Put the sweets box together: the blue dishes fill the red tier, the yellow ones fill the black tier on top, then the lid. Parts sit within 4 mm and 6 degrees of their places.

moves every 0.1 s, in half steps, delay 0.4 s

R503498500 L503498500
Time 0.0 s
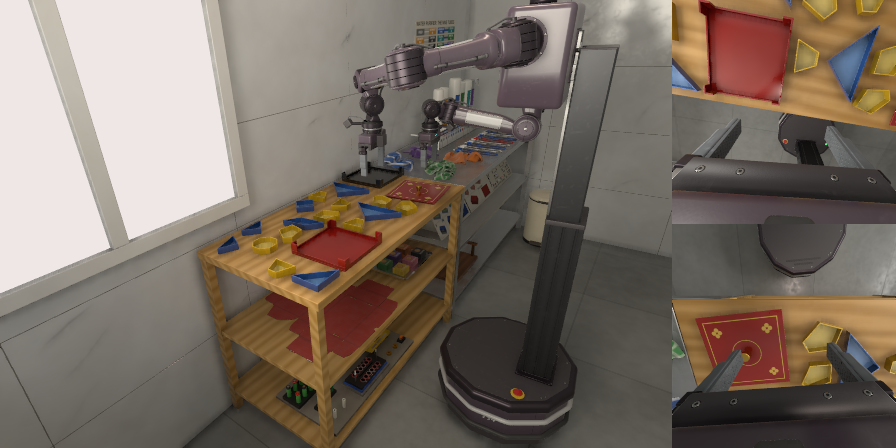C525 R590625656501600500447500415110e670585620 L526605581500600500553500585110e544519512

hold
R501500504501500502500
R500502510504500502500
R496502515505498504500
R492502520507498507500
R492502526510498507500
R491502531513498508500
R489502535515496511500
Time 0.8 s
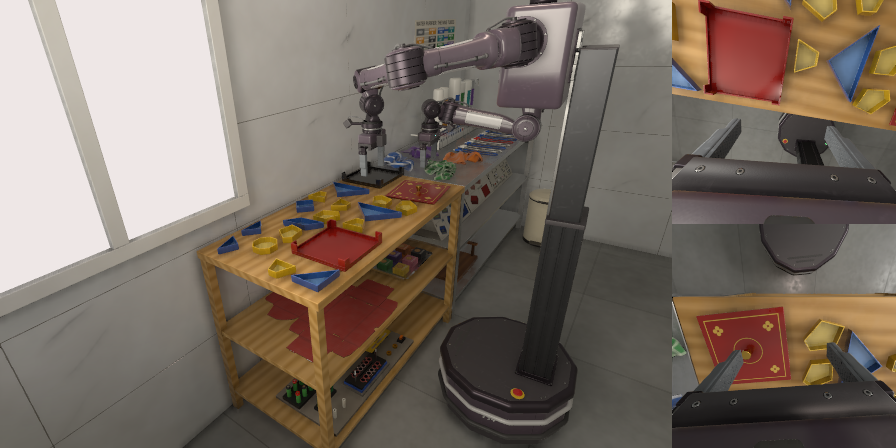C525 R590625658500600502447502415110e670585622 L526605581501600500553499585110e544519512

R486502539515494511500
R486504542515494511500
R486504545515494514500
R487504547516492516500
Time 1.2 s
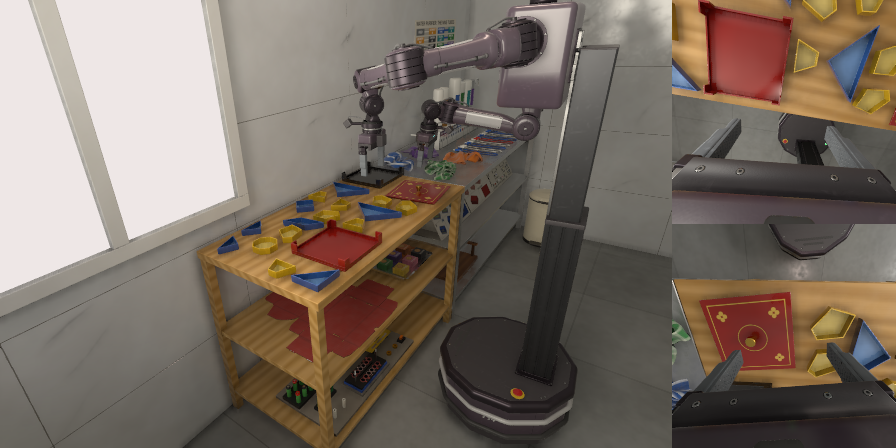C525 R587626663494599511449506414110e673586628 L526605581501600500553499584110e544519512

R491504549515490514500e519486568
R493504549514488512500e519480570
R496504550512488513500e524474571
R503508552511488512500e527468575
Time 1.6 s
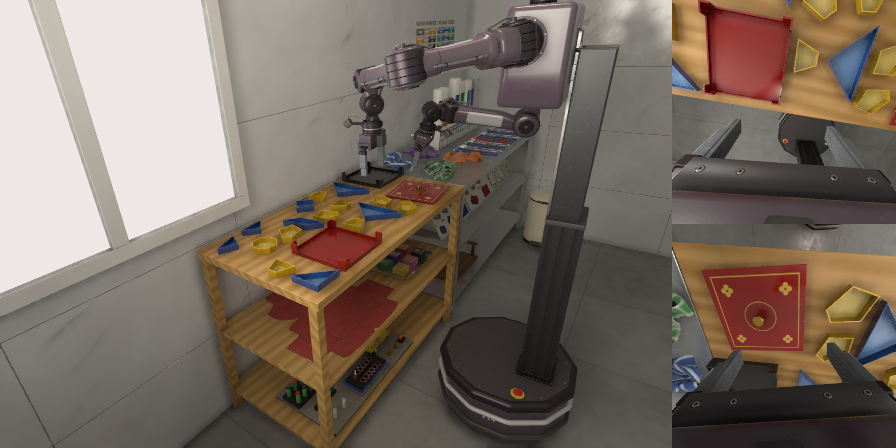C525 R583627673484596522452512413110e677585639 L526605581501600500553499585110e544519512

R512510551509486509500e528462573
R519508553506486508500e528456573
R530510555504486505500e531448574
R541510557502488503500e530442569
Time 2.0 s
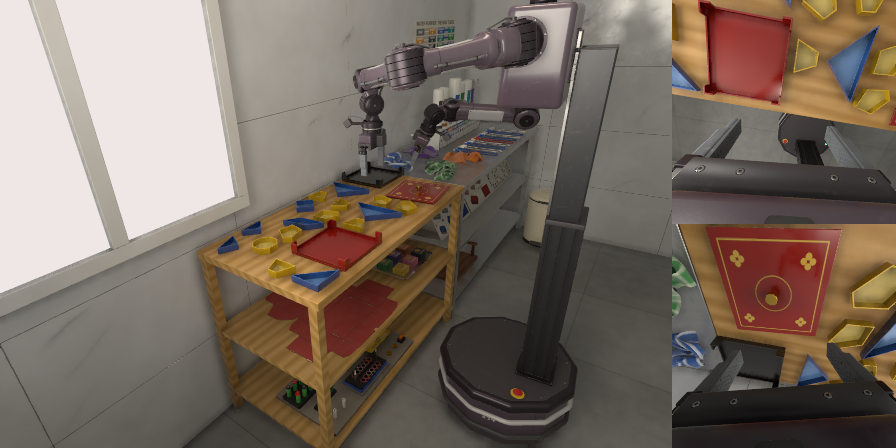C525 R581628684472591530459517411110e683580654 L526605581501600500553500585110e544519512

R550510560498490501500e531434567
R563508563496492498500e530428562
R576504564495494494500e528424556
R590500566493498490500e528418549
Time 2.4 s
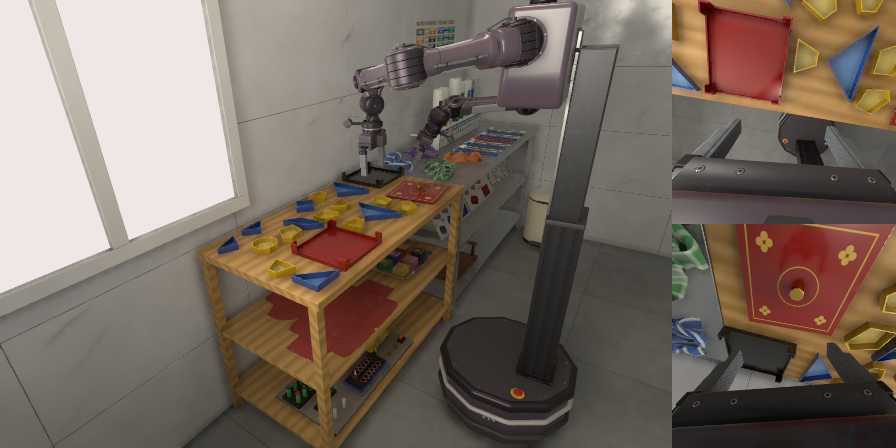C525 R586631697465589531467519407110e690570671 L526605581501600500553500585110e544519512

R599492569489502488500e529414543
R609484569488506487500e527412535
R619476569488510487500e529410526
R627466566488514487500e527412517
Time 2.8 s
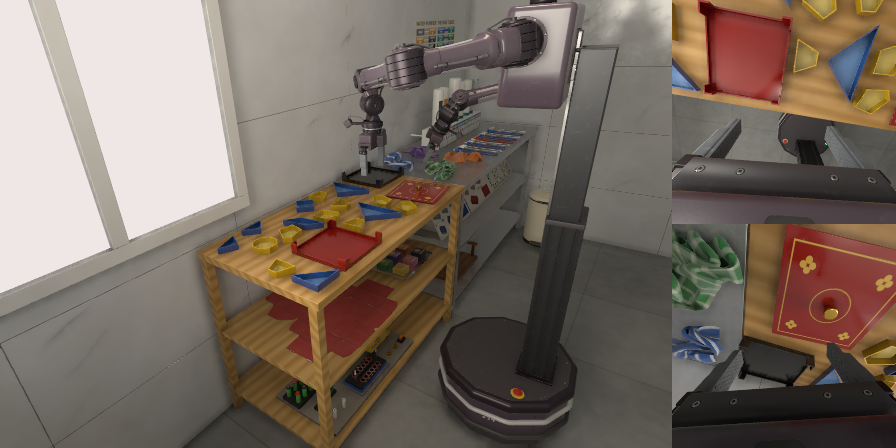C525 R600633711466590526473517405110e698554685 L527605581501600500553500585110e544519512

R632454563487518485500e529410509
R634446556487522485500e522414504
R633436552488526487500e520414498
R634428542488530487500e522420489
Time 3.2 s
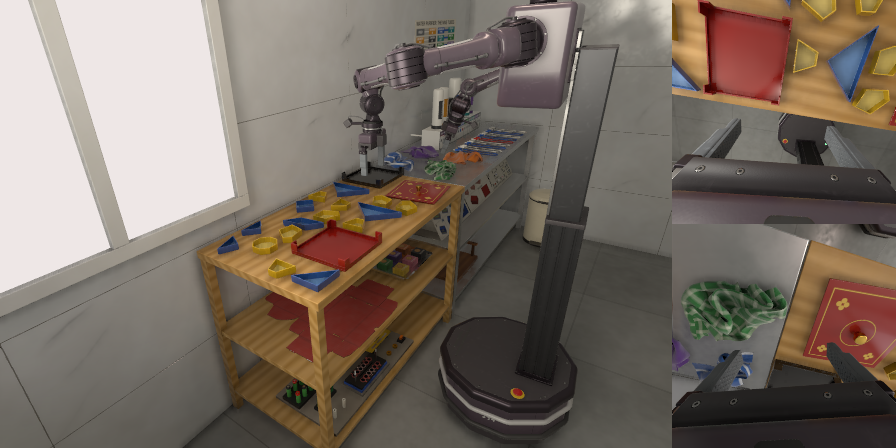C525 R625629727477595519468512406110e705533693 L527605581501600500553500585110e544519512

R629420535489532488500e523424481
R623414527490534490500
R618414516491534491500
R609412510493536493500
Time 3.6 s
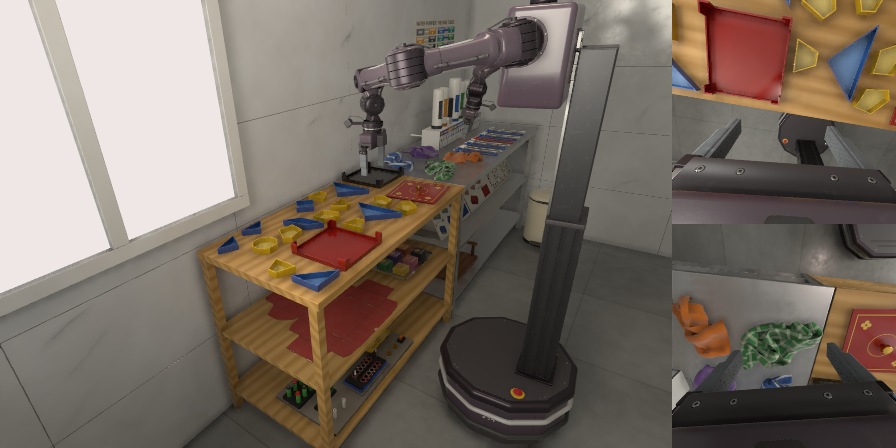C525 R655616740490599513453507412110e712511693 L527605581501600500553500585110e544519512

R601412504492536496500
R592412498493534497500
R585416491495534496500e507446465
R575420488496532498500e502450469
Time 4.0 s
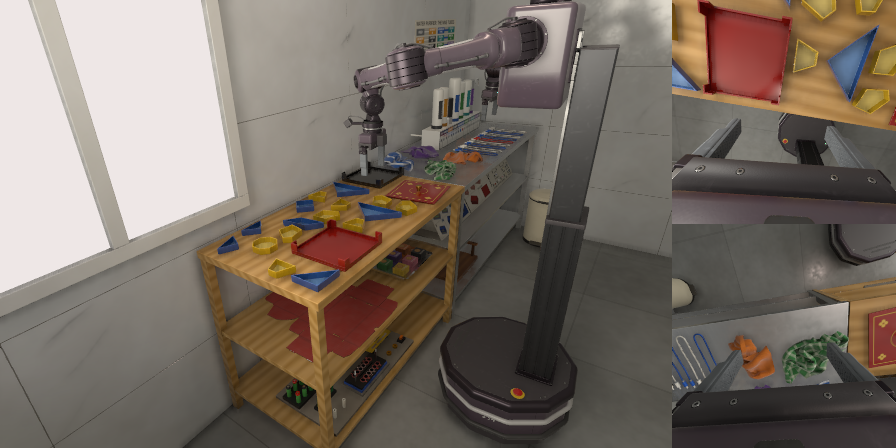C525 R682598746500600507431505427110e717492688 L527605581501600500553500584110e544519512

R564428486497530500500e501458470
R556434482498528501500e502464472
R549440482498524501500e501470474
R540448484500520503500e499474478
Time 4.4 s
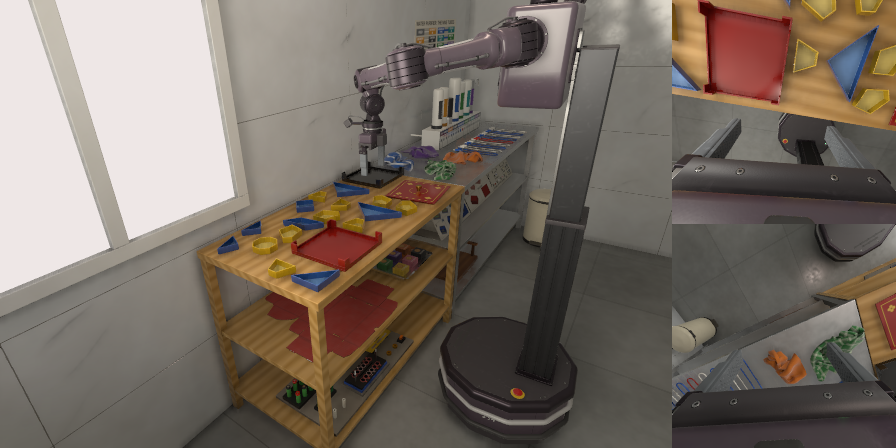C525 R701579746503600502415503448110e720479679 L527605581500600500553500585110e544519512

R531458485500518503500
R525466487500514503500
R519474489498510501500
R511484492500506500500
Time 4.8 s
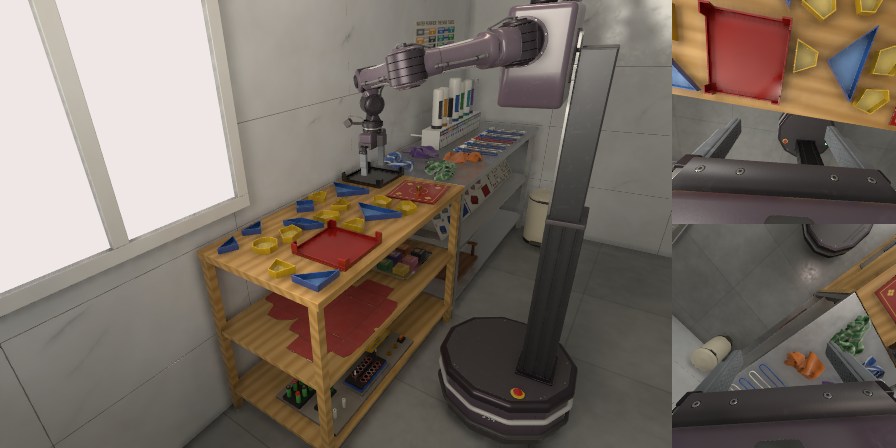C525 R713565743502600500406502466110e721471672 L527605581501600500553500585110e544519513

R505492494
hold
hold
R500498497
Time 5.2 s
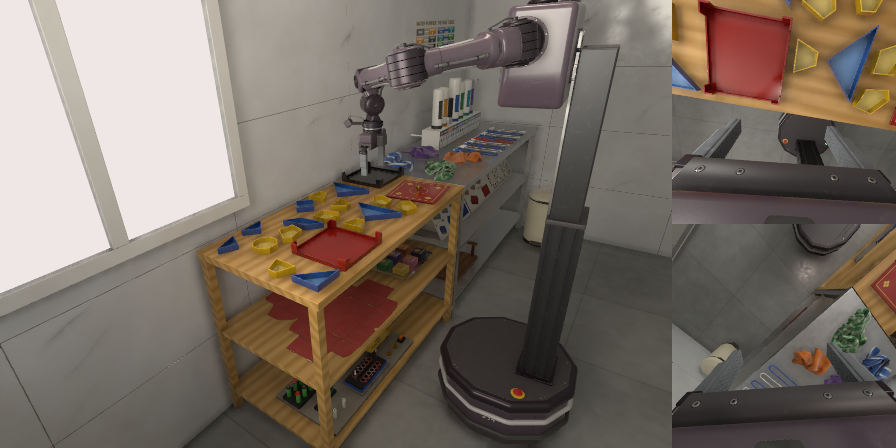C525 R718558741500600500403500476110e722467668 L527605581501600500553500585110e544519513

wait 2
R500502497
R500504497
R502506496e494506505 Le500506503
R502508496e492510503 Le498510501
R499512496e495516504 Le498510501
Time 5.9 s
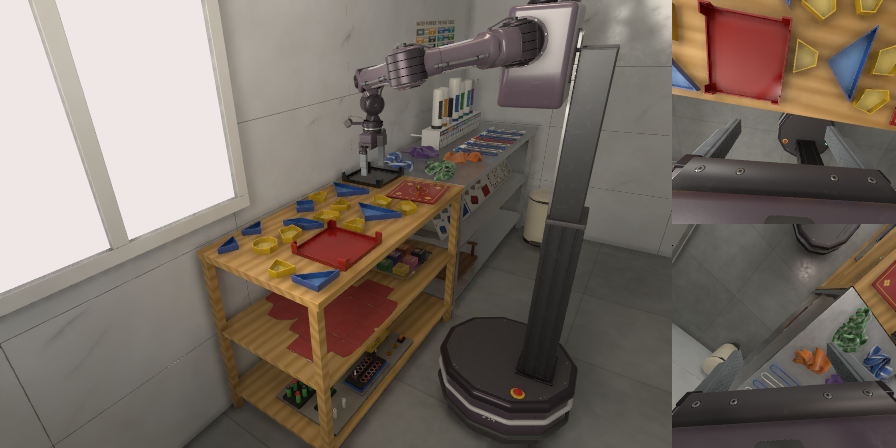C525 R718558741500600500403500476110e722467667 L527605581501600500553500584110e544519513

R499514496e498518504 L500496497e498510501
R502516496e498520504 Le498512501
R502518496e498522504 Le498510501
R500522497e498524504 Le497506502
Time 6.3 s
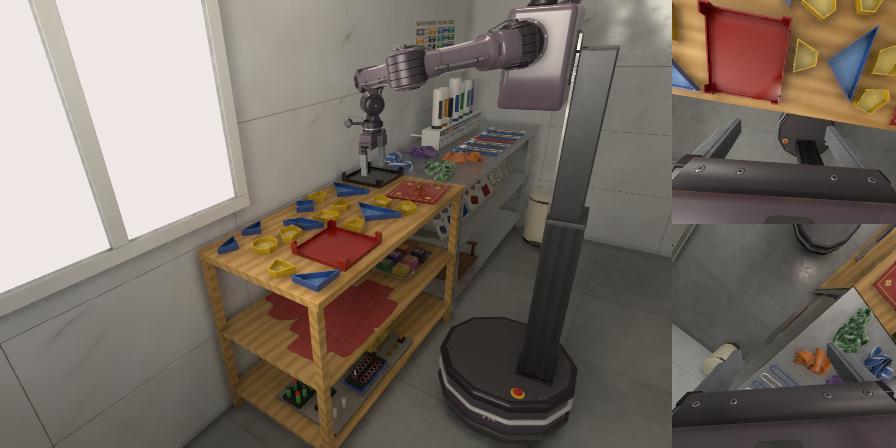C525 R718560741500600500403500476110e722468667 L527605581501600500553500584110e544521512

R499524496e498528504 Le497502502
R501528494e498530504 Le498502504
R500528497e498532504 Le500502503
R500530497e496534505 Le500502503
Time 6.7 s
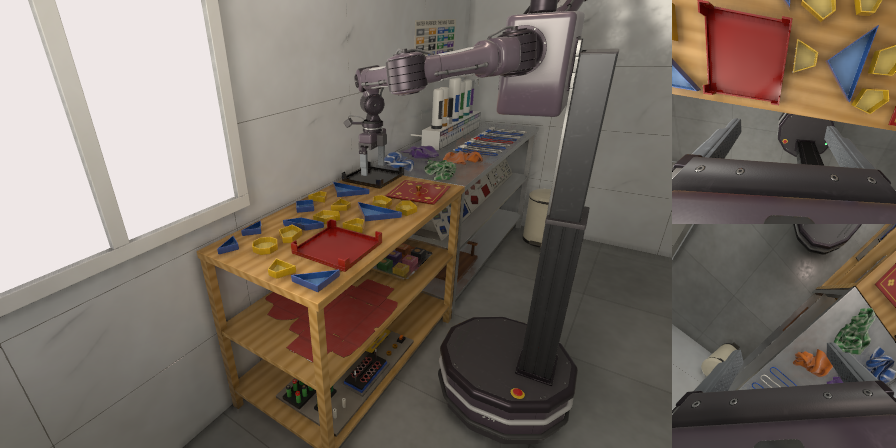C525 R718564741500600500403500476110e722472667 L527605581500600500554500584110e543523512

R502532496e498536504 Le500502503
R502534496e498538504 Le501502504
R500536497e498540504 Le502502503
R500538497e498540504 Le502504503
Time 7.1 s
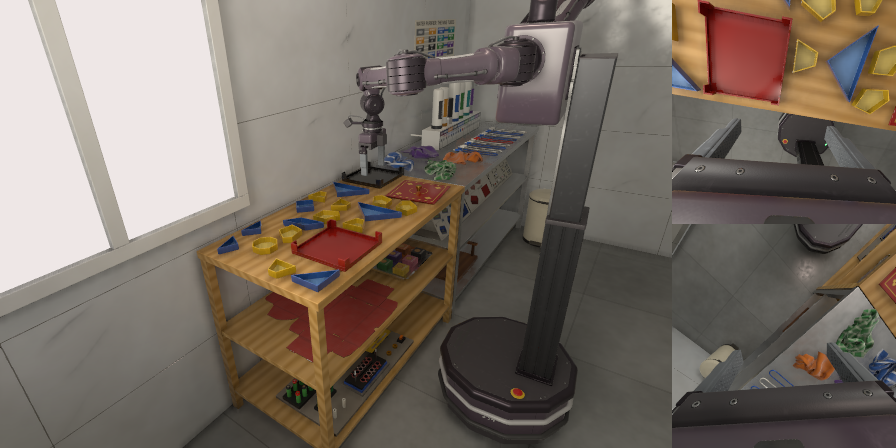C525 R718571741500600500403500476110e722479667 L527605581500600500554500584110e543523512

R500538497e498540504 Le504502505
R501540494e498542504 L500498497e505502504
R501542494e498544504 Le506504505
R500540497e498544504 Le508504504
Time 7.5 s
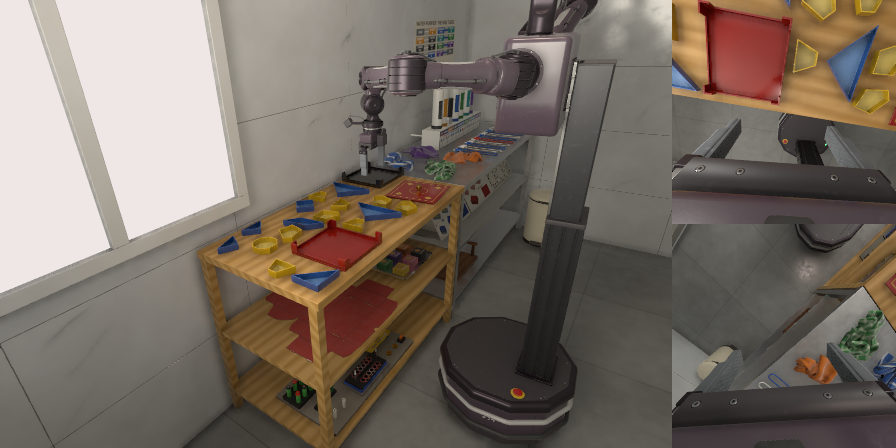C525 R718579741500600500403500476110e722487667 L527605581500600500553500585110e544524512

R500542497e499544506 Le508504504
R500544497e499544506 Le509504506
R500544497e499544506 Le511504505
R502544496e499544506 Le512504506
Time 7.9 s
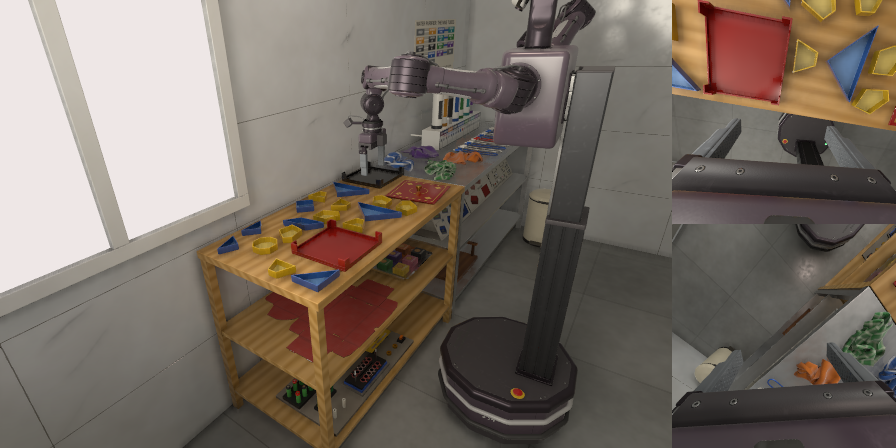C525 R718588741500600500403500476110e722496667 L527605581500600500553500585110e545525512

R502538496e498542504 Le512506506
R500538497e498542504 Le512506506
R500538497e498542504 Le512506506
R500538497e498542504 Le515508507
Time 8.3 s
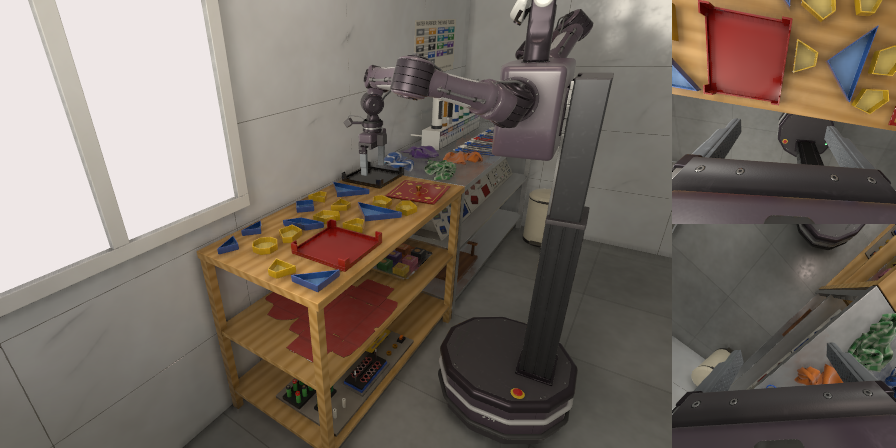C525 R718599741500600500403500476110e722506668 L527605581500600500553500585110e547525512

R502540496e498544504 Le516508508
R502538496e498542504 Le516508508
R500536497e498540504 Le516508508
R500538497e498540504 Le516508508
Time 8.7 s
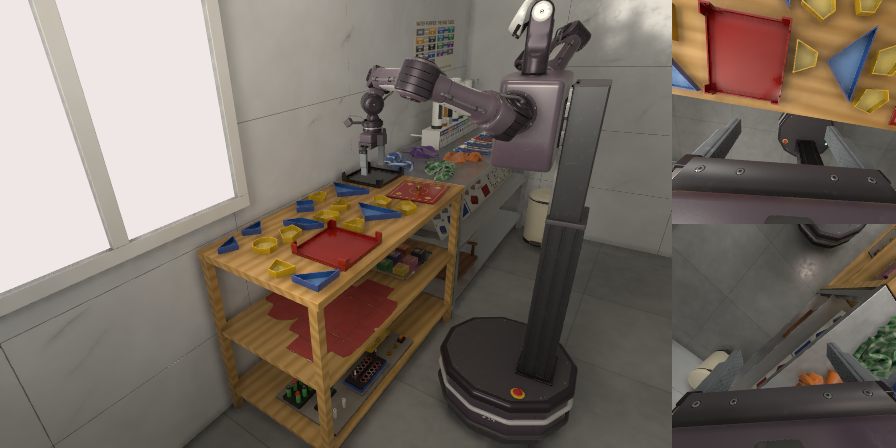C525 R718608741500600500403500476110e722515668 L527605581500600500553500585110e550527512

R500536497e498540504 Le516510508
R500536497e498540504 Le519510509
R500536497e497540502 Le520510510
R500534497e497540502 Le520512510
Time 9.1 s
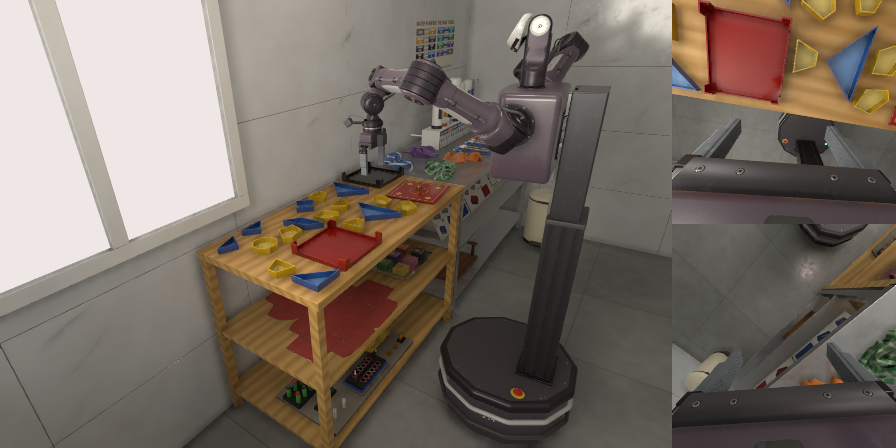C525 R718617741500600500403500476110e722524668 L527605581500600500553500585110e554529513

R500532497e497540502 Le521512512
R500530497e497538502 Le521512512
R500528497e497534502 Le518512512
R500526497e497530502 Le517510513
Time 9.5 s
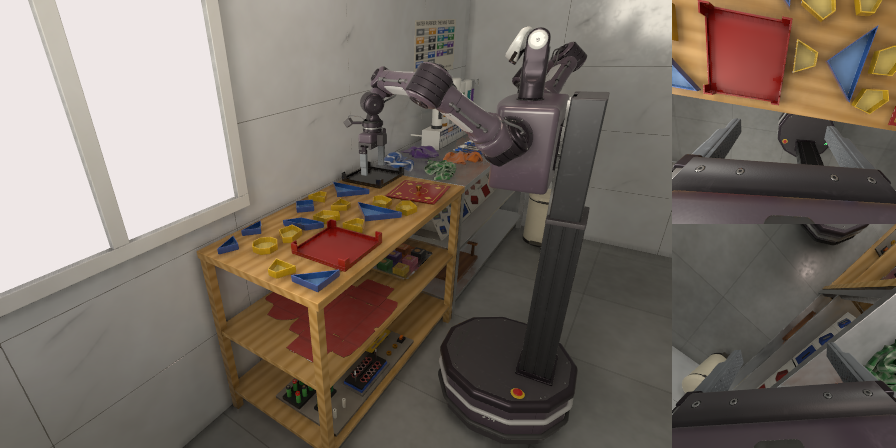C525 R718626741500600500403500476110e722533668 L527605581500600500553500585110e558531514

R499524496e498528504 L500502497e515508511
R499522496e498524504 Le513506511
R500520497e498522504 Le511506509
R500518497e498520504 Le511506509
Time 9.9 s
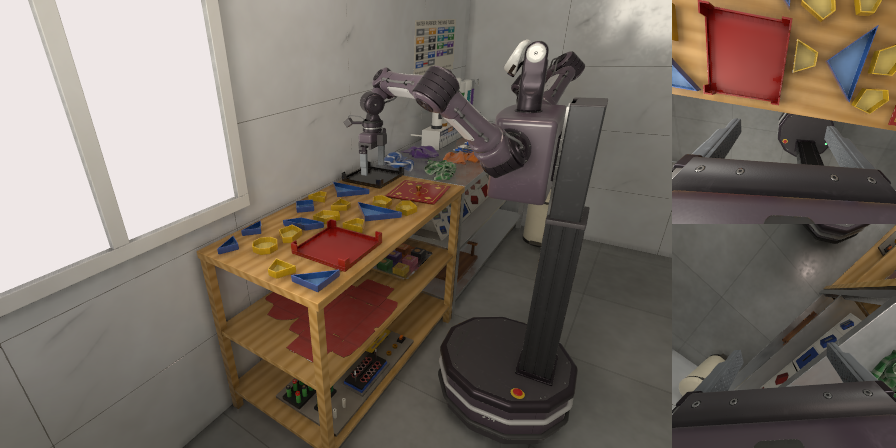C525 R718633741500600500403500476110e721541667 L527605581501600500553500585110e563534516

R500514497e498518504 Le509506509
R500510497e498514504
R500508497e498512504
R500506497e498510504
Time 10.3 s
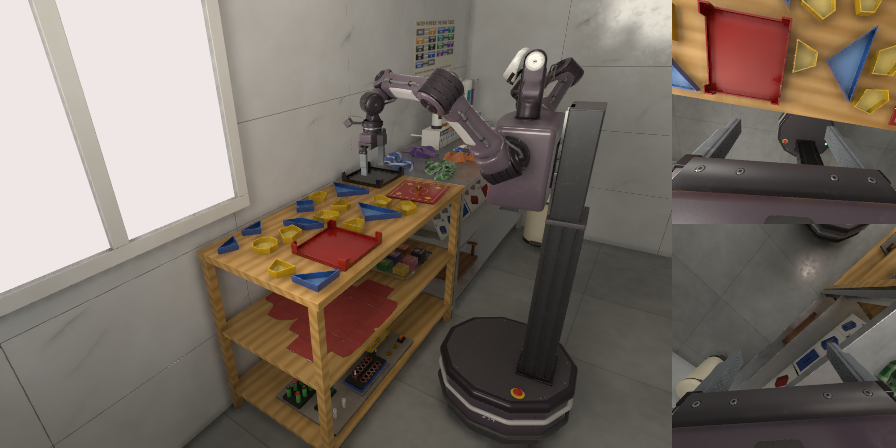C525 R718638741500600500403500476110e721546667 L527605581500600500553500584110e566535518

R500504497
hold
hold
hold
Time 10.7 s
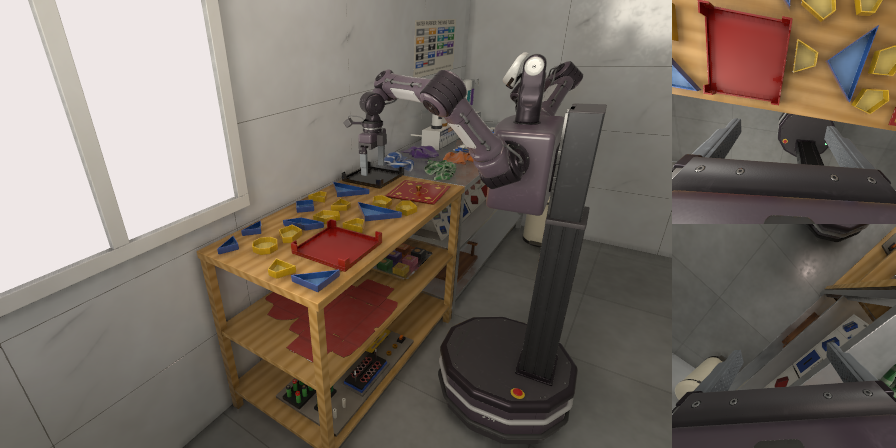C525 R718641741500600500403500476110e721549667 L527605581501600500553500585110e568537519

B501502501
B503506504
B505513508
B508521513
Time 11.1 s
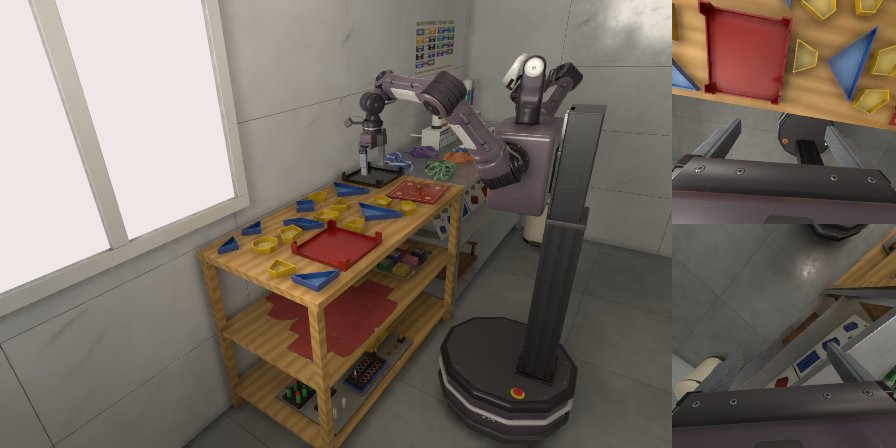C525 R718642741500600500403500476110e721550667 L527605581500600500553500585110e568537519

B511528517
L497502492 B513534521
B515540524
B517546527
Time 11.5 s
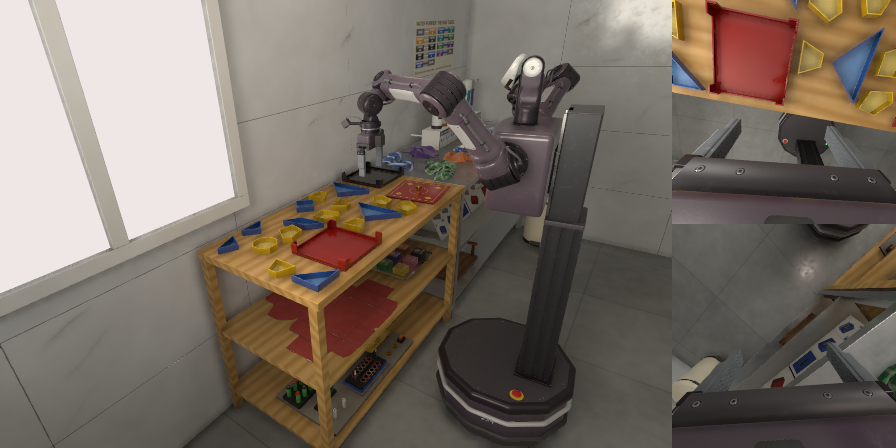C525 R712642740500600500403500475110e718550666 L524605577500600500552500585110e566537516

B519550530
B520554533
B521558536
B522562538
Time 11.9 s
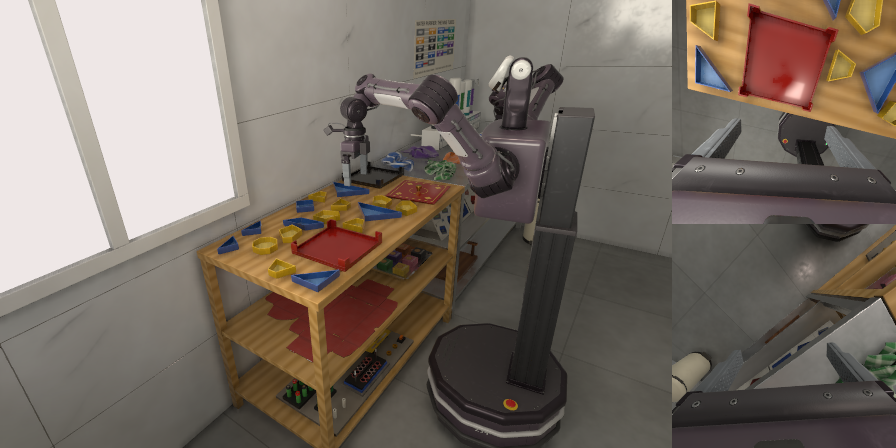C525 R687642732500600500405500468110e699550660 L509605557500600500546500589110e557537500

B523564539
B524566539
B524566540
B524566540
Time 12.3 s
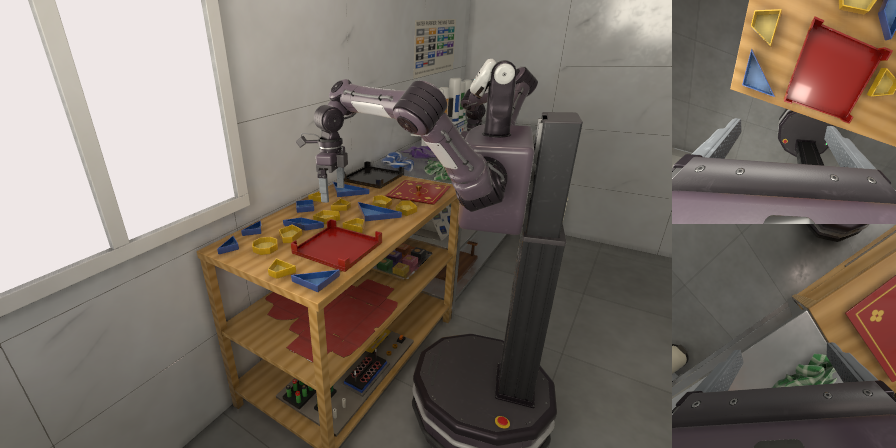C525 R649642717500600500409500458110e670550647 L491605524501600500536500593110e545537474

B524564539
B523563538
B522561537
R503498498 B521558535
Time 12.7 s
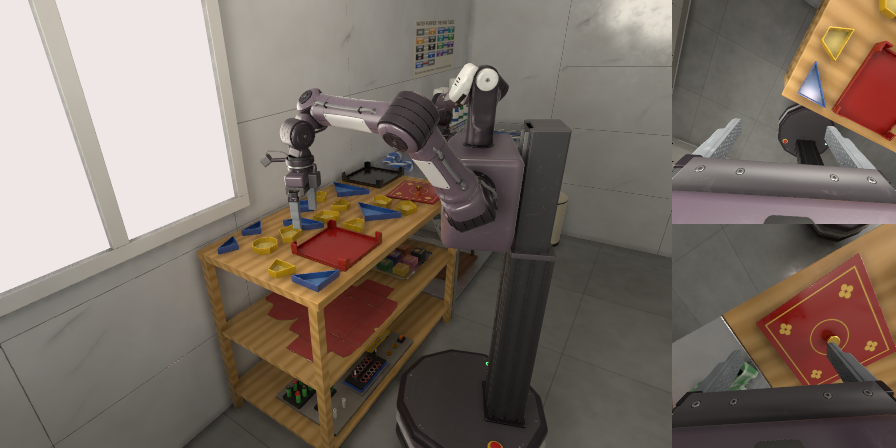C525 R607642695501600500415500447110e637550628 L474605484501600500525500597110e534537441

B520553533
B518549530
B516544527
B514538523
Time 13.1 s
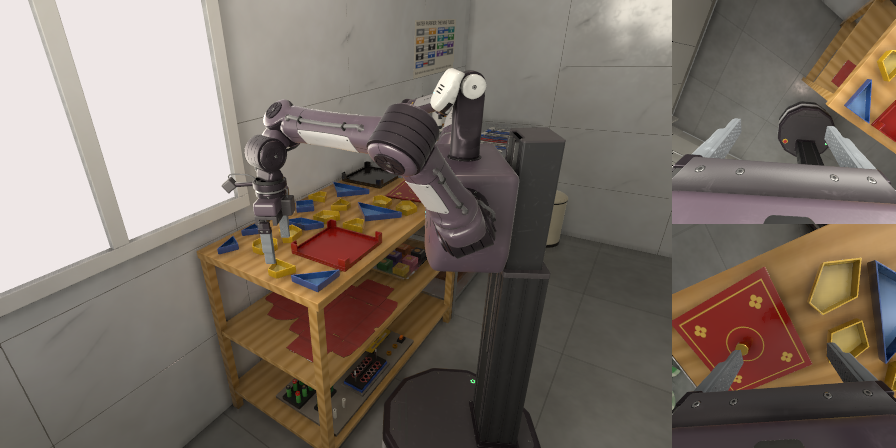C525 R570642669501600500422500438110e607550606 L463605444500600500513500599110e527537408

B513532520
B510526516
B507519512
B505512507
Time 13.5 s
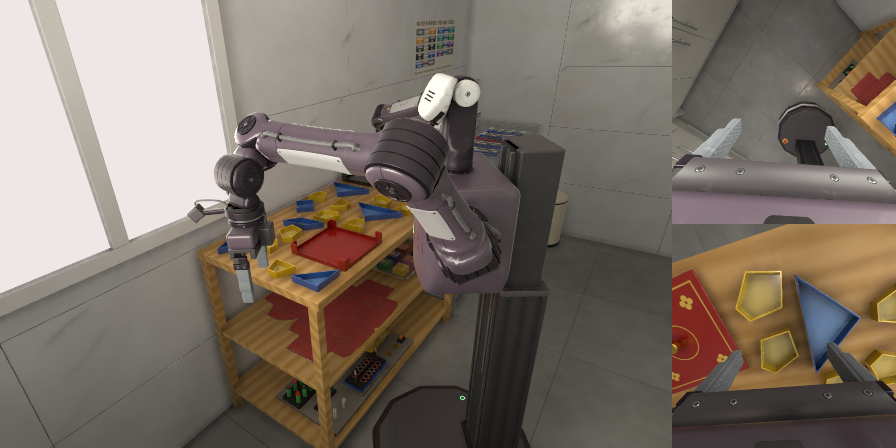C525 R544641646501600500428501431110e586550586 L457605413500600501504499600110e525537382

hold
hold
hold
hold
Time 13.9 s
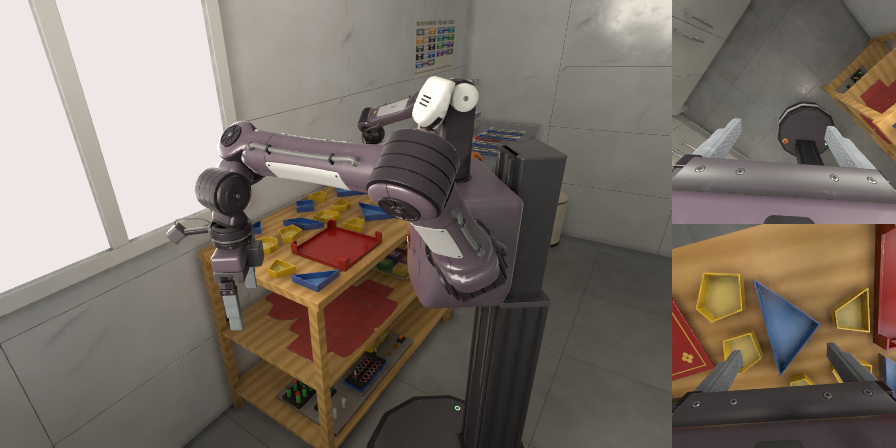C525 R532641634501600500431501428110e575550575 L456605397500600501500499600110e524537367

hold
hold
R502510496500498500460
R500528497500496500460
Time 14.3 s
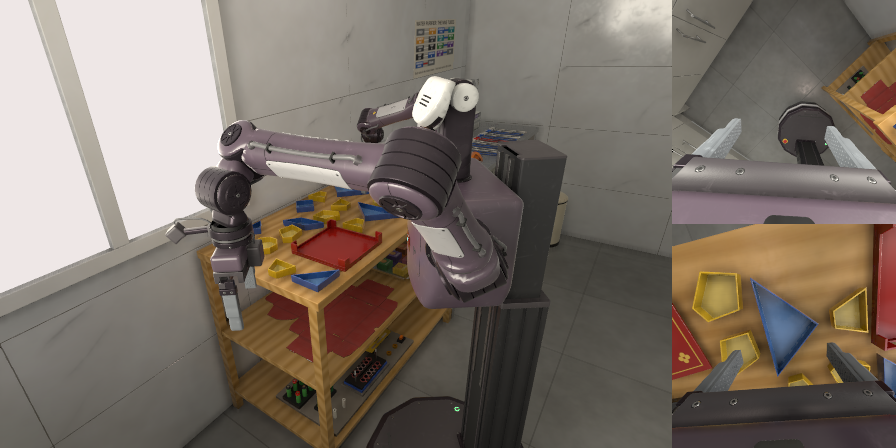C525 R532642634500600500431500428110e574550574 L456605397500600500500500600110e524537366

R496544495500494500460
R495554494500490500460 L503498500
R496556491500488500461
R495552489500488500500
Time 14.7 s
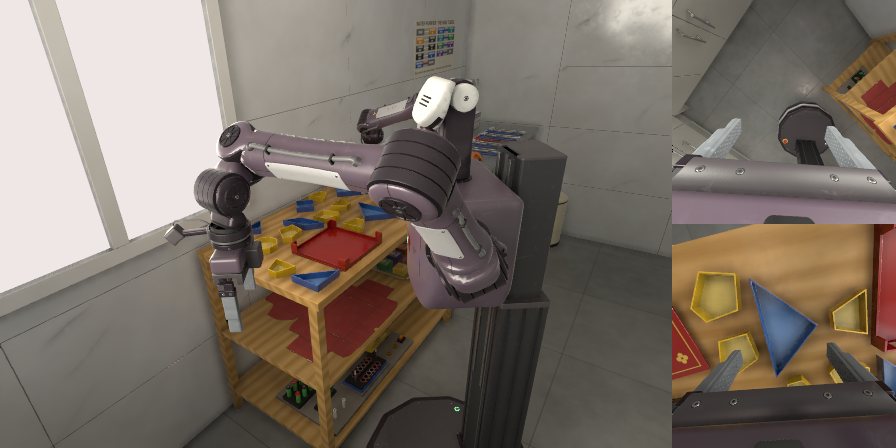C525 R531644634501600500432500427110e574550574 L455605396500600500500500600110e524537366

R497542490501492502500
R501530494501496502500
R500514497
hold
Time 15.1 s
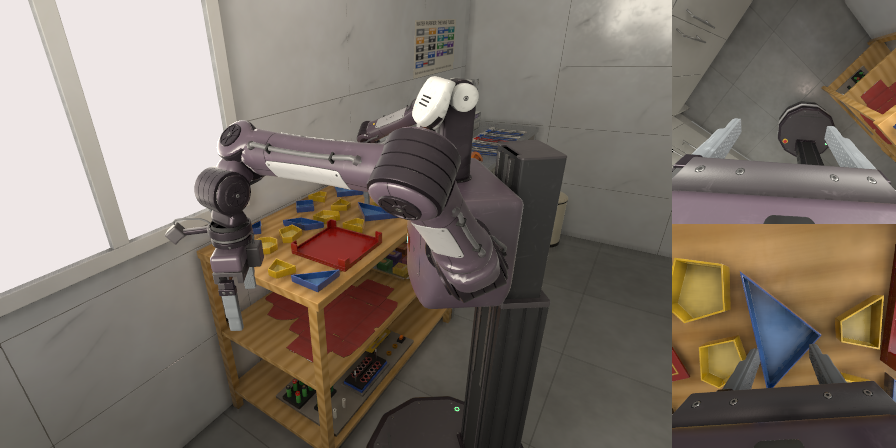C525 R530656632501600500437500422057e573555577 L456605397500600500500500600110e524537366

hold
hold
hold
hold
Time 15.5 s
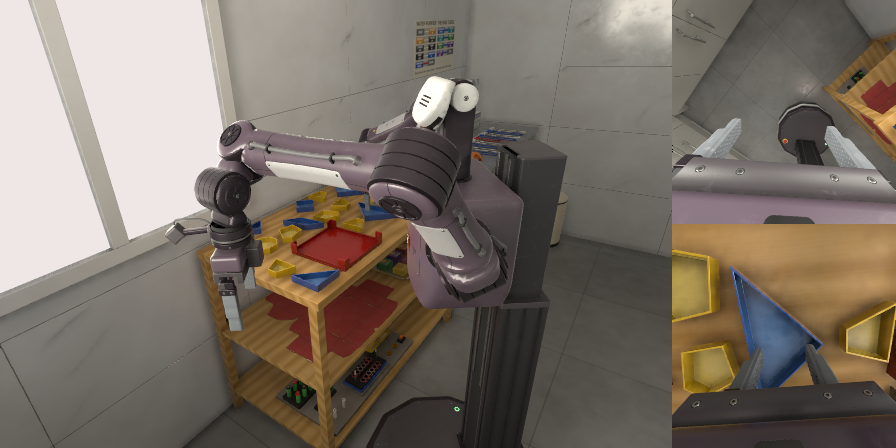C525 R529662632500600500440500420054e573558579 L456605397500600500500500600110e524537366

R505496496
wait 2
R502498499
hold
R502500499
R503508500500498500500
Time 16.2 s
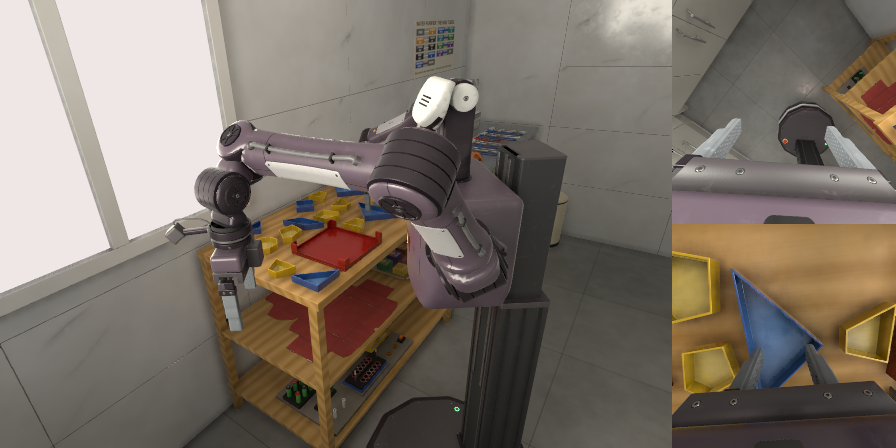C525 R530661631500600500440500420054e574558579 L456605397500600500500500600110e524537366

R503518500
R500526500
R500528500
R502522499
R502512499500500500525
R502506499
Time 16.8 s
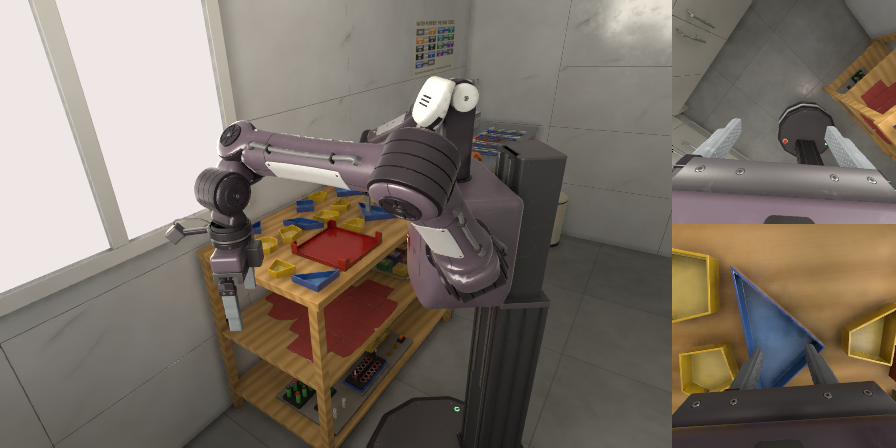C525 R530663632500600500440500420054e573559580 L456605397500600500500500600110e524537366

hold
hold
hold
hold
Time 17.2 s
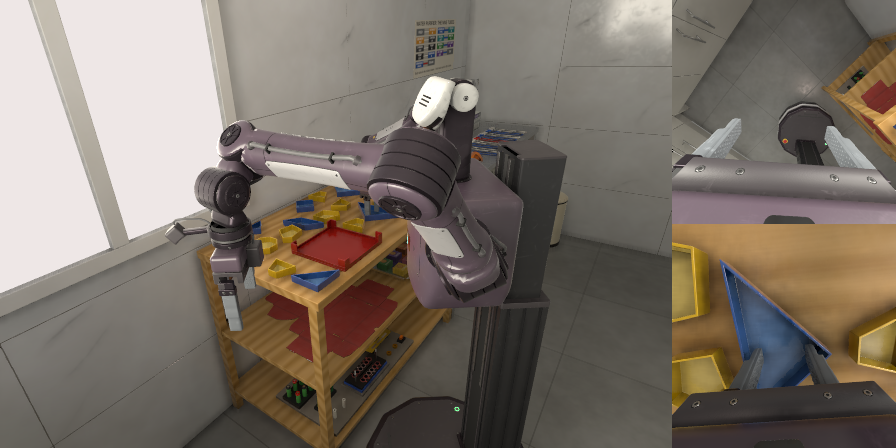C525 R530669632501600500440500420054e572561581 L456605397500600500500500600110e524537366

hold
R500488497
R502474496
R503454498
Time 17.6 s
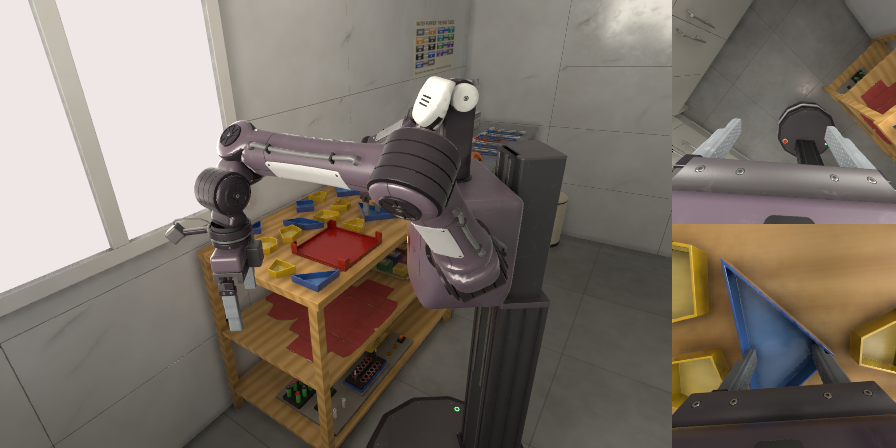C525 R530669632501600500440500420072e572562581 L456605397500600500500500600110e524537366

R504442499
R504446499
R503456498
R502474499
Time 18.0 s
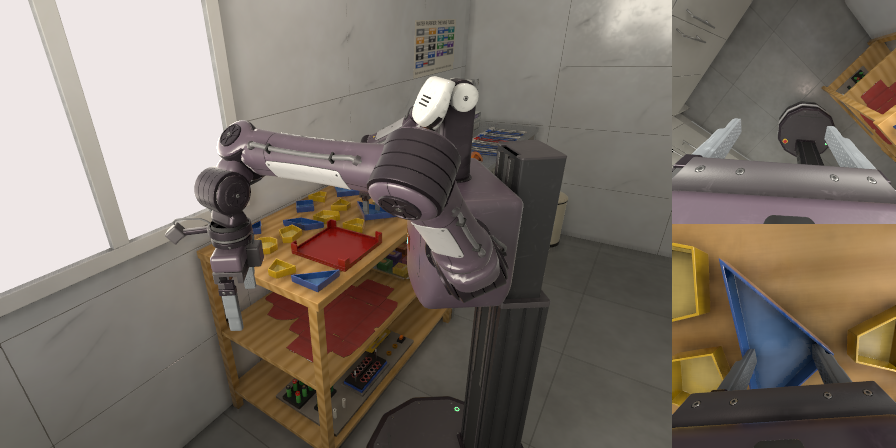C525 R529667632500600499440500420073e572560581 L456605397500600500500500600110e524537366

hold
hold
R502496499
hold
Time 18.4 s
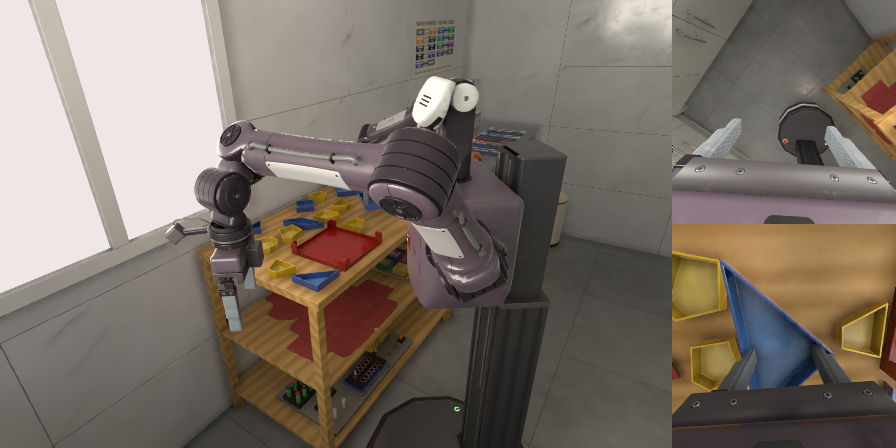C525 R530656632500600500440500420073e574556578 L456605397500600500500500600110e524537366

hold
hold
R497498490500490500500
R490498480500478500500
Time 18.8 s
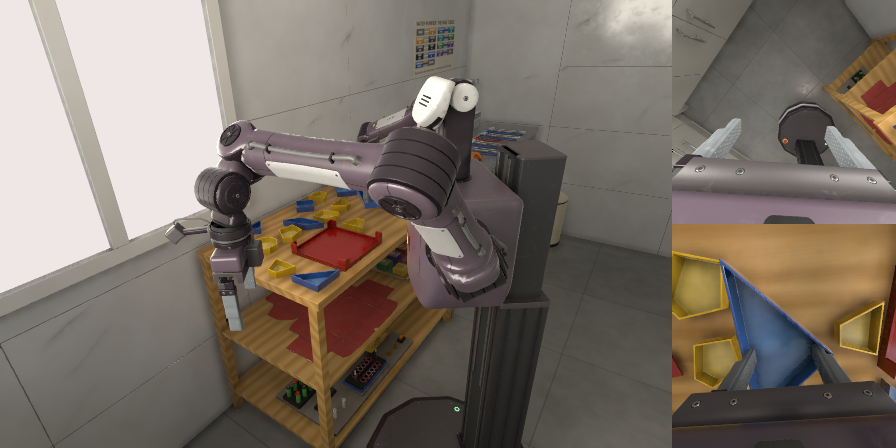C525 R530655632500600499440500420073e574555577 L456605397500600500500500600110e524537366

R480496462500458500500
R471496447500442500500e492476486
R466496439501432502500e488472484
R466494436501426502500e488474484
R466494436500424500500e488478487
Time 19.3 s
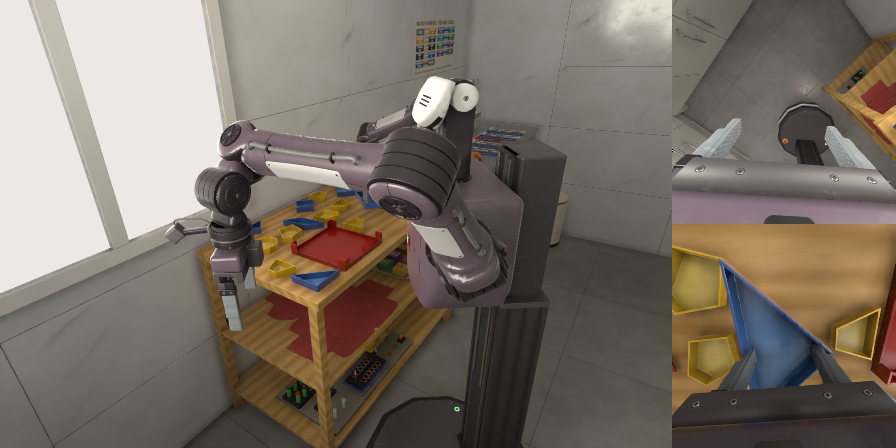C525 R529655630501600499447500415073e574555577 L456605397500600500500500600110e524537366

R466494439500424500500
R464494437500424500500
R464494432500426500500
R464494432500426500500e492496499
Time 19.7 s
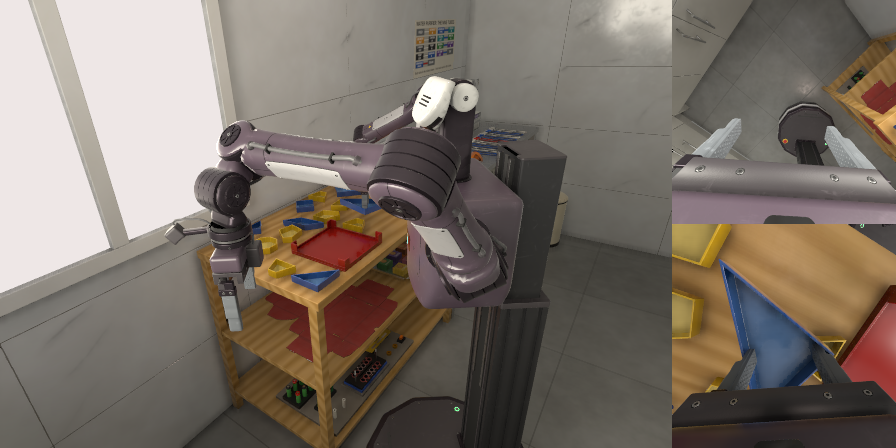C525 R521655618500600500495500400073e572549573 L455605397500600500500500600110e524537366

R466494436500424500500e494502505
R464496437498424501500e489504508
R462494436498426501500e487512512
R460494435500426500500e480508510
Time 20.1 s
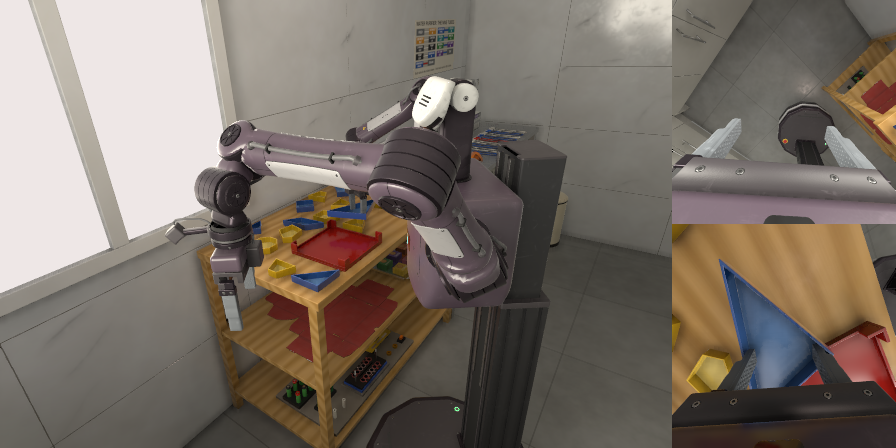C525 R513654604501600500551500414073e569545571 L456605397500600500500500600110e524537366

R460494435500424500500
R463494435500424500500
R466494436498426501500
R465496434498426501500
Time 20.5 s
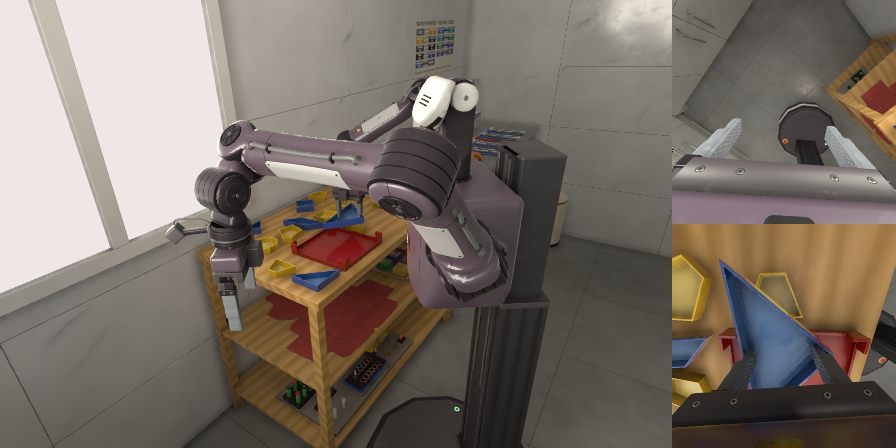C525 R504654590500600500590500457073e568546572 L456605397500600500500500600110e524537366

R464498432500426503500e459502505
R465496434501426502500e460510509
R467496437500428500500e457504502
R474502447498440501500e456498494
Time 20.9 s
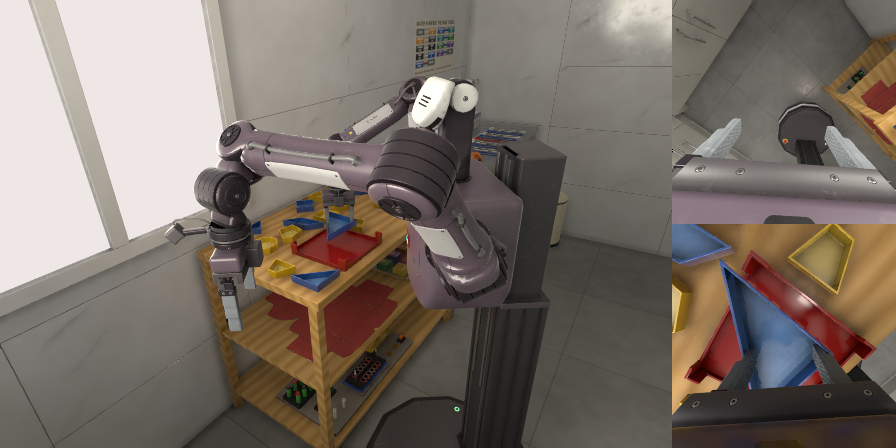C525 R495653576501600500599499514073e561545572 L455605397500600500500500600110e524537366

R481508460498456501500
R491516477498476501500
R499520491500490500500
R500512497
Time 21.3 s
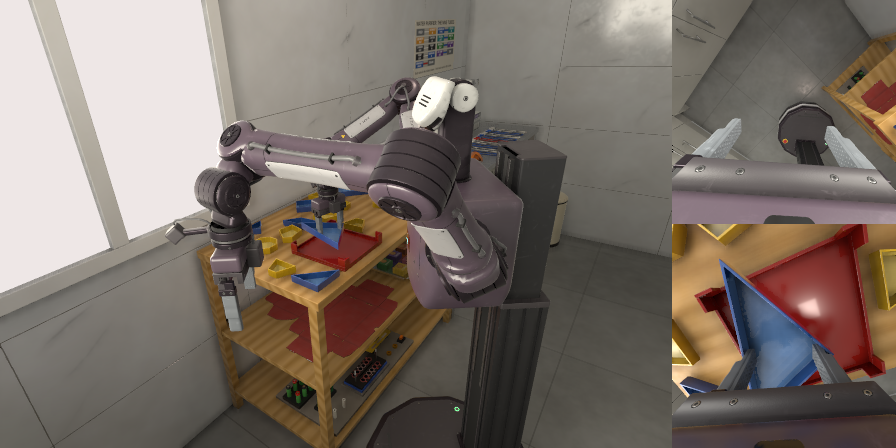C525 R487653561500600500575499566073e552545572 L456605397500600500500500600110e524537366

hold
hold
hold
hold
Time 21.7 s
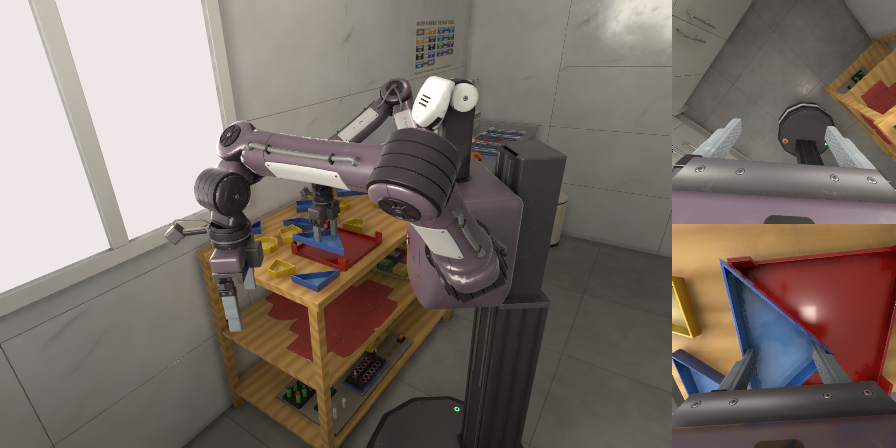C525 R484657555500600500559500581073e546545572 L456605397500600500500500600110e524537366

hold
R505504496
R506512495
R506518495
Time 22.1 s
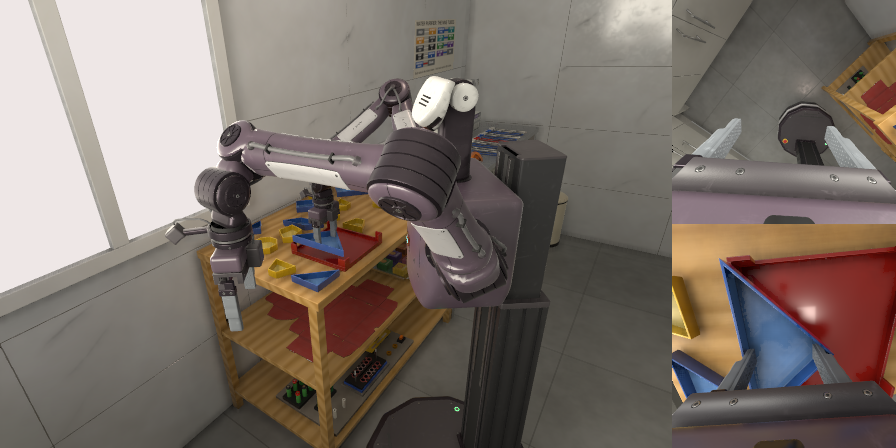C525 R484657555500600500559500581073e545546572 L456605397500600500500500600110e524537366

R503520498
R503524498
R503526498
R503522498
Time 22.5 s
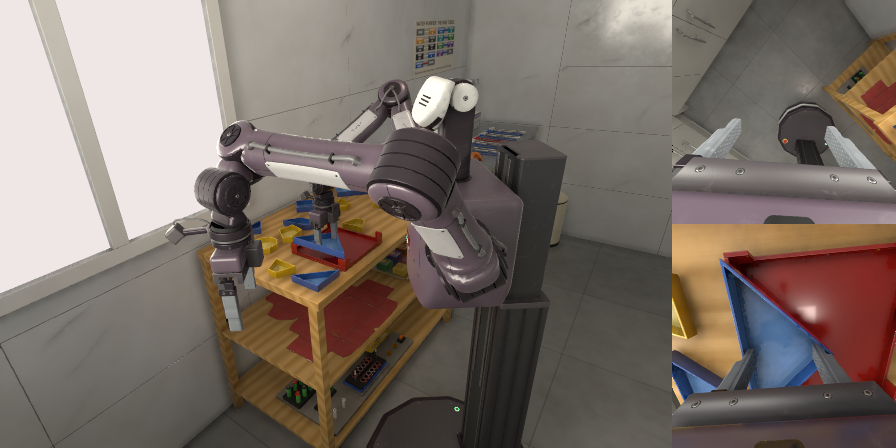C525 R484659555500600500559500581073e545546573 L456605397500600500500500600110e524537366

R503516500
R502512499
R502510499
hold
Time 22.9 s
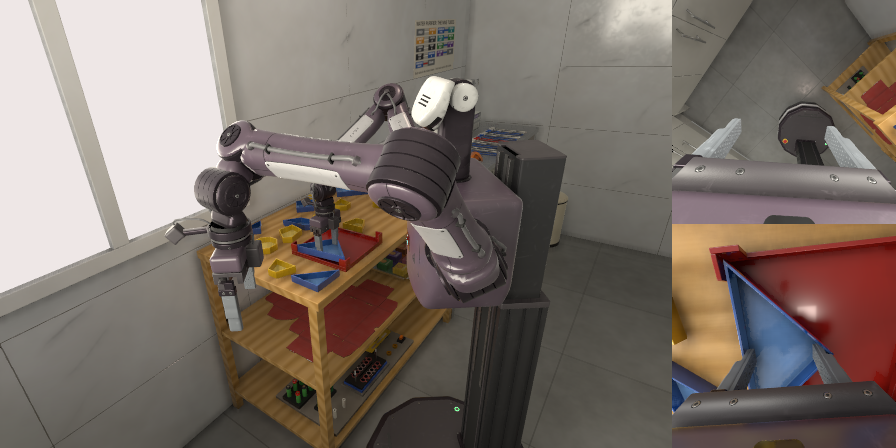C525 R484665555500600500559500581073e542549574 L455605397500600500500500600110e524537366

hold
R500504500
R500506500498502501490
R500504500498502501490
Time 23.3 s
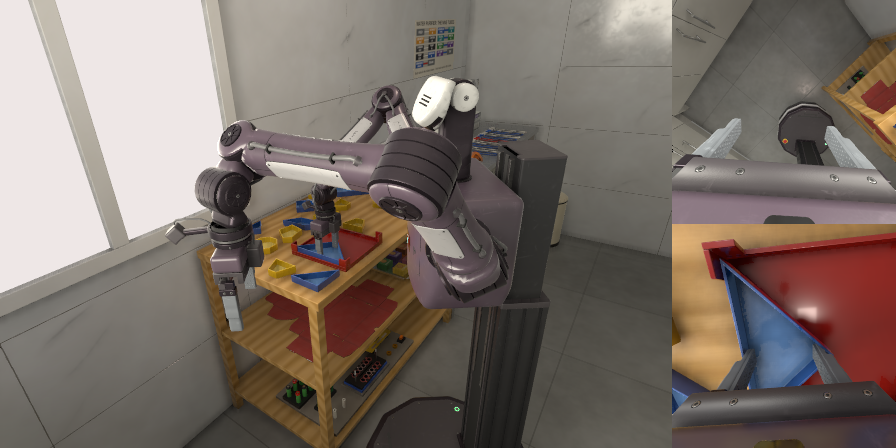C525 R485668555500600500559500581073e540551575 L456605396500600500500500600110e524537366

R500504500497502500490
hold
R502498499500500500486
hold
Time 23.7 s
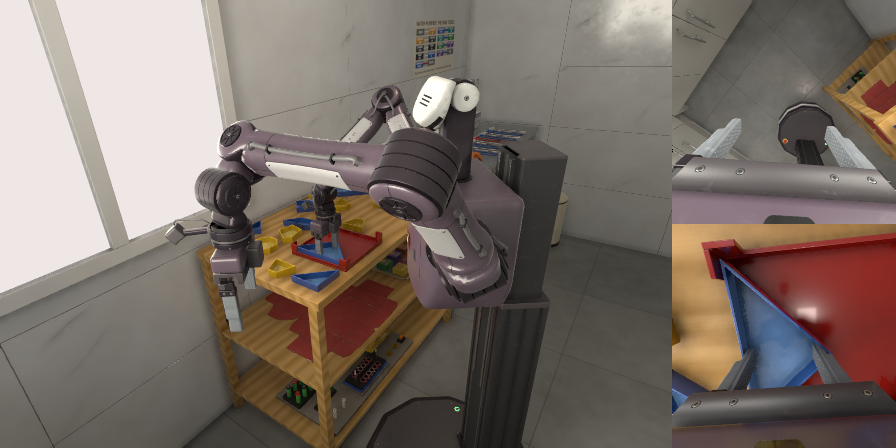C525 R485668555499600501559500581073e540551575 L456605396500600500500500600110e524537366

R503494498
R502480499
R502464496500498500500
R501458484500492500500
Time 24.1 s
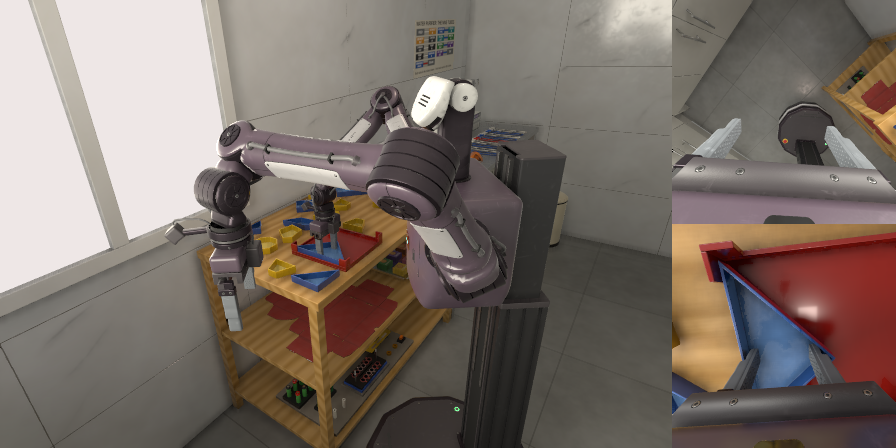C525 R484668555500600500559500581063e540551575 L455605397500600500500500600110e524537366

R498462467500482500473
R490476435500468500500
R485488407500454500500e447496481
R479498389500444500500e428512483
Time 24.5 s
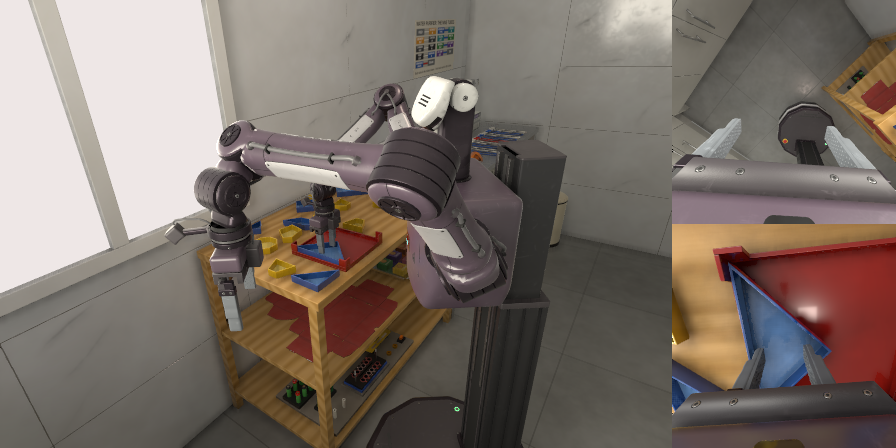C525 R484663554500600500558500581049e542549574 L455605397500600500500500600110e524537366

R479502382500440500500e416516476
R481504388500444500500e414520473
R483504401498450501500e421526473
R489504427498464501500e442526480
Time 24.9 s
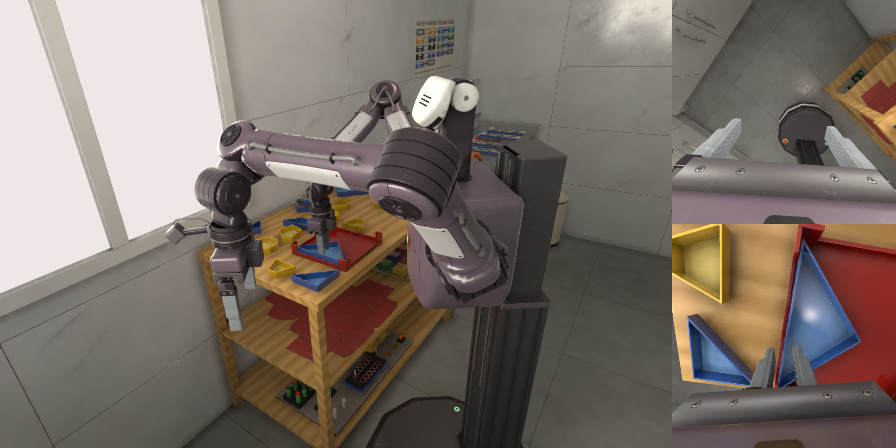C525 R481659538500600500533500594022e537546571 L456605397500600500500500600110e524537366

R496504454498478501500e462522488
R499502478498490501500e479514495
hold
hold
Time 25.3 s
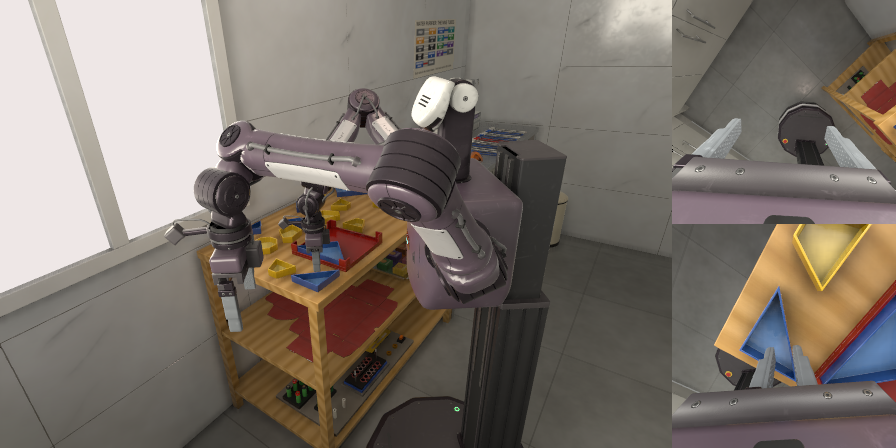C525 R477660514500600500493500600022e520550565 L455605396500600500500500600110e524537366

hold
hold
hold
hold
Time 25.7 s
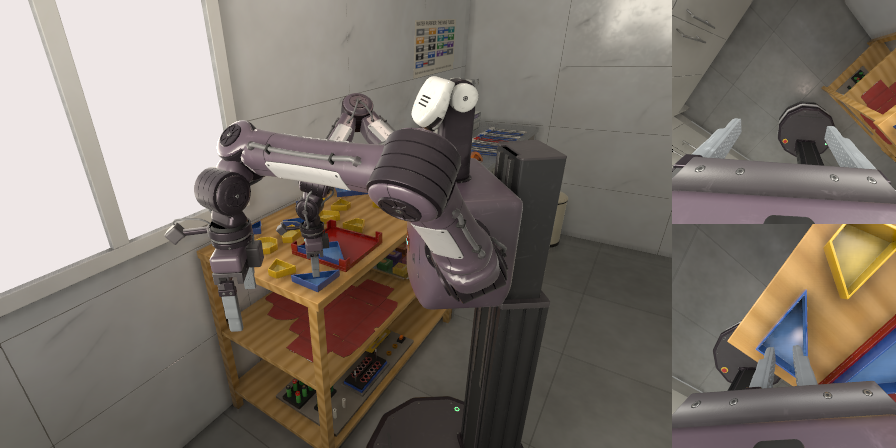C525 R477661510500600500486500599022e515553563 L456605396500600500500500600110e524537366

R501500502
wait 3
R502510499
R502524499
R500530500
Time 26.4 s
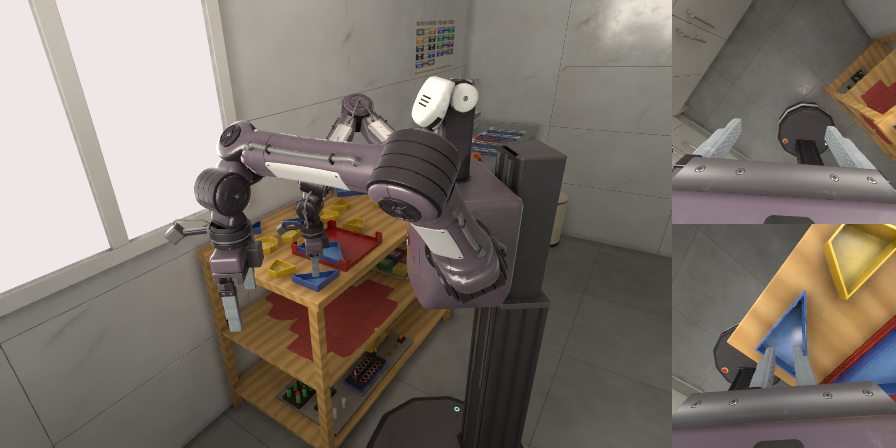C525 R477661510500600500486500599022e515553564 L456605396500600500500500600110e524537366

R501528502
R503522500
R504516499500500500525
R503508500
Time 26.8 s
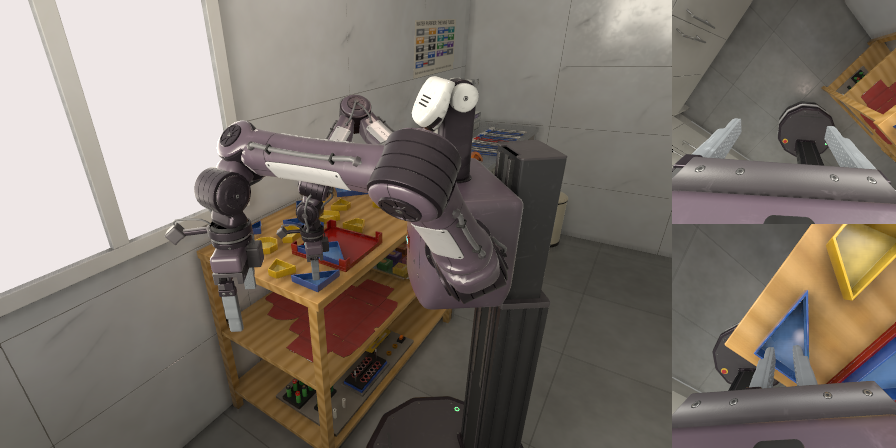C525 R477664510500600500486500599022e513554563 L456605396500600500500500600110e524537366

R503504500
hold
hold
hold
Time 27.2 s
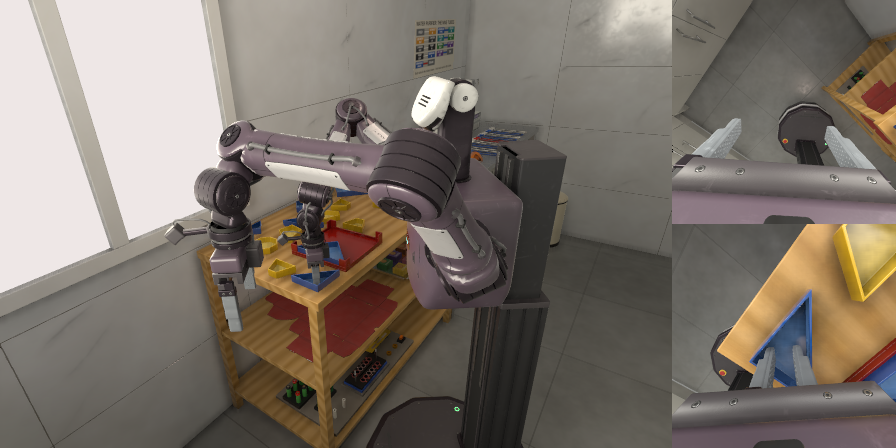C525 R477669510500600500486500599023e510556562 L456605396500600500500500600110e524537366

R503498500
R503488500
R500474500
R500458500
R502446499e522494514
R503448498e518504519
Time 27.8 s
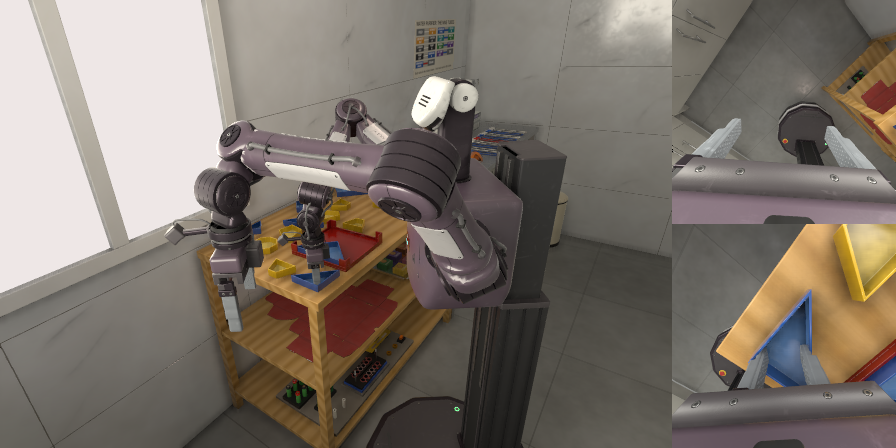C525 R477669510500600500486500599041e510557562 L456605396500600500500500600110e524537366

R502458499e513500511
R500474500
hold
hold
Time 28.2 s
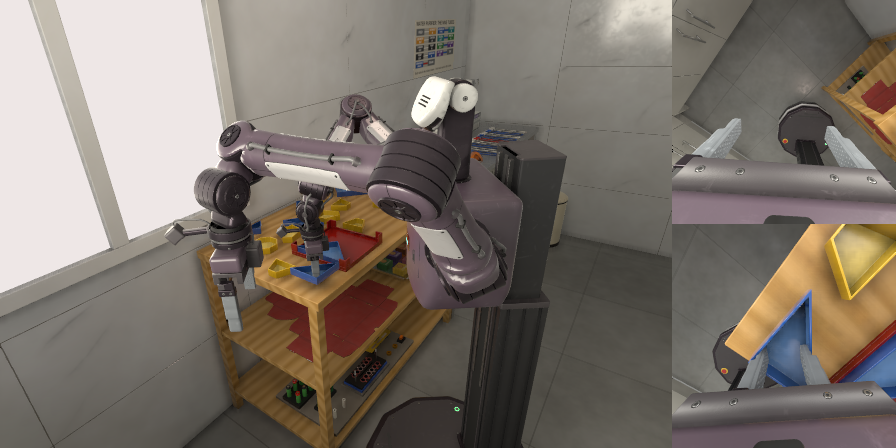C525 R477661510500600500486500599041e514554564 L456605396500600500500500600110e524537366

hold
R504500509500510500500
R505498521500522500500
R508496539500540500500
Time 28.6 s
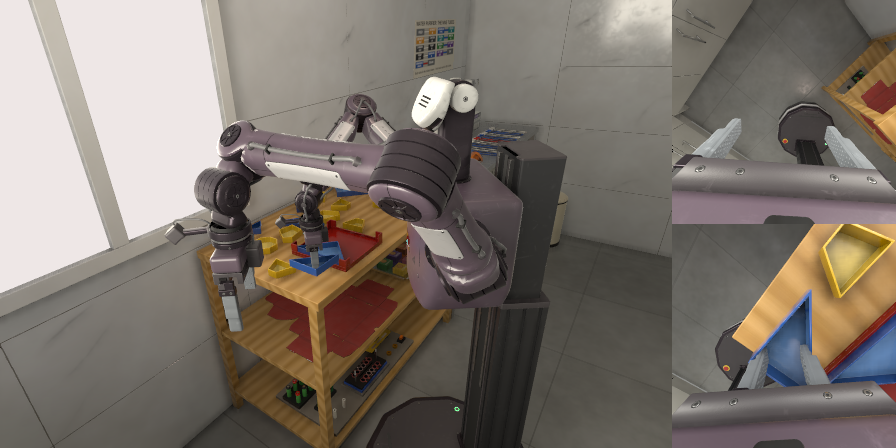C525 R477655510500600500486500599041e517554566 L456605396500600500500500600110e524537366

R510496555500558500500
R512498565500570500500
R513498569500574500500
R513496569501574502500e549514531
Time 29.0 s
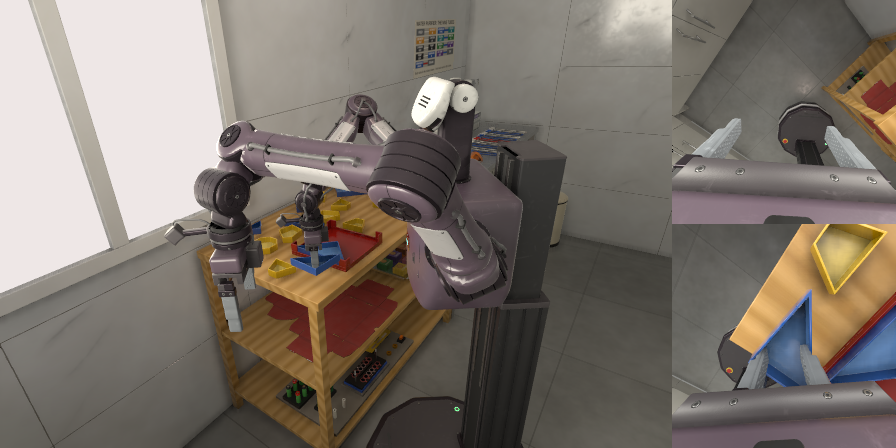C525 R477656512500600500494500600041e518555567 L455605396500600500500500600110e524537366

R513494569503574500500e550498518
R513494569502574499500e549494514
R514494571502574499500e550492511
R511494571502574499500e544488506
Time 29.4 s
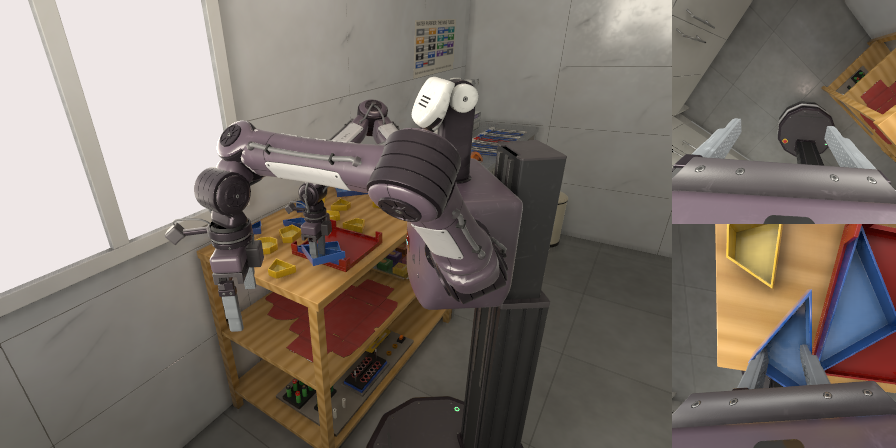C525 R479655526500600499543501590041e528561577 L456605397500600500500500600110e524537366

R510496569500574500500e540482498
R511494571501576502500e538486498
R513494569503576500500e531496502
R513496569502574499500e525490497
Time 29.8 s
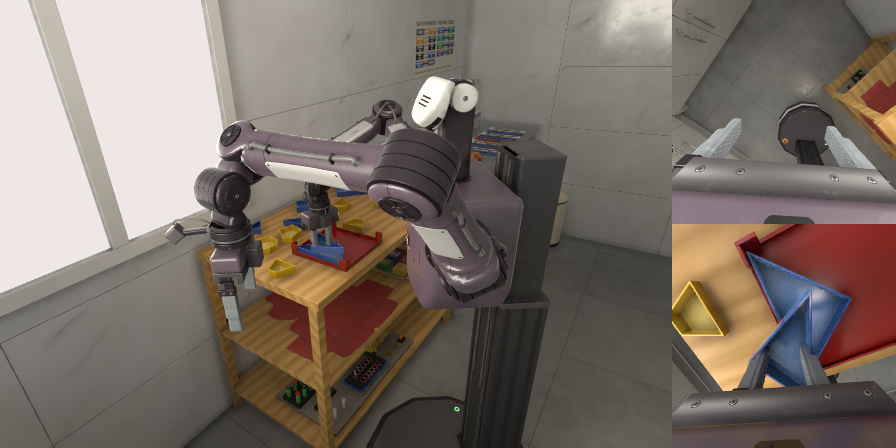C525 R481654542500600500586500552041e541561582 L456605397500600500500500600110e524537366

R513498569502574499500e522492496
R511496571502574499500e521502502
R513496572500574500500e519510506
R514496571500574500500e516510506
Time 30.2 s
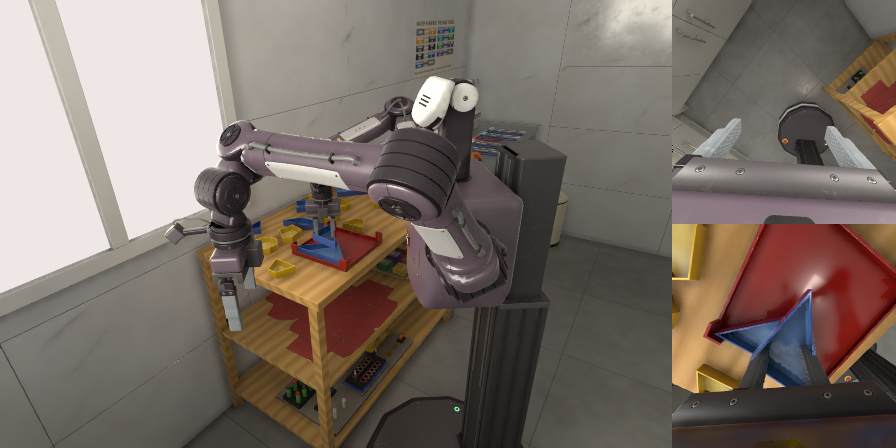C525 R483654558499600500600501496041e550560582 L456605397500600500500500600110e524537366

R515496568502574499500e512508503
R514498567502574499500e504492495
R512498565500570500500e500488493
R510500555501558502500e497500500
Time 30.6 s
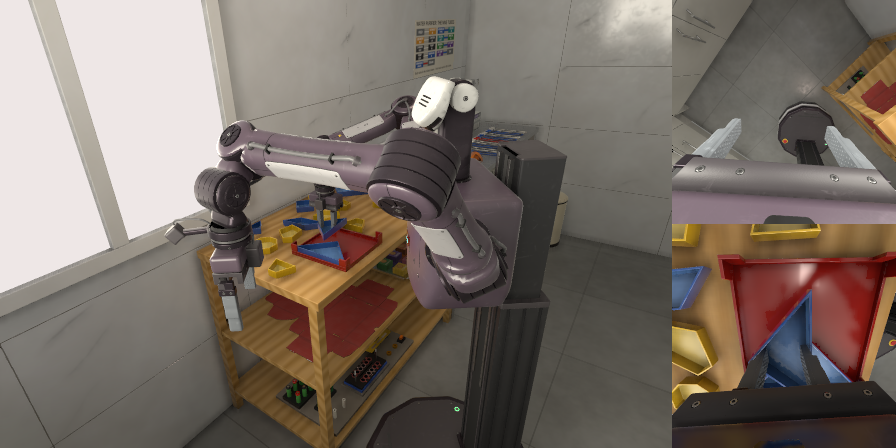C525 R486654575500600500581500442041e556560582 L455605397500600500500500600110e524537366

R505506541501544502500
R504514522502526499500
R504522505
R502514499
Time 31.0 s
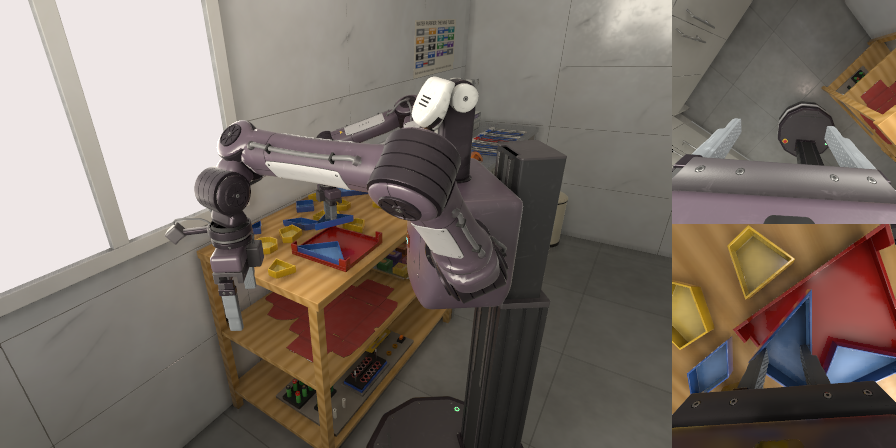C525 R489654590501600500537499407041e558559582 L456605397500600500500500600110e524537366

R502502499501500502500
hold
hold
hold
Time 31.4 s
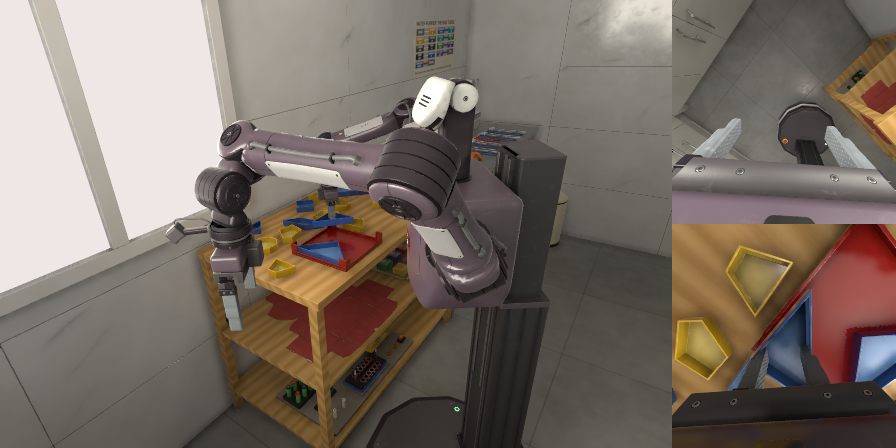C525 R489657596501600500516500401041e558562583 L456605397500600500500500600110e524537366

hold
R502496496
R504496495
hold
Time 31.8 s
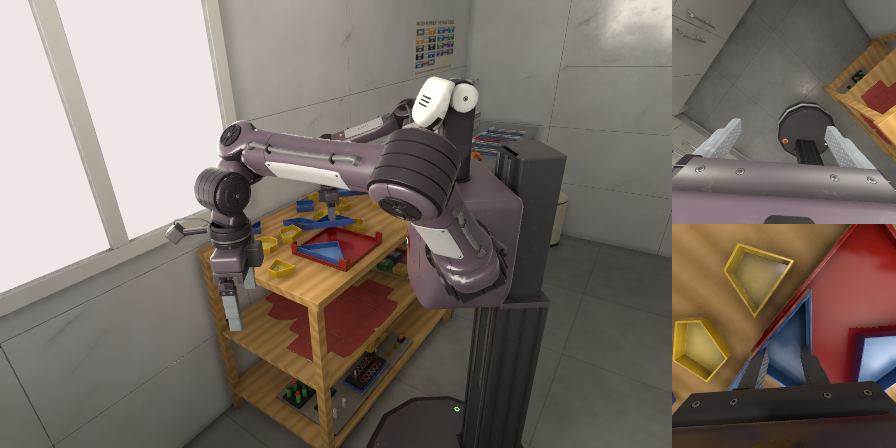C525 R489658596500600500516500401041e558562583 L456605397500600500500500600110e524537366

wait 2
R504504495
R506512491
R504518492
R502520496
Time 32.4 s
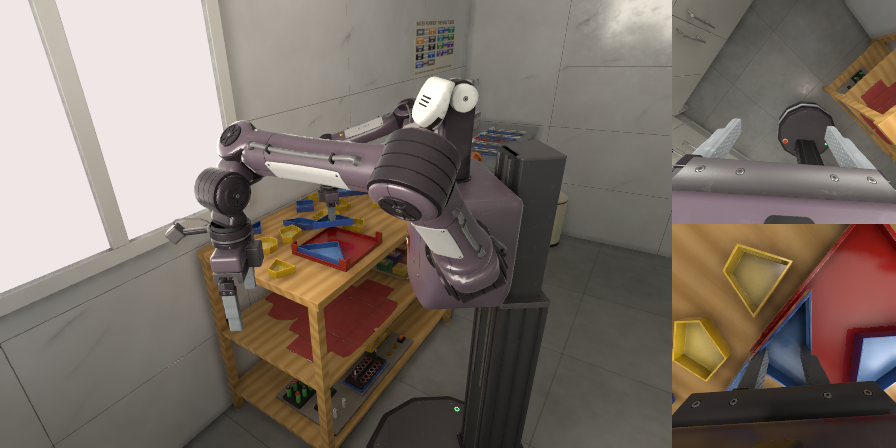C525 R489658596500600500516500401041e558562583 L456605397500600500500500600110e524537366

R503522500
R503524500
R502522499
R503518500
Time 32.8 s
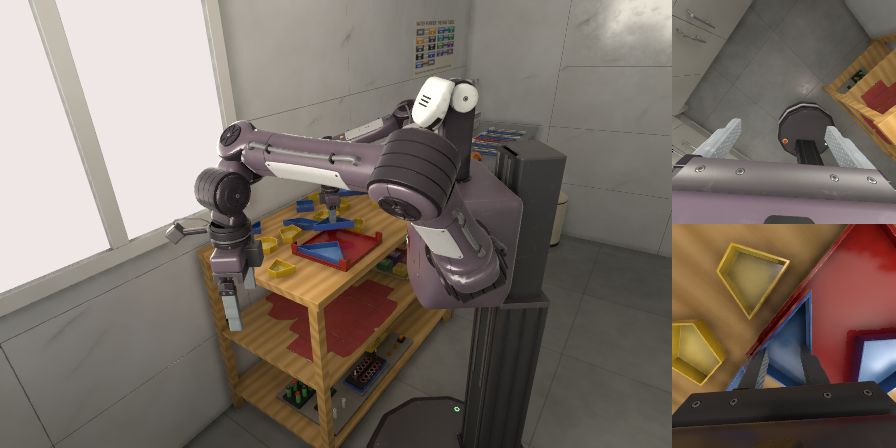C525 R490660595500600500516500401041e558563584 L456605397500600500500500600110e524537366

R503512500
R502508499
hold
hold
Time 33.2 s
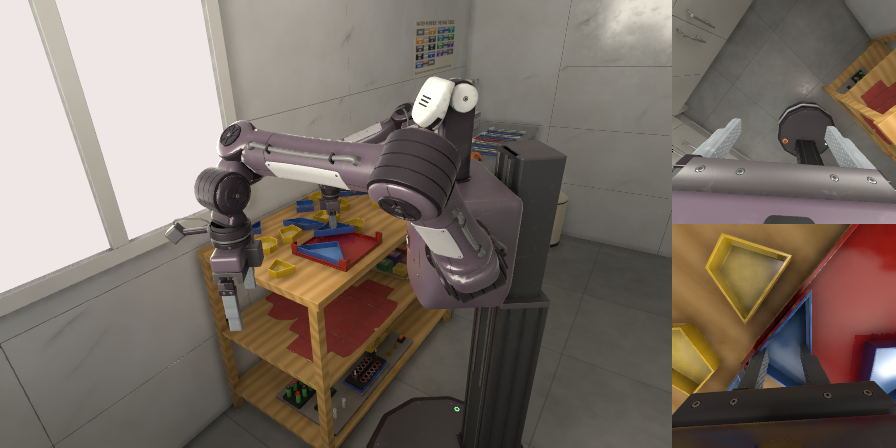C525 R489666595500600500516500401041e557566585 L456605397500600500500500600110e524537366

hold
R503502498500500500490
R503500498500500500490
R503500498500500500490
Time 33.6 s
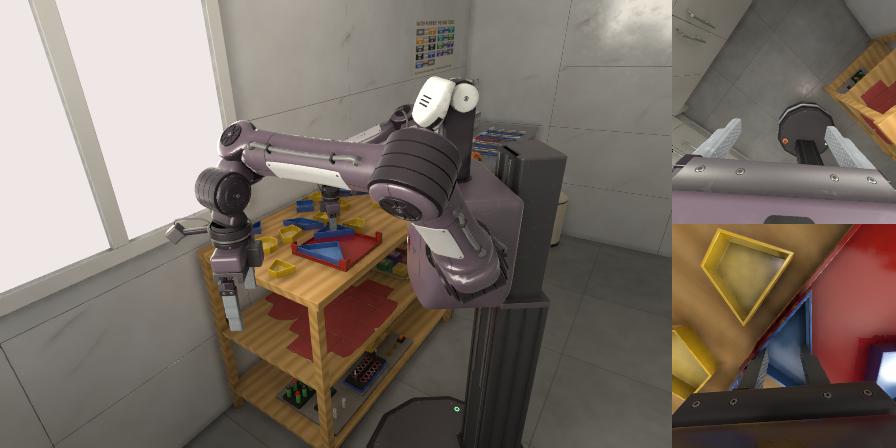C525 R489668595500600500516500401041e556567586 L456605397500600500500500600110e524537366

R502500499500500500482
hold
R503492498
R503472498
R503452500
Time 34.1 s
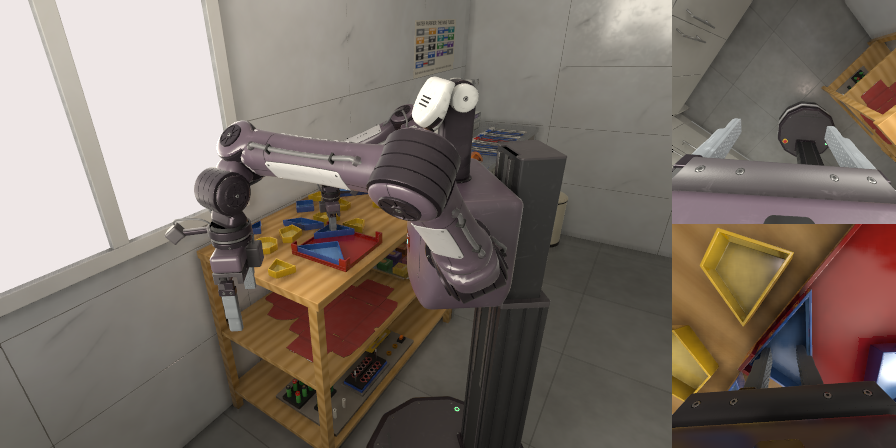C525 R490668595500600500516500401031e556567586 L455605397500600500500500600110e524537366

R500444510500498500500
R499450523500492500490
R495474551500484500500
R491496576500476500500e466498500
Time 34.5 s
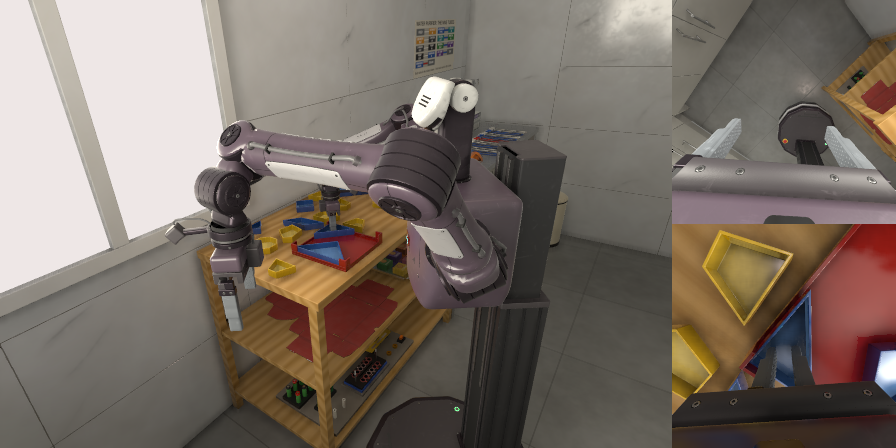C525 R490666595501600500516500401017e557566585 L456605397500600500500500600110e524537366

R490512589500472500500e454504501
R490518589501472502500
R492518565501480502500
R495512538501488502500
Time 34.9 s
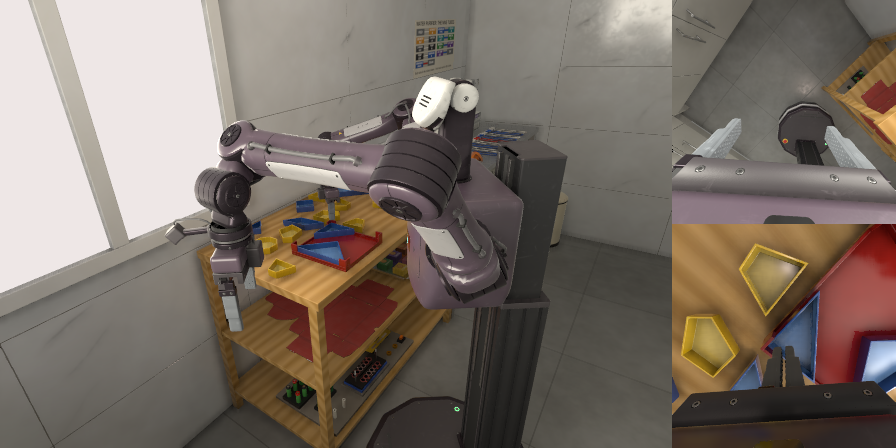C525 R489656602500600500523500403003e556562583 L456605396500600500500500600110e524537366

R500506517503494500500
hold
R503496498500500500500
hold
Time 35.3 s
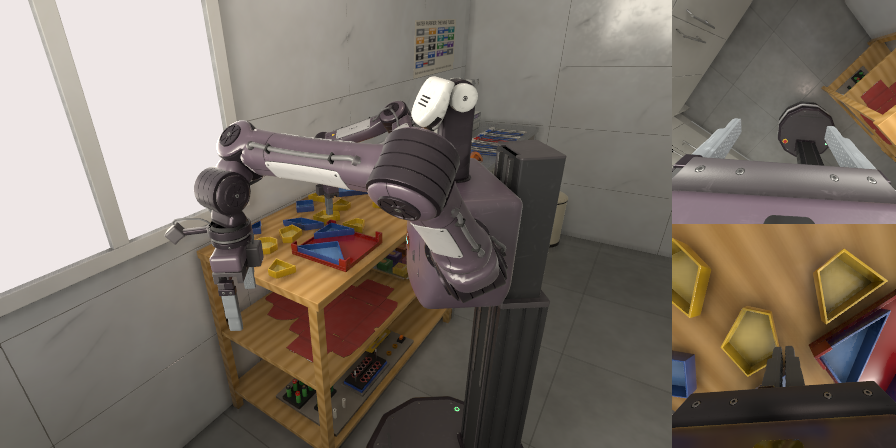C525 R486660620500600500541499409003e547564584 L455605397500600500500500600110e524537366

R502498499
hold
hold
hold
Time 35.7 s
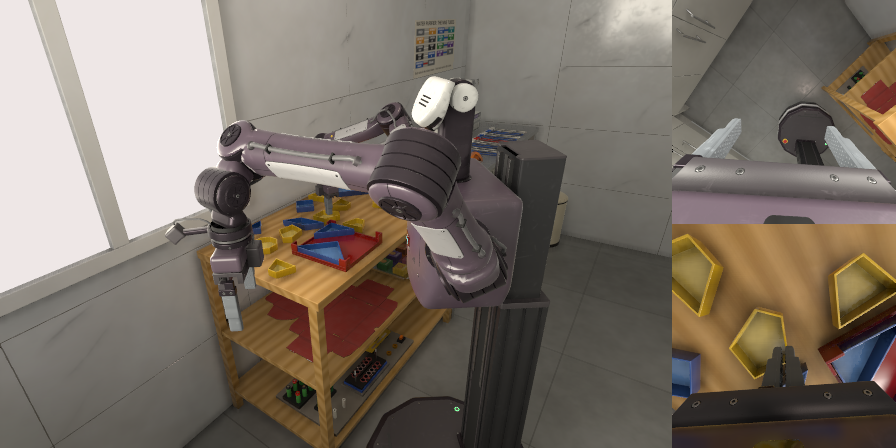C525 R485661622500600500543500410003e545565584 L456605397500600500500500600110e524537366

B500500507
B501500521
B501500536
B501500548
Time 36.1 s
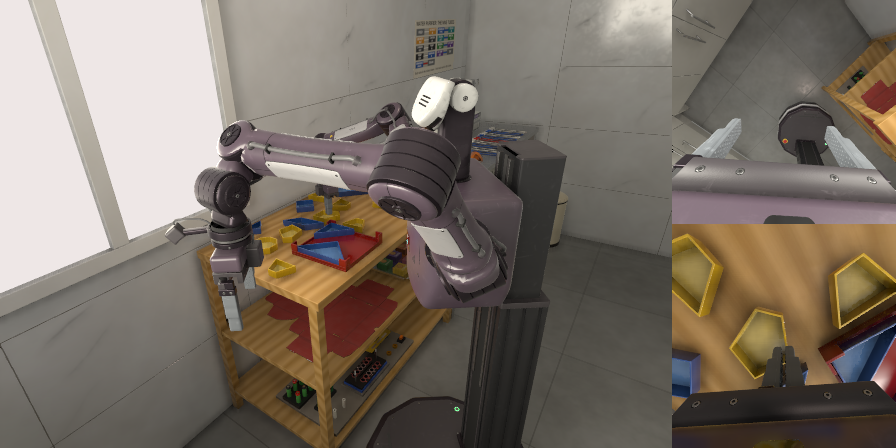C525 R485661622500600500543500410003e545565584 L456605397500600500500500600110e524537366

B502501557
B502501565
B502501570
B502501572
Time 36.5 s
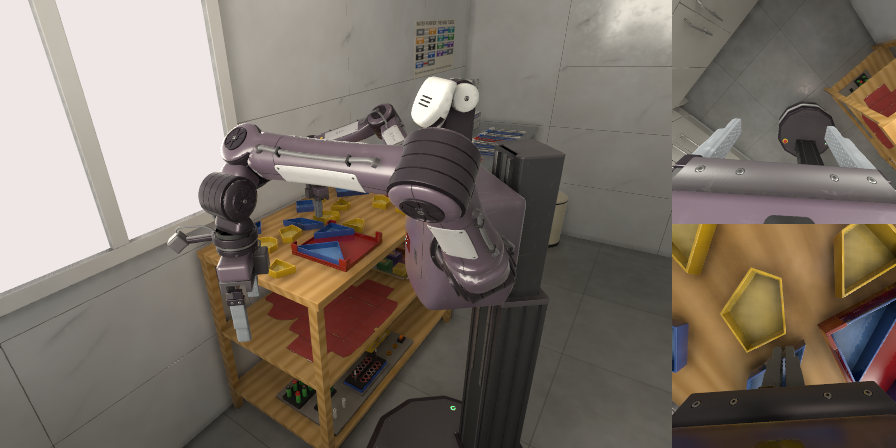C525 R472662615500600500550500414003e538565582 L461605388500600500492500600110e529537363

B502501569
B502501565
B502500557
B502500547
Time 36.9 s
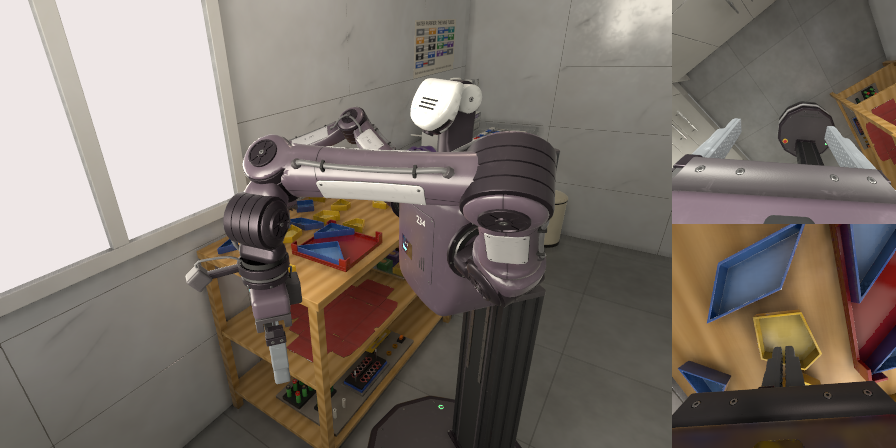C525 R442661590500600500567500426003e514565572 L477605365500600500472500596110e548537356

B501500535
B501500521
R504498499
hold
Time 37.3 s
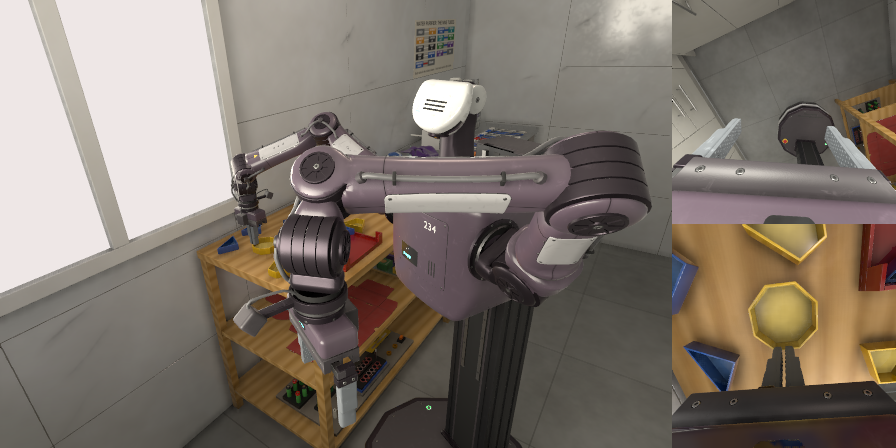C525 R419661563501600500580500440003e491565558 L495605348500600501454499589110e569537353

hold
hold
hold
R497498510500496500500
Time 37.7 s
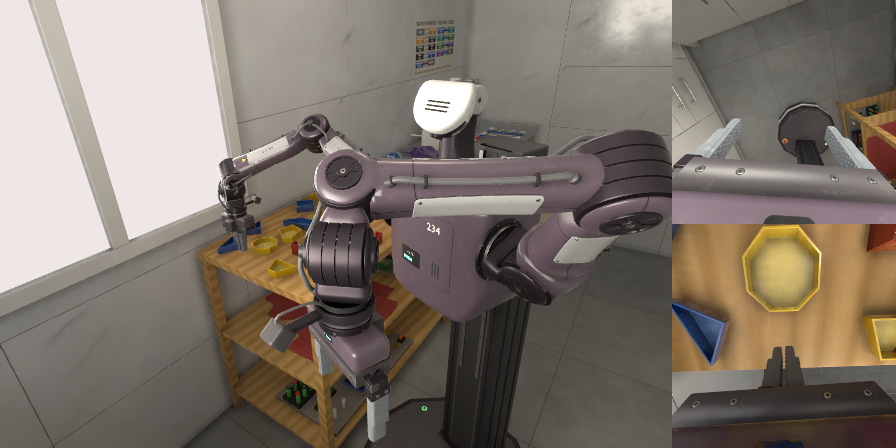C525 R413661554501600500583500444003e484565551 L501605344500600501449500586110e576537352

R486498525500490500500
R468498545500484500500
R455496564500476500500
R448498572501472502500
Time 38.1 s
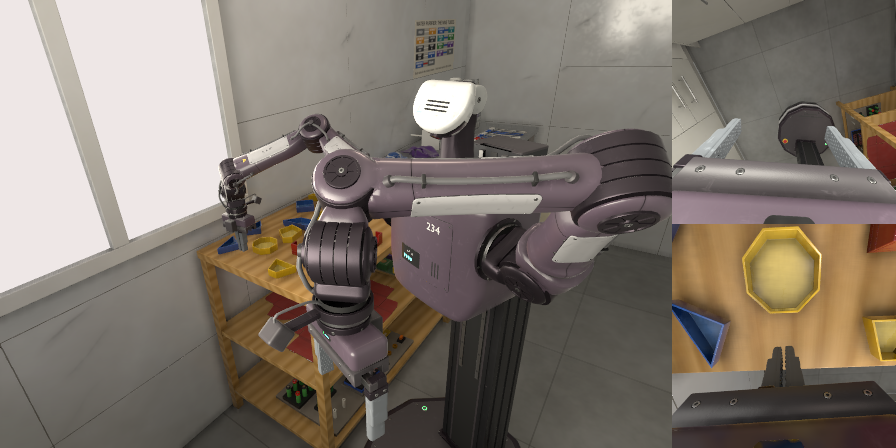C525 R413661555500600500583500444003e484565552 L501605344500600500449500586110e576537352

R449500569501474502500
R463498551501480502500
R479496530501488502500
R492494513500494503500
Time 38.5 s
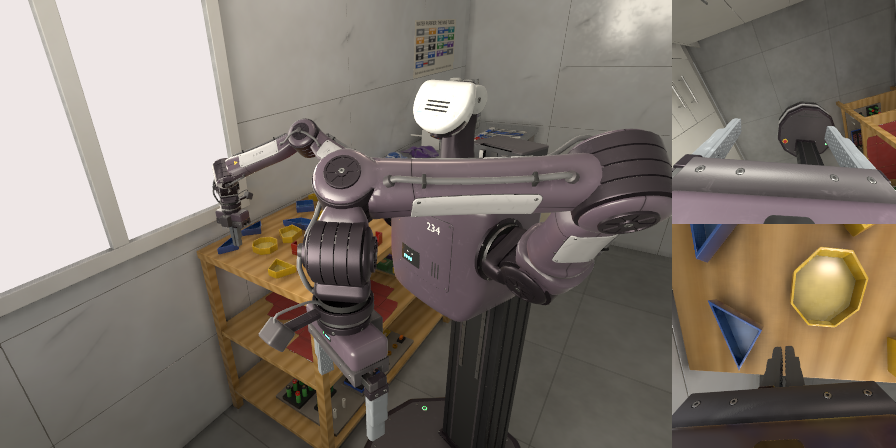C525 R404661566501600500590499457003e477567546 L501605345500600500449500586110e576537352

hold
hold
hold
R500508500
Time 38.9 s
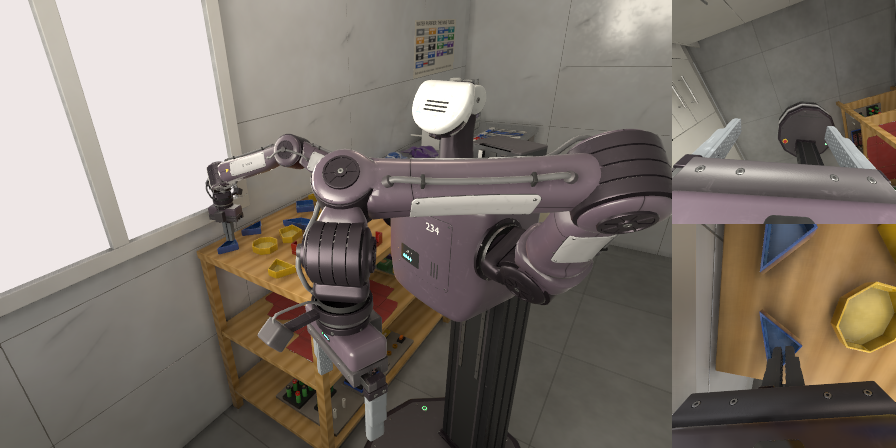C525 R397662576501600500595499469003e468574538 L501605345500600500449500586110e576537352

R498518501500502500500
R501526502
R503526500
R503520500
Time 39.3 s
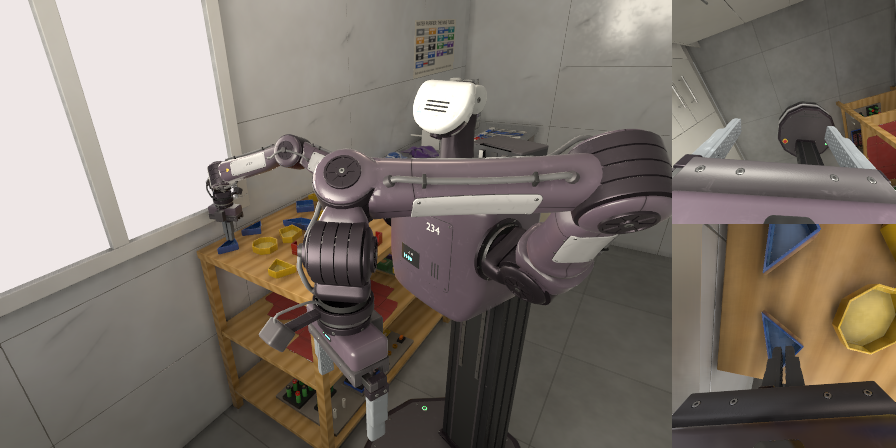C525 R396662576500600500595500470003e468574538 L501605344500600500449500586110e576537352

R504512499500500500521
R503506498
R502504499
hold
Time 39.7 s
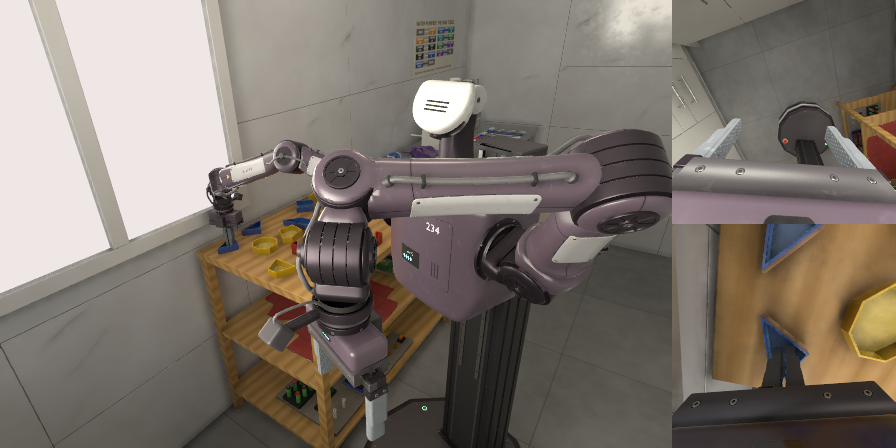C525 R396668576500600500595500469003e466578538 L501605345500600500449500586110e576537352

R504498499
hold
R504496499
R504486499
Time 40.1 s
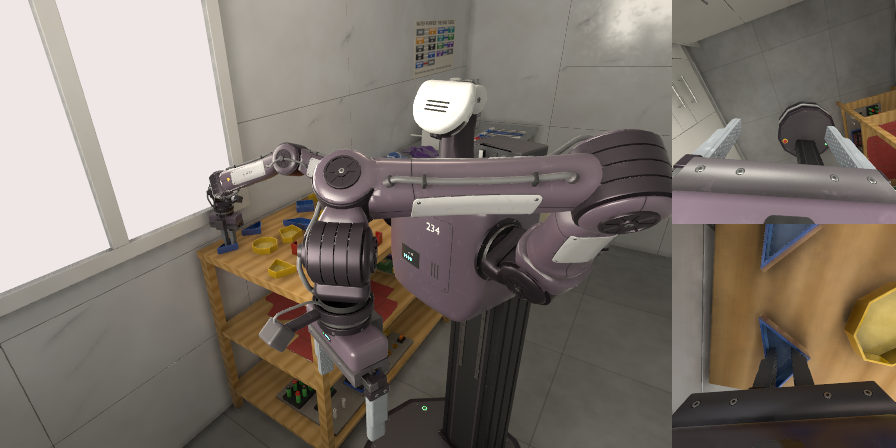C525 R396670576500600500595500469018e466580538 L501605344500600501449500586110e576537352

R503472500
R502454499
R503444498
R506446498
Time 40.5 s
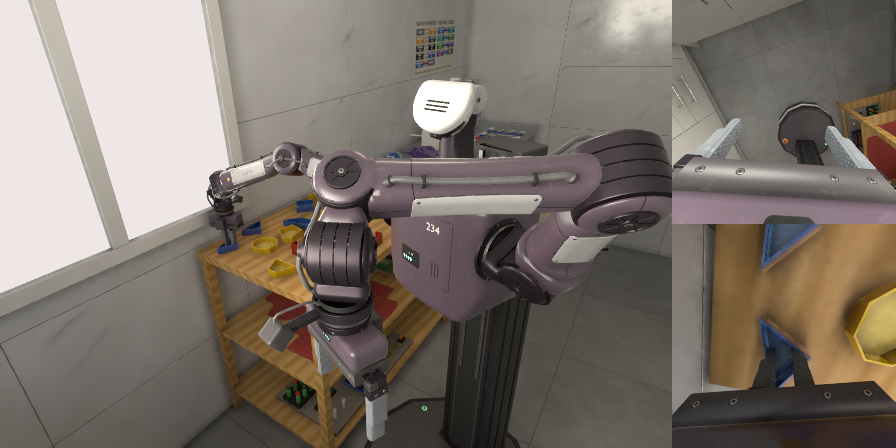C525 R396669576500600500595500469018e466579538 L501605345500600500449500586110e576537352

R507456500
R504474499
hold
hold
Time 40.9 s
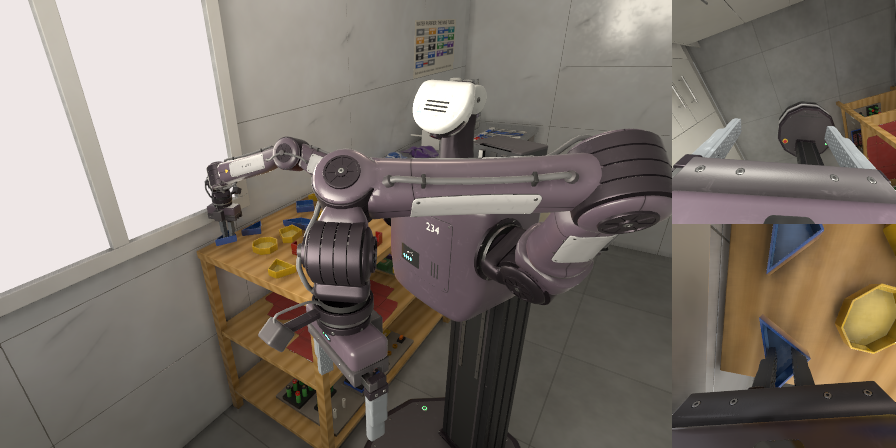C525 R396660577500600500595500469018e467575537 L501605344500600500449500586110e576537352

hold
hold
hold
R505496496
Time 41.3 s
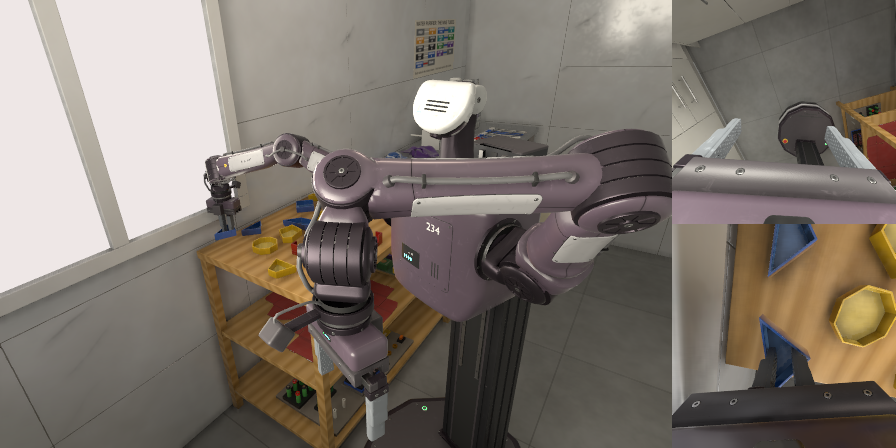C525 R396656577500600500595500469018e467573536 L501605345500600500449500586110e576537352

hold
hold
R504496499
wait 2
R518496497500502500500
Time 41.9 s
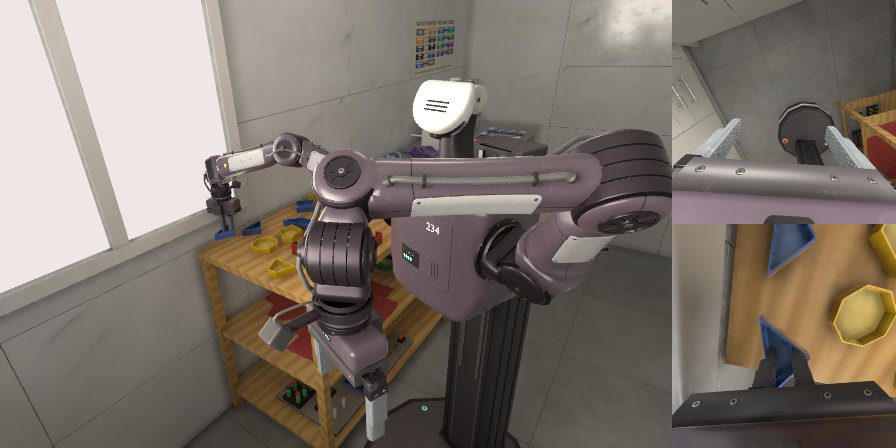C525 R396656576500600500595500469018e467572536 L501605345500600500449500586110e576537352

R533496494500504500500
R550494494501506502500
R564494493501508502500
R571494493500508500500e559484554
R569494493499508498500e557498552
R565494490499508498500e557496545
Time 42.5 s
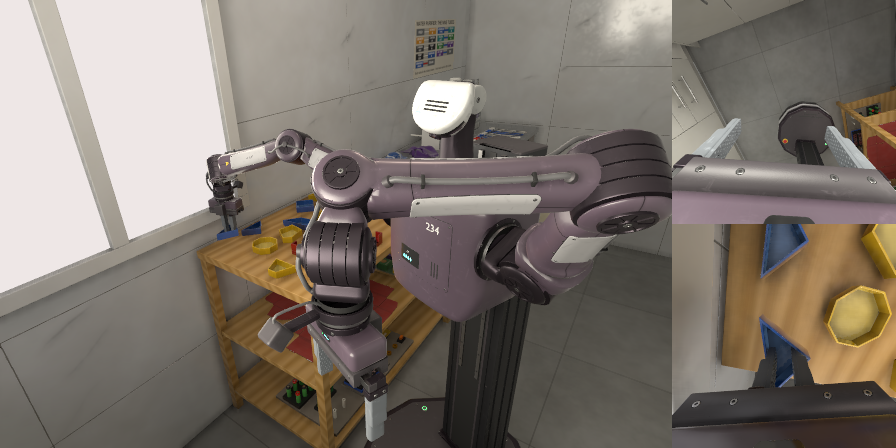C525 R399656576501600500595499468018e470570539 L501605344500600500449500586110e576537352

R563496492500508500500
R570494491500508500500
R583492489500508500500
R591492489500510500500
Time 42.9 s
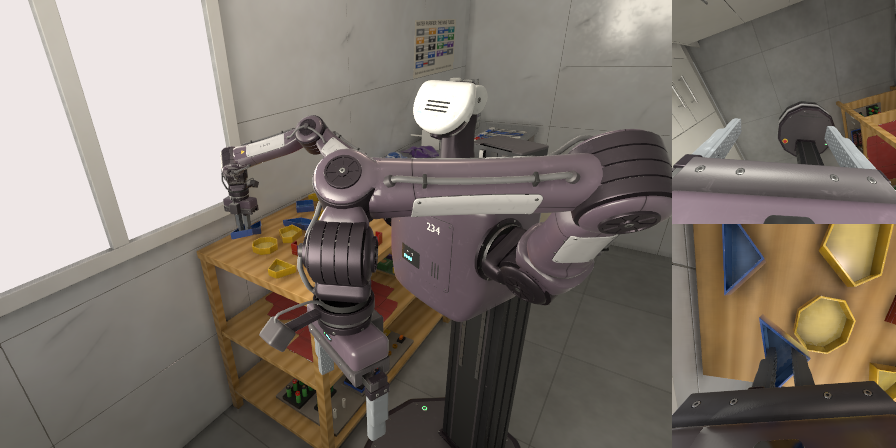C525 R413655575500600500592500462018e484565551 L501605345500600501449500586110e576537352

R601492489500512500500
R612492488499514498500
R617494487499514498500
R613498490500514500500
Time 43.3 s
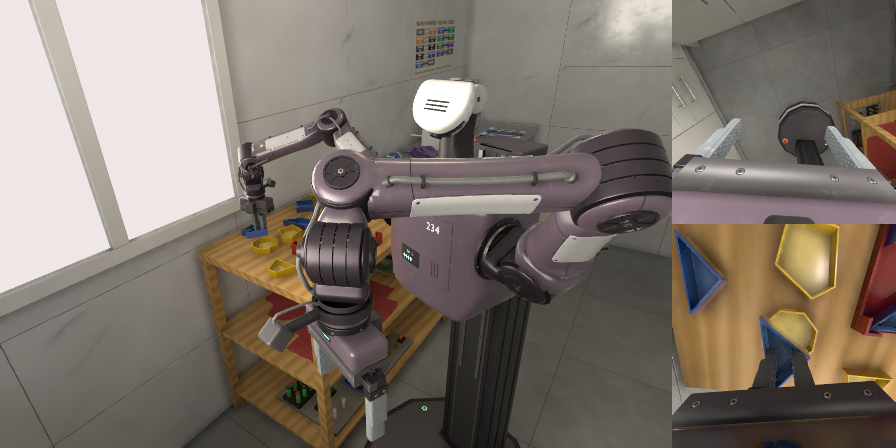C525 R428654573500600500590500456018e500561559 L501605344500600501449500586110e576537352

R593502492500512500500
R567506494499508498500
R539514496499504498500
R516522498
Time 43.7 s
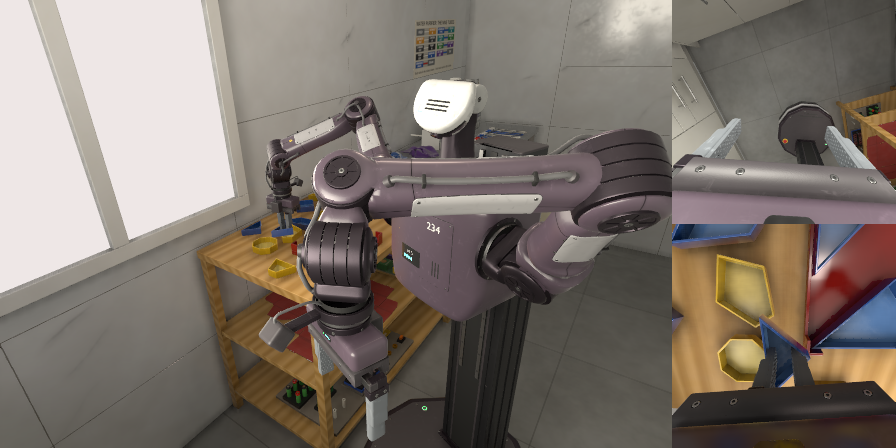C525 R452653571500600501585500447018e521555562 L501605345500600501449500586110e575537352

R506518501
hold
hold
R503502498500498500500
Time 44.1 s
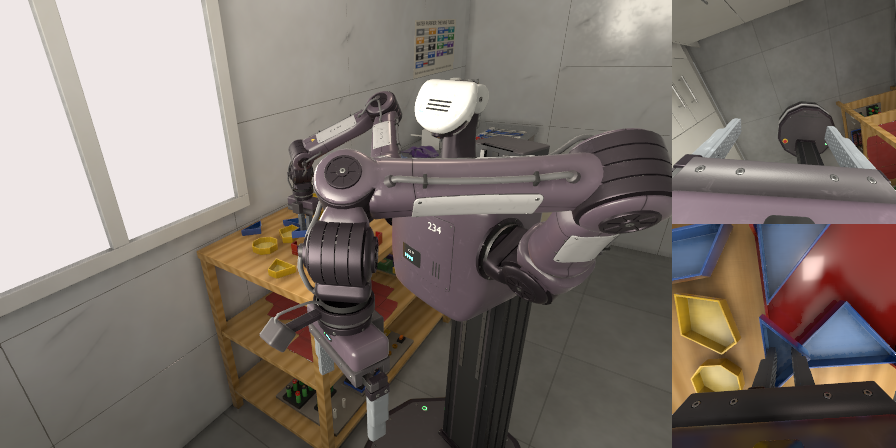C525 R467655569500600500581500442018e535553560 L501605344500600501449500586110e575537352

R505508496
R506516498500498500500
R503520498
R500522497
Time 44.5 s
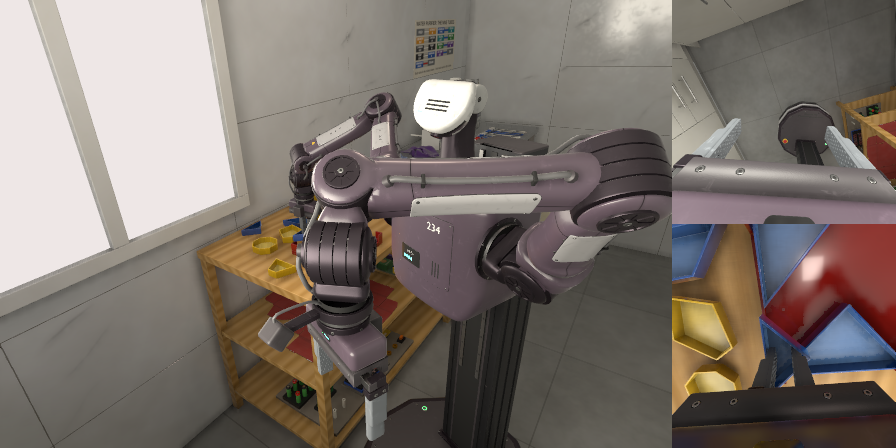C525 R468658570500600500581500442018e534554561 L501605345500600500449500586110e575537352

R502524499
R502522499
R502516499
R502510499
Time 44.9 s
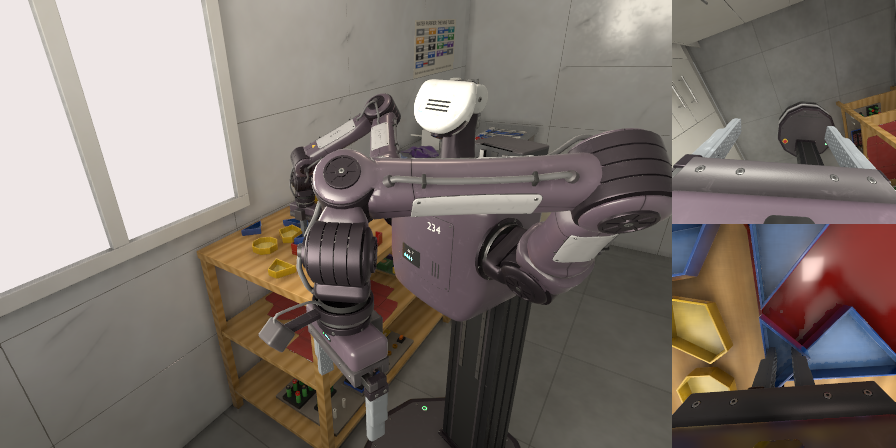C525 R468662569500600500582500443018e533555562 L501605345500600500449500586110e575537352

R502508499
hold
hold
hold
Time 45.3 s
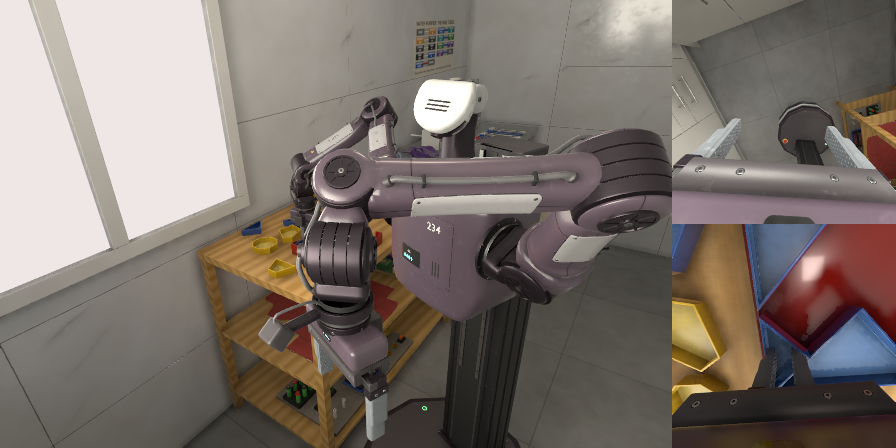C525 R468667569500600500582500443018e531557563 L501605345500600500449500586110e575537352

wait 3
R501498502
hold
R502498499
hold
hold
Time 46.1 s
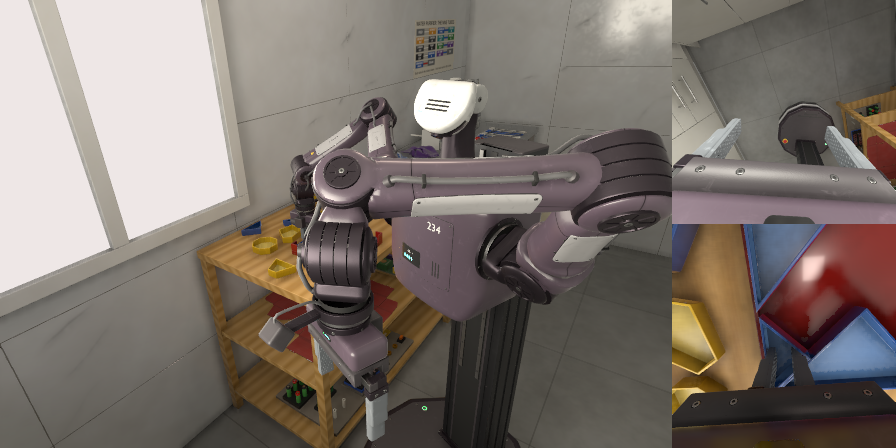C525 R468668569500600500582500443018e531557563 L501605345500600500449500586110e575537352

R503498500500500500491
R503498500500500500491
R502498499500500500491
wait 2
R503494500
R503482500
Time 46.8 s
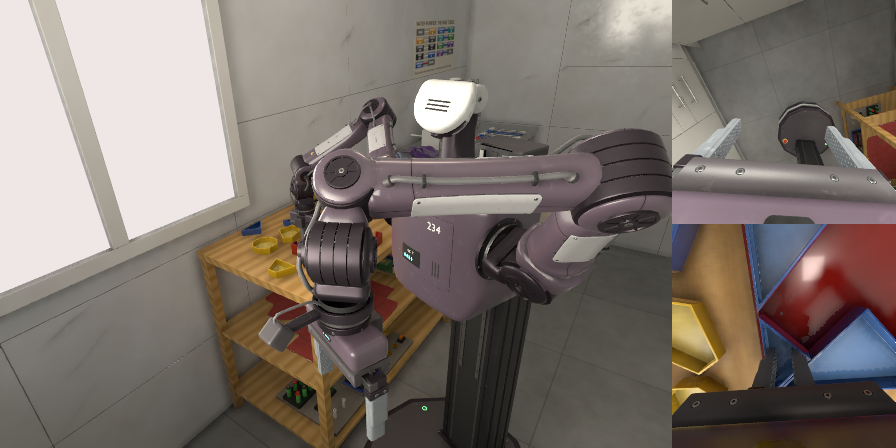C525 R468668569500600500582500443018e530557563 L501605345500600500449500586110e575537352

R501468502
R491458501500496500503
R477458502500492500505
R451470508506484498500
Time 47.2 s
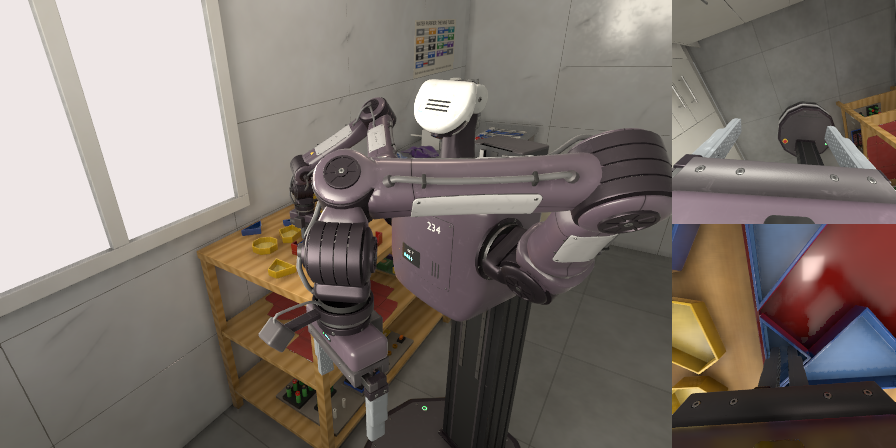C525 R468668569500600500582500443009e530557563 L501605345500600500449500586110e575537352

R427486511513476493500
R407496515522470489500
R398504516526468488500
R403510513520470493500
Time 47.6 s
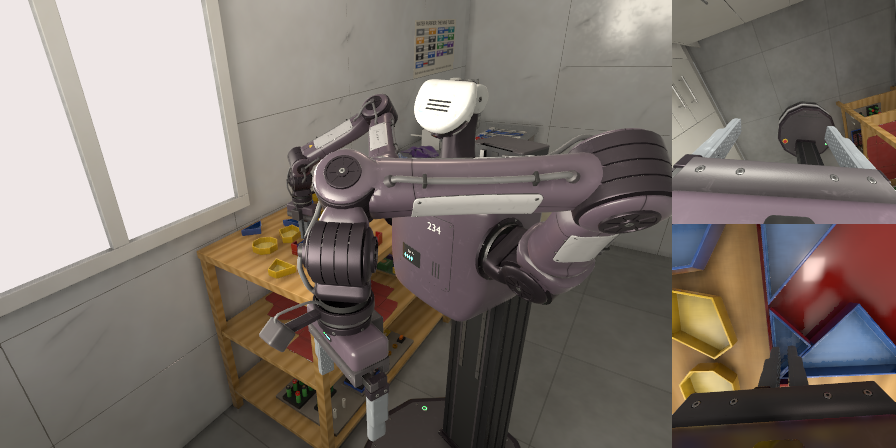C525 R465660570500600500584500445009e531554562 L501605344500600500449500586110e575537352

R419512511510474497500
R445510510504482499500
R467508506503488500500
R485502503501494502500
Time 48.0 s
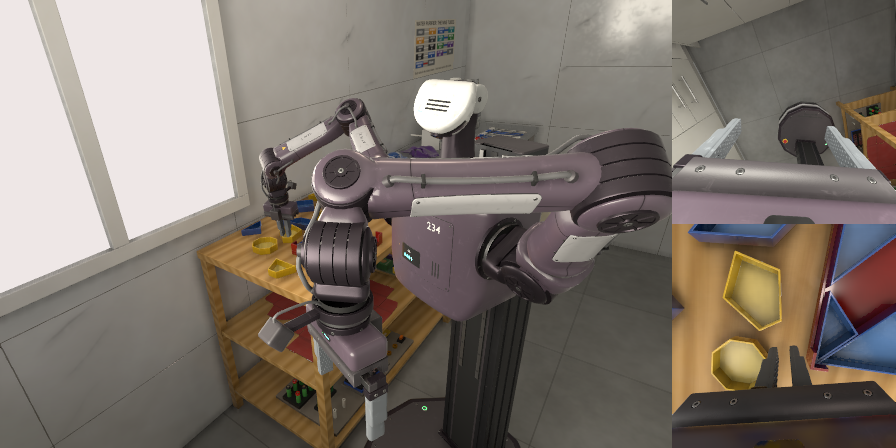C525 R445658573506599515594500465014e508557560 L501605345500600500449500586110e575537352

hold
hold
hold
B499500500
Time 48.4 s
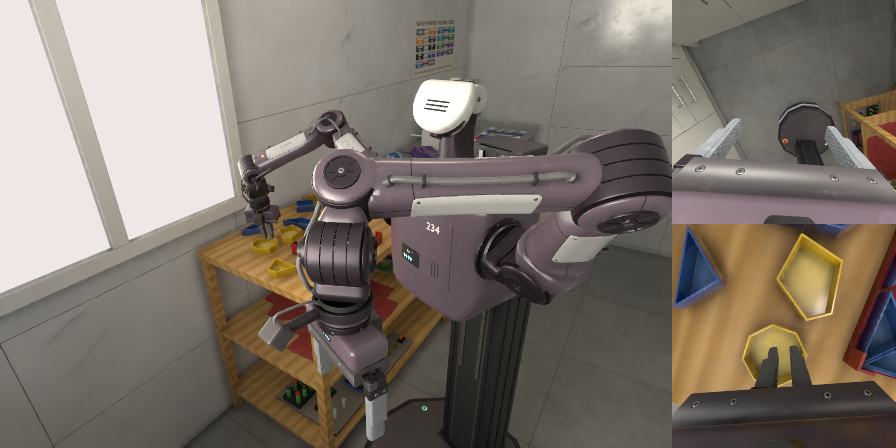C525 R431661574505598520598499479014e496564559 L501605345500600500449500586110e576537352

B492497500
B479491499
B465485499
B454481499
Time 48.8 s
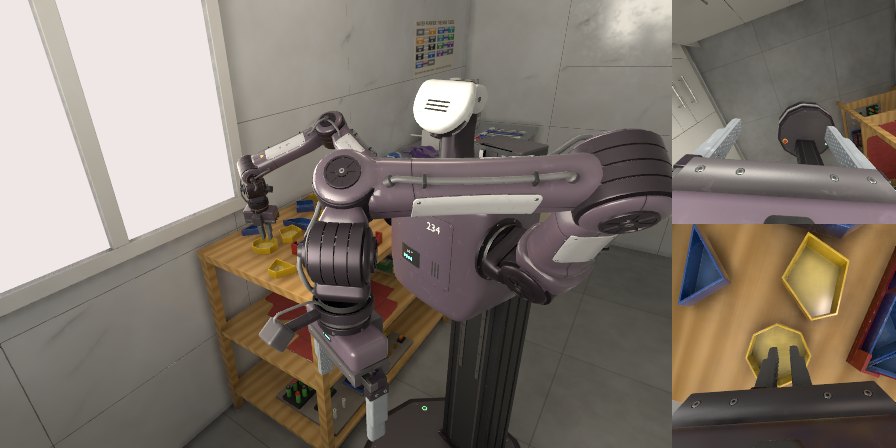C525 R430661575505598520598500479014e496564559 L501605344500600501449500586110e576537352

B449480498
B451480498
B458483499
B468487499
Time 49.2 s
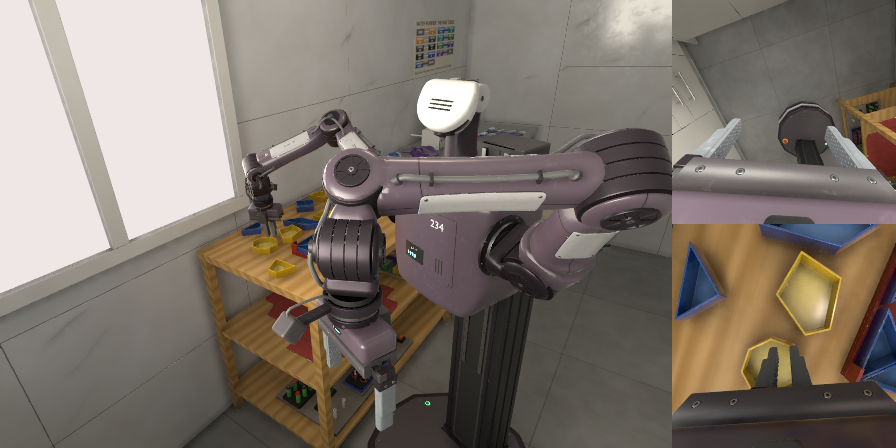C525 R435661581505598521598499479014e502564566 L506606351501600501450499586110e581537360

B482493499
hold
hold
hold
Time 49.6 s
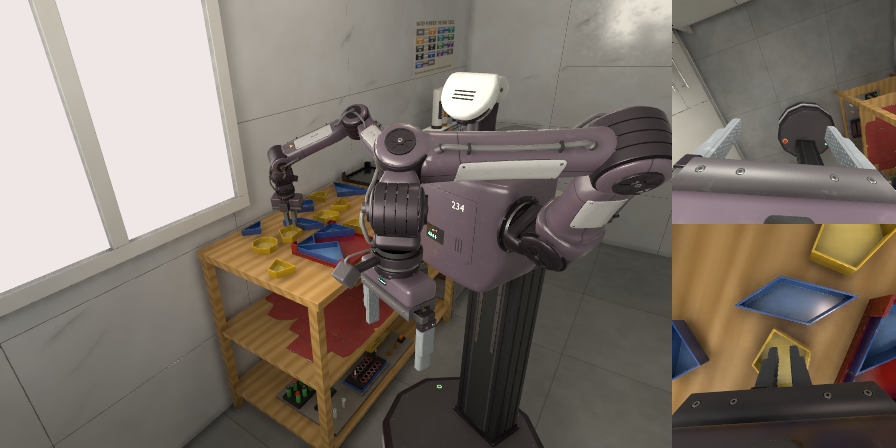C525 R451661602504598520598500479014e516564585 L520604372500600500450500587110e594537378

hold
hold
hold
hold
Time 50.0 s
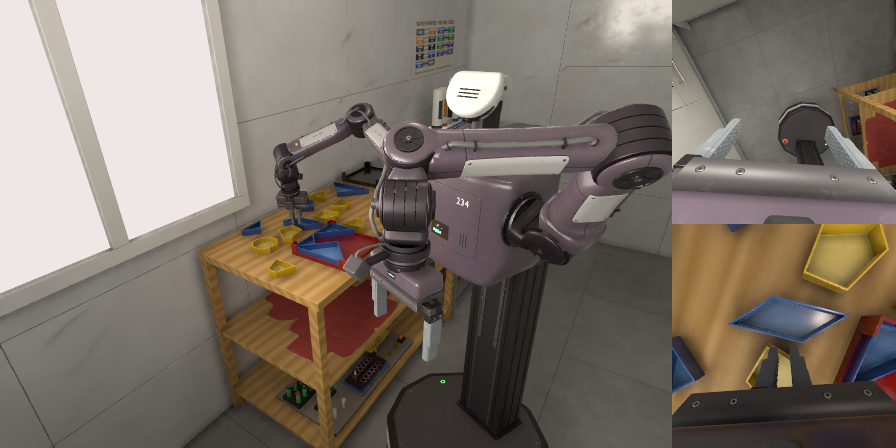C525 R454661605505598521598500479014e519564589 L522605374500600501450500587110e597537382

hold
hold
hold
R492498503500496500500
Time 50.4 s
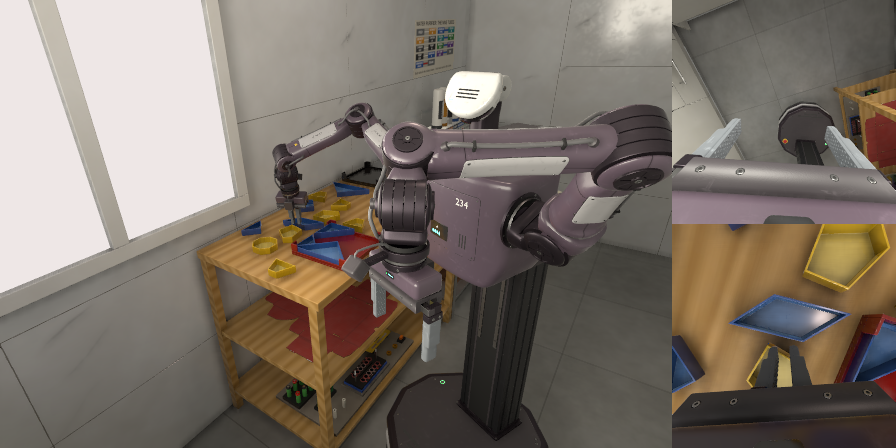C525 R454661605505598520598500479014e519564589 L523605375500600500450500587110e597537382

R475496506500492500500
R451496508500484500500e457512482
R433496509500478500500e443512469
R425496509501476502500e439520467
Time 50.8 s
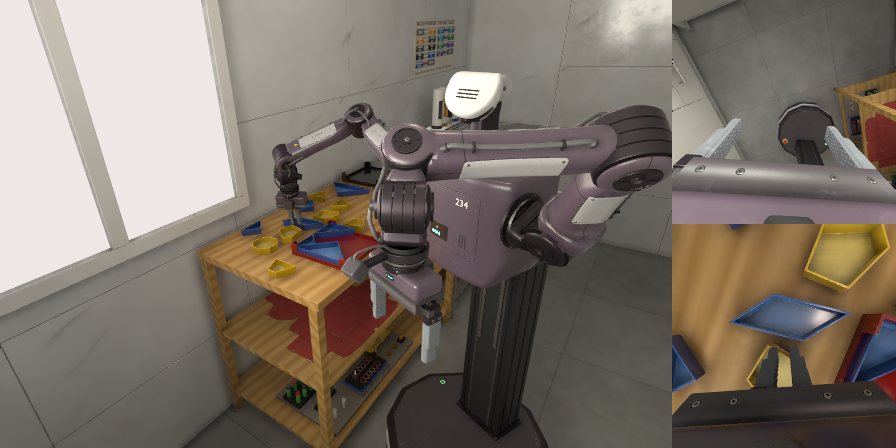C525 R454661605505598521598500479014e519564589 L522605374500600501450500587110e597537382

R428496513501476502500e440518462
R430494516501476502500
R429496514500474503500
R434500511498476501500
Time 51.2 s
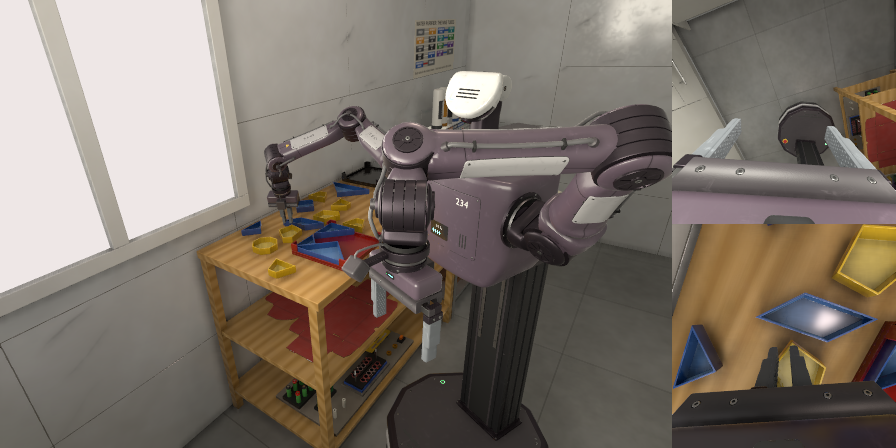C525 R443661607503598521599499490014e511567585 L522605374500600500450500587110e597537382

R449500507500482500500
R467500502501488502500
R487498499501494502500
hold
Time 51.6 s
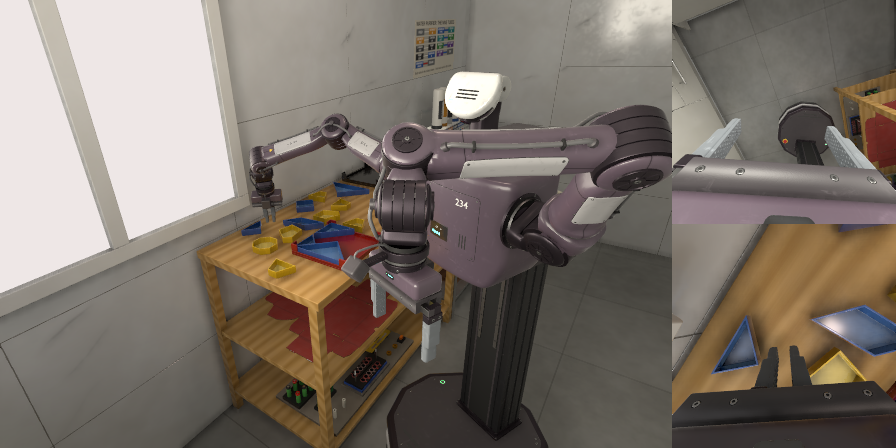C525 R426661610498598521600500509014e498570575 L522605374500600500450500587110e597537382

hold
hold
hold
hold
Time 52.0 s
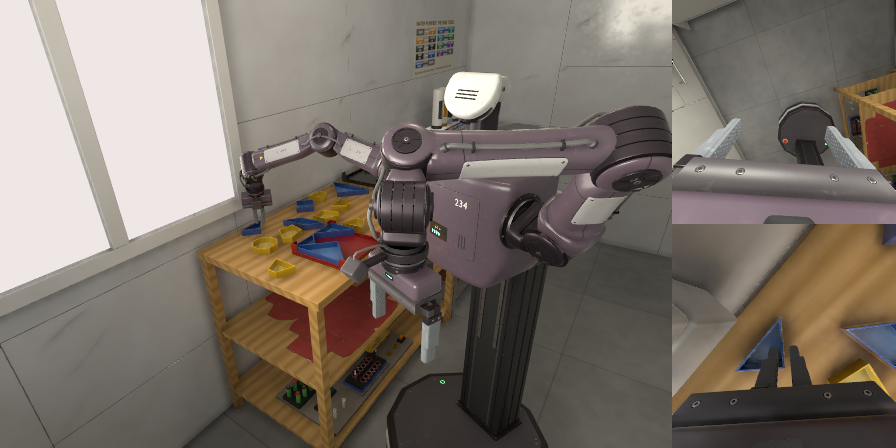C525 R417661610497598520598500519014e491574568 L522605374500600500450500587110e597537382

R504496499
hold
hold
hold
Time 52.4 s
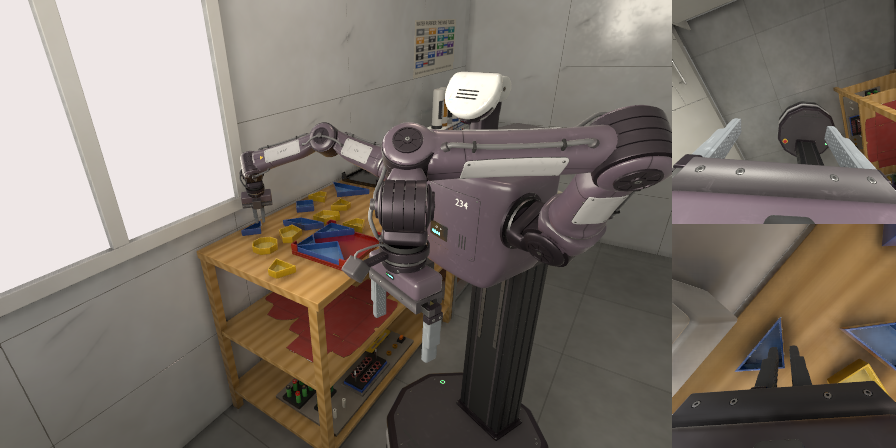C525 R417661610496598521598500519014e491574568 L522605374500600500450500587110e597537382

R502508496
R501518492500502500500
R503524493
R502524496
R503520498
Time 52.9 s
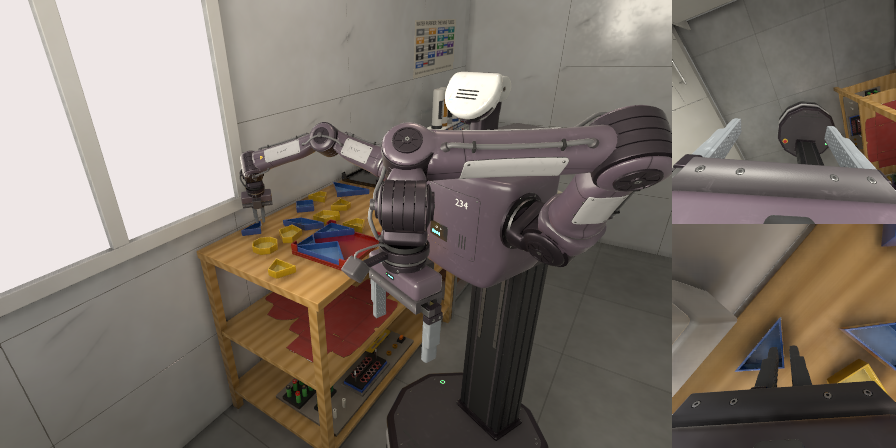C525 R418661610496598521598500519014e491574568 L522605374500600500450500587110e597537382

R503516500
R504508499
hold
hold
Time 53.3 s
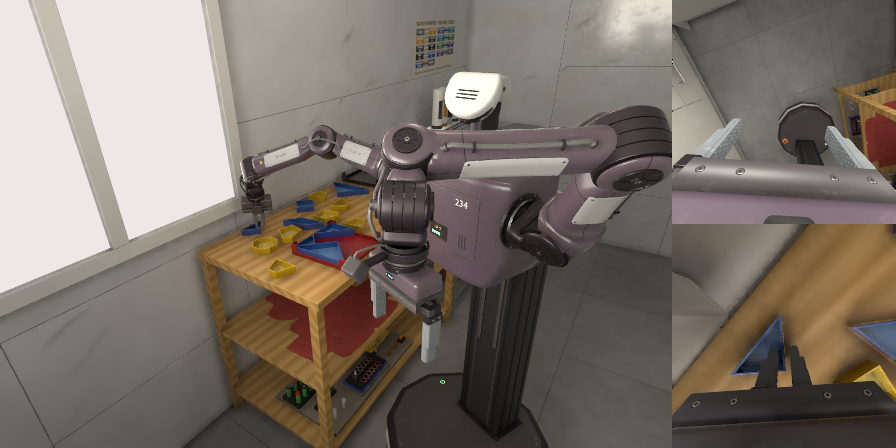C525 R417666609497598521598499518014e490576568 L522605374500600500450500587110e597537382

R504496499500500500486
hold
hold
hold
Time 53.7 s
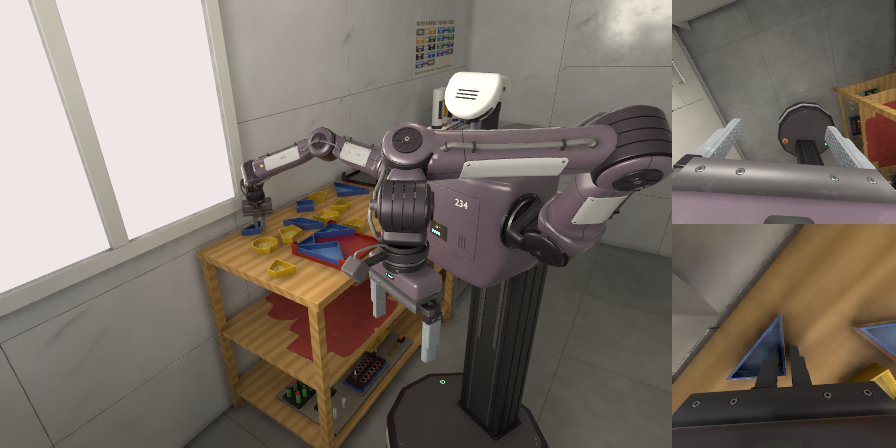C525 R417669609497598521598500518014e489577568 L522605374500600500450500587110e597537382

hold
hold
hold
R502486499
R502472499
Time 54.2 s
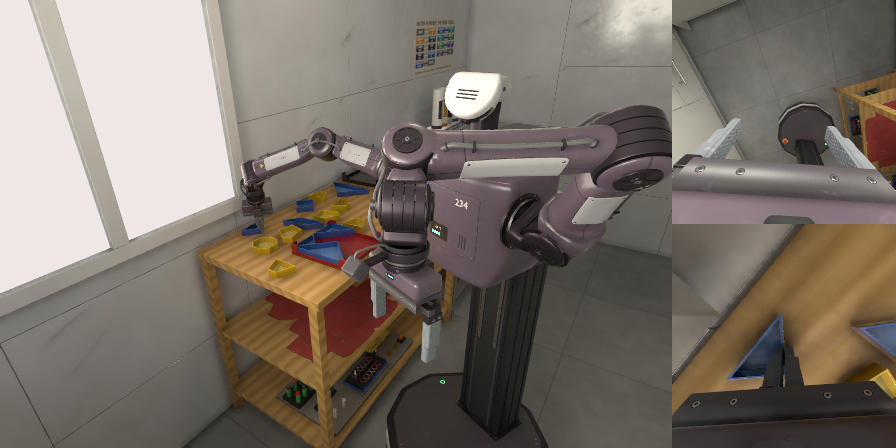C525 R417669609497598521598500518002e489577568 L522605374500600500450500587110e597537382

R503456500
R504444499
R503444498
R503456498
R504474499
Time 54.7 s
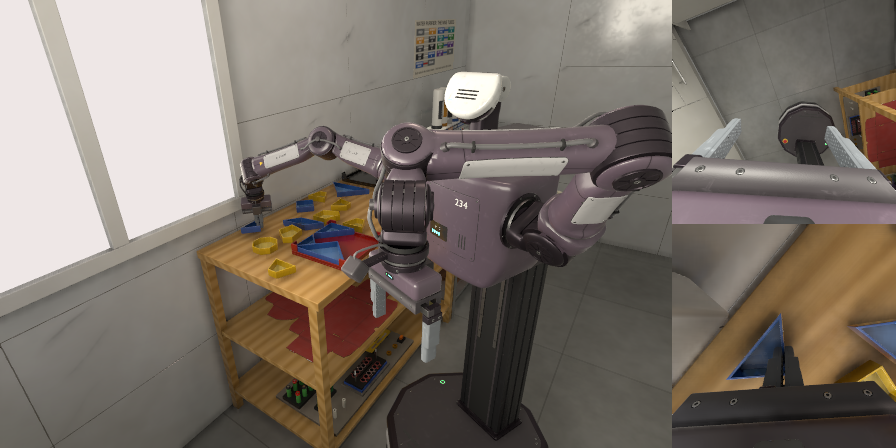C525 R417665609497598520598499518002e490576567 L522605374500600500450500587110e597537382

hold
hold
hold
R516496491501508502500
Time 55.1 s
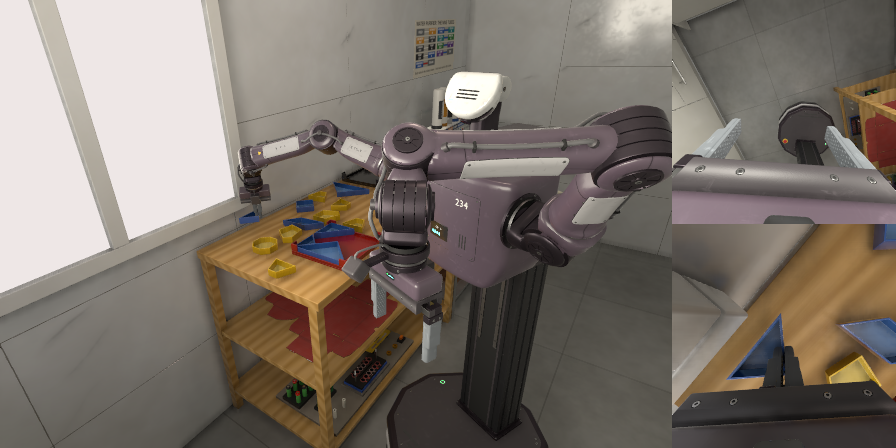C525 R417655609497598521598500518002e491571567 L523605374500600500450500587110e597537382

R534496483501518502500
R562494473498530501500
R585494464500542500500
R595496454500550500500e557472545
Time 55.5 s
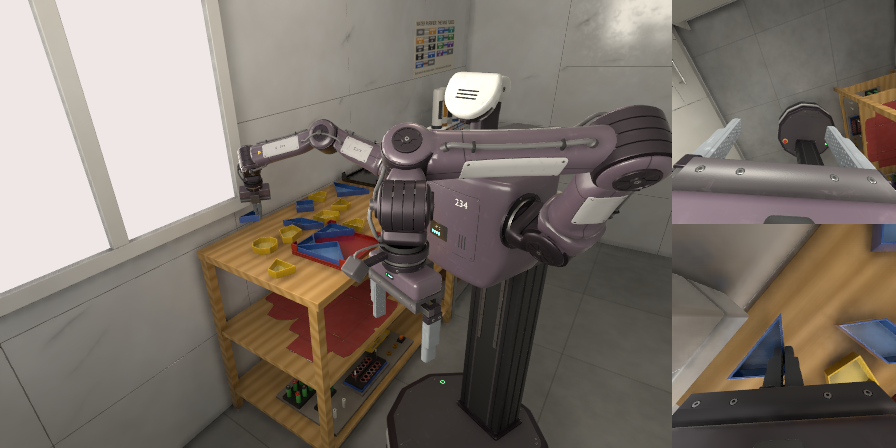C525 R417655609497598521599499517002e491571566 L522605374500600500450500587110e597537382

R600498450499554498500e553458526
R606496448499556498500e554450513
R612496444499560498500e557450508
R617494443499564498500e559458510
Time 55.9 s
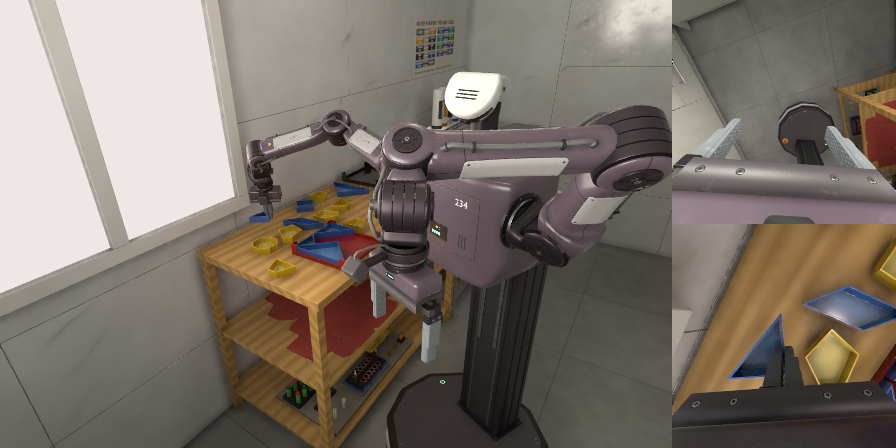C525 R431654603501598521600501491002e501567576 L523605375500600501450500587110e597537382

R615494444499564498500e559470514
R616492446499564498500e562466507
R618492445499564498500e569470507
R618492445500564497500e574484513
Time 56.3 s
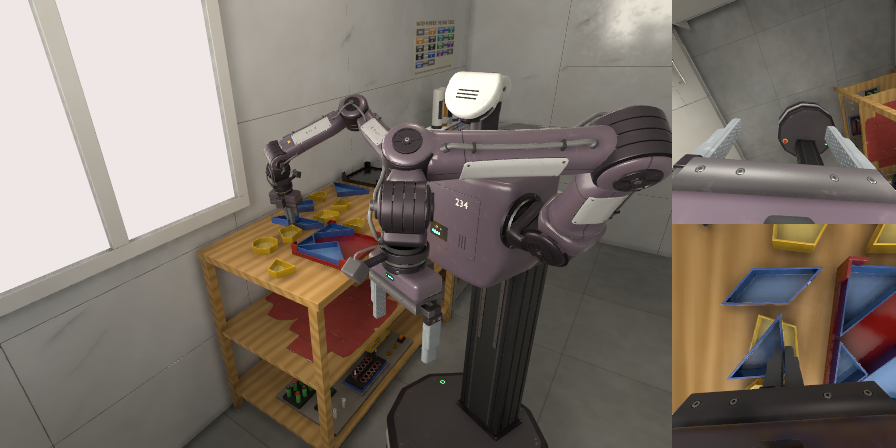C525 R454654591510598518586501449002e514557581 L522605374500600501450500587110e597537382

R616494446499562498500e577492514
R599498453499554498500e570498511
R576504465499540498500e551512515
R546512479499526498500e525516514
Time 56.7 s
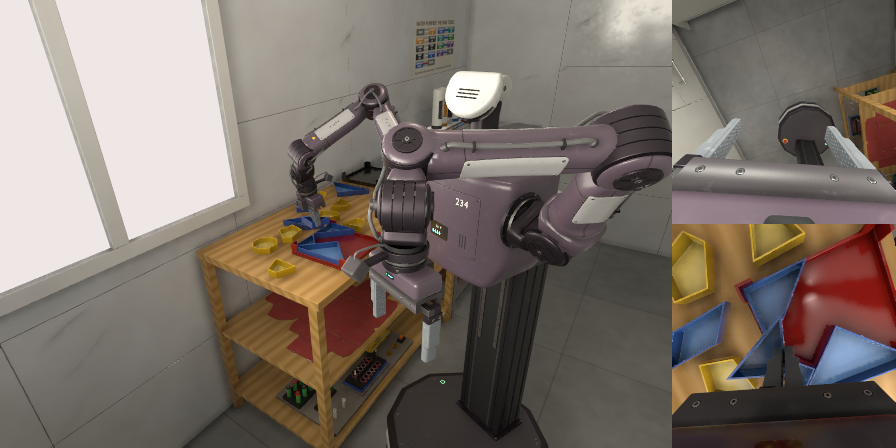C525 R479653579517598511553501415002e530549584 L522605374500600501450500587110e597537382

R522520489
R509518496499504498500
R504508499
hold
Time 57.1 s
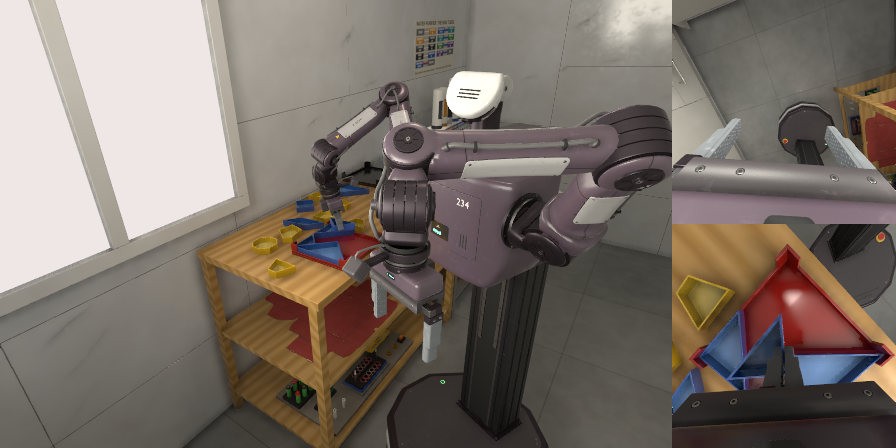C525 R499654570520598504520500402002e546549588 L523605374500600501450500587110e597537382

hold
hold
R504504499
R506512498
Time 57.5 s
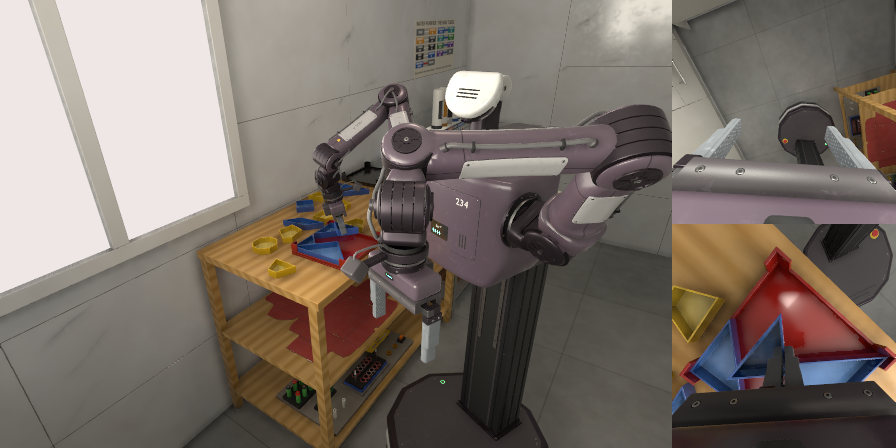C525 R500657569521598503516500401002e546551589 L522605374500600500450500587110e597537382

R504518499
R501522502
R500524500501500502500
R500524497
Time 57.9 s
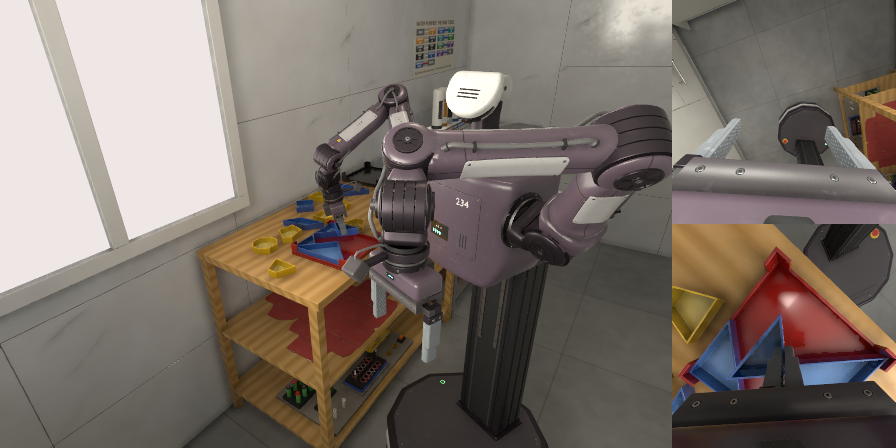C525 R500658569521598503517500401002e546551589 L522605374500600500450500587110e597537382

R500522497
R498518501
R500514500
R501508502
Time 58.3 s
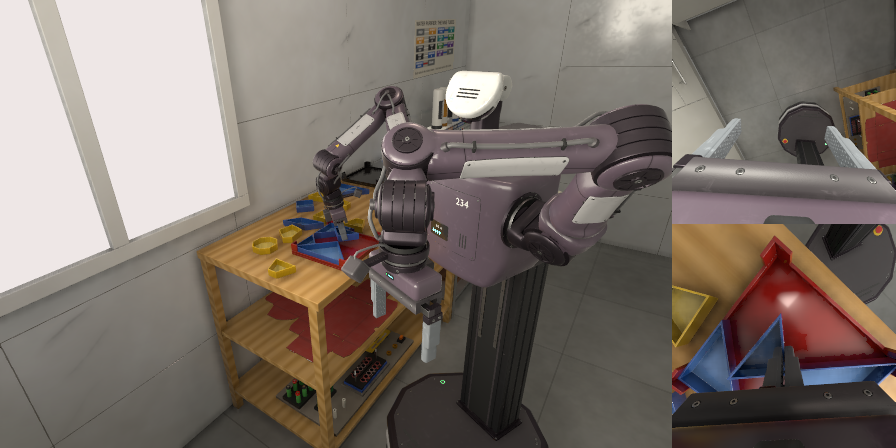C525 R500663569521598503516500401002e543553590 L522605374500600500450500587110e597537382

hold
hold
hold
R503500500500500500515
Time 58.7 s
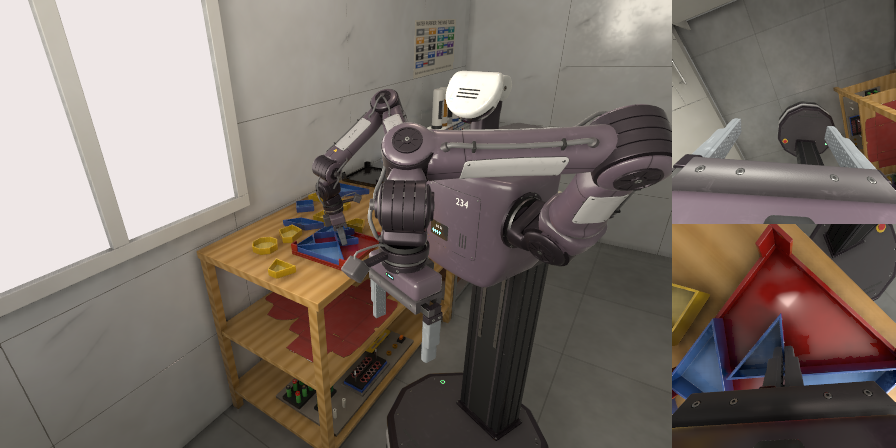C525 R500667569521598503517500401002e540555591 L522605374500600500450500587110e597537382

R503498500500500500512
hold
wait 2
R504496499
R504478499
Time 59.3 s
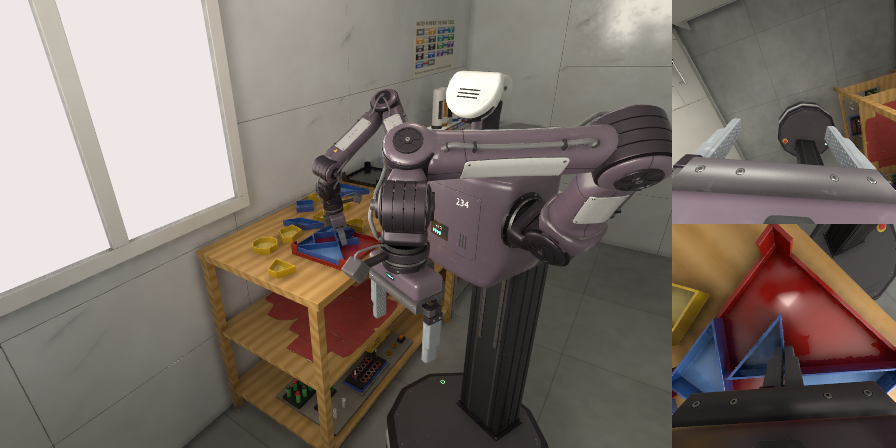C525 R500667569521598503516500401004e540555591 L522605374500600501450500587110e597537382

R500460500500498500523
R489458508500492500500
R471466521500482500500
R443482541497466507500
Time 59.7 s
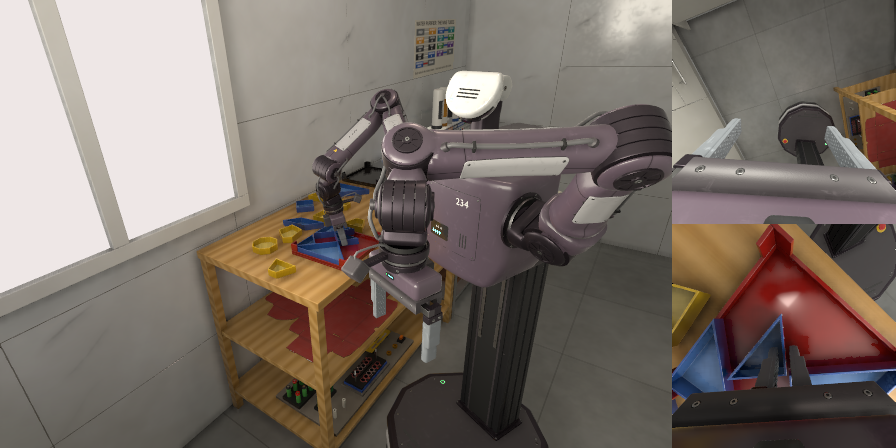C525 R500667569521598503516500401014e540555591 L522605374500600500450500587110e597537382

R421496555495454514500
R407502562491446521500
R401504564486442525500
R408504561488444518500
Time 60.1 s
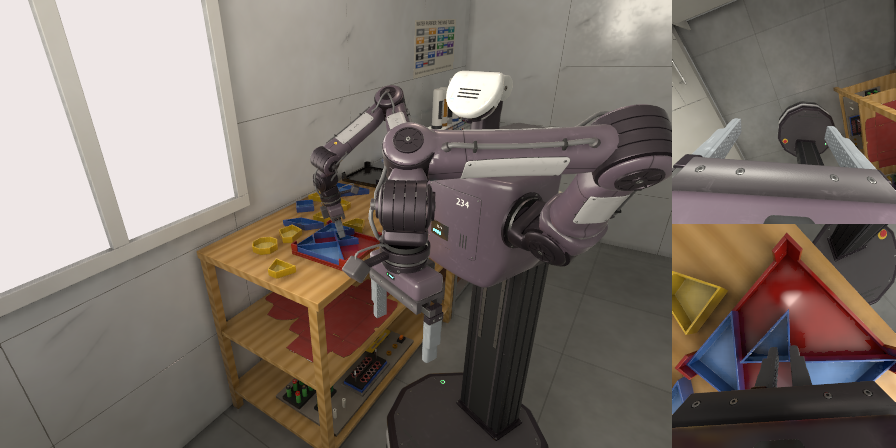C525 R497659571520598505524500403021e542552589 L523605374500600500450500587110e597537382

R419506556495452511500
R440508540499464506500
R466508525501478502500
R488504511501490502500
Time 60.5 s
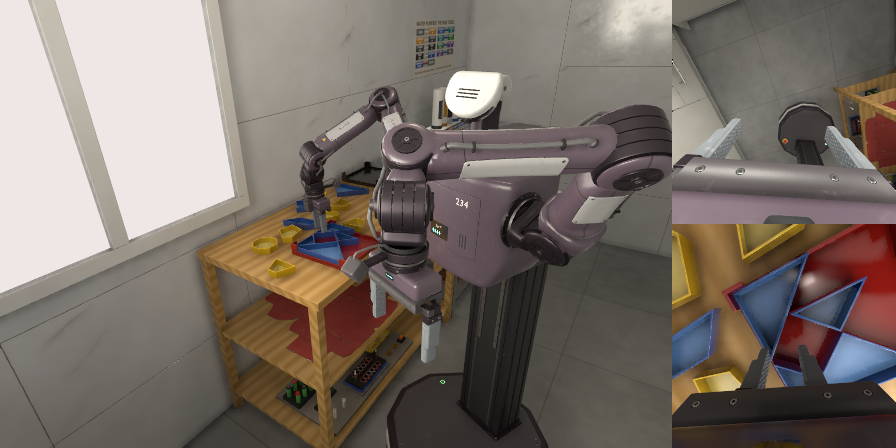C525 R476659584505600502559499419037e538553589 L522605374500600501450500587110e597537382

hold
R503498500
R502498499
hold
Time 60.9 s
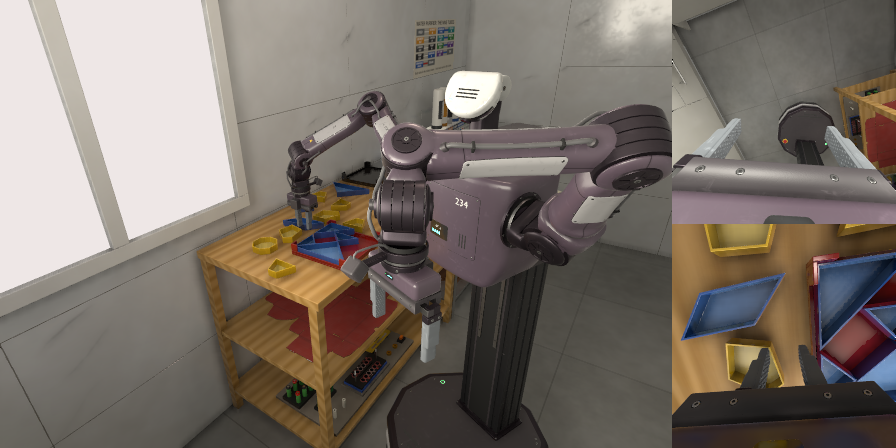C525 R462661594501600500579500439037e529556589 L522605374500600500450500587110e597537382

hold
R502498499
R502498499
hold
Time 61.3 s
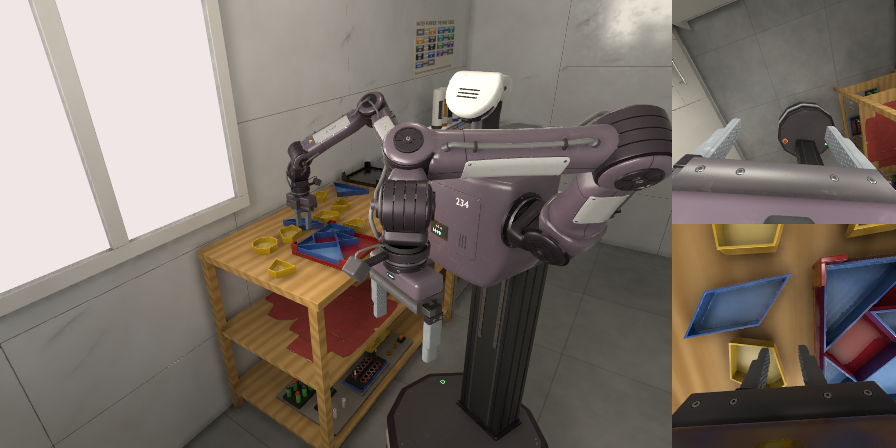C525 R462662594500600501580501440037e529556589 L523605374500600500450500587110e597537382

hold
R502498499 B497499500
B488495500
B475490500
B463485501
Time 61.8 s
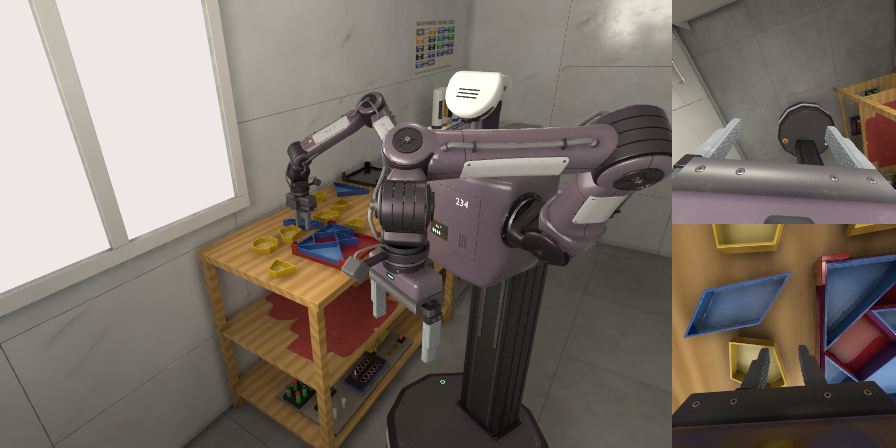C525 R462662594500600501580501440037e529556589 L522605374500600500450500587110e597537382

B453482501
B447479501
B445478501
B446478501
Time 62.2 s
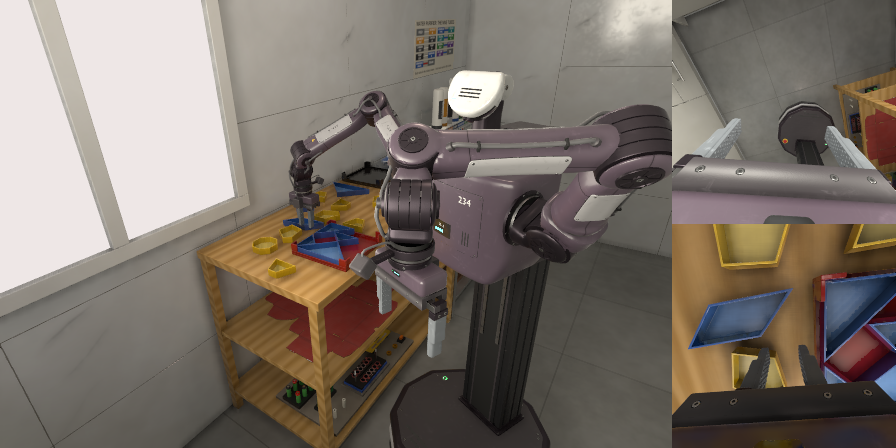C525 R466662599500600501580500440037e533556594 L527606380501600501450499587110e601537386

B450480501
B457483500
B467487500
B479492500
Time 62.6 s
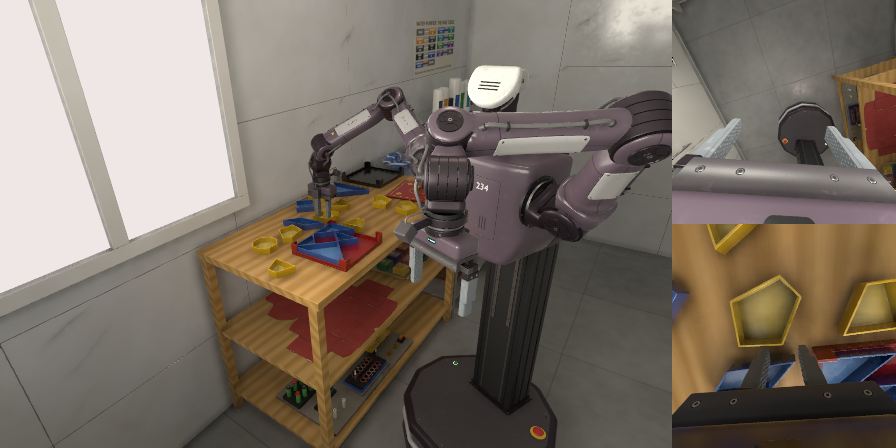C525 R482662620500600500580501440037e547556612 L544605401500600500450500586110e616537405

B492497501
hold
hold
hold
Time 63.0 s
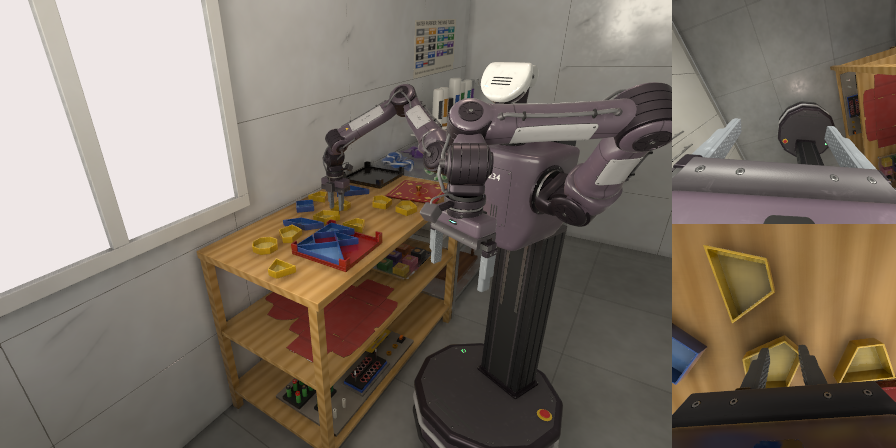C525 R493662635500600500580501440037e560557629 L556605416500600500450500586110e628537422

hold
hold
hold
hold
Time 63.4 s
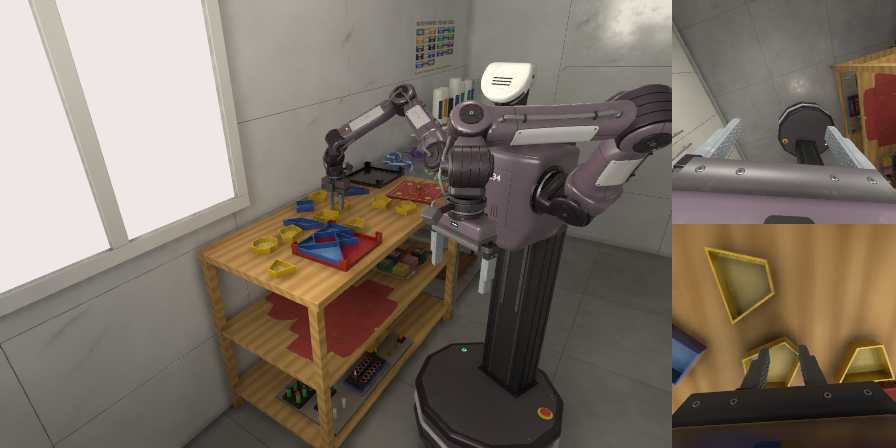C525 R493662634500600501581501441037e561557630 L555606415500600501449500586110e630537423

hold
hold
R491498509500492500500
R474496522500482500500
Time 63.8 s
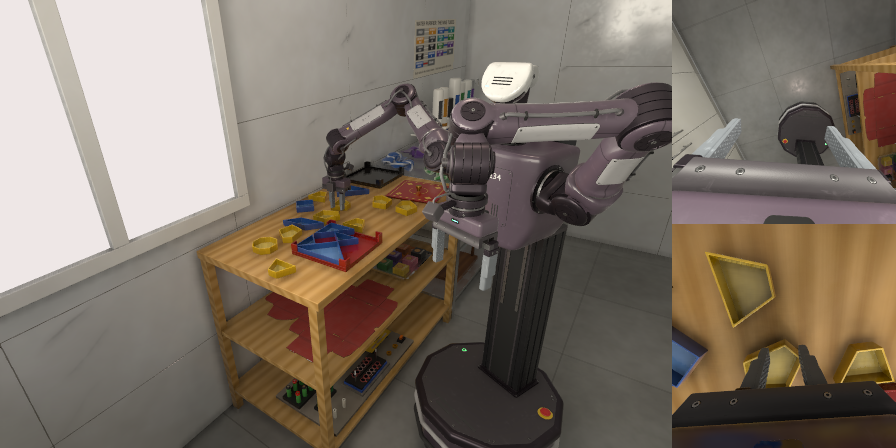C525 R493662635500600501580501441037e561556630 L556605416500600500450500586110e630537423

R449498539500468500500
R429498551500458500500
R430498550500458500500
R441498545501462502500
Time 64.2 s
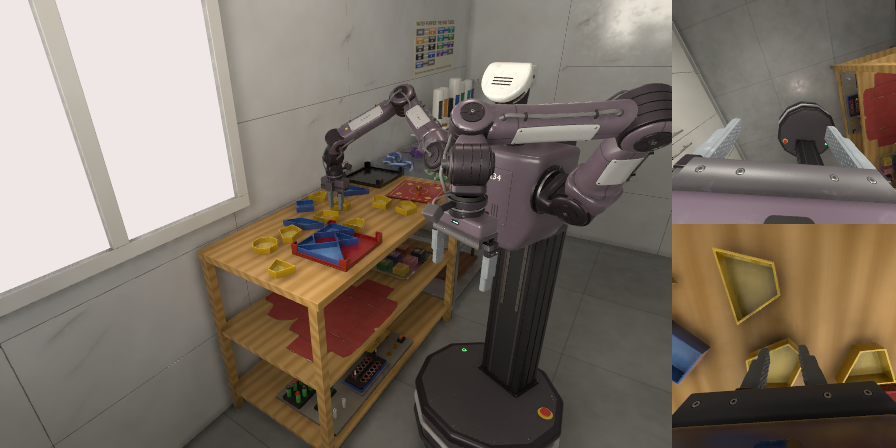C525 R491661636500600501583500444037e560557630 L556605416500600500450500586110e630537423

R448496540501464502500
R449496539501466502500
R449496539501468502500
R449498539501470502500
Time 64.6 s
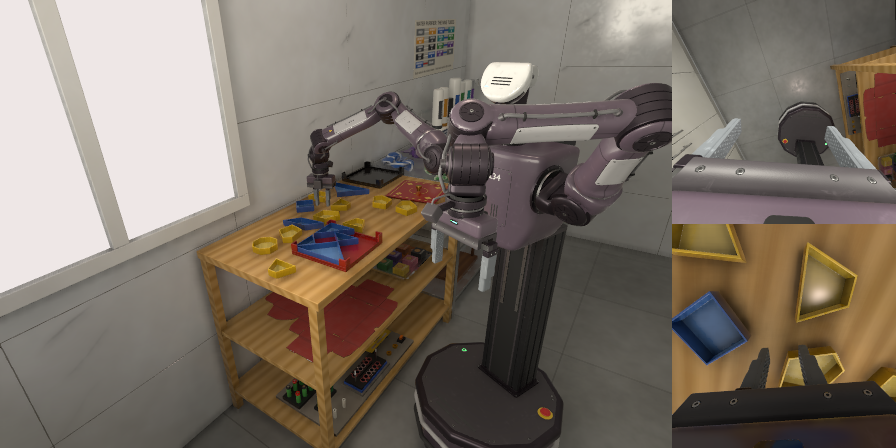C525 R476662646500600500596500471037e547562627 L555605416500600500450500586110e630537423

R454498536501472502500
R465498527501476502500e463534472
R477496519501484502500e477524482
R491496509
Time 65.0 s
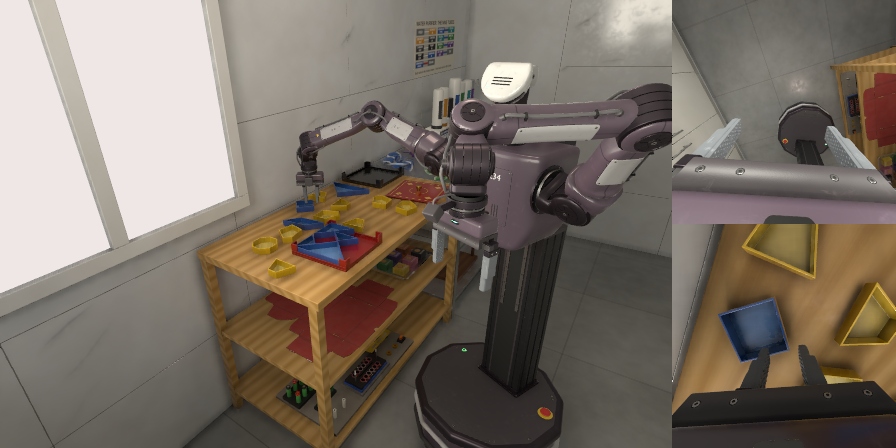C525 R464661655500600500600500496037e533568619 L556605416500600500450500586110e631537423

hold
R504498499500500500500
R504498499
hold
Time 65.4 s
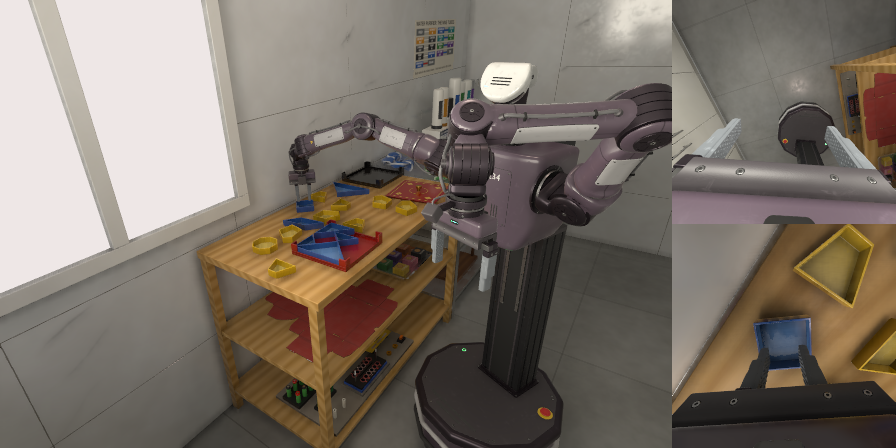C525 R456661661500600501599500512037e525575613 L556605416500600500450500586110e631537423

R504500499
R506510501
R507522500
R506528501
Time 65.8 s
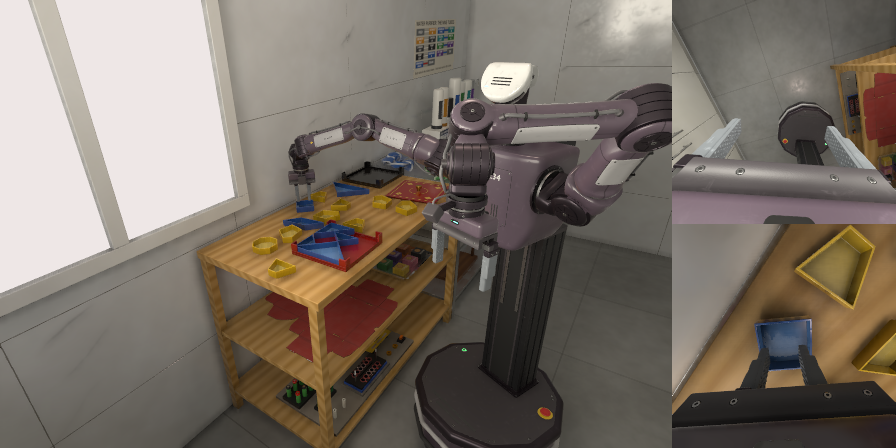C525 R456661661500600500599500512037e525575613 L556605416500600500450500586110e631537423

R506526501
R504518499
R503512498500500503520
R503506498
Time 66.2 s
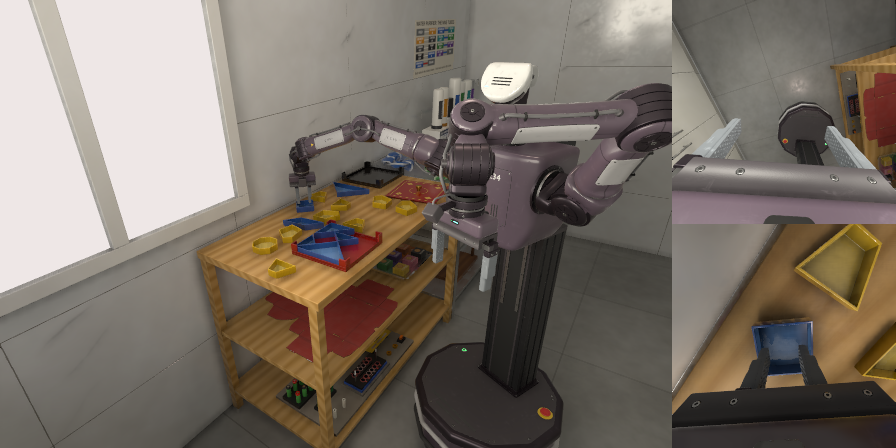C525 R457665661500600500599500512037e525577613 L556605416500600500450500586110e631537423

R504502499500500500500
hold
hold
hold
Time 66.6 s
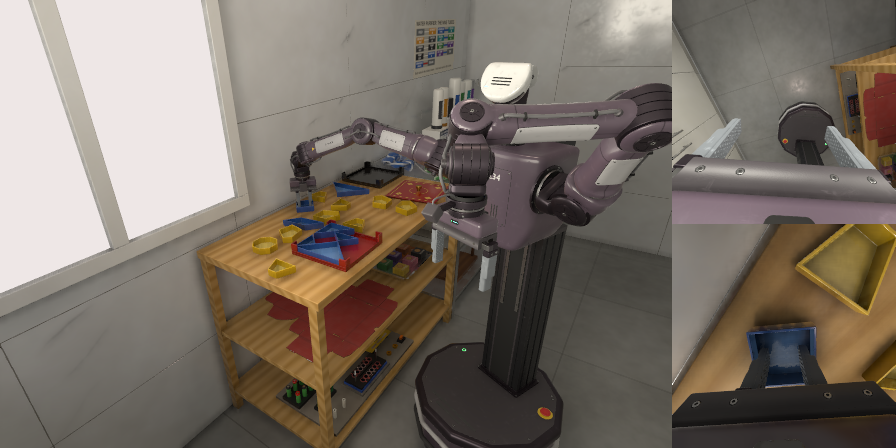C525 R457670661499600500599501512037e525579614 L556605416500600500450500586110e631537423

R504494499
R504482499
R503466498
R502450496
R503444498
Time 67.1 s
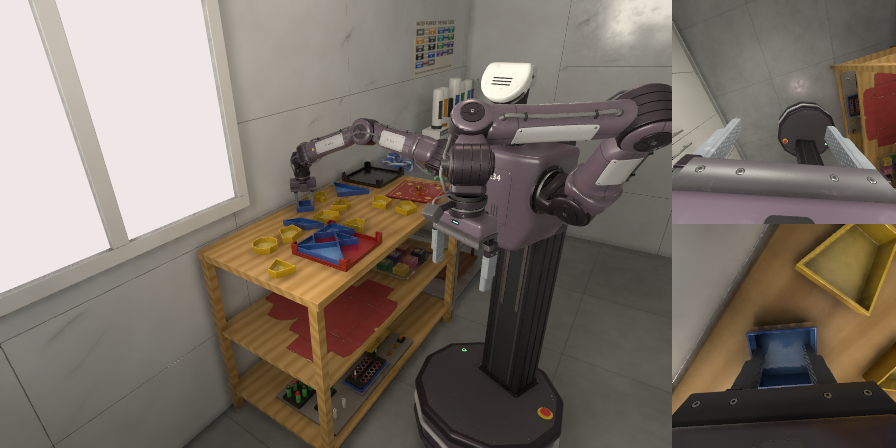C525 R457670661499600500599500512051e524580614 L556605416500600500450500586110e630537423

R504448499
R506462498
R503480498
hold
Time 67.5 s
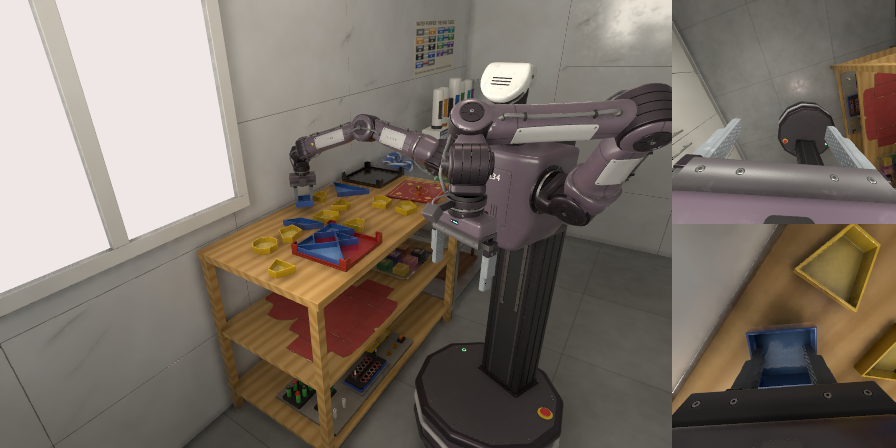C525 R457662661499600500599501512051e525576613 L556605416500600500450500586110e631537423

hold
hold
hold
hold
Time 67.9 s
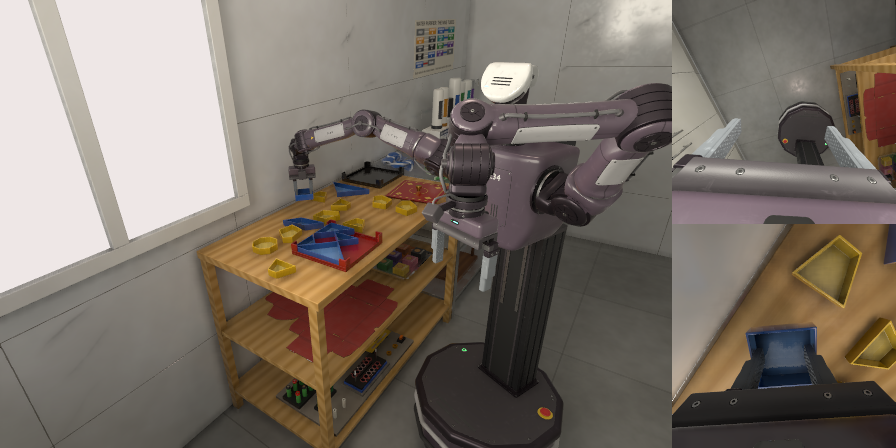C525 R457656661500600500599500512051e526572613 L556605416500600500450500586110e631537423

R506494498
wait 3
R508496484
R513496466
R517492438500498500500
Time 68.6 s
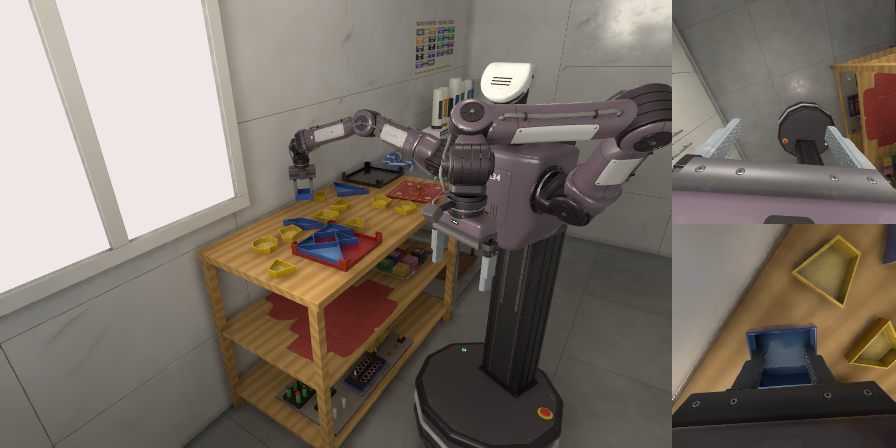C525 R457656661500600500599500512051e526572613 L556605416500600500450500586110e631537423

R523490412
R532488393500498500500
R539486386500498500500
R540488385500498500500
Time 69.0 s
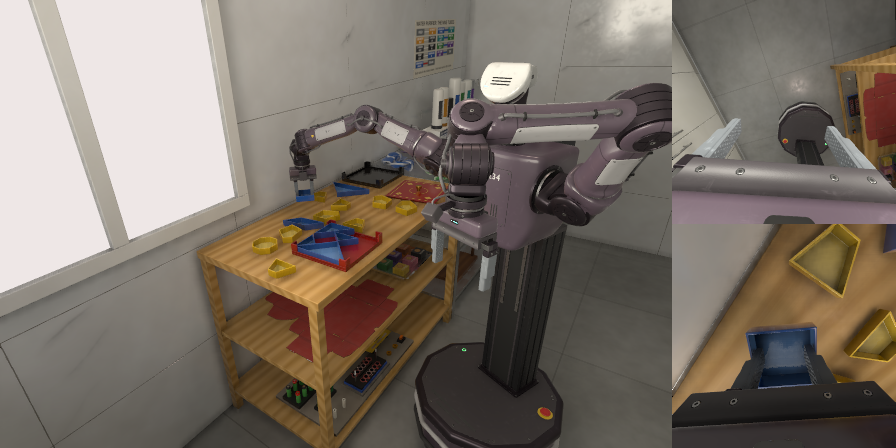C525 R459656656500600500599500512051e527569613 L556605416500600500450500586110e631537423

R536490383
R533492382
R532494383499498498500
R533496382
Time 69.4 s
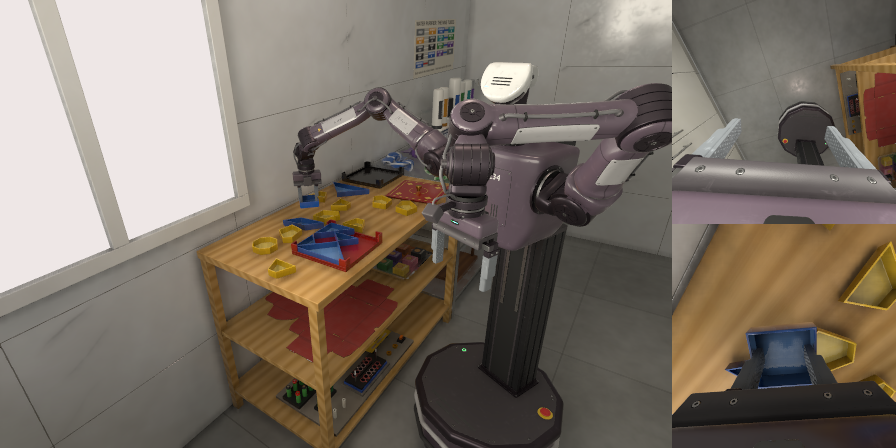C525 R465654633499600501599501514051e537556615 L556605415500600501450500586110e631537423

R536498383500498500500e497490490
R536500385e489492485
R532504393497498500500e483498483
R526508412
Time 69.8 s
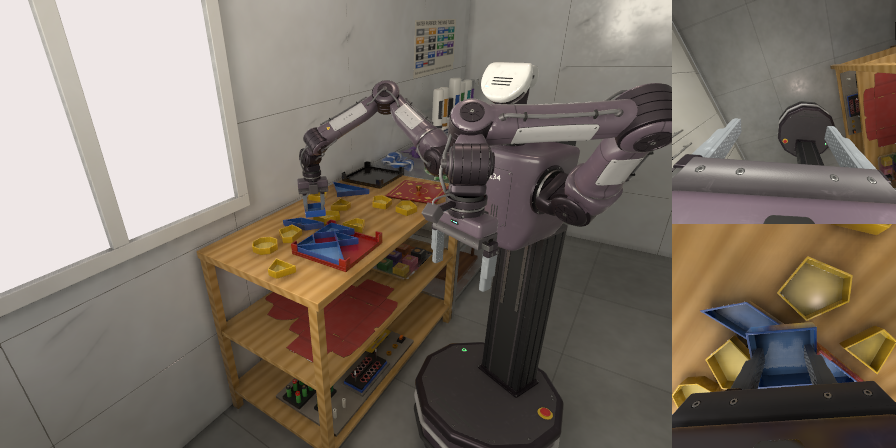C525 R472653607499600501599500515051e543551616 L556605416500600500450500586110e630537423

R519510437
R514516465
R509522486
R505514496
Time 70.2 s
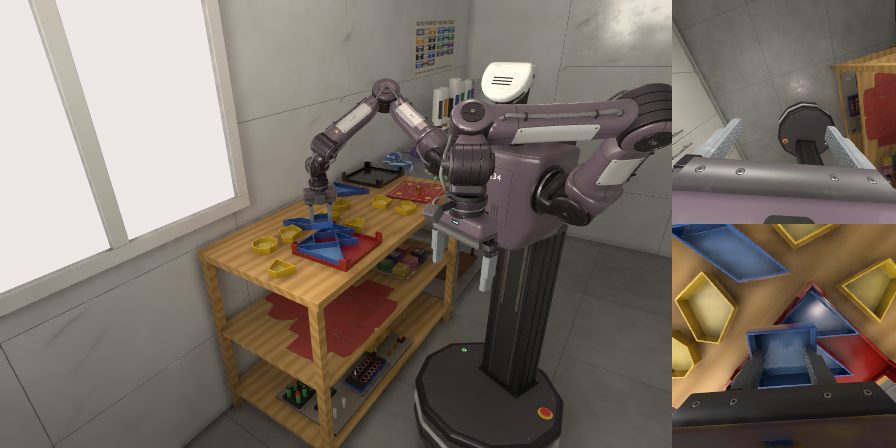C525 R479654582499600501599501516051e541549613 L556605415500600500450500586110e630537423

hold
hold
hold
R503498500
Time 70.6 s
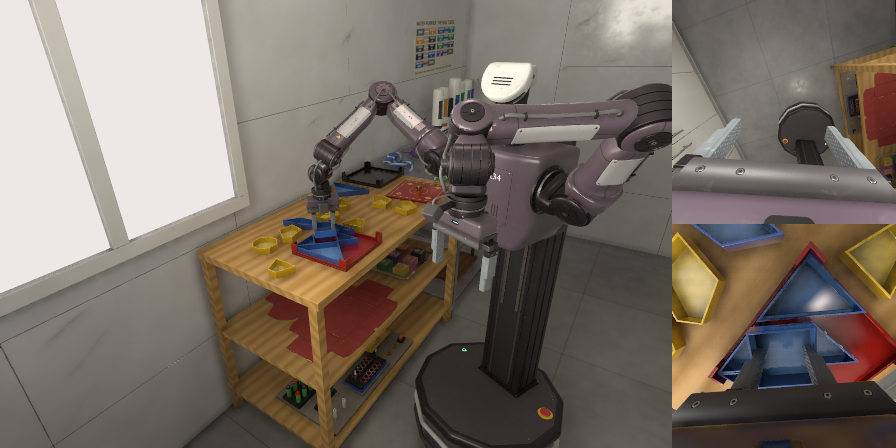C525 R482658576500600500599500516051e538551612 L556605416500600500450500586110e630537423

hold
R501498502
R501498502
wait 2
R504502499
R506510498
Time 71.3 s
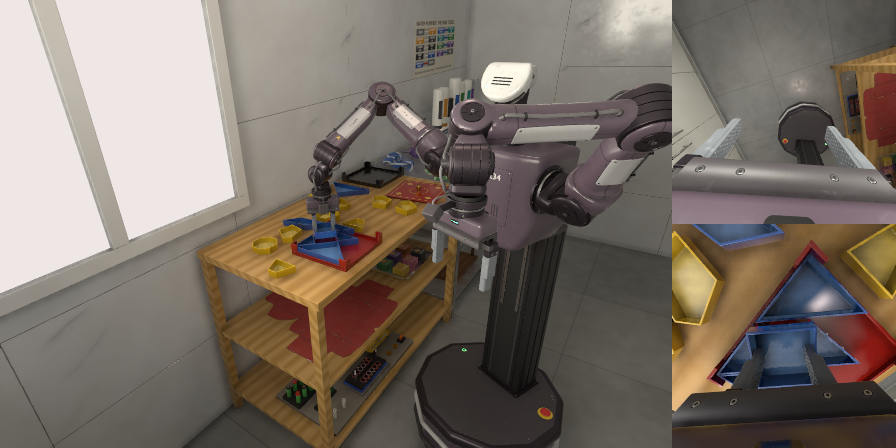C525 R481658576500600500599500516051e538552612 L556605416500600500450500586110e630537423

R505516496
R503520498
R504522499
R504522499
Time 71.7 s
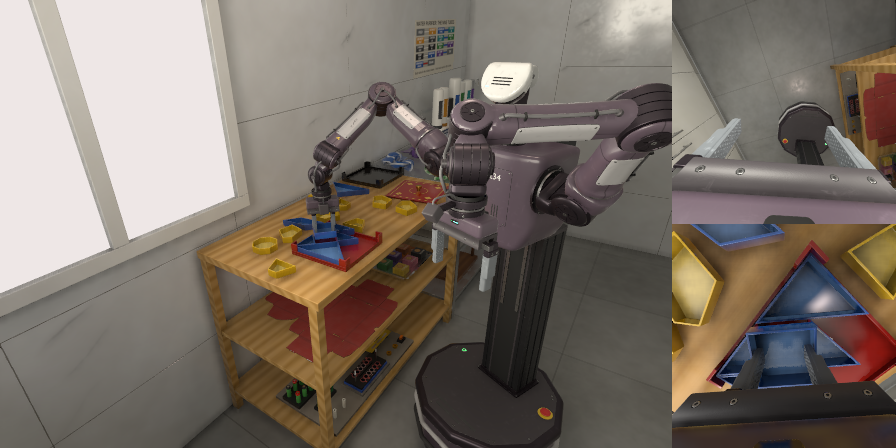C525 R482659576500600500599500516051e538552612 L556605416500600500450500586110e630537423

R504520499
R503516500
R503512500
R503508500
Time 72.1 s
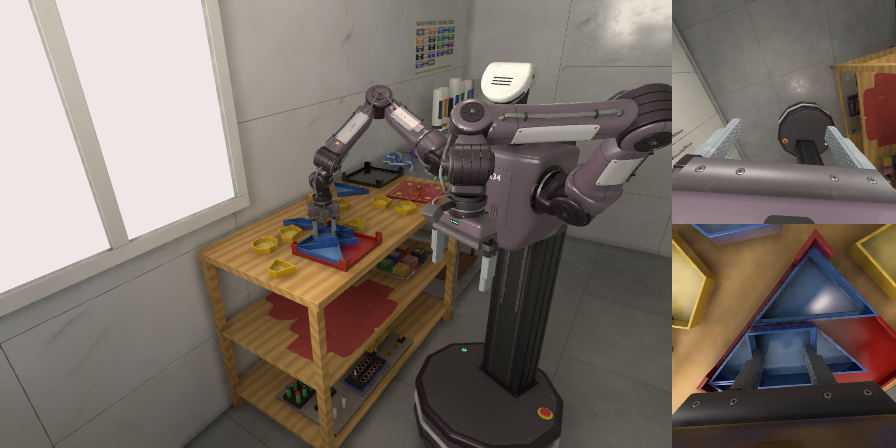C525 R482665576500600500599500516051e536554612 L556605416500600500450500586110e630537423

hold
hold
hold
R503500500500500500490
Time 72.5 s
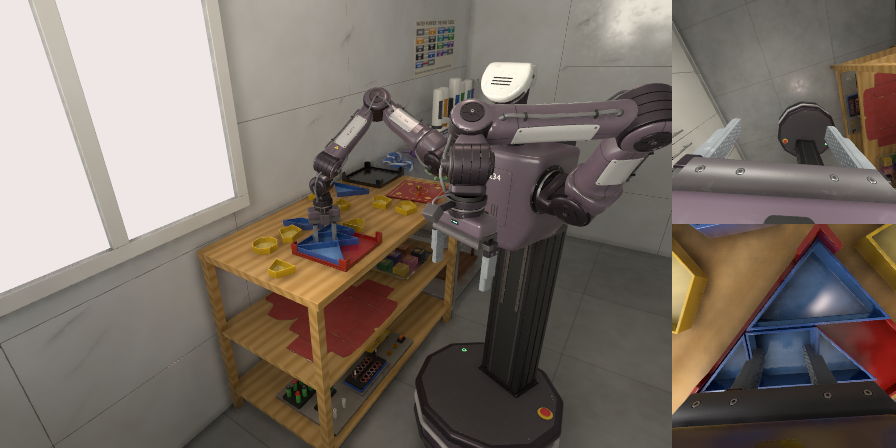C525 R482668576500600500599500516051e534556612 L556605416500600500450500586110e630537423

R503498500500500500490
R503498500500500500490
hold
R504498499500500500486
R504494499
R503476500
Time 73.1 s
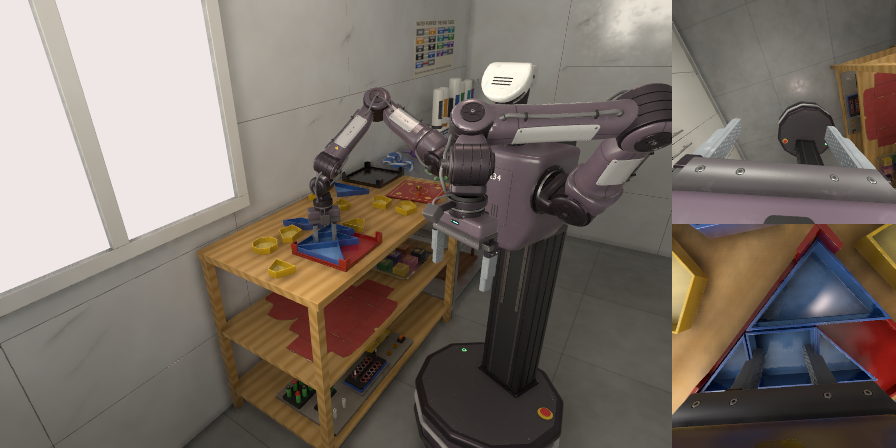C525 R482668576499600500599501516051e534556612 L556605416500600501450500586110e630537423

R500458503500498500487
R492456516500490500500
R482464533500480500500
R469482559500462500500
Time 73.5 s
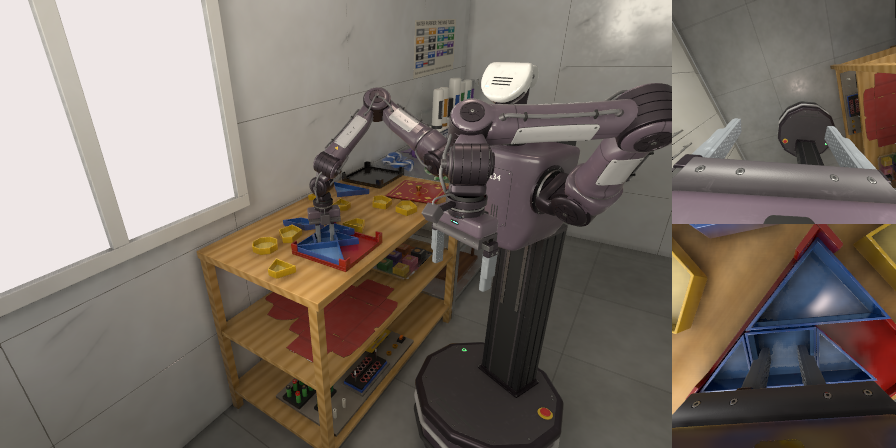C525 R482668576499600500599500516028e534556612 L556605416500600500450500586110e630537423

R456496586501448502500e494488482
R446504600501440502500
R444504604500436500500
R445504599500438500500
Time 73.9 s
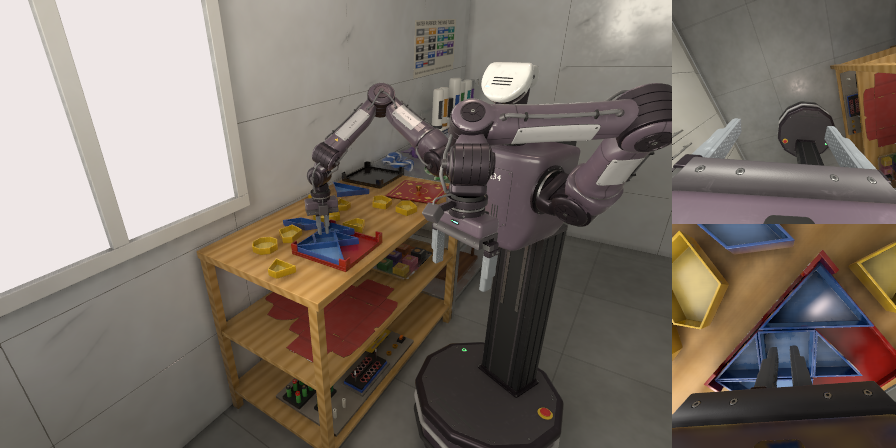C525 R480660579500600500597500524015e538552612 L556605415500600501450500586110e630537423

R447502587501444502500
R461502562501458502500
R479502535501474502500
R493500515
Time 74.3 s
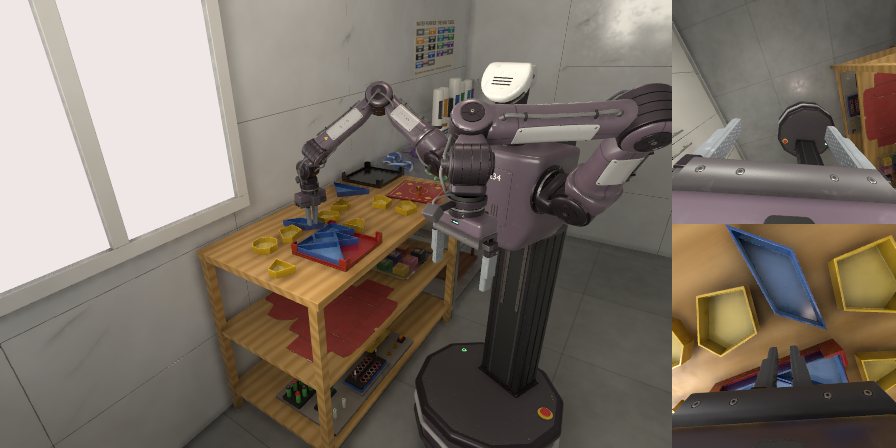C525 R468660600500600500577500563015e535551609 L556605416500600501450500586110e630537423

R501498504501498502500
hold
hold
R502508499
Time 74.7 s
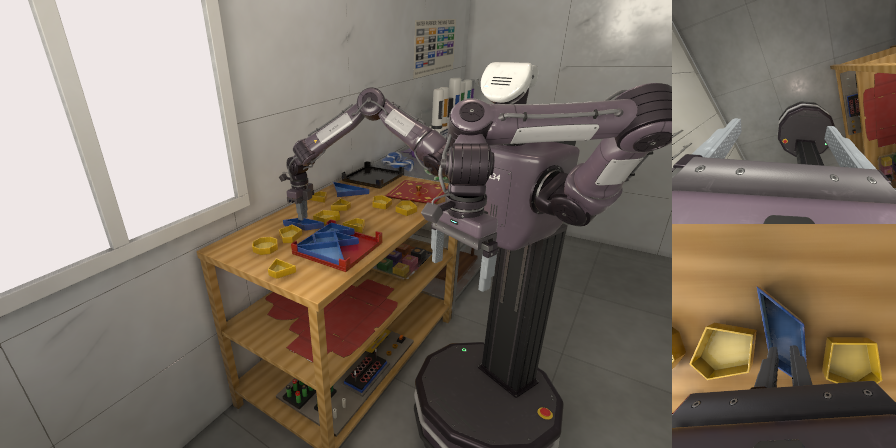C525 R458662614500600500553500585015e530555605 L556605416500600500450500586110e631537423

R502520499
R503526500
R504526502
R504520499
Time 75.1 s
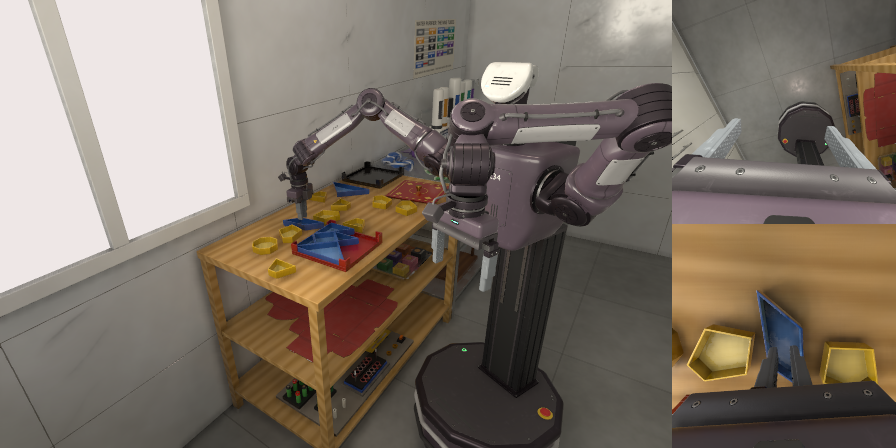C525 R458662615499600500552500585015e530555605 L556605416500600500450500586110e631537423

R504514499500498500520
R504506499
R504502499
R503500498
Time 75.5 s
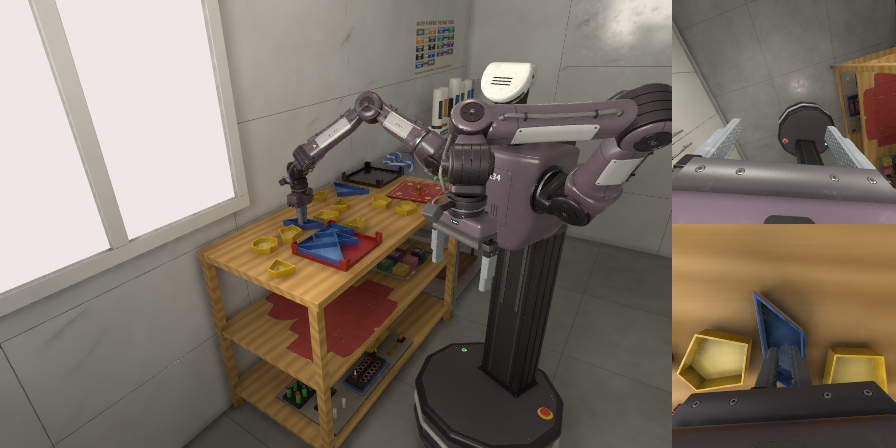C525 R458667615500600500552500585015e528558605 L556605416500600500450500586110e631537423

hold
hold
R504496499
R503486500
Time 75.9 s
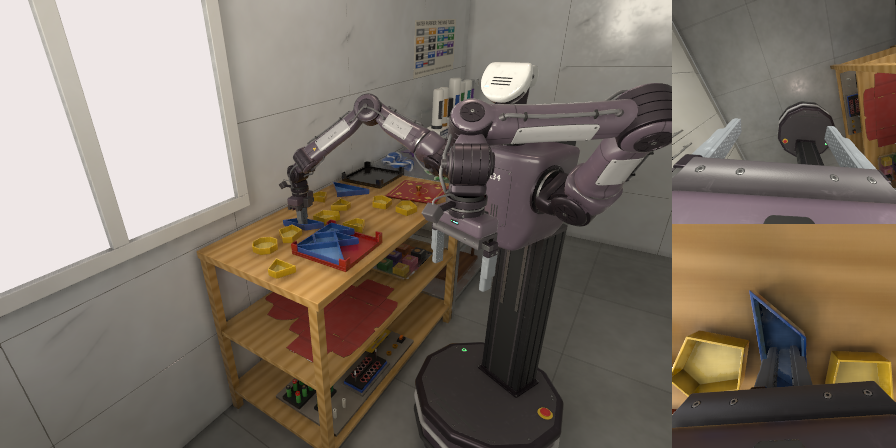C525 R458670615500600500552500586018e527559606 L556605416500600500450500586110e631537423

R501474502
R501456502
R503444500
R504446499
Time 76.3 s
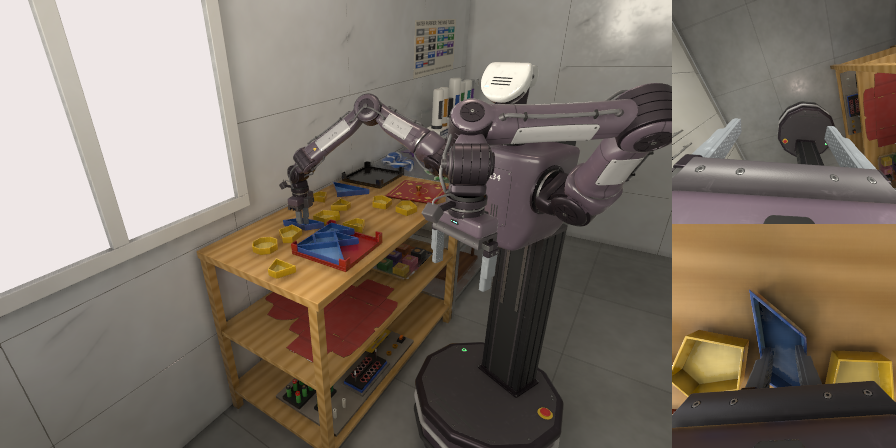C525 R458670615500600500552500586029e527559606 L556605416500600500450500586110e631537423

R504454499
R502472499
hold
hold
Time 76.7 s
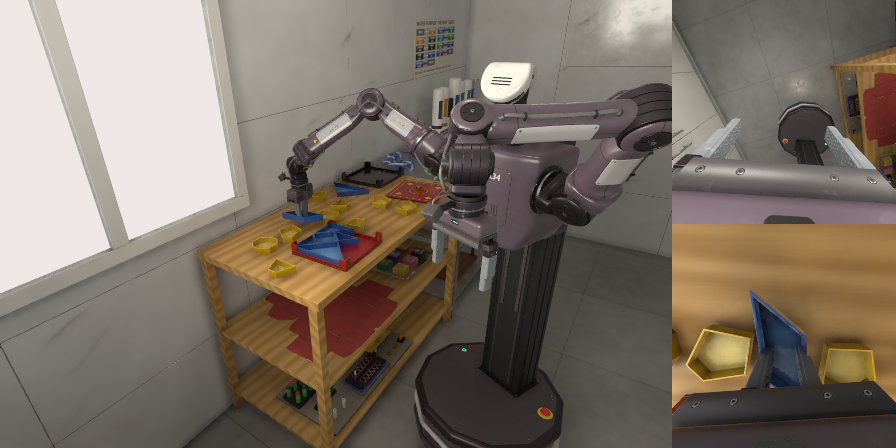C525 R458660615500600500552500586029e530555605 L556605416500600500450500586110e631537423

hold
hold
hold
hold
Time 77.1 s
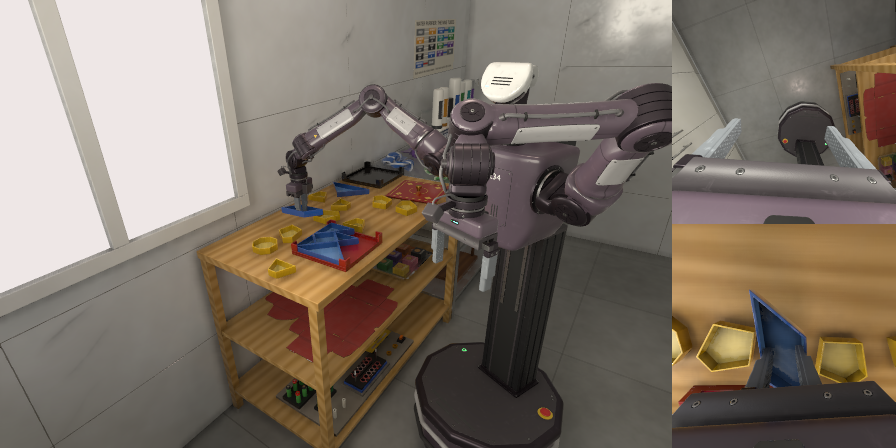C525 R458656615500600500552500586029e531552604 L556605416500600500450500586110e630537423

R503496498
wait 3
R516494491
R532492479500502500500
R558492463
R579492448500504500500
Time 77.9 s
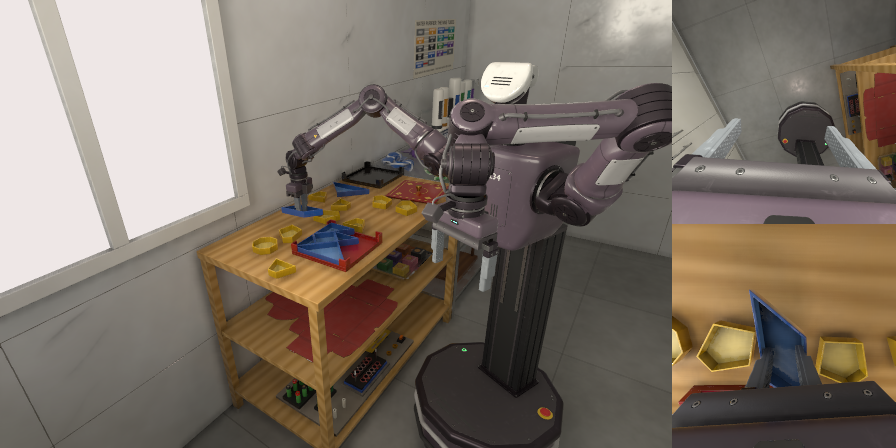C525 R458656615500600500552500586029e531552604 L556605416500600500450500586110e631537423

R595490437500506500500
R603490431e563480536
R605492430500504500500e561498547
R605494430500504500500e555504542
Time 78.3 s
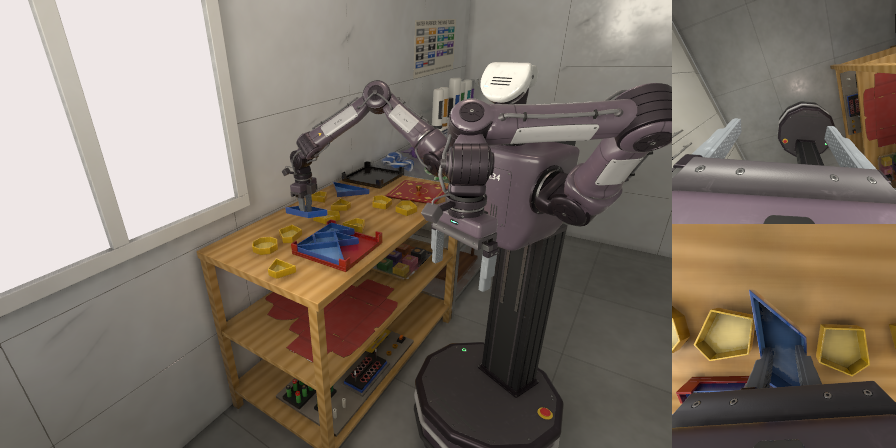C525 R465655610500600500552500585029e536548606 L556605416500600500450500586110e631537423

R603496431499504498500e546498526
R599498436499504498500e538506525
R579502448e521522529
R555508463499502498500
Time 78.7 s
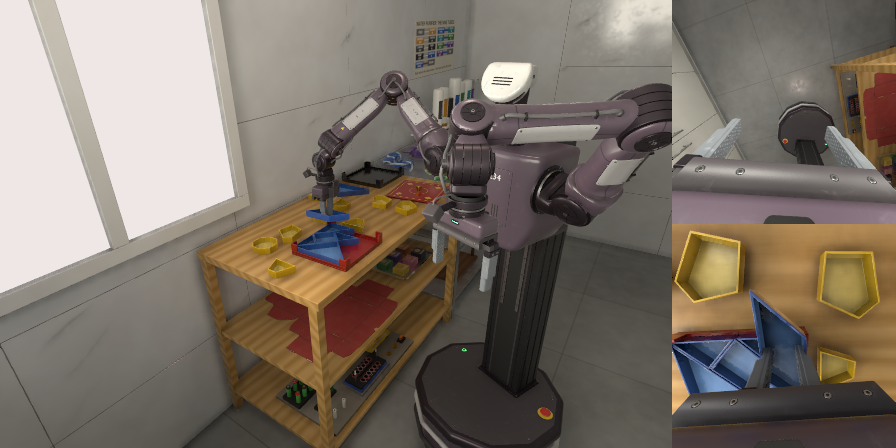C525 R487654596499600500555500583029e551544615 L556605415500600501450500586110e630537423

R530518481
R513524493
R503516498
hold
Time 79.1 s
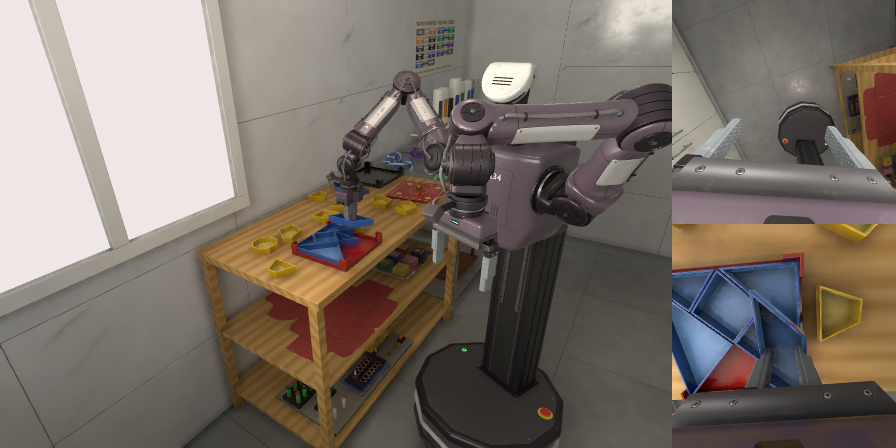C525 R507654582499600500557501582029e560546622 L556605415500600501450500586110e630537423

hold
hold
R503502500
R503510500
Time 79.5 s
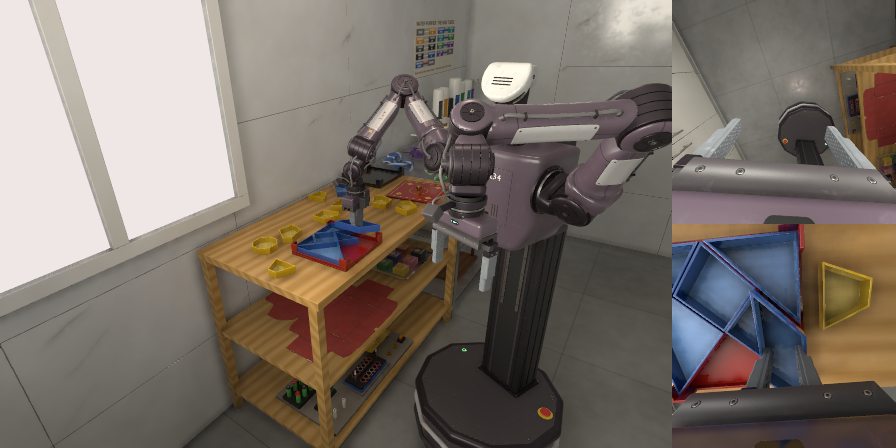C525 R511658580500600500558500581029e558548623 L556605416500600500450500586110e630537423

R503518500
R502522499
R502524499
R501524502501500502500
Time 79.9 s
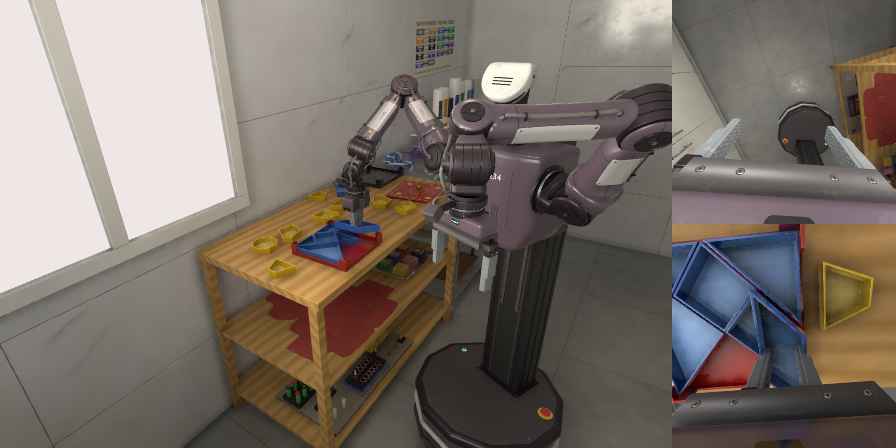C525 R511658580500600500558500581029e558548623 L556605416500600500450500586110e630537423

R501520502
R503516500
R503512500
R502506499
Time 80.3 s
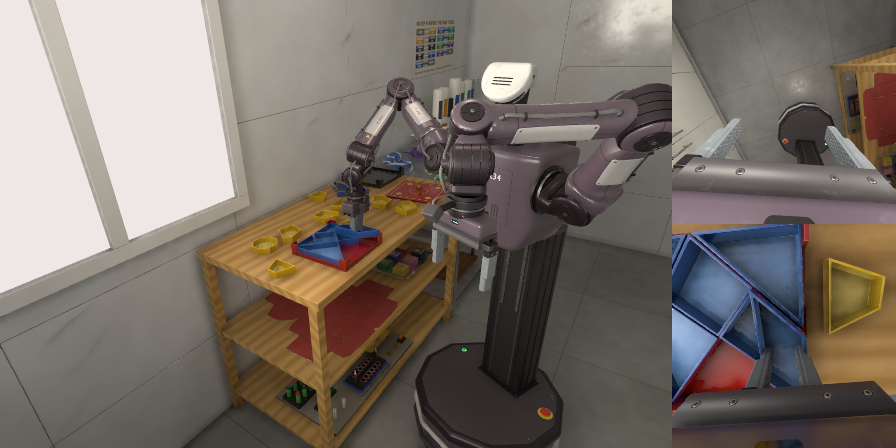C525 R510663580500600500558500581029e555551624 L556605416500600501450500586110e630537423

R502502499
hold
hold
hold
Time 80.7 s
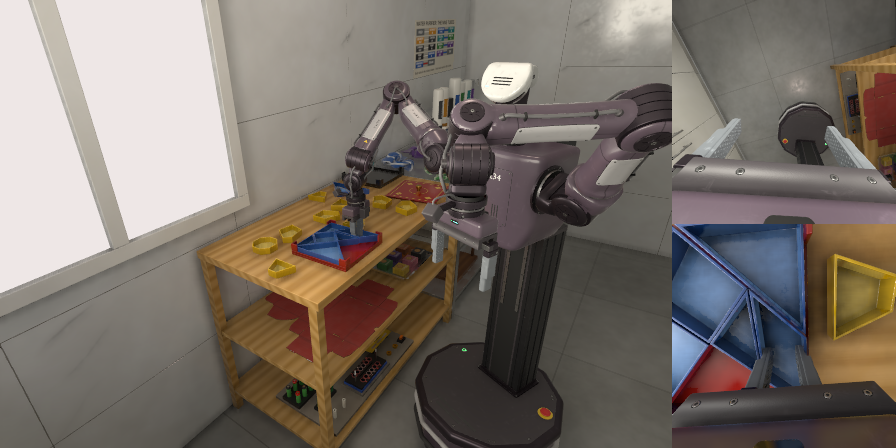C525 R510668580499600500558500581029e552553624 L556605416500600500450500586110e630537423

hold
R501500502
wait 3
R501498502500500500490
R502498499500500500490
R502498499500500500490
hold
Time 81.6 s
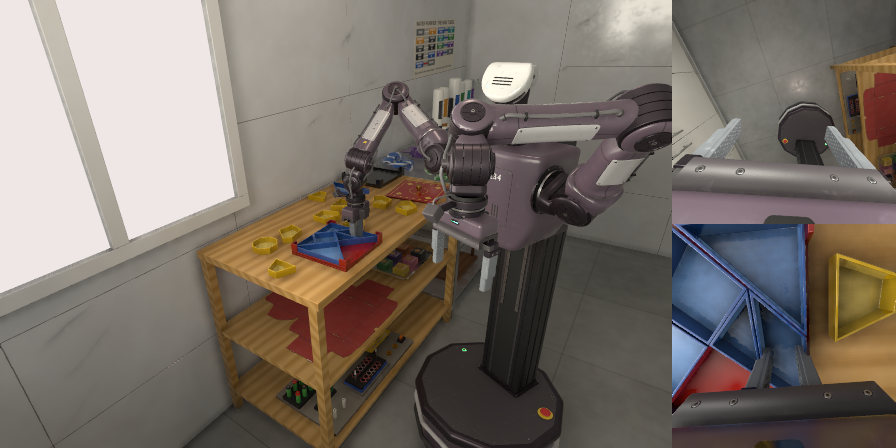C525 R510668580500600500558500581029e552553624 L556605415500600501450500586110e630537423

R503498500500500500496
R503494500
R503476500
R501460504501500502539
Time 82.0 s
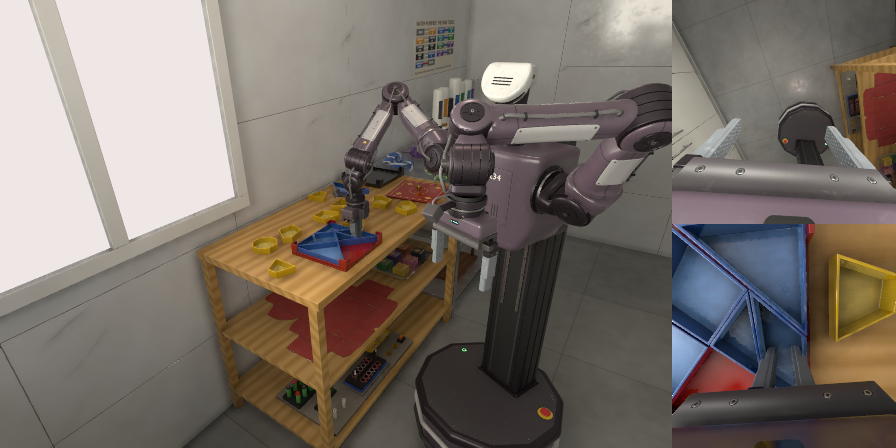C525 R510668580500600500558500581019e551553624 L556605416500600501450500586110e630537423

R498458518
R500468537
R496482567
R492492592
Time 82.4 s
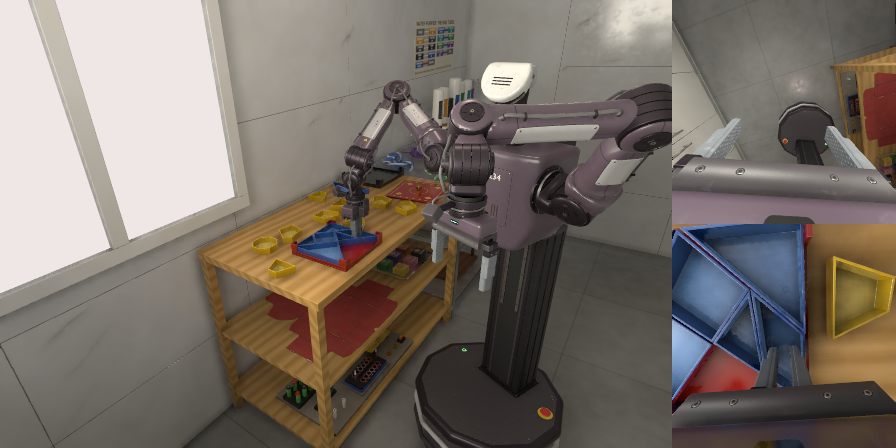C525 R510665580500600500558500581015e553552624 L556605416500600500450500586110e630537423

R492498609
R493498616e525484494
R494498618500502500500e515488494
R493500616e505496496
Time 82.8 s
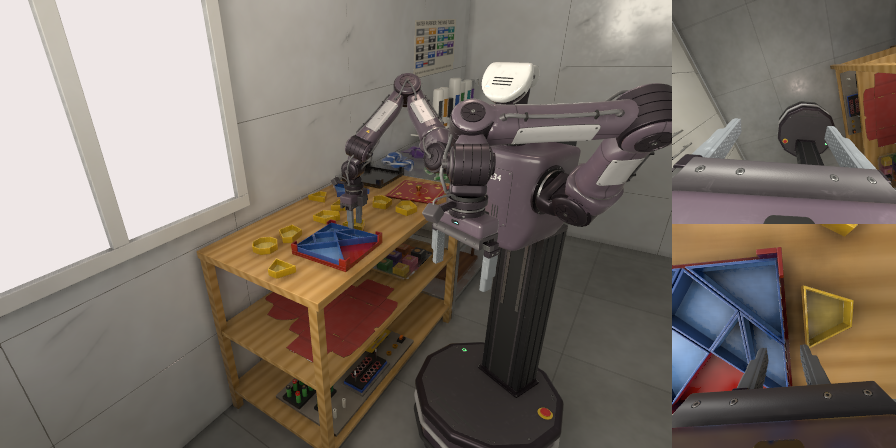C525 R509659591499600501558500581049e561547624 L556605415500600501450500586110e630537423

R493500616
R494500618
R494500615
R495500612
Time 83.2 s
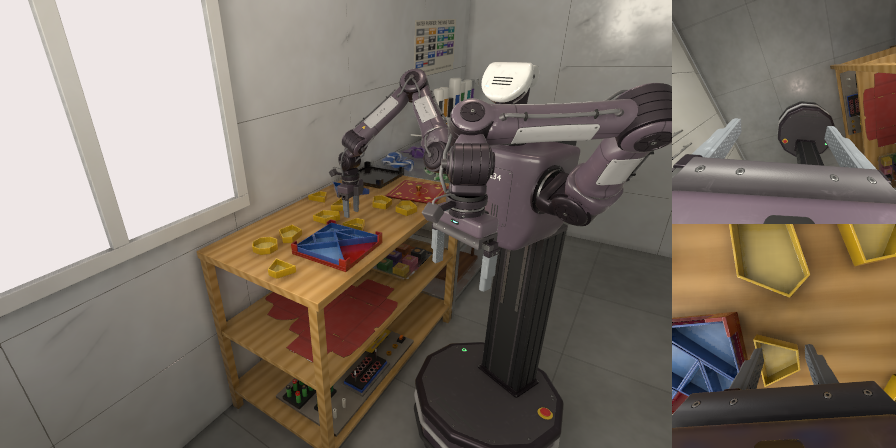C525 R507659617500600500559500581054e568544623 L556605416500600501450500586110e630537423

R496498614
R494500615
R495502617
R497502618501502502500
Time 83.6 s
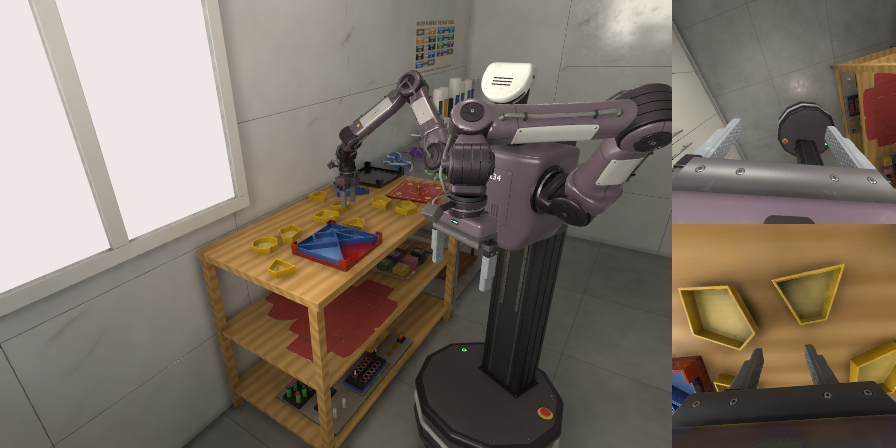C525 R504660643500600500559500581054e566545624 L556605416500600501450500586110e630537423

R498502620
R498500620
R495502610
R493502596
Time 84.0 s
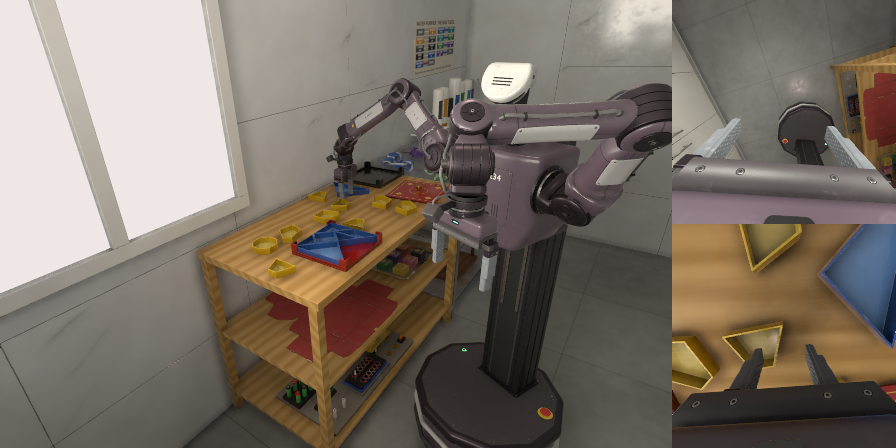C525 R503661669500600500559500581054e560551626 L556605416500600501450500586110e630537423

R496502567
R501498539
R502496516
R502496503
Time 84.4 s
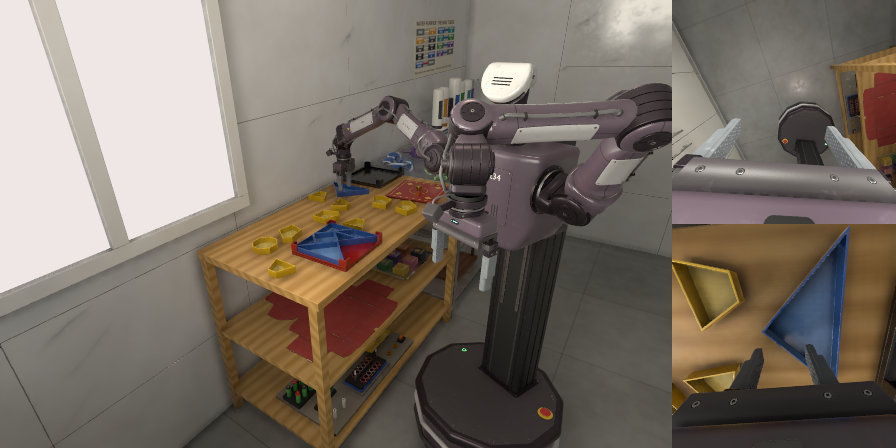C525 R501661694499600500559501580054e550565630 L556605416500600501450500586110e630537423

hold
hold
R502510499500502500500
R503520498
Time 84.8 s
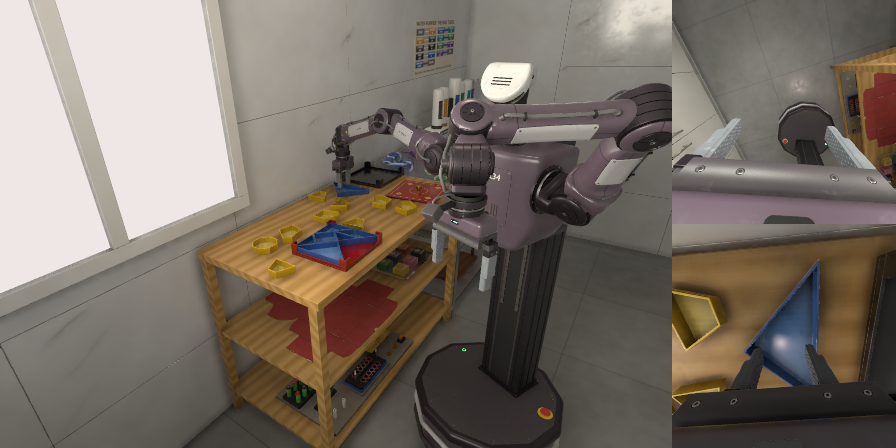C525 R500661702499600500559500580054e546575631 L556605416500600501450500586110e630537423

R505526496
R503524498
R503520498
R503514498500500500526
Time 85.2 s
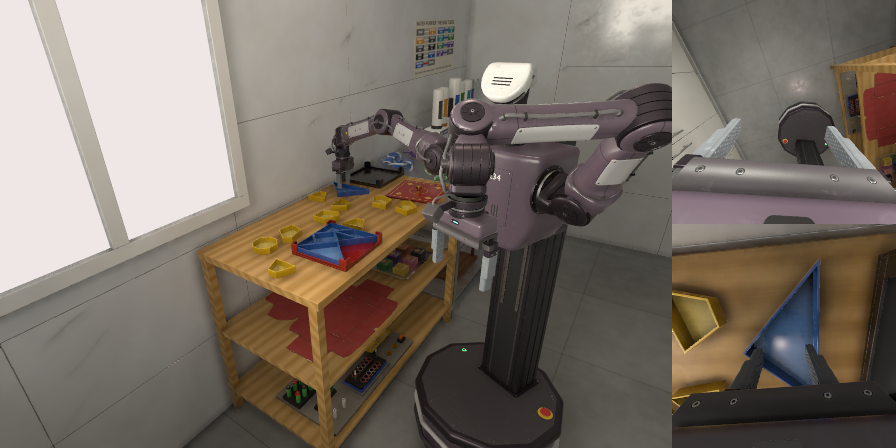C525 R500663702499600500560500580054e546576632 L556605416500600500450500586110e630537423

R504506499
R504502499
hold
hold
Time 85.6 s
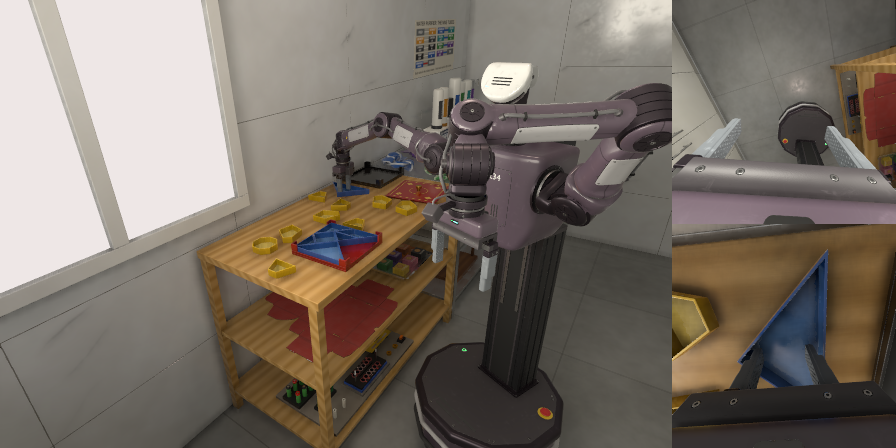C525 R500669701499600500560500580054e546579632 L556605416500600500450500586110e630537423

hold
hold
R502488499
R502476499
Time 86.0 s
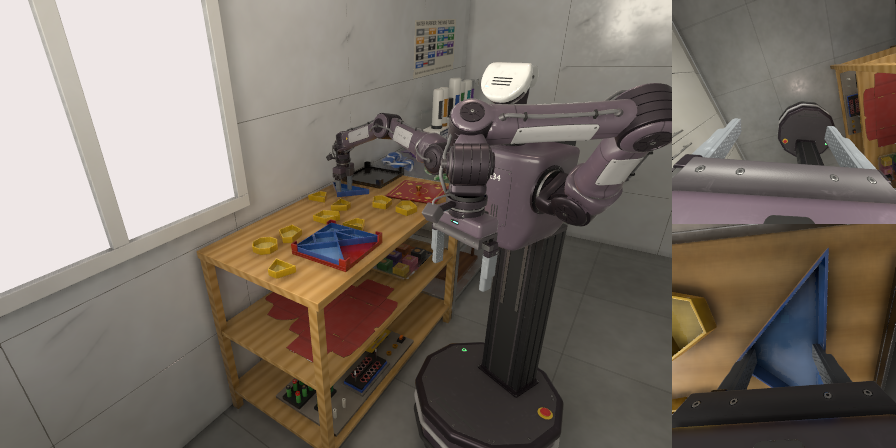C525 R501669701499600500560500580073e546580632 L556605416500600500450500586110e630537423

R504456499
R506444498
R505444496
R503456498
R503476500
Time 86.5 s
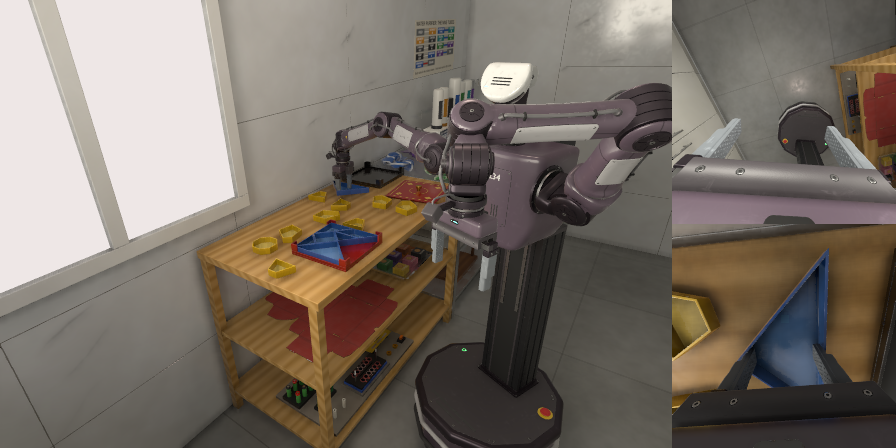C525 R500667701500600500560500580073e546578632 L556605416500600500450500586110e630537423

hold
hold
R503496498
R503494498
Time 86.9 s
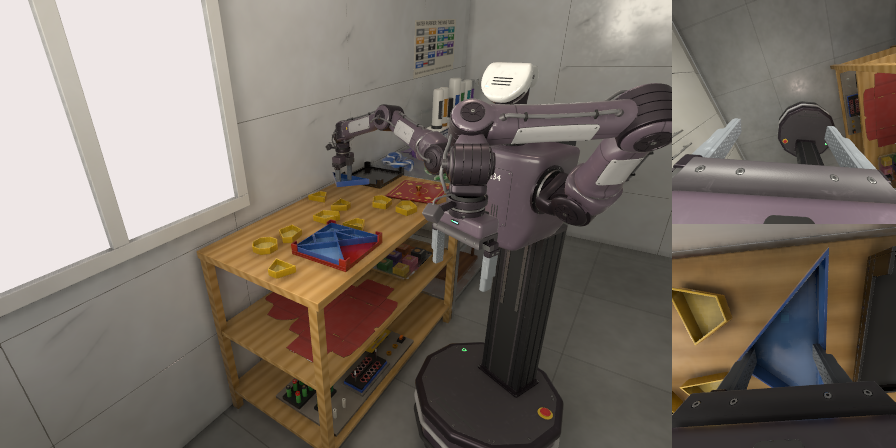C525 R501656701499600500560500580073e547572631 L556605415500600501450500586110e630537423

hold
hold
R502496486500504500500
R503496466500510500500
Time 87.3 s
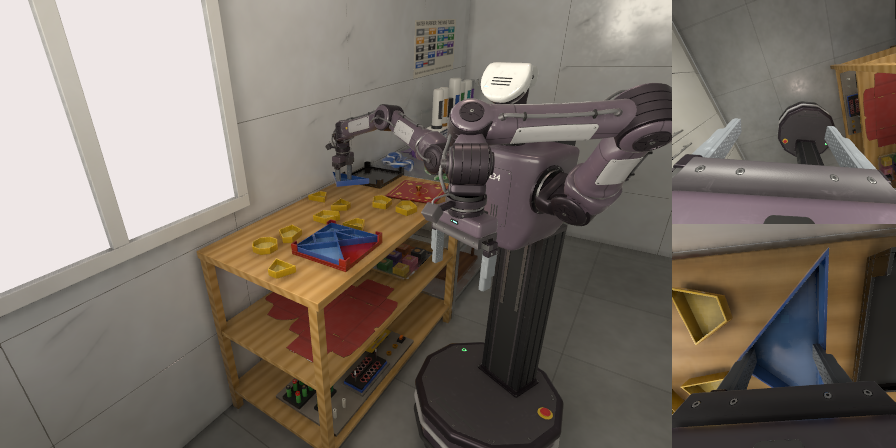C525 R501656701499600500560500580073e547571631 L556605416500600500450500586110e630537423

R505494435500520500500
R506494409500528500500
R507494394500534500500
R506496385500536500500
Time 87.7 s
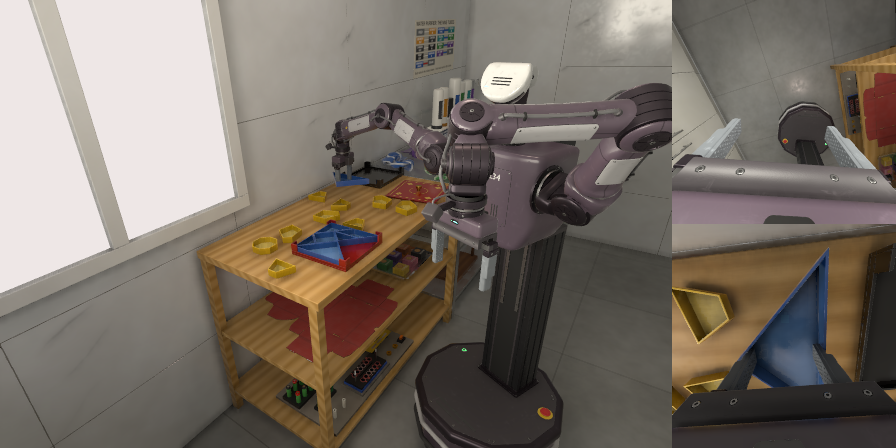C525 R501656699499600500562500578073e547570630 L556605416500600500450500586110e630537423

R504494379500536500500
R503494377500538500500
R503494377497538500500
R503496377497538500500
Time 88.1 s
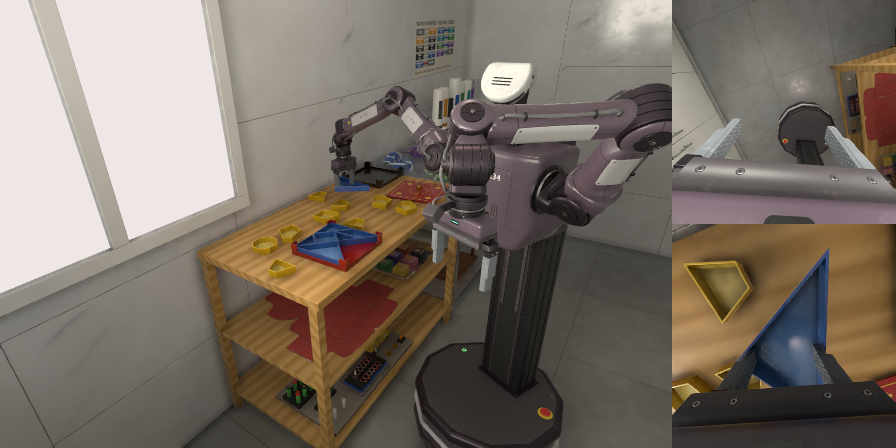C525 R502656679499600501578500562073e556557628 L556605415500600500450500586110e630537423

R504496379500538500500
R508496381500536500500
R508494381497536500500
R506492378497538500500
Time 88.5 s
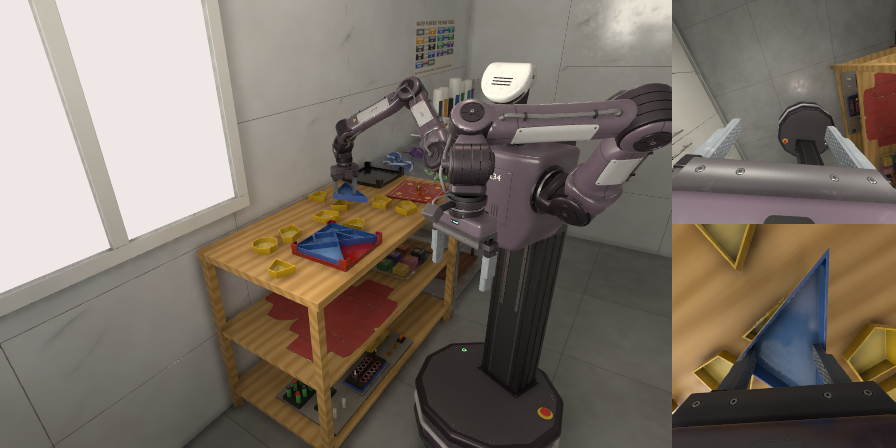C525 R502655652499600501593500537073e567551628 L556605416500600500450500586110e630537423

R506494378497538500500
R507496377500538500500
R504496376500538500500
R503496377497538500500
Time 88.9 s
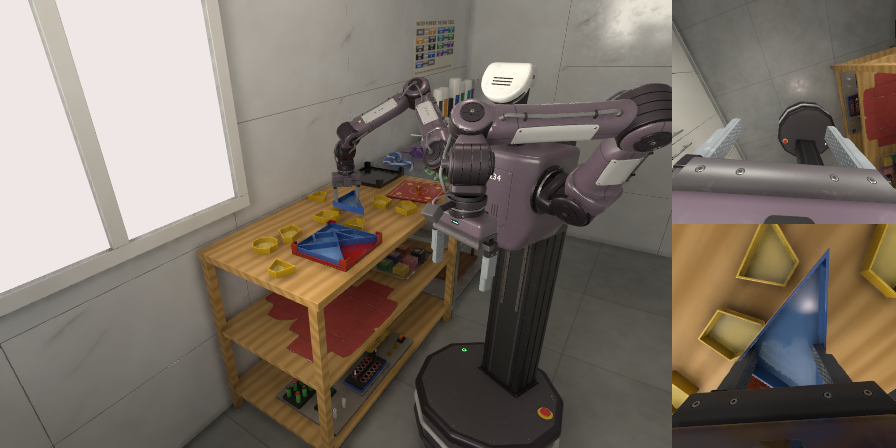C525 R503654626499600501600501509073e572551630 L556605416500600500450500586110e630537423

R501498378497538500500e430522491
R505500380500536500500e421504473
R507500389500532500500e421514473
R505496400497530500500e427520471
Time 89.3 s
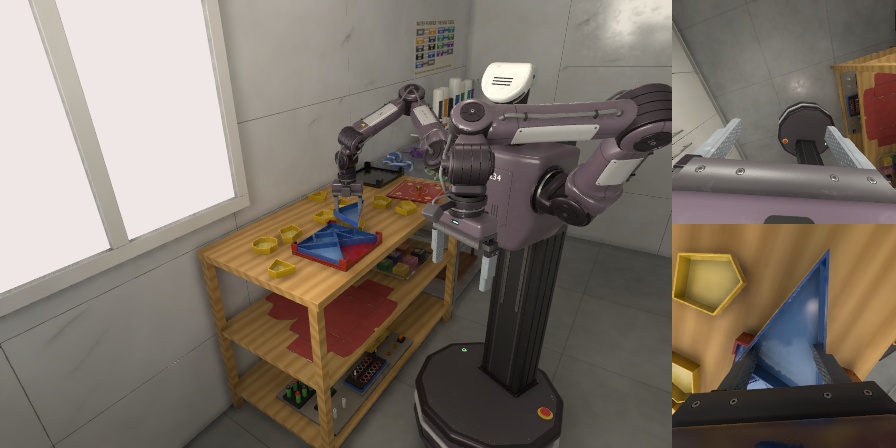C525 R504654598499600501598501480073e567557632 L556605416500600500450500586110e630537423

R502496414497528500500e440490457
R502502427498522501500e450472447
R503508446498516501500e462480458
R505516472
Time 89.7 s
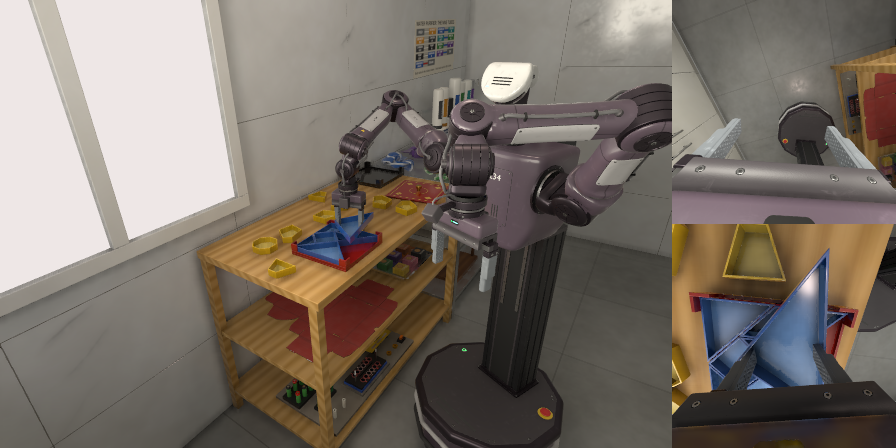C525 R505654573500600501589501455073e551561628 L556605415500600500450500586110e630537423

R503516490
R502508499
R501500502500500500500
hold
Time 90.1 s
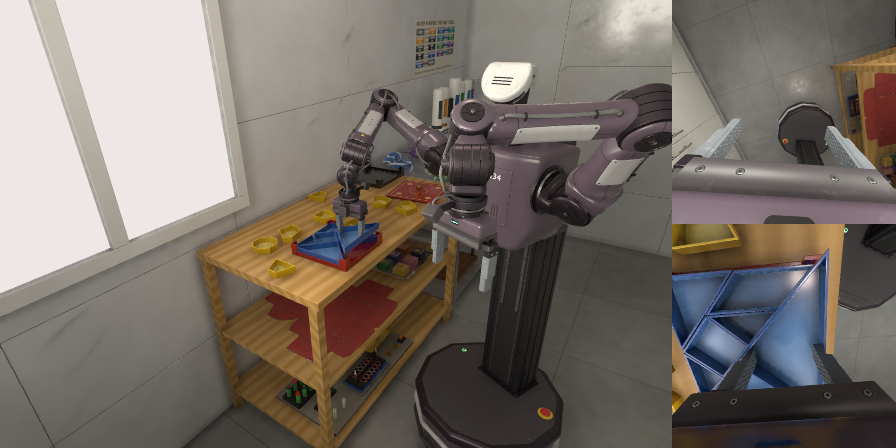C525 R505656559500600501581501442073e540558619 L556605415500600500450500586110e630537423

hold
R503502500
R503508500
R503514500
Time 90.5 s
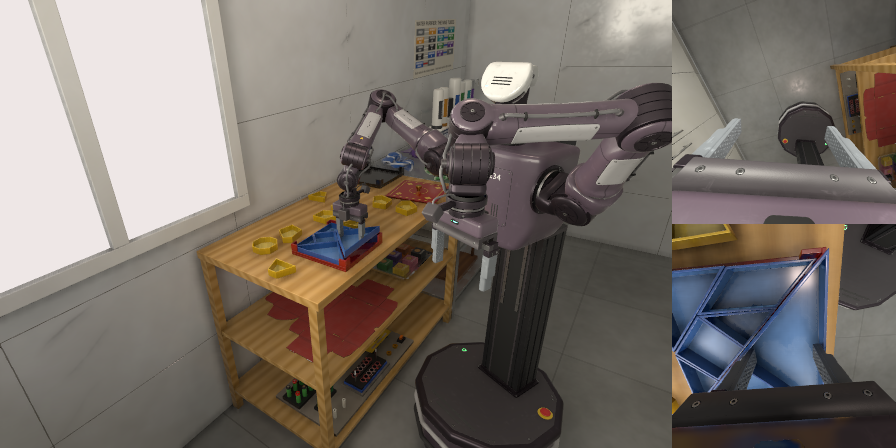C525 R505658559500600501581501442073e538558618 L556605416500600500450500586110e630537423

R503520500
R503524500
R504524499
R503520498
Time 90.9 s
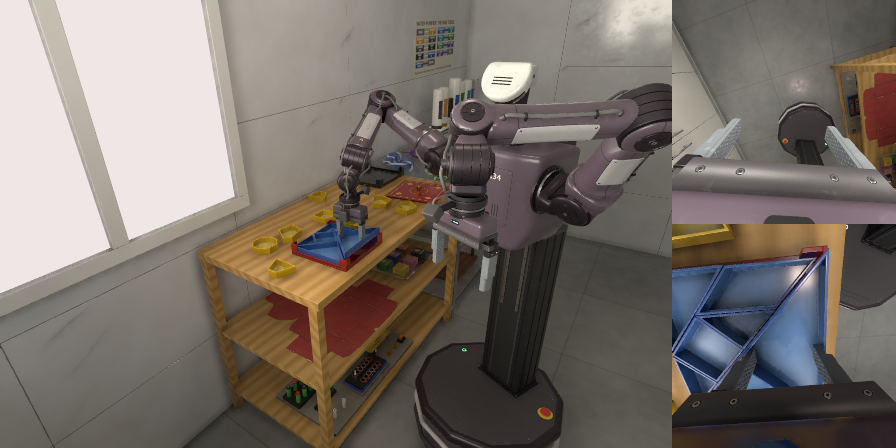C525 R505660559500600501581501442073e538559618 L556605416500600501450500586110e630537423

R502516499
R503512500
R503508500
hold
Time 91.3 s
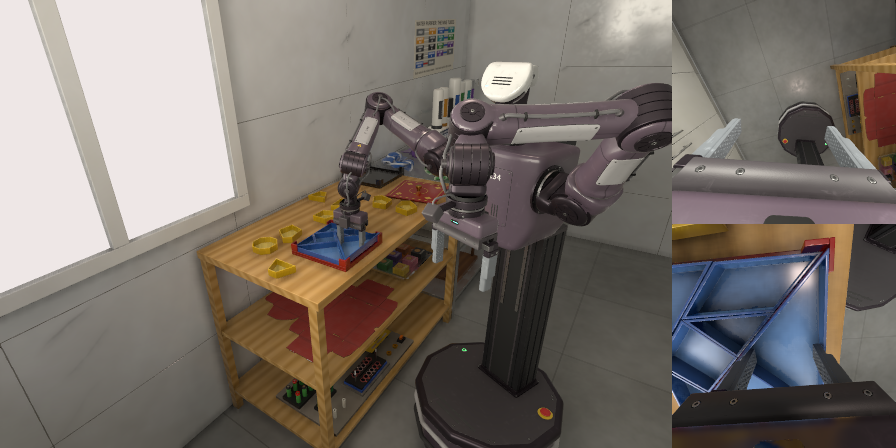C525 R506665559500600501581501442073e535560617 L556605416500600500450500586110e630537423

hold
hold
R503498500500502500490
R502498499500502500490
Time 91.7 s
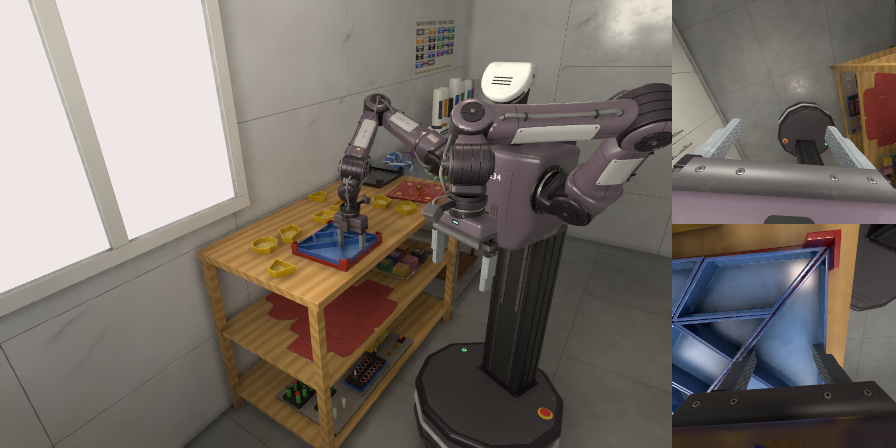C525 R505668559500600501581501442073e534561616 L556605416500600500450500586110e630537423

R502498499500500500490
hold
R503498500500500500490
R501494502500500500486
R501478502
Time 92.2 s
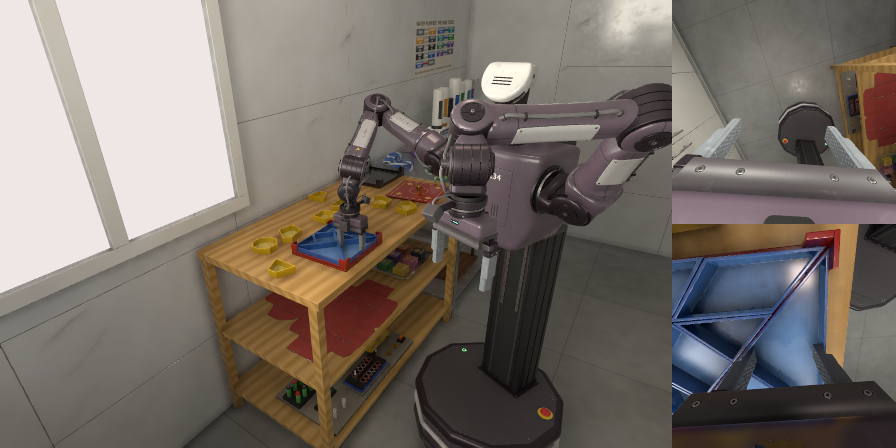C525 R505668559500600501581500442073e534561616 L556605416500600501450500586110e630537423

R502460503
R506454518500494500500
R507456537500486500484e539496531
R510466562500476500500e558476530
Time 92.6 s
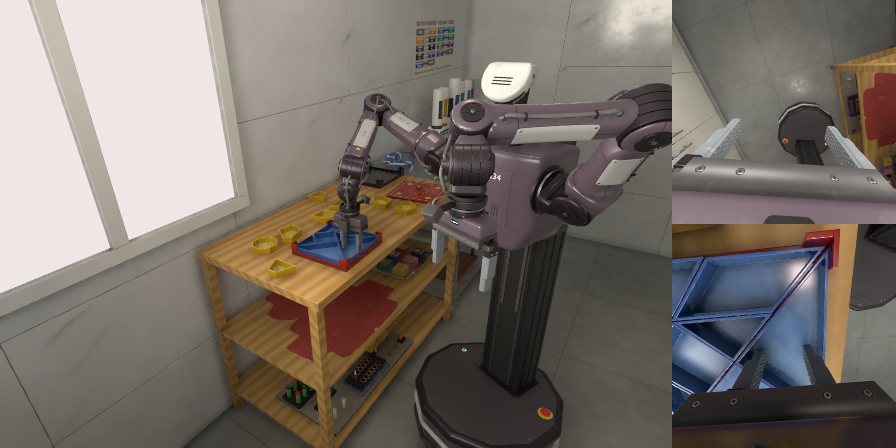C525 R505667559500600501581500442049e534561616 L556605415500600501450500586110e630537423

R514476581500468500500e573464526
R517484596501464502500
R518492608501458502500
R519498612502454499500
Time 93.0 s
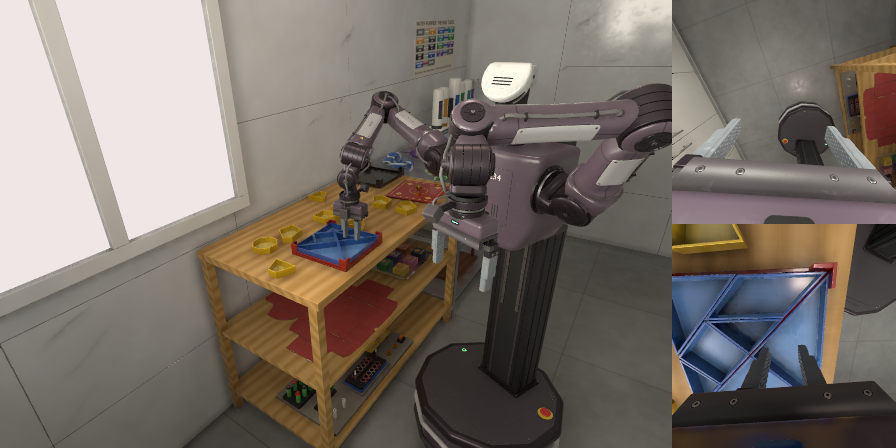C525 R506658564500600500585500448033e541560621 L556605415500600501450500586110e630537423

R522502612502454499500
R522500612500456500500e565478498
R522494612501456502500e561500510
R522494610503454500500e552510514
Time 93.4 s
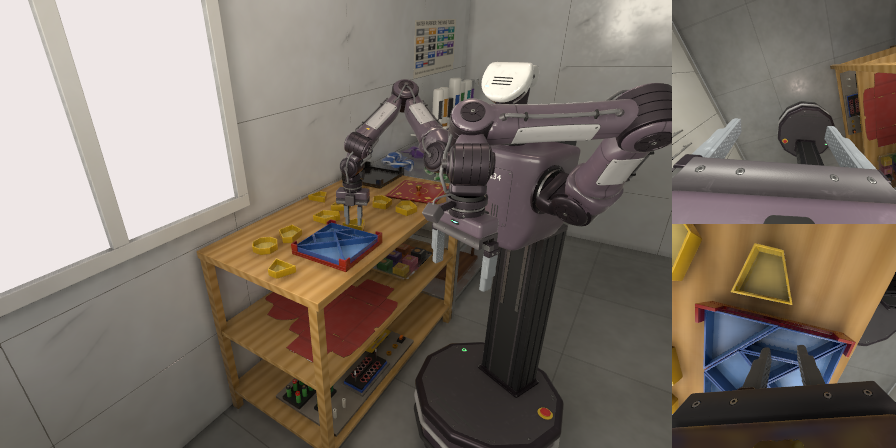C525 R509655586499600500597501476033e560552627 L556605416500600501450500586110e630537423

R524498608502454499500e541510510
R524500606500454500500e532498499
R526498605500454500500e520486490
R528498603503452500500
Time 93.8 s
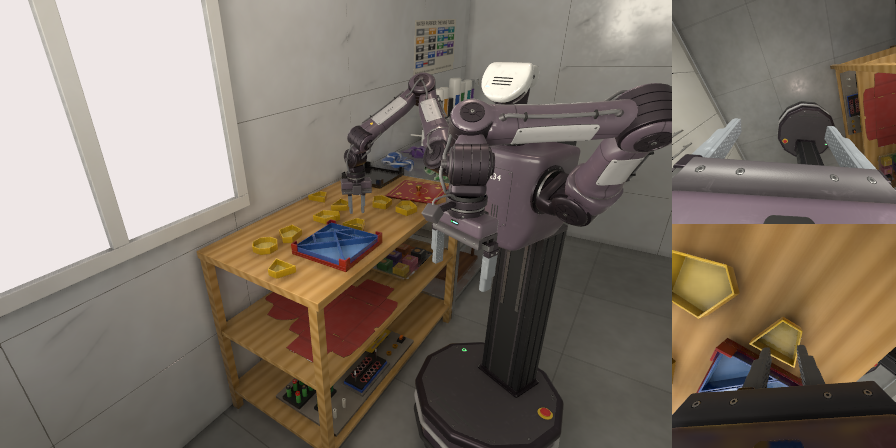C525 R513655611499600500600501510033e576548628 L556605416500600501450500586110e630537423

R527498599503452500500
R530498597501454502500
R533498597500454500500
R534498599500454500500
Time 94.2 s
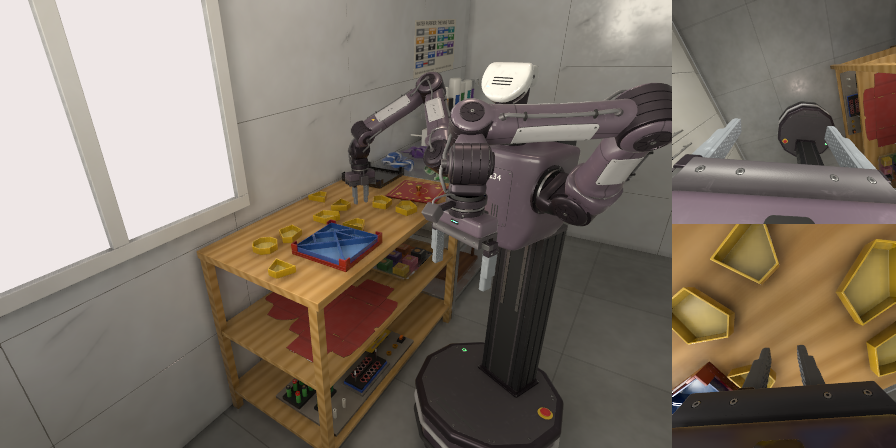C525 R518655635500600500590500543033e583548628 L556605416500600500450500586110e630537423

R533498597501454502500
R533498594501454502500
R535498593502454499500
R536498595502454499500
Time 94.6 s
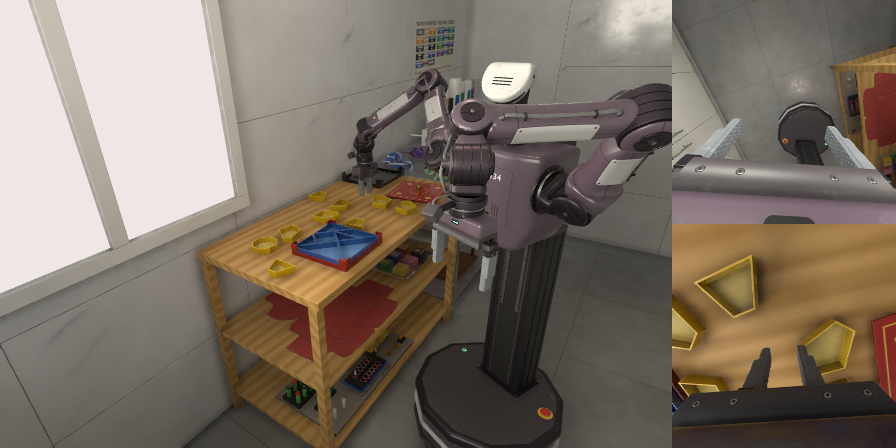C525 R524655657500600500569500572033e583545626 L556605416500600501450500586110e630537423

R536500595501456502500
R539500592501456502500
R544500592501454502500
R540498587501456502500
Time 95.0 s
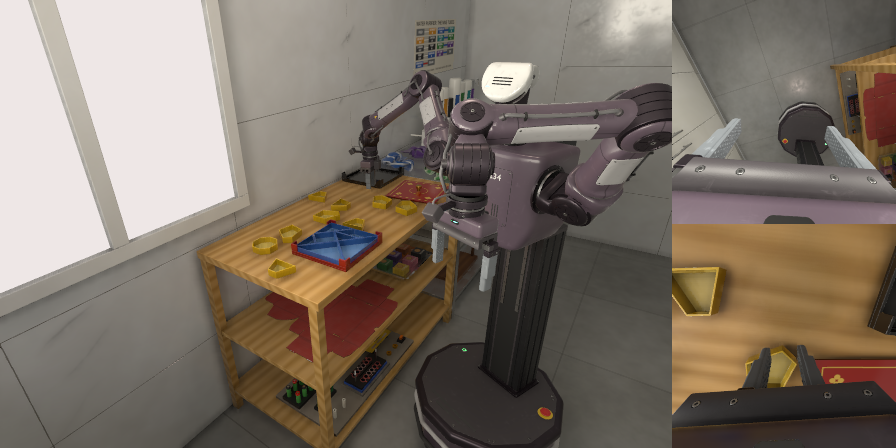C525 R531655678500600500540500592033e578545626 L556605416500600501450500586110e630537423

R535496576502462499500
R525496556502472499500
R517498534501480502500
R510500517501490502500
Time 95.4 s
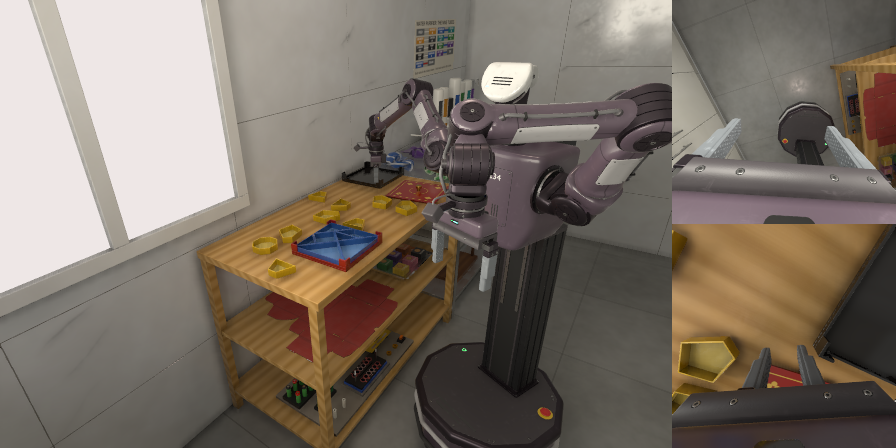C525 R539656698499600499506501600033e572551630 L556605416500600501450500586110e630537423

hold
hold
R503498498
hold
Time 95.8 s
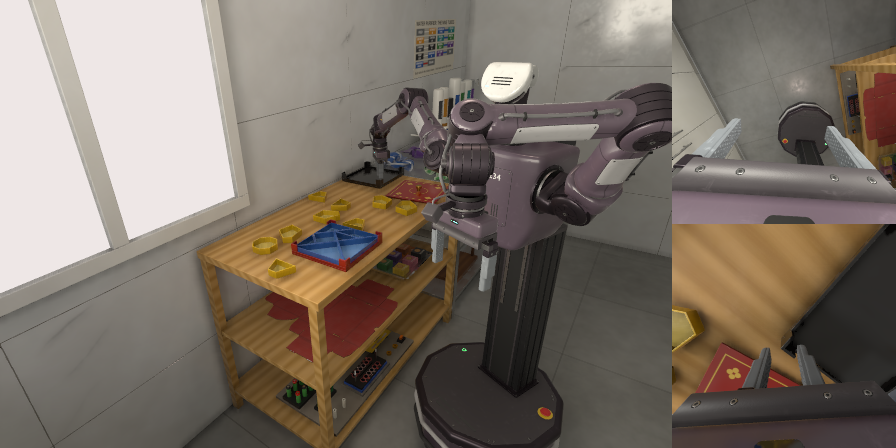C525 R544655709499600500486500599033e569558634 L556605416500600501450500586110e630537423

R502506499
R500518500
R498534501
R500544500
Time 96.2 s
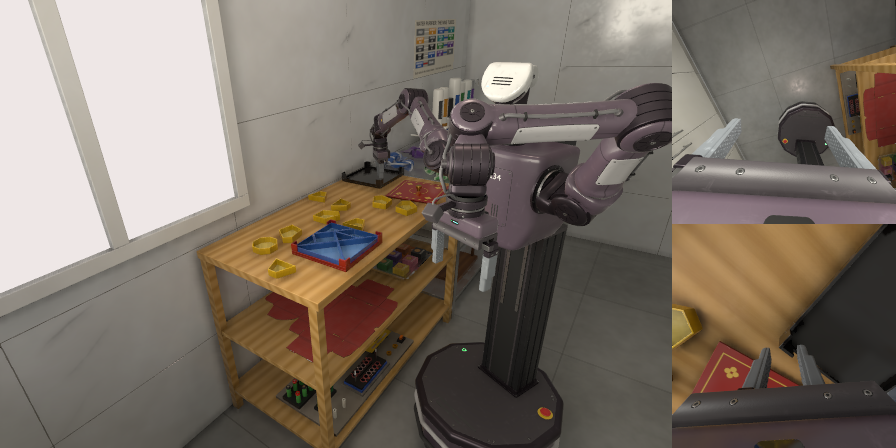C525 R544655710499600500486500599033e569559634 L556605416500600501450500586110e630537423

R502544499
R503534500
R504520499
hold
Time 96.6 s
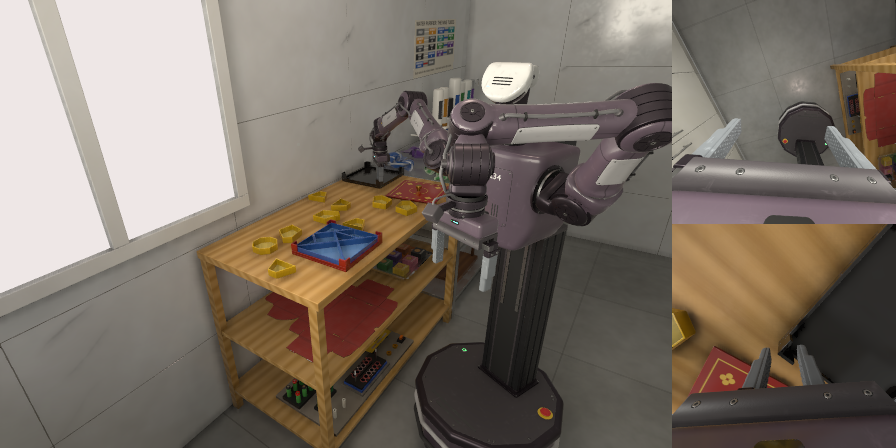C525 R543661710499600500486500599033e568561635 L556605416500600501450500586110e630537423

hold
R502498499500500500466
hold
R503498500
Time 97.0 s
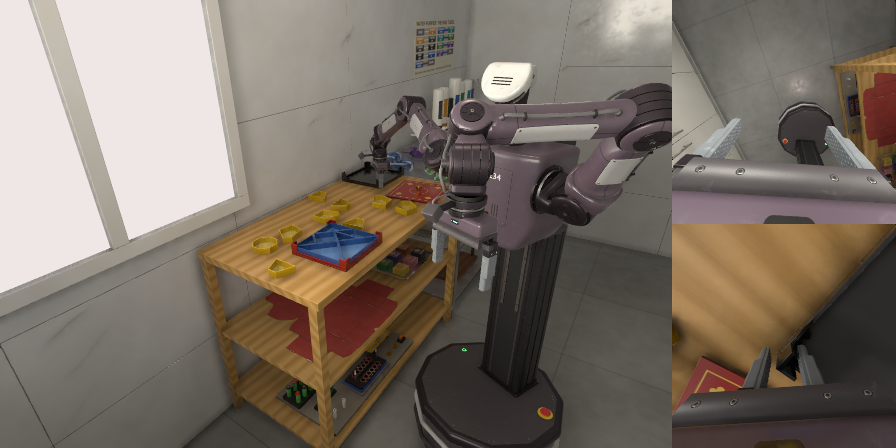C525 R544668710499600500486500599033e568566637 L556605416500600500450500586110e630537423

hold
hold
hold
hold
R500488500
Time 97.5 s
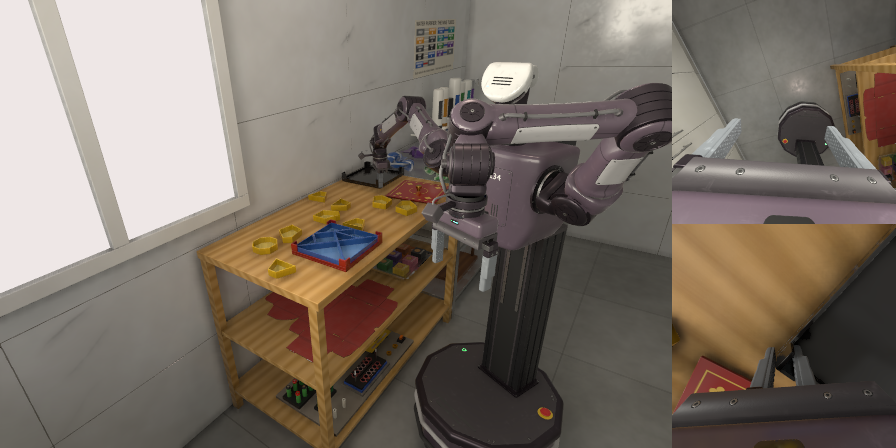C525 R544668710500600500486500599017e568566637 L556605416500600500450500586110e630537423

R499474498
R500452500
R501430502
R504428502
R506440501
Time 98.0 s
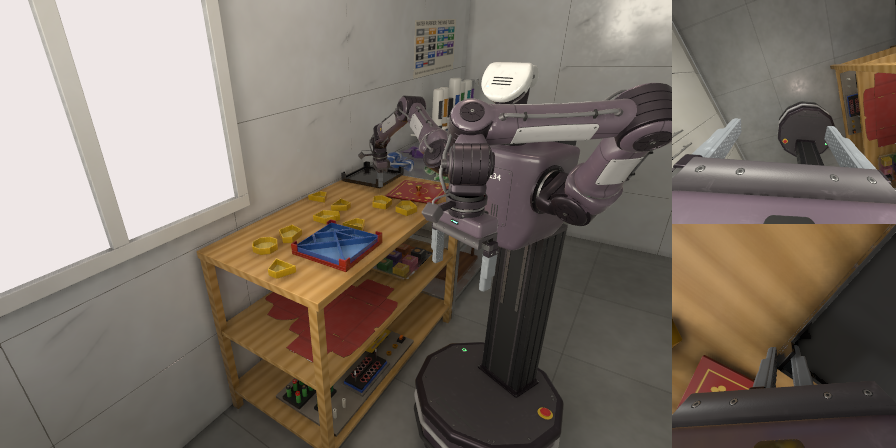C525 R543667710500600498486501599017e568566637 L556605416500600500450500586110e630537423

R504464502
R502484503
hold
hold
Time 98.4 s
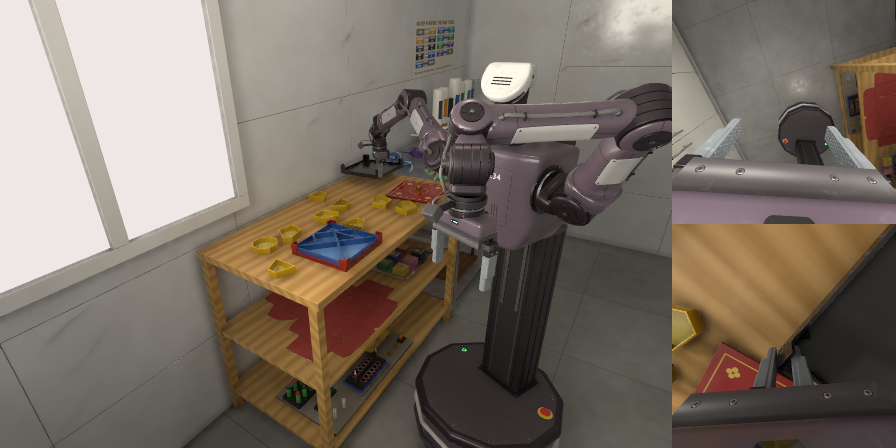C525 R543654709500600498486502599017e568560634 L556605415500600500450500586110e630537423

R504494502508500501500
hold
R502494499
R497496492506500501500
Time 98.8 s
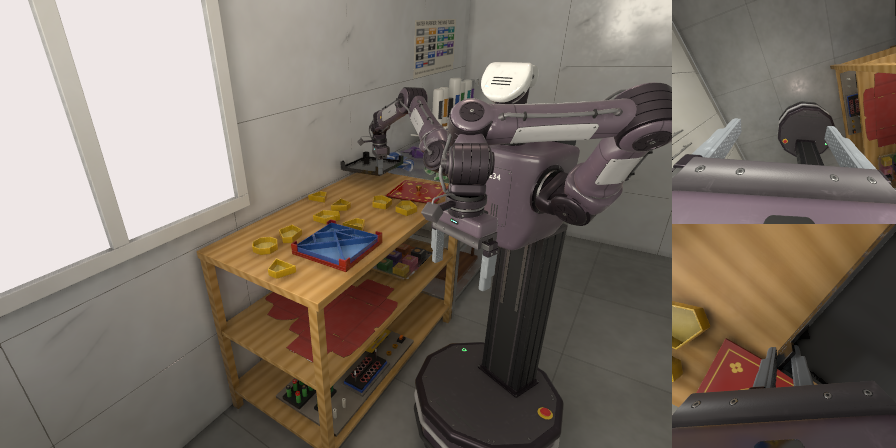C525 R543651710500600498486502599017e568558633 L556605416500600500450500586110e630537423

R492496486
R487494472
R482492454
R477494438
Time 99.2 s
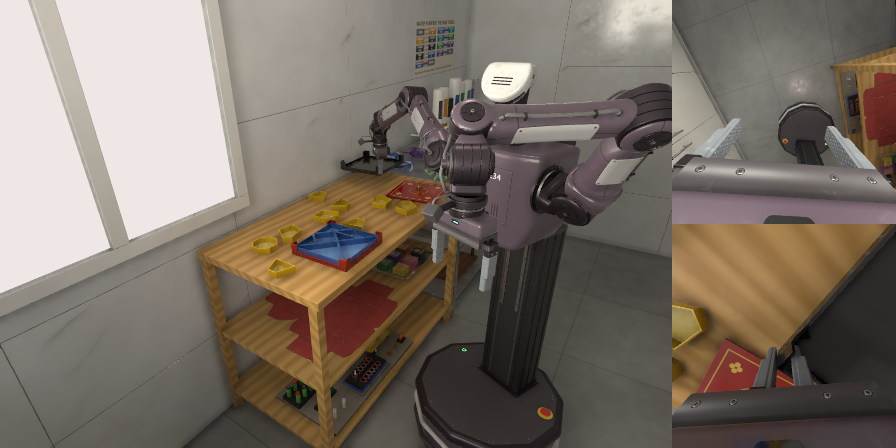C525 R543651709500600499486501599017e568557633 L556605416500600500450500586110e630537423

R473496428e511464477
R472496424
R474496423504498502500
R475496422
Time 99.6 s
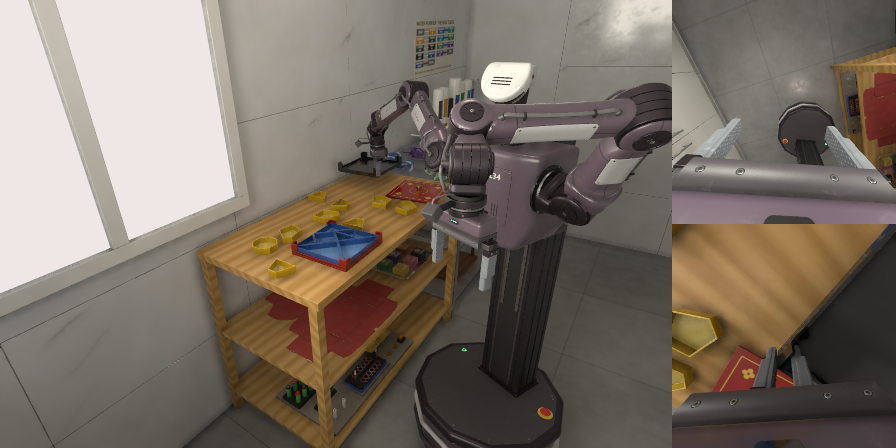C525 R540651701500600500486500599017e568552629 L556605416500600500450500586110e630537423

R476492419
R476490419
R472490419
R473494421
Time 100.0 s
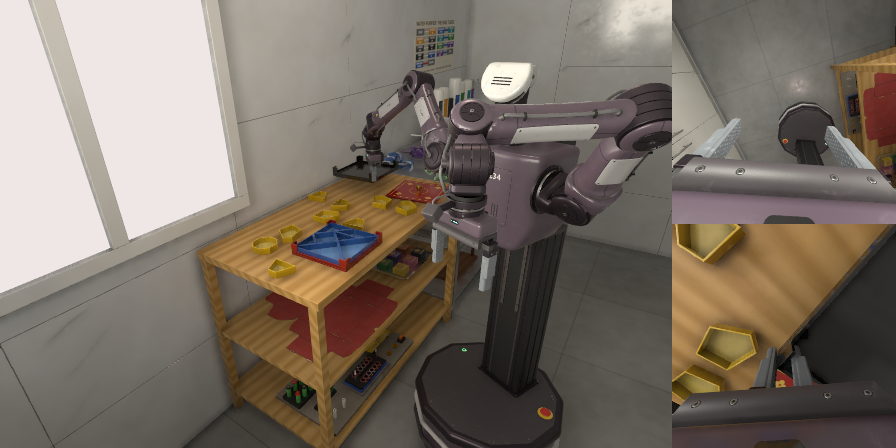C525 R533651684500600501486499599017e571544624 L556605416500600500450500586110e630537423

R473496421e524498502
R474494420e542514521
R477492420e538518522
R479494419e522514514
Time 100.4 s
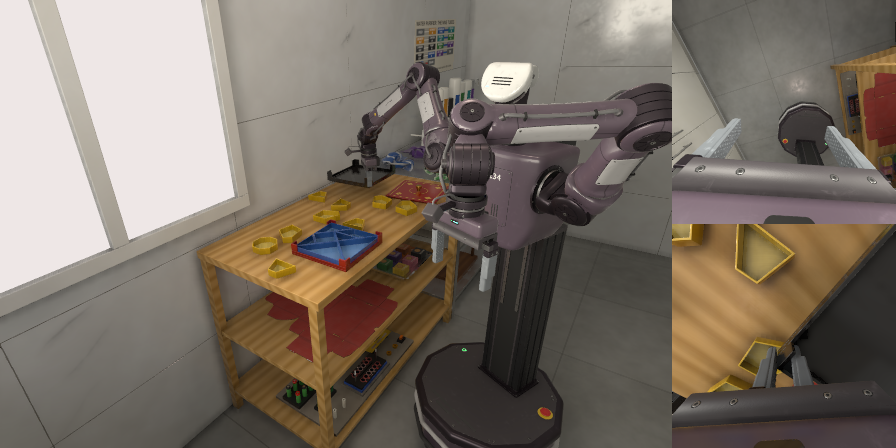C525 R527650666500600501486499599017e574537618 L556605416500600500450500586110e630537423

R478494415e516520518
R477496413e515534531
R478498415e509548543
R480498414e500558547
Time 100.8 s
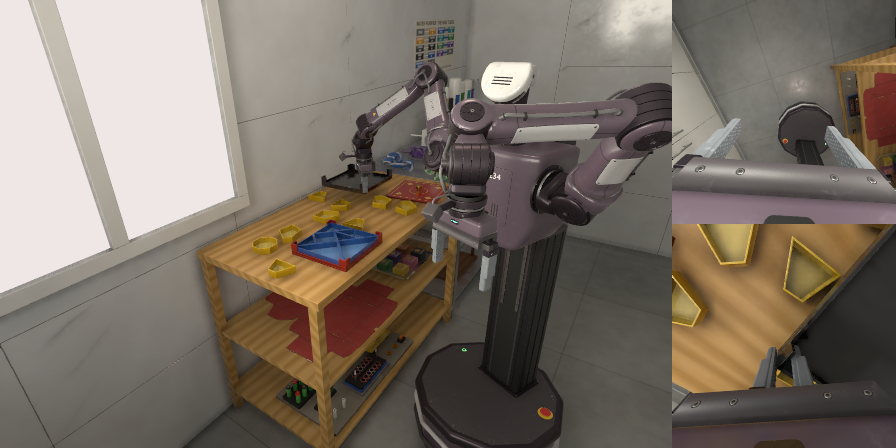C525 R521650648500600501486499599017e581538620 L556605416500600500450500586110e630537423

R481494412503498500500e485546533
R481494412
R483496411
R482496410504498502500
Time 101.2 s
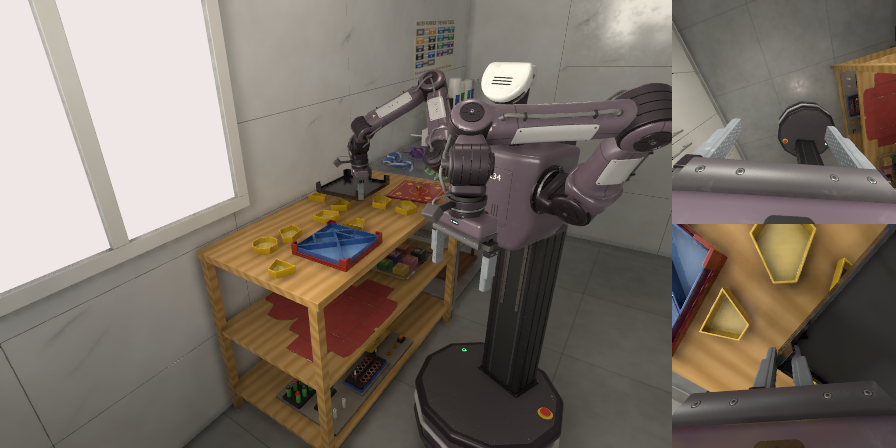C525 R516650628500600501486499599017e585546627 L556605416500600500450500586110e630537423

R483496411e446510504
R486498412e440512502
R486498412503498500500e432520502
R482496410e426508489
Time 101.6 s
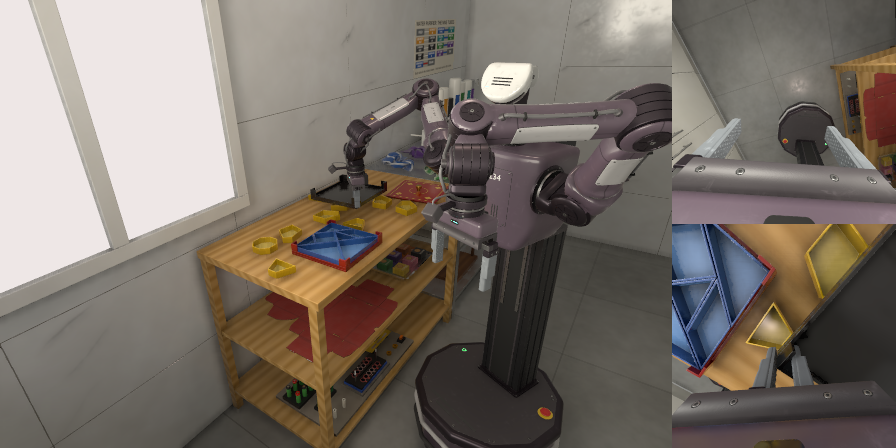C525 R512650609500600501485499599017e579553632 L556605416500600500450500586110e630537423

R482494410e424496476
R486496409e425488465
R489496409e426492462
R489496409e427492457
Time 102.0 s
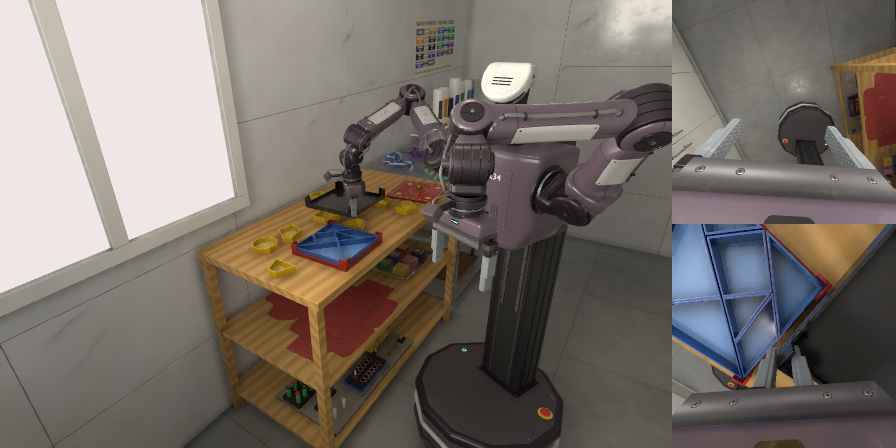C525 R508650589500600500485500599017e567557632 L556605416500600500450500586110e630537423

R487496411e432480443
R487496411e439468428
R486494409504498502500e442470423
R491494408e446472418
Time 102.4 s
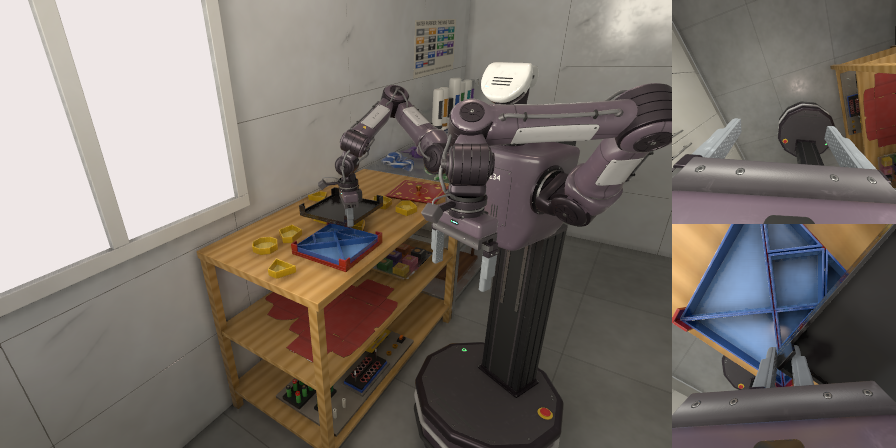C525 R504650568500600500485500599017e550556625 L556605415500600500450500586110e630537423

R493494411e458468417
R493494421e468472422
R495496435e469488436
R496500454e470504458
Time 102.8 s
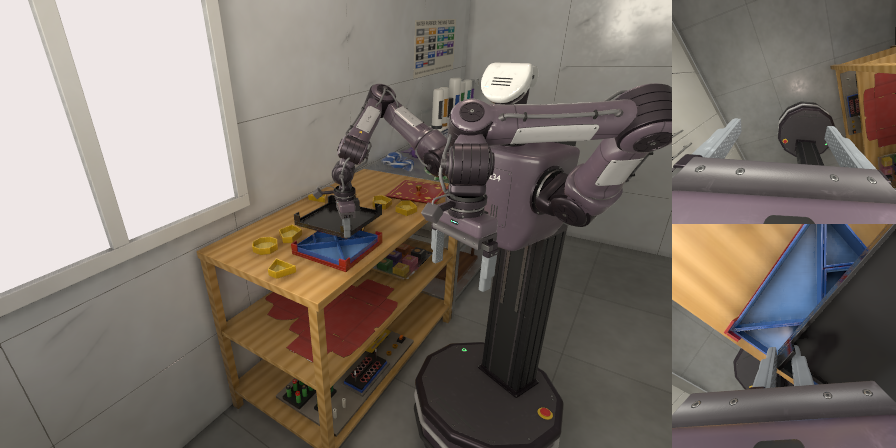C525 R501650548500600500485500599017e537553612 L556605416500600500450500586110e630537423

R496506471e473514473
R498516487e477518485
R502518496e485510489
R501510502e492500489
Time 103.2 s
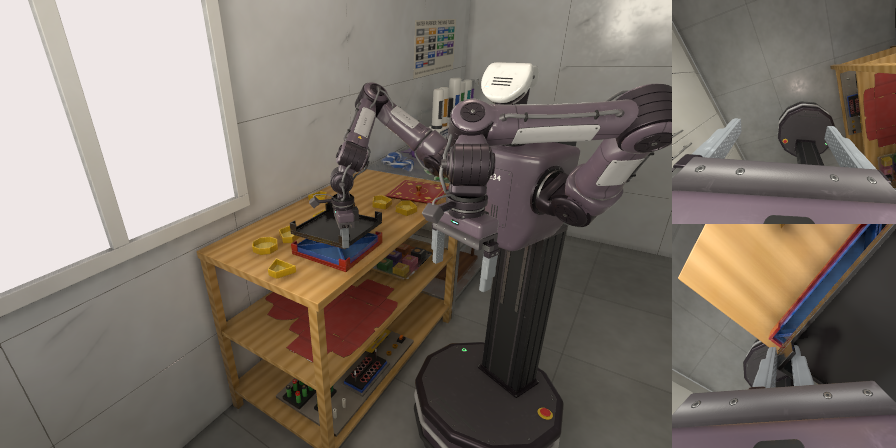C525 R500650532500600500484500599017e529550597 L556605415500600500450500586110e631537423

Re499494488
hold
hold
hold
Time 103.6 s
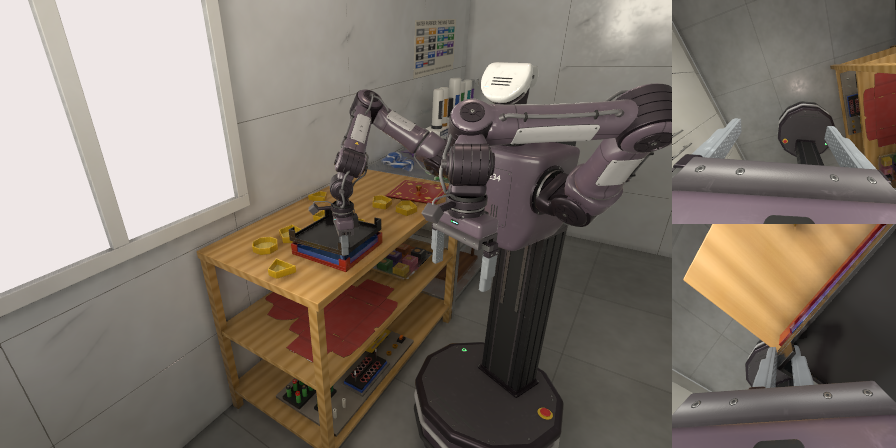C525 R499655528500600499484501599017e524555594 L556605416500600500450500586110e631537423

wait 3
R499496498507502500500
R496500495509504499500
R496504495
R500508500
R502508503
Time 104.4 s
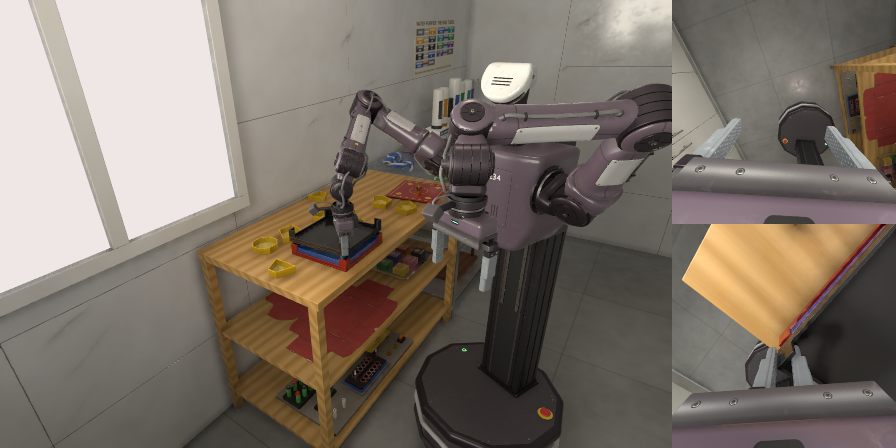C525 R499655529499600499484500599017e524555594 L556605415500600501450500586110e631537423

R502510503
R502508503
R502510503503500500500
hold
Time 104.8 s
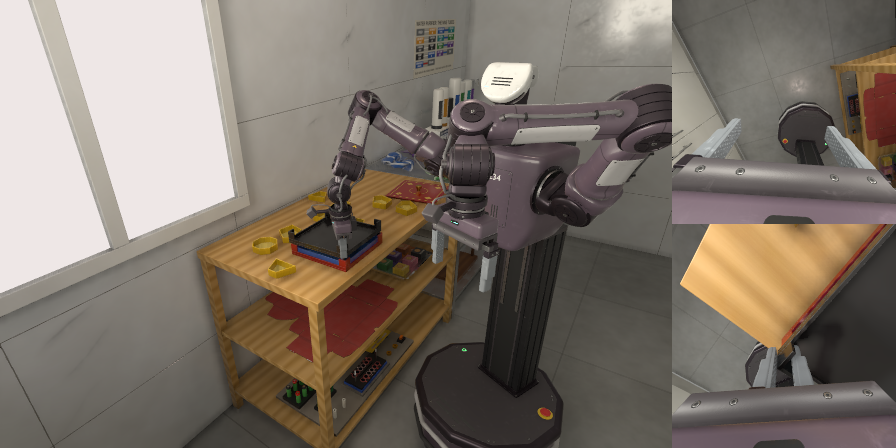C525 R498656527501600501486499599017e522555591 L556605415500600501450500586110e631537423

R500512503503500500500
hold
hold
R500502503
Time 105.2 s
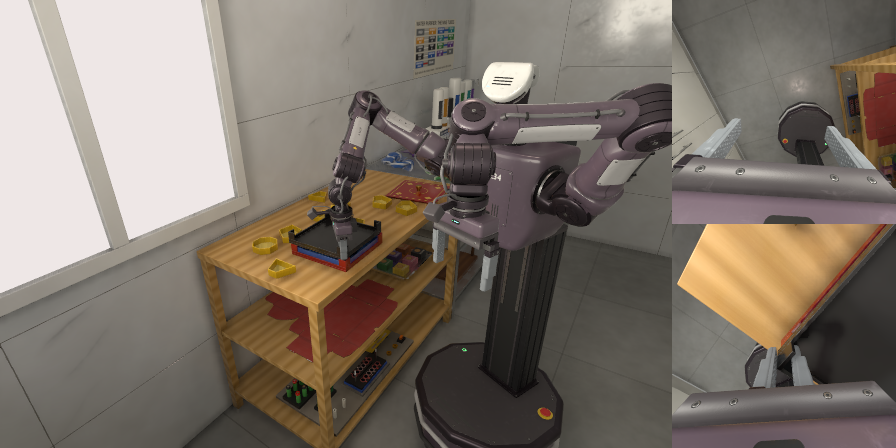C525 R498657527500600501486499599017e522555590 L556605416500600501450500586110e630537423

R501490502
R501486502
R502484503
R504486502504500502500
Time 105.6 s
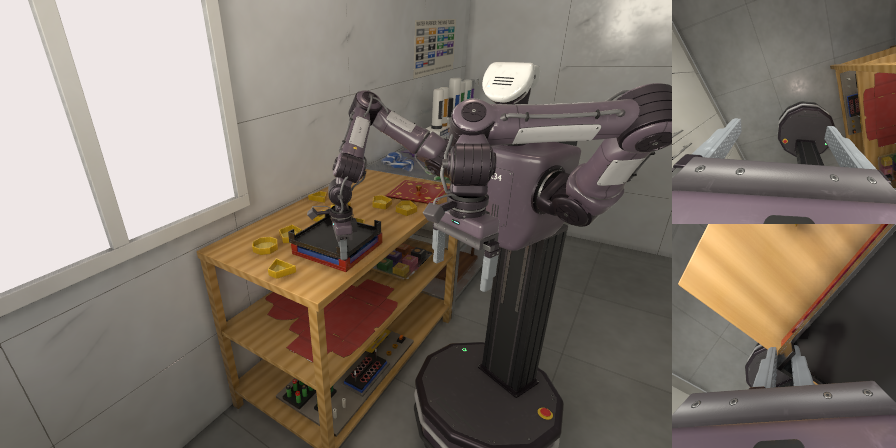C525 R498657527500600501486499599017e522555591 L556605415500600501450500586110e630537423

R504488502
hold
hold
hold
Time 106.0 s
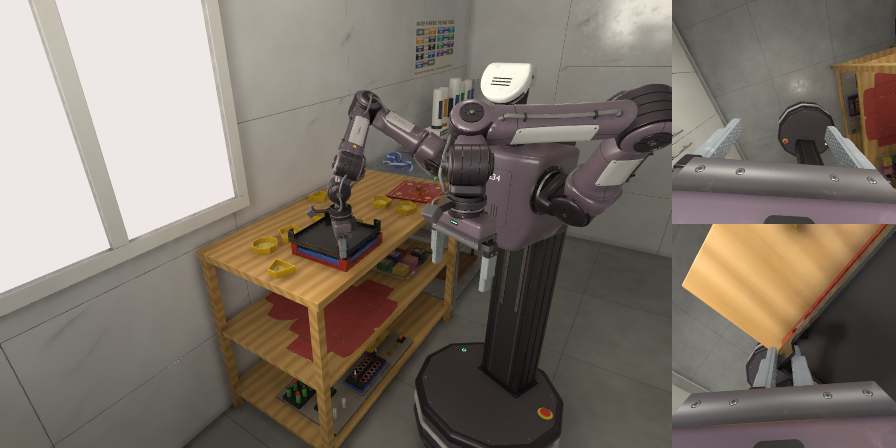C525 R498656527500600500486500599017e523555591 L556605415500600501450500586110e631537423

hold
hold
hold
R507496507
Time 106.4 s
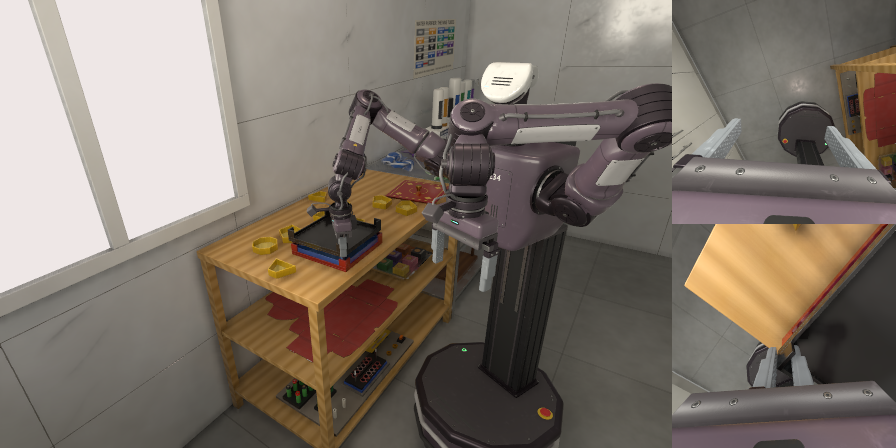C525 R498655527500600500486500599017e523554592 L556605415500600501450500586110e631537423

R511496512504500499500
R509500509
R504504505
R501508502
R501510502
R501508502
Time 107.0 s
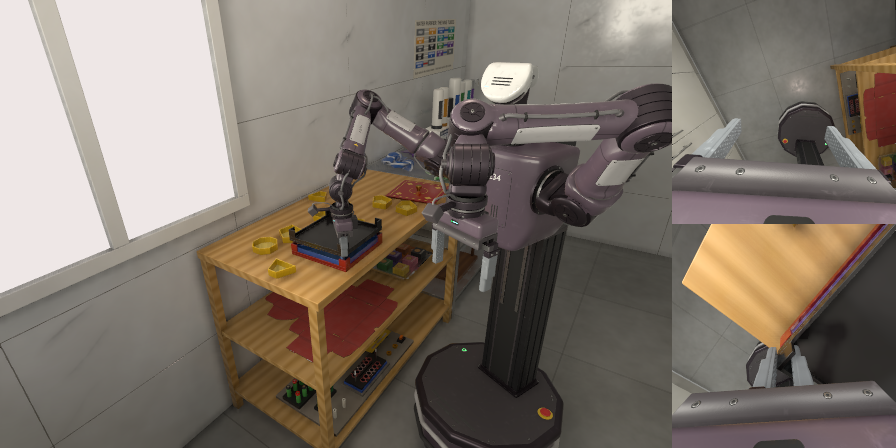C525 R499655528500600500486500599017e523555593 L556605415500600501450500586110e631537423

R502504503
R502500503
R502500503
hold
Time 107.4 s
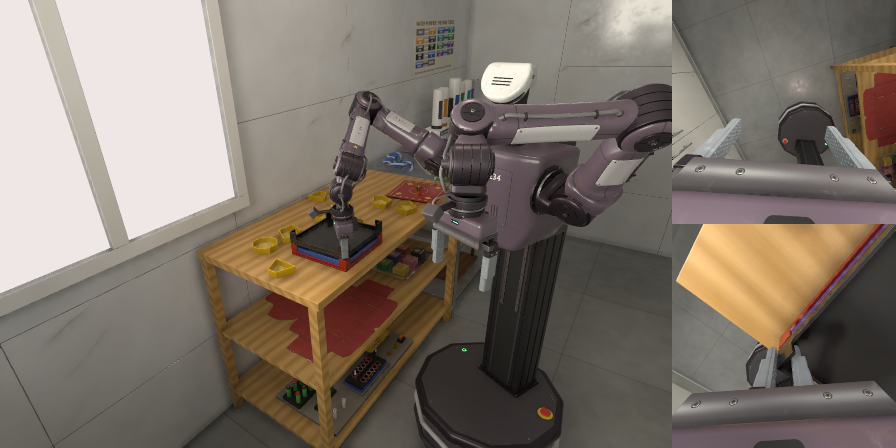C525 R499658528500600500486500599017e523556593 L556605415500600501450500586110e631537423

hold
R504500502498500501517
R504498502
hold
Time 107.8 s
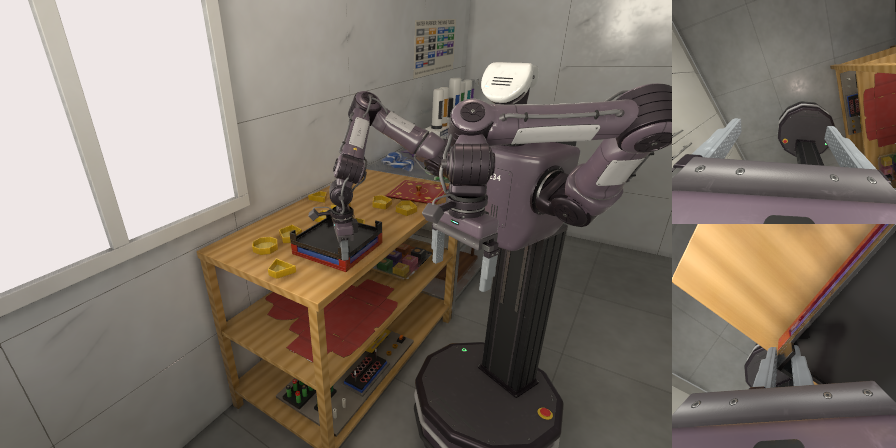C525 R499659529500600501486499599017e522556592 L556605415500600501450500586110e631537423

hold
hold
R501496502
R500478500
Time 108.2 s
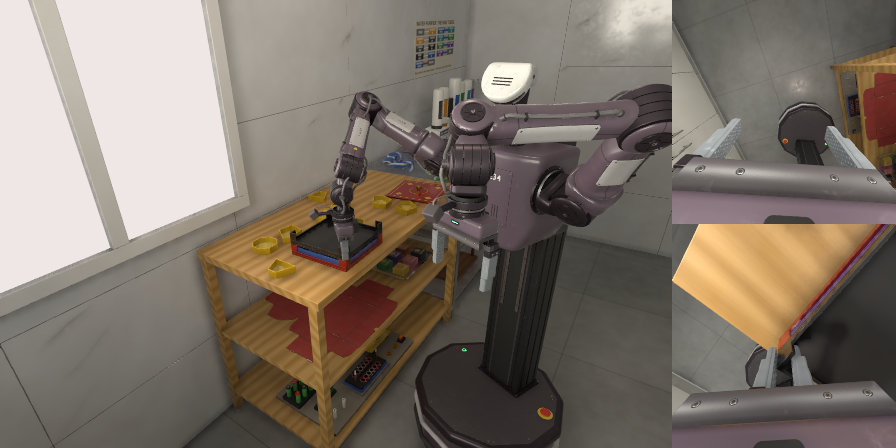C525 R499659529500600500486500599017e522556593 L556605415500600501450500586110e631537423

R501458502
R501444509
R501444522500496500491
R502462548500490500500
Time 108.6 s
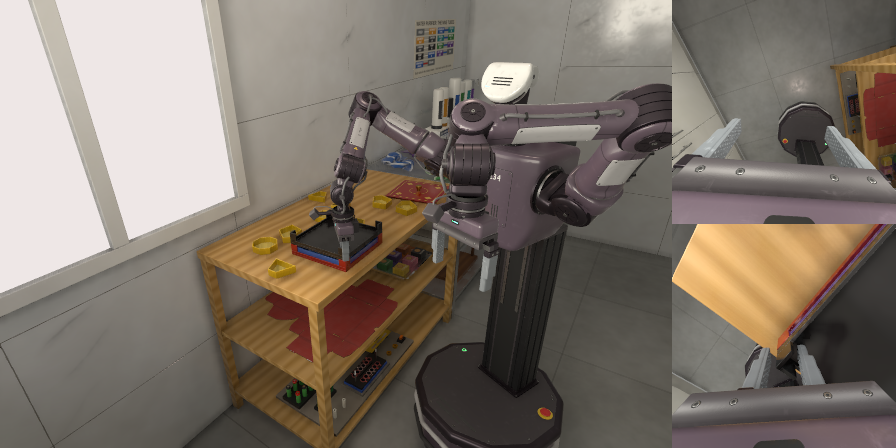C525 R499658529500600500486500599034e523556593 L556605415500600501450500586110e631537423

R502484575500486500500
R501494598500482500500e540512570
R502498612502478499500e555504573
R503500616503476500500e563498563
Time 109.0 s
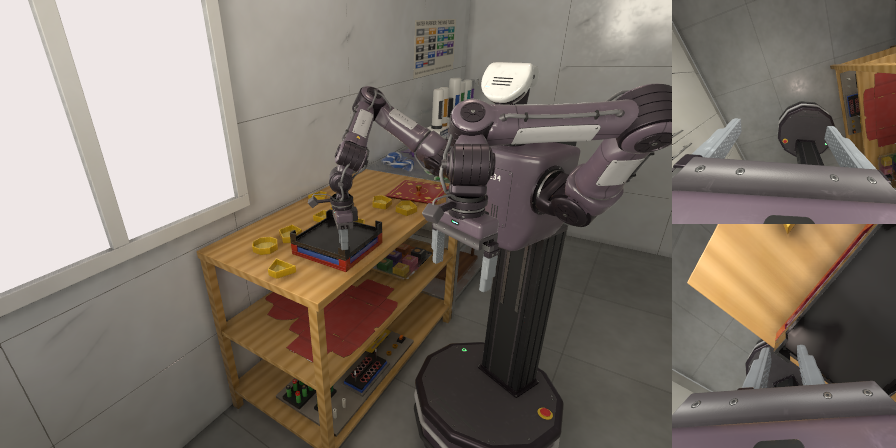C525 R499648531499600500485500599034e527552597 L556605415500600501450500586110e631537423

R503500616501476502500e569494554
R503500614500476500500e572480539
R503500614502476499500e571472523
R502500619503476500500e566478516
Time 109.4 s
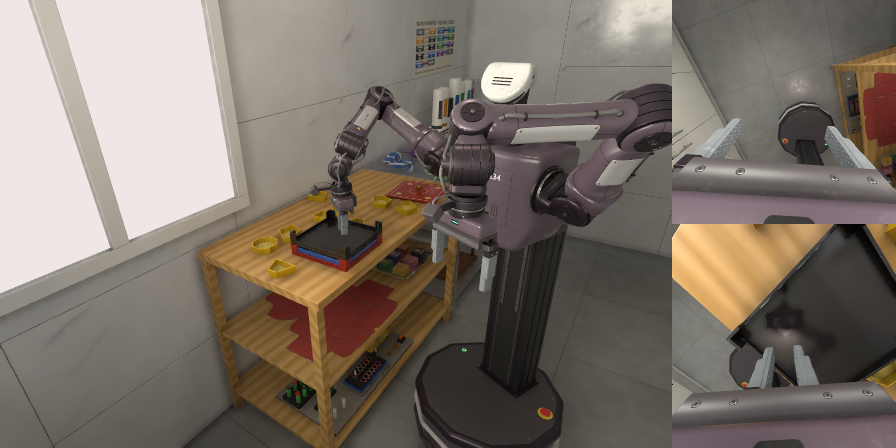C525 R499646551500600499471501596025e537555613 L556605416500600501450500586110e630537423

R502502619501476502500e558492520
R504508618501476502500e548494515
R504516618503476500500
R501520615503476500500
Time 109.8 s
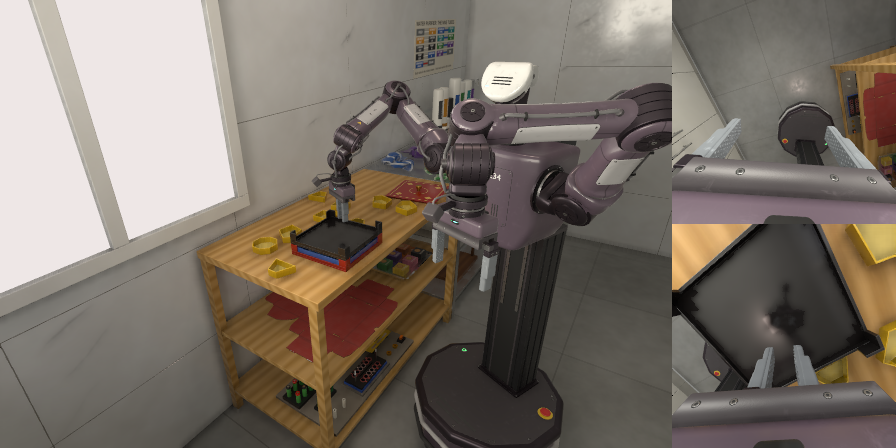C525 R499646576500600499454501589025e553552624 L556605416500600501450500586110e630537423

R499522612502476499500
R500524613500476500500
R501526615501476502500
R503526616501476502500
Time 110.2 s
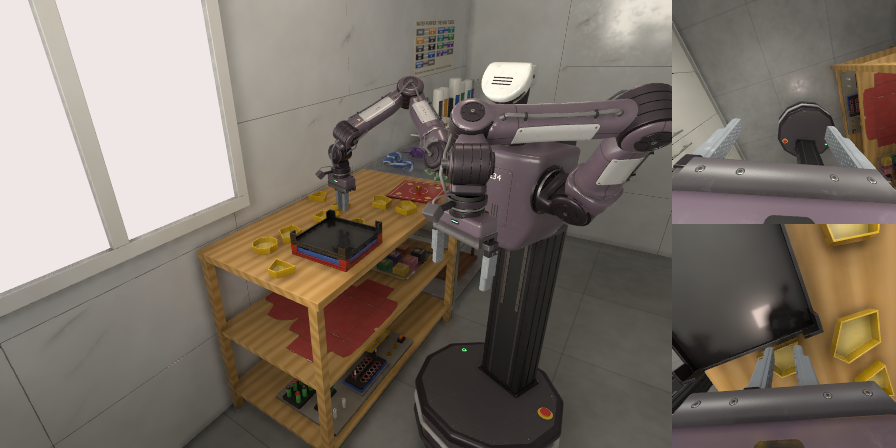C525 R499649603500600499438500579025e565549627 L556605416500600501450500586110e630537423

R503526614501476502500
R502522605501478502500
R498518593503482500500
R499514567503486500500
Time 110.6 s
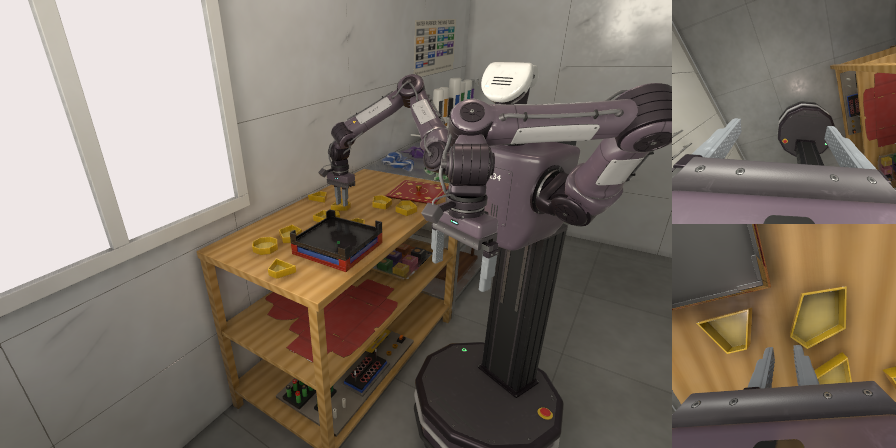C525 R498655628500600499425501566025e566549627 L556605416500600501450500586110e630537423

R502508538500492500500
R504502516
hold
hold
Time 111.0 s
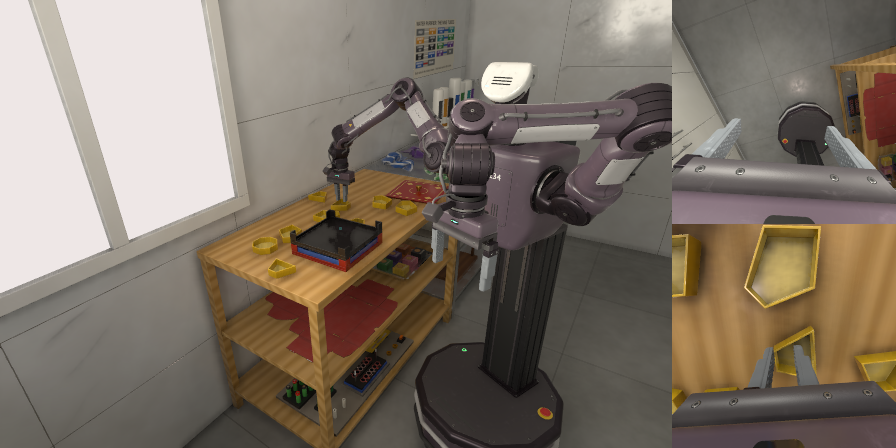C525 R498660652500600500415500553025e561552627 L556605416500600500450500586110e630537423

hold
hold
hold
hold
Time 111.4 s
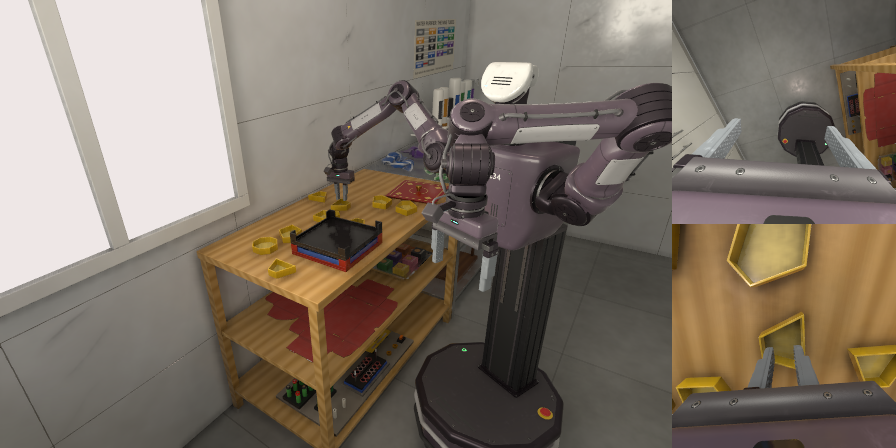C525 R498661657500600499413500549025e559553627 L556605416500600501450500586110e630537423

R502498496
hold
hold
hold
R504508499
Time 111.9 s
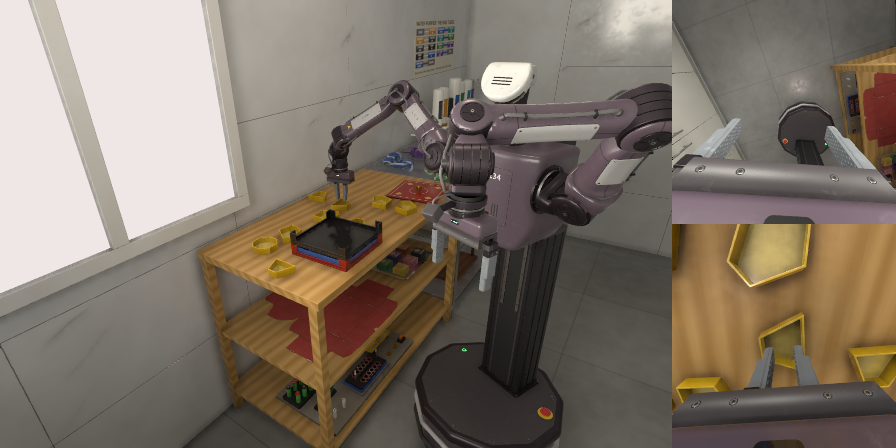C525 R498661657500600500413500550025e559553627 L556605416500600500450500586110e630537423

R507520500500498500500
R506526501
R503526500
R503520500
R502512499501500502520
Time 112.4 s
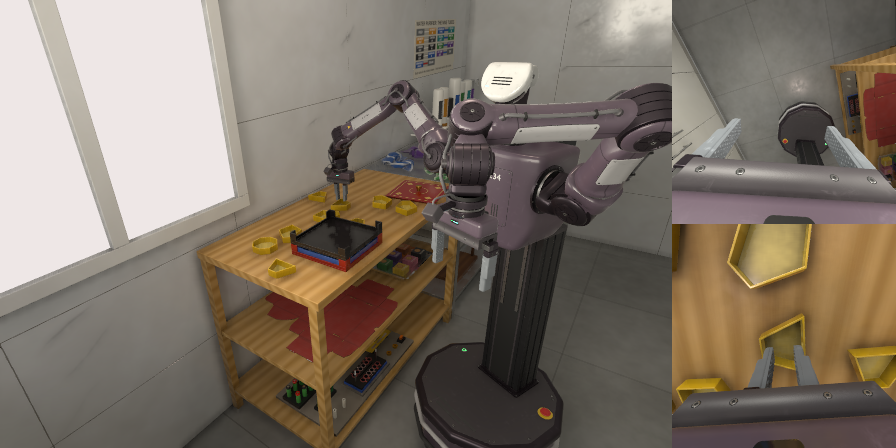C525 R498662657500600500413500550025e559553628 L556605416500600500450500586110e630537423

R503508498
R503504498
hold
hold
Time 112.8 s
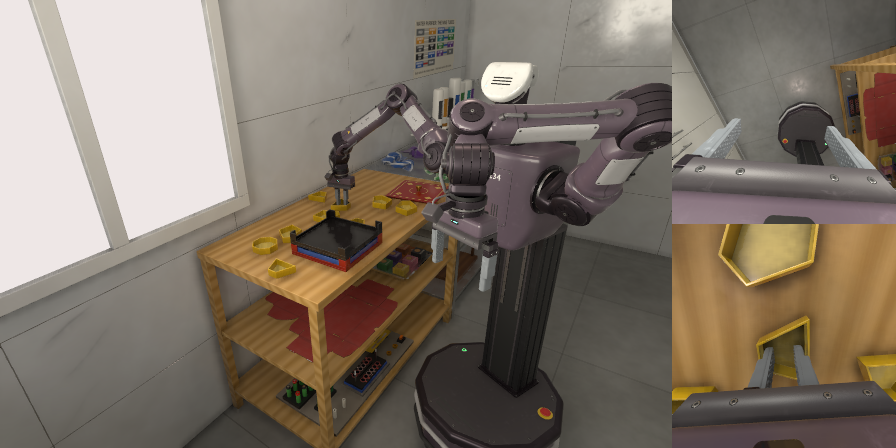C525 R498668657500600499413500549025e558556629 L556605416500600500450500586110e630537423

hold
R502496499
R502484499
R503468498
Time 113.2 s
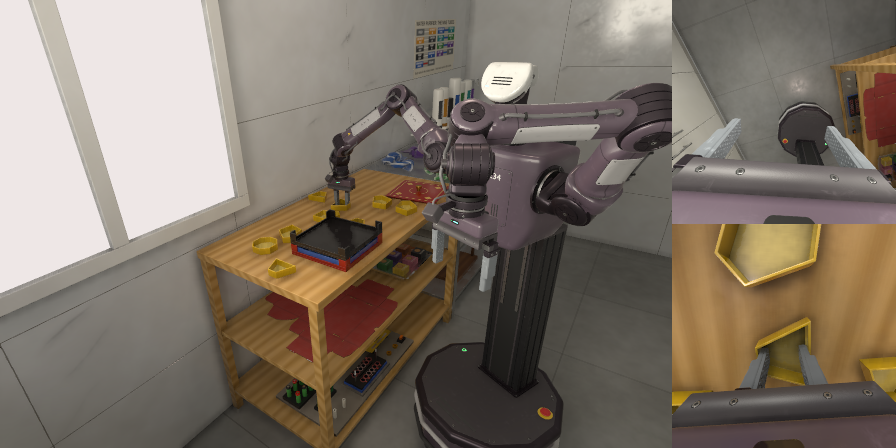C525 R498669657500600500413500549038e557557629 L556605416500600500450500586110e630537423

R504450499
R503440500
R502442499
R502450499
R503470500
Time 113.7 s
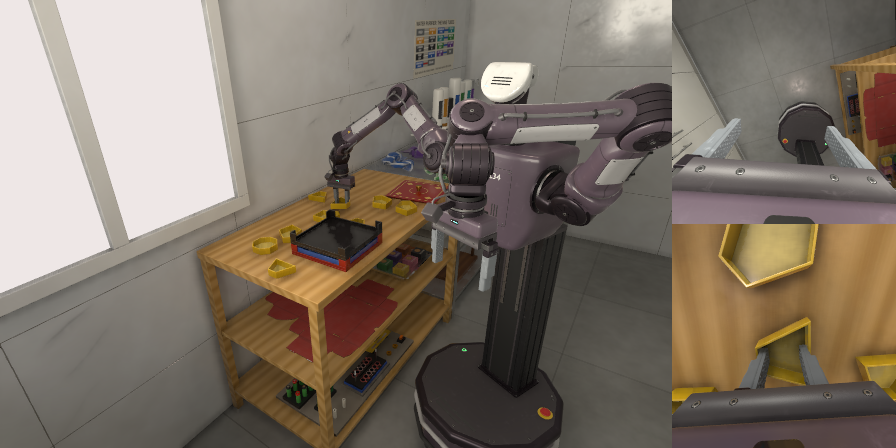C525 R498666656500600500413500549039e558555628 L556605416500600500450500586110e630537423

hold
hold
hold
hold
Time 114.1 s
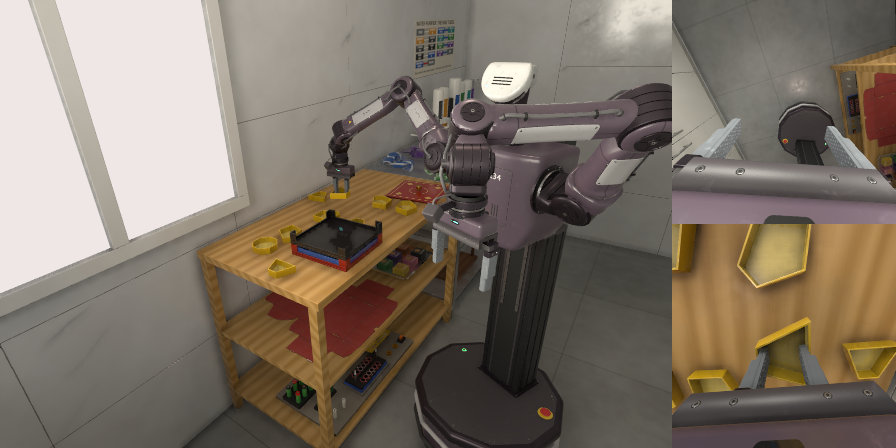C525 R498654656500600500413500549039e561549625 L556605416500600500450500586110e630537423

R504494485500510500500
R505488466500522500500
R507484438500540500500
R509482410500558500500
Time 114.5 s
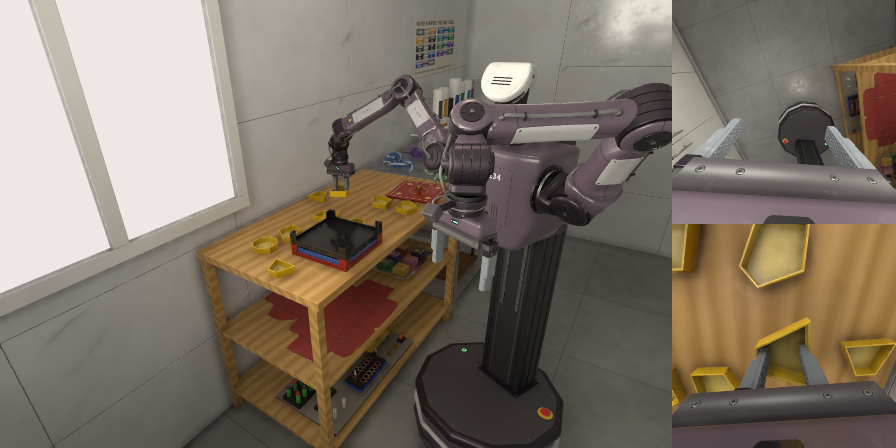C525 R498654657500600500413500549039e561548625 L556605416500600500450500586110e630537423

R510478391500570500500
R511474386500576500500
R510474384500578500500
R507474384498578501500
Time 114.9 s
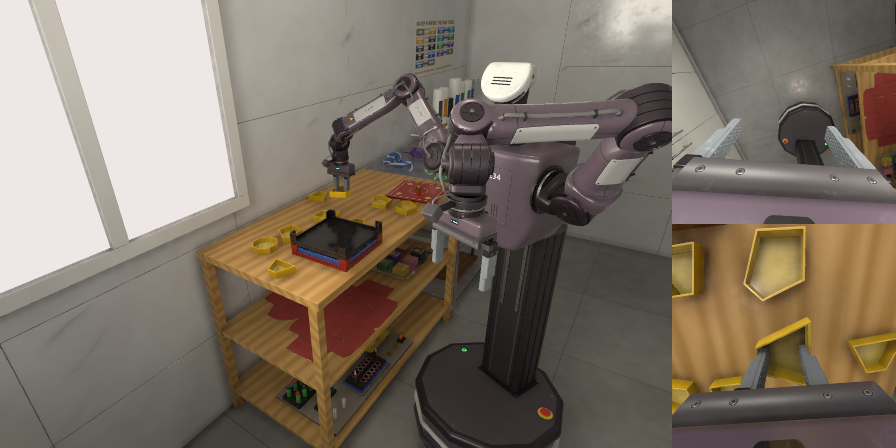C525 R499652649500600500422500563039e565547625 L556605416500600500450500586110e630537423

R508476381498578501500
R511480379499578498500
R512486380499576498500e464512501
R510490387498572501500e459502490
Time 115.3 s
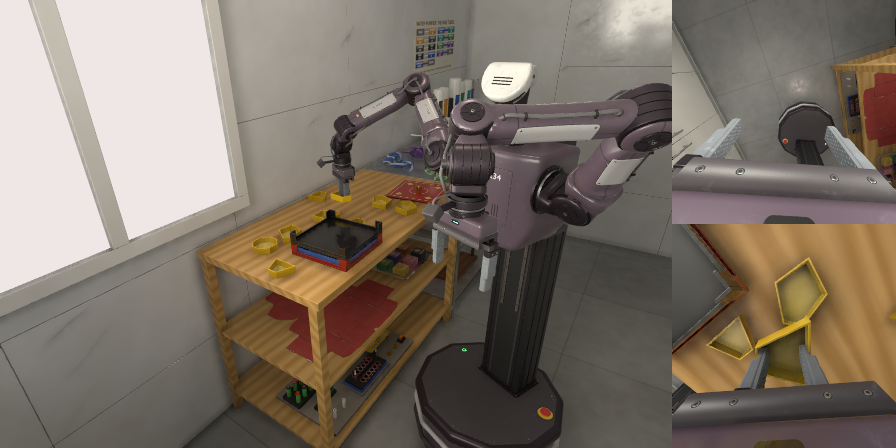C525 R500647624499600501468499595039e571548627 L556605415500600500450500586110e630537423

R511498409498560501500e461494484
R509508434497544500500e464496484
R508518463499524498500
R504524485499510498500
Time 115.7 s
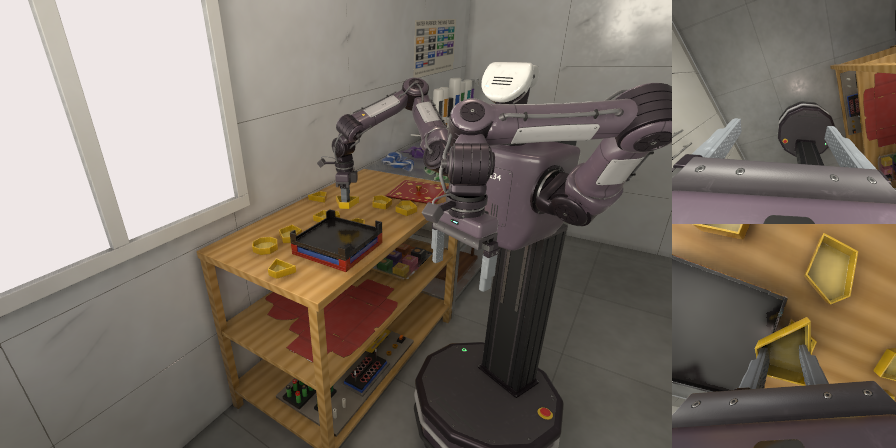C525 R502643598499600501526500596039e568551629 L556605416500600500450500586110e630537423

R502516496
hold
hold
hold
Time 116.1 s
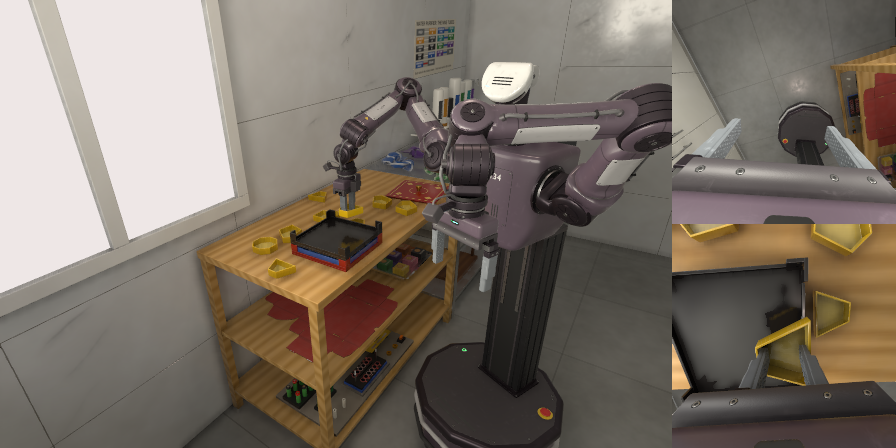C525 R504645583500600501557500582039e561551627 L556605415500600500450500586110e630537423

hold
R502504499
R502510499
R502516499
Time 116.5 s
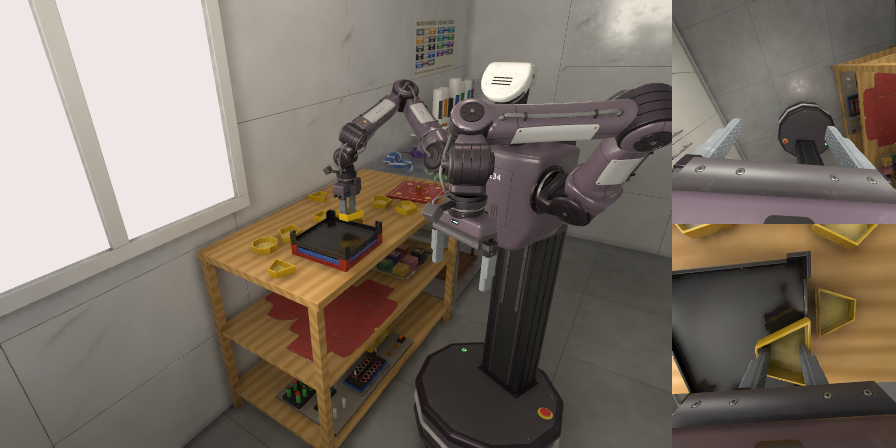C525 R504647583500600500558500581039e559552627 L556605416500600500450500586110e630537423

R503522500
R503524500
R504524499
R503524500
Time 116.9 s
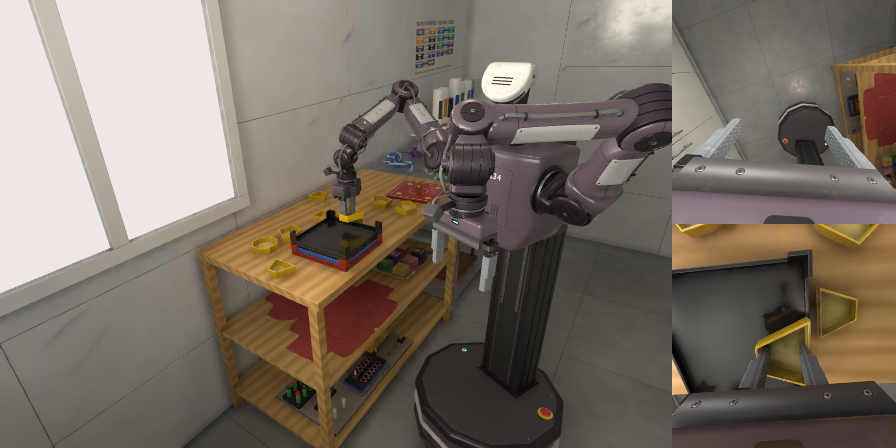C525 R503648583500600500558500581039e559553627 L556605416500600501450500586110e630537423

R503520500
R503514500
R504508502
R503502500
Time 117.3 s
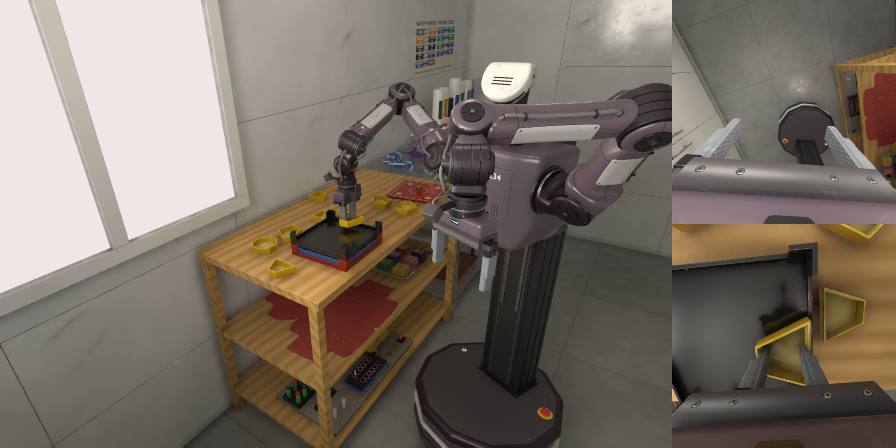C525 R503654583500600500558500581039e556555627 L556605416500600500450500586110e630537423

hold
R503500500
hold
R503500500500500500490
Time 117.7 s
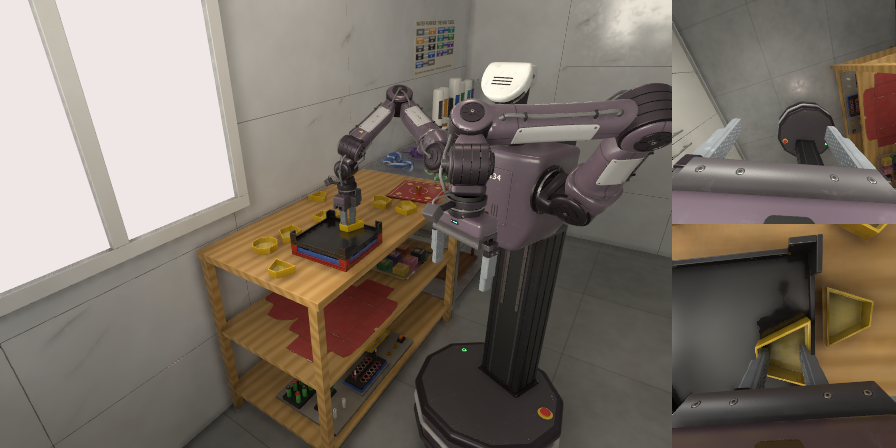C525 R504657583500600500558500581039e555556628 L556605416500600500450500586110e630537423

R503498500500500500490
R503498500498500501490
hold
R503496500500498500496
hold
R503494500
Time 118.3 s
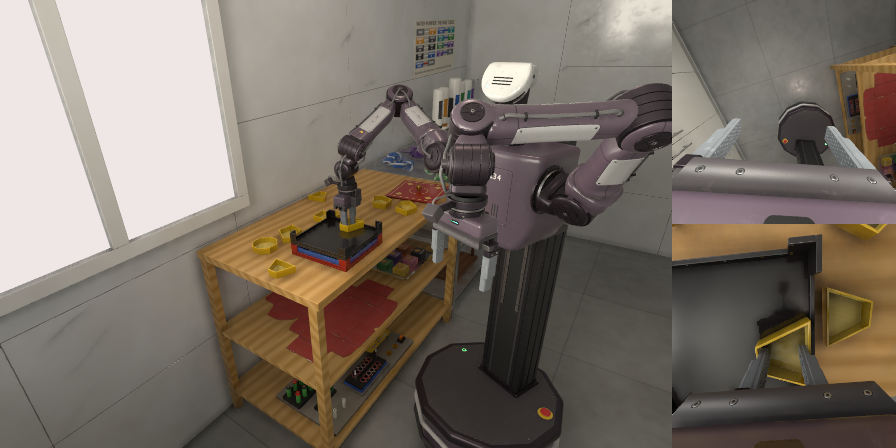C525 R504657583500600500558500581031e555556628 L556605416500600501450500586110e630537423

R503482500
R504468502
R508460511
R513462528
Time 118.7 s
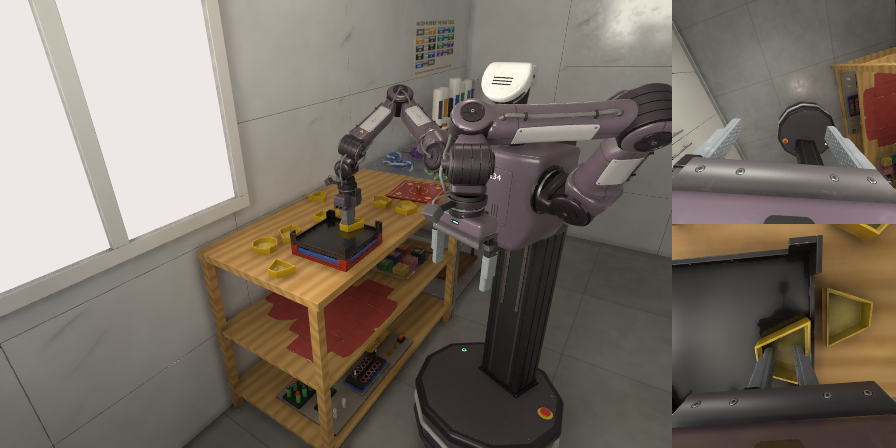C525 R504657583500600500558500582025e555556628 L556605416500600500450500586110e630537423

R520478555500498500500
R525500576500496500500
R525526583500496500500
R523546577
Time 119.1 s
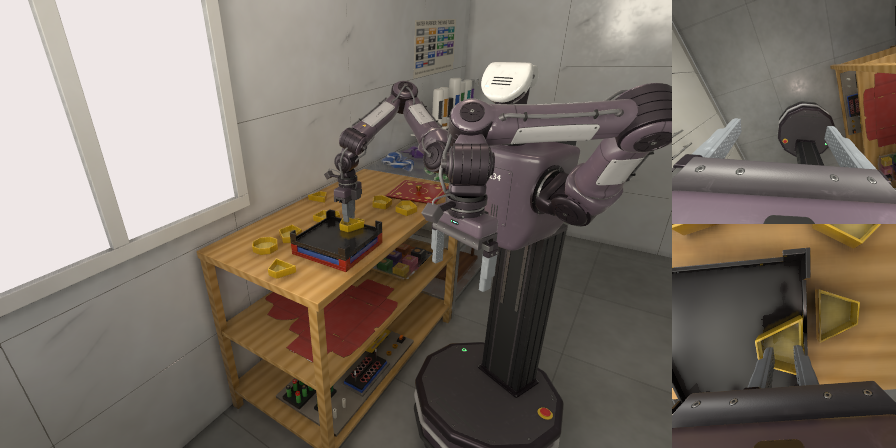C525 R504650585500600500558500582025e559554628 L556605416500600500450500586110e630537423

R517552554501498502500
R511544532501498502500
R507524513
R504506502
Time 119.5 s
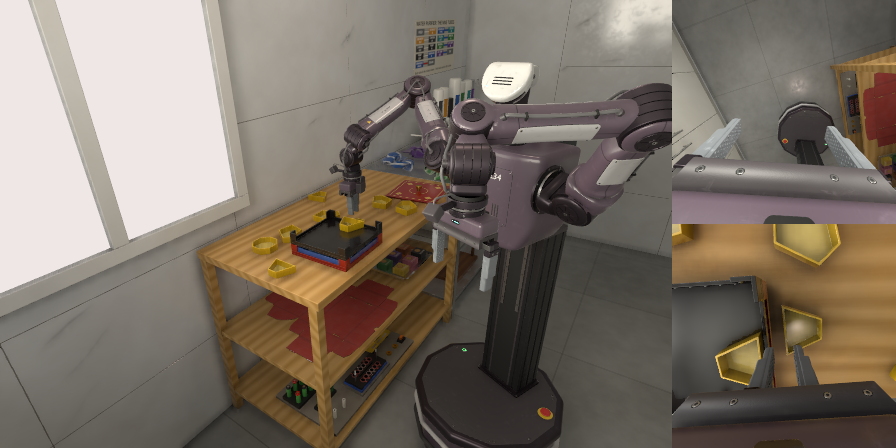C525 R509653601500600500556500583025e571550629 L556605416500600501450500586110e630537423

hold
hold
R504510499
R504524499
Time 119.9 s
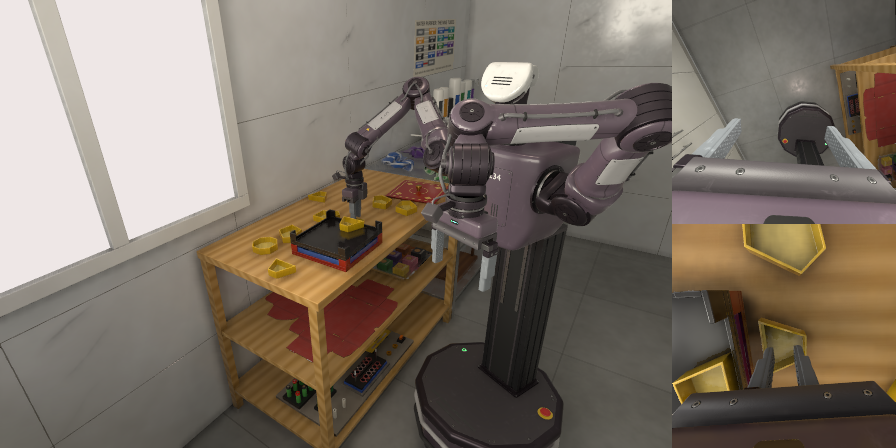C525 R511661607499600500555500584025e571551630 L556605416500600500450500586110e630537423

R503530498
R502528499
R502520499
R504514499500500500520
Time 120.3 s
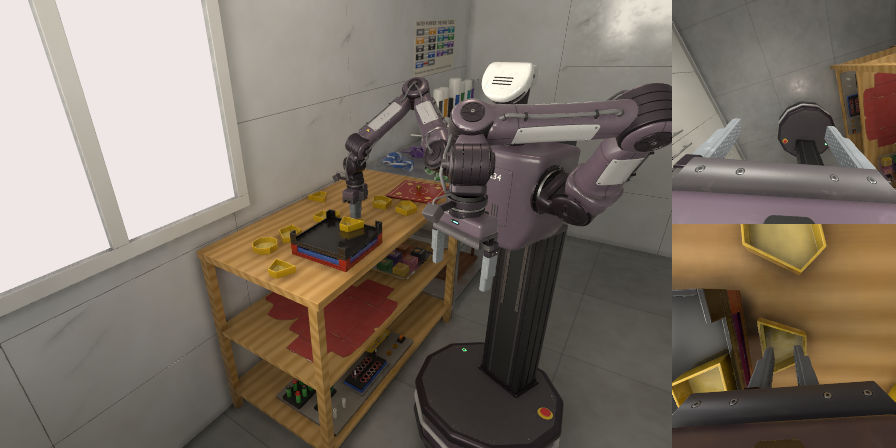C525 R511663607499600500555500584025e571551630 L556605416500600501450500586110e630537423

R504506499
R502502499
R502500499
hold
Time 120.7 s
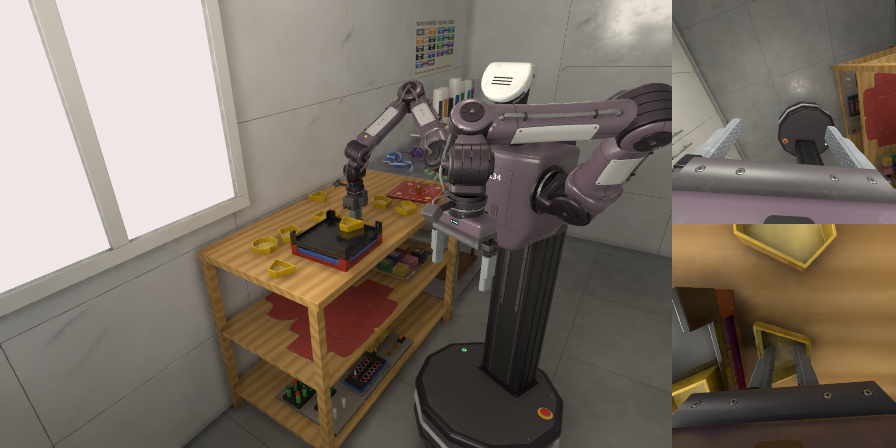C525 R511669607500600500555500584025e567554631 L556605416500600500450500586110e630537423

hold
R502498499
R502486499
R502470499
R502450499
R504438499
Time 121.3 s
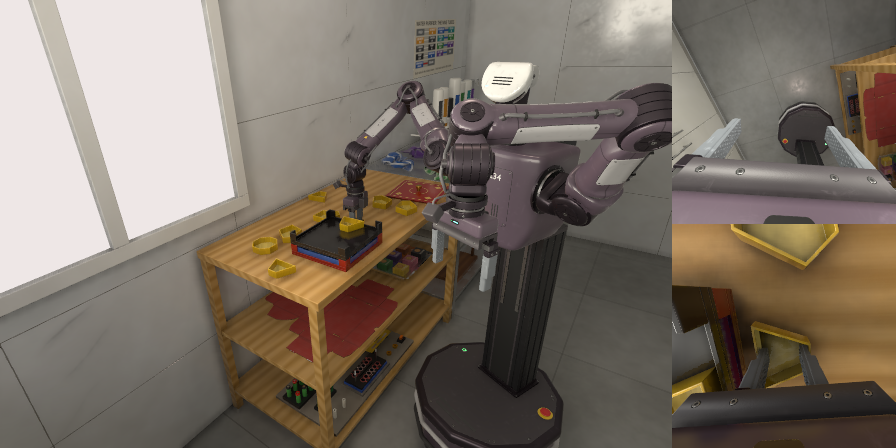C525 R511669607500600500555500584039e567555631 L556605416500600500450500586110e630537423

R504440499
R504452499
R503474500
R503490500
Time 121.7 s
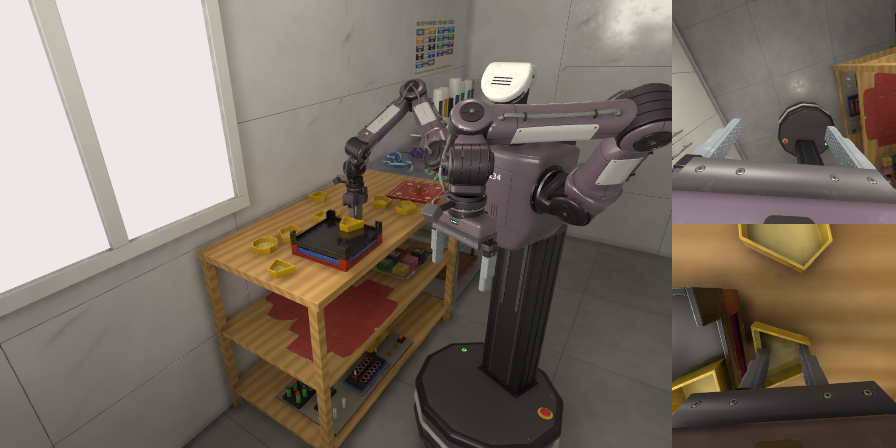C525 R511664607500600500555500584039e570552630 L556605416500600500450500586110e630537423

hold
hold
R502488489500492500500
R500478476500480500500e495506504
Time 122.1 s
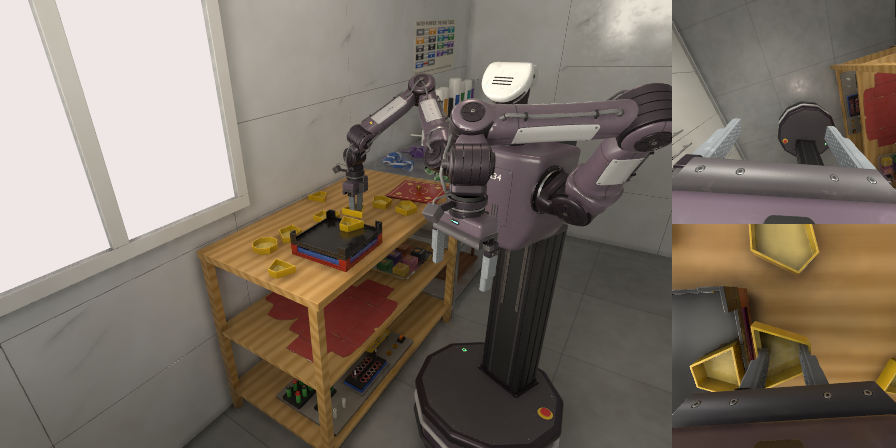C525 R511654607499600500555500584039e575548628 L556605416500600501450500586110e630537423

R500472456500462500500e490514510
R499470437500446500500e481508504
R498472425500436500500
R499476417500430500500
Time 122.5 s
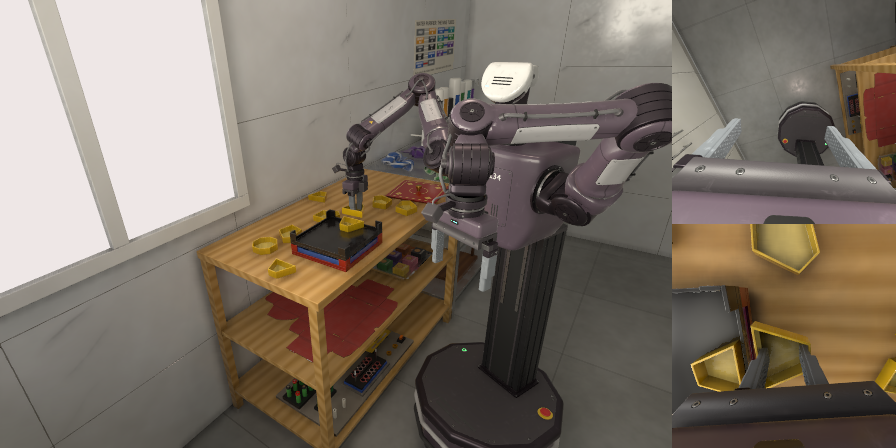C525 R511653606500600500553500585039e575548628 L556605416500600500450500586110e630537423

R498480415500428500500
R496486416500430500500
R495492417500430500500
R495494417498430501500
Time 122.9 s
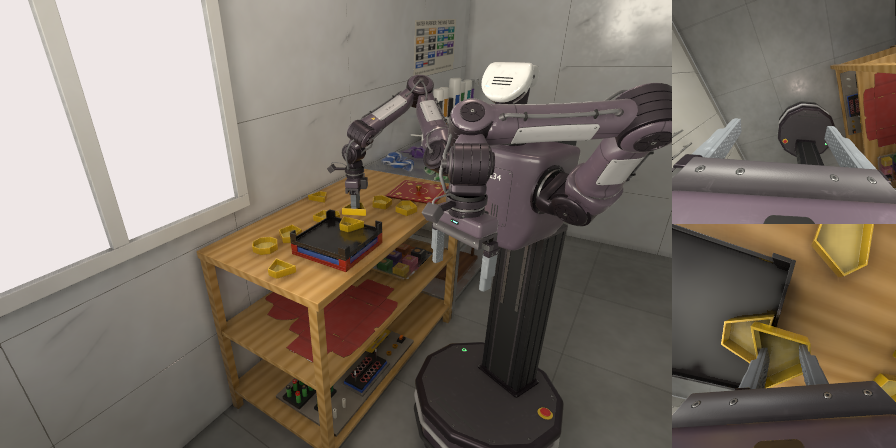C525 R510647593500600500517500598039e572549628 L556605416500600500450500586110e630537423

R497494421497430500500e448482459
R499496427499434498500
R500500441500448500500
R498506457498464501500
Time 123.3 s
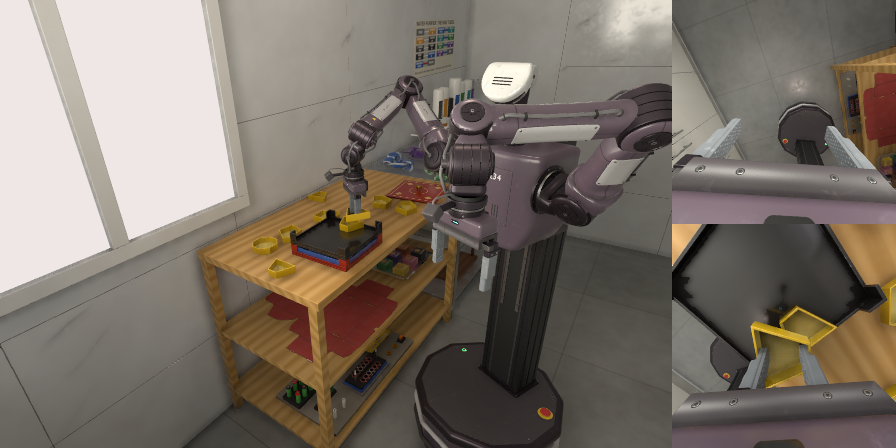C525 R510644574500600501463499593039e560549625 L556605416500600500450500586110e630537423

R498516477498482501500
R500522493498494501500
R502514499
hold
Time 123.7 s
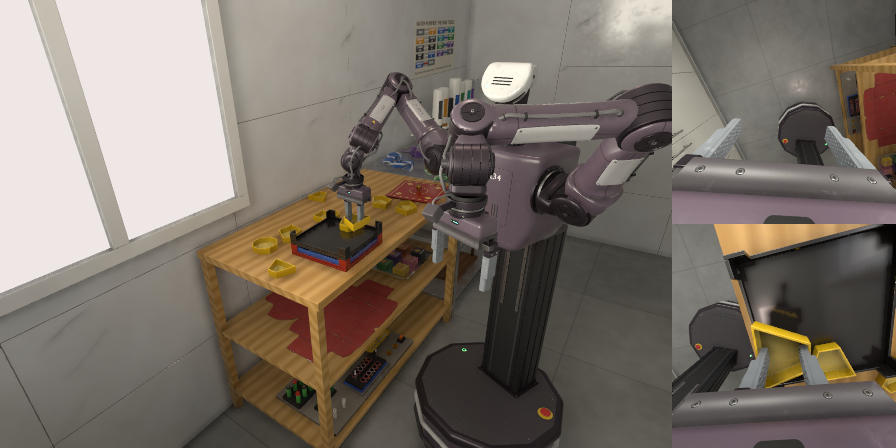C525 R509644558500600501424500565039e550545615 L556605415500600500450500586110e630537423

R503498500
hold
hold
hold
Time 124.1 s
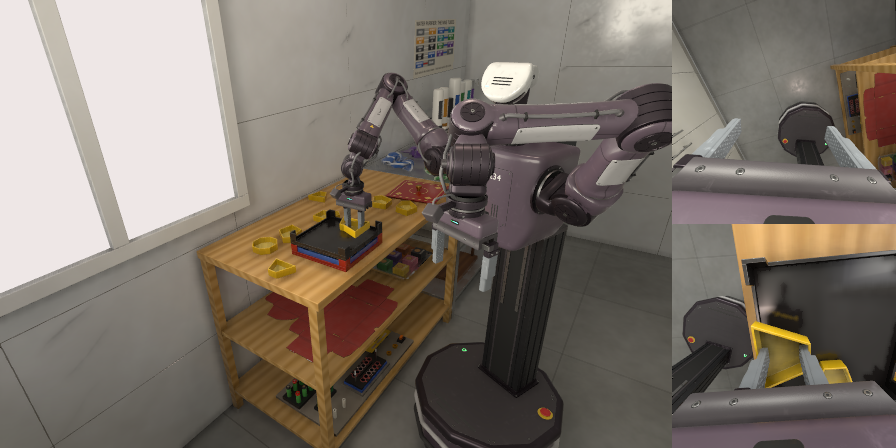C525 R509647555500600500418500558039e546545613 L556605416500600500450500586110e630537423

hold
R502498503
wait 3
R501504502
R500510503
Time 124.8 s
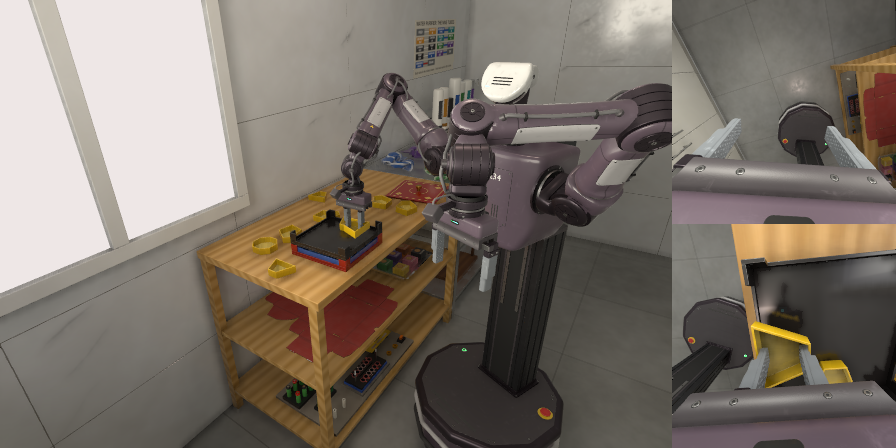C525 R509647555500600500419500558039e546545613 L556605415500600501450500586110e630537423

R500514503
R501520502
R504524499
R506524498
R504520499
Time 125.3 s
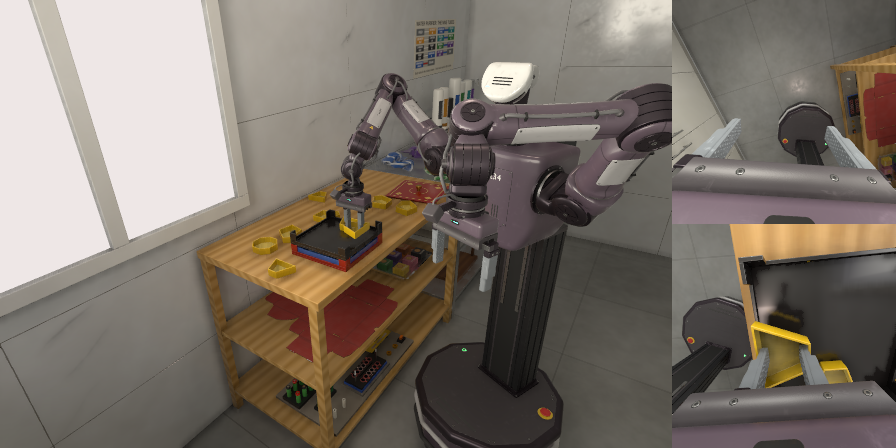C525 R508649555500600500419500558039e546546613 L556605415500600501450500586110e630537423

R503518500
R503514500
R503508500
R503502500
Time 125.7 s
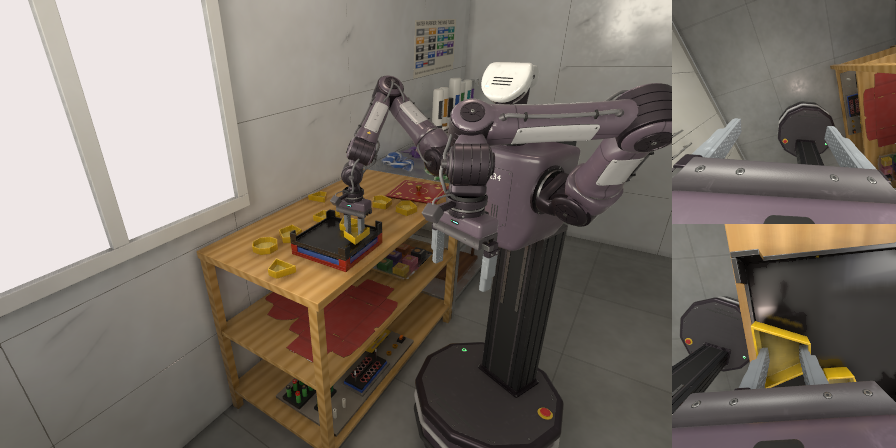C525 R509654555500600500419500558039e543547612 L556605415500600501450500586110e630537423

hold
hold
R503500500500500500490
R501498502500500500490
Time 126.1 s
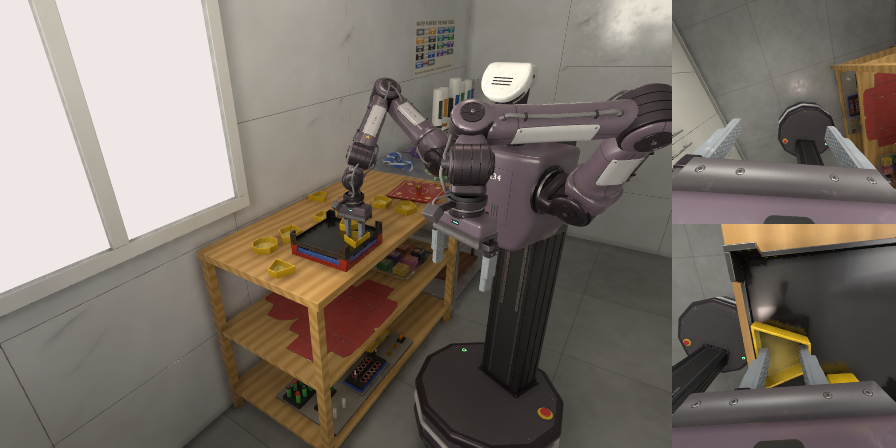C525 R509657555500600500419500558039e541548612 L556605415500600501450500586110e630537423

R501498502500500500490
hold
R503498500500500500486
R503494500
R503478500
R501460502
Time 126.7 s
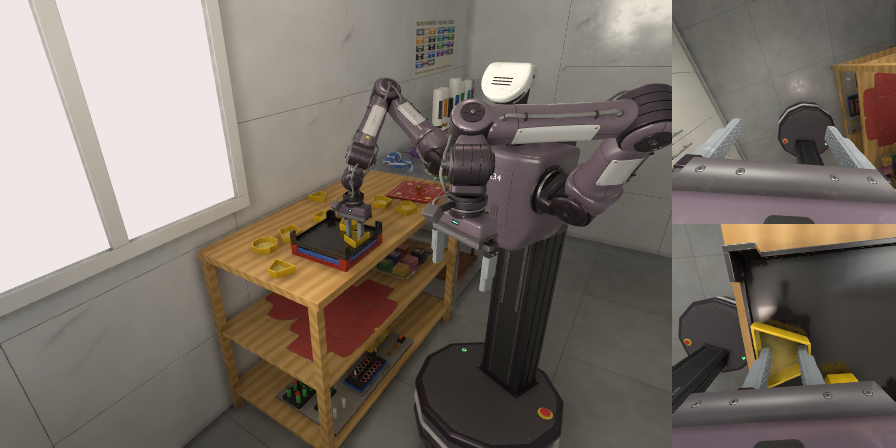C525 R509657556500600500419500558028e541549612 L556605415500600501450500586110e630537423

R497454517501502502500
R492458537501504502493
R485470565500504500500
R478484590499506498500
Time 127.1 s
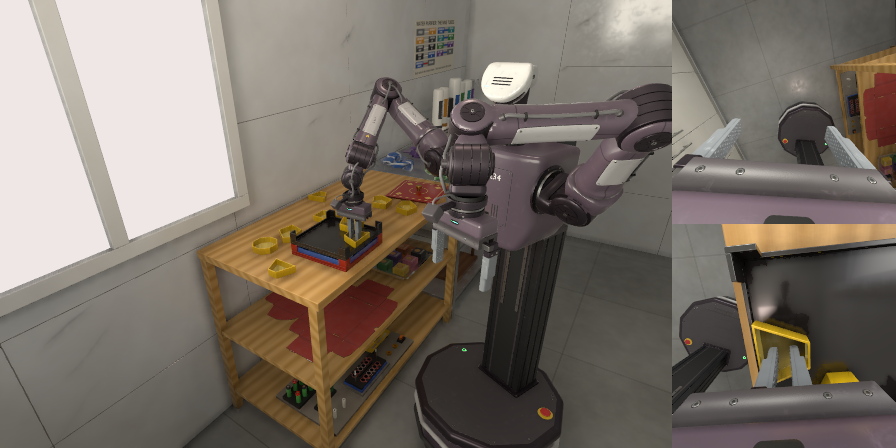C525 R509656556500600500419500558014e542548612 L556605415500600501450500586110e630537423

R474494605500506500500
R471498610501506502500e539492514
R470500613503508500500
R471502614502508499500
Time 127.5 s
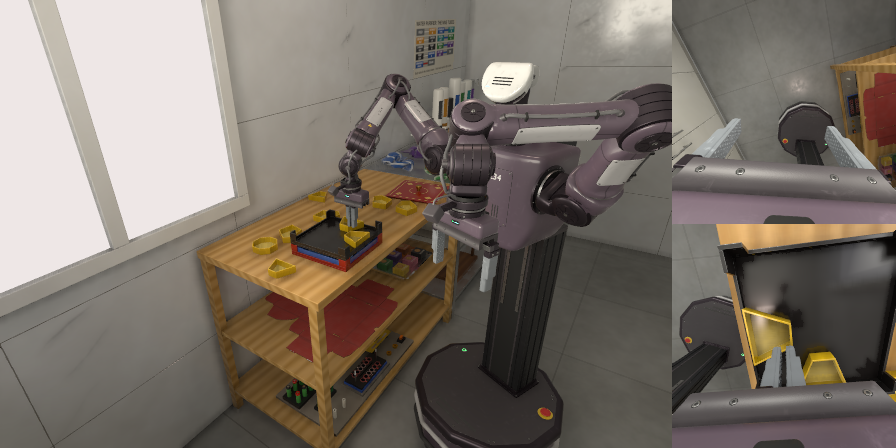C525 R506647564499600500420500560005e551547618 L556605415500600501450500586110e630537423

R472506611500508500500
R469508611501508502500
R469510611503506500500
R469514611501506502500
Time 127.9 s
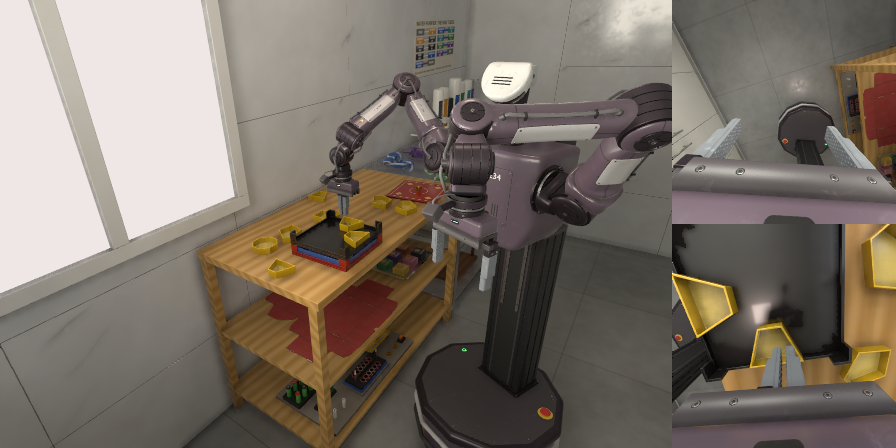C525 R499646588500600499423500564005e560546622 L556605416500600501450500586110e630537423

R469518614501508502500
R470520613500508500500
R470518613500506500500
R471518614501506502500
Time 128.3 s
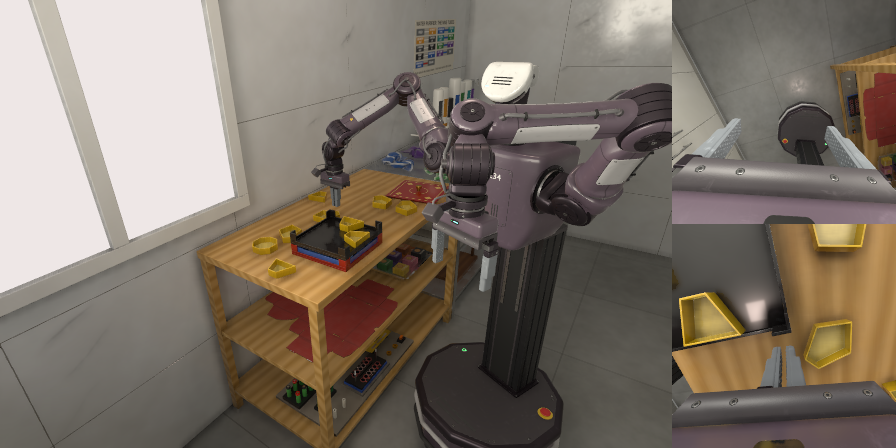C525 R492649612500600499427501568005e561546623 L556605416500600501450500586110e630537423

R470518613503508500500
R472520609503508500500
R475518602501506502500
R476514596501506502500
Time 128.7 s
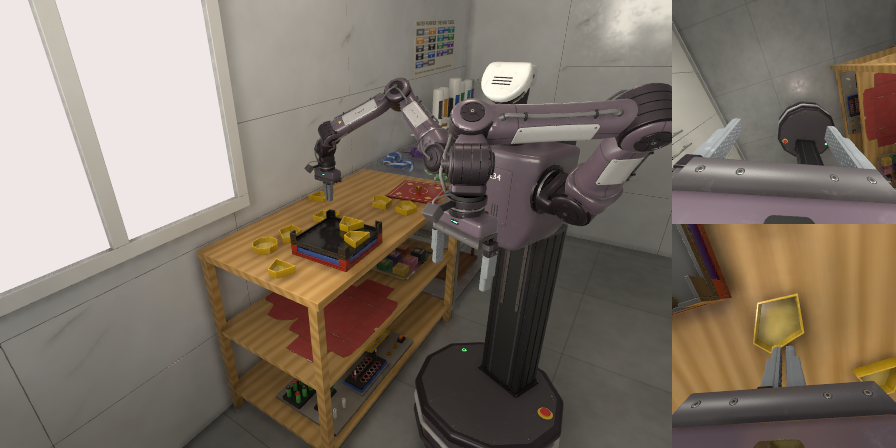C525 R484653638500600499431501572005e554551624 L556605416500600500450500586110e630537423

R480512588501506502500
R482510577501506502500
R484508566501506502500e468568496
R488506548e482554498
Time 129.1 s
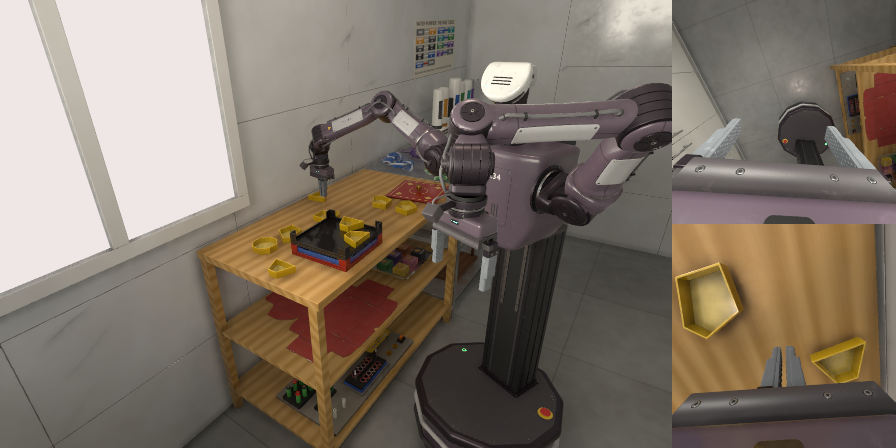C525 R478658662500600499435501576005e542562623 L556605416500600500450500586110e630537423

R494504529e492544506
R498502511
hold
hold
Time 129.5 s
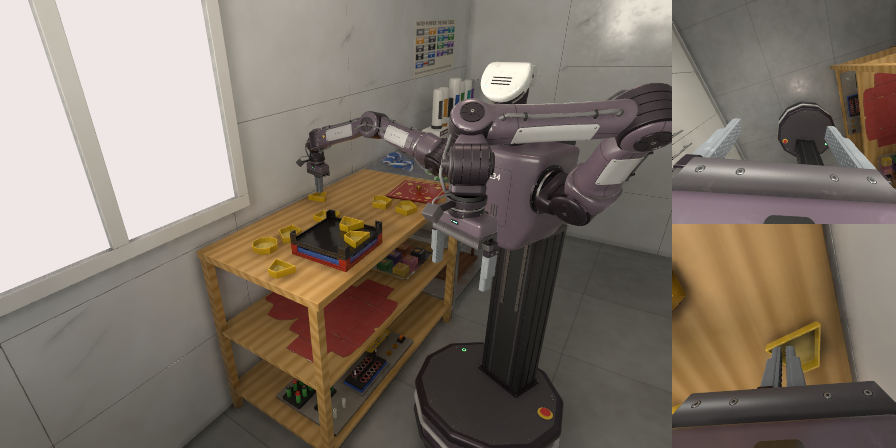C525 R473660681500600500438500578005e532577621 L556605416500600500450500586110e631537423

hold
hold
hold
R506496498
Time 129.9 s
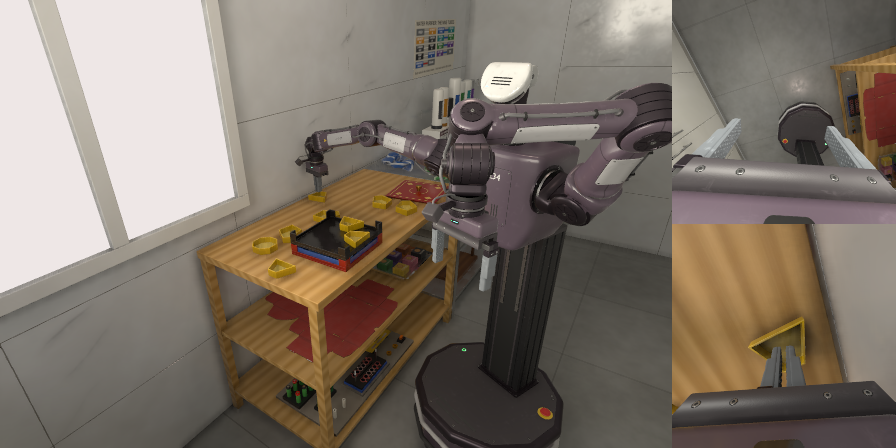C525 R471661685500600500438500579005e531583622 L556605416500600500450500586110e630537423

R506496495
hold
hold
R506500498
R506510498
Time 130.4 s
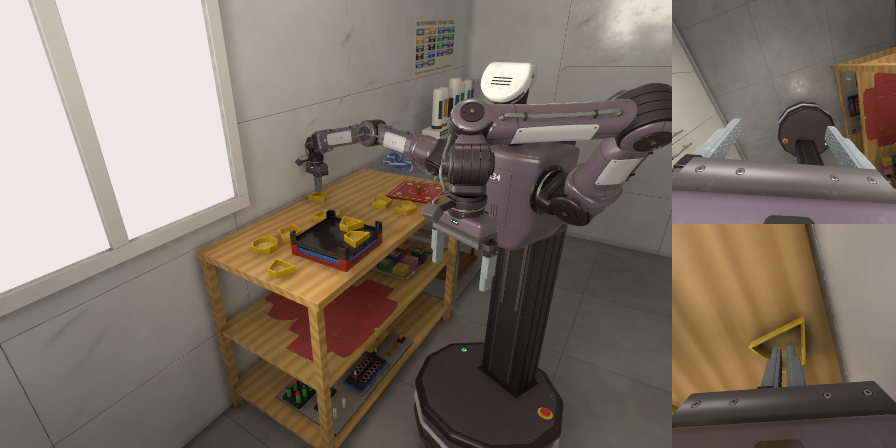C525 R471661685500600500438500579005e531582622 L556605416500600500450500586110e630537423

R508520497
R508526497
R506526498
R503518498
R503510498500500500540
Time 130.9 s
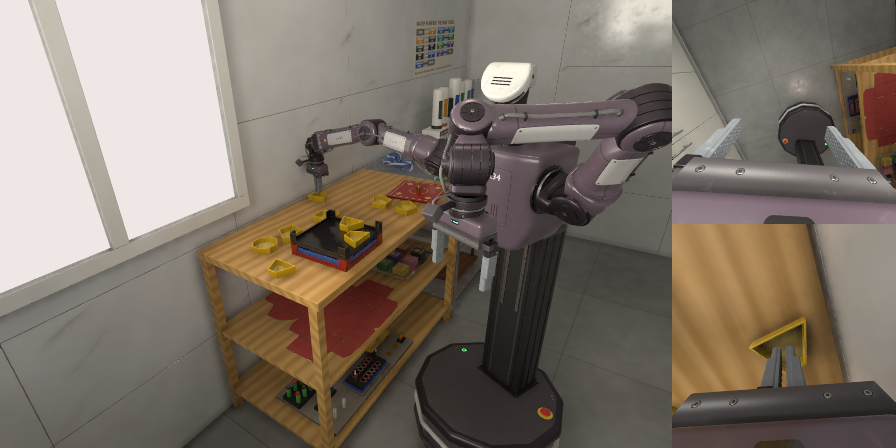C525 R472662684500600500438500579005e531582622 L556605416500600500450500586110e630537423

R503506498500500500540
R505504496500500500540
R505500496498500501540
R503498498498500501540
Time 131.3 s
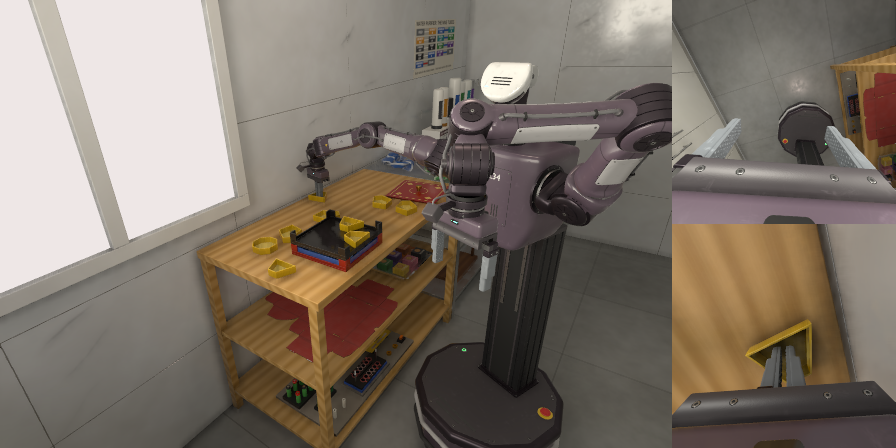C525 R472668684500600500438500579005e531585622 L556605416500600500450500586110e630537423

R503496498501500502528
R505494496
R503482498
R504468499
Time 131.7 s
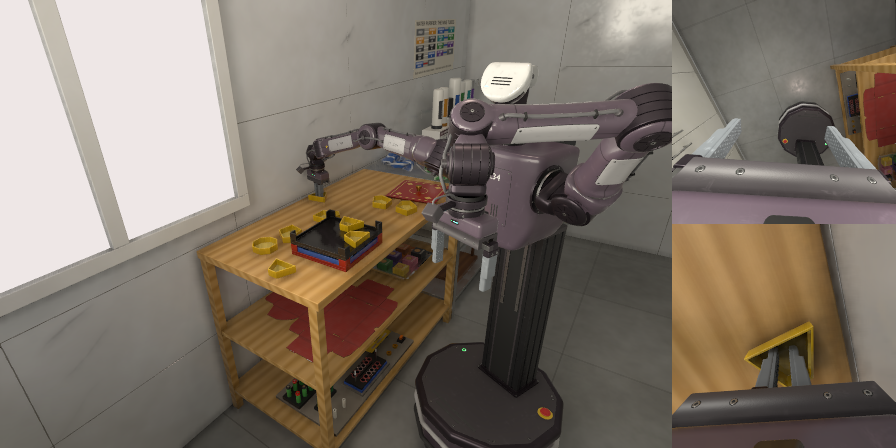C525 R472669684500600499438500579020e531586623 L556605416500600500450500586110e630537423

R503448498
R504436495
R504438495
R503448498
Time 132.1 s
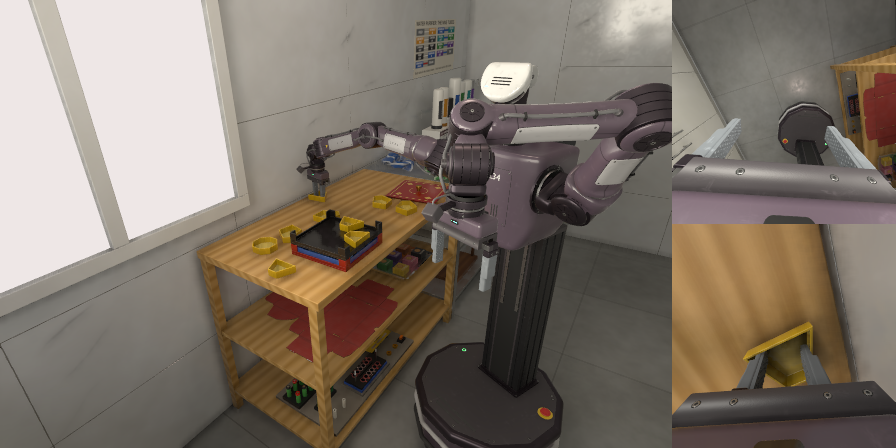C525 R472668684499600500438500579043e531585623 L556605416500600500450500586110e630537423

R504470499
R504488499
hold
hold
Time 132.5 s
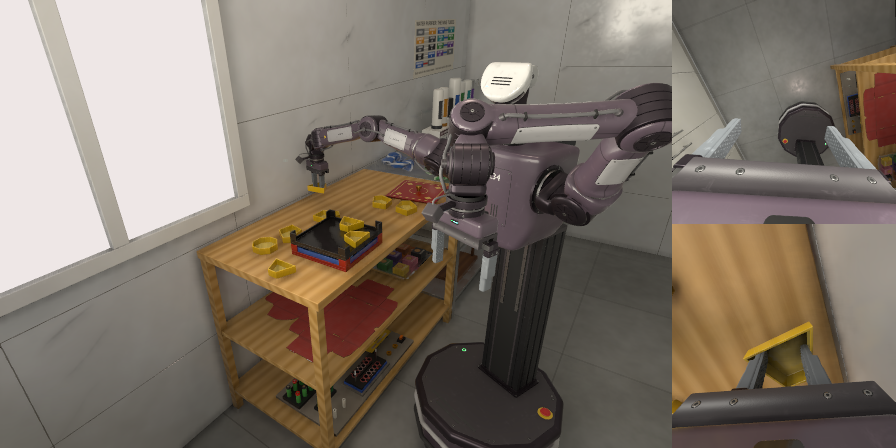C525 R472657684499600500438499579043e532578621 L556605416500600500450500586110e630537423

hold
hold
R505498496
R504496485
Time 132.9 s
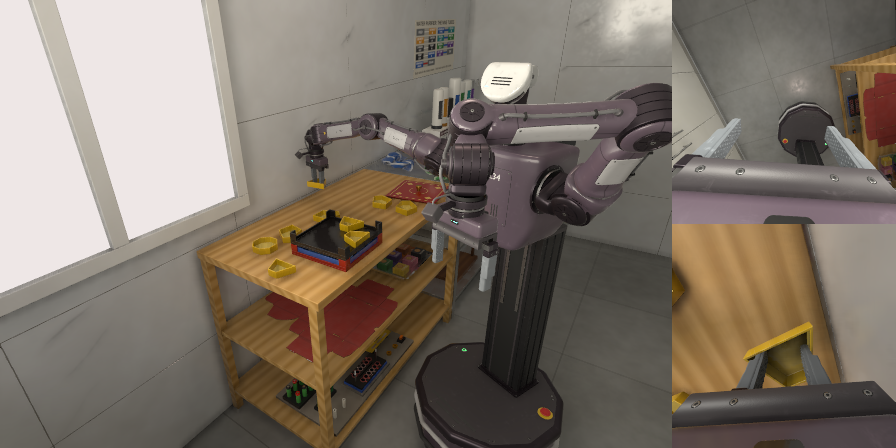C525 R472653684499600500438500579043e532577621 L556605416500600500450500586110e630537423

R504494468500502500500
R507494441
R508492415500502500500e520438490
R510486397e531438495
R511486389500502500500
R510486384
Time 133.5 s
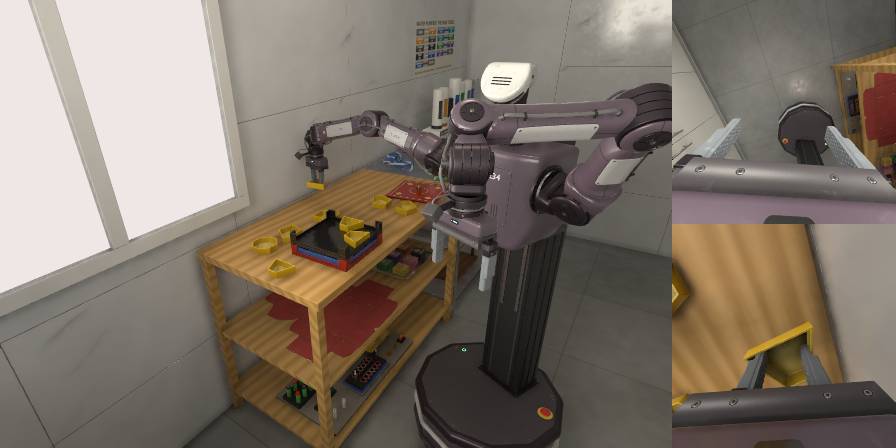C525 R472653681499600500439500579043e532573620 L556605416500600500450500586110e630537423

R509484383499502498500
R508484381499504498500
R508484381
R509484383
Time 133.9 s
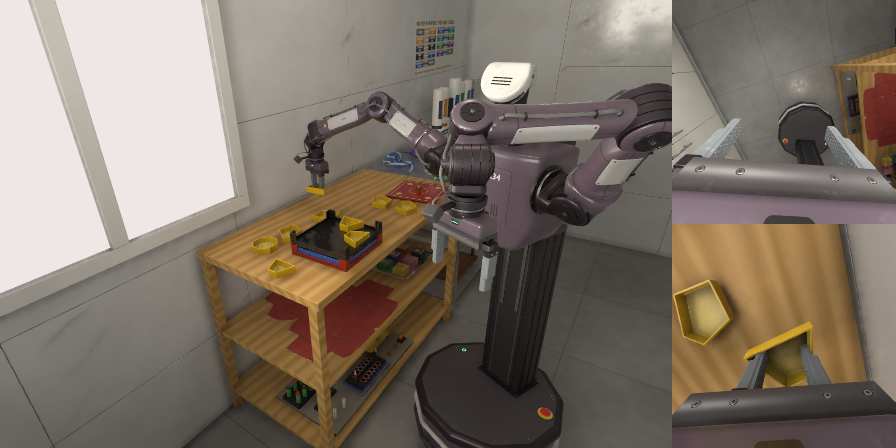C525 R473651659499600500440499580043e540558620 L556605415500600500450500586110e630537423

R511486386498502501500
R510486387498504501500
R507484384
R507484384499502498500
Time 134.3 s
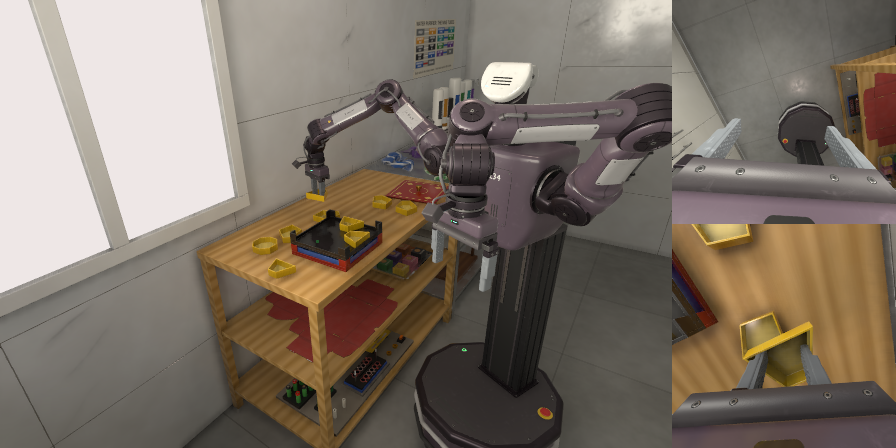C525 R475648633500600500441499581043e547550618 L556605416500600500450500586110e630537423

R509484385
R509486385500502500500
R510488387500504500500
R510492384
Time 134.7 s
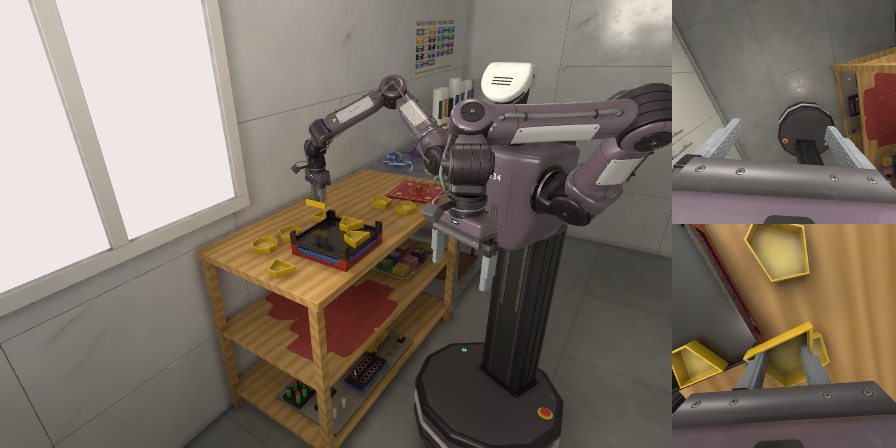C525 R477645608499600500443499582043e549547617 L556605416500600500450500586110e630537423

R510494384497502500500
R508496388
R504498393498502501500e456508456
R506504412e459514463
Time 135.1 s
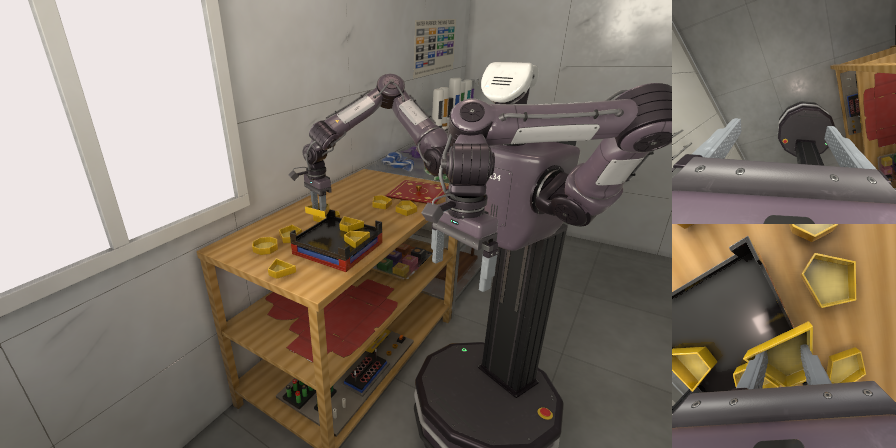C525 R478643582500600501445499583043e544545612 L556605416500600500450500586110e630537423

R506510437e469510468
R504516465e476516483
R505520486500502500500e477526499
R503514498
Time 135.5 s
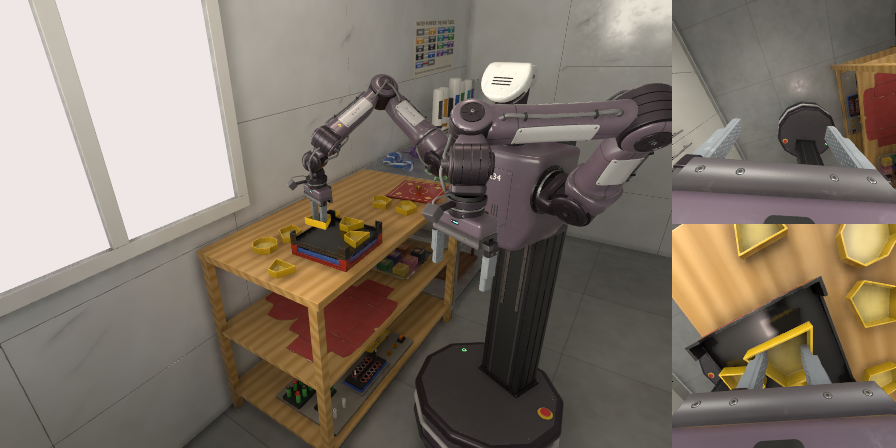C525 R479642557500600500446500584043e536545602 L556605415500600500450500586110e630537423

R501504502
hold
hold
hold
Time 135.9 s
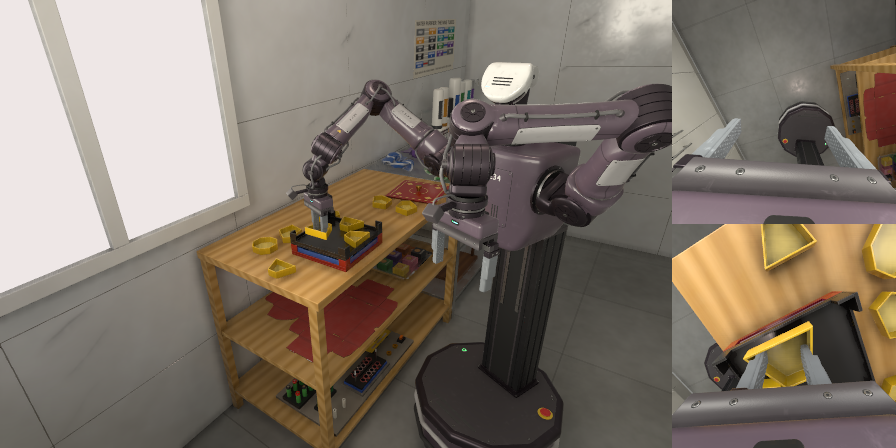C525 R480646548500600500447500585043e531549599 L556605415500600501450500586110e631537423

hold
R501498502
R501498504
hold
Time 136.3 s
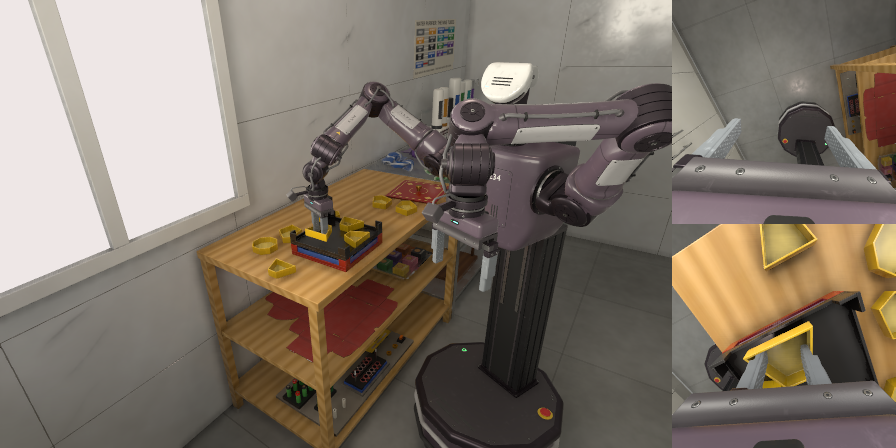C525 R480647548500600500447500585043e530550599 L556605415500600501450500586110e631537423

hold
hold
hold
hold
hold
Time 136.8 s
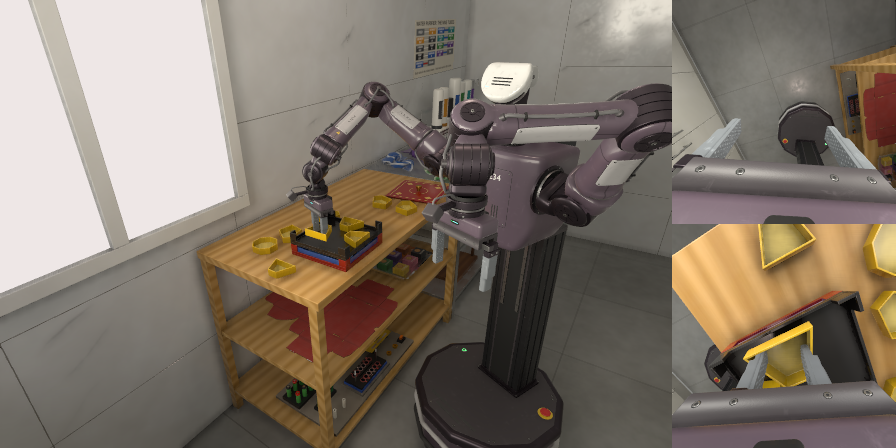C525 R480647549500600500447500585043e530550600 L556605415500600501450500586110e630537423

R507504503500498500500
R508510504
R505516504
R504520502
R503522500
R502522499
R502522499
R502518499
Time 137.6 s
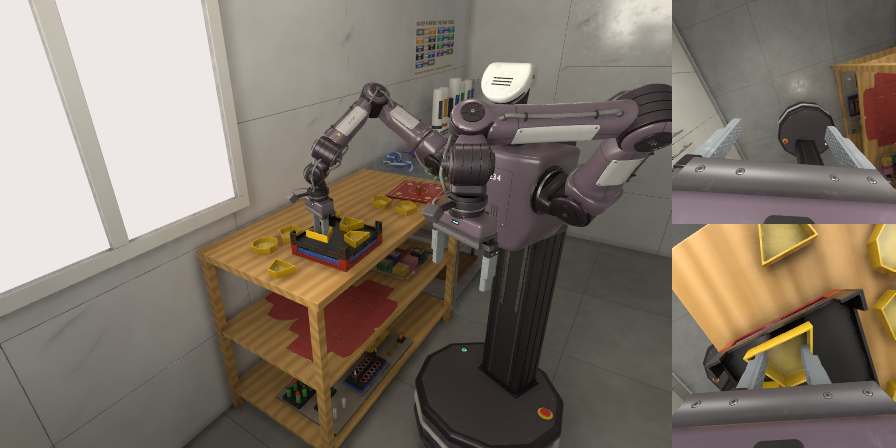C525 R481649549500600500446500584043e530551600 L556605416500600501450500586110e631537423

R504514499
R504508499
hold
hold
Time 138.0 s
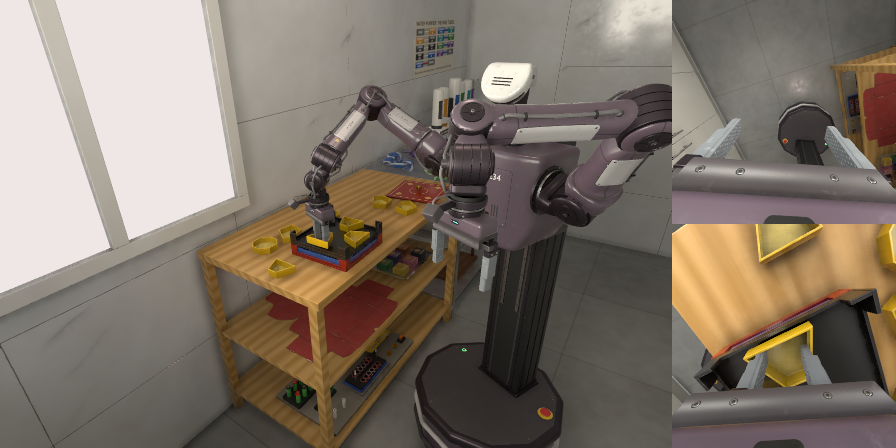C525 R481655549500600500446500584043e528553600 L556605415500600501450500586110e630537423

hold
hold
hold
hold
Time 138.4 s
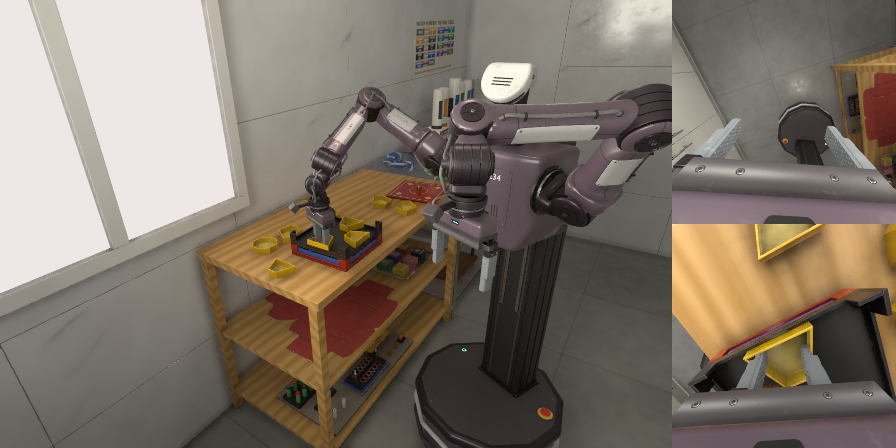C525 R481657549500600500446500584043e527554599 L556605415500600501450500586110e631537423

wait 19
R503496500500500500490
R503496500500500500490
R500496500500500500490
R500498500500500500490
R503498500500500500492
R503496500
R503482500
R501468502498502501500
R498462504498512501500
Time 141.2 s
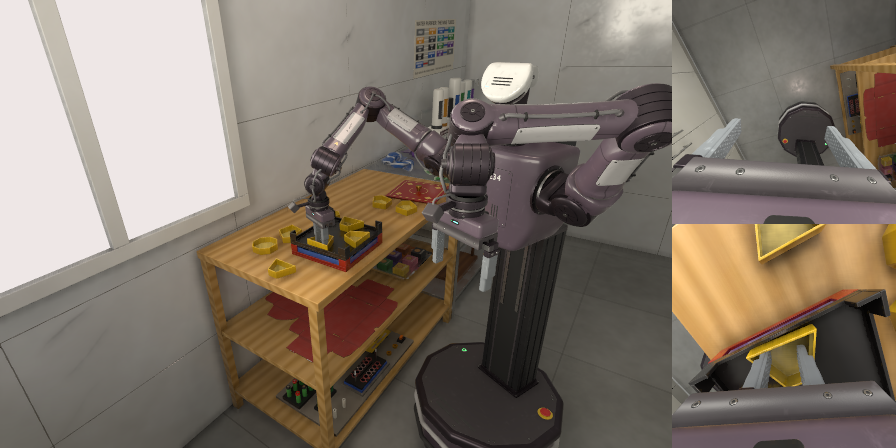C525 R481657549500600500446500584033e527553599 L556605415500600501450500586110e631537423

R492464506500524500500
R483476507502542499500
R476488508500556500500
R473498510500566500500
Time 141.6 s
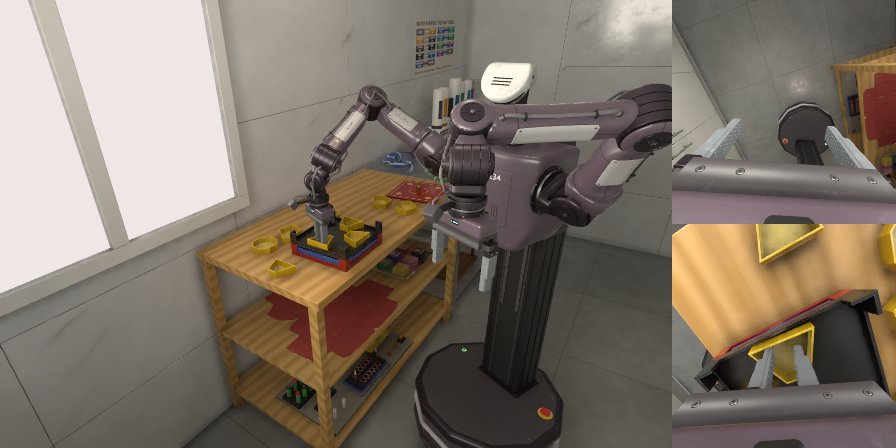C525 R481654549500600500447500585025e529552600 L556605415500600501450500586110e631537423

R472502513500570500500
R472502513500570500500
R473502510501570502500
R474502509501566502500
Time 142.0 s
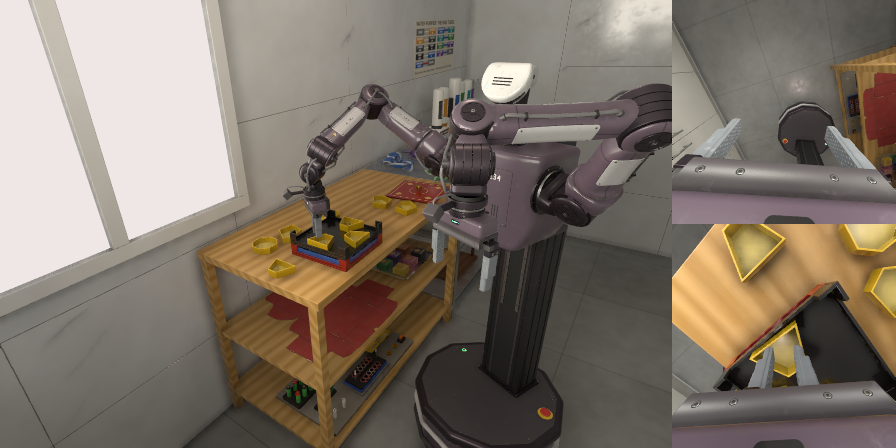C525 R477648550500600500474500597025e529552600 L556605415500600501450500586110e630537423

R475502510500558500500
R483500507500542500500
R491500504500526500500
R497498502500512500500
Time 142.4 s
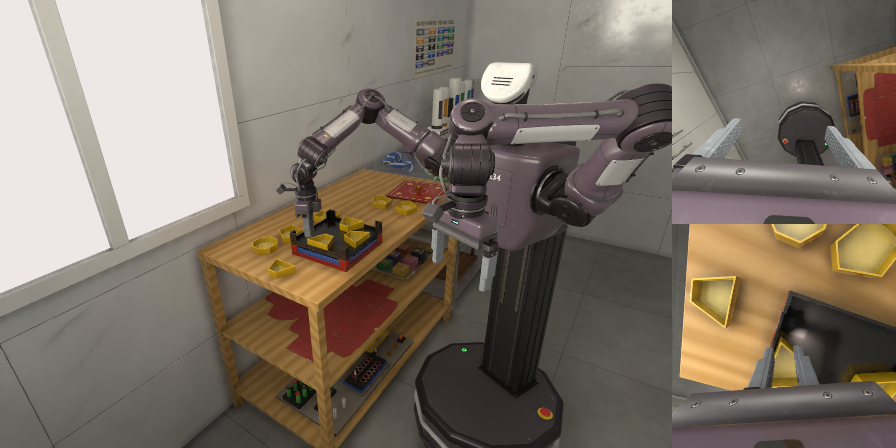C525 R469649553500600500528500596025e526555599 L556605416500600500450500586110e631537423

hold
hold
hold
B503501500
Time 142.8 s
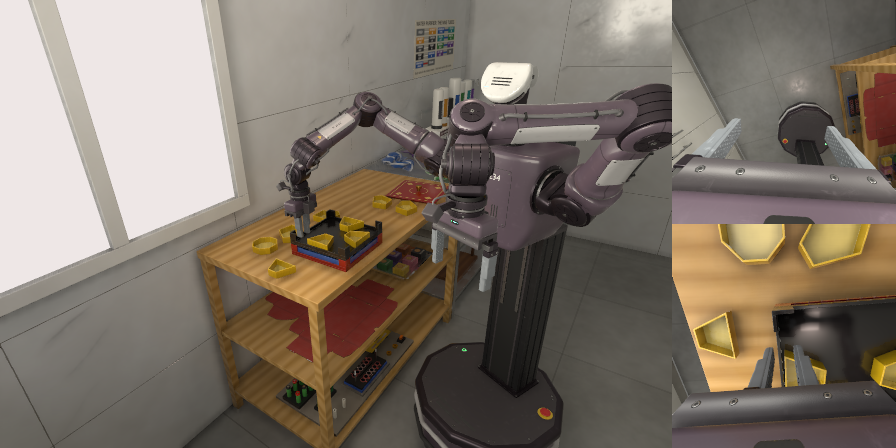C525 R465650555500600500558500581025e524557598 L556605416500600500450500586110e631537423

B511504500
B522509500
B532513499
B539516499
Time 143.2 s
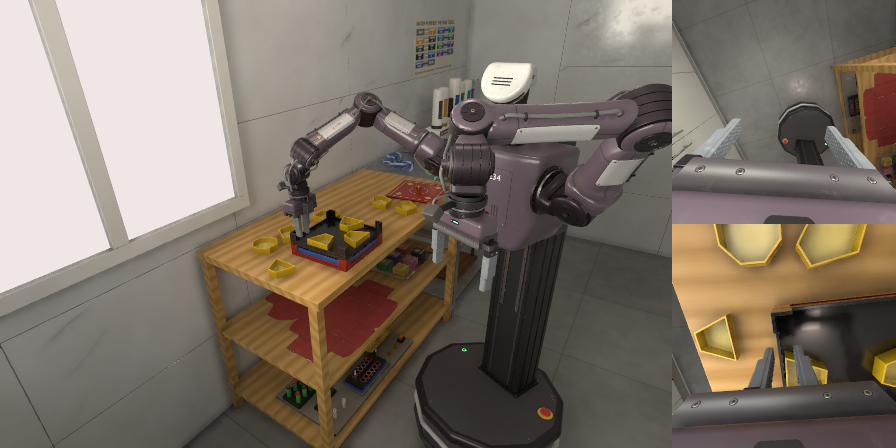C525 R465650555500600500560500580025e524557598 L556605416500600500450500586110e631537423

B542517500
B540516500
B534513499
B525510499
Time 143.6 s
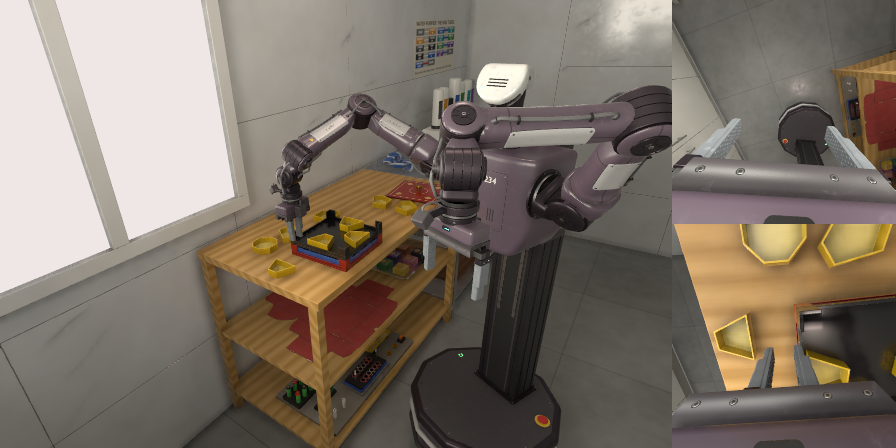C525 R458650546500600500560500580025e518557590 L548605407500600500450500586110e624537416

B514506500
hold
hold
hold
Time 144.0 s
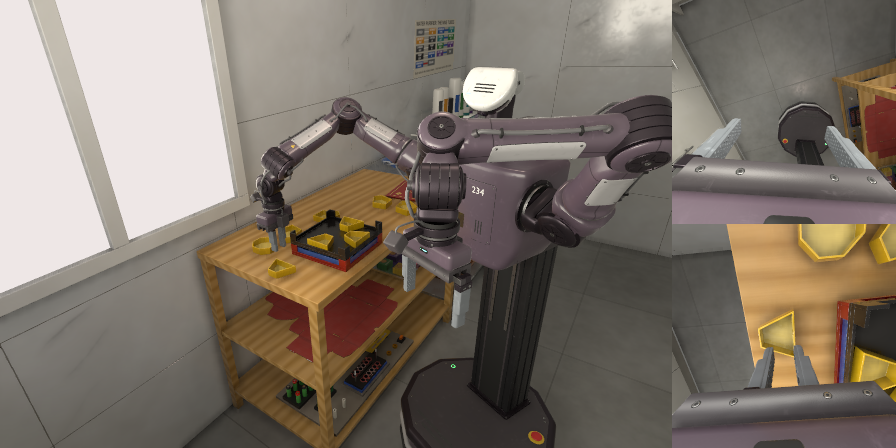C525 R446650532500600500560500580025e507557576 L537606392500600501450499587110e613537401

hold
hold
hold
hold
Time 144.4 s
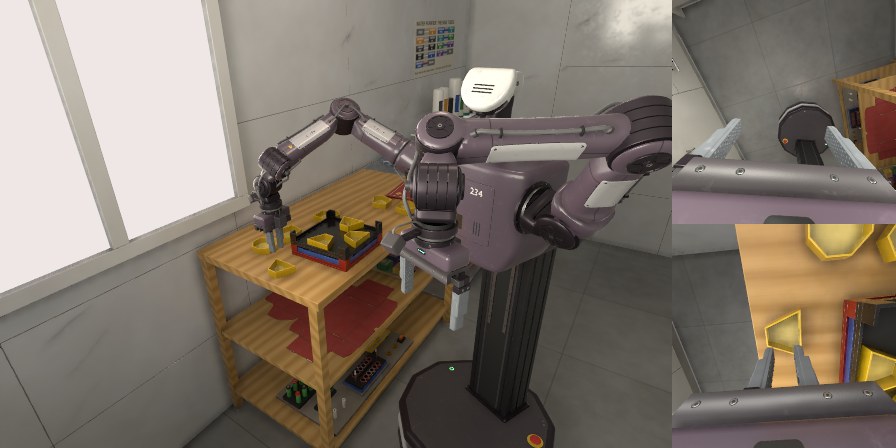C525 R446649531500600500560500580025e505557573 L537605391500600500450500586110e611537398

hold
hold
hold
R502512499
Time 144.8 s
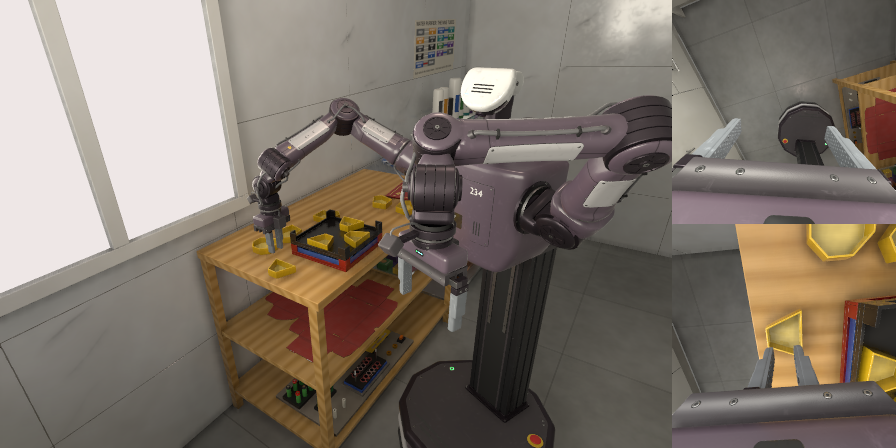C525 R445650530500600500560500580025e504557573 L536605390500600501450500586110e611537398

R502524499
R504536499
R506542501
R506538501
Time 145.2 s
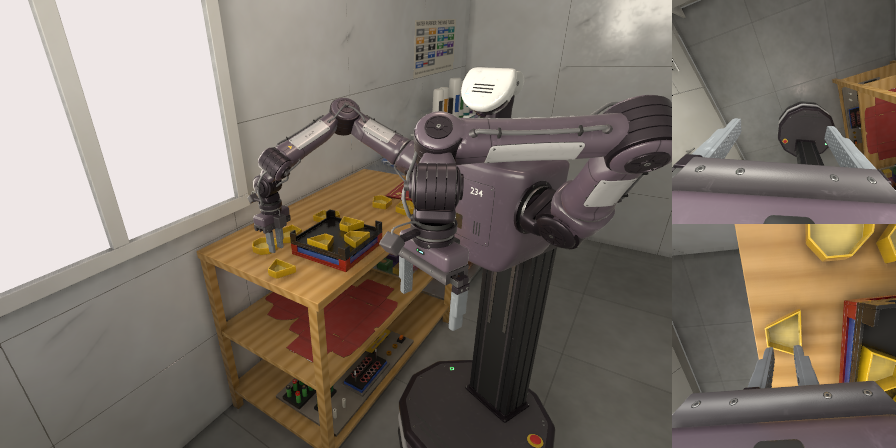C525 R445650530500600500560500580025e505557573 L536605391500600500450500586110e611537398

R506528501
R503514500
hold
hold
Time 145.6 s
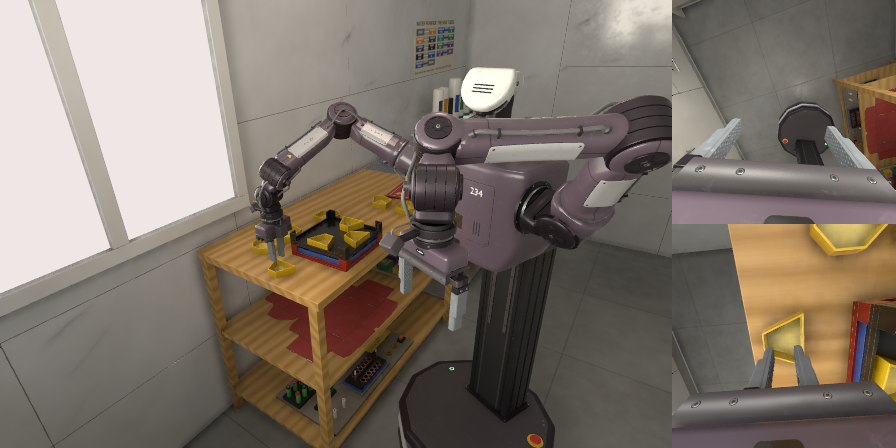C525 R446659530500600500560500580025e503560572 L536605390500600500450500586110e611537398

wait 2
R503508498
R503518498500502500500
R502526499
R500526500
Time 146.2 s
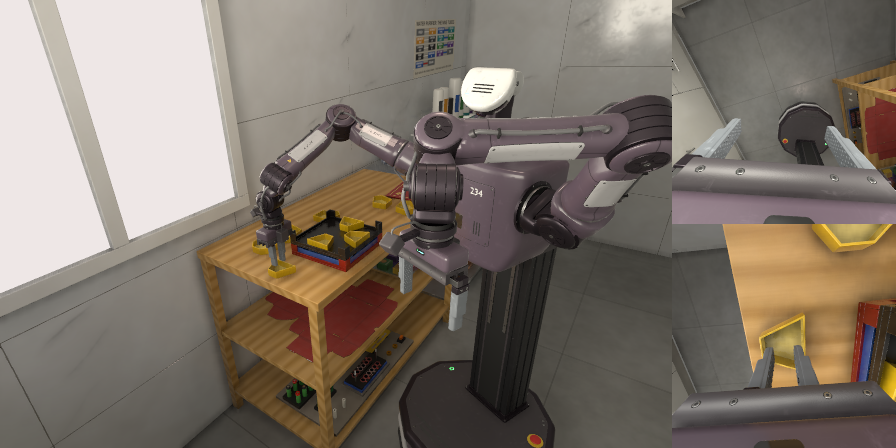C525 R446662530500600500560500580025e502562572 L536605390500600500450500586110e611537398

R500520503
R501514502500500503520
R503508500
R503504500500500500500
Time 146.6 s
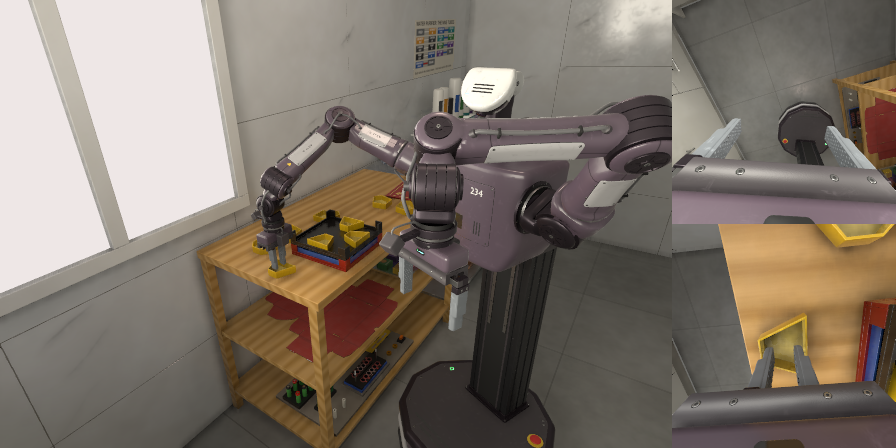C525 R446666530500600500560500580025e501563572 L536605390500600501450500586110e611537398

hold
hold
R502498499
R502496499
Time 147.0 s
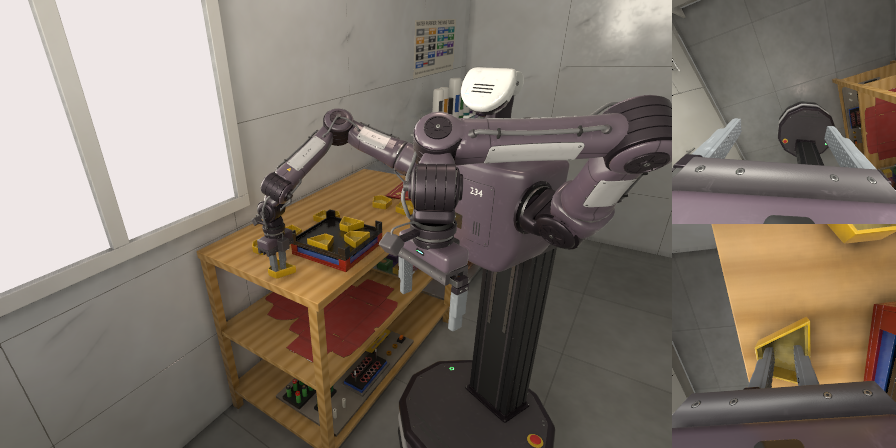C525 R446669530499600500560500580025e500565572 L536605390500600500450500586110e611537398

R502484499
R504466499
R504448499
R504436499
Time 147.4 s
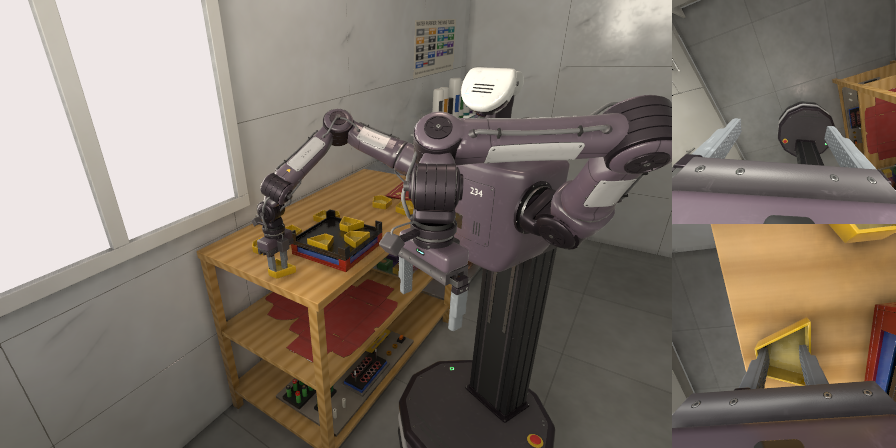C525 R445670530500600500560500580039e500565571 L536605390500600501450500586110e611537398

R504438499
R504450499
R503472500
R503490500
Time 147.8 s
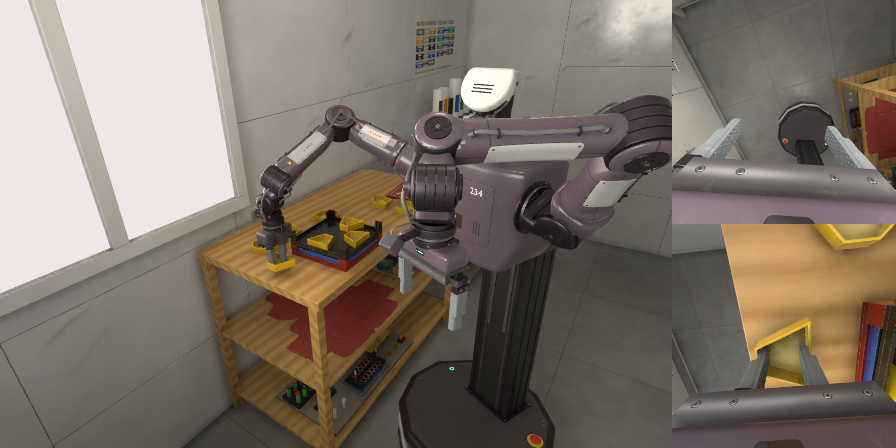C525 R446662530500600500560500580039e502562572 L536605391500600500450500586110e611537398

hold
hold
R509490509500490500500
R516482523500478500500
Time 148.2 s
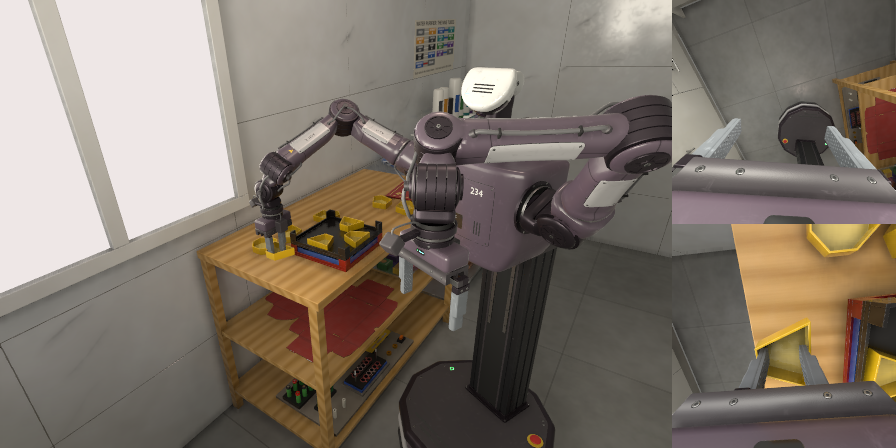C525 R446653530500600500560500580039e504558573 L536605390500600501450500586110e611537398

R529476543500462500500
R540472562500444500500e537496555
R547470572500432500500e547498562
R551474574500428500500e556482551
R553478577500428500500e562478544
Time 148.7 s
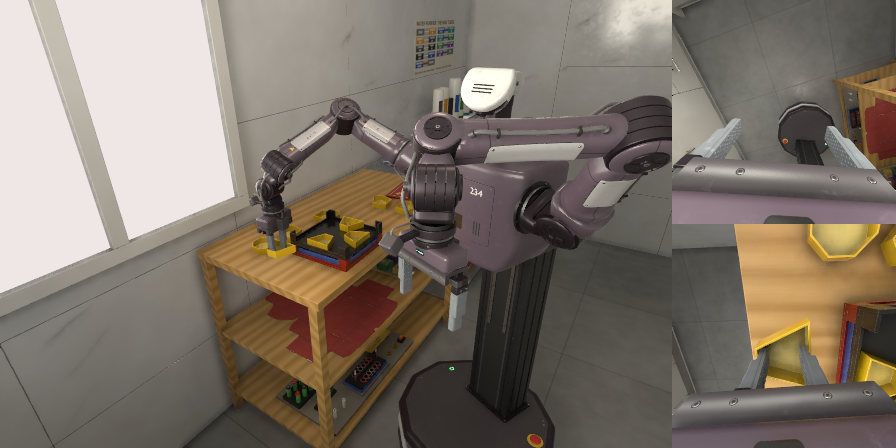C525 R447652532500600500554500584039e506557575 L536605390500600501450500586110e611537398

R553478577502426499500
R553484577502426499500
R554490575500426500500
R554492575500428500500
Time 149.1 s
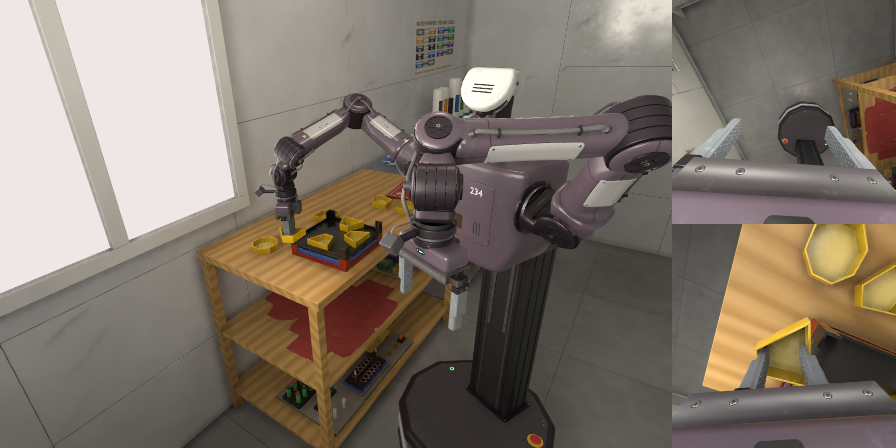C525 R457646547500600499508501600039e517555589 L536605391500600501450500586110e611537398

R549494571502432499500
R539500558502444499500
R529508541500460500500
R516518523500478500500e510506507
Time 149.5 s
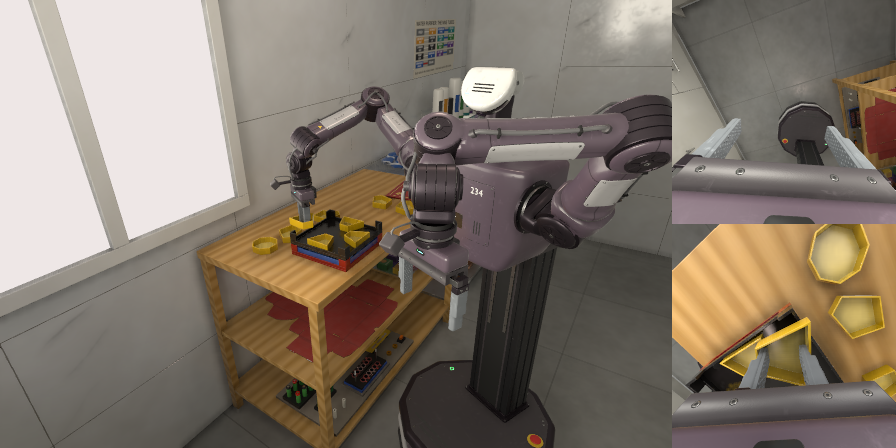C525 R468643564500600499453501588039e532553599 L536605391500600501450500586110e611537398

R507522510e493514507
R501514502
hold
R503498498501500502500
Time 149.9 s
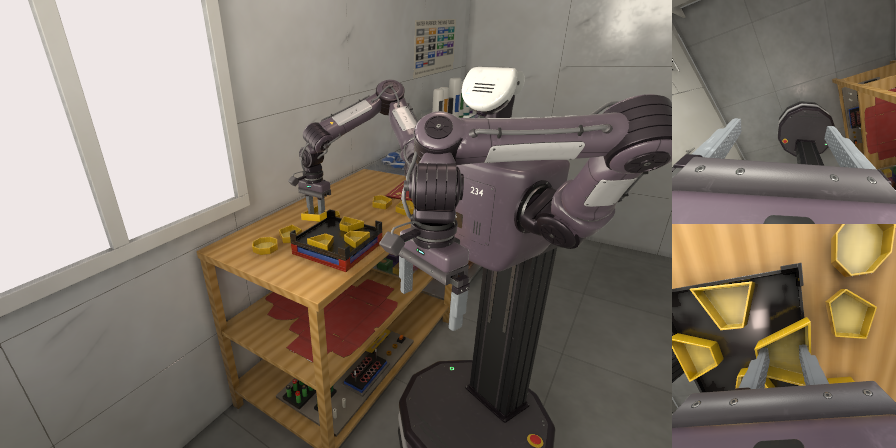C525 R477644577500600499421501561039e544549601 L536605391500600501450500586110e611537398

hold
hold
hold
R504504499
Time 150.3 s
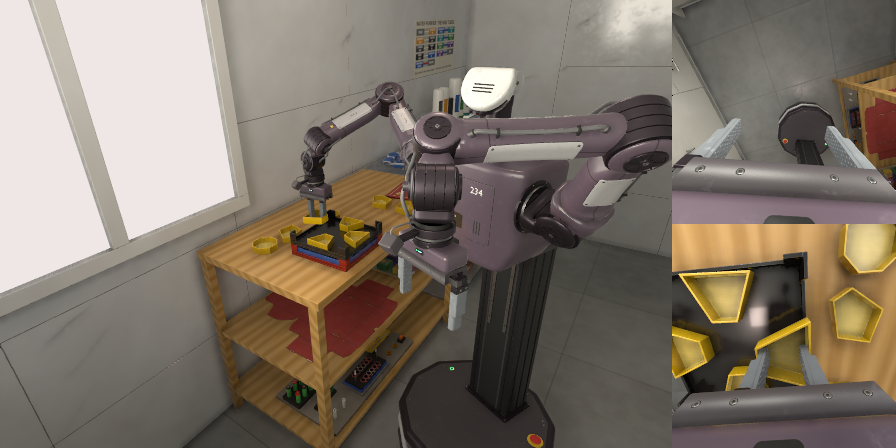C525 R477647578501600499419501558039e544551602 L536605391500600500450500586110e610537398

R506512498
R505518496
R504520499
R503524500
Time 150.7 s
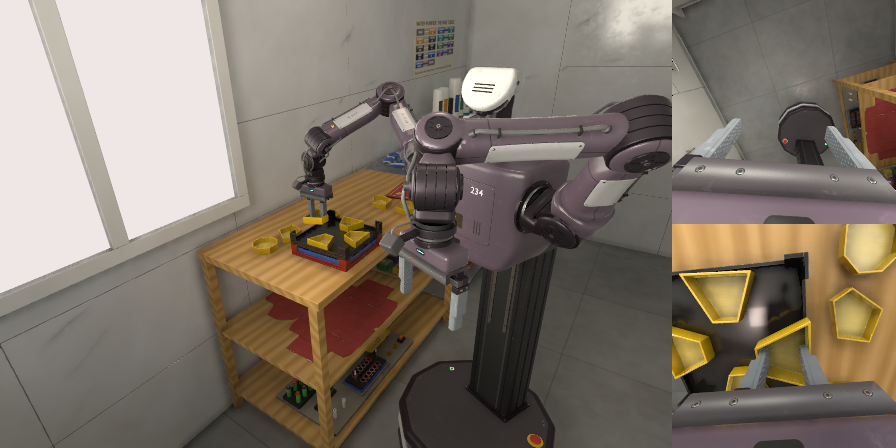C525 R477647578500600500419500558039e544551602 L536605391500600500450500586110e611537398

R501524502
R501520502
R503516500
R503512500
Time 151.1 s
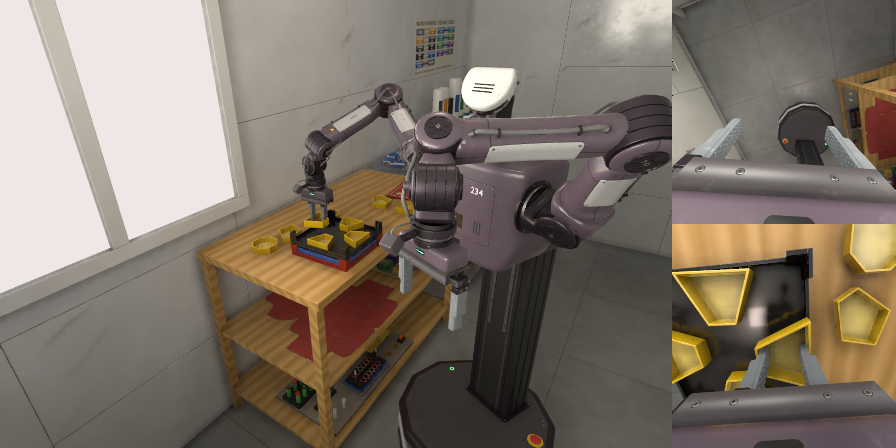C525 R478651578500600500419500558039e543552603 L536605391500600500450500586110e611537398

R502508499
R502504499
hold
hold
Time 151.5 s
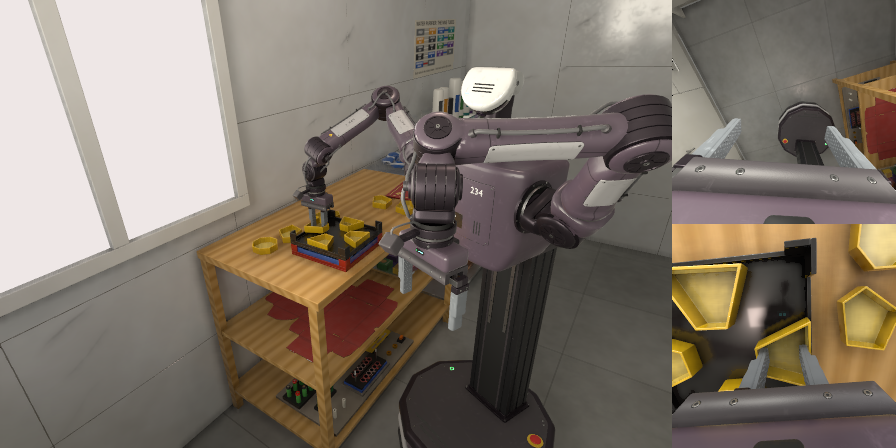C525 R477656578500600500419500558039e541554603 L536605391500600500450500586110e611537398

R503498500500500500490
R503498500500500500490
R503498500500500500490
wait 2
R502498499500500500496
hold
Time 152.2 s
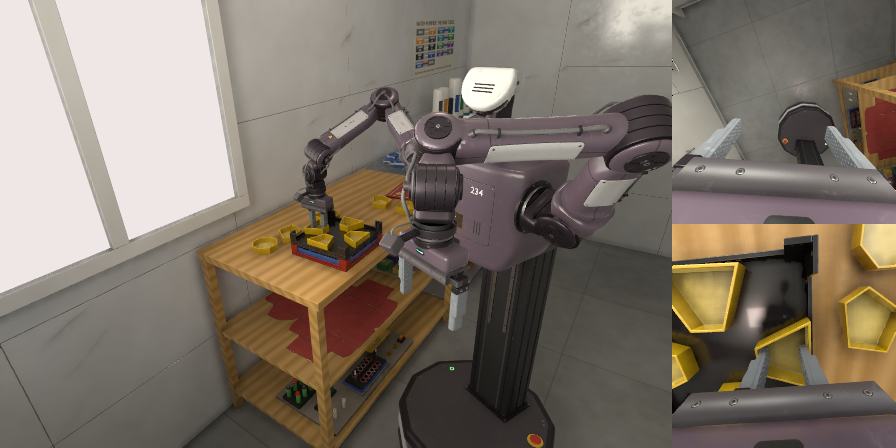C525 R477658578500600500419500558039e540555604 L536605391500600500450500586110e611537398

R504494499
R503474500500500500506
R502456499500502500500
R503454490500514500500
R506466484500528500500
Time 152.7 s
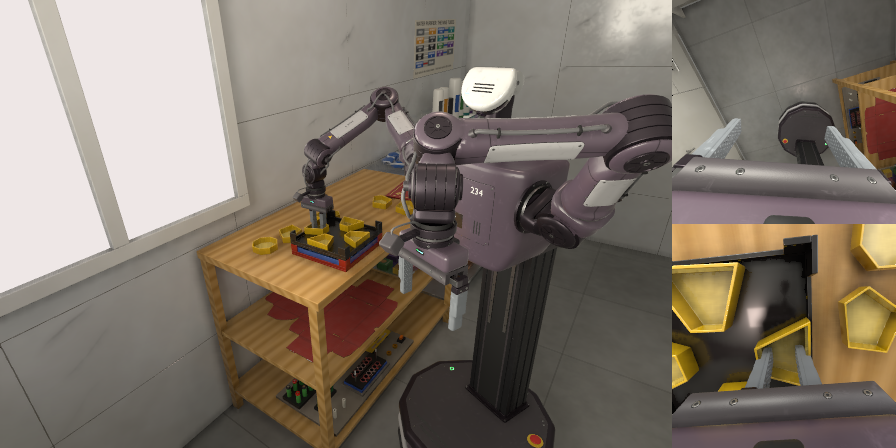C525 R477658578500600500419500558029e540555604 L536605391500600500450500586110e611537398

R507482473500546500500
R509496464500562500500
R508500460500572500500
R508498457500576500500e480506497
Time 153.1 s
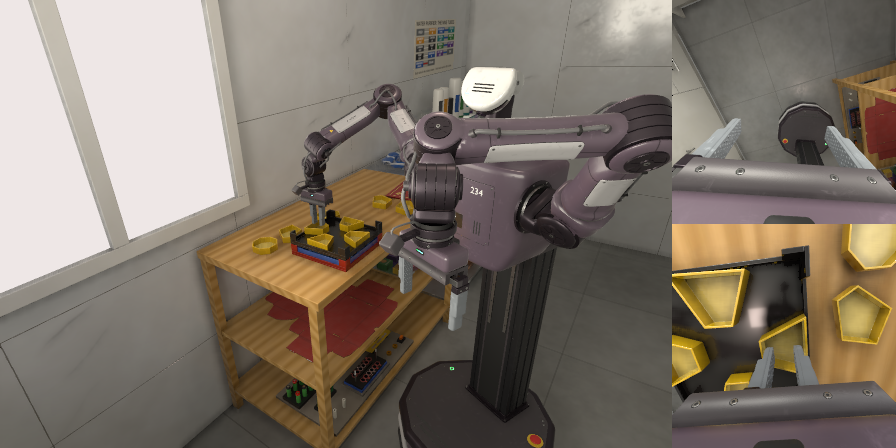C525 R477651577500600500422500562024e542552603 L536605391500600500450500586110e611537398

R510498456500576500500e480502492
R513500456500576500500e481500491
R511500457500576500500e480498490
R511500460500574500500e476508495
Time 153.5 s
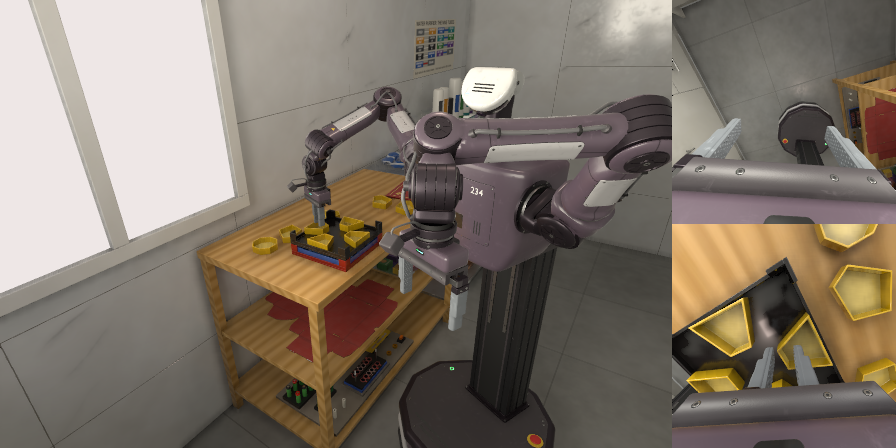C525 R478649570500600500456500590025e541556604 L536605391500600500450500586110e611537398

R509500461500572500500e477504492
R509500464500566500500e478496486
R506500474500548500500e483498490
R504500482500530500500
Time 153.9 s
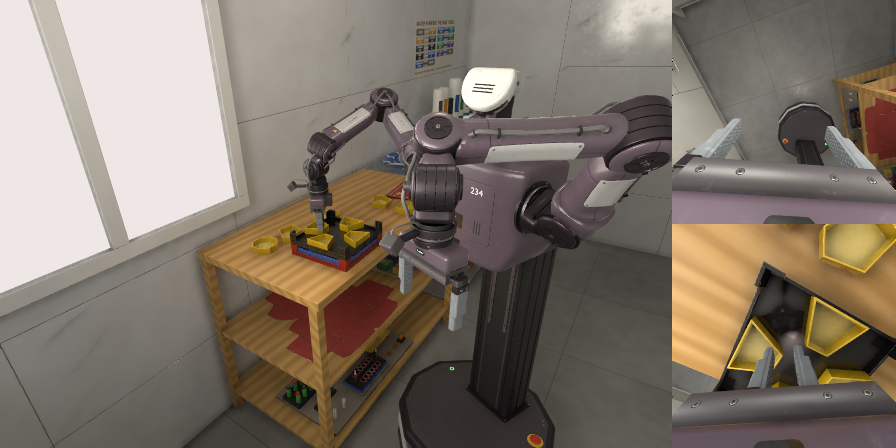C525 R480649561500600500513500599025e538555603 L536605390500600500450500586110e611537398

R504498492500514500500
hold
hold
hold
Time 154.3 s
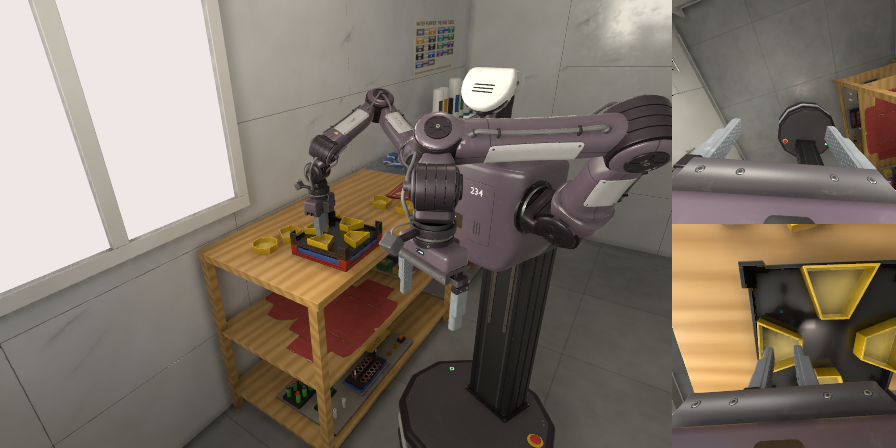C525 R481649554500600500556500583025e534555601 L536605390500600500450500586110e611537398

R503510498
R503520498500502500500
R503528498
R502528499
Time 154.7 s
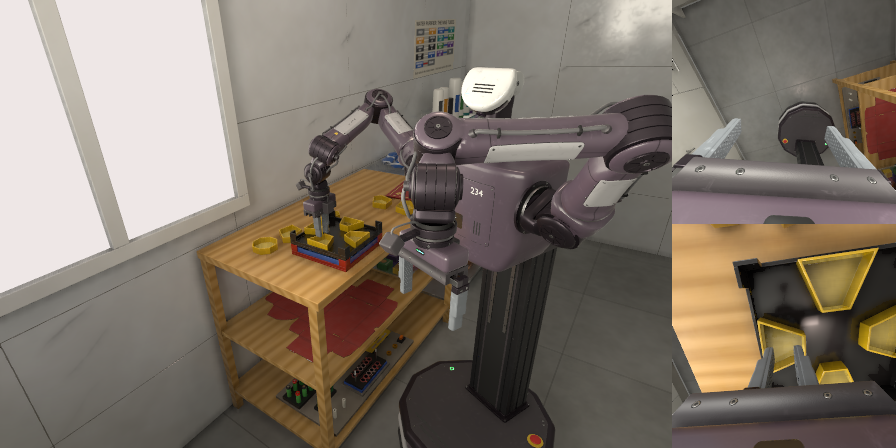C525 R481649553500600500562500579025e533556601 L536605391500600500450500586110e611537398

R503522500
R506514501500500500520
R504506499
R503502500
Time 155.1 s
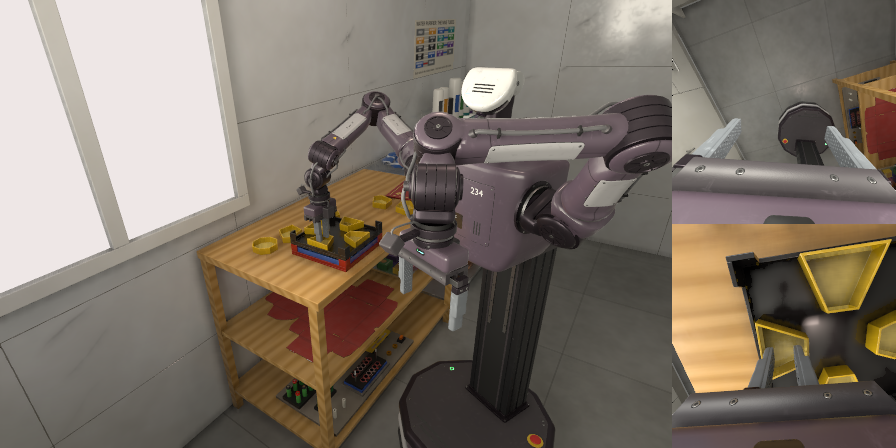C525 R481654552500600500562500578025e531558601 L536605390500600501450500586110e611537398

hold
R503500500
hold
hold
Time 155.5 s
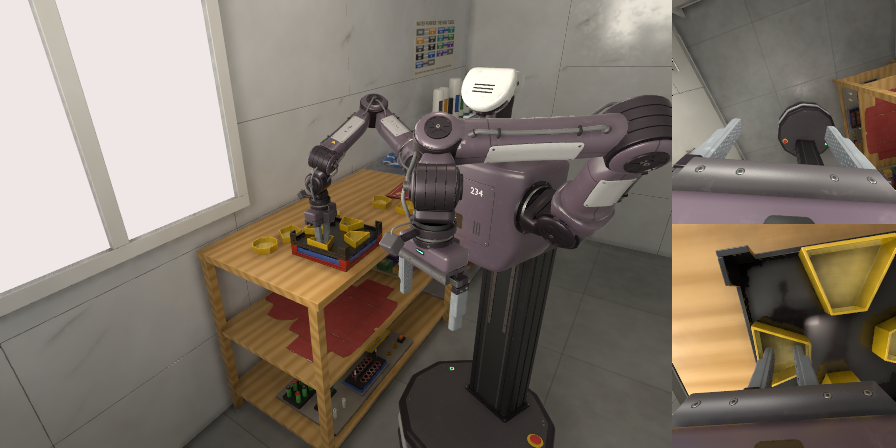C525 R481657552501600500562499578025e530559601 L536605391500600500450500586110e611537398

R503498498501496502500
R502498496501492502500
R500500497500492500500
R500500497
R500500497500498500500
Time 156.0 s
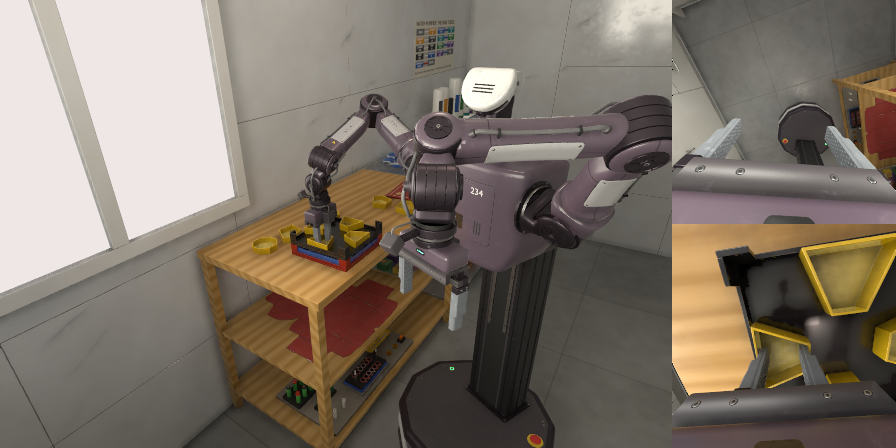C525 R481657552500600500562500578039e530559601 L536605390500600500450500586110e611537398

R502500499
hold
hold
hold
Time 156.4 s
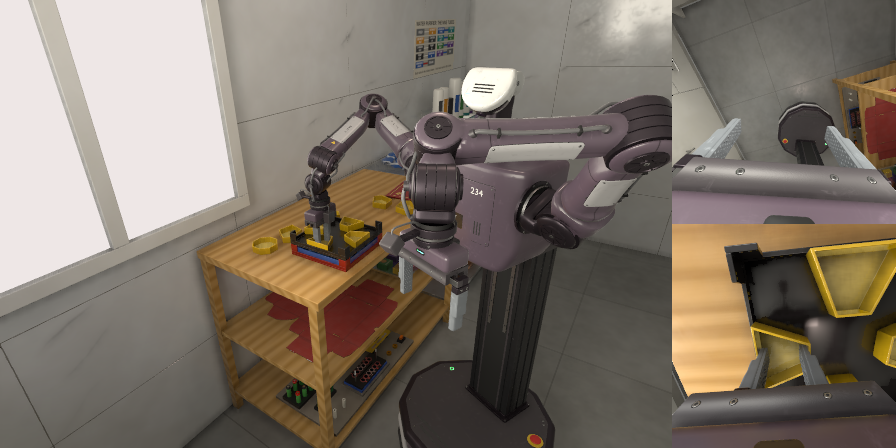C525 R481657552500600500558500581039e529559601 L536605391500600500450500586110e611537398

R503500498498500501490
R503498498498500501490
R503498498501500502490
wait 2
R503498500500500500496
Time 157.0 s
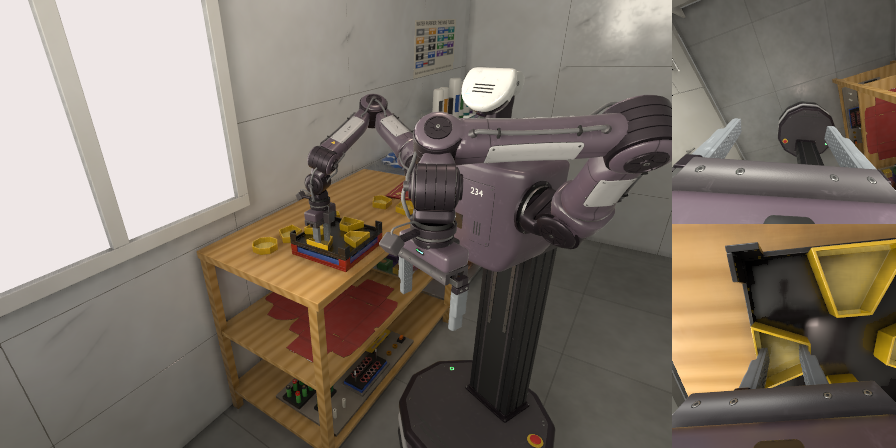C525 R481657552500600500558500581039e529559601 L536605391500600500450500586110e610537398

hold
hold
R503494500500500500506
R503478500500500500515
R501460504500498500500
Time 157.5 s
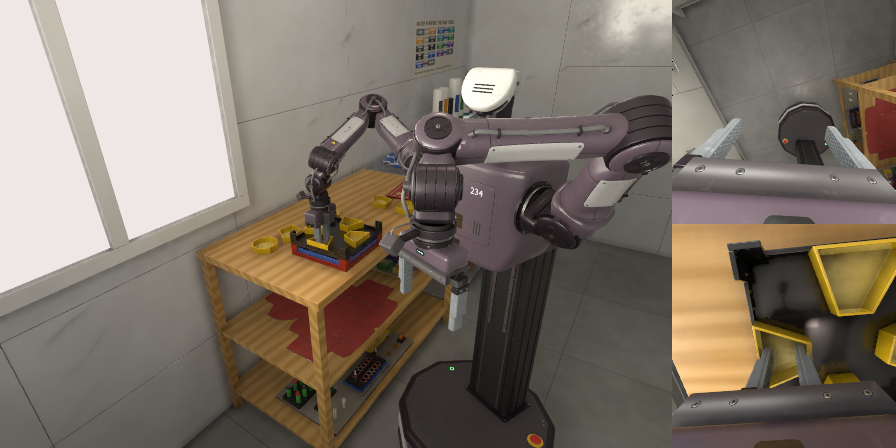C525 R481657551500600500558500581029e529559601 L536605390500600501450500586110e611537398

R494452512500494500500
R482456526500490500526
R463472549500482500500
R449488569500474500500
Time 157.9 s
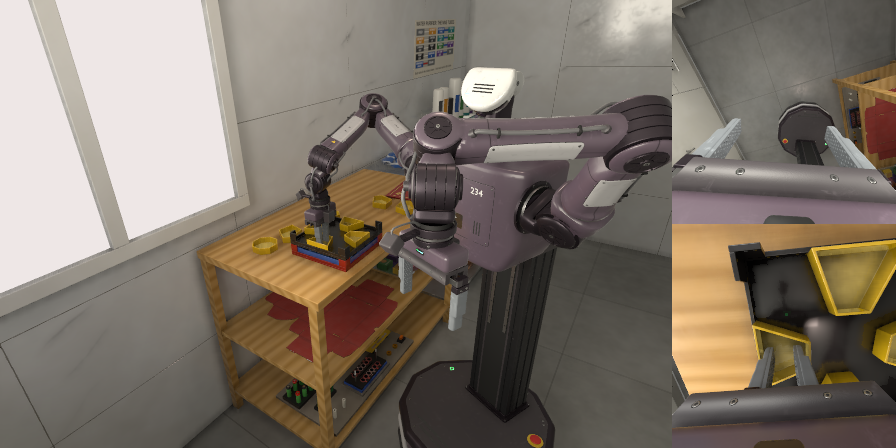C525 R481656551500600500558500581024e530558601 L536605391500600500450500586110e611537398

R438500582500470500500
R431506592500468500500
R431522592500466500500
R433538585500466503500e455510478
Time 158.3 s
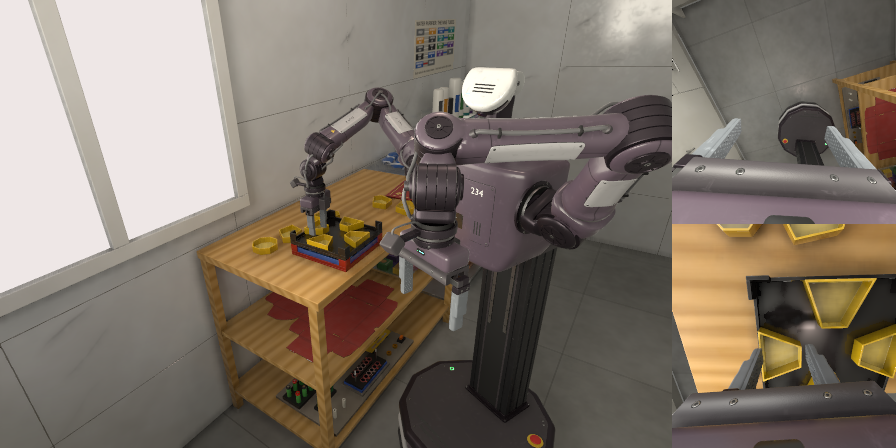C525 R476647557500600500551500586055e534554600 L536605390500600501450500586110e611537398

R438548579501468502500
R447548570501472502500
R463542549501480502500
R481530528500488503500
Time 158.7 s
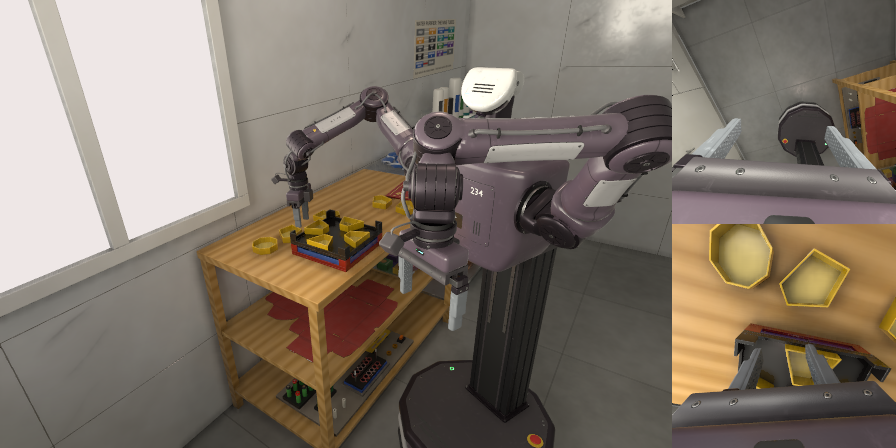C525 R461649576501600500529500596055e529554597 L536605391500600500450500586110e611537398

R494514512
hold
R502498499501500502500
hold
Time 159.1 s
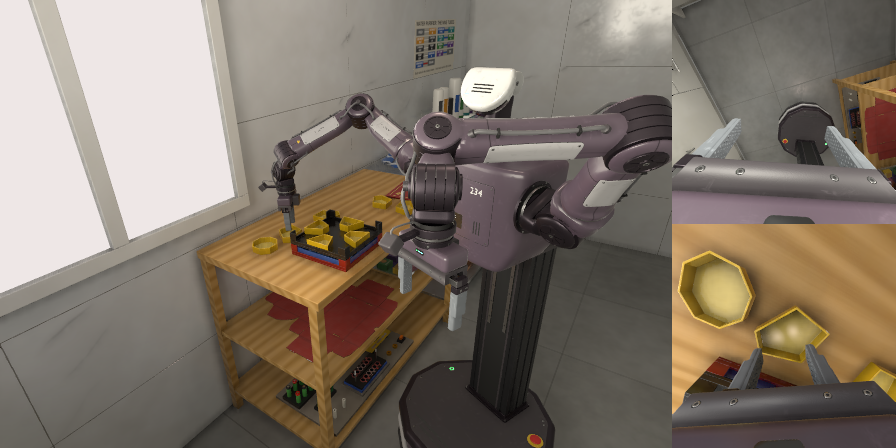C525 R449660591501600500508500600055e519558593 L536605391500600500450500586110e611537398

R502500499
R503508498
R503518498
R503526500
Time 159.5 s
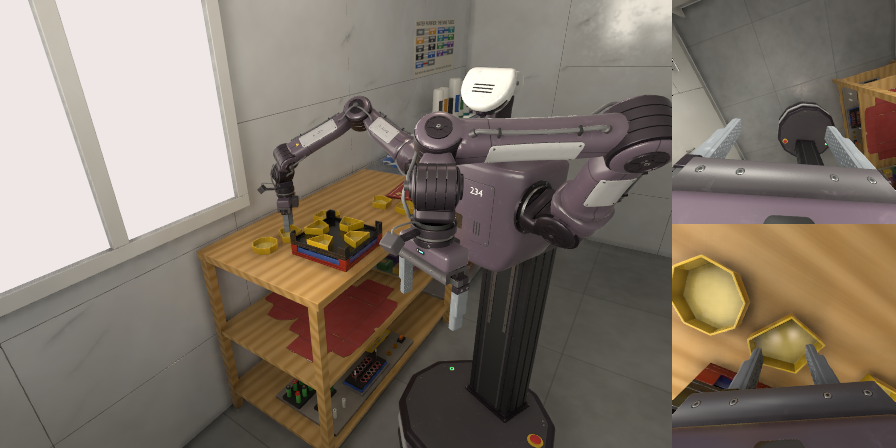C525 R447662593500600500506500600055e518560593 L536605391500600500450500586110e611537398

R503526500
R504520499
R504514499500500500525
R503508500
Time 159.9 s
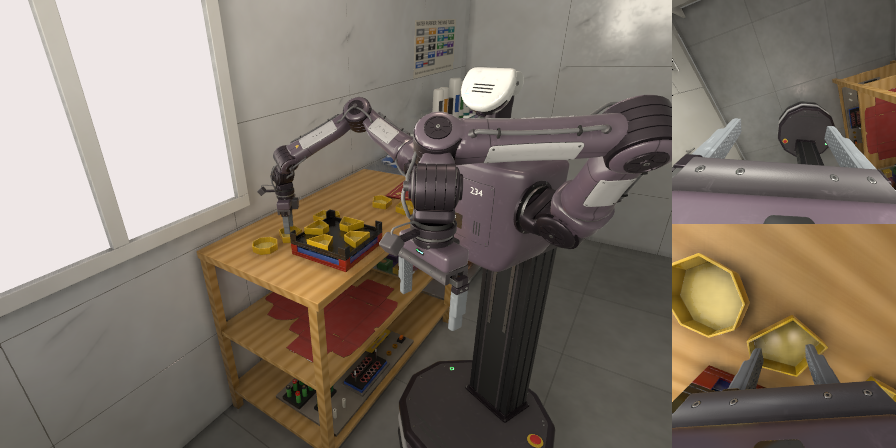C525 R447664593500600500506500600055e517561593 L536605391500600500450500586110e611537398

R503502500
hold
hold
R504498499
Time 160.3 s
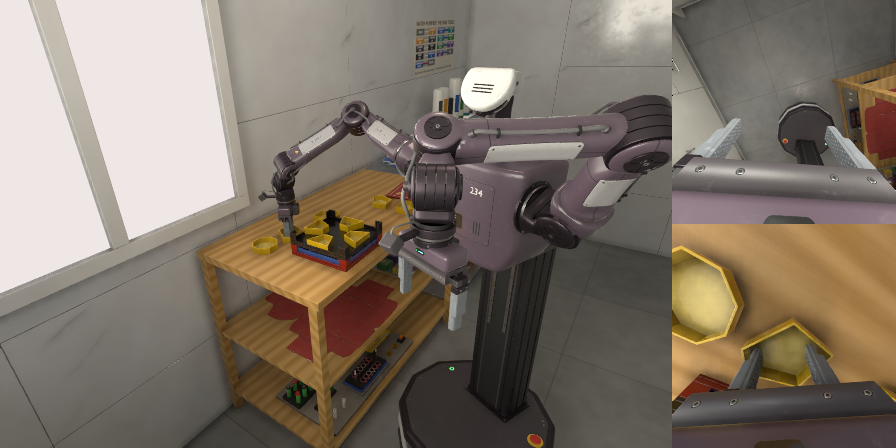C525 R447669593500600500506500600055e516563593 L536605391500600500450500586110e611537398

R504496499
R503484498
R502468499
R504448499
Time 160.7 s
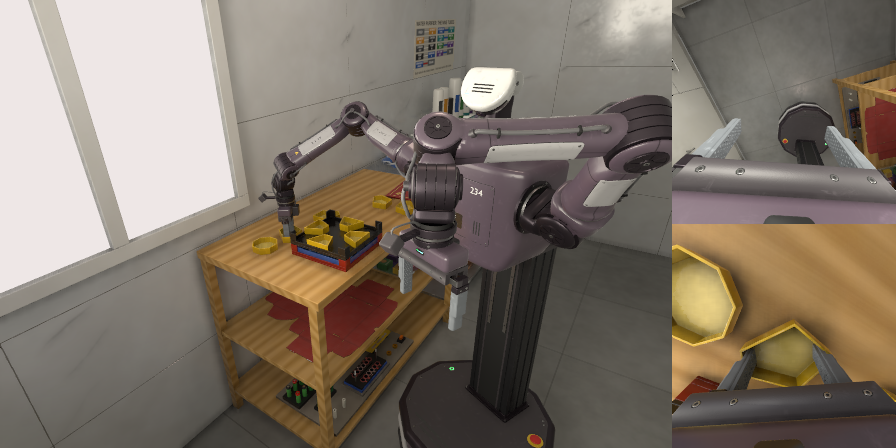C525 R447670593500600500506500600073e516564593 L536605391500600500450500586110e611537398

R504436499
R503436500
R503448500
R503470500
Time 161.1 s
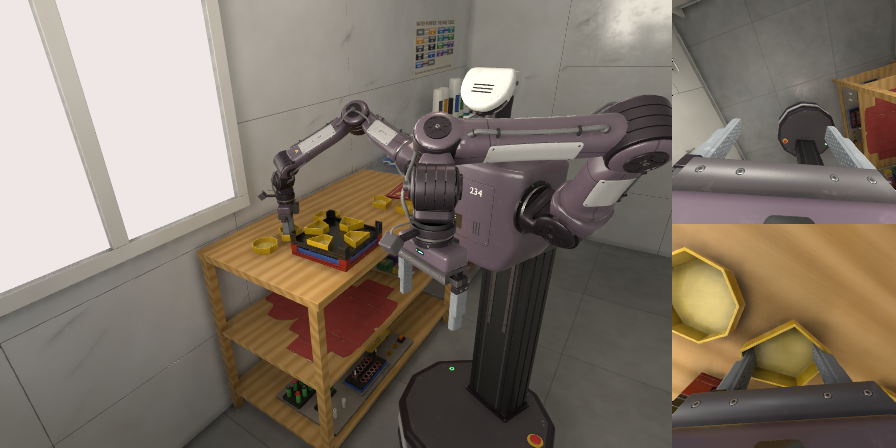C525 R447667593500600500506500600073e517562593 L536605391500600500450500586110e611537398

hold
hold
R502498499
hold
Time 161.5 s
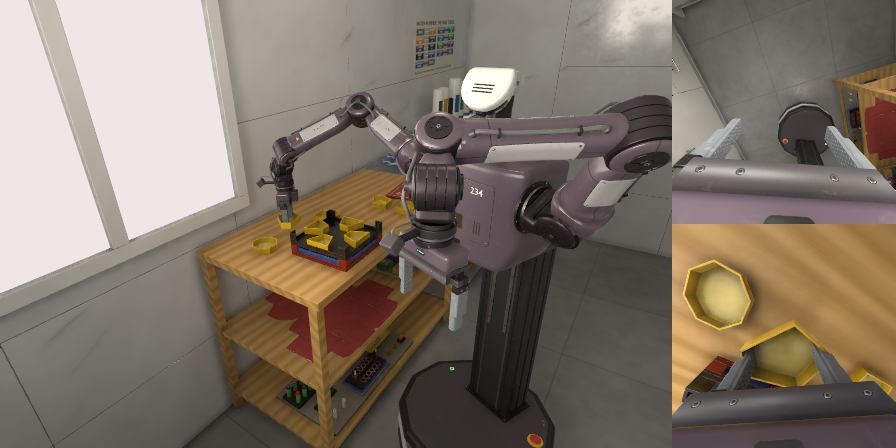C525 R447654593500600500506500600073e520556592 L536605390500600501450500586110e611537398

hold
hold
hold
R514490499
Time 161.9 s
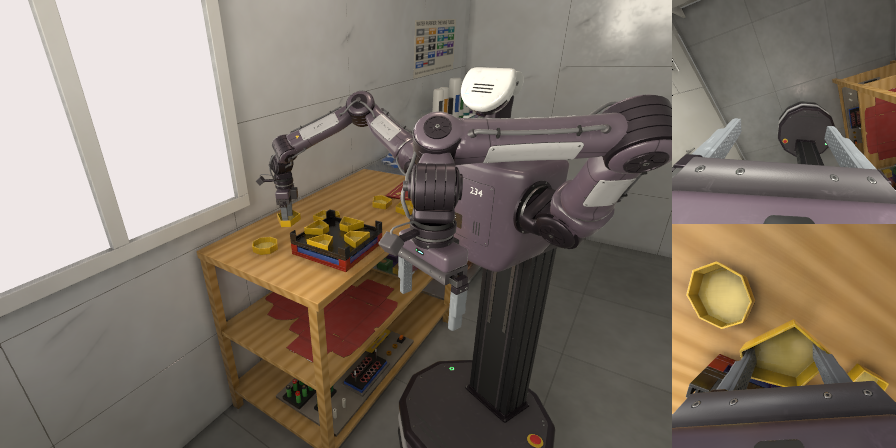C525 R447654593500600500506500600074e520555591 L536605391500600500450500586110e611537398

R532484499500496500500
R558478495500490500500
R581472493500488500500
R599468493500486500500
R609470493500482500500
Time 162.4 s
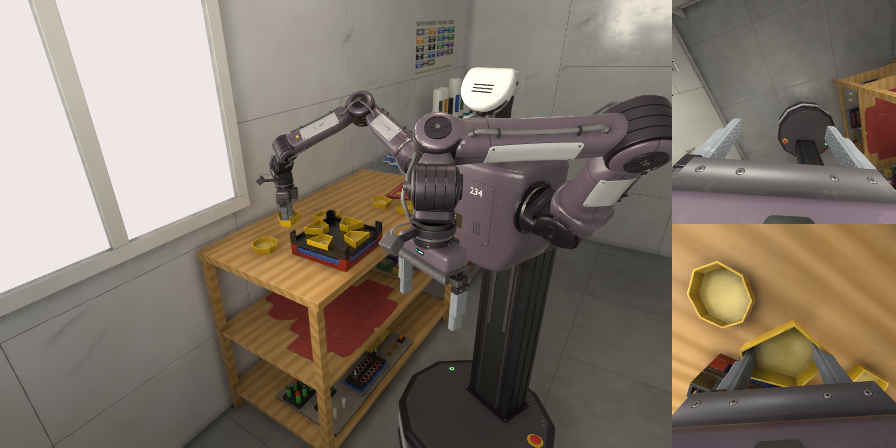C525 R448653593500600500506500600074e521555592 L536605391500600500450500586110e611537398

R610476492500482500500
R603480492500484500500e591488516
R581490493500488497500e566512524
R554502496500492497500e541522522
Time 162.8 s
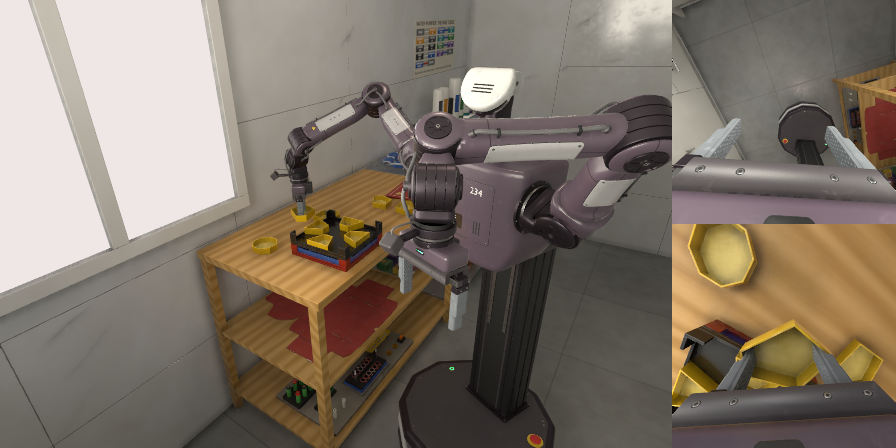C525 R464648592500600500497500600073e536549597 L536605391500600501450500586110e611537398

R528514497e516528523
R510518500e499530523
R504512499e493520515
hold
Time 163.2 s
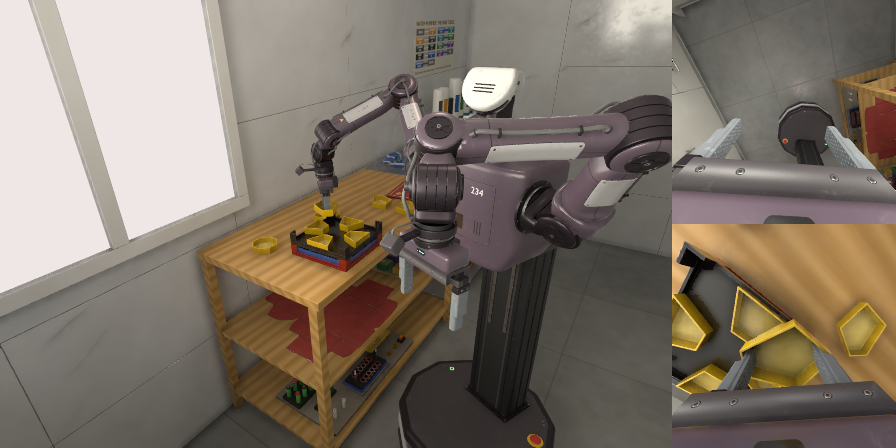C525 R485644590499600500485500599073e556546601 L536605390500600501450500586110e610537398

hold
hold
hold
hold
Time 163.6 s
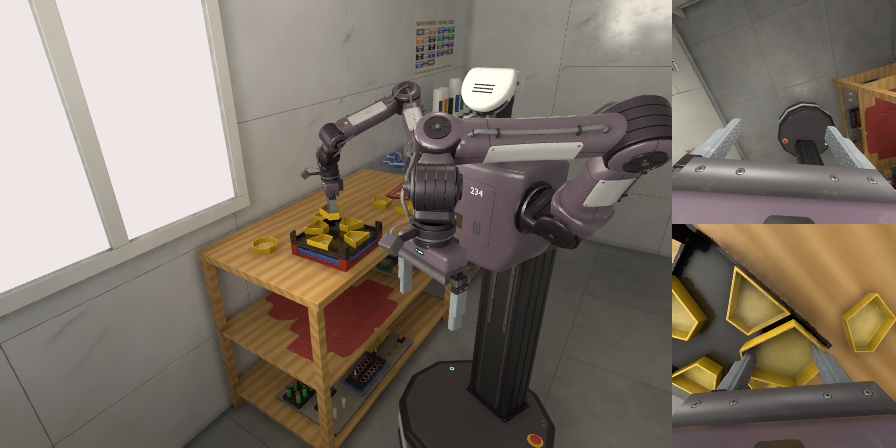C525 R489647590500600500483500599074e558552606 L536605391500600500450500586110e610537398

hold
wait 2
R500504500500498500500
R498512501
R498518501
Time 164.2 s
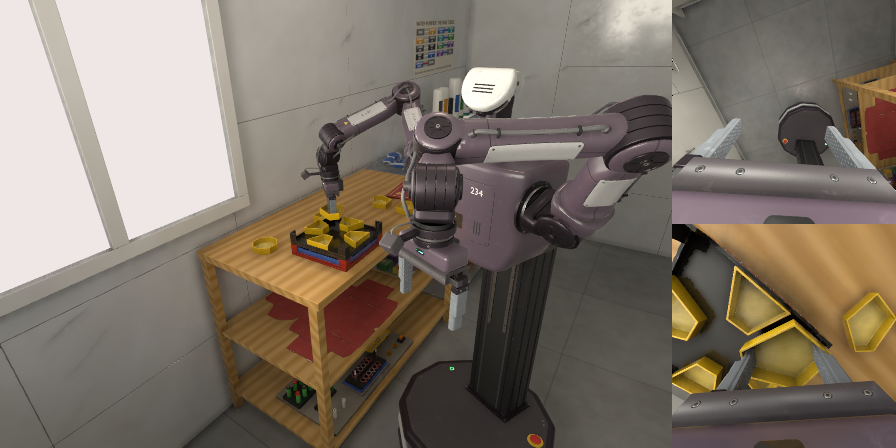C525 R489647590500600500484500599074e558552606 L536605391500600500450500586110e610537398

R500520500
R502522499
R502524499
R502522499
R502516499
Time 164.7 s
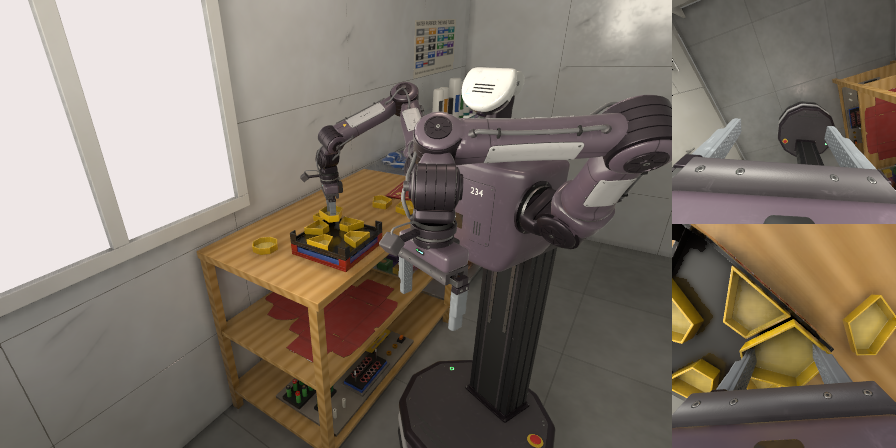C525 R488650591501600500483500599074e556552606 L536605391500600500450500586110e610537398

R502512499
R503508500
R503504500
hold
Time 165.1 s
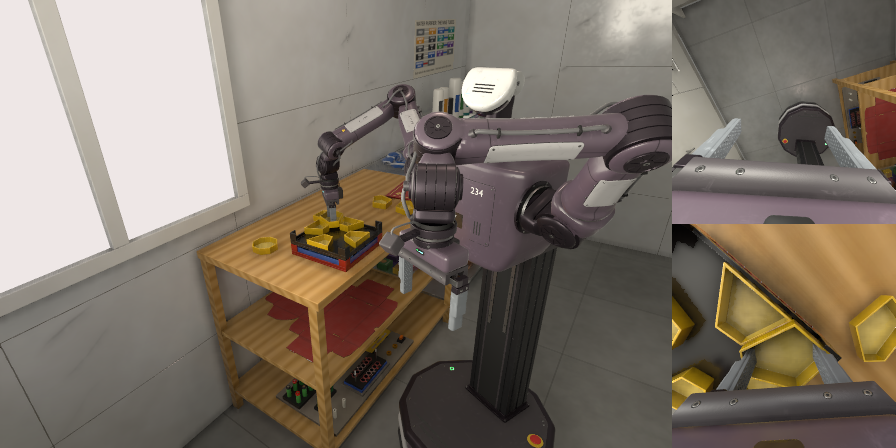C525 R488656590500600500483500599074e555554607 L536605391500600500450500586110e610537398

hold
hold
hold
hold
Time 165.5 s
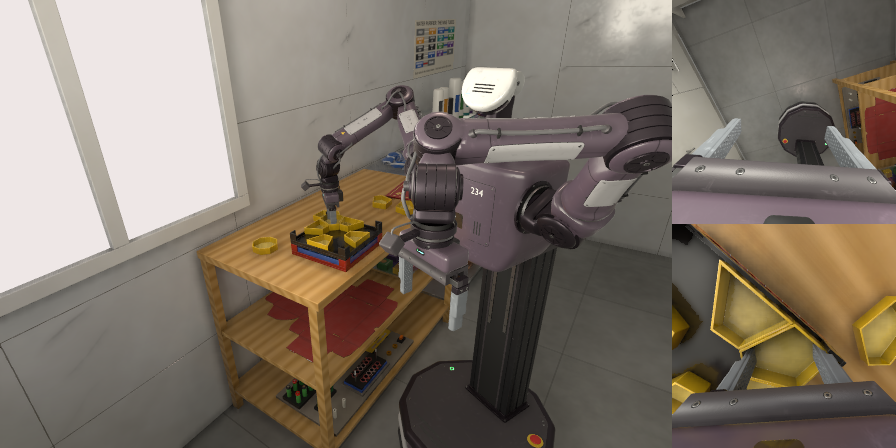C525 R488658590500600500483500598074e554555607 L536605390500600501450500586110e610537398

hold
hold
hold
R503500500498500501500
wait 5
R503498500500500500490
R503498500500500500490
R502498499500500500490
hold
hold
R502498499500500500490
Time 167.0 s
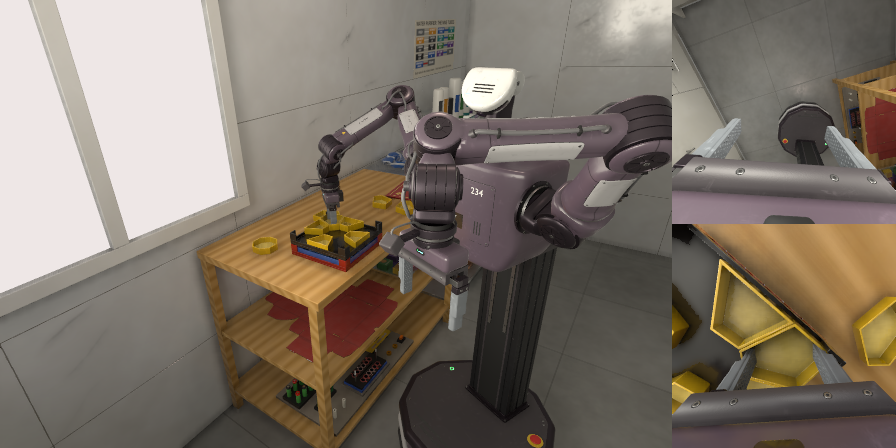C525 R488658590500600500482500598074e554555607 L536605391500600500450500586110e610537398

hold
R503494500
R503478500
R503462500
R501452504500506500500
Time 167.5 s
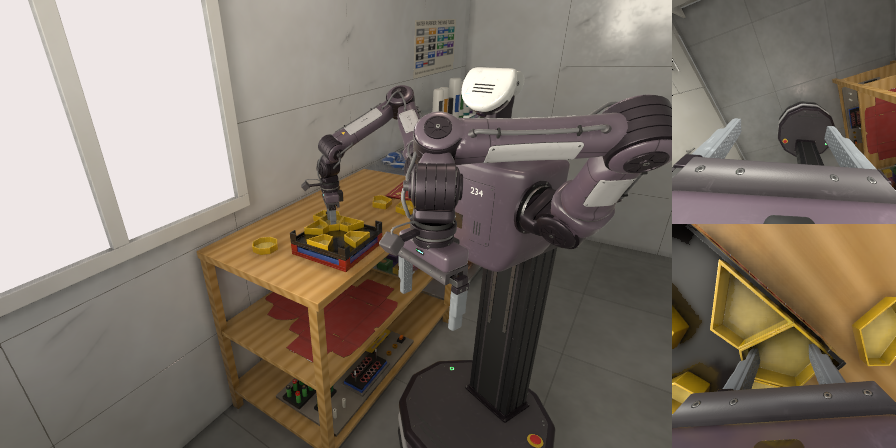C525 R488658590500600500482500598064e554555607 L536605391500600500450500586110e610537398

R499450513500516500500
R497464527500532500500
R495482538500546500500
R495494548500560500500
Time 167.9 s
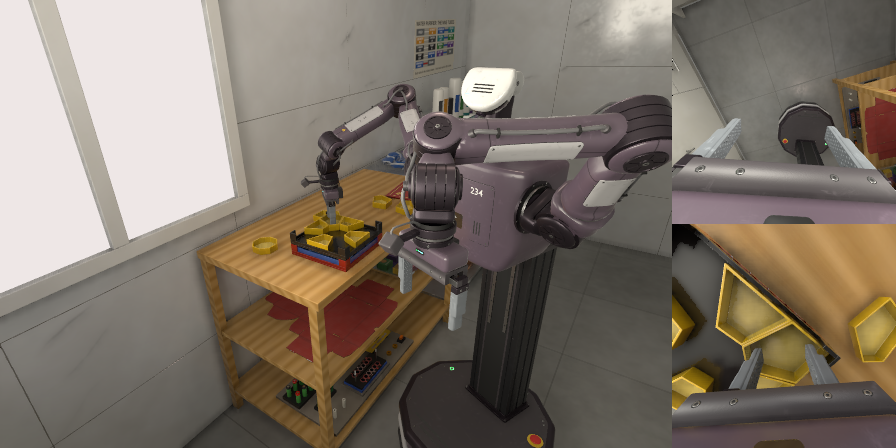C525 R488654590500600500482500598054e556553606 L536605391500600500450500586110e610537398

R493500555500568500500
R495504558500570500500
R494508556500568500500
R494514556501570502500
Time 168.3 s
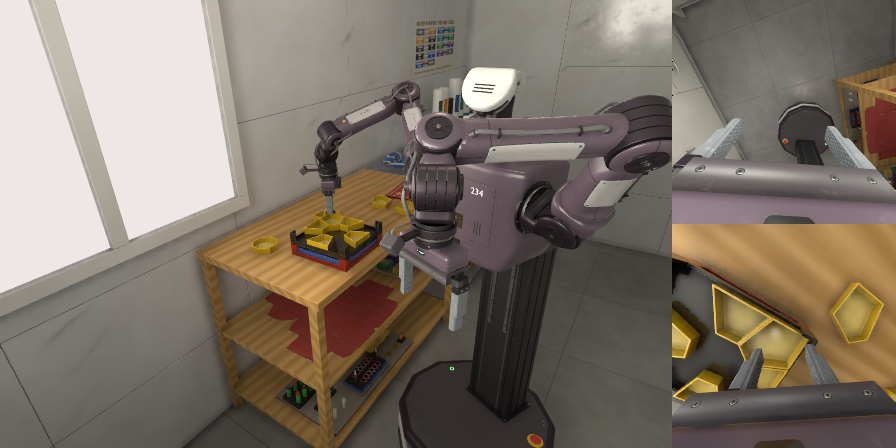C525 R487646596500600500505500600054e558552606 L536605390500600501450500586110e610537398

R495522555501570502500
R495532555500570500500
R494538556500568500500
R493540552503564500500
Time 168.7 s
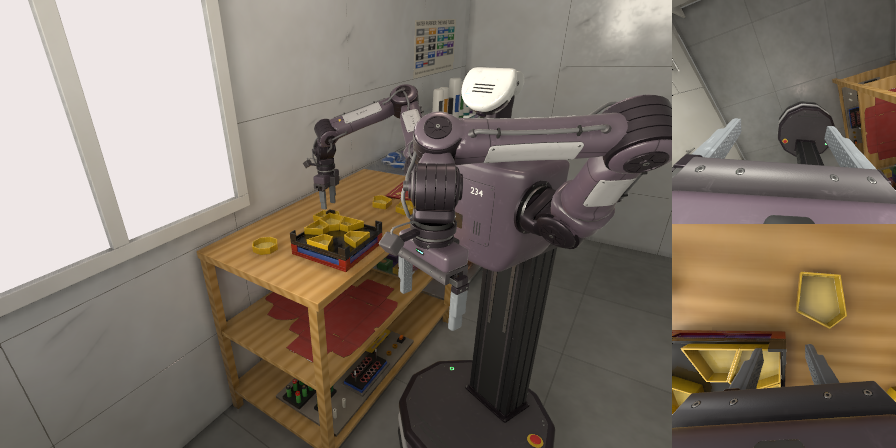C525 R485647609500600500555500583054e557555607 L536605391500600501450500586110e610537398

R496538545503558500500
R498528531500540500500
R501518519500524500500
R501508509501512502500
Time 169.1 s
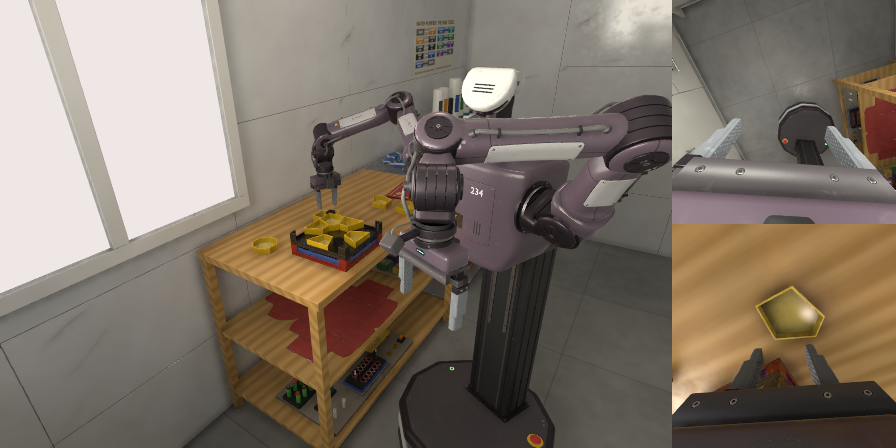C525 R483654622500600499590500543054e554561610 L536605391500600501450500586110e610537398

hold
hold
hold
hold
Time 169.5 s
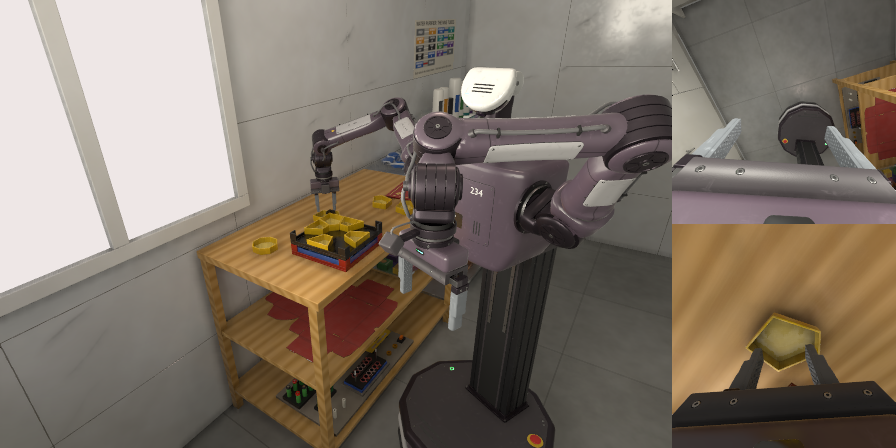C525 R482661630500600500599500511054e550565612 L536605391500600500450500586110e611537398

hold
R503498498
hold
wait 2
R503508500
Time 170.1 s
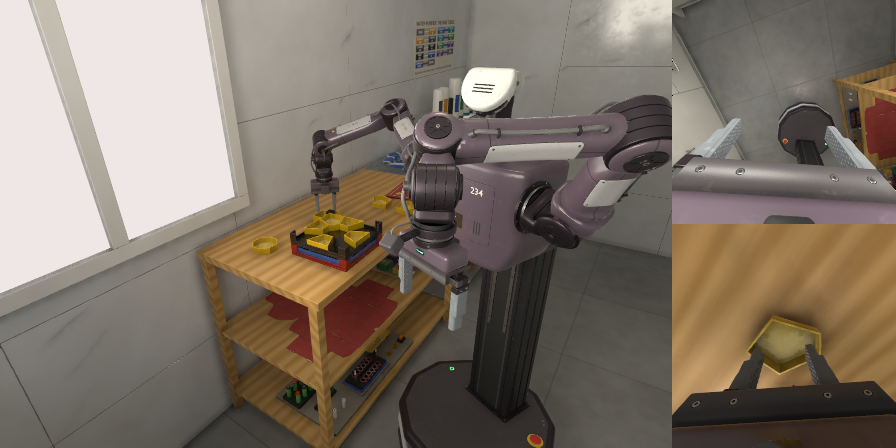C525 R482661630500600500600500510054e550566612 L536605391500600500450500586110e610537398

R504520499500498500500
R504526499
R503526500
R502520499
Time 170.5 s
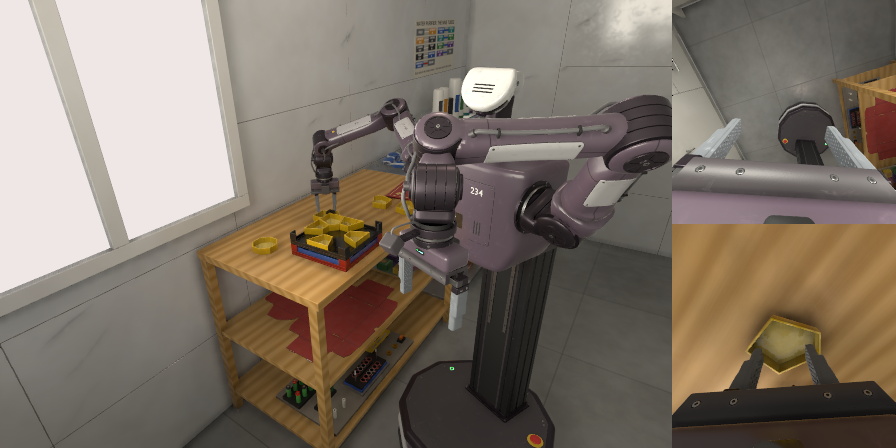C525 R482662630500600500599500510054e551566612 L536605391500600500450500586110e610537398

R503514498500500500525
R503508498
R503504500
hold
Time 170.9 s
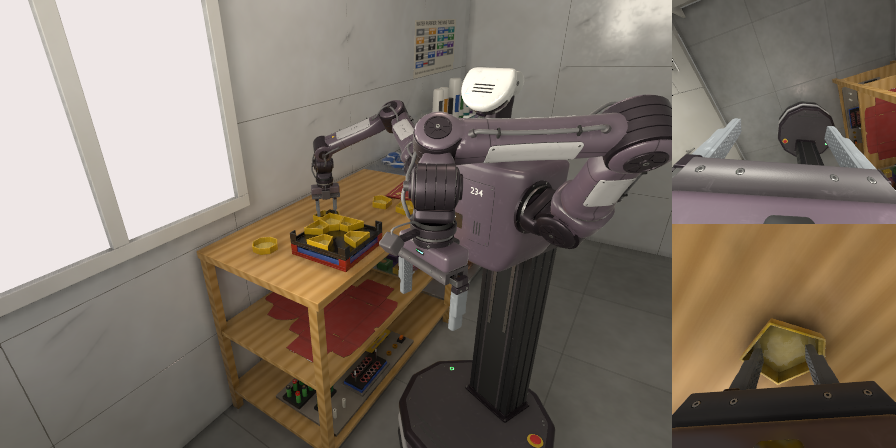C525 R482668630500600500599500511054e549567612 L536605391500600500450500586110e610537398

hold
hold
R502494499
R502484499
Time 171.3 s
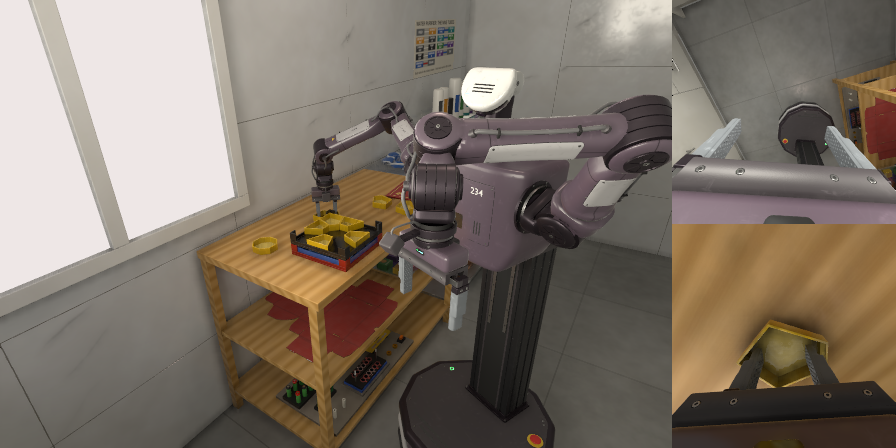C525 R482670630500600500599500511058e549568613 L536605391500600500450500586110e610537398

R503468500e506498501
R503448498
R503436498
R504440499
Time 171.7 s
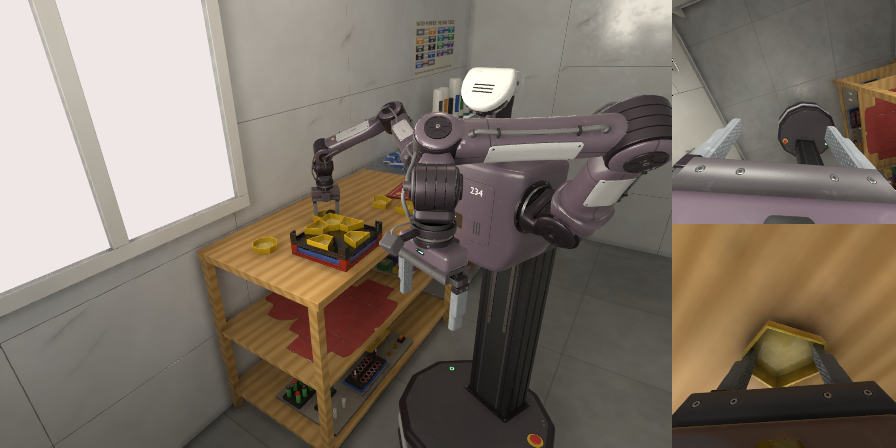C525 R482669630500600500599500511074e549568613 L536605391500600500450500586110e610537398

R503452500e500478490
R501472502e497484492
hold
R502496499
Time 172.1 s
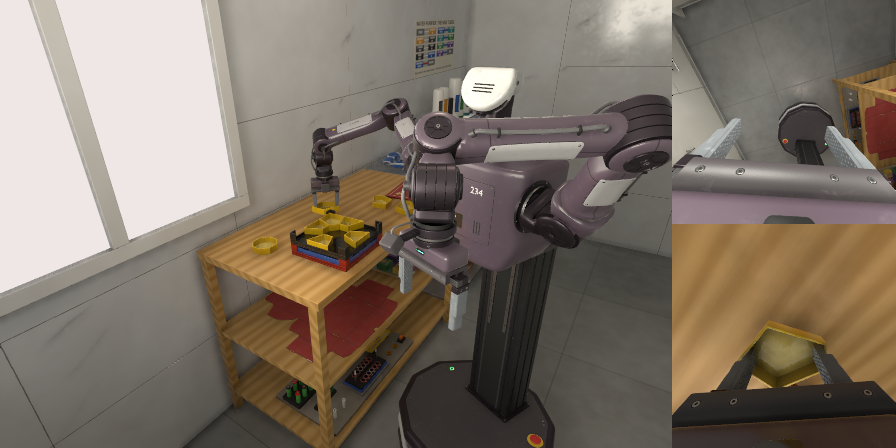C525 R482658630500600500599500511074e551565612 L536605391500600500450500586110e611537398

hold
hold
hold
hold
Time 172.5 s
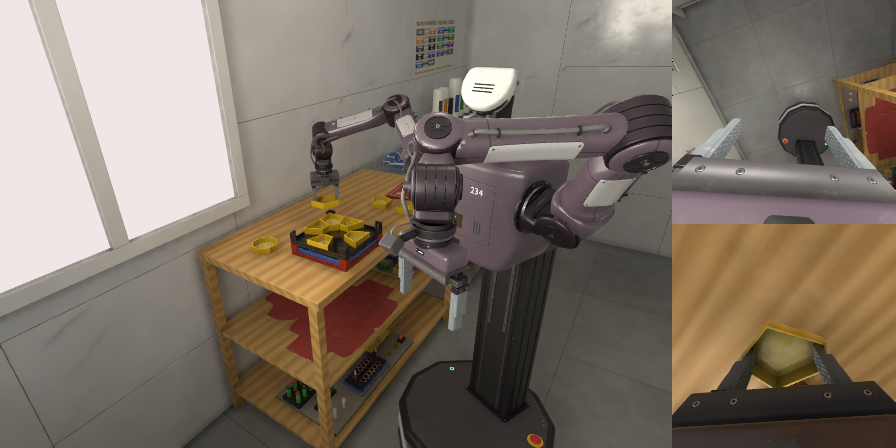C525 R482653630500600500599500511074e552562611 L536605391500600500450500586110e610537398

R501488487e497486492
R497476472e498474487
R493466446500498500500e498476487
R489464419e496472484
R483468401500498500500e489478485
R478474395e479482485
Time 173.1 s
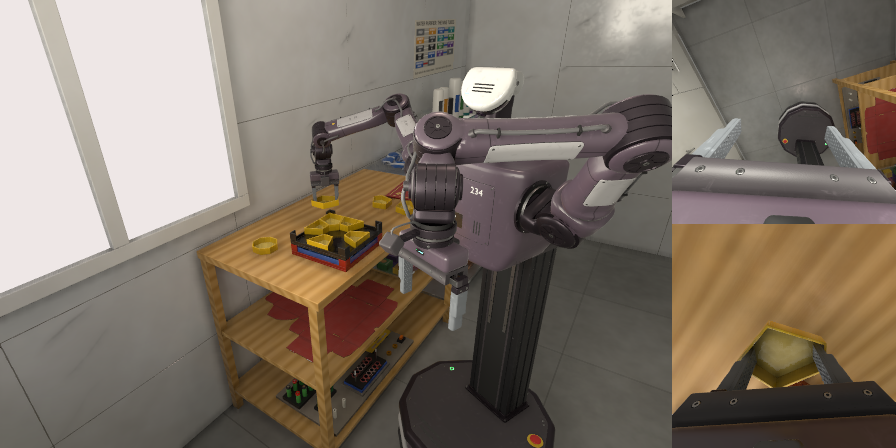C525 R482652629500600500599500511074e552561610 L536605391500600500450500586110e610537398

R479482392500496500500e471484484
R479488389e468492486
R481492388498498501500e462490481
R480496391498498501500e454494481
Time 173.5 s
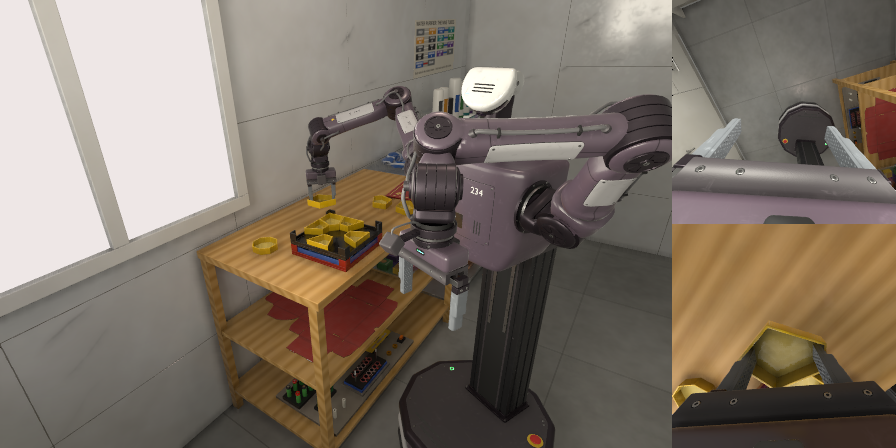C525 R479645612500600500599500512074e551555607 L536605390500600500450500586110e610537398

R483496394500496500500e447504484
R483498401e450494475
R487502423498498501500e459490473
R491506447
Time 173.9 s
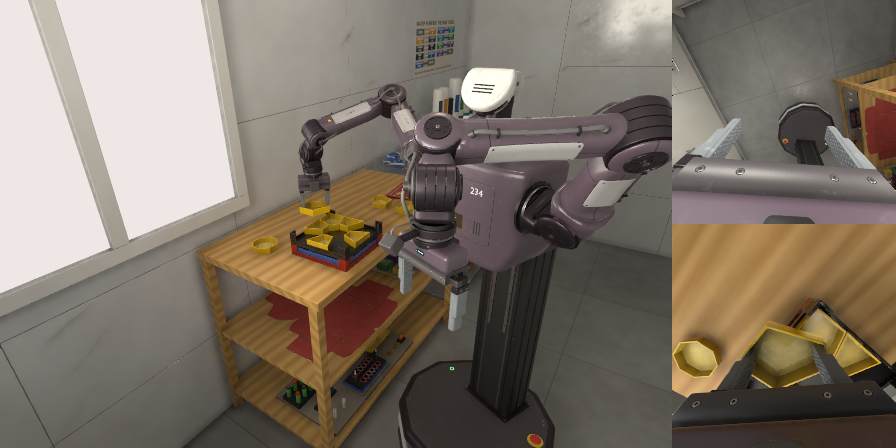C525 R474643588500600501599500514074e545552603 L536605391500600500450500586110e610537398

R495514472
R500522490
R503514500
hold
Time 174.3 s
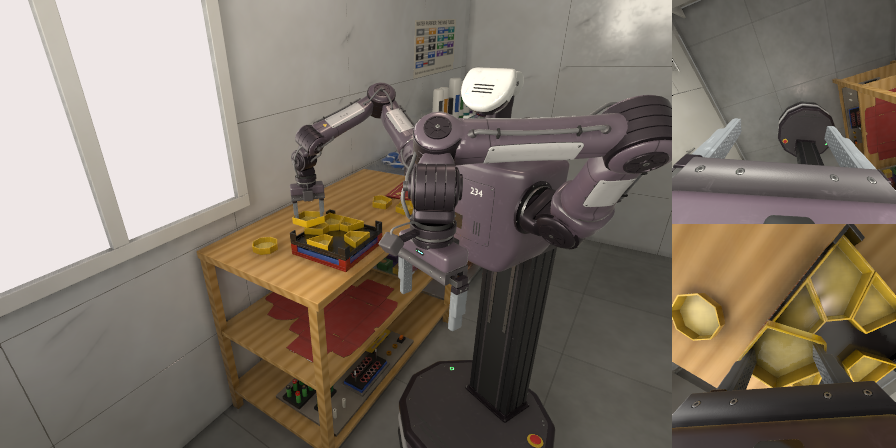C525 R470643567500600501599500516074e535551598 L536605390500600500450500586110e611537398

hold
hold
R502498499
hold
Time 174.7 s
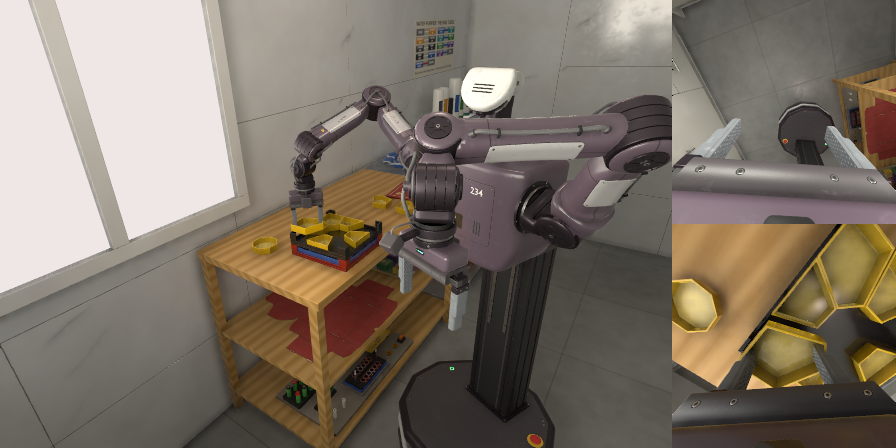C525 R469647564500600501599500516074e532553598 L536605391500600500450500587110e611537398

hold
hold
hold
R506504501500498500500
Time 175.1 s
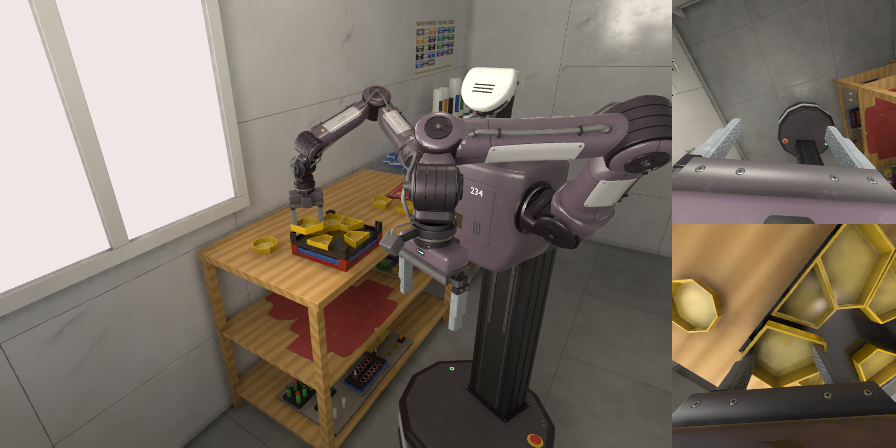C525 R469647563500600500599500516074e532553598 L536605390500600501450500586110e611537398

R507512500
R506518501500498500500
R501522502
R501524502
R503522500
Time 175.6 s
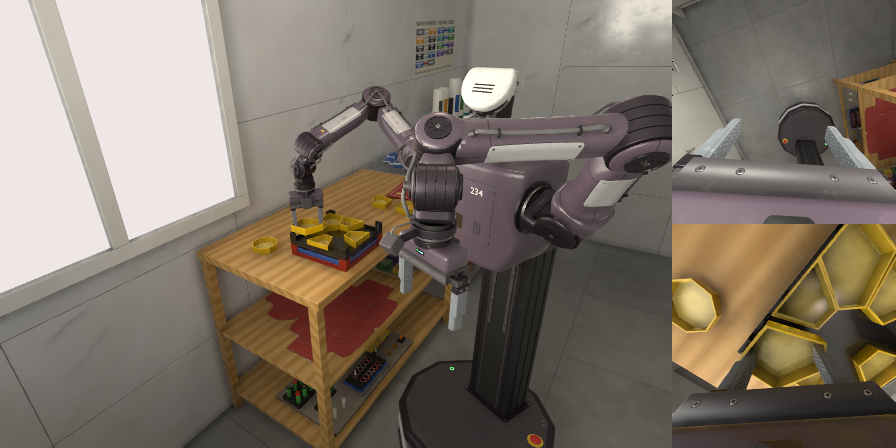C525 R469648564500600500599500517074e531553598 L536605391500600500450500586110e611537398

R504520499
R504516499
R504512499
R503506500
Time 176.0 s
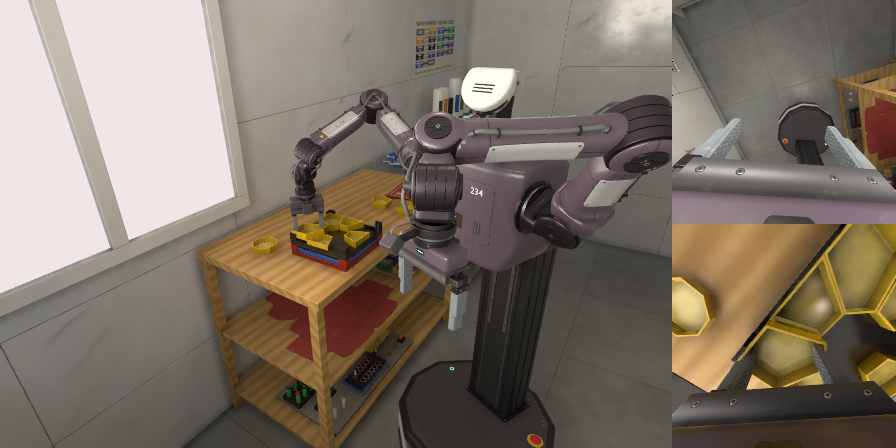C525 R469654564500600500598500518074e530555599 L536605391500600500450500586110e611537398

R503502500
hold
hold
hold
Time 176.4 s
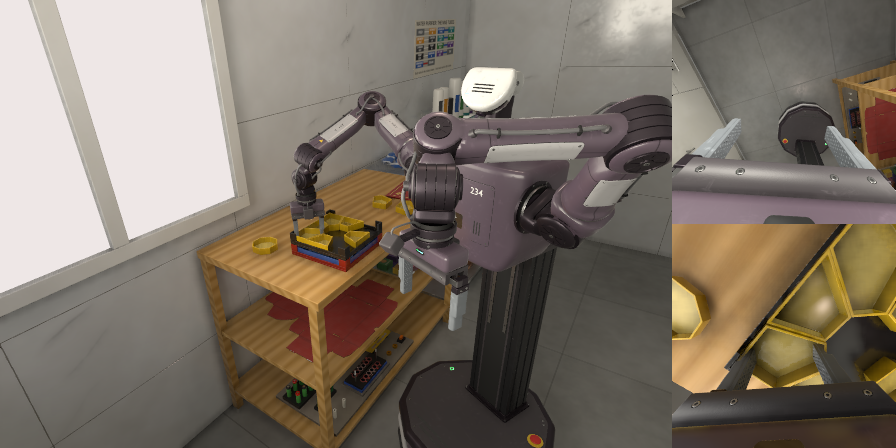C525 R469657564500600500598500518074e529557599 L536605391500600500450500586110e611537398

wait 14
R503498500500500500490
R503496500500500500490
R503496500500500500490
hold
R504498499500500500490
R504498499500500500486
hold
R503494500
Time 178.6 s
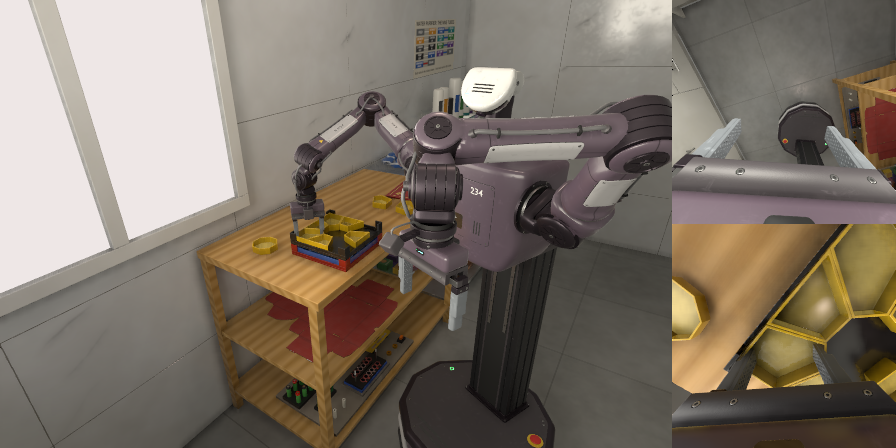C525 R469658564500600500598500518069e529557599 L536605391500600500450500586110e611537398

R503476500
R501456502
R491448501
R475452503
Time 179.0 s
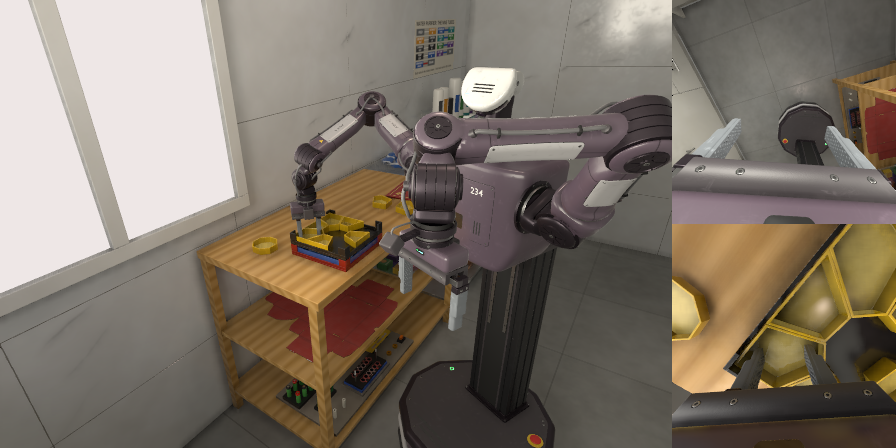C525 R469657564500600500598500518050e529557599 L536605391500600500450500586110e611537398

R447472509500502500500
R418490517e444492454
R399508524500502500500
R390522525500502500500
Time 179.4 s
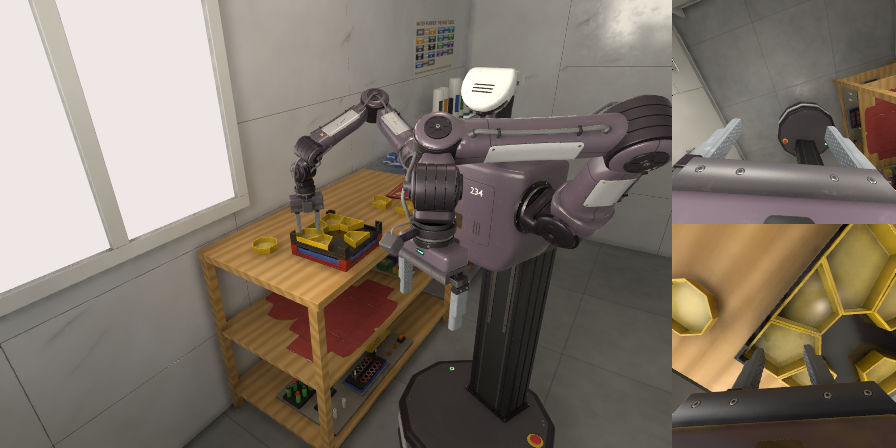C525 R468650564500600500598500518050e531554598 L536605391500600500450500586110e611537398

R392540524501502502500
R402556521501502502500
R430554516500502503500
R458544510
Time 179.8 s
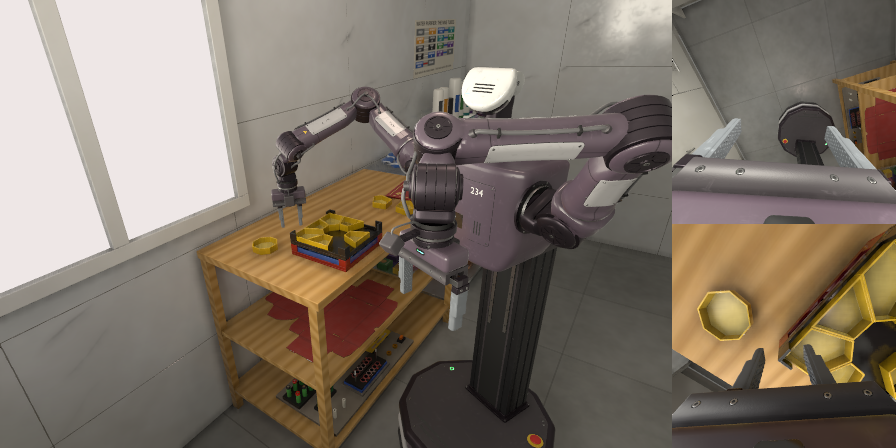C525 R451647568500600500599500516050e520553589 L536605390500600500450500586110e611537398

R483522507
hold
hold
hold
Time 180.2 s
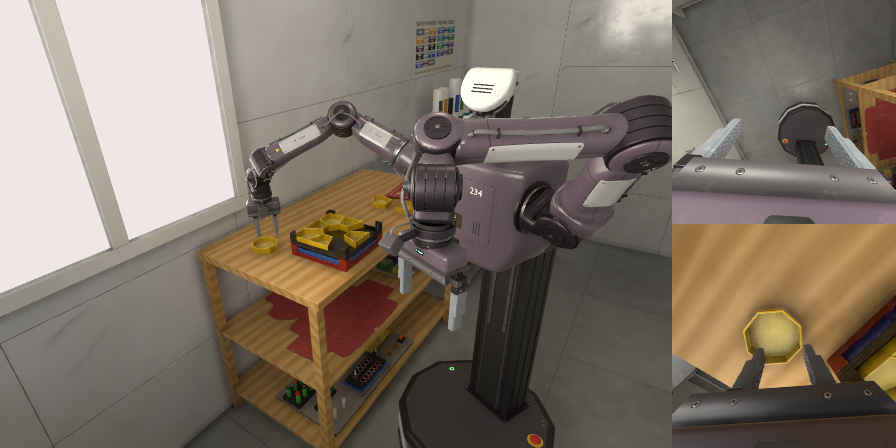C525 R430658572501600500599499515050e504561575 L536605390500600500450500586110e611537398

R502510499500502500500
R503522500
R503528500
R502526499
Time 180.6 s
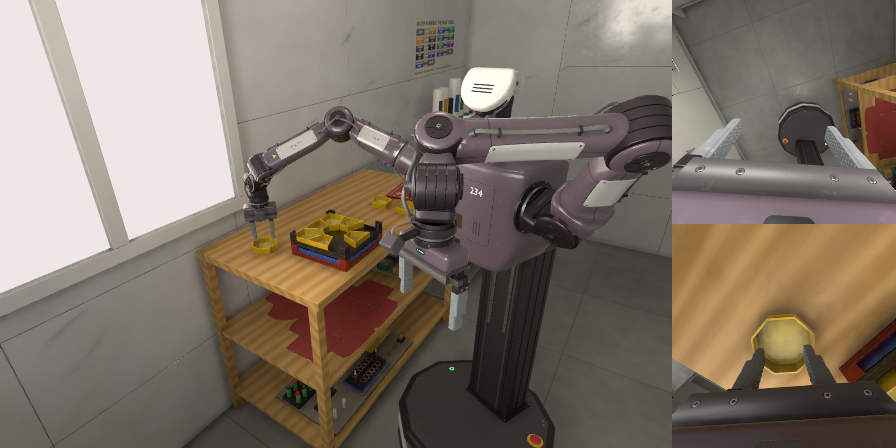C525 R428661573500600500599500515050e502564574 L536605391500600500450500586110e611537398

R502520499
R503514500501500502520
R503506500
R504502499
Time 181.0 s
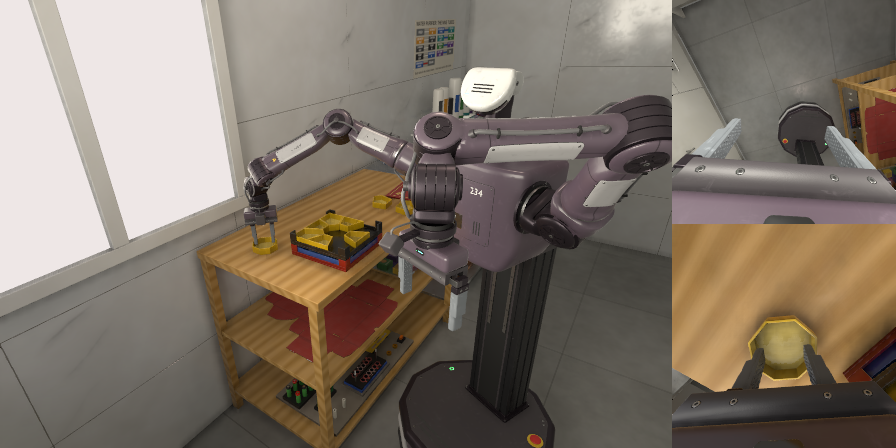C525 R428666573500600500599500514050e501566574 L536605391500600500450500586110e611537398

hold
hold
R502498499
R502496499
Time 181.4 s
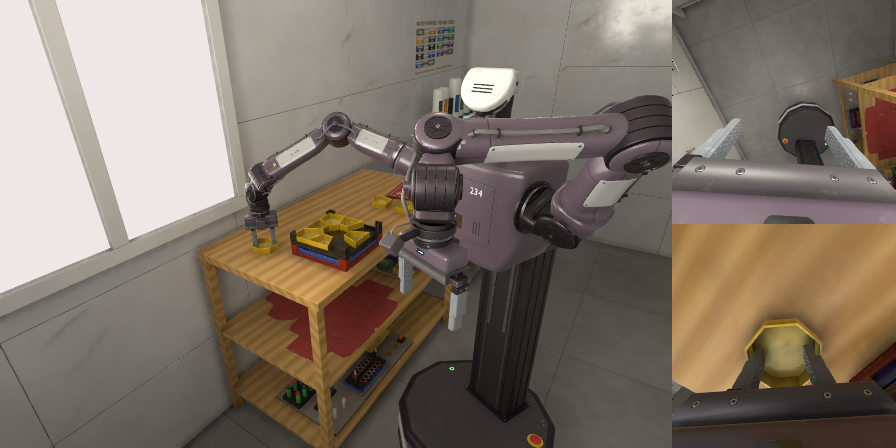C525 R427669573500600501599500514050e500568574 L536605391500600500450500586110e611537398

R502484499
R502468499
R503448500
R503436500
R502438499
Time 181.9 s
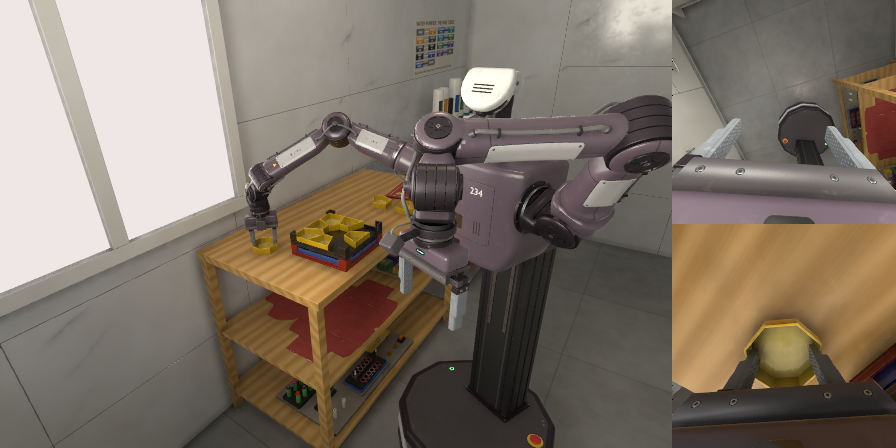C525 R427669573500600501599500514064e500568574 L536605391500600500450500586110e611537398

R502452499
R503472500
hold
hold
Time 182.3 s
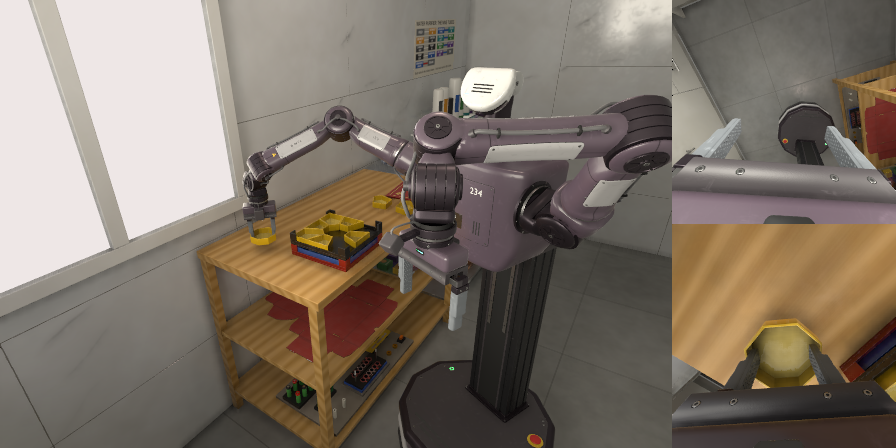C525 R427658573499600500599501514064e502563574 L536605391500600500450500586110e611537398

hold
R515486497
R533476494
R559468492
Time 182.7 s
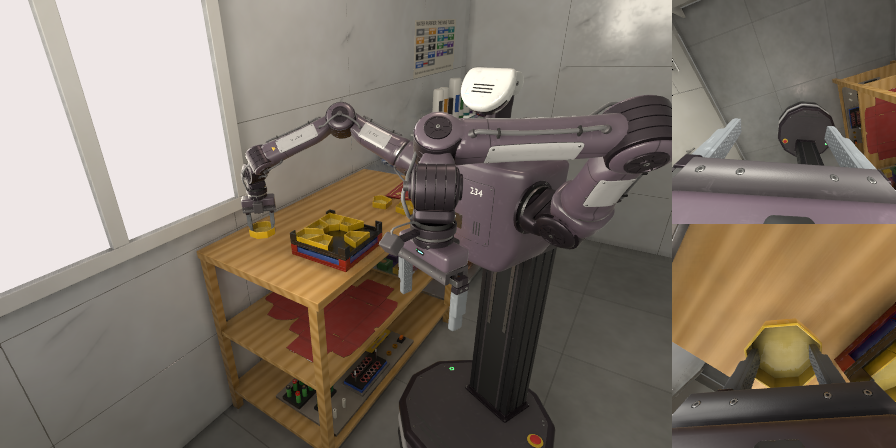C525 R427654573500600501599500514064e503560573 L536605391500600500450500586110e611537398

R584464494
R601468494
R609474490
R613478490499498498500e575488557
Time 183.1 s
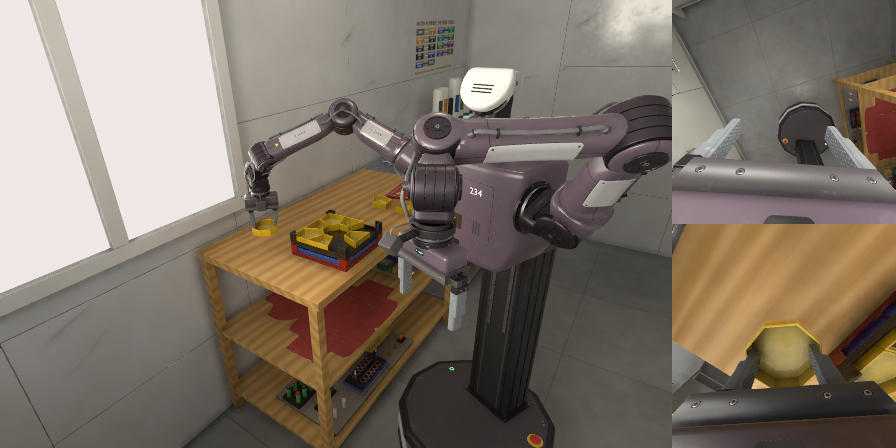C525 R431651572500600501599500514064e506558576 L536605390500600501450500586110e611537398

R615482491
R615488491
R613494490
R609496490502498499500
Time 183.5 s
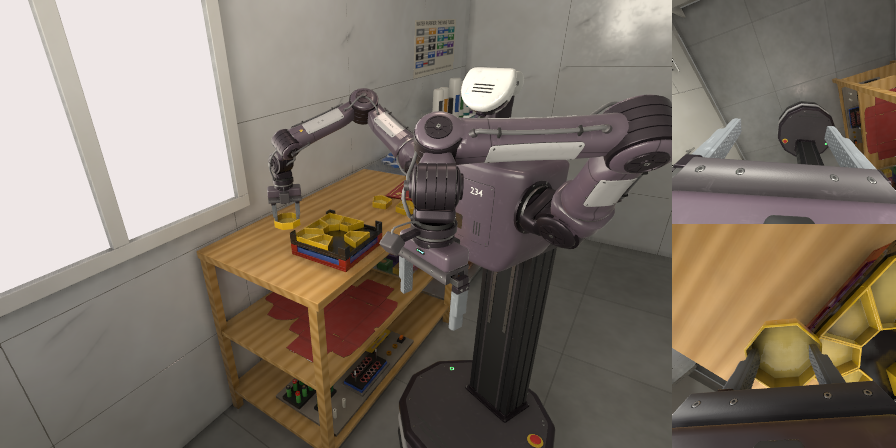C525 R453645571499600500599501514064e521553591 L536605391500600501450500586110e611537398

R600498492
R578504495500500497500
R555510497
R529518499
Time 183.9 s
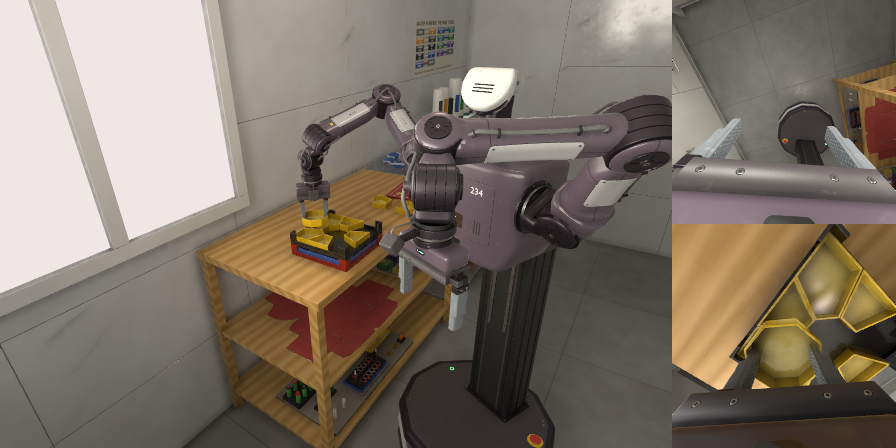C525 R478643569499600500599501515064e540552602 L536605391500600501450500586110e611537398

R510520500
R503514500
hold
hold
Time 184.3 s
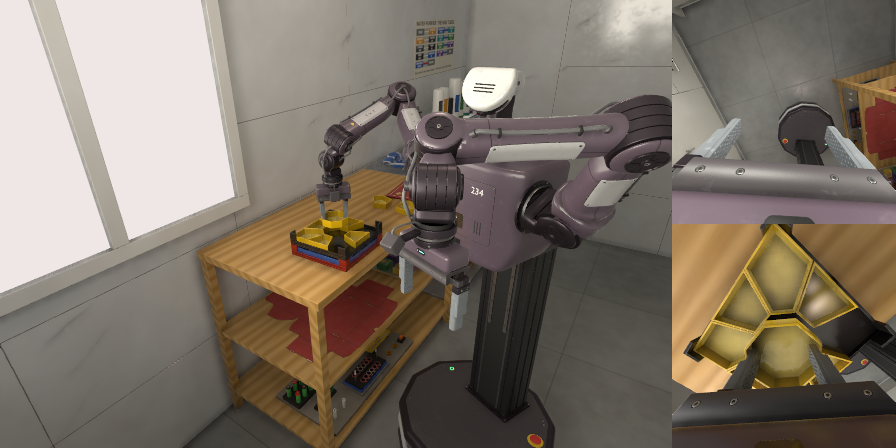C525 R492645568500600501599500516064e553552605 L536605390500600501450500586110e610537398

R504496499
hold
hold
R502504499500498500500
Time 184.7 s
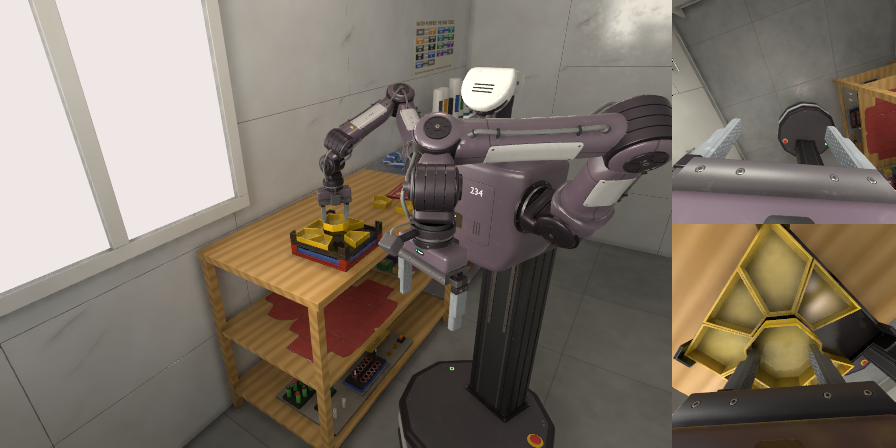C525 R492647568500600500599500516064e552552605 L536605391500600500450500586110e610537398

R503510498
R503516498
R502520499
R503522500
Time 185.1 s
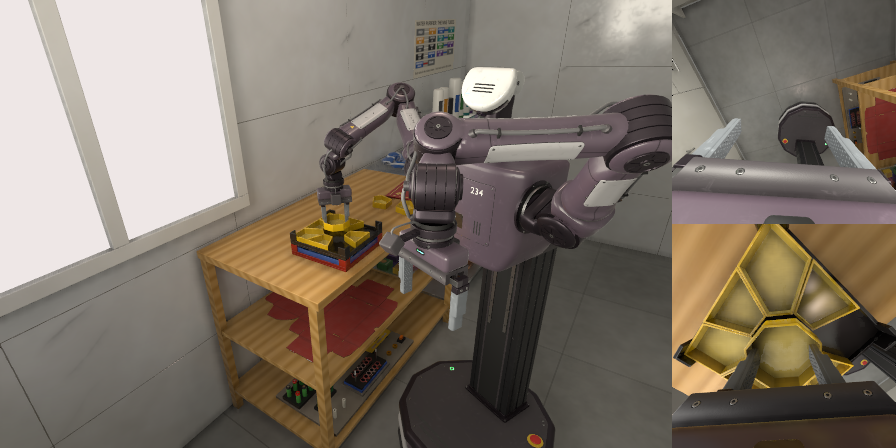C525 R493647568500600500599500516064e552552605 L536605391500600500450500586110e611537398

R503524500
R503522500
R502518499
R502512499
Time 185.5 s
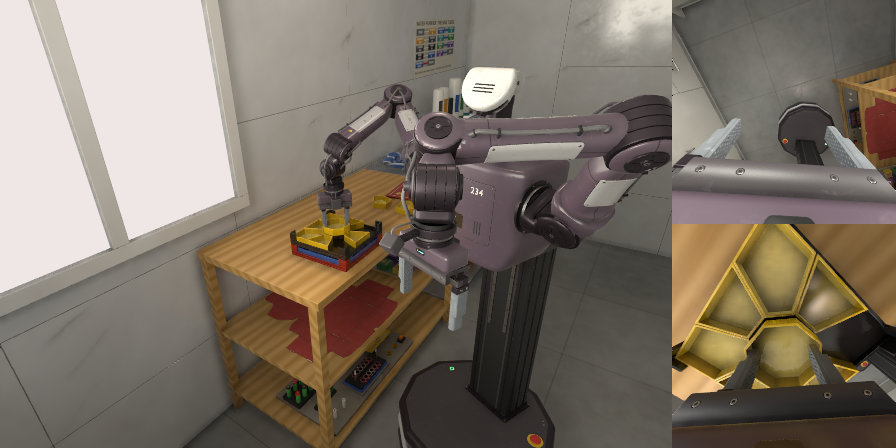C525 R493652567500600500599500517064e550553606 L536605391500600501450500586110e610537398

R503508500
hold
hold
hold
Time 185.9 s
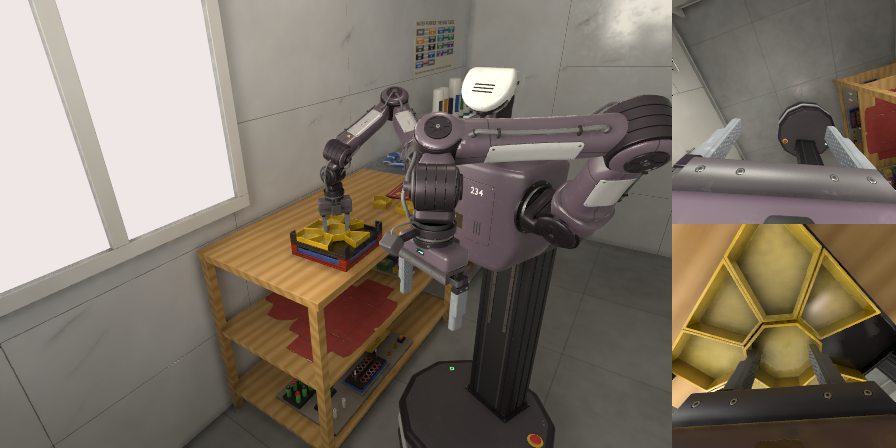C525 R493657567500600500599500517064e548555606 L536605391500600500450500586110e610537398

R504498499500500500490
R504498499500500500490
R503498500500500500490
hold
R502498499500500500490
R502498499500500500486
hold
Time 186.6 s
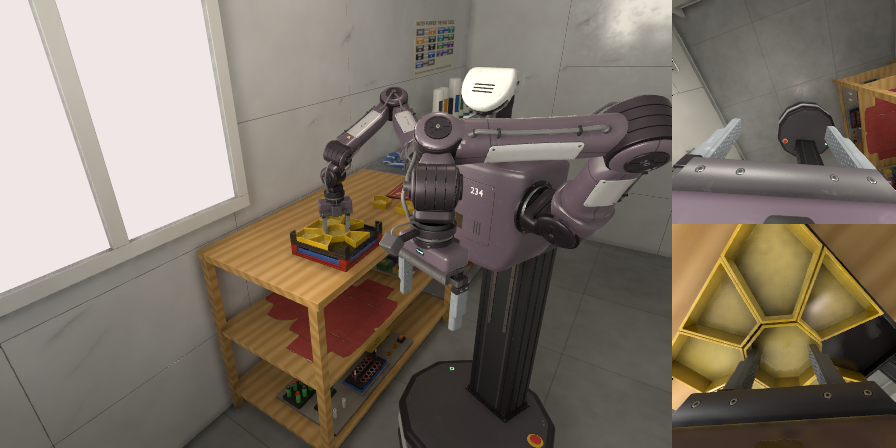C525 R493658567500600501599500517064e548555606 L536605391500600500450500586110e610537398

R503494500
R503476500
R501458502500500500493
R493458515500496500500e515480489
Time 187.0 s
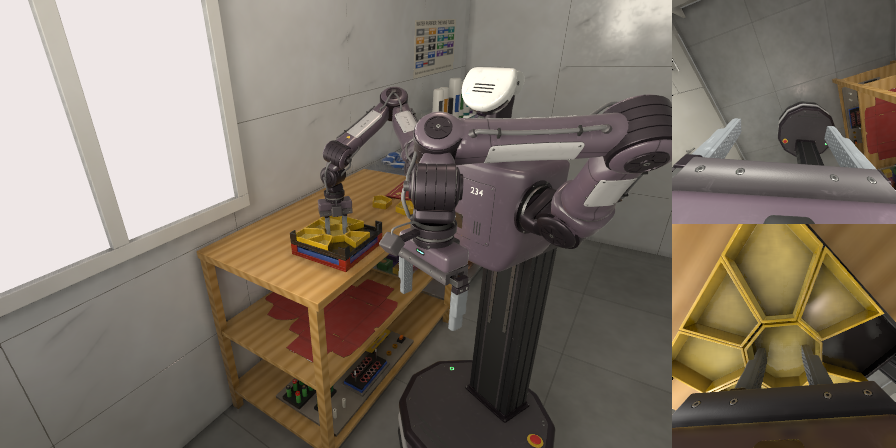C525 R493658567500600501599500517039e548556606 L536605391500600500450500586110e610537398

R480468534500492500500
R463482561500488500500
R448494585500486500500
R439500596500484500500
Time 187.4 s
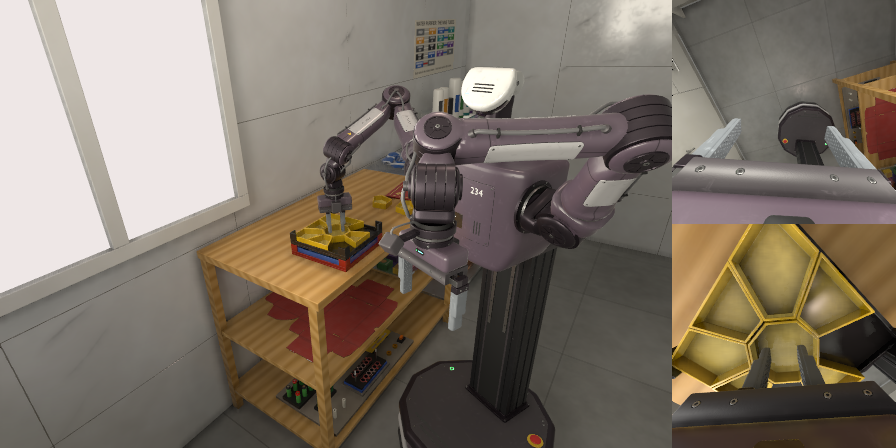C525 R493653568500600500599500517033e550554606 L536605391500600500450500586110e610537398

R434504600501482502500
R433512602501480502500
R436524600501480502500
R440538595501482502500
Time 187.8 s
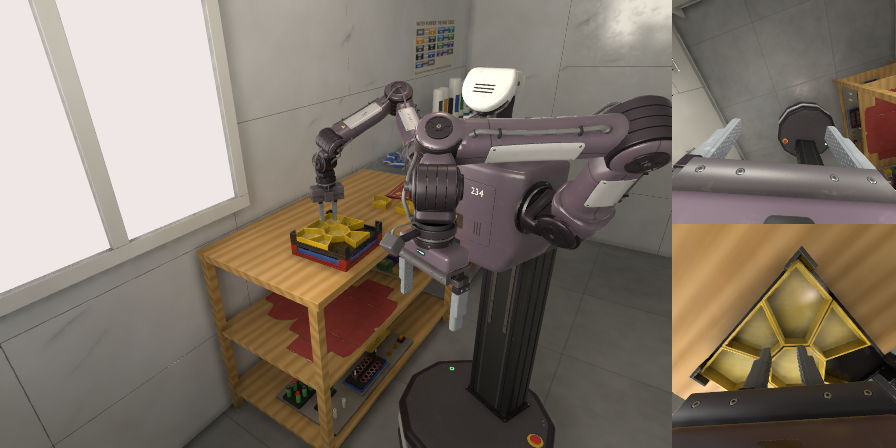C525 R484648580500600500597500525033e550551604 L536605390500600501450500586110e610537398

R446546583501486502500
R464542560501490502500
R480532537501492502500
R492514516
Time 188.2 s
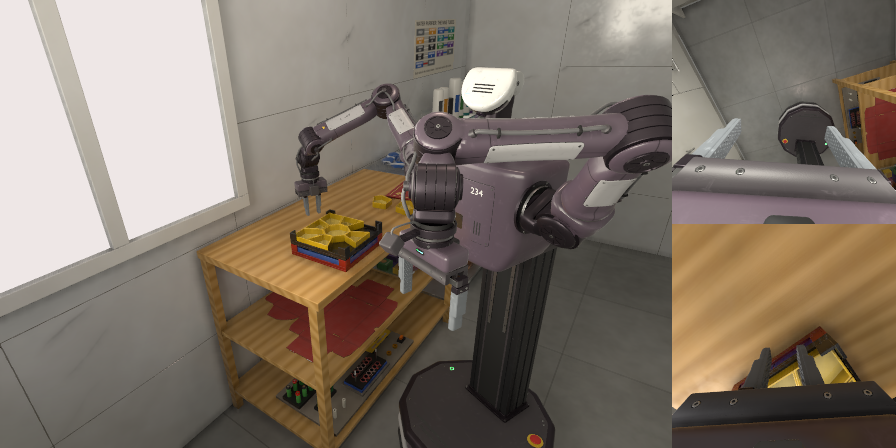C525 R469652602500600500592500539033e540553602 L536605391500600500450500586110e611537398

R500502503
hold
hold
hold
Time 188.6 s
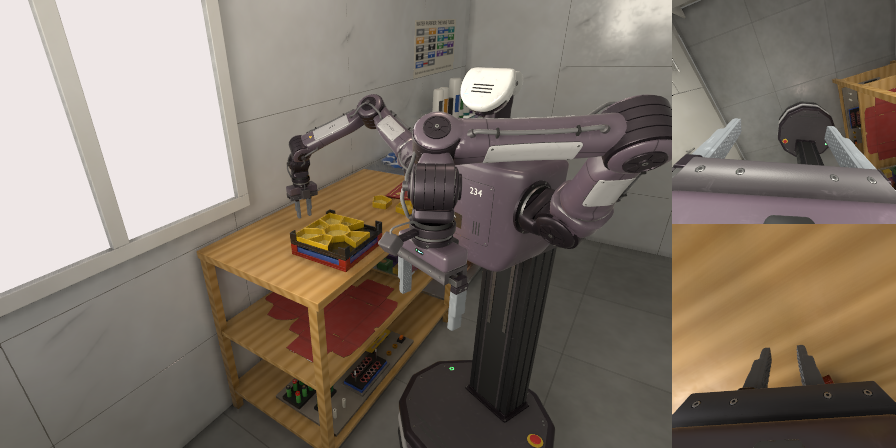C525 R460661616500600500588500547033e529560602 L536605391500600500450500587110e611537398

B502501494
B505503482
B508506469
B510508458
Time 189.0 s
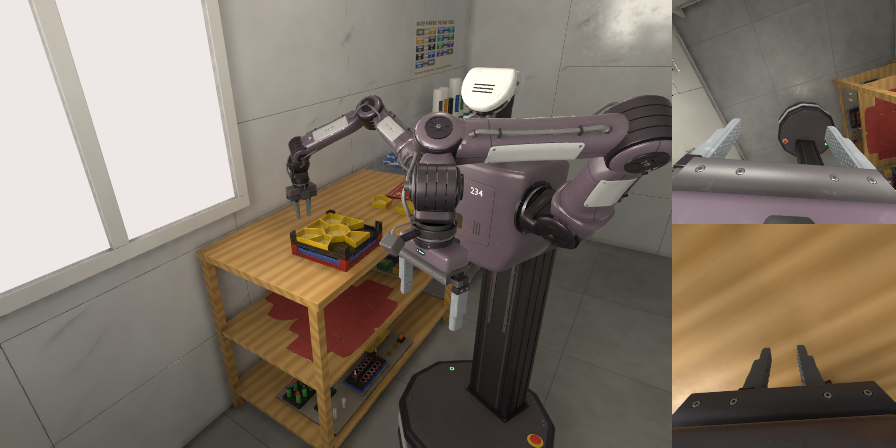C525 R459661617500600500588500547033e529561602 L536605390500600501450500586110e611537398

B513510448
B516511439
B518512432
B519512428
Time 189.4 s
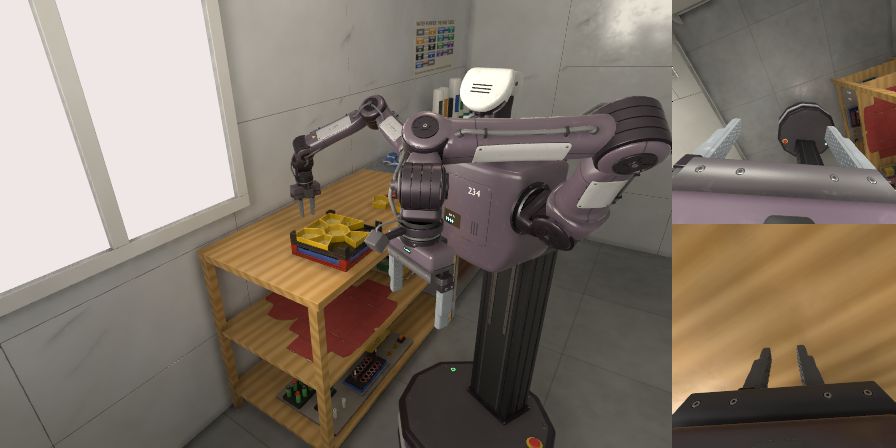C525 R464661622500600500590500543033e533561603 L529605392500600500454500589110e604537396

B519513426
B519513426
B518513428
B517512433
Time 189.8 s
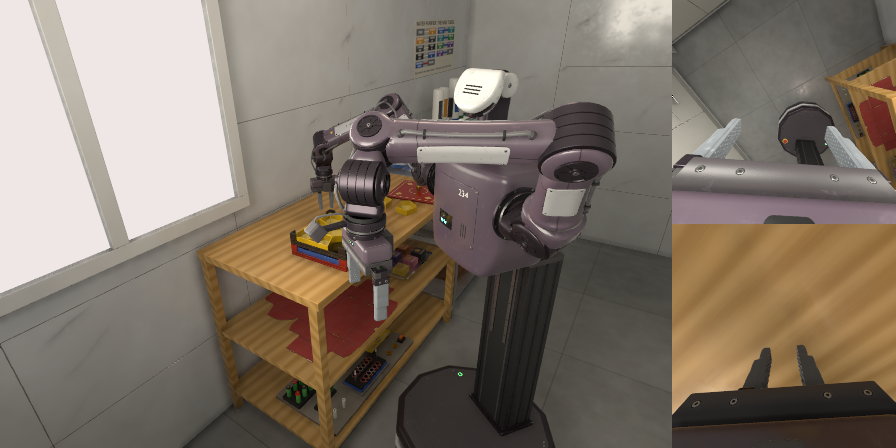C525 R485661639500600501597500526033e549561608 L507605401500600500471500596110e581537391

B516511439
B514509447
B511507457
B508506469
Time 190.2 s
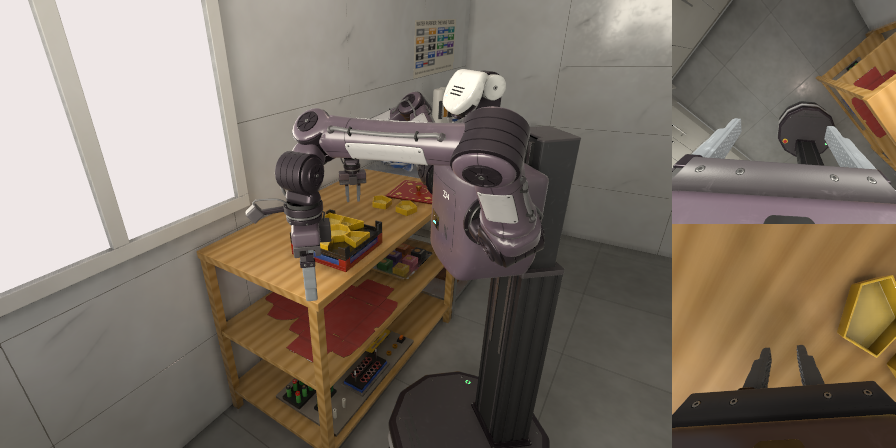C525 R513661654500600501600500503033e569561609 L481605417500600500494500600110e551537391

B505504481
hold
hold
hold
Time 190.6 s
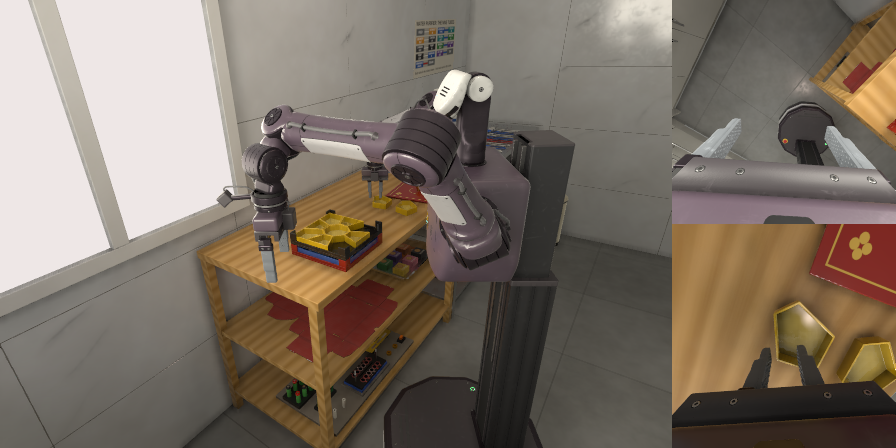C525 R536662661500600501599500487033e584561608 L465605433501600500510500599110e530537395

hold
hold
hold
hold
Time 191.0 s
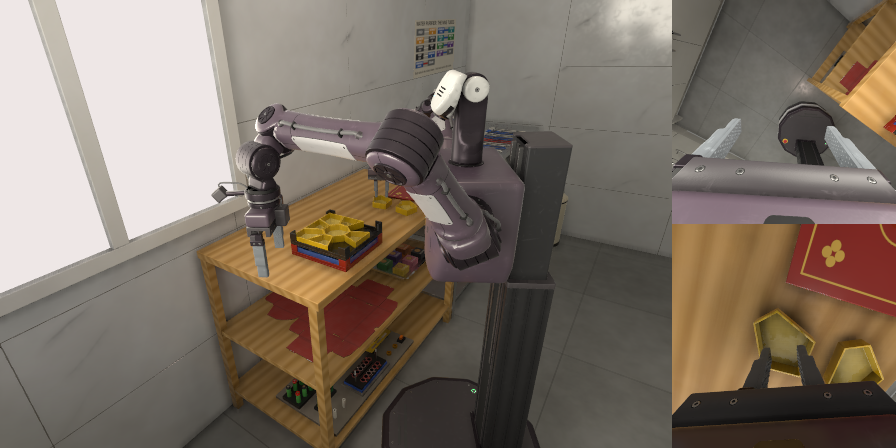C525 R541661662500600501599500483033e587561607 L462605436500600500514500599110e526537396

hold
R503510498
R503520498
R503526498
R502526499
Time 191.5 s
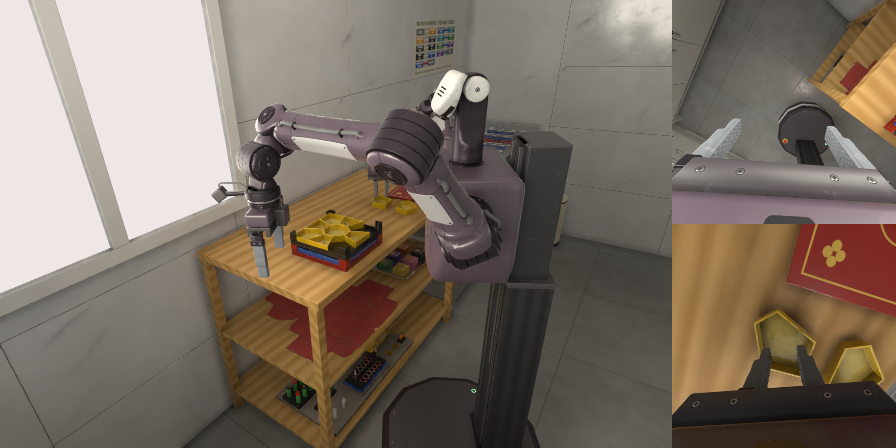C525 R541661662500600501599500483033e587561607 L462605436500600500514500599110e526537396

R502520499
R502512499500498500525
R503506498
R502504496
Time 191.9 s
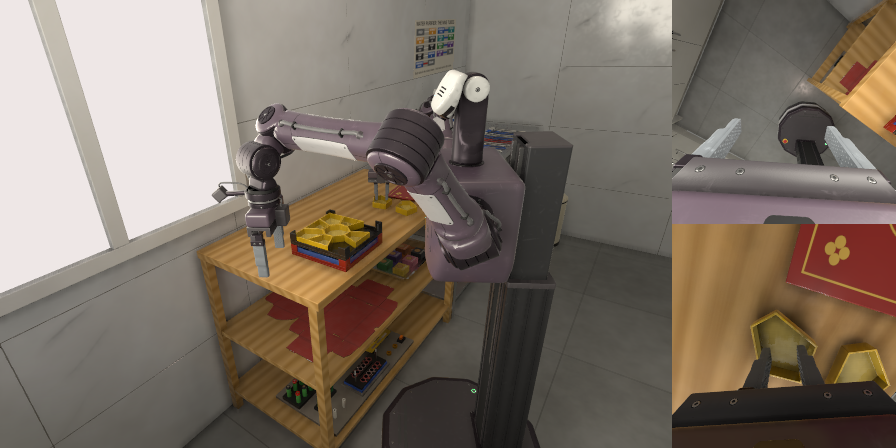C525 R541666662500600501599500483033e586563608 L462605436500600500514500599110e526537396

hold
hold
hold
R502494499
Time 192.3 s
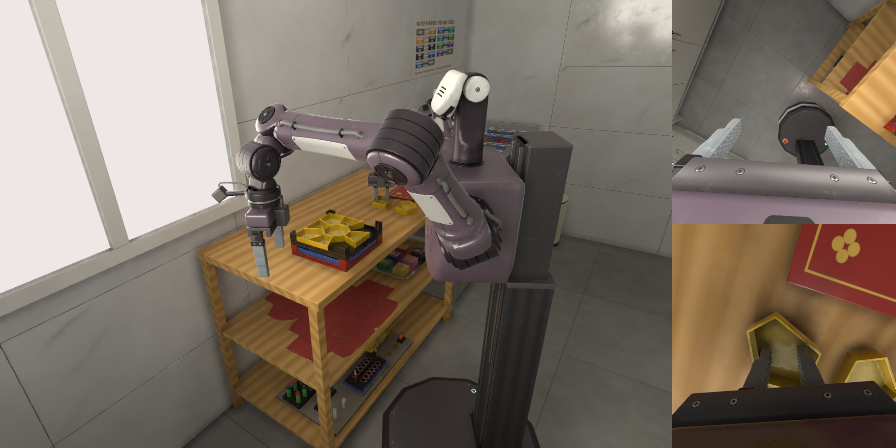C525 R541669662500600500599500484033e586565609 L462605436500600500514500599110e526537396

R502482499
R502466499
R502448496
R502436496
R502438496
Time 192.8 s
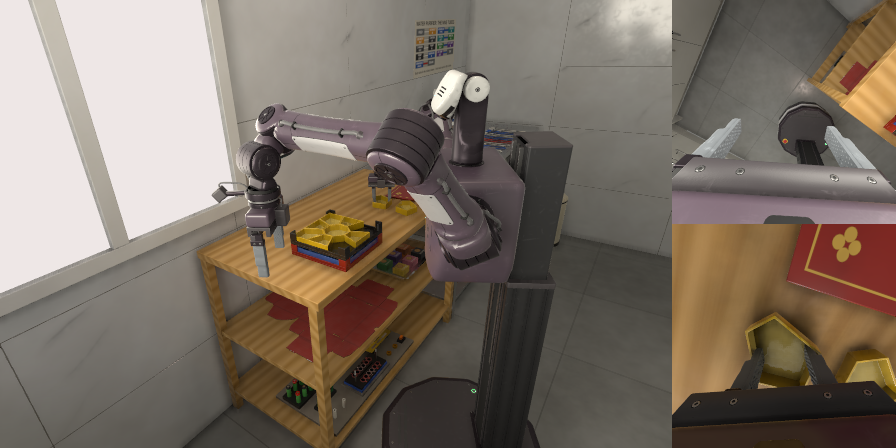C525 R541670662500600500599500484052e586565609 L462605436500600500514500599110e526537396

R503450498
R503472500
R502490499
hold
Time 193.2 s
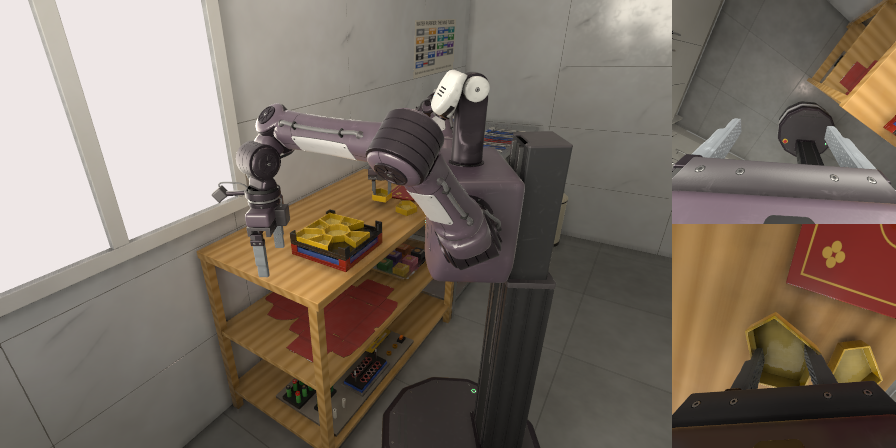C525 R541660662500600500599500484052e587560606 L462605436500600500514500599110e526537396

hold
R498494487501496502500
R493492470501488502500
R486490446500474500500
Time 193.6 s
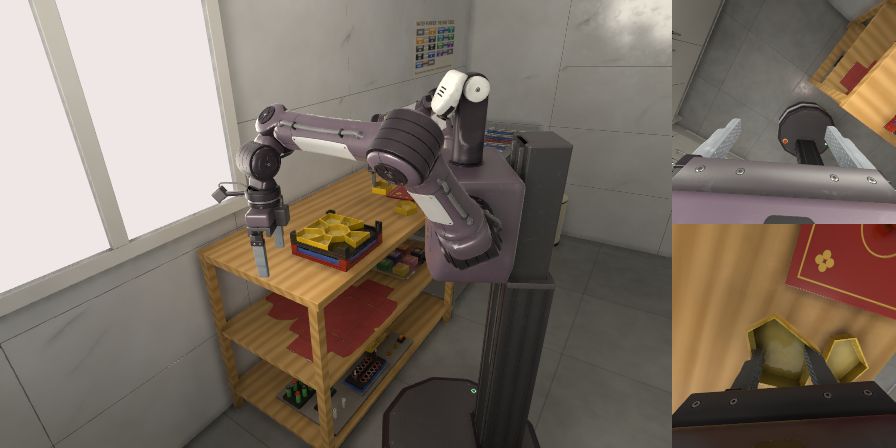C525 R541653662500600500599500484052e587557605 L462605436500600500514500599110e526537396

R479488424500462500500
R475484404500454500500
R474484393500450500500
R473482391500448500500
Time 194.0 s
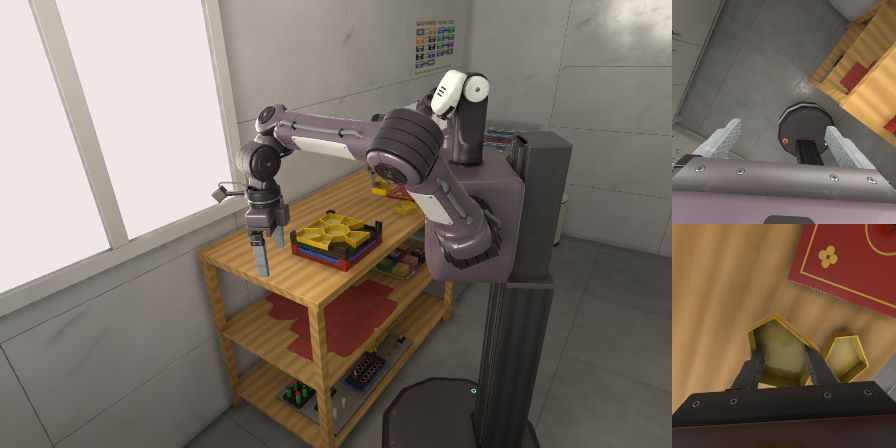C525 R540653659500600501599501488052e588556604 L462605436500600500514500599110e526537396

R472482389500448500500
R472482389500448500500
R469480389497448500500e504492492
R469478389497448500500e501504504
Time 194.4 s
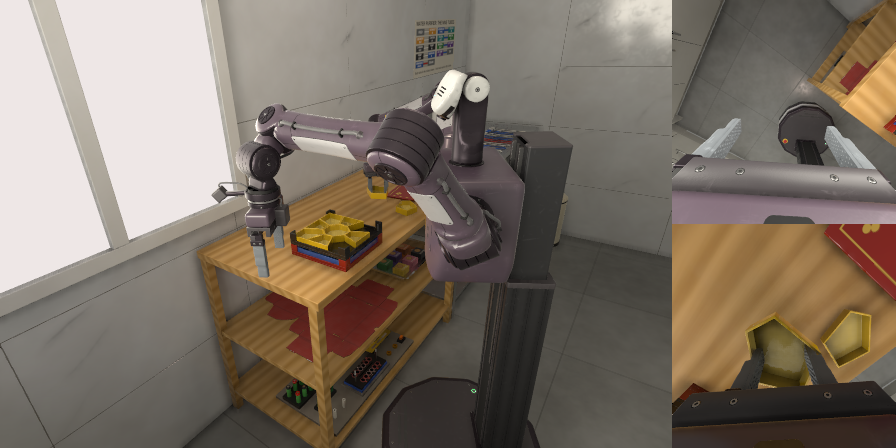C525 R535650639500600501598500522052e593549599 L462605436500600500514500599110e526537396

R469480389500448500500
R472486389500448500500
R473490391498448501500
R471494395498450501500
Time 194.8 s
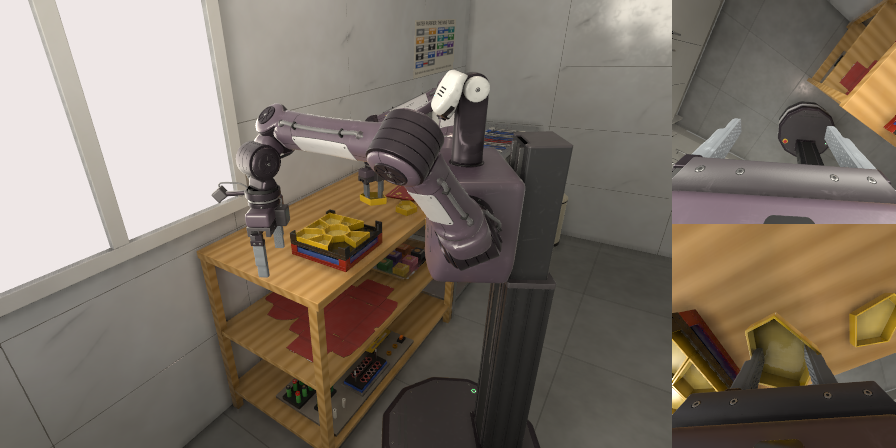C525 R528646615500600501581500559052e595545594 L462605436500600500514500599110e526537396

R471498402497452500500
R477502423497462500500
R483508446498476501500
R491516470498488501500
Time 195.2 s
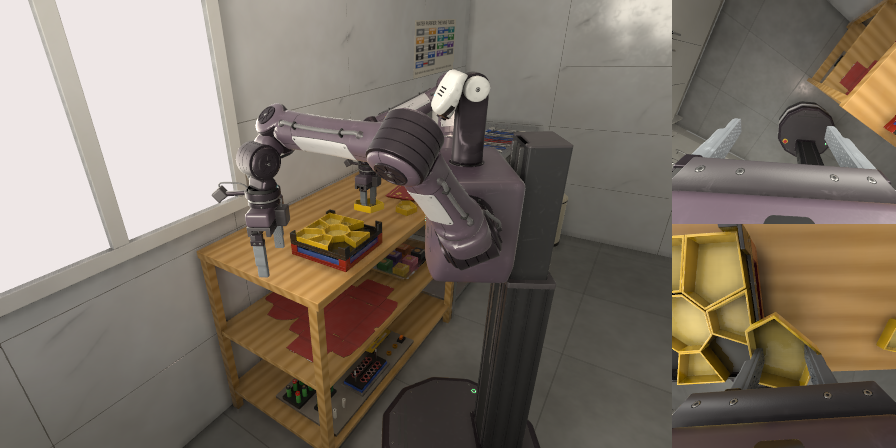C525 R522643590499600501552499586052e593545595 L462605436500600500514500599110e526537396

R496520488
R500514497
R502504499500500500500
hold
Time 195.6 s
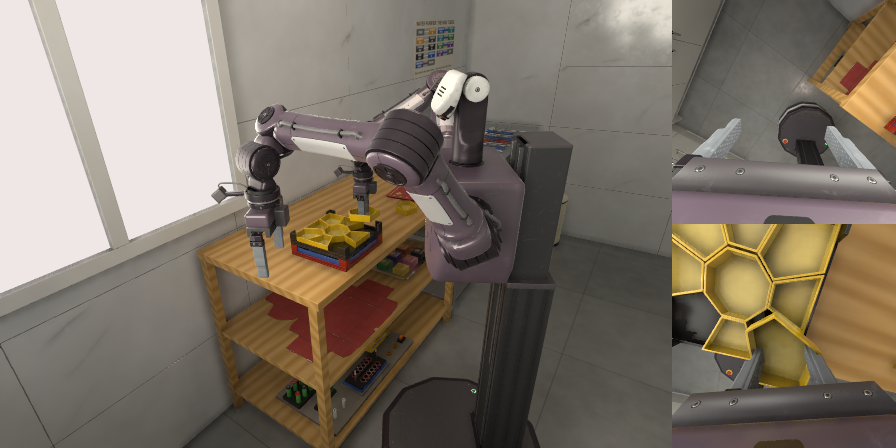C525 R517644573500600501525499597052e583543595 L462605436500600500514500599110e526537396

hold
R504502499
R504508499500498500500
R503516498
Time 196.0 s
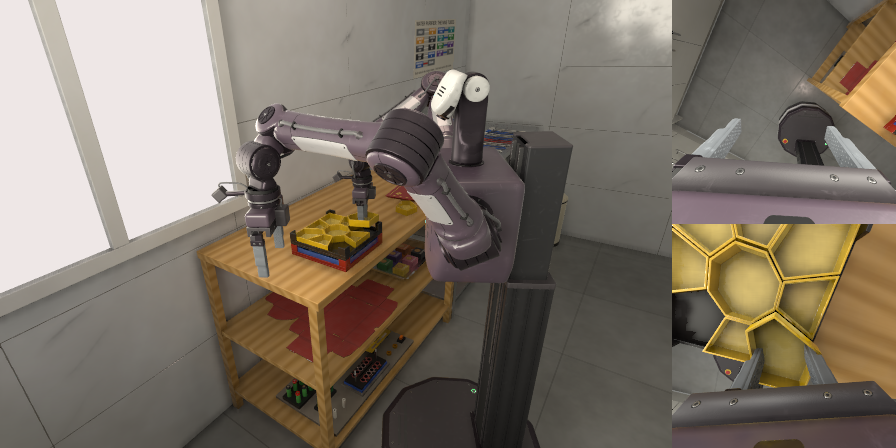C525 R516648572500600500523500597052e580544596 L462605436500600500514500599110e526537396

R502520499
R502524499
R502524499
R502522499
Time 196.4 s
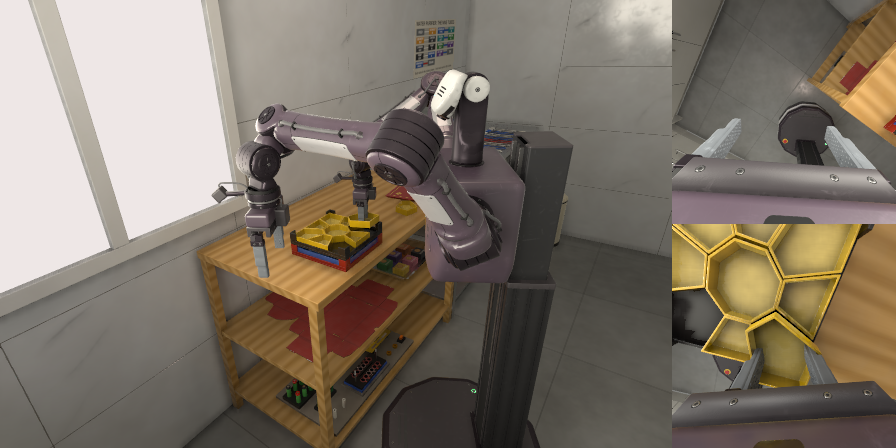C525 R516649572500600500523500597052e580544597 L462605436500600500514500599110e526537396

R502518499
R502512499
R503508498
hold
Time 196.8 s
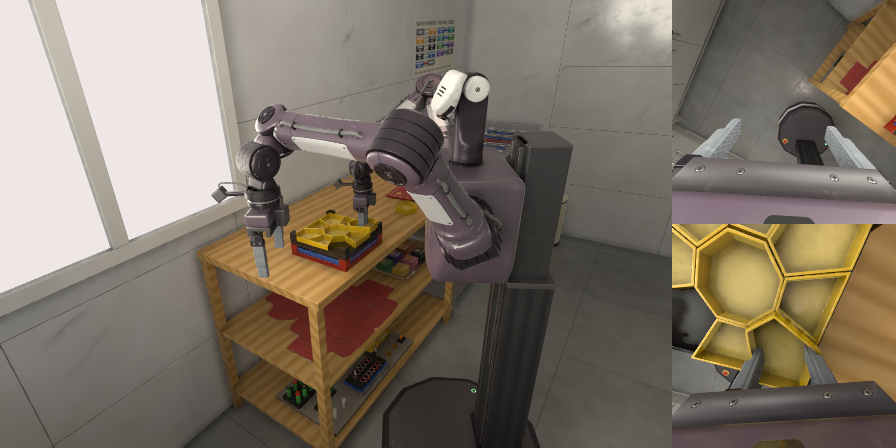C525 R516654572500600500522500598052e576546598 L462605436500600500514500599110e526537396

hold
hold
R503496500500500500490
R503496500500500500490
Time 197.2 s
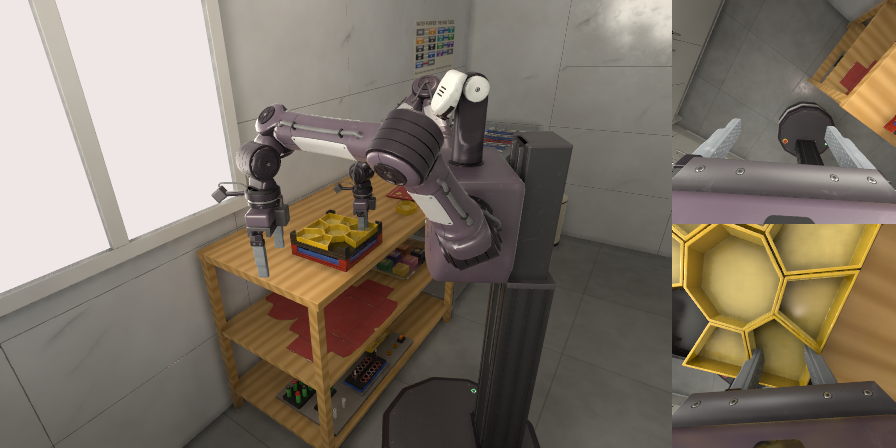C525 R516658572500600500522500597052e574547599 L462605436500600500514500599110e526537396

R502496499500500500490
hold
hold
R502498499500500500493
hold
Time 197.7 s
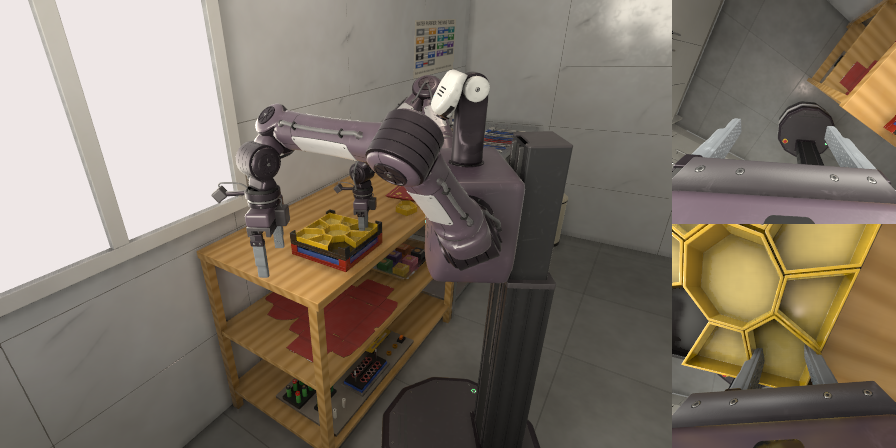C525 R516658572500600500522500597052e574547599 L462605436500600500514500599110e526537396

R502496499
R503478498e510488490
R504460499e524482485
R514452512e541486488
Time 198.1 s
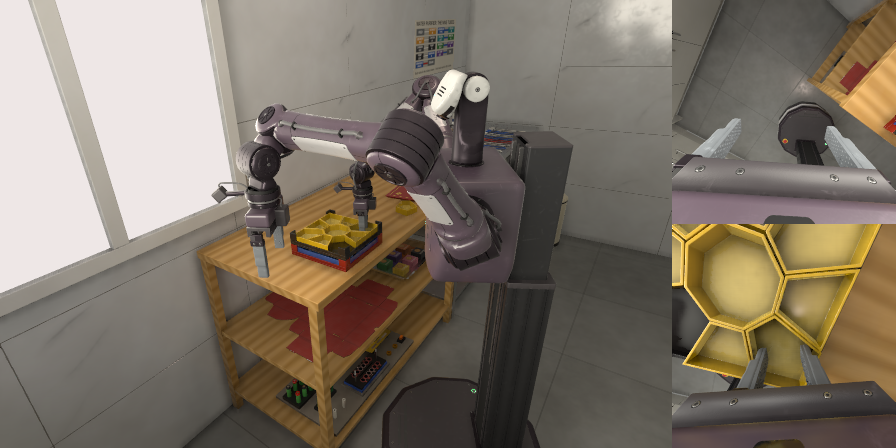C525 R516657571500600500522500597037e574547599 L462605436500600500514500599110e526537396

R526456533500498500518e556492492
R542470558e570498491
R555484583500496500500e581514496
R563498595e578522495
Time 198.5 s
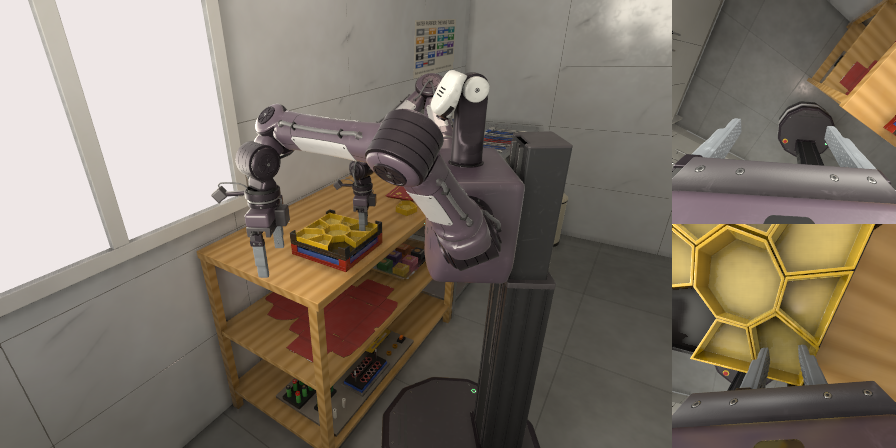C525 R516653571500600500522500598037e577545597 L462605436501600500514500599110e526537396

R567508597500496500500e570522491
R570516600502494499500e556516489
R572522601502494499500
R574526602502496499500
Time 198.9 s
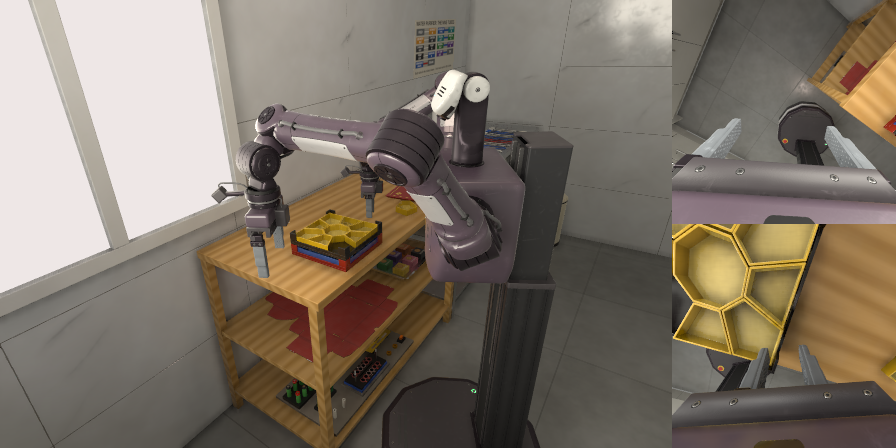C525 R525646584499600500520500598045e594546595 L462605436501600500514500599110e526537396

R574528602503496500500
R571530599503494500500
R571530595
R567528590502496499500
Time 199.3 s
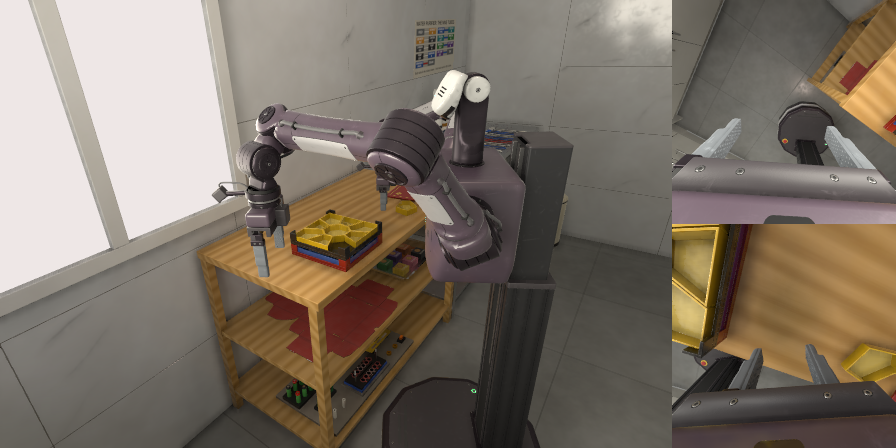C525 R539650606499600499517501599055e608549592 L462605436500600500514500599110e526537396

R560524580502496499500
R543518556
R525510531503498500500
R512504513
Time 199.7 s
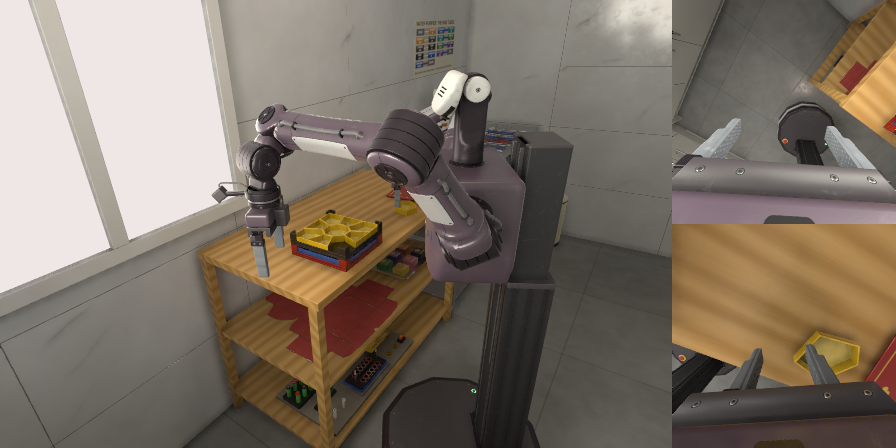C525 R555657628499600499513501599055e609548591 L462605436500600500514500599110e526537396

hold
hold
hold
R503508498
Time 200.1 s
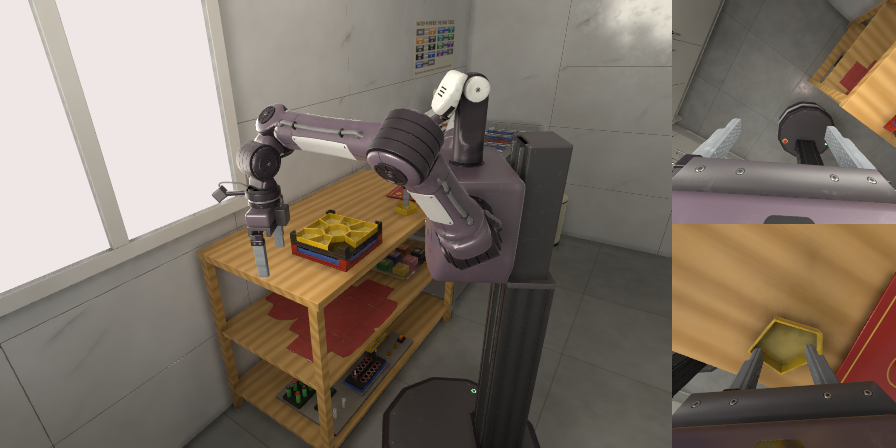C525 R564661642499600500511500599055e607550593 L462605436500600500514500599110e526537396

R503520498
R500528497
R500530497
R500524497
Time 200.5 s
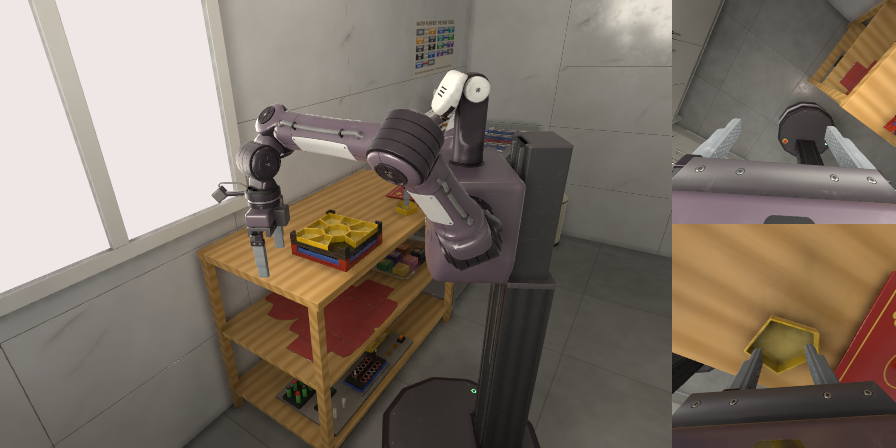C525 R565662642499600500511500599055e607550593 L462605436500600500514500599110e526537396

R502514496500502500525
R500506497
R499502498500500500500
hold
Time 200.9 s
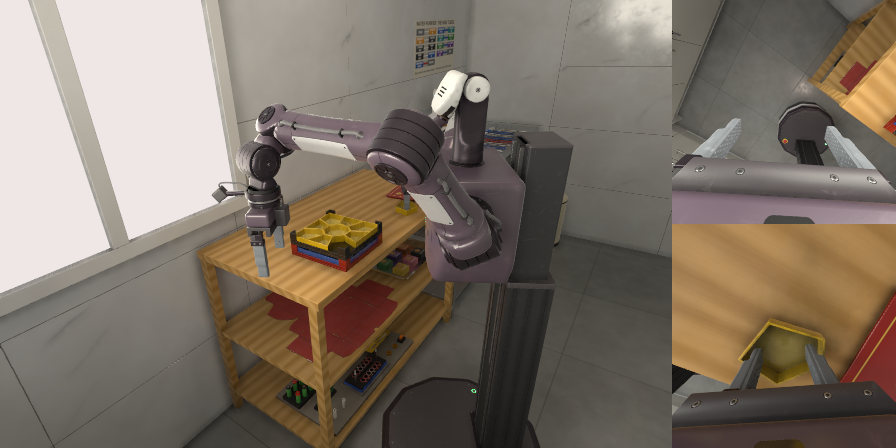C525 R565668642499600500511500599055e607552596 L462605436500600500514500599110e526537396

hold
hold
R503496498
R503484498
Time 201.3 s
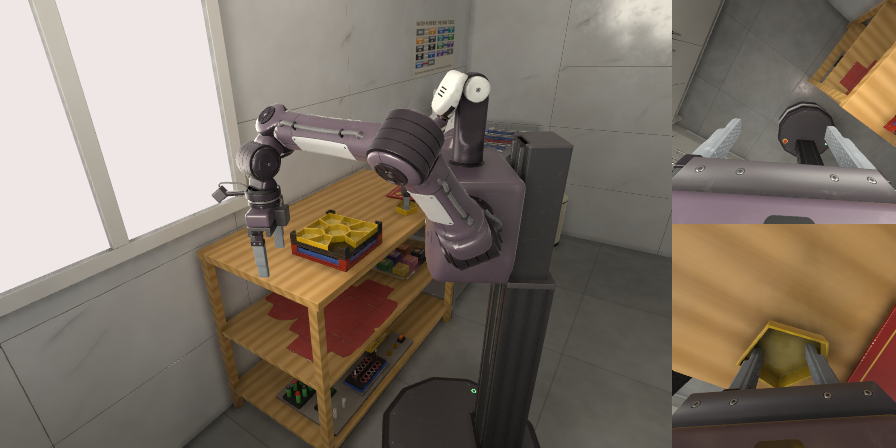C525 R565670642500600500512500599057e606554597 L462605436500600500514500599110e526537396

R500468497
R500450497
R503440498
R502440499e508480480
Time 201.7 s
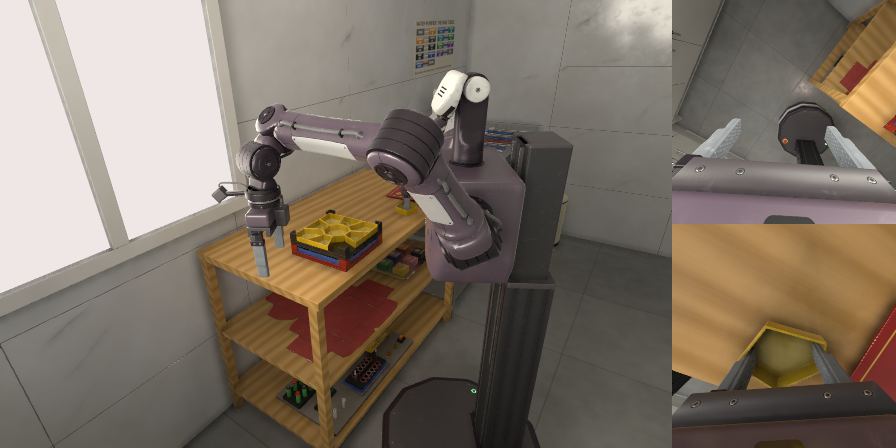C525 R565669642500600500511500599074e606554597 L462605436500600500514500599110e526537396

R502450499
R502472499
hold
R502498499
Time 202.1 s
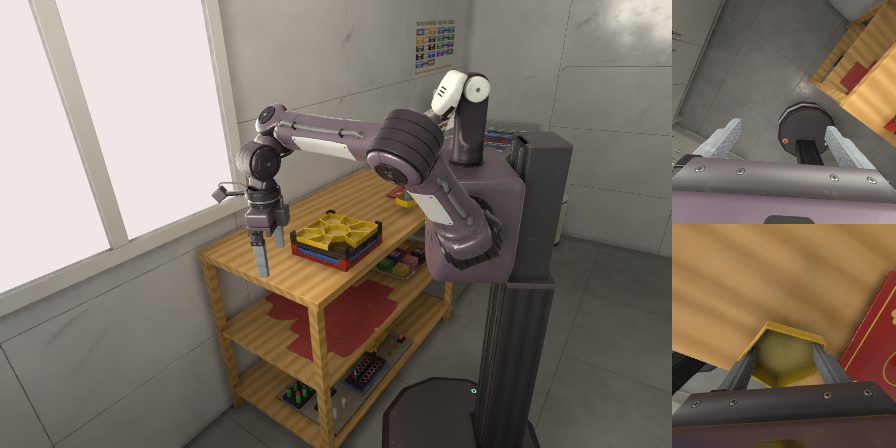C525 R565659642500600500511500599074e607549593 L462605436500600500514500599110e526537396

hold
hold
R495494486500498500500
R485492472
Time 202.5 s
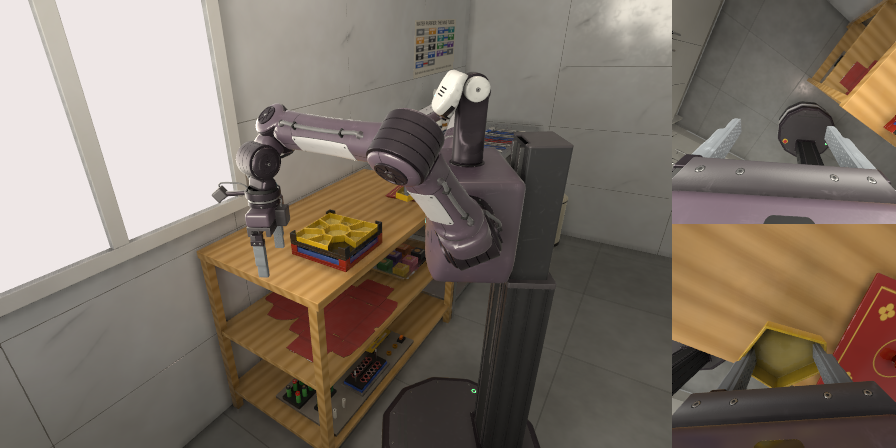C525 R565654642500600500511500599074e608547590 L462605436500600500514500599110e526537396

R468490449500496500500
R451488429500494500500e516508498
R444486415500494500500e521520505
R440486410500494500500e509516509
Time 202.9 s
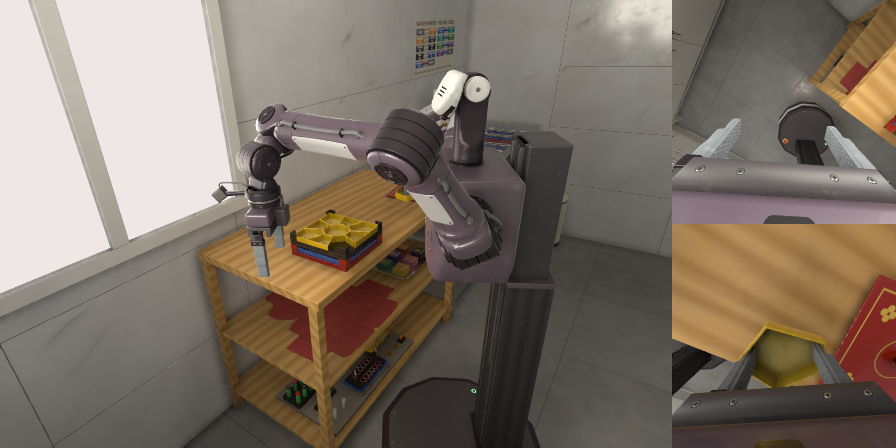C525 R564653640500600500511500599074e608547590 L462605436500600500514500599110e526537396

R438488407500492500500
R438486407500492500500
R439486406498492501500
R439484406498492501500
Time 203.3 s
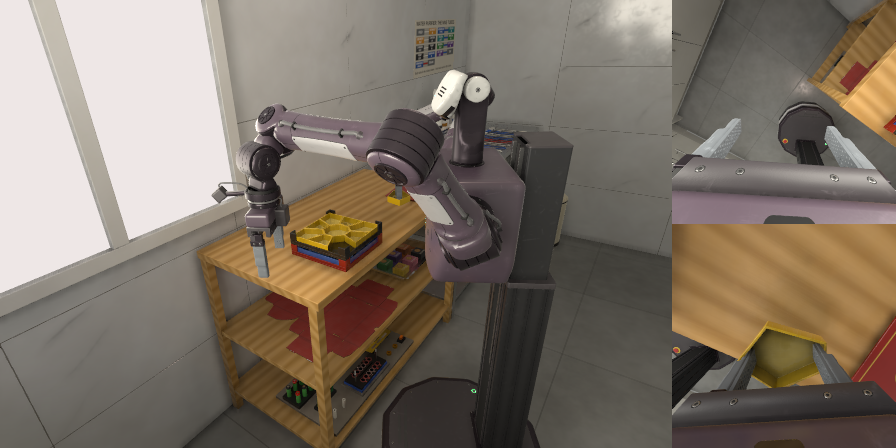C525 R553651624500600500507500600074e611548589 L462605436501600500514500599110e526537396

R438486407500492500500
R436486408500492500500e437508536
R434486405498492501500e423504533
R434484402498492501500e411502527
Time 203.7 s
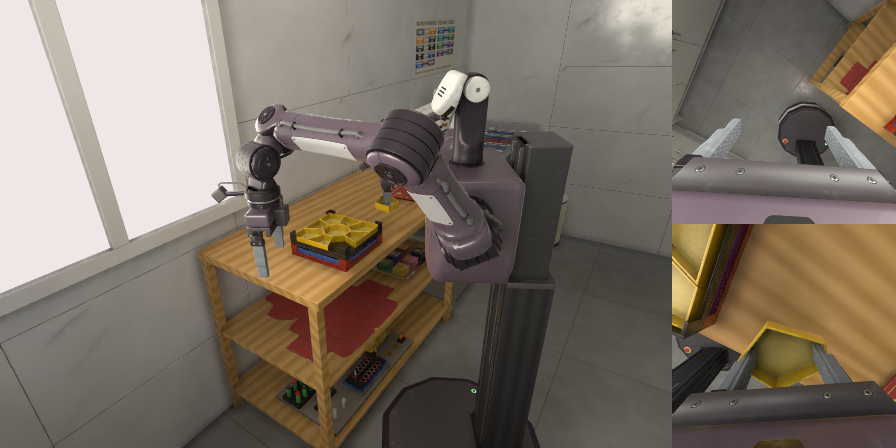C525 R539648604500600500500500600074e609550592 L462605436500600500514500599110e526537396

R435484404498494501500e404486510
R434484402498492501500e395472492
R434486405498492501500e394466476
R434490405498492501500e396466462
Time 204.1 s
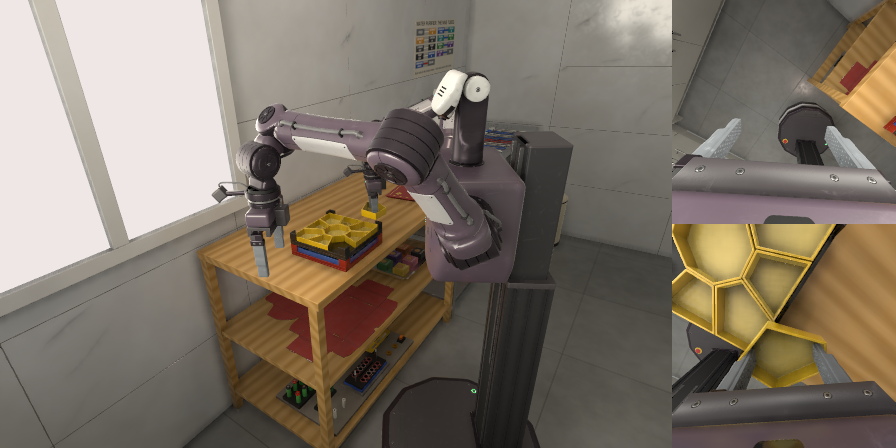C525 R524645583500600501494499600074e596552600 L462605436500600500514500599110e526537396

R435492409498492501500e395482464
R439494416498492501500e400502474
R452500433498494501500e417514481
R467510455498496501500e437518488
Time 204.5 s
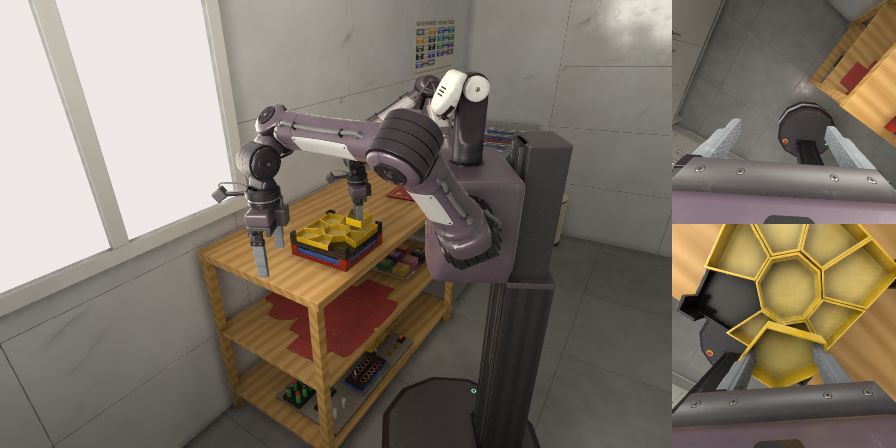C525 R510643562500600501489499599074e574547598 L462605436500600500514500599110e526537396

R484518474e456524500
R496524491e470528509
R502516499e485520506
R500504500500498500500e494508502
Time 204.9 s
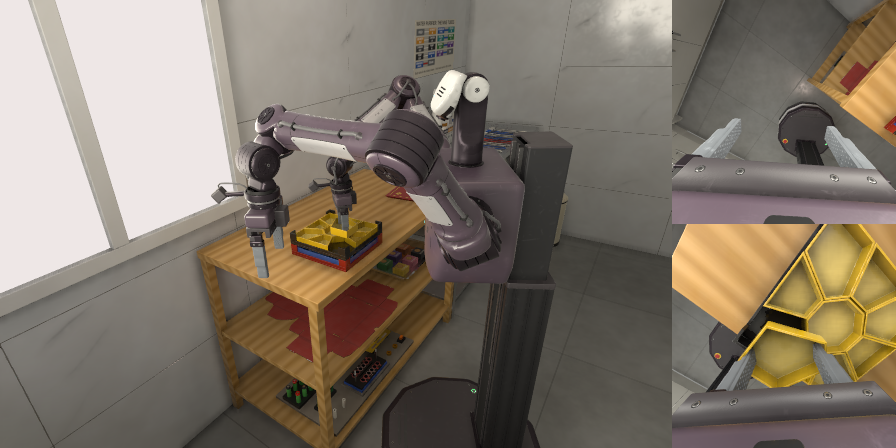C525 R498643545500600500485500599074e554545592 L462605436500600500514500599110e526537396

hold
hold
R503506500500502500500
R503516500
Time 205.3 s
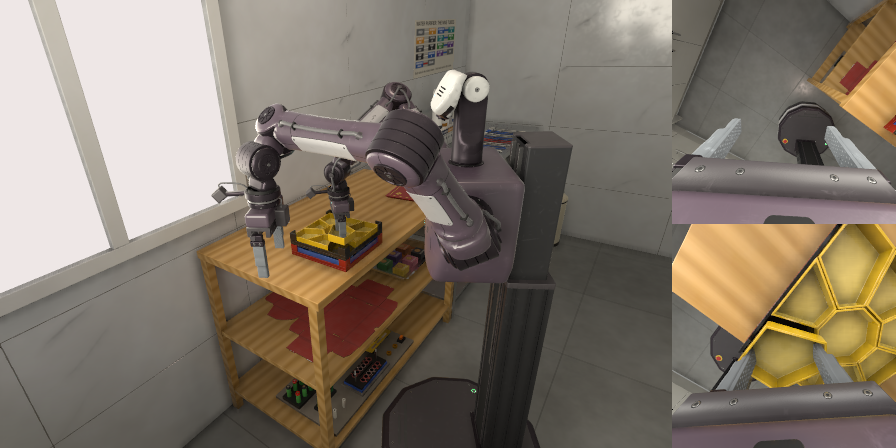C525 R497647543500600500484500599074e547550593 L462605436500600500514500599110e526537396

R502522499
R502522499
R502524499
R503524500
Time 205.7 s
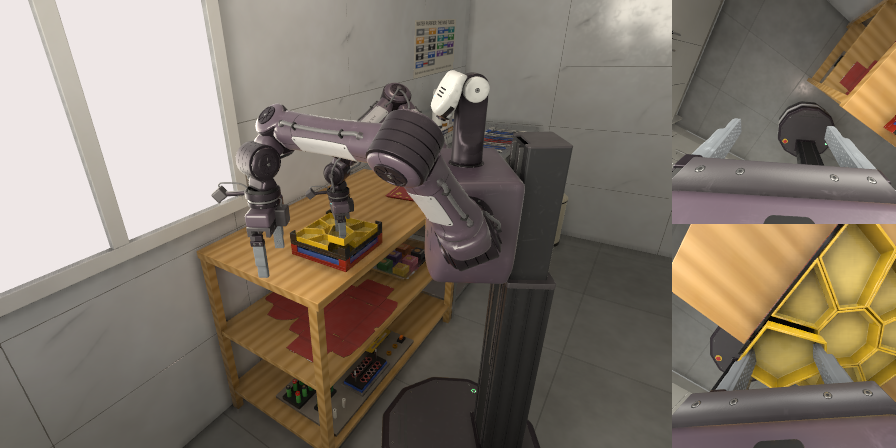C525 R497648543500600500484500599074e547551593 L462605436500600500514500599110e526537396

R504522499
R504520499
R502514499
R502508499
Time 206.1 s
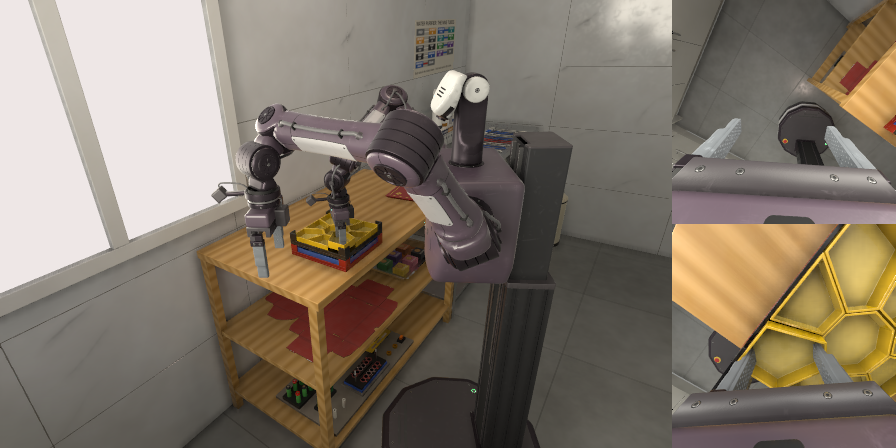C525 R497654543500600500484500599074e544552593 L462605436500600500514500599110e526537396

hold
hold
hold
R503504500
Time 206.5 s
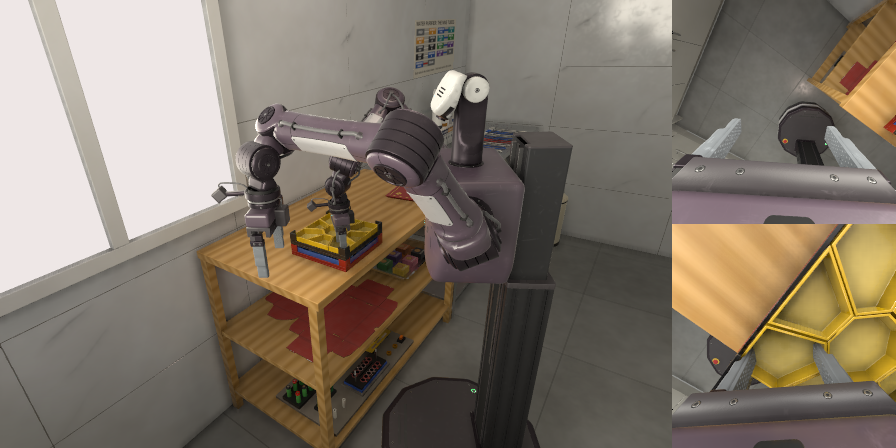C525 R497658543500600500484500599074e542554592 L462605436500600500514500599110e526537396

R503504500500500500490
R503504500500500500490
R503502500503500500490
R503502500503500500500
R501502502503500500483
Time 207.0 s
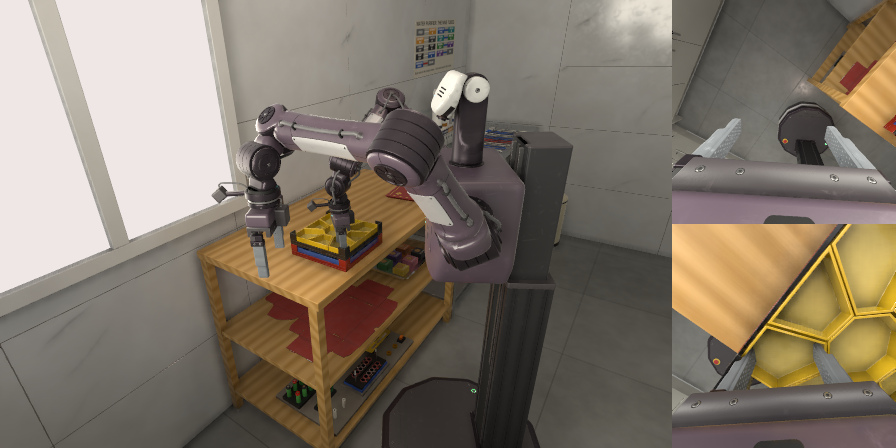C525 R497658543500600499484501599074e542554593 L462605436500600500514500599110e526537396

hold
R501500502500500500500
R503498500
R503494500
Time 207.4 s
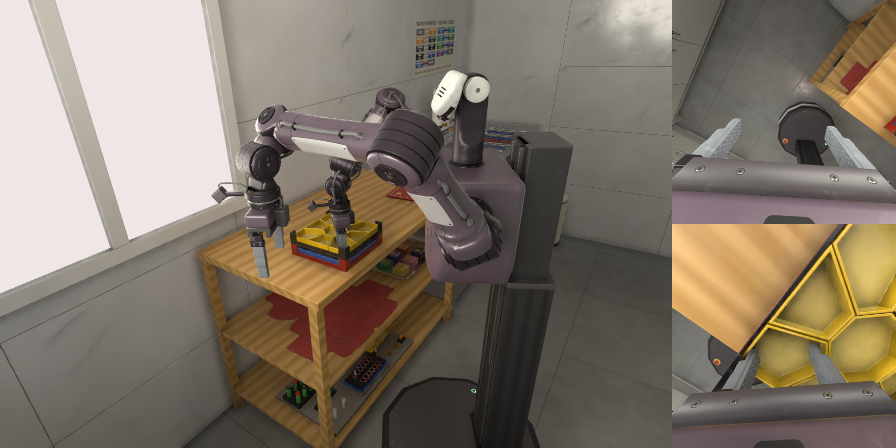C525 R497658543500600500485500599058e542554593 L462605436500600500514500599110e526537396

R504478499
R504460499
R505450506
R511448519
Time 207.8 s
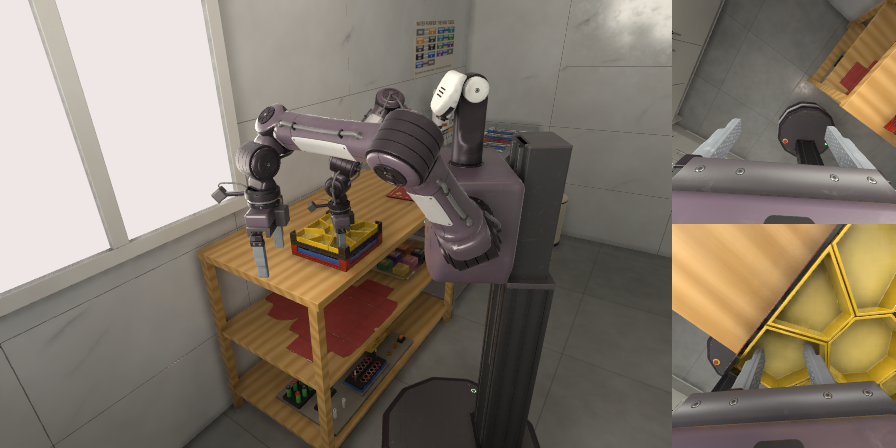C525 R497658543500600500485500599050e542554593 L462605436500600500514500599110e526537396

R526462540500502500500e548506529
R542482566e563524546
R556494588500502500500e586524544
R563498598502504499500e602514532
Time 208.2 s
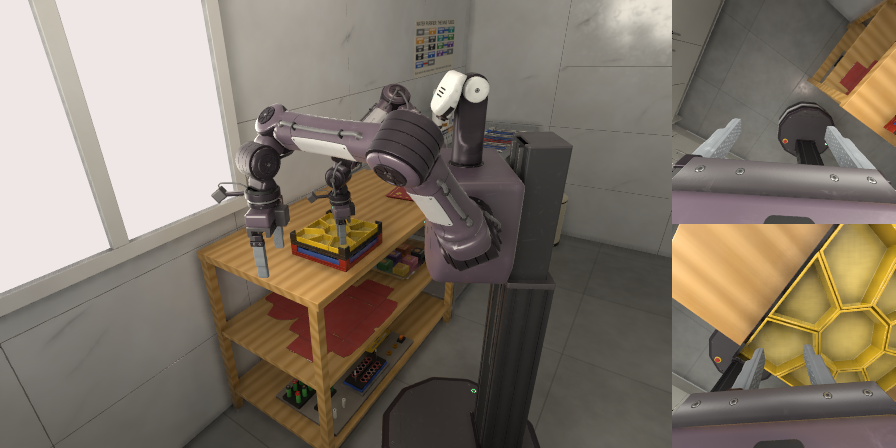C525 R497649544500600500485500599050e546552593 L462605436500600500514500599110e526537396

R565500596502504499500e604518524
R561502592500504500500e596542527
R554504582e581554523
R547506572e567520501
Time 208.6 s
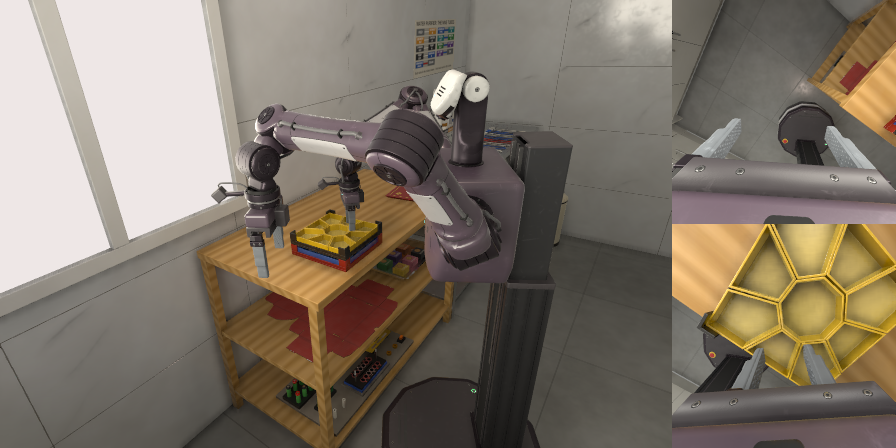C525 R507646560499600499486500599050e562555602 L462605436501600500514500599110e526537396

R545504569503502498500e561468476
R553504580504504499500e565432450
R562506596503504500500e565440446
R565506604e556464457
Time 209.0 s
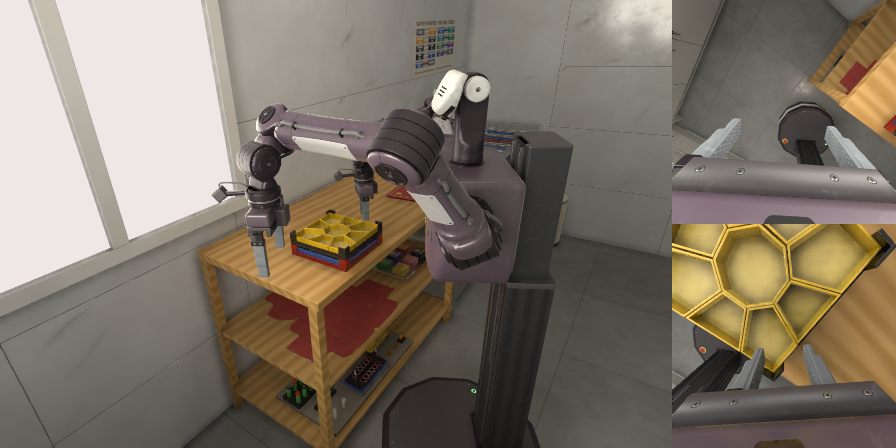C525 R519647579499600498488502599050e585565609 L462605436500600500514500599110e526537396

R563508605500504500500e542486472
R565512604e532496482
R566516602502504499500
R568514601
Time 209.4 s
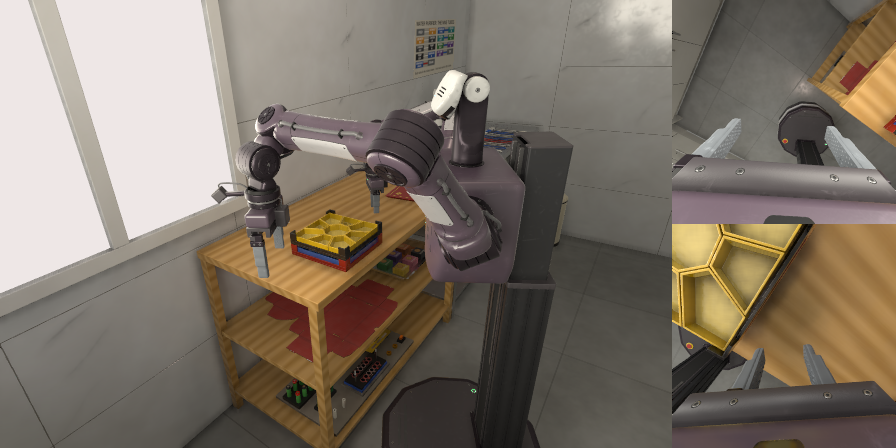C525 R530648598500600500491500600050e600555600 L462605436501600500513499599110e526537396

R571514599502504499500
R566510598
R559508598501504502500
R558508601
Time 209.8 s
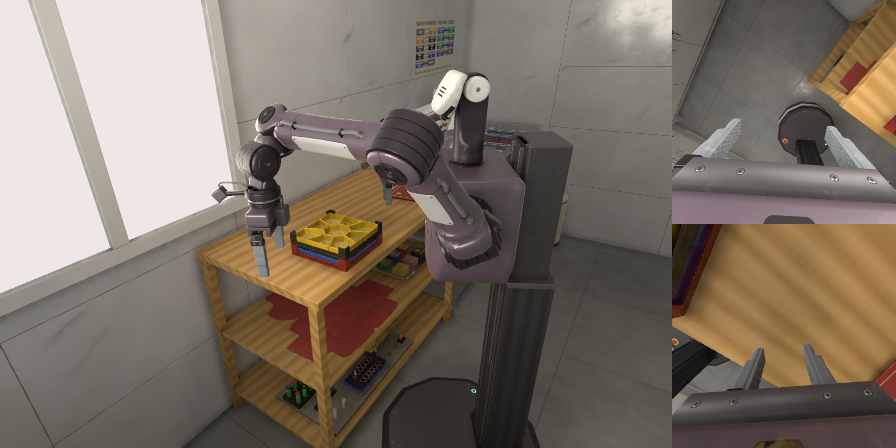C525 R544651622500600499493501600050e608552595 L462605436500600500514500599110e526537396

R563510605502504499500
R565510604502504499500
R565506601
R566506598503504500500
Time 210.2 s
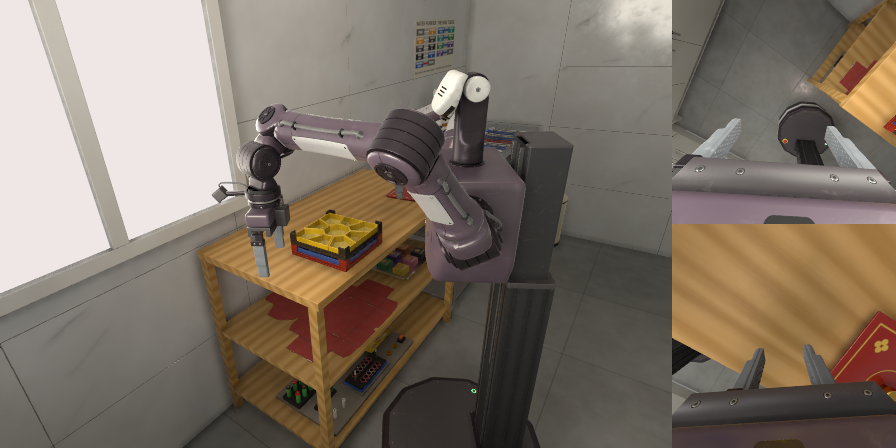C525 R558654645499600499496501600050e607552595 L462605436500600500514500599110e526537396

R566508595
R563508590500504500500
R552506583
R537504562502502499500
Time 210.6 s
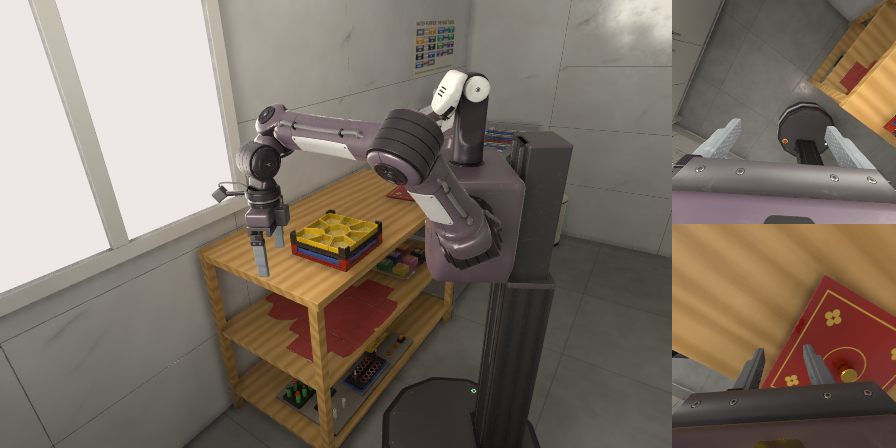C525 R572656668500600499498501600050e600556601 L462605436500600500514500599110e526537396

R524502537
R513498515
hold
R500498497
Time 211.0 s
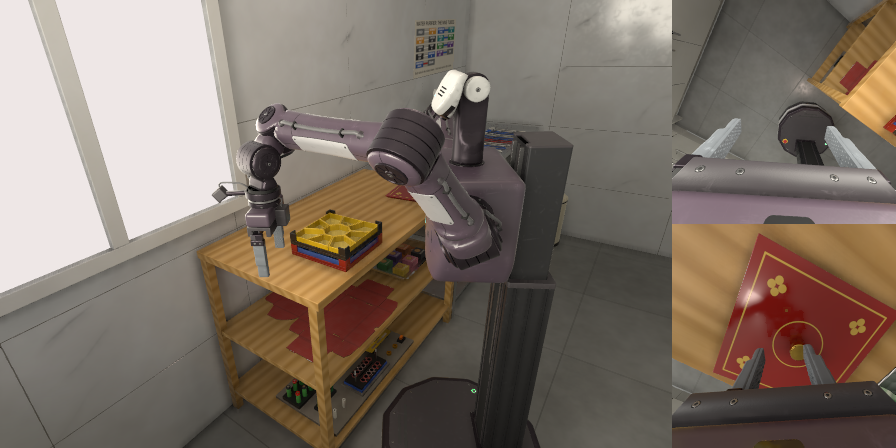C525 R585658688500600499500501600050e589568609 L462605436500600500514500599110e526537396

hold
hold
R500508497
R500518497
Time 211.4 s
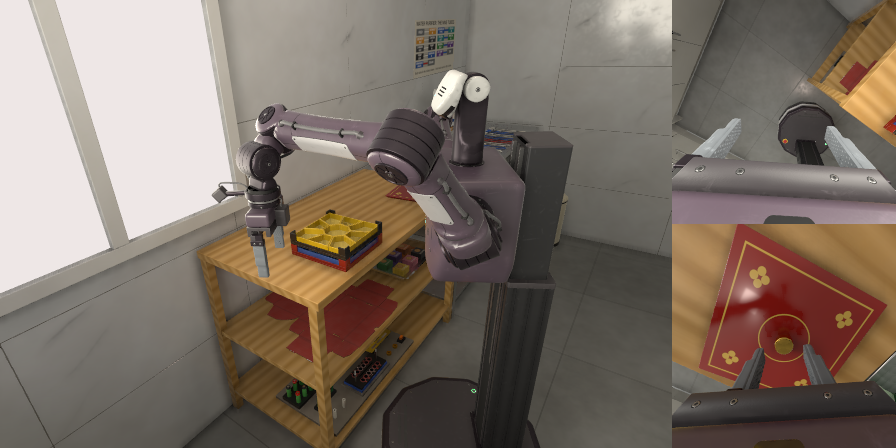C525 R587658691500600500501500600050e586573612 L462605436500600500514500599110e526537396

R500524497
R502528499
R500526497
R502518496
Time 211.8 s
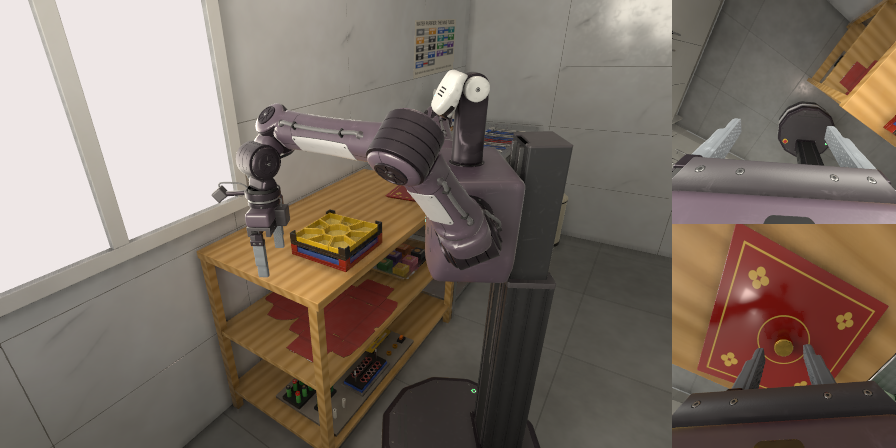C525 R586660692500600500501500600050e586573612 L462605436500600500514500599110e526537396

R502508496
hold
hold
R502498496501500502460
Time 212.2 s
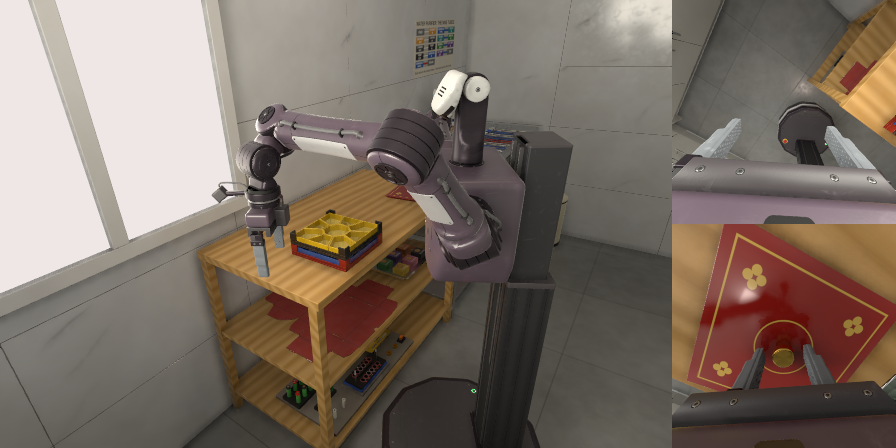C525 R586666692500600500501500600050e586577613 L462605436500600500514500599110e526537396

R502498496501500502460
R502498496500500500460
hold
R500498497500500500464
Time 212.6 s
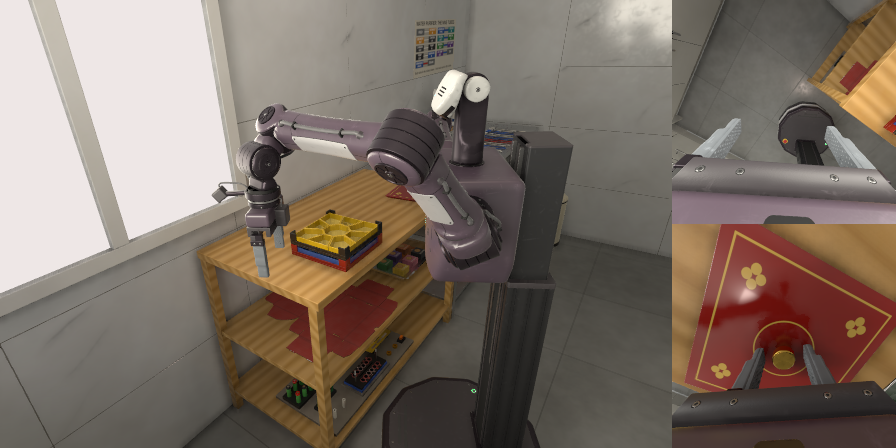C525 R586667692500600500501500600050e586577613 L462605436500600500514500599110e526537396

hold
R500492497
R503478498
R503458498
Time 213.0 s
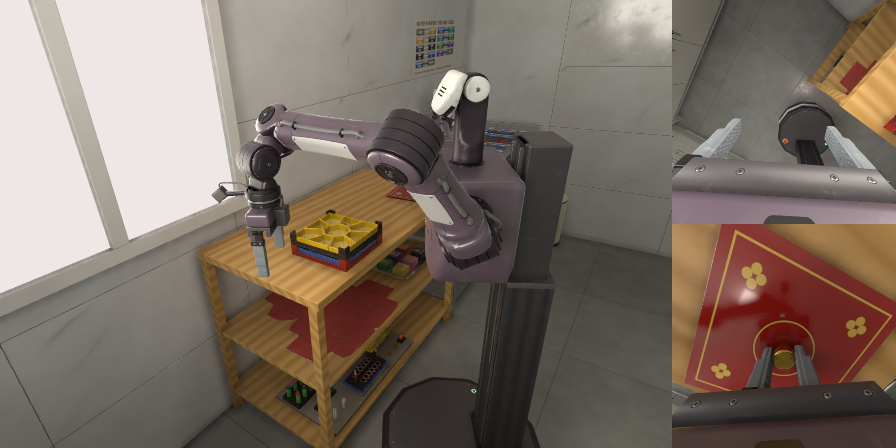C525 R586667691500600500501500600027e586577613 L462605436500600500514500599110e526537396

R500440497
R499430496
R502436496
R504454495
R504476495
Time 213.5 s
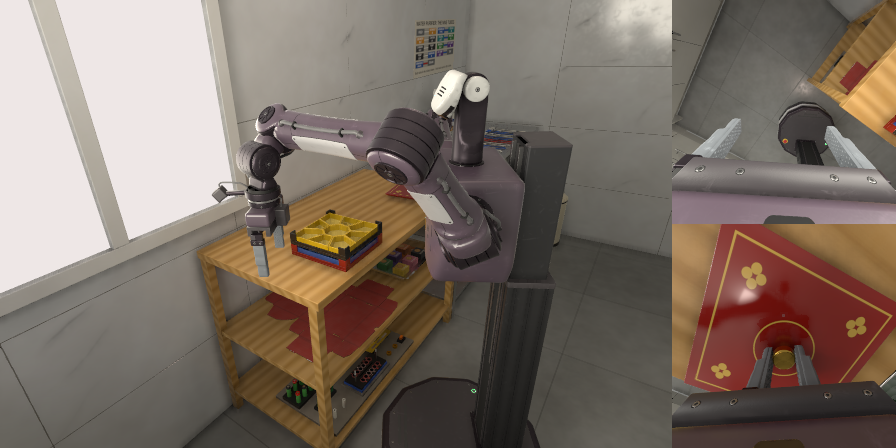C525 R586663692500600500501500600027e586575612 L462605436500600500514500599110e526537396

hold
hold
hold
hold
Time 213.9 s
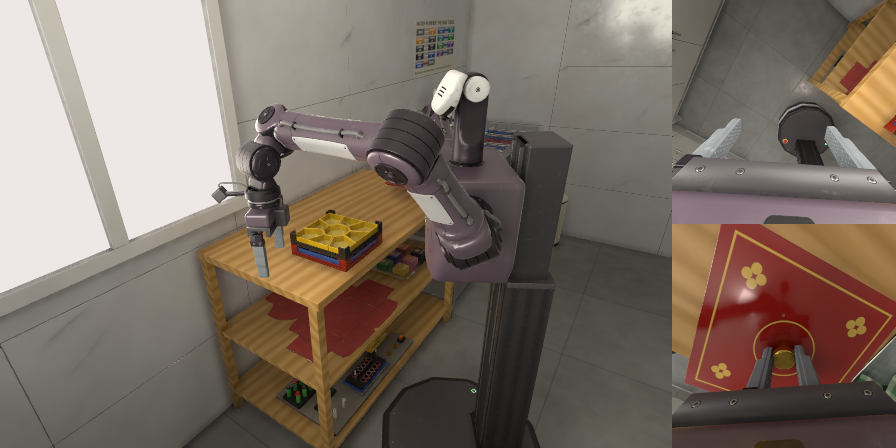C525 R586651691500600500501500600027e585568610 L462605436500600500513500599110e526537396

hold
hold
R502494496
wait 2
R496496491
R490496483
R481492470
R470492455
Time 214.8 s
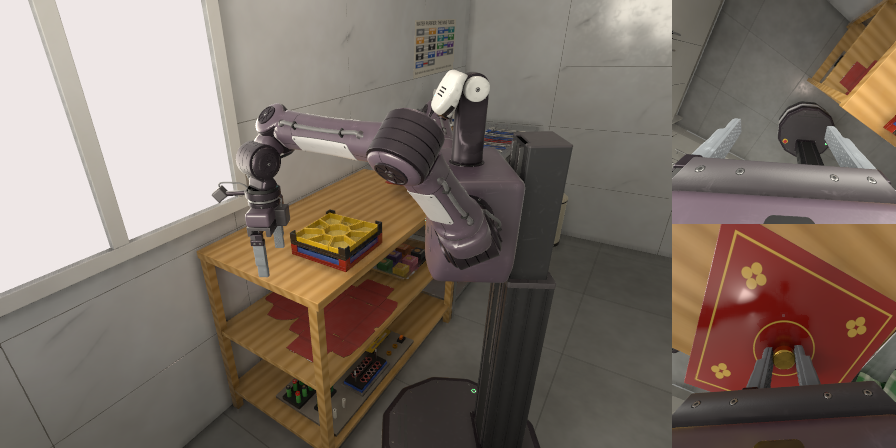C525 R586650691500600500501500600027e585568610 L462605436500600500514500599110e526537396

R458490442500502500500
R451488432e532468477
R446488428e534472475
R443488425
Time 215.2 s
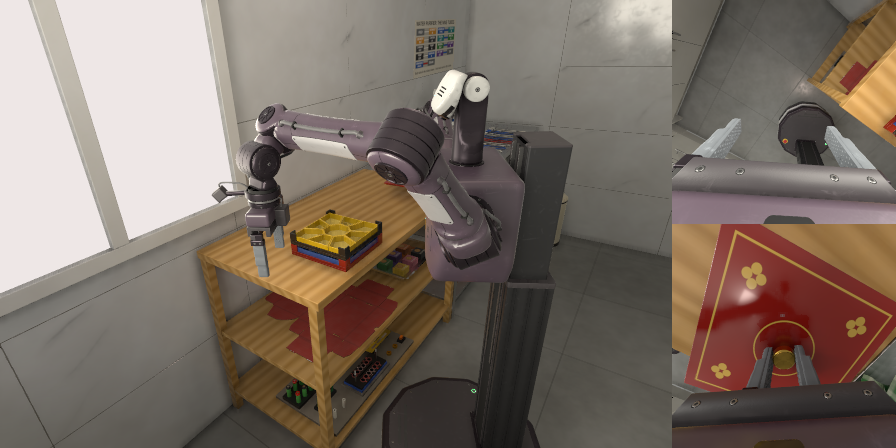C525 R584650688500600500501500600027e587564608 L462605436500600500514500599110e526537396

R444488422498502501500
R443488420
R443488420
R445486421500502500500
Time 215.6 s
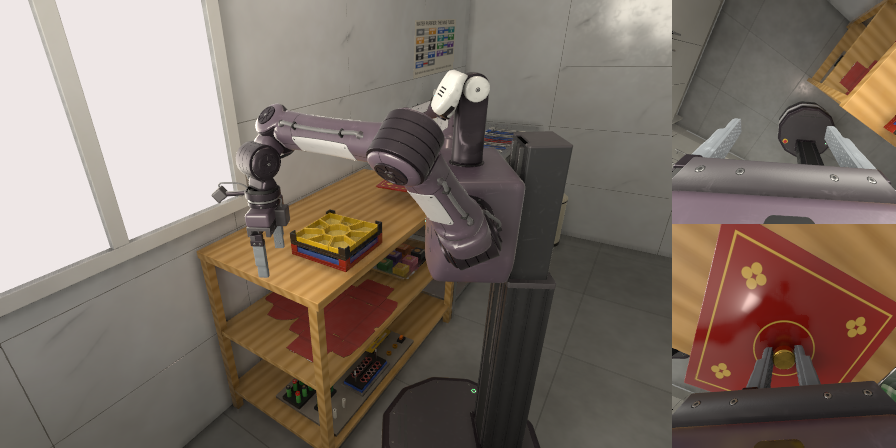C525 R573649674500600501502499600027e595556602 L462605436500600500514500599110e526537396

R445486421
R444486419
R444486419498500501500
R445486421498502501500
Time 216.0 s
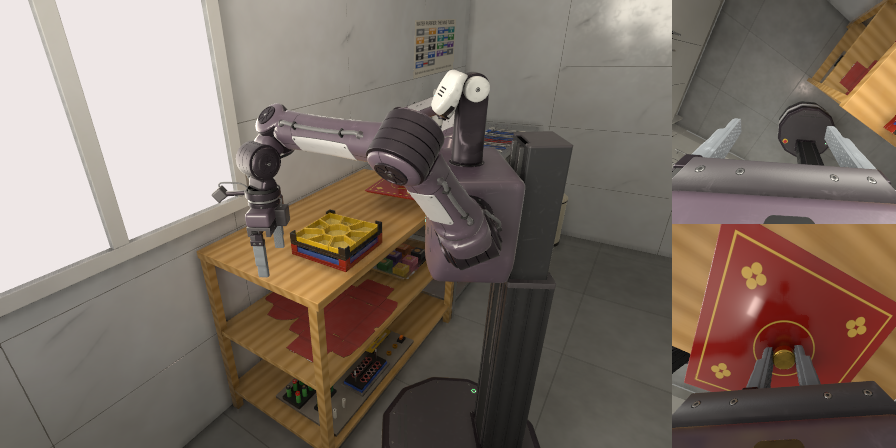C525 R560647657500600500503500600027e601551597 L462605436500600500514500599110e526537396

R444486422e499510508
R442488423
R443488425498502501500
R445488424
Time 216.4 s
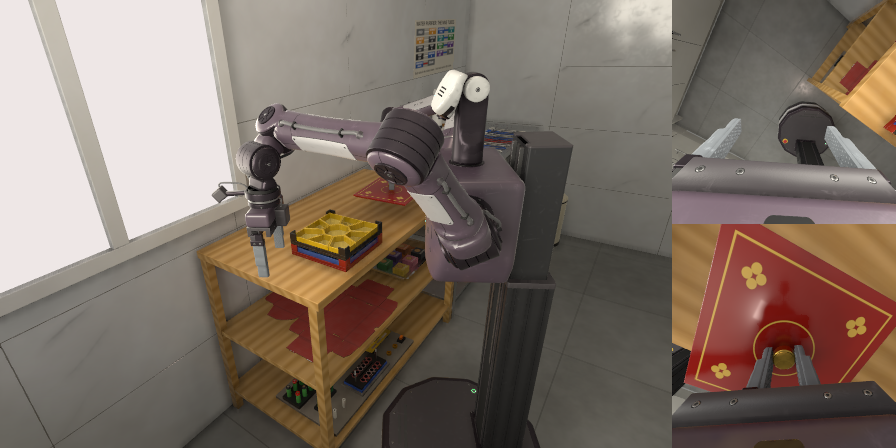C525 R548645640500600500504500600027e604549594 L462605436500600500514500599110e526537396

R444486422e468496511
R444486422500500500500e458484503
R444486422e454490508
R444488422500502500500e453500514
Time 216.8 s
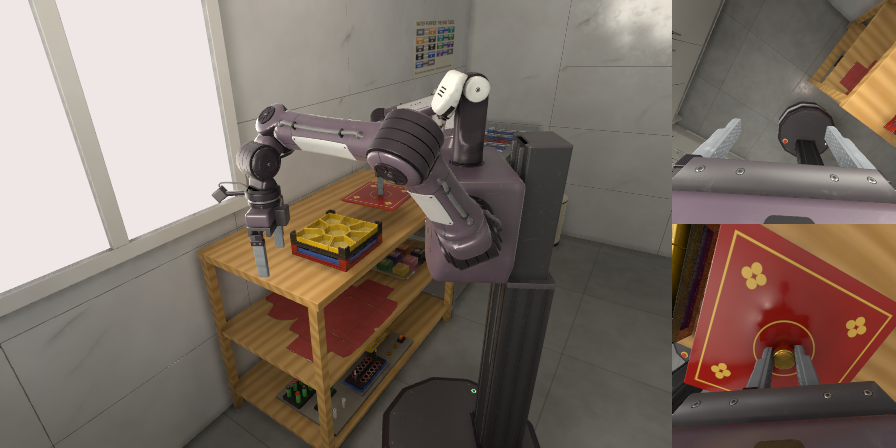C525 R535643623500600500506500600027e602551596 L462605436500600500514500599110e526537396

R445488424e447500511
R447488423e440494506
R444490422500500503500e436488500
R442494423500502503500e430484491
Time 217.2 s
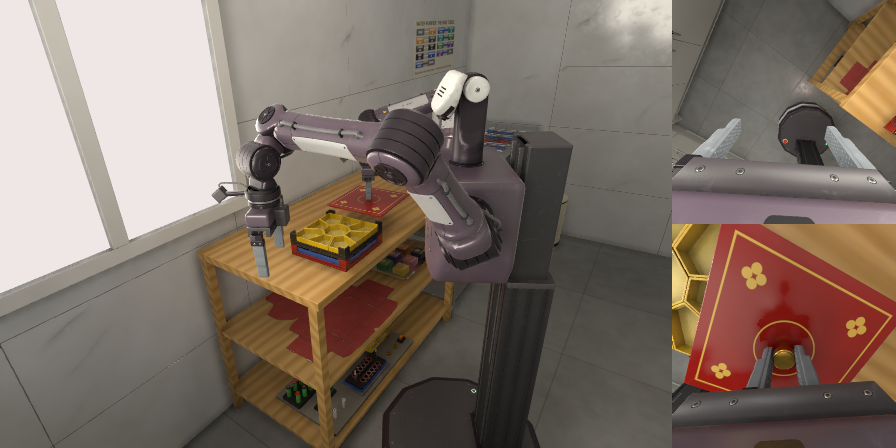C525 R522640606500600500506500600027e594549598 L462605436500600500514500599110e526537396

R445496424e426488489
R446496425e427488484
R452496433
R462496444498500501500
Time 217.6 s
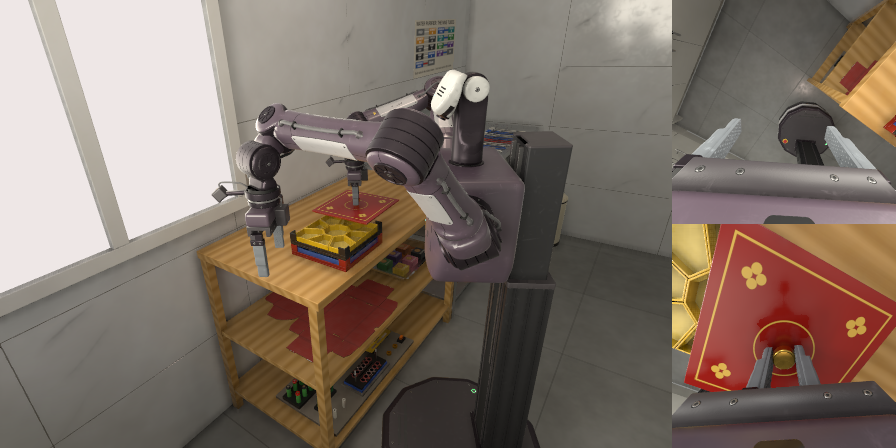C525 R509639589500600500508500600027e582548599 L462605436500600500514500599110e526537396

R472500458e453498487
R480504472e462506495
R488514487e473506497
R496520495500502500500
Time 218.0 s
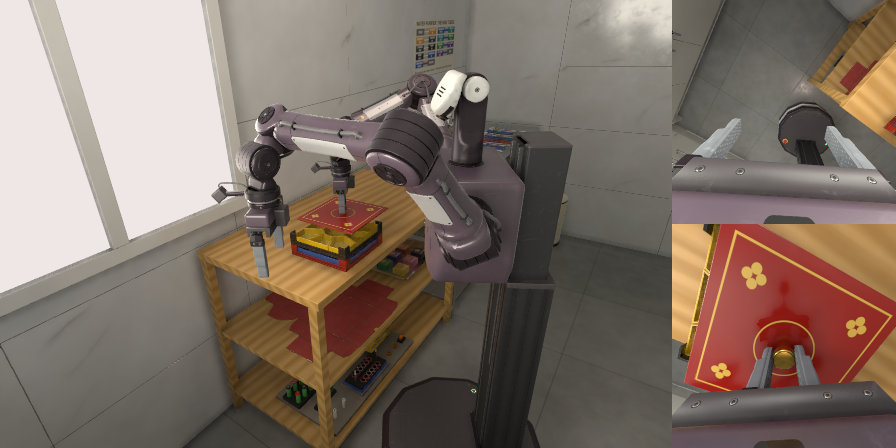C525 R498639573500600500509500600027e567545596 L462605436500600500514500599110e526537396

R503514498
hold
hold
hold
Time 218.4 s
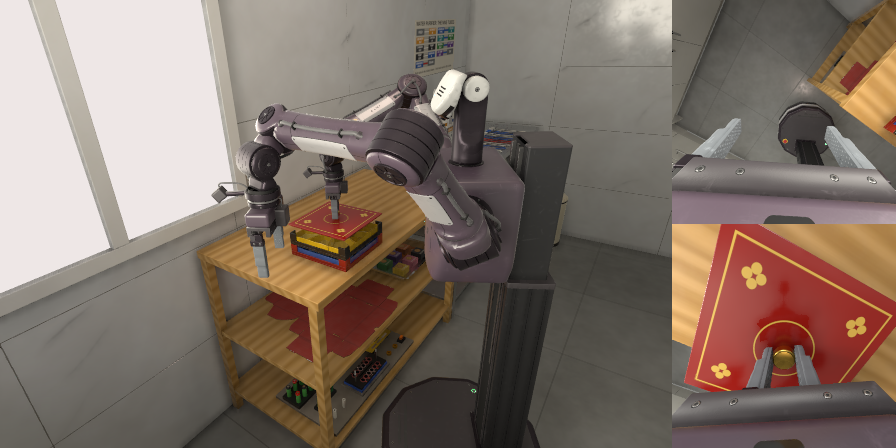C525 R492641567500600500509500600027e560545594 L462605436500600500514500599110e526537396

hold
hold
R501496502
hold
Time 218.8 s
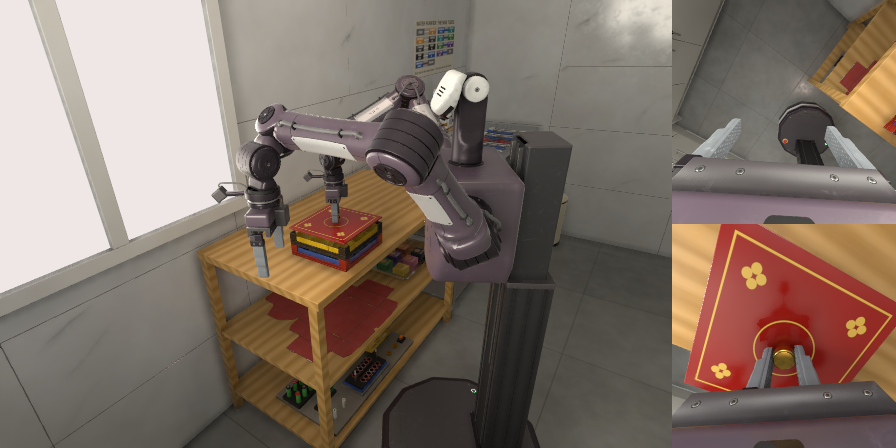C525 R493643566500600500510500600027e559546594 L462605436500600500514500599110e526537396

R503498500
hold
hold
R502496499
R502498499501498502500
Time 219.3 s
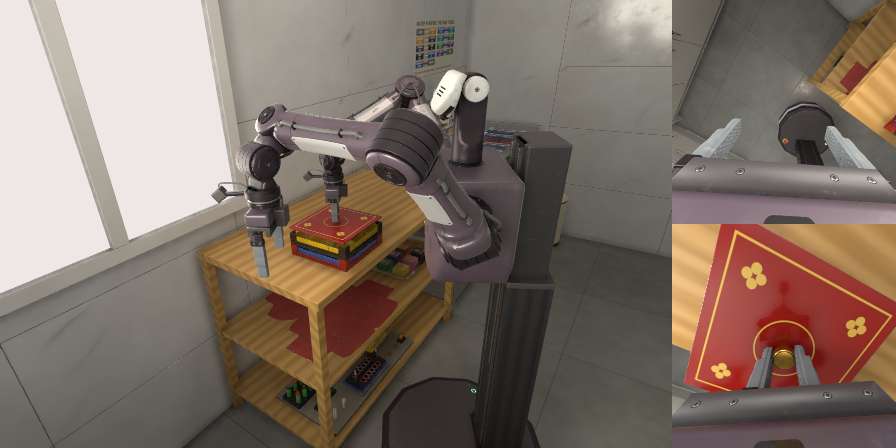C525 R492643567500600500510500600027e559546594 L462605436500600500514500599110e526537396

R502504499
R503510498
R503512498501500502500
R502510499
R502508499
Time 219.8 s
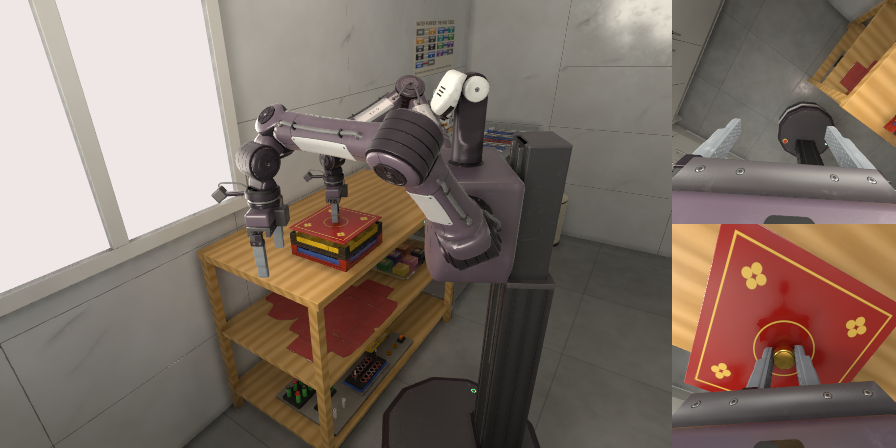C525 R492644567499600500509500600027e559546594 L462605436500600500514500599110e526537396

R502504499
R502502499
hold
hold
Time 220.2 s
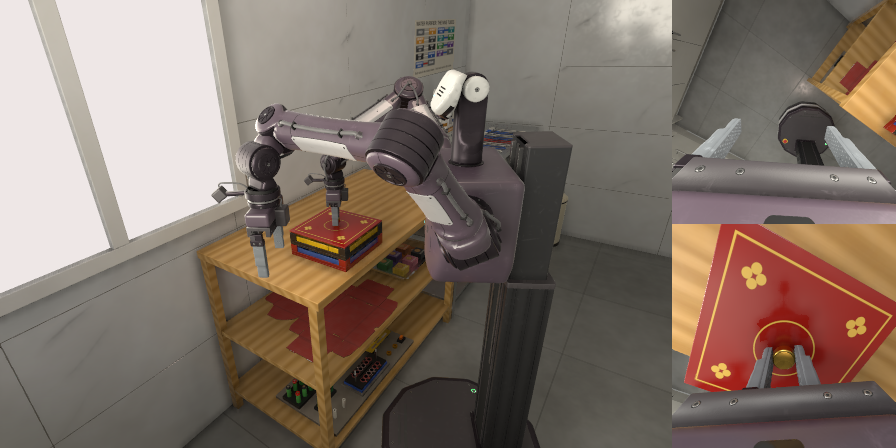C525 R493647567499600501509499600027e558547595 L462605436500600500514500599110e526537396

R502498499500500500523
hold
hold
hold
hold
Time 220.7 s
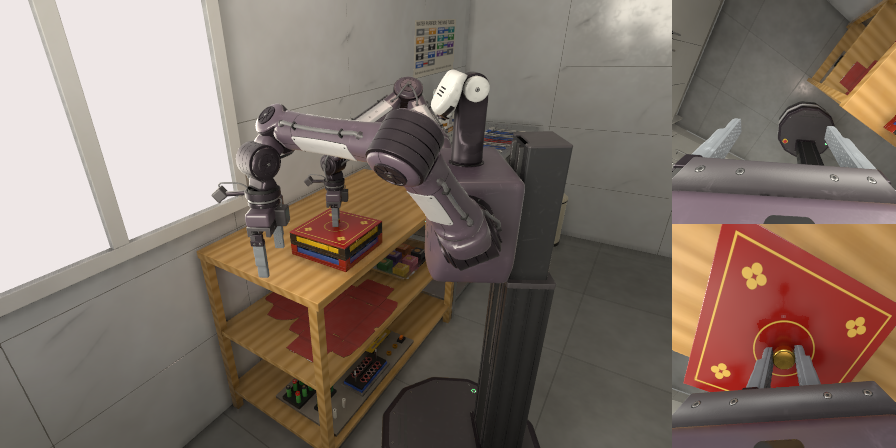C525 R493647567499600500509500600027e557547595 L462605436500600500514500599110e526537396

hold
hold
R503496500
R503482500
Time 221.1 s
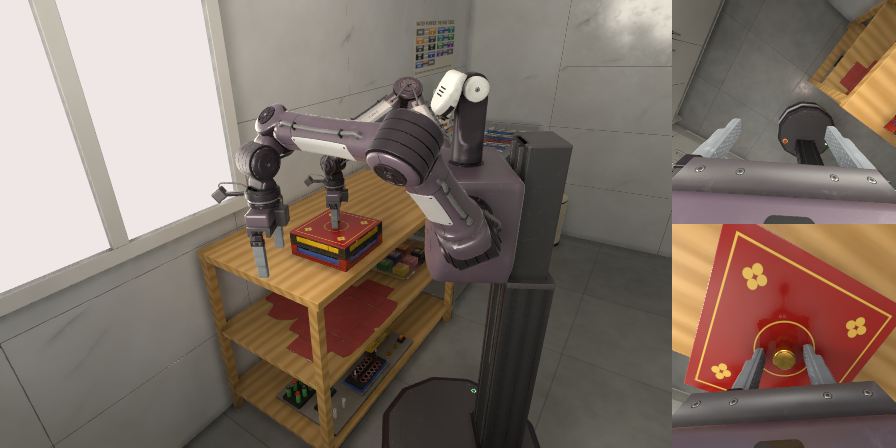C525 R493647567499600500509500600050e557547595 L462605436500600500514500599110e526537396

R504468502
R510456507
R517450517500500500540
R530454535500500500540
R543460553500500500540
R557468570500500497540e567504511
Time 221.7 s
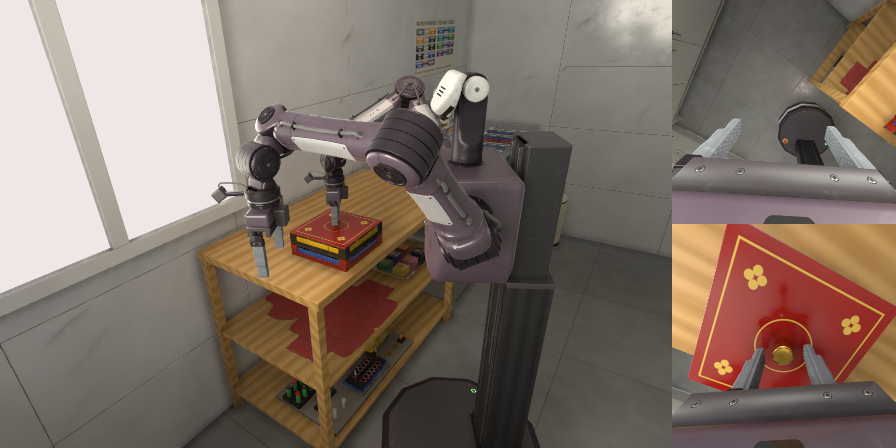C525 R493644567499600500509500600050e559546595 L462605436500600500514500599110e526537396

R566476578500500497540e573496499
R563480570499500498540e568486485
R555482559502500499533e556484482
R539486544502500499500e533490488
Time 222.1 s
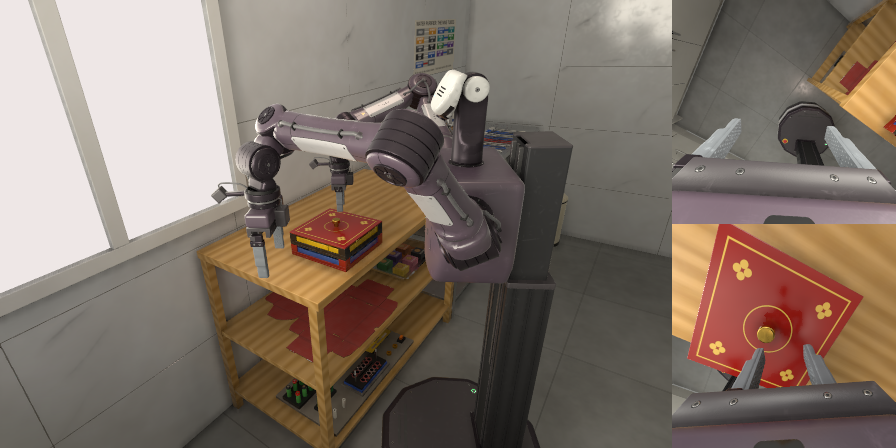C525 R499634575498600500509500600050e571545597 L462605436501600500514500599110e526537396

R523492525
R511496512
hold
hold
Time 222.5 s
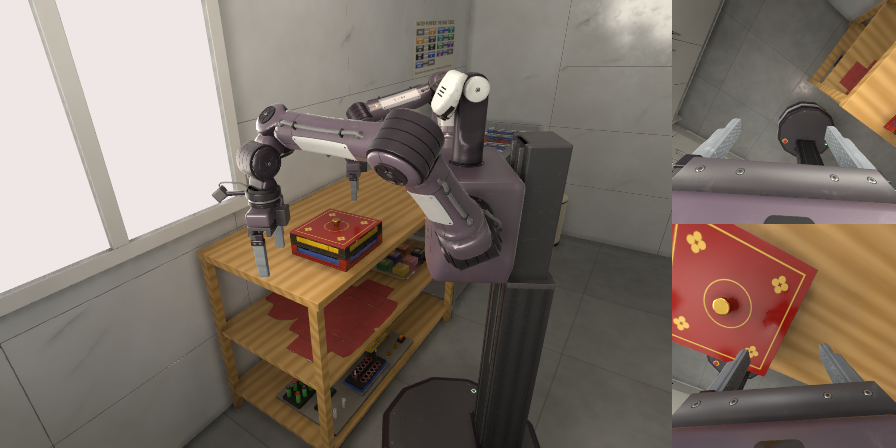C525 R512629590499600500509501600090e587544596 L462605436500600500514500599110e526537396

hold
hold
hold
hold
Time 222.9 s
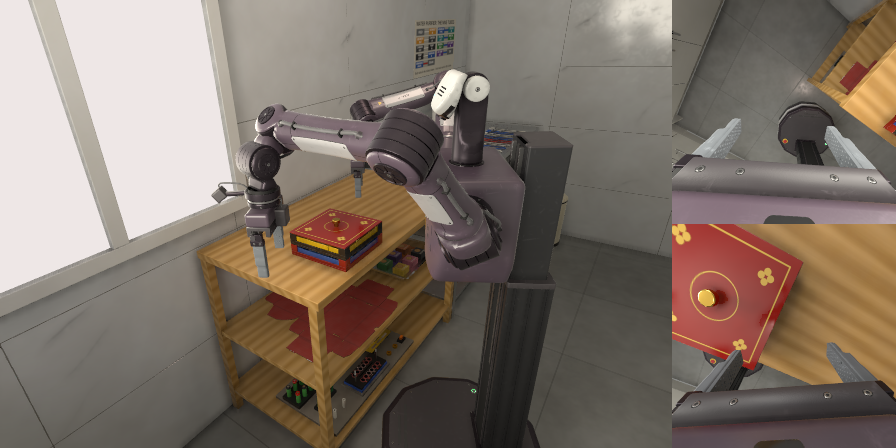C525 R514628594500600499509501600110e589544595 L462605436501600500514500599110e526537396

hold
hold
hold
hold
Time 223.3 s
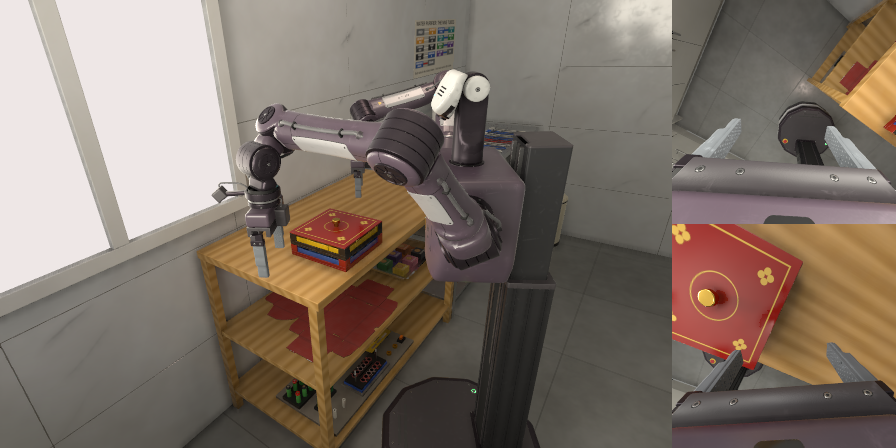C525 R514628594500600500509500600110e589544595 L462605436500600500514500599110e526537396

hold
hold
hold
hold
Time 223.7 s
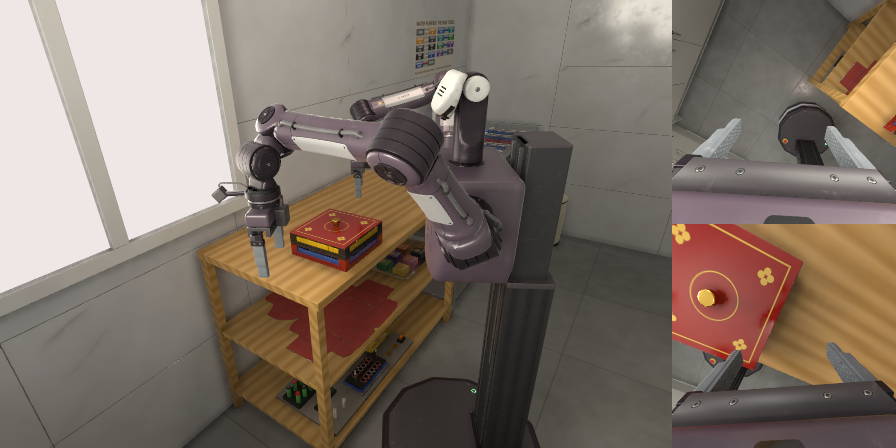C525 R514628594500600500509500600110e589544595 L462605436500600500514500599110e526537396

done
